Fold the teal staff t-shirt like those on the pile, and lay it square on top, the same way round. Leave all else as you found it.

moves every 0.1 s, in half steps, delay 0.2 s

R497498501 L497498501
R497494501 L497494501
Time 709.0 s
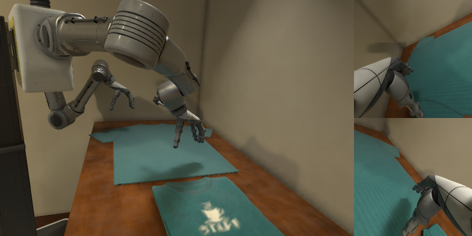C515 R513584451500600500578500563103t509490633i525612635m507613635r489613631e478495358 L428572539500600500422500437104t509510633i525388635m506387635r489387631e352587522

R497482501e500486500 L497484501e500486500
R497468501e500472500 L497472501e498470499
R496456500e500460500 L496458500e501460498
R496448500e500452500 L496448500e512456500
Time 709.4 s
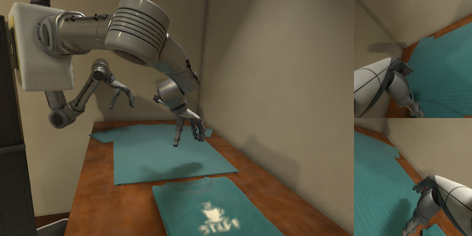C515 R513580451499600500578500563103t509490633i525612635m507613635r489613631e479491358 L428569539500600500422500437104t509510633i525388635m506387635r489387631e352584522

R498448499e500450500 L498448499e511456502
R498452499e500456500 L498452499e508458502
R497458501e500462500 L497458501e502460501
R497456501e502460501 L497458501e503458499
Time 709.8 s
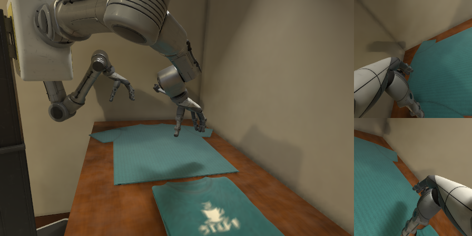C515 R513571451500600500578500563103t509490633i525612635m507613635r489613631e479483358 L428559539500600500422500437104t509510633i525388635m506387635r489387631e354577522

R497456501e502460501 L497458501e500458500
R496456500e500460500 L497456501e500458500
R496458500e500462500 L497458501e500458500
R497456501e502460501 L497458501e503458499
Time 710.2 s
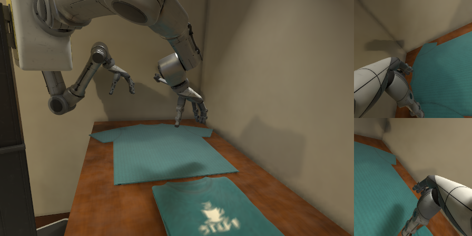C515 R513560451500600500578500563103t509490633i525612635m507613635r489613631e478472358 L428549539500600500422500437104t509510633i525388635m506387635r489387631e354565522

R497458501e502462501 L496460500e500460500
R497464501e500468500 L496466500e494460499
R497478501e500480500 L497478501e487468499
R496490500 L497490501
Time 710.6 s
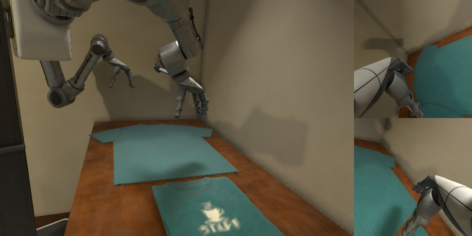C515 R513552451499600500578500563103t509490633i525612635m507613635r489613631e478463358 L428541539500600500422500437104t509510633i525388635m506387635r489387631e353556522

hold
hold
hold
hold
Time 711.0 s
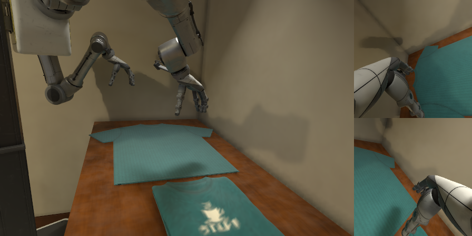C515 R513551451499600500578500563103t509490633i525612635m507613635r489613631e478462358 L428540539500600500422500437104t509510633i525388635m506387635r489387631e352554522

B500500498
B500500489
B500500474
B500500459
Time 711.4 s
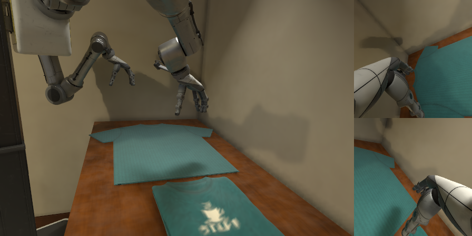C515 R513551449499600500578500562103t509490633i525612635m507613635r489613631e477462357 L429540538500600500421500438104t509510633i525388635m506387635r489387631e353554522

B500500446
B500500437
B500500432
B500500431
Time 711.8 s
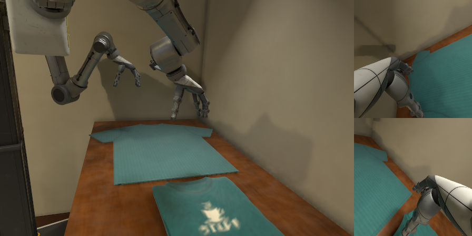C515 R509551426499600500587500549103t509490633i525612635m507613635r489613631e460462340 L440540526500600500413500451104t509510633i525388635m506387635r489387631e362554522

B500500435
B500500444
B500500455
B500500470
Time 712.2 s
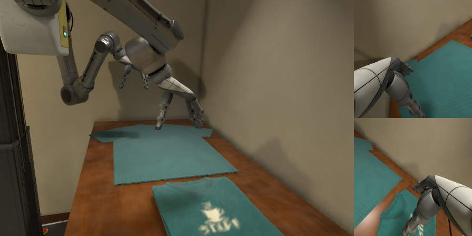C515 R499551398500600501595500532103t509490633i525612635m507613635r489613631e435462323 L451539510500600500405500469104t509510633i525388635m506387635r489387631e374554521

B500500486
hold
hold
hold
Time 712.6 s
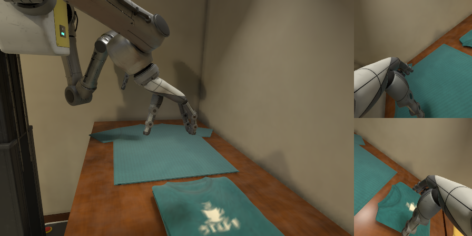C515 R496551390500600501596500526103t509490633i525612635m507613635r489613631e427462319 L453539505500600500403500474104t509510633i525388635m506387635r489387631e377554520

hold
hold
R496498502
R491500511505504503500
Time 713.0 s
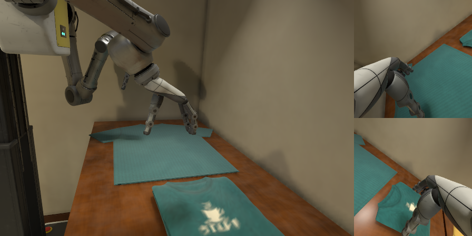C515 R496551390500600501596500526103t509490633i525612635m507613635r489613631e427462319 L453539505500600500403500474104t509510633i525388635m506387635r489387631e377554520

R482504527517510507500
R472508544530516513500
R461510563543524521500e496528500
R455508578555532530500e495538501
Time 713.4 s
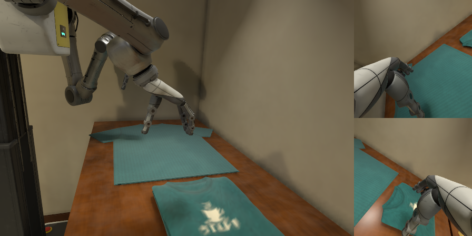C515 R493552394496600509598502522103t509490633i525612635m507613635r489613631e427464319 L453540505500600500403500474104t509510633i525388635m506387635r489387631e377554520

R449500591564540537500e488548500
R449488600573550545500e485556503
R452476602582558555500e479562504
R461464598590566564500e472566504
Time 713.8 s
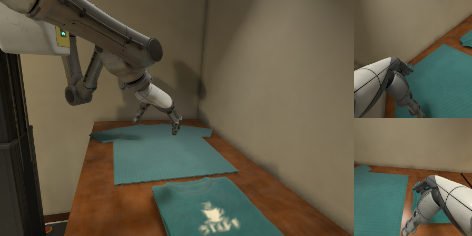C515 R482552417481578559597526496103t509490633i525612635m507613635r489613631e424475319 L453540505500600500403500474104t509510633i525388635m506387635r489387631e377554520

R475454587595572574500e465572508
R489446570597576584500e459576511
R506448550601580594500e452578514
R522458527604584600500e448578518
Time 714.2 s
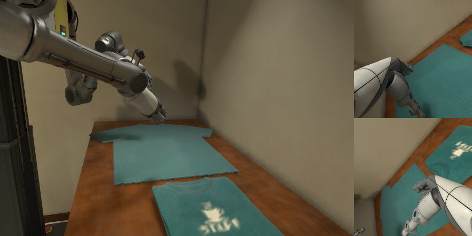C515 R477540437501513599561578489103t509490633i525612635m506613635r489613631e417490321 L453540505500600500403500474104t509510633i525388635m506387635r489387631e377554520

R532474500605586606500e438580522
R539484481615588609500e432584530
R545498463622592608500e430588540
R538528451624594609500e429586546
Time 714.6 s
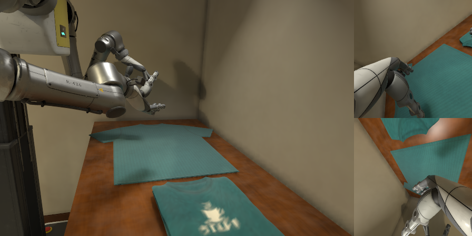C515 R487532437570469565498589545103t509490633i525612635m506613635r489613631e405506325 L453540505500600500403500474104t509510633i525388635m506387635r489387631e377554520

R520566442622594608500e428582553
R494594443616594603500e428574555
R468612456607590598500e430564556
R444620472596586593500e436556558
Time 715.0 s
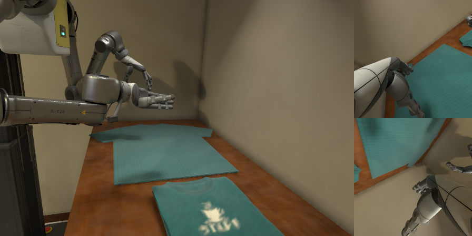C515 R494546422598519489508514599103t509490633i525612635m506613635r489613631e391523336 L453540505500600500403500474104t509510633i525388635m506387635r489387631e377554520

R425618489586582587500e443548554
R415608503573576577500e447538550
R412592516559568569500e454532547
R415574522548558561500e461526542
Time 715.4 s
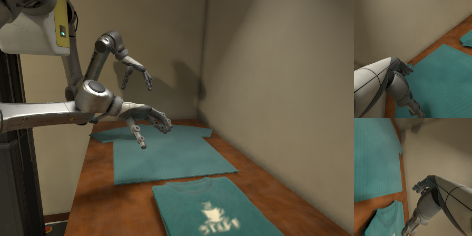C515 R479574417550584478568478570103t509490633i525612635m506613635r489613631e378533347 L453539505500600500403500474104t509510633i525388635m506387635r489387631e377554520

R423556525537548552500e470520536
R436540523527538541500e477514528
R451526520518526529500e484510519
R471514513510516518500e493508512
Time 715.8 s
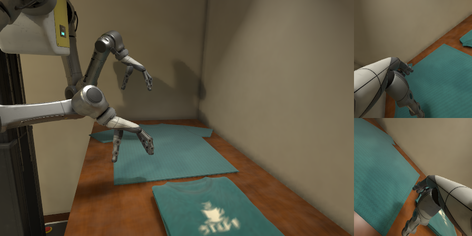C515 R461588423508600496594494534103t509490633i525612635m506613635r489613631e371537355 L453539505500600500403500474104t509510633i525388635m506387635r489387631e377554520

R487504506505506507500e498504503
hold
hold
hold
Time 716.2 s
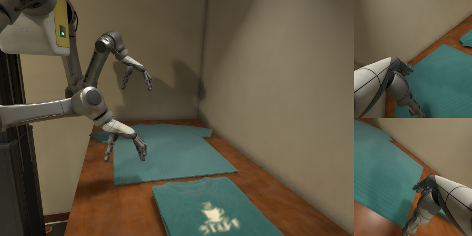C515 R457590425500600501596500527103t509490633i525612635m506613635r489613631e369538357 L453540505500600500403500474104t509510633i525388635m506387635r489387631e377554520

hold
hold
R497498501
hold
R496498502
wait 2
Rt500501500i500499500m500499500r500499500 L496504507t500499500i500501500m500501500r500501500
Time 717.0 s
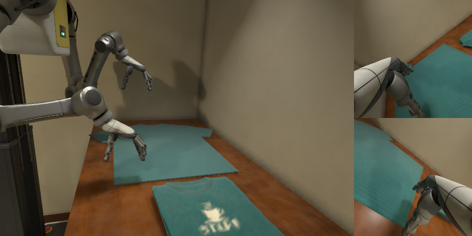C515 R456590425500600501596500527103t509490633i525612635m507613635r489613631e369538356 L453539505500600500403500474104t509510633i525388635m506387635r489387631e377554520

R497500501t501504501i500496501m500495500r500495500 L493512512t501496501i500504501m500505500r500505500
R497502501t501507500i500493500m500492500r500492500 L491524520t501493501i500507501m500508500r500508500
R497504501t502510500i500490500m500490500r500490500 L487534530t502490500i500510500m500510500r500510500
R497506501t502510500i500490500m500489500r500490500 L483548541t502489500i500511500m500511500r500510500
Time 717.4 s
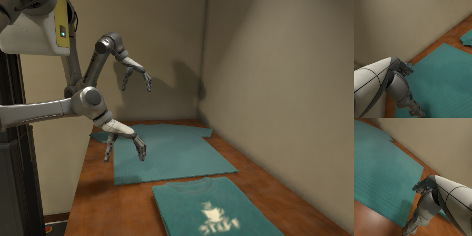C515 R456591425500600501596500527098t509494634i525608636m506608635r489609631e369538357 L453542507500600500403500474098t509506634i525392636m506392635r489391631e374555522

R497508501t502510500i500490500m500489500r500489500 L479560548t502490500i500509499m500511500r500511500
R497510501t502510500i500490500m500489500r500489500 L475568550t501491500i500509500m500511500r500511500e410496554
R497510501t502511500i500489500m500489500r500489500 L471572550t502490500i500510500m500511500r500511500e411490566
R497510501t502511500i500489500m500490500r500490500 L468572546t502490500i500511500m500510500r500510500e411486557
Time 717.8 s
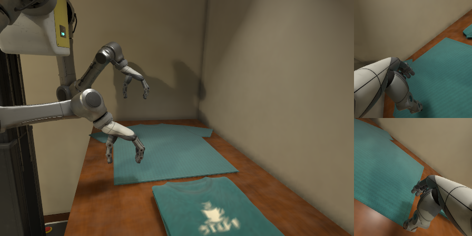C515 R456593425500600501596500527071t511507634i525595636m506595635r489595631e369538357 L449555516499600500403499474072t511493634i525405635m506406635r489405631e358556531

R497510501t500511500i500495500m500497500r500495500 L464570542499498497500t500496500i500503500m500501500r500505500e411482541
R498510499t500499500i500500499m500499500r500499500 L456568539t501482498i499510499m500505499r500504500
R498512499t500499500i500499500m500498500r500498500 L448564537t500501500i500502500m500502500
R498512499500502500500t500504500i500496500m500498500 L437562528t500499500
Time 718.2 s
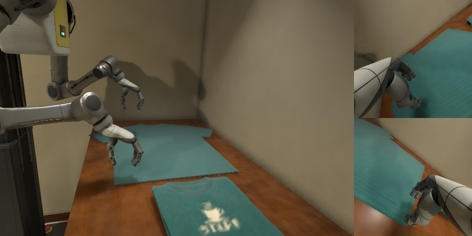C515 R456595425500600500596500527052t513518634i525586635m506587635r489586631e368538358 L442570526500600500404500473053t513483634i525414635m506413635r489414631e339552541

R498510499t502522497i499487499m500494499r500498500 L428560520
R498510499t500501500i500499500m500499500 L418558517t500501500
R498512499 L416556513500500500500
R498512499 L418556505
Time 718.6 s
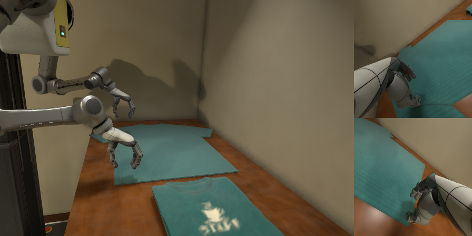C515 R456598424500600500596500526037t515527633i524578635m506583635r489585631e368539358 L429582531500600500404500473050t513482634i525416635m506416635r489415631e323546543

R498510499 L421556500
R500510500 L429550495
R500508500 L436544490e447462480
R502506501 L446536489
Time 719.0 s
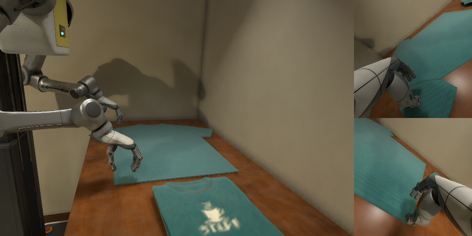C515 R456601424500600500596500526050t513518634i525584635m506584635r489585631e367539359 L410595532500600500404500473050t513482634i525416635m506416635r489415631e300534539

R502506501 L457528494
R502504501 L471520497
R502502501 L481512496
L490506497
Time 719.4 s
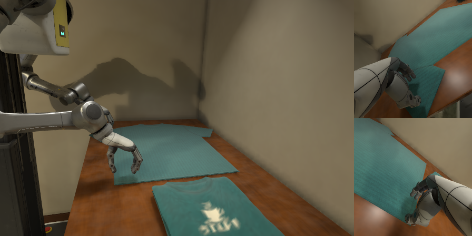C515 R456602424500600500596500526050t513518634i525584635m506584635r489585631e367539360 L400602530500600500404500473050t513482634i525416635m506416635r489415631e293528536

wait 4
R500500500
hold
hold
R502502501
R502506501 L502504501
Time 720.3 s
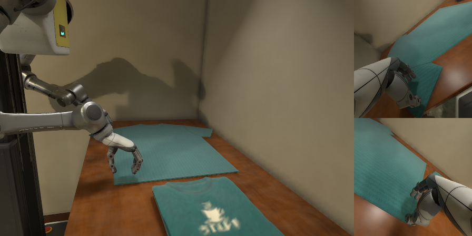C515 R456602424500600500596500526050t513518634i525584635m506584635r489585631e367539360 L399603530500600500404500473050t513482634i525416635m506416635r489415631e292528535

R500512500499500497500 L502510501501500498500
R500516500500500496500 L500514500502500497500
R500518500 L500516500500500496500
R500518500502498497500 L500514500
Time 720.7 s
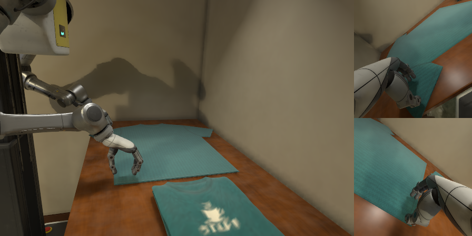C515 R457604424501600500596499526050t513518634i525584635m506584635r489585631e366540361 L399604530501600500404501473050t513482634i525416635m506416635r489415631e292528533

R502516501 L500512500501500498500
R502510501 L500510500
R502506501 L500506500
R500506500 L500504500
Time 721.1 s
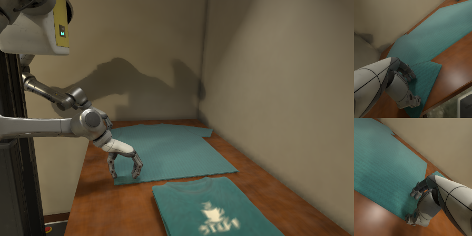C515 R457607424503600501596497527050t513518634i525584635m506584635r489585631e366540362 L399607530503600501404503473050t513482634i525416635m506416635r489415631e292529532

R499504502 L500506500
R499504502 L502506501
R500504500 L502504501
R500506500 L500504500
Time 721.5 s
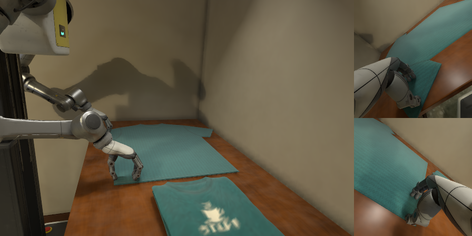C515 R457609425503600501596497527050t513518634i525584635m506584635r489585631e366540363 L399609530503600501404503473050t513482634i525416635m506416635r489415631e293529531

L500504500
L500506500
hold
Rt500500501 L500504500
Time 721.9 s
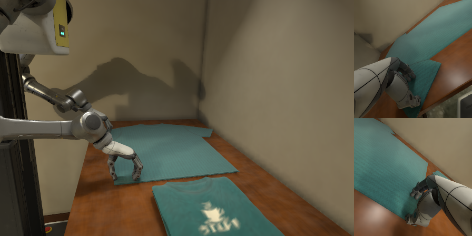C515 R457609424503600501596497527050t513518634i525584635m506584635r489585631e366540363 L399609530503600501404503473050t513482634i525416635m506416635r489415631e293529531

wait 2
R502506501t500503500i500497500m500497500r500496500 L502504501t500497501i500504500m500504500r500504500
R506504501t501505500i500495500m500495500r500495500 L506504501t501496501i500505500m500505500r500505500
R510504503m500495500r500495500 L510504503i500505500m500505500r500505500
R511504504t501505500i500495500m500495500r500495500 L511504504t501494500i500505500m500505500r500505500
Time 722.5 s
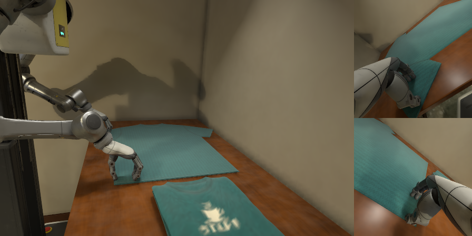C515 R457609425502600501596497527047t513518634i525581635m506582635r489582631e367541363 L400609530502600501404503473048t513483634i525419635m506418635r489418631e293529531

R510504503t501505500i500495500m500495500r500495500 L513504505i500505500m500505500r500505500
R511506502t501505500i500495500m500495500r500495500 L513504505t501494500i500505500m500505500r500505500
R512504503t501506500i500495500m500495500r500495500 L511504504t501494500i500505500m500505500r500505500
R512504503i500495500m500495500r500495500 L511504502t501494500i500505500m500505500r500505500
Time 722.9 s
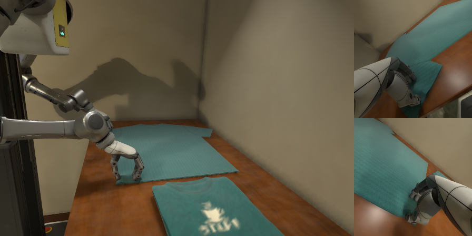C515 R459609425502600501596497527038t514521634i525575635m506575635r489576631e368541363 L402609530502600501404502473039t514480635i525425635m506425635r489425631e295531532

R511504504t501506500i500495500m500495500r500495500 L512504503t501493500i500505500m500505500r500505500
R510506503t501506500i500495500m500495500r500495500 L511504504t501493499i500505500m500505500r500505500
R508504502t501506500i500495500m500495500r500495500 L510504503t501492499i500505500m500505500r500505500
Rt501507499i500496500m500495500r500495500 Lt501493500i500505500m500505500r500505500
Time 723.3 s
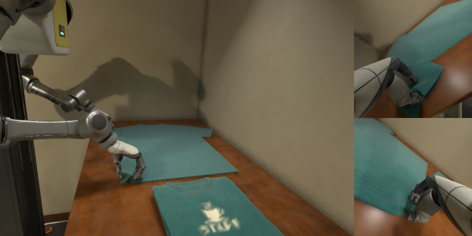C515 R461609426503600501596497527027t514526635i525569635m506569635r489569631e370542364 L404609531502600501404503473028t514475635i525431635m506431635r489431631e296532533

Rt501507499i500495500m500495500r500495500 Lt501495500i500505500m500505500r500505500
Rt501506500i500495500m500495500r500495500 Lt501495500i500505500m500505500r500505500
R500506500i500495500m500495500r500495500 Lt501494500i500505500m500505500r500505500
Rt501504500i500495500m500495500r500495500 Lt501494500i500505500m500505500r500505500
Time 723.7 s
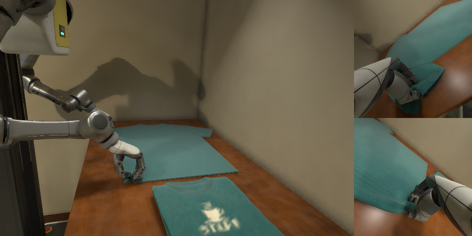C515 R462609426503600501596497527014t516533634i525563635m506563635r489563631e371542364 L405609531503600501404503473016t515469634i525437636m506437635r489437631e297532533

R500506500t501506500i500495500m500495500r500495500 Lt501494500i500506500m500505500r500505500
Rt501506500i500494500m500495500r500495500 Lt501494500i500506500m500505500r500505500
Rt501506500i500494500m500494500r500495500 Lt501494500i500507499m500505500r500505500
Rt501507500i500494499m500494500r500494500 L500506500t501494500i500506499m500506500r500506500
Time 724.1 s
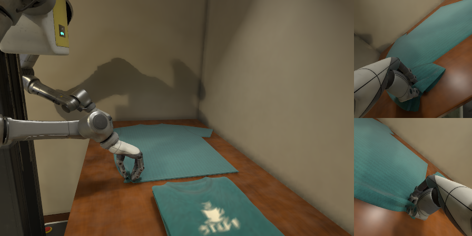C515 R462609426503600501596497527006t516536635i525558636m506558636r489557632e371542364 L405609531503600501404503473004t516463635i525443636m506442636r489443632e297532533

Rt501503499i500495498m500494499 Lt501493500m500505500
Rt502521494i498490496m500494497 Lt501489497i498506498m500503498
Rt505537484i495481491m499489493 Lt503472489i496515493m499509495
Rt507548475i492476488m498486492 Lt506457478i493523488m499513492
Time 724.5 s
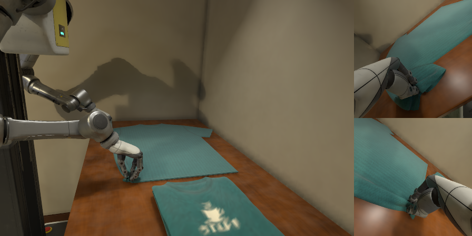C515 R462609426503600501596497527001t516536635i525553635m507555636r489552632e371542364 L405609531503600501404503473000t516461636i525447635m507446636r489449632e297532533

Rt507546475i493476487 Lt507454474i493526486m499515492
Rt506545475i493476487 Lt506455475
Rt507546475m495484492 Lt506455475
Rt507546475 Lt506456475
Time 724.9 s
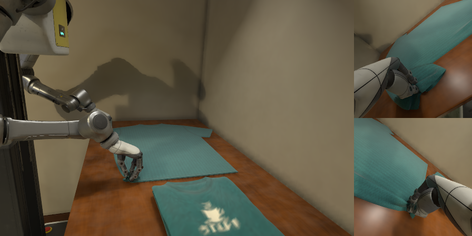C515 R462609426503600501596497527000t517539635i525552635m510556636r489551632e370542364 L405609531503600501404503473000t517459635i526447635m505448635r489449632e297532533

Rt507546475 Lt506456475
Rt507546475 Lt506456475
Rt507546475 Lt506456475
R500506500t507546475 L502502501t506456475
R500504500t507546475 L502498501t506456475
R500500500t507546475 L505488503t506456475
R503496499499502502500t507546475 L510472503499500502500t506456475
R504490500498502503500t507546475 L514462504t506456475
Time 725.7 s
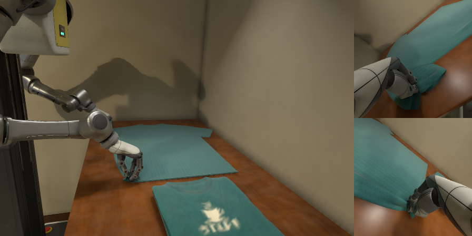C515 R462609426503600501596497527000t517539635i525552635m510556637r489551632e370542364 L405608531503600501404503473000t517458635i526447635m505448635r489449632e297532534

R503486502500500504500t507546475 L519458507500500504500t506456475
R505484503500500504500t507546475 L524456507499502506500t506456475
R506484501497500505500t507546475m495483491 L526458506t506456475
R506486501497500505500t507546475 L530460508500500504500t506456475
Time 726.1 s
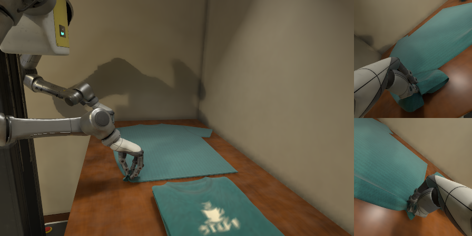C515 R463606426501600501596499527000t517539635i525552635m510556637r489551632e372542363 L408600532501600500404501473000t517458635i526447635m505448635r489449632e298533537

R508486502499500506500t507546475 L533462510499500506500t506456475
R510486503499500506500t507546475 L538464511499500506500t506456475e547524534
R511488502499500506500t507546475 L541464513499500506500t506456475
R511488502499500506500t507546475 L541468513499500506500t506456475
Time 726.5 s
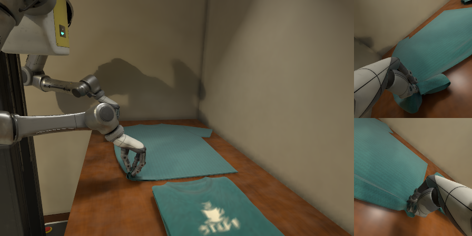C515 R464603427496600499596504526000t517539635i525552635m509556637r489551632e377543362 L416591534496600499404496474000t517458635i526447635m505448635r489449632e307538545

R510490503499500506500t507546475 L540474512t506456475
R507492504t507546475 L532480509498500503500t506456475
R505494503499500502500t507546475 L520486505t506456475
R502496501499500502500t507546475 L511492504t506456475
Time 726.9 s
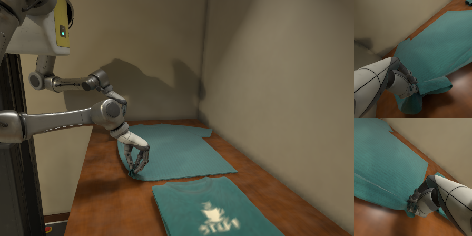C515 R466601427492600498596508526000t517539635i525552635m508556637r489551632e381543362 L424585536493600498404492474000t517458635i526447635m505448635r489449632e318542550

Rt507546475 L503496502t506456475
Rt507546475 Lt506456475
Rt507546475 Lt506456475
Rt507546475 Lt506456475
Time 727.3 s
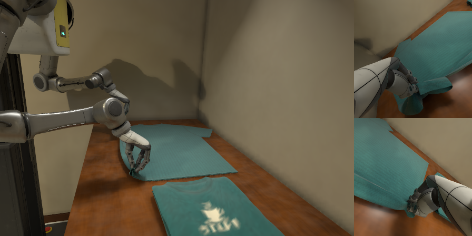C515 R467601427491600498596509526000t517540635i525552635m508556637r489551632e382544362 L426584537492600498404492474000t517458635i526447635m505448635r489449632e320543550

Rt507546475 Lt506456475
Rt507546475 Lt506456475
Rt507546475 Lt506456475
Rt507546475 Lt506456475
Rt507546475 Lt506456475
R500496500t507546475 L502494501499500502500t506456475
R503494499t507546475 L508488502t506456475
R509488501499500502500t507546475 L518476506500500504500t506456475
R512480503499500506500t507546475 L526464506499500506500t506456475
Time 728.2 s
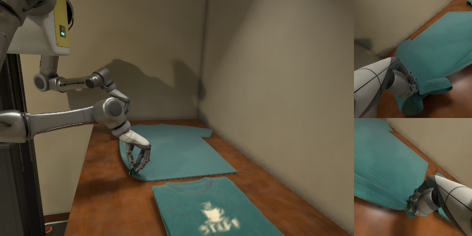C515 R467600427491600498596509526000t517540635i525552635m508556637r489551632e383544362 L426583537492600497404491474000t517458635i526447635m505448635r489449632e321543551

R519476504498498508500t507546475 L540458512498500508500t506456475
R522476506498498508500t507546475 L549458515497500510500t506456475
R525482508497500510500t507546475 L557468517497500512500t506456475
R524490507497500512500t507546475 L559484518496500514500t506456475
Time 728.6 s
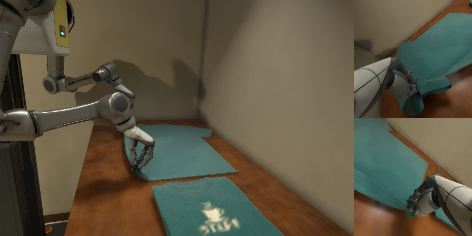C515 R471596428487599497595514527000t517540635i525552635m508556637r489551632e390544362 L435575539486599496405485474000t517458635i526447635m505448635r489449632e336547555

R525496505495500516500t507546475 L561494519495500516500t506456475
R525498505495500516500t507546475 L562496520495500516500t506456475
R525500505495500516500t507546475 L562496520496500514500t506456475
R522500506495500516500t507546475 L562500520496500514500t506456475
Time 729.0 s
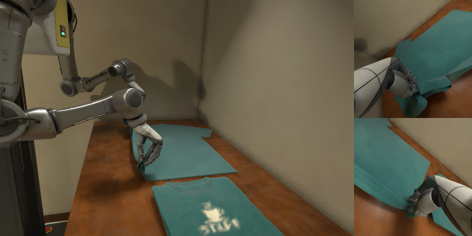C515 R475595429477597494594523526000t517540635i526552635m508556637r489551632e398545364 L446573543476597493407475475000t517458635i526447635m505448635r489449632e352549558

R520502505495500516500t507546475e555498513 L561510519496500514500t506456475
R520508505496500514500t507546475 L556524519497500512500t506457475
R519512504496500511500t507546475 L549530515498500511500t506457475
R514514504497500510500t507546475 L542530511498500508500t506457475
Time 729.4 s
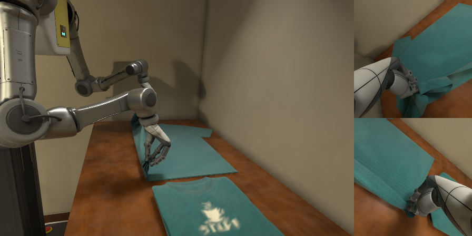C515 R481596430465593491590536525000t517540635i526553635m508555637r489551632e412545368 L461576547464593490411462476000t517458635i526447635m505448635r489449632e374548561

R508512502498500508500t507546475 L528524507498500503500t506457475
R505506503t507546475 L516516505499500502500t506457475
R502502501499500502500t507546475 L506506501t506457475
Rt506546475 Lt506457475
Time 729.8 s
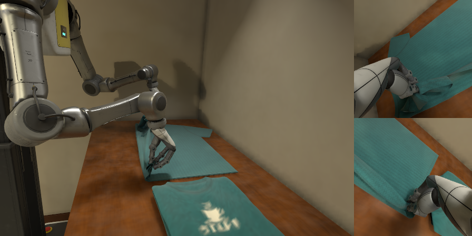C515 R483599431459591489587542524000t517540635i526553635m508555637r489551632e416545371 L468582549459590489413457476000t517458635i526447635m505448635r489449632e382546561

Rt506545475 Lt506457475
Rt506545475 Lt506457475
Rt506545475 Lt506457475
Rt507546475 Lt506457475
Rt507546475 Lt506457475
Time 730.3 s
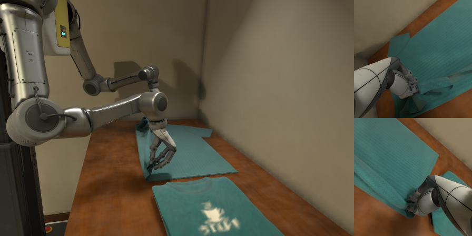C515 R483599431459590489587543524000t517540635i526553635m508555637r489551632e417545371 L468582549459591489413458476000t517457635i526447635m505448635r489449632e382546561

Rt507546475 Lt506457475
Rt506545475 Lt506457475
Rt506545475 Lt506457475
Rt506545475 Lt506457475
Rt506545475 Lt506457475
Rt506545475 Lt506457475
Rt506545475 Lt506457475
Rt506545475 Lt506457475
Rt506545475 Lt506457475
Rt506545475 Lt506457475
Rt506545475 Lt506457475
Rt506545475 Lt506457475
Rt506545475 Lt506457475
Rt506545475 Lt506457475
Rt506545475 Lt506457475
Rt506545475 Lt506457475
Rt506545475 Lt506457475
Rt506545475 Lt506457475
Rt506545475 Lt506457475
Rt506545475 Lt506457475
Rt506545475 Lt506457475
Rt506545475 Lt506457475
Rt506545475 Lt506457475
Rt506545475 Lt506457475
Rt506545475 Lt506457475
Rt506545475 Lt506457475
Rt506545475 Lt506457475
Rt506545475 Lt506457475
Rt506545475 Lt506457475
Rt506545475 Lt506457475
Rt506545475 Lt506457475
Rt506545475 Lt506457475
Rt506545475 Lt506457475
Rt506545475 Lt506457475
Rt506545475 Lt506457475
Rt506545475 Lt506457475
Rt506545475 L500500500t506457475
R500500500499500502500t506545475 L503504502499500502500t506457475
R504504500500500504500t506545475 L513514505499498506500t506457475
R509506501499500509500t506545475 L524526507498498508500t506457475
R513510501497500512500t506545475 L530534508497500510500t506457475
R513510501496500511500t506545475 L532538509497500512500t506457475
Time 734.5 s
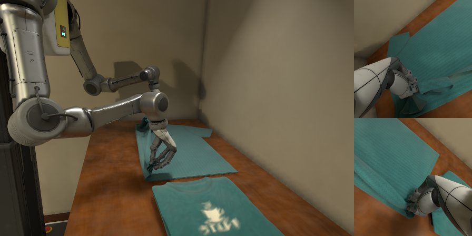C515 R484600431457589489586545524000t517540635i526553635m508555637r489551632e419545372 L470584550456589488414455476000t517457634i526447635m505448635r489449632e386545560

R511510502496500511500t506545475 L530540508497500512500t506457475
R509512501497500512500t506545475 L527542509497500510500t506457475
R509512501497500512500t506545475 L522542510497500510500t506457475
R509512501496498511500t506545475 L522542510498500511500t506457476
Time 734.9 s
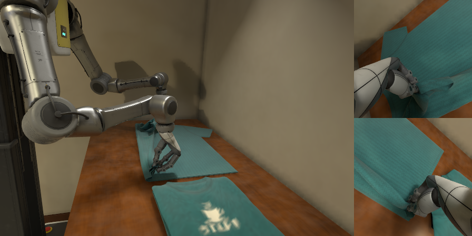C515 R487603431448585486581553523000t517540635i526553635m508555637r489551632e425544376 L477593552448584485419446477000t517457634i526447635m505448635r489449632e396542559

R509510501497498510500t506545475 L519536507498500508500t506457476
R504506500499500506500t506545475 L514526504499500506500t506457476
R502502501498500503500t506545475 L505514503t506458476
Rt506545475 Lt506458476
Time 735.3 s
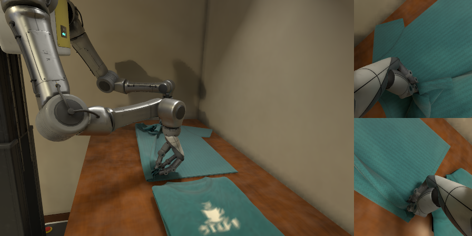C515 R489605431442580484576561522000t517540635i526553635m508555637r489551632e430543379 L482602553441579483424439479000t517457634i526447636m505448636r489449632e405539557

Rt506545475 Lt506458476
Rt506545475 Lt506458476
Rt506545475 Lt506458476
Rt506545475 Lt506458476
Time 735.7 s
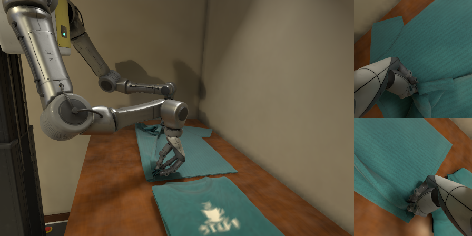C515 R489605431441579484576562522000t517540635i526553635m508555637r489551632e430543379 L482603554441579484424438479000t517457634i526447636m505448636r489449632e405539557

Rt506545475 Lt506458477i492525487m500513493r500499500
Rt506545475 Lt503472486i495514493m501504496r500492501
Rt506545475 Lt499500497i500492499m501488499r500483501
Rt506545475 Lt496520500i501479500m501475500r500471502
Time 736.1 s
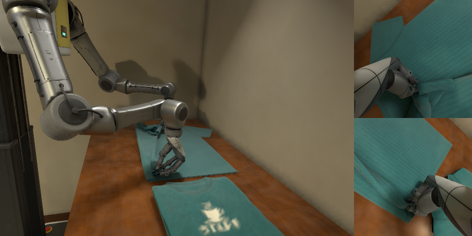C515 R489605431441579484576561522000t517540635i526553635m508555637r489551632e430543379 L482603554441579484424439479000t517457634i525445636m506447636r489447632e405539557

Rt506545475 Lt496525500i504477499m500477500r500480500
Rt506545475 Lt496524501i501479499m500481500r500491498
Rt506545475 Lt499509500i500491500m500493500r500496498
Rt506545475 Lt500501500i500499500
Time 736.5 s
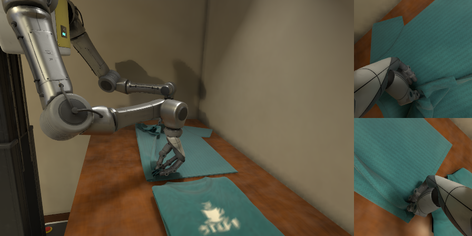C515 R489605431441579484576561522000t517540635i526553635m508555637r489551632e430543379 L482603554441579484424439479040t514478634i525421635m507422635r489422632e405539557

Rt506545475
Rt506545475
Rt506545475 L500498500
Rt506545475 L504496500500500496500
Rt506545475 L510492503501500491500
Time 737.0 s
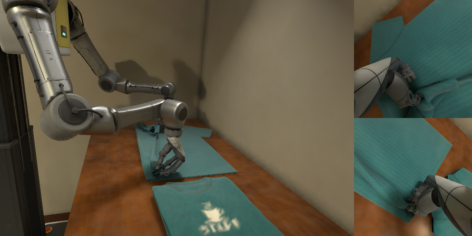C515 R489605431441579484576561522000t517540635i526553635m508555637r489551632e430543379 L482603554441579484424439479043t514479634i525420635m507420635r489419631e405539557

Rt506545475 L513484505505500484500
Rt506545475 L515478506506500478500
Rt506545475 L507476504506500474500
Rt506545475 L497474501507500472500e455514513
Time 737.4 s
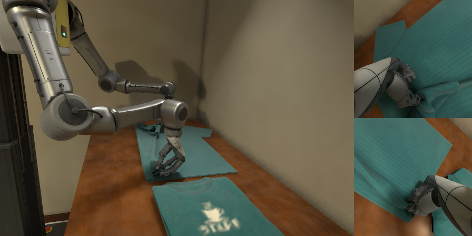C515 R489605431441579484576561522000t517540635i526553635m508555637r489551632e430543379 L486601554448584486419446478043t514479634i525420635m507420635r489419631e402540558

Rt506545475 L489470498509500473500
R497498501t506545475 L484470500509498473500
Rt506545475 L478470499506500474500
Rt506545475 L474468497505500475500
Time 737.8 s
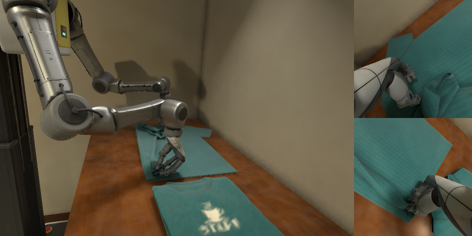C515 R489605431441579484576562522000t517540635i526553635m508555637r489551632e430543379 L486595555466594491410465475043t514479634i525420635m507420635r489419631e390544561

Rt506545475 L476474498504500481500
Rt506545475 L480484498504500489500
Rt506545475 L489492498
Rt506545475
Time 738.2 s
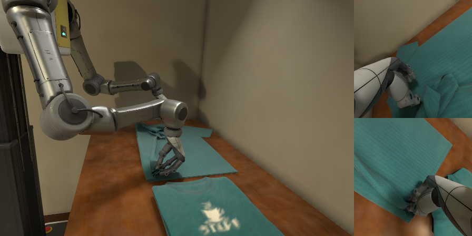C515 R489605432441579484576561522000t517540635i526553635m508555637r489551632e430543379 L482590555481598494406480474043t514479634i525420635m507420635r489419631e381546561

Rt506545475 L498500499
Rt506545475
Rt506545475
Rt506545475
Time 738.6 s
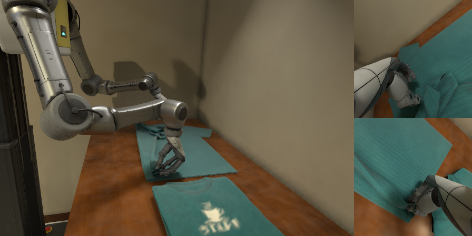C515 R489605432441579484576562522000t517540635i526553635m508555637r489551632e430543379 L482589555483598495405483474043t514479634i525420635m507420635r489419631e379547561

Rt506545475 L496498500499498497500t501497500i500503500m500503500r500504500
Rt506545475 L493498500499496497500t501495500i500505500m500505500r500505500
Rt506545475 L488498497500492496500m500505500r500505500
Rt506545475 L481500496502488492500t501496500i500505500m500505500r500504500
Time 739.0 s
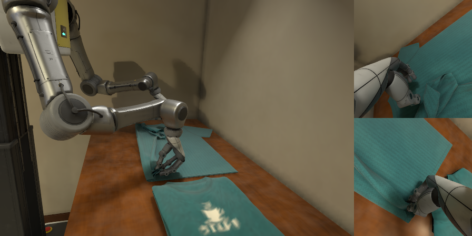C515 R489605432441579484576561522000t517540635i526553635m508555637r489551632e430543379 L481589555484599495405483473040t514478634i525421635m507421635r489421631e378547561

Rt506545475 L475500495504482489500t500497500r500503500
Rt506545475 L469500493507478488500t500500501i499500500m499500500
Rt506545475 L467502492507476488500t500491498i499505499m500503499
Rt506545475 L468504491507474488500t500500501i500501500m500501500
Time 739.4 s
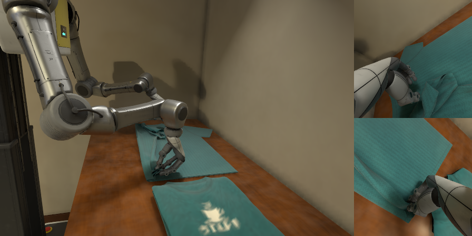C515 R489605432441579484576561522000t517540635i526553635m508555637r489551632e430543379 L477589554491599496408490462030t515473634i525427635m507427635r489426631e373549557

Rt506545475 L468508491507474488500t500496499i500502500
Rt506545475 L470508492506476490500t499503501i500498501
Rt506545475 L470508492508478491500t500501500i500499500
Rt506545475 L470508492508478491500
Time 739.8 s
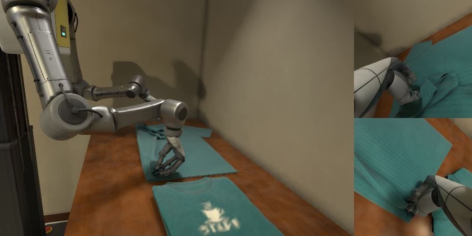C515 R489605432441579484576561522000t517540635i526553635m508555637r489551632e430543379 L470591553501600500418501443026t515470634i525428635m506428635r489427631e361553545

Rt506545475 L471512490508476491500e477504472
Rt506545475 L473514491509476493500e480500491
Rt506545475 L472522493507478495500e483500493
Rt506545475 L475530492506482494500e486500492
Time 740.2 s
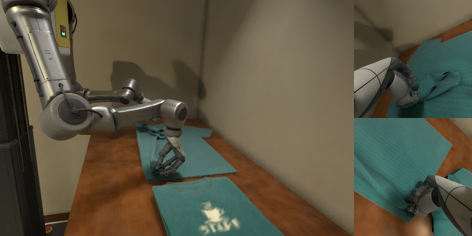C515 R489605431441579484576561522000t517540635i526553635m508555637r489551632e430543379 L465593551507600507429510430027t515471634i525428635m506428635r489427631e355554539

Rt506545475 L481536493505488496500e491498507
Rt506545475 L491536499e501498519
Rt506545475 L497532501500498500500e506498513
Rt506545475 L499524502
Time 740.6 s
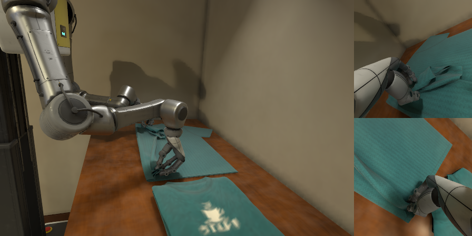C515 R489605431441579484576561522000t517540635i526553635m508555637r489551632e430543380 L461600550509599511437514424028t515471634i525428635m506428635r489427631e353554540

Rt506545475 L499514502
Rt506545475 L498504499
Rt506545475
Rt506545475
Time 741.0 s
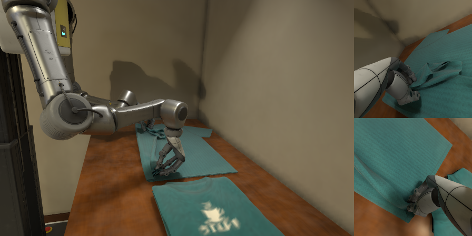C515 R489605432441579484576561522000t517540635i526553635m508555637r489551632e430543380 L461604550509599511437514424028t515471634i525428635m506428635r489427631e353554541

Rt506545475
Rt506545475 L499500502t501497500i500503500m500503500r500503500
Rt506545475 L500500504t501495500i500504500m500505500r500505500
Rt506545475 L501500505i500504500r500505500
Rt506545475 L502500504t501496500i500504500m500505500r500505500
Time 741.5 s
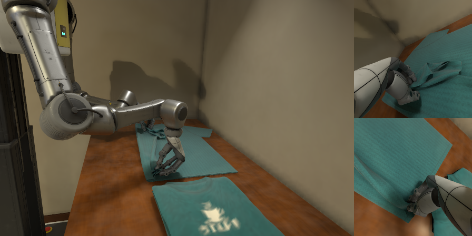C515 R489605432441579484576561522000t517540635i526553635m508555637r489551632e430543380 L461604550509599511437514424025t515470634i525429635m506429635r489428631e353554541

Rt506545475 L502500504t501496500i500504500m500505500r500505500
Rt506545475 L501500505i500504500m500505500r500505500
Rt506545475 Lt501497500i500504500m500505500r500505500
Rt506545475 L499498502t501497500i500504500m500505500r500505500
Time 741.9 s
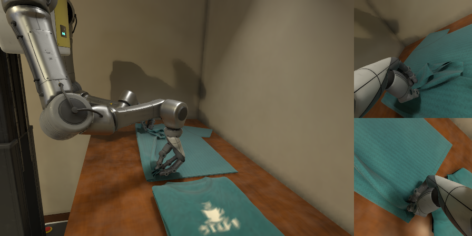C515 R489605432441579484576561522000t517540635i526553635m508555637r489551632e430543380 L462605551509599510437514424014t516465634i525434635m506435635r489435631e354554541

Rt506545475 Lt501496500i500505500m500505500r500505500
Rt506545475 Li500505500m500505500r500505500
Rt506545475 Lt501496500i500505500m500505500r500505500
Rt506545475 Li500505500m500505500r500505500
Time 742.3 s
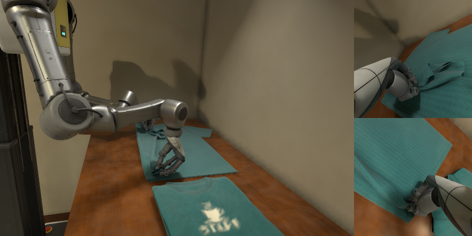C515 R489605432441579484576561522000t517540635i526553635m508555637r489551632e430543380 L462605552509599511437514424003t517460634i525440635m506442635r489442632e354554541

Rt506545475 Lt501496501i500505500m500505500r500505500
Rt506545475 Lt501496500i500506499r500504500
Rt506545475 Lt501494500m500504499
Rt506545475 Li500503499m500503498
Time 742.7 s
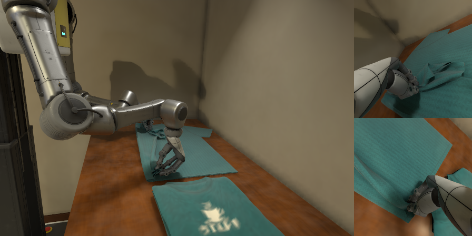C515 R489605432441579484576561522000t517540635i526553635m508555637r489551632e430543380 L462605552509599511437514424000t517459635i525444636m506446636r489447632e354554541

Rt506545475 Lt502480493i497510496m499507496
Rt506545475 Lt505465483i494519491m499513493
Rt506545475 Lt507455474i492526487m498517491
Rt506545475 Lt506456475m498516491
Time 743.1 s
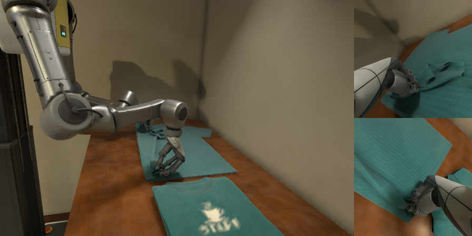C515 R489605432441579484576561522000t517540635i526553635m508555637r489551632e430543380 L462605552509599511437514424000t517457635i526445636m506446637r489448632e354554541

Rt506545475 Lt506458475i492523488
Rt506545475 Lt506458476i492523488
Rt506545475 Lt506458475
Rt506545475 L499496502t506459476
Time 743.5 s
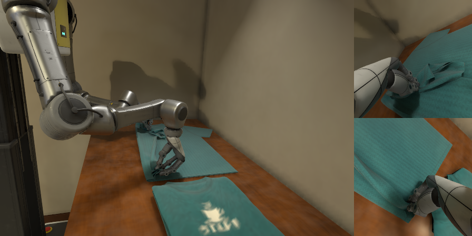C515 R489605432441579484576561522000t517540635i526553635m508555637r489551632e430543380 L462605552509599511437514424000t518453634i526448635m507446637r489448632e354554541

Rt506545475 L498492503496500502500t506459476
Rt506545475 L497484505491500507500t506459476
Rt506545475 L497476510489500510500t506460476
Rt506545475 L495466513487500511500t505461476
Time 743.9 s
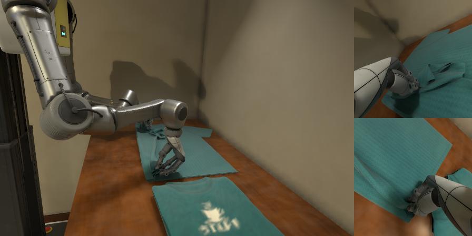C515 R489605432441579484576561522000t517540635i526553635m508555637r489551632e430543380 L462603552507599508437510423000t518451634i526447635m507447636r489448632e355554542

Rt506545475 L490462513484500511500t505461477
Rt506545475 L487460514485500510500t505462477
Rt506545475 L481460512484500504500t505462477
Rt506545475 L477462512483500502500t505462477e486496520
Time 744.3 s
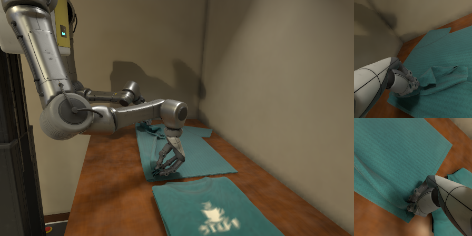C515 R489605432441579484576561522000t517540635i526553635m508555637r489551632e430543380 L460596555499600497436497423000t519450633i527446636m506449635r489449632e357553544

Rt506545475 L472464512482498499500t505462477e479494520
Rt506545475 L473468510484498495500t505462477e476496514
Rt506545475 L479478508487498495500t505462477e480496507
Rt506545475 L487488506t505462477e486498504
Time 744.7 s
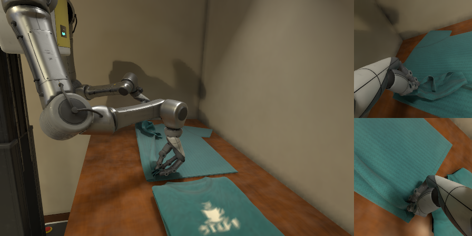C515 R489605432441579484576561522000t517540635i526553635m508555637r489551632e430543379 L456589556500599485437489423000t519450633i527446636m506450635r489449632e353553547

Rt506545475 L495492501497500498500t505462477
Rt506545475 Lt505462477
Rt506545475 Lt505462477
Rt506545475 Lt505462477
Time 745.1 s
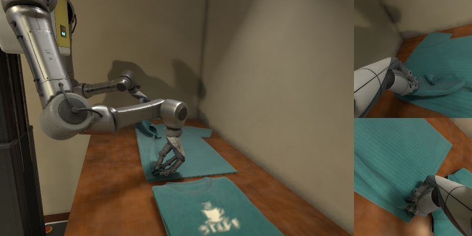C515 R489605432441579484576561522000t517540635i526553635m508555637r489551632e430543380 L454587557502598480437486424000t519450633i527446636m506450635r489449632e350552548

Rt506545475 Lt505462477
Rt506545475 Lt505462477
Rt506545475 Lt505462477
Rt506545475 Lt505462477
R498496499t506545475 L495494501500502500500t505462477
R496494500501500498500t506545475 L491488504498504499500t505462477
R491490499502502497500t506545475 L484478504493508496500t505462477
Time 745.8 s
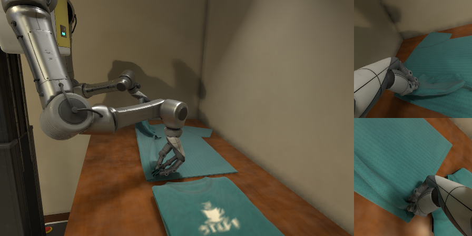C515 R489605432441579484576561522000t517540635i526553635m508555637r489551632e430543379 L454587557502598480437486424000t519450633i527446636m506450635r489449632e349552548

R488486500501502494500t506545475 L475468504490512494500t505462477
R487482499501500494500t506545475 L466462503490514494500t505462477
R487482499502500492500t506545475 L460460505488514493500t505463477
R487484499502500492500t506545475 L456464500488516493500t505463477
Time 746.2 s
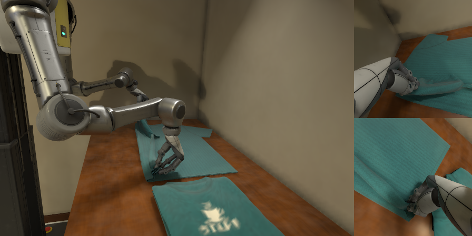C515 R487603432443581485578559522000t517540635i526553635m508555637r489551632e428544377 L450581558504597475431485429000t519450633i527446636m506450635r489449632e343550552

R485486498502500492500t506545475 L454474496488516493500t505463477
R483486497503500490500t506545475 L450486494491514492500t505463477
R483488497503500490500t506545475 L447496492492512490500t505463477
R481490496503500490500t506545475 L441500486494510490500t505463477
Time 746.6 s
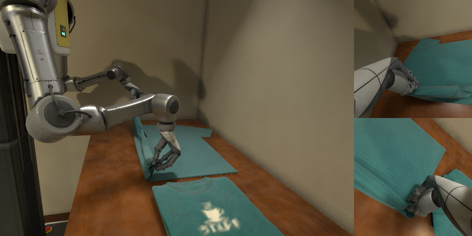C515 R485600432448584486581554523000t517540635i526553635m508555637r489551632e424544375 L442575557505594468423483438000t519450633i527446636m506450634r489449632e334546556

R481492496503500490500t506545475 L437502484495510488500t505463477
R484494495503500490500t506545475 L440502484497510489500t505463477
R484496495502500492500t506545475 L446502485497508489500t505463477
R489496496501500494500t506545475 L460502488498506492500t505463477
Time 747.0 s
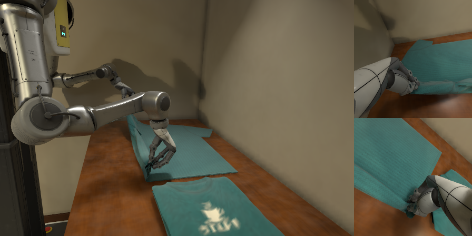C515 R482598431455588488585547524000t517540635i526553635m508555637r489551632e418545372 L430575555509592463417486445000t519450633i527446636m506451634r489449632e317540554

R492498498t506545475 L474502494499504495500t505463477
R496498500501500498500t506545475 L486502496t505463477
Rt506545475 L494500499t505463477
Rt506545475 Lt505463477
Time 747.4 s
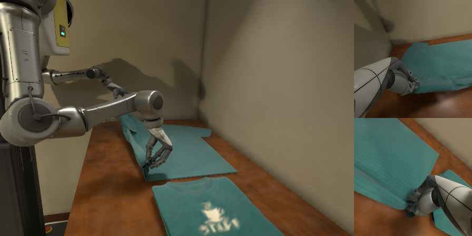C515 R480598431459590489587543524000t517540635i526553635m508555637r489551632e414545370 L421575552513591461414491450000t519450633i527446636m506451634r489449632e305534550

Rt506545475 Lt505463477
Rt506545475 Lt505463477
Rt506545475 Lt505463477
Rt506545475 Lt505463477
R497498498t506545475 Lt505463477
Rt506545475 Lt505463477
Rt506545475 Lt505463477
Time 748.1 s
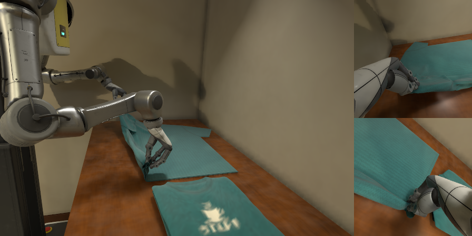C515 R479598431459591490587542524000t517540635i526553635m508555637r489551632e414545370 L421576552513591461414491450000t519450633i527446636m506451634r489449632e304534550

Rt506545475 Lt505463477
Rt506545475 Lt505463477
Rt506545475 L500500500t505463477
R499500497t506545475 L502506501500498500500t505463477
R499504497499500502500t506545475 L506516501500496500500t505463477
R498506499t506545475 L514528504499494502500t505463477
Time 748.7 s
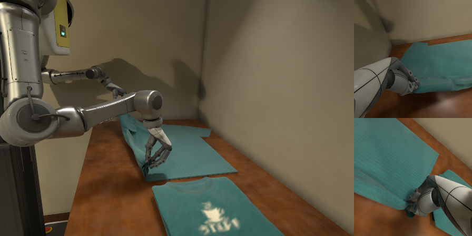C515 R479598430459591490587542524000t517540635i526553635m508555637r489551632e414545369 L421576552513591461414491449000t519450633i527446636m506451634r489449632e305534550

R500508500499500502500t506545475 L523534509496490502500t505463477
R503508499498500503500t506545475 L530536513495486504500t505463477
R504508498497500505500t506545475 L536532514496484507500t505463477
R504506498499500506500t506545475 L541522513497482510500t505463477
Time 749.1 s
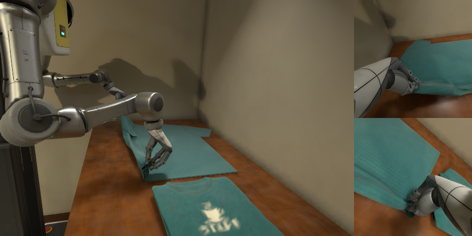C515 R480600430457590488586545524000t517540635i526553635m508555637r489551632e415545370 L426583554514590460418488443000t519450633i527446636m506451634r489449632e311539547

R507504500500500504500t506545475 L547514511497480510500t505463477
R510504499500500504500t506545475 L547510514497478510500t505463477
R512504500499500506500t506545475 L547510514496478511500t505463477
R511504502497500505500t506545475 L547512514496480511500t505463477
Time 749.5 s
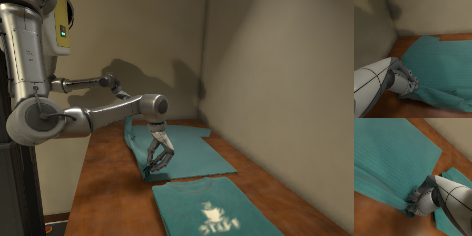C515 R481601430453588488584548523000t517540635i526553635m508555637r489551632e418545372 L436588557514590459429480433000t519449633i527445636m506451634r489449632e324547544

R509504501497500505500t506545475 L546514516496482511500t505463477
R506504501499500506500t506545475 L545514515495482513500t505463477
R506504501499500506500t506545475 L541514513495484513500t505463477
R506504501499500506500t506545475 L535516511495488513500t505463477
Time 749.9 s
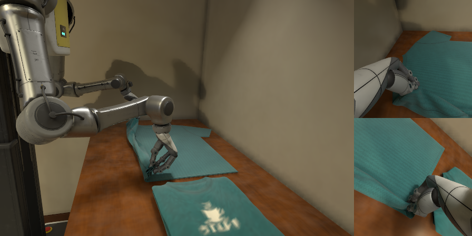C515 R483603430450585486582552523000t517540635i526553635m508555637r489551632e421544373 L445591560512589457440472425000t519449633i527445636m506451634r489449632e336551543

R504504500t506545475 L527514509497492510500t505463477e546504513
R503502499499500502500t506545475 L518508506497494505500t505463477
R500500500t506545475 L507502504498496503500t505463477
Rt506545475 Lt505463477
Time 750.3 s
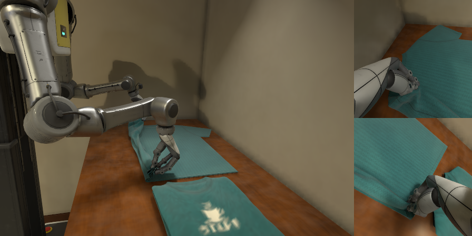C515 R485604430446583486580556522000t517540635i526553635m508555637r489551632e424544375 L453594562508588454449464422000t519449633i527445636m506451634r489449632e350553545

Rt506545475 Lt505463477
Rt506545475 L498500499t505463477
Rt506545475 Lt505463477
Rt506545475 L500500500t505463477
R498498499499500502500t506545475 L505498503501502503500t505463477
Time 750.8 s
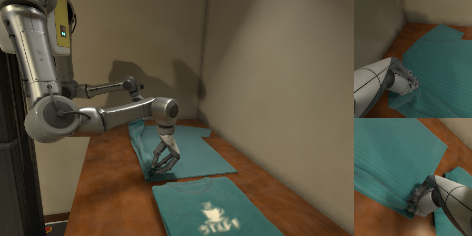C515 R485604430446583485580556522000t517540635i526553635m508555637r489551632e424544376 L453595562507588453450463422000t519449633i527445636m506451634r489449632e351553545

R499498497t506545475 L512500507499502506500t505463477
R503500499500500504500t506545475 L521504512497504510500t505463477
R505502499499500506500t506545475 L527508513496504514500t505463477
R503502499499500506500t506545475 L530510515496506514500t505463477
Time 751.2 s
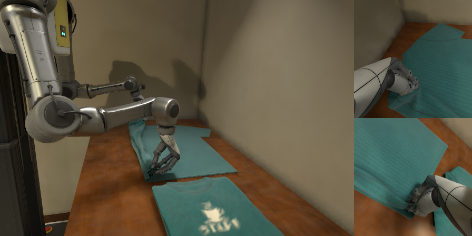C515 R485604430445582485579557522000t517540635i526553635m508555637r489551632e425544376 L455595563504588453450461423000t519449633i527445636m506451634r489449632e356553548

R503504499499500506500t506545475 L529512514496506514500t505463477
R503504499499500506500t506545475 L526514511495506516500t505463477
R501502498499500506500t506545475 L525516508495506516500t505463477
R501502498500500504500t506545475 L525518508496506514500t505463477
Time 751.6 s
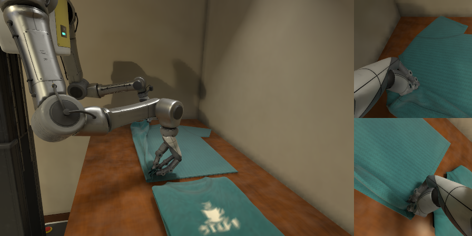C515 R486605430441579484576561521000t517540635i526553635m508555637r489551632e428543378 L461598566492586450452453426000t519449633i527445636m506451634r489449632e368551553

R502502501500500504500t506545475 L519518507497506512500t505463477
R500502500t506545475 L513514505498504511500t505463477
R498500499499500502500t506545475 L506508501t505463477
Rt506545475 Lt505463477
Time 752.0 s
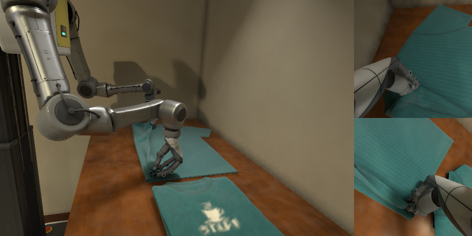C515 R486606430438577484574564521000t517540635i526553635m508555637r489551632e429543379 L466602567481583448454445430000t519449633i527445636m506451634r489449632e378549556

R498498499t506545475 L498498499500500500500t505463477
Rt506545475 Lt505463477
Rt506545475 Lt505463477
Rt506543477i493477488m497486492r500501500 Lt504466479i492524488m499509494r500499500
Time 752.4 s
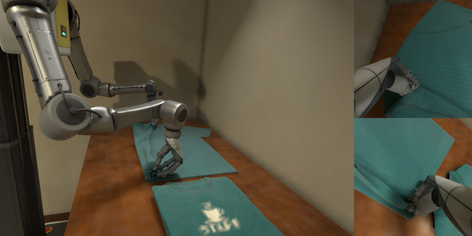C515 R486606430438576484574564520000t517540635i526553635m508555637r489551632e430543379 L466603568479582448455444430000t519449633i527445636m506451634r489449632e379549556

R498496499t503525489i497494497m498497496r499510501 Lt501484491i496510495m500497498r499491501
R498494499501500498500t499499497i500512500m499514500r500518501 Lt497513500i499489500m500483501r500482501
R498492499501500494500t498485499i500522500m499518500r500520500 Lt496524501i499480499m500478501r500479501
R497490501502500492500t497480500i500522499m499516499 L499496502503502499500t495531503i499483500m500479502r500487499
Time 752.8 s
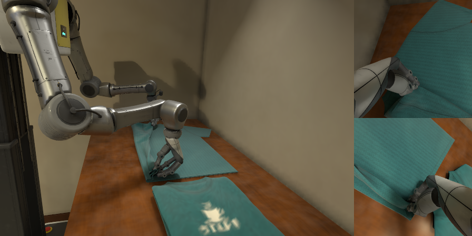C515 R487605430438577484574564521000t517542634i525557636m507558636r488560632e430543379 L467603568479583448455444430000t519448631i527442636m506448633r488440632e379549556

R497492501502500492500i499516499m499512499r500510499 L501494505505504499500t496526502i499487500m500480501r500490499
R500492500503500488500t499494501i499505500m500506500 L507488511508506498500t499509501m500492501
R502490501504498481500i500499500m500503500 L514482515512510495500t500499500
R502486501508498475500 L520476517516516493500m500502500
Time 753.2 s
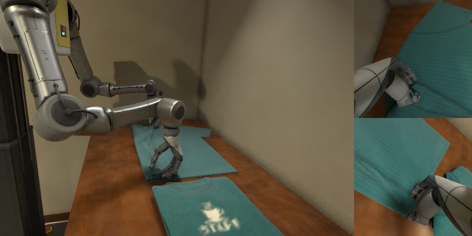C515 R487604430444581485578558522038t514523634i525578635m506577635r489576631e427544377 L467602569478585451453447429039t514479634i525424636m506422635r489424632e379548557

R499484502508500470500t500501500 L523474511521520492500
R495484501509500468500 L524470507522522490500
R491484499509500468500 L524468502520524489500
R489486498509500468500 L524468502519526488500
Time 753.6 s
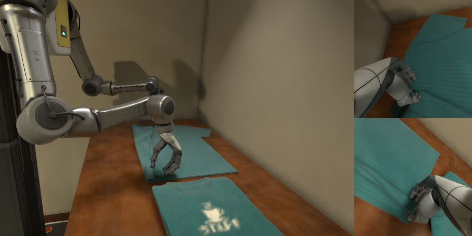C515 R488601431462592489589539525036t514524634i525576635m506577635r489577631e418545372 L473597573478592467440461430035t514475634i525423636m506424635r489423632e380546560

R487488499510500467500 L523468504520528486500
R485490498510500467500 L520468502518528485500
R481490496508500470500e437500481 L516470500514526485500
R481492496508500475500e446500485 L513474498510524487500
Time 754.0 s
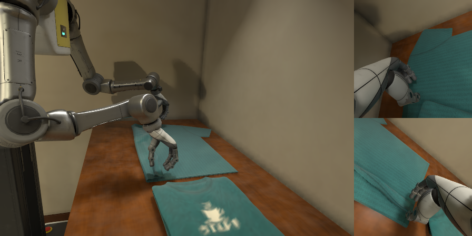C515 R487599431486599496595515527036t514524634i525576635m506577635r489577631e404546367 L478590574482597485423477440035t514475634i525423636m506424635r489423632e379545564

R485494498506500482500 L508480498508518491500
R491496499503500490500 L504488500504510493500
hold
R498500499501500498500
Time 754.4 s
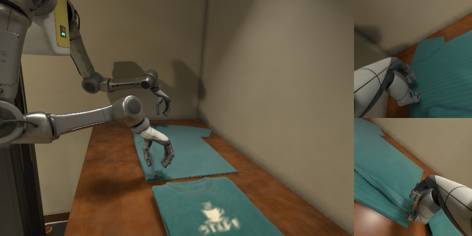C515 R485597431499600500596501527036t514524634i525576635m506577635r489577631e395546365 L481586574488599493415486450035t514475634i525423636m506424635r489423632e377544567

L498500499500500500500
hold
R496500500
R495500501501500498500 L498498499
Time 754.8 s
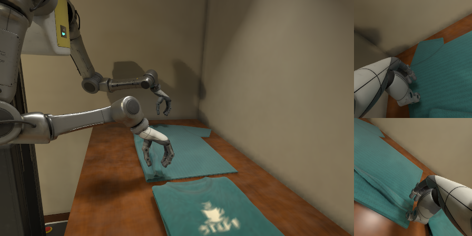C515 R485597430500600500596500527036t514524634i525576635m506577635r489577631e395546365 L481586574488599493414487450035t514475634i525423636m506424635r489423632e377544567

R494500503501500494500 L501498498
R490500508503500490500 L503498499500502500500
R487500514505500484500 L503498499
R485502514505500480500 L504498500501502498500
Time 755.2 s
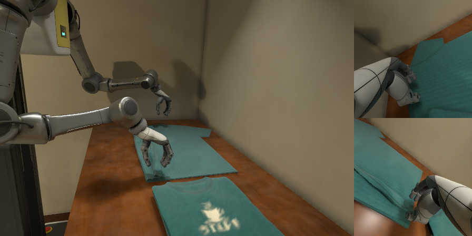C515 R484597432504600502596496527036t514524634i525576635m506577635r489577631e391546366 L482586574488599493414486451035t514475634i525423636m506424635r489423632e378544567

R483504518506500478500 L507498500501502498500
R482508519507502476500 L509498501501504498500
R483510520508500475500 L511498502501504498500
R484512519508500475500 L511500502502504497500
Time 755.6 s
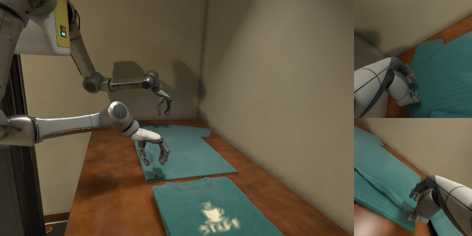C515 R482598436520598505594480526036t514524634i525576635m506577635r489577631e379548372 L484586574489599494413487452035t514475634i525423636m506424635r489423632e379544568

R485516517507500476500 L512500500502506497500e508492510
R492522514508500479500e447506564 L513498498
R496524511506500482500e466506554 L513498501501504498500
R503518506503500490500e487506534 L515500502502506497500
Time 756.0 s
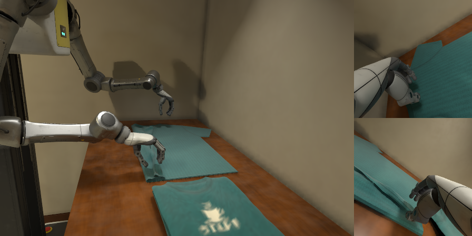C515 R480601439534593510590464525036t514524634i525576635m506577635r489577631e369549380 L486586574490599496411489455035t514475634i525423636m506424635r489423632e380543569

R511510504e506506517 L515500502502506497500
R524502502501500498500e526506503 L512500500501504498500
R533498503e536508498 L512500500499504497500
R536498502e540508495 L514498499500506496500
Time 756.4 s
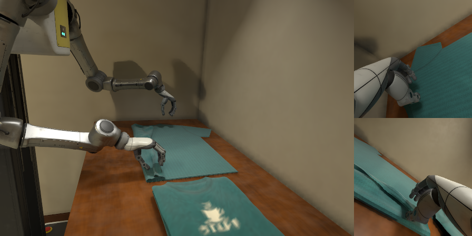C515 R483604441540591512587458525036t514524634i525576635m506577635r489577631e367550388 L490587575492600497409491459035t514475634i525423636m506424635r489423632e383542570

R536498502e541508496 L513498501502506497500
R536496502e542506495 L513498501502504497500
R538496502e545506494 L512500500501504498500
R542496499e547506495 L513500498501506498500
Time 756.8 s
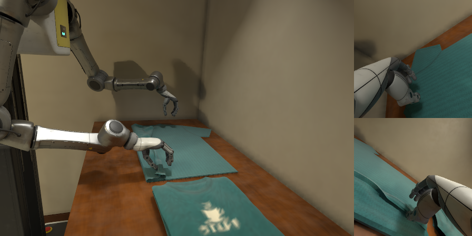C515 R491604442540591512587458524036t514524634i525576635m506577635r489577631e375552387 L493587576494600498408493462035t514475634i525423636m506424635r489423632e385541570

R542496499 L514498499502506497500
R543496502499500502500 L513498501500504496500
R544496505498500503500 L512498500500504496500
R542496504499500506500 L513498501502506497500
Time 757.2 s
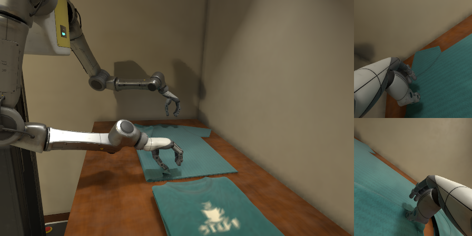C515 R499604442540591512588458524036t514524634i525576635m506577635r489577631e382553387 L496587576495600499406495465035t514475634i525423636m506424635r489423632e386540570

R540494503498500508500 L512500503501506498500
R540488503497500510500 L512500503501504498500
R538484506496500511500 L512500500500504496500
R535480507497500512500 L510498499500504496500
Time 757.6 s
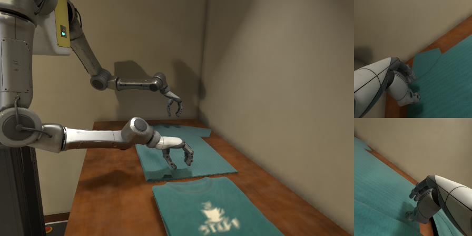C515 R510603443534593510590464525036t514525634i525576635m506577635r489577631e398552383 L500588576497600500405497469035t514475634i525423636m506424635r489423632e389539571

R529476506497500512500 L509498501501504498500
R523476504497500512500 L509498501501504498500
R519480504496500511500 L507498500
R515482502497500510500 L503498499
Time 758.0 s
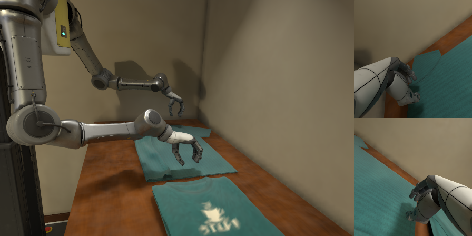C515 R517599444526596508593473526036t514525634i525576635m506577635r489577631e411550380 L503588576499600500404499472035t514475634i525423636m506424635r489423632e390538571

R511484502499500506500 L502498501501502498500
R506488501500500504500 L500498500
R502492501 L500498500
R500496500
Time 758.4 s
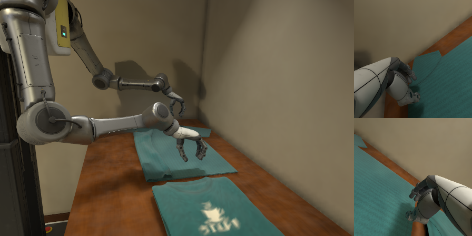C515 R519596445521598506594478526036t514524634i525576635m506577635r489577631e416548379 L504588577500600500404500473035t514475634i525423636m506424635r489423632e391538571

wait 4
R498498499
hold
Re508506498 Le505506503
R498496499e509512496 L498496499e506512506
Re509518496 Le505516507
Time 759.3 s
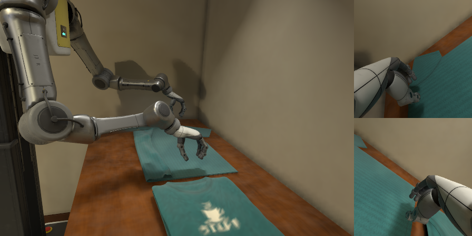C515 R519596445520598506594479526036t514524634i525576635m506577635r489577631e417548379 L504588577500600500404500473035t514475634i525423636m506424635r489423632e391538571

Re510520494 Le505518507
Re513524494 Le507522509
Re513526494 L498496499e507524509
Re513530494 Le508526510
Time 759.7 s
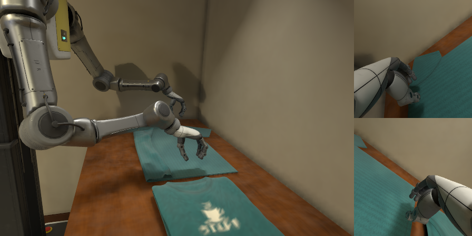C515 R519596445520598506594479526036t514524634i525576635m506577635r489577631e419553377 L504588577500600501404500473035t514475634i525423636m506424635r489423632e391543573

Re516532493 Le510530511
Re517534494 Le510532511
Re517534494 Le510530511
Re516534496 Le510530511
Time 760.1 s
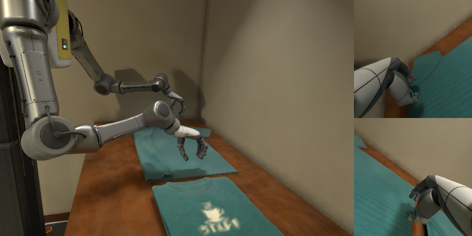C515 R519596445520598506594479526036t514524634i525576635m506577635r489577631e421560375 L504588576500600501404500473035t514475634i525423636m506424635r489423632e392550575

Re518534497 Le512530512
Re519534495 Le513530510
Re521534496 Le513530510
Re520534498 Le513530510
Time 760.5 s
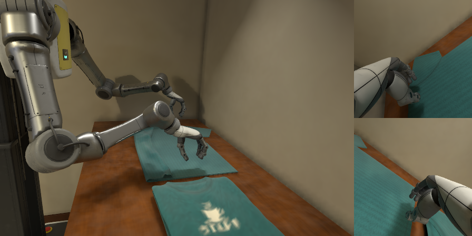C515 R519596445520598506594479526036t514524634i525576635m506577635r489577631e424567373 L504588577500600501404500473035t514475634i525423636m506424635r489423632e393557578

Re520532498 Le513528510
Re519528499 Le514524508
R498498499e518526501 L498498499e512522507
Re516522500 Le511518504
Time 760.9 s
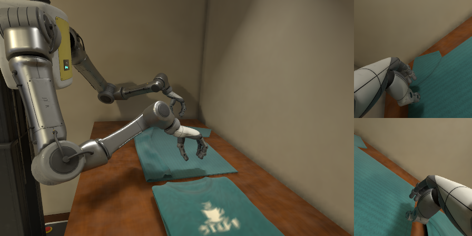C515 R519596445520598506594479526036t514524634i525576635m506577635r489577631e427574372 L504588577500600501404500473035t514475634i525423636m506424635r489423632e395563580

Re513518501 L498500499e510516503
R498500499e512514503 Le510512503
Re510510503
hold
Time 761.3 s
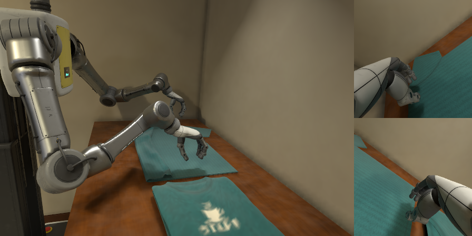C515 R519596445520598506594479526036t514524634i525576635m506577635r489577631e429579372 L504588576500600501404500473035t514475634i525423636m506424635r489423632e397567581

hold
hold
hold
R504500500499500502500t501503500i500498500m500498500r500497500 L503500502500502500500t500498500i500504500m500502500r500503500
R511500502t500502499i499500500m500501500 L510500503500504500500t500496499i500504499m500501500
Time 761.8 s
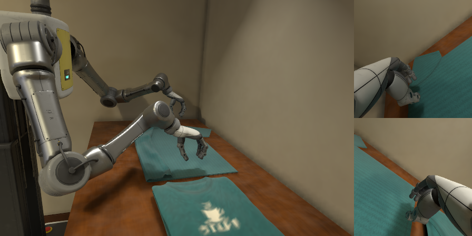C515 R519596445520598506594479526036t514524634i525576635m506577635r489577631e430579372 L504588577500600500404500473035t514475634i525423636m506424635r489423632e397567581

R523500504499500502500t501512497i499495499m500497499 L520500505499506497500t501483496i499510498m500504499r500503500
R534500506500500504500t500501500i500499500m500499500 L531500507499510497500t500499500i500501500m500502500
R545500510499500506500t500501500m500500501 L541504510499512497500t500493498i499505499m500502499
R551500511498500508500t501514496i500492498m500496499 L549508512500514496500t499508502i500496501m500500501
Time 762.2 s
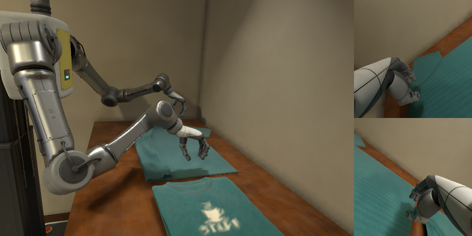C515 R523596445518598505595481526027t515531633i524574635m506576634r489574631e434578374 L507588577500600500403500477021t516466632i525430634m506426635r489426632e400565582

R556500512498500508500t500498500i500500501m500499500 L550512510500514496500
R555502513497500505500t499501500i500499500m500499500 L549512508501514498500
R553502512497500505500t498490503i500504501m500500501 L548514509501514498500
R550502510499500506500 L548516509500514496500
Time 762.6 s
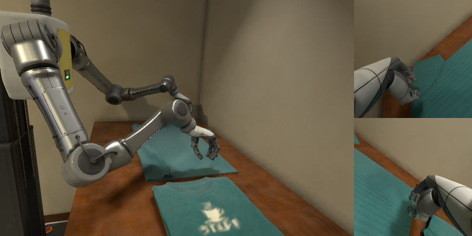C515 R535597448512599504596487527020t516535632i525571635m506573634r489574631e445574380 L518590580502600500401502487027t515471634i524428635m506427635r489426632e408561581

R550502510500500504500 L546518508500514496500
R549504512498500503500 L544520507499512497500
R549510512498500503500 L543524509501512498500
R547514511500500504500 L542528508501512498500
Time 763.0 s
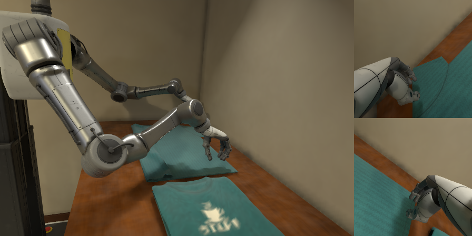C515 R545598450508600503596492527028t515528634i524573635m506573635r489574631e452570385 L528594582503600500400503497029t515472634i524427635m506427635r489426632e414557580

R542516508 L536530505499510497500
R534518506499500502500 L529528503501508498500
R521514503 L517518503
R510508503500500500500 L511510502501502498500
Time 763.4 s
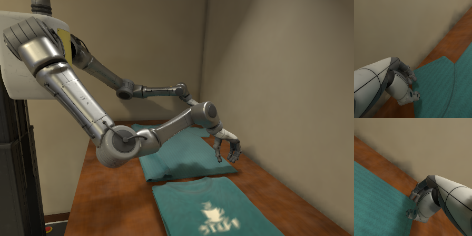C515 R556602453504600501596496527028t515528634i524573635m506573635r489574631e460565393 L538601584503600499400503506029t515472634i524427635m506427635r489426632e425551575

R502504501
hold
L498498499500500500500
L498498499
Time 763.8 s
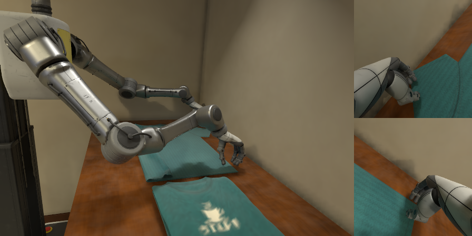C515 R559604454503600501596497527028t515528634i524573635m506573635r489574631e461565394 L541604584503600499400503508029t515472634i524427635m506427635r489426632e427550574

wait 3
L497496498
hold
hold
L497498498
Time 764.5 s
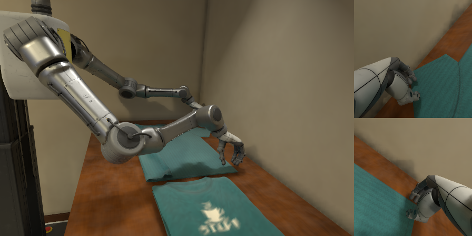C515 R559604454503600501596497527028t515528634i524573635m506573635r489574631e461565394 L541604584503600499400503508029t515472634i524427635m506427635r489426632e427550574

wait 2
R498500499 L498500499
R498506499 L501506498
R498512499 L505510499
R498514499 L508512498
R500514500 L506512497
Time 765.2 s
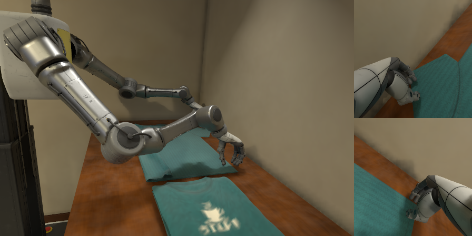C515 R559605454503600501596497527028t515528634i524573635m506573635r489574631e461565394 L541605584503600499400503508029t515472634i524427635m506427635r489426632e428550573

R500512500 L504512498
R498510499500500500500 L501508498
R498508499 L498506499
R498506499 L496504500
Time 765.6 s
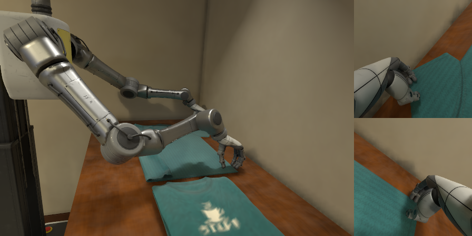C515 R559608454503600501596497527028t515528634i524573635m506573635r489574631e461566395 L543608584503600499400503508029t515472634i524427635m506427635r489426632e430549571

L498504499
R498506499 L498506499
R498506499 L498508499
hold
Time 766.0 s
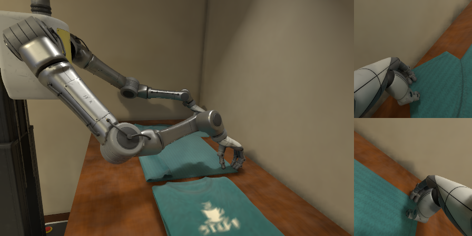C515 R559609454503600501596497527028t515528634i524573635m506573635r489574631e461566395 L543609584503600499400503508029t515472634i524427635m506427635r489426632e431549570

Rt500499500 L497506498
Lt500499500
hold
R498506499500500500500
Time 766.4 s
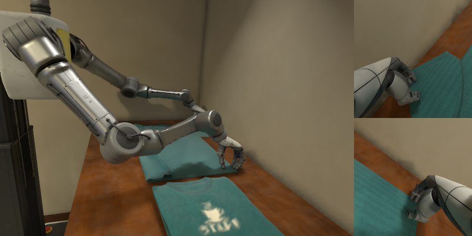C515 R559609454503600501596497527028t515528634i524573635m506573635r489574631e461566396 L543609584503600500400503508029t515472634i524427635m506427635r489426632e431549570

hold
L498506499500500500500
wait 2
R496504500t500502500i500498500m500497500r500496500 L494506499t500497500i500504500m500504500r500504500
R494506499t501504500i500496500m500495500r500495500 L491506499t501495500i500505500m500505500r500506500
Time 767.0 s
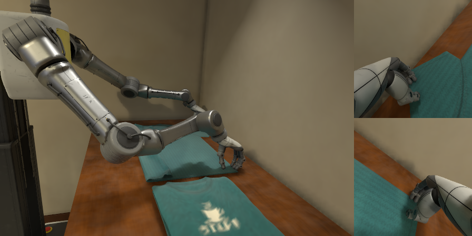C515 R559609454503600501596497527028t515528634i524573635m506573635r489574631e461566396 L543609584503600500400503508029t515472634i524427635m506427635r489426632e432548570

R492506498r500495500 L489506498i500505500m500505500
R490504497i500496500m500495500r500495500 L489506498t501496500i500505500m500505500r500506500
R490504497t500502500i500496500m500495500r500495500 L489506498t500497500i500505500m500505500r500506500
R489506498t500502501i500496500m500495500r500495500 L488506500t500497501i500506500m500505500r500506500
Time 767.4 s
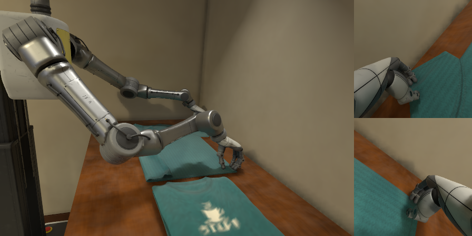C515 R558609453503600501596497527021t515531634i524570635m506569635r489570631e460566395 L542609584503600500400503508021t515469634i524431636m506431635r489431632e430549570

Ri500496500m500495500r500495500 L489506498t500497501i500506500m500505500r500506500
R494504499t500501501i500496500m500495500r500495500 Lt500497501i500506500m500505500r500506500
Rt500502501i500496500m500495500r500495500 L496506500t501496500i500506500m500505500r500506500
Rt500502501i500496500m500495500r500495500 Lt501495500i500506500m500506500r500506500
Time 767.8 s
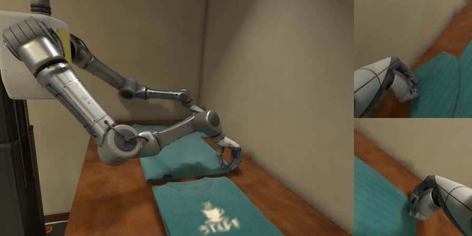C515 R557609453503600501596497527010t516537634i524565635m506563635r489563631e459567394 L541609584503600500400503508009t516463634i525438636m506438636r489439632e428551572

Rt500503500i500496500m500495500r500495500 Lt501494500i500507499m500506500r500506500
Rt501505500i500496500m500495500r500495500 Li500507499m500506500
Rt501505500i500495500m500494500r500494500 Lt500498499i500504499m500504499r500503499
Rt501505500i500495500m500494499 L497506498t502481493i497512495m500506496
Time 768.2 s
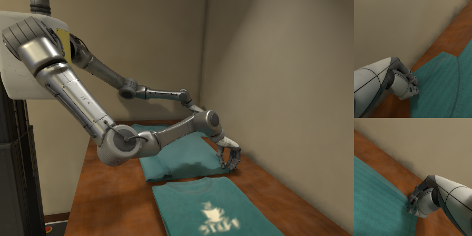C515 R556609453503600501596497527004t517539635i525561635m506558636r489557632e459567394 L541609584503600500400503508001t517461635i525444636m506443636r489446632e428551572

Rt500501500i500494500 Lt504465484i495519491m499511494
Rt500501499i500493499m500498499 Lt507454475i493525487m499514492
Rt502513496i499494497m500495497 Lt506455475
Rt504530489i496486494m499490495 Lt506456475i493527486
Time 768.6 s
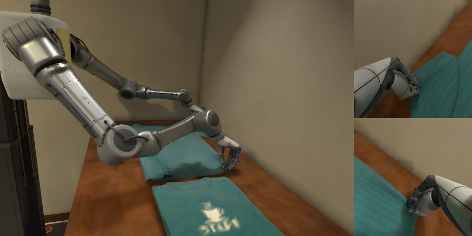C515 R557609453503600501596497527001t517539636i525557636m507555637r489552632e459567394 L541609584503600500400503508000t517460635i525446636m506445636r489449631e428551572

Rt506544478i495480489m499485492 Lt506456475
Rt507547474i495478487m498484491 Lt506456476
R497504501t507547474 L496500500t506457476
R497500501t506544475 L496492500501500498500t506456475i492526486
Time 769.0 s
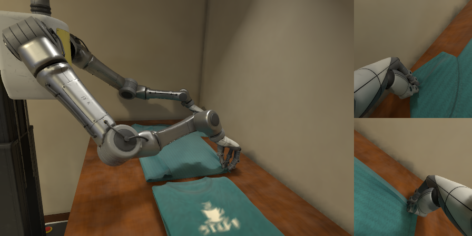C515 R557609453503600501596497527000t517540635i524554636m505554636r489552632e459567394 L541609584503600500400503508000t517458635i526445636m506446635r489449631e428551572

R496492500501500498500t506543476 L493482500500500496500t506456475
R495484497502500497500t506543476 L489472498t506456475
R491478495502500497500t506543476 L486470496500500496500t506457475
R490478494500502496500t506543476 L485470498t506457475
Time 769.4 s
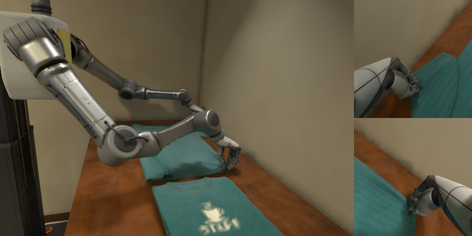C515 R556608453503600501596496527000t517543634i525557636m508554636r489551632e458567393 L540607584505600500400505508000t517458635i526445636m506446636r489449631e425552574

R490480494500500496500t506543476 L481474496499498497500t506457475
R491482495502500497500t506543476 L480478495498496496500t506457476
R493486496t506543476 L484482495499496497500t506457476
R494490499501500498500t506543476 L488488497t506457476
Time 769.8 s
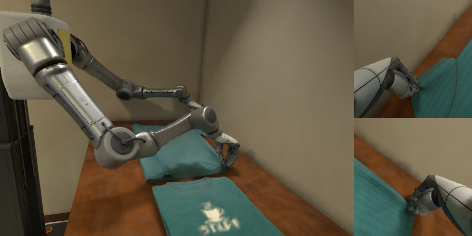C515 R555604452506600502596493527000t517543634i525557636m508555636r489551632e457568391 L537601583507600500400507507000t517458634i526445636m506446636r489449631e420555577

Rt506543476 L494492499500498500500t506457475
Rt506543476 Lt506457475
Rt506543476 Lt506457476
Rt506543476 Lt506457476
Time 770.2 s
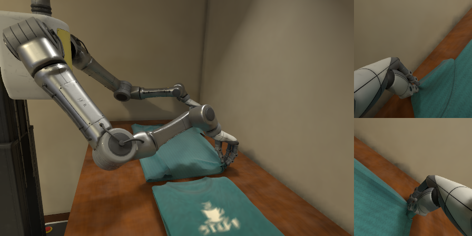C515 R554602452508600503596492527000t517543634i525557636m508555636r489551632e457568390 L535599583508600500400508505000t517458635i526445636m506446636r489449631e418556578

Rt506543476 Lt506457476
R497498498t506543476 L497496498499500497500t506457475
R497496498t506543476 L495492497t506457475
R494494499499500497500t506543476 L488486497499498497500t506457476
R489490498500500496500t506543476 L480478495500496496500t506457476
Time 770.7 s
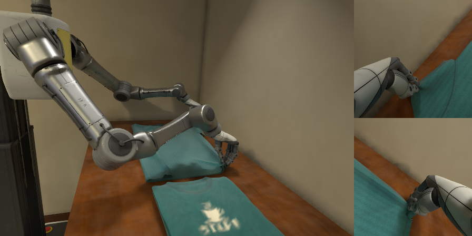C515 R554602452507600503596492527000t517543634i525557636m508555636r489551632e456568390 L535599583509600500401509505000t517458634i526445636m506446636r489449631e418556578

R485488498501500494500t506543476 L473470491500494496500t506457476
R482486494502500492500t506543476 L464462490500492493500t506457475
R481486493503500490500t506543476 L455460490499490490500t506457475
R479488492503500488500t506543476 L449464489499488490500t506457476
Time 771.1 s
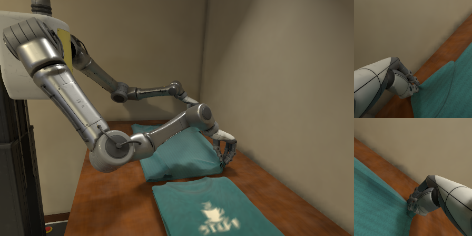C515 R552600451512599504596488527000t517543634i525557636m508555636r489551632e454570388 L530592582514599500401514500000t517458634i526445636m506446636r489449631e411560580

R478490494503500488500t506543476 L448470486500486488500t506457476
R476494493504500489500t506543476 L446480485502486489500t506457476
R475496492504500489500t506543475 L443486483503484488500t506457476
R473498491504500486500t506543475 L438488483501482487500t506457475
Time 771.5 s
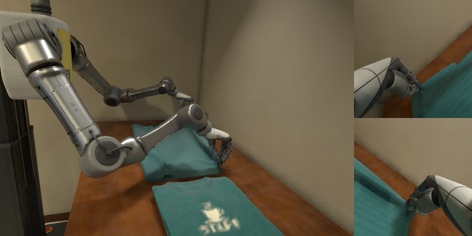C515 R547598450520598506594479526000t517543635i525557636m508555636r489551632e447574385 L519586579522598502403522490000t517458634i526445636m506446636r489449631e399567580

R472500493504500486500t506543475 L434492482501482487500t506457476
R470500492504498486500t506543476 L434494482503484488500t506457476
R471500490504500486500t506543476 L435500480504484489500t506457476
R474500489504500486500t506543475 L438506480504486489500t506457476
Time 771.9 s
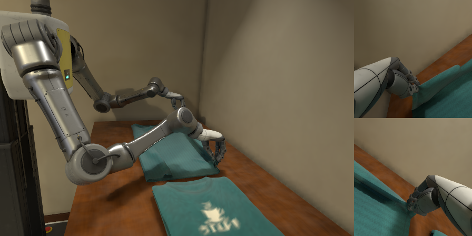C515 R542598449530595509591468526000t517543634i525557636m508555636r489551632e439578381 L506583576532595507408532478000t517458634i526445636m506446636r489449631e385577574

R475504492504500489500t506542475 L439514481504486489500t506457475
R475506492504500489500t506542475 L440520479505488487500t506457476
R475510492504500486500t506542475e460516493 L440524479505490487500t506457476
R477510491504500486500t506542476 L444526481504490489500t506457476
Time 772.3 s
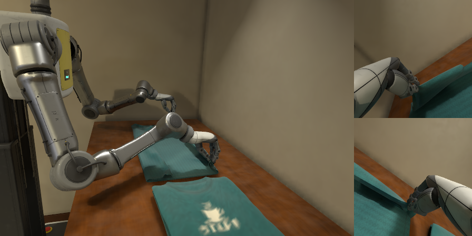C515 R537598447539591511588459525000t517544634i525557636m508555636r489551632e429582380 L493586573540591513414542470000t517458634i526445636m506446636r489449631e371585564

R481510493503500490500t506542476 L455526483503492490500t506457476
R486508496502500492500t506542476 L465522484504494493500t506457476
R488508497501500494500t506542475 L476518490503496495500t506457476e470508473
R492504498500500496500t506542475 L482512494t506457476
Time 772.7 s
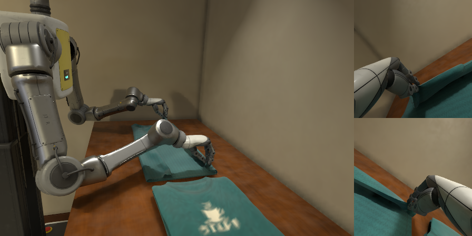C515 R533600446546588513585453524000t517544634i525557636m508555636r489551632e423585379 L484590570545588518419548467000t517458634i526445636m506446636r489449631e360589555

R494502499t506542476 L489508498501498498500t506457476
R497500498501500498500t506542476 Lt506457476
Rt506542476 L498500499t506457476
Rt506542475 Lt506457476
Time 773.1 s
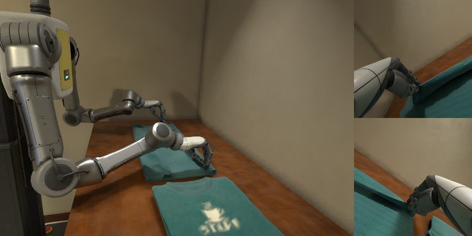C515 R532601446548587513583450523000t517544634i525557636m508555636r489551632e419586380 L481592569546586520421550466000t517457634i526445636m506446636r489449631e355591550

Rt506542475 Lt506457476
Rt506542476 Lt506457476
Rt506542476 Lt506457476
Rt506542476 Lt506457476
Rt506542475 Lt506457476
Rt506542475 Lt506457476
Rt506542476 Lt506457476
Rt506542476 Lt506457476
Rt506542476 L497498501t506457476
R496498500t506542475 L493500500501500498500t506457476
R492500498501500498500t506542475 L489504498t506457476
R487502495502500497500t506542476 L482508494502498497500t506457476
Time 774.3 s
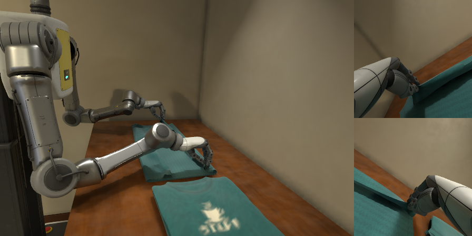C515 R532601446548587514583450523000t517544634i525557636m508555636r489551632e419586379 L481593569547586520421551466000t517457634i526445636m506446636r489449631e354591550

R482502494500500496500t506542476 L476510490501496494500t506457476
R480504495500500496500t506542476 L471514490502496492500t506457476
R481506496501500494500t506542475 L470516492504496493500t506457476
R480508495501500494500t506542475 L472520493504496493500t506457476e468502460
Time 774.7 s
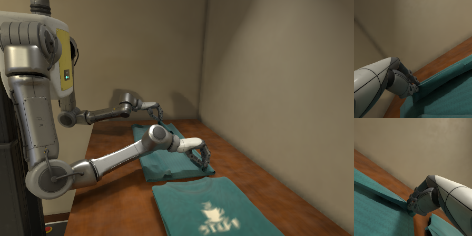C515 R529602445551585514582447523000t517544634i525557636m508555636r489551632e414587380 L476595567549584522424554465000t517457634i527445636m506446636r489449631e348592544

R480508495501500494500t506542476 L473522491504494493500t506457476e468500472
R481508496t506542476 L475522492503494495500t506458476e471498483
R485510498502500497500t506542476 L479520492503496495500t506458476e475498479
R489508496t506542475 L487516495t506458476e483498481
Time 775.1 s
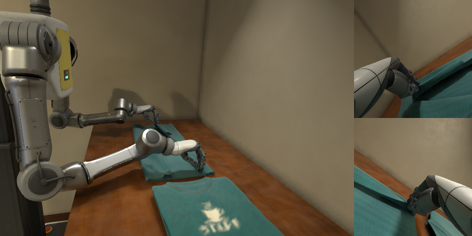C515 R525604444554583515580444522000t517544634i525557636m508555636r489551632e408589381 L471600566552581526427558463000t517457634i527445636m506445636r489449631e341592538

R493506496501498498500t506542475 L491512495500498496500t506458476e491498492
R496502500t506542476 Lt506458476e495500501
Rt506542476 L497500501500500500500t506458476
Rt506542476 L497498501t506458476
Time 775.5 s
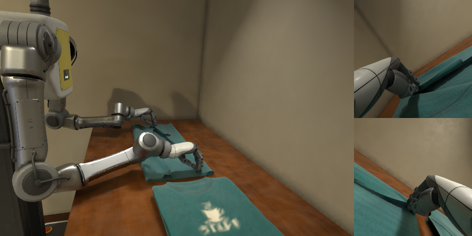C515 R524606443555582516579443523000t517544634i525557636m508555636r489551632e405590381 L469602565554580528430561463000t517457634i527445636m506445636r489449631e338591535

Rt506542475 Lt506458476
R498498499t506542475 Lt506458476
Rt506542476 Lt506458476
Rt506542476 Lt506458476
Rt506542476 Lt506458476
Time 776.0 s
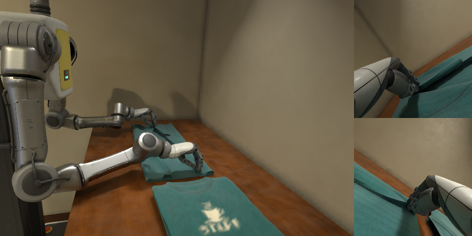C515 R524606443555582516579443523000t517544634i525557636m508555636r489551632e405590381 L469602565553580528429560463000t517457634i527445636m506445636r489449631e338591536

Rt506542476 Lt506458476
R498496499t504533483i496481491m498490494r500504500 L498496499t504467483i494519491m500508495r500495501
R498492499t500508495i499500497m499506498r500512501 L497494501t500491495i498498499m501493498r500487501
R498490499t497486499i500517500m499515499r500522500 L497492501t498513500i500481501m501483500r500474502
R497488498499500502500t497480500i499517499m499521500r500518500 L496490500499500502500t497519500i500480500m501485499r500480500
R497488498499502506500t496477501i499519500m499519500r500510499 L494488499497502505500t496524501i499479498m500483500
R498490499498502508500t498489501i500508500m500509500r500507500 L492486498496504507500t498511500i499492498m500491500r500496499
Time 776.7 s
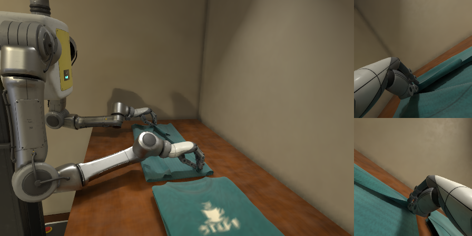C515 R524604443555582516579443523009t517540633i525566635m507565635r489567632e406589380 L469601565553580528429560463009t517460633i526435637m506435635r489430633e338591537

R499484502496500514500t500497500i500502500m500501499 L489482498494506510500t500502500i499499499m500495501
R499480502495500520500m500498500 L488476497493510517500
R499480502492500525500t500501500 L492470498491512520500
R501480503491500532500 L499464497490512522500
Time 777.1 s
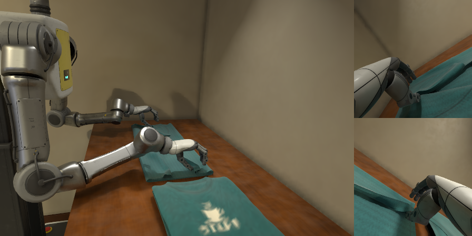C515 R523602443547587514584451523037t514524634i525578635m506577635r489577632e413587376 L467598564549584523424554463037t514476634i525422635m507423635r489423632e338589547

R503482506490500533500 L503462495490510524500
R505484507490500533500 L506462490490510524500
R508486510490500533500 L511462485491512523500
R510486511490500533500 L515462483493510524500
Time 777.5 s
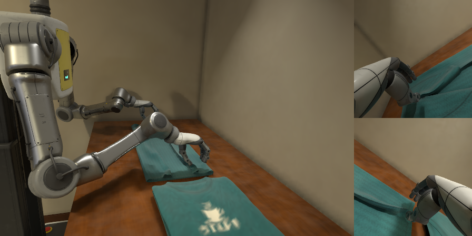C515 R523599444527596508593472525036t514524634i525577635m506576635r489577632e428581374 L466591563535593513413538467035t514475634i525423635m507423635r489423632e347585563

R512488512490500533500e577466522 L516462484493508524500
R514490513491500532500 L518464485492508521500
R511492509493500524500 L516472489495506516500
R506494506495500516500 L511482490497504510500
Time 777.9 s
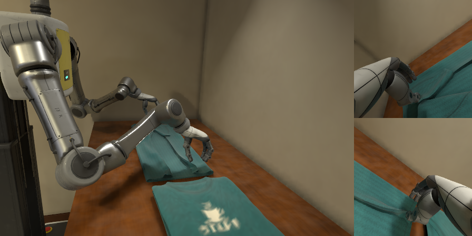C515 R525597446502600501596498526036t514524634i525577635m506576635r489577632e443575379 L469584559520598506406521472035t514475634i525423635m507423635r489423632e363582572

R501496503 L504488493
hold
R498498499500500500500 L498498499500500500500
hold
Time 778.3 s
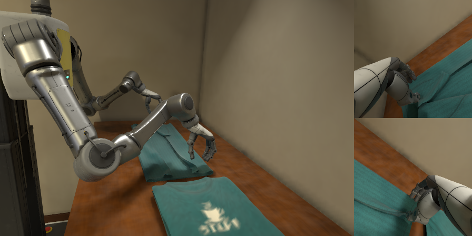C515 R526597447492600498596508526036t514524634i525577635m506576635r489577632e447573381 L471581558514599503405514474035t514475634i525423635m507423635r489423632e369581573

hold
hold
hold
R498500499e499494502 L497500501e497492501
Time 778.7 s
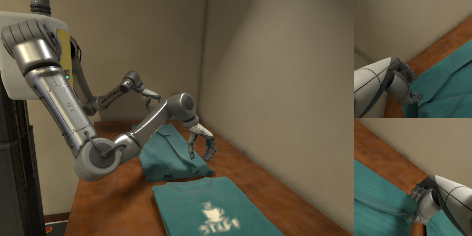C515 R526597447492600498596508526036t514524634i525577635m506576635r489577632e448573381 L471581558514599503404514474035t514475634i525423635m507423635r489423632e369581573

Re496488502 Le492486498
Re492480502 L498500499e487480495
Re489476503 Le484474491
Re489472503 Le483470490
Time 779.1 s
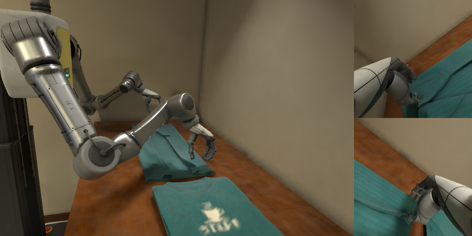C515 R526597447492600498596508526036t514524634i525577635m506576635r489577632e447572381 L471581558514599503404514474035t514475634i525423635m507423635r489423632e368579573

Re489472503 Le483470490
Re491472504 Le485472489
Re491476504 L498498499e487474490
R497498501e493480505 Le491478492
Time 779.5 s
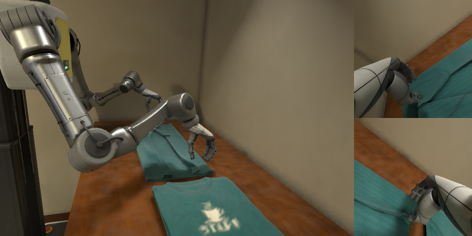C515 R526597447492600498596508526036t514524634i525577635m506576635r489577632e444565382 L471581558514599503404514474035t514475634i525423635m507423635r489423632e363572571

Re496484502 L497498501e493484496
R498496499 Le498492499
hold
hold
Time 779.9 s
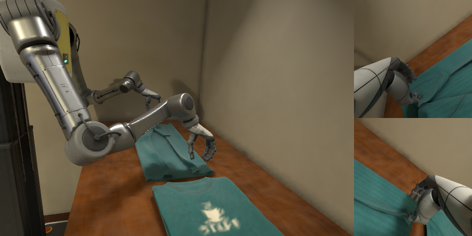C515 R526597447492600498596508526036t514524634i525577635m506576635r489577632e443562382 L471581558514599503404514474035t514475634i525423635m507423635r489423632e361568570

hold
Rt500498500i500502500m500502500r500502500 L499498497t500502500i500498500m500498500r500498500
R498498499501500503500
R498502499500500504500 L500498493
R499502497499500506500 L502496489500502500500
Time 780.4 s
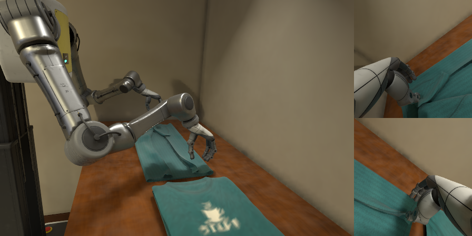C515 R526597447491600498596509526038t514523634i525578635m506578635r489579632e443561382 L472581558514599503404514474038t514476634i525422635m507422635r489421632e361568569

R500504496498500508500 L505496487
R500506496497500510500 L506496485499504502500
R500508496496500511500 L506496482501504503500
R501510494496500514500 L508496479501504503500
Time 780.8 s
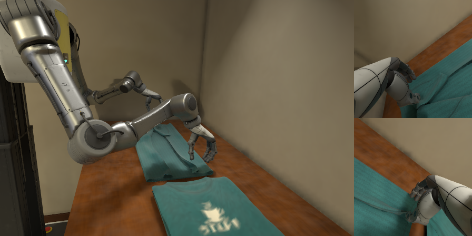C515 R526598446485599496595515526039t514523634i525579635m506578635r489579632e445560383 L473581555513599503404514476039t514477634i525422635m507421635r489421632e363569569

R500510493495500516500 L511496474499506502500
R495510493495500516500 L512496472500506500500
R494508494496498514500 L514496469500508500500
R492508493497498512500 L517496463499508502500
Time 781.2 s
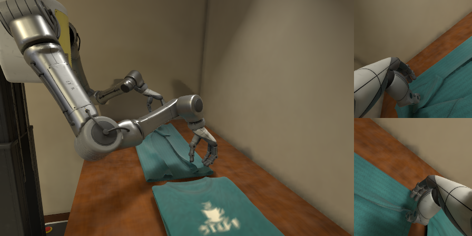C515 R526601445476597494593525526040t514523634i525579635m506578635r489579632e448559384 L475581551512599503403512479039t514477634i525421635m507421635r489421632e366569568

R491506492498500508500 L521496457499510502500
R486506492497500505500 L523496453499510502500
R482504492 L524496451499512502500
R477502491 L525496450501512503500
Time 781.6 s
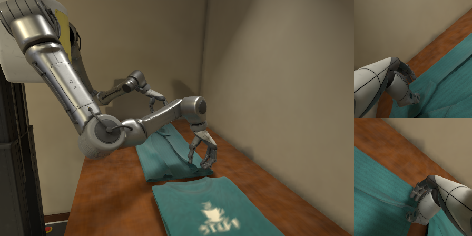C515 R523603443468594491591534526040t514523634i525579635m506578635r489579632e450558385 L480580541511599502402511486039t514477634i525421635m507421635r489421632e374570565

R471500490 L526496448501514503500
R468500491 L524496447499514502500
R467498492 L525498445499514502500
R469496493 L528498444499514502500
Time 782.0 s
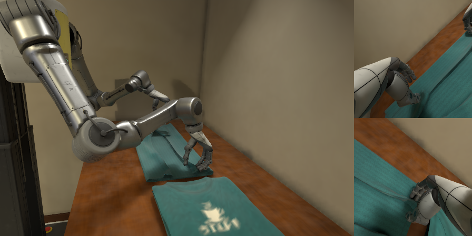C515 R519603442468594491591534526040t514523634i525579635m506578635r489579632e447559383 L485580531509600501401509495039t514477634i525421635m507421635r489421632e381569562

R468498491500498500500 L530498441500516500500e546492485
R468498488501496498500 L531500435500516500500e547490483
R466498487502494497500 L536500431497518501500
R468496488502494497500 L540500428497520501500
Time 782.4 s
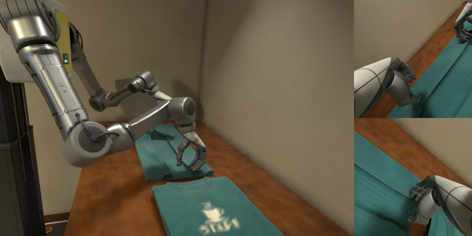C515 R511603440468594491591533527039t514523634i525579635m506578635r489579632e440561378 L492580516508600500401507508039t514477634i525421635m507421635r489421632e393568557

R467496490502492497500 L541500426500520500500
R467494490503488495500 L542500425500520500500
R465490489502484492500 L542500425500520500500
R463488488503478490500 L542502425498522499500e561470483
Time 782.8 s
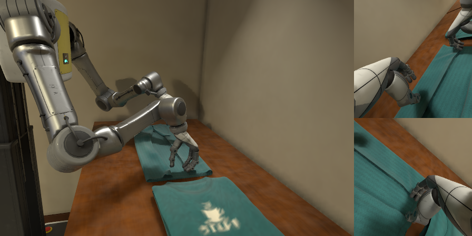C515 R505603437473596491590529534040t514523634i525579635m506578635r489579632e434562372 L502581500506600499403506522039t514477634i525421635m507421635r489421632e405565550

R464484490505472491500 L541504426498522499500e565460496
R464480490506470490500 L539504433498520499500e567454500
R465480489509468489500 L540504435498520499500e570448504
R468482488508466491500 L538504439498518499500e568444503
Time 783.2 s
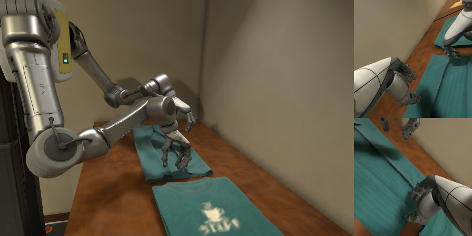C515 R498600435483598489583520551040t514523634i525579635m506578635r489579632e427560363 L511582483505600499407505537039t514477634i525421635m507421635r489421632e419557548

R469486489510466492500 L531504446497516501500e555456488
R469488489510468492500 L527506453497516501500
R471492490509470493500 L524506456498516499500
R473494491507474495500 L521506457500516500500
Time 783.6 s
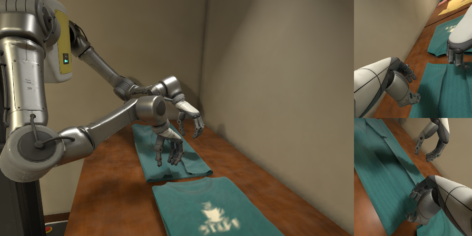C515 R492597433491599492571512570040t514523634i525579635m506578635r489579632e423557354 L518584472504600498412504548039t514477634i525421635m507421635r489421632e429549547

R476498490506476497500 L520512461500516500500
R477498491505476499500 L522516462498514499500
R478500494505476499500 L520518465498514499500
R479502492506476497500 L517518466500514500500
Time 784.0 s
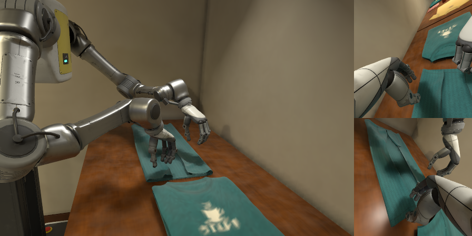C515 R487596431497600495556506583040t514523634i525579635m506578635r489579632e419551346 L523586463503600498419504558039t514477634i525421635m507421635r489421632e436544539

R479502492506476497500 L519518467500512500500
R479502492504478498500 L518520469500512500500
R482504494503480499500 L514520471498512499500
R484506495504482500500 L512520475498510499500
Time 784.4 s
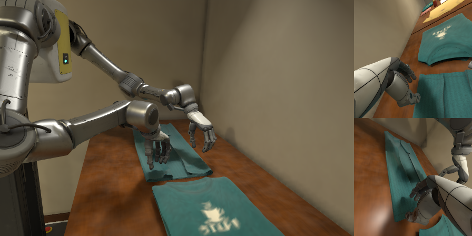C515 R483597429500600499538501593040t514523634i525579635m506578635r489579632e418544339 L528592454502600498426502567039t514477634i525421635m507421635r489421632e441539529

R486504496504484500500 L511520481500510500500e515478467
R486504496503486499500 L508518482501508498500e517474471
R488504497503488499500 L506514485501506498500e514476476
R490504497500490500500 L504510489498506499500e512480479
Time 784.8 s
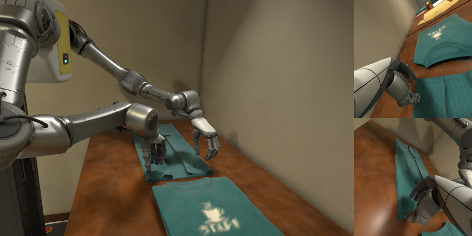C515 R480598428500600502527498596040t514523634i525579635m506578635r489579632e419540336 L531596449501600498431502572039t514477634i525421635m507421635r489421632e444536523

R492504498500490500500 L502510492498504499500e511482481
R493504500500492500500 L502508497500504500500e508482482
R495502501500494500500 L499506497e510486483
R495502501500496500500 L499504497500502500500e508486486
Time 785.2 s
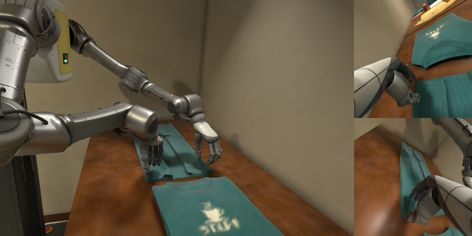C515 R479600427500600502519498598040t514523634i525579635m506578635r489579632e420538334 L533600446502600498434503575039t514477634i525421635m507421635r489421632e447531519

R496500500500496500500 L499500497e507486488
R497500501 L497500498500502500500e505488491
Le504492493
hold
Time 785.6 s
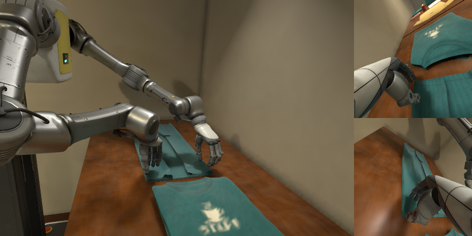C515 R478600427500600502516498599040t514523634i525579635m506578635r489579632e421537334 L533601446501600498435502576039t514477634i525421635m507421635r489421632e448530518

hold
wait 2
L494496503
R496498502
hold
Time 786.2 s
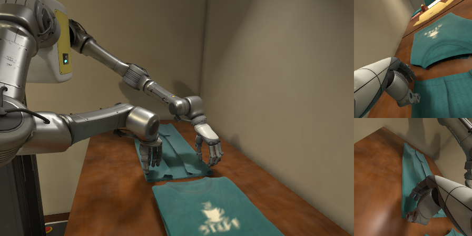C515 R478601427500600503516497599040t514523634i525579635m506578635r489579632e421537334 L533601446501600498435502576039t514477634i525421635m507421635r489421632e448529518

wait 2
R499500502 L496500502
R500506504 L496506502
R500514507 L496512502
R502518508 L495516501
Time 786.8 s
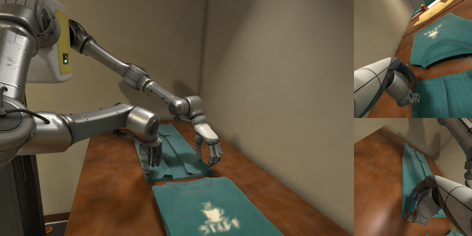C515 R478601428500600503516497599040t514523634i525579635m506578635r489579632e421538335 L533601446501600498435502576039t514477634i525421635m507421635r489421632e448529518

R501518510 L494518503
R499514509 L494516503499500497500
R500510504 L496510502
R498506503 L496506502
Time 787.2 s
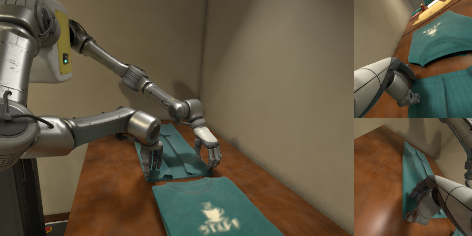C515 R479605429500600503516498599040t514523634i525579635m506578635r489579632e422541337 L532605446501600498435502576039t514477634i525421635m507421635r489421632e447531517

R498506503 L496504502
R497504501 L495504501
R497504501 L496502500
R497504501 L497502501
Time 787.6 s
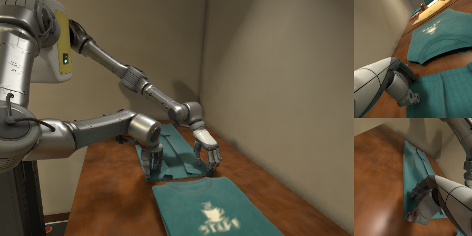C515 R479607430500600503516497599040t514523634i525579635m506578635r489579632e422541338 L532607446502600498435503576039t514477634i525421635m507421635r489421632e446532516

R497504501 L497502501
R497504501 L496502502
R497504501 L496504502
R499504502
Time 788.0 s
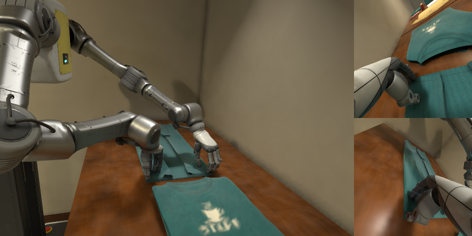C515 R479608429500600503516497599040t514523634i525579635m506578635r489579632e421542338 L532608446502600498435503576039t514477634i525422635m507421635r489421632e446532515

R499504502
Rm500501500 Li500500501
R497504501
Li501499501
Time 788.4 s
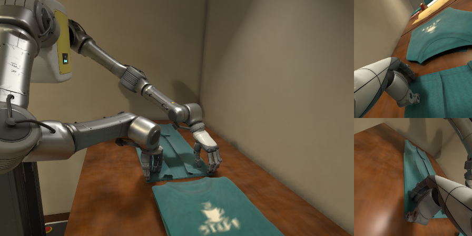C515 R479609430500600502516498599040t514522634i525579635m506578635r489579632e421542338 L532608446502600498435503576039t514477634i525422636m507421635r489421632e446531514

Rt500501501m501501501
R497504501502500501500
Li500499500
R497504501t500501500 Lt500500501
R498504503t501505499i500497500m500497500r500496500 L494504503t500497501i500505500m500504500r500504500
R498504511t501506500i500496500m500495500r500494500 L491504507t501495500i500506500m500505500r500506500
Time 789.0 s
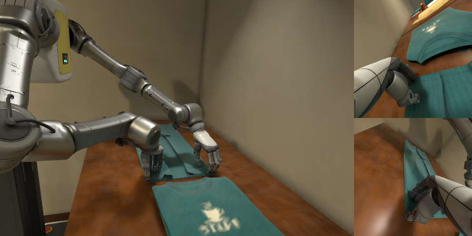C515 R479609430500600503516497599039t514523635i525579635m507578635r489579632e421542338 L532608446502600498435503576039t514477634i525422636m507421635r489421632e446531514

R500502516i500496500m500495500 L490504508t501494500i500506500m500505500
R500502516i500496500m500495500r500494500 L489504510t501494500i500507500m500505500r500506500
R500504516t501506499i500496500m500495500r500494500 L489504510t501495500i500507500m500505500r500506500
R500502516t501506499i500496500m500495500r500494500 L489504510t501495500i500507500m500505500r500506500
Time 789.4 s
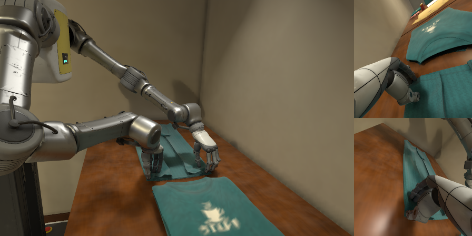C515 R479609431500600503516497599031t515526635i525574635m507573635r489574632e422543339 L532608447503600498435503576030t515473634i525427636m507426635r489426632e446532516

R500502516i500496500m500496500r500494500 L489504510t501495500i500508499m500505500r500506500
R501502514t501504500i500497500m500496500r500494500 L489504510t501496500i500508499m500505500r500506500
R500502512i500497500m500496500r500494500 L490504508t501496500i500508499m500505500r500506500
Rt501504500i500497500m500496500r500494500 Lt501496500m500505500r500506499
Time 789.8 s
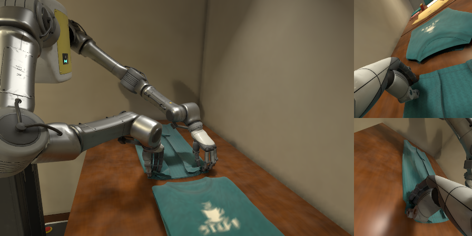C515 R480609434500600503516497599020t515531634i524569635m507566635r489566632e423545341 L530608448503600498435504576017t516466634i525434636m507432635r489434632e446533519

Rt501505500i500497501m500496501r500494499 Lt501496500i499506500m500505500r500506499
Rt501505500i500497501m500496501r500494499 Lt501495500i499506500m500505500r500506500
R498504503t501505500i500496500m500495500r500494500 L496506502t501495500i499507500m500505500r500505500
Rt501506500i500494500m500494500 L495506504t501494500i500508499m500506500r500505500
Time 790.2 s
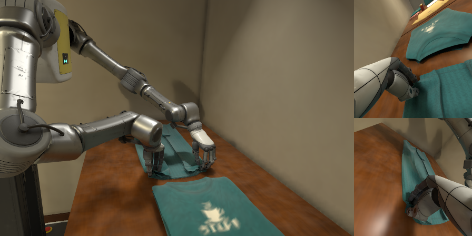C515 R480609435500600503516497599014t516533634i524565636m507562635r489559631e424545342 L530608449503600497435504576008t516463635i525440636m507438636r489441631e445534520

Rt501507500i500494500m500494500r500495500 L495504504t500497499i500503498m500506499r500505500
Rt501505500i500494500m500494500 Lm500507499
R498504499t500502499i500493499m499494499 Lt501495499i499502499m500505499
Ri500492499 Lt503478493i497511496m499505497
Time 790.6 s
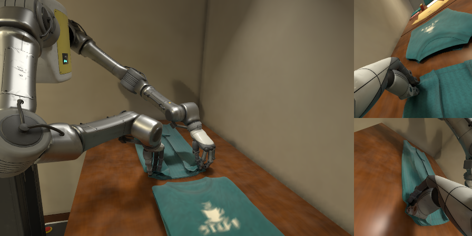C515 R480608436500600503516497599005t516536636i525560636m507556636r489552631e424545342 L530608449502600498435503576003t516464635i525445636m507443636r489447632e445534520

Ri500493498 Lt505463484i495519491m499509494
Rt502520494i498492496m500495497 Lt507452475i493525487m499513492
Rt505536485i496485492m499491494 Lt507453475
Rt506546476i494480488m499487492 Lt507454476m497513493r500502499
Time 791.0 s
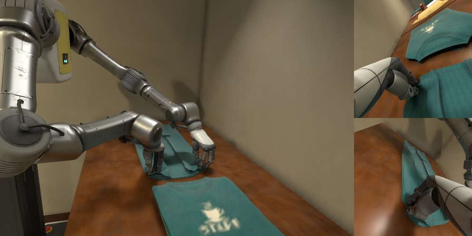C515 R480608436500600503516497599000t516536635i525553635m506553636r489551631e424545342 L530608449502600498435503576001t516462635i526445636m508444636r489447632e445534520

Rt506543477m499487493 Lt507454475
Rt505540477i494480489 Lt507454475
Rt505539478 Lt507454475i492526486m499514492
Rt505539478 Lt507454475
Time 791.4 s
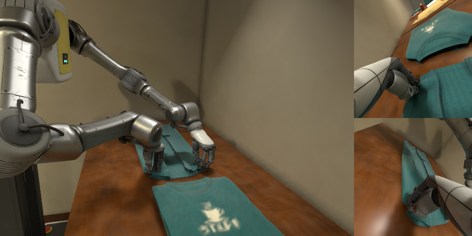C515 R480609435500600503516497599000t517543634i526554635m506553635r489551631e424545342 L530608449502600498435503576001t517461635i526445636m506444636r488446632e445534520

Rt505540477i494478488 Lt507454475
R499502502t505540478 Lt507454475
R499498502t505539478 L496500502t507454475
R498492499498500499500t505539478 L497494501t507454475e508488502
R498484499t505539478m499487493 L497484501t507454475e515478506
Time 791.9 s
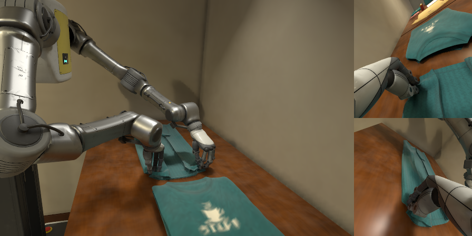C515 R480609436500600503516497599000t517544633i526554635m506553635r489551631e424545342 L530608449502600498435503576000t517461635i526445636m508444636r488446632e445534521

R497474498497500501500t505539478 L498472499t507454475e514478508
R497464498497500501500t505539478 L499462497t507454475
R499456497496500500500t505539478 L500456496t507454475
R499452495t505538478 L501452494t507454475
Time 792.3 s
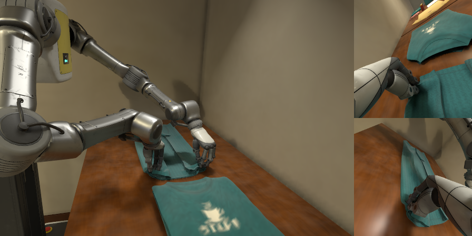C515 R480606435500600502516498599000t518544633i526554635m505553635r489551631e424544341 L530605448502600498435503576000t517461635i526445636m508444636r488446632e447531523

R498454492t505538478 L502450489t507454475
R500456488497500501500t505538478 L502450489t507454475
R501454487t505538478 L503452488t507454475
R502452485t505538478 L504452489t507454475
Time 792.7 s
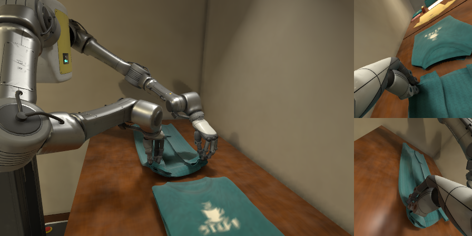C515 R480596433500600500516500599000t518545633i526554635m505553635r489551631e426539338 L531596447502600498435503576000t517461635i526445636m508444636r488446632e449527525

R502454485t505538478 L501452487t507454475
R503454488499500502500t505538478 L501452487t507454475
R503454488497500501500t505538478 L503454488t507454475
R501452487t505538478 L501456487497500501500t507454475
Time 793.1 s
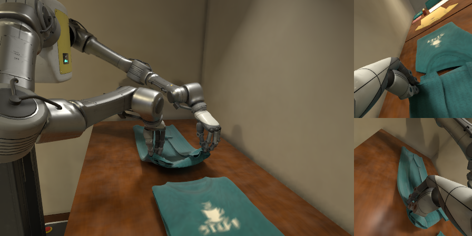C515 R481585430500600499516501599000t518545633i526554635m505553635r489551631e429530333 L532584443502600498435503576000t517461635i526445636m508444636r488446632e452521525

R498456487497500501500t505538478 L500458488t507454475
R500462488t505538478e508478491 L498464492498500499500t507454475
R501472491t505538478 L499472495t507454475
R499480497t505538478 L499480497t507454475
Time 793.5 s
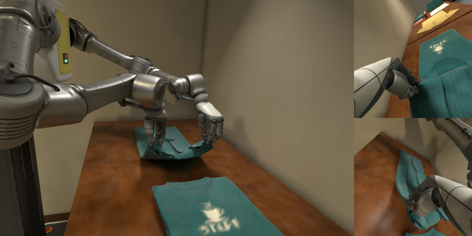C515 R482576426500600497516503599000t518545633i526554635m505553635r489551631e431524330 L533576440502600497435504576000t517461635i526445636m508444636r488446632e454518525

R500488500t505538478 L499488497t507454475
R500494500t505538478 Lt507454475e501490494
Rt505538478 L496496500499500497500t507454475
Rt505538478 L496496502t507454475
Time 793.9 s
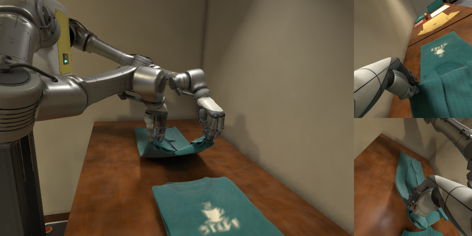C515 R482572426499600497516503599000t518545633i526554635m505553635r489551631e431522329 L533572439502600496435504576000t517461635i526445636m508444636r488446632e455516524

Rt505538478 L496498502t507454475
Rt505538478 Lt507454475
Rt505538478 Lt507454475
Rt505538478 Lt507454475
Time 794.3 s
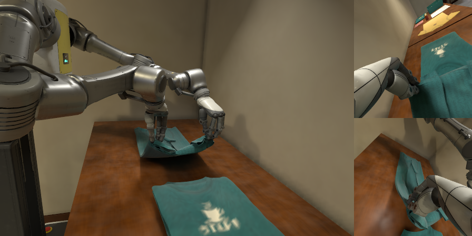C515 R482572425499600497516503599000t518545633i526554635m505553635r489551631e431522329 L533572439503600496435505576000t517461635i526445636m508444636r488446632e455516525

Rt505538478 Lt507454475
Rt505538478 Lt507454475
R496496507t505538478 L494496506t507454475
R493494512t505538478 L493492512t507454475
R490488522t505538478 L493484524t507454475
R486480531t505538478 L491478534t507454475
R483474545t505538478 L488474544498502499500t507454475
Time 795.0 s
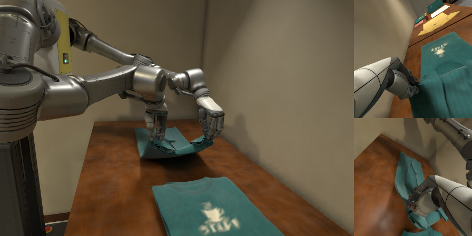C515 R482572427499600497516503599000t518545633i526554635m505553635r489551631e432523331 L533571441504600496435505576000t517461635i526445636m508444636r488446632e455516528

R479468555499500502500t505538478 L485470554t507454475
R477464563t505538478 L483466564497500501500t507454475
R476466565t505538478 L483466569497500501500t507454475
R480474558t505538478e532542551 L485474558498500499500t507454475
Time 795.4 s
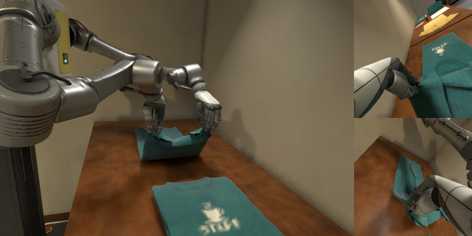C515 R478566437499600496516504599000t518545633i526554635m505553635r489551631e440527337 L531566451505600495436507576000t517461635i526445636m508444636r488446632e453515541

R486482547t505538478e503596578 L486482543498500499500t507454475
R487486539t505538478e466656626 L487486534t507454475
R486488536t505538478e450666665 L487486534t507454475
R483484548t505538478e460634687 L484482551498500499500t507454475
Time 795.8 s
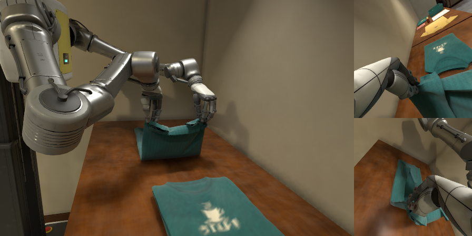C515 R475561448499600497516504599000t518545633i526554635m505553635r489551631e443538347 L529561461506600494435508576000t517461635i526445636m508444636r488446632e451515550

R479480564496500500500t505538478e495574659 L481480568497500498500t507454475
R475476574493500500500t505538478e537512591 L479480576497500498500t507454475e473490565
R476476572491500499500t505538478e567472537 L478478573497498498500t507454475e472488564
R478480568494500499500t505538478e578456518 L479482567497498498500t507454475e469492561
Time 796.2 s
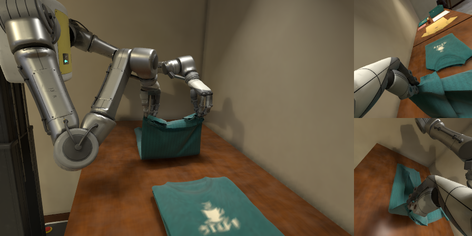C515 R472558458498600497516503599000t518545633i526554635m505553635r489551631e435565382 L526558472507599492435510576000t517461635i526445636m508444636r488446632e448515561

R477484567496500500500t505538478e577454519 L478486566497498498500t507454475
R477488567495500501500t505537478e573452526 L477488567497496498500t507454475
R477492570496500502500t505537478e567450532 L475492571495496497500t507454475
R479496567496500502500t505537478e558456536 L478496566t507454475
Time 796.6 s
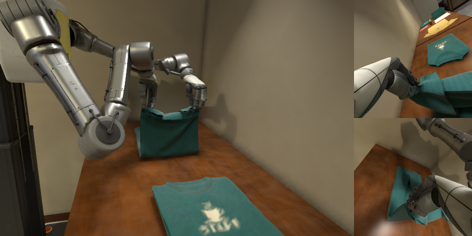C515 R467554475498600491517510598000t518545633i526554635m505553635r489551631e455555390 L521554489509599490434514574000t517461635i526445636m508444636r488446633e438513578

R481500561495500501500t505537478e540472547 L479500560497498498500t507454475
R484504546t505537478 L485500549498498496500t507454475
R487504534497500501500t505537478 L488502540t507454475
R490502522t505537478e510492522 L490500524498500499500t507454475
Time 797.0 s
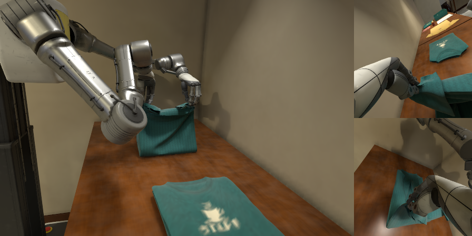C515 R464554488497599486516515598000t518545633i526554635m505553635r489551631e464549400 L517554502512598487433518572000t517461635i526445636m508444636r488446633e429513588

R492500514t505537478e513486510 L492500514t507454475
Rt505537478e511488502 L497500505t507454475
Rt505537478 Lt507454475
Rt505537478 Lt507454475
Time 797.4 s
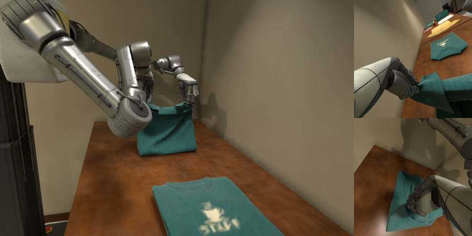C515 R462554493497599484516516597000t518545633i526554635m505553635r489551631e466547403 L516554508513598486433519572000t517461635i526445636m508444636r488446633e426513591

R498498499500500500500t505537478 Lt507454475
Rt505537478 Lt507454475
Rt505537478 Lt507454475
R499498497t505537478 Lt507454475
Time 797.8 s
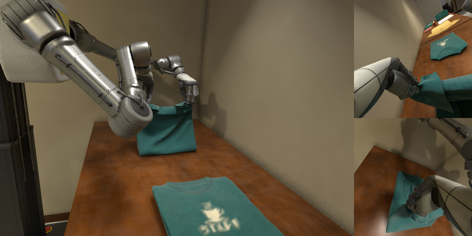C515 R462554493497599484516516597000t518545633i526554635m505553635r489551631e466547403 L516554508513598486433519572000t517461635i526445636m508444636r488446633e426513591

Rt505537478 L500498496t507454475
Rt505537478 Lt507454475
Rt505537478 Lt507454475
Rt505537478 Lt507454475
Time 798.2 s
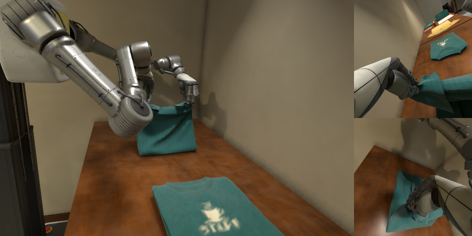C515 R462554493497599484516516597000t518545633i526554635m505553635r489551631e466547403 L517554508513598486433519572000t517461635i526445636m508444636r488446633e427513591

Rt505537478 Lt507454475
Rt505537478 Lt507454475
Rt505537478 Lt507454475e500510496
Rt505537478 Lt507454475e494542483
Rt505537478 Lt507454475e490574466
Rt505537478 Lt507454475e489584456
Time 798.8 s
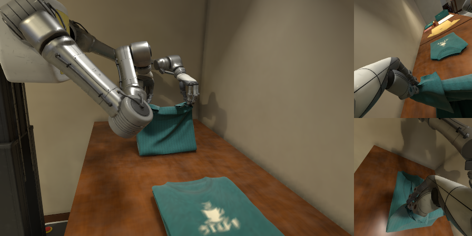C515 R462554493497599484516516597000t518545633i526554635m505553635r489551631e466547403 L517554508513598486433519572000t517461635i526445636m508444636r488446633e426517589

Rt505537478 Lt507454475e490586446
Rt505537478 Lt507454475e491584437
Rt505537478 Lt507454475e494578427
Rt505537478 Lt507454475e496572419
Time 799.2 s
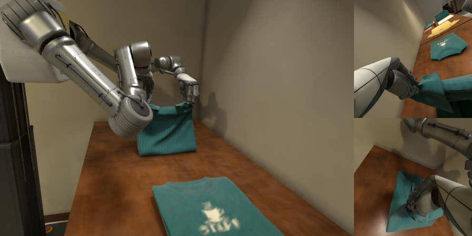C515 R462554493497599484516516597000t518545633i526554635m505553635r489551631e466547403 L517554508513598485433519572000t517461635i526445636m508444636r488446633e424531582

Rt505537478 Lt507454475e498558425
Rt505537478 Lt507454475
Rt505537478 Lt507454475
Rt505537478 Lt507454475
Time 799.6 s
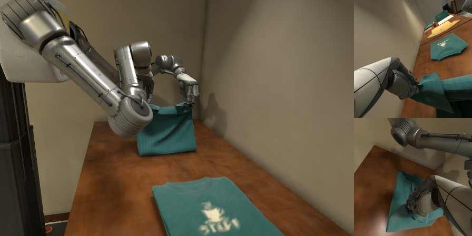C515 R462554493497599484516516597000t518545633i526554635m505553635r489551631e466547403 L516554507513598485433520572000t517461635i526445636m508444636r488446633e422547565

Rt505537478 Lt507454475
Rt505537478 Lt507454475
Rt505537478 L497498498t507454475
Rt505537478 L496498500t507454475
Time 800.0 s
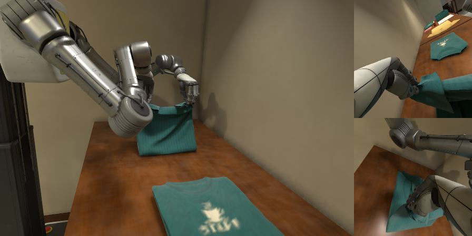C515 R462554493497599484516516597000t518545633i526554635m505553635r489551631e466547403 L517554507513598486433519572000t517461635i526445636m508444636r488446633e422547565

R494500506499500502500t505537478 L494498506501498498500t507454475
R491500516497500501500t505537478 L494498515499496497500t507454475
R489502531496500500500t505537478 L489500526498496496500t507454475
R486506543493500500500t505537478e523476539 L487502539496496495500t507454475
R482508550493500500500t505537478e530464543 L484508546494494494500t507454475
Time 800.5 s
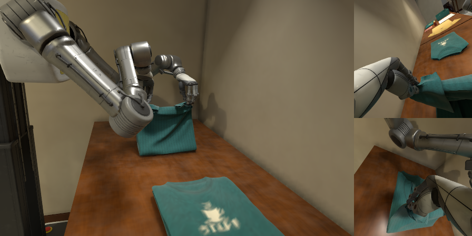C515 R462554494496599484516517597000t518545633i526554635m505553635r489551631e466547405 L516554509514598486432520571000t517461635i526445636m508444636r488446633e421547566

R482510554493500500500t505537478 L485512549494494494500t507454475
R482516554492500502500t505537478 L483516548494494494500t507454475e461518514
R480520553492500502500t505537478 L482516547494494494500t507454475e459520511
R482522550493500500500t505537478 L483522545495494493500t507454475
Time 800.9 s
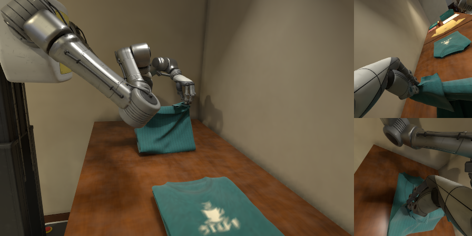C515 R459556505496597478516523596000t518546633i526554635m505553635r489551631e471542415 L514556518518597483430525567000t517461635i526445636m508444636r488446633e413550571

R485524549491500499500t505537478e508476549 L485526545495494493500t507454475
R483530548490500501500t505537478e523456544 L487532541494494494500t507454475
R485534545492500502500t505537478e526450538 L489536538496496495500t507454475
R487534539495500501500t505537478e521456535 L490534533497496494500t507454475
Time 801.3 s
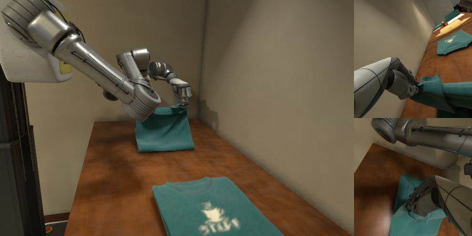C515 R455562518495595469516531594000t518546633i526555635m505553635r489551631e472536430 L510562530524595479429532562000t517461635i526445636m508444636r488446633e401556574

R489530531495500501500t505537478e512466530 L491530527497496494500t507454475
R492520518t505537478e504482521 L492520518498498496500t507454475
R494510510500500500500t505537478 L494510510t507454475
R497504501t505537478 L496504502t507454475
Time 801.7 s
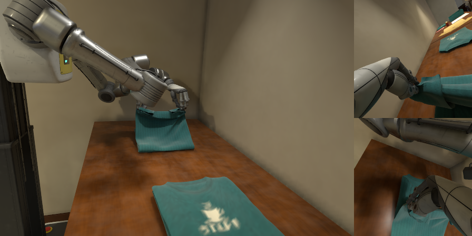C515 R453570526494593463515538591000t518546633i526555635m505553635r489551631e475529437 L509569537529593477428537559000t517461635i526445636m508444636r488446633e395558575

Rt505537478 Lt507454475
Rt505537478 Lt507454475
R498498499t505537478 Lt507454475
Rt505537478 Lt507454475
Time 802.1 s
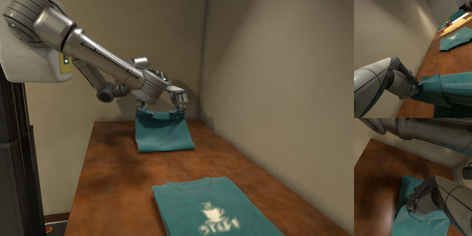C515 R452571527494593463515537592000t518546633i526555635m505553635r489551631e475529438 L508570538529593477428537559000t517461635i526445636m508444636r488446633e394558575

Rt505537478 Lt507454475
Rt505537478 Lt507454475
Rt505537478 L500498496t507454475
Rt505537478 Lt507454475
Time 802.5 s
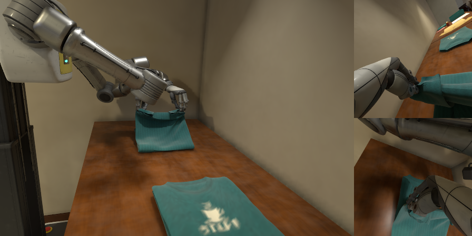C515 R452571527494593463515537592000t518546633i526555635m505553635r489551631e475529438 L508570538529593477428537559000t517461635i526445636m508444636r488446633e394558575

Rt505537478 Lt507454475
Rt505537478 Lt507454475
Rt505537478 Lt507454475
R498500499499500502500t505537478 L497500501499500497500t507454475
R496504502497500501500t505537478 L495504504499502497500t507454475
R495512509496498500500t505537478 L496510511498504496500t507454475
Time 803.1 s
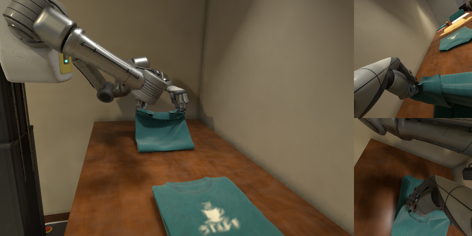C515 R452571527493593463515538591000t518546633i526555635m505553635r489551631e475529438 L508571538529593476429538559000t517461635i526445636m508443636r488446633e394558575

R493520517495496501500t505537478 L495518520496506495500t507454475
R491528523495494501500t505537478 L492526525494508494500t507454475
R492532525493492500500t505537478 L490532529494510494500t507454475
R491536527490492501500t505537478 L491534527493512491500t507454475
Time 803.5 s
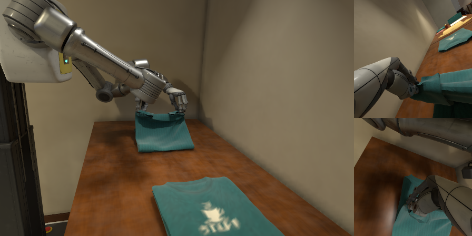C515 R451576530494591459512542590000t518546633i526555635m505553635r489551631e473529443 L508575542531591472433541561000t517461635i526445636m508443636r488446633e391558577

R491540527490492501500t505537478 L491538523493512491500t506454475
R493540524493492500500t505537478 L493540524492510493500t506454475
R492540521493492500500t505537478e482492538 L494540522492510493500t506454475
R493542519491492499500t505537478e487478541 L495540520492510493500t506454475
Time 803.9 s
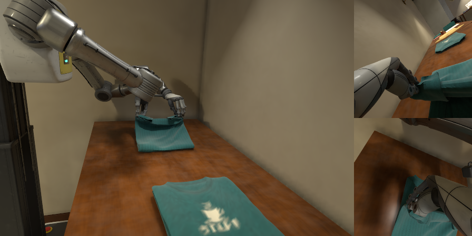C515 R450583536495588452507548587000t518546633i526555635m505553635r489551631e469529450 L506582547533588466440548564000t517461635i526445636m508443636r488446633e389557579

R493542519491492499500t505537478e490470545 L493542519491508492500t506454475
R493538517494492499500t505537478e489470542 L495540516491508492500t506454475
R493534512494492499500t505537478e487474539 L495536513492508493500t506454475
R496526507496494500500t505537478e489478531 L497526510496506495500t506454475
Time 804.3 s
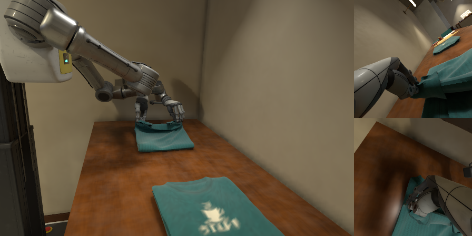C515 R449594541499583445500555583000t518546633i526555635m505553635r489551631e466524461 L505593552536583456448556564000t517461635i526445636m508443636r488446633e391558577

R498516503t505537478e494484522 L497518505497502498500t506454475
R498506499500498500500t505537478e497490512 L497508501t506454475
Rt505537478 L498502499500500500500t506454475
R499498497t505537478 Lt506454475
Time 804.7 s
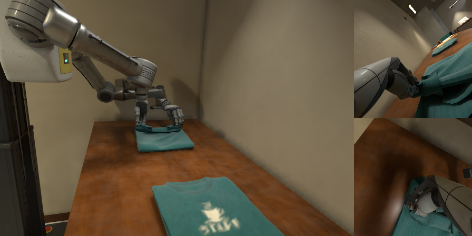C515 R449598542501582442498558582000t518546633i526555635m505553635r489551631e464520466 L505597554536580453451560564000t517461635i526445636m508443636r488446633e393558576

Rt505537478 Lt506454475
Rt505537478 Lt506454475
Rt505537478 Lt506454475
Rt505537478 Lt506454475
Rt505537478 Lt506454475
Rt505537478 Lt506454475
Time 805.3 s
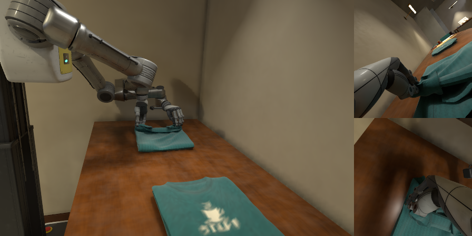C515 R449598542501582442498558582000t518546633i526555635m505553635r489551631e464520466 L505597554536580453451559564000t517461635i526445636m508443636r488446633e393558576

Rt505537478 Lt506454475
Rt505537478 Lt506454475
Rt505537478 Lt506454475
Rt505537478 Lt506454475
R498500499t505537478e498490511 L497498501t506454475
R496500502498500499500t505537478e495486516 L495500504t506454475
R493502508t505537478e489486523 L496502507499500497500t506454475
R491504511498500499500t505537478e484488528 L495502509t506454475
R493502512498500499500t505537478 L492502509498502499500t506454475
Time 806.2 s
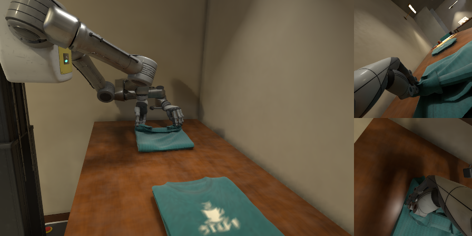C515 R448599543501581442498558581000t518546633i526555635m505553635r489551631e464517469 L505598555537580453451560564000t517461635i526445636m508443636r488446633e393558576

R494502510497500501500t505537478 L492504509498502499500t506454475
R495502509t505537478 L496502507498500499500t506454475
R497500505498500499500t505537478 L497500505t506454475
Rt505537478 Lt506454475
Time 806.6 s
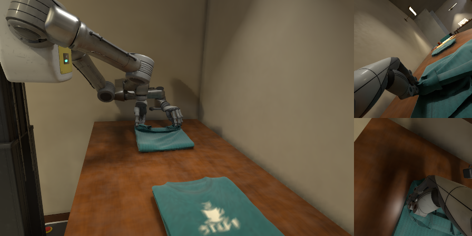C515 R447600546501580440498560580000t518546633i526555635m505553635r489551631e460517473 L504599558537579451452561563000t517461635i526445636m508443636r488446633e393558576

Rt505537478 Lt506454475
Rt505537478 Lt506454475
Rt505537478 Lt506454475
Rt505536480i493478489r500501500 Lt506456476i492526487m497513493
R498496499t502522489i496489494m501496496r500508501 L498494499t503470486i496514493m498505496r500496500
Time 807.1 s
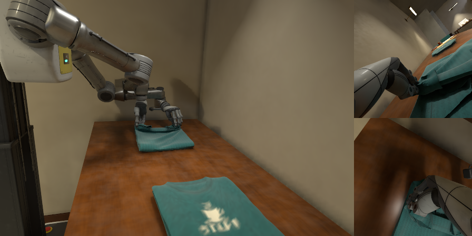C515 R447600546501580440498560580000t518546633i526555635m505553635r489551631e460516473 L504599558537579451452561563000t517461635i526445636m508443636r488446633e393557577

R497492501t498497499i499508500m502513500r500519502 L498490499t500496497i499492500m499490499r500489500
R497488501503500499500t496480501i499520500m501518500r500522500 L498488499t498513499i500480500m501486499r500479499
R498486499504500500500t496476502i498520500m501516500r500515500 L497486498503500502500t497517500i500479499m500482500r500482498
R499486497506500501500m500514500r500510499 L497486498505500503500t497519501i499483499m500486501
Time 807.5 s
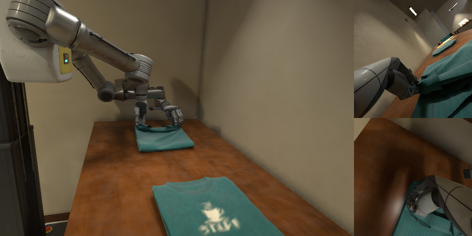C515 R447599547501580440498560580004t517543632i526563635m506564635r489567633e460516473 L504598558537579451452561563007t517460633i525437636m506435635r488435633e393557577

R499486495509500501500t499493500i500506500 L499486497507500504500t499507500i499494499m500493500
R500482493514500499500i500501500m500504500 L500482496509500508500t500501500i499500500m500499500
R502476492519502499500t500501500i500499500 L499476495515500511500
R503474490522502501500e540484459 L498474492518500513500
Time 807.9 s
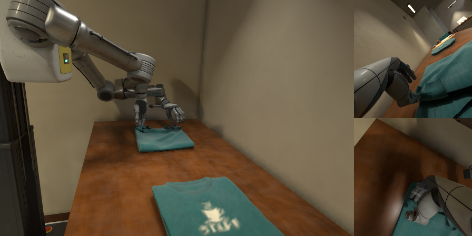C515 R447596547501584446498554584036t514524634i525577635m506577635r489577632e464515469 L504595559534583456450556566037t514476634i525422635m506423635r488423631e392556579

R503476488524502502500e542474460 L499474490520500514500
R504478486525504501500e539486453 L501476487519500516500
R506480485527504502500e533506443 L499478486519500516500
R508482482527504502500e529518434 L499480481521500515500
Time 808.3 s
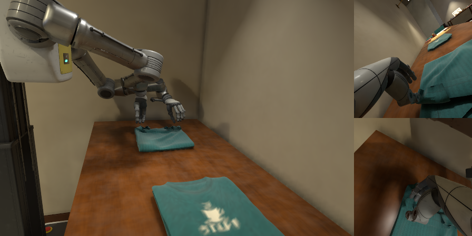C515 R448591546500592462500538592035t514525634i525576635m506577635r489577632e473512459 L503591557525591468445541573036t514475634i525423635m506423635r488423631e393552584

R509482477527504502500e525520434 L500480479521500515500
R509486473525504501500 L500484477520500514500
R511490474523504500500 L498488476518500513500
R507494481516504500500 L499490481513500510500
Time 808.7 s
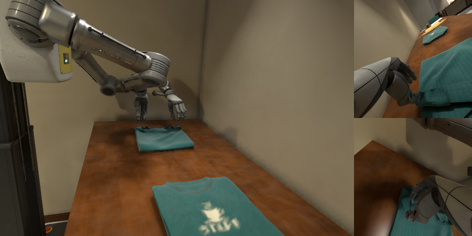C515 R450588543499598479502521598035t514525634i525576635m506577635r489577632e478515448 L503588555515597481441525577036t514475634i525423635m506423635r488423631e395550586

R503498488509502501500 L498494487508500507500
R501500494
hold
hold
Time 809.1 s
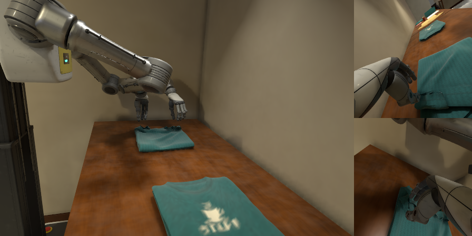C515 R451587540499599490504510599035t514525634i525576635m506577635r489577632e480520438 L503587552509599489440514579036t514475634i525423635m506423635r488423631e399547586

hold
hold
R497498501 L497498501 B500498500
R496498507 L497498505 B500496500
R494498510 L496496511 B500493500
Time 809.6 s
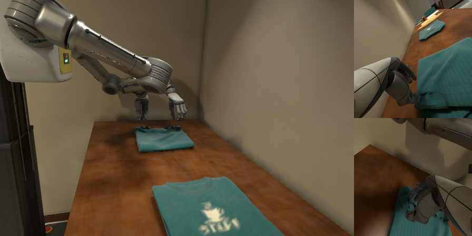C515 R451587540499599489504511599035t514525634i525576635m506577635r489577632e480520438 L503587552509599489440514579036t514475634i525423635m506423635r488423631e399547586

R494498515 L494496515 B500491500
R494498518 L492498518 B500489500
R492498521 L491498523 B500487500
R490498524 L490498524 B500486500
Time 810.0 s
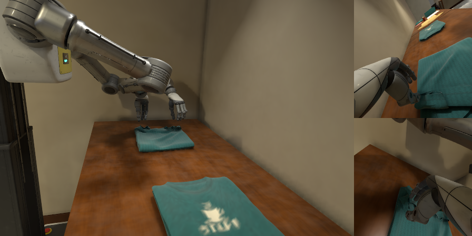C515 R451587541499599489504511599035t514525634i525576635m506577635r489577632e479520438 L503587552509599489440514579036t514475634i525423635m506423635r488423631e398547584

R489496526 L490498524 B500485500
R489496526 L492496525 B500485500
R492498525 L492496525 B500485500
R491498523 L490498524 B500486500
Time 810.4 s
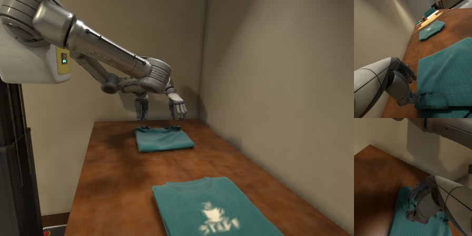C515 R451587541499599489504511599035t514525634i525576635m506577635r489577632e479520437 L503587552509599489440514579036t514475634i525423635m506423635r488423631e398546581

R492498521 L490498522 B500488500
R492498518 L493498517 B500490500
R494498515 L494498515 B500491500
R494498510 L496498511 B500493500
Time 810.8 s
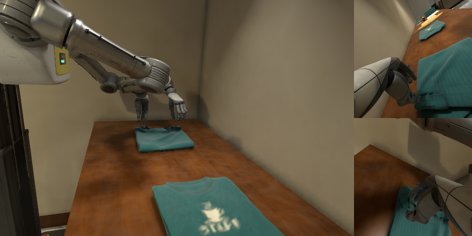C515 R451587540499599489504511599035t514525634i525576635m506577635r489577632e478520437 L503587552509599489440514579036t514475634i525423635m506423635r488423631e398544577

hold
R498498499
hold
hold
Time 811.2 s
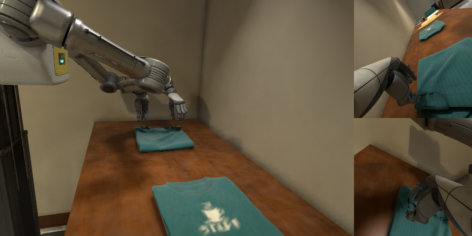C515 R451587540499599489504511599035t514525634i525576635m506577635r489577632e477520437 L503587552509599489440514579036t514475634i525423635m506423635r488423631e398544575

hold
hold
Rt500497500i500503500m500503500r500503500 L498498496502500501500t500503500i500497500m500497500r500497500
R501498498503500499500t499494500i500506500m500506500r500506500 L497498498503500502500t499506500i500494500m500494500r500493500
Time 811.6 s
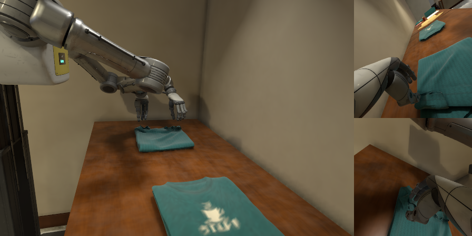C515 R451587540499599489504511599035t514525634i525576635m506577635r489577632e477520437 L503587552509599489440514579036t514475634i525423635m506423635r488423631e398544575

R501500498507500500500t499491500i500509500m500509500r500509500 L495498497505500503500t498509500i500491500m500491500r500490500
R504502498510498499500t498490500i500511500m500511500r500510500 L491500495509502505500t498511500i500489500m500489500r500489500
R506502497513498501500t498489500i500511500m500511501r500511500 L488500493511502509500t498511500i500489500m500489500r500489500
R506502497516498500500t498489500i500511500m500511501r500511500 L489500491513502510500t498511500i500489500m500489500r500489500
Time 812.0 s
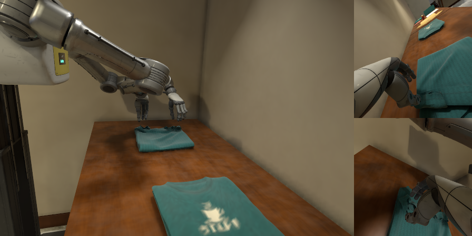C515 R452587541499600493504507600049t513518634i525584635m506584635r489584632e477521436 L502587552507599492440511579050t513482634i525416635m506416635r488415631e399543575

R506504497519498499500t498488499i500511500m500511500r500511500 L488502493516502512500t498511500i500489500m500489500r500489500
R508506498522498499500t498489500i500511500m500511500r500511500 L484504491518504513500t498511500i500489500m500489500r500489500
R508508498523498500500t498489500i500511500m500511500r500511500 L483504490520504514500t498511500i500489500m500489500r500489500
R510508499523498500500t498489500m500511500r500511499 L480504491521504515500t498511499i500491500m500489500r500491500
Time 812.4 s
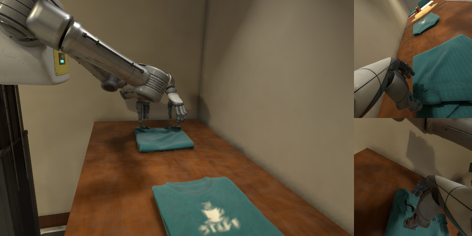C515 R454588541499600507502493600081t511502634i525600636m507600636r489600632e477528428 L499588551498600504441495581081t511498634i525400636m506400636r488399631e401541576

R509510501523498500500t499491499i500506500m500509500r500509499 L481506493521504515500t499509499i500492500m500491500r501492500
R508512502526498499500i500506499m500506499 L481510493521504515500i500495499r501494500
R509516501523498500500r500503500 L482512494520502514500
R507516500521498500500 L485510494518502513500
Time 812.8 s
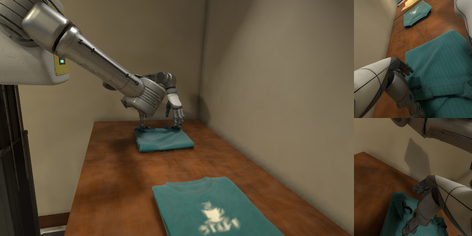C515 R456590543499598522500478598103t509491633i525609636m507611636r488611631e475535422 L495590551488598518445479581103t509509633i525389635m506389636r489389631e403540576

R503514502518498501500 L489512496515502511500
R499516502514500499500 L493512500511502509500
R496516502512500500500 L496514502510500506500
R496518502509500501500 L495518504509500505500
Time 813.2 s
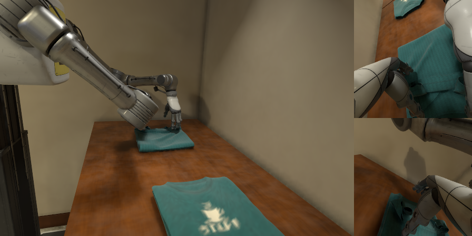C515 R457593544499593536499464593103t509490633i525612635m507613635r488613631e469545416 L492593551480593530448464578104t509510633i525388635m506388636r489387631e406539575

R496518502507500500500 L495518504505500503500
R495514504505500499500 L496514507503500502500
R492508509 L495506509
R492502514502500501500 L495500513
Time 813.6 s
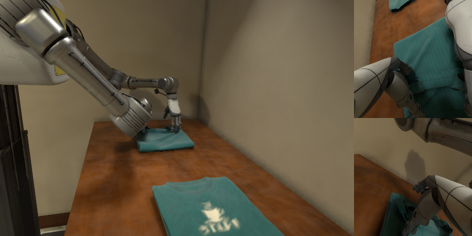C515 R457597545499591541499459591103t509490633i525613635m507613635r488613631e463551414 L492597552477591535450458576104t509510633i525388635m506388636r489387631e408539574

R493498519 L494498518
R491496523 L494496522
R490496524 L495496525
R490496524 L494496526
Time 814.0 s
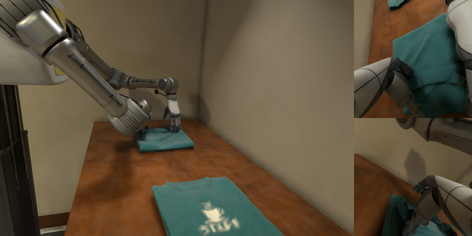C515 R455598550499591542499458591103t509490633i525613635m507613635r488613631e460552419 L491598557477591535450458576104t509510633i525388635m506388636r489387631e406538576

R489494523 L492494525
R489494523 L492492525
R488492525 L492492525500498500500
R487492527e495488532 L491492527
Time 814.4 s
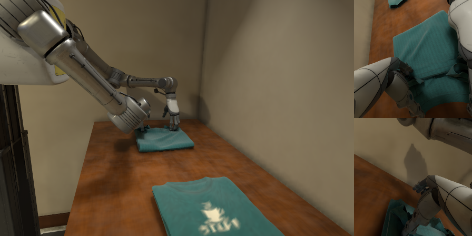C515 R453598556499591542499458591103t509490633i525613635m507613635r488613631e458551425 L489597563477591535450458576104t509510633i525388635m506388636r489387631e405537578

R484492528e500482535 L491492527500496500500
R484490528e500480535 L493492528
R484492528e497480537 L492494530502496501500
R485496530e495478541 L488498532501496498500
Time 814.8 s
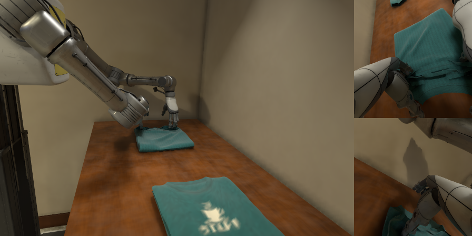C515 R450596562499591542499458591103t509490633i525613635m507613635r488613631e458549432 L488596569476591534448458575104t509510633i525388635m506388636r489387631e403535580

R480498535498500499500e493474547 L486500536499494497500
R481498537e490470552 L484502539497494498500
R483500537496500500500e489468554 L487500539497494498500
R484500535493500500500e486468552 L490500533496492495500
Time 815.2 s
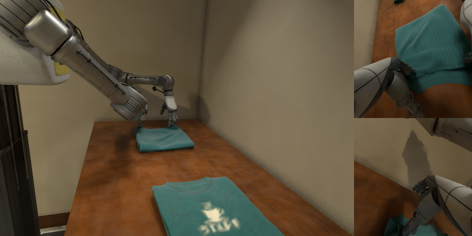C515 R447596570499591541499459591103t509490633i525613635m507613635r488613631e456543441 L485596578476591532445459573104t509510633i525388635m506388636r489387631e399534583

R486498529493500500500e484472546 L491498527496492495500
R487494522494500499500e486472540 L491496523496494495500
R490492517496502500500e491472534 L491492516496494495500
R493492512496502500500e494474529 L493490512498494496500
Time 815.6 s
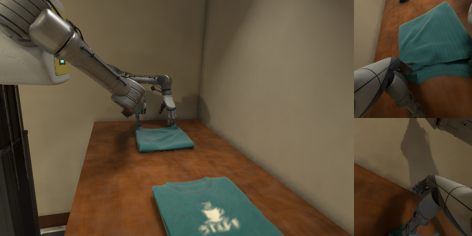C515 R444597577499593536498464593103t509490633i525613635m507613635r488613631e454537450 L484597584477593528440464571104t509510633i525388635m506388636r489387631e396533584

R494490510496500500500e496474527 L494490510497494498500
R495490509496500500500e496476523 L493492508497496498500
R494490506496500500500e495480520 L495492504498496496500
R495492504e497482517 L496492502
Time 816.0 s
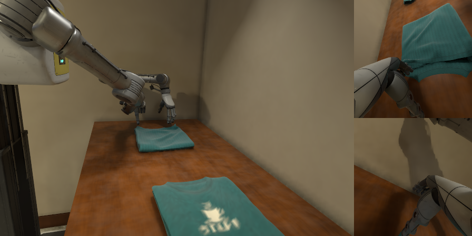C515 R443596580499594533499467594103t509490633i525613635m507613635r488613631e453533454 L483595587478594524436467570104t509510633i525388635m506388636r489387631e394532585

R495494501498500499500 L497494501498498499500
L498496499
R499496497
hold
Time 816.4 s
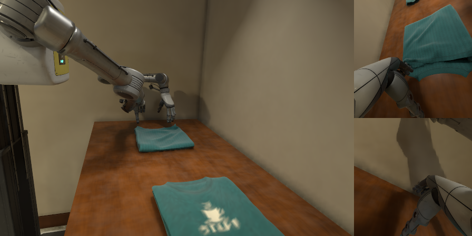C515 R442595581499595531499469595103t509490633i525613635m507613635r488613631e453530457 L482594588479595523435469569104t509510633i525388635m506388636r489387631e392532586

hold
hold
R499496495t501506501i500494501m500496501r500496500 Lt501494501i500506501m500503500r500504500
R500494493t501509501i500490501m500492501r500493500 L498494499t501491501i500510501m500506500r500507500
R500492488498500499500t502511500i500488500m500489500r500490500 L499492497499500497500t502489501i500512501m500510500r500510500
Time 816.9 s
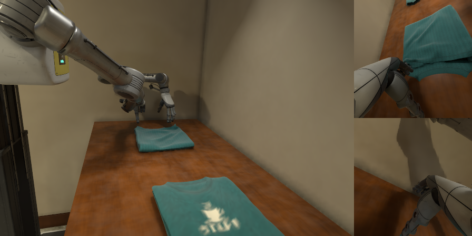C515 R443595581499595531499469595103t509491633i525611635m507612635r488613631e454530457 L482594588479595523435469569104t509509633i525389635m506388636r489387631e392532586

R500488484t502511500i500489500m500489500r500489500 L500490496499498497500t502489500i500511500m500511500r500511500
R503484479497502501500t502510500i500490500m500489500r500489500 L499486495498498499500t502490500i500511500m500511500r499511500
R506480474497504501500t502510500i500490500m500490500r500489500 L500484493498498499500t502490500i500510500m500511500r499511500
R508478467497506501500t502510500i500489500m500489500r500489500 L502482492498498496500t502490500i500510500m500511500r500511500
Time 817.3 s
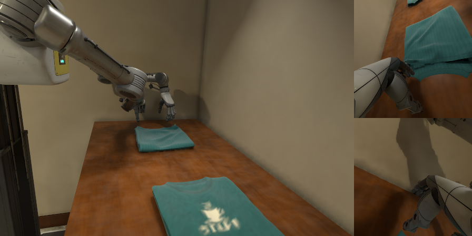C515 R443593579500595530499470595079t511503634i525598635m507600635r489601631e456529456 L483593588479595522434470569079t511496634i525403636m506399636r489399631e392532586

R511478462496508500500t502511500i500489500m500489500r500489500 L503482490498496496500t502490500i500511500m500511500r500511500
R511478458494508499500t502510500i500489500m500489500r500489500e536480475 L506480490495494497500t502491500i500511500m500511500r500511500
R514478453493510500500t501509500i500495500m500495500r500495500e538478474 L507480488495492497500t501491500i500505500m500505500r500505500
R517482443493512500500t500502500i500496500m500495500r500495500e538484467 L508482486496492495500t500498500i500504500m500505500r500505500
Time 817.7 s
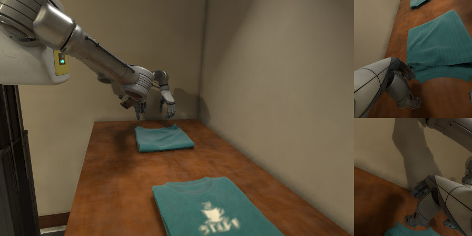C515 R446588571501596527505473596050t513518634i525582636m507585636r489585631e465526449 L484589586481596518431474568050t513483634i525418636m506415636r489415631e391531587

R521486436493514500500t500502500m500496500r500496500e537490461 L509484484498490496500t500498500m500504500r500504500
R527488430492518502500t500502499i500496499m500498499 L512486484498488496500t500498499i500504499m500502499
R532490426490522501500t501516497i499490498m500495498 L517486482496486495500t501484497i499509498m500505499
R540490424489526503500t500501500i500501500m500499500 L521488480496482495500t500498500i500499500m500501500
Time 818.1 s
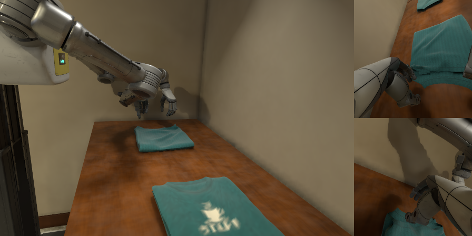C515 R451585557503597522516478596041t514522634i525578635m506579635r489580631e473525439 L486586583483597515425477563041t514479634i525422636m506420635r489420631e391532587

R546490421489528503500t500506500i500498500m500497500e531490451 L524488479497480494500t500494500i500502500m500503500
R548492422489528503500t499493502i501506501m500501501e530488453 L524488479499480495500t499507501i501495501m500499500
R549492424489530503500e525490454 L523490476499478495500
R550494430489530503500e520492458 L522494474497478494500
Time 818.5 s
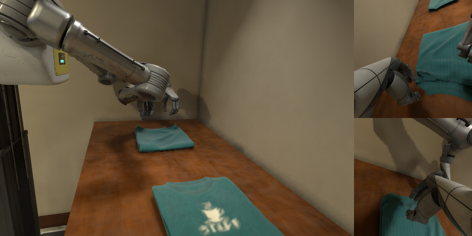C515 R460583540505599515536485592032t515528633i525575635m506577635r489579631e480524427 L492584579484598510416482552032t515472634i525425635m506423635r489421631e392534585

R550496434488530505500m500501500e517492463 L522496474497478494500
R550498441490530506500t500499500e515492470 L522496474499478495500
R556498447490530506500 L522494474499478495500
R565498452489532507500 L519494472498476492500
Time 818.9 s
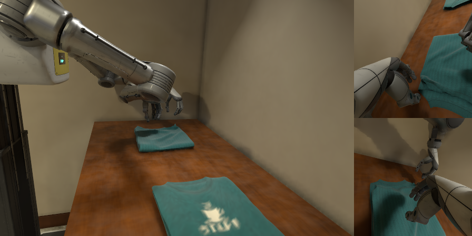C515 R471583526504600507556492582039t514523634i525579635m506578635r489579631e484523418 L497583574487599505408486537039t514477634i525422635m506421635r489421631e394538581

R573498459489532507500 L517496471498474492500
R577498464490532508500 L516496472500474493500
R578498469491530507500e510482492 L517498471500474493500
R579498472491528507500e510480499 L517500471500476493500
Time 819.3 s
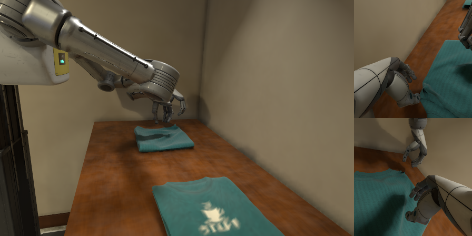C515 R486582517498600499574502567039t514523634i525579635m507579635r489579631e486521413 L502583568492600501402492519039t514477634i525422635m506421635r489421631e395543577

R573496478493526508500e506484501 L515498474501478494500
R565496485496524507500e503488506 L513496478501480494500
R560496489497522505500 L512496479501482494500
R551498493497518505500 L510498483500484496500
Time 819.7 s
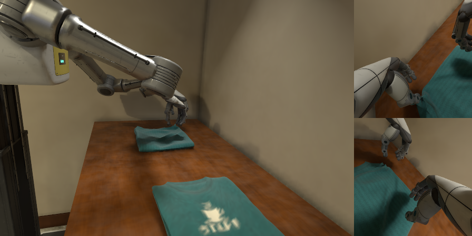C515 R502582512491599495585510551039t514523634i525579635m507579635r489579631e487517412 L506583563496600500400496502039t514477634i525422635m506421635r489421631e396548571

R543498493497514505500 L507498483500488496500
R538500494498512503500 L505498487502490497500
R534500497499510502500 L504500489501492498500
R529500498499508502500 L505500491501494498500
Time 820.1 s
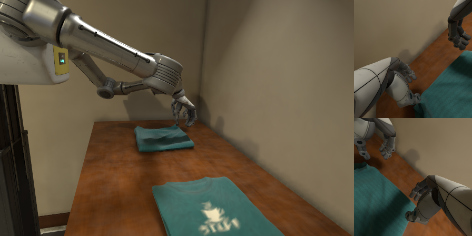C515 R512583511486599494590515541039t514523634i525579635m506579635r489579631e488516414 L508583560499600500400499493039t514477634i525422635m506421635r489421631e397551568

R523500500499506502500 L504500493501494498500
R516502500 L502500492
R512500500500502500500 L501498494500498500500
R505498499 L499498497500498500500
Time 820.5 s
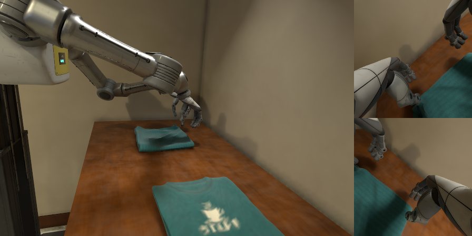C515 R518583511484598494592517536039t514523634i525579635m506579635r489579631e487516417 L509583559500600500401500488039t514477634i525422635m506421635r489421631e398553565

R504498498500502500500
hold
hold
hold
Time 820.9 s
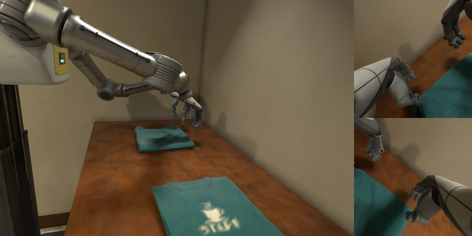C515 R519584511483598494592518535039t514523634i525579635m507579635r489579631e487516418 L509583559500600500401500487039t514477634i525422635m506421635r489421631e398553565

R499502497e501500505 L499502497e506506497
R499516497e501512505 L499514497e506520497
R498532496e500532504 L499530497e505534499
R497542498e497544505 L499542497e503542499
R498544499e497546505 L498544499e503542499
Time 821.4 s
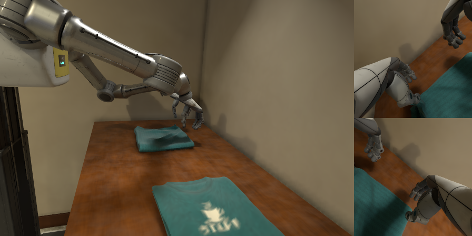C515 R519588511483598494592518535039t514523634i525579635m506579635r489579631e487519418 L509587558500600500401500487039t514477634i525422635m506421635r489421631e398557565

R499538497e500542504 L497538498e503540499
R498524496e501530503 L498522496e504530500
L499506497
hold
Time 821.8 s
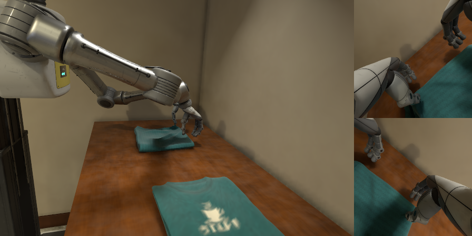C515 R519596511483598494592518535039t514523634i525579635m506579635r489579631e487527418 L509596558500600500401500487039t514477634i525422635m506421635r489421631e398566565

hold
hold
hold
R499500497 L499504497
R499500497 L499508497
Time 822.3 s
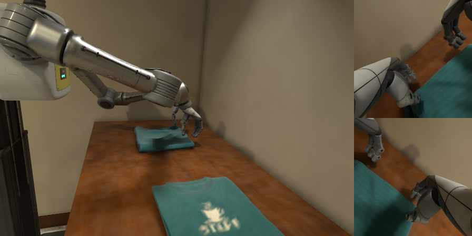C515 R519596511483598494592518535039t514523634i525579635m506579635r489579631e487527418 L509596559500600500401500487039t514477634i525422635m506421635r489421631e398566565

R499504497 L498514499501498503500
R499508497500502500500 L498518499500496504500
R499510497 L498520499499496506500
R500512500501502498500 L499518502499496506500
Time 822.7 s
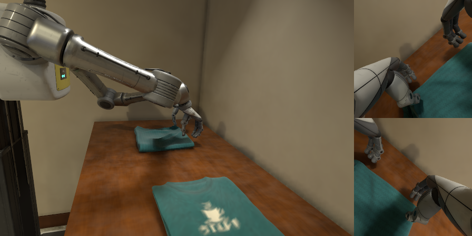C515 R519597511483598494592518535039t514523634i525579635m507579635r489579631e487528418 L509598559499600500401499486039t514477634i525422635m506421635r489421631e399566564

R500512500501504498500 L497514505500494507500
R501512498 L494508510500492507500
R501510498500502500500 L493506517499492506500
R500510500500502500500 L491506520498492508500
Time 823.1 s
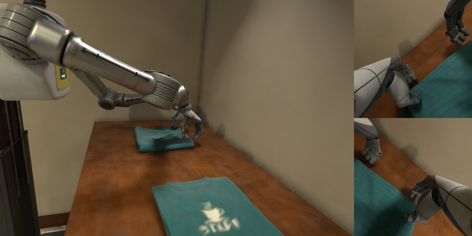C515 R520600512484599495593517532039t514523634i525579635m506579635r489579631e486530419 L509603560493600499402493482039t514477634i525422635m506421635r489421631e400566563

R501510498 L488506521498494508500
R501510498500502500500 L487502518499494509500
R499510497 L486500515500494507500
R499508497501502498500 L487500514499496506500
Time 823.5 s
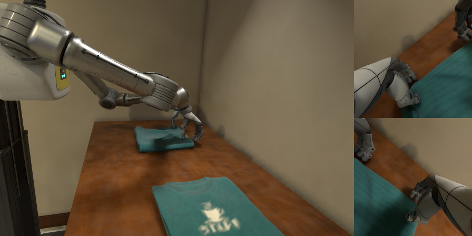C515 R520603512483598495593517531039t514523634i525579635m506579635r489579631e485531420 L507604565488599497404487477039t514477634i525422635m506421635r489421631e401565564

R499506497 L490500508498496503500
R498502496500502500500 L494498503501498503500
R498500496 L496498500
hold
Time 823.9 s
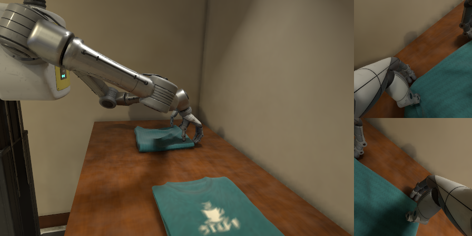C515 R521605512484599495594517530039t514523634i525579635m507579635r489579631e484532420 L505605567484599495405484474039t514477634i525422635m506421635r489421631e401565565

L498496499500500500500
hold
R498498499
R498502499 L498502496
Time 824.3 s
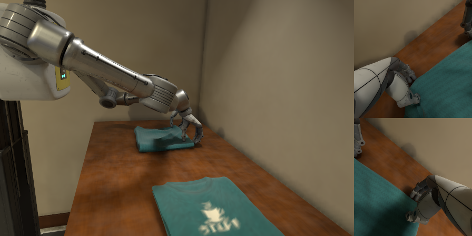C515 R521605512483598495594517530039t514523634i525579635m506579635r489579631e484533420 L504605568483599496405483474039t514477634i525422635m506421635r489421631e401564565

R497506498 L498506496
R498508496 L497508498
R498508496 L495508497
R498506496 L495506497
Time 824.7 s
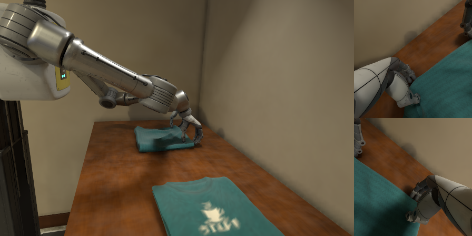C515 R520606512483598495594517530039t514523634i525579635m507579635r489579631e484533421 L504606567483599496405483474039t514477634i525422635m506421635r489421631e401565565

R498504496 L498504496
R498504496 L499504497
R497504498 L497506498t500500501
R497504498 L497504498
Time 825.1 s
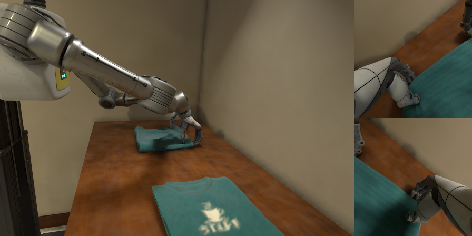C515 R520608512483598495594517530039t514523634i525579635m507579635r489579631e483534421 L504607567483599496405483474039t514477634i525422635m506421635r489421631e400565565

R498506496 L497504498
R498506496 Li500499500
hold
L499506497
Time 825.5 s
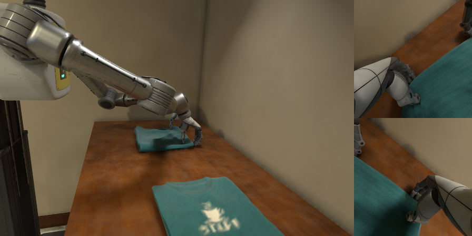C515 R520608512484599495594517530039t514523634i525578635m506579635r489579631e483535421 L503608567484599496405483474039t514477635i525422635m506421635r489421631e400566564

Rt500499500
Ri499501501 L497504498
L497504498
Lt500500499
hold
Li500498501
hold
Rt500502500i500498500m500498500r500498500 Lt500499500i500500501m500501500r500502500
R494506494497500505500t501506500i500494500m500495500r500495500 L495504497499500506500t501496500i500504500m500504500r500505500
R492504493495502509500t501509500m500492500r500492500 L492504498497500510500t501492501i500505500m500508501r500508500
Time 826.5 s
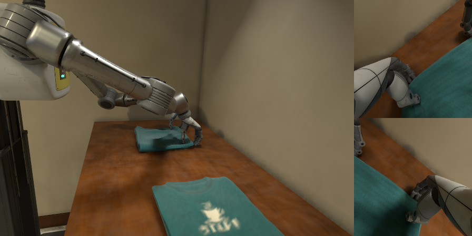C515 R520608512484599496594516530039t514523634i524578636m506579635r489579631e483535421 L503608567484599496405484474039t514477634i525422635m506421635r489421631e400566564

R490504494496502511500t501505500i500494500m500495500r500495500 L490506497496500511500t502490501i500506500m500510501r500505500
R490502494496502511500t501505500i500495500m500495500r500495500 L490504497497500512500t501496500i500505500m500505500r500505500
R490502494496502511500t500501500i501500500m500499500r500495500 L490504497498500511500t501495499i500505500m500504499r500504500
R490502494497502510500t501516496i499492498m500495499r500494500 L490502497497500510500t501492498i500504499m500503499r500505500
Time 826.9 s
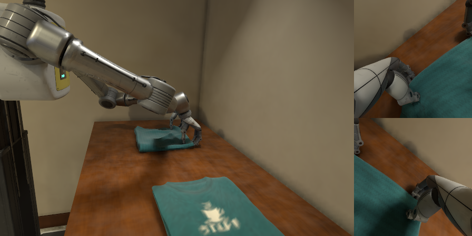C515 R519608511480598494593521529027t515529634i524572635m506572635r489572631e483534422 L503608567480598494406479474028t515472635i525427635m506428636r489428631e401565565

Rt503531488i498484494m500491496r500495500 L492502498498500508500t502476493i499511497m500507498r500505500
R496500495498500503500t505540481i497478491m500488495 Lt504464484i498517493m500511495
Rt503529486i498483493r500497500 Lt504466484i498517493m500511495r500503500
Rt501520491i499487495m499493498 Lt502477490i498512496m500508497r500503500
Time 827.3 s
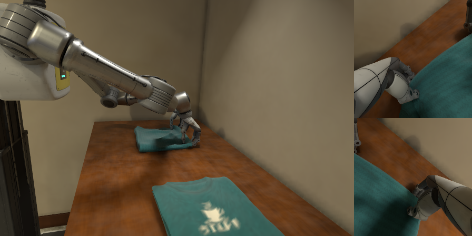C515 R517609510473596492592528527006t518543631i524564633m507566634r489566631e483534423 L501609567473596492407472475010t517461632i524435634m506434634r489433631e403564565

Rt501515494i500488497m499494499r500497500 L499500497t501484494i499508498m500506499
Rt500510496i500491498m499495499r500497500 Lt500489496i499505499m500505499r500503500
Rt499506498i500493498m500496499r500497500 Lt500493498i500504499m500505499r500503500
Rt499503500i500495499m500497499r500496499 Lt500496499i500502499m499504499r500503500
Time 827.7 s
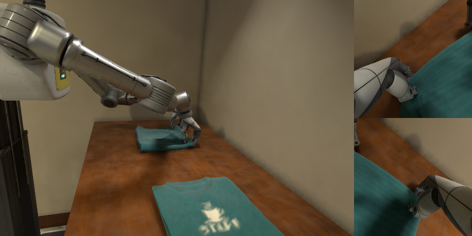C515 R517609510473596492592529527003t518545631i524564634m506566634r489565632e483534423 L501608567473596492407472475005t517457632i524436634m507436634r489436631e403564565

Rt499500501i500497500m500498500 Lt499499500i500501500m499503500
Rt499499501i500498500 Lt499500501i500500501m500502500
Rt499499501i500499500r500498500 Lt499501501i500500501
Rr500498500
Rt500499500 Lr500502500
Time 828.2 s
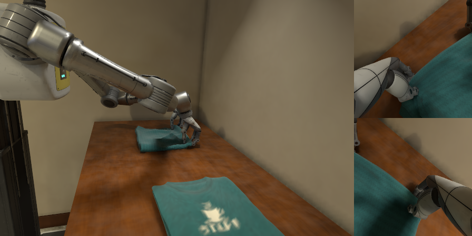C515 R517608510473596492592529527008t517540633i524564635m506565635r489561631e483534423 L501608567473596492407472475008t517460633i524435635m506436636r489439632e403564565

Lt500501501
Rr500499500
hold
Rt500500501 Lm500502500
Ri501500500 Lr500501500
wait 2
Rr500499500
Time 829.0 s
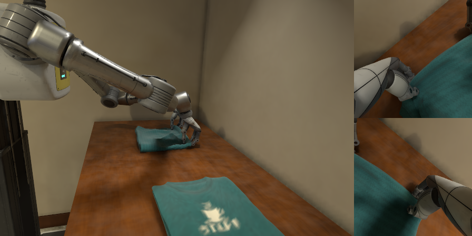C515 R517609510473596492592529527010t516538634i525564635m506564635r489559632e483534423 L501608567473596492407472475010t516462634i524435635m507437636r489441632e403564565

R497500498t501509497i499494498m500496499 Lt501490497i500506498m499505498
R497500498500500504500t502523490i498487495m500492497 L497500498498500503500t502476490i499513495m499509496r500501499
R497500498499500506500t505536481i496479491m500488495 L497502498499500506500t505463481i497521491m499513494
R497500498499500506500t505537480i496480491m500489495 L498502499499500506500t505461479i497521491m499513494
R498500496500500504500t504534481i497479491 L498500499499500506500t505462479r500501500
R499500497t504533481i501478490 Lt505462480m500513494
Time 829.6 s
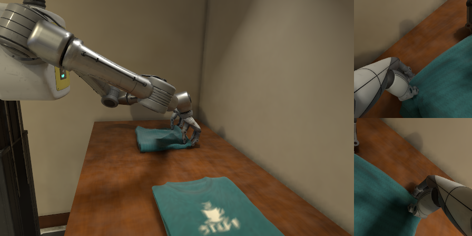C515 R517609510470595491591532527001t518544632i523561634m506561634r489559632e483533424 L501609567470595492408469475004t517459633i524438634m506438635r489441631e405563565

R499502497499500502500t504533482i503477490m500490496r500499500 Lt505462479m500515493r500503500
Rt504533481m499489495r500498500 Lt505461479
Rt504533481 Lt505461479m499516493r500504499
Rt504533481i500476489r500498499 Lt505461479
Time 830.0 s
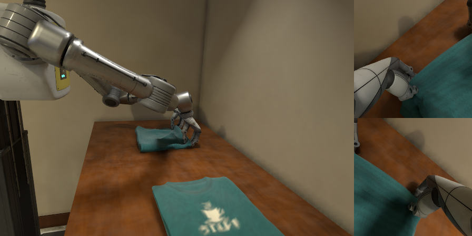C515 R517609510468594491590533527000t518546632i521563635m506561634r489559632e483533424 L500608567468594491409467475003t517458633i530441634m507438636r489441632e406562565

Rt504533481 L499500497t505460478i491519491
Rt504533481 Lt505460478
Rt504533482 Lt505460478
Rt504533482 Lt505460478m497517492
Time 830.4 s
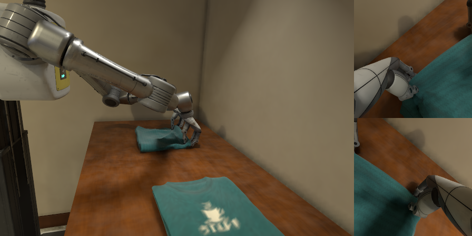C515 R517609510468594490590534527000t518546632i523562635m505561634r489557631e483533424 L501608567468594491409467475003t517458633i530441634m508438636r488442632e406562565

Rt504533482m500488495 Lt505460478r500503499
Rt504533481i498475489r500499500 Lt505460478
R499498497t504533481 L497498498t505460478
R499494497t504533481r500498500 L497494498t505460478
R498484496501500498500t504534481 L498486499t505460478
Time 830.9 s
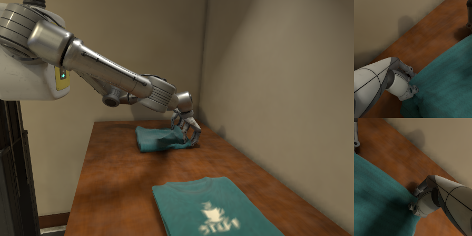C515 R517609510468594490590534527000t518546632i523563635m505560635r489557632e483533424 L501608567468594491409467475003t517458633i530440634m505438636r488443632e406562565

R498474496t504534481m501488494 L498474499501498498500t505460478
R498466496501502498500t504534481 L497466498t505460478
R497462498t504534481i498474488m500487494 L497464498t505460478
R497462498t504534481r500499500 L499462497t505460478
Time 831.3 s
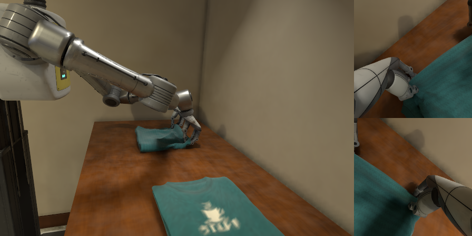C515 R517605510469595491591533527000t518547632i523563636m506561635r489556632e484531422 L500605567469595491409468474003t517458633i530440634m505438636r488443632e405562566

R498462496501500498500t504534480 L501462498499500497500t505460478
R495460497t504535480 L498460499t505460478i492520491
R495460497t504535480 L497460498t505460478
R496462495500502500500t504535480 L498460499t505460478i494522490
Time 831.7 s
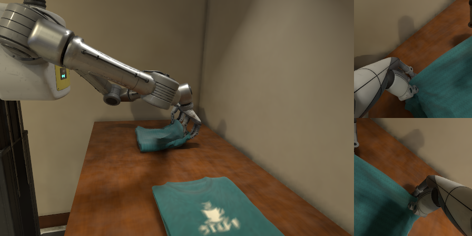C515 R516597510470595492591531526000t518547632i523563636m505560635r489555632e486528420 L500597567470595491409469474003t517458633i529440634m505438636r488444632e406560568

R498464496t504534480i497473488e509478501 L500464500500500500500t505462479i502525489
R500472496t504535480m500487493r500499500 L501474498t505463479
R502482497500500500500t504535480 L498482499t505463479r500501500
R500492496t504535480m500487493 Lt505462479r500502500
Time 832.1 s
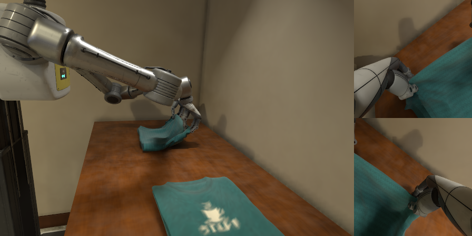C515 R516589510470595492592531526000t518547632i525562636m505560635r489555632e488524419 L500590567470595491408469474001t518456633i527438636m504438637r488444632e407558569

Rt504535480r500499500 Lt505462479m501518491
Rt504534480 Lt505462479
R499498497t504534480 Lt505462478
Rt504534480 Lt505462479
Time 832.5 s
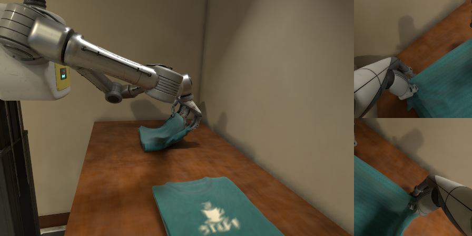C515 R516588510470595492592531526000t518548632i527561636m505559635r489554632e488524419 L500588567470595491409469474001t518456633i528438636m504438637r488445632e407557569

Rt504534480 Lt505462479
Rt504534480 Lt505462479
R498496496t504534480 L498494496t505462479
R498494496t504534480 L498492496501500498500t505462478
R499490497501500498500t504534480 L499490497t505462478
R499488497t504534480 L498488499t505462478
R499484497t504534480 L498484499t505462479
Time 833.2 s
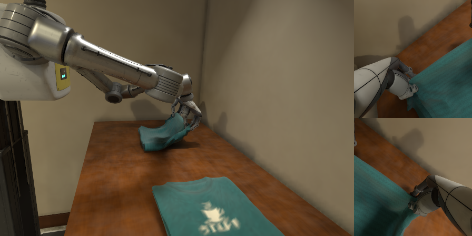C515 R516588510470595492592531526000t518548632i527561636m505559635r489554632e489524419 L500588567471595491408470474001t518456633i528438636m504438637r488445632e407557569

R499482497t504534480 L499480497501502498500t505462479
R499476497499500497500t504534480 L501476498t505462479
R498474499500500496500t504534480 L501474498501500498500t505462478
R501470498t504534480 L501470498500500496500t505462478
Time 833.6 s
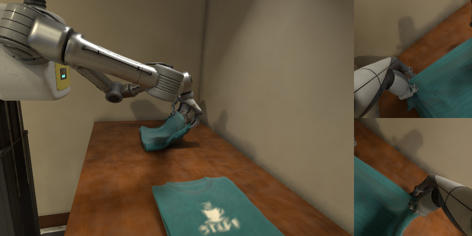C515 R517585510471595492592530526000t518548632i527561636m505559635r489554632e489522418 L500584567472596492408470475001t518456633i528438636m504438637r488445632e408556570

R499468497501500498500t504534480 L501468498t505462479
R499466497502500497500t504534480 L503464499502500497500t505462479
R502464497503500495500t504534480 L503460499503500495500t505462479
R503460499501500494500t504534480 L504456498501500494500t505462479
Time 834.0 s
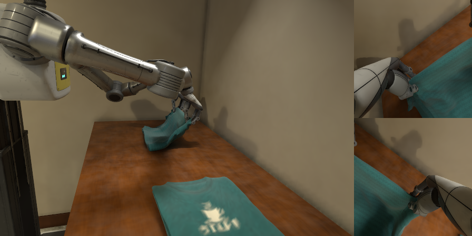C515 R517578510473596493593527526000t518548632i527561636m505559635r489554632e490519418 L501578567474596492407473474001t518456633i528438636m504438637r488445632e409554571

R503458499500500496500t504534480 L503454495501500494500t505462479
R501456498501500494500t504534480e506474501 L502454497501500494500t505462478
R501452498501500494500t504534480 L503454499501502494500t505462478
R503450499502500492500t504534480 L504452500501502494500t505462479
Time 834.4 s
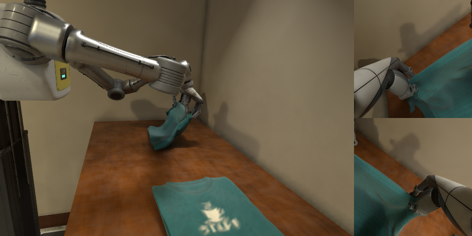C515 R518570510477597494594523526000t518548632i527561636m505559635r489554632e492515417 L502570567478597494406477474001t518456633i528438636m504438637r488445632e410552572

R504452498502500492500t504534480 L504450500502500492500t505462479
R506452494502500492500t504534480 L506450497503500490500t505462479
R507450492503500490500t504534480 L507450495503500490500t505462479
R511452490503500490500t504534480 L510450494503500490500t505462479
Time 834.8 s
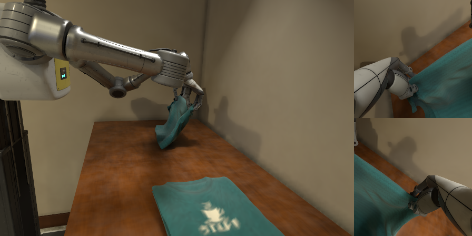C515 R519560510483599496595517526000t518548632i527561636m505559635r489554632e493510416 L504560568484599495405483474001t518455633i528438636m504438637r488445632e412549574

R512454491503500490500t504534480 L514452492503500490500t505462479
R514456492502500489500t504534480 L514456492503500490500t505462478
R515460490502500489500t504534480e505474491 L512458491502500489500t505462478
R516464489503500490500t504534480 L512462491502500489500t505462478
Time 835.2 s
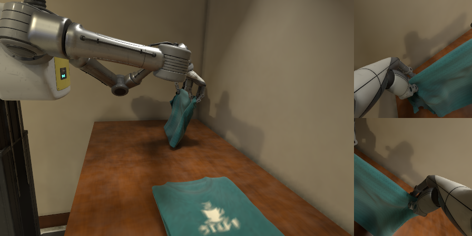C515 R522550509491600498596509526000t518548632i527561636m505559635r489554632e494505414 L507550567491600498404491474001t518455633i528438636m504438637r488445632e415546574

R515468486502500492500t504534480 L514468487503500490500t505462478
R517472482502500492500t504534480 L518468481503500490500t505462478
R521472475502500492500t504534480 L520468474502500492500t505462478
R523472469502500492500t504534480 L521472468502500492500t505462478
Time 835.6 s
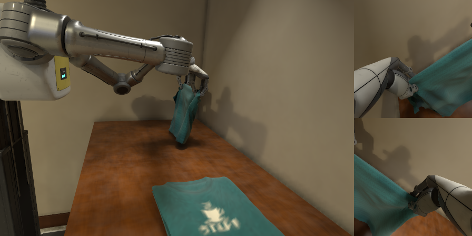C515 R526543507498600500596502527000t518548632i527561636m505559635r489554632e495501410 L511542565498600500404498473001t518455633i528438636m504438637r488445632e419544573

R525472461502500492500t504534480 L522474462502500492500t505462478
R526474455501500494500t504534480 L524476456502500492500t505462478
R526476452501500494500t504534480 L527478453502500492500t505462478
R527478451501500494500t504534480 L528478452501502494500t505462478
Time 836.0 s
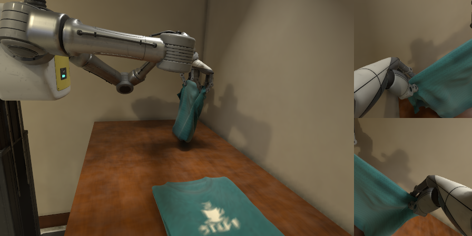C515 R532538501504600501596496527000t518548632i527561636m505559635r489554632e497499403 L516537558504600501404504473001t518455633i528438636m504438637r488445632e424542570

R527482451501500494500t504534480e502494457 L528482449501502494500t505462478
R528484452503500495500t504534480e501490454 L526484448501500494500t505462478
R528488452503500495500t504534480 L526488448503500495500t505462478
R528490452500500496500t504534480 L526490452503500495500t505462478
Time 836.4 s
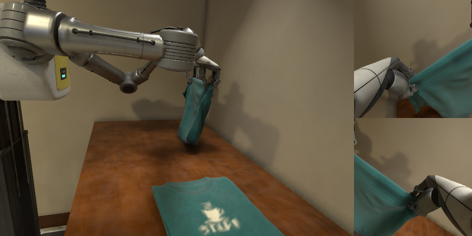C515 R539533491508600503596491527000t518548632i527561636m505559635r489554632e497498393 L523533548509600502404509474001t518455633i528438636m504438637r488445632e431541564

R526492452500500496500t504534480 L526492455500500496500t505462478
R523494453t504534480 L525492457500500496500t505462478
R523496453502500497500t504534480 L524494456500500496500t505462478
R523496453502500497500t504534480 L523492453501500494500t505462478
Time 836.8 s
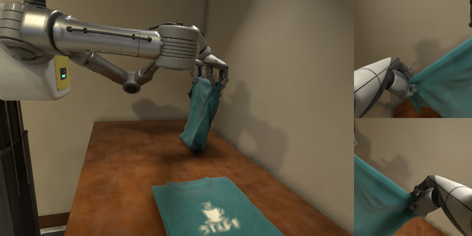C515 R545532481512599504596488527000t518548632i527561636m505559635r489554632e496498384 L529532538512599503404512474001t518455633i528438636m504438637r488445632e437539558

R523496453500500496500t504534480 L523494453t505462478
R523494453500500496500t504534480e493498464 L522494455502500497500t505462478
R522494455t504534480e492496463 L521494457500500496500t505462478
R520496458501500498500t504534480e494498471 L520496458t505462478
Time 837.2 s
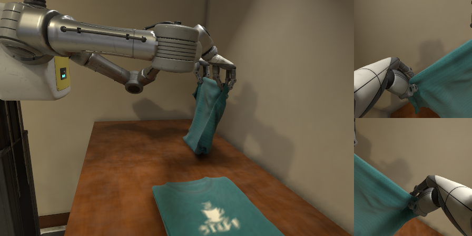C515 R551531471514599504595485527000t518548632i527562636m505559635r489554632e495498374 L535531528514599504405515474001t518455633i528438636m504438637r488445632e442538552

R519498463t504534480e493502473 L519496460t505462478
R517498466499500497500t504534480e494500478 L517496463501500498500t505462478
R514496469t504534480 L514496469t505462478
R510496471501500498500t504534480 L509498473499502497500t505462478
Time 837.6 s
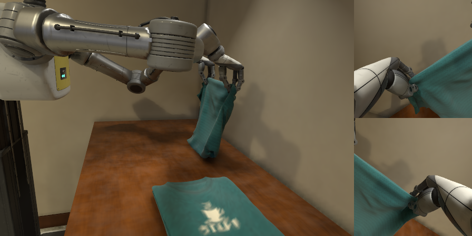C515 R556531462515599505595484527000t518548632i527562636m505559635r489554632e493497368 L540530519516599505405516474001t518455633i528438636m504438638r488445632e446537546

R508496475t504534480 L507500476t505462478
R508496479t504534480 L507500481501500498500t505462478
R507496483t504534480 L506498482t505462478
R505496487t504534480 L504498486t505462478
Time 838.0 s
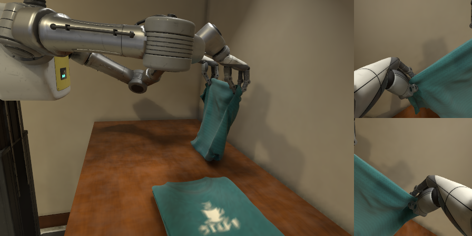C515 R559531456516599505595483527000t518548632i527562636m505559635r489554632e492497363 L543530513517599505405517474001t518455633i528438636m504438638r488445632e449536542

R503496490t504534480 L503498490t505462478
R501498494t504534480 L501496494t505462478
Rt504534480 L499496497t505462478
Rt504534480 Lt505462478
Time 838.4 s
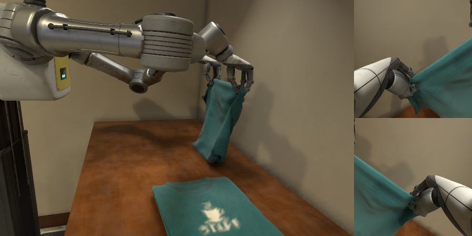C515 R560531453516599505595483527000t518548632i527562636m505559635r489554632e491497362 L544531510517598505405518474001t518455633i528438636m504438638r488445632e450535540

Rt504534480 Lt505462478
Rt504534480 Lt505462478
Rt504534480 Lt505462478
Rt504534480 Lt505462478
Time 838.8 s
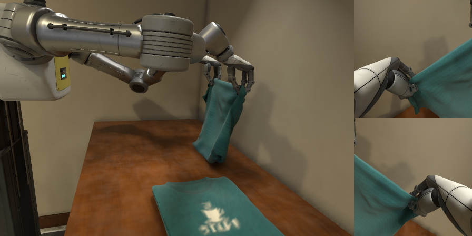C515 R560531453516599505595483527000t518548632i527562636m505559635r489554632e491497362 L544530510517598505405518474001t518455633i528438636m504438638r488445632e450535540

Rt504534480 Lt505462478
R496496502t504534480 L495498504t505462478
R495496504t504534480 L494498506t505462478
Rt504534480 Lt505462478
Rt504534480 Lt505462478
Rt504534480 Lt505462478
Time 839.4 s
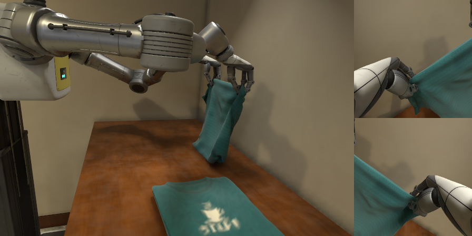C515 R560531453516599505595483527000t518548632i527562636m505559635r489554632e492497362 L544530511517598505405518474001t518455633i528438636m504438638r488445632e449535541

Rt504534480 Lt505462478
Rt504534480 Lt505462478
Rt504534480 Lt505462478
Rt504534480 Lt505462478
Rt504534480 Lt505462478
R497494501t504534480 L497494501t505462478e501490505
R497482501t504534480e501484505 L497482501t505462478e501480505
R496464500t504534480e501470505 L496464502t505462478e502468501
R495450501t504534480e501460505 L495452501t505462478e504458498
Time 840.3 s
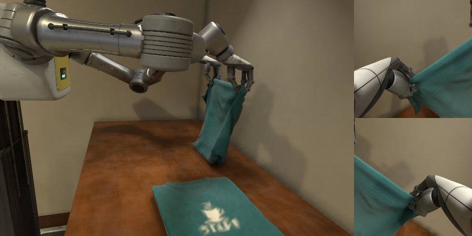C515 R560530453516599505595483527000t518548632i527562636m505559635r489554632e492495362 L544530511517598505405518474001t518455633i528438636m504438638r488445632e450533541

R495450501t504534480e503460506 L496452500t505462478e503456499
R497456501t504534480e503464506 L496458500t505462478e501460498
R497460501t504534480e501464505 L496460502t505462478e501460498
R497460501t504534480e501462505 L498458503t505462478e501458498
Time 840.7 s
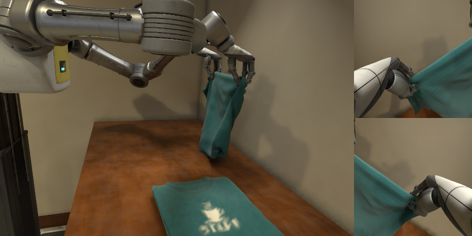C515 R560521453516598505595483527000t518548632i527562636m505559635r489554632e492487362 L544520511517598505405518474001t518455633i528438636m504438638r488445632e450525541

R497458501t504534480e501462505 L496456502t505462478e501458498
R497458501t504534480e501464505 L496458500t505462478e501458498
R496464500t504534480e501466505 L496466500t505462478e498462499
R497478501t504534480e501478505 L497480501t505462478e497474501
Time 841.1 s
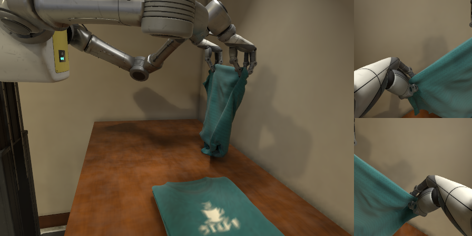C515 R560512453516599505595483527000t518548632i527562636m505559635r489554632e492478362 L544512511517598505405518474001t518455633i528438636m504438638r488445632e450516541

Rt504534480 Lt505462478
R496500502t504534480 Lt505462478
Rt504534480 Lt505462478
Rt504534480 Lt505462478
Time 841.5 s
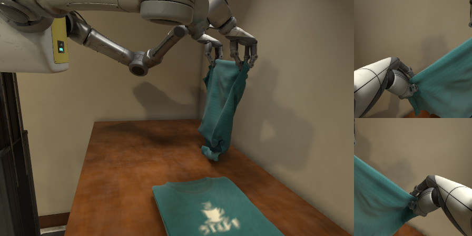C515 R560509453516599505595483527000t518548632i527562636m505559635r489554632e492475362 L544509511517598505405518474001t518455633i528438636m504438638r488445632e449513541

Rt504534480 Lt505462478
Rt504534480 L495496501t505462478 B499500500
R497496501t504534480 Lt505462478 B492500500
Rt504534480 Lt505462478 B480499500
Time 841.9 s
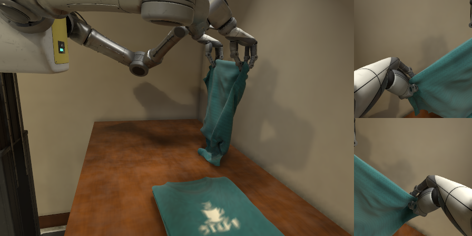C515 R560509453516599505595483527000t518548632i527562636m505559635r489554632e491475362 L544508511517598505405518474001t518455633i528438636m504438638r488445632e449513541

Rt504534480 Lt505462478 B467498500
Rt504534480 Lt505462478 B456498500
Rt504534480 Lt505462478 B447498500
Rt504534480 Lt505462478 B441498500
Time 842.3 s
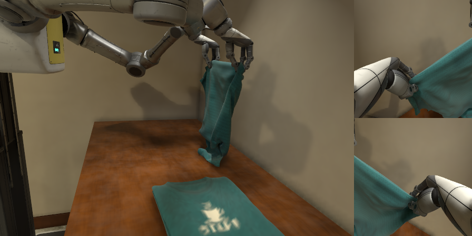C515 R551510450516599505595483527000t518548632i527562636m505559635r489554632e479475357 L535509508516599505405517474001t518455633i528438636m504438638r488445632e437513538

Rt504534480 Lt505462478 B438498500
Rt504534480 Lt505462478 B436498500
Rt504534480 Lt505462478 B437498500
Rt504534480 Lt505462478 B442498500
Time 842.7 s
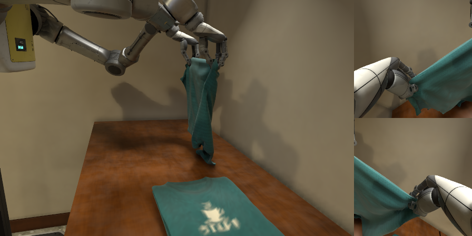C515 R525509442516599505595483527000t518548632i527562636m505559635r489554632e454475350 L509508500517598505405518474001t518455633i528438636m504438638r488445632e412513530

Rt504534480 Lt505462478 B449498500
Rt504534480 Lt505462478 B458498500
Rt504534480 Lt505462478 B469499500
Rt504534480 Lt505462478 B481499500
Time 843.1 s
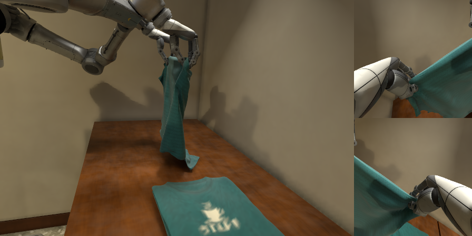C515 R502508435517598506595482527000t518548632i527562636m505559635r489554632e432475344 L486508492517598505405518474001t518455633i528438636m504438638r488445632e390513523

Rt504534480 Lt505462478
Rt504534480 Lt505462478
Rt504534480 Lt505462478
Rt504534480 Lt505462478
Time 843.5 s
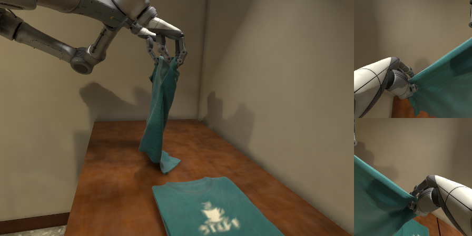C515 R496509433516598506595483527000t518548632i527562636m505559635r489554632e428475342 L480508490517598505405518474001t518455633i528438636m504438638r488445632e386513521

Rt504534480 Lt505462478
Rt504534480 Lt505462478
Rt504534480 Lt505462478
Rt504534480 Lt505462478
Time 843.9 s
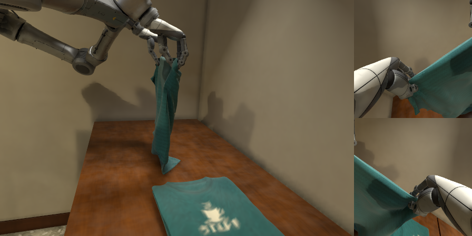C515 R496509433516598505595483526000t518548632i527562636m505559635r489554632e428475342 L480508491517598505405518474001t518455633i528438636m504438638r488445632e386513521

Rt504534480 Lt505462478
Rt504534480 Lt505462478
Rt504534480 Lt505462478
Rt504534480 Lt505462478
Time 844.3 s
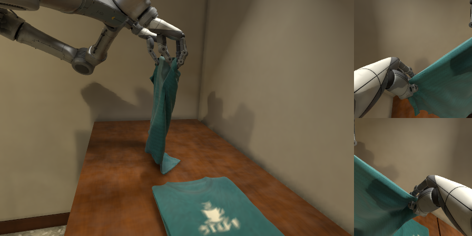C515 R497509433516599505595483527000t518548632i527562636m505559635r489554632e428475342 L480509491517598505405518474001t518455633i528438636m504438638r488445632e386513521

Rt504534480 Lt505462478
Rt504534480 Lt505462478
Rt504534480 Lt505462478
Rt504534480 Lt505462478
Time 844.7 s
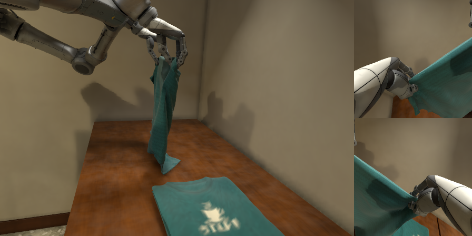C515 R496509433516599505595483527000t518548632i527562636m505559635r489554632e428475342 L480508491517598505405518474001t518455633i528438636m504438638r488445632e386513521

Rt504534480 Lt505462478
Rt504534480 Lt505462478
Rt504534480 Lt505462478
Rt504534480 Lt505462478
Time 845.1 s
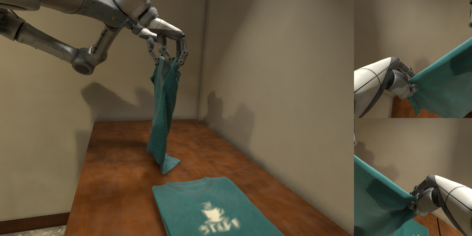C515 R496509433516599505595483527000t518548632i527562636m505559635r489554632e428475342 L480509491517598505405518474001t518455633i528438636m504438638r488445632e386513521

Rt504534480 Lt505462478
Rt504534480 Lt505462478
Rt504534480 Lt505462478
Rt504534480 Lt505462478
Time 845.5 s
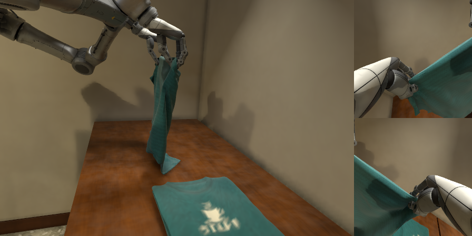C515 R496509433516599505595483527000t518548632i527562636m505559635r489554632e428475342 L480508491517598505405518474001t518455633i528438636m504438638r488445632e386513521

Rt504534480 Lt505462478
Rt504534480 Lt505462478
Rt504534480 Lt505462478
Rt504534480 Lt505462478
Rt504534480 Lt505462478
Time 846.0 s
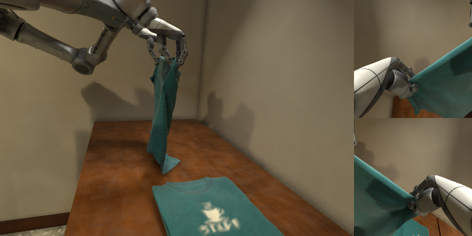C515 R496509433516599505595483527000t518548632i527562636m505559635r489554632e428475342 L480508491517598505405518474001t518455633i528438636m504438638r488445632e386513521

Rt504534480 Lt505462478
R495498504t504534480 L495498504t505462478
R495498509t504534480 L494496510t505462478
R492496518t504534480 L492496518t505462478
R488496528t504534480 L488496528t505462478
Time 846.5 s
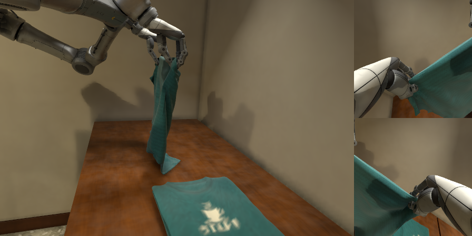C515 R496509434516599505595483527000t518548632i527562636m505559635r489554632e428475342 L480508491517598505405518474001t518455633i528438636m504438638r488445632e385513522

R484496539499500497500t504534480 L484496539499500497500t505462478
R481496549t504534480 L481496549t505462478
R478494561499500497500t504534480 L476498560499500497500t505462478
R475496571500500496500t504534480 L473498565t505462478
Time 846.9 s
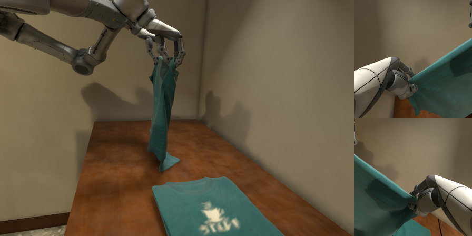C515 R494509442517598505595482527000t518548632i527562636m505559635r489554632e430476349 L478508499518598505405519474001t518455633i528438636m504438638r488445632e382515527

R472496576t504534480e513500568 L472502572501500498500t505462478
R470498575500500496500t504534480 L474500575502500497500t505462478
R470498575t504534480 L473500577t505462478
R468498574502500497500t504534480 L471498578500500496500t505462478e458502547
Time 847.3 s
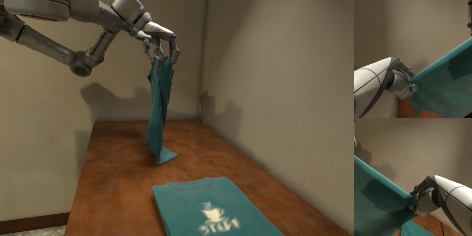C515 R490508455519598505594480527000t518548632i527562636m505559635r489554632e432476358 L473509512519598506406520474001t518455633i528438636m504438638r488445632e377517534

R467498573502500497500t504534480 L467498576t505462478
R467496573500500496500t504534480 L467498573t505462478
R464498574500500496500t504534480e497500572 L467496573502500497500t505462478
R463498571502500497500t504534480 L463496576t505462478
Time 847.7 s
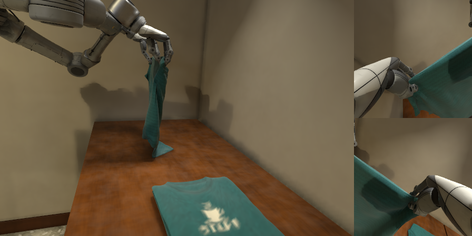C515 R483508474522597506594477526000t518548632i527562636m505559635r489554632e433477376 L467509531522597506406523474001t518455633i528438636m504438638r488445632e365518547

R457498570502500497500t504534480 L457498574500498496500t505462478
R452498567502500497500t504534480 L454498570t505462478
R451498560500500496500t504534480 L451498564502500497500t505462478
R453498553501500494500t504534480e487500557 L451494552502500497500t505462478
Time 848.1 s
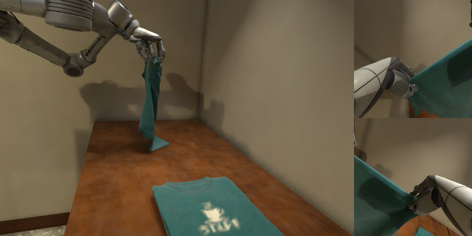C515 R474509490524597507593475526000t518548632i527562636m505559635r489554632e432478391 L459509548525597506407525474001t518455633i528438636m504437638r488445632e354520555

R452500542t504534480e489496547 L452494539502500497500t505462478
R451498532502500497500t504534480 L451494529502500497500t505462478
R447494523503498495500t504534480 L447498523501500494500t505462478
R442494517501498494500t504534480 L443500518501500494500t505462478
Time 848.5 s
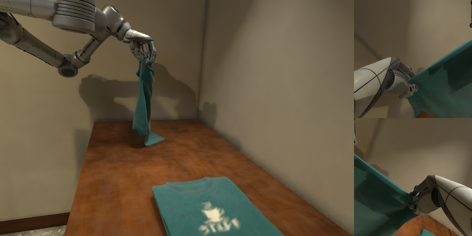C515 R464509501527596507592472526000t518548632i527562636m505559635r489554632e429478401 L448508558528596508408529474001t518455633i528438636m504437638r488445632e342522561

R444496509501500494500t504534480 L443500511502500497500t505462478
R447500504t504534480 L449498505502500497500t505462478
R457502498502500497500t504534480 L456498500t505462478
R467500497t504534480e497502510 L464496498501500498500t505462478
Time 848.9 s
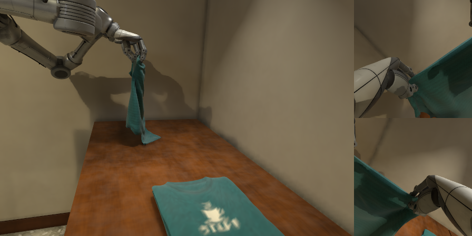C515 R454508504531595509591468526000t518548632i527562636m505559635r489554632e428479405 L438509562531595508409532475001t518455633i528438636m504437638r488445632e333524563

R477500496t504534480e498498508 L477496496501500498500t505462478
R484498495498500499500t504534480e498498508 L485498494t505462478
R490498497t504534480e498498508 Lt505463478
Rt504534480 Lt505463478
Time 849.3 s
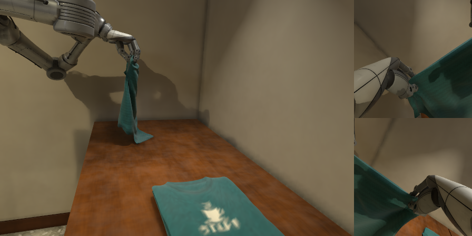C515 R448509504533594509590466526000t518548632i527562636m505559635r489554632e427480406 L432509562533594509409534475001t518455633i528438636m504437638r488445632e326527564

Rt504534480 L498496496t505463478
Rt504534480 Lt505463478
Rt504534480 Lt505463478
Rt504534480 Lt505463478i492525488
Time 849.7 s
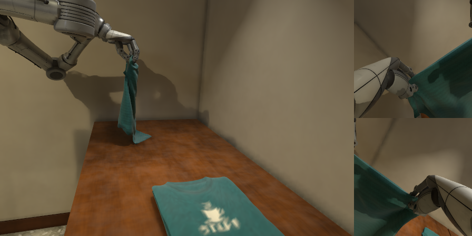C515 R447509504533594509590466526000t518548632i527562636m505559635r489554632e427480406 L431509561533594509409534475001t518455633i528438636m504437638r488445632e326527564

Rt504534480 Lt505463478
R498498492t504534480 L499496495t505463478
Rt504534480 Lt505463479
Rt504534480 L499496495t505463479
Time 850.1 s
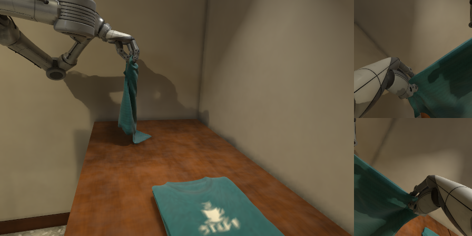C515 R447509504533594509590466526000t518548632i527562636m505559635r489554632e427480406 L431509561533594509409534475001t518455633i528437636m504437638r488445632e326527564

Rt504534480 Lt505463479
Rt504534480 Lt505463479
Rt504534480 Lt505463479
Rt504534480 Lt505463479
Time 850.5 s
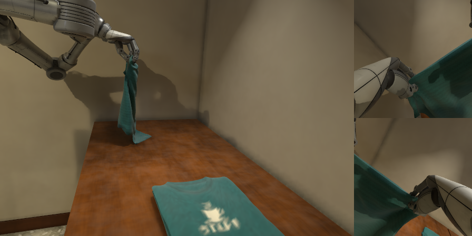C515 R447509503533594509590466526000t518548632i527562636m505559635r489554632e428480406 L431509561533594509409534475001t518455633i528437636m504437638r488445632e326527564

Rt504534480 Lt505463479
Rt504534480 Lt505463479
Rt504534480 Lt505463479
Rt504534480 Lt505463479
Rt504534480 Lt505463479
Rt504534480 Lt505463479
Rt504534480 Lt505463479
Rt504534480 Lt505463479
Rt504534480 Lt505463479 B493500500
Rt504534480 Lt505463479 B480499500
Rt504534480 Lt505463479 B466498500
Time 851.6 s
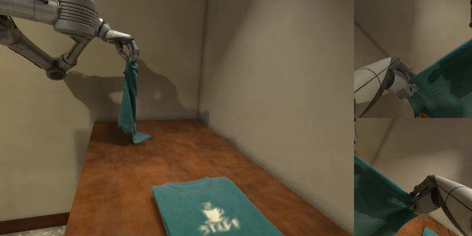C515 R447509503533594509591466526000t518548632i527562636m505559635r489554632e427480406 L431509561532594509409534475001t518455633i528437636m504437638r488445632e325527564

Rt504534480 Lt505463479 B454497500
Rt504534480 Lt505463479 B446496500
Rt504534480 Lt505463479 B444496500
Rt504534480 Lt505463479 B447497500
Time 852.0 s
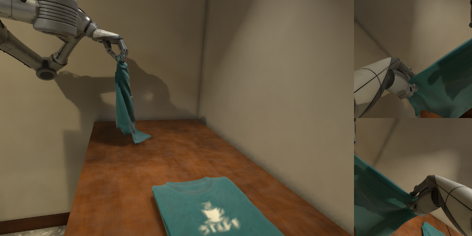C515 R428508497533594509590466526000t518549632i527562636m505559635r489554632e409480399 L412508555533594509409534475001t518455633i528437636m504437638r488445632e307527558

R509504501t504534480 L509504501500500500500t505463479 B456497500
Rt504534480 Lt505463479 B469498500
Rt504534480 Lt505463479 B484499501
Rt504534480 Lt505463479
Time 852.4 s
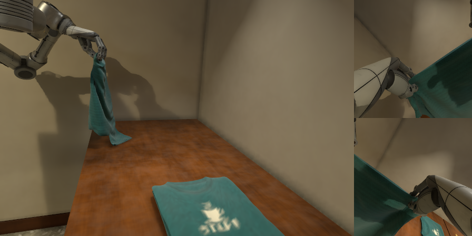C515 R410508491533594509590466526000t518549632i527562636m505559635r489554632e391480394 L394508548533594509410535475001t518455633i528437636m504437638r488445632e290527551

Rt504534480 Lt505463479
Rt504534480 Lt505463479
Rt504534480 Lt505463479
Rt504534480 Lt505463479
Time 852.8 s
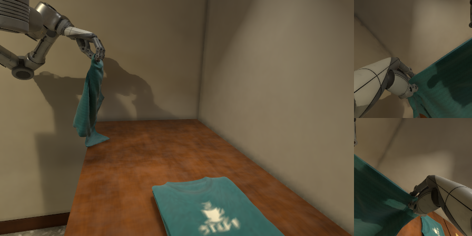C515 R411509491532594509591466526000t518549632i527562636m505559635r489554632e390480393 L395509549533594509409534475001t518455633i528437636m504437638r488445632e288527551

Rt504534480 Lt505463479
Rt504534480 Lt505463479
Rt504534480 Lt505463479
Rt504534480 Lt505463479
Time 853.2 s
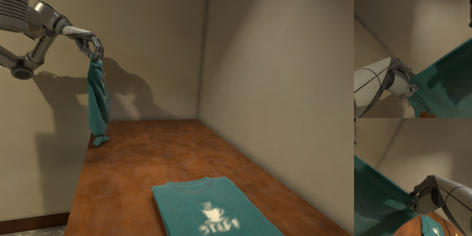C515 R409508491533594509590466526000t518549632i527562636m505559635r489554632e390480393 L393508548533594509410534475001t518455633i528437636m504437638r488445632e288527551

Rt504534480 Lt505463479
Rt504534480 Lt505463479
Rt504534480 Lt505463479
Rt504534480 Lt505463479
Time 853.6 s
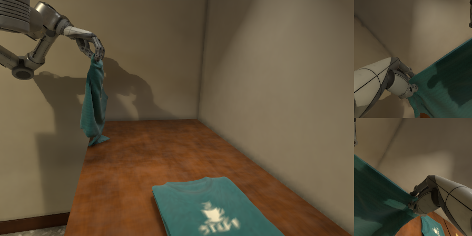C515 R410509491533594509590466526000t518549632i527562636m505559635r489554632e390480393 L394509548533594509409534475001t518455633i528437636m504437638r488445632e288527551

Rt504534480 Lt505463479
Rt504534480 Lt505463479
Rt504534480 Lt505463479
Rt504534480 Lt505463479
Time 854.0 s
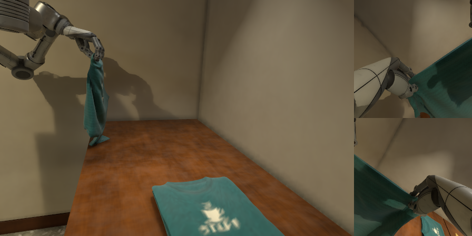C515 R410509491533594509590466526000t518549632i527562636m505559635r489554632e390480393 L394509548533594509409534475001t518455633i528437636m504437638r488445632e288527551

Rt504534480 Lt505463479
Rt504534480 Lt505463479
Rt504534480 Lt505463479
Rt504534480 Lt505463479
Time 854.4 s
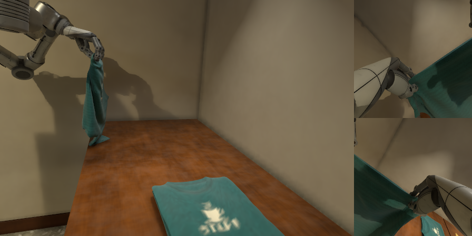C515 R410509491533594509590466526000t518549632i527562636m505559635r489554632e390480393 L394509548533594509409534475001t518455633i528437636m504437638r488445632e288527551

Rt504534480 Lt505463479
Rt504534480 Lt505463479
Rt504534480 Lt505463479
Rt504534480 Lt505463479
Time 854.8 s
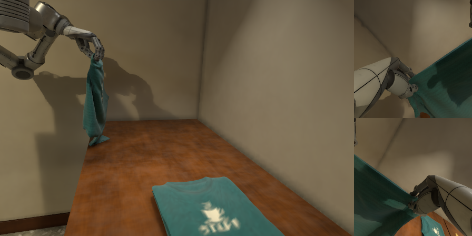C515 R410509491533594509590466526000t518549632i527562636m505559635r489554632e390480393 L394509548533594509409534475001t518455633i528437636m504437638r488445632e288527551

Rt504534480 Lt505463479
Rt504534480 Lt505463479
Rt504534480 Lt505463479
Rt504534480 Lt505463479
Rt504534480 Lt505463479
R501498498t504534480 L501498498t505463479
R505498499t504534480 L505498499t505463479
R515500502t504534480 L515498502t505463479
R525500505501500503500t504534480 L526500503499500502500t505463479
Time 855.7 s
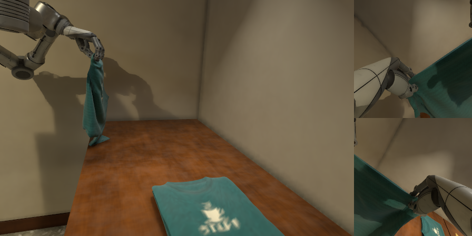C515 R410509491533594509590466526000t518549632i527562636m505559635r489554632e390480393 L394509548533594509409534475001t518455633i528437636m504437638r488445632e288527551

R534506509t504534480 L535506507t505463479
R545512510501500503500t504534480 L542510511501500503500t505463479
R549516512t504534480 L547516514501500503500t505463479
R549518512501500503500t504534480e496502511 L549518515499500502500t505463479
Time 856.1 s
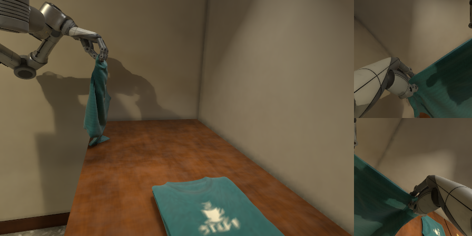C515 R416510493531595509591468526000t518548632i527562636m505559635r489554632e390480394 L401510550532594509409533475001t518455633i528437636m504437638r488445632e294525550

R547524514t504534480e495502513 L546524513499500502500t505463479
R545528515502500501500t504534480 L544528512t505463479
R540536514501500503500t504534480 L541536513499500502500t505463479
R539542513t504534480 L540542512501500503500t505463479
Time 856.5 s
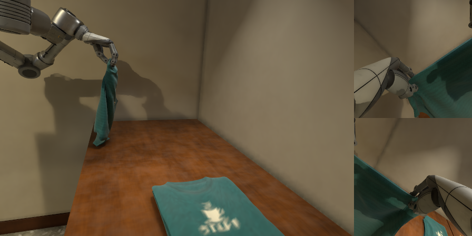C515 R426515496529595508592470526000t518549632i527562636m505559635r489554632e389480396 L410515553529595508408530475001t518455633i528437636m504438638r488445632e299524549

R536550510500500500500t504534480 L538546511t505463479
R529554506500500500500t504534480 L531550511500498500500t505463479
R526556503502500501500t504534480 L523554509t505463479
R522554506502500501500t504534480e483524520 L518554506500500500500t505463479
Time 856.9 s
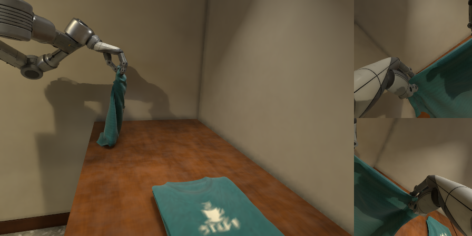C515 R436526500527596507593472526000t518549632i527562636m505559635r489554632e386486401 L420525557527596508407528475001t518455633i528437636m504438638r488445632e305526545

R519554504t504534480 L516554505501500503500t505463479
R512552503500498500500t504534480 L510552506t505463479
R508548502t504534480 L507546504500500500500t505463479
R503540502502500501500t504534480 L504538500t505463479
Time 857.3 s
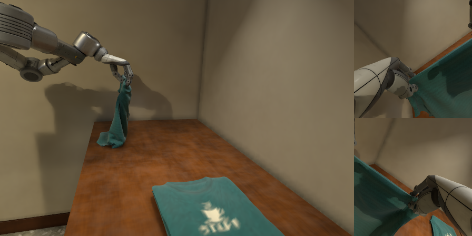C515 R441538502526596507593473526000t518549632i527562636m505559635r489554632e383492404 L425538559525597507407526474001t518455633i528437636m504438638r488445632e306529542

R501528498t504534480 L501526498t505463479
R499516497500500500500t504534480 L498516499t505463479
R498508496t504534480 L498506499t505463479
Rt504534480 Lt505463479
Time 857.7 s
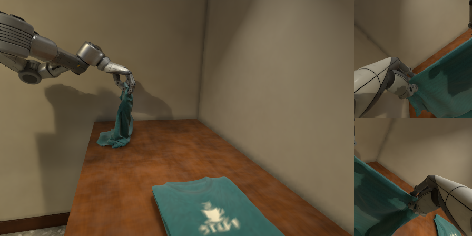C515 R442546503525597508593474526000t518549632i527562636m505559635r489554632e381495405 L426545560525597507407526474001t518455633i528437636m504438638r488445632e306531540

Rt504534480 Lt505463479
Rt504534480 Lt505463479
Rt504534480 Lt505463479
Rt504534480 Lt505463479
Rt504534480 Lt505463479 B505500500
Rt504534480 Lt505463479 B515500500
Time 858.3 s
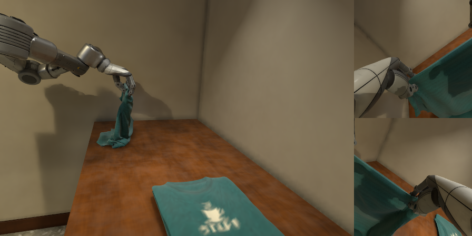C515 R442547503525597507593474526000t518549632i527562636m505559635r489554632e381496406 L426547560525596507407526474001t518455633i528437636m504438638r488445632e306531540

Rt504534480 Lt505463479 B526500500
Rt504534480 Lt505463479 B534500500
Rt504534480 Lt505463479 B539500500
Rt504534480 Lt505463479 B541500499
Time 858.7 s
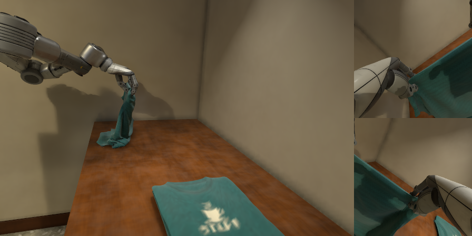C515 R447546504525596507593474526000t518549632i527562636m505559635r489554632e386496408 L431546561526596507407527474001t518455633i528437636m504438638r488445632e312531541

Rt504534480 L493494496t505463479 B541500499
Rt504534480 Lt505463479 B537500500
Rt504534480 L493494496500500500500t505463479 B530500500
Rt504534480 L495494497t505463479 B521500500
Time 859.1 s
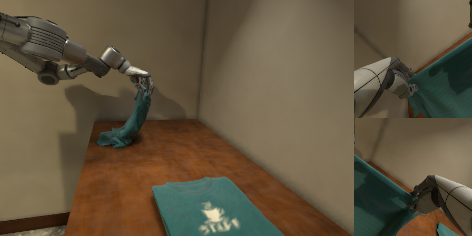C515 R467547509525597507593474526000t518549632i527562636m505559635r489554632e407496413 L451547566525597507407526474001t518455633i528437636m504438638r488445632e332531547

Rt504534480 Lt505463479 B511500500
Rt504534480 Lt505463479
Rt504534480 Lt505463479
Rt504534480 Lt505463479
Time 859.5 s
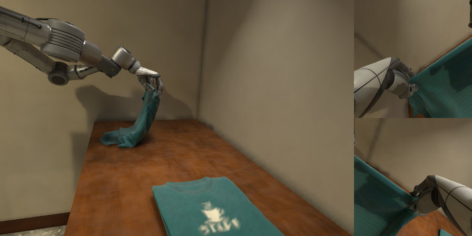C515 R475547511525597507593474526000t518549632i527562636m505559635r489554632e413496414 L459547569525597507407526474001t518455633i528437636m504438638r488445632e337531549

Rt504534480 Lt505463479
Rt504534480 Lt505463479
Rt504534480 Lt505463479
Rt504534480 Lt505463479
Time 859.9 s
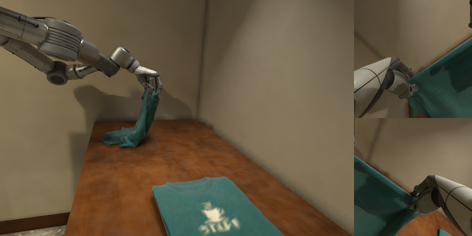C515 R474547511525597507593474526000t518549632i527562636m505559635r489554632e412496415 L458547568525597507407526474001t518455633i528437636m504438638r488445632e338531548

Rt504534480 Lt505463479
Rt504534480 Lt505463479
Rt504534480 Lt505463479
Rt504534480 Lt505463479
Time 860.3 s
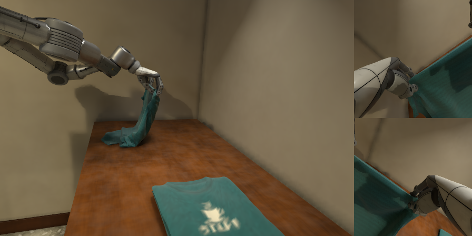C515 R474547511525597507593474526000t518549632i527562636m505559635r489554632e413496414 L458547568525597507407526474001t518455633i528437636m504438638r488445632e338531548

Rt504534480 Lt505463479
Rt504534480 Lt505463479
Rt504534480 Lt505463479
R498504496t504534480e496508507 L498504496t505463479e505506499
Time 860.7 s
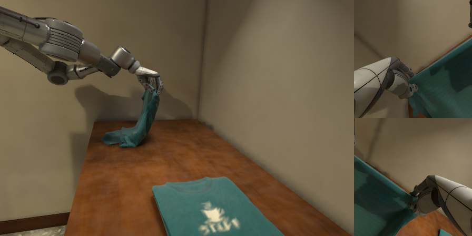C515 R474547511525597507593474526000t518549632i527562636m505559635r489554632e412496414 L458547568525597507407526474001t518455633i528437636m504438638r488445632e338531548

R498518496t504534480e495522509 L498518496t505463479e505520499
R498534496t504534480e495538509 L499534497t505463479e506534497
R499544497t504534480e493546508 L498544499t505463479e506540497
R499550497t504534480e492550509 L498550499t505463479e505544496
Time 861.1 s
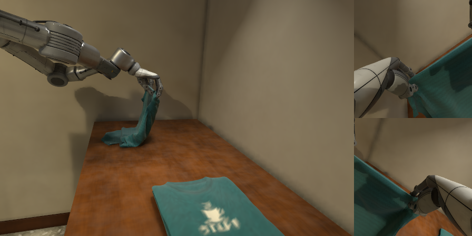C515 R474551511525597507593474526000t518549632i527562636m505559635r489554632e412500415 L458551568525597507407526474001t518455633i528437636m504438638r488445632e338536548

R498544496t504534480e493546508 L498544496t505463479e505542496
R496538495t504534480e496542507 L498536496t505463479e505538499
R496536495t504534480e496542507 L498536496t505463479e505538499
R498536496t504534480e496542507 L498536496t505463479e505538499
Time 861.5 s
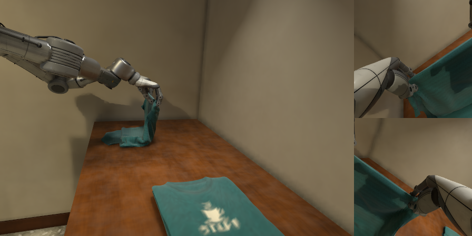C515 R474561511525597507593474526000t518549632i527562636m505559635r489554632e412508415 L458561568525597507407526474001t518455633i528437636m504438638r488445632e337543548

R499536497t504534480e495540509 L499536497t505463479e506538497
R499536497t504534480e496538507 L498534499t505463479e508536498
R498536496t504534480e496540507 L498536499t505463479e505538499
R498532496t504534480e497538505 L498532496t505463479e506536501
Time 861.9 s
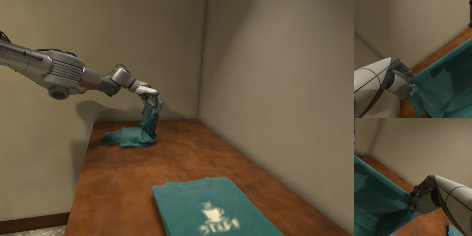C515 R474570511525597507593474526000t518549632i527562636m505559635r489554632e412517415 L458569568525597507407526474001t518455633i528437636m504438638r488445632e338552548

R498520496t504534480e500530504 L498520496t505463479e508530502
Rt504534480 Lt505463479
R498498496t504534480 Lt505463479
Rt504534480 Lt505463479
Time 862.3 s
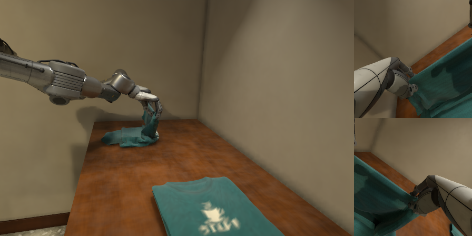C515 R474576511525597507593474526000t518549632i527562636m505559635r489554632e412524415 L458576568525597507407526474001t518455633i528437636m504438638r488445632e338560548

Rt504534480 Lt505463479
Rt504534480 Lt505463479
Rt504534480 Lt505463479
Rt504534480 Lt505463479
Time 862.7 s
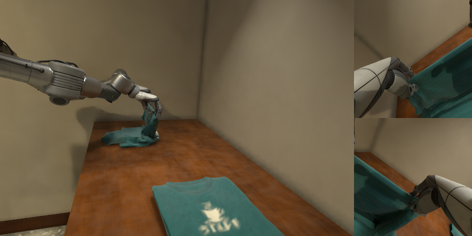C515 R474576511525597507593474526000t518549632i527562636m505559635r489554632e412525415 L458575568525597507407526474001t518455633i528437636m504438638r488445632e338560549

Rt504534480 Lt505463479
Rt504534480 Lt505463479
Rt504534480 Lt505463479
Rt504534480 Lt505463479
Rt504534480 Lt505463479
Rt504534480 Lt505463479 B503500500
Rt504534480 Lt505463479 B511500500
Rt504534480 Lt505463479 B522500500
Rt504534480 Lt505463479 B531500500
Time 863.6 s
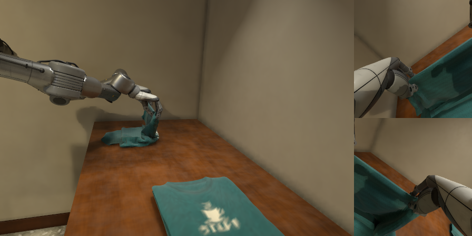C515 R475575511525596507593474526000t518549632i527562636m505559635r489554632e414525415 L459575569525596507407526474001t518455633i528437636m504438638r488445632e340560549

Rt504534480 Lt505463479 B538500500
Rt504534480 Lt505463479 B543500500
Rt504534480 Lt505463479 B544500500
Rt504534480 Lt505463479 B542500500
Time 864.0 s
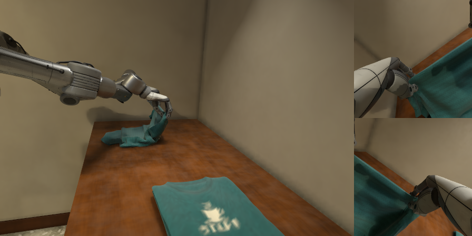C515 R489576515525597507593474526000t518549632i527562636m505559635r489554632e424525418 L473576572525597507407526474001t518455633i528437636m504438638r488445632e351560552

Rt504534480 Lt505463479 B537500500
Rt504534480 Lt505463479 B529500500
Rt504534480 Lt505463479 B519500499
Rt504534480 Lt505463479 B509500499
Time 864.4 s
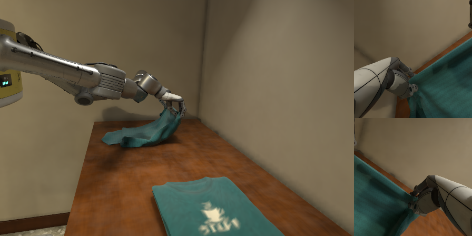C515 R507576520525597507593474526000t518549632i527562636m505559635r489554632e445524423 L491576577525597507407526474001t518455633i528437636m504438638r488445632e370560557

Rt504534480 Lt505463479
Rt504534480 Lt505463479
Rt504534480 Lt505463479
Rt504534480 Lt505463479
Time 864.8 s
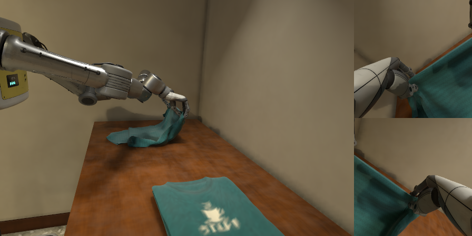C515 R508575520525597507593474526000t518549632i527562636m505559635r489554632e447524424 L492575577525597507407526475001t518455633i528437636m504438638r488445632e372560558

Rt504534480 Lt505463479
Rt504534480 Lt505463479
Rt504534480 Lt505463479
Rt504534480 Lt505463479
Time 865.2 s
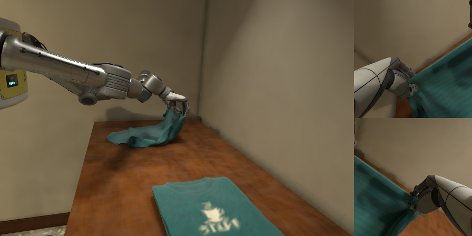C515 R509576520525597507593474526000t518549632i527562636m505559635r489554632e447525424 L493576578525597507407526475001t518455633i528437636m504438638r488445632e373560558

Rt504534480 Lt505463479
Rt504534480 Lt505463479
Rt504534480 Lt505463479
R496496495t504534480 L496496495t505463479 B501500500
R491496495t504534480 L491496495t505463479 B502500500
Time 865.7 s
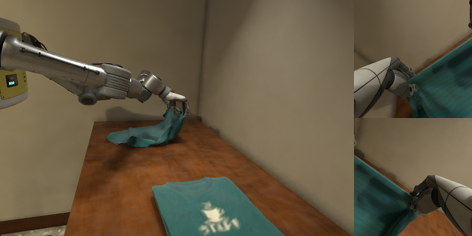C515 R509576520525597507593474526000t518549632i527562636m505559635r489554632e447525424 L493576578525597507407526475001t518455633i528437636m504438638r488445632e373560558

R490498494t504534480 L489496496t505463479 B504500500
R487498495t504534480 L487498495t505463479 B506500500
R485498494t504534480 L485498494t505463479 B508500500
R481498493t504534480 L483498493t505463479 B509500500
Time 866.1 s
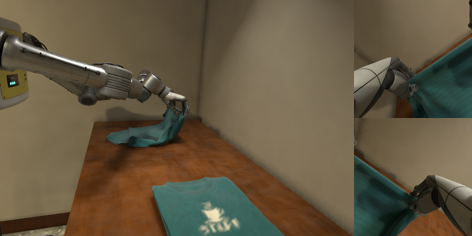C515 R509575520525597507593474526000t518549632i527562636m505559635r489554632e448525423 L492575577525597507407526475001t518455633i528437636m504438638r488445632e372560558

R477498491t504534480 L479496492t505463479 B511500500
R474496489t504534480 L475498492t505463479 B512500500
R474498489t504534480 L473498491t505463479 B513500500
R471500490t504534480 L471498490t505463479 B514500500
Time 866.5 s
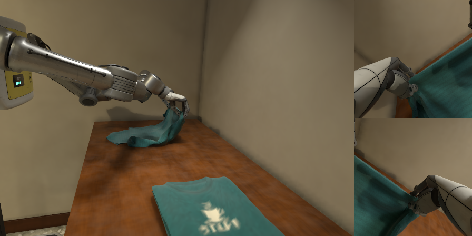C515 R508575520525596507593474526000t518549632i527562636m505559635r489554632e454526422 L492575577525596507407526474001t518455633i528437636m504438638r488445632e373562560

R469498489t504534480 L469496489t505463479 B515500500
R469498489t504534480e503500495 L469496489t505463479 B515500500
R468498488t504534480 L468498488t505463479 B516500500
R468496488t504534480 L468498488t505463479 B516500500
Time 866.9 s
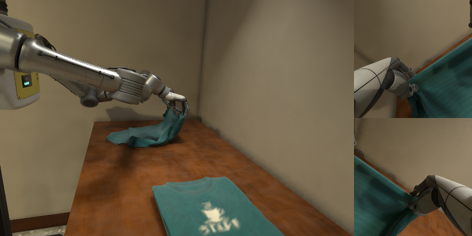C515 R508576520525596507593474526000t518549632i527562636m505559635r489554632e461527421 L492575577525596507407526474001t518455633i528437636m504438638r488445632e373564563

R468498488t504534480 L468498488t505463479 B516500500
R467498490t504534480 L467498490t505463479 B516500500
R467498490t504534480 L467496490t505463479 B517500500
R469498489t504534480 L468496491t505463479 B516500500
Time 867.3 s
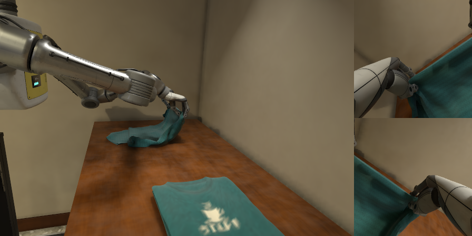C515 R508575520525596508593474526000t518549632i527562636m505559635r489554632e469529420 L492575577525596507407526474001t518455633i528437636m504438638r488445632e374566565

R469498489t504534480 L471496490t505463479 B515500500
R469498489t504534480e501500498 L471498490t505463479 B514500500
R471496490t504534480 L471496490t505463479 B514500500
R476496490t504534480 L474498489t505463479 B512500500
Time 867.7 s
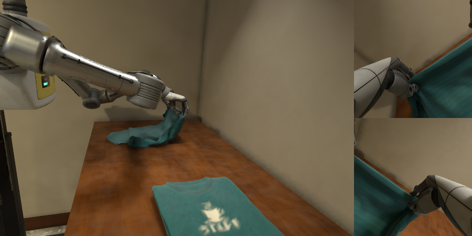C515 R508576520525597508593474526000t518549632i527562636m505559635r489554632e474530420 L492575577525596507407526475001t518455633i528437636m504438638r488445632e374567567

R479498492t504534480 L479498492t505463479 B511500500
R482498492t504534480 L481498493t505463479 B510500500
R482498494t504534480 L482496494t505463479 B508500500
R485498494t504534480 L487496495t505463479 B506500500
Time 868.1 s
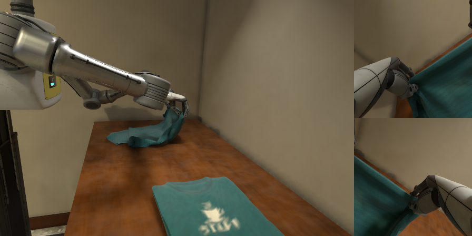C515 R509575520525597507593474526000t518548632i527562636m505559635r489554632e480531421 L492576577525597507407526474001t518455633i528437636m504438638r488445632e375569569

R487498495t504534480 L489496496t505463479 B505500500
R491498495t504534480 L491498495t505463479 B503500500
Rt504534480 Lt505463479
Rt504534480 Lt505463479
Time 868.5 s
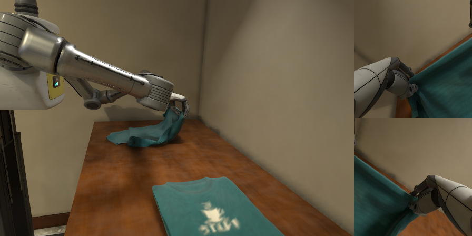C515 R508576520525597507593474526000t518548632i527562636m505559635r489554632e482532421 L492575577525597507407526474001t518455633i528437636m504438638r488445632e375569569

Rt504534480 Lt505463479
Rt504534480 Lt505463479
Rt504534480 Lt505463479
Rt504534480 Lt505463479
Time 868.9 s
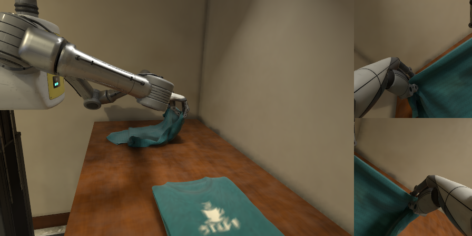C515 R508576520525597507593474526000t518548632i527562636m505559635r489554632e482532421 L492575577525597507407526475001t518455633i528437636m504438638r488445632e375569569

Rt504534480 Lt505463479
Rt504534480 Lt505463479
Rt504534480 Lt505463479
Rt504534480 Lt505463479
Rt504534480 Lt505463479
R501500498t504534480 L501500498t505463479
R505502503499498502500t504534480 L503504502499500502500t505463479
R512510507500496504500t504534480 L510508506500500504500t505463479
R519516511500494504500t504534480 L517514510499500506500t505462479
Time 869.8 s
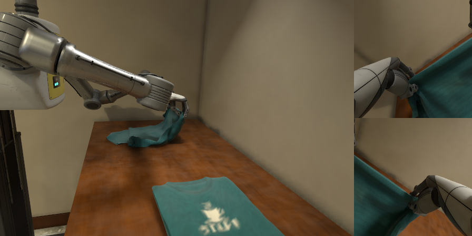C515 R509576521524597507593475527000t518548632i527562636m505559635r489554632e482532421 L493576578525597506407525474001t518455633i528437636m504438638r488445632e376569569

R525522512499492506500t504534480 L526522515498500508500t505462479
R529528514498490508500t504534480 L531526518497500510500t505462479
R529532517497490510500t504534480 L531528518497500512500t505462478
R528532516498488511500t504534480 L529530517497500512500t505462478
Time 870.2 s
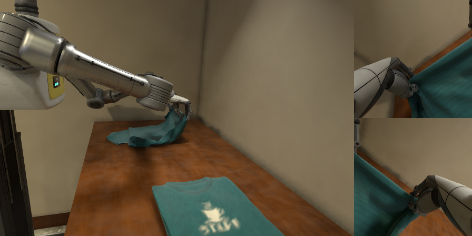C515 R514581524519598506593480532000t518548632i527562636m505559635r489554632e481532423 L498581581518598505405519474001t518455633i528437636m504437638r488445632e382567570

R526532515498488511500t504534480 L527532518497498512500t505462478r500502499
R525534512497488510500t504534480m501487494e491498520 L526532515497498512500t505462478
R524536514497488510500t504534480e489494526 L524532514496500514500t505462478
R522536513497486510500t504534480e487500527 L522534513496500514500t505462478
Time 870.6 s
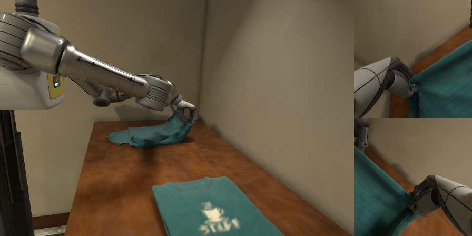C515 R520590528510599505591489540000t518548632i527562636m505559635r489554632e479532426 L504589585508600502404508473001t518455633i528437636m504438638r488445632e391564570

R519536511496486511500t504534480r500499499 L520536514496500514500t505462478
R516534512496486511500t504534480 L518536513496500514500t505462478
R514530508495488509500t504534480 L515530511497500512500t505462478
R510526506496488507500t504534480 L513526510498500511500t505462478
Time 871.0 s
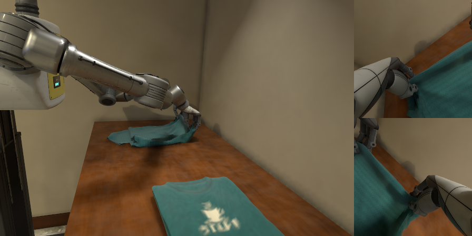C515 R524598531501600501587498550000t518549632i527562636m506559635r489553631e476532432 L509598588497600499404496474001t518455633i527437636m504438638r488445632e400561569

R505518503498492503500t504534480 L508518507499500506500t505462478
R503510499499496502500t504534480 L503508502500500504500t505462478
Rt504534480 L498502499t505462478
R498498496500498500500t504534480 Lt505462478
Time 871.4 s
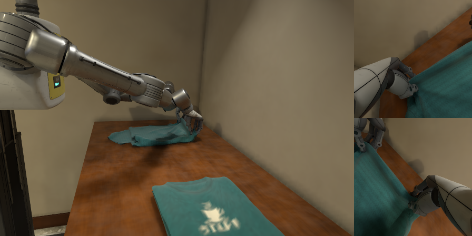C515 R526603532497600499584503554000t518549632i527562636m506559635r489553631e474533437 L511603590491600497404490474001t518455633i527437636m504438638r488445632e404559568

Rt504534480 L498498499t505462478
Rt504534480 Lt505462478
Rt504534480 Lt505462478
Rt504534480 Lt505462478
Rt504534480 Lt505462478
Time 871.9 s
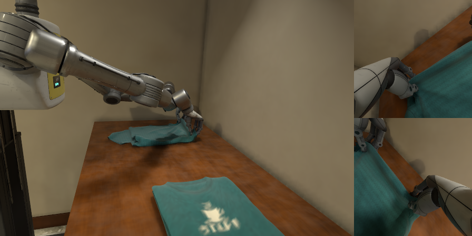C515 R526603532497600498583503555000t518549632i527562636m506559635r489553631e473533437 L511603590490599497404490474001t518455633i527437636m504438638r488445632e405559567

Rt504534480 Lt505462478
Rt504534480 Lt505462478
Rt504534480 Lt505462478
Rt504534480 Lt505462478
Rt504534480 Lt505462478
Rt504534480 Lt505462478
Rt504534480 Lt505462478
Rt504534480 Lt505462478
Rt504534480 Lt505462478
Rt504534480 Lt505462478
Rt504534480 Lt505462478
Rt504534480 Lt505462478
Rt504534480 Lt505462478
Rt504534480 Lt505462478
Rt504534480 Lt505462478
Rt504534480 Lt505462478
Rt503530483i494477489m499489494r500502501 L500498500t504466481i494523490m501516492r501500500
R501496498t500510494i496492495m500501498r500511501 L503498499t500486493i496508496m502503496r500490501
R504496498501500498500t496483502i499511499m501515500r500519501 L504498500t497515500i500489499m502486498r500481501
R504496498t495472502i499519499m501517500r500522500 L506496501501500498500t495527501i504481499m501484498r500478500
R502496497501500498500t495468503i499520500m501520501r500514499 L505496499t495530501i502479499m500482498
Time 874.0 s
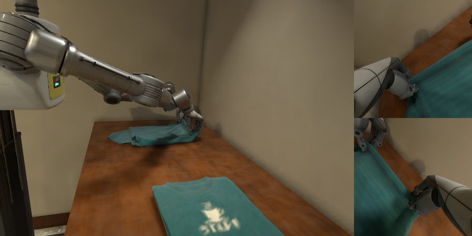C515 R527603533497600499583503555000t518548631i525564635m506563634r489563632e473533438 L511603591490599497404490474005t518456632i523435635m506435636r488436633e406559567

R503494499t497481501i499512500r500511499e494492510 L505496499t497519501i501487500m500488500r500490498
R503494499501500498500t499494500i500503500m500505500e496488511 L505498499t499505500i500497500m500494500r500493499
R503494499502500497500t500501500e497490510 L505498499
R504494498r500502500e496490507 L504498500501500498500
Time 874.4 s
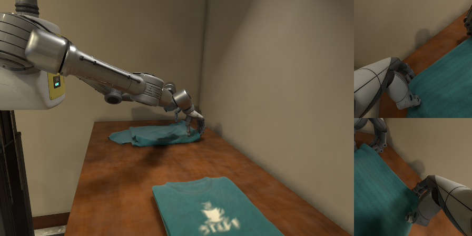C515 R528603533498600499583502555048t513518634i524583635m507582635r489580631e473531438 L513603591491600498404490474052t513484634i525415635m506417635r488419631e407558567

R502496497i500499500 L503496499t500499500i500501500
R502496497503500499500 L503496499t500499500
R499494497
R497490494501500498500 L499496497
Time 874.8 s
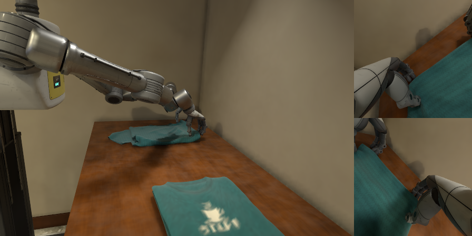C515 R529602533500600500583500555045t514520634i525581635m507581635r488582631e474530439 L514603592491600498404491474049t513482634i525417635m506417635r489416631e408558566

R495484493501500498500 L498494496501500498500
R495480493502498497500 L499494497
R493476491502498497500 L499494497
R490474489502498497500 L500492496501500498500
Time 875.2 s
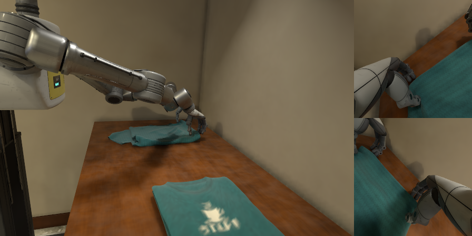C515 R529600533502600501583498556045t514520634i525581635m507581635r488582631e476529436 L514603592492600498404492474048t513481634i525417635m506417635r489416631e408558566

R486470492504496498500
R479468492504492498500 L499494497499498497500
R468470488502488497500 L500494496
R446470485502482497500 L500494496501500498500
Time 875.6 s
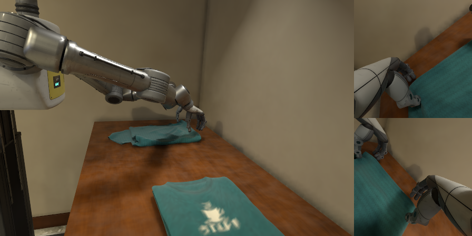C515 R527594532504600504581495558045t514520634i525581635m507581635r488582631e480527430 L515602591493600498404493473048t513481634i525417635m506417635r489416631e408558566

R427472483504474498500e526488452 L500492496
R412476483504468498500e523488453 L499494495501500498500
R405482484503468499500e516494461 L499494495
R405488488503468499500e510500471 L499496495501500498500
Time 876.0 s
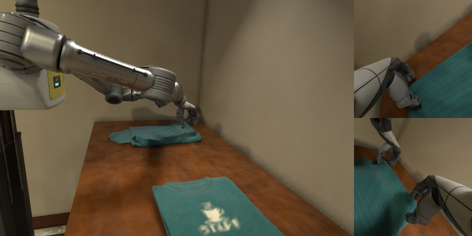C515 R515589529507600507571491569045t514520634i525581635m507581635r488582631e484525422 L515601591494600498404494473048t513481634i525417635m506417635r489416631e408558566

R411496494503470499500e504504481 L500496496
R414502501503472499500 L500496493501500498500
R412506509503472499500 L500496493
R412508516503472499500 L498498492501500498500
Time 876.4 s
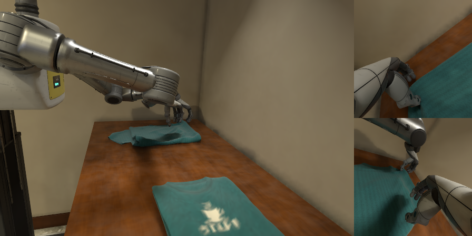C515 R493587529507599511552487585045t514520634i525581635m507581635r488582631e486526414 L516601590495600499404495473048t513481634i525417635m506417635r489416631e407558566

R416510516502474501500 L500496493
R426510515502478501500e492508518 L500496493
R440510511503482499500e493506517 L500496493
R456506509503488499500 L500498493
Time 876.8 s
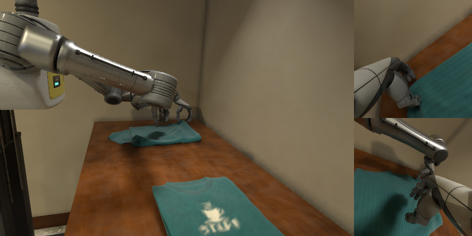C515 R477589532505599513536486592045t514520634i525581635m507581635r488582631e485528415 L516601589496600499404496473048t513481634i525417635m506417635r489416631e407559566

R471504506502492501500
R483502502
hold
R497498498
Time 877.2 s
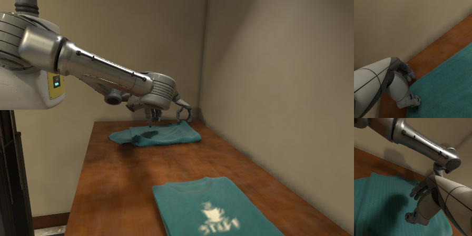C515 R469590535504599515528484595045t514520634i525581635m507581635r488582631e484530418 L516601589496600499404496473048t513481634i525417635m506417635r489416631e407559566

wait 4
R501500498
hold
R498498499
hold
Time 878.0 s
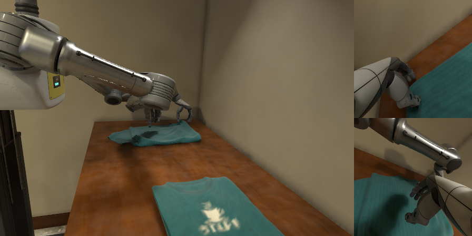C515 R469591535504599515528484595045t514520634i525581635m507581635r488582631e483530418 L516601589496600499404496473048t513481634i525417635m506417635r489416631e407559565

hold
L500498496500502500500
L502498492
L506500490500504500500
L506502490499506502500
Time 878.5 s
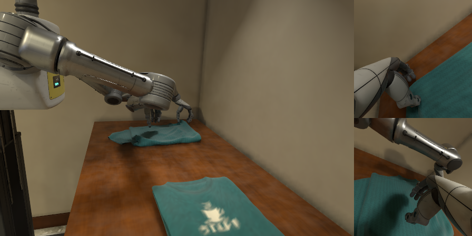C515 R469591535504599515528484595045t514520634i525581635m507581635r488582631e483530419 L516601588496600499404496474048t513481634i525417635m506417635r489416631e408559565

L506504490499506502500
L506502490499506502500
L505502491499506502500
L501500494
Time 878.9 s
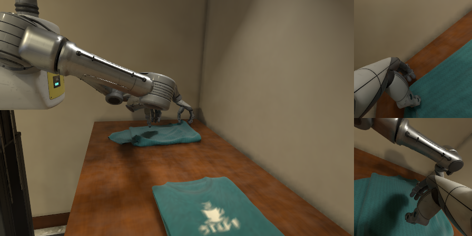C515 R469591535504599515528484595045t514520634i525581635m507581635r488582631e483530419 L518603586494600498403494478048t513481634i525417635m506417635r489416631e410558565

L500500496
hold
hold
hold
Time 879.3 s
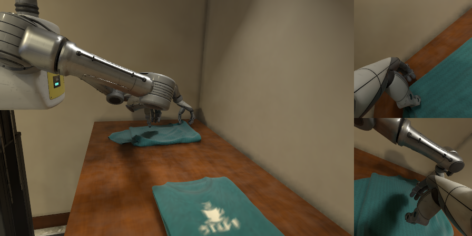C515 R469591535504599515528484595045t514520634i525581635m507581635r488582631e483530419 L519603586494600498402494480048t513481634i525417635m506417635r489416631e410558564

L493498496t501497500i500503500m500503500r500504500
L489498496499500502500t501495500i500504500m500504500r500505500
L489498496i500504500m500504500r500505500
L491496495501500503500t501496500i500504500m500504500r500505500
L491498495t501497500i500504500m500504500r500505500
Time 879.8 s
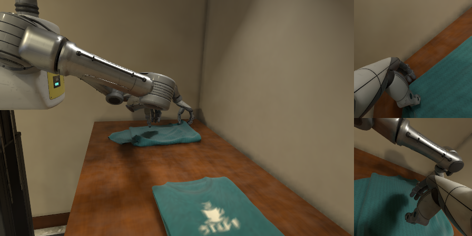C515 R469591535504599515528484595045t514520634i525581635m507581635r488582631e483530419 L517603585493600498402493480041t514478634i525420635m506420635r489421631e409559565

L491498495499500502500t501497500i500504500m500504500r500505500
L489498496499500502500t501497500i500504500m500504500r500505500
L490498497501500503500t501497500i500504500m500504500r500505500
L493498496t501497500i500504500m500504500r500505500
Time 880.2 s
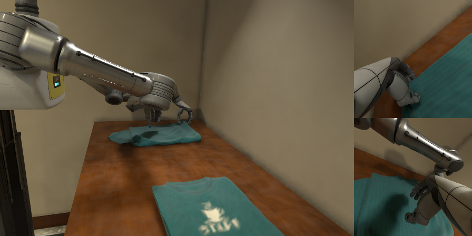C515 R469591535504599515528484595045t514520634i525581635m507581635r488582631e483530419 L516603585492600498402491480034t514474634i525425635m506424635r489426631e409559565

Lt501497500i500504500m500504500r500505500
Lt501496500i500504500m500504500r500505500
Li500504500m500504500r500505500
Lt501496500i500504500m500504500r500505500
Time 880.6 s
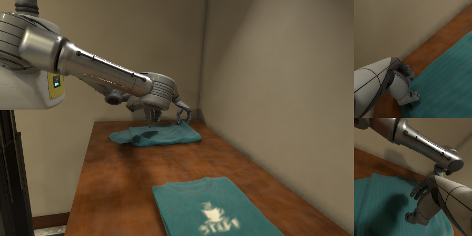C515 R469591535504599515528484595045t514520634i525581635m507581635r488582631e483530419 L515604585491600498403490480025t515471634i525429635m506429635r489432631e408559565

Lt501496500i500504500m500504500r500505500
Li500504500m500504500r500506500
Lt501497500i500504500m500504500r500506500
Lt501497500i500504500m500504500r500506500
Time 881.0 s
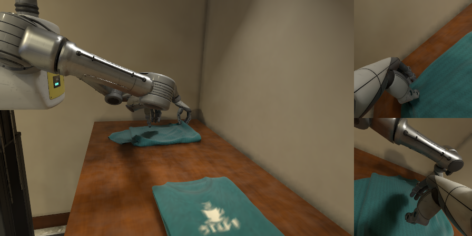C515 R469591535504599515528484595045t514520634i525581635m507581635r488582631e483530419 L515604585491600498403490480015t516466634i525435635m506435635r489440632e408559565

Lt501496500i500505500m500504500r500506500
Li500505500m500504500r500505500
Lt501496500i500505500m500504500
Lt501496500i500505500m500504500
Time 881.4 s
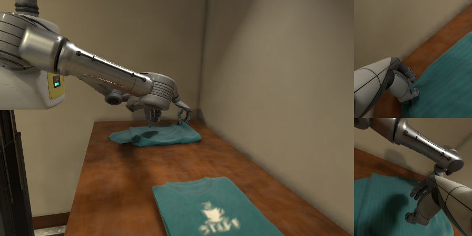C515 R469591535504599515528484595045t514520634i525581635m507581635r488582631e483530419 L515604585491600498403490480006t516462634i525440636m506440635r489447632e408559565

Lt501496500i500506500m500505500
Rt500501500m500499500r500499500 Lt501495500i500506499m500505500
R495498501500498500500m499500500r500497500 L498494496500502500500t501494500i500506499m500506500
R487498506t501509499i500496500m500498500 L498490496t501494499i499504499m500502499
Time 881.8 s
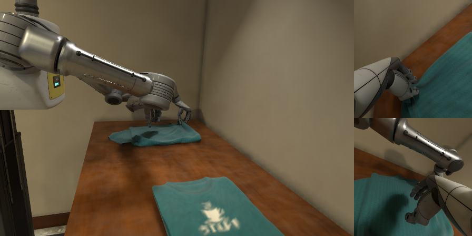C515 R469591535504599515528484595045t514520634i525581635m507581635r488582631e483530419 L515604585491600498403490480002t516462635i525444636m506443636r489448632e408559565

R475500515500496500500t500501500i500500501m500499500r500499500 L497484498499504497500t503476491i496514495m500508496
R463500527500494500500t500501500i500498500m500497500r500499500 L495476497500506496500t505459481i493522490m499513493
R456504535500492500500t501513497i499492498m500495499 L493472496500508496500t507453474i492526486m499516491
R454506535500492500500t500499500i500498500m500499500 L491470495500510496500t507454474
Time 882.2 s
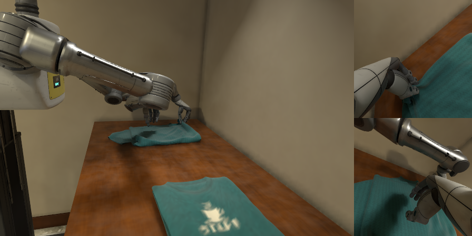C515 R465591538504599515526485595039t514524634i525580636m506580635r489580631e482531421 L514601584492600498402492482000t517461635i525446636m507444637r489448632e407559566

R454508535500492500500t500498500e477500547 L492468493500510496500t507453475
R454510538498492499500 L493468491501510494500t507454475
R455512537497494501500 L492468490500510496500t506455475
R454512535497494501500 L492470490500510496500t506455475
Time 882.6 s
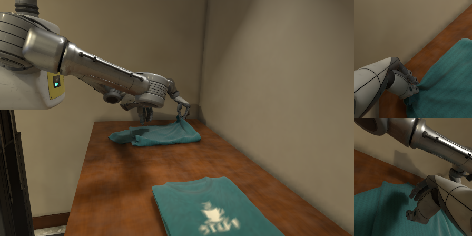C515 R455593548503599514520486597037t514524634i525578636m506578635r489579631e477531433 L513595583496600499401496490000t517459635i526446636m503446635r489448632e404558569

R456514532497494501500 L492472490500510496500t506455475
R460516530498494499500 L490474489499510497500t506455475
R469514521498496499500 L491480492499508497500t506455475
R479508513500498500500 L494488494t506455475
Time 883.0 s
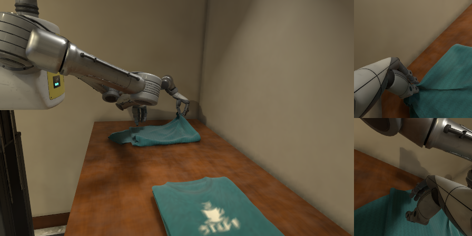C515 R446597555501599511516489598038t514524634i525578636m506578635r489579631e472532440 L512590582499600500400499497000t517459635i526446636m503446635r489448632e402557571

R490502506500498500500 L496492495500502500500t506455475
Lt506455475
L499496497t506455475
Lt506455475
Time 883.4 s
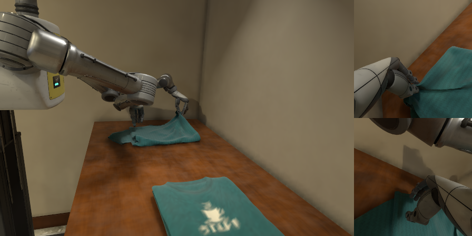C515 R443599558502599510514489598038t514524634i525578636m506578635r489579631e468533445 L511588581500600500400500500000t517459635i526446636m503446635r489448632e401556572

Lt506455475
Lt506455475
Lt506455475
Lt506455475
Lt506455475
R497498501 Lt506455475
R494498506 Lt506455475
R487500514499500502500 Lt506455475
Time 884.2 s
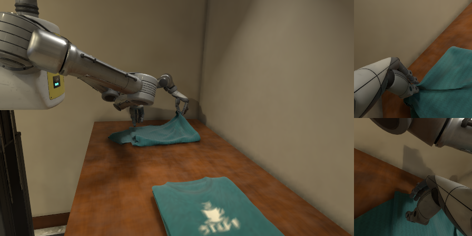C515 R443599558501599511514489598038t514524634i525578636m506578635r489579631e467533445 L511588581500600499400500500000t517459635i526446636m503446635r489448632e401556572

R483502525497500501500 Lt506455475
R479504532497498501500e469486542 Lt506455475
R479506532497498501500e466488543 Lt506455475
R480508530496500500500 Lt506455475
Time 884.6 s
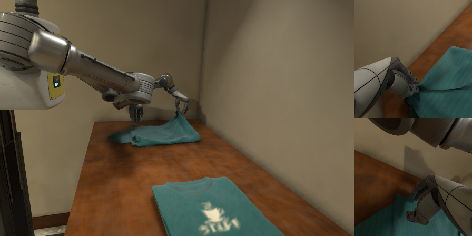C515 R440599562501600509514491599038t514524634i525578636m506578635r489579631e464533448 L511588581500600500400500500000t517459635i526446636m503446635r489448632e401556572

R480512526495500501500 Lt506455475
R481516524495500501500 Lt506455475
R485516517 Lt506455475
R490510508498500499500 Lt506455475
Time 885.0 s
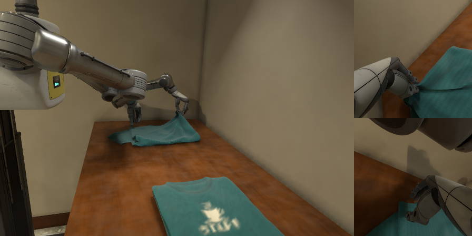C515 R436603569499600504513496599038t514524634i525578636m506578635r489579631e455531458 L511588581500600499400500500000t517459635i526446636m503446635r489448632e401556572

R497504501 Lt506455475
Lt506455475
R499498497 Lt506455475
Lt506455475
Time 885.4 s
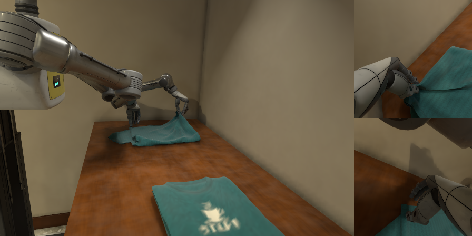C515 R435605571499600503513497599038t514524634i525578636m506578635r489579631e452531460 L511588581500600499400500500000t517459635i526446636m503446635r489448632e401556572

Lt506455475
R498502496 Lt506455475
R498506496 Lt506455475
R499504497 Lt506455475
R499502497 Lt506455475
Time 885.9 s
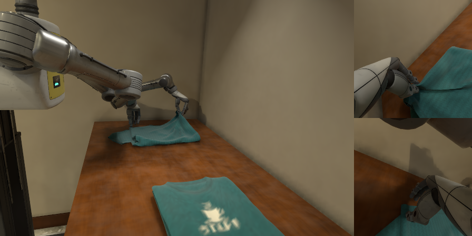C515 R435605571499600503513497599038t514524634i525578636m506578635r489579631e452532460 L511588581500600499400500500000t517459635i526446636m503446635r489448632e401556572

R498502496 Lt506455475
R498502496 Lt506455475
Lt506455475
R499502497 Lt506456475
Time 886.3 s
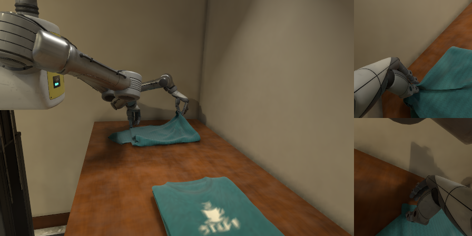C515 R435607571499600503513497599038t514524634i525578636m506578635r489579631e451532460 L511588581500600499400500500000t517459635i526446636m503446635r489448632e401556572

Lt506456475
R497502498 Lt506456475
Lt506456475
Lt506456475
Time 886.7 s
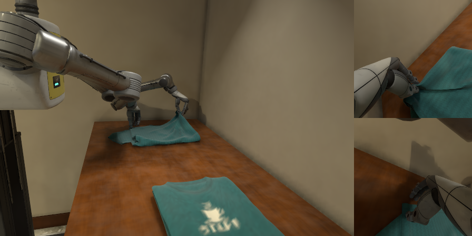C515 R435607571499600503513497599038t514524634i525578636m506578635r489579631e451533460 L511588581500600499400500500000t517459635i526445636m503446635r489448632e401556572

Lt506456475
Lt506456475
Lt506456475
Lt506456475
Lt506456475
Lt506456475
Lt506456475
Lt506456475
Lt506456475
Lt506456475
Lt506456475
Lt506456475
Lt506456475
Lt506456475
Lt506456475
Lt506456475
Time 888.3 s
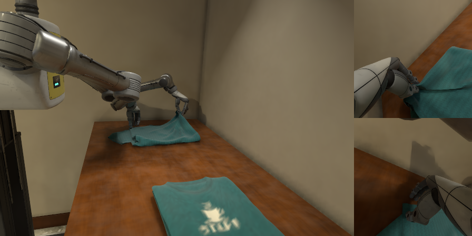C515 R435608571499600503513497599038t514524634i525578636m506578635r489579631e451533460 L511588581500600499400500500000t517459635i526445636m503446635r489448632e401556572

Lt506456475
Lt506456475
Lt506456475
Lt506456475
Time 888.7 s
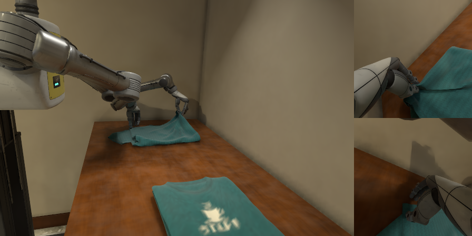C515 R435608571499600503513497599038t514524634i525578636m506578635r489579631e451533460 L511588581500600499400500500000t517459635i526445636m503446635r489448632e401556572

Lt506456475
Lt506456475
Lt506456475
Lt506456475
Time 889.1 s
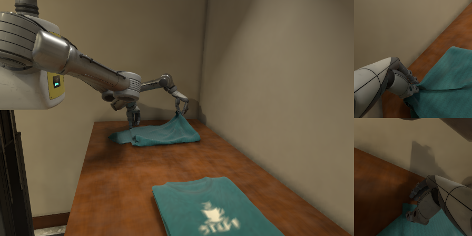C515 R435608571499600503513497599038t514524634i525578636m506578635r489579631e451533460 L511588581500600499400500500000t517459635i526445636m503446635r489448632e401556572

Lt506456475
Lt506456475
L499498497t506456475
R499500497 L499500497t506456475
R499502497 L499502497t506456475
R498504496e498502503 L498504496t506456475e502506501
R498506496e500504504 L498504496t506456475e502508501
R499506497e498508503 L498504499t506456475e503508499
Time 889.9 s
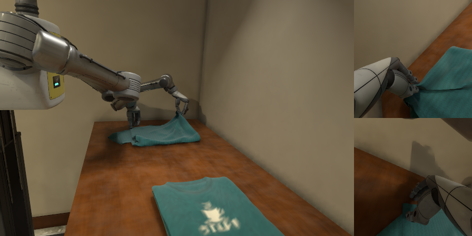C515 R435608571499600503513497599038t514524634i525578636m506578635r489579631e451533461 L511588581500600499400500500000t517459635i526445636m503446635r489448632e401557572

R499498497t500499501e495500501 L499496497t506456475e504496498
Lt506456475
Lt506456475
Lt506456475
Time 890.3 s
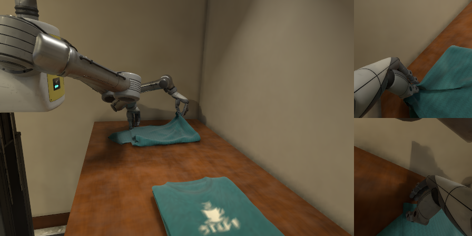C515 R435608571499600503513497599038t514524634i525578636m506578635r489579631e451533461 L511589581500600499400500500000t517459635i526445636m503446635r489448632e401557572

Lt506456475
Lt506456475
Lt506456475
Rt500500501i500498500 Lt506456475
R498500496t501504500i500495500m500496500r500496500 Lt506456475
Rt501505500i500494500m500495500 Lt506456475
R499500495t501506500i500494500r500496500 Lt506456475
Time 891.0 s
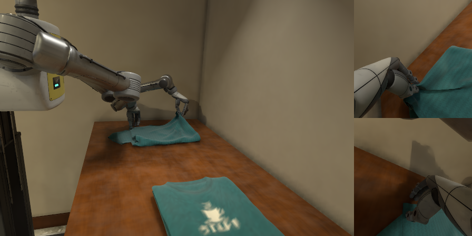C515 R435608571500600503513497599037t514524635i525577636m506578635r489579631e451533461 L511589581500600499400500500000t517459635i526445636m503446635r489448632e401557572

R499500495t501506500i500494500m500495500r500496500 Lt506456475
R499500495t501506500i500494500m500495500r500496500 Lt506456475
R497500494t501506499i500494499m500495500r500496500 Lt506456475
Rt501506500i500494500m500495500r500496500 Lt506456475
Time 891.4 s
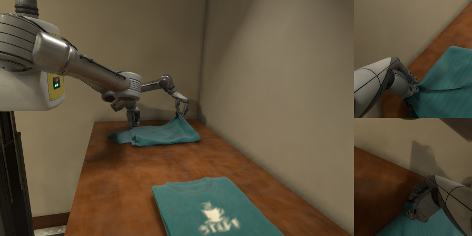C515 R435608571500600503513497599027t515528635i525570636m506573635r489574631e451533460 L511589581500600499400500500000t517459635i526445636m503446635r489448632e401557572

R499500495t501505500i500494500m500495500r500496500 Lt506456475
R499500495t501505500i500495500m500495500r500496500 Lt506456475
Rt501506500i500494500m500495500r500496500 Lt506456475
Rt501506500i500494500m500495500r500496500 Lt506456475
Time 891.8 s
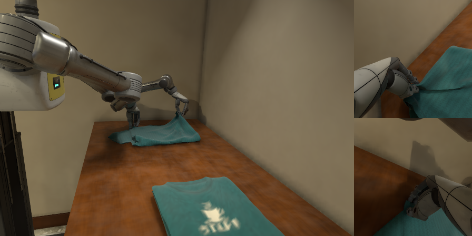C515 R435608570500600503513497599014t516534635i525562636m506566635r489568631e452534460 L511589581500600499400500500000t517459635i526445636m503446635r489448632e401557572

Rt501507500i500494500m500495500r500496500 Lt506456475
Rt501508499i500493499m500495500r500495500 L498498499t506456475
Rt501508499i500494498m500495500r500495500 Lt506456475
Rt501505499m500494500r500495500 Lt506456475
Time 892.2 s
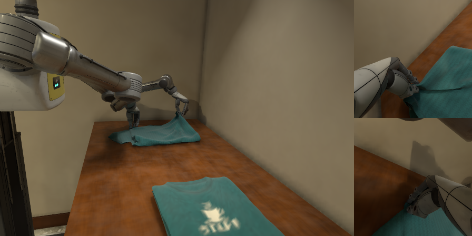C515 R435608570499600503513497599004t516538635i525556636m506560636r489563631e452534460 L511589581500600499400500500000t517459635i526445636m503446635r489448632e401557572

Rt501503499i499497499m500494499r500495500 Lt506456475
Rt501506498r500495500 Lt506456475
Rt503523492i496490496m500494496r500493500 Lt506456475
Rt505538483i495482492m499490494r500495500 Lt506456475
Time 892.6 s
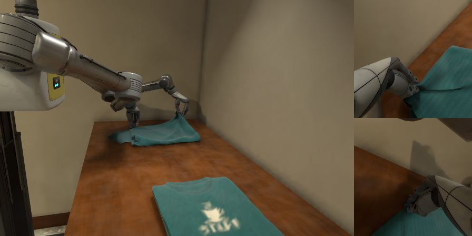C515 R435608570499600503513497599000t516539635i526554635m507556636r489557631e452534460 L511589581500600499400500500000t517459635i526445636m503446635r489448632e401557572

Rt507547475i494477488m499487492 Lt506456475
Rt506545475i494476487 Lt506456475
Rt506545475 Lt506456475
Rt506544475 Lt506456475
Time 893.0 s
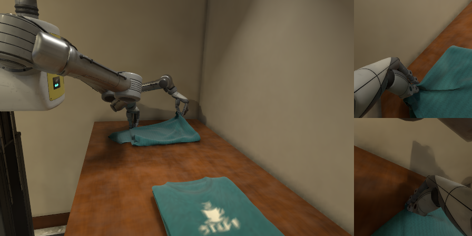C515 R435608570499600503513497599000t517542635i524554636m508554635r489551631e452534460 L511589581500600499400500500000t517459635i526445636m503446635r489448632e401557572

Rt506544475 Lt506456475
Rt506544475 Lt506456475
Rt506544475 Lt506456475
Rt506544475 Lt506456475
R499498497t506544475 L499496497t506456475
R500494496t506543475 L500494496t506456475
R502486492503500499500t506543475 L501490494501502498500t506456475
R504476486505502499500t506543475 L502486489501506498500t506456475
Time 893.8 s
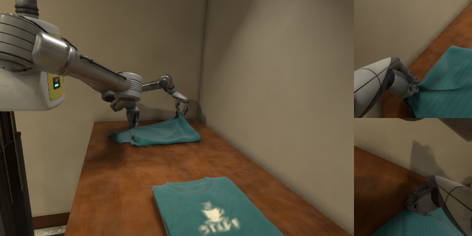C515 R435608570500600503513497599000t517543635i526553635m509555635r489551631e452534459 L511589581500600499400500500000t517459635i526445636m503446635r489448632e401557572

R504466481505502499500t506543475 L504482486501508498500t506456475
R507456476505502499500t506543475 L507476481501510498500t506456475
R506448474505502499500t506543475 L510474478499510497500t506456475
R508444470505502499500t506543475e541468478 L511474474499510497500t506456475
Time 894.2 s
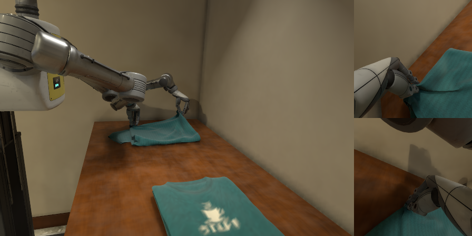C515 R436601567501600507514493599000t517543635i526553635m509555635r489551631e459532455 L512585578501600500400501505000t517459635i526445636m503446635r489448632e402556572

R508444470507502500500t506543475e543446481 L510474471500510500500t506456475
R508444470507502500500t506543475 L509474473500512500500t506456475
R508444467504500500500t506543475 L509474473500512500500t506456475
R510448464504500500500t506543475e535446479 L510476471500510500500t506456475
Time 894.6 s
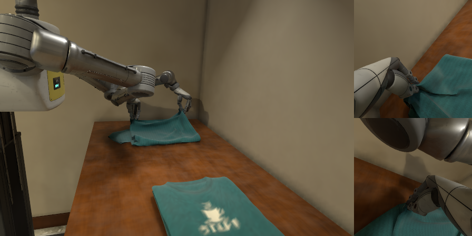C515 R438590561502599513516487598000t517543635i526553635m509555635r489551631e468524449 L515580573502600500401502513000t517459635i526446636m503446635r489448632e405554572

R510450464504502500500t506543475e534442478 L511476469500508500500t506456475
R511452462503504499500t506543475 L510478467500508500500t506456475
R512454460503504499500t506543475 L510478467501508503500t506456475
R511460462t506543475 L507482472501508503500t506456475
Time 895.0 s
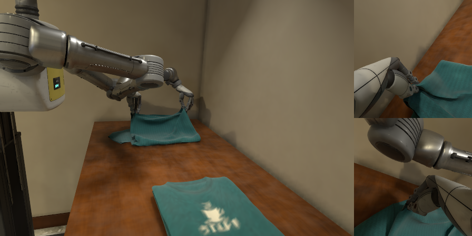C515 R441579553503599516517484597000t517543635i526553635m509555635r489551631e475515443 L518576567502600500402502520000t517459635i526446636m503446635r489448632e409552572

R507468469500502500500t506543475 L507484476500506500500t506456475
R503478479500502500500t506543475 L503488483500504500500t506456475
R501486487t506543475 L500492488t506456475
Rt506543475 L499494495t506456475
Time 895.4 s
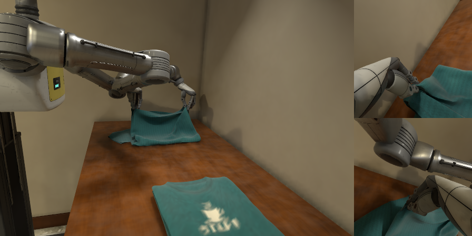C515 R442572547503598518519482597000t517543635i526553635m509555635r489551631e480512437 L519573562500600500403500525000t517459635i526446636m503446635r489448632e412550571

Rt506543475 Lt506456475
Rt506543475 Lt506456475
Rt506543475 Lt506456475
Rt506543475 Lt506456475
Rt506543475 Lt506456475
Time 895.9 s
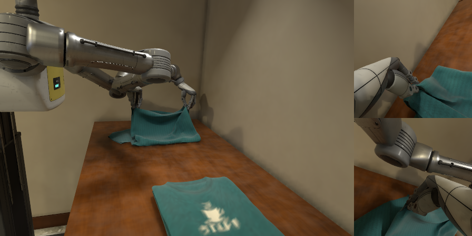C515 R443571547503598517519482597000t517543635i526553635m509555635r489551631e480511437 L519573562500600500403500525000t517459635i526446636m503446635r489448632e412550571

Rt506543475 Lt506456475
Rt506543475 Lt506456475
Rt506543475 Lt506456475
Rt506543475 Lt506456475
Rt506543475 Lt506456475
Rt506543475 Lt506456475
Rt506543475 Lt506456475
Rt506543475 Lt506456475
R498496496t506543475 Lt506456475
R499494495t506543475 L499496495500502500500t506456475
R502492489t506543475 L502492489t506456475
R503488483t506543475 L504486486t506456475
R503482479498498499500t506543475 L506482482500502500500t506456475
R506478474497496501500t506543475 L507478476t506456475
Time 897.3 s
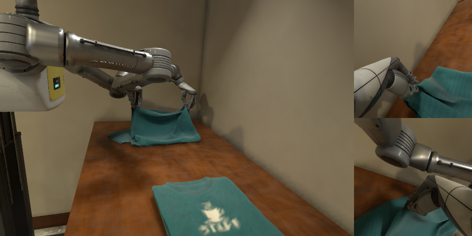C515 R443571545503598517519482597000t517543635i526553635m509555635r489551631e481511436 L520572561500600500403500526000t517459635i526446636m503446635r489448632e412550571

R509474468497496501500t506543475e516466477 L508474470500504500500t506456475
R512470460497496501500t506543475e519464467 L510472467t506456475
R511468453497496501500t506543475e520462461 L512470463500504500500t506456475
R513466450497496501500t506543475 L514470457500506500500t506456475
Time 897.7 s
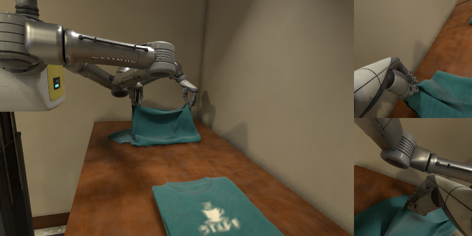C515 R445565539503599516516484597000t517543635i526553635m509555635r489551631e485504430 L522567555500600500404500528000t517459635i526446636m503446635r489448632e416548569

R514466444496494500500t506543475 L515468451500506500500t506456475
R516468437495494501500t506543475 L515468446500504500500t506456475
R517470431495494501500t506543475 L516470440500506500500t506456475
R517472427495492501500t506543475e516452433 L519474437500506500500t506456475
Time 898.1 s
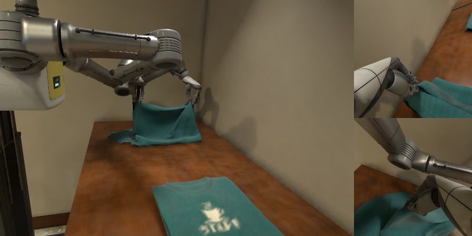C515 R448558527502599513513486598000t517543635i526553635m509555635r489551631e489496419 L526561545500600500405500531000t517459635i526446636m503446635r489448632e422545566

R518476422493492500500t506543475e514448429 L518476434500506500500t506456475
R520478422493492500500t506543475e510452427 L516480433500506500500t506456475
R522478423493492500500t506543475e508454423 L519482432500506500500t506456475
R522484423495492501500t506543475e503462423 L519488432500506500500t506456475
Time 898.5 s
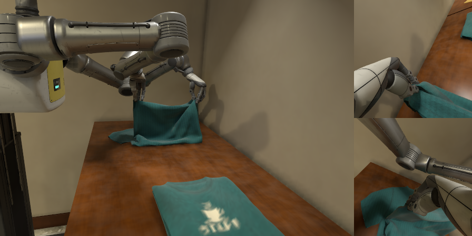C515 R453553511501599510507490599000t517543635i526553635m509555635r489551631e492486404 L530556531500600500407500536000t517459635i526446636m503446635r489448632e430543560

R522488423497494501500t506543475e501470419 L519492432500506500500t506456475
R521494424497494501500t506543475 L519494432501506498500t506456475
R519502423497494501500t506543475 L518502429498506499500t506456475
R517508424500494500500t506543475 L518506429498506499500t506456475
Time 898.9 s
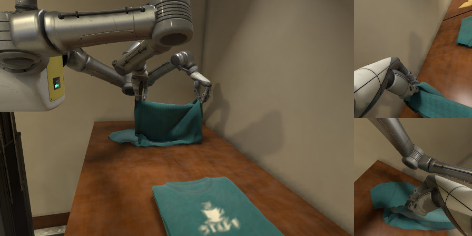C515 R458551494500600508502492600000t517543635i526553635m509555635r489551631e492480386 L534555517500600500408500540000t517459635i526446636m503446635r489448632e437542553

R517514424502494501500t506543475 L517512431t506456475
R518520425502494501500t506543475 L516516433501504498500t506456475
R517524427502494501500t506543475 L518518434501506498500t506456475
R515524427503496499500t506543475 L518520434500506500500t506456475
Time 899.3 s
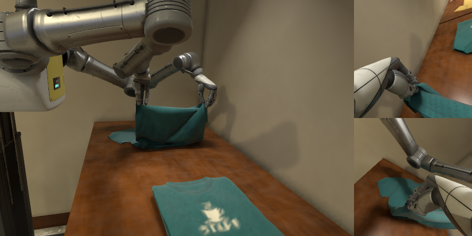C515 R462554478499600509498491600000t517543635i526553635m509555635r489551631e490482367 L538557502500600500410500543000t517459635i526446636m503446635r489448632e442543545

R516526428503498499500t506543475e476510419 L515522435498504499500t506456475
R518532429504498500500t506543475e471512423 L513524434499504497500t506456475
R517538431506498501500t506543475 L513530434501506498500t506456475
R513544431508498502500t506543475 L513540434500506500500t506456475
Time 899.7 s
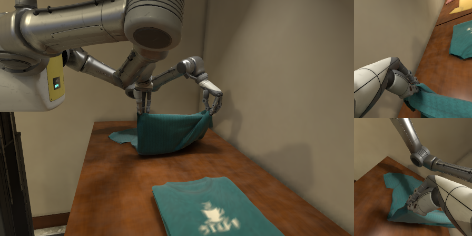C515 R466560462500599513495487599000t517543635i526553635m509555635r489551631e485486349 L542563488500600500411500546000t517459635i526446636m503446635r489448632e446544535

R513548431509498501500t506543475 L514546436t506456475
R512552433509498501500t506543475 L511550442498504499500t506456475
R511554437511500502500t506543475 L511548446t506456475
R510554443511500502500t506543475 L512548447t506456475
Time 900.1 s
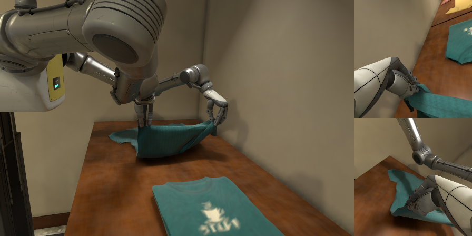C515 R469570447499598520494480598000t517543635i526553635m509555635r489551631e475493331 L546573473499600500413499549000t517459635i526446636m503446635r489448632e449546525

R508554447512500500500t506543475 L514548448t506456475
R509556449512502500500t506543475i493477488 L514546453t506456475
R508558451511504502500t506543475 L510544455t506456475
R505558452511506502500t506543475 L507544456t506456475
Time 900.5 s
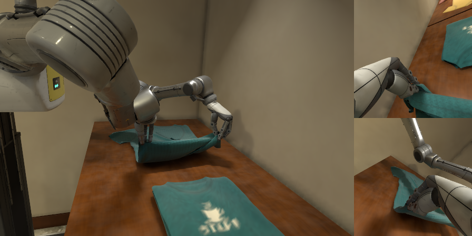C515 R472582435498596529494471596000t517543635i526553635m509555635r489551631e466502319 L549584462499600500413499550000t517459635i526446636m503446635r489448632e450547514

R504554458512506500500t506543475 L506542462t506456475
R505548464512506500500t506543475 L506536471t506456475
R506542471510506499500t506543475 L504532477501500498500t506456475
R501538478509506501500t506543475 L504526481t506456475
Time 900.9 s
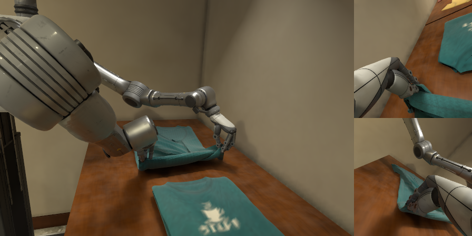C515 R473594426499593537499463593000t517543635i525553635m509555635r489551631e456513312 L551593453499600500413500550000t517459635i526446636m503446635r489448632e451548505

R499532481509504501500t506543475 L504522486t506456475
R499526486507504500500t506543475 L502518489t506456475e507488481
R500520488505506499500t506543475 L500514493t506456475e507486488
R499516490505504499500t506543475 L499510495t506456475e506488490
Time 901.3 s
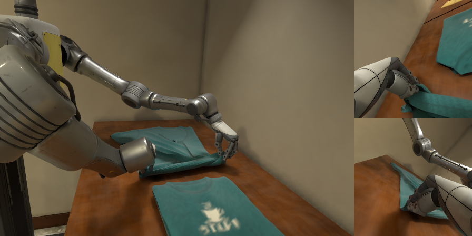C515 R474600422500591542501458591000t517543635i525553635m509555635r489551631e451519309 L553599450499600500413500550000t517458635i526446636m503446635r489448632e451547501

R500512493t506543475 L499506495t506456475e507488492
R499506497503502499500t506543475 L498504496t506456475e506488497
R500502500t506543475 Lt506456475
R497500501t506543475 Lt506456475
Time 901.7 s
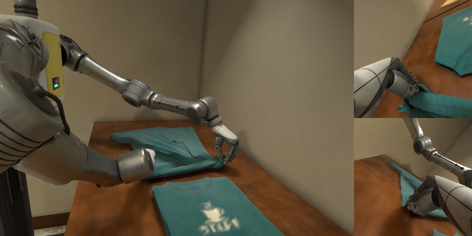C515 R475604420501589545503455589000t517543635i525553635m509555635r489551631e447523308 L553601448500600500413500550000t517458635i526446636m503446635r489448632e452545500

Rt506543475 Lt506456475
Rt506543475 Lt506456475
Rt506543475 Lt506456475
Rt506543475 Lt506456475
Rt506543475 Lt506456475
R497498505t506543475 L495498504t506456475
Rt506543475 Lt506456475
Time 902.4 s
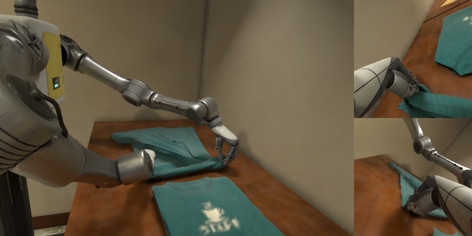C515 R475604420502589546504454589000t517543635i525553635m509555635r489551631e446524307 L553602448500600500413500550000t517458635i526446636m503446635r489448632e452545500

Rt506543475 Lt506456475
Rt506543475 Lt506456475
Rt506543475 Lt506456475
Rt506543475 Lt506457476i491526487m502513493
Rt506543475 Lt503470485i495515493m502506496r500495500
Rt506543475 L497496501t499497496i498494499m502488499r500484501
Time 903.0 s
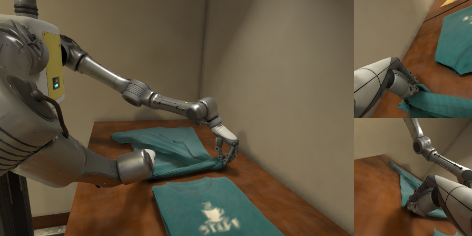C515 R475604420502589546504454589000t517543635i525553635m509555635r489551631e447524308 L553602449500600500413500550000t517458635i526446636m504446635r489448632e452545501

Rt506543475 L498496499t497517500i499479500m501481500r500476500
Rt506543475 L498494499t497520500i498476499m501483499r500482500
Rt506543475 Lt496522501i498479499m501484501r500490499
Rt506543475 L497496501t499509500i499492500m500492500r500494499
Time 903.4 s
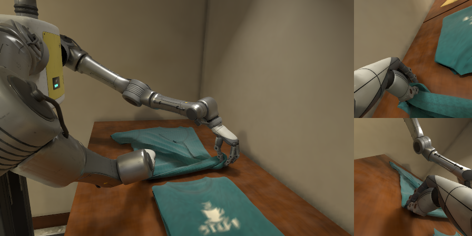C515 R475604420502589546504454589000t517543635i525553635m509555635r489551631e447524308 L553601448500600500413500550024t515470634i525429636m506429635r489427632e452545500

R496498502t506543475 Lt500501500i500499500
Rt506543475 L498496499r500497500
Rt506543475 L497492501498498499500
Rt506543475 L498488503499496497500i500501500
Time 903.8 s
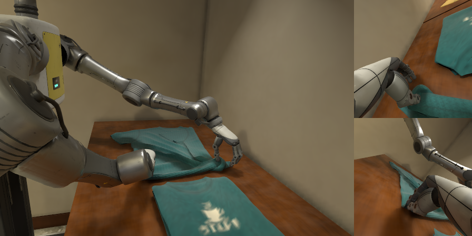C515 R474604420502589546504454589000t517543635i525553635m509555635r489551631e447524308 L553601448500600500413500550040t514478634i525421635m506422635r489421631e452545500

Rt506543475 L497480510499492495500
Rt506543475 L497474512497488494500
Rt506543475 L498476515497484494500
Rt506543475 L500482516499482495500
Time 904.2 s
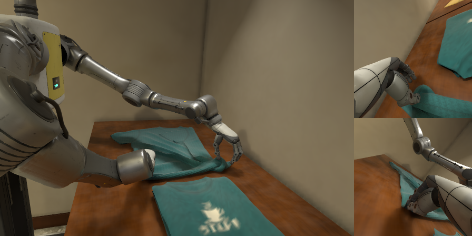C515 R474604420502589546504454589000t517543635i525553635m509555635r489551631e447524308 L554598449503600499411503545039t514477634i525422635m506421635r489421631e451547503

Rt506543475 L500490521499482495500
Rt506543475 L500494523498480496500
Rt506543475 L501498526498480496500
Rt506543475 L499500530500482496500
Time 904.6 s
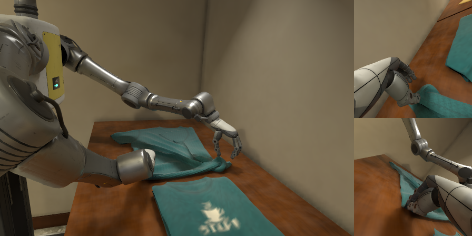C515 R474604420502589546504454589000t517543635i525553635m509555635r489551631e447524308 L555595453507600498405507531039t514477634i525422635m506421635r489421631e449550506

Rt506543475 L500500532500482496500
Rt506543475 L500500535499480497500
Rt506543475 L502502536499482497500
Rt506543475 L501500533501484498500
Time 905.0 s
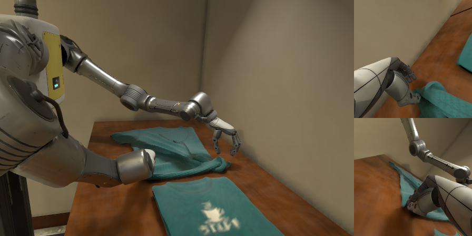C515 R474604420502589546504454589000t517543635i525553635m509555635r489551631e447524308 L555595459510600498402510519039t514477634i525422635m506421635r489421631e448552507

Rt506543475 L499500525501488498500
Rt506543475 L498500515500494500500
Rt506543475
Rt506543475
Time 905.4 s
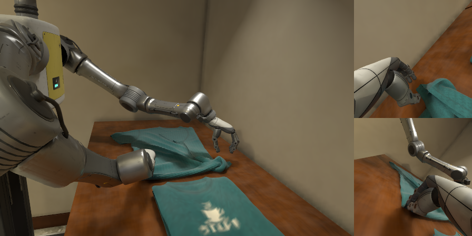C515 R474604420502589546504454589000t517543635i525553635m509555635r489551631e447524308 L556596465511599499401511509039t514477634i525422635m506421635r489421631e446554509

Rt506543475
Rt506543475
Rt506543475 Lt500498500i500501500m500501500r500502500
Rt506543475 L501500503500498500500t500499500i500499500m501500500r500503500
Rt506543475 L504502505t501489498i500505499m500503499r500503500
Rt506543475 L510506506499498502500t500499500i500501500m500501500r500501500
Rt506543475 L514510508501496503500t500498500r500501500
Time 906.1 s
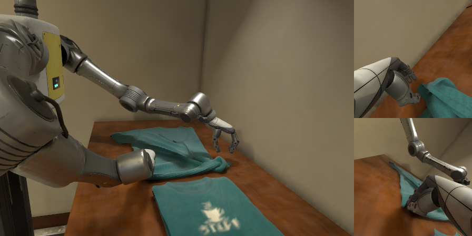C515 R474604420502589546504454589000t517543635i525553635m509555635r489551631e447524308 L556596466510599499401510508037t514476634i525422635m506422635r489423631e447554508

Rt506543475 L515514506501494503500t501486496i499507498m500504499
Rt506543475 L513518505501494503500t500501500i500500501m500501500
Rt506543475 L511518504499494502500t500497500i500502500m500501500
Rt506543475 L508518502499494502500t498509502i501497501
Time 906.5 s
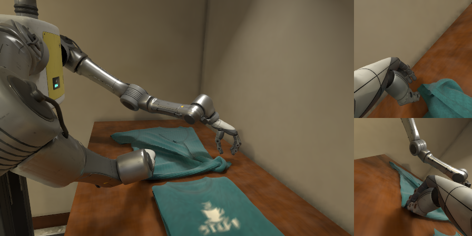C515 R475604420502589546504454589000t517543635i525553635m509555635r489551631e447524308 L560600467508600500400508505023t516466632i524428634m507425634r489425631e449550503

Rt506543475 L506520501m500500501e512482472
Rt506543475 L505518503502496501500e512478475
Rt506543475 L502514504e510480478
Rt506543475 L501508503500498500500e506486485
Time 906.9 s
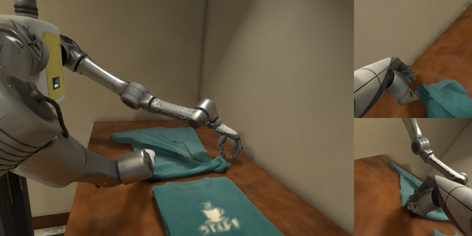C515 R474604420502589546504454589000t517543635i525553635m509555635r489551631e447524308 L562604467506600499400506501030t515471634i525426635m507425635r489425631e451548499

Rt506543475 L496502502e503492490
Rt506543475 Le502496492
Rt506543475
Rt506543475
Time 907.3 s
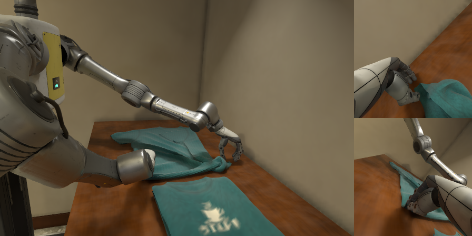C515 R475604420502589546504454589000t517543635i525553635m509555635r489551631e447524308 L563607468505600500400505500032t515473634i525425635m507425636r489425631e452546497

Rt506543475 L496498502
Rt506543475 L496502502
Rt506543475 L496508502
Rt506543475 L495508501
Rt506543475 L495504501
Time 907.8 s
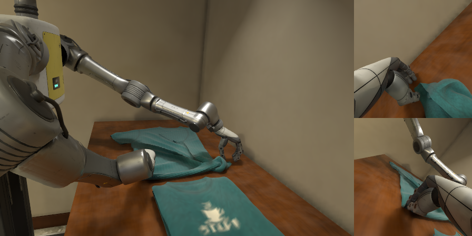C515 R474604420502589546504454589000t517543635i525553635m509555635r489551631e447524308 L563608468505600500400505500032t515473634i525425635m507425636r489425631e452546497

Rt506543475 L496502500
Rt506543475
Rt506543475 L495502501
Rt506543475
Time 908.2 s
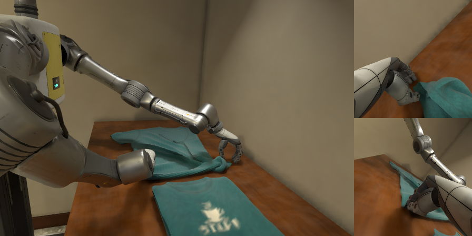C515 R474604420502589546504454589000t517543635i525553635m509555635r489551631e447524308 L563609468505600500400505500032t515473634i525425635m507425636r489425631e452546496

Rt506543475
Rt506543475 Lt500501501
Rt506543475
Rt506543475
Rt506543475
Rt506543475
Rt506543475 Lt500499500m500502499r500501500
Rt506543475 Lt501495500i500504501m500506500r500505500
Rt506543475 L492502502i500504500
Rt506543475 L489502503t501495500i500505500m500505500r500505500
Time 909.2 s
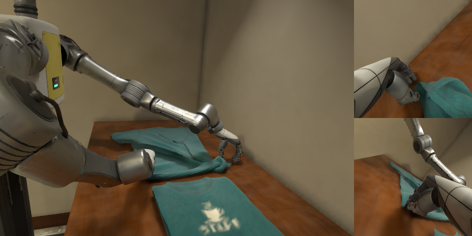C515 R474604420502589546504454589000t517543635i525553635m509555635r489551631e447524308 L563609468505600500400505500031t515473634i525425635m507426635r489425631e452545495

Rt506543475 L489502503t501495500i500506500m500506500r500505500
Rt506543475 Lt501496500m500505500r500505500
Rt506543475 L492502502t501496500i500505500m500505500r500505500
Rt506543475 L491502504t501495500i500506500m500506500r500505500
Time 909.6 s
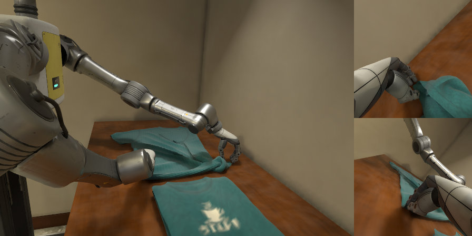C515 R474604420502589546504454589000t517543635i525553635m509555635r489551631e447524308 L562609468505600500400505500020t515468634i525431635m507432635r489431631e451547498

Rt506543475 L491502504t501495500i500506500r500505500
Rt506543475 Lt501495500i500506500m500506500r500505500
Rt506543475 Lt501495500i500506500m500506500r500505500
Rt506543475 Lt501495500i500506500m500506500r500505500
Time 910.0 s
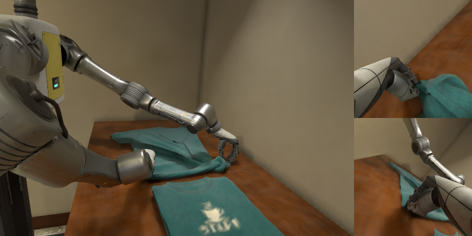C515 R474604420502589546504454589000t517543635i525553635m509555635r489551631e447524308 L561609468505600500400505500008t516463635i525439636m507440636r489438631e450548500

Rt506543475 Lt501494499i500507499m500506499r500505500
Rt506543475 Lt501494499i499507498m500505499r500505500
Rt506543475 Lt501493499r500505500
Rt506543475 Lt501490497i498506498m500502499
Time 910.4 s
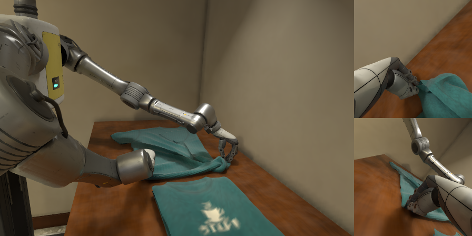C515 R474604420502589546504454589000t517543635i525553635m509555635r489551631e447524308 L561609468505600500400505500000t517460635i526444636m507447636r489444631e450548500

Rt506543475 Lt503474489i496515494m499507496
Rt506543475 L496502502t505460479i493524488m499511493
Rt506543475 Lt506457475i492527486m499511493
Rt506543475 Lt506458476
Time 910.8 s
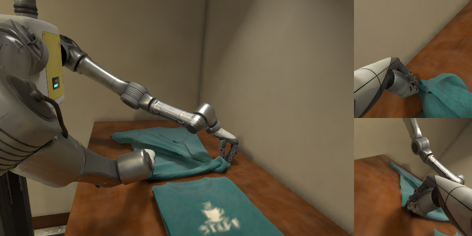C515 R474604420502589546504454589000t517543635i525553635m509555635r489551631e447524308 L561609468505600500400505500000t517458635i526444636m507449635r489448631e450548500

Rt506543475 Lt506460477m501505497
Rt506543475 Lt505461477
Rt506543475 L495498501t505461477m500505497
Rt506543475 L495492501t505461477
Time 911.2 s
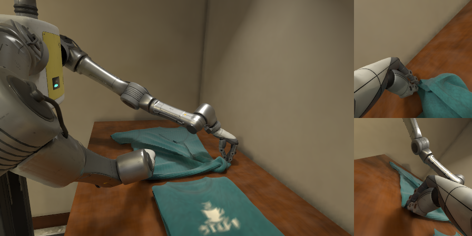C515 R474604420502589546504454589000t517543635i525553635m509555635r489551631e447524308 L561609468506600500400506500000t518454634i527443637m505455631r489449631e450549500

Rt506543475 L494482499499502497500t505462477
Rt506543475 L492468493500506496500t505462477
Rt506543475 L491460488500508493500t505463478m499506497
Rt506543475 L493454480500510493500t504470481
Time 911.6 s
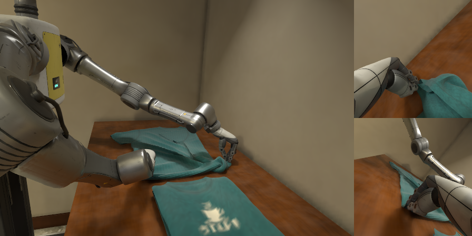C515 R475604420502589546504454589000t517543635i525553635m509555635r489551631e447524308 L561607468507600500400507501000t518452633i527442637m506455631r489449631e450550503

Rt506543475 L494452475500510493500t503471482
Rt506543475 L493452468498512492500t503471482
Rt506543475 L494456462498512492500t503471482
Rt506543475 L496460456500510493500t498508504i497502499m501488505r500496500
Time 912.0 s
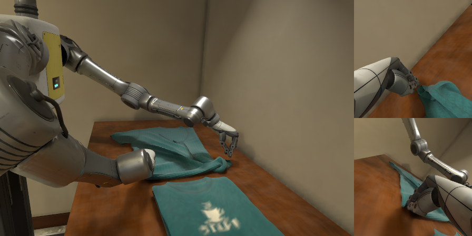C515 R474604420502589546504454589000t517543635i525553635m509555635r489551631e447524308 L560597463512599499401512508000t520446630i527444636m506457630r489449631e449550506

Rt506543475 L494466450500510493500t498509504
Rt506543475 L491474448498512492500t499497499i495510496m500493503
Rt506543475 L488482449498512492500t500491495i496514494m500497501
Rt506543475 L487490451499512495500t501483491i495518492m500501499
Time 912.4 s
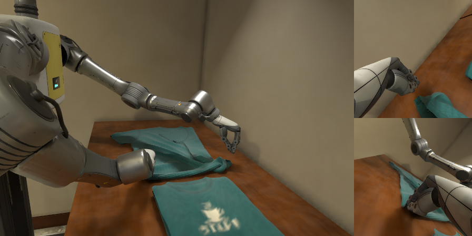C515 R474604420502589546504454589000t517543635i525553635m509555635r489551631e447524308 L560590454517599498403517515000t519447632i527441637m506453632r489446631e450549505

Rt506543475 L486494452499512495500t503475486i494524489m500503498e503496483
Rt506543475 L486494457499510495500t504470481i492527486m500505497
Rt506543475 L487496467498508496500t504470481i493528486
Rt506543475 L490498478t502477487i494525489m499501500
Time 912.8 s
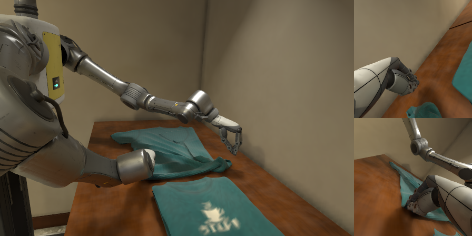C515 R474604420502589546504454589000t517543635i525553635m509555635r489551631e447524308 L557588441522597495406523524000t520445631i526440637m506453631r489445631e449550501

Rt506543475 L493498489498502499500t501482490i494521491m499499501
Rt506543475 Lt501482490
Rt506543475 Lt502479488i494525489m500501500
Rt506543475 Lt502475485i495527487m500501499
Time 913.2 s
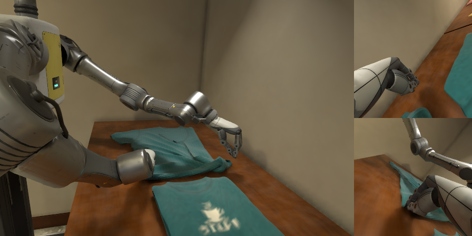C515 R474604420502589546504454589000t517543635i525553635m509555635r489551631e447524308 L556588437523597493407524527000t520445631i525439637m506454631r489445631e449550500

Rt506543475 Lt502476486i495527488
Rt506543475 Lt502479488i494524489
Rt506543475 Lt502476485i492525488m500501499
Rt506543475 Lt503475485
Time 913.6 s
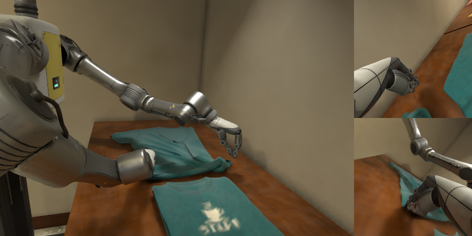C515 R474604420502589546504454589000t517543635i525553635m509555635r489551631e447524308 L556588437523597493407524527000t520444630i528441637m506455630r489445631e449550500

Rt506543475 Lt503474484i493527487
Rt506543475 Lt503475485i492525488
Rt506543475 Lt503475484
Rt506543475 Lt503474484i493527487
Rt506543475 Lt503474484
Rt506543475 Lt503474484
Rt506543475 Lt503475484i493527487
Rt506543475 Lt503475484
Rt506543475 Lt503474484
Rt506543475 Lt503474484m500502499
Rt506543475 Lt503475484i492527487
Rt506543475 Lt502476485m500501500
Rt506543475 Lt502478486i493525488
Rt506543475 Lt502479488i492524489m499500500
Rt506543475 Lt502479488i493524489m499500500
Rt506543475 Lt502477486i493526488m500501499
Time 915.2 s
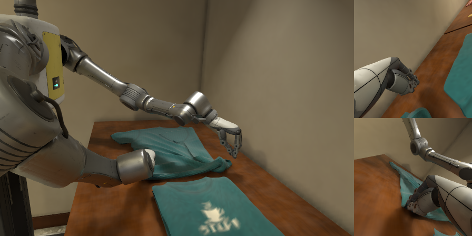C515 R474604420502589546504454589000t517543635i525553635m509555635r489551631e447524308 L556588437523597493407524527000t520444630i527440637m506455630r489445631e449550500

Rt506543475 Lt503473482i491528486m500502499
Rt506543475 Lt503472482
Rt506543475 Lt503474483i492528486
Rt506543475 Lt503473483
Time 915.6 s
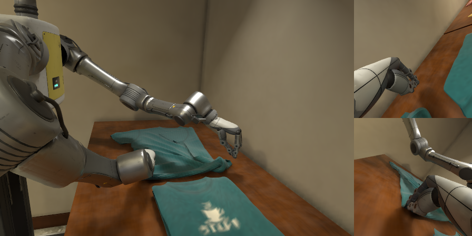C515 R474604420502589546504454589000t517543635i525553635m509555635r489551631e447524308 L556588437523597493407524527000t520443630i528440637m505456630r489445631e449550500

Rt506543475 Lt503474483i491528486
Rt506543475 Lt503473482
Rt506543475 Lt503475484i491527487
Rt506543475 Lt503474483
Rt506543475 Lt503475484
Rt506543475 L499498506500502500500t500488493i494516493m501492503r500494501
Rt506543475 L497498512t496517503i498495499m500476506r500485501
Rt506543475 L498498524502504501500t494533505i497479499m500465507r500472502
Rt506543475 L496498535502506501500i498478499m501474503r500480500
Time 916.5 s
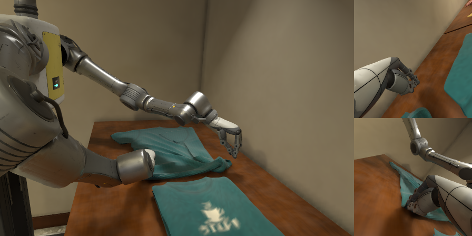C515 R474604420502589546504454589000t517543635i525553635m509555635r489551631e447524308 L556588438523597493407524528000t520445630i527440637m505449632r489439632e449550501

Rt506543475 L495500544501510503500t496526502m501483500r500488499
Rt506543475 L496502551501510503500m501492499r500496498
Rt506543475 L498504550501512503500
Rt506543475 L501506547501512505500i500499500
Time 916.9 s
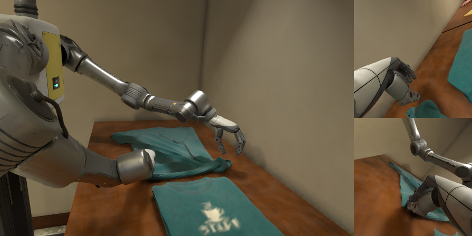C515 R474604420502589546504454589000t517543635i525553635m509555635r489551631e447524308 L556588446521597493409522534044t514479634i525418636m506419635r488418632e449550509

Rt506543475 L500506544501512505500t500501500
Rt506543475 L501508542501512505500t500501500
Rt506543475 L500512539501512505500
Rt506543475 L501514538503512506500
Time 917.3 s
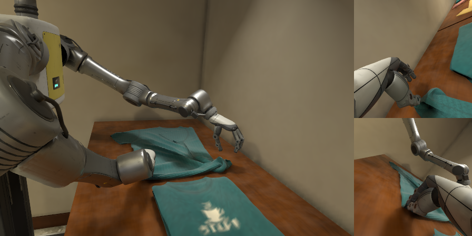C515 R474604420502589546504454589000t517543635i525553635m509555635r489551631e447524308 L556591456517598492411519542047t513481634i525417636m506417635r488417631e449548516

Rt506543475 L502522536503514506500
Rt506543475 L503528534503514506500
Rt506543475 L504534525503510506500
Rt506543475 L503536515503506506500
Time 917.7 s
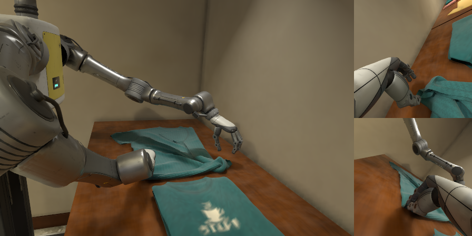C515 R474604420502589546504454589000t517543635i525553635m509555635r489551631e447524308 L557595463512599493415514550048t513481634i525417636m506417635r488417631e450545519

Rt506543475 L500538507502502504500
Rt506543475 L498536503503500502500
Rt506543475 L496526502
Rt506543475 L496512502
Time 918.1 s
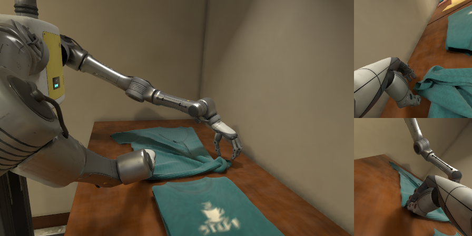C515 R475604420502589546504454589000t517543635i525553635m509555635r489551631e447524308 L558604465508600495417510554048t513481634i525417636m506417635r488417631e452543515

Rt506543475 L496504500
Rt506543475 L496500500
Rt506543475
Rt506543475
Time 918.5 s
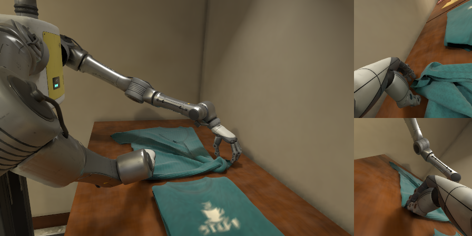C515 R474604420502589546504454589000t517543635i525553635m509555635r489551631e447524308 L558607466508600496416509554048t513481634i525417636m506417635r488417631e452544512

Rt506543475
Rt506543475 L496502502
Rt506543475 L496508502
Rt506543475 L497508501
Rt506543475 L497504501
Rt506543475 L496502500500500500500
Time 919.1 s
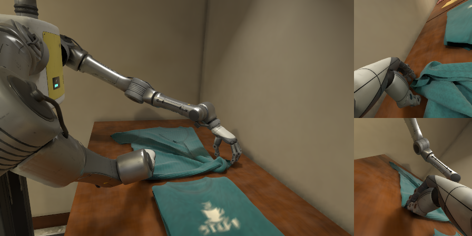C515 R474604420502589546504454589000t517543635i525553635m509555635r489551631e447524308 L558608466508600496416509554048t513481634i525417636m506417635r488417631e452544512

Rt506543475
Rt506543475
Rt506543475
Rt506543475
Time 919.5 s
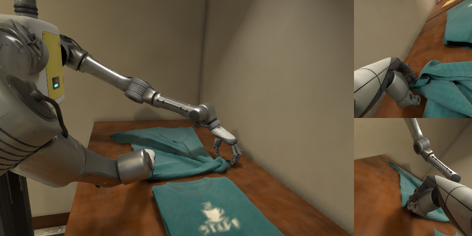C515 R474604420502589546504454589000t517543635i525553635m509555635r489551631e447524308 L558609466507600496416508554048t513482634i525417636m506417635r488417631e452544510

Rt506543475
Rt506543475
Rt506543475
Rt506543475
Rt506543475
Rt506543475 Lt500498500i500503500m500501500r500502500
Rt506543475 Lt501495500i500506500m500505500r500505500
Rt506543475
Rt506543475 L496502500500500500500i500506500m500505500r500505500
Rt506543475 Lt501495500i500506500m500505500r500505500
Rt506543475 L496500500500500500500i500506500m500505500r500505500
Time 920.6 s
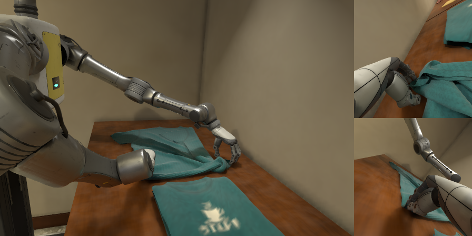C515 R474604420502589546504454589000t517543635i525553635m509555635r489551631e447524308 L558609466507600496416508554041t514480634i525423636m506422635r489422631e452544510

Rt506543475 L494500499t501495500i500506500m500505500r500505500
Rt506543475 L494500499500500500500t501495500i500506500m500505500r500505500
Rt506543475 Lt501495500i500506500m500505500r500505500
Rt506543475 Lt501495500i500506500m500505500r500505500
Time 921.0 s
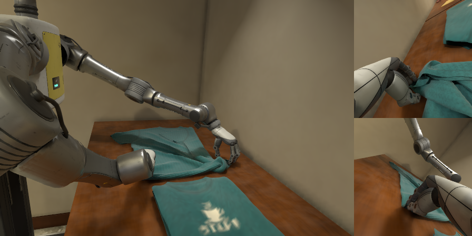C515 R475604420502589546504454589000t517543635i525553635m509555635r489551631e447524308 L558609465507600497416507554031t514476634i525430636m506428635r489427631e452544510

Rt506543475 Lt501495500i500506500m500505500r500505500
Rt506543475 Lt501494500i500507500m500505500r500505500
Rt506543475 Lt501494500i500507499m500505500r500505500
Rt506543475 L496502500t501494500i500507499m500505500r500505500
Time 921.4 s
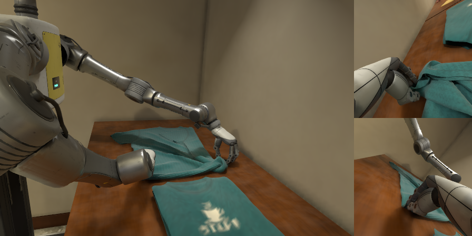C515 R474604420502589546504454589000t517543635i525553635m509555635r489551631e447524308 L558609465506600497416507554019t515471634i525438636m506435635r489434631e452544510

Rt506543475 Lt501494500i500506500m500505500r500505500
Rt506543475 Lt501494500i499505500m500505500r500505500
Rt506543475 L497502501t501493500i499505499m500505500r500505500
Rt506543475 Lt501493500m500505500r500505500
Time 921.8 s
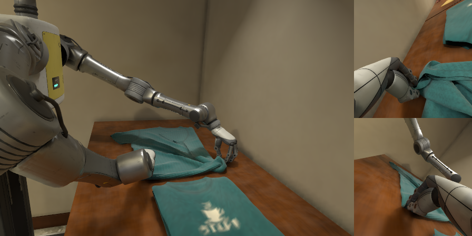C515 R474604420502589546504454589000t517543635i525553635m509555635r489551631e447524308 L558609465506600497416507554008t516467635i526445636m506440635r489440631e452544510

Rt506543475 Lt501492499m500505500r500505500
Rt506543475 Lt501492499m500505500r500505500
Rt506543475 Lt501491499m500504500
Rt506543475 L496500500
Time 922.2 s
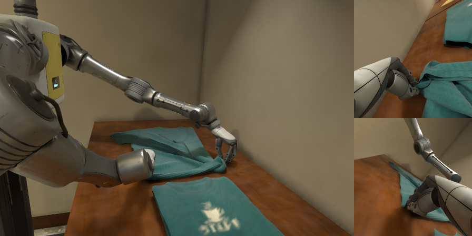C515 R474604420502589546504454589000t517543635i525553635m509555635r489551631e447524308 L558609465506600497416507554000t516462635i525448635m506446636r489447632e452544510

Rt506543475 Lt501488497i499503499m500504498
Rt506543475 Lt503472489i496513495m499510495
Rt506543475 Lt506458478i494522489m499514492
Rt506543475 Lt507454474i494525487m499516491
Rt506543475 L496496500t506455474
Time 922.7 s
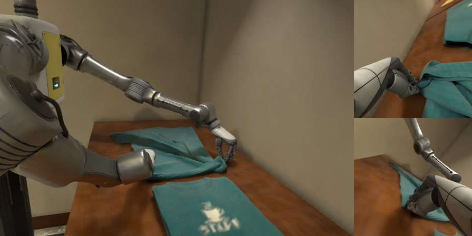C515 R474604420502589546504454589000t517543635i525553635m509555635r489551631e447524308 L558609465506600497416507554000t517459635i523446636m506447636r489448631e452544510

Rt506543475 L497488498t506457475
Rt506543475 L495478497498498499500t506457476
Rt506543475 L495466493497496498500t506458476
Rt506543475 L494460490496496495500t506458476
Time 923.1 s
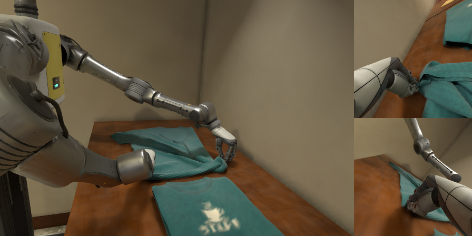C515 R475604420502589546504454589000t517543635i525553635m509555635r489551631e447524308 L558608465506600497416507554000t517457634i525447635m505448636r489448631e452544511

Rt506543475 L494460490496496495500t506458476
Rt506543475 L494464490t506458476
Rt506543475 L495470493499498497500t506458476
Rt506543475 L496480495499498497500t506458476
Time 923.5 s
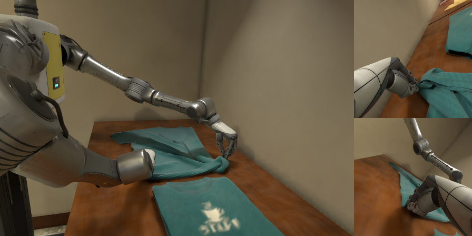C515 R474604420502589546504454589000t517543635i525553635m509555635r489551631e447524308 L558600462509599494415511551000t517456634i525447635m505448636r489448631e451544515

Rt506543475 Lt506458476
Rt506543475 L496496500t506458476
Rt506543475 Lt506458476
Rt506543475 Lt506458476
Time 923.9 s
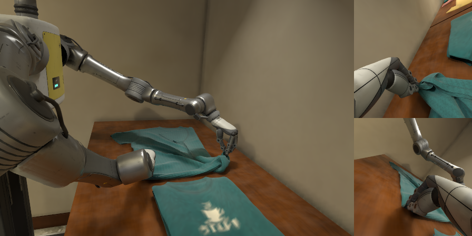C515 R475604420502589546504454589000t517543635i525553635m509555635r489551631e447524308 L557597461510599494414512550000t517456634i525447635m505449636r489448631e451544516

Rt506543475 L497496501t506458476
Rt506543475 L499494495498500499500t506458476
Rt506543475 L500490488498498499500t506458476
Rt506543475 L500484479498496496500t506458476
Rt506543475 L503478471497496494500t506458476
Rt506543475 L501478463497494494500t506458476
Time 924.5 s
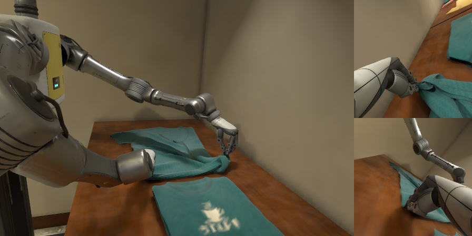C515 R474604420502589546504454589000t517543635i525553635m509555635r489551631e447524308 L558596460511599493414513550000t517456634i525447635m505449636r489448631e451544515

Rt506543475 L500480461497492494500t506458476
Rt506543475 L499488458497492494500t506458476
Rt506543475 L497494457497494494500t506458476
Rt506543475 L497500454497494494500t506458476
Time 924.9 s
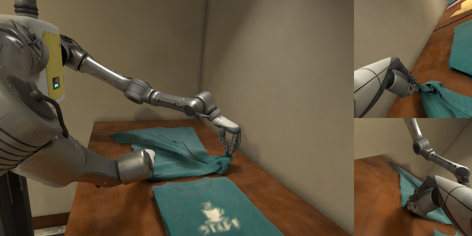C515 R474604420502589546504454589000t517543635i525553635m509555635r489551631e447524308 L559591451516598492412518545000t517456634i525447635m505449636r489448631e451546509

Rt506543475 L496504451497494494500t506458476
Rt506543475 L495510453499492495500t506458476
Rt506543475 L493512457499494495500t506458476e501500463
Rt506543475 L493510468498496496500t506458476m500513492e503494479
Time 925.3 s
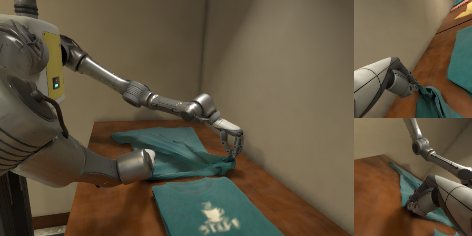C515 R474604420502589546504454589000t517543635i525553635m509555635r489551631e447524308 L559592441520597490411522540000t517456634i525447635m505449636r489448631e450548501

Rt506543475 L496506484t506458476e504494486
Rt506543475 Lt506458476e504496489
Rt506543475 Lt506458476
Rt506543475 L496496500t506458476
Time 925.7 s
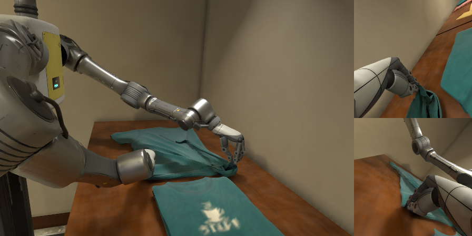C515 R474604420502589546504454589000t517543635i525553635m509555635r489551631e447524308 L559595435522597490411524538000t517456634i525447635m506448636r489448631e451548498

Rt506543475 Lt506458476
Rt506543475 Lt506458476
Rt506543475 Lt506458476
Rt506543475 Lt506458476
Rt506543475 Lt506458476
Rt506543475 Lt506458476
Rt506543475 Lt506458476
Rt506543475 Lt506458476
R497498501t506543475 L497496501500498500500t506458476
R496494500t506543475 L498494503t506458476e505490499
R490488497500502500500t506543475 L497492505t506458476e508486507
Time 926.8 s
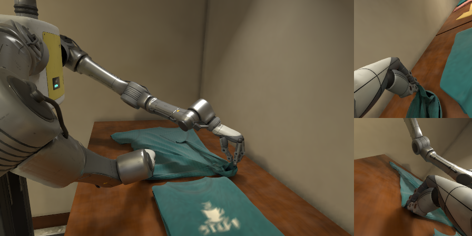C515 R474604420502589546504454589000t517543635i525553635m509555635r489551631e447524308 L559595435522597490411524538000t517456634i525447635m506448636r489448631e451548498

R485480494498506499500t506543475 L497488510501498498500t506458476e508486510
R482472492498508499500t506543475 L497484512t506458476e507488509
R477470489497508501500t506543475 L498482511500498500500t506458476e507488504
R472472488497508501500t506543475 L500484512500496500500t506458476
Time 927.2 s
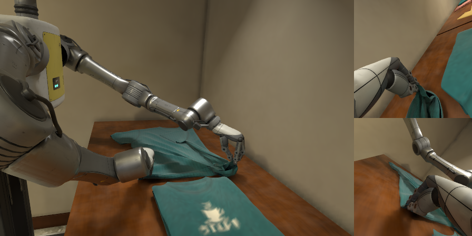C515 R473601419503589545506455589000t517543635i525553635m509555635r489551631e442523304 L559593436523597491410524536000t517456634i525447635m506448636r489448631e452546501

R471474486497508501500t506543475 L502486513500496500500t506458476
R469476486496508500500t506543475 L503488511500496500500t506458476
R468480488496510500500t506543475 L505490507500494500500t506458476
R468482488497510501500t506543475 L506494506501494498500t506458476
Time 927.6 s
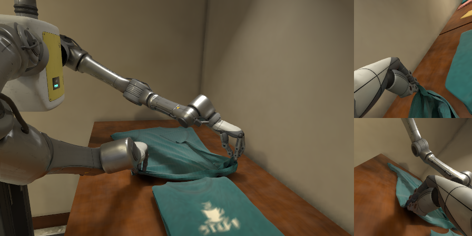C515 R468596416505590543512457590000t517543635i525553635m509555635r489551631e433522300 L560590438523597492409524534000t517456634i525447635m506448636r489448631e452544503

R467484485497510501500t506543475 L507496504501494498500t506458476
R468488484496508500500t506543475 L507498504500494500500t506458476
R469492486496508500500t506543475 L505498503498494499500t506458476
R474494489496508500500t506543475 L504500505498494499500t506458476
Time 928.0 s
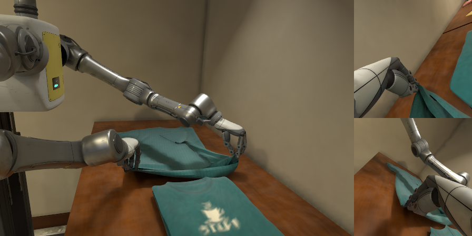C515 R461592413508592539519460590000t517543635i525553635m509555635r489551631e421523296 L562589439523597493408524530000t517456634i525447635m506448636r489448631e453544500

R481498493t506543475 Lt506458476
R488498497499502502500t506543475 L500498504501498498500t506458476
R494500499t506543475 Lt506458476
Rt506543475 Lt506458476
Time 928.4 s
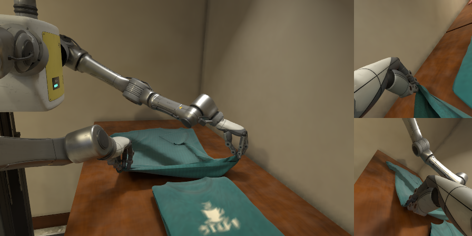C515 R457592410509593537522462590000t517543635i525553635m509555635r489551631e416524294 L563590439524597493407525527000t517456634i525447635m506448636r489448631e453544499

Rt506543475 Lt506458476
Rt506543475 Lt506458476
Rt506543475 Lt506458476
Rt506543475 Lt506458476
Rt506543475 Lt506458476
Rt506543475 Lt506458476
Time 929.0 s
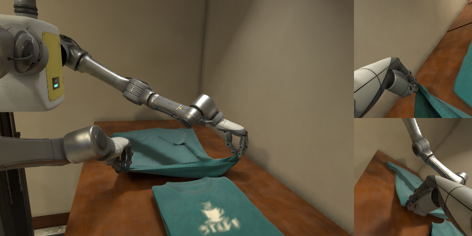C515 R456592410509593537523462590000t517544634i525553635m509556635r489551631e415524294 L563590440524597493407525527000t517456634i525447635m506448636r489448631e453544499

Rt506543475 Lt506458476
Rt506543475 Lt506458476
Rt506543475 Lt506458476
R497500501t506543475 L497498501t506458476
R497502501t506543475 L498502499t506458476e507490492
R498508499501500498500t506543475 L498506496499500502500t506458476e506486490
R499514497t506543475 L499508497t506458476e505488487
R500522496501500498500t506543475 L499510495t506458476e505490484
R500528496503500499500t506543475 L498514492t506458476e504492481
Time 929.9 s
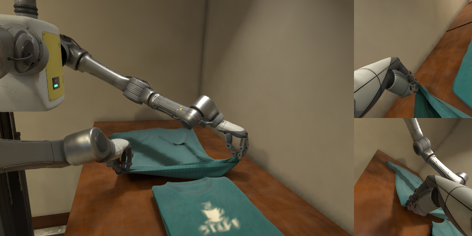C515 R457594409509592537523462590000t517544634i525553635m509556635r489551631e415525294 L563592439523597493407524527000t517456634i525447635m506448636r489448631e454542498

R501530494503502499500t506543475i493476487 L497514489500502500500t506458476e502494480
R500530493t506543475 L494512490t506458476e501494482
R499524495501500498500t506543476 L492506493500502500500t506458476e502494489
R500518496t506543476 L489502496500502500500t506458476e503494499
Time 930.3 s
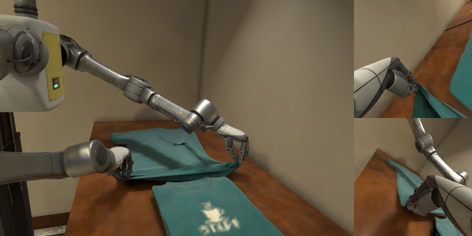C515 R457601408510592539523460589000t517544634i525553635m509556635r489551631e413529295 L563595436523597493407524528000t517456634i525447635m506448636r489448631e454541496

R499512497t506543476 L482494494498504499500t506458476e503494518
R500508500t506543476 L474486494498506499500t506458476e502496532
R500504500t506543476 L465482493498506499500t506458476e499502537
R498502499t506543475 L458484492498506499500t506458476
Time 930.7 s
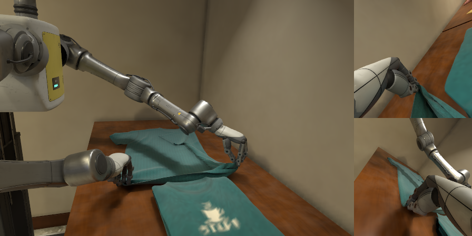C515 R458604407510592539523460589000t517544635i525553636m509556636r489551631e413531295 L560594435523597492408525531000t517456634i525447635m506448636r489448631e455540501

Rt506542475 L458488489499506497500t506458476
Rt506542475 L456494488499506497500t506458476
Rt506542475 L451502488499506497500t506458476
Rt506542475 L450506487498506496500t506458476
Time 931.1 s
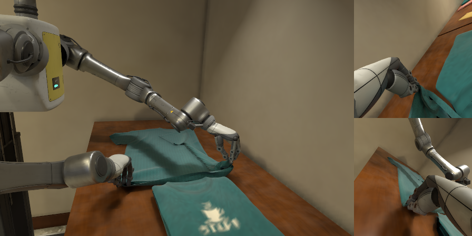C515 R458605407510592539523460589000t517544634i526554636m509556636r489551631e413531295 L552592432525596491410527534000t517456634i525447635m506448636r489448631e453543509

Rt506542475 L448508486496506495500t506458476
Rt506542475 L449508489498504496500t506458476e482526519
Rt506542475 L450510490498504496500t506458476e484524516
Rt506542475 L451512488498504496500t506458476e481526512
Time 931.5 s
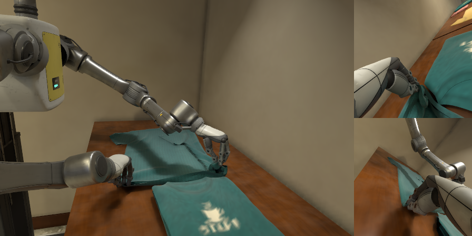C515 R458605407510592539523460589000t517544634i526554636m509556636r489551631e413531295 L542594430528595488412530537000t517456634i525447635m506448636r489448631e449549513

Rt506542475 L455516490498502496500t506458476
Rt506542475 L460518493499502497500t506458476
Rt506542475 L466518494t506458476
Rt506542475 L472512493498502499500t506458476
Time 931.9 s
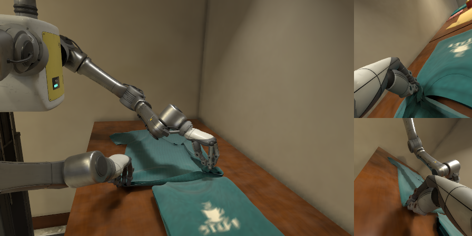C515 R458605407510592539523460589000t517544634i526554636m509556636r489551631e413531295 L533597427530594486414533538000t517456634i525447635m506448636r489448631e445555516

Rt506542475 L478508494t506458476
Rt506542475 L483508497t506459476
Rt506542475 L489506498500500500500t506459476
Rt506542475 Lt506459476
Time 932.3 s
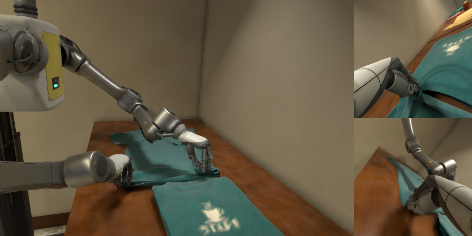C515 R458604407510592539523460589000t517544634i526553636m509556636r489551631e413531295 L528599426531594486414534539000t517456634i525447635m506448636r489448631e441559518

Rt506542475 Lt506458476
Rt506542475 Lt506459476
Rt506542475 Lt506459476
Rt506542475 Lt506459476
Rt506542475 Lt506459476
Rt506542475 Lt506459476
Rt506542475 Lt506459476
Rt506542475 Lt506459476
Rt506542475 L494500499t506459476
Rt506542475 L489494498t506459476
Rt506542475 L488492497t506459476
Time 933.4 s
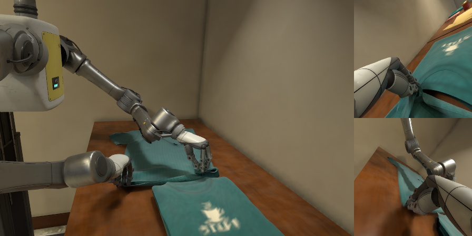C515 R458605407510592539523460589000t517544634i526554636m509556636r489551631e413531295 L527599426531594486414534539000t517456634i525447635m506448636r489448631e441559518

Rt506542475 L486490496500502500500t506459476
Rt506542475 L483494497t506459476
Rt506542475 L481498496500502500500t506459476
Rt506542475 L485500498t506459476
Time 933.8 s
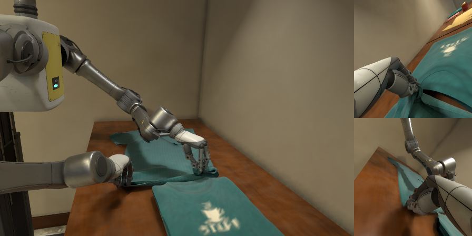C515 R458605407510592539523460589000t517544634i526554636m509556636r489551631e413531295 L525598425531594486415534540000t517456634i525447635m506448636r489448631e441560519

Rt506542475 L488500500500502500500t506459476
Rt506542475 L493498500t506459476
Rt506542475 Lt506459476e505492503
Rt506542475 L497498501t506459476
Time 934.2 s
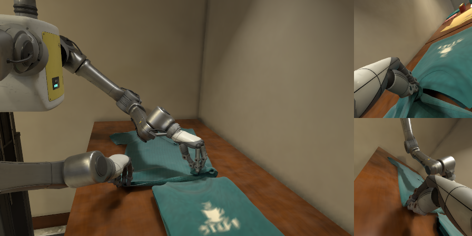C515 R458605407510592539523460589000t517544634i526554636m509556636r489551631e413531295 L522598425531594485415534541000t517456634i525447635m506448636r489448631e440561519

Rt506542475 Lt506459476
Rt506542475 Lt506459476
Rt506542475 Lt506459476
Rt506542475 Lt506459476
Rt506542475 Lt506459476
Rt506542475 Lt505460478i493523488m499512493r500499500
Rt506542475 L497496501t502476488i497510495m500501497r500491501
Rt506542475 L497494501499500502500t498504498i500488500m500483501r500485501
Rt506542475 L499494502501500503500t497520500i500479500m500480500r500473501
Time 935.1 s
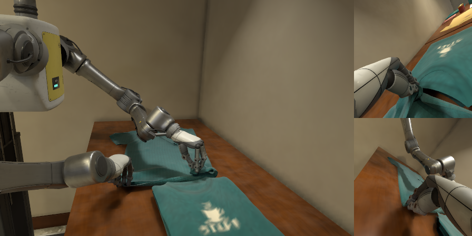C515 R458605407510592539523460589000t517544634i526554636m509556636r489551631e413531295 L522598425531594485415534541000t517456634i525447635m506448636r489448631e441560520

Rt506542475 L499494502t496524501i500475501m500482500r500481500
Rt506542475 L497494501501500503500i499483499m500486499r500489499
Rt506542475 Lt499507500i499494500m500493500
Rt506542475 L499494502502500501500t500501500
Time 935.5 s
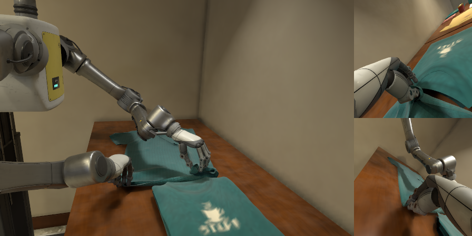C515 R458605407510592539523460589000t517544634i526554636m509556636r489551631e413531295 L522598425529595486415532541031t515474634i525424636m506428635r489423632e442558520

Rt506542475 L499496502502500501500t500498500
Rt506542475 L499496502
Rt506542475 L499494502501500503500t500499500
Rt506542475 L496490502
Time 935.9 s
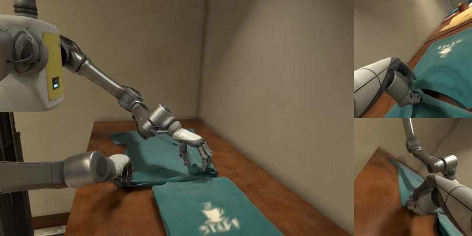C515 R458605407510592539523460589000t517544634i526554636m509556636r489551631e413531295 L522597425528595486414531541039t514477634i524422636m506422635r488422632e442558520

Rt506542475 L496488502501500503500
Rt506542475 L499484502501498503500
Rt506542475 L499480502502498504500
Rt506542475 L497478505502498504500
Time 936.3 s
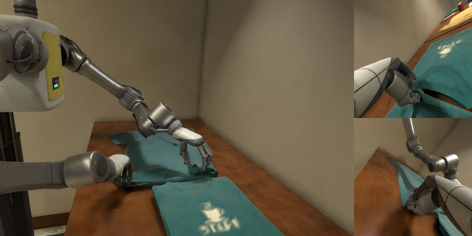C515 R458605407510592539523460589000t517544634i526554636m509556636r489551631e413531295 L522595425526596487414529541037t514476634i524422636m506422635r488422632e444556520

Rt506542475 L499476509501498505500
Rt506542475 L500476512503496506500
Rt506542475 L501476514503496506500
Rt506542475 L500478516503496506500
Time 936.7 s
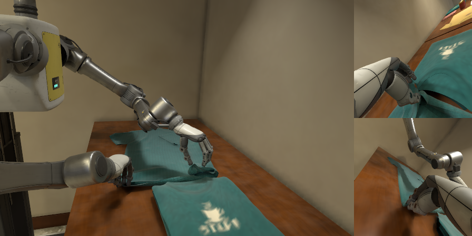C515 R458605407510592539523460589000t517544634i526553636m509556636r489551631e413531295 L522592426523597489412526540037t514476634i524422636m506422635r488422632e445553520

Rt506542475 L498478524503494506500
Rt506542475 L497480537503492506500
Rt506542475 L496482551501490505500e502482532
Rt506542475 L495484564501488505500
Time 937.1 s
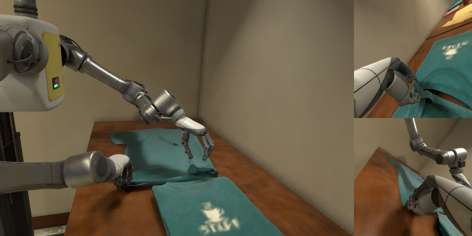C515 R458605407510592539523460589000t517544634i526553636m509556636r489551631e413531295 L522587431518598492409520537037t514476634i524422636m506422635r488422632e447548523

Rt506542475 L494486578503488506500
Rt506542475 L492486586503488506500
Rt506542475 L490484592501488505500
Rt506542475 L492488597501488505500e476484565
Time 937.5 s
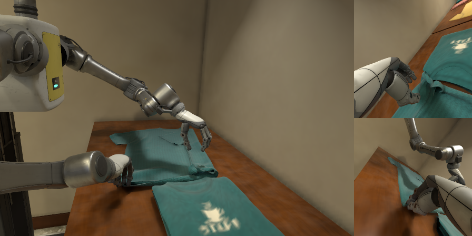C515 R458604407510592539523460589000t517544634i526554636m509556636r489551631e413531295 L521584446515599495406515529037t514476634i524422636m506422635r488422632e445546535

Rt506542475 L493490600501488505500e473480565
Rt506542475 L493492600501488505500e471484562
Rt506542475 L492494597502488504500e468488558
Rt506542475 L491498594501488503500e468488555
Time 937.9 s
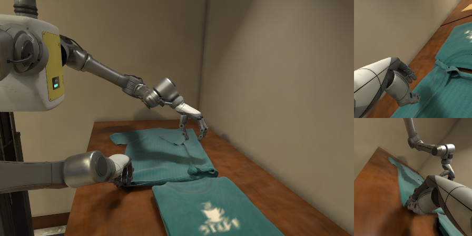C515 R458604407510592539523460589000t517544634i526554636m509556636r489551631e413531295 L520582467511599497403512520037t514476634i524422636m506422635r488422632e439543549

Rt506542475 L491500594501488503500
Rt506542475 L491502599501490503500
Rt506542475 L489502602501490503500
Rt506542475 L487502606501488503500
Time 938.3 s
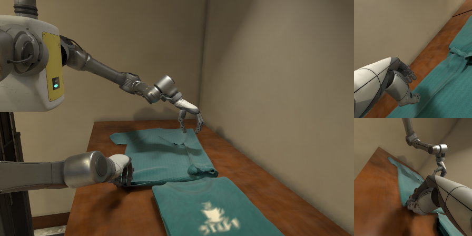C515 R458605407510592539523460589000t517544634i526553636m509556636r489551631e413531295 L519582487509600498401510512037t514476634i524422636m506422635r488422632e430541562

Rt506542475 L486502608501488503500e454478552
Rt506542475 L485502605501490503500
Rt506542475 L483502604501490503500
Rt506542475 L485504600501490503500
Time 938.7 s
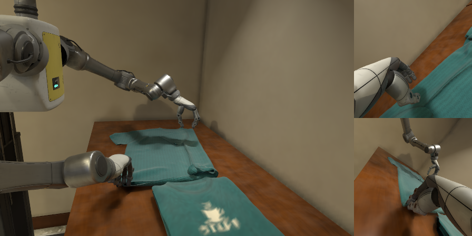C515 R458604407510592539523460589000t517544634i526553636m509556636r489551631e413531295 L517582507508600499400508505037t514476634i524422636m506422635r488422632e422538571

Rt506542475 L486504599501490503500
Rt506542475 L488506595499492502500e460476532
Rt506542475 L487504590500494500500
Rt506542475 L485504584502496501500
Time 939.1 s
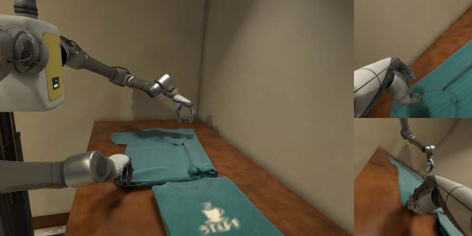C515 R458604407510592539523460589000t517544634i526553636m509556636r489551631e413531295 L514584532506600500400506497037t514476634i524422636m506422635r488422632e409533581

Rt506542475 L487506578501496503500
Rt506542475 L487508574
Rt506542475 L486512568500496500500
Rt506542475 L486514564
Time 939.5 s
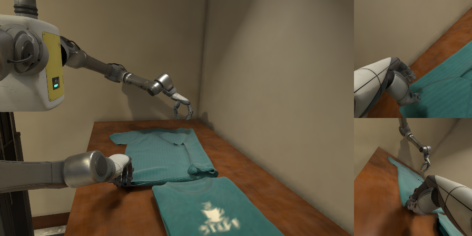C515 R458604407510592539523460589000t517544634i526553636m509556636r489551631e413531295 L512585548504600500400504494037t514476634i524422636m506422635r488422632e404530585

Rt506542475 L490514557500498500500
Rt506542475 L491514551
Rt506542475 L490514545500498500500
Rt506542475 L489512538
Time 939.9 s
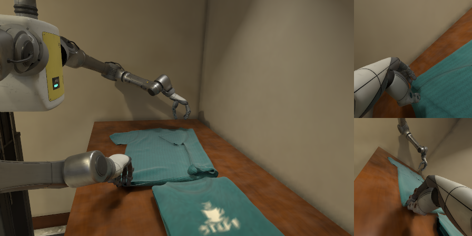C515 R458604407510592539523460589000t517544634i526553636m509556636r489551631e413531295 L509589563504600500400504492037t514476634i524422636m506422635r488422632e397528589

Rt506542475 L492510530e498492503
Rt506542475 L495508525
Rt506542475 L495506520
Rt506542475 L495506516
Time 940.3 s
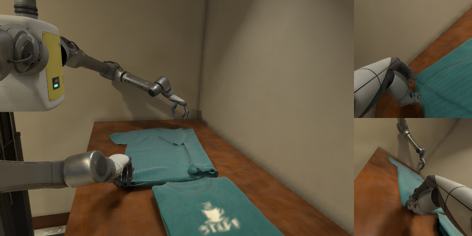C515 R458604407510592539523460589000t517544634i526553636m509556636r489551631e413531295 L508592570504600500400504491037t514476634i524422636m506422635r488422632e395527589

Rt506542475 L497504510
Rt506542475 L497502505
Rt506542475 L498500503
Rt506542475
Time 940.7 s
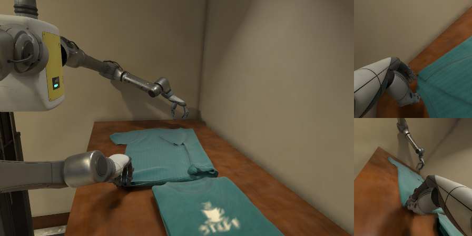C515 R458604407510592539523460589000t517544634i526553636m509556636r489551631e413531295 L508593574504600500400504491037t514476634i524422636m506422635r489422632e394526590

Rt506542475
Rt506542475
Rt506542475
Rt506542475
Rt506542475
Rt506542475
Rt506542475 L498498499
Rt506542475
Rt506542475
Rt506542475 L498498499
Rt506542475
Rt506542475 Le501522494
Rt506542475 L499498497e495552485
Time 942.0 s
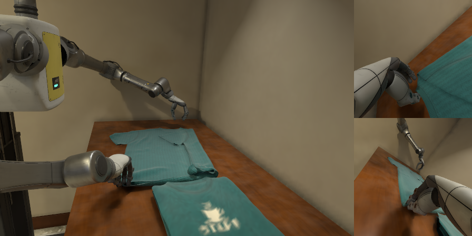C515 R458604407510592539523460589000t517544634i526553636m509556636r489551631e413531295 L508593574504600500400504491037t514476634i524422636m506422635r488422632e394526590

Rt506542475 Le495572476
Rt506542475 Le497578470
Rt506542475 L497500501502500501500e498580464
Rt506542475 Le502582457
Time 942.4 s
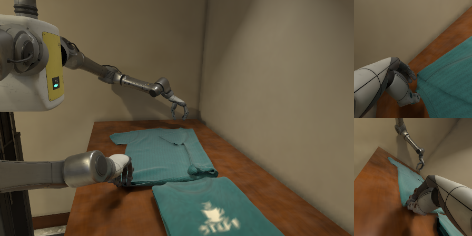C515 R458604407510592539523460589000t517544634i526553636m509556636r489551631e413531295 L508593574504600499400504491037t514476634i524422636m506422635r489422632e393540586

Rt506542475 Le509580449
Rt506542475 Le514578444
Rt506542475 Le520574438
Rt506542475 Le526570432
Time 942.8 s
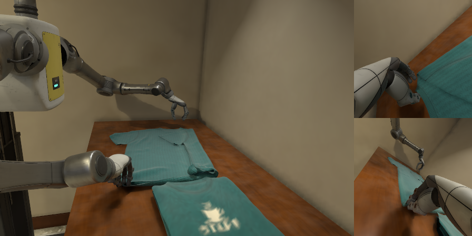C515 R458604407510592539523460589000t517544634i526553636m509556636r489551631e413531295 L508593574504600500400504491037t514476634i524422636m506422635r489422632e393557576

Rt506542475 Le529560431
Rt506542475
Rt506542475 Le512510484
Rt506542475
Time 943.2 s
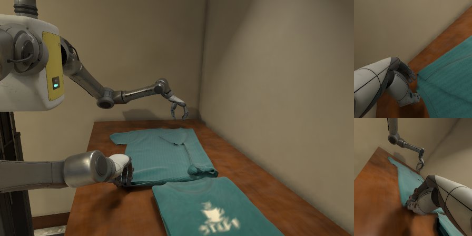C515 R458604407510592539523460589000t517544634i526553636m509556636r489551631e413531295 L507594574504600499400504491037t514476634i524422636m506422635r489422632e397569564

Rt506542475
Rt506542475
Rt506542475 L497498501
Rt506542475
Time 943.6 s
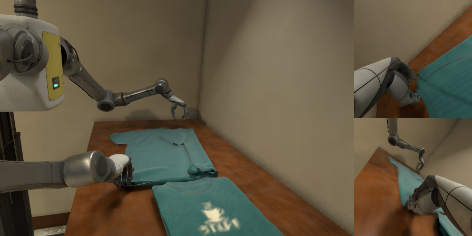C515 R458604407510592539523460589000t517544634i526553636m509556636r489551631e413531295 L508593574504600500400504491037t514476634i524422636m506422635r489422632e397569563

R497500501t506542475e501500503 Le502494497
Rt506542475e501498505 Le501488494
Rt506542475e501496505 L498500499e500484493
R498500499t506542475e501494505 Le500484493
Rt506542475e502494508 Le500480493
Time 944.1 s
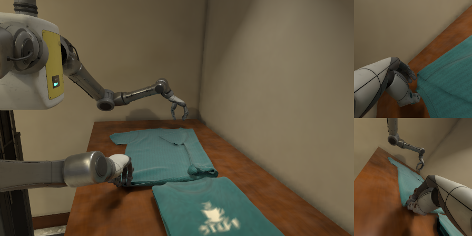C515 R458605407510592539523460589000t517544634i526554636m509556636r489551631e412530296 L508593574504600500400504491037t514476634i524422636m506422635r489422632e397567562

Rt506542475e502492508 Le499476490
Rt506542475e501490510 Le499474490
Rt506542475e500488512 Le500472488
Rt506542475e500486512 Le500470488
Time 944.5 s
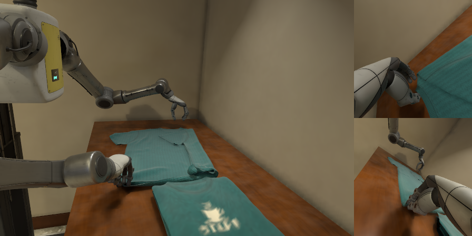C515 R458605407510592539523460589000t517544634i526554636m509556636r489551631e412528297 L508593574503600500400503491037t514476634i524422636m506422635r489422632e396564561

Rt506542475e500486512 Le500468488
Rt506542475e502486513 Le500468488
Rt506542475e502484513 Le501468487
Rt506542475e502484513 Le503468488
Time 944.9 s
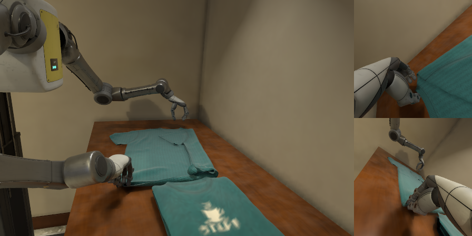C515 R458605407510592539523460589000t517544634i526554636m509556636r489551631e412526299 L508594574503600500400503491037t514476634i524422636m506422635r489422632e395557559

Rt506542475e502484513 Le503468488
Rt506542475e502484513 Le503466488
Rt506542475e503484515 Le504464489
Rt506542475e503482515 Le504464489
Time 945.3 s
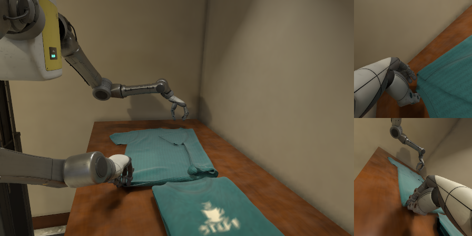C515 R458605407510591539523460589000t517544634i526554636m509556636r489551631e412521303 L508594574503600500400503491037t514476634i524422636m506422635r489422632e395549555

Rt506542475e504484514 Le506468490
Rt506542475e503486511 Le506474490
Rt506542475e504490509 L497496501e507478492
Rt506542475e502490508 Le506480494
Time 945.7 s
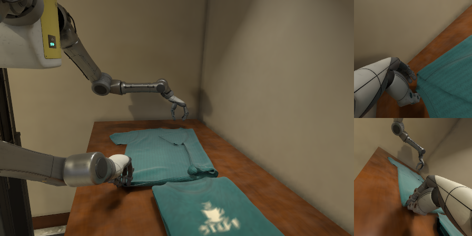C515 R458605407510592539523460589000t517544634i526554636m509556636r489551631e412518306 L508594574503600500400503491037t514476634i524422636m506422635r489422632e395542553

R498496499t506542475
Rt506542475e502494504 Le506488497
Rt506542475
Rt506542475
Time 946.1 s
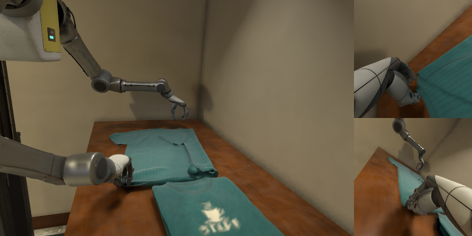C515 R458605407510592539523460589000t517544634i526554636m509556636r489551631e412516307 L508593574503600500400503491037t514476634i524422636m506422635r489422632e395539552

Rt506542475
Rt506542475
Rt506542475
Rt506542475
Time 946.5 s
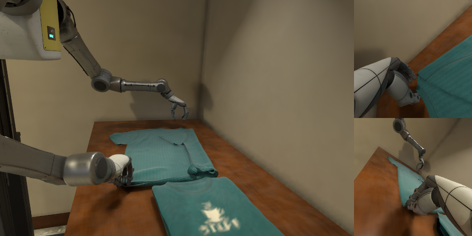C515 R458605407510592539523460589000t517544634i526554636m509556636r489551631e412516307 L508593574503600500400503491037t514476634i524422636m506422635r489422632e396538552

Rt506542475 Lt500503500i500498500m500497500r500497500
Rt506542475 L495498497500498500500t499506500i500494500m500494500r500493500
Rt506542475 L488498493t499509500i500491500m500491500r500490500
Rt506542475 L479498488500498500500t498511500i500489500m500489500r500489500
Rt506542475 L474500485499498502500t498511500i500489500m500489500r500489500
Rt506542475 L472504481499498502500t498511500i500489500m500489500r500489500
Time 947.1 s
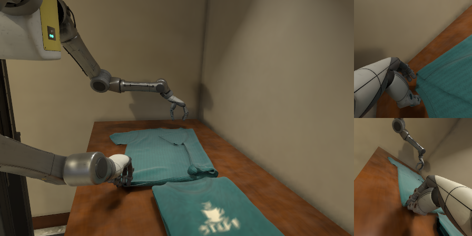C515 R458605407510592539523460589000t517544634i526554636m509556636r489551631e412516307 L505593573503600500401503490055t513485634i524413636m506413636r488412632e393540552

Rt506542475 L470504480499496502500t498511500i500489500m500489500r500489500
Rt506542475 L472506481t498511500i500489500m500489500r500489500
Rt506542475 L472508484500498500500t498511500i500489500m500489500r500489500
Rt506542475 L472510484t498511499i500489499m500489500r500489499
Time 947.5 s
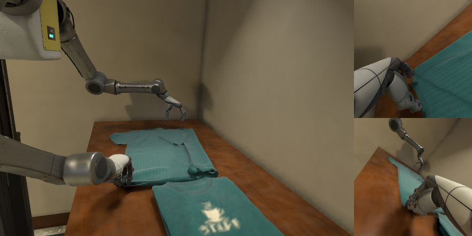C515 R458605407510592539523460589000t517544634i526554636m509556636r489551631e412516307 L500595569502600500401502488083t511499634i525399636m507399636r488398632e387543550

Rt506542475 L472512484t499508499m500491500
Rt506542475 L474514485
Rt506542475 L475520488499498502500r500498500
Rt506542475 L478524487
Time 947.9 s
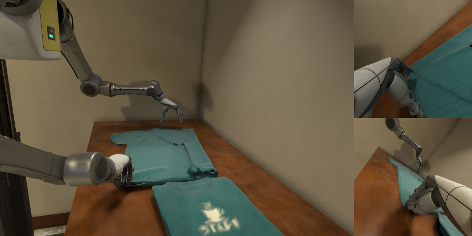C515 R458605407510592539523460589000t517544634i526554636m509556636r489551631e412516307 L495597566503600500401503487104t509509633i525388635m507388636r488388631e383545548

Rt506542475 L481528489
Rt506542475 L483528493
Rt506542475 L486524496
Rt506542475 L490516497
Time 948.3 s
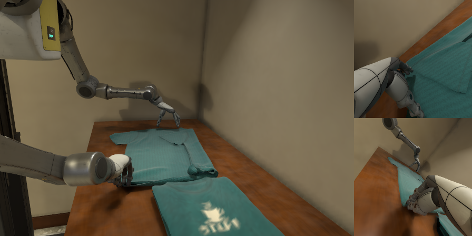C515 R458605407510592539523460589000t517544634i526554636m509556636r489551631e412516307 L490603563502600500401502486104t509510633i525388635m507387636r488386631e378548545

Rt506542475 L492508498
Rt506542475
Rt506542475
Rt506542475 L500498500
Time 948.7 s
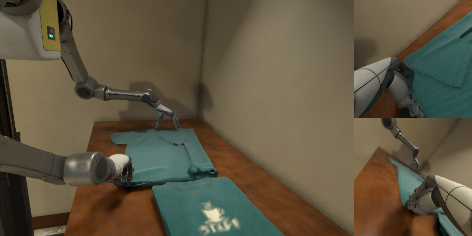C515 R458605407510592539523460589000t517544634i526554636m509556636r489551631e412516307 L489606563502600500401502486104t509510633i525388635m507387636r488386631e377548544

Rt506542475
Rt506542475 L498502499
Rt506542475 L498508499
Rt506542475 L497510501
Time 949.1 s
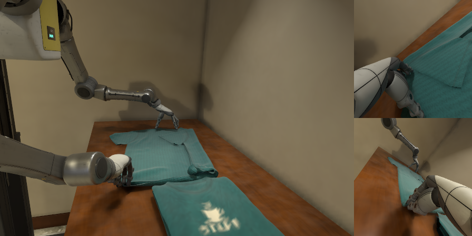C515 R458605407510592539523460589000t517544634i526554636m509556636r489551631e412516307 L489606563502600500401502486104t509510633i525388635m507387636r488386631e377548544

Rt506542475 L499508502
Rt506542475 L499506502
Rt506542475 L498504499
Rt506542475 L498504499
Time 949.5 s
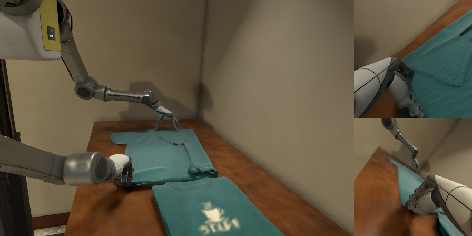C515 R458605407510592539523460589000t517544634i526554636m509556636r489551631e412516307 L489609563502600500401502486104t509510633i525388635m507387636r488386631e378549543

Rt506542475 L497504501
Rt506542475 L497504501
Rt506542475
R499498502t506542475 L497504501m500501500
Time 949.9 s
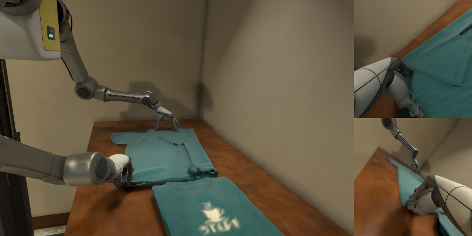C515 R458605407510592539523460589000t517544634i526554636m509556636r489551631e412516307 L489609563502600500401502486104t509510633i525388635m507387636r488386631e378549543

Rt506542475
Rt506542475
Rt506542475
Rt506542475 Li501499500
Rt506542475
Rt506542475 Lt500499500
Rt506542475
Rt506542475 L494504503
R498498503t506542475 L490504506
R499500506t506542475 L485504510
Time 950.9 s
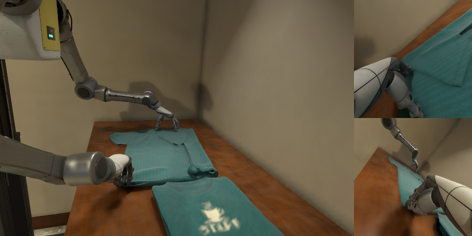C515 R458604407510592539523460589000t517544634i526554636m509556636r489551631e412516307 L489609563502600500401502486104t509511633i525388635m507387635r488386631e378549543

R498500511t506542475 L480504514500498500500t500499500m499501500
R497498512t506542475 L476504518500496500500i499499500
R497498512t506542475 L472502521500496500500
R497498512t506542475 L470502524500496500500i499499500
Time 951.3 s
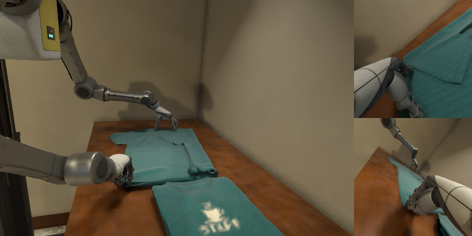C515 R458605408510592539523460589000t517544634i526554636m509556636r489551631e412517308 L487609564502600500401502486104t509509633i525388635m507387635r488386631e376549544

R496498514t506542475 L470502524500494500500t500499500
R498498515t506542475 L471502522
R498498515503500499500t506542475 L471502522500496500500t500498500
R498500515t506542475 L470502524500496500500t500498500
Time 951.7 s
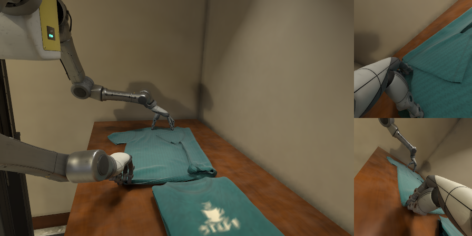C515 R458605411510592539523460589000t517544634i526554636m509556636r489551631e412519309 L481609569502600500402502482104t509508633i524388635m506387635r488386631e370549545

R496500514500500500500t506542475 L470502524500496500500m500501500
R496498514t506542475 L470502524500496500500
R497498512t506542475 L470502524501494498500
R497498512t506542475 L470504524
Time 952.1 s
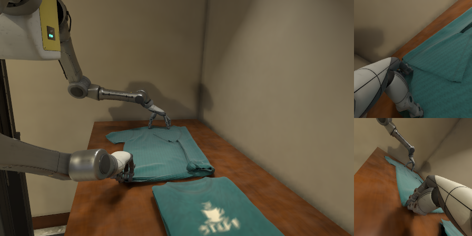C515 R458605414510591540523459588000t517544634i526554636m509556636r489551631e412520310 L476609573501600500402501479101t509506633i524388635m506387635r488386631e366548546

R496500514t506542475 L471504522500496500500
R498500515t506542475 L471504522500496500500
R500500512t506542475 L472504521500496500500
R499498509t506542475 L475504515m501500500
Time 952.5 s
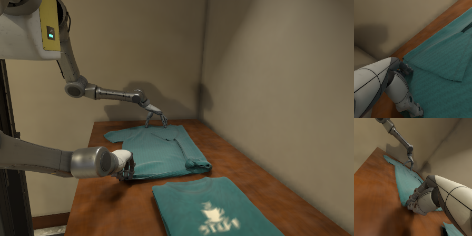C515 R457605417510591540523459588000t517544634i526553636m509556636r489551631e412523312 L470609578502600500403502475101t510505633i524389635m506388635r488386631e361548548

R498498508t506542475 L481504512500498500500
Rt506542475 L486504508i501499500m500500501
Rt506542475 L490504506
Rt506542475
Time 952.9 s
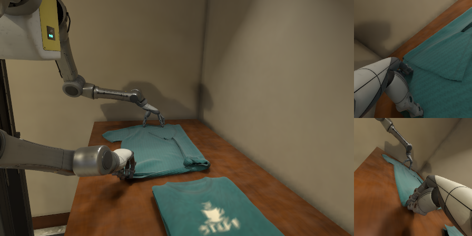C515 R457605419510591540523459588000t518544634i526553636m509556636r489551631e412523313 L466609581501600500404501473101t510505633i524389635m507387635r488386631e358547548

Rt506542475
Rt506542475
Rt506542475 Lm499502500
Rt506542475
Rt506542475
Rt506542475
Rt506542475
Rt506542475
Rt506542475
Rt506542475 Lm499502500
Rt506542475
Rt506542475
Rt506542475
Rt506542475
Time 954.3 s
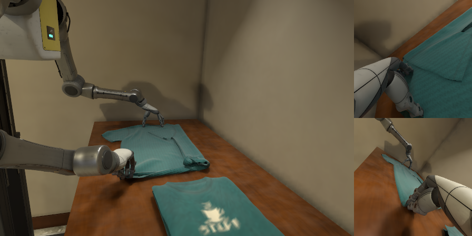C515 R457605419510591540523459588000t518544634i526553635m509556636r489551631e412523313 L466609581501600500404502473101t510505633i525388635m506388635r488386631e358547548

Rt506542475 Lm500501501
R498498499t506542475
R499500495503498499500t506542475
R499500490505498499500t506542475
R499500486508498498500t506542475 Lm500501500
R499500481510498499500t506542476
R499500478510498499500t506541476
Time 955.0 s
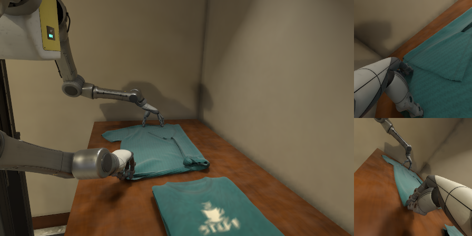C515 R457605417510590543521456587000t518546634i526554636m509554635r489551631e413522312 L466609581502600500404502473101t510505633i525388635m506388636r488386631e358547548

R499500481509498496500t505539477m498493496
R499500481509498496500t505539477
R498500483508498498500t505539477 Lm501500500
R500500488504498500500t505539477
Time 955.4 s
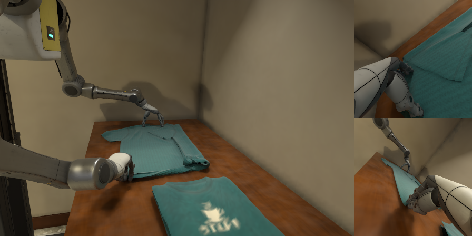C515 R458605414511586549519450584000t518547634i526554636m508550633r489551631e413521311 L466609581502600500404502473101t510505633i525388635m506388635r488386631e358547548

Rt505539477
R498498499t505539477
Rt505539477
R498498499501500498500t505539477
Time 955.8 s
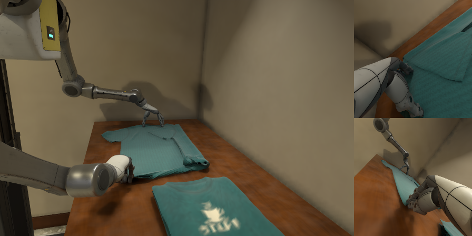C515 R458605412511585552518447583000t518547634i526554636m508550633r489551631e413520310 L466609581502600500404502473101t510505633i525388635m507387635r488386631e358547548

Rt505539477
Rt505539477
Rt505539477 Lm499500500
Rt505539477
Rt505539477
Rt505539477 L495502501t501493502i500503500m500503500r500503500
Rt505539477 L495498501t501491501i500506500m500506500r500506500
Rt505539477 L495494501t502489501i500509500m500509500r500509500
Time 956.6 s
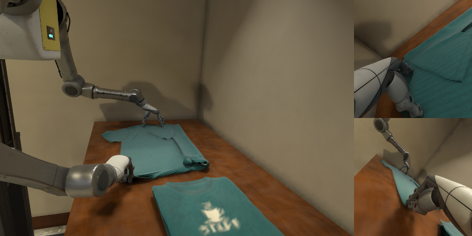C515 R458605412512585552518447583000t518547634i526554636m508550633r489551631e413520310 L466609581501600500404501473101t510505633i525388635m506387635r488386631e358547548

Rt505539477 L495486501t502489500i500510500m500511500r500510500
Rt505539477 L495476497t502490500i500510500m500511500r500511500
Rt505539477 L492470493t502490500i500511500m500511500r500511500
Rt505539477 L487466490501500498500t502490500i500511500m500511500r500511500
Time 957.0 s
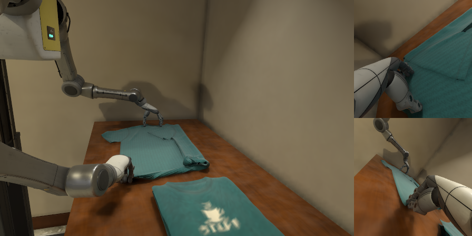C515 R458605412512585552518447583000t518547634i526554636m508550633r489551631e413520310 L465607581501600500404501473078t511493634i525399635m506398635r488397631e356547549

Rt505539477 L479462485t502490500i500511500m500511500r500511500
Rt505539477 L468462479t500498500i500511500m500511500r500511500
Rt505539477 L458462469t500498500i500505500m500506500r500505500
Rt505539477 L444466460t500498500i500505500m500505500r500505500
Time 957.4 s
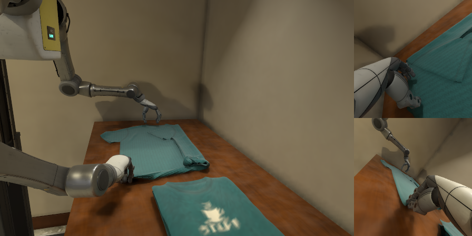C515 R458605412512585552518447583000t518547634i526554636m508550633r489551631e413520310 L462600579502600501404502473052t513481634i525413635m506412635r488411631e350546549

Rt505539477 L437472454m500504500r500504500
Rt505539477 L434478450t500493499i499505500m500502500
Rt505539477 L434486450t502476495i499514498m500507499
Rt505539477 L435492453t500497500i500502500m500501500
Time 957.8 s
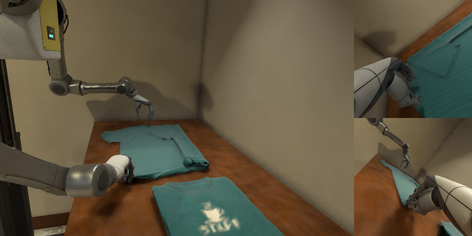C515 R458605412512585552518447583000t518547634i526554636m508550633r489551631e413520310 L450593570502600501404503473044t514479634i525419635m506419635r488418631e337546544

Rt505539477 L438498455t499506501i500496500
Rt505539477 L441502458m500497501
Rt505539477 L440504460
Rt505539477 L440504460498500499500
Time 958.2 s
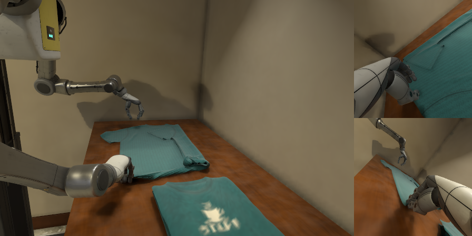C515 R458605412512585552518447583000t518547634i526554636m508550633r489551631e413520310 L436592560502600501404503473037t514475634i525422635m506421635r488419631e323544536

Rt505539477 L439506462
Rt505539477 L437510461
Rt505539477 L442512464
Rt505539477 L449510468501500498500
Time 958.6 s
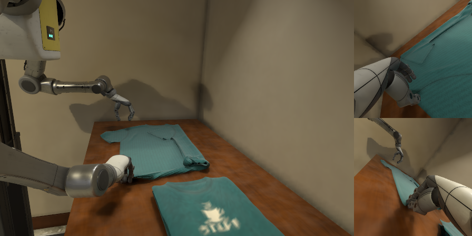C515 R458605412512585552518447583000t518547634i526554636m508550633r489551631e413520310 L423593552503600501404503473043t514479634i524420635m506420636r488419631e310541527

Rt505539477 L459510476
Rt505539477 L469508482
Rt505539477 L481506489
Rt505539477 L490504494
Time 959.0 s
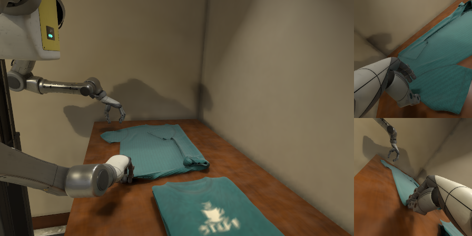C515 R458605412512585552518447583000t518547634i526554636m508550633r489551631e413520310 L414595546504600501404504473043t514479634i524420635m506420636r488419631e303538520

Rt505539477 L494502499
Rt505539477
Rt505539477
Rt505539477
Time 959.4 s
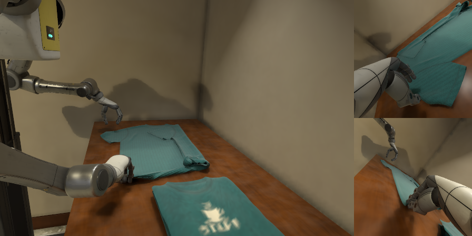C515 R458605412512585552518447583000t518547634i526554636m508550633r489551631e413520310 L411596544504600501404504473043t514479634i524420635m506420636r488419631e301537518

Rt505539477
Rt505539477
Rt505539477 L500500500
Rt505539477
Rt505539477
Rt505539477
Rt505539477
Rt505539477 Lt500499500i500499501m500501500
Rt505539477 L497500498t500498500i500502501m500502500r500502500
Rt505539477 L493502496t501492499i500503500m500502499
Rt505539477 L488504488499500497500t500499500i500502500m500501500r500501500
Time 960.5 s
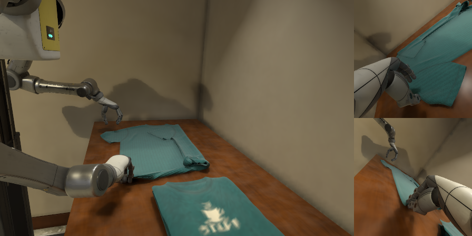C515 R458605412512585552518447583000t518547634i526554636m508550633r489551631e413520310 L411596544504600501404504473042t514478634i524419636m506421636r489420631e301537517

Rt505539477 L484508484i500501500r500501500
Rt505539477 L483512481
Rt505539477 L482516483501500498500
Rt505539477 L485518486
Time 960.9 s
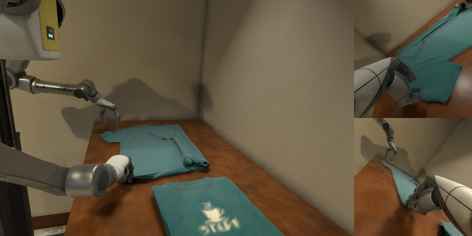C515 R458605412512585552518447583000t518547634i526554636m508550633r489551631e413520310 L409598541505600501404505473038t514476634i524422636m506421635r489421631e298536513

Rt505539477 L488520488
Rt505539477 L489524491
Rt505539477 L491526492
Rt505539477 L491524495
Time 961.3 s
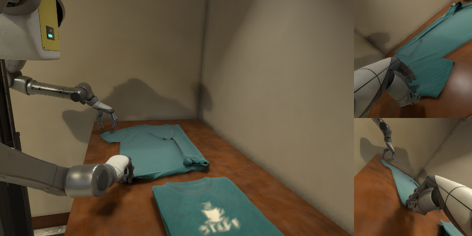C515 R458605412512585552518447583000t518547634i526554636m508550633r489551631e413520310 L406602538505600501404506473039t514477634i524422636m506422635r489422631e297535509

Rt505539477 L497516498
Rt505539477 L497510501
Rt505539477
Rt505539477
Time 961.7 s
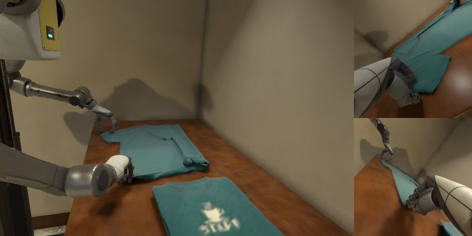C515 R458605412512585552518447583000t518547634i526554636m508550633r489551631e413520310 L405606537505600501404505473039t514477634i524422636m506422635r489422631e297536507

Rt505539477
Rt505539477
Rt505539477 L500502500
Rt505539477 L500508500
Rt505539477 L500512500
Rt505539477 L497510501
Rt505539477 L497506501
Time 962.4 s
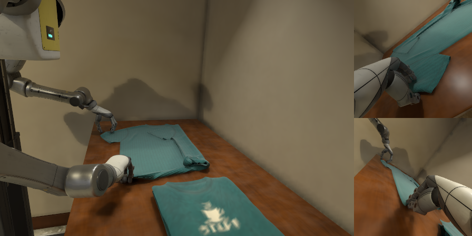C515 R458605412512585552518447583000t518547634i526554636m508550633r489551631e413520310 L405607537505600501404506473039t514477634i524422636m506422635r489422631e298536507

Rt505539477 L499504502
Rt505539477 L500504500
Rt505539477 L500504500
Rt505539477 L500506500
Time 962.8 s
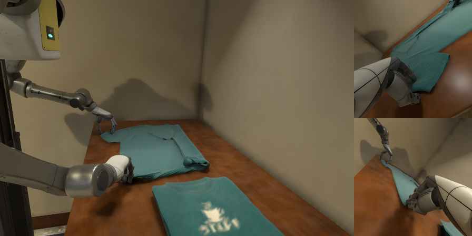C515 R458605412512585552518447583000t518547634i526554636m508550633r489551631e413520310 L405609538505600501404505473039t514477634i524422636m506422635r489422631e298536507

Rt505539477
Rt505539477
Rt505539477
Rt505539477
Rt505539477 Lt500499500
Rt505539477
Rt505539477
Rt505539477 Li500502500m500501500
Rt505539477 Lt501496500i500505500m500504500r500503500
Rt505539477 L502504501i500506500m500505500r500505500
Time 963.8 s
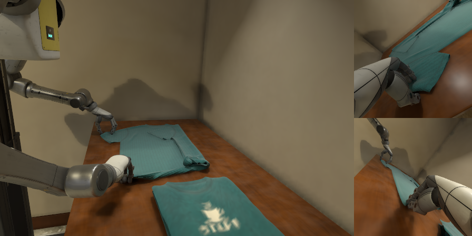C515 R458605412512585552518447583000t518547634i526554636m508550633r489551631e413520310 L405609537505600501404505473039t514477634i524422636m506422635r489422631e298537507

Rt505539477 L503504502i500506500m500505500
Rt505539477 L505504503t501495500i500507500m500505500r500505500
R499500502t505539477 Lt501495500i500507500m500505500r500505500
Rt505539477 L503504502t501495500i500507500m500505500r500505500
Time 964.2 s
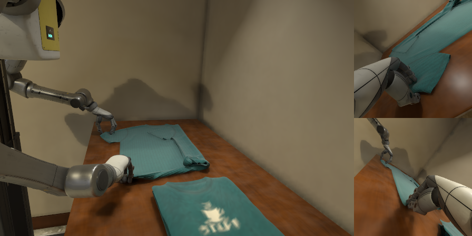C515 R458605412512585552518447583000t518547634i526554636m508550633r489551631e413520310 L406609538505600501404505473031t514476634i524429636m506428635r489427631e299537507

Rt505539477 L505504503t501494500i500507500m500505500r500505500
Rt505539477 L505504503t501494500i500507499m500505500r500505500
Rt505539477 L503506502t501493500i500508499m500505500r500505500
Rt505539477 Lt501493500i500507500m500505500r500505500
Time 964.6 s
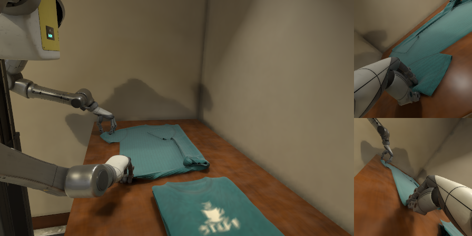C515 R458605412512585552518447583000t518547634i526554636m508550633r489551631e413520310 L407609538505600501404505473020t515472635i525437636m506434636r489433631e299538507

Rt505539477 Lt501492500i500506500m500505500r500505500
Rt505539477 L502504501t502491499i500506499m500506500r500505500
Rt505539477 Lt502490499i500506498m500506500r500505500
Rt505539477 Lt502491499m500506500r500505500
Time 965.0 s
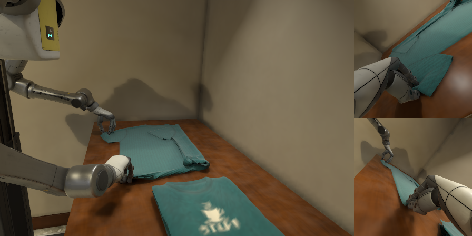C515 R458605412512585552518447583000t518547634i526554636m508550633r489551631e413520310 L407609538505600501404505473012t515470635i525444636m506439636r489439631e299538508

Rt505539477 L499504502m500506499r500505500
Rt505539477 Lt501492499m500506499r500505500
Rt505539477 L497506501t501492499r500505500
Rt505539477 Lt501495499i499500500m500501499
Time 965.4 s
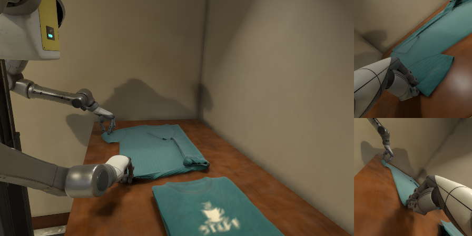C515 R458605412512585552518447583000t518547634i526554636m508550633r489551631e413520310 L407609538505600501404505473001t516463635i525447635m506446636r489445631e300538507

Rt505539477 Lt503478493i497510497m500506497
Rt505539477 Lt505463483i495519491m499511494
Rt505539477 Lt506455475i493525487m499514492
Rt505539477 Lt506456475
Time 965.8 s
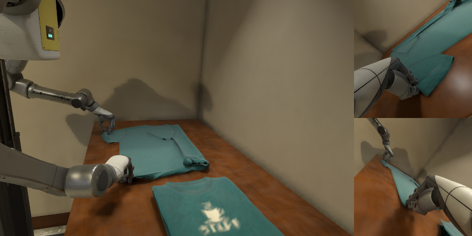C515 R458605412512585552518447583000t518547634i526554636m508550633r489551631e413520310 L407609538505600501404506473000t517460635i525446635m507447636r489449631e300538507

Rt505539477 Lt506457476
Rt505539477 Lt506458476
R499496502499500502500t505539477 L499498502499500502500t506458476
R502494501t505539477 L501490503t506458476
R503490502498498503500t505539477 L505476503500500504500t506458476
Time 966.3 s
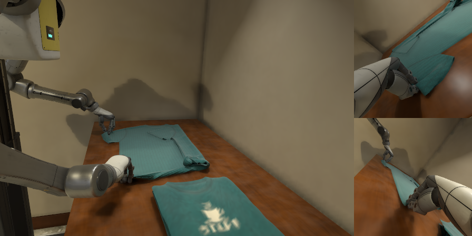C515 R458605412512585552518447583000t518547634i526554636m508550633r489551631e413520310 L407609538505600501404506473000t517459634i526446636m504448635r489449631e300538508

R505484503497498505500t505539477 L509464505499500506500t506458477
R507482504496500507500t505539477 L514460508498502508500t506458477
R507484504496500507500t505539477 L517460510498502508500t506458477
R506484506497500505500t505539477 L520460509498500508500t506458476
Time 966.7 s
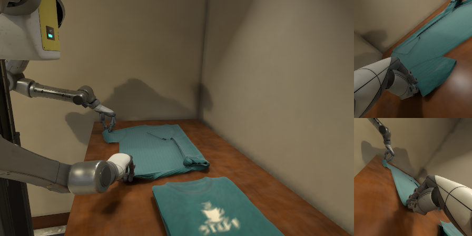C515 R458603412509586551519449584000t518547634i526554636m508550633r489551631e416518309 L408604538503600501404503473000t517458634i526446636m504448635r489449631e300538510

R507486504497500505500t505539477 L523462509499500506500t506458476
R510486503497498505500t505539477 L525464508499500506500t506458476
R512484503497498505500t505539477 L524466507499500506500t506458477
R508488502495500504500t505539477 L518474506497500505500t506458477
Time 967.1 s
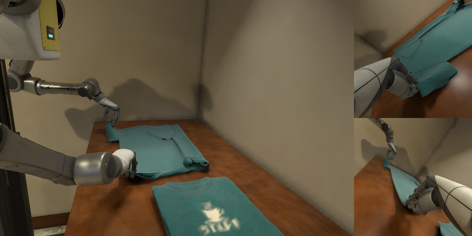C515 R460600413505588548521452585000t518547634i526554636m508550633r489551631e421514309 L413595540497600499404496474000t517458634i526446636m504448635r489449631e306540519

R503492502498500503500t505539477 L511484504t506458477
Rt505539477 L503492502t506458476
Rt505539477 Lt506458476
Rt505539477 Lt506458477
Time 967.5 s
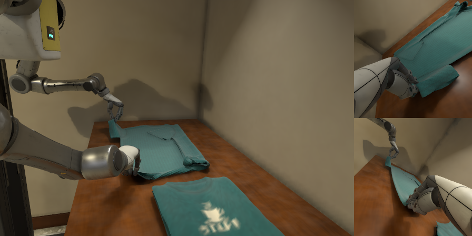C515 R462598413502589546522455586000t518547634i526554636m508550633r489551631e423513308 L417591541493600498404493474000t517458634i526446636m504448635r489449631e309542523

Rt505539477 Lt506458477
Rt505539477 Lt506458477
Rt505539477 Lt506458476
Rt505539477 Lt506458477
Rt505539477 Lt506458477
Rt505539477 Lt506458477
Rt505539477 Lt506458477
R500498500t505539477 L499496502t506458477
R500496500t505539477 L502494501t506458477
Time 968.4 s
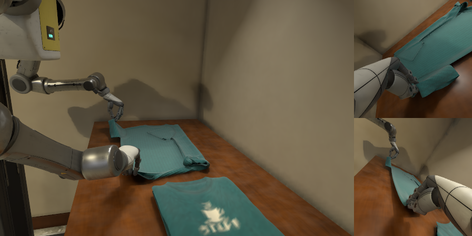C515 R462598413502589546522454586000t518547634i526554636m508550633r489551631e424512308 L417590541493600498404493474000t517458634i526446636m504448635r489449631e309542523

R503492502499498502500t505539477 L508488502499500502500t506458477
R508488502t505539477 L513482505t506458477
R512486503500498504500t505539477 L521476508500500504500t506458477
R516484505499498506500t505539477 L527468509500500504500t506458476
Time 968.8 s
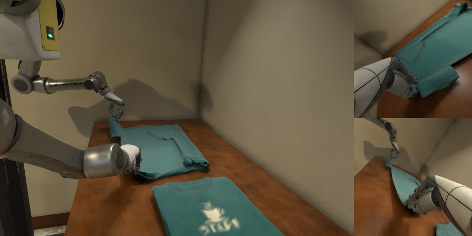C515 R463597413501589546522455587000t518547634i526554636m508550633r489551631e425512308 L418588542493600498404492474000t517458634i526446636m504448635r489449631e311542524

R518482506498498508500t505539477 L535464511499500506500t506458476
R522480506499498509500t505539477 L543464514499500506500t506458477
R524484507499498509500t505539477 L549468515498500508500t506458477
R524488507499498509500t505539477 L553476512498500508500t506458477
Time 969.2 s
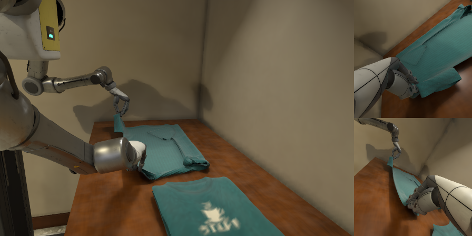C515 R467593414495589545523457587000t518547634i526554636m508550633r489551631e434506309 L426581544489599497404488474000t517458634i526446636m504448635r489449631e322545533

R524488507498498511500t505539477 L556482514497500510500t506458477
R526490506498498511500t505539477 L558484515497500510500t506458477
R527492504500500512500t505539477 L560488516497500510500t506458477
R526494506500500512500t505539477 L560494516497500510500t506458476
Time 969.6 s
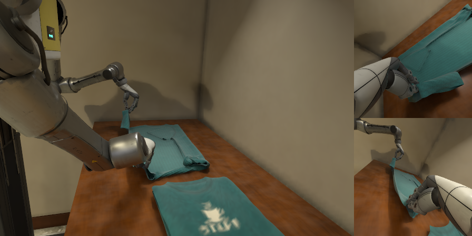C515 R473591416488589544525460588000t518547634i526554636m508550633r489551631e443502312 L439577547481598495405481474000t517458634i526446636m504448635r489449631e340548541

R528498507498498511500t505539477 L559500518497500512500t506458476
R529502510498498511500t505539477 L559506518497500512500t506458477
R529504510499498509500t505539477 L559516518497500512500t506458477
R528508507499498509500t505539477 L557524517496500511500t506458477
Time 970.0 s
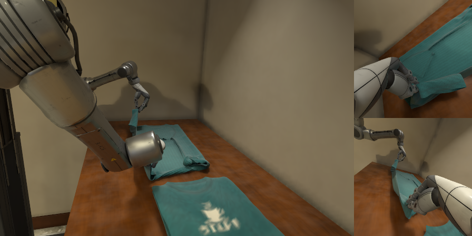C515 R479591417480588544528462588000t518547634i526554636m508550633r489551631e452499317 L452577550472596493408471475000t517458634i526446636m504448635r489449631e359548547

R526510506499498509500t505539477 L554528515496500511500t506458477m501513493
R524512507499498509500t505539477 L552532514497500512500t506458477
R522514506499498509500t505539477 L547534514497500512500t506458477
R520514505499498509500t505539477 L540536512497500510500t506458476
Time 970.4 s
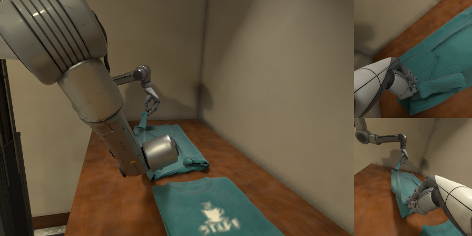C515 R484593419474586544529464589000t518547634i526554636m508550633r489551631e458498322 L462583553464593490411462476000t517458634i526445636m505448635r489449631e371547549

R516512505500500507500t505539477e524504530 L532534509498500508500t506458476
R511510504500500504500t505539477 L524526507499500506500t506458476
R508508502t505539477 L516518505t506458476
R503504502499500502500t505539477 L510512503500500500500t506458476
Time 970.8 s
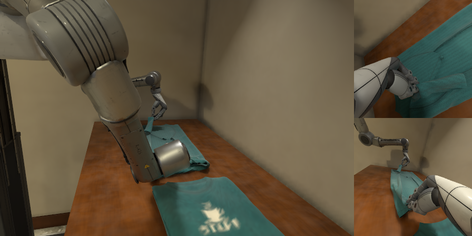C515 R489597419468584543531466589000t518547634i526554636m508550633r489551631e464499330 L471591556455588487415453477000t517458634i526445636m505448635r489449631e385544549

R500502500t505539477 L504506500t506458476
Rt505539477 Lt506458476
Rt505539477 Lt506458476
Rt505539477 L497498501t506458476
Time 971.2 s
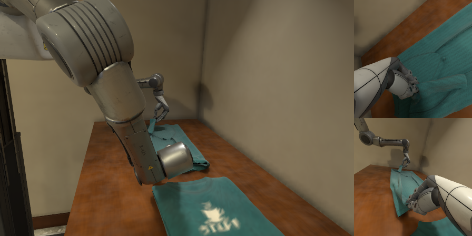C515 R490598420467584543531466589000t518547634i526554636m508550633r489551631e465500331 L473593556455588487415453477000t517458634i526445636m505448635r489449631e387544548

Rt505539477 Lt506458476
R497498501502500501500t505539477 Lt506458476
Rt505539477 Lt506458476
Rt505539477 L497498501t506458476
Rt505539477 Lt506458476
Rt505539477 Lt506458476
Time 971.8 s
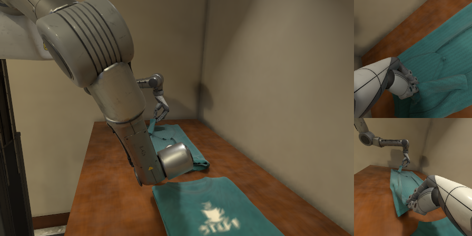C515 R490598420467584544531466589000t518547634i526554636m508550633r489551631e465500331 L473593556455588487415453477000t517458634i526445636m505448635r489449631e387544548

Rt505539477 Lt506458476
Rt505539477 Lt506458476
R498498499t505539477 Lt506458476
Rt505539477 Lt506458476
Rt505539477 Lt506458476
Rt505539477 Lt506458476
Rt505539477 Lt506458476
Rt505539477 Lt506458476
Rt505539477 Lt506458476
Rt505539477 Lt506458476
Rt505539477 Lt506458476
Rt505539477 Lt506458476
Rt505539477 Lt506458476
Rt505539477 Lt506458476
Rt505539477 Lt506458476
Rt505539477 Lt506458476
Rt505539477 Lt506458476
Rt505539477 Lt506458476
Rt505539477 Lt506458476
Rt505539477 Lt506458476
Rt505539477 Lt506458476
Rt505539477 Lt506458476
Rt505539477 Lt506458476
Rt505539477 Lt506458476
Rt505539477 Lt506458476
Rt505539477 Lt506458476
Rt505539477 Lt506458476
Rt505539477 Lt506458476
Rt505539477 Lt506458476
Rt505539477 Lt506458476
Rt505539477 Lt506458476
Rt505539477 Lt506458476
Rt505539477 Lt506458476
Rt505539477 Lt506458476
Rt505539477 Lt506458476
Rt505539477 Lt506458476
R499500502t505539477 L500500500501500503500t506458476
R501502503t505539477 L503502499t506458476
R503502502t505539477 L511506502498498503500t506458476
R507504504499502502500t505539477 L516510505498498503500t506458476
R509508505t505539477 L519512504499500506500t506458476
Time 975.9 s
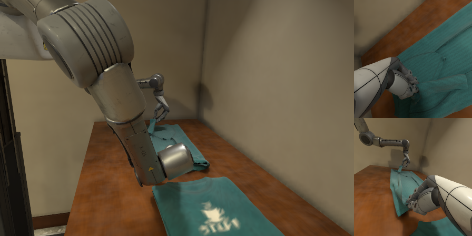C515 R490598420467584544531466589000t518547634i526554636m508550633r489551631e466501332 L474594556454588487415452477000t517458634i526445636m505448636r489449631e389543548

R510508506499502502500t505539477 L519514504499500506500t506458476
R510506506499502502500t505539477 L519516504499500506500t506458476
R510508503499502502500t505539477 L517518503499500506500t506458476
R507508504499502502500t505539477 L515520502499500506500t506458476
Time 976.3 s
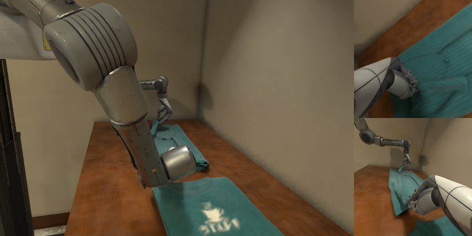C515 R493600421466583544533467589000t518547634i526554636m508550633r489551631e467502334 L478597557450585486418447477000t517458634i526445636m505448636r489449631e396541547

R508506507t505539477 L514520504499500506500t506458476
R506504506499500502500t505539477 L510514503t506458476
R502502504t505539477 L507508504499500502500t506458476
Rt505539477 Lt506458476
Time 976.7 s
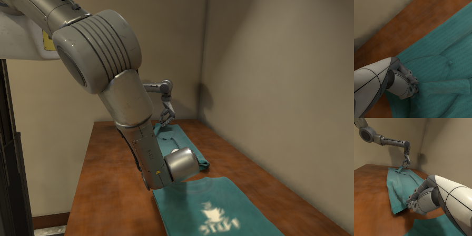C515 R495602422466583543534468588000t518547634i526554636m508550633r489551631e467503336 L481601557445582484421443478000t517458634i526445636m505448636r489449631e402539546

R497500501498502499500t505539477 Lt506458476
Rt505539477 Lt506458476
R498498499500500500500t505539477 Lt506458476
Rt505539477 Lt506458476
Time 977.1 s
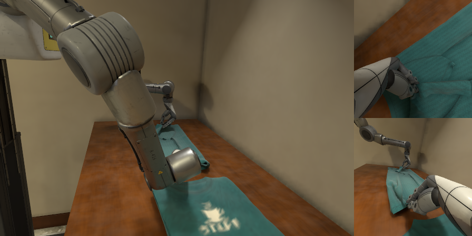C515 R495603422465583543534469589000t518547634i526554636m508550633r489551631e468504337 L482602558444582484422442478000t517458634i526445636m505448636r489449631e404538546

R499498502t505539477 Lt506458476
Rt505539477 Lt506458476
Rt505539477 Lt506458476
Rt505539477 Lt506458476
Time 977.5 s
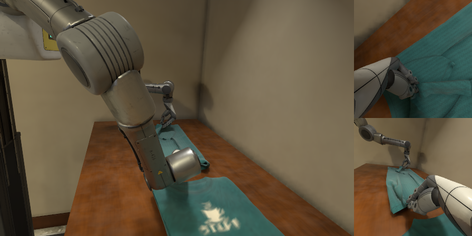C515 R495603422465583543534469589000t518547634i526554636m508550633r489551631e468504337 L482602558444582484421442478000t517458634i526445636m505448636r489449631e404538546

Rt505539477 Lt506458476
Rt505539477 Lt506458476
Rt505539477 Lt506458476
Rt505539477 Lt506458476
Rt505539477 Lt506458476
Rt505539477 Lt506458476
Rt505539477 Lt506458476
Rt505539477 Lt506458476
Rt505539477 Lt506458476
Rt505539477 Lt506458476
Rt505539477 Lt506458476
Rt505539477 Lt506458476
Rt505539477 Lt506458476
R499498502t505539477 L502500501t506458476
R501498503t505539477 L508500502t506458476
R502498504t505539477 L511498504t506458476
R505498503t505539477 L511498504501502498500t506458476
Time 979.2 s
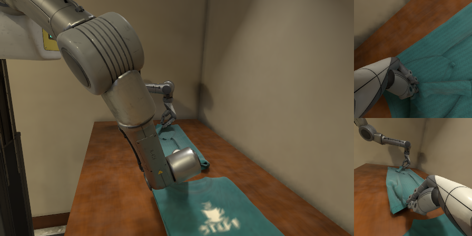C515 R495603423465583543534469589000t518547634i526554636m508550633r489551631e468504337 L483602558444582484421442478000t517458634i526445636m505448636r489449631e404538546

R505498503501500503500t505539477 L514500504t506458476
R502498504t505539477 L512500503t506458476
R502498504t505539477 L511500502t506458476
R501498503t505539477 L506500501t506458476
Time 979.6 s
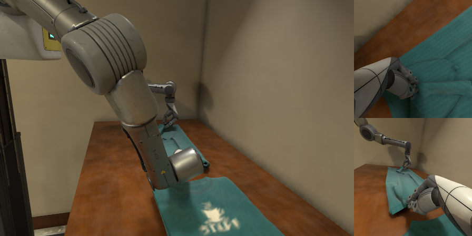C515 R497603423464583543535469589000t518547634i526554636m508550633r489551631e469504339 L487602559445582485421443478000t517458634i526445636m505448636r489449631e408536546

Rt505539477 Lt506458476
Rt505539477 Lt506458476
Rt505539477 Lt506458476
Rt505539477 Lt506458476
Rt505539477 Lt506458476
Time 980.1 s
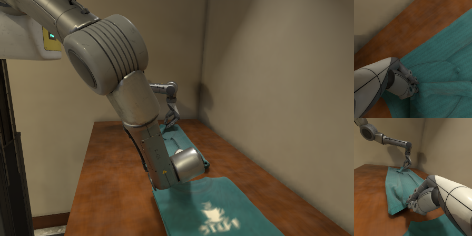C515 R497603424464583543535469589000t518547634i526554636m508550633r489551631e469504340 L488603559445582485421443478000t517458634i526445636m505448636r489449631e409536545

Rt505539477i492475487 Lt506458477
R498496499498500499500t503529484i494482491m498497498r500505501 L499496502501500498500t504467483i495518491m500507494r500495501
R498494499497500498500t499504496i499503499m500510501r500512501 L501494503t500491495i498498499m501491499r500484502
R500492500497502498500t497482500i500517500m500522502r500524502 L502494501500500496500t498513500i500482500m501476502r500479501
R500490500498502496500t496476502i498522500m501524504r500519500 L502494501t497519500i501480500m501481500r500480499
R500490500498500496500t495473502i498520499m499519503r500510499 L502494501500500496500t496523501i500480498m501483500
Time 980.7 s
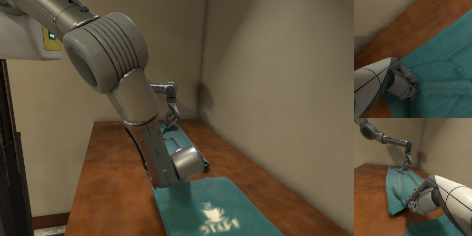C515 R497602424465584542535470589000t518546632i527560636m507558633r489563632e469503339 L488602559446583485420444478001t517457633i524439636m506439635r489435633e409536546

R500492500497500498500t498488501i498509500m499508501r500505498 L503494502t498511501i500491500m500494499r500494499
R500492500497502498500t500497500i499502500 L503494502502500497500t500502501i500498500m500497500
R498494499497502498500i500498500r500503500 L503492502502500497500t500498500i500502500
R498492499497502498500t500501500 L502490501500500496500i500502500
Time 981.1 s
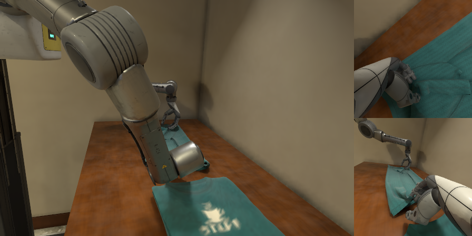C515 R498601423467586540535472589037t514524634i524578636m506576636r489576631e469501337 L490601560448584486419446478038t514477634i525422636m507423635r489423631e409536546

R497488501496502495500 L502490501501500494500
R495482501493506491500 L504482500503502488500
R490478501493508489500 L509474501503504483500
R488474500489510487500 L510468499505504480500
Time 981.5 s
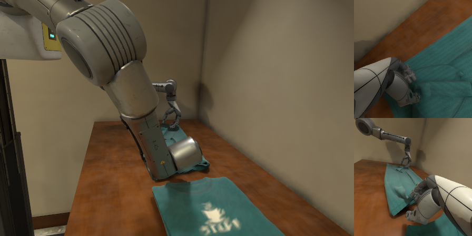C515 R498599423471588538537474589035t514524634i525577635m506576636r489577631e468499334 L491599560453587487415451478035t514475634i525424636m507423635r489423631e406537546

R486474501486512485500 L512466495506504478500
R487476502487514483500 L509470489505506480500
R486482504486514485500 L504472481504508481500
R481488505485514486500 L502476473504510481500
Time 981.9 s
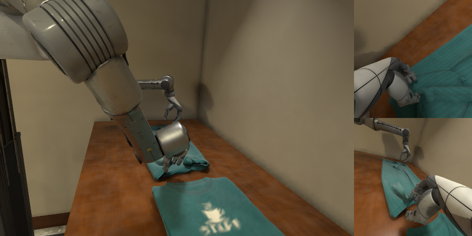C515 R496594423484594531542478588035t514524634i525577635m506576636r489577631e461499325 L495592559467594492408466479035t514475634i525424636m507423635r489423631e401539547

R478490506483514485500 L507478465503510483500
R474492508483514485500 L509480457502510485500
R471492513485514486500 L511480453501510487500
R470496515486512487500 L510484450500510488500
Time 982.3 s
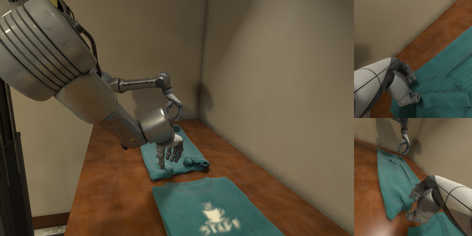C515 R493592424496598520549485586035t514524634i525576635m506576636r489577631e452506321 L497588552479598497403479486035t514475634i525424636m507423635r489423631e395542546

R471496513487510490500 L510486450501510491500
R478496510491508492500 L509492461500508493500
R486496508493506496500 L506494474500506496500
R493500505
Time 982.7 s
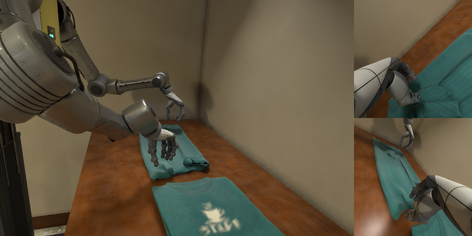C515 R488591426505599511555488583035t514524634i525576635m506576636r489577631e446513322 L500585542486599499401486492035t514475634i525424636m507423635r489423631e395544543

L499498497
hold
hold
hold
hold
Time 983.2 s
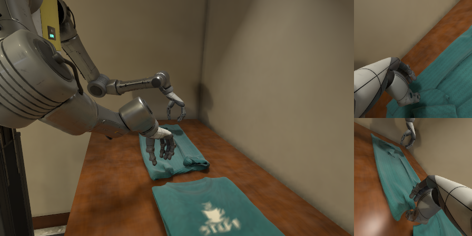C515 R487591427505599509556490582035t514524634i525576635m506576636r489577631e446514322 L500585540486599499401486494035t514475634i525424636m507423635r489423631e395544542

Re500506500 L497496501e503504502
R497496501e502510497 Le505512503
Re507508495 Le507516504
Re512508495 Le509518505
Re512510495 Le509522508
Re513512494 Le509526508
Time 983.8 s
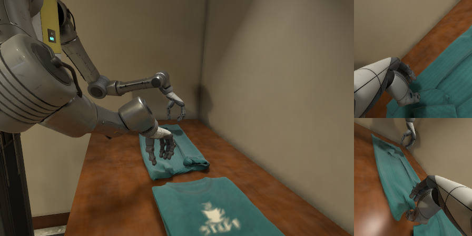C515 R487591427505599509556490582035t514524634i525576635m506576636r489577631e447516321 L500585540486599499401486494035t514475634i525424636m507423635r489423631e396548543

Re515512495 Le512528507
Re515512495 Le512530507
Re515514495 Le514530508
Re515514495 Le514530508
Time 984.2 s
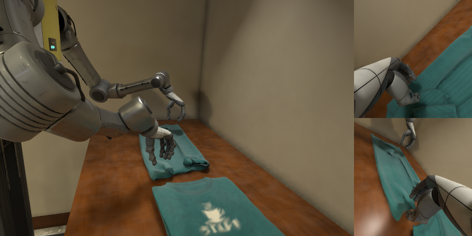C515 R487591427505599509556490582035t514524634i525576635m506576636r489577631e449519319 L500585540487599499401486494035t514475634i525424636m507423635r489423631e397554545

Re515512495 Le517530507
Re515512495 Le517530507
Re512514495 Le517530507
Re512514495 Le517528507
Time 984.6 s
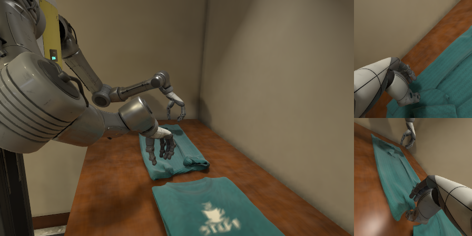C515 R487591427505599509556490582035t514524634i525576635m506576636r489577631e452522318 L500585540487599499401487494035t514475634i525424636m507423635r489423631e400561546

Re514512496 Le517528507
Re511510497 L498498499e517524507
R497500501e510510499 L498500499e513520505
Re507506500 Le511516504
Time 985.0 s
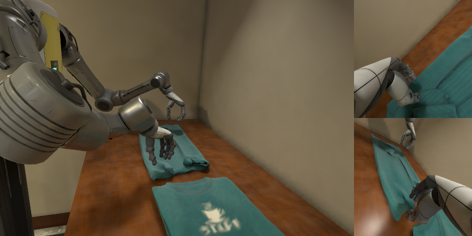C515 R487591427505599509556490582035t514524634i525576635m506576636r489577631e453525317 L500585540487599499401487494035t514475634i525424636m507423635r489423631e402567548

R497500501e507506500 Le510512503
hold
L497500501
hold
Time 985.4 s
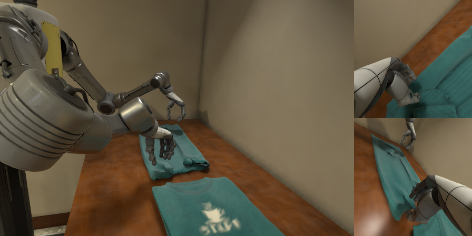C515 R487591427505599509556490582035t514524634i525576635m506576636r489577631e454526316 L500585540486599499401486494035t514475634i525424636m507423635r489423631e404570549

hold
hold
Rt500498500i500502500m500502500r500502500 L500498496t499504500i500496500m500497500r500496500
R497500501500498500500 L503498490498502499500t499506500i500493500m500494500r500493500
R497500501500496500500m500502500r500502500 L508496479499506497500i500494500r500494500
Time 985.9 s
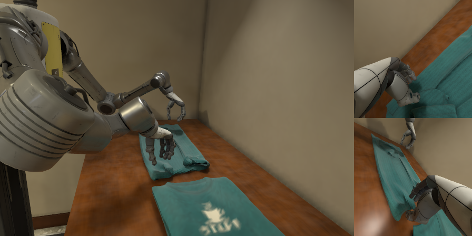C515 R487591427505599509556490582036t514524634i525577635m506577636r489577631e454526316 L500585540486599499401486494037t514476634i525423636m507422635r489422631e404570548

R497500501500496500500 L512496468499508497500
R497502498498494499500 L516494456499510497500
R497502498498492499500 L521492448500512496500
R496502500500490500500 L526492439500516496500
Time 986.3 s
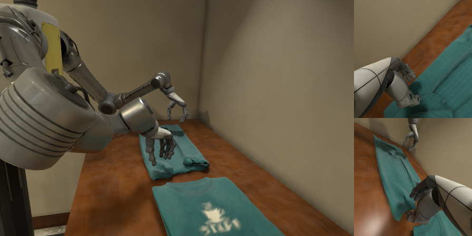C515 R487591427505599509553490584039t514523634i525578635m506578636r489579631e455525316 L503584533488599499401488499047t513481634i525417636m507417635r489417631e407570546

R495502501499488502500 L530494429500518496500
R497502501497488501500 L530494425499518495500
R495502501497488501500 L528496424499520495500
R495502501499488502500 L528496421499522495500
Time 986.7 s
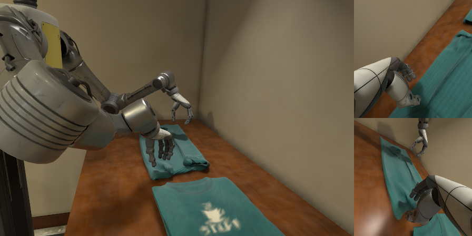C515 R487592427504600508546491588039t514523634i525578635m506578636r489579631e457522316 L510583518491600501401491512048t513481634i525417636m507417635r489416631e413569540

R495500501499488502500 L529496419499522495500
R495502501500488500500 L527496418499522495500
R495502501498488499500 L522498418498522496500
R494502499497488501500 L521498420498522496500
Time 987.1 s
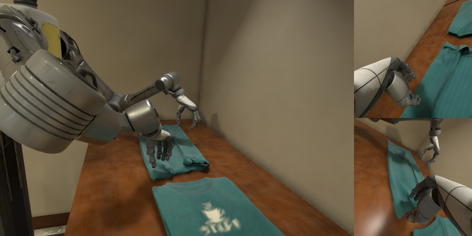C515 R486593427503600507539492592039t514523634i525578635m506578636r489579631e458519317 L516583503494600502404494526048t513481634i525417636m507417635r489416631e419568535

R496502500497488501500 L524500424498522496500
R495502501499488502500 L524502424498524496500e536484475
R494502503499488502500 L524504424498526496500e538474490
R495502501497488501500 L524508424498526496500e538468494
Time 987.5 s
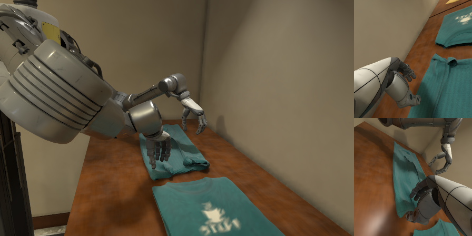C515 R485594426502600506529493595039t514523634i525578635m506578636r489579631e461516318 L522583483496600502410496544048t513481634i525417636m507417635r489416631e428564527

R495500501498488499500 L522510427498526496500e537462496
R495502501498488499500 L519512428496526495500e537462492
R494502503497488501500 L518510429496526495500e540458491
R494502503499488502500 L518510434497524498500e543450493
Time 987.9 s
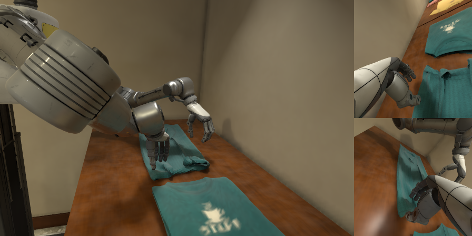C515 R484595426501600505520495598039t514523634i525578635m506578636r489579631e463513319 L527586466498600501421498561048t513481634i525417636m507417635r489416631e436557525

R495502501499490502500 L516512445497520498500e538458487
R497500501498494499500 L512510456497516498500
R496498502498496499500 L504506465497512498500
R495498501500496500500 L501502478498508499500
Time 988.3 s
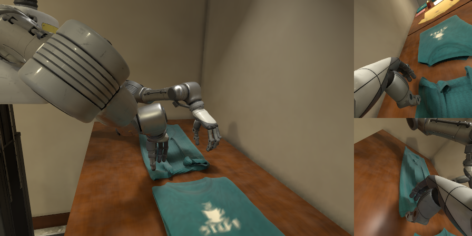C515 R484596427501600504513496599039t514523634i525578635m506578636r489579631e466510321 L531589453499600500432499573048t513481634i525417636m507417635r489416631e444549522

R495500501 L501500487498506499500
hold
L498498499
hold
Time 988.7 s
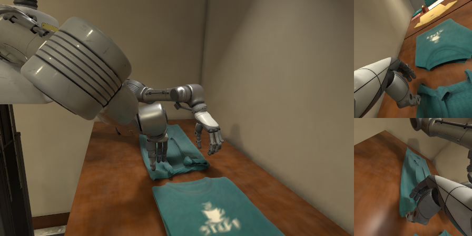C515 R484596427501600504511496599039t514523634i525578635m506578636r489579631e466509321 L532589449500600499435500576048t513481634i525417636m507417635r489416631e445548519

hold
Rt500502500i500499500m500498500r500498500 L497500501t500502500i500499500m500499500r500499500
R500502500499502502500t500505500i500498500 L498504499501502498500t499503500i500497500m500497500r500497500
R504504498499504502500t501512498i500494499m500496499 L498510496501506498500
R504508498498506499500t500502500i500499500m500499500 L497516494500506500500
R504512498498506499500t500497500 L497520494500506500500
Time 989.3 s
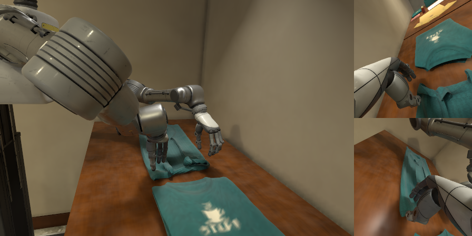C515 R484596426500600504513496599032t515528634i525576635m506576636r489577631e466509322 L532591448500600500437501578052t513483634i525415636m507415635r488414631e445548519

R505514499500506500500m500501500 L497522494500506500500
R503514499500506500500 L498526496500506500500
R500516500 L497528498
R499518502500502500500 L496528500501502498500
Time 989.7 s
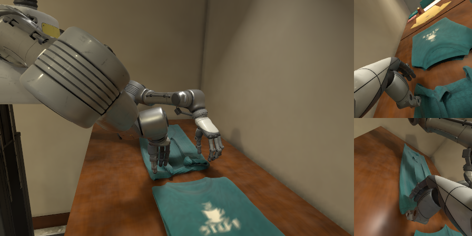C515 R485600426500600503517497598035t514525634i525576635m506576635r489577631e465513321 L532596447500600500440500580053t513484634i525414636m507414635r488414631e445549516

R497520501500502500500 L496530500
R496520500 L497530501500502500500
R498518499501502498500 L497528501
R498512499 L497520501
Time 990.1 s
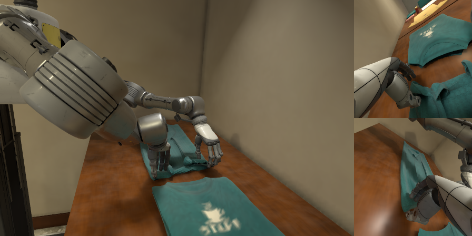C515 R485604425499600503519497598035t514525634i525576635m506576635r489577631e465516322 L532602447500600500441500581053t513484634i525414636m507414635r488414631e444550515

R496508500 L496512502
R496502502498500499500 L496504502
hold
hold
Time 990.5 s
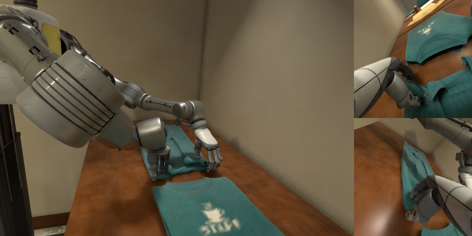C515 R486606425500600504519497598035t514525634i525576635m506576635r489577631e463519321 L532606447500600500442500581053t513484634i525414636m507414635r488414631e444551514

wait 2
R497504501 L497502501
R497510501 L496508502
R497508501 L496510502
R499506502 L497506501
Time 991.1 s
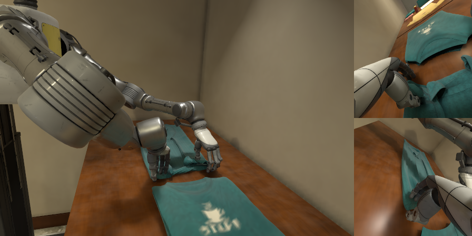C515 R486607425500600503519497598035t514525634i525576635m506576635r489577631e463520322 L532607447500600500442500581053t513484634i525414636m507414635r488414631e443552513

L497504501
R497502501
Rm500501501
hold
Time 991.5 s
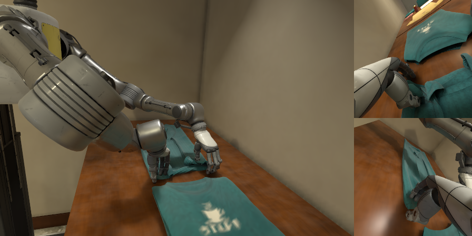C515 R486608425500600503519497598035t514525634i525576635m506576635r489577631e463521322 L532608447500600500442500581054t513484634i525414636m507414635r488414631e443552513

R497504501m500502501 L497504501
hold
hold
hold
Rm501502501
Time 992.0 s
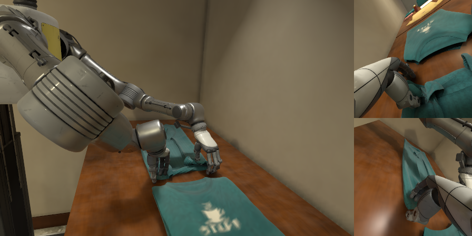C515 R485608425500600504519496598035t514525634i525576636m507576635r489577631e463521322 L532609447500600501442499581054t513484634i525414636m507414635r488414631e443552512

hold
Ri501501501
Rm500503501
hold
Lt500499501
Ri500501500
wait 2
R499502502500500500500t500502501i500496500m500498501r500497500 L496504502t501497500i500503500m500503500r500503500
R500502504503500499500t501504500i500494500m500496500r500495500 L495504504500500500500t501495500i500505500m500505500r500505500
R500504507505500499500t501505500m500495500r500495500 L496504507502500501500i500505500m500505500r500505500
R500504507505500499500t501506500i500494500m500495500r500495500 L496502507502500501500t501495500i500506500m500505500r500505500
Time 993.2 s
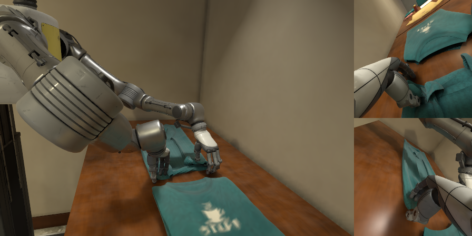C515 R486608426501600505519495598031t515526634i525574636m507574635r489575631e463521322 L532608447500600501442499581050t513483635i525417636m507416635r489416631e443552513

R499504506505500499500i500494500m500496501r500495500 L494502506502500501500t501495500i500506500m500505500r500505500
R500502507505500499500t501504500i500495500m500496501r500495500 L494502506501500503500t501495500i500506500m500505500r500505500
R500502507505500499500t501504500i500494500m500496501r500495500 L494502506501500503500t501495500i500506500m500505500r500505500
R500504507507500500500t501505500i500494500m500496500r500495500 L494504506502500501500t501495500i500506500m500505500r500505500
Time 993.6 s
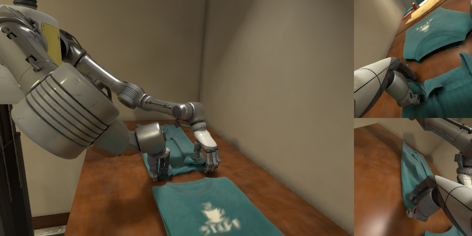C515 R486608428502600510519490598018t515532634i525566636m506567635r489568631e461524321 L531609448498600503442496581038t514478635i525424636m507423635r489422631e444551513

R499504506i500495500m500496500r500495500 L494502506503500502500t501494500i500506500m500505500r500505500
Rt501505500i500494500m500496501r500495500 L494502506t501494500i500506500m500505500r500505500
R499502502t501505500i500494500m500497501r500495500 L495504504502500501500t501494500i500506500m500505500r500505500
Rt501506500i500494500m500496501r500495500 Lt501494500i500506500m500505500r500505500
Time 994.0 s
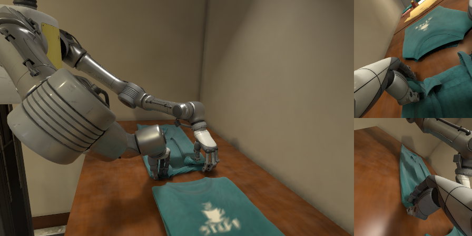C515 R486608429502599513519487597008t516536635i525560636m506561635r489562631e461525321 L531609449497600506442494581026t515473635i525431636m507429635r489428631e444551513

Rt501506500i500493499m500495500r500495500 Lt501494500i500506500m500505500r500505500
R498504499500500500500t501507499i499493498m500495500r500494500 Lt501493500i500506500m500505500r500506500
Rt501508499m500495500r500494500 Lt501492500i500507500m500505500r500506500
Rt501507499i499497499m500494500 Lt501494499i500507499m500506499r500506500
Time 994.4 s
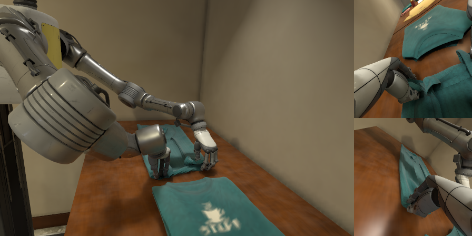C515 R486608429502599514519486597000t517539635i526555636m507556636r489556632e461525321 L530609449497600506442493581016t515469635i525438636m507435636r489435632e444550513

Rt502518494i497490496m500496497 Lt501497499i500507499m500506500r500506500
Rt504534485i494480491m499490494 Li500507499m500505500r500506500
Rt507547474i492473486m498486492 Lm500505500r500506500
Rt506545475 Lm500506500r500506500
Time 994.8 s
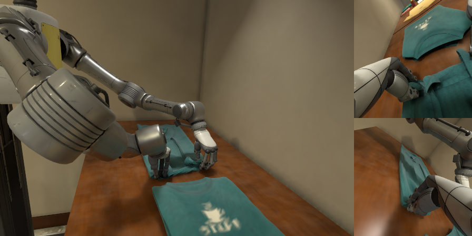C515 R486608429502599514519486597000t517541635i526555636m507555636r489552632e460525321 L530609449497600506442493581008t515468635i525445636m507441636r489441632e444550513

Rt506544475m498487493 Lm500506499
Rt506544475 Lt501490498i499503499m500502499
Rt506544475 Lt503473491i496511495m499506496
Rt506543475 Lt505459482i494518490m499510494
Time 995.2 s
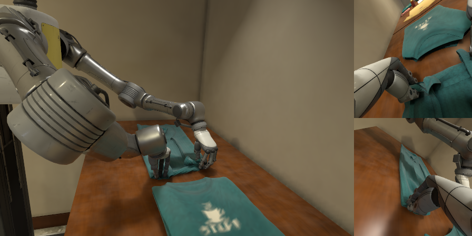C515 R487608429502599514519486597000t517544635i526554636m506552635r489551632e460525321 L531609449497600506442493581004t515469635i525449635m507446636r489448632e444550513

Rt506543475 Lt506454477i493522488m499512493
Rt506543475 Lt506456478
Rt506543475 Lt506457478
Rt506543475 Lt506455477m497512494
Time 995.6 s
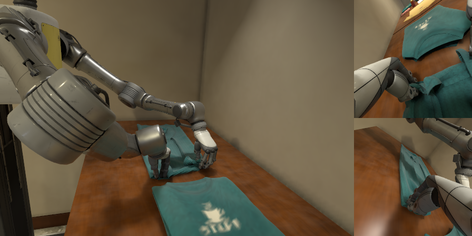C515 R487608429502599513519486597000t517544635i526555636m503550633r489550631e461525321 L531609449497600506442493581000t516464634i525450634m509447634r489448632e444550513

R495498501t506543475 L496500502t506455477
R495494501t506543475 L498494503t506455477
R495484501497500501500t506543475 L497486505497498501500t506455477
R492474502496500500500t506543475 L499474506t506455477
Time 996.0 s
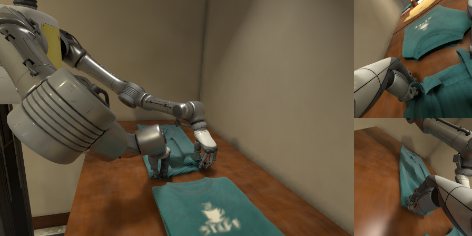C515 R486608429502599513519486597000t517544635i526555636m503549633r489550631e460525321 L531608449497600506442493581000t516464634i525450634m504448635r489448632e444550513

R491466504496498500500t506543475 L499466506496498500500t506455477
R493462505496498500500t506543475 L498460503t506455477
R494462506496498500500t506543475 L499460502497498498500t506455477
R494464506495498501500t506543475 L501460503t506455477
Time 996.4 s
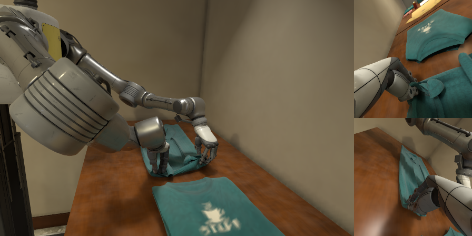C515 R485601429502599510518489598000t518545635i526555636m503549633r489550631e462520321 L531602450496600504441495581000t516464634i525450634m503448635r489449632e445549516

R493462505t506543475 L502462504497498498500t506455477
R494460503497498501500t506542476 L502462501497498498500t506455477
R494462503495496501500t506542476 L500464500497498498500t506455477
R494468503t506542476 L503466499497498498500t506455477
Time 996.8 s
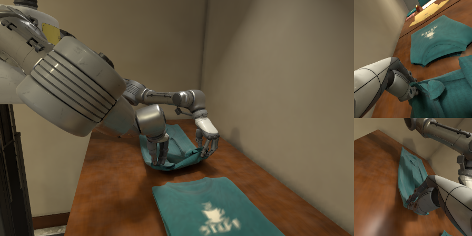C515 R484595430501600508517492598000t518545635i526555636m503549633r489550631e464515321 L532595450498600502440497580000t516464634i525449635m503448635r489449632e445548518

R496476502497498501500t506542476 L502474501497500498500t506455477
R496482502497498501500t506542476 L500482500t506455477
Rt506542476 Lt506455477
Rt506542476 Lt506455477
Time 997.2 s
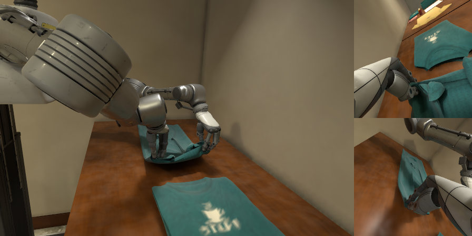C515 R484588430500600505515495599000t518545635i526555636m503549633r489550631e466508322 L533589450499600499439500580000t516464635i525449635m503448635r489449632e446546519

Rt506542476 Lt506455476
R497498501t506542476 Lt506455476
Rt506542476 Lt506455476
Rt506542476 Lt506455476
Rt506542476 Lt506455476
Rt506542476 Lt506455476
R497498501t506542476 L497496501t506455476
R498494499t506542476 L498494499t506455476
R500490496t506542476 L500490496t506455476
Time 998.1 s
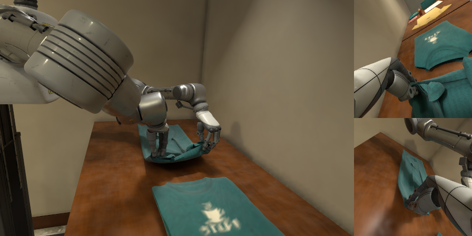C515 R484588430500600505515495599000t518545635i526555636m503549633r489550631e467507322 L533588450499600499439500580000t516463635i525449635m503448635r489449632e446546519

R500488493500498500500t506542476 L500484493498498499500t506455476
R500482488498496499500t506542476 L499478490t506455476
R503476488t506542476 L500472488501498498500t506455476
R504472486497496501500t506542476 L501466487t506455476
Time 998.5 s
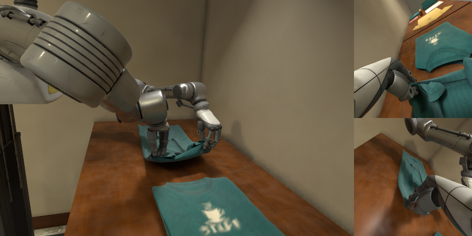C515 R484586428500600505514495599000t518545634i526555636m503549633r489550631e466505321 L533586448499600499439501579000t516463635i525449635m503448635r489449632e446546519

R505468484496496502500t506542476 L502462485t506455476
R504464486495496501500t506542476 L502458485500498500500t506455476
R503458488496494500500t506542476 L503454488t506455476
R502454489496494500500t506542476 L502452489499498497500t506455476
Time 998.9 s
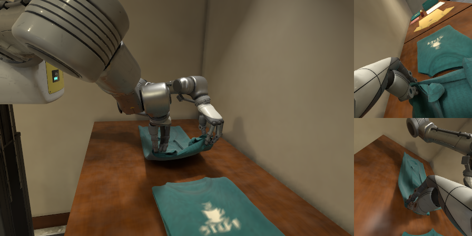C515 R486579424500600502511498599000t518545634i526555636m503549633r489550631e466494320 L534578445500600500438500578000t516463635i525449635m503448635r489449632e449542517

R500452493495494501500t506542476 L501452494499498497500t506455476
R499452497495494501500t506542476e505446512 L499456497498498499500t506455476
R500454500493494500500t506542476 L500462500498498499500t506455476
R499456506493494500500t506542476 L498468503t506455476m502512493
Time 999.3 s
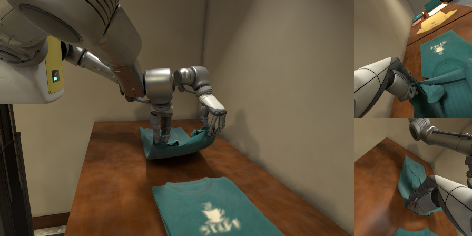C515 R486569422500600499506501600000t518546634i527555636m503549633r489550631e465483320 L535569443501600499437501577000t516463635i525449635m503448635r489449632e451538516

R495460513496496500500t506542476 L495474509498500499500t506456476
R491460523496496500500t506541476 L493478519497500498500t506455476
R485462538495496501500t506541476 L490480533t506455477
R479462552495496501500t506541476 L485480545498500499500t506455477
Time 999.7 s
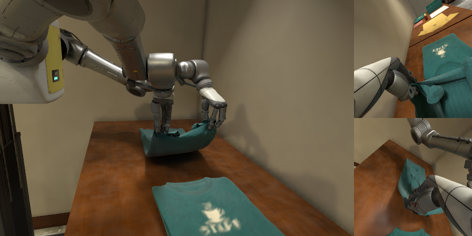C515 R486562424500600496503504600000t518546634i527556636m503549633r489550631e465478321 L535564444502600498436503577000t516463634i525449635m505448635r489448632e452536517

R477464563496496500500t506541476 L485480554497500498500t506455477
R477470567496496500500t506541476 L484484560497500498500t506455477
R477474570496496500500t506541476 L483490562497500498500t506455477
R477478570496498500500t506541476e543492569 L481492561497500498500t506455477
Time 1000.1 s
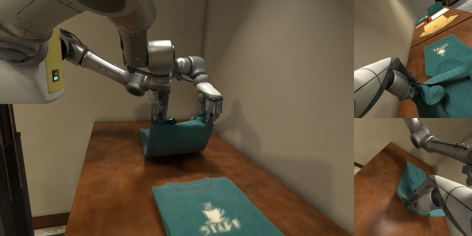C515 R483554435500600492500508600000t518546634i527556636m503549633r489550631e472475329 L533560454503600496436505577000t516463635i525449635m505447635r489448632e449537525

R478484568t506541476e539496572 L482494559497500498500t506455476
R478488568498500499500t506541476 L483496557t506456476
R478492568498500499500t506541476 L484500560497500498500t506456476
R479494571498500499500t506541476 L481500563496500495500t506456476
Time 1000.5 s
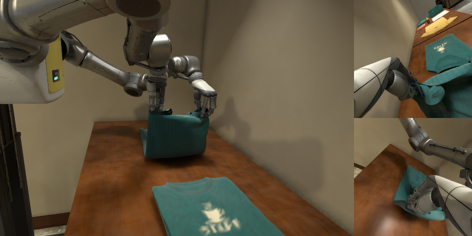C515 R478550451500599489499511599000t518546634i527556636m503549633r489550631e483474347 L529558468505600493436509577000t516463635i525449635m505447635r489448632e443540538

R479496571496500500500t506541476 L482500566496500495500t506456476
R478494573t506541476 L482500566495500497500t506456476
R477494575498500499500t506541476e520498584 L481498568495502497500t506456476
R480496574498500499500t506541476 L479500567495500497500t506456476
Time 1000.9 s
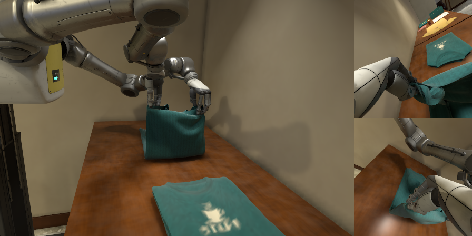C515 R474549467500599486499514599000t518546634i527556636m503549633r489550631e489475364 L526559482509599490437514576000t516463635i525449635m505447635r489448632e436543548

R479500571497500498500t506541476 L481500563495500497500t506456476
R477504570496500500500t506541476 L483504562495500497500t506456476
R478510568496500500500t506541476 L481510561496500495500t506456476
R479514567t506541476 L482514559496500495500t506456476
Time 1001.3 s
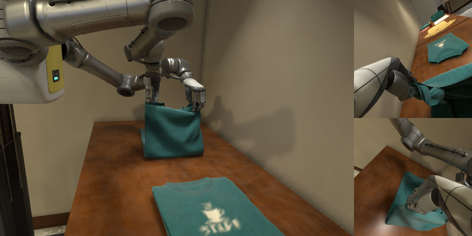C515 R471549481500599483499517599000t518546634i527556636m503549633r489550631e492474378 L523559494511598486437518576000t516463635i525448635m505447635r489448632e429544555

R481520561498500499500t506541476 L482518554495500497500t506456476
R482522554496500500500t506541476 L486520547495500497500t506456476
R483520548496500500500t506541476e494508561 L489520542496500495500t506456476
R485518542498500499500t506541476 L489518538496500495500t506456476
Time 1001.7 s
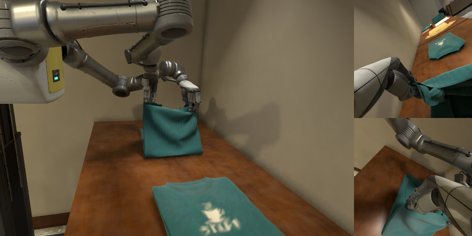C515 R467554497499598479499521598000t518546634i527556636m503549633r489550631e492478400 L519563508515597482438523575000t516463635i525448635m505447635r489448632e419547563

R487516534498500499500t506541476 L489514531497500498500t506456476
R489514526t506541476 L491510523498500499500t506456476
R492510521t506541476 L494508518498500499500t506456476
R495508516498500499500t506541476 L496506511498500499500t506456476
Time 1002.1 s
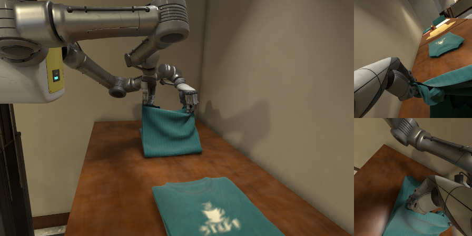C515 R464558505500597476499524597000t518546634i527556636m503549633r489550631e491479410 L518567516517596479439527574000t516463635i525448635m505447635r489448632e413549566

R495504509t506541476 L496502507t506456476
R495500504t506541476 L495500504t506456476
Rt506541476 Lt506456476
R499498497t506541476 Lt506456476
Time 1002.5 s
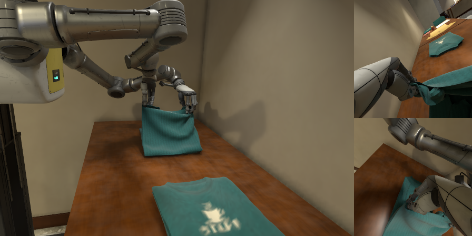C515 R464559508500597475499525597000t518546634i527556636m503549633r489550631e490480414 L517568518517596478439528574000t516463635i525448635m505447635r489448632e412549567

Rt506541476 Lt506456476
Rt506541476 Lt506456476
Rt506541476 Lt506456476
Rt506541476 Lt506456476
R497498494t506541476 L499496495t506456476
Rt506541476 Lt506456476
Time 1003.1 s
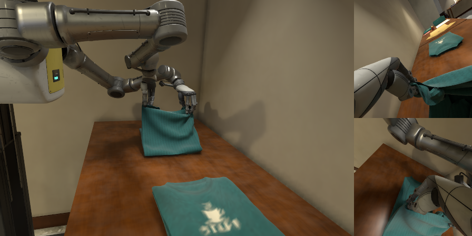C515 R464559508500597476499524597000t518546634i527556636m503549633r489550631e490480414 L517568518517596479439528574000t516463635i525448635m505447635r489448632e412549567

Rt506541476 Lt506456476
R499498497t506541476 Lt506456476
Rt506541476 L498498499499500497500t506456476
Rt506541476 Lt506456476
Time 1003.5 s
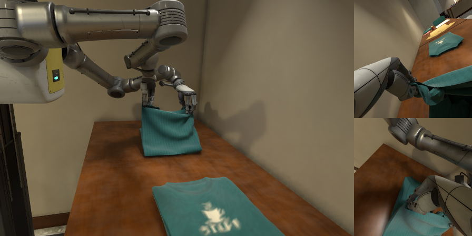C515 R464559508500597476499524597000t518546634i527556636m503549633r489550631e490480413 L517568518517596479439528574000t516463635i525448635m505447635r489448632e412549567

Rt506541476 L498498496500500500500t506456476
Rt506541476 Lt506456476
Rt506541476 Lt506456476
Rt506541476 Lt506456476
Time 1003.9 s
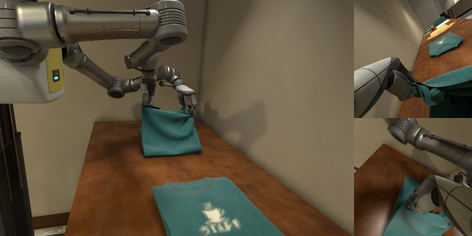C515 R464559508500597476499524597000t518546634i527556636m503549633r489550631e490480413 L517568518518596478439528574000t516463635i525448635m505447635r489448632e412549567

Rt506541476 Lt506456476
R498500499t506541476 L497498501t506456476
R497502505t506541476 L497500505t506456476
R495506513498500499500t506541476 L496504511498500499500t506456476
R492510525496500500500t506541476 L493508519498500496500t506456476
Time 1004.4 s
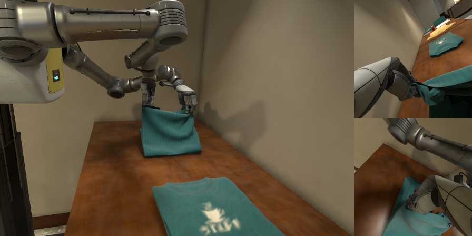C515 R464560508500597476499524597000t518546634i527556636m503549633r489550631e490481414 L517568518518596478439528574000t516463635i525448635m505447635r489448632e411549567

R492516537496500500500t506541476 L493512528496500495500t506456476
R489522547496500500500t506541476 L492514537496500495500t506456476
R489526551494500499500t506541476 L491518543494500494500t506456476
R489528551494500499500t506541476 L490524545494500494500t506456477
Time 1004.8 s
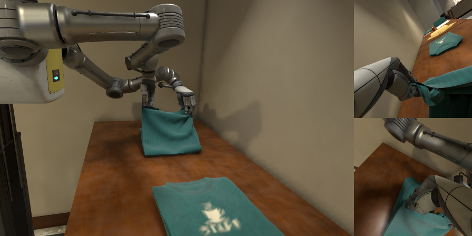C515 R463562513500596473499527596000t518546634i527556636m503549633r489550631e488482420 L516570522520595476439531573000t516463635i525448635m505447635r489448632e409550568

R488530549494500499500t506541476e469522565 L491524543496500495500t506456477
R487532546494500499500t506541476e467524560 L491526539495500497500t506456477
R488534544496500500500t506541476e466528559 L492524537493500496500t506456476
R489540542496500500500t506541476 L492528537496502495500t506456476
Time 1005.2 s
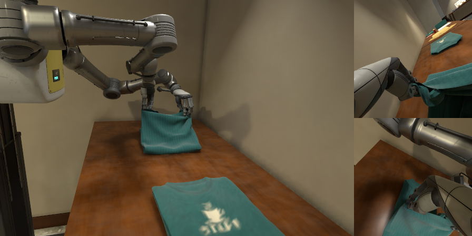C515 R461569526500594467499533594000t518546634i527556636m503549633r489550631e481488438 L515576533524593472441537572000t516462635i525448635m505447635r489448632e403552570

R491540543494500499500t506541476 L492528537496502495500t506456477
R487544541494500499500t506541476 L491530534496502495500t506456477
R487542539497500498500t506540476 L494528534496500495500t506456477
R489538531497500498500t506540476 L496528527495500497500t506456476
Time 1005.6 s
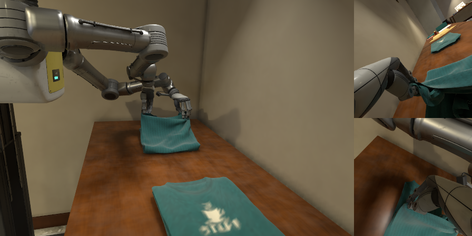C515 R459578536500592461499539592000t518547634i527556636m503549633r489550631e472495450 L513583542526591467443542571000t516462634i525448635m505447635r489448632e401554569

R491532523497500498500t506540476 L495522520497500498500t506456476
R495522513498500499500t506540476 L496514514t506456477
R495510504t506540476 L496508507501502498500t506456477
Rt506540476 Lt506456477
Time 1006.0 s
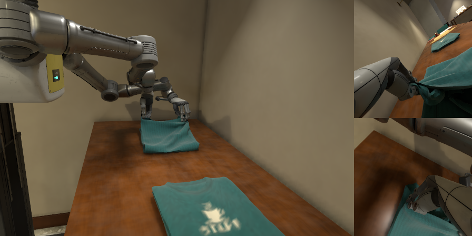C515 R457586542500591458499542591000t518547634i527556636m503549633r489550631e466501456 L513588547528589464444546569000t516462634i525448635m505447635r489448632e401555569

Rt506540476 L499498497500500500500t506456477
R499498497t506540476 L499496497t506456477
Rt506540476 Lt506456477
Rt506540476 Lt506456477
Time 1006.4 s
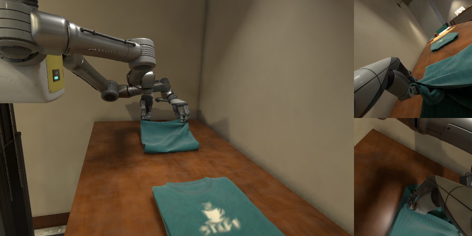C515 R457587543500591458499542591000t518547634i527556636m503549633r489550631e464502457 L513589548529589464445546570000t516462634i525448635m505447635r489448632e401555568

Rt506540476 Lt506456477
Rt506540476 Lt506456477
R497500498t506540476 L497500501t506456477
R496504502t506540476 L498502503498500499500t506456477
R496510507503502499500t506540476 L497506510497500498500t506456477
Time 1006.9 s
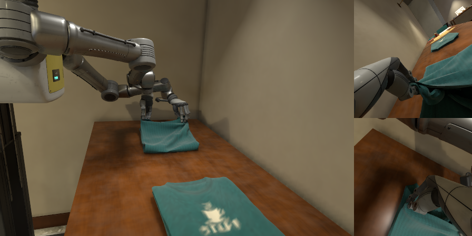C515 R457588543500591458499542591000t518547634i527557636m503549633r489550631e464502457 L512589548529589464445546570000t516462634i526448635m505447635r489448632e401555568

R496512511504504500500t506540476 L496510514498502496500t506456477
R495516516507504500500t506540476 L495512516498502496500t506456477
R495518516507504500500t506540476 L495514516495502497500t506456477m500514492
R495518513507504500500t506540476 L497514517495500497500t506456477
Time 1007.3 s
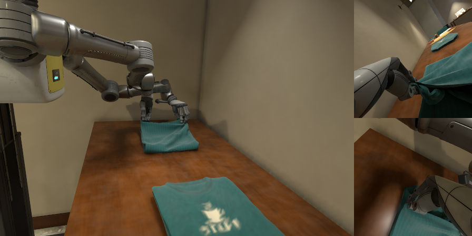C515 R456590546499592460500540592000t518547634i527557636m503549633r489550631e463504458 L512592551530588462446548569000t516462634i526448635m505447636r489448632e401555568

R495518513507502500500t506540476 L497514517498500496500t506456477
R495520513507502500500t506540476 L495514516498500496500t506456477
R493520512507502500500t506540476 L493514517496500495500t506456477
R495520509505502499500t506540476e482516510 L494514515495500497500t506456477
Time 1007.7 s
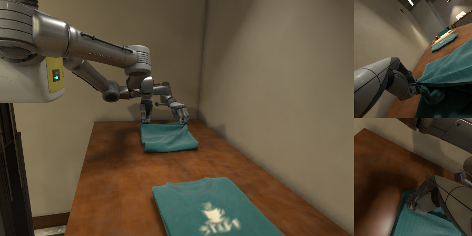C515 R455596550498594465503535594000t518547634i527557636m503549633r489550631e459510460 L512596556532585459448552567000t516462634i526448635m507447636r489448632e403555567

R495518509505502499500t506540476 L497514510497500498500t506456477
R497512505t506540476 L497510505499500497500t506456477
R499506502504500500500t506540476 L496504502499500497500t506456477
Rt506540476 L497500501t506456477
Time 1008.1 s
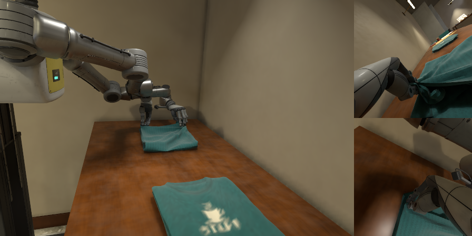C515 R455600553499595468504532595000t518547634i527557636m503549633r489550631e457512461 L511599558534583456449556566000t516462634i526448635m507447636r489448632e405555566

R498498496t506540476 Lt506456477
Rt506540476 Lt506456477
Rt506540476 Lt506456477
Rt506540476 Lt506456477
Rt506540476 Lt506456477
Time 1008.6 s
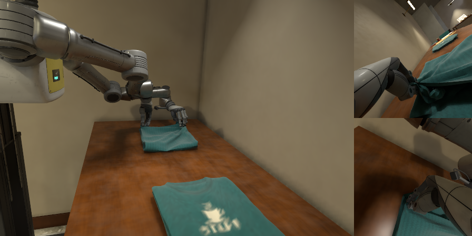C515 R455600553498595469504531595000t518547634i527557636m503549633r489550631e457513461 L511599559535583456450556566000t516462634i526448635m507447636r489448632e405555565

Rt506540476 Lt506456477
Rt505539477i491472486m502493496r500502500 Lt506457477i492523487m498513492
Rt502523488i495485494m502500499r500505500 L497496498t503471487i496511494m499503496r500492501
R498498499503500499500t498495499i498506499m503516502r499524503 L497496501t499497497i500488501m499488499r500481502
Rt496478500i498519499m503527502r499530503 L497498501t498514500i500478501m499477501r500477501
R498496499t496474500i499520499m501524502r500521500 L497498501t497519501i500476500m499480500r500486499
R497496498503500499500t496476501i499519499m501518501 L497498501t497519502i499482499m500485500r500492498
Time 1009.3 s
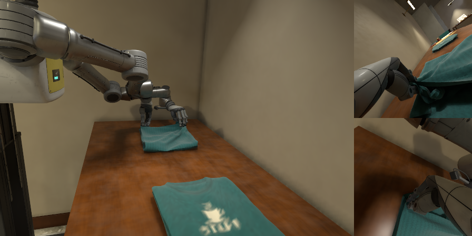C515 R455600553499595470504530595000t518547633i527558637m505552633r488557632e457513461 L511599559535583456450556566000t517459633i525444636m507443635r489441633e405555566

R496498500t499491500i500507499m500506500r501502498 Lt499507500i499493499m500495499r500494499
R497498498503500499500t500499500 L498496499t500501500m500498500
R496498500t500503500i500499500 L497496501i500501500r500497500
R497498501504500500500 L496498502502500501500
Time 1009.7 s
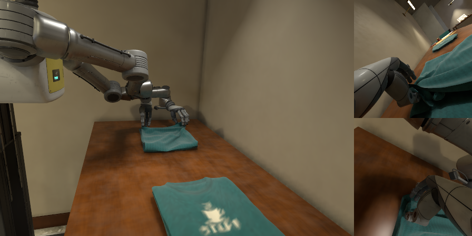C515 R455600554499596471504529596042t514521634i525579635m506579635r489578631e458513461 L511600560535583456450556566040t514477634i525421635m507422635r489423632e406555566

R497498501 L495498504502500504500
R496498502507500500500 L495498509506500506500
R495500509512500500500e501520494 L495496513508498507500
R495502513514502499500 L494496518511496509500
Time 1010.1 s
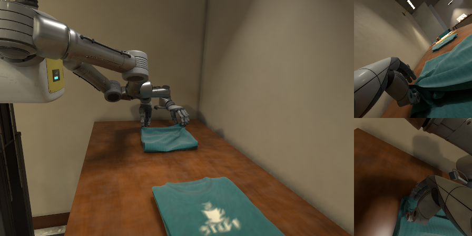C515 R454600555499596473504527596039t514523634i525579635m506579635r489579631e458513461 L510600561534583456449555566039t514477634i525422635m506421635r488421632e406554566

R491502516516502500500 L494496522513496510500
R489498519517500498500 L492494525515496511500
R489496519519500499500 L491494527515496511500
R489496519521500500500 L490490529516496512500
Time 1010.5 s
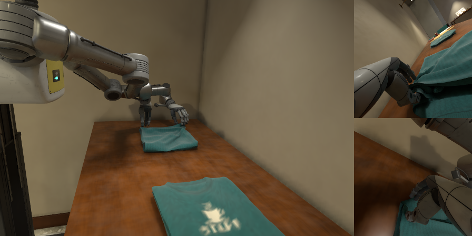C515 R453601559499599484505516599039t514523634i525578635m506579635r489579631e459517459 L509600567528589465444545569039t514477634i525422635m506421635r488421632e405552569

R491496520521500500500 L487486530515494514500
R488492521519500499500 L488482528514492513500e498474520
R485488521520500498500 L490480524514492513500
R487484518519500499500 L491476516513492510500
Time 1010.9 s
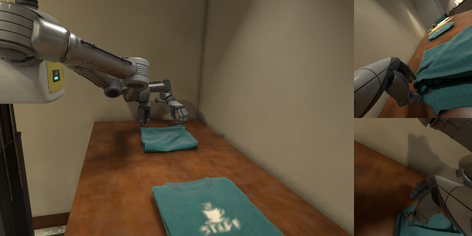C515 R451601565499600498505502600039t514523634i525578635m506579635r489579631e459521457 L507599574520595476437532571039t514477634i525422635m506421635r488421632e403547573

R489482510516500500500 L493474505511490509500
R490474501512500500500 L493472500510488511500
R492468493507502500500 L492468498508488510500
R492460490504502500500 L492464498508488507500
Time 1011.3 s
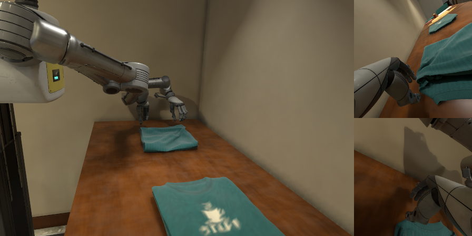C515 R449598570500600509505491599039t514523634i525578635m506579635r489579631e460524455 L506595578515598485431521569039t514477634i525422635m506421635r488421632e401545576

R488454488504502500500e519478495 L493462496506486506500
R491458488503504499500e518468497 L493466496504488505500
R494466487 L494472494502492504500
R496476491 L495480497502494504500
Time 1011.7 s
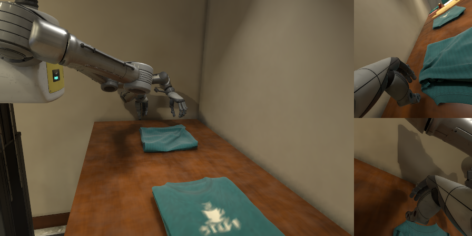C515 R448590569500599514506486599039t514523634i525578635m506579635r489579631e464523452 L504588578510599491424513563039t514477634i525422635m506421635r488421632e397543579

R494486494 L497486498502496501500
hold
hold
R500498496t500499500i500501500m500501500r500501500 Lr500499500
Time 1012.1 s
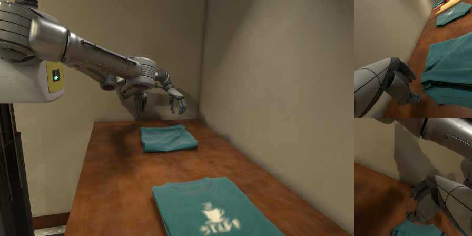C515 R447585567501599514508486599039t514523634i525578635m506579635r489579631e466519451 L503584578508599494420510559039t514477634i525422635m506421635r488421632e395541581

R500498493t499495500i500504500m500504500r500505500 L500498496t499504500i500496500m500496500r500496500
R500498488t499492500i500508500m500508500r500508500 L501496494t499507500i500493500m500493500r500493500
R502496480500502500500t498490500i500510500m500510500r500510500 L502496492t498510500i500490500m500490500r500490500
R506496474t498489500i500511500m500511500r500511500 L504496489502498501500t498511500i500489500m500489500r500489500
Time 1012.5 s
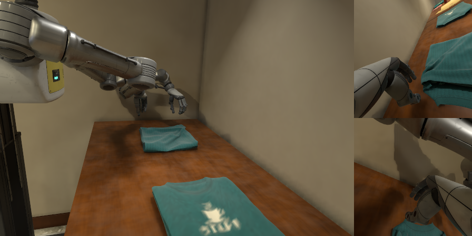C515 R447584566501599514507486599046t513519634i525582635m506582635r489583631e467519450 L504584578508599493420510559045t514480634i525418635m507418635r488418632e395541581

R507496465t498489500i500511500m500511500r500511500 L506496485t498511499i500489500m500489500r500489500
R512496456497500501500t499491499i500508500m500508500r500508500 L507494483502498501500t499509499i500491500m500491500r500491500
R516494449r500505500 L509494480502496501500t499506500
R519494444497502501500t500498500e532488461 L510492476500494500500
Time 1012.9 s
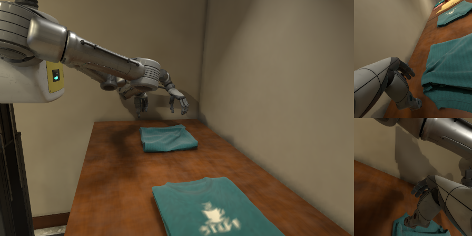C515 R449584559501599513509486599073t511507634i525596635m506596635r489596631e472520444 L505583575507600494419509558071t512493634i525405635m507405635r488404632e397541580

R524494435497502501500 L511492474500492500500
R527494430496502500500 L509494473502490501500
R529496427495502501500 L508494470502488501500
R529496427 L509492468502486501500
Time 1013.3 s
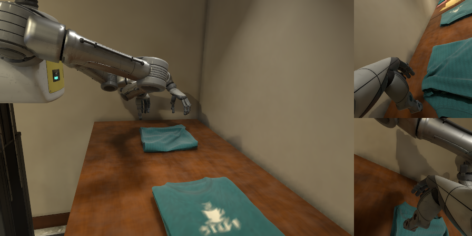C515 R454583546501599512510488599076t511505634i525597635m506597635r489598631e480518432 L508582571507600495416508554077t511496634i525403635m507403635r488402632e398542579

R530494429497502501500e532480442 L509492468502486501500
R531494430496502500500e529476443 L508492467502486501500
R534492430495502501500e526476443 L504492465501482503500
R538490427e525476438 L502492462501478503500
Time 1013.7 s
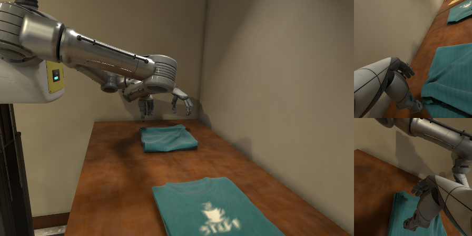C515 R460582533501599510512490599076t511505634i525597635m506597635r489598631e485517422 L510582565506600497411507546077t511496634i525403635m507403635r488402632e398544578

R545490427495502501500 L501492459502474501500
R553492425 L499492458502472501500
R559494428496502500500 L496492459501468503500
R558494432 L494492462501466503500
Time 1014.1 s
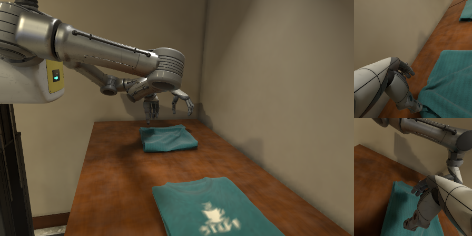C515 R471580515501600507513493599076t511505634i525597635m506597635r489598631e491511403 L510580556505600499404505527077t511496634i525403635m507403635r488402632e398549574

R560492440497502501500 L490490466502466501500
R562494450496502502500e508454458 L487492471502466501500
R561494464 L484494479500466500500
R555494477496502500500 L483496485500468500500
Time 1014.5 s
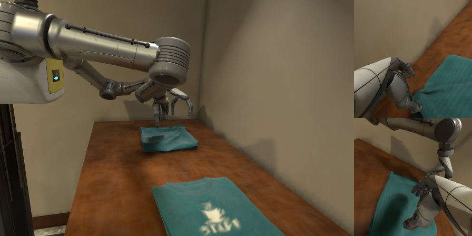C515 R482580504500600506514494599076t511505634i525597635m506597635r489598631e493506393 L509579550504600500400504504077t511496634i525403635m507403635r488402632e399554571

R548496489 L478496490502468501500
R545498498497500501500 L474498489502466501500
R545500503497498501500 L470498487501466503500
R545498506498498499500 L468498488501466503500
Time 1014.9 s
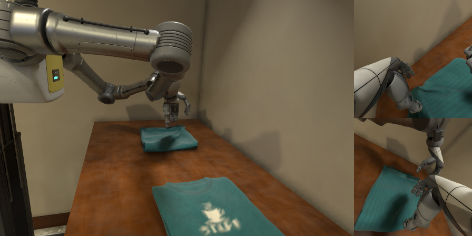C515 R494579499500600503515497599076t511505634i525597635m506597635r489598631e494498389 L505578548504600501402504478077t511496634i525403635m507403635r488402632e398559566

R544498505498498499500 L463498488500468500500e500518484
R541496505 L462498489502468501500
R538496506498500499500 L464498490501470503500
R535496507498498499500e495468541 L468498491501474503500
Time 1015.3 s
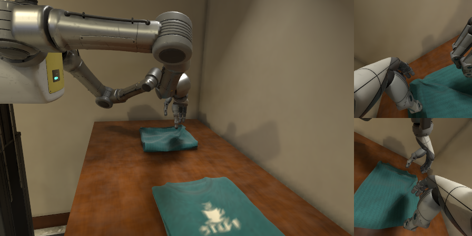C515 R505579501499600502513498599076t511505634i525597635m506597635r489598631e494491395 L497578546504600502413504452077t511496634i525403635m507403635r488402632e397565561

R531498507498498499500e493470535 L472500493501478503500
R525498505e494480534 L476500493501480503500
R519498504e495488525 L481500493502484501500
R515496502 L483498493502488501500
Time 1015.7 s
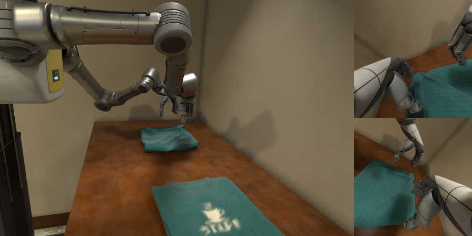C515 R513579503499600500512500599076t511505634i525597635m506597635r489598631e493485402 L491578545503600502423503436077t511496634i525403635m507403635r488402632e396568557

R507500500498498499500 L487496495501492503500
R503498499 L493496496499496502500
L497498498500498500500
hold
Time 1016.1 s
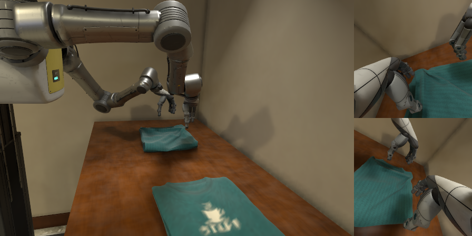C515 R515579503499600500511500599076t511505634i525597635m506597635r489598631e492483405 L488578544502600502427503431077t511496634i525403635m507403635r488402632e396570555

R498498496
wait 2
R498498496 L499498497
R500498493 L501498494 B500500502
R499498490500502500500 L504496493500502500500 B500500503
R500498488 L505496491 B500499504
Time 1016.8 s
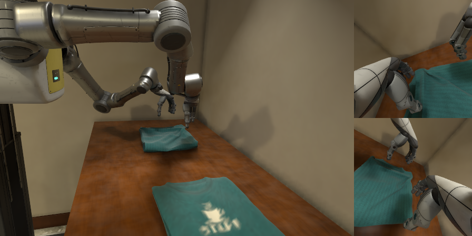C515 R516579503499600500511500599076t511505634i525597635m506597635r489598631e492483405 L488578544502600502428503431077t511496634i525403635m507403635r488402632e396570555

R501498487500502500500 L506498490500502500500 B500499506
R502500485502502501500 L508498486500504500500 B500499507
R503498483501504498500 L508498486 B500499508
R502498480501504498500 L509498484500504500500 B500499509
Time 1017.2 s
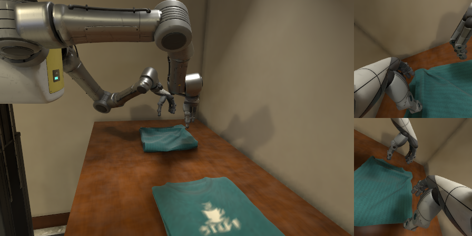C515 R516579503499600500511501599076t511505634i525597635m506597635r489598631e493483405 L488578544502600502428503431077t511496634i525403635m507403635r488402632e396570555

R504498477500504500500 L511498481500504500500 B500499510
R505500475500504500500 L514498480500504500500 B501499511
R506500474500506500500 L517498480501504498500 B501498512
R507500472500506500500 L518498478501506498500 B500498513
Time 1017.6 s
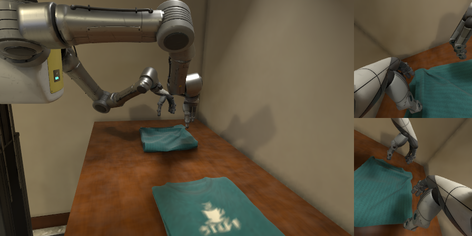C515 R515579504500600500511500599076t511505634i525597635m506597635r489598631e495483404 L488578544502600502427503431077t511496634i525403635m507403635r488402632e396569554

R508498470500506500500 L517498475500506500500 B500498515
R508496467500506500500 L518496473500506500500 B500498516
R508498467500506500500 L520498474500506500500 B500498516
R511500465500506500500e502498476 L521498473500508500500 B500498517
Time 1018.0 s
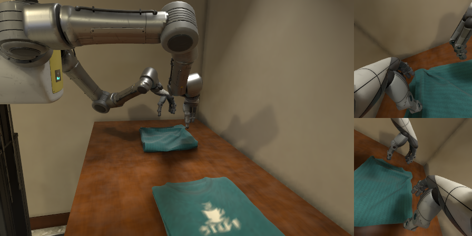C515 R516579503500600500512500599076t511505634i525597635m506597635r489598631e498484403 L488578544502600502428503431077t511496634i525403635m507403635r488402632e395569552

R512500463500506500500 L523498469500508500500e524492495 B501498519
R512498463500508500500 L524498470500508500500 B501497519
R512500460500508500500 L524498470500508500500 B500497520
R513500459500508500500 L525498466501508498500 B500498521
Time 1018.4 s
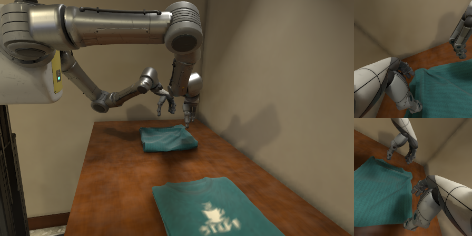C515 R516579504500600500511500599076t511505634i525597635m506597635r489598631e501484402 L488578544502600503427503431077t511496634i525403635m507403635r488402632e394568552

R512498456500508500500 L526496464499508497500 B501498521
R513498459500508500500 L526498467498508499500 B501497522
R514500457500508500500 L529500466500508500500 B500497523
R515500455500510500500 L528498463500510500500 B500497523
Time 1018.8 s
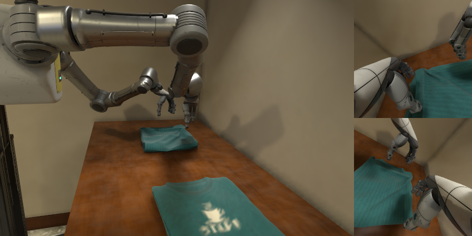C515 R515579504500600500511500599076t511505634i525597635m506597635r489598631e505487400 L488578544502600502428503431077t511496634i525403635m507403635r488402632e393567549

R516498454500510500500 L527496462500510500500 B501497523
R516498454499510502500 L528496463501510498500 B501497524
R517498455499510502500 L531498463501510498500e529490489 B500497524
R516500454500508500500 L530500464498510499500e528490491 B500497524
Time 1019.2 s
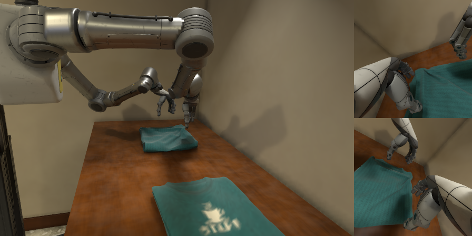C515 R515579504500600500511500599076t511505634i525597635m506597635r489598631e509488400 L488577544502600503428503431077t511496634i525403635m507403635r488402632e392566547

R515498451500508500500 L529498462498510499500e529492487 B501497525
R517498452500510500500 L530498460500510500500e530492485 B501497525
R518500453500510500500 L531498463501510498500 B500497525
R516500454500510500500 L529498462499510497500 B500497525
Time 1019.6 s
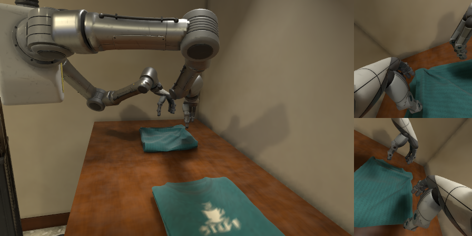C515 R515579504499600500511500599076t511505634i525597635m506597635r489598631e513489399 L488578544502600503428503431077t511496634i525403635m507403635r488402632e390564546

R514498453500510500500e499496462 L529498462498508499500 B501496525
R514498453500510500500 L529496462500510500500 B501496525
R518498453498510499500 L531498463500510500500 B500497525
R516500454498510499500 L529498462500510500500 B500497525
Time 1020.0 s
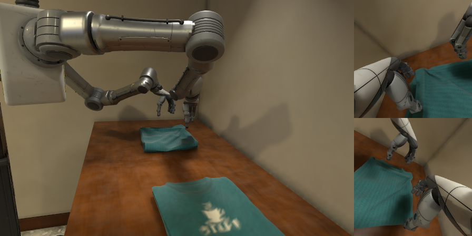C515 R515579504499600501511499599076t511505634i525597635m506597635r489598631e517489399 L488578544502600502428503431077t511496634i525403635m507403635r488402632e389563543

R515498455500508500500 L528496463501510498500 B501497524
R514498457500508500500 L528498463499510497500 B501497524
R516500456500510500500 L527500465498508499500 B500497524
R515498455500510500500 L526498467500508500500e526488492 B500497523
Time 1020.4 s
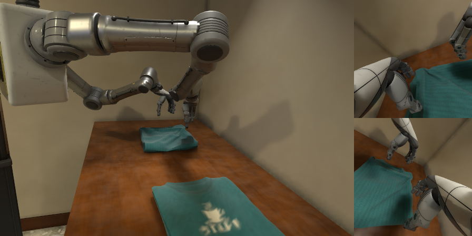C515 R515579504500600500511500599076t511505634i525597635m506597635r489598631e519489399 L488577544502600503428504431077t511496634i525403635m507403635r488402632e388562541

R512498456499508502500 L527496465501510498500e525486494 B501497522
R514498460500508500500 L526498467501510498500 B501497522
R513500461500508500500 L525498469498508499500 B500497522
R513498461498508499500 L524498470498508499500 B500498521
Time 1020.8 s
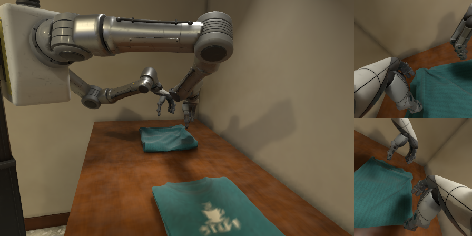C515 R515579504499600500511500599076t511505634i525597635m506597635r489598631e522489400 L488578544502600503428504431077t511496634i525403635m507403635r488402632e386560539

R513496461498508499500 L523496469500508500500 B501498520
R511498462500508500500 L522498471500508500500 B501497519
R511500465500508500500 L522500471500506500500 B500497518
R512500468500506500500 L522498471501506498500 B500498518
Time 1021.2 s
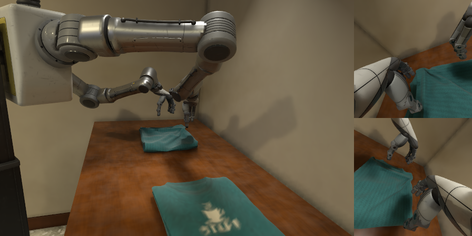C515 R515579505500600500511500599076t511505634i525597635m506597635r489598631e523489401 L487577545502600503428503431077t511496634i525403635m507403635r488402632e385559537

R509498468500506500500 L518496473501506498500 B500498517
R507496472500506500500 L515498479498506499500 B500498516
R509498473500506500500 L517498480498506499500 B500498515
R508498475500506500500 L517498480501506498500 B501498514
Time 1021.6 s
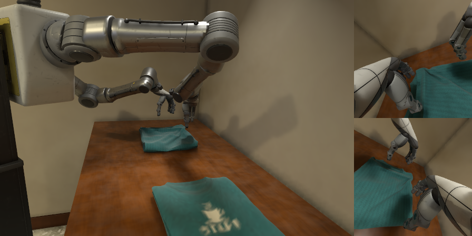C515 R515579505499600500510500599076t511505634i525597635m506597635r489598631e525488401 L487578545502600503429503430077t511496634i525403635m507403635r488402632e384558534

R508498475 L514498480501506498500 B501499512
R506500478498504499500 L513498482500504500500 B500499511
R504498481498504499500 L509496484500504500500 B500499510
R504496481500504500500 L509496484e512490500 B500499510
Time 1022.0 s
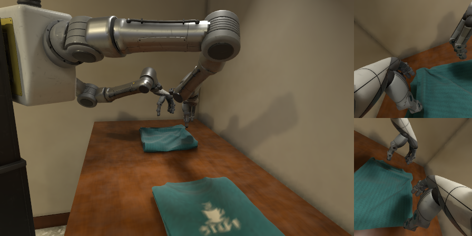C515 R515579505499600501510499599076t511505634i525597635m506597635r489598631e526488402 L487578545502600503428504430077t511496634i525403635m507403635r488402632e384557533

R505498484 L509498489500504500500 B500499508
R503500488500502500500 L506498490 B500499507
R502498489 L503498490 B500499506
R501498491500502500500 L502498492499502497500 B500499505
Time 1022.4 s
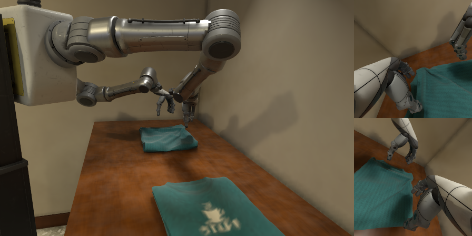C515 R514579505499600500510500600076t511505634i525597635m506597635r489598631e527487403 L487578545502600503428503430077t511496634i525403635m507403635r488402632e383556533

R500498493500502500500 L501498494
R499498495 L499498497 B500500502
hold
L498498499
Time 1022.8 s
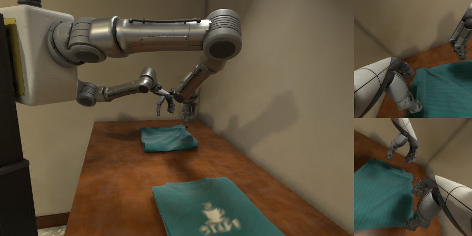C515 R515579505499600500510500600076t511505634i525597635m506597635r489598631e527487403 L487578545503600503428504430077t511496634i525403635m507403635r488402632e383556532

hold
hold
hold
R496498502 L496498500500498500500
R498498508500498500500 L492498502
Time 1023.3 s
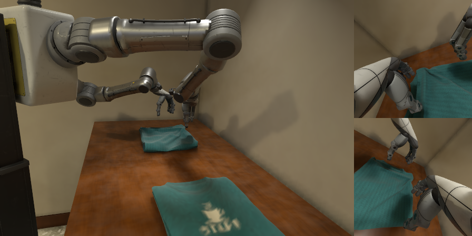C515 R515579505499600500510500600076t511505634i525597635m506597635r489598631e527487403 L487578545503600502429504430077t511496634i525403635m507403635r488402632e383556532

R497498517500496500500 L489498503500494500500
R495498525498496499500 L484498504499490502500
R496498535498494499500 L479500504497488501500e498498503
R495498544500492500500 L475502506496486502500e494496510
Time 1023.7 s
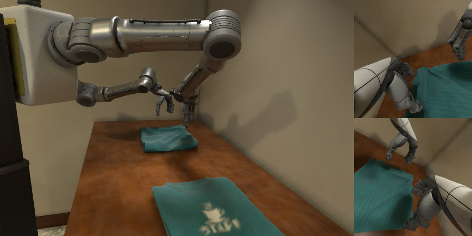C515 R514579509499600499508501600076t511505634i525597635m506597635r489598631e528487407 L485578546502600502432503427077t511496634i525403635m507403635r488402632e382556532

R493500552498492499500 L471504511498482503500e492492518
R492502558498490499500 L466504510498480503500e489488523
R492500560498488499500 L466504510496480502500e488484525
R492500560498488499500 L466506510496478502500e489484523
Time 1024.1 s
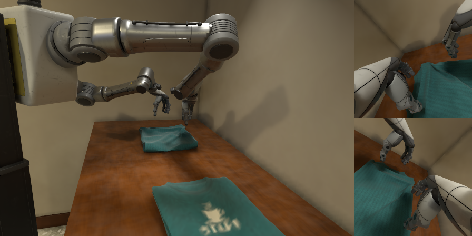C515 R514580520499600498501502600076t511505634i525597635m506597635r489598631e528487418 L479579548500600500442501419077t511496634i525403635m507403635r488402632e379555535

R491500562498490499500 L466506510496478502500e490484524
R492502560498490499500 L466508510495478504500e491484523
R492502558497488498500 L468508511495480504500e490484522
R490502557497488498500 L471508511495480501500e491484520
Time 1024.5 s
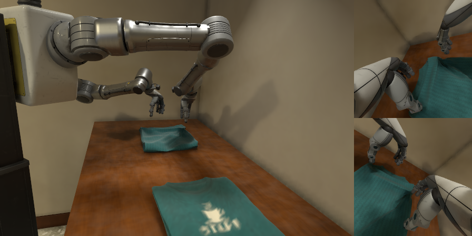C515 R513581533499600496492504600076t511505634i525597635m506597635r489598631e527486434 L472581550499600497456497410077t511496634i525403635m507403635r488402632e376553541

R488504556497490498500 L471510511495478501500e491484520
R488504553498490499500 L472512509496478502500e493482519
R490504552499488497500 L472514509496480502500e492482518
R490506552498488496500 L473514510495480501500e492484518
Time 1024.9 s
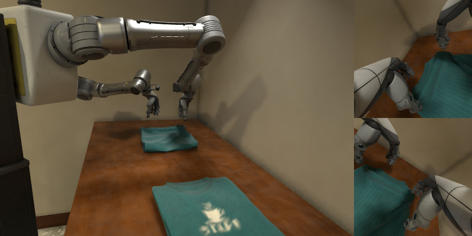C515 R511582544500600493485507599076t511505634i525597635m506597635r489598631e524483446 L467583552499600494469494405077t511496634i525403635m507403635r488402632e374551544

R488512553497488498500 L473516510495478501500e491486516
R488518553497490498500 L472520509496478502500e491498507
R489524551497490498500 L474522508497480501500
R487530546495490497500 L475524506496480500500
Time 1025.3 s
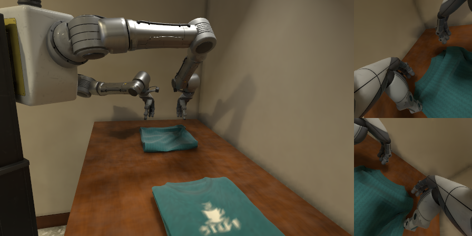C515 R510585556501600491476509597076t511505634i525597635m506597635r489598631e518483460 L462587555499600490485490402077t511496634i525403635m507403635r488402632e371548548

R486530540497490498500 L478522506496482500500
R487526534498492496500 L481522505497486501500
R489520526498494496500 L484516504497488501500
R491514520499494497500 L486512504497490501500
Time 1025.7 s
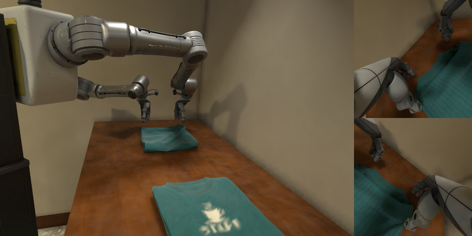C515 R508593566503599488468513594076t511505634i525597635m506597635r489598631e511495473 L457593556500599487500487401077t511496634i525403635m507403635r488402632e369552546

R493508512 L490508501500494500500
R494504506500498500500 L496504500500496500500
R497500501
hold
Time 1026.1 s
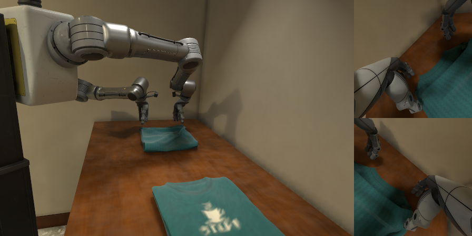C515 R507595570504599487466514593076t511505634i525597635m506597635r489598631e509499476 L455596557501599486505486401077t511496634i525403635m507403635r488402632e368553545

hold
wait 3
R493496500 L495498501
hold
hold
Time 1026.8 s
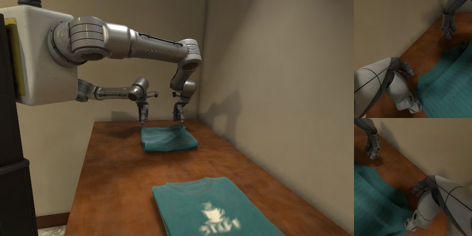C515 R507595570504599487465514593076t511505634i525597635m506597635r489598631e509499476 L455596557501599486506486401077t511496634i525403635m507403635r488402632e368553545

hold
R497500498t500497500i500503500m500503500r500503500 L497502498t499503500i500496500m500496500r500496500
R498504496t499495500i500505500m500505500r500504500 L498506499501498498500t499505499i500494500m500494500r500494500
R498510496 L498512499503496499500m500495500
R497516498503502499500t500498500 L498516496502494501500
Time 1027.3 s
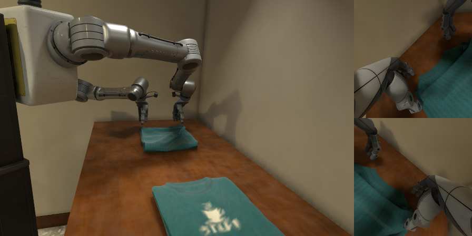C515 R506596570504599487465514593079t511503634i525599635m506599635r489600631e508500476 L455596557501599486506486401080t511497634i525401635m507401635r488400632e367554545

R495518497 L500520496502492501500t500501500e508496498
R496520495500502500500 L501520498503492499500e508492502
R498520496500502500500 L500518500503494499500e508492502
R496518495503502499500 L498518499500494500500e508494502
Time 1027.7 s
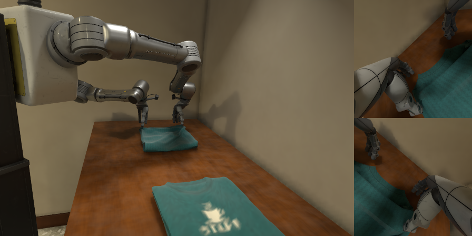C515 R506599570504599488466513593085t510500634i525602635m506602635r489602631e508503477 L455600557501599488511488401087t510501633i525397635m507397635r488396632e369554544

R496516495503502499500 L498516496500492500500e508492502
R498518496 L498516496503494499500e508492502
R497512498500502500500 L499512497503496499500e508490502
R497508498 L498508499500496500500e507490504
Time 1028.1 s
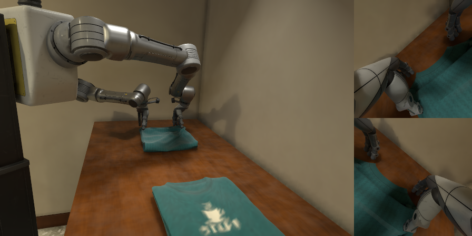C515 R506604570504599489468512594085t510500634i525602635m506602635r489602631e507505477 L455604557502599489516488402087t510501634i525397635m507397635r488396632e370553545

Le505492503
hold
R497496498503500499500
hold
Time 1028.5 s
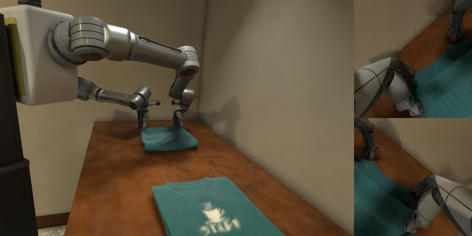C515 R506606570503599488468512594085t510500634i525602635m506602635r489602631e507506477 L456606557502599489518489402087t510501634i525397635m507397635r488396632e370552545

hold
R496498500 L498500499
R496504500 L498506499
R495510497 L498510499
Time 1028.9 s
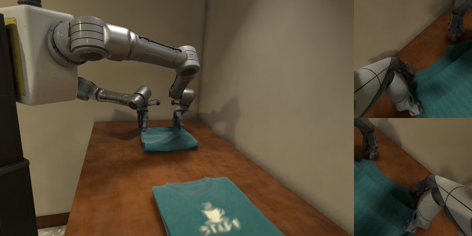C515 R506606570503599489468511594085t510500634i525602635m506602635r489602631e507506477 L456606556502599489518489402087t510501634i525397635m507397635r488396632e370551545

R496510495 L497510498
R498506496 L497506498
hold
R497504498
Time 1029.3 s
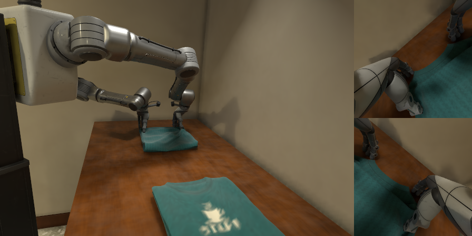C515 R506608570503599489468511594085t510500634i525602635m506602635r489602631e507508477 L456608556502599489518489402087t510501634i525397635m507397635r488396632e371552544

hold
R498504496 L498504499
Rm500501501
Lm499500501
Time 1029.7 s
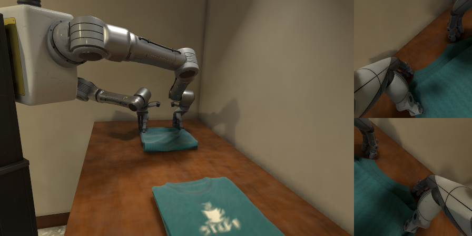C515 R506608570503599490468510594085t510500634i525602635m506601635r489602631e507508477 L456608556502599490518490402088t510501634i525397635m507397635r488396632e371552544

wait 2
L496504500498500499500t500500501
R498504496500500500500 L497506498503500499500
R498506496502500501500m501502501 L497506498504500500500
R499506495503500502500t500500499 L498506496506500501500
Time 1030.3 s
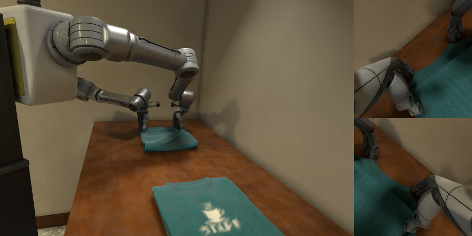C515 R506608570503600491468510594085t510500634i525602635m506601635r489602631e507509477 L456608556502600492518491402088t510501634i525397635m506397635r488396632e371552544

R499506495505500503500 L497506498506500501500t500501500i500502501m500501501
Rm500502501 L498504499t500494501i500506501m500503500r500504500
Rt500501500 Lt500486501i500509501m500504500r500507500
Lt500477501i499512501m500507500
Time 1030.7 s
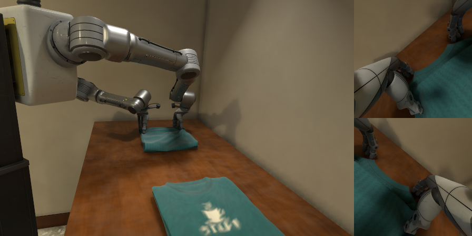C515 R506609569502600495468506595086t510500633i525602635m507602636r489602631e508509475 L456609556501600496518496402087t510502634i525399636m506398636r488397632e372552544

Rt500501501m499502501 Lt500478500i499510500m500506500
R497504498 L497504501t500487500i500505500r500503500
Lt499496499i500501499m500502500r500505500
Rm499502500 Lt499499499i501500499m500503500r500508500
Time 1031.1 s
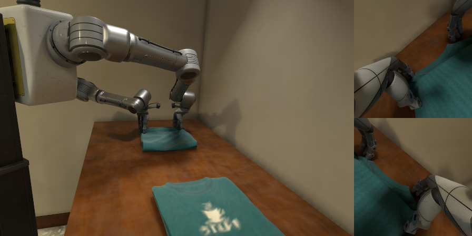C515 R506608569502600494468506595085t510500634i525602635m507602636r489602631e508510475 L456608556501600495518495402062t512487636i524411636m506405635r488403632e372552544

Lt499500499
R497504498 Lt499499499m500504500r500506500
Lt500499499i500501500m500504500r500505500
Lm500504500
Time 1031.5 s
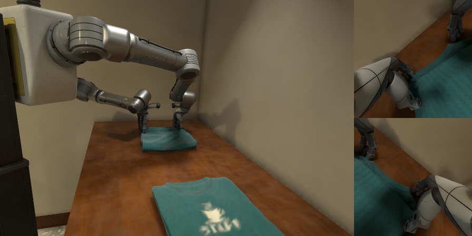C515 R506608570502600494468506595085t510500634i525602635m506602636r489602631e508510475 L456609556501600495518495402063t512489634i525411635m506407635r488411632e371552544

Rm500503499 Lm500503500r500503500
R496504495t501504500i500496500m500498499r500496500 L498504496t501488499i500507499m500506499r500503500
R497504494t501505500i500494500m500496499r500495500 L499506495t502472496i499515498m500510498
R498504492t501505500i500494500m500495500r500495500 L498504492500500500500t504457490i499524496m500514498r500503500
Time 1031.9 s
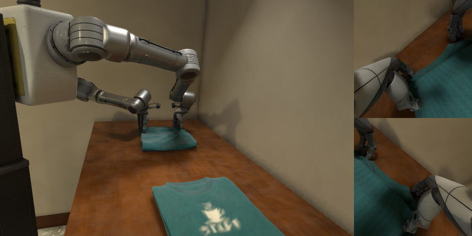C515 R506609570502600494468506595086t510500634i525602635m506602635r489602631e508509475 L456609556501600495518495402062t512490634i525412635m506411635r489415632e372552544

R498504492500500500500t501506500i500494500m500495500r500495500 L497504494t504457488i498523495m500514498r500505500
R498504492t501506500i500494500m500495500r500495500 L499504495498500499500t503469489i499519495m500514498r500508500
R498504492498500499500t501506500i500494500m500495500r500495500 L500500493t500482493i499515496m500513498r500510500
R498504492t501507500i500494500m500495500r500495500 L500502493497500501500t500482492i499517495m500511498r500511500
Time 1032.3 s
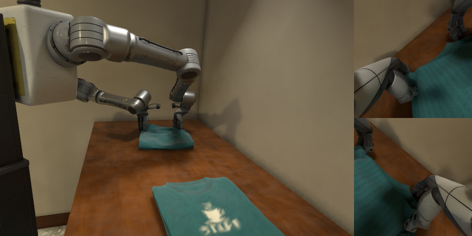C515 R507609568502600493468507594074t511505633i525593635m506596635r489594631e509509474 L456609555502600494518494402006t519453627i524433632m506428633r489422632e372553543

R496504491i500494500m500495500r500495500 L500504493496500500500t501481491i498519494m500511498r500510500
R497502489498502499500t501507500m500495500r500495500 L500504493494500499500t501479490i498521493m500511498r500508499
R498504492t501506501i500495501m500495501r500495500 L499504490494500499500t502478489i498522492m499511497r500506499
R498504492497500501500t501506501i500495501m500495501r500495500 L499504490494500499500t502476488m499511496r500504500
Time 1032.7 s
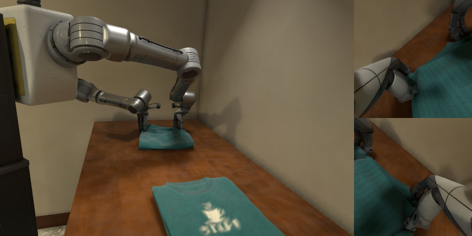C515 R507609567503600492468509594063t512510633i525587635m506590635r489588631e509508474 L456609554502600491518491402003t518453629i524434634m507434634r489434632e372553543

R499504490496500500500i500495500m500495500r500495500 L498504492491500499500t502475487i496523491m499513495r500504500
R499506490494500499500t501505500i500494499m500495499r500495500 L498504492488500497500t502474487
R498506492494500499500t501505500i500494500m500495500r500495500 L498506492483500497500t502474486
R498504492494500499500t501505500i500495500m500495500r500495500 L497506494485502498500t503473486i497524490m500513495r500502500
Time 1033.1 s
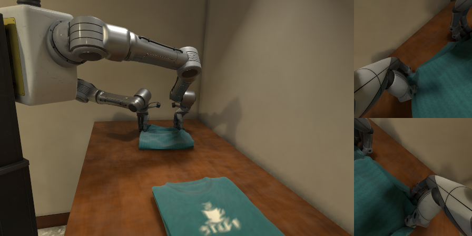C515 R507608566503599489468511594053t513514634i525583635m506584635r489582631e509507474 L456609552503599486518485403002t518454630i525435635m506435634r489439631e371554543

R499504490493500496500t501505500i500495500m500496500r500495500 Lt503472486i497525490
R499506490489500496500t501505500i500494500m500495500r500495500 L499504495t503472485r500502500
R500504493485500494500t501505500i500494500m500495500r500495500 Lt503470484m500515494r500502500
R500506493487500495500t501505500i500495500m500495500r500495500 Lt503470484i495524489r500502500
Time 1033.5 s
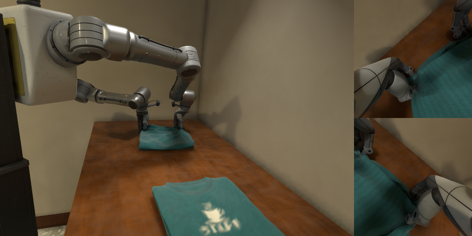C515 R508608565505599484469517593043t513519634i525579635m506579635r489576631e508507476 L456609551504598479517479404002t518455630i526437635m506436635r489441631e370554543

R497506494t501505500i500494500m500495500r500495500 Lt503469484i496525489
Rt501505500i500495500m500495500r500495500 Lt503469484m499514494r500501500
R499504495t501505500i500495500m500495500r500495500 L499504497t504469484r500501500
Rt501505500i500495500m500495500r500495500 Lt504468483i494525489m499515493
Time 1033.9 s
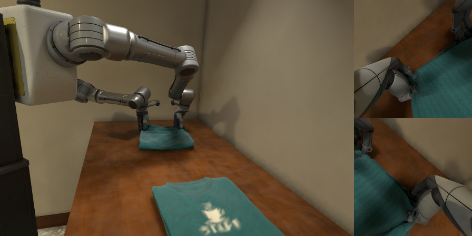C515 R508608564507598479469522593032t514523634i525572635m506572635r489570631e507506478 L456609551504598479517479404002t518455631i527438635m506436636r489443631e370554543

Rt501506500i500495500m500495500r500495500 Lt504468483m500516493r500501500
Rt501506500i500495500m500495500r500495500 Lt504467482i494525488r500501500
Rt501507500i500495500m500495500r500495500 Lt504467482i496526487
R498502496t501508500i500495500m500495500r500495500 Lt504467482r500501500
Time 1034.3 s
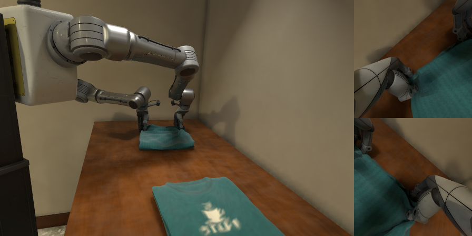C515 R508609564507597479469522592024t515527635i525567636m506567636r489564631e507506478 L457609551504598479517479404002t518455631i525437636m506437636r489444631e370554543

Rt501503500i500494500m500494500r500495500 Lt504467482i495526488
Ri500494500m500494500r500495500 Lt504467482
Ri499493499m500493499r500494500 Lt504467482
Rt501503499i499493499m500493499r500494500 Lt504466482
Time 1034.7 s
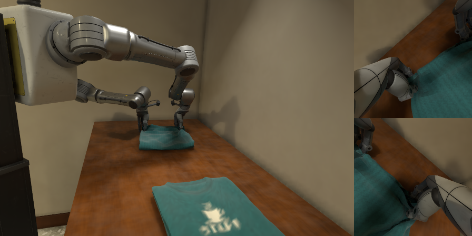C515 R508609564507597478469523592018t515527635i525562636m506561636r489558632e507506478 L456609551504598479517479404001t518455631i526438636m506437636r489445631e370554543

Ri500493499m500493499r500495500 Lt504466482
Rm500494499 Lt504466482
Ri500494499m500494499 Lt504466482r500501500
Rt502519496i498493497m500495497 Lt504466481m499516492
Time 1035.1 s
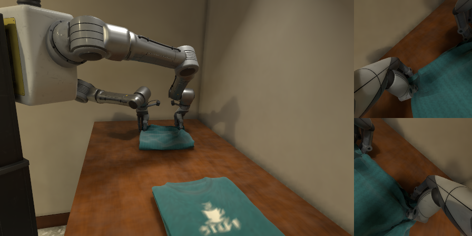C515 R508609564507597478469523592013t515526635i526556636m506555636r489552632e507506478 L456609551504598479517479404001t518455632i527438636m506437636r489445631e370554543

Rt504535489i495484493m499491495 Lt504466481
Rt507548479i493477488m499487492 Lt504466481i493526487
Rt506545479i495477488 Lt504466481
Rt506544478i496476487 Lt504466481
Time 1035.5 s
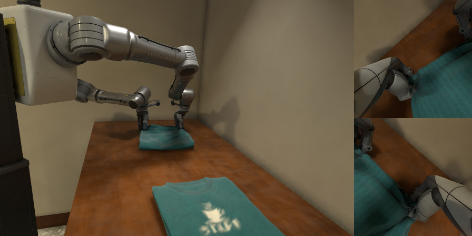C515 R508608564507597478469523592004t516533634i522553635m506553635r489551632e507506478 L456609551504598479517479404001t518455632i527438636m506437636r489446631e370554543

Rt506544478m499485492 Lt504466481
Rt506544478i494476487 Lt504466481
Rt506544478i493476487 Lt504466481
R498502496t506545478 Lt504466481
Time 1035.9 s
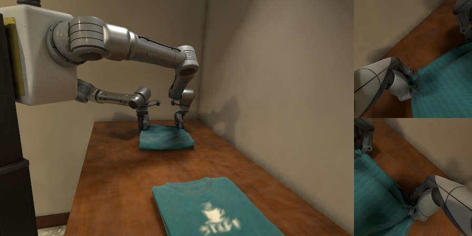C515 R508609564507597478469523592003t516534634i525553635m508554636r489552632e507506478 L456609551504598479517479404001t518455632i527438636m506437636r489446631e370554543

Rt506545478i493476487 Lt504466481
R498502496t506545478 Lt504466481
Rt506545478 Lt504466481
Rt506545478 Lt504466481
Rt506545478 Lt504466481
Rt506545478 Lt504466481
Rt506545478 Lt504466481
Rt506545478 Lt504466481
Rt506545478 Lt504466481
Rt506545478 Lt504466481
Rt506545478 Lt504466481
Rt506545478 Lt504466481
Rt506545478 Lt504466481
R498502496t506545478 L498504499t504466481
R498500496t506545478 L498502499t504466481e504494505
R498494496502500501500t506545478 L499496497t504466481e505486512
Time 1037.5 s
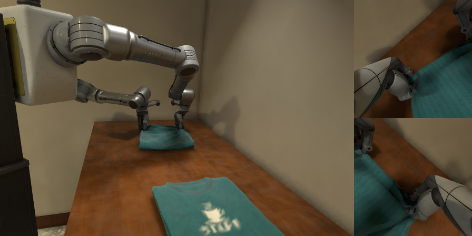C515 R508608564507597478469523592003t516534634i525552635m509554636r489552632e507506478 L456609551504598479517479404001t518455632i527438636m506437636r489446631e370554543

R498486496503500502500t506545477 L499488495502500501500t504466481e506480513
R499478495503500502500t506545477 L499478495503502499500t504466481e506480513
R497470494505498503500t506545477 L499470495504502500500t504466481e506482510
R498466492506498501500t506545477 L498466492504502500500t504466481
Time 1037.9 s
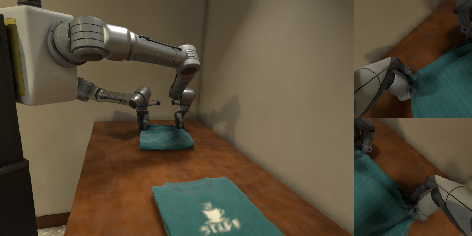C515 R508607563507598479469522593003t516534634i525552635m509554637r489552632e508505476 L457608551504598480518479404001t518455632i527438636m506437636r489446631e370552545

R498466492506500501500t506545478 L499466490504502500500t504466481
R500466493505500503500t506545477 L501466491503502502500t504466481i493526488
R498468492505500503500t506545477 L501466491503500502500t504466481e515470514
R499466490t506545477 L501466491504500500500t504466481e514462520
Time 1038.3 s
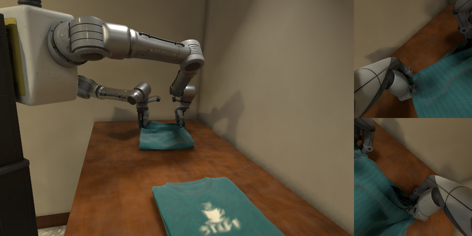C515 R508600562505599484468517593002t516535634i525552635m509554637r489552632e512499471 L457600550503599483516483403001t518455632i527438636m506437636r489446631e372548547

R500466488504500500500t506545477 L501466491506500501500t504466481i494527487e514466515
R499464490506500501500t506545477 L499466490t504465481m500516492e515466514
R498466487505500503500t506545477 L500468488504500500500t504465481e517460515
R498468487503500502500t506545477 L503470488506500501500t504465481e519456516
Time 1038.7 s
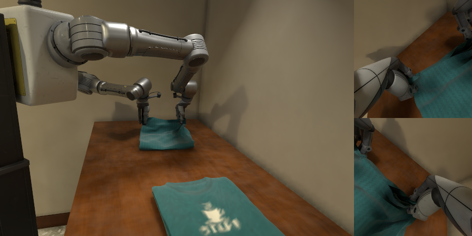C515 R509594561504599487468514594002t516535634i525552635m509554637r489552632e514495468 L458594548503599487516486402001t518455632i526438636m506437636r489446631e374543550

R500472488503500502500t506545477 L502474489t504465481m500517492r500501500e519462511
R499476490t506545478m496484491 L499476490502500501500t504465481e514470508
R500482493502500501500t506545478 L497484494502500501500t504465481e510476506
R496490495t506545478 L498490496t504465481i494528487e509480505
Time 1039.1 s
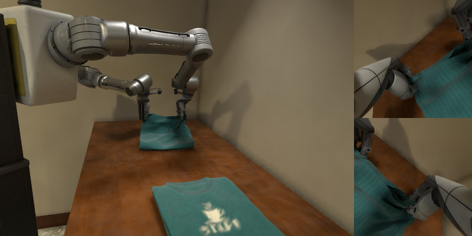C515 R510587559502600491468509594002t516535634i525553635m509554637r489552632e517490463 L458587546502600490517490402001t518455632i526438636m508437637r489446631e377533553

Rt506545478 Lt504465480m497518491
Rt506545478 Lt504465480r500501500
Rt506545477 Lt505464480i495529486
Rt506545477 Lt505464480
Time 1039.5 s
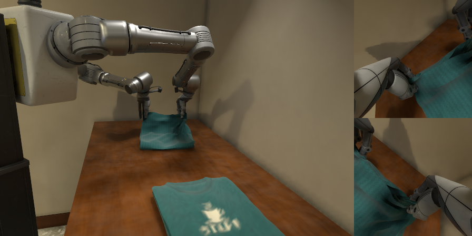C515 R510586558502600491468509594002t516535634i525553635m508555637r489552632e518489462 L458586545501600491517491402001t518455632i525438637m509437637r489447631e378531554

Rt506545477 Lt505464480
R497496498t506545477 Lt505464480
R497490498t506545477e496498507 L498490499t505464480e501492498
R497478498t506545477e496486507 L498478499t505464480e501480498
R496464500t506545477e496472507 L497464498t505464480e503466499
R497452498t506545477e498466503 L497454498t505464480e502458501
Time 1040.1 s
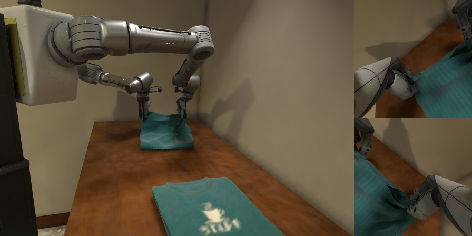C515 R510585558502600491468509594002t516535634i525553635m508555637r489552632e518488462 L458585545501600491517491402001t518455632i525438637m509437637r489448631e378530554

R497444498t506545477e499462502 L496446500t505464480e502454501
R497446498t506545477e498462503 L496448500t505464480e502456501
R496456500t506545477e497466505 L498456499t505464480e503460499
R496464500t506545477e496472507 L498464499t505464480e501464498
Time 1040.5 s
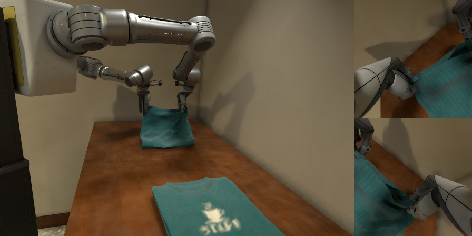C515 R510574558502600491468509594002t516535634i525553635m508555637r489552632e518477462 L458574545502600491517491402001t518455632i525438637m509437637r489448631e378519554

R496464500t506545477e497472505 L497464501t505464480e501462498
R497458498t506545477e497468505 L496460500t505464479m497518491e501460498
R495454497t506545477e498464503 L497454498t505464479e501456498
R495452497t506545477e497462505 L497452498t505464480e503454499
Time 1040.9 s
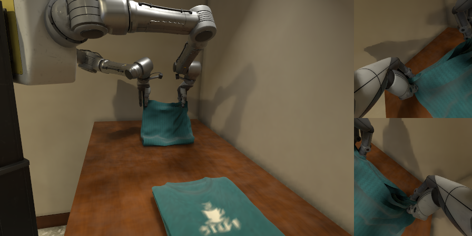C515 R510566558502600491468509594002t516535634i525553635m508555637r489552632e518469462 L458566545501600491517491402001t518455632i525438637m509437637r489448631e378511554

R497456498t506545477e497466505 L497456498t505464480e503456499
R497464498t506545477e496472507 L497466498t505464480e501462498
R496480500t506545477e497484510 L497482501t505464479e502474497
Rt506545477 L497494501t505464479
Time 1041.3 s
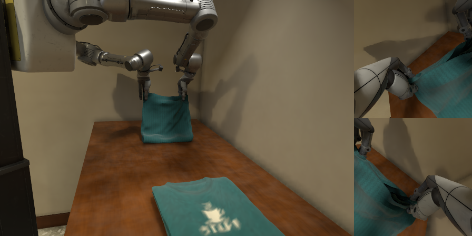C515 R510557558502600492468509594002t516535634i525553635m508555637r489552632e518460462 L458557545501600491517491402001t518455632i525438637m508437637r489448631e378502554

R497498498t506545477 Lt505464480
Rt506545477 Lt505464480
Rt506545477 Lt505464480
Rt506545477 Lt505464479
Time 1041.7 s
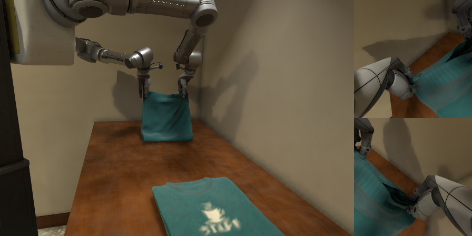C515 R510556558502600491468509594002t516535634i525553635m508555637r489552632e518459462 L458556545501600491517491402001t518455632i525438637m508437637r489448631e378501554

Rt506545477 L497496498t505464479
Rt506545477 Lt505464480
Rt506545477 Lt505464480
Rt506545477 Lt505464480
Rt506545477 Lt505464479
R495496497t506545477 L497494498t505464479
R496494495501500498500t506545477 L497492498503500499500t505464480e504484505
R498488492503500499500t506545477 L498488496504502500500t505464480e510474506
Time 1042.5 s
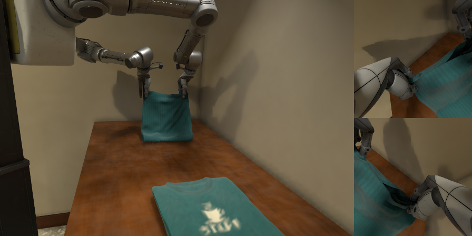C515 R510556558502600491468509594002t516535634i525553635m508555637r489552632e518459462 L458556545501600491517491402001t518455632i525438637m508437637r489448631e378500554

R498482487504502500500t506545477 L499482495504504500500t505464480e510472506
R499476481506504501500t506545477 L499476490506504501500t505464480e512464507
R502472476508506502500t506545477 L499470490507504500500t505464480e518450508
R503468471510508503500t506545477 L500464488509508501500t505464480e518442508
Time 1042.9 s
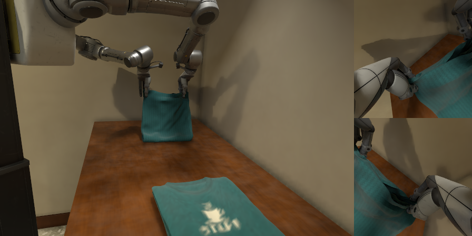C515 R510554557502600493469507595002t516535634i525553635m508555637r489552632e519457460 L459554545501600493515493401001t518455632i525438637m508437637r489448631e380496555

R504462470510510503500t506545477 L500460488511510502500t505464480e519438507
R502458469510510503500t506545477 L500460488511512502500t505464480e524434502
R501460466510512503500t506545477 L498460487511512502500t505464480e520432502
R500462465510514503500t506545477 L497460489509512501500t505464480e515428502
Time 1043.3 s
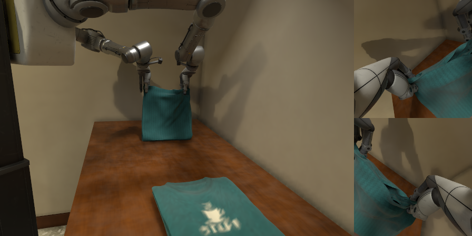C515 R512546551500600501475499597002t516535634i525553635m508555637r489552632e523451448 L459546543500600502509502400001t518455632i525437637m508437637r489448631e384481557

R501466463511514502500t506545477 L498460492509514501500t505464480e514430499
R500468465509514501500t506545477 L501462494509514501500t505464480e511446497
R500470465508514502500t506545477 L501466494507514500500t505464480m497519491e505464499
R500468465508516502500t506545477 L500470496506516501500t505464480
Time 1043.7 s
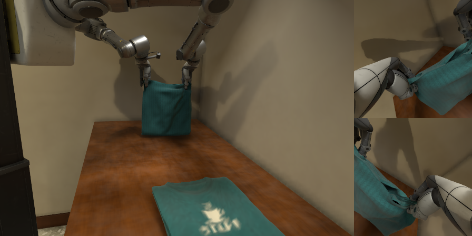C515 R513539545499600508484492598002t516535634i525553635m508555637r489552632e526452437 L460539541501600508500508400001t518455632i525437637m508437637r489448631e387469557

R498468464506516501500t506545477 L498470499507518500500t505464480
R498470464506518501500t506545477 L498470499505520499500t505464480
R496470463506520501500t506545477 L500468500505520499500t505464479
R494470462507522500500t506545477 L502470501505520499500t505464479r500501500
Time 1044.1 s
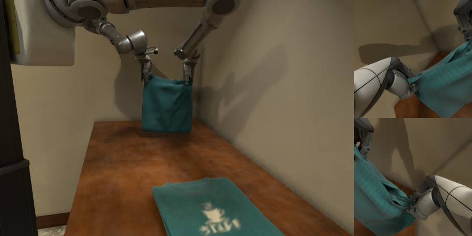C515 R514532537500599514498486599002t516535634i525553635m508555637r489552632e528456421 L461532540502599514486514402000t518454632i525437637m504439637r489448631e386461558

R494472462507522500500t506545477 L503470502506522497500t505464479
R494474462504522500500t506545477 L503470502506524497500t505464480i495530486
R493474464504524500500t506545477 L502472504505524499500t505464480e480472511
R490476466504524498500t506545477 L500476504503524499500t505464479e482476508
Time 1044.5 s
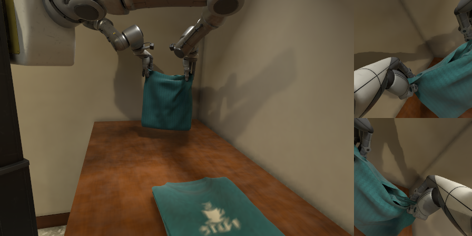C515 R514526529502598519514481597002t516535634i525553635m508555637r489552632e528457410 L462525541506598518471519406000t518454632i525437637m504439637r489449631e383456560

R489478471504520498500t506545477 L501478505504522498500t505464479e482482508
R489482475503516499500t506545477 L502482504502518497500t505464479
R492488479500514500500t506545477 L501486503501514498500t505464479
R492490486500512500500t506545477 L499490502501510498500t505464479
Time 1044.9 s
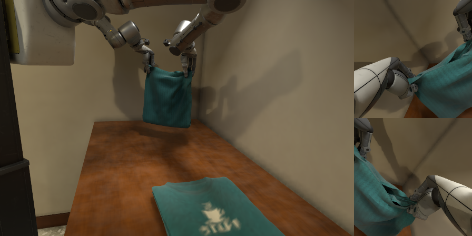C515 R512521523506598521528478593002t516535634i526553635m508555637r489552632e527456405 L463521542509598520457522412000t518454632i525437637m504439637r489449631e380452562

R492492490t506545477 L498494503501506498500t505464479
R494494494500504500500t506545477 Lt505464479
Rt506545477 L498498499500502500500t505464479
Rt506545477 L497498498t505464479
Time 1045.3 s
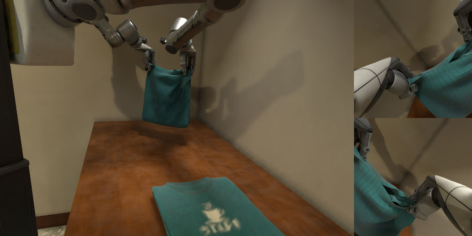C515 R511520519508597521536477591002t516535634i526553635m508555637r489552632e527456403 L464519543512597520450523416000t518454632i525437637m504439637r489449631e377450563

Rt506545477 Lt505464479
Rt506545477 Lt505464479
Rt506545477 Lt505464479
Rt506545477 Lt505464479
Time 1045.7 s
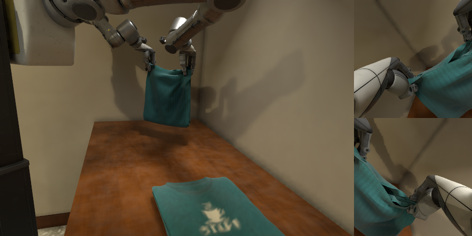C515 R511519519508597521536477590002t516535634i526553635m508555637r489552632e527456403 L464519543512597520450523417000t518454632i525437637m504439637r489449631e377450563

Rt506545477 Lt505464479
Rt506545477 Lt505464479
Rt506545477 Lt505464479
Rt506545477 Lt505464479
Rt506545477 Lt505464479
Rt506545477 Lt505464479
Rt506545477 Lt505464479
Rt506545477 Lt505464479
Rt506545477 Lt505464479
Rt506545477 Lt505464479
Rt506545477 Lt505464479
Rt506545477 Lt505464479
Rt506545477 Lt505464479
Rt506545477 Lt505464479
Rt506545477 Lt505464479
Rt506545477 Lt505464479
Rt506545477 Lt505464479
Rt506545477 Lt505464479
Rt506545477 Lt505464479
Rt506545477 Lt505464479
Rt506545477 Lt505464479
Rt506545477 Lt505464479
Rt506545477 Lt505464479
Rt506545477 Lt505464479
Rt506545477 Lt505464479
Rt506545477 Lt505464479
Rt506545477 Lt505464479
Rt506545477 Lt505464479
Rt506545477 Lt505464479
Rt506545477 Lt505464479
Rt506545477 Lt505464479
Rt506545477 Lt505464479
Rt506545477 Lt505464479
Rt506545477 Lt505464479
Rt506545477 Lt505464479
Rt506545477 Lt505464479
Rt506545477 Lt505464479
Rt506545477 Lt505464479
Rt506545477 Lt505464479
Rt506545477 Lt505464479
Rt506545477 Lt505464479
Rt506545477 Lt505464479
Rt506545477 Lt505464479
Rt506545477 Lt505464479
Rt506545477 Lt505464479
Rt506545477 Lt505464479
Rt506545477 Lt505464479
Rt506545477 Lt505464479 B500500496
Rt506545477 Lt505464479 B500501490
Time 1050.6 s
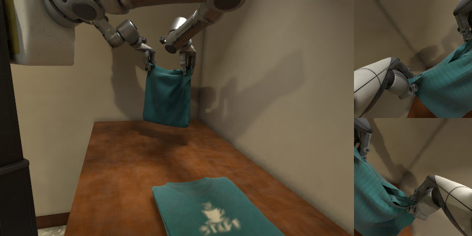C515 R511519519508597521536477590002t516535634i526553635m508555637r489552632e527456403 L464519543512597520450523417000t518454632i525437637m504439637r489449631e377450563

Rt506545477 L497496498t505464479 B500501483
Rt506545477 Lt505464479 B500501476
Rt506545477 Lt505464479 B501502470
Rt506545477 Lt505464479 B501503464
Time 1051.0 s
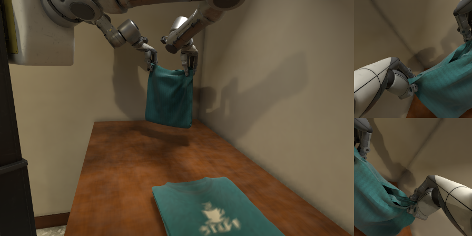C515 R515519513509597521540477589002t516535634i526553635m508555637r489552632e525456396 L469519539513597519446523419000t518454632i525437637m504439637r489449631e383450563

Rt506545477 Lt505464479 B500503459
Rt506545477 Lt505464479 B500503453
Rt506545477 Lt505464479 B501503447
Rt506545477 Lt505464479 B501504442
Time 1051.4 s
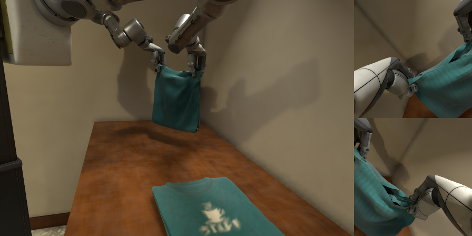C515 R524520495511597519551477583002t516535634i526553635m508555637r489552632e519456378 L481519527515597517436523426000t518454632i525437637m504439637r489449631e398450561

Rt506545477 Lt505464479 B501504438
Rt506545477 L496498500t505464479 B501504434
Rt506545477 Lt505464479 B501505429
Rt506545477 Lt505464479 B501505426
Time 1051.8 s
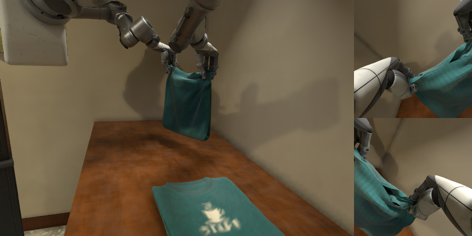C515 R532520467515597517566477572002t516536634i525553635m508555637r489552632e506456353 L496519506518597514424523440000t518454632i525437637m504439637r489449631e421450555

Rt506545477 Lt505464479 B501505423
Rt506545477 Lt505464479 B501505420
Rt506545477 Lt505464479 B501506418
Rt506545477 Lt505464479 B501506417
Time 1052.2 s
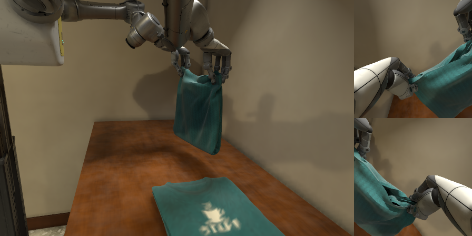C515 R535519430518597513580477555002t516536634i526553635m508555637r489552632e483456325 L509519476521597510412523459000t518454632i525437637m504439637r489449631e447450541

Rt506545477 Lt505464479 B501505415
Rt506545477 Lt505464479 B501505415
Rt506545477 Lt505464479 B501506415
Rt506544477 Lt505464479 B501506415
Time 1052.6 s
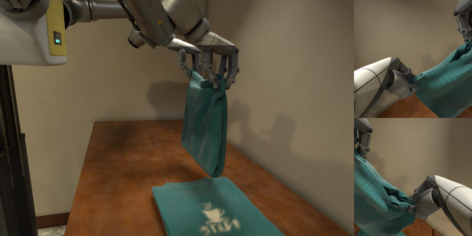C515 R529519395521597509591477536002t516536634i526553635m508555637r489552632e460456307 L514519446522597505405523479000t518454632i525437637m504439637r489449631e466450526

Rt506544477 Lt505464479 B501505416
Rt506544477 Lt505464479 B501505417
Rt506544477 Lt505464479 B501506419
Rt506544477 Lt505464479 B501506422
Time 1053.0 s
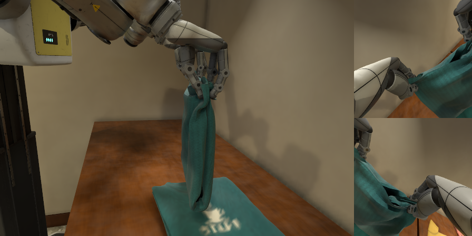C515 R511519353522597503597477509002t516536634i525553635m508555637r489552632e415456287 L511519406523597498403523507000t518454632i525438637m504439637r489449631e489450493

Rt506544477 Lt505464479 B501505425
Rt506544477 Lt505464479 B501504428
Rt506544477 Lt505464480 B501504432
Rt506544477 Lt505464480 B501504436
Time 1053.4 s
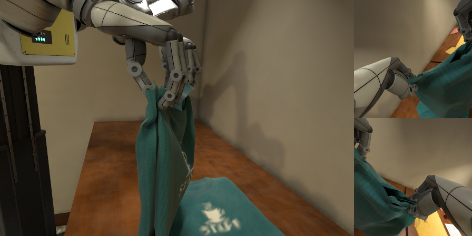C515 R492519328523597498597477489002t516536634i525553635m508555637r489552632e388456283 L502519380522597494406523527000t518454632i525438637m504439637r489449631e498450473

R498498503t506544477 Lt505464479 B501504441
Rt506544477 Lt505464479 B501504445
Rt506544477 Lt505464479i494530485 B501504451
Rt506544477 Lt505464479 B501503456
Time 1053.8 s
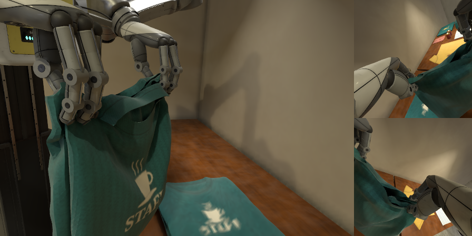C515 R467520306522597493592477469002t516536634i525553635m508555637r489552632e352456284 L488519355520597489414523546000t518454632i525437637m504439637r489449631e503450444

Rt506544477 Lt505464479 B500502462
Rt506544477 Lt505464479i493530486 B500502468
Rt506544477 Lt505464479 B500502475
Rt506544477 Lt505464479 B500501481
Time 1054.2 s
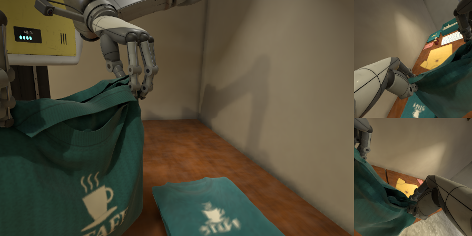C515 R451520296521597491588477458002t516536634i525553635m508555637r489552632e334456288 L477519342519597487420523555000t518454632i527438637m504439637r489449631e503450429

Rt506544477 Lt505464479 B500501487
Rt506544477 Lt505464479m501518491
Rt506544477 Lt505464479
Rt506544477 Lt505464479
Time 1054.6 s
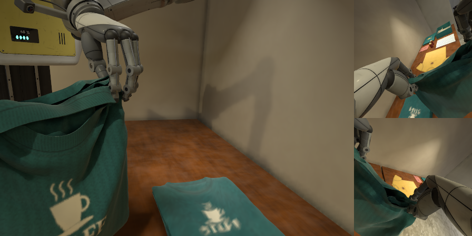C515 R445520294520597490586477455002t516536634i525553635m508555637r489552632e328456290 L473519338518597486422523559000t518454632i526438637m503439637r489449631e503450423

Rt506544477 Lt505464479m503511494
Rt506544477 Lt505464480
Rt506544477 Lt505464479
Rt506544477 Lt505465480
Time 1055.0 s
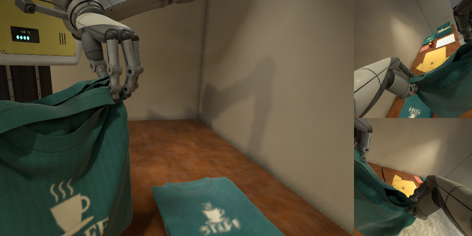C515 R445520294520597490586477455002t516536634i526553635m508555637r489552632e328456290 L474519339518597486422523559000t518453632i527438637m505445635r489449631e502450424

Rt506544477 Lt505465479i492531485m500512493
Rt506544477 Lt505465479
Rt506544477 Lt505465479
Rt506544477 Lt505465479
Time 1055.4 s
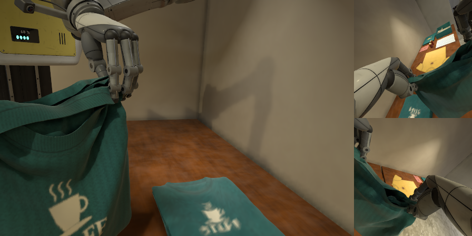C515 R445520294520597490586477455002t516536634i525553635m508555637r489552632e328456290 L474519339518597486422523559000t518453632i527438637m507444635r489449631e502450424

Rt506544477 Lt505465479
Rt506544477 Lt505465479
Rt506544477 Lt505465479
Rt506544477 Lt505465479
Rt506544477 Lt505465479
Rt506544477 Lt505465479
R501498505t506544477 L502498504t505465479
R505496507t506544477 L507498504t505465479
R509496508t506544477 L515496506t505465479
R513496510500504500500t506544477 L521496508500502500500t505465479
R518498513500506500500t506544477 L527496509499506502500t505465479
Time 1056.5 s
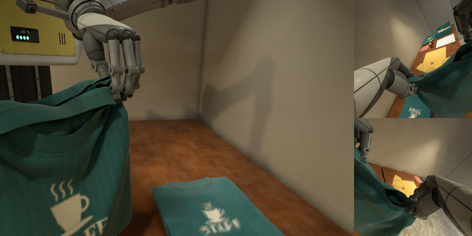C515 R446519294520597490586477455002t516536634i525553635m508555637r489552632e330456290 L475519339518597486422523559000t518453632i527438637m507444635r489449631e503450425

R521496515500508500500t506544477 L532494509499508502500t505465479
R527496518499508502500t506544477 L538494511500508500500t505465479
R530496520497510501500t506544477 L542494511500510500500t505465479
R534496522498512499500t506544477 L549492512498510499500t505465479e520492544
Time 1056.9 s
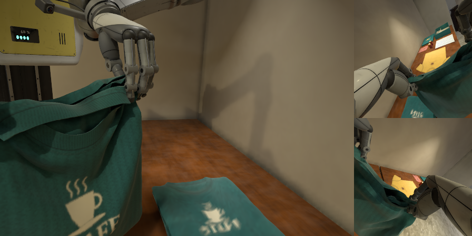C515 R450519296520597489584478451002t516536634i525553635m508555637r489552632e334458289 L481518340517597486425522562000t518452632i527438637m507444635r489449631e506450429

R536494526500512500500t506544477 L555494513498512499500t505465479
R538494527500512500500t506544477 L557496513499512502500t505465479
R539496528500514500500t506544477 L558496511499512502500t505465479
R539496528500514500500t506544477e571512497 L558494511500512500500t505465479
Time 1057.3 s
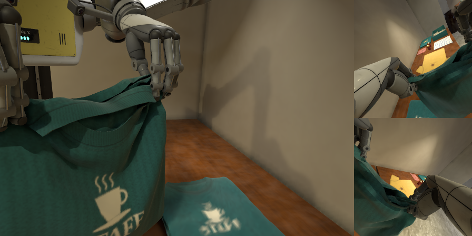C515 R459519301518597488579478443002t516536634i525553635m508555637r489552632e348463287 L494518341516597484431522569000t518452632i527438637m507444635r489449631e511449442

R539496528497512501500t506544477 L558494511500514500500t505465479
R541494529497512501500t506544477 L556494512497514501500t505465479
R540496530500514500500t506544477 L556494512497512501500t504465479e510498538
R540496530500514500500t506544477 L556494512500512500500t504465479
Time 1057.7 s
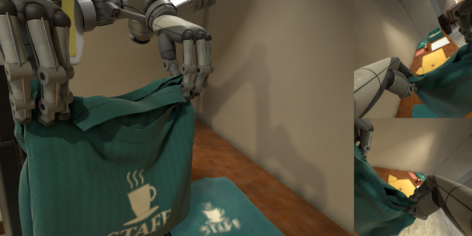C515 R468519306517597485573478436002t516536634i525553635m508555637r489552632e362466287 L506517343514597483438522575000t518452632i527438637m507444635r489449631e515449452

R538496529498514499500t506544477 L557494510500514500500t504465479
R538496529498514499500t506544477 L554496511497514501500t504465479
R538498529500514500500t506544477 L555496513497512501500t504465479
R540498530500512500500t506544477e570504523 L555496513500512500500t504465479
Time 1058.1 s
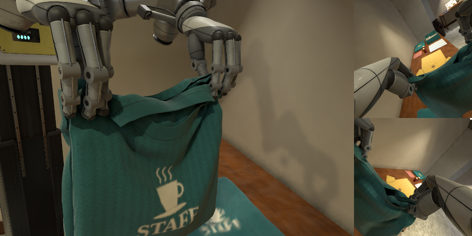C515 R477518312516597484566477428002t516536634i526553635m508555637r489552632e377469290 L519517344512597481446522581000t518452632i527438637m507445635r489449631e516448459

R540496530498512499500t506544477 L556496512500514500500t504465479
R538496529498514499500t506544477 L556494512498514499500t504465479e501492514
R540496530500514500500t506544477 L554494511498512499500t504465479
R539496532500514500500t506544477 L552496510498512499500t504465479
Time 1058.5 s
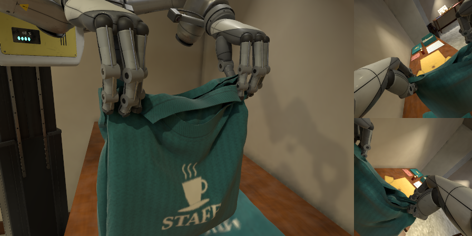C515 R486518318514597482559477422002t516536634i526553635m508555637r489552632e391470295 L531516346510597480455522586000t518452632i527438637m507445635r489449631e517446464

R537496531498514499500t506544477 L553496508498514499500t504465480
R540496530498512499500t506544477 L552494507498514499500t504465480
R541498529498512499500t506544477 L549494508500512500500t504465479
R538498529498514499500t506544477 L549496508500512500500t504465479
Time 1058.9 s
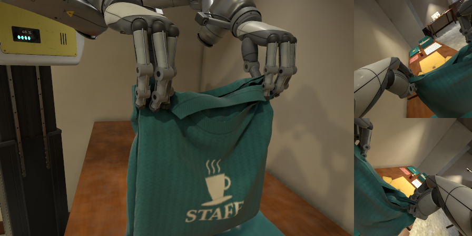C515 R495518324512597481551477417002t516536634i526553635m508555637r489552632e404472302 L543516348509597478464523590000t518452632i527438637m507445635r489449631e517444465

R535496527498514499500t506544477e551498539 L546496508498512499500t504465479
R531494525498512499500t506544477 L540496507498510499500t504465479
R527496525498510499500t506544477 L534496506498510499500t504465479
R522496522500508500500t506544477 L526494506498508499500t504465479
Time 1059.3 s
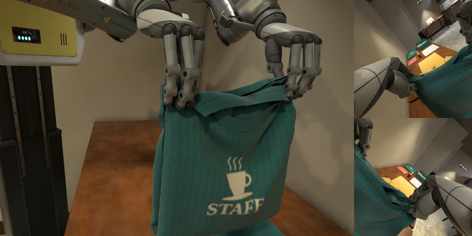C515 R503518329510597479543477413002t516536634i526553635m508555637r489552632e413472308 L553516349506597477471524593000t518452632i527438637m507445635r489449631e515439462

R518498517501506498500t506544477 L520492505501506498500t504465479
R514496513499506497500t506544477 L514494504501504498500t504465479
R508498510t506544477 L508494502501504498500t504465479
R503498506500502500500t506544477 L505498503t504465479
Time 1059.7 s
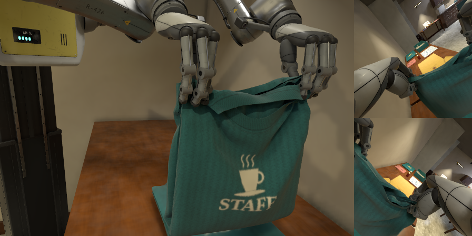C515 R508518334509597478538476411002t516536634i526553635m508555637r489552632e421473316 L560515349505597476477525594000t518452632i527438637m507445635r489449631e510430451

R500498504t506544477 Lt504465479e500510484
Rt506544477 L496500502t504465479
R497498501t506544477 Lt504465479
Rt506544477 Lt504465479
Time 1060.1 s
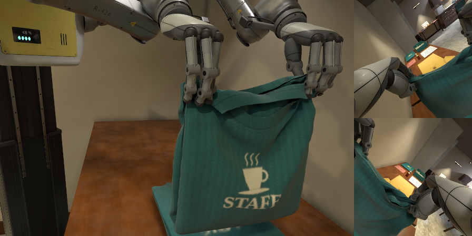C515 R509518334509597478537476410002t516536634i526553635m508555637r489552632e422473317 L561515350505597477478524594000t518452632i527438637m507445635r489449631e510430450

Rt506544477 L495498501500502500500t504465479
Rt506544477 Lt504465479
Rt506544477 Lt504465479
Rt506544477 Lt504465479
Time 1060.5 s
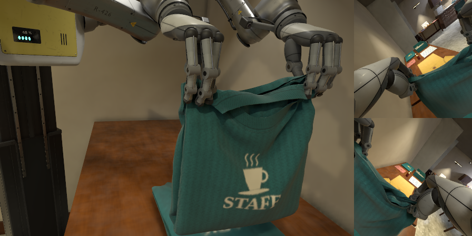C515 R510518335509597478537476410002t516536634i525553635m508555637r489552632e423473317 L561515350505597476479524595000t518452632i527438637m507445635r489449631e509430450

Rt506544477 Lt504465479
R494498499t506544477 L492498498t504465479
Rt506544477 Lt504465479
R495498497t506544477 Lt504465479
Rt506544477 Lt504465479
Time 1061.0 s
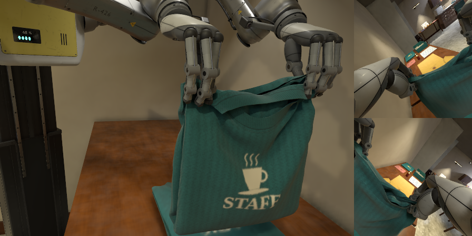C515 R509518334509597478537476410002t516536634i525553635m508555637r489552632e422473317 L561515349505597476479524595000t518452632i527438637m507445635r489449631e509430449

Rt506544477 L495498501t504465479
Rt506544477 Lt504465479
Rt506544477 Lt504465479
Rt506544477 Lt504465479
Rt506544477 Lt504465479
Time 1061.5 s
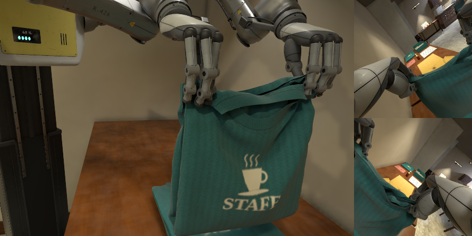C515 R509518334509597478537476410002t516536634i525553635m508555637r489552632e422473317 L561515349505597476479524595000t518452632i527438637m507445635r489449631e509430450

Rt506544477 Lt504465479
Rt506544477 Lt504465479
Rt506544477 Lt504465479
R496502500t506544477 L495502501t504465479
R496514500t506544477e502516504 L495514501t504465479e500524488
R497532501t506544477e502534504 L495532501t504465479e500540488
R497546501t506544477e502544504 L496546502t504465479e500552488
R497550501t506544477e502548504 L497550501t504465479e500556488
R496544500t506544477e502548504 L496546500t504465479e500552488
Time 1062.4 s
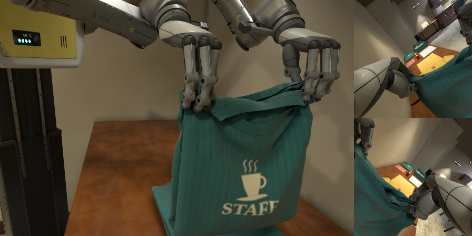C515 R509522334509597478537476410002t516536634i525553635m508555637r489552632e422476317 L560519350505597477479524595000t518452632i527438637m507445635r489449631e510434450

R496534500t506544477e501540503 L493534500t504465479e498542487
R496520500t506544477e503528502 L495518501t504465479e492530486
Rt506544477 L495504501t504465479e493518484
Rt506544477 Lt504465479e496508484
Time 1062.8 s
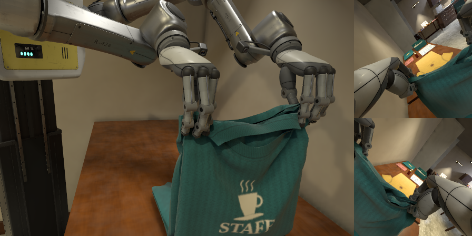C515 R509533334509597478537476410002t516536634i525553635m508555637r489552632e422487317 L561530349505597476479524595000t518452632i527438637m507445635r489449631e510445450

Rt506544477 Lt504465479
Rt506544477 Lt504465479
Rt506544477 Lt504465479
Rt506544477 Lt504465479
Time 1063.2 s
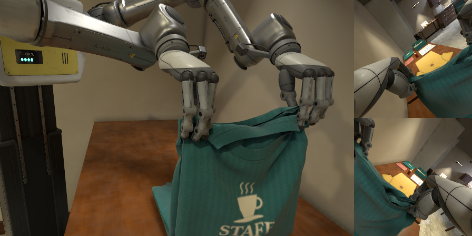C515 R509533334509597478537476410002t516536634i525553635m508555637r489552632e422487317 L561530349505597476479524595000t518452632i527438637m507445635r489449631e510445450

Rt506544477 Lt504465479
Rt506544477 Lt504465479
Rt506544477 Lt504465479
R498496499500504500500t506544477 L496500500t504465479
R502496497501506498500t506544477 L495502497500502500500t504465479
R506500494t506544477 L499504495t504465479
R507502488498498499500t506544477 L502504492498498499500t504465479e502520485
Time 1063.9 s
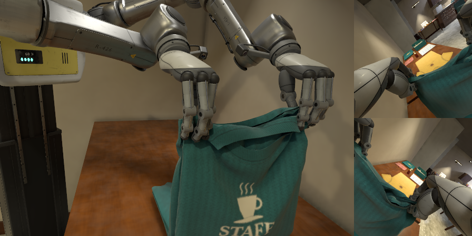C515 R510533334509597478535476409002t516536634i525553635m508555637r489552632e423487318 L561530349505597476479524595000t518452632i527438637m507445635r489449631e510445449

R507504483t506544477 L503504490t504465479e504524486
R507504483500498500500t506544477 L507504492500496500500t504465479e499520481
R509504484501496498500t506544477 L505502491500496500500t504465479e497516473
R507502483t506544477 L505502491t504465479
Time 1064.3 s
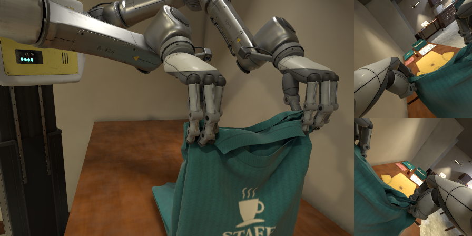C515 R512534331509597477536476410002t516536634i525553635m508555637r489552632e423488318 L562531347505597476478525594000t518452632i527438637m507445635r489449631e510447448

R507504483500496500500t506544477 L508502491501496498500t504465479
R510504483500496500500t506544477 L508504491t504465479
R509502484t506544477 L507504492498496499500t504465479e502526480
R507502488499496497500t506544477 L506502494498496499500t504465479e503526490
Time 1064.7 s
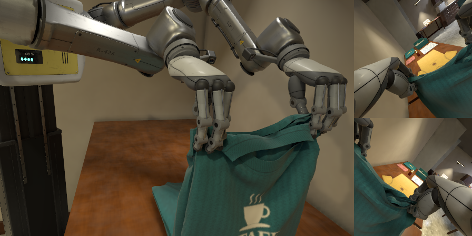C515 R515535328510597478539476411002t516536634i525553635m508555637r489552632e422488317 L565532345506597477475524594000t518452632i527438637m507445635r489449631e509449445

R505500491t506544477 L504500498t504465479e501520487
R503500495t506544477 L500498500500498500500t504465479
R499500497t506544477 L496498500t504465479
Rt506544477 Lt504465479
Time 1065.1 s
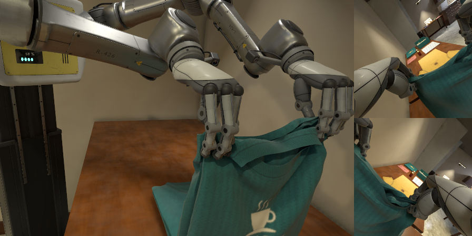C515 R517536325511597478541475412002t516536634i525553635m508555637r489552632e422488317 L567533344507597476473525593000t518452632i527438637m507445635r489449631e510452443

R496498500500500500500t506544477 Lt504465479
Rt506544477 L496498502t504465479
Rt506544477 Lt504465479
Rt506544477 Lt504465479
Rt506544477 Lt504465479
Rt506544477 Lt504465479
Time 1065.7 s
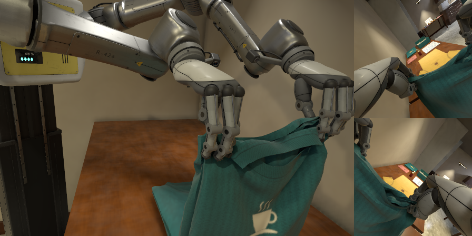C515 R517536325511597478541475412002t516536634i525553635m508555637r489552632e422488317 L567533343507597476473525593000t518452632i527438637m507445635r489449631e510452443

Rt506544477 Lt504465479
Rt506544477 Lt504465479
R497496501t506544477 Lt504465479
R497494501500498500500t506544477 Lt504465479
R496490502t506544477 L495494504t504465479
R495488504t506544477 L494490503t504465479
R495484504t506544477 L495486501t504465479
R496484502t506544477 L496484502t504465479
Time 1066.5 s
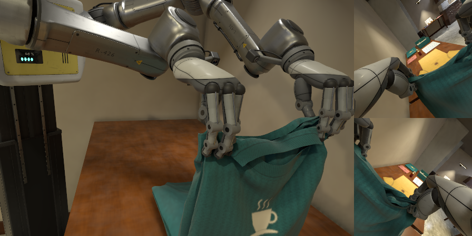C515 R517535325511597478542475413002t516536634i525553635m508555637r489552632e422487316 L567533344507597476473525593000t518452632i527438637m507445635r489449631e510451443

R496484502502502501500t506544477 L496484502t504465479e498504492
R496484502t506544477 L495486504500502500500t504465479e499506495
R498482503t506544477 L495486504t504465479e498504492
R495484504t506544477 L496484502t504465479e498504492
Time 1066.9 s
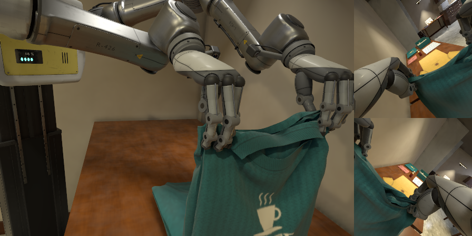C515 R517532326510597479541476412002t516536634i525553635m508555637r489552632e422486316 L567530344507597476473525593000t518452632i527438637m507445635r489449631e509450444

R495484504t506544477 L496484502t504465479e498504492
R496484502500502500500t506544477 L495486504t504465479e499504490
R496486502t506544477 L495490504t504465479e498504492
R497490501t506544477 L495494501t504465479e501510491
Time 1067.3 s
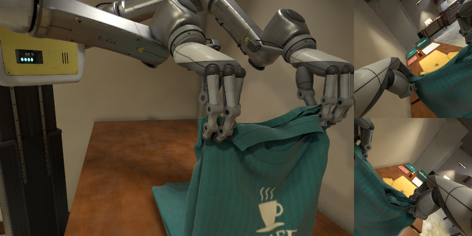C515 R517529326510597478541476412002t516536634i525553635m508555637r489552632e422484317 L567527344507597476474525593000t518452632i527438637m507445635r489449631e509449445

Rt506544477 L496494500500502500500t504465479e501514491
R496496500t506544477 Lt504465479
Rt506544477 Lt504465479
Rt506544477 Lt504465479
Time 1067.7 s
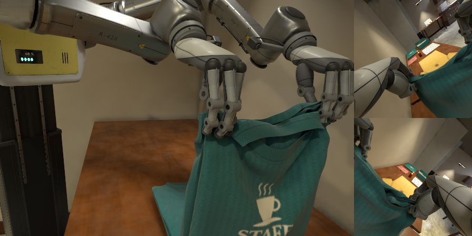C515 R517528326510597478541476412002t516536634i525553635m508555637r489552632e422484317 L567526344506597476474524593000t518452632i527438637m507445635r489449631e510449446

Rt506544477 Lt504465479
Rt506544477 Lt504465479
Rt506544477 Lt504465479
Rt506544477 Lt504465479
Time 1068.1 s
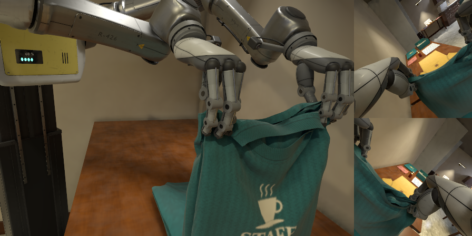C515 R517528326510597478541476412002t516536634i525553635m508555637r489552632e422484317 L567526344506597476474525594000t518452632i527438637m507445635r489449631e510449446

Rt506544477 Lt504465479
Rt506544477 Lt504465479
Rt506544477 Lt504465479
R497498501t506544477 Lt504465479
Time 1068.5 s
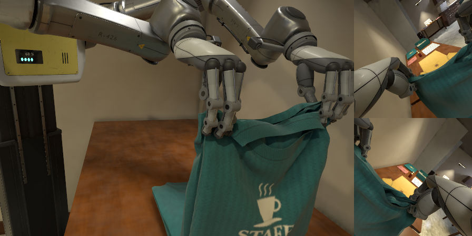C515 R517528326510597478541476412002t516536634i525553635m508555637r489552632e422484317 L567526344506597476474525594000t518452632i527438637m507445635r489449631e510449446

R498498499500502500500t506544477 Lt504465479
R500500496t506544477 L496498500501500498500t504465479
R503502495t506544477 L499500497t504465479e501518487
R503504495t506544477 L500500496t504465479e503524488
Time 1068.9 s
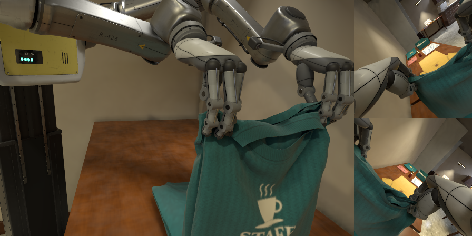C515 R517528326510597478540476411002t516536634i525553635m508555637r489552632e423484317 L567526344507597477474524594000t518452632i527438637m507445635r489449631e510449445

R501504494t506544477 L502502497t504465479
R502504492499500497500t506544477 L502500497t504465479
R502502492t506544477 L500500496t504465479
R501500494t506544477 L500502496500498500500t504465479e502526485
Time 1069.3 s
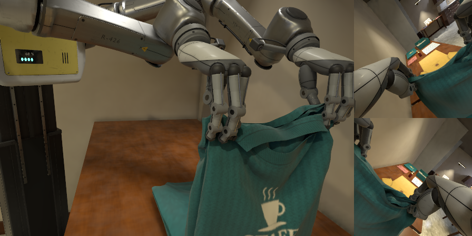C515 R519530324510597478540476412002t516536634i525553635m508555637r489552632e423485317 L568527343507597477475524594000t518452632i527438637m507445635r489449631e510451444

R499500497t506544477 Lt504465479e502522485
R498500499t506544477 L497500501t504465479
R496500500t506544477 L496498500t504465479
R496500500500500500500t506544477 L495500501t504465479
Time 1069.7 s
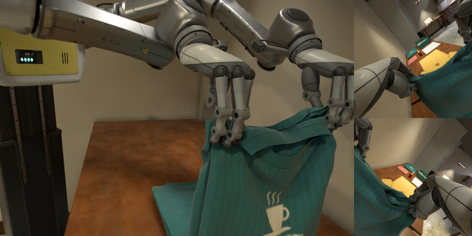C515 R519530323511597478540476412002t516536634i525553635m508555637r489552632e423485317 L569528342507597477474524593000t518452632i527438637m507445635r489449631e510453444

R496502500t506544477 L495502504t504465479
R496504502t506544477 L495504504498500499500t504465479
R495508504t506544477 L495508504t504465479
R493510508498500499500t506544477 L495510509t504465479
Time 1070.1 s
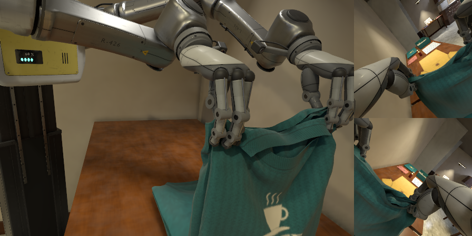C515 R519531323511597478540476412002t516536634i525553635m508555637r489552632e423486317 L568529342507597476474525593000t518452632i527438637m507445635r489449631e511454444

R491512511t506544477e506502506 L493512512498500499500t504465479
R489516515498500499500t506544477e506504506 L491516516t504465479
R489518519498500499500t506544477e507514509 L490520522497500501500t504465479
R487522527498500499500t506544477 L488522528496500500500t504465479
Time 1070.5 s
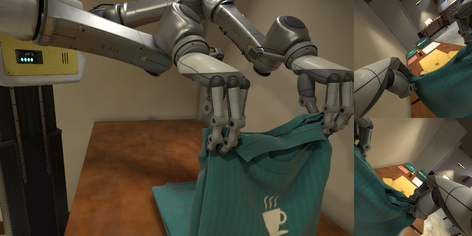C515 R518534326511597477540474412002t516536634i525553635m508555637r489552632e423486318 L568532344508597476474526593000t518452632i527438637m507445635r489449631e512456448

R486522536497500498500t506544477 L484524535t504465479
R484526539t506544477 L481528540498500499500t504465479
R484524539497500498500t506544477 L480526542496502500500t504465479
R482526538t506544477 L480528542496502500500t504465479
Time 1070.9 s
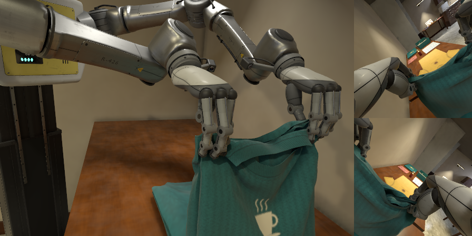C515 R516540333512596475540472413002t516536634i526553635m508555637r489552632e424491320 L565538351508596474474528592000t518452632i527438637m507445635r489449631e516461459

R482528543497500498500t506544477 L480532542496500500500t504465479
R481530544497502498500t506544477 L480532542496500500500t504465479
R480530546497502498500t506544477e514522524 L481532544496500500500t504465479
R480530546496500500500t506544477 L480532546496500500500t504465479
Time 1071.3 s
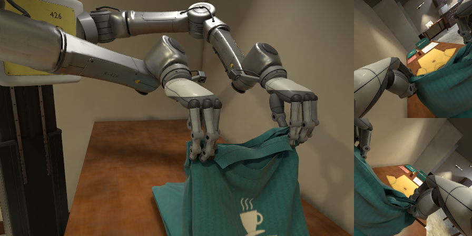C515 R513546342514595472540469413002t516536634i526553635m508555637r489552632e426497323 L562544360509595470474531592000t518452632i527437637m507445635r489449631e519470473

R481530544496500500500t506544477 L479534548495500497500t504465479
R482532543497500498500t506544477 L479534548495500497500t504465479
R480534542495500497500t506544477 L480534546496502500500t504465479
R480532542495500497500t506544477 L480536542496502500500t504465479
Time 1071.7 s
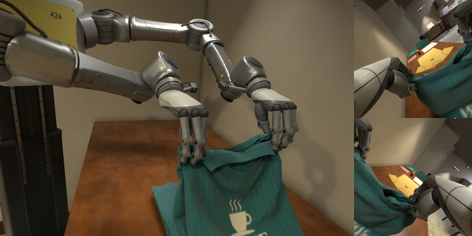C515 R510552350514594470539466414002t516536634i526553635m508555637r489552632e428500327 L559551369510594468474534591000t518452632i527437637m507445635r489449631e519479484

R481534544497500498500t506544477e513526533 L481536540494500499500t504465479
R481538544497500498500t506544477e512526535 L483538541494500499500t504465479
R482536543495502497500t506544477e511528537 L485536542494500499500t504465479
R486536540495502497500t506544477 L484536539494500499500t504465479
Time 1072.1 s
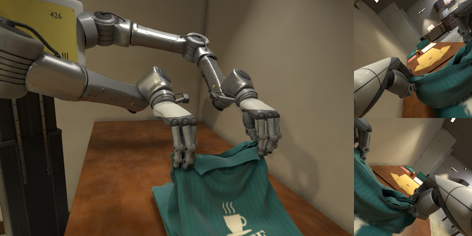C515 R506561361516593466539462416002t516536634i526553635m508555637r489552632e430508334 L555560379511593464475538589000t518452632i527437637m507445635r489449631e515494498

R486534536494500499500t506544477 L484536535494500499500t504465479
R486530531t506544477 L485532530t504465479
R488526525497500498500t506544477 L485528526497502498500t504465479
R488522521t506544477 L487524522497500498500t504465479
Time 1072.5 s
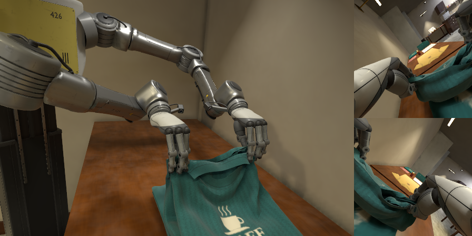C515 R504569369517591462538459417002t516536634i526553635m508555637r489552632e432514342 L553568387512591460475541588000t518452632i527437637m507445635r489449631e511505507

R490516517498500499500t506544477 L490520517496500500500t504465479
R492510514498500499500t506544477 L493512512t504465479
R494506510t506544477 L495508509t504465479
R495504504t506544477 L495504504t504465479
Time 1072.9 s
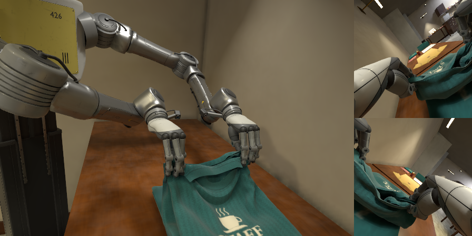C515 R502573373518590461538457418002t516536634i526553635m508555637r489552632e432517345 L551572391512590458476544587000t518452632i527437637m507445635r489449631e507512511

Rt506544477 Lt504465479
Rt506544477 Lt504465479
Rt506544477 Lt504465479
Rt506544477 Lt504465479
Rt506544477 Lt504465479
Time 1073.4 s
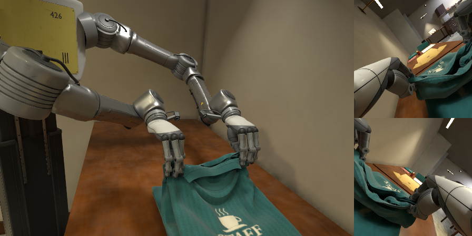C515 R502574373518590461538457418002t516536634i526553635m508555637r489552632e432518346 L551573392512590458476544587000t518452632i527437637m507445635r489449631e507512511

Rt506544477 Lt504465479
Rt506544477 L498496499t504465479
Rt506544477 Lt504465479
Rt506544477 L498498499t504465479
Rt506544477 Lt504465479
Rt506544477 Lt504465479
Rt506544477 Lt504465479
Rt506544477 Lt504465479
Rt506544477 Lt504465479
R496498500499500497500t506544477 Lt504465479
R495500501t506544477 L496500502t504465479
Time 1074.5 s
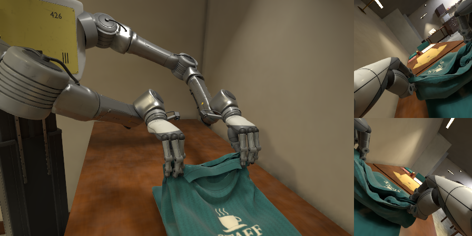C515 R502574373518590461538457418002t516536634i526553635m508555637r489552632e432518346 L551573392512590458476544587000t518452632i527437637m507445635r489449631e507512511

R493504505t506544477 L494504506t504465479
R492510509498498499500t506544477 L492510509499498497500t504465479
R492514514t506544477e504504514 L491514511498500499500t504465479
R492520518497502498500t506544477e507504523 L491518516498502499500t504465479
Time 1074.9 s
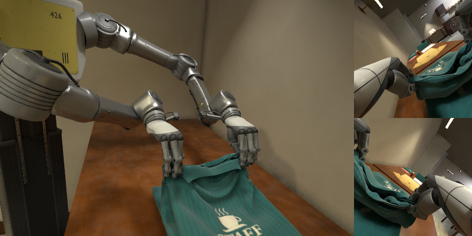C515 R501575374519590460538456419002t516536634i526553635m508555637r489552632e432519347 L551575393513590458476544586000t518452632i527437637m507445635r489449631e506514512

R491522520t506544477e509504528 L493520519497502498500t504465479
R489526519497502498500t506544477e505508526 L492524521496500500500t504465479
R489526519t506544477e504510525 L491524520496500500500t504465479
R490526517498500499500t506544477e503514527 L490524517497500498500t504465479
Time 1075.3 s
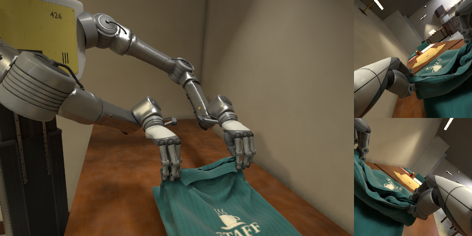C515 R500580378520589458537454419002t516536634i526553635m508555637r489552632e433520350 L550579396513589456477546586000t518452632i527437637m507445635r489449631e503518514

R492524518497500498500t506544477e502516529 L491524516497502498500t504465479
R490526517497502498500t506544477e499520530 L491526516497502498500t504465479
R491526520497502498500t506544477e498520531 L491526516497500498500t504465480
R490526517t506544477 L491528516497500498500t504465480
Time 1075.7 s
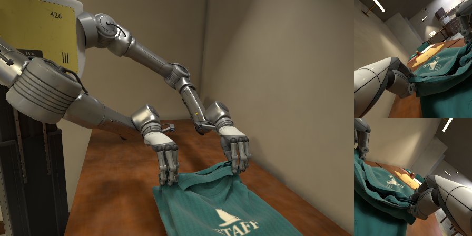C515 R499587382521587456536451420002t516536634i526553635m508555637r489552632e433524357 L549585400513587453478548585000t518452632i527437637m507445635r489449631e498526517

R491526516497500498500t506544477 L491526516496500500500t504465480
R489528515497500498500t506544477e487532527 L492526514496500500500t504465479
R491526516497500498500t506544477e482540527 L491524511497500498500t504465479
R494520510t506544477e484534523 L494520510497500498500t504465479
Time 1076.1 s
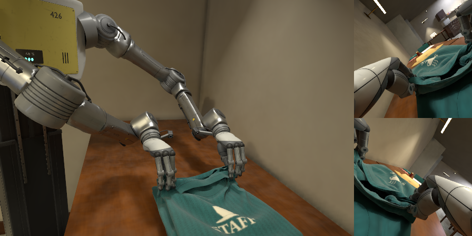C515 R497593386521586453535448422002t516536634i526553635m508555637r489552632e432529363 L547592404513586451478551583000t518452632i527437638m507444635r489449631e493532519

R493516508499500497500t506544477e487524518 L493516508t504465479
R495512504499500497500t506544477e489518515 L495508504498500499500t504465479
R496510502t506544477e492516509 L496504502t504465479
Rt506544477e495510504 L497502501t504465479
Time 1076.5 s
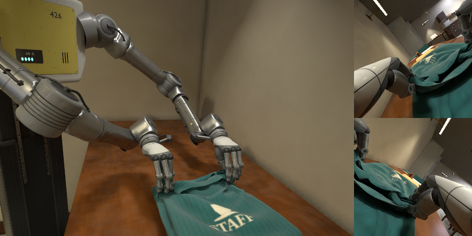C515 R497596388523584451534447422002t516536634i526554636m508556637r489552632e429535366 L547595405514585449478553582000t518452632i527437638m507444635r489449631e490536519

Rt506544477 Lt504465479
Rt506544477 Lt504465479
Rt506544477 Lt504465479
Rt506544477 Lt504465479
Rt506544477 Lt504465479
Rt506544477 Lt504465479
Rt506544477 Lt504465479
Rt506544477 Lt504465479
Rt506544477 Lt504465479
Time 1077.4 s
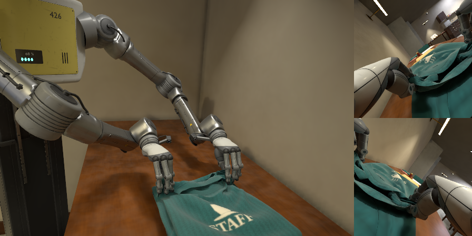C515 R497596388523584451533446423002t516536634i525554636m508556637r489552632e428536367 L547596405514585449478553582000t518452632i527437638m507444635r489449631e490537519

Rt506544477 Lt504465479
Rt506544477 Lt504465479
Rt506544477 Lt504465479
Rt506544477 Lt504465479
Rt506544477 Lt504465479
Rt506544477 Lt504465479
Rt506544477 Lt504465479
Rt506544477 Lt504465479
Rt506544477 Lt504465479
Rt506544477 Lt504465479
Rt506544477 Lt504465479
Rt506544477 Lt504465479
Rt506544477 Lt504465479
Rt506544477 Lt504465479
Rt506544477 Lt504465479
Rt506544477 Lt504465479
Rt506544477 Lt504465479
Rt506544477 Lt504465479
Rt506544477 Lt504465479
Rt506544477 Lt504465479
R496504500501498503500t506544477 L497498501t504465479
R496504502t506544477e495506501 L495498501t504465479
R495504504502498504500t506544477e492512502 L494500503t504465480
R490504508504498505500t506544477e489514503 L493498508502500501500t504465480
R490502513505498503500t506544477e482524508 L493498508503500502500t504465479
R492502514505500503500t506544477i492474486e465546517 L493498508t504465479
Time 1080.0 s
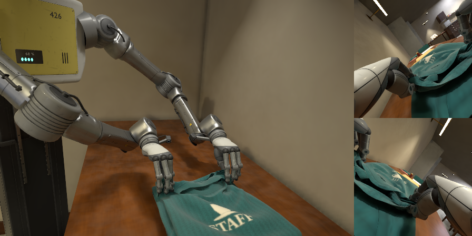C515 R497596388522585451535447423002t516536634i526554636m508556637r489552632e427537367 L546596406514585449478553582000t518452632i527437638m507444635r489449631e489537519

R492502509t506544477m497482490e462550517 L493496508503500499500t504465479
R491502507503500502500t506544477e480526511 L493496508503500499500t504465479
Rt506544477e495504504 L494498503t504465479
Rt506544477 Lt504465479
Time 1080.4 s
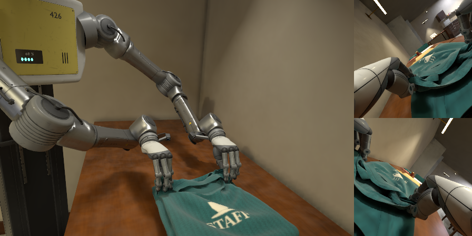C515 R495596391520586454536449422003t516536634i526554636m507556637r489552632e421545369 L545595408514586451478551583000t518452632i527437638m507444635r489449631e490535522

Rt506544477 Lt504465479
Rt506544477 Lt504465479
Rt506544477 L497498501t504465479
Rt506544478 L497498501502502501500t504465479
R496500500503498502500t504534485i495483492m499491494r500506501 L498496503503504502500t502476487i494523490m499505497r500493501
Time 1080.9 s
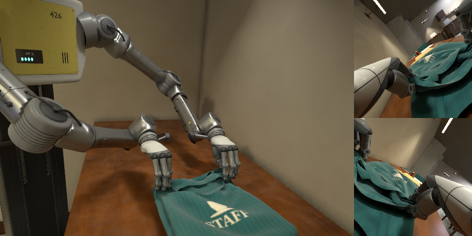C515 R495596391521586454536450421002t516536634i526554636m507556637r489552632e421545369 L545596408513586451478551583000t518452632i527437638m507444635r489449631e489534522

R494498499506496501500t499508497i499508501m500513500r499522501 L500494504504506500500t497505499i497498498m500486500r500477502
R494498499510496503500t497482500i502531501m500528498r500532501 L498492503508506502500t494531502i498483499m500476501r500467501
R496498500511498504500t496474500i501529500m500532499r500526500 L496492502511502504500t494536502i498478499m500471501r500475500
R498494499513500505500t495471499i498525497m500523497r501512498e504492486 L497490501514500504500t494533501i498474498m499475500r500488499
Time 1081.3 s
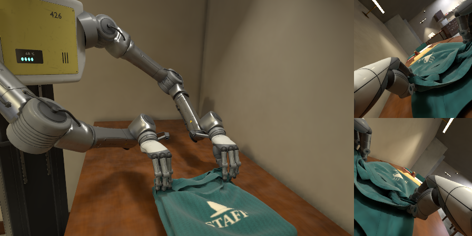C515 R495596391521587456537451421004t516537634i525557636m506559637r489559633e421545368 L545595409512587453480549585000t518452632i528436637m506442635r489441632e492531522

R497492498517500507500t498487500i498512498m500509499r500508498 L497492501517500503500t498513499i497481496m499481498r500492499
R497492498517500507500t500498500i499504499e509484480 L497492501517500503500t500502500i497487497m500487498r500494499
R497494501516500509500m500499500e513482482 L497492501516500505500i499497499m500496500
R499492502514500508500m500499500e511484485 L497492501518502506500i501505501m500505501
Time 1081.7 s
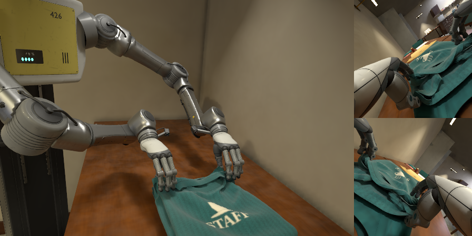C515 R494595391517593467540463416062t512510634i524589635m506590635r489586631e421544362 L545594410509593463479538590065t512489634i524407634m506407634r489414632e500520520

R497492501515500506500e509486484 L499492502519502504500i502507502m500508501
R496492502515500506500e507484483 L497490501517500503500i501506502
R496492502517500507500e507484483 L496492502516500505500
R497492501515500506500e505488487 L497492505514500504500
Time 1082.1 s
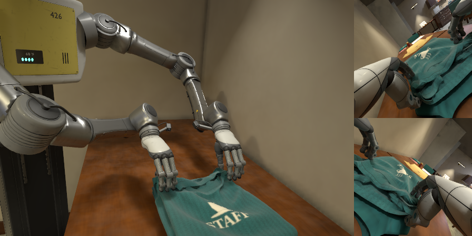C515 R494594392512597477542474413059t512513634i525588635m506589635r489589631e422541358 L545594410506597475479526594061t512487634i525410635m506410635r489411631e507507515

R497494501510500506500 L496492502514500504500
R496494502507500504500 L496494502511500502500
R496496502505500503500 L497494501506500501500
hold
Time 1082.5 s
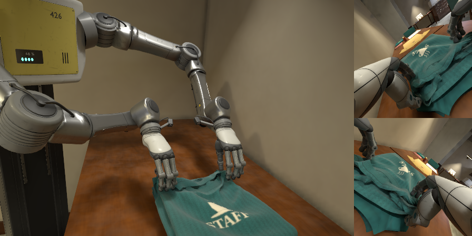C515 R494593393507599486543484411059t512513634i525588635m506589635r489589631e423539356 L544593411503599484478516596059t512487634i525412636m506411635r489411631e511499511

L497496501
hold
hold
hold
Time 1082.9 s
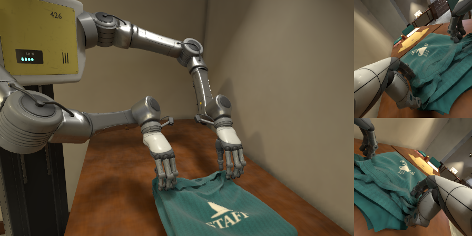C515 R494593393506599488543486411059t512513634i525588635m506589635r489589631e423539356 L544592412503599486478514596059t512487634i525412636m506411635r489411631e512496510

hold
R498496499503500499500t499497500i500504500m500503500r500504500 L496496500503500499500t499504500i500496500m500496501r500496500
R498494499t499493500i500507500m500507500r500507500 Lt499507500i500493500m500493501r500493500
R499492495503498502500t498490499i500510500m500510500r500510500 L496494495504502500500t498510500i500490500m500490501r500490500
R500492493505498503500 L495492493506504501500m500493500
R502492489508496502500t499496500 L493490491508504502500
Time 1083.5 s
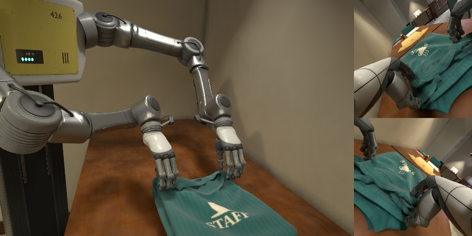C515 R494593393506599489543488411068t512509634i525593635m506593635r489594631e422539355 L544592412503599488478512597068t512491634i525407636m506406636r489406631e513494508

R502490489510496503500 L493490491508504502500
R503490488509496505500 L493492491511504502500
R503492488509496505500 L491494492512504503500
R503496490511496504500 L492496490512504503500
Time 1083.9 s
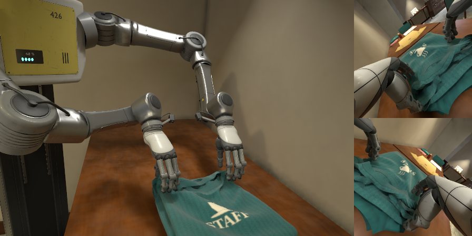C515 R495591391503600495546494411080t511503634i525599635m506599635r489599631e422538351 L543591410501600493480507598080t511497634i525401636m506401636r488401631e515487501

R503500490513496505500 L492500490515504502500
R505506491514496508500 L492506490515504502500
R505512491512496507500 L492510490515504502500
R504514493513496505500 L492514493515502502500
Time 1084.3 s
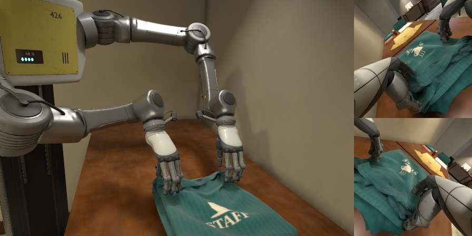C515 R496591390499600504548504413079t511503634i525599635m506599635r489599631e421537348 L542591409499600503484497599080t511497634i525401636m506401636r488401631e518479490

R504512493511496504500 L492512493513502501500
R502508497507498504500 L493506496509502501500
R499502502
R496498511 L496500507
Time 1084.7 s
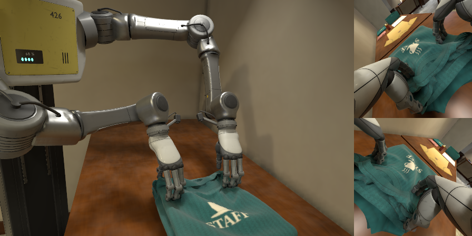C515 R497594389494599512551513415079t511503634i525599635m506599635r489599631e420538347 L541594408498599512485488598080t511497634i525401636m506401636r488401631e519476482

R493498517e507498509 L493498512
R491498520e507498509 L490498517
R488498521 L490496517
R488498521 L490498517
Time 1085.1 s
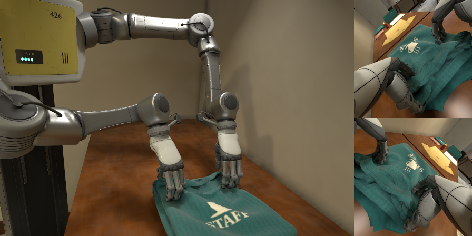C515 R497595390493599513550514415080t511503634i525599635m506599635r489599631e420538348 L541594409498599514486486598080t511497634i525401636m506401636r489401631e519475481

R490498517 L492498514
R493498512 L496498511
L496498507
R496500502
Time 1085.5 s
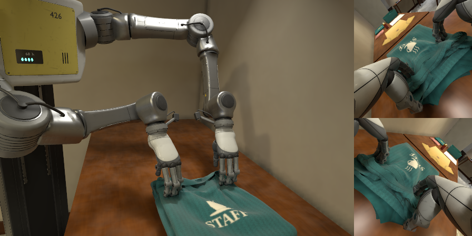C515 R495594395493599513550514415080t511503634i525599635m506599635r489599631e420539350 L539594412498599514486486598080t511497634i525401636m506401636r489401631e519475485

hold
Li501500500
Li501500499
Ri500499501
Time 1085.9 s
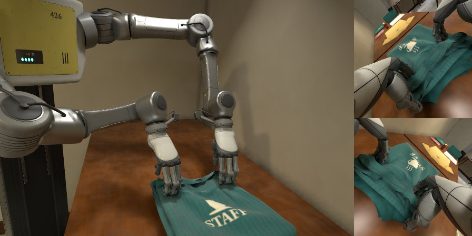C515 R495595396493599513550514415080t511503634i525600635m506599635r489599631e421539350 L539594413498599514486486598080t511497634i525401635m506401636r488401631e519475486

hold
Ri500498501
Ri500498500
R497498501 L496498502
R496498502 L495498504i500501501
R495498509 L493498508
R492498514 L493498512i499501501
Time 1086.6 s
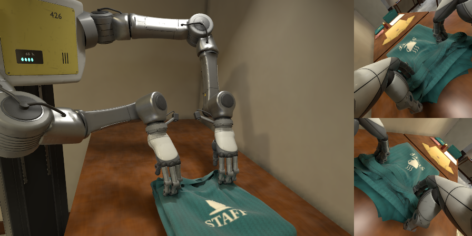C515 R495595396493599513550514415080t511503634i525599636m506599635r489599631e421539350 L539594413498599514486486598080t511497634i525400635m506401636r489401631e519475486

R492498518 L493498517m501500499
R491498520 L494498518
R490498522 L493500517
R490498522 L492500518
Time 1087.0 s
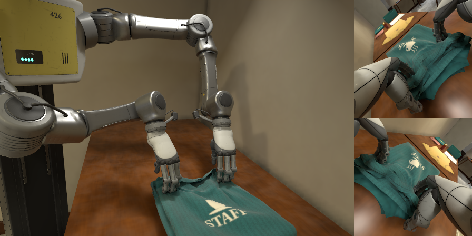C515 R494594399493599513550514415080t511503634i525599636m506599635r489599631e421540352 L538594416498599514485486598080t511497634i525401636m507401635r488401631e518475488

R490498522 L492500521
R489498519 L492500521
R489500519e508494510 L492498518m499501501
R491500520500500500500e512486507 L492498518m499502501
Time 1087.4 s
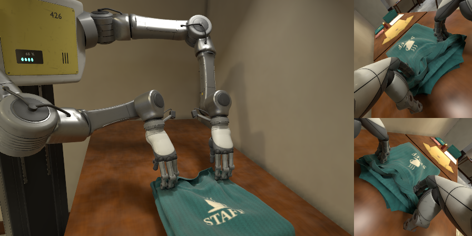C515 R492594404493599513550514415080t511503634i525599636m506599635r489599631e421541355 L537595420498599514486486598081t511497634i524401636m507400635r489401631e518475492

R491498520i500499499e515486506 L493498517
R492500518e513488505 L494498515m500501500
R493500512e514486504 L494498510m500499500
R495498509i500501500e513484501 L494498506
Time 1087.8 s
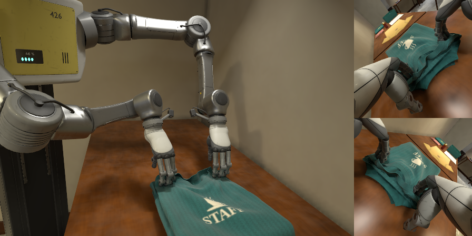C515 R491595408493599512550514415079t511503634i525598635m506599635r489599631e423539356 L536595424498599514486486598080t511497634i524401636m506401636r488401631e517475496

Re509488501 L496498502
hold
hold
hold
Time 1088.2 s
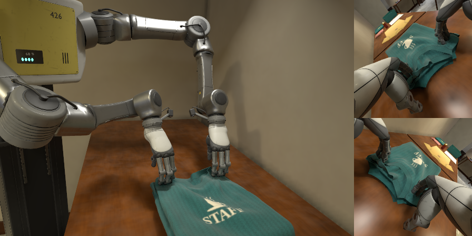C515 R490595410493599512550514415080t511503634i525599635m506599635r489599631e425537356 L536595425498599514486486598080t511497634i524401636m506400636r488401631e517475497

hold
Re505492499 L496498502
R495498501 L497498505
R494496503e511484497 L497498510500498500500
R495496504e514480496 L496496511
R495498504e514482499 L495498516500498500500
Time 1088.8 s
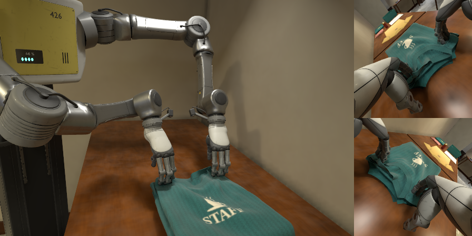C515 R490595410493599512550514415080t511503634i525599635m506599635r489599631e425536356 L536595426498599514486486598080t511497634i524401636m506400636r488401631e517475498

R494500506e511484502 L496500519500496500500
R494498506e512484503 L498498520500496500500
R494498506e512482503 L498496520
R494498506e512484503 L498498520500498500500
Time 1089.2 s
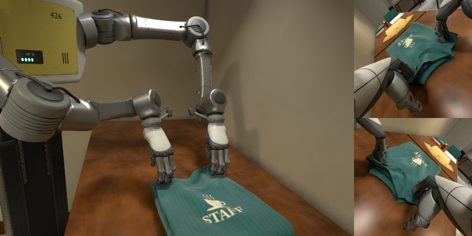C515 R490595411493599512550514415080t511503634i525599635m506599635r489599631e428531355 L535595430497599514483486598080t511497634i524401636m506400636r488400631e515475502

R494496506500500500500e511484504 L499500518500496500500
R494498506e511484504 L499500518500496500500
R494498506e512482503 L500498516500496500500
R493496505e512482503 L498498515
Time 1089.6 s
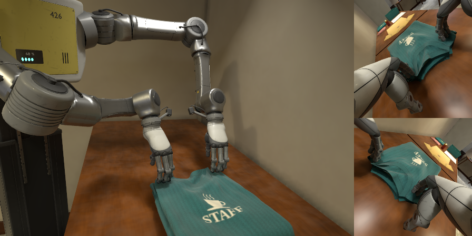C515 R489595412493599512550514415080t511503634i525599635m506599635r489599631e431528355 L536595434497599513481486597080t511497634i524401636m506400636r488400631e514475506

R493498505e511484502 L499498513500498500500
Re511482502
R496498502 L498498503
R496498500e505490503
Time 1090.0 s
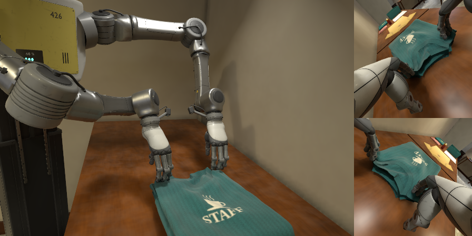C515 R488595413493599512550514415080t511503634i525599635m506599635r489599631e433524355 L536595437497599513479486597080t511497634i524401636m506400636r488400631e514475508

hold
L497498501
hold
R497496501
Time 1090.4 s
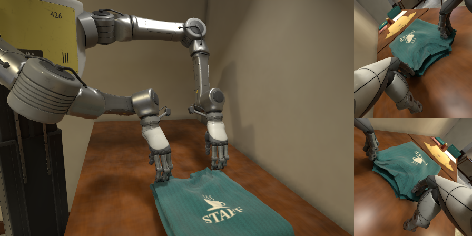C515 R488595414493599512550514415080t511503634i525599635m506599635r489600631e433523355 L536595437497599513479486597080t511497634i524401636m506400636r488400631e514475508

R497494501 L497494501500498500500
R497490501 L499488502
R495482501500498500500 L500482504501498498500
R494476503500496500500 L499476506501496498500
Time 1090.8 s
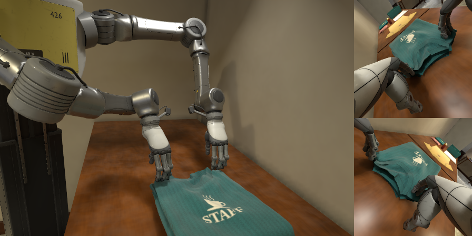C515 R488594414493599512550514415080t511503634i525599635m506599635r489599631e434522355 L536594437496599513478486597080t511497634i524401636m506400636r488400631e513474509

R494470503500494500500 L500466504501494498500
R492464502500492500500 L501462505500494500500
R491460499500492500500 L503458502500492500500
R491460499500492500500e508474486 L502458501502492501500
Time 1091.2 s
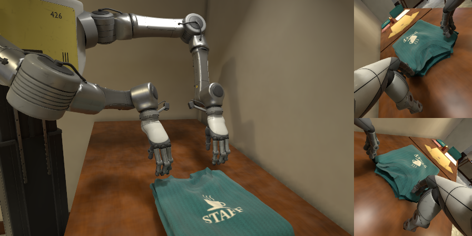C515 R487589415493599512553514417080t511503634i525599635m506599635r489599631e434521354 L537589439497599513475486596080t511497634i524401636m506400636r488400631e513470510

R490458497500490500500e509470484 L501458498502492501500
R491458495500490500500e511458481 L501458498500490500500
R491458492500492500500e515446483 L502458497501490498500
R489458491500492500500e509452480 L500458496501490498500
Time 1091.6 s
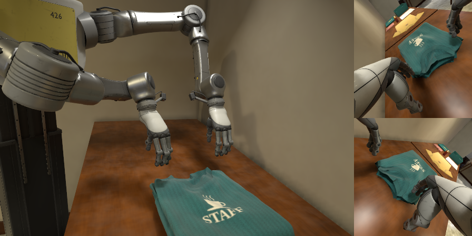C515 R486579414492599511560514421080t511503634i525599635m506599635r489599631e436513349 L538579439495599513468486594080t511497634i524401636m506400636r488400631e511460510

R491460488500490500500e503466479 L501458494500490500500
R493462489500490500500e500472479 L502460492500490500500
R492462486499490502500e500470479 L504460489500488500500
R491462483499490502500e501458478 L501462487502488501500
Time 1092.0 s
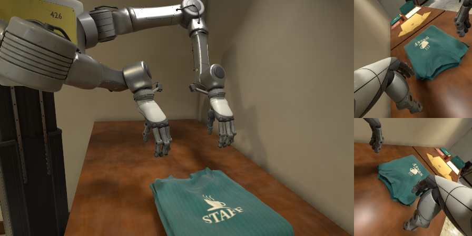C515 R484571412492599511565513425080t511503634i525599635m506599635r489599631e437504345 L539571438495599513461486591080t511497634i524401636m506400636r488400631e510453509

R492464482500490500500e502444476 L500464488502490501500
R491466483500490500500e500450477 L500466488501490498500
R493472484500492500500e496470479 L503470488501490498500
R494478487502494501500 L500478488500492500500
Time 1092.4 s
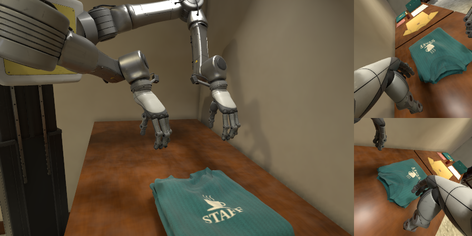C515 R483564408491599510570513430080t511503634i525599635m506599635r489599631e437497341 L540564435493599513454486588080t511497634i524401636m506400636r489400631e509448508

R494486490500496500500 L501484491500496500500e500498496
R495490493500496500500 L500490493e502500497
Le503502495
hold
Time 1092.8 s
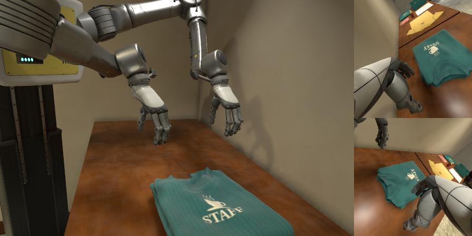C515 R482560406490599510573514433080t511503634i525599635m506599635r489599631e436492337 L541560433493599512450486585080t511497634i524401636m506400636r489400631e508445508

L496498500500498500500
hold
hold
R495498497t500498500i500502501m500502501r500502500 L495496504t500503500i500496500m500497500r500496500
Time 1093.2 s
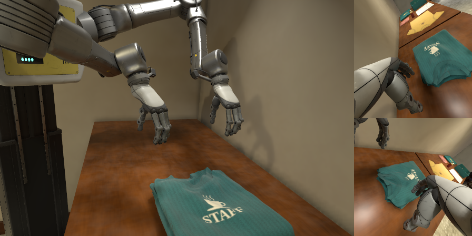C515 R482560406490599510573514434080t511503634i525599635m506599635r489599631e436492336 L541560433493599512449486585080t511497634i524401636m506400636r489400631e508445508

R491496495498500499500t499495500i500505501m500505501r500505500 L490496508499498497500t499507500i500493500m500494500r500493500
R484494491497498498500t499492499i500508500m500508500r500509500 L485494514497494498500t499509500i500490500m500491500r500490500e492522537
R479492488496496495500t498490500i500509500m500510500r500510500 L479494520495492497500t499510499i500494500m500490500r500491500e488530549
R472492484494496494500t499491499i500508499m500509499r500508500 L473492526493488496500i500494499r500493500e480534562
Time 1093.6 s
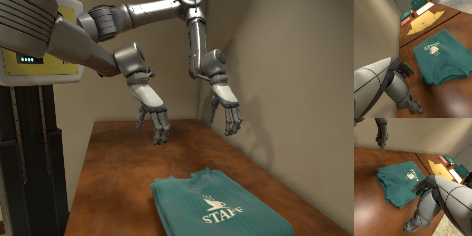C515 R481560405491599509574513434087t510500634i525603636m506603636r488603631e436492336 L540560434493599512448487584090t510502634i525396636m506396636r488395631e507446510

R467492476494496494500r500505500 L468490530492486493500e474536568
R464492474495494493500m500502500 L466488534492486493500e469532565
R462490473495494493500 L466488534492486493500e467526560
R462492473492494493500 L466490534491486495500e467520553
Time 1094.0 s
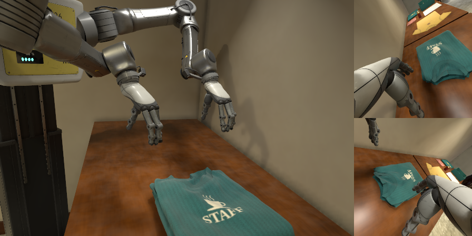C515 R475558400496600504577506436103t509490633i525609636m507613635r488613631e433490331 L534558441497600505439494579104t509510633i525388635m506388636r488387632e500454528

R464490474492494493500 L464490534491486495500
R462490473494494494500 L464490534494484494500
R462490473495494493500 L464490534494484494500
R462490473495494493500 L463490532492486493500
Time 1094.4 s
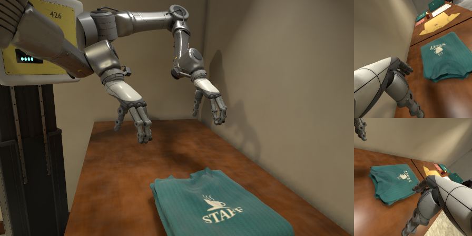C515 R469556395501600500580499439103t509489633i525609636m507613636r488613631e430488327 L528556447501600500432501573104t509510633i525388635m506388636r488387632e494457537

R464490474494494494500e484490479 L463490532492486493500
R463490476492494493500e489484484 L465492533494486494500
R464492479493494491500e484506484 L469492533495486493500
R470492487497492494500e458588473 L472492528497488494500
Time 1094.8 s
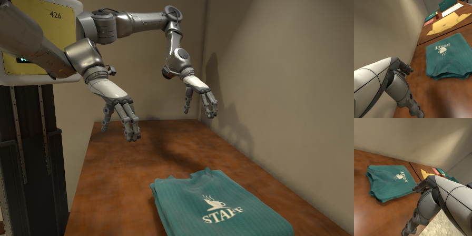C515 R460554388507600495582491444103t509489633i525609636m507613636r488613631e425486320 L520554455507600495423509563104t509510633i525388635m506388636r488387632e485456547

R475494483498496496500e431654471 L477494519498490496500
R483498481e444620486 L482496510497494498500
R491502488498502499500e476550498 L489496507
Re496512502 L494498506500498500500
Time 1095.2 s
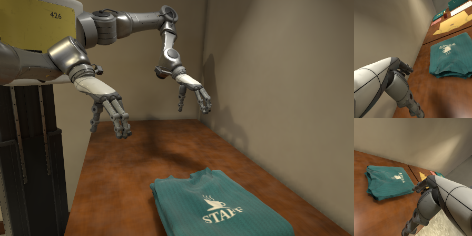C515 R456552385511599494584488447103t509489633i525609636m507613636r488613631e415508315 L516552460512599492419514557104t509510633i525388635m506388636r488387632e480455550

R499500502498500499500
hold
hold
R497498498
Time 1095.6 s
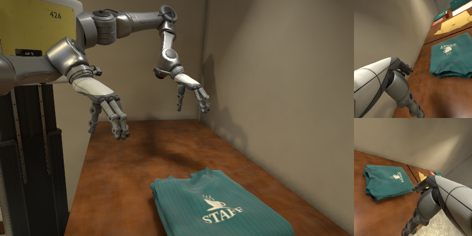C515 R456553385511599493584487447103t509489633i525609636m507613636r488613631e414509316 L516552461512599492418514556104t509510633i525388635m506388636r488387632e480455550

hold
hold
hold
hold
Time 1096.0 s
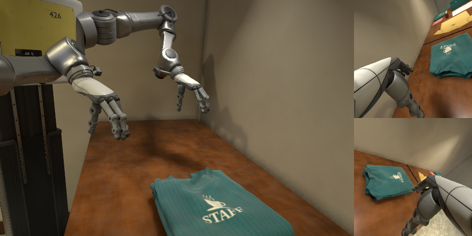C515 R456553385511599493584487447103t509489633i525609636m507613636r488613631e414509315 L515552460512599492418514556104t509510633i525388635m506388636r488387632e480455550

hold
hold
hold
hold
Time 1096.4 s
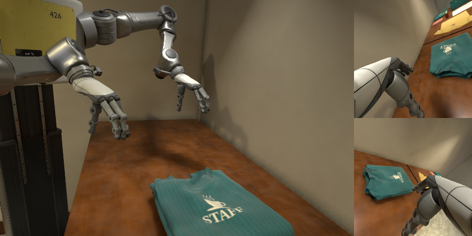C515 R456553385511599493584487447103t509489633i525609636m507613636r488613631e414509316 L516552461512599492418514556104t509510633i525388635m506388636r488387632e480455550

hold
hold
hold
hold
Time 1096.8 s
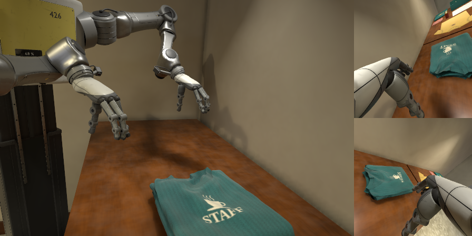C515 R456553385511599493584487447103t509489633i525609636m507613636r488613631e414509316 L516552461512599492418514556104t509510633i525388635m506388636r488387632e480455550

done
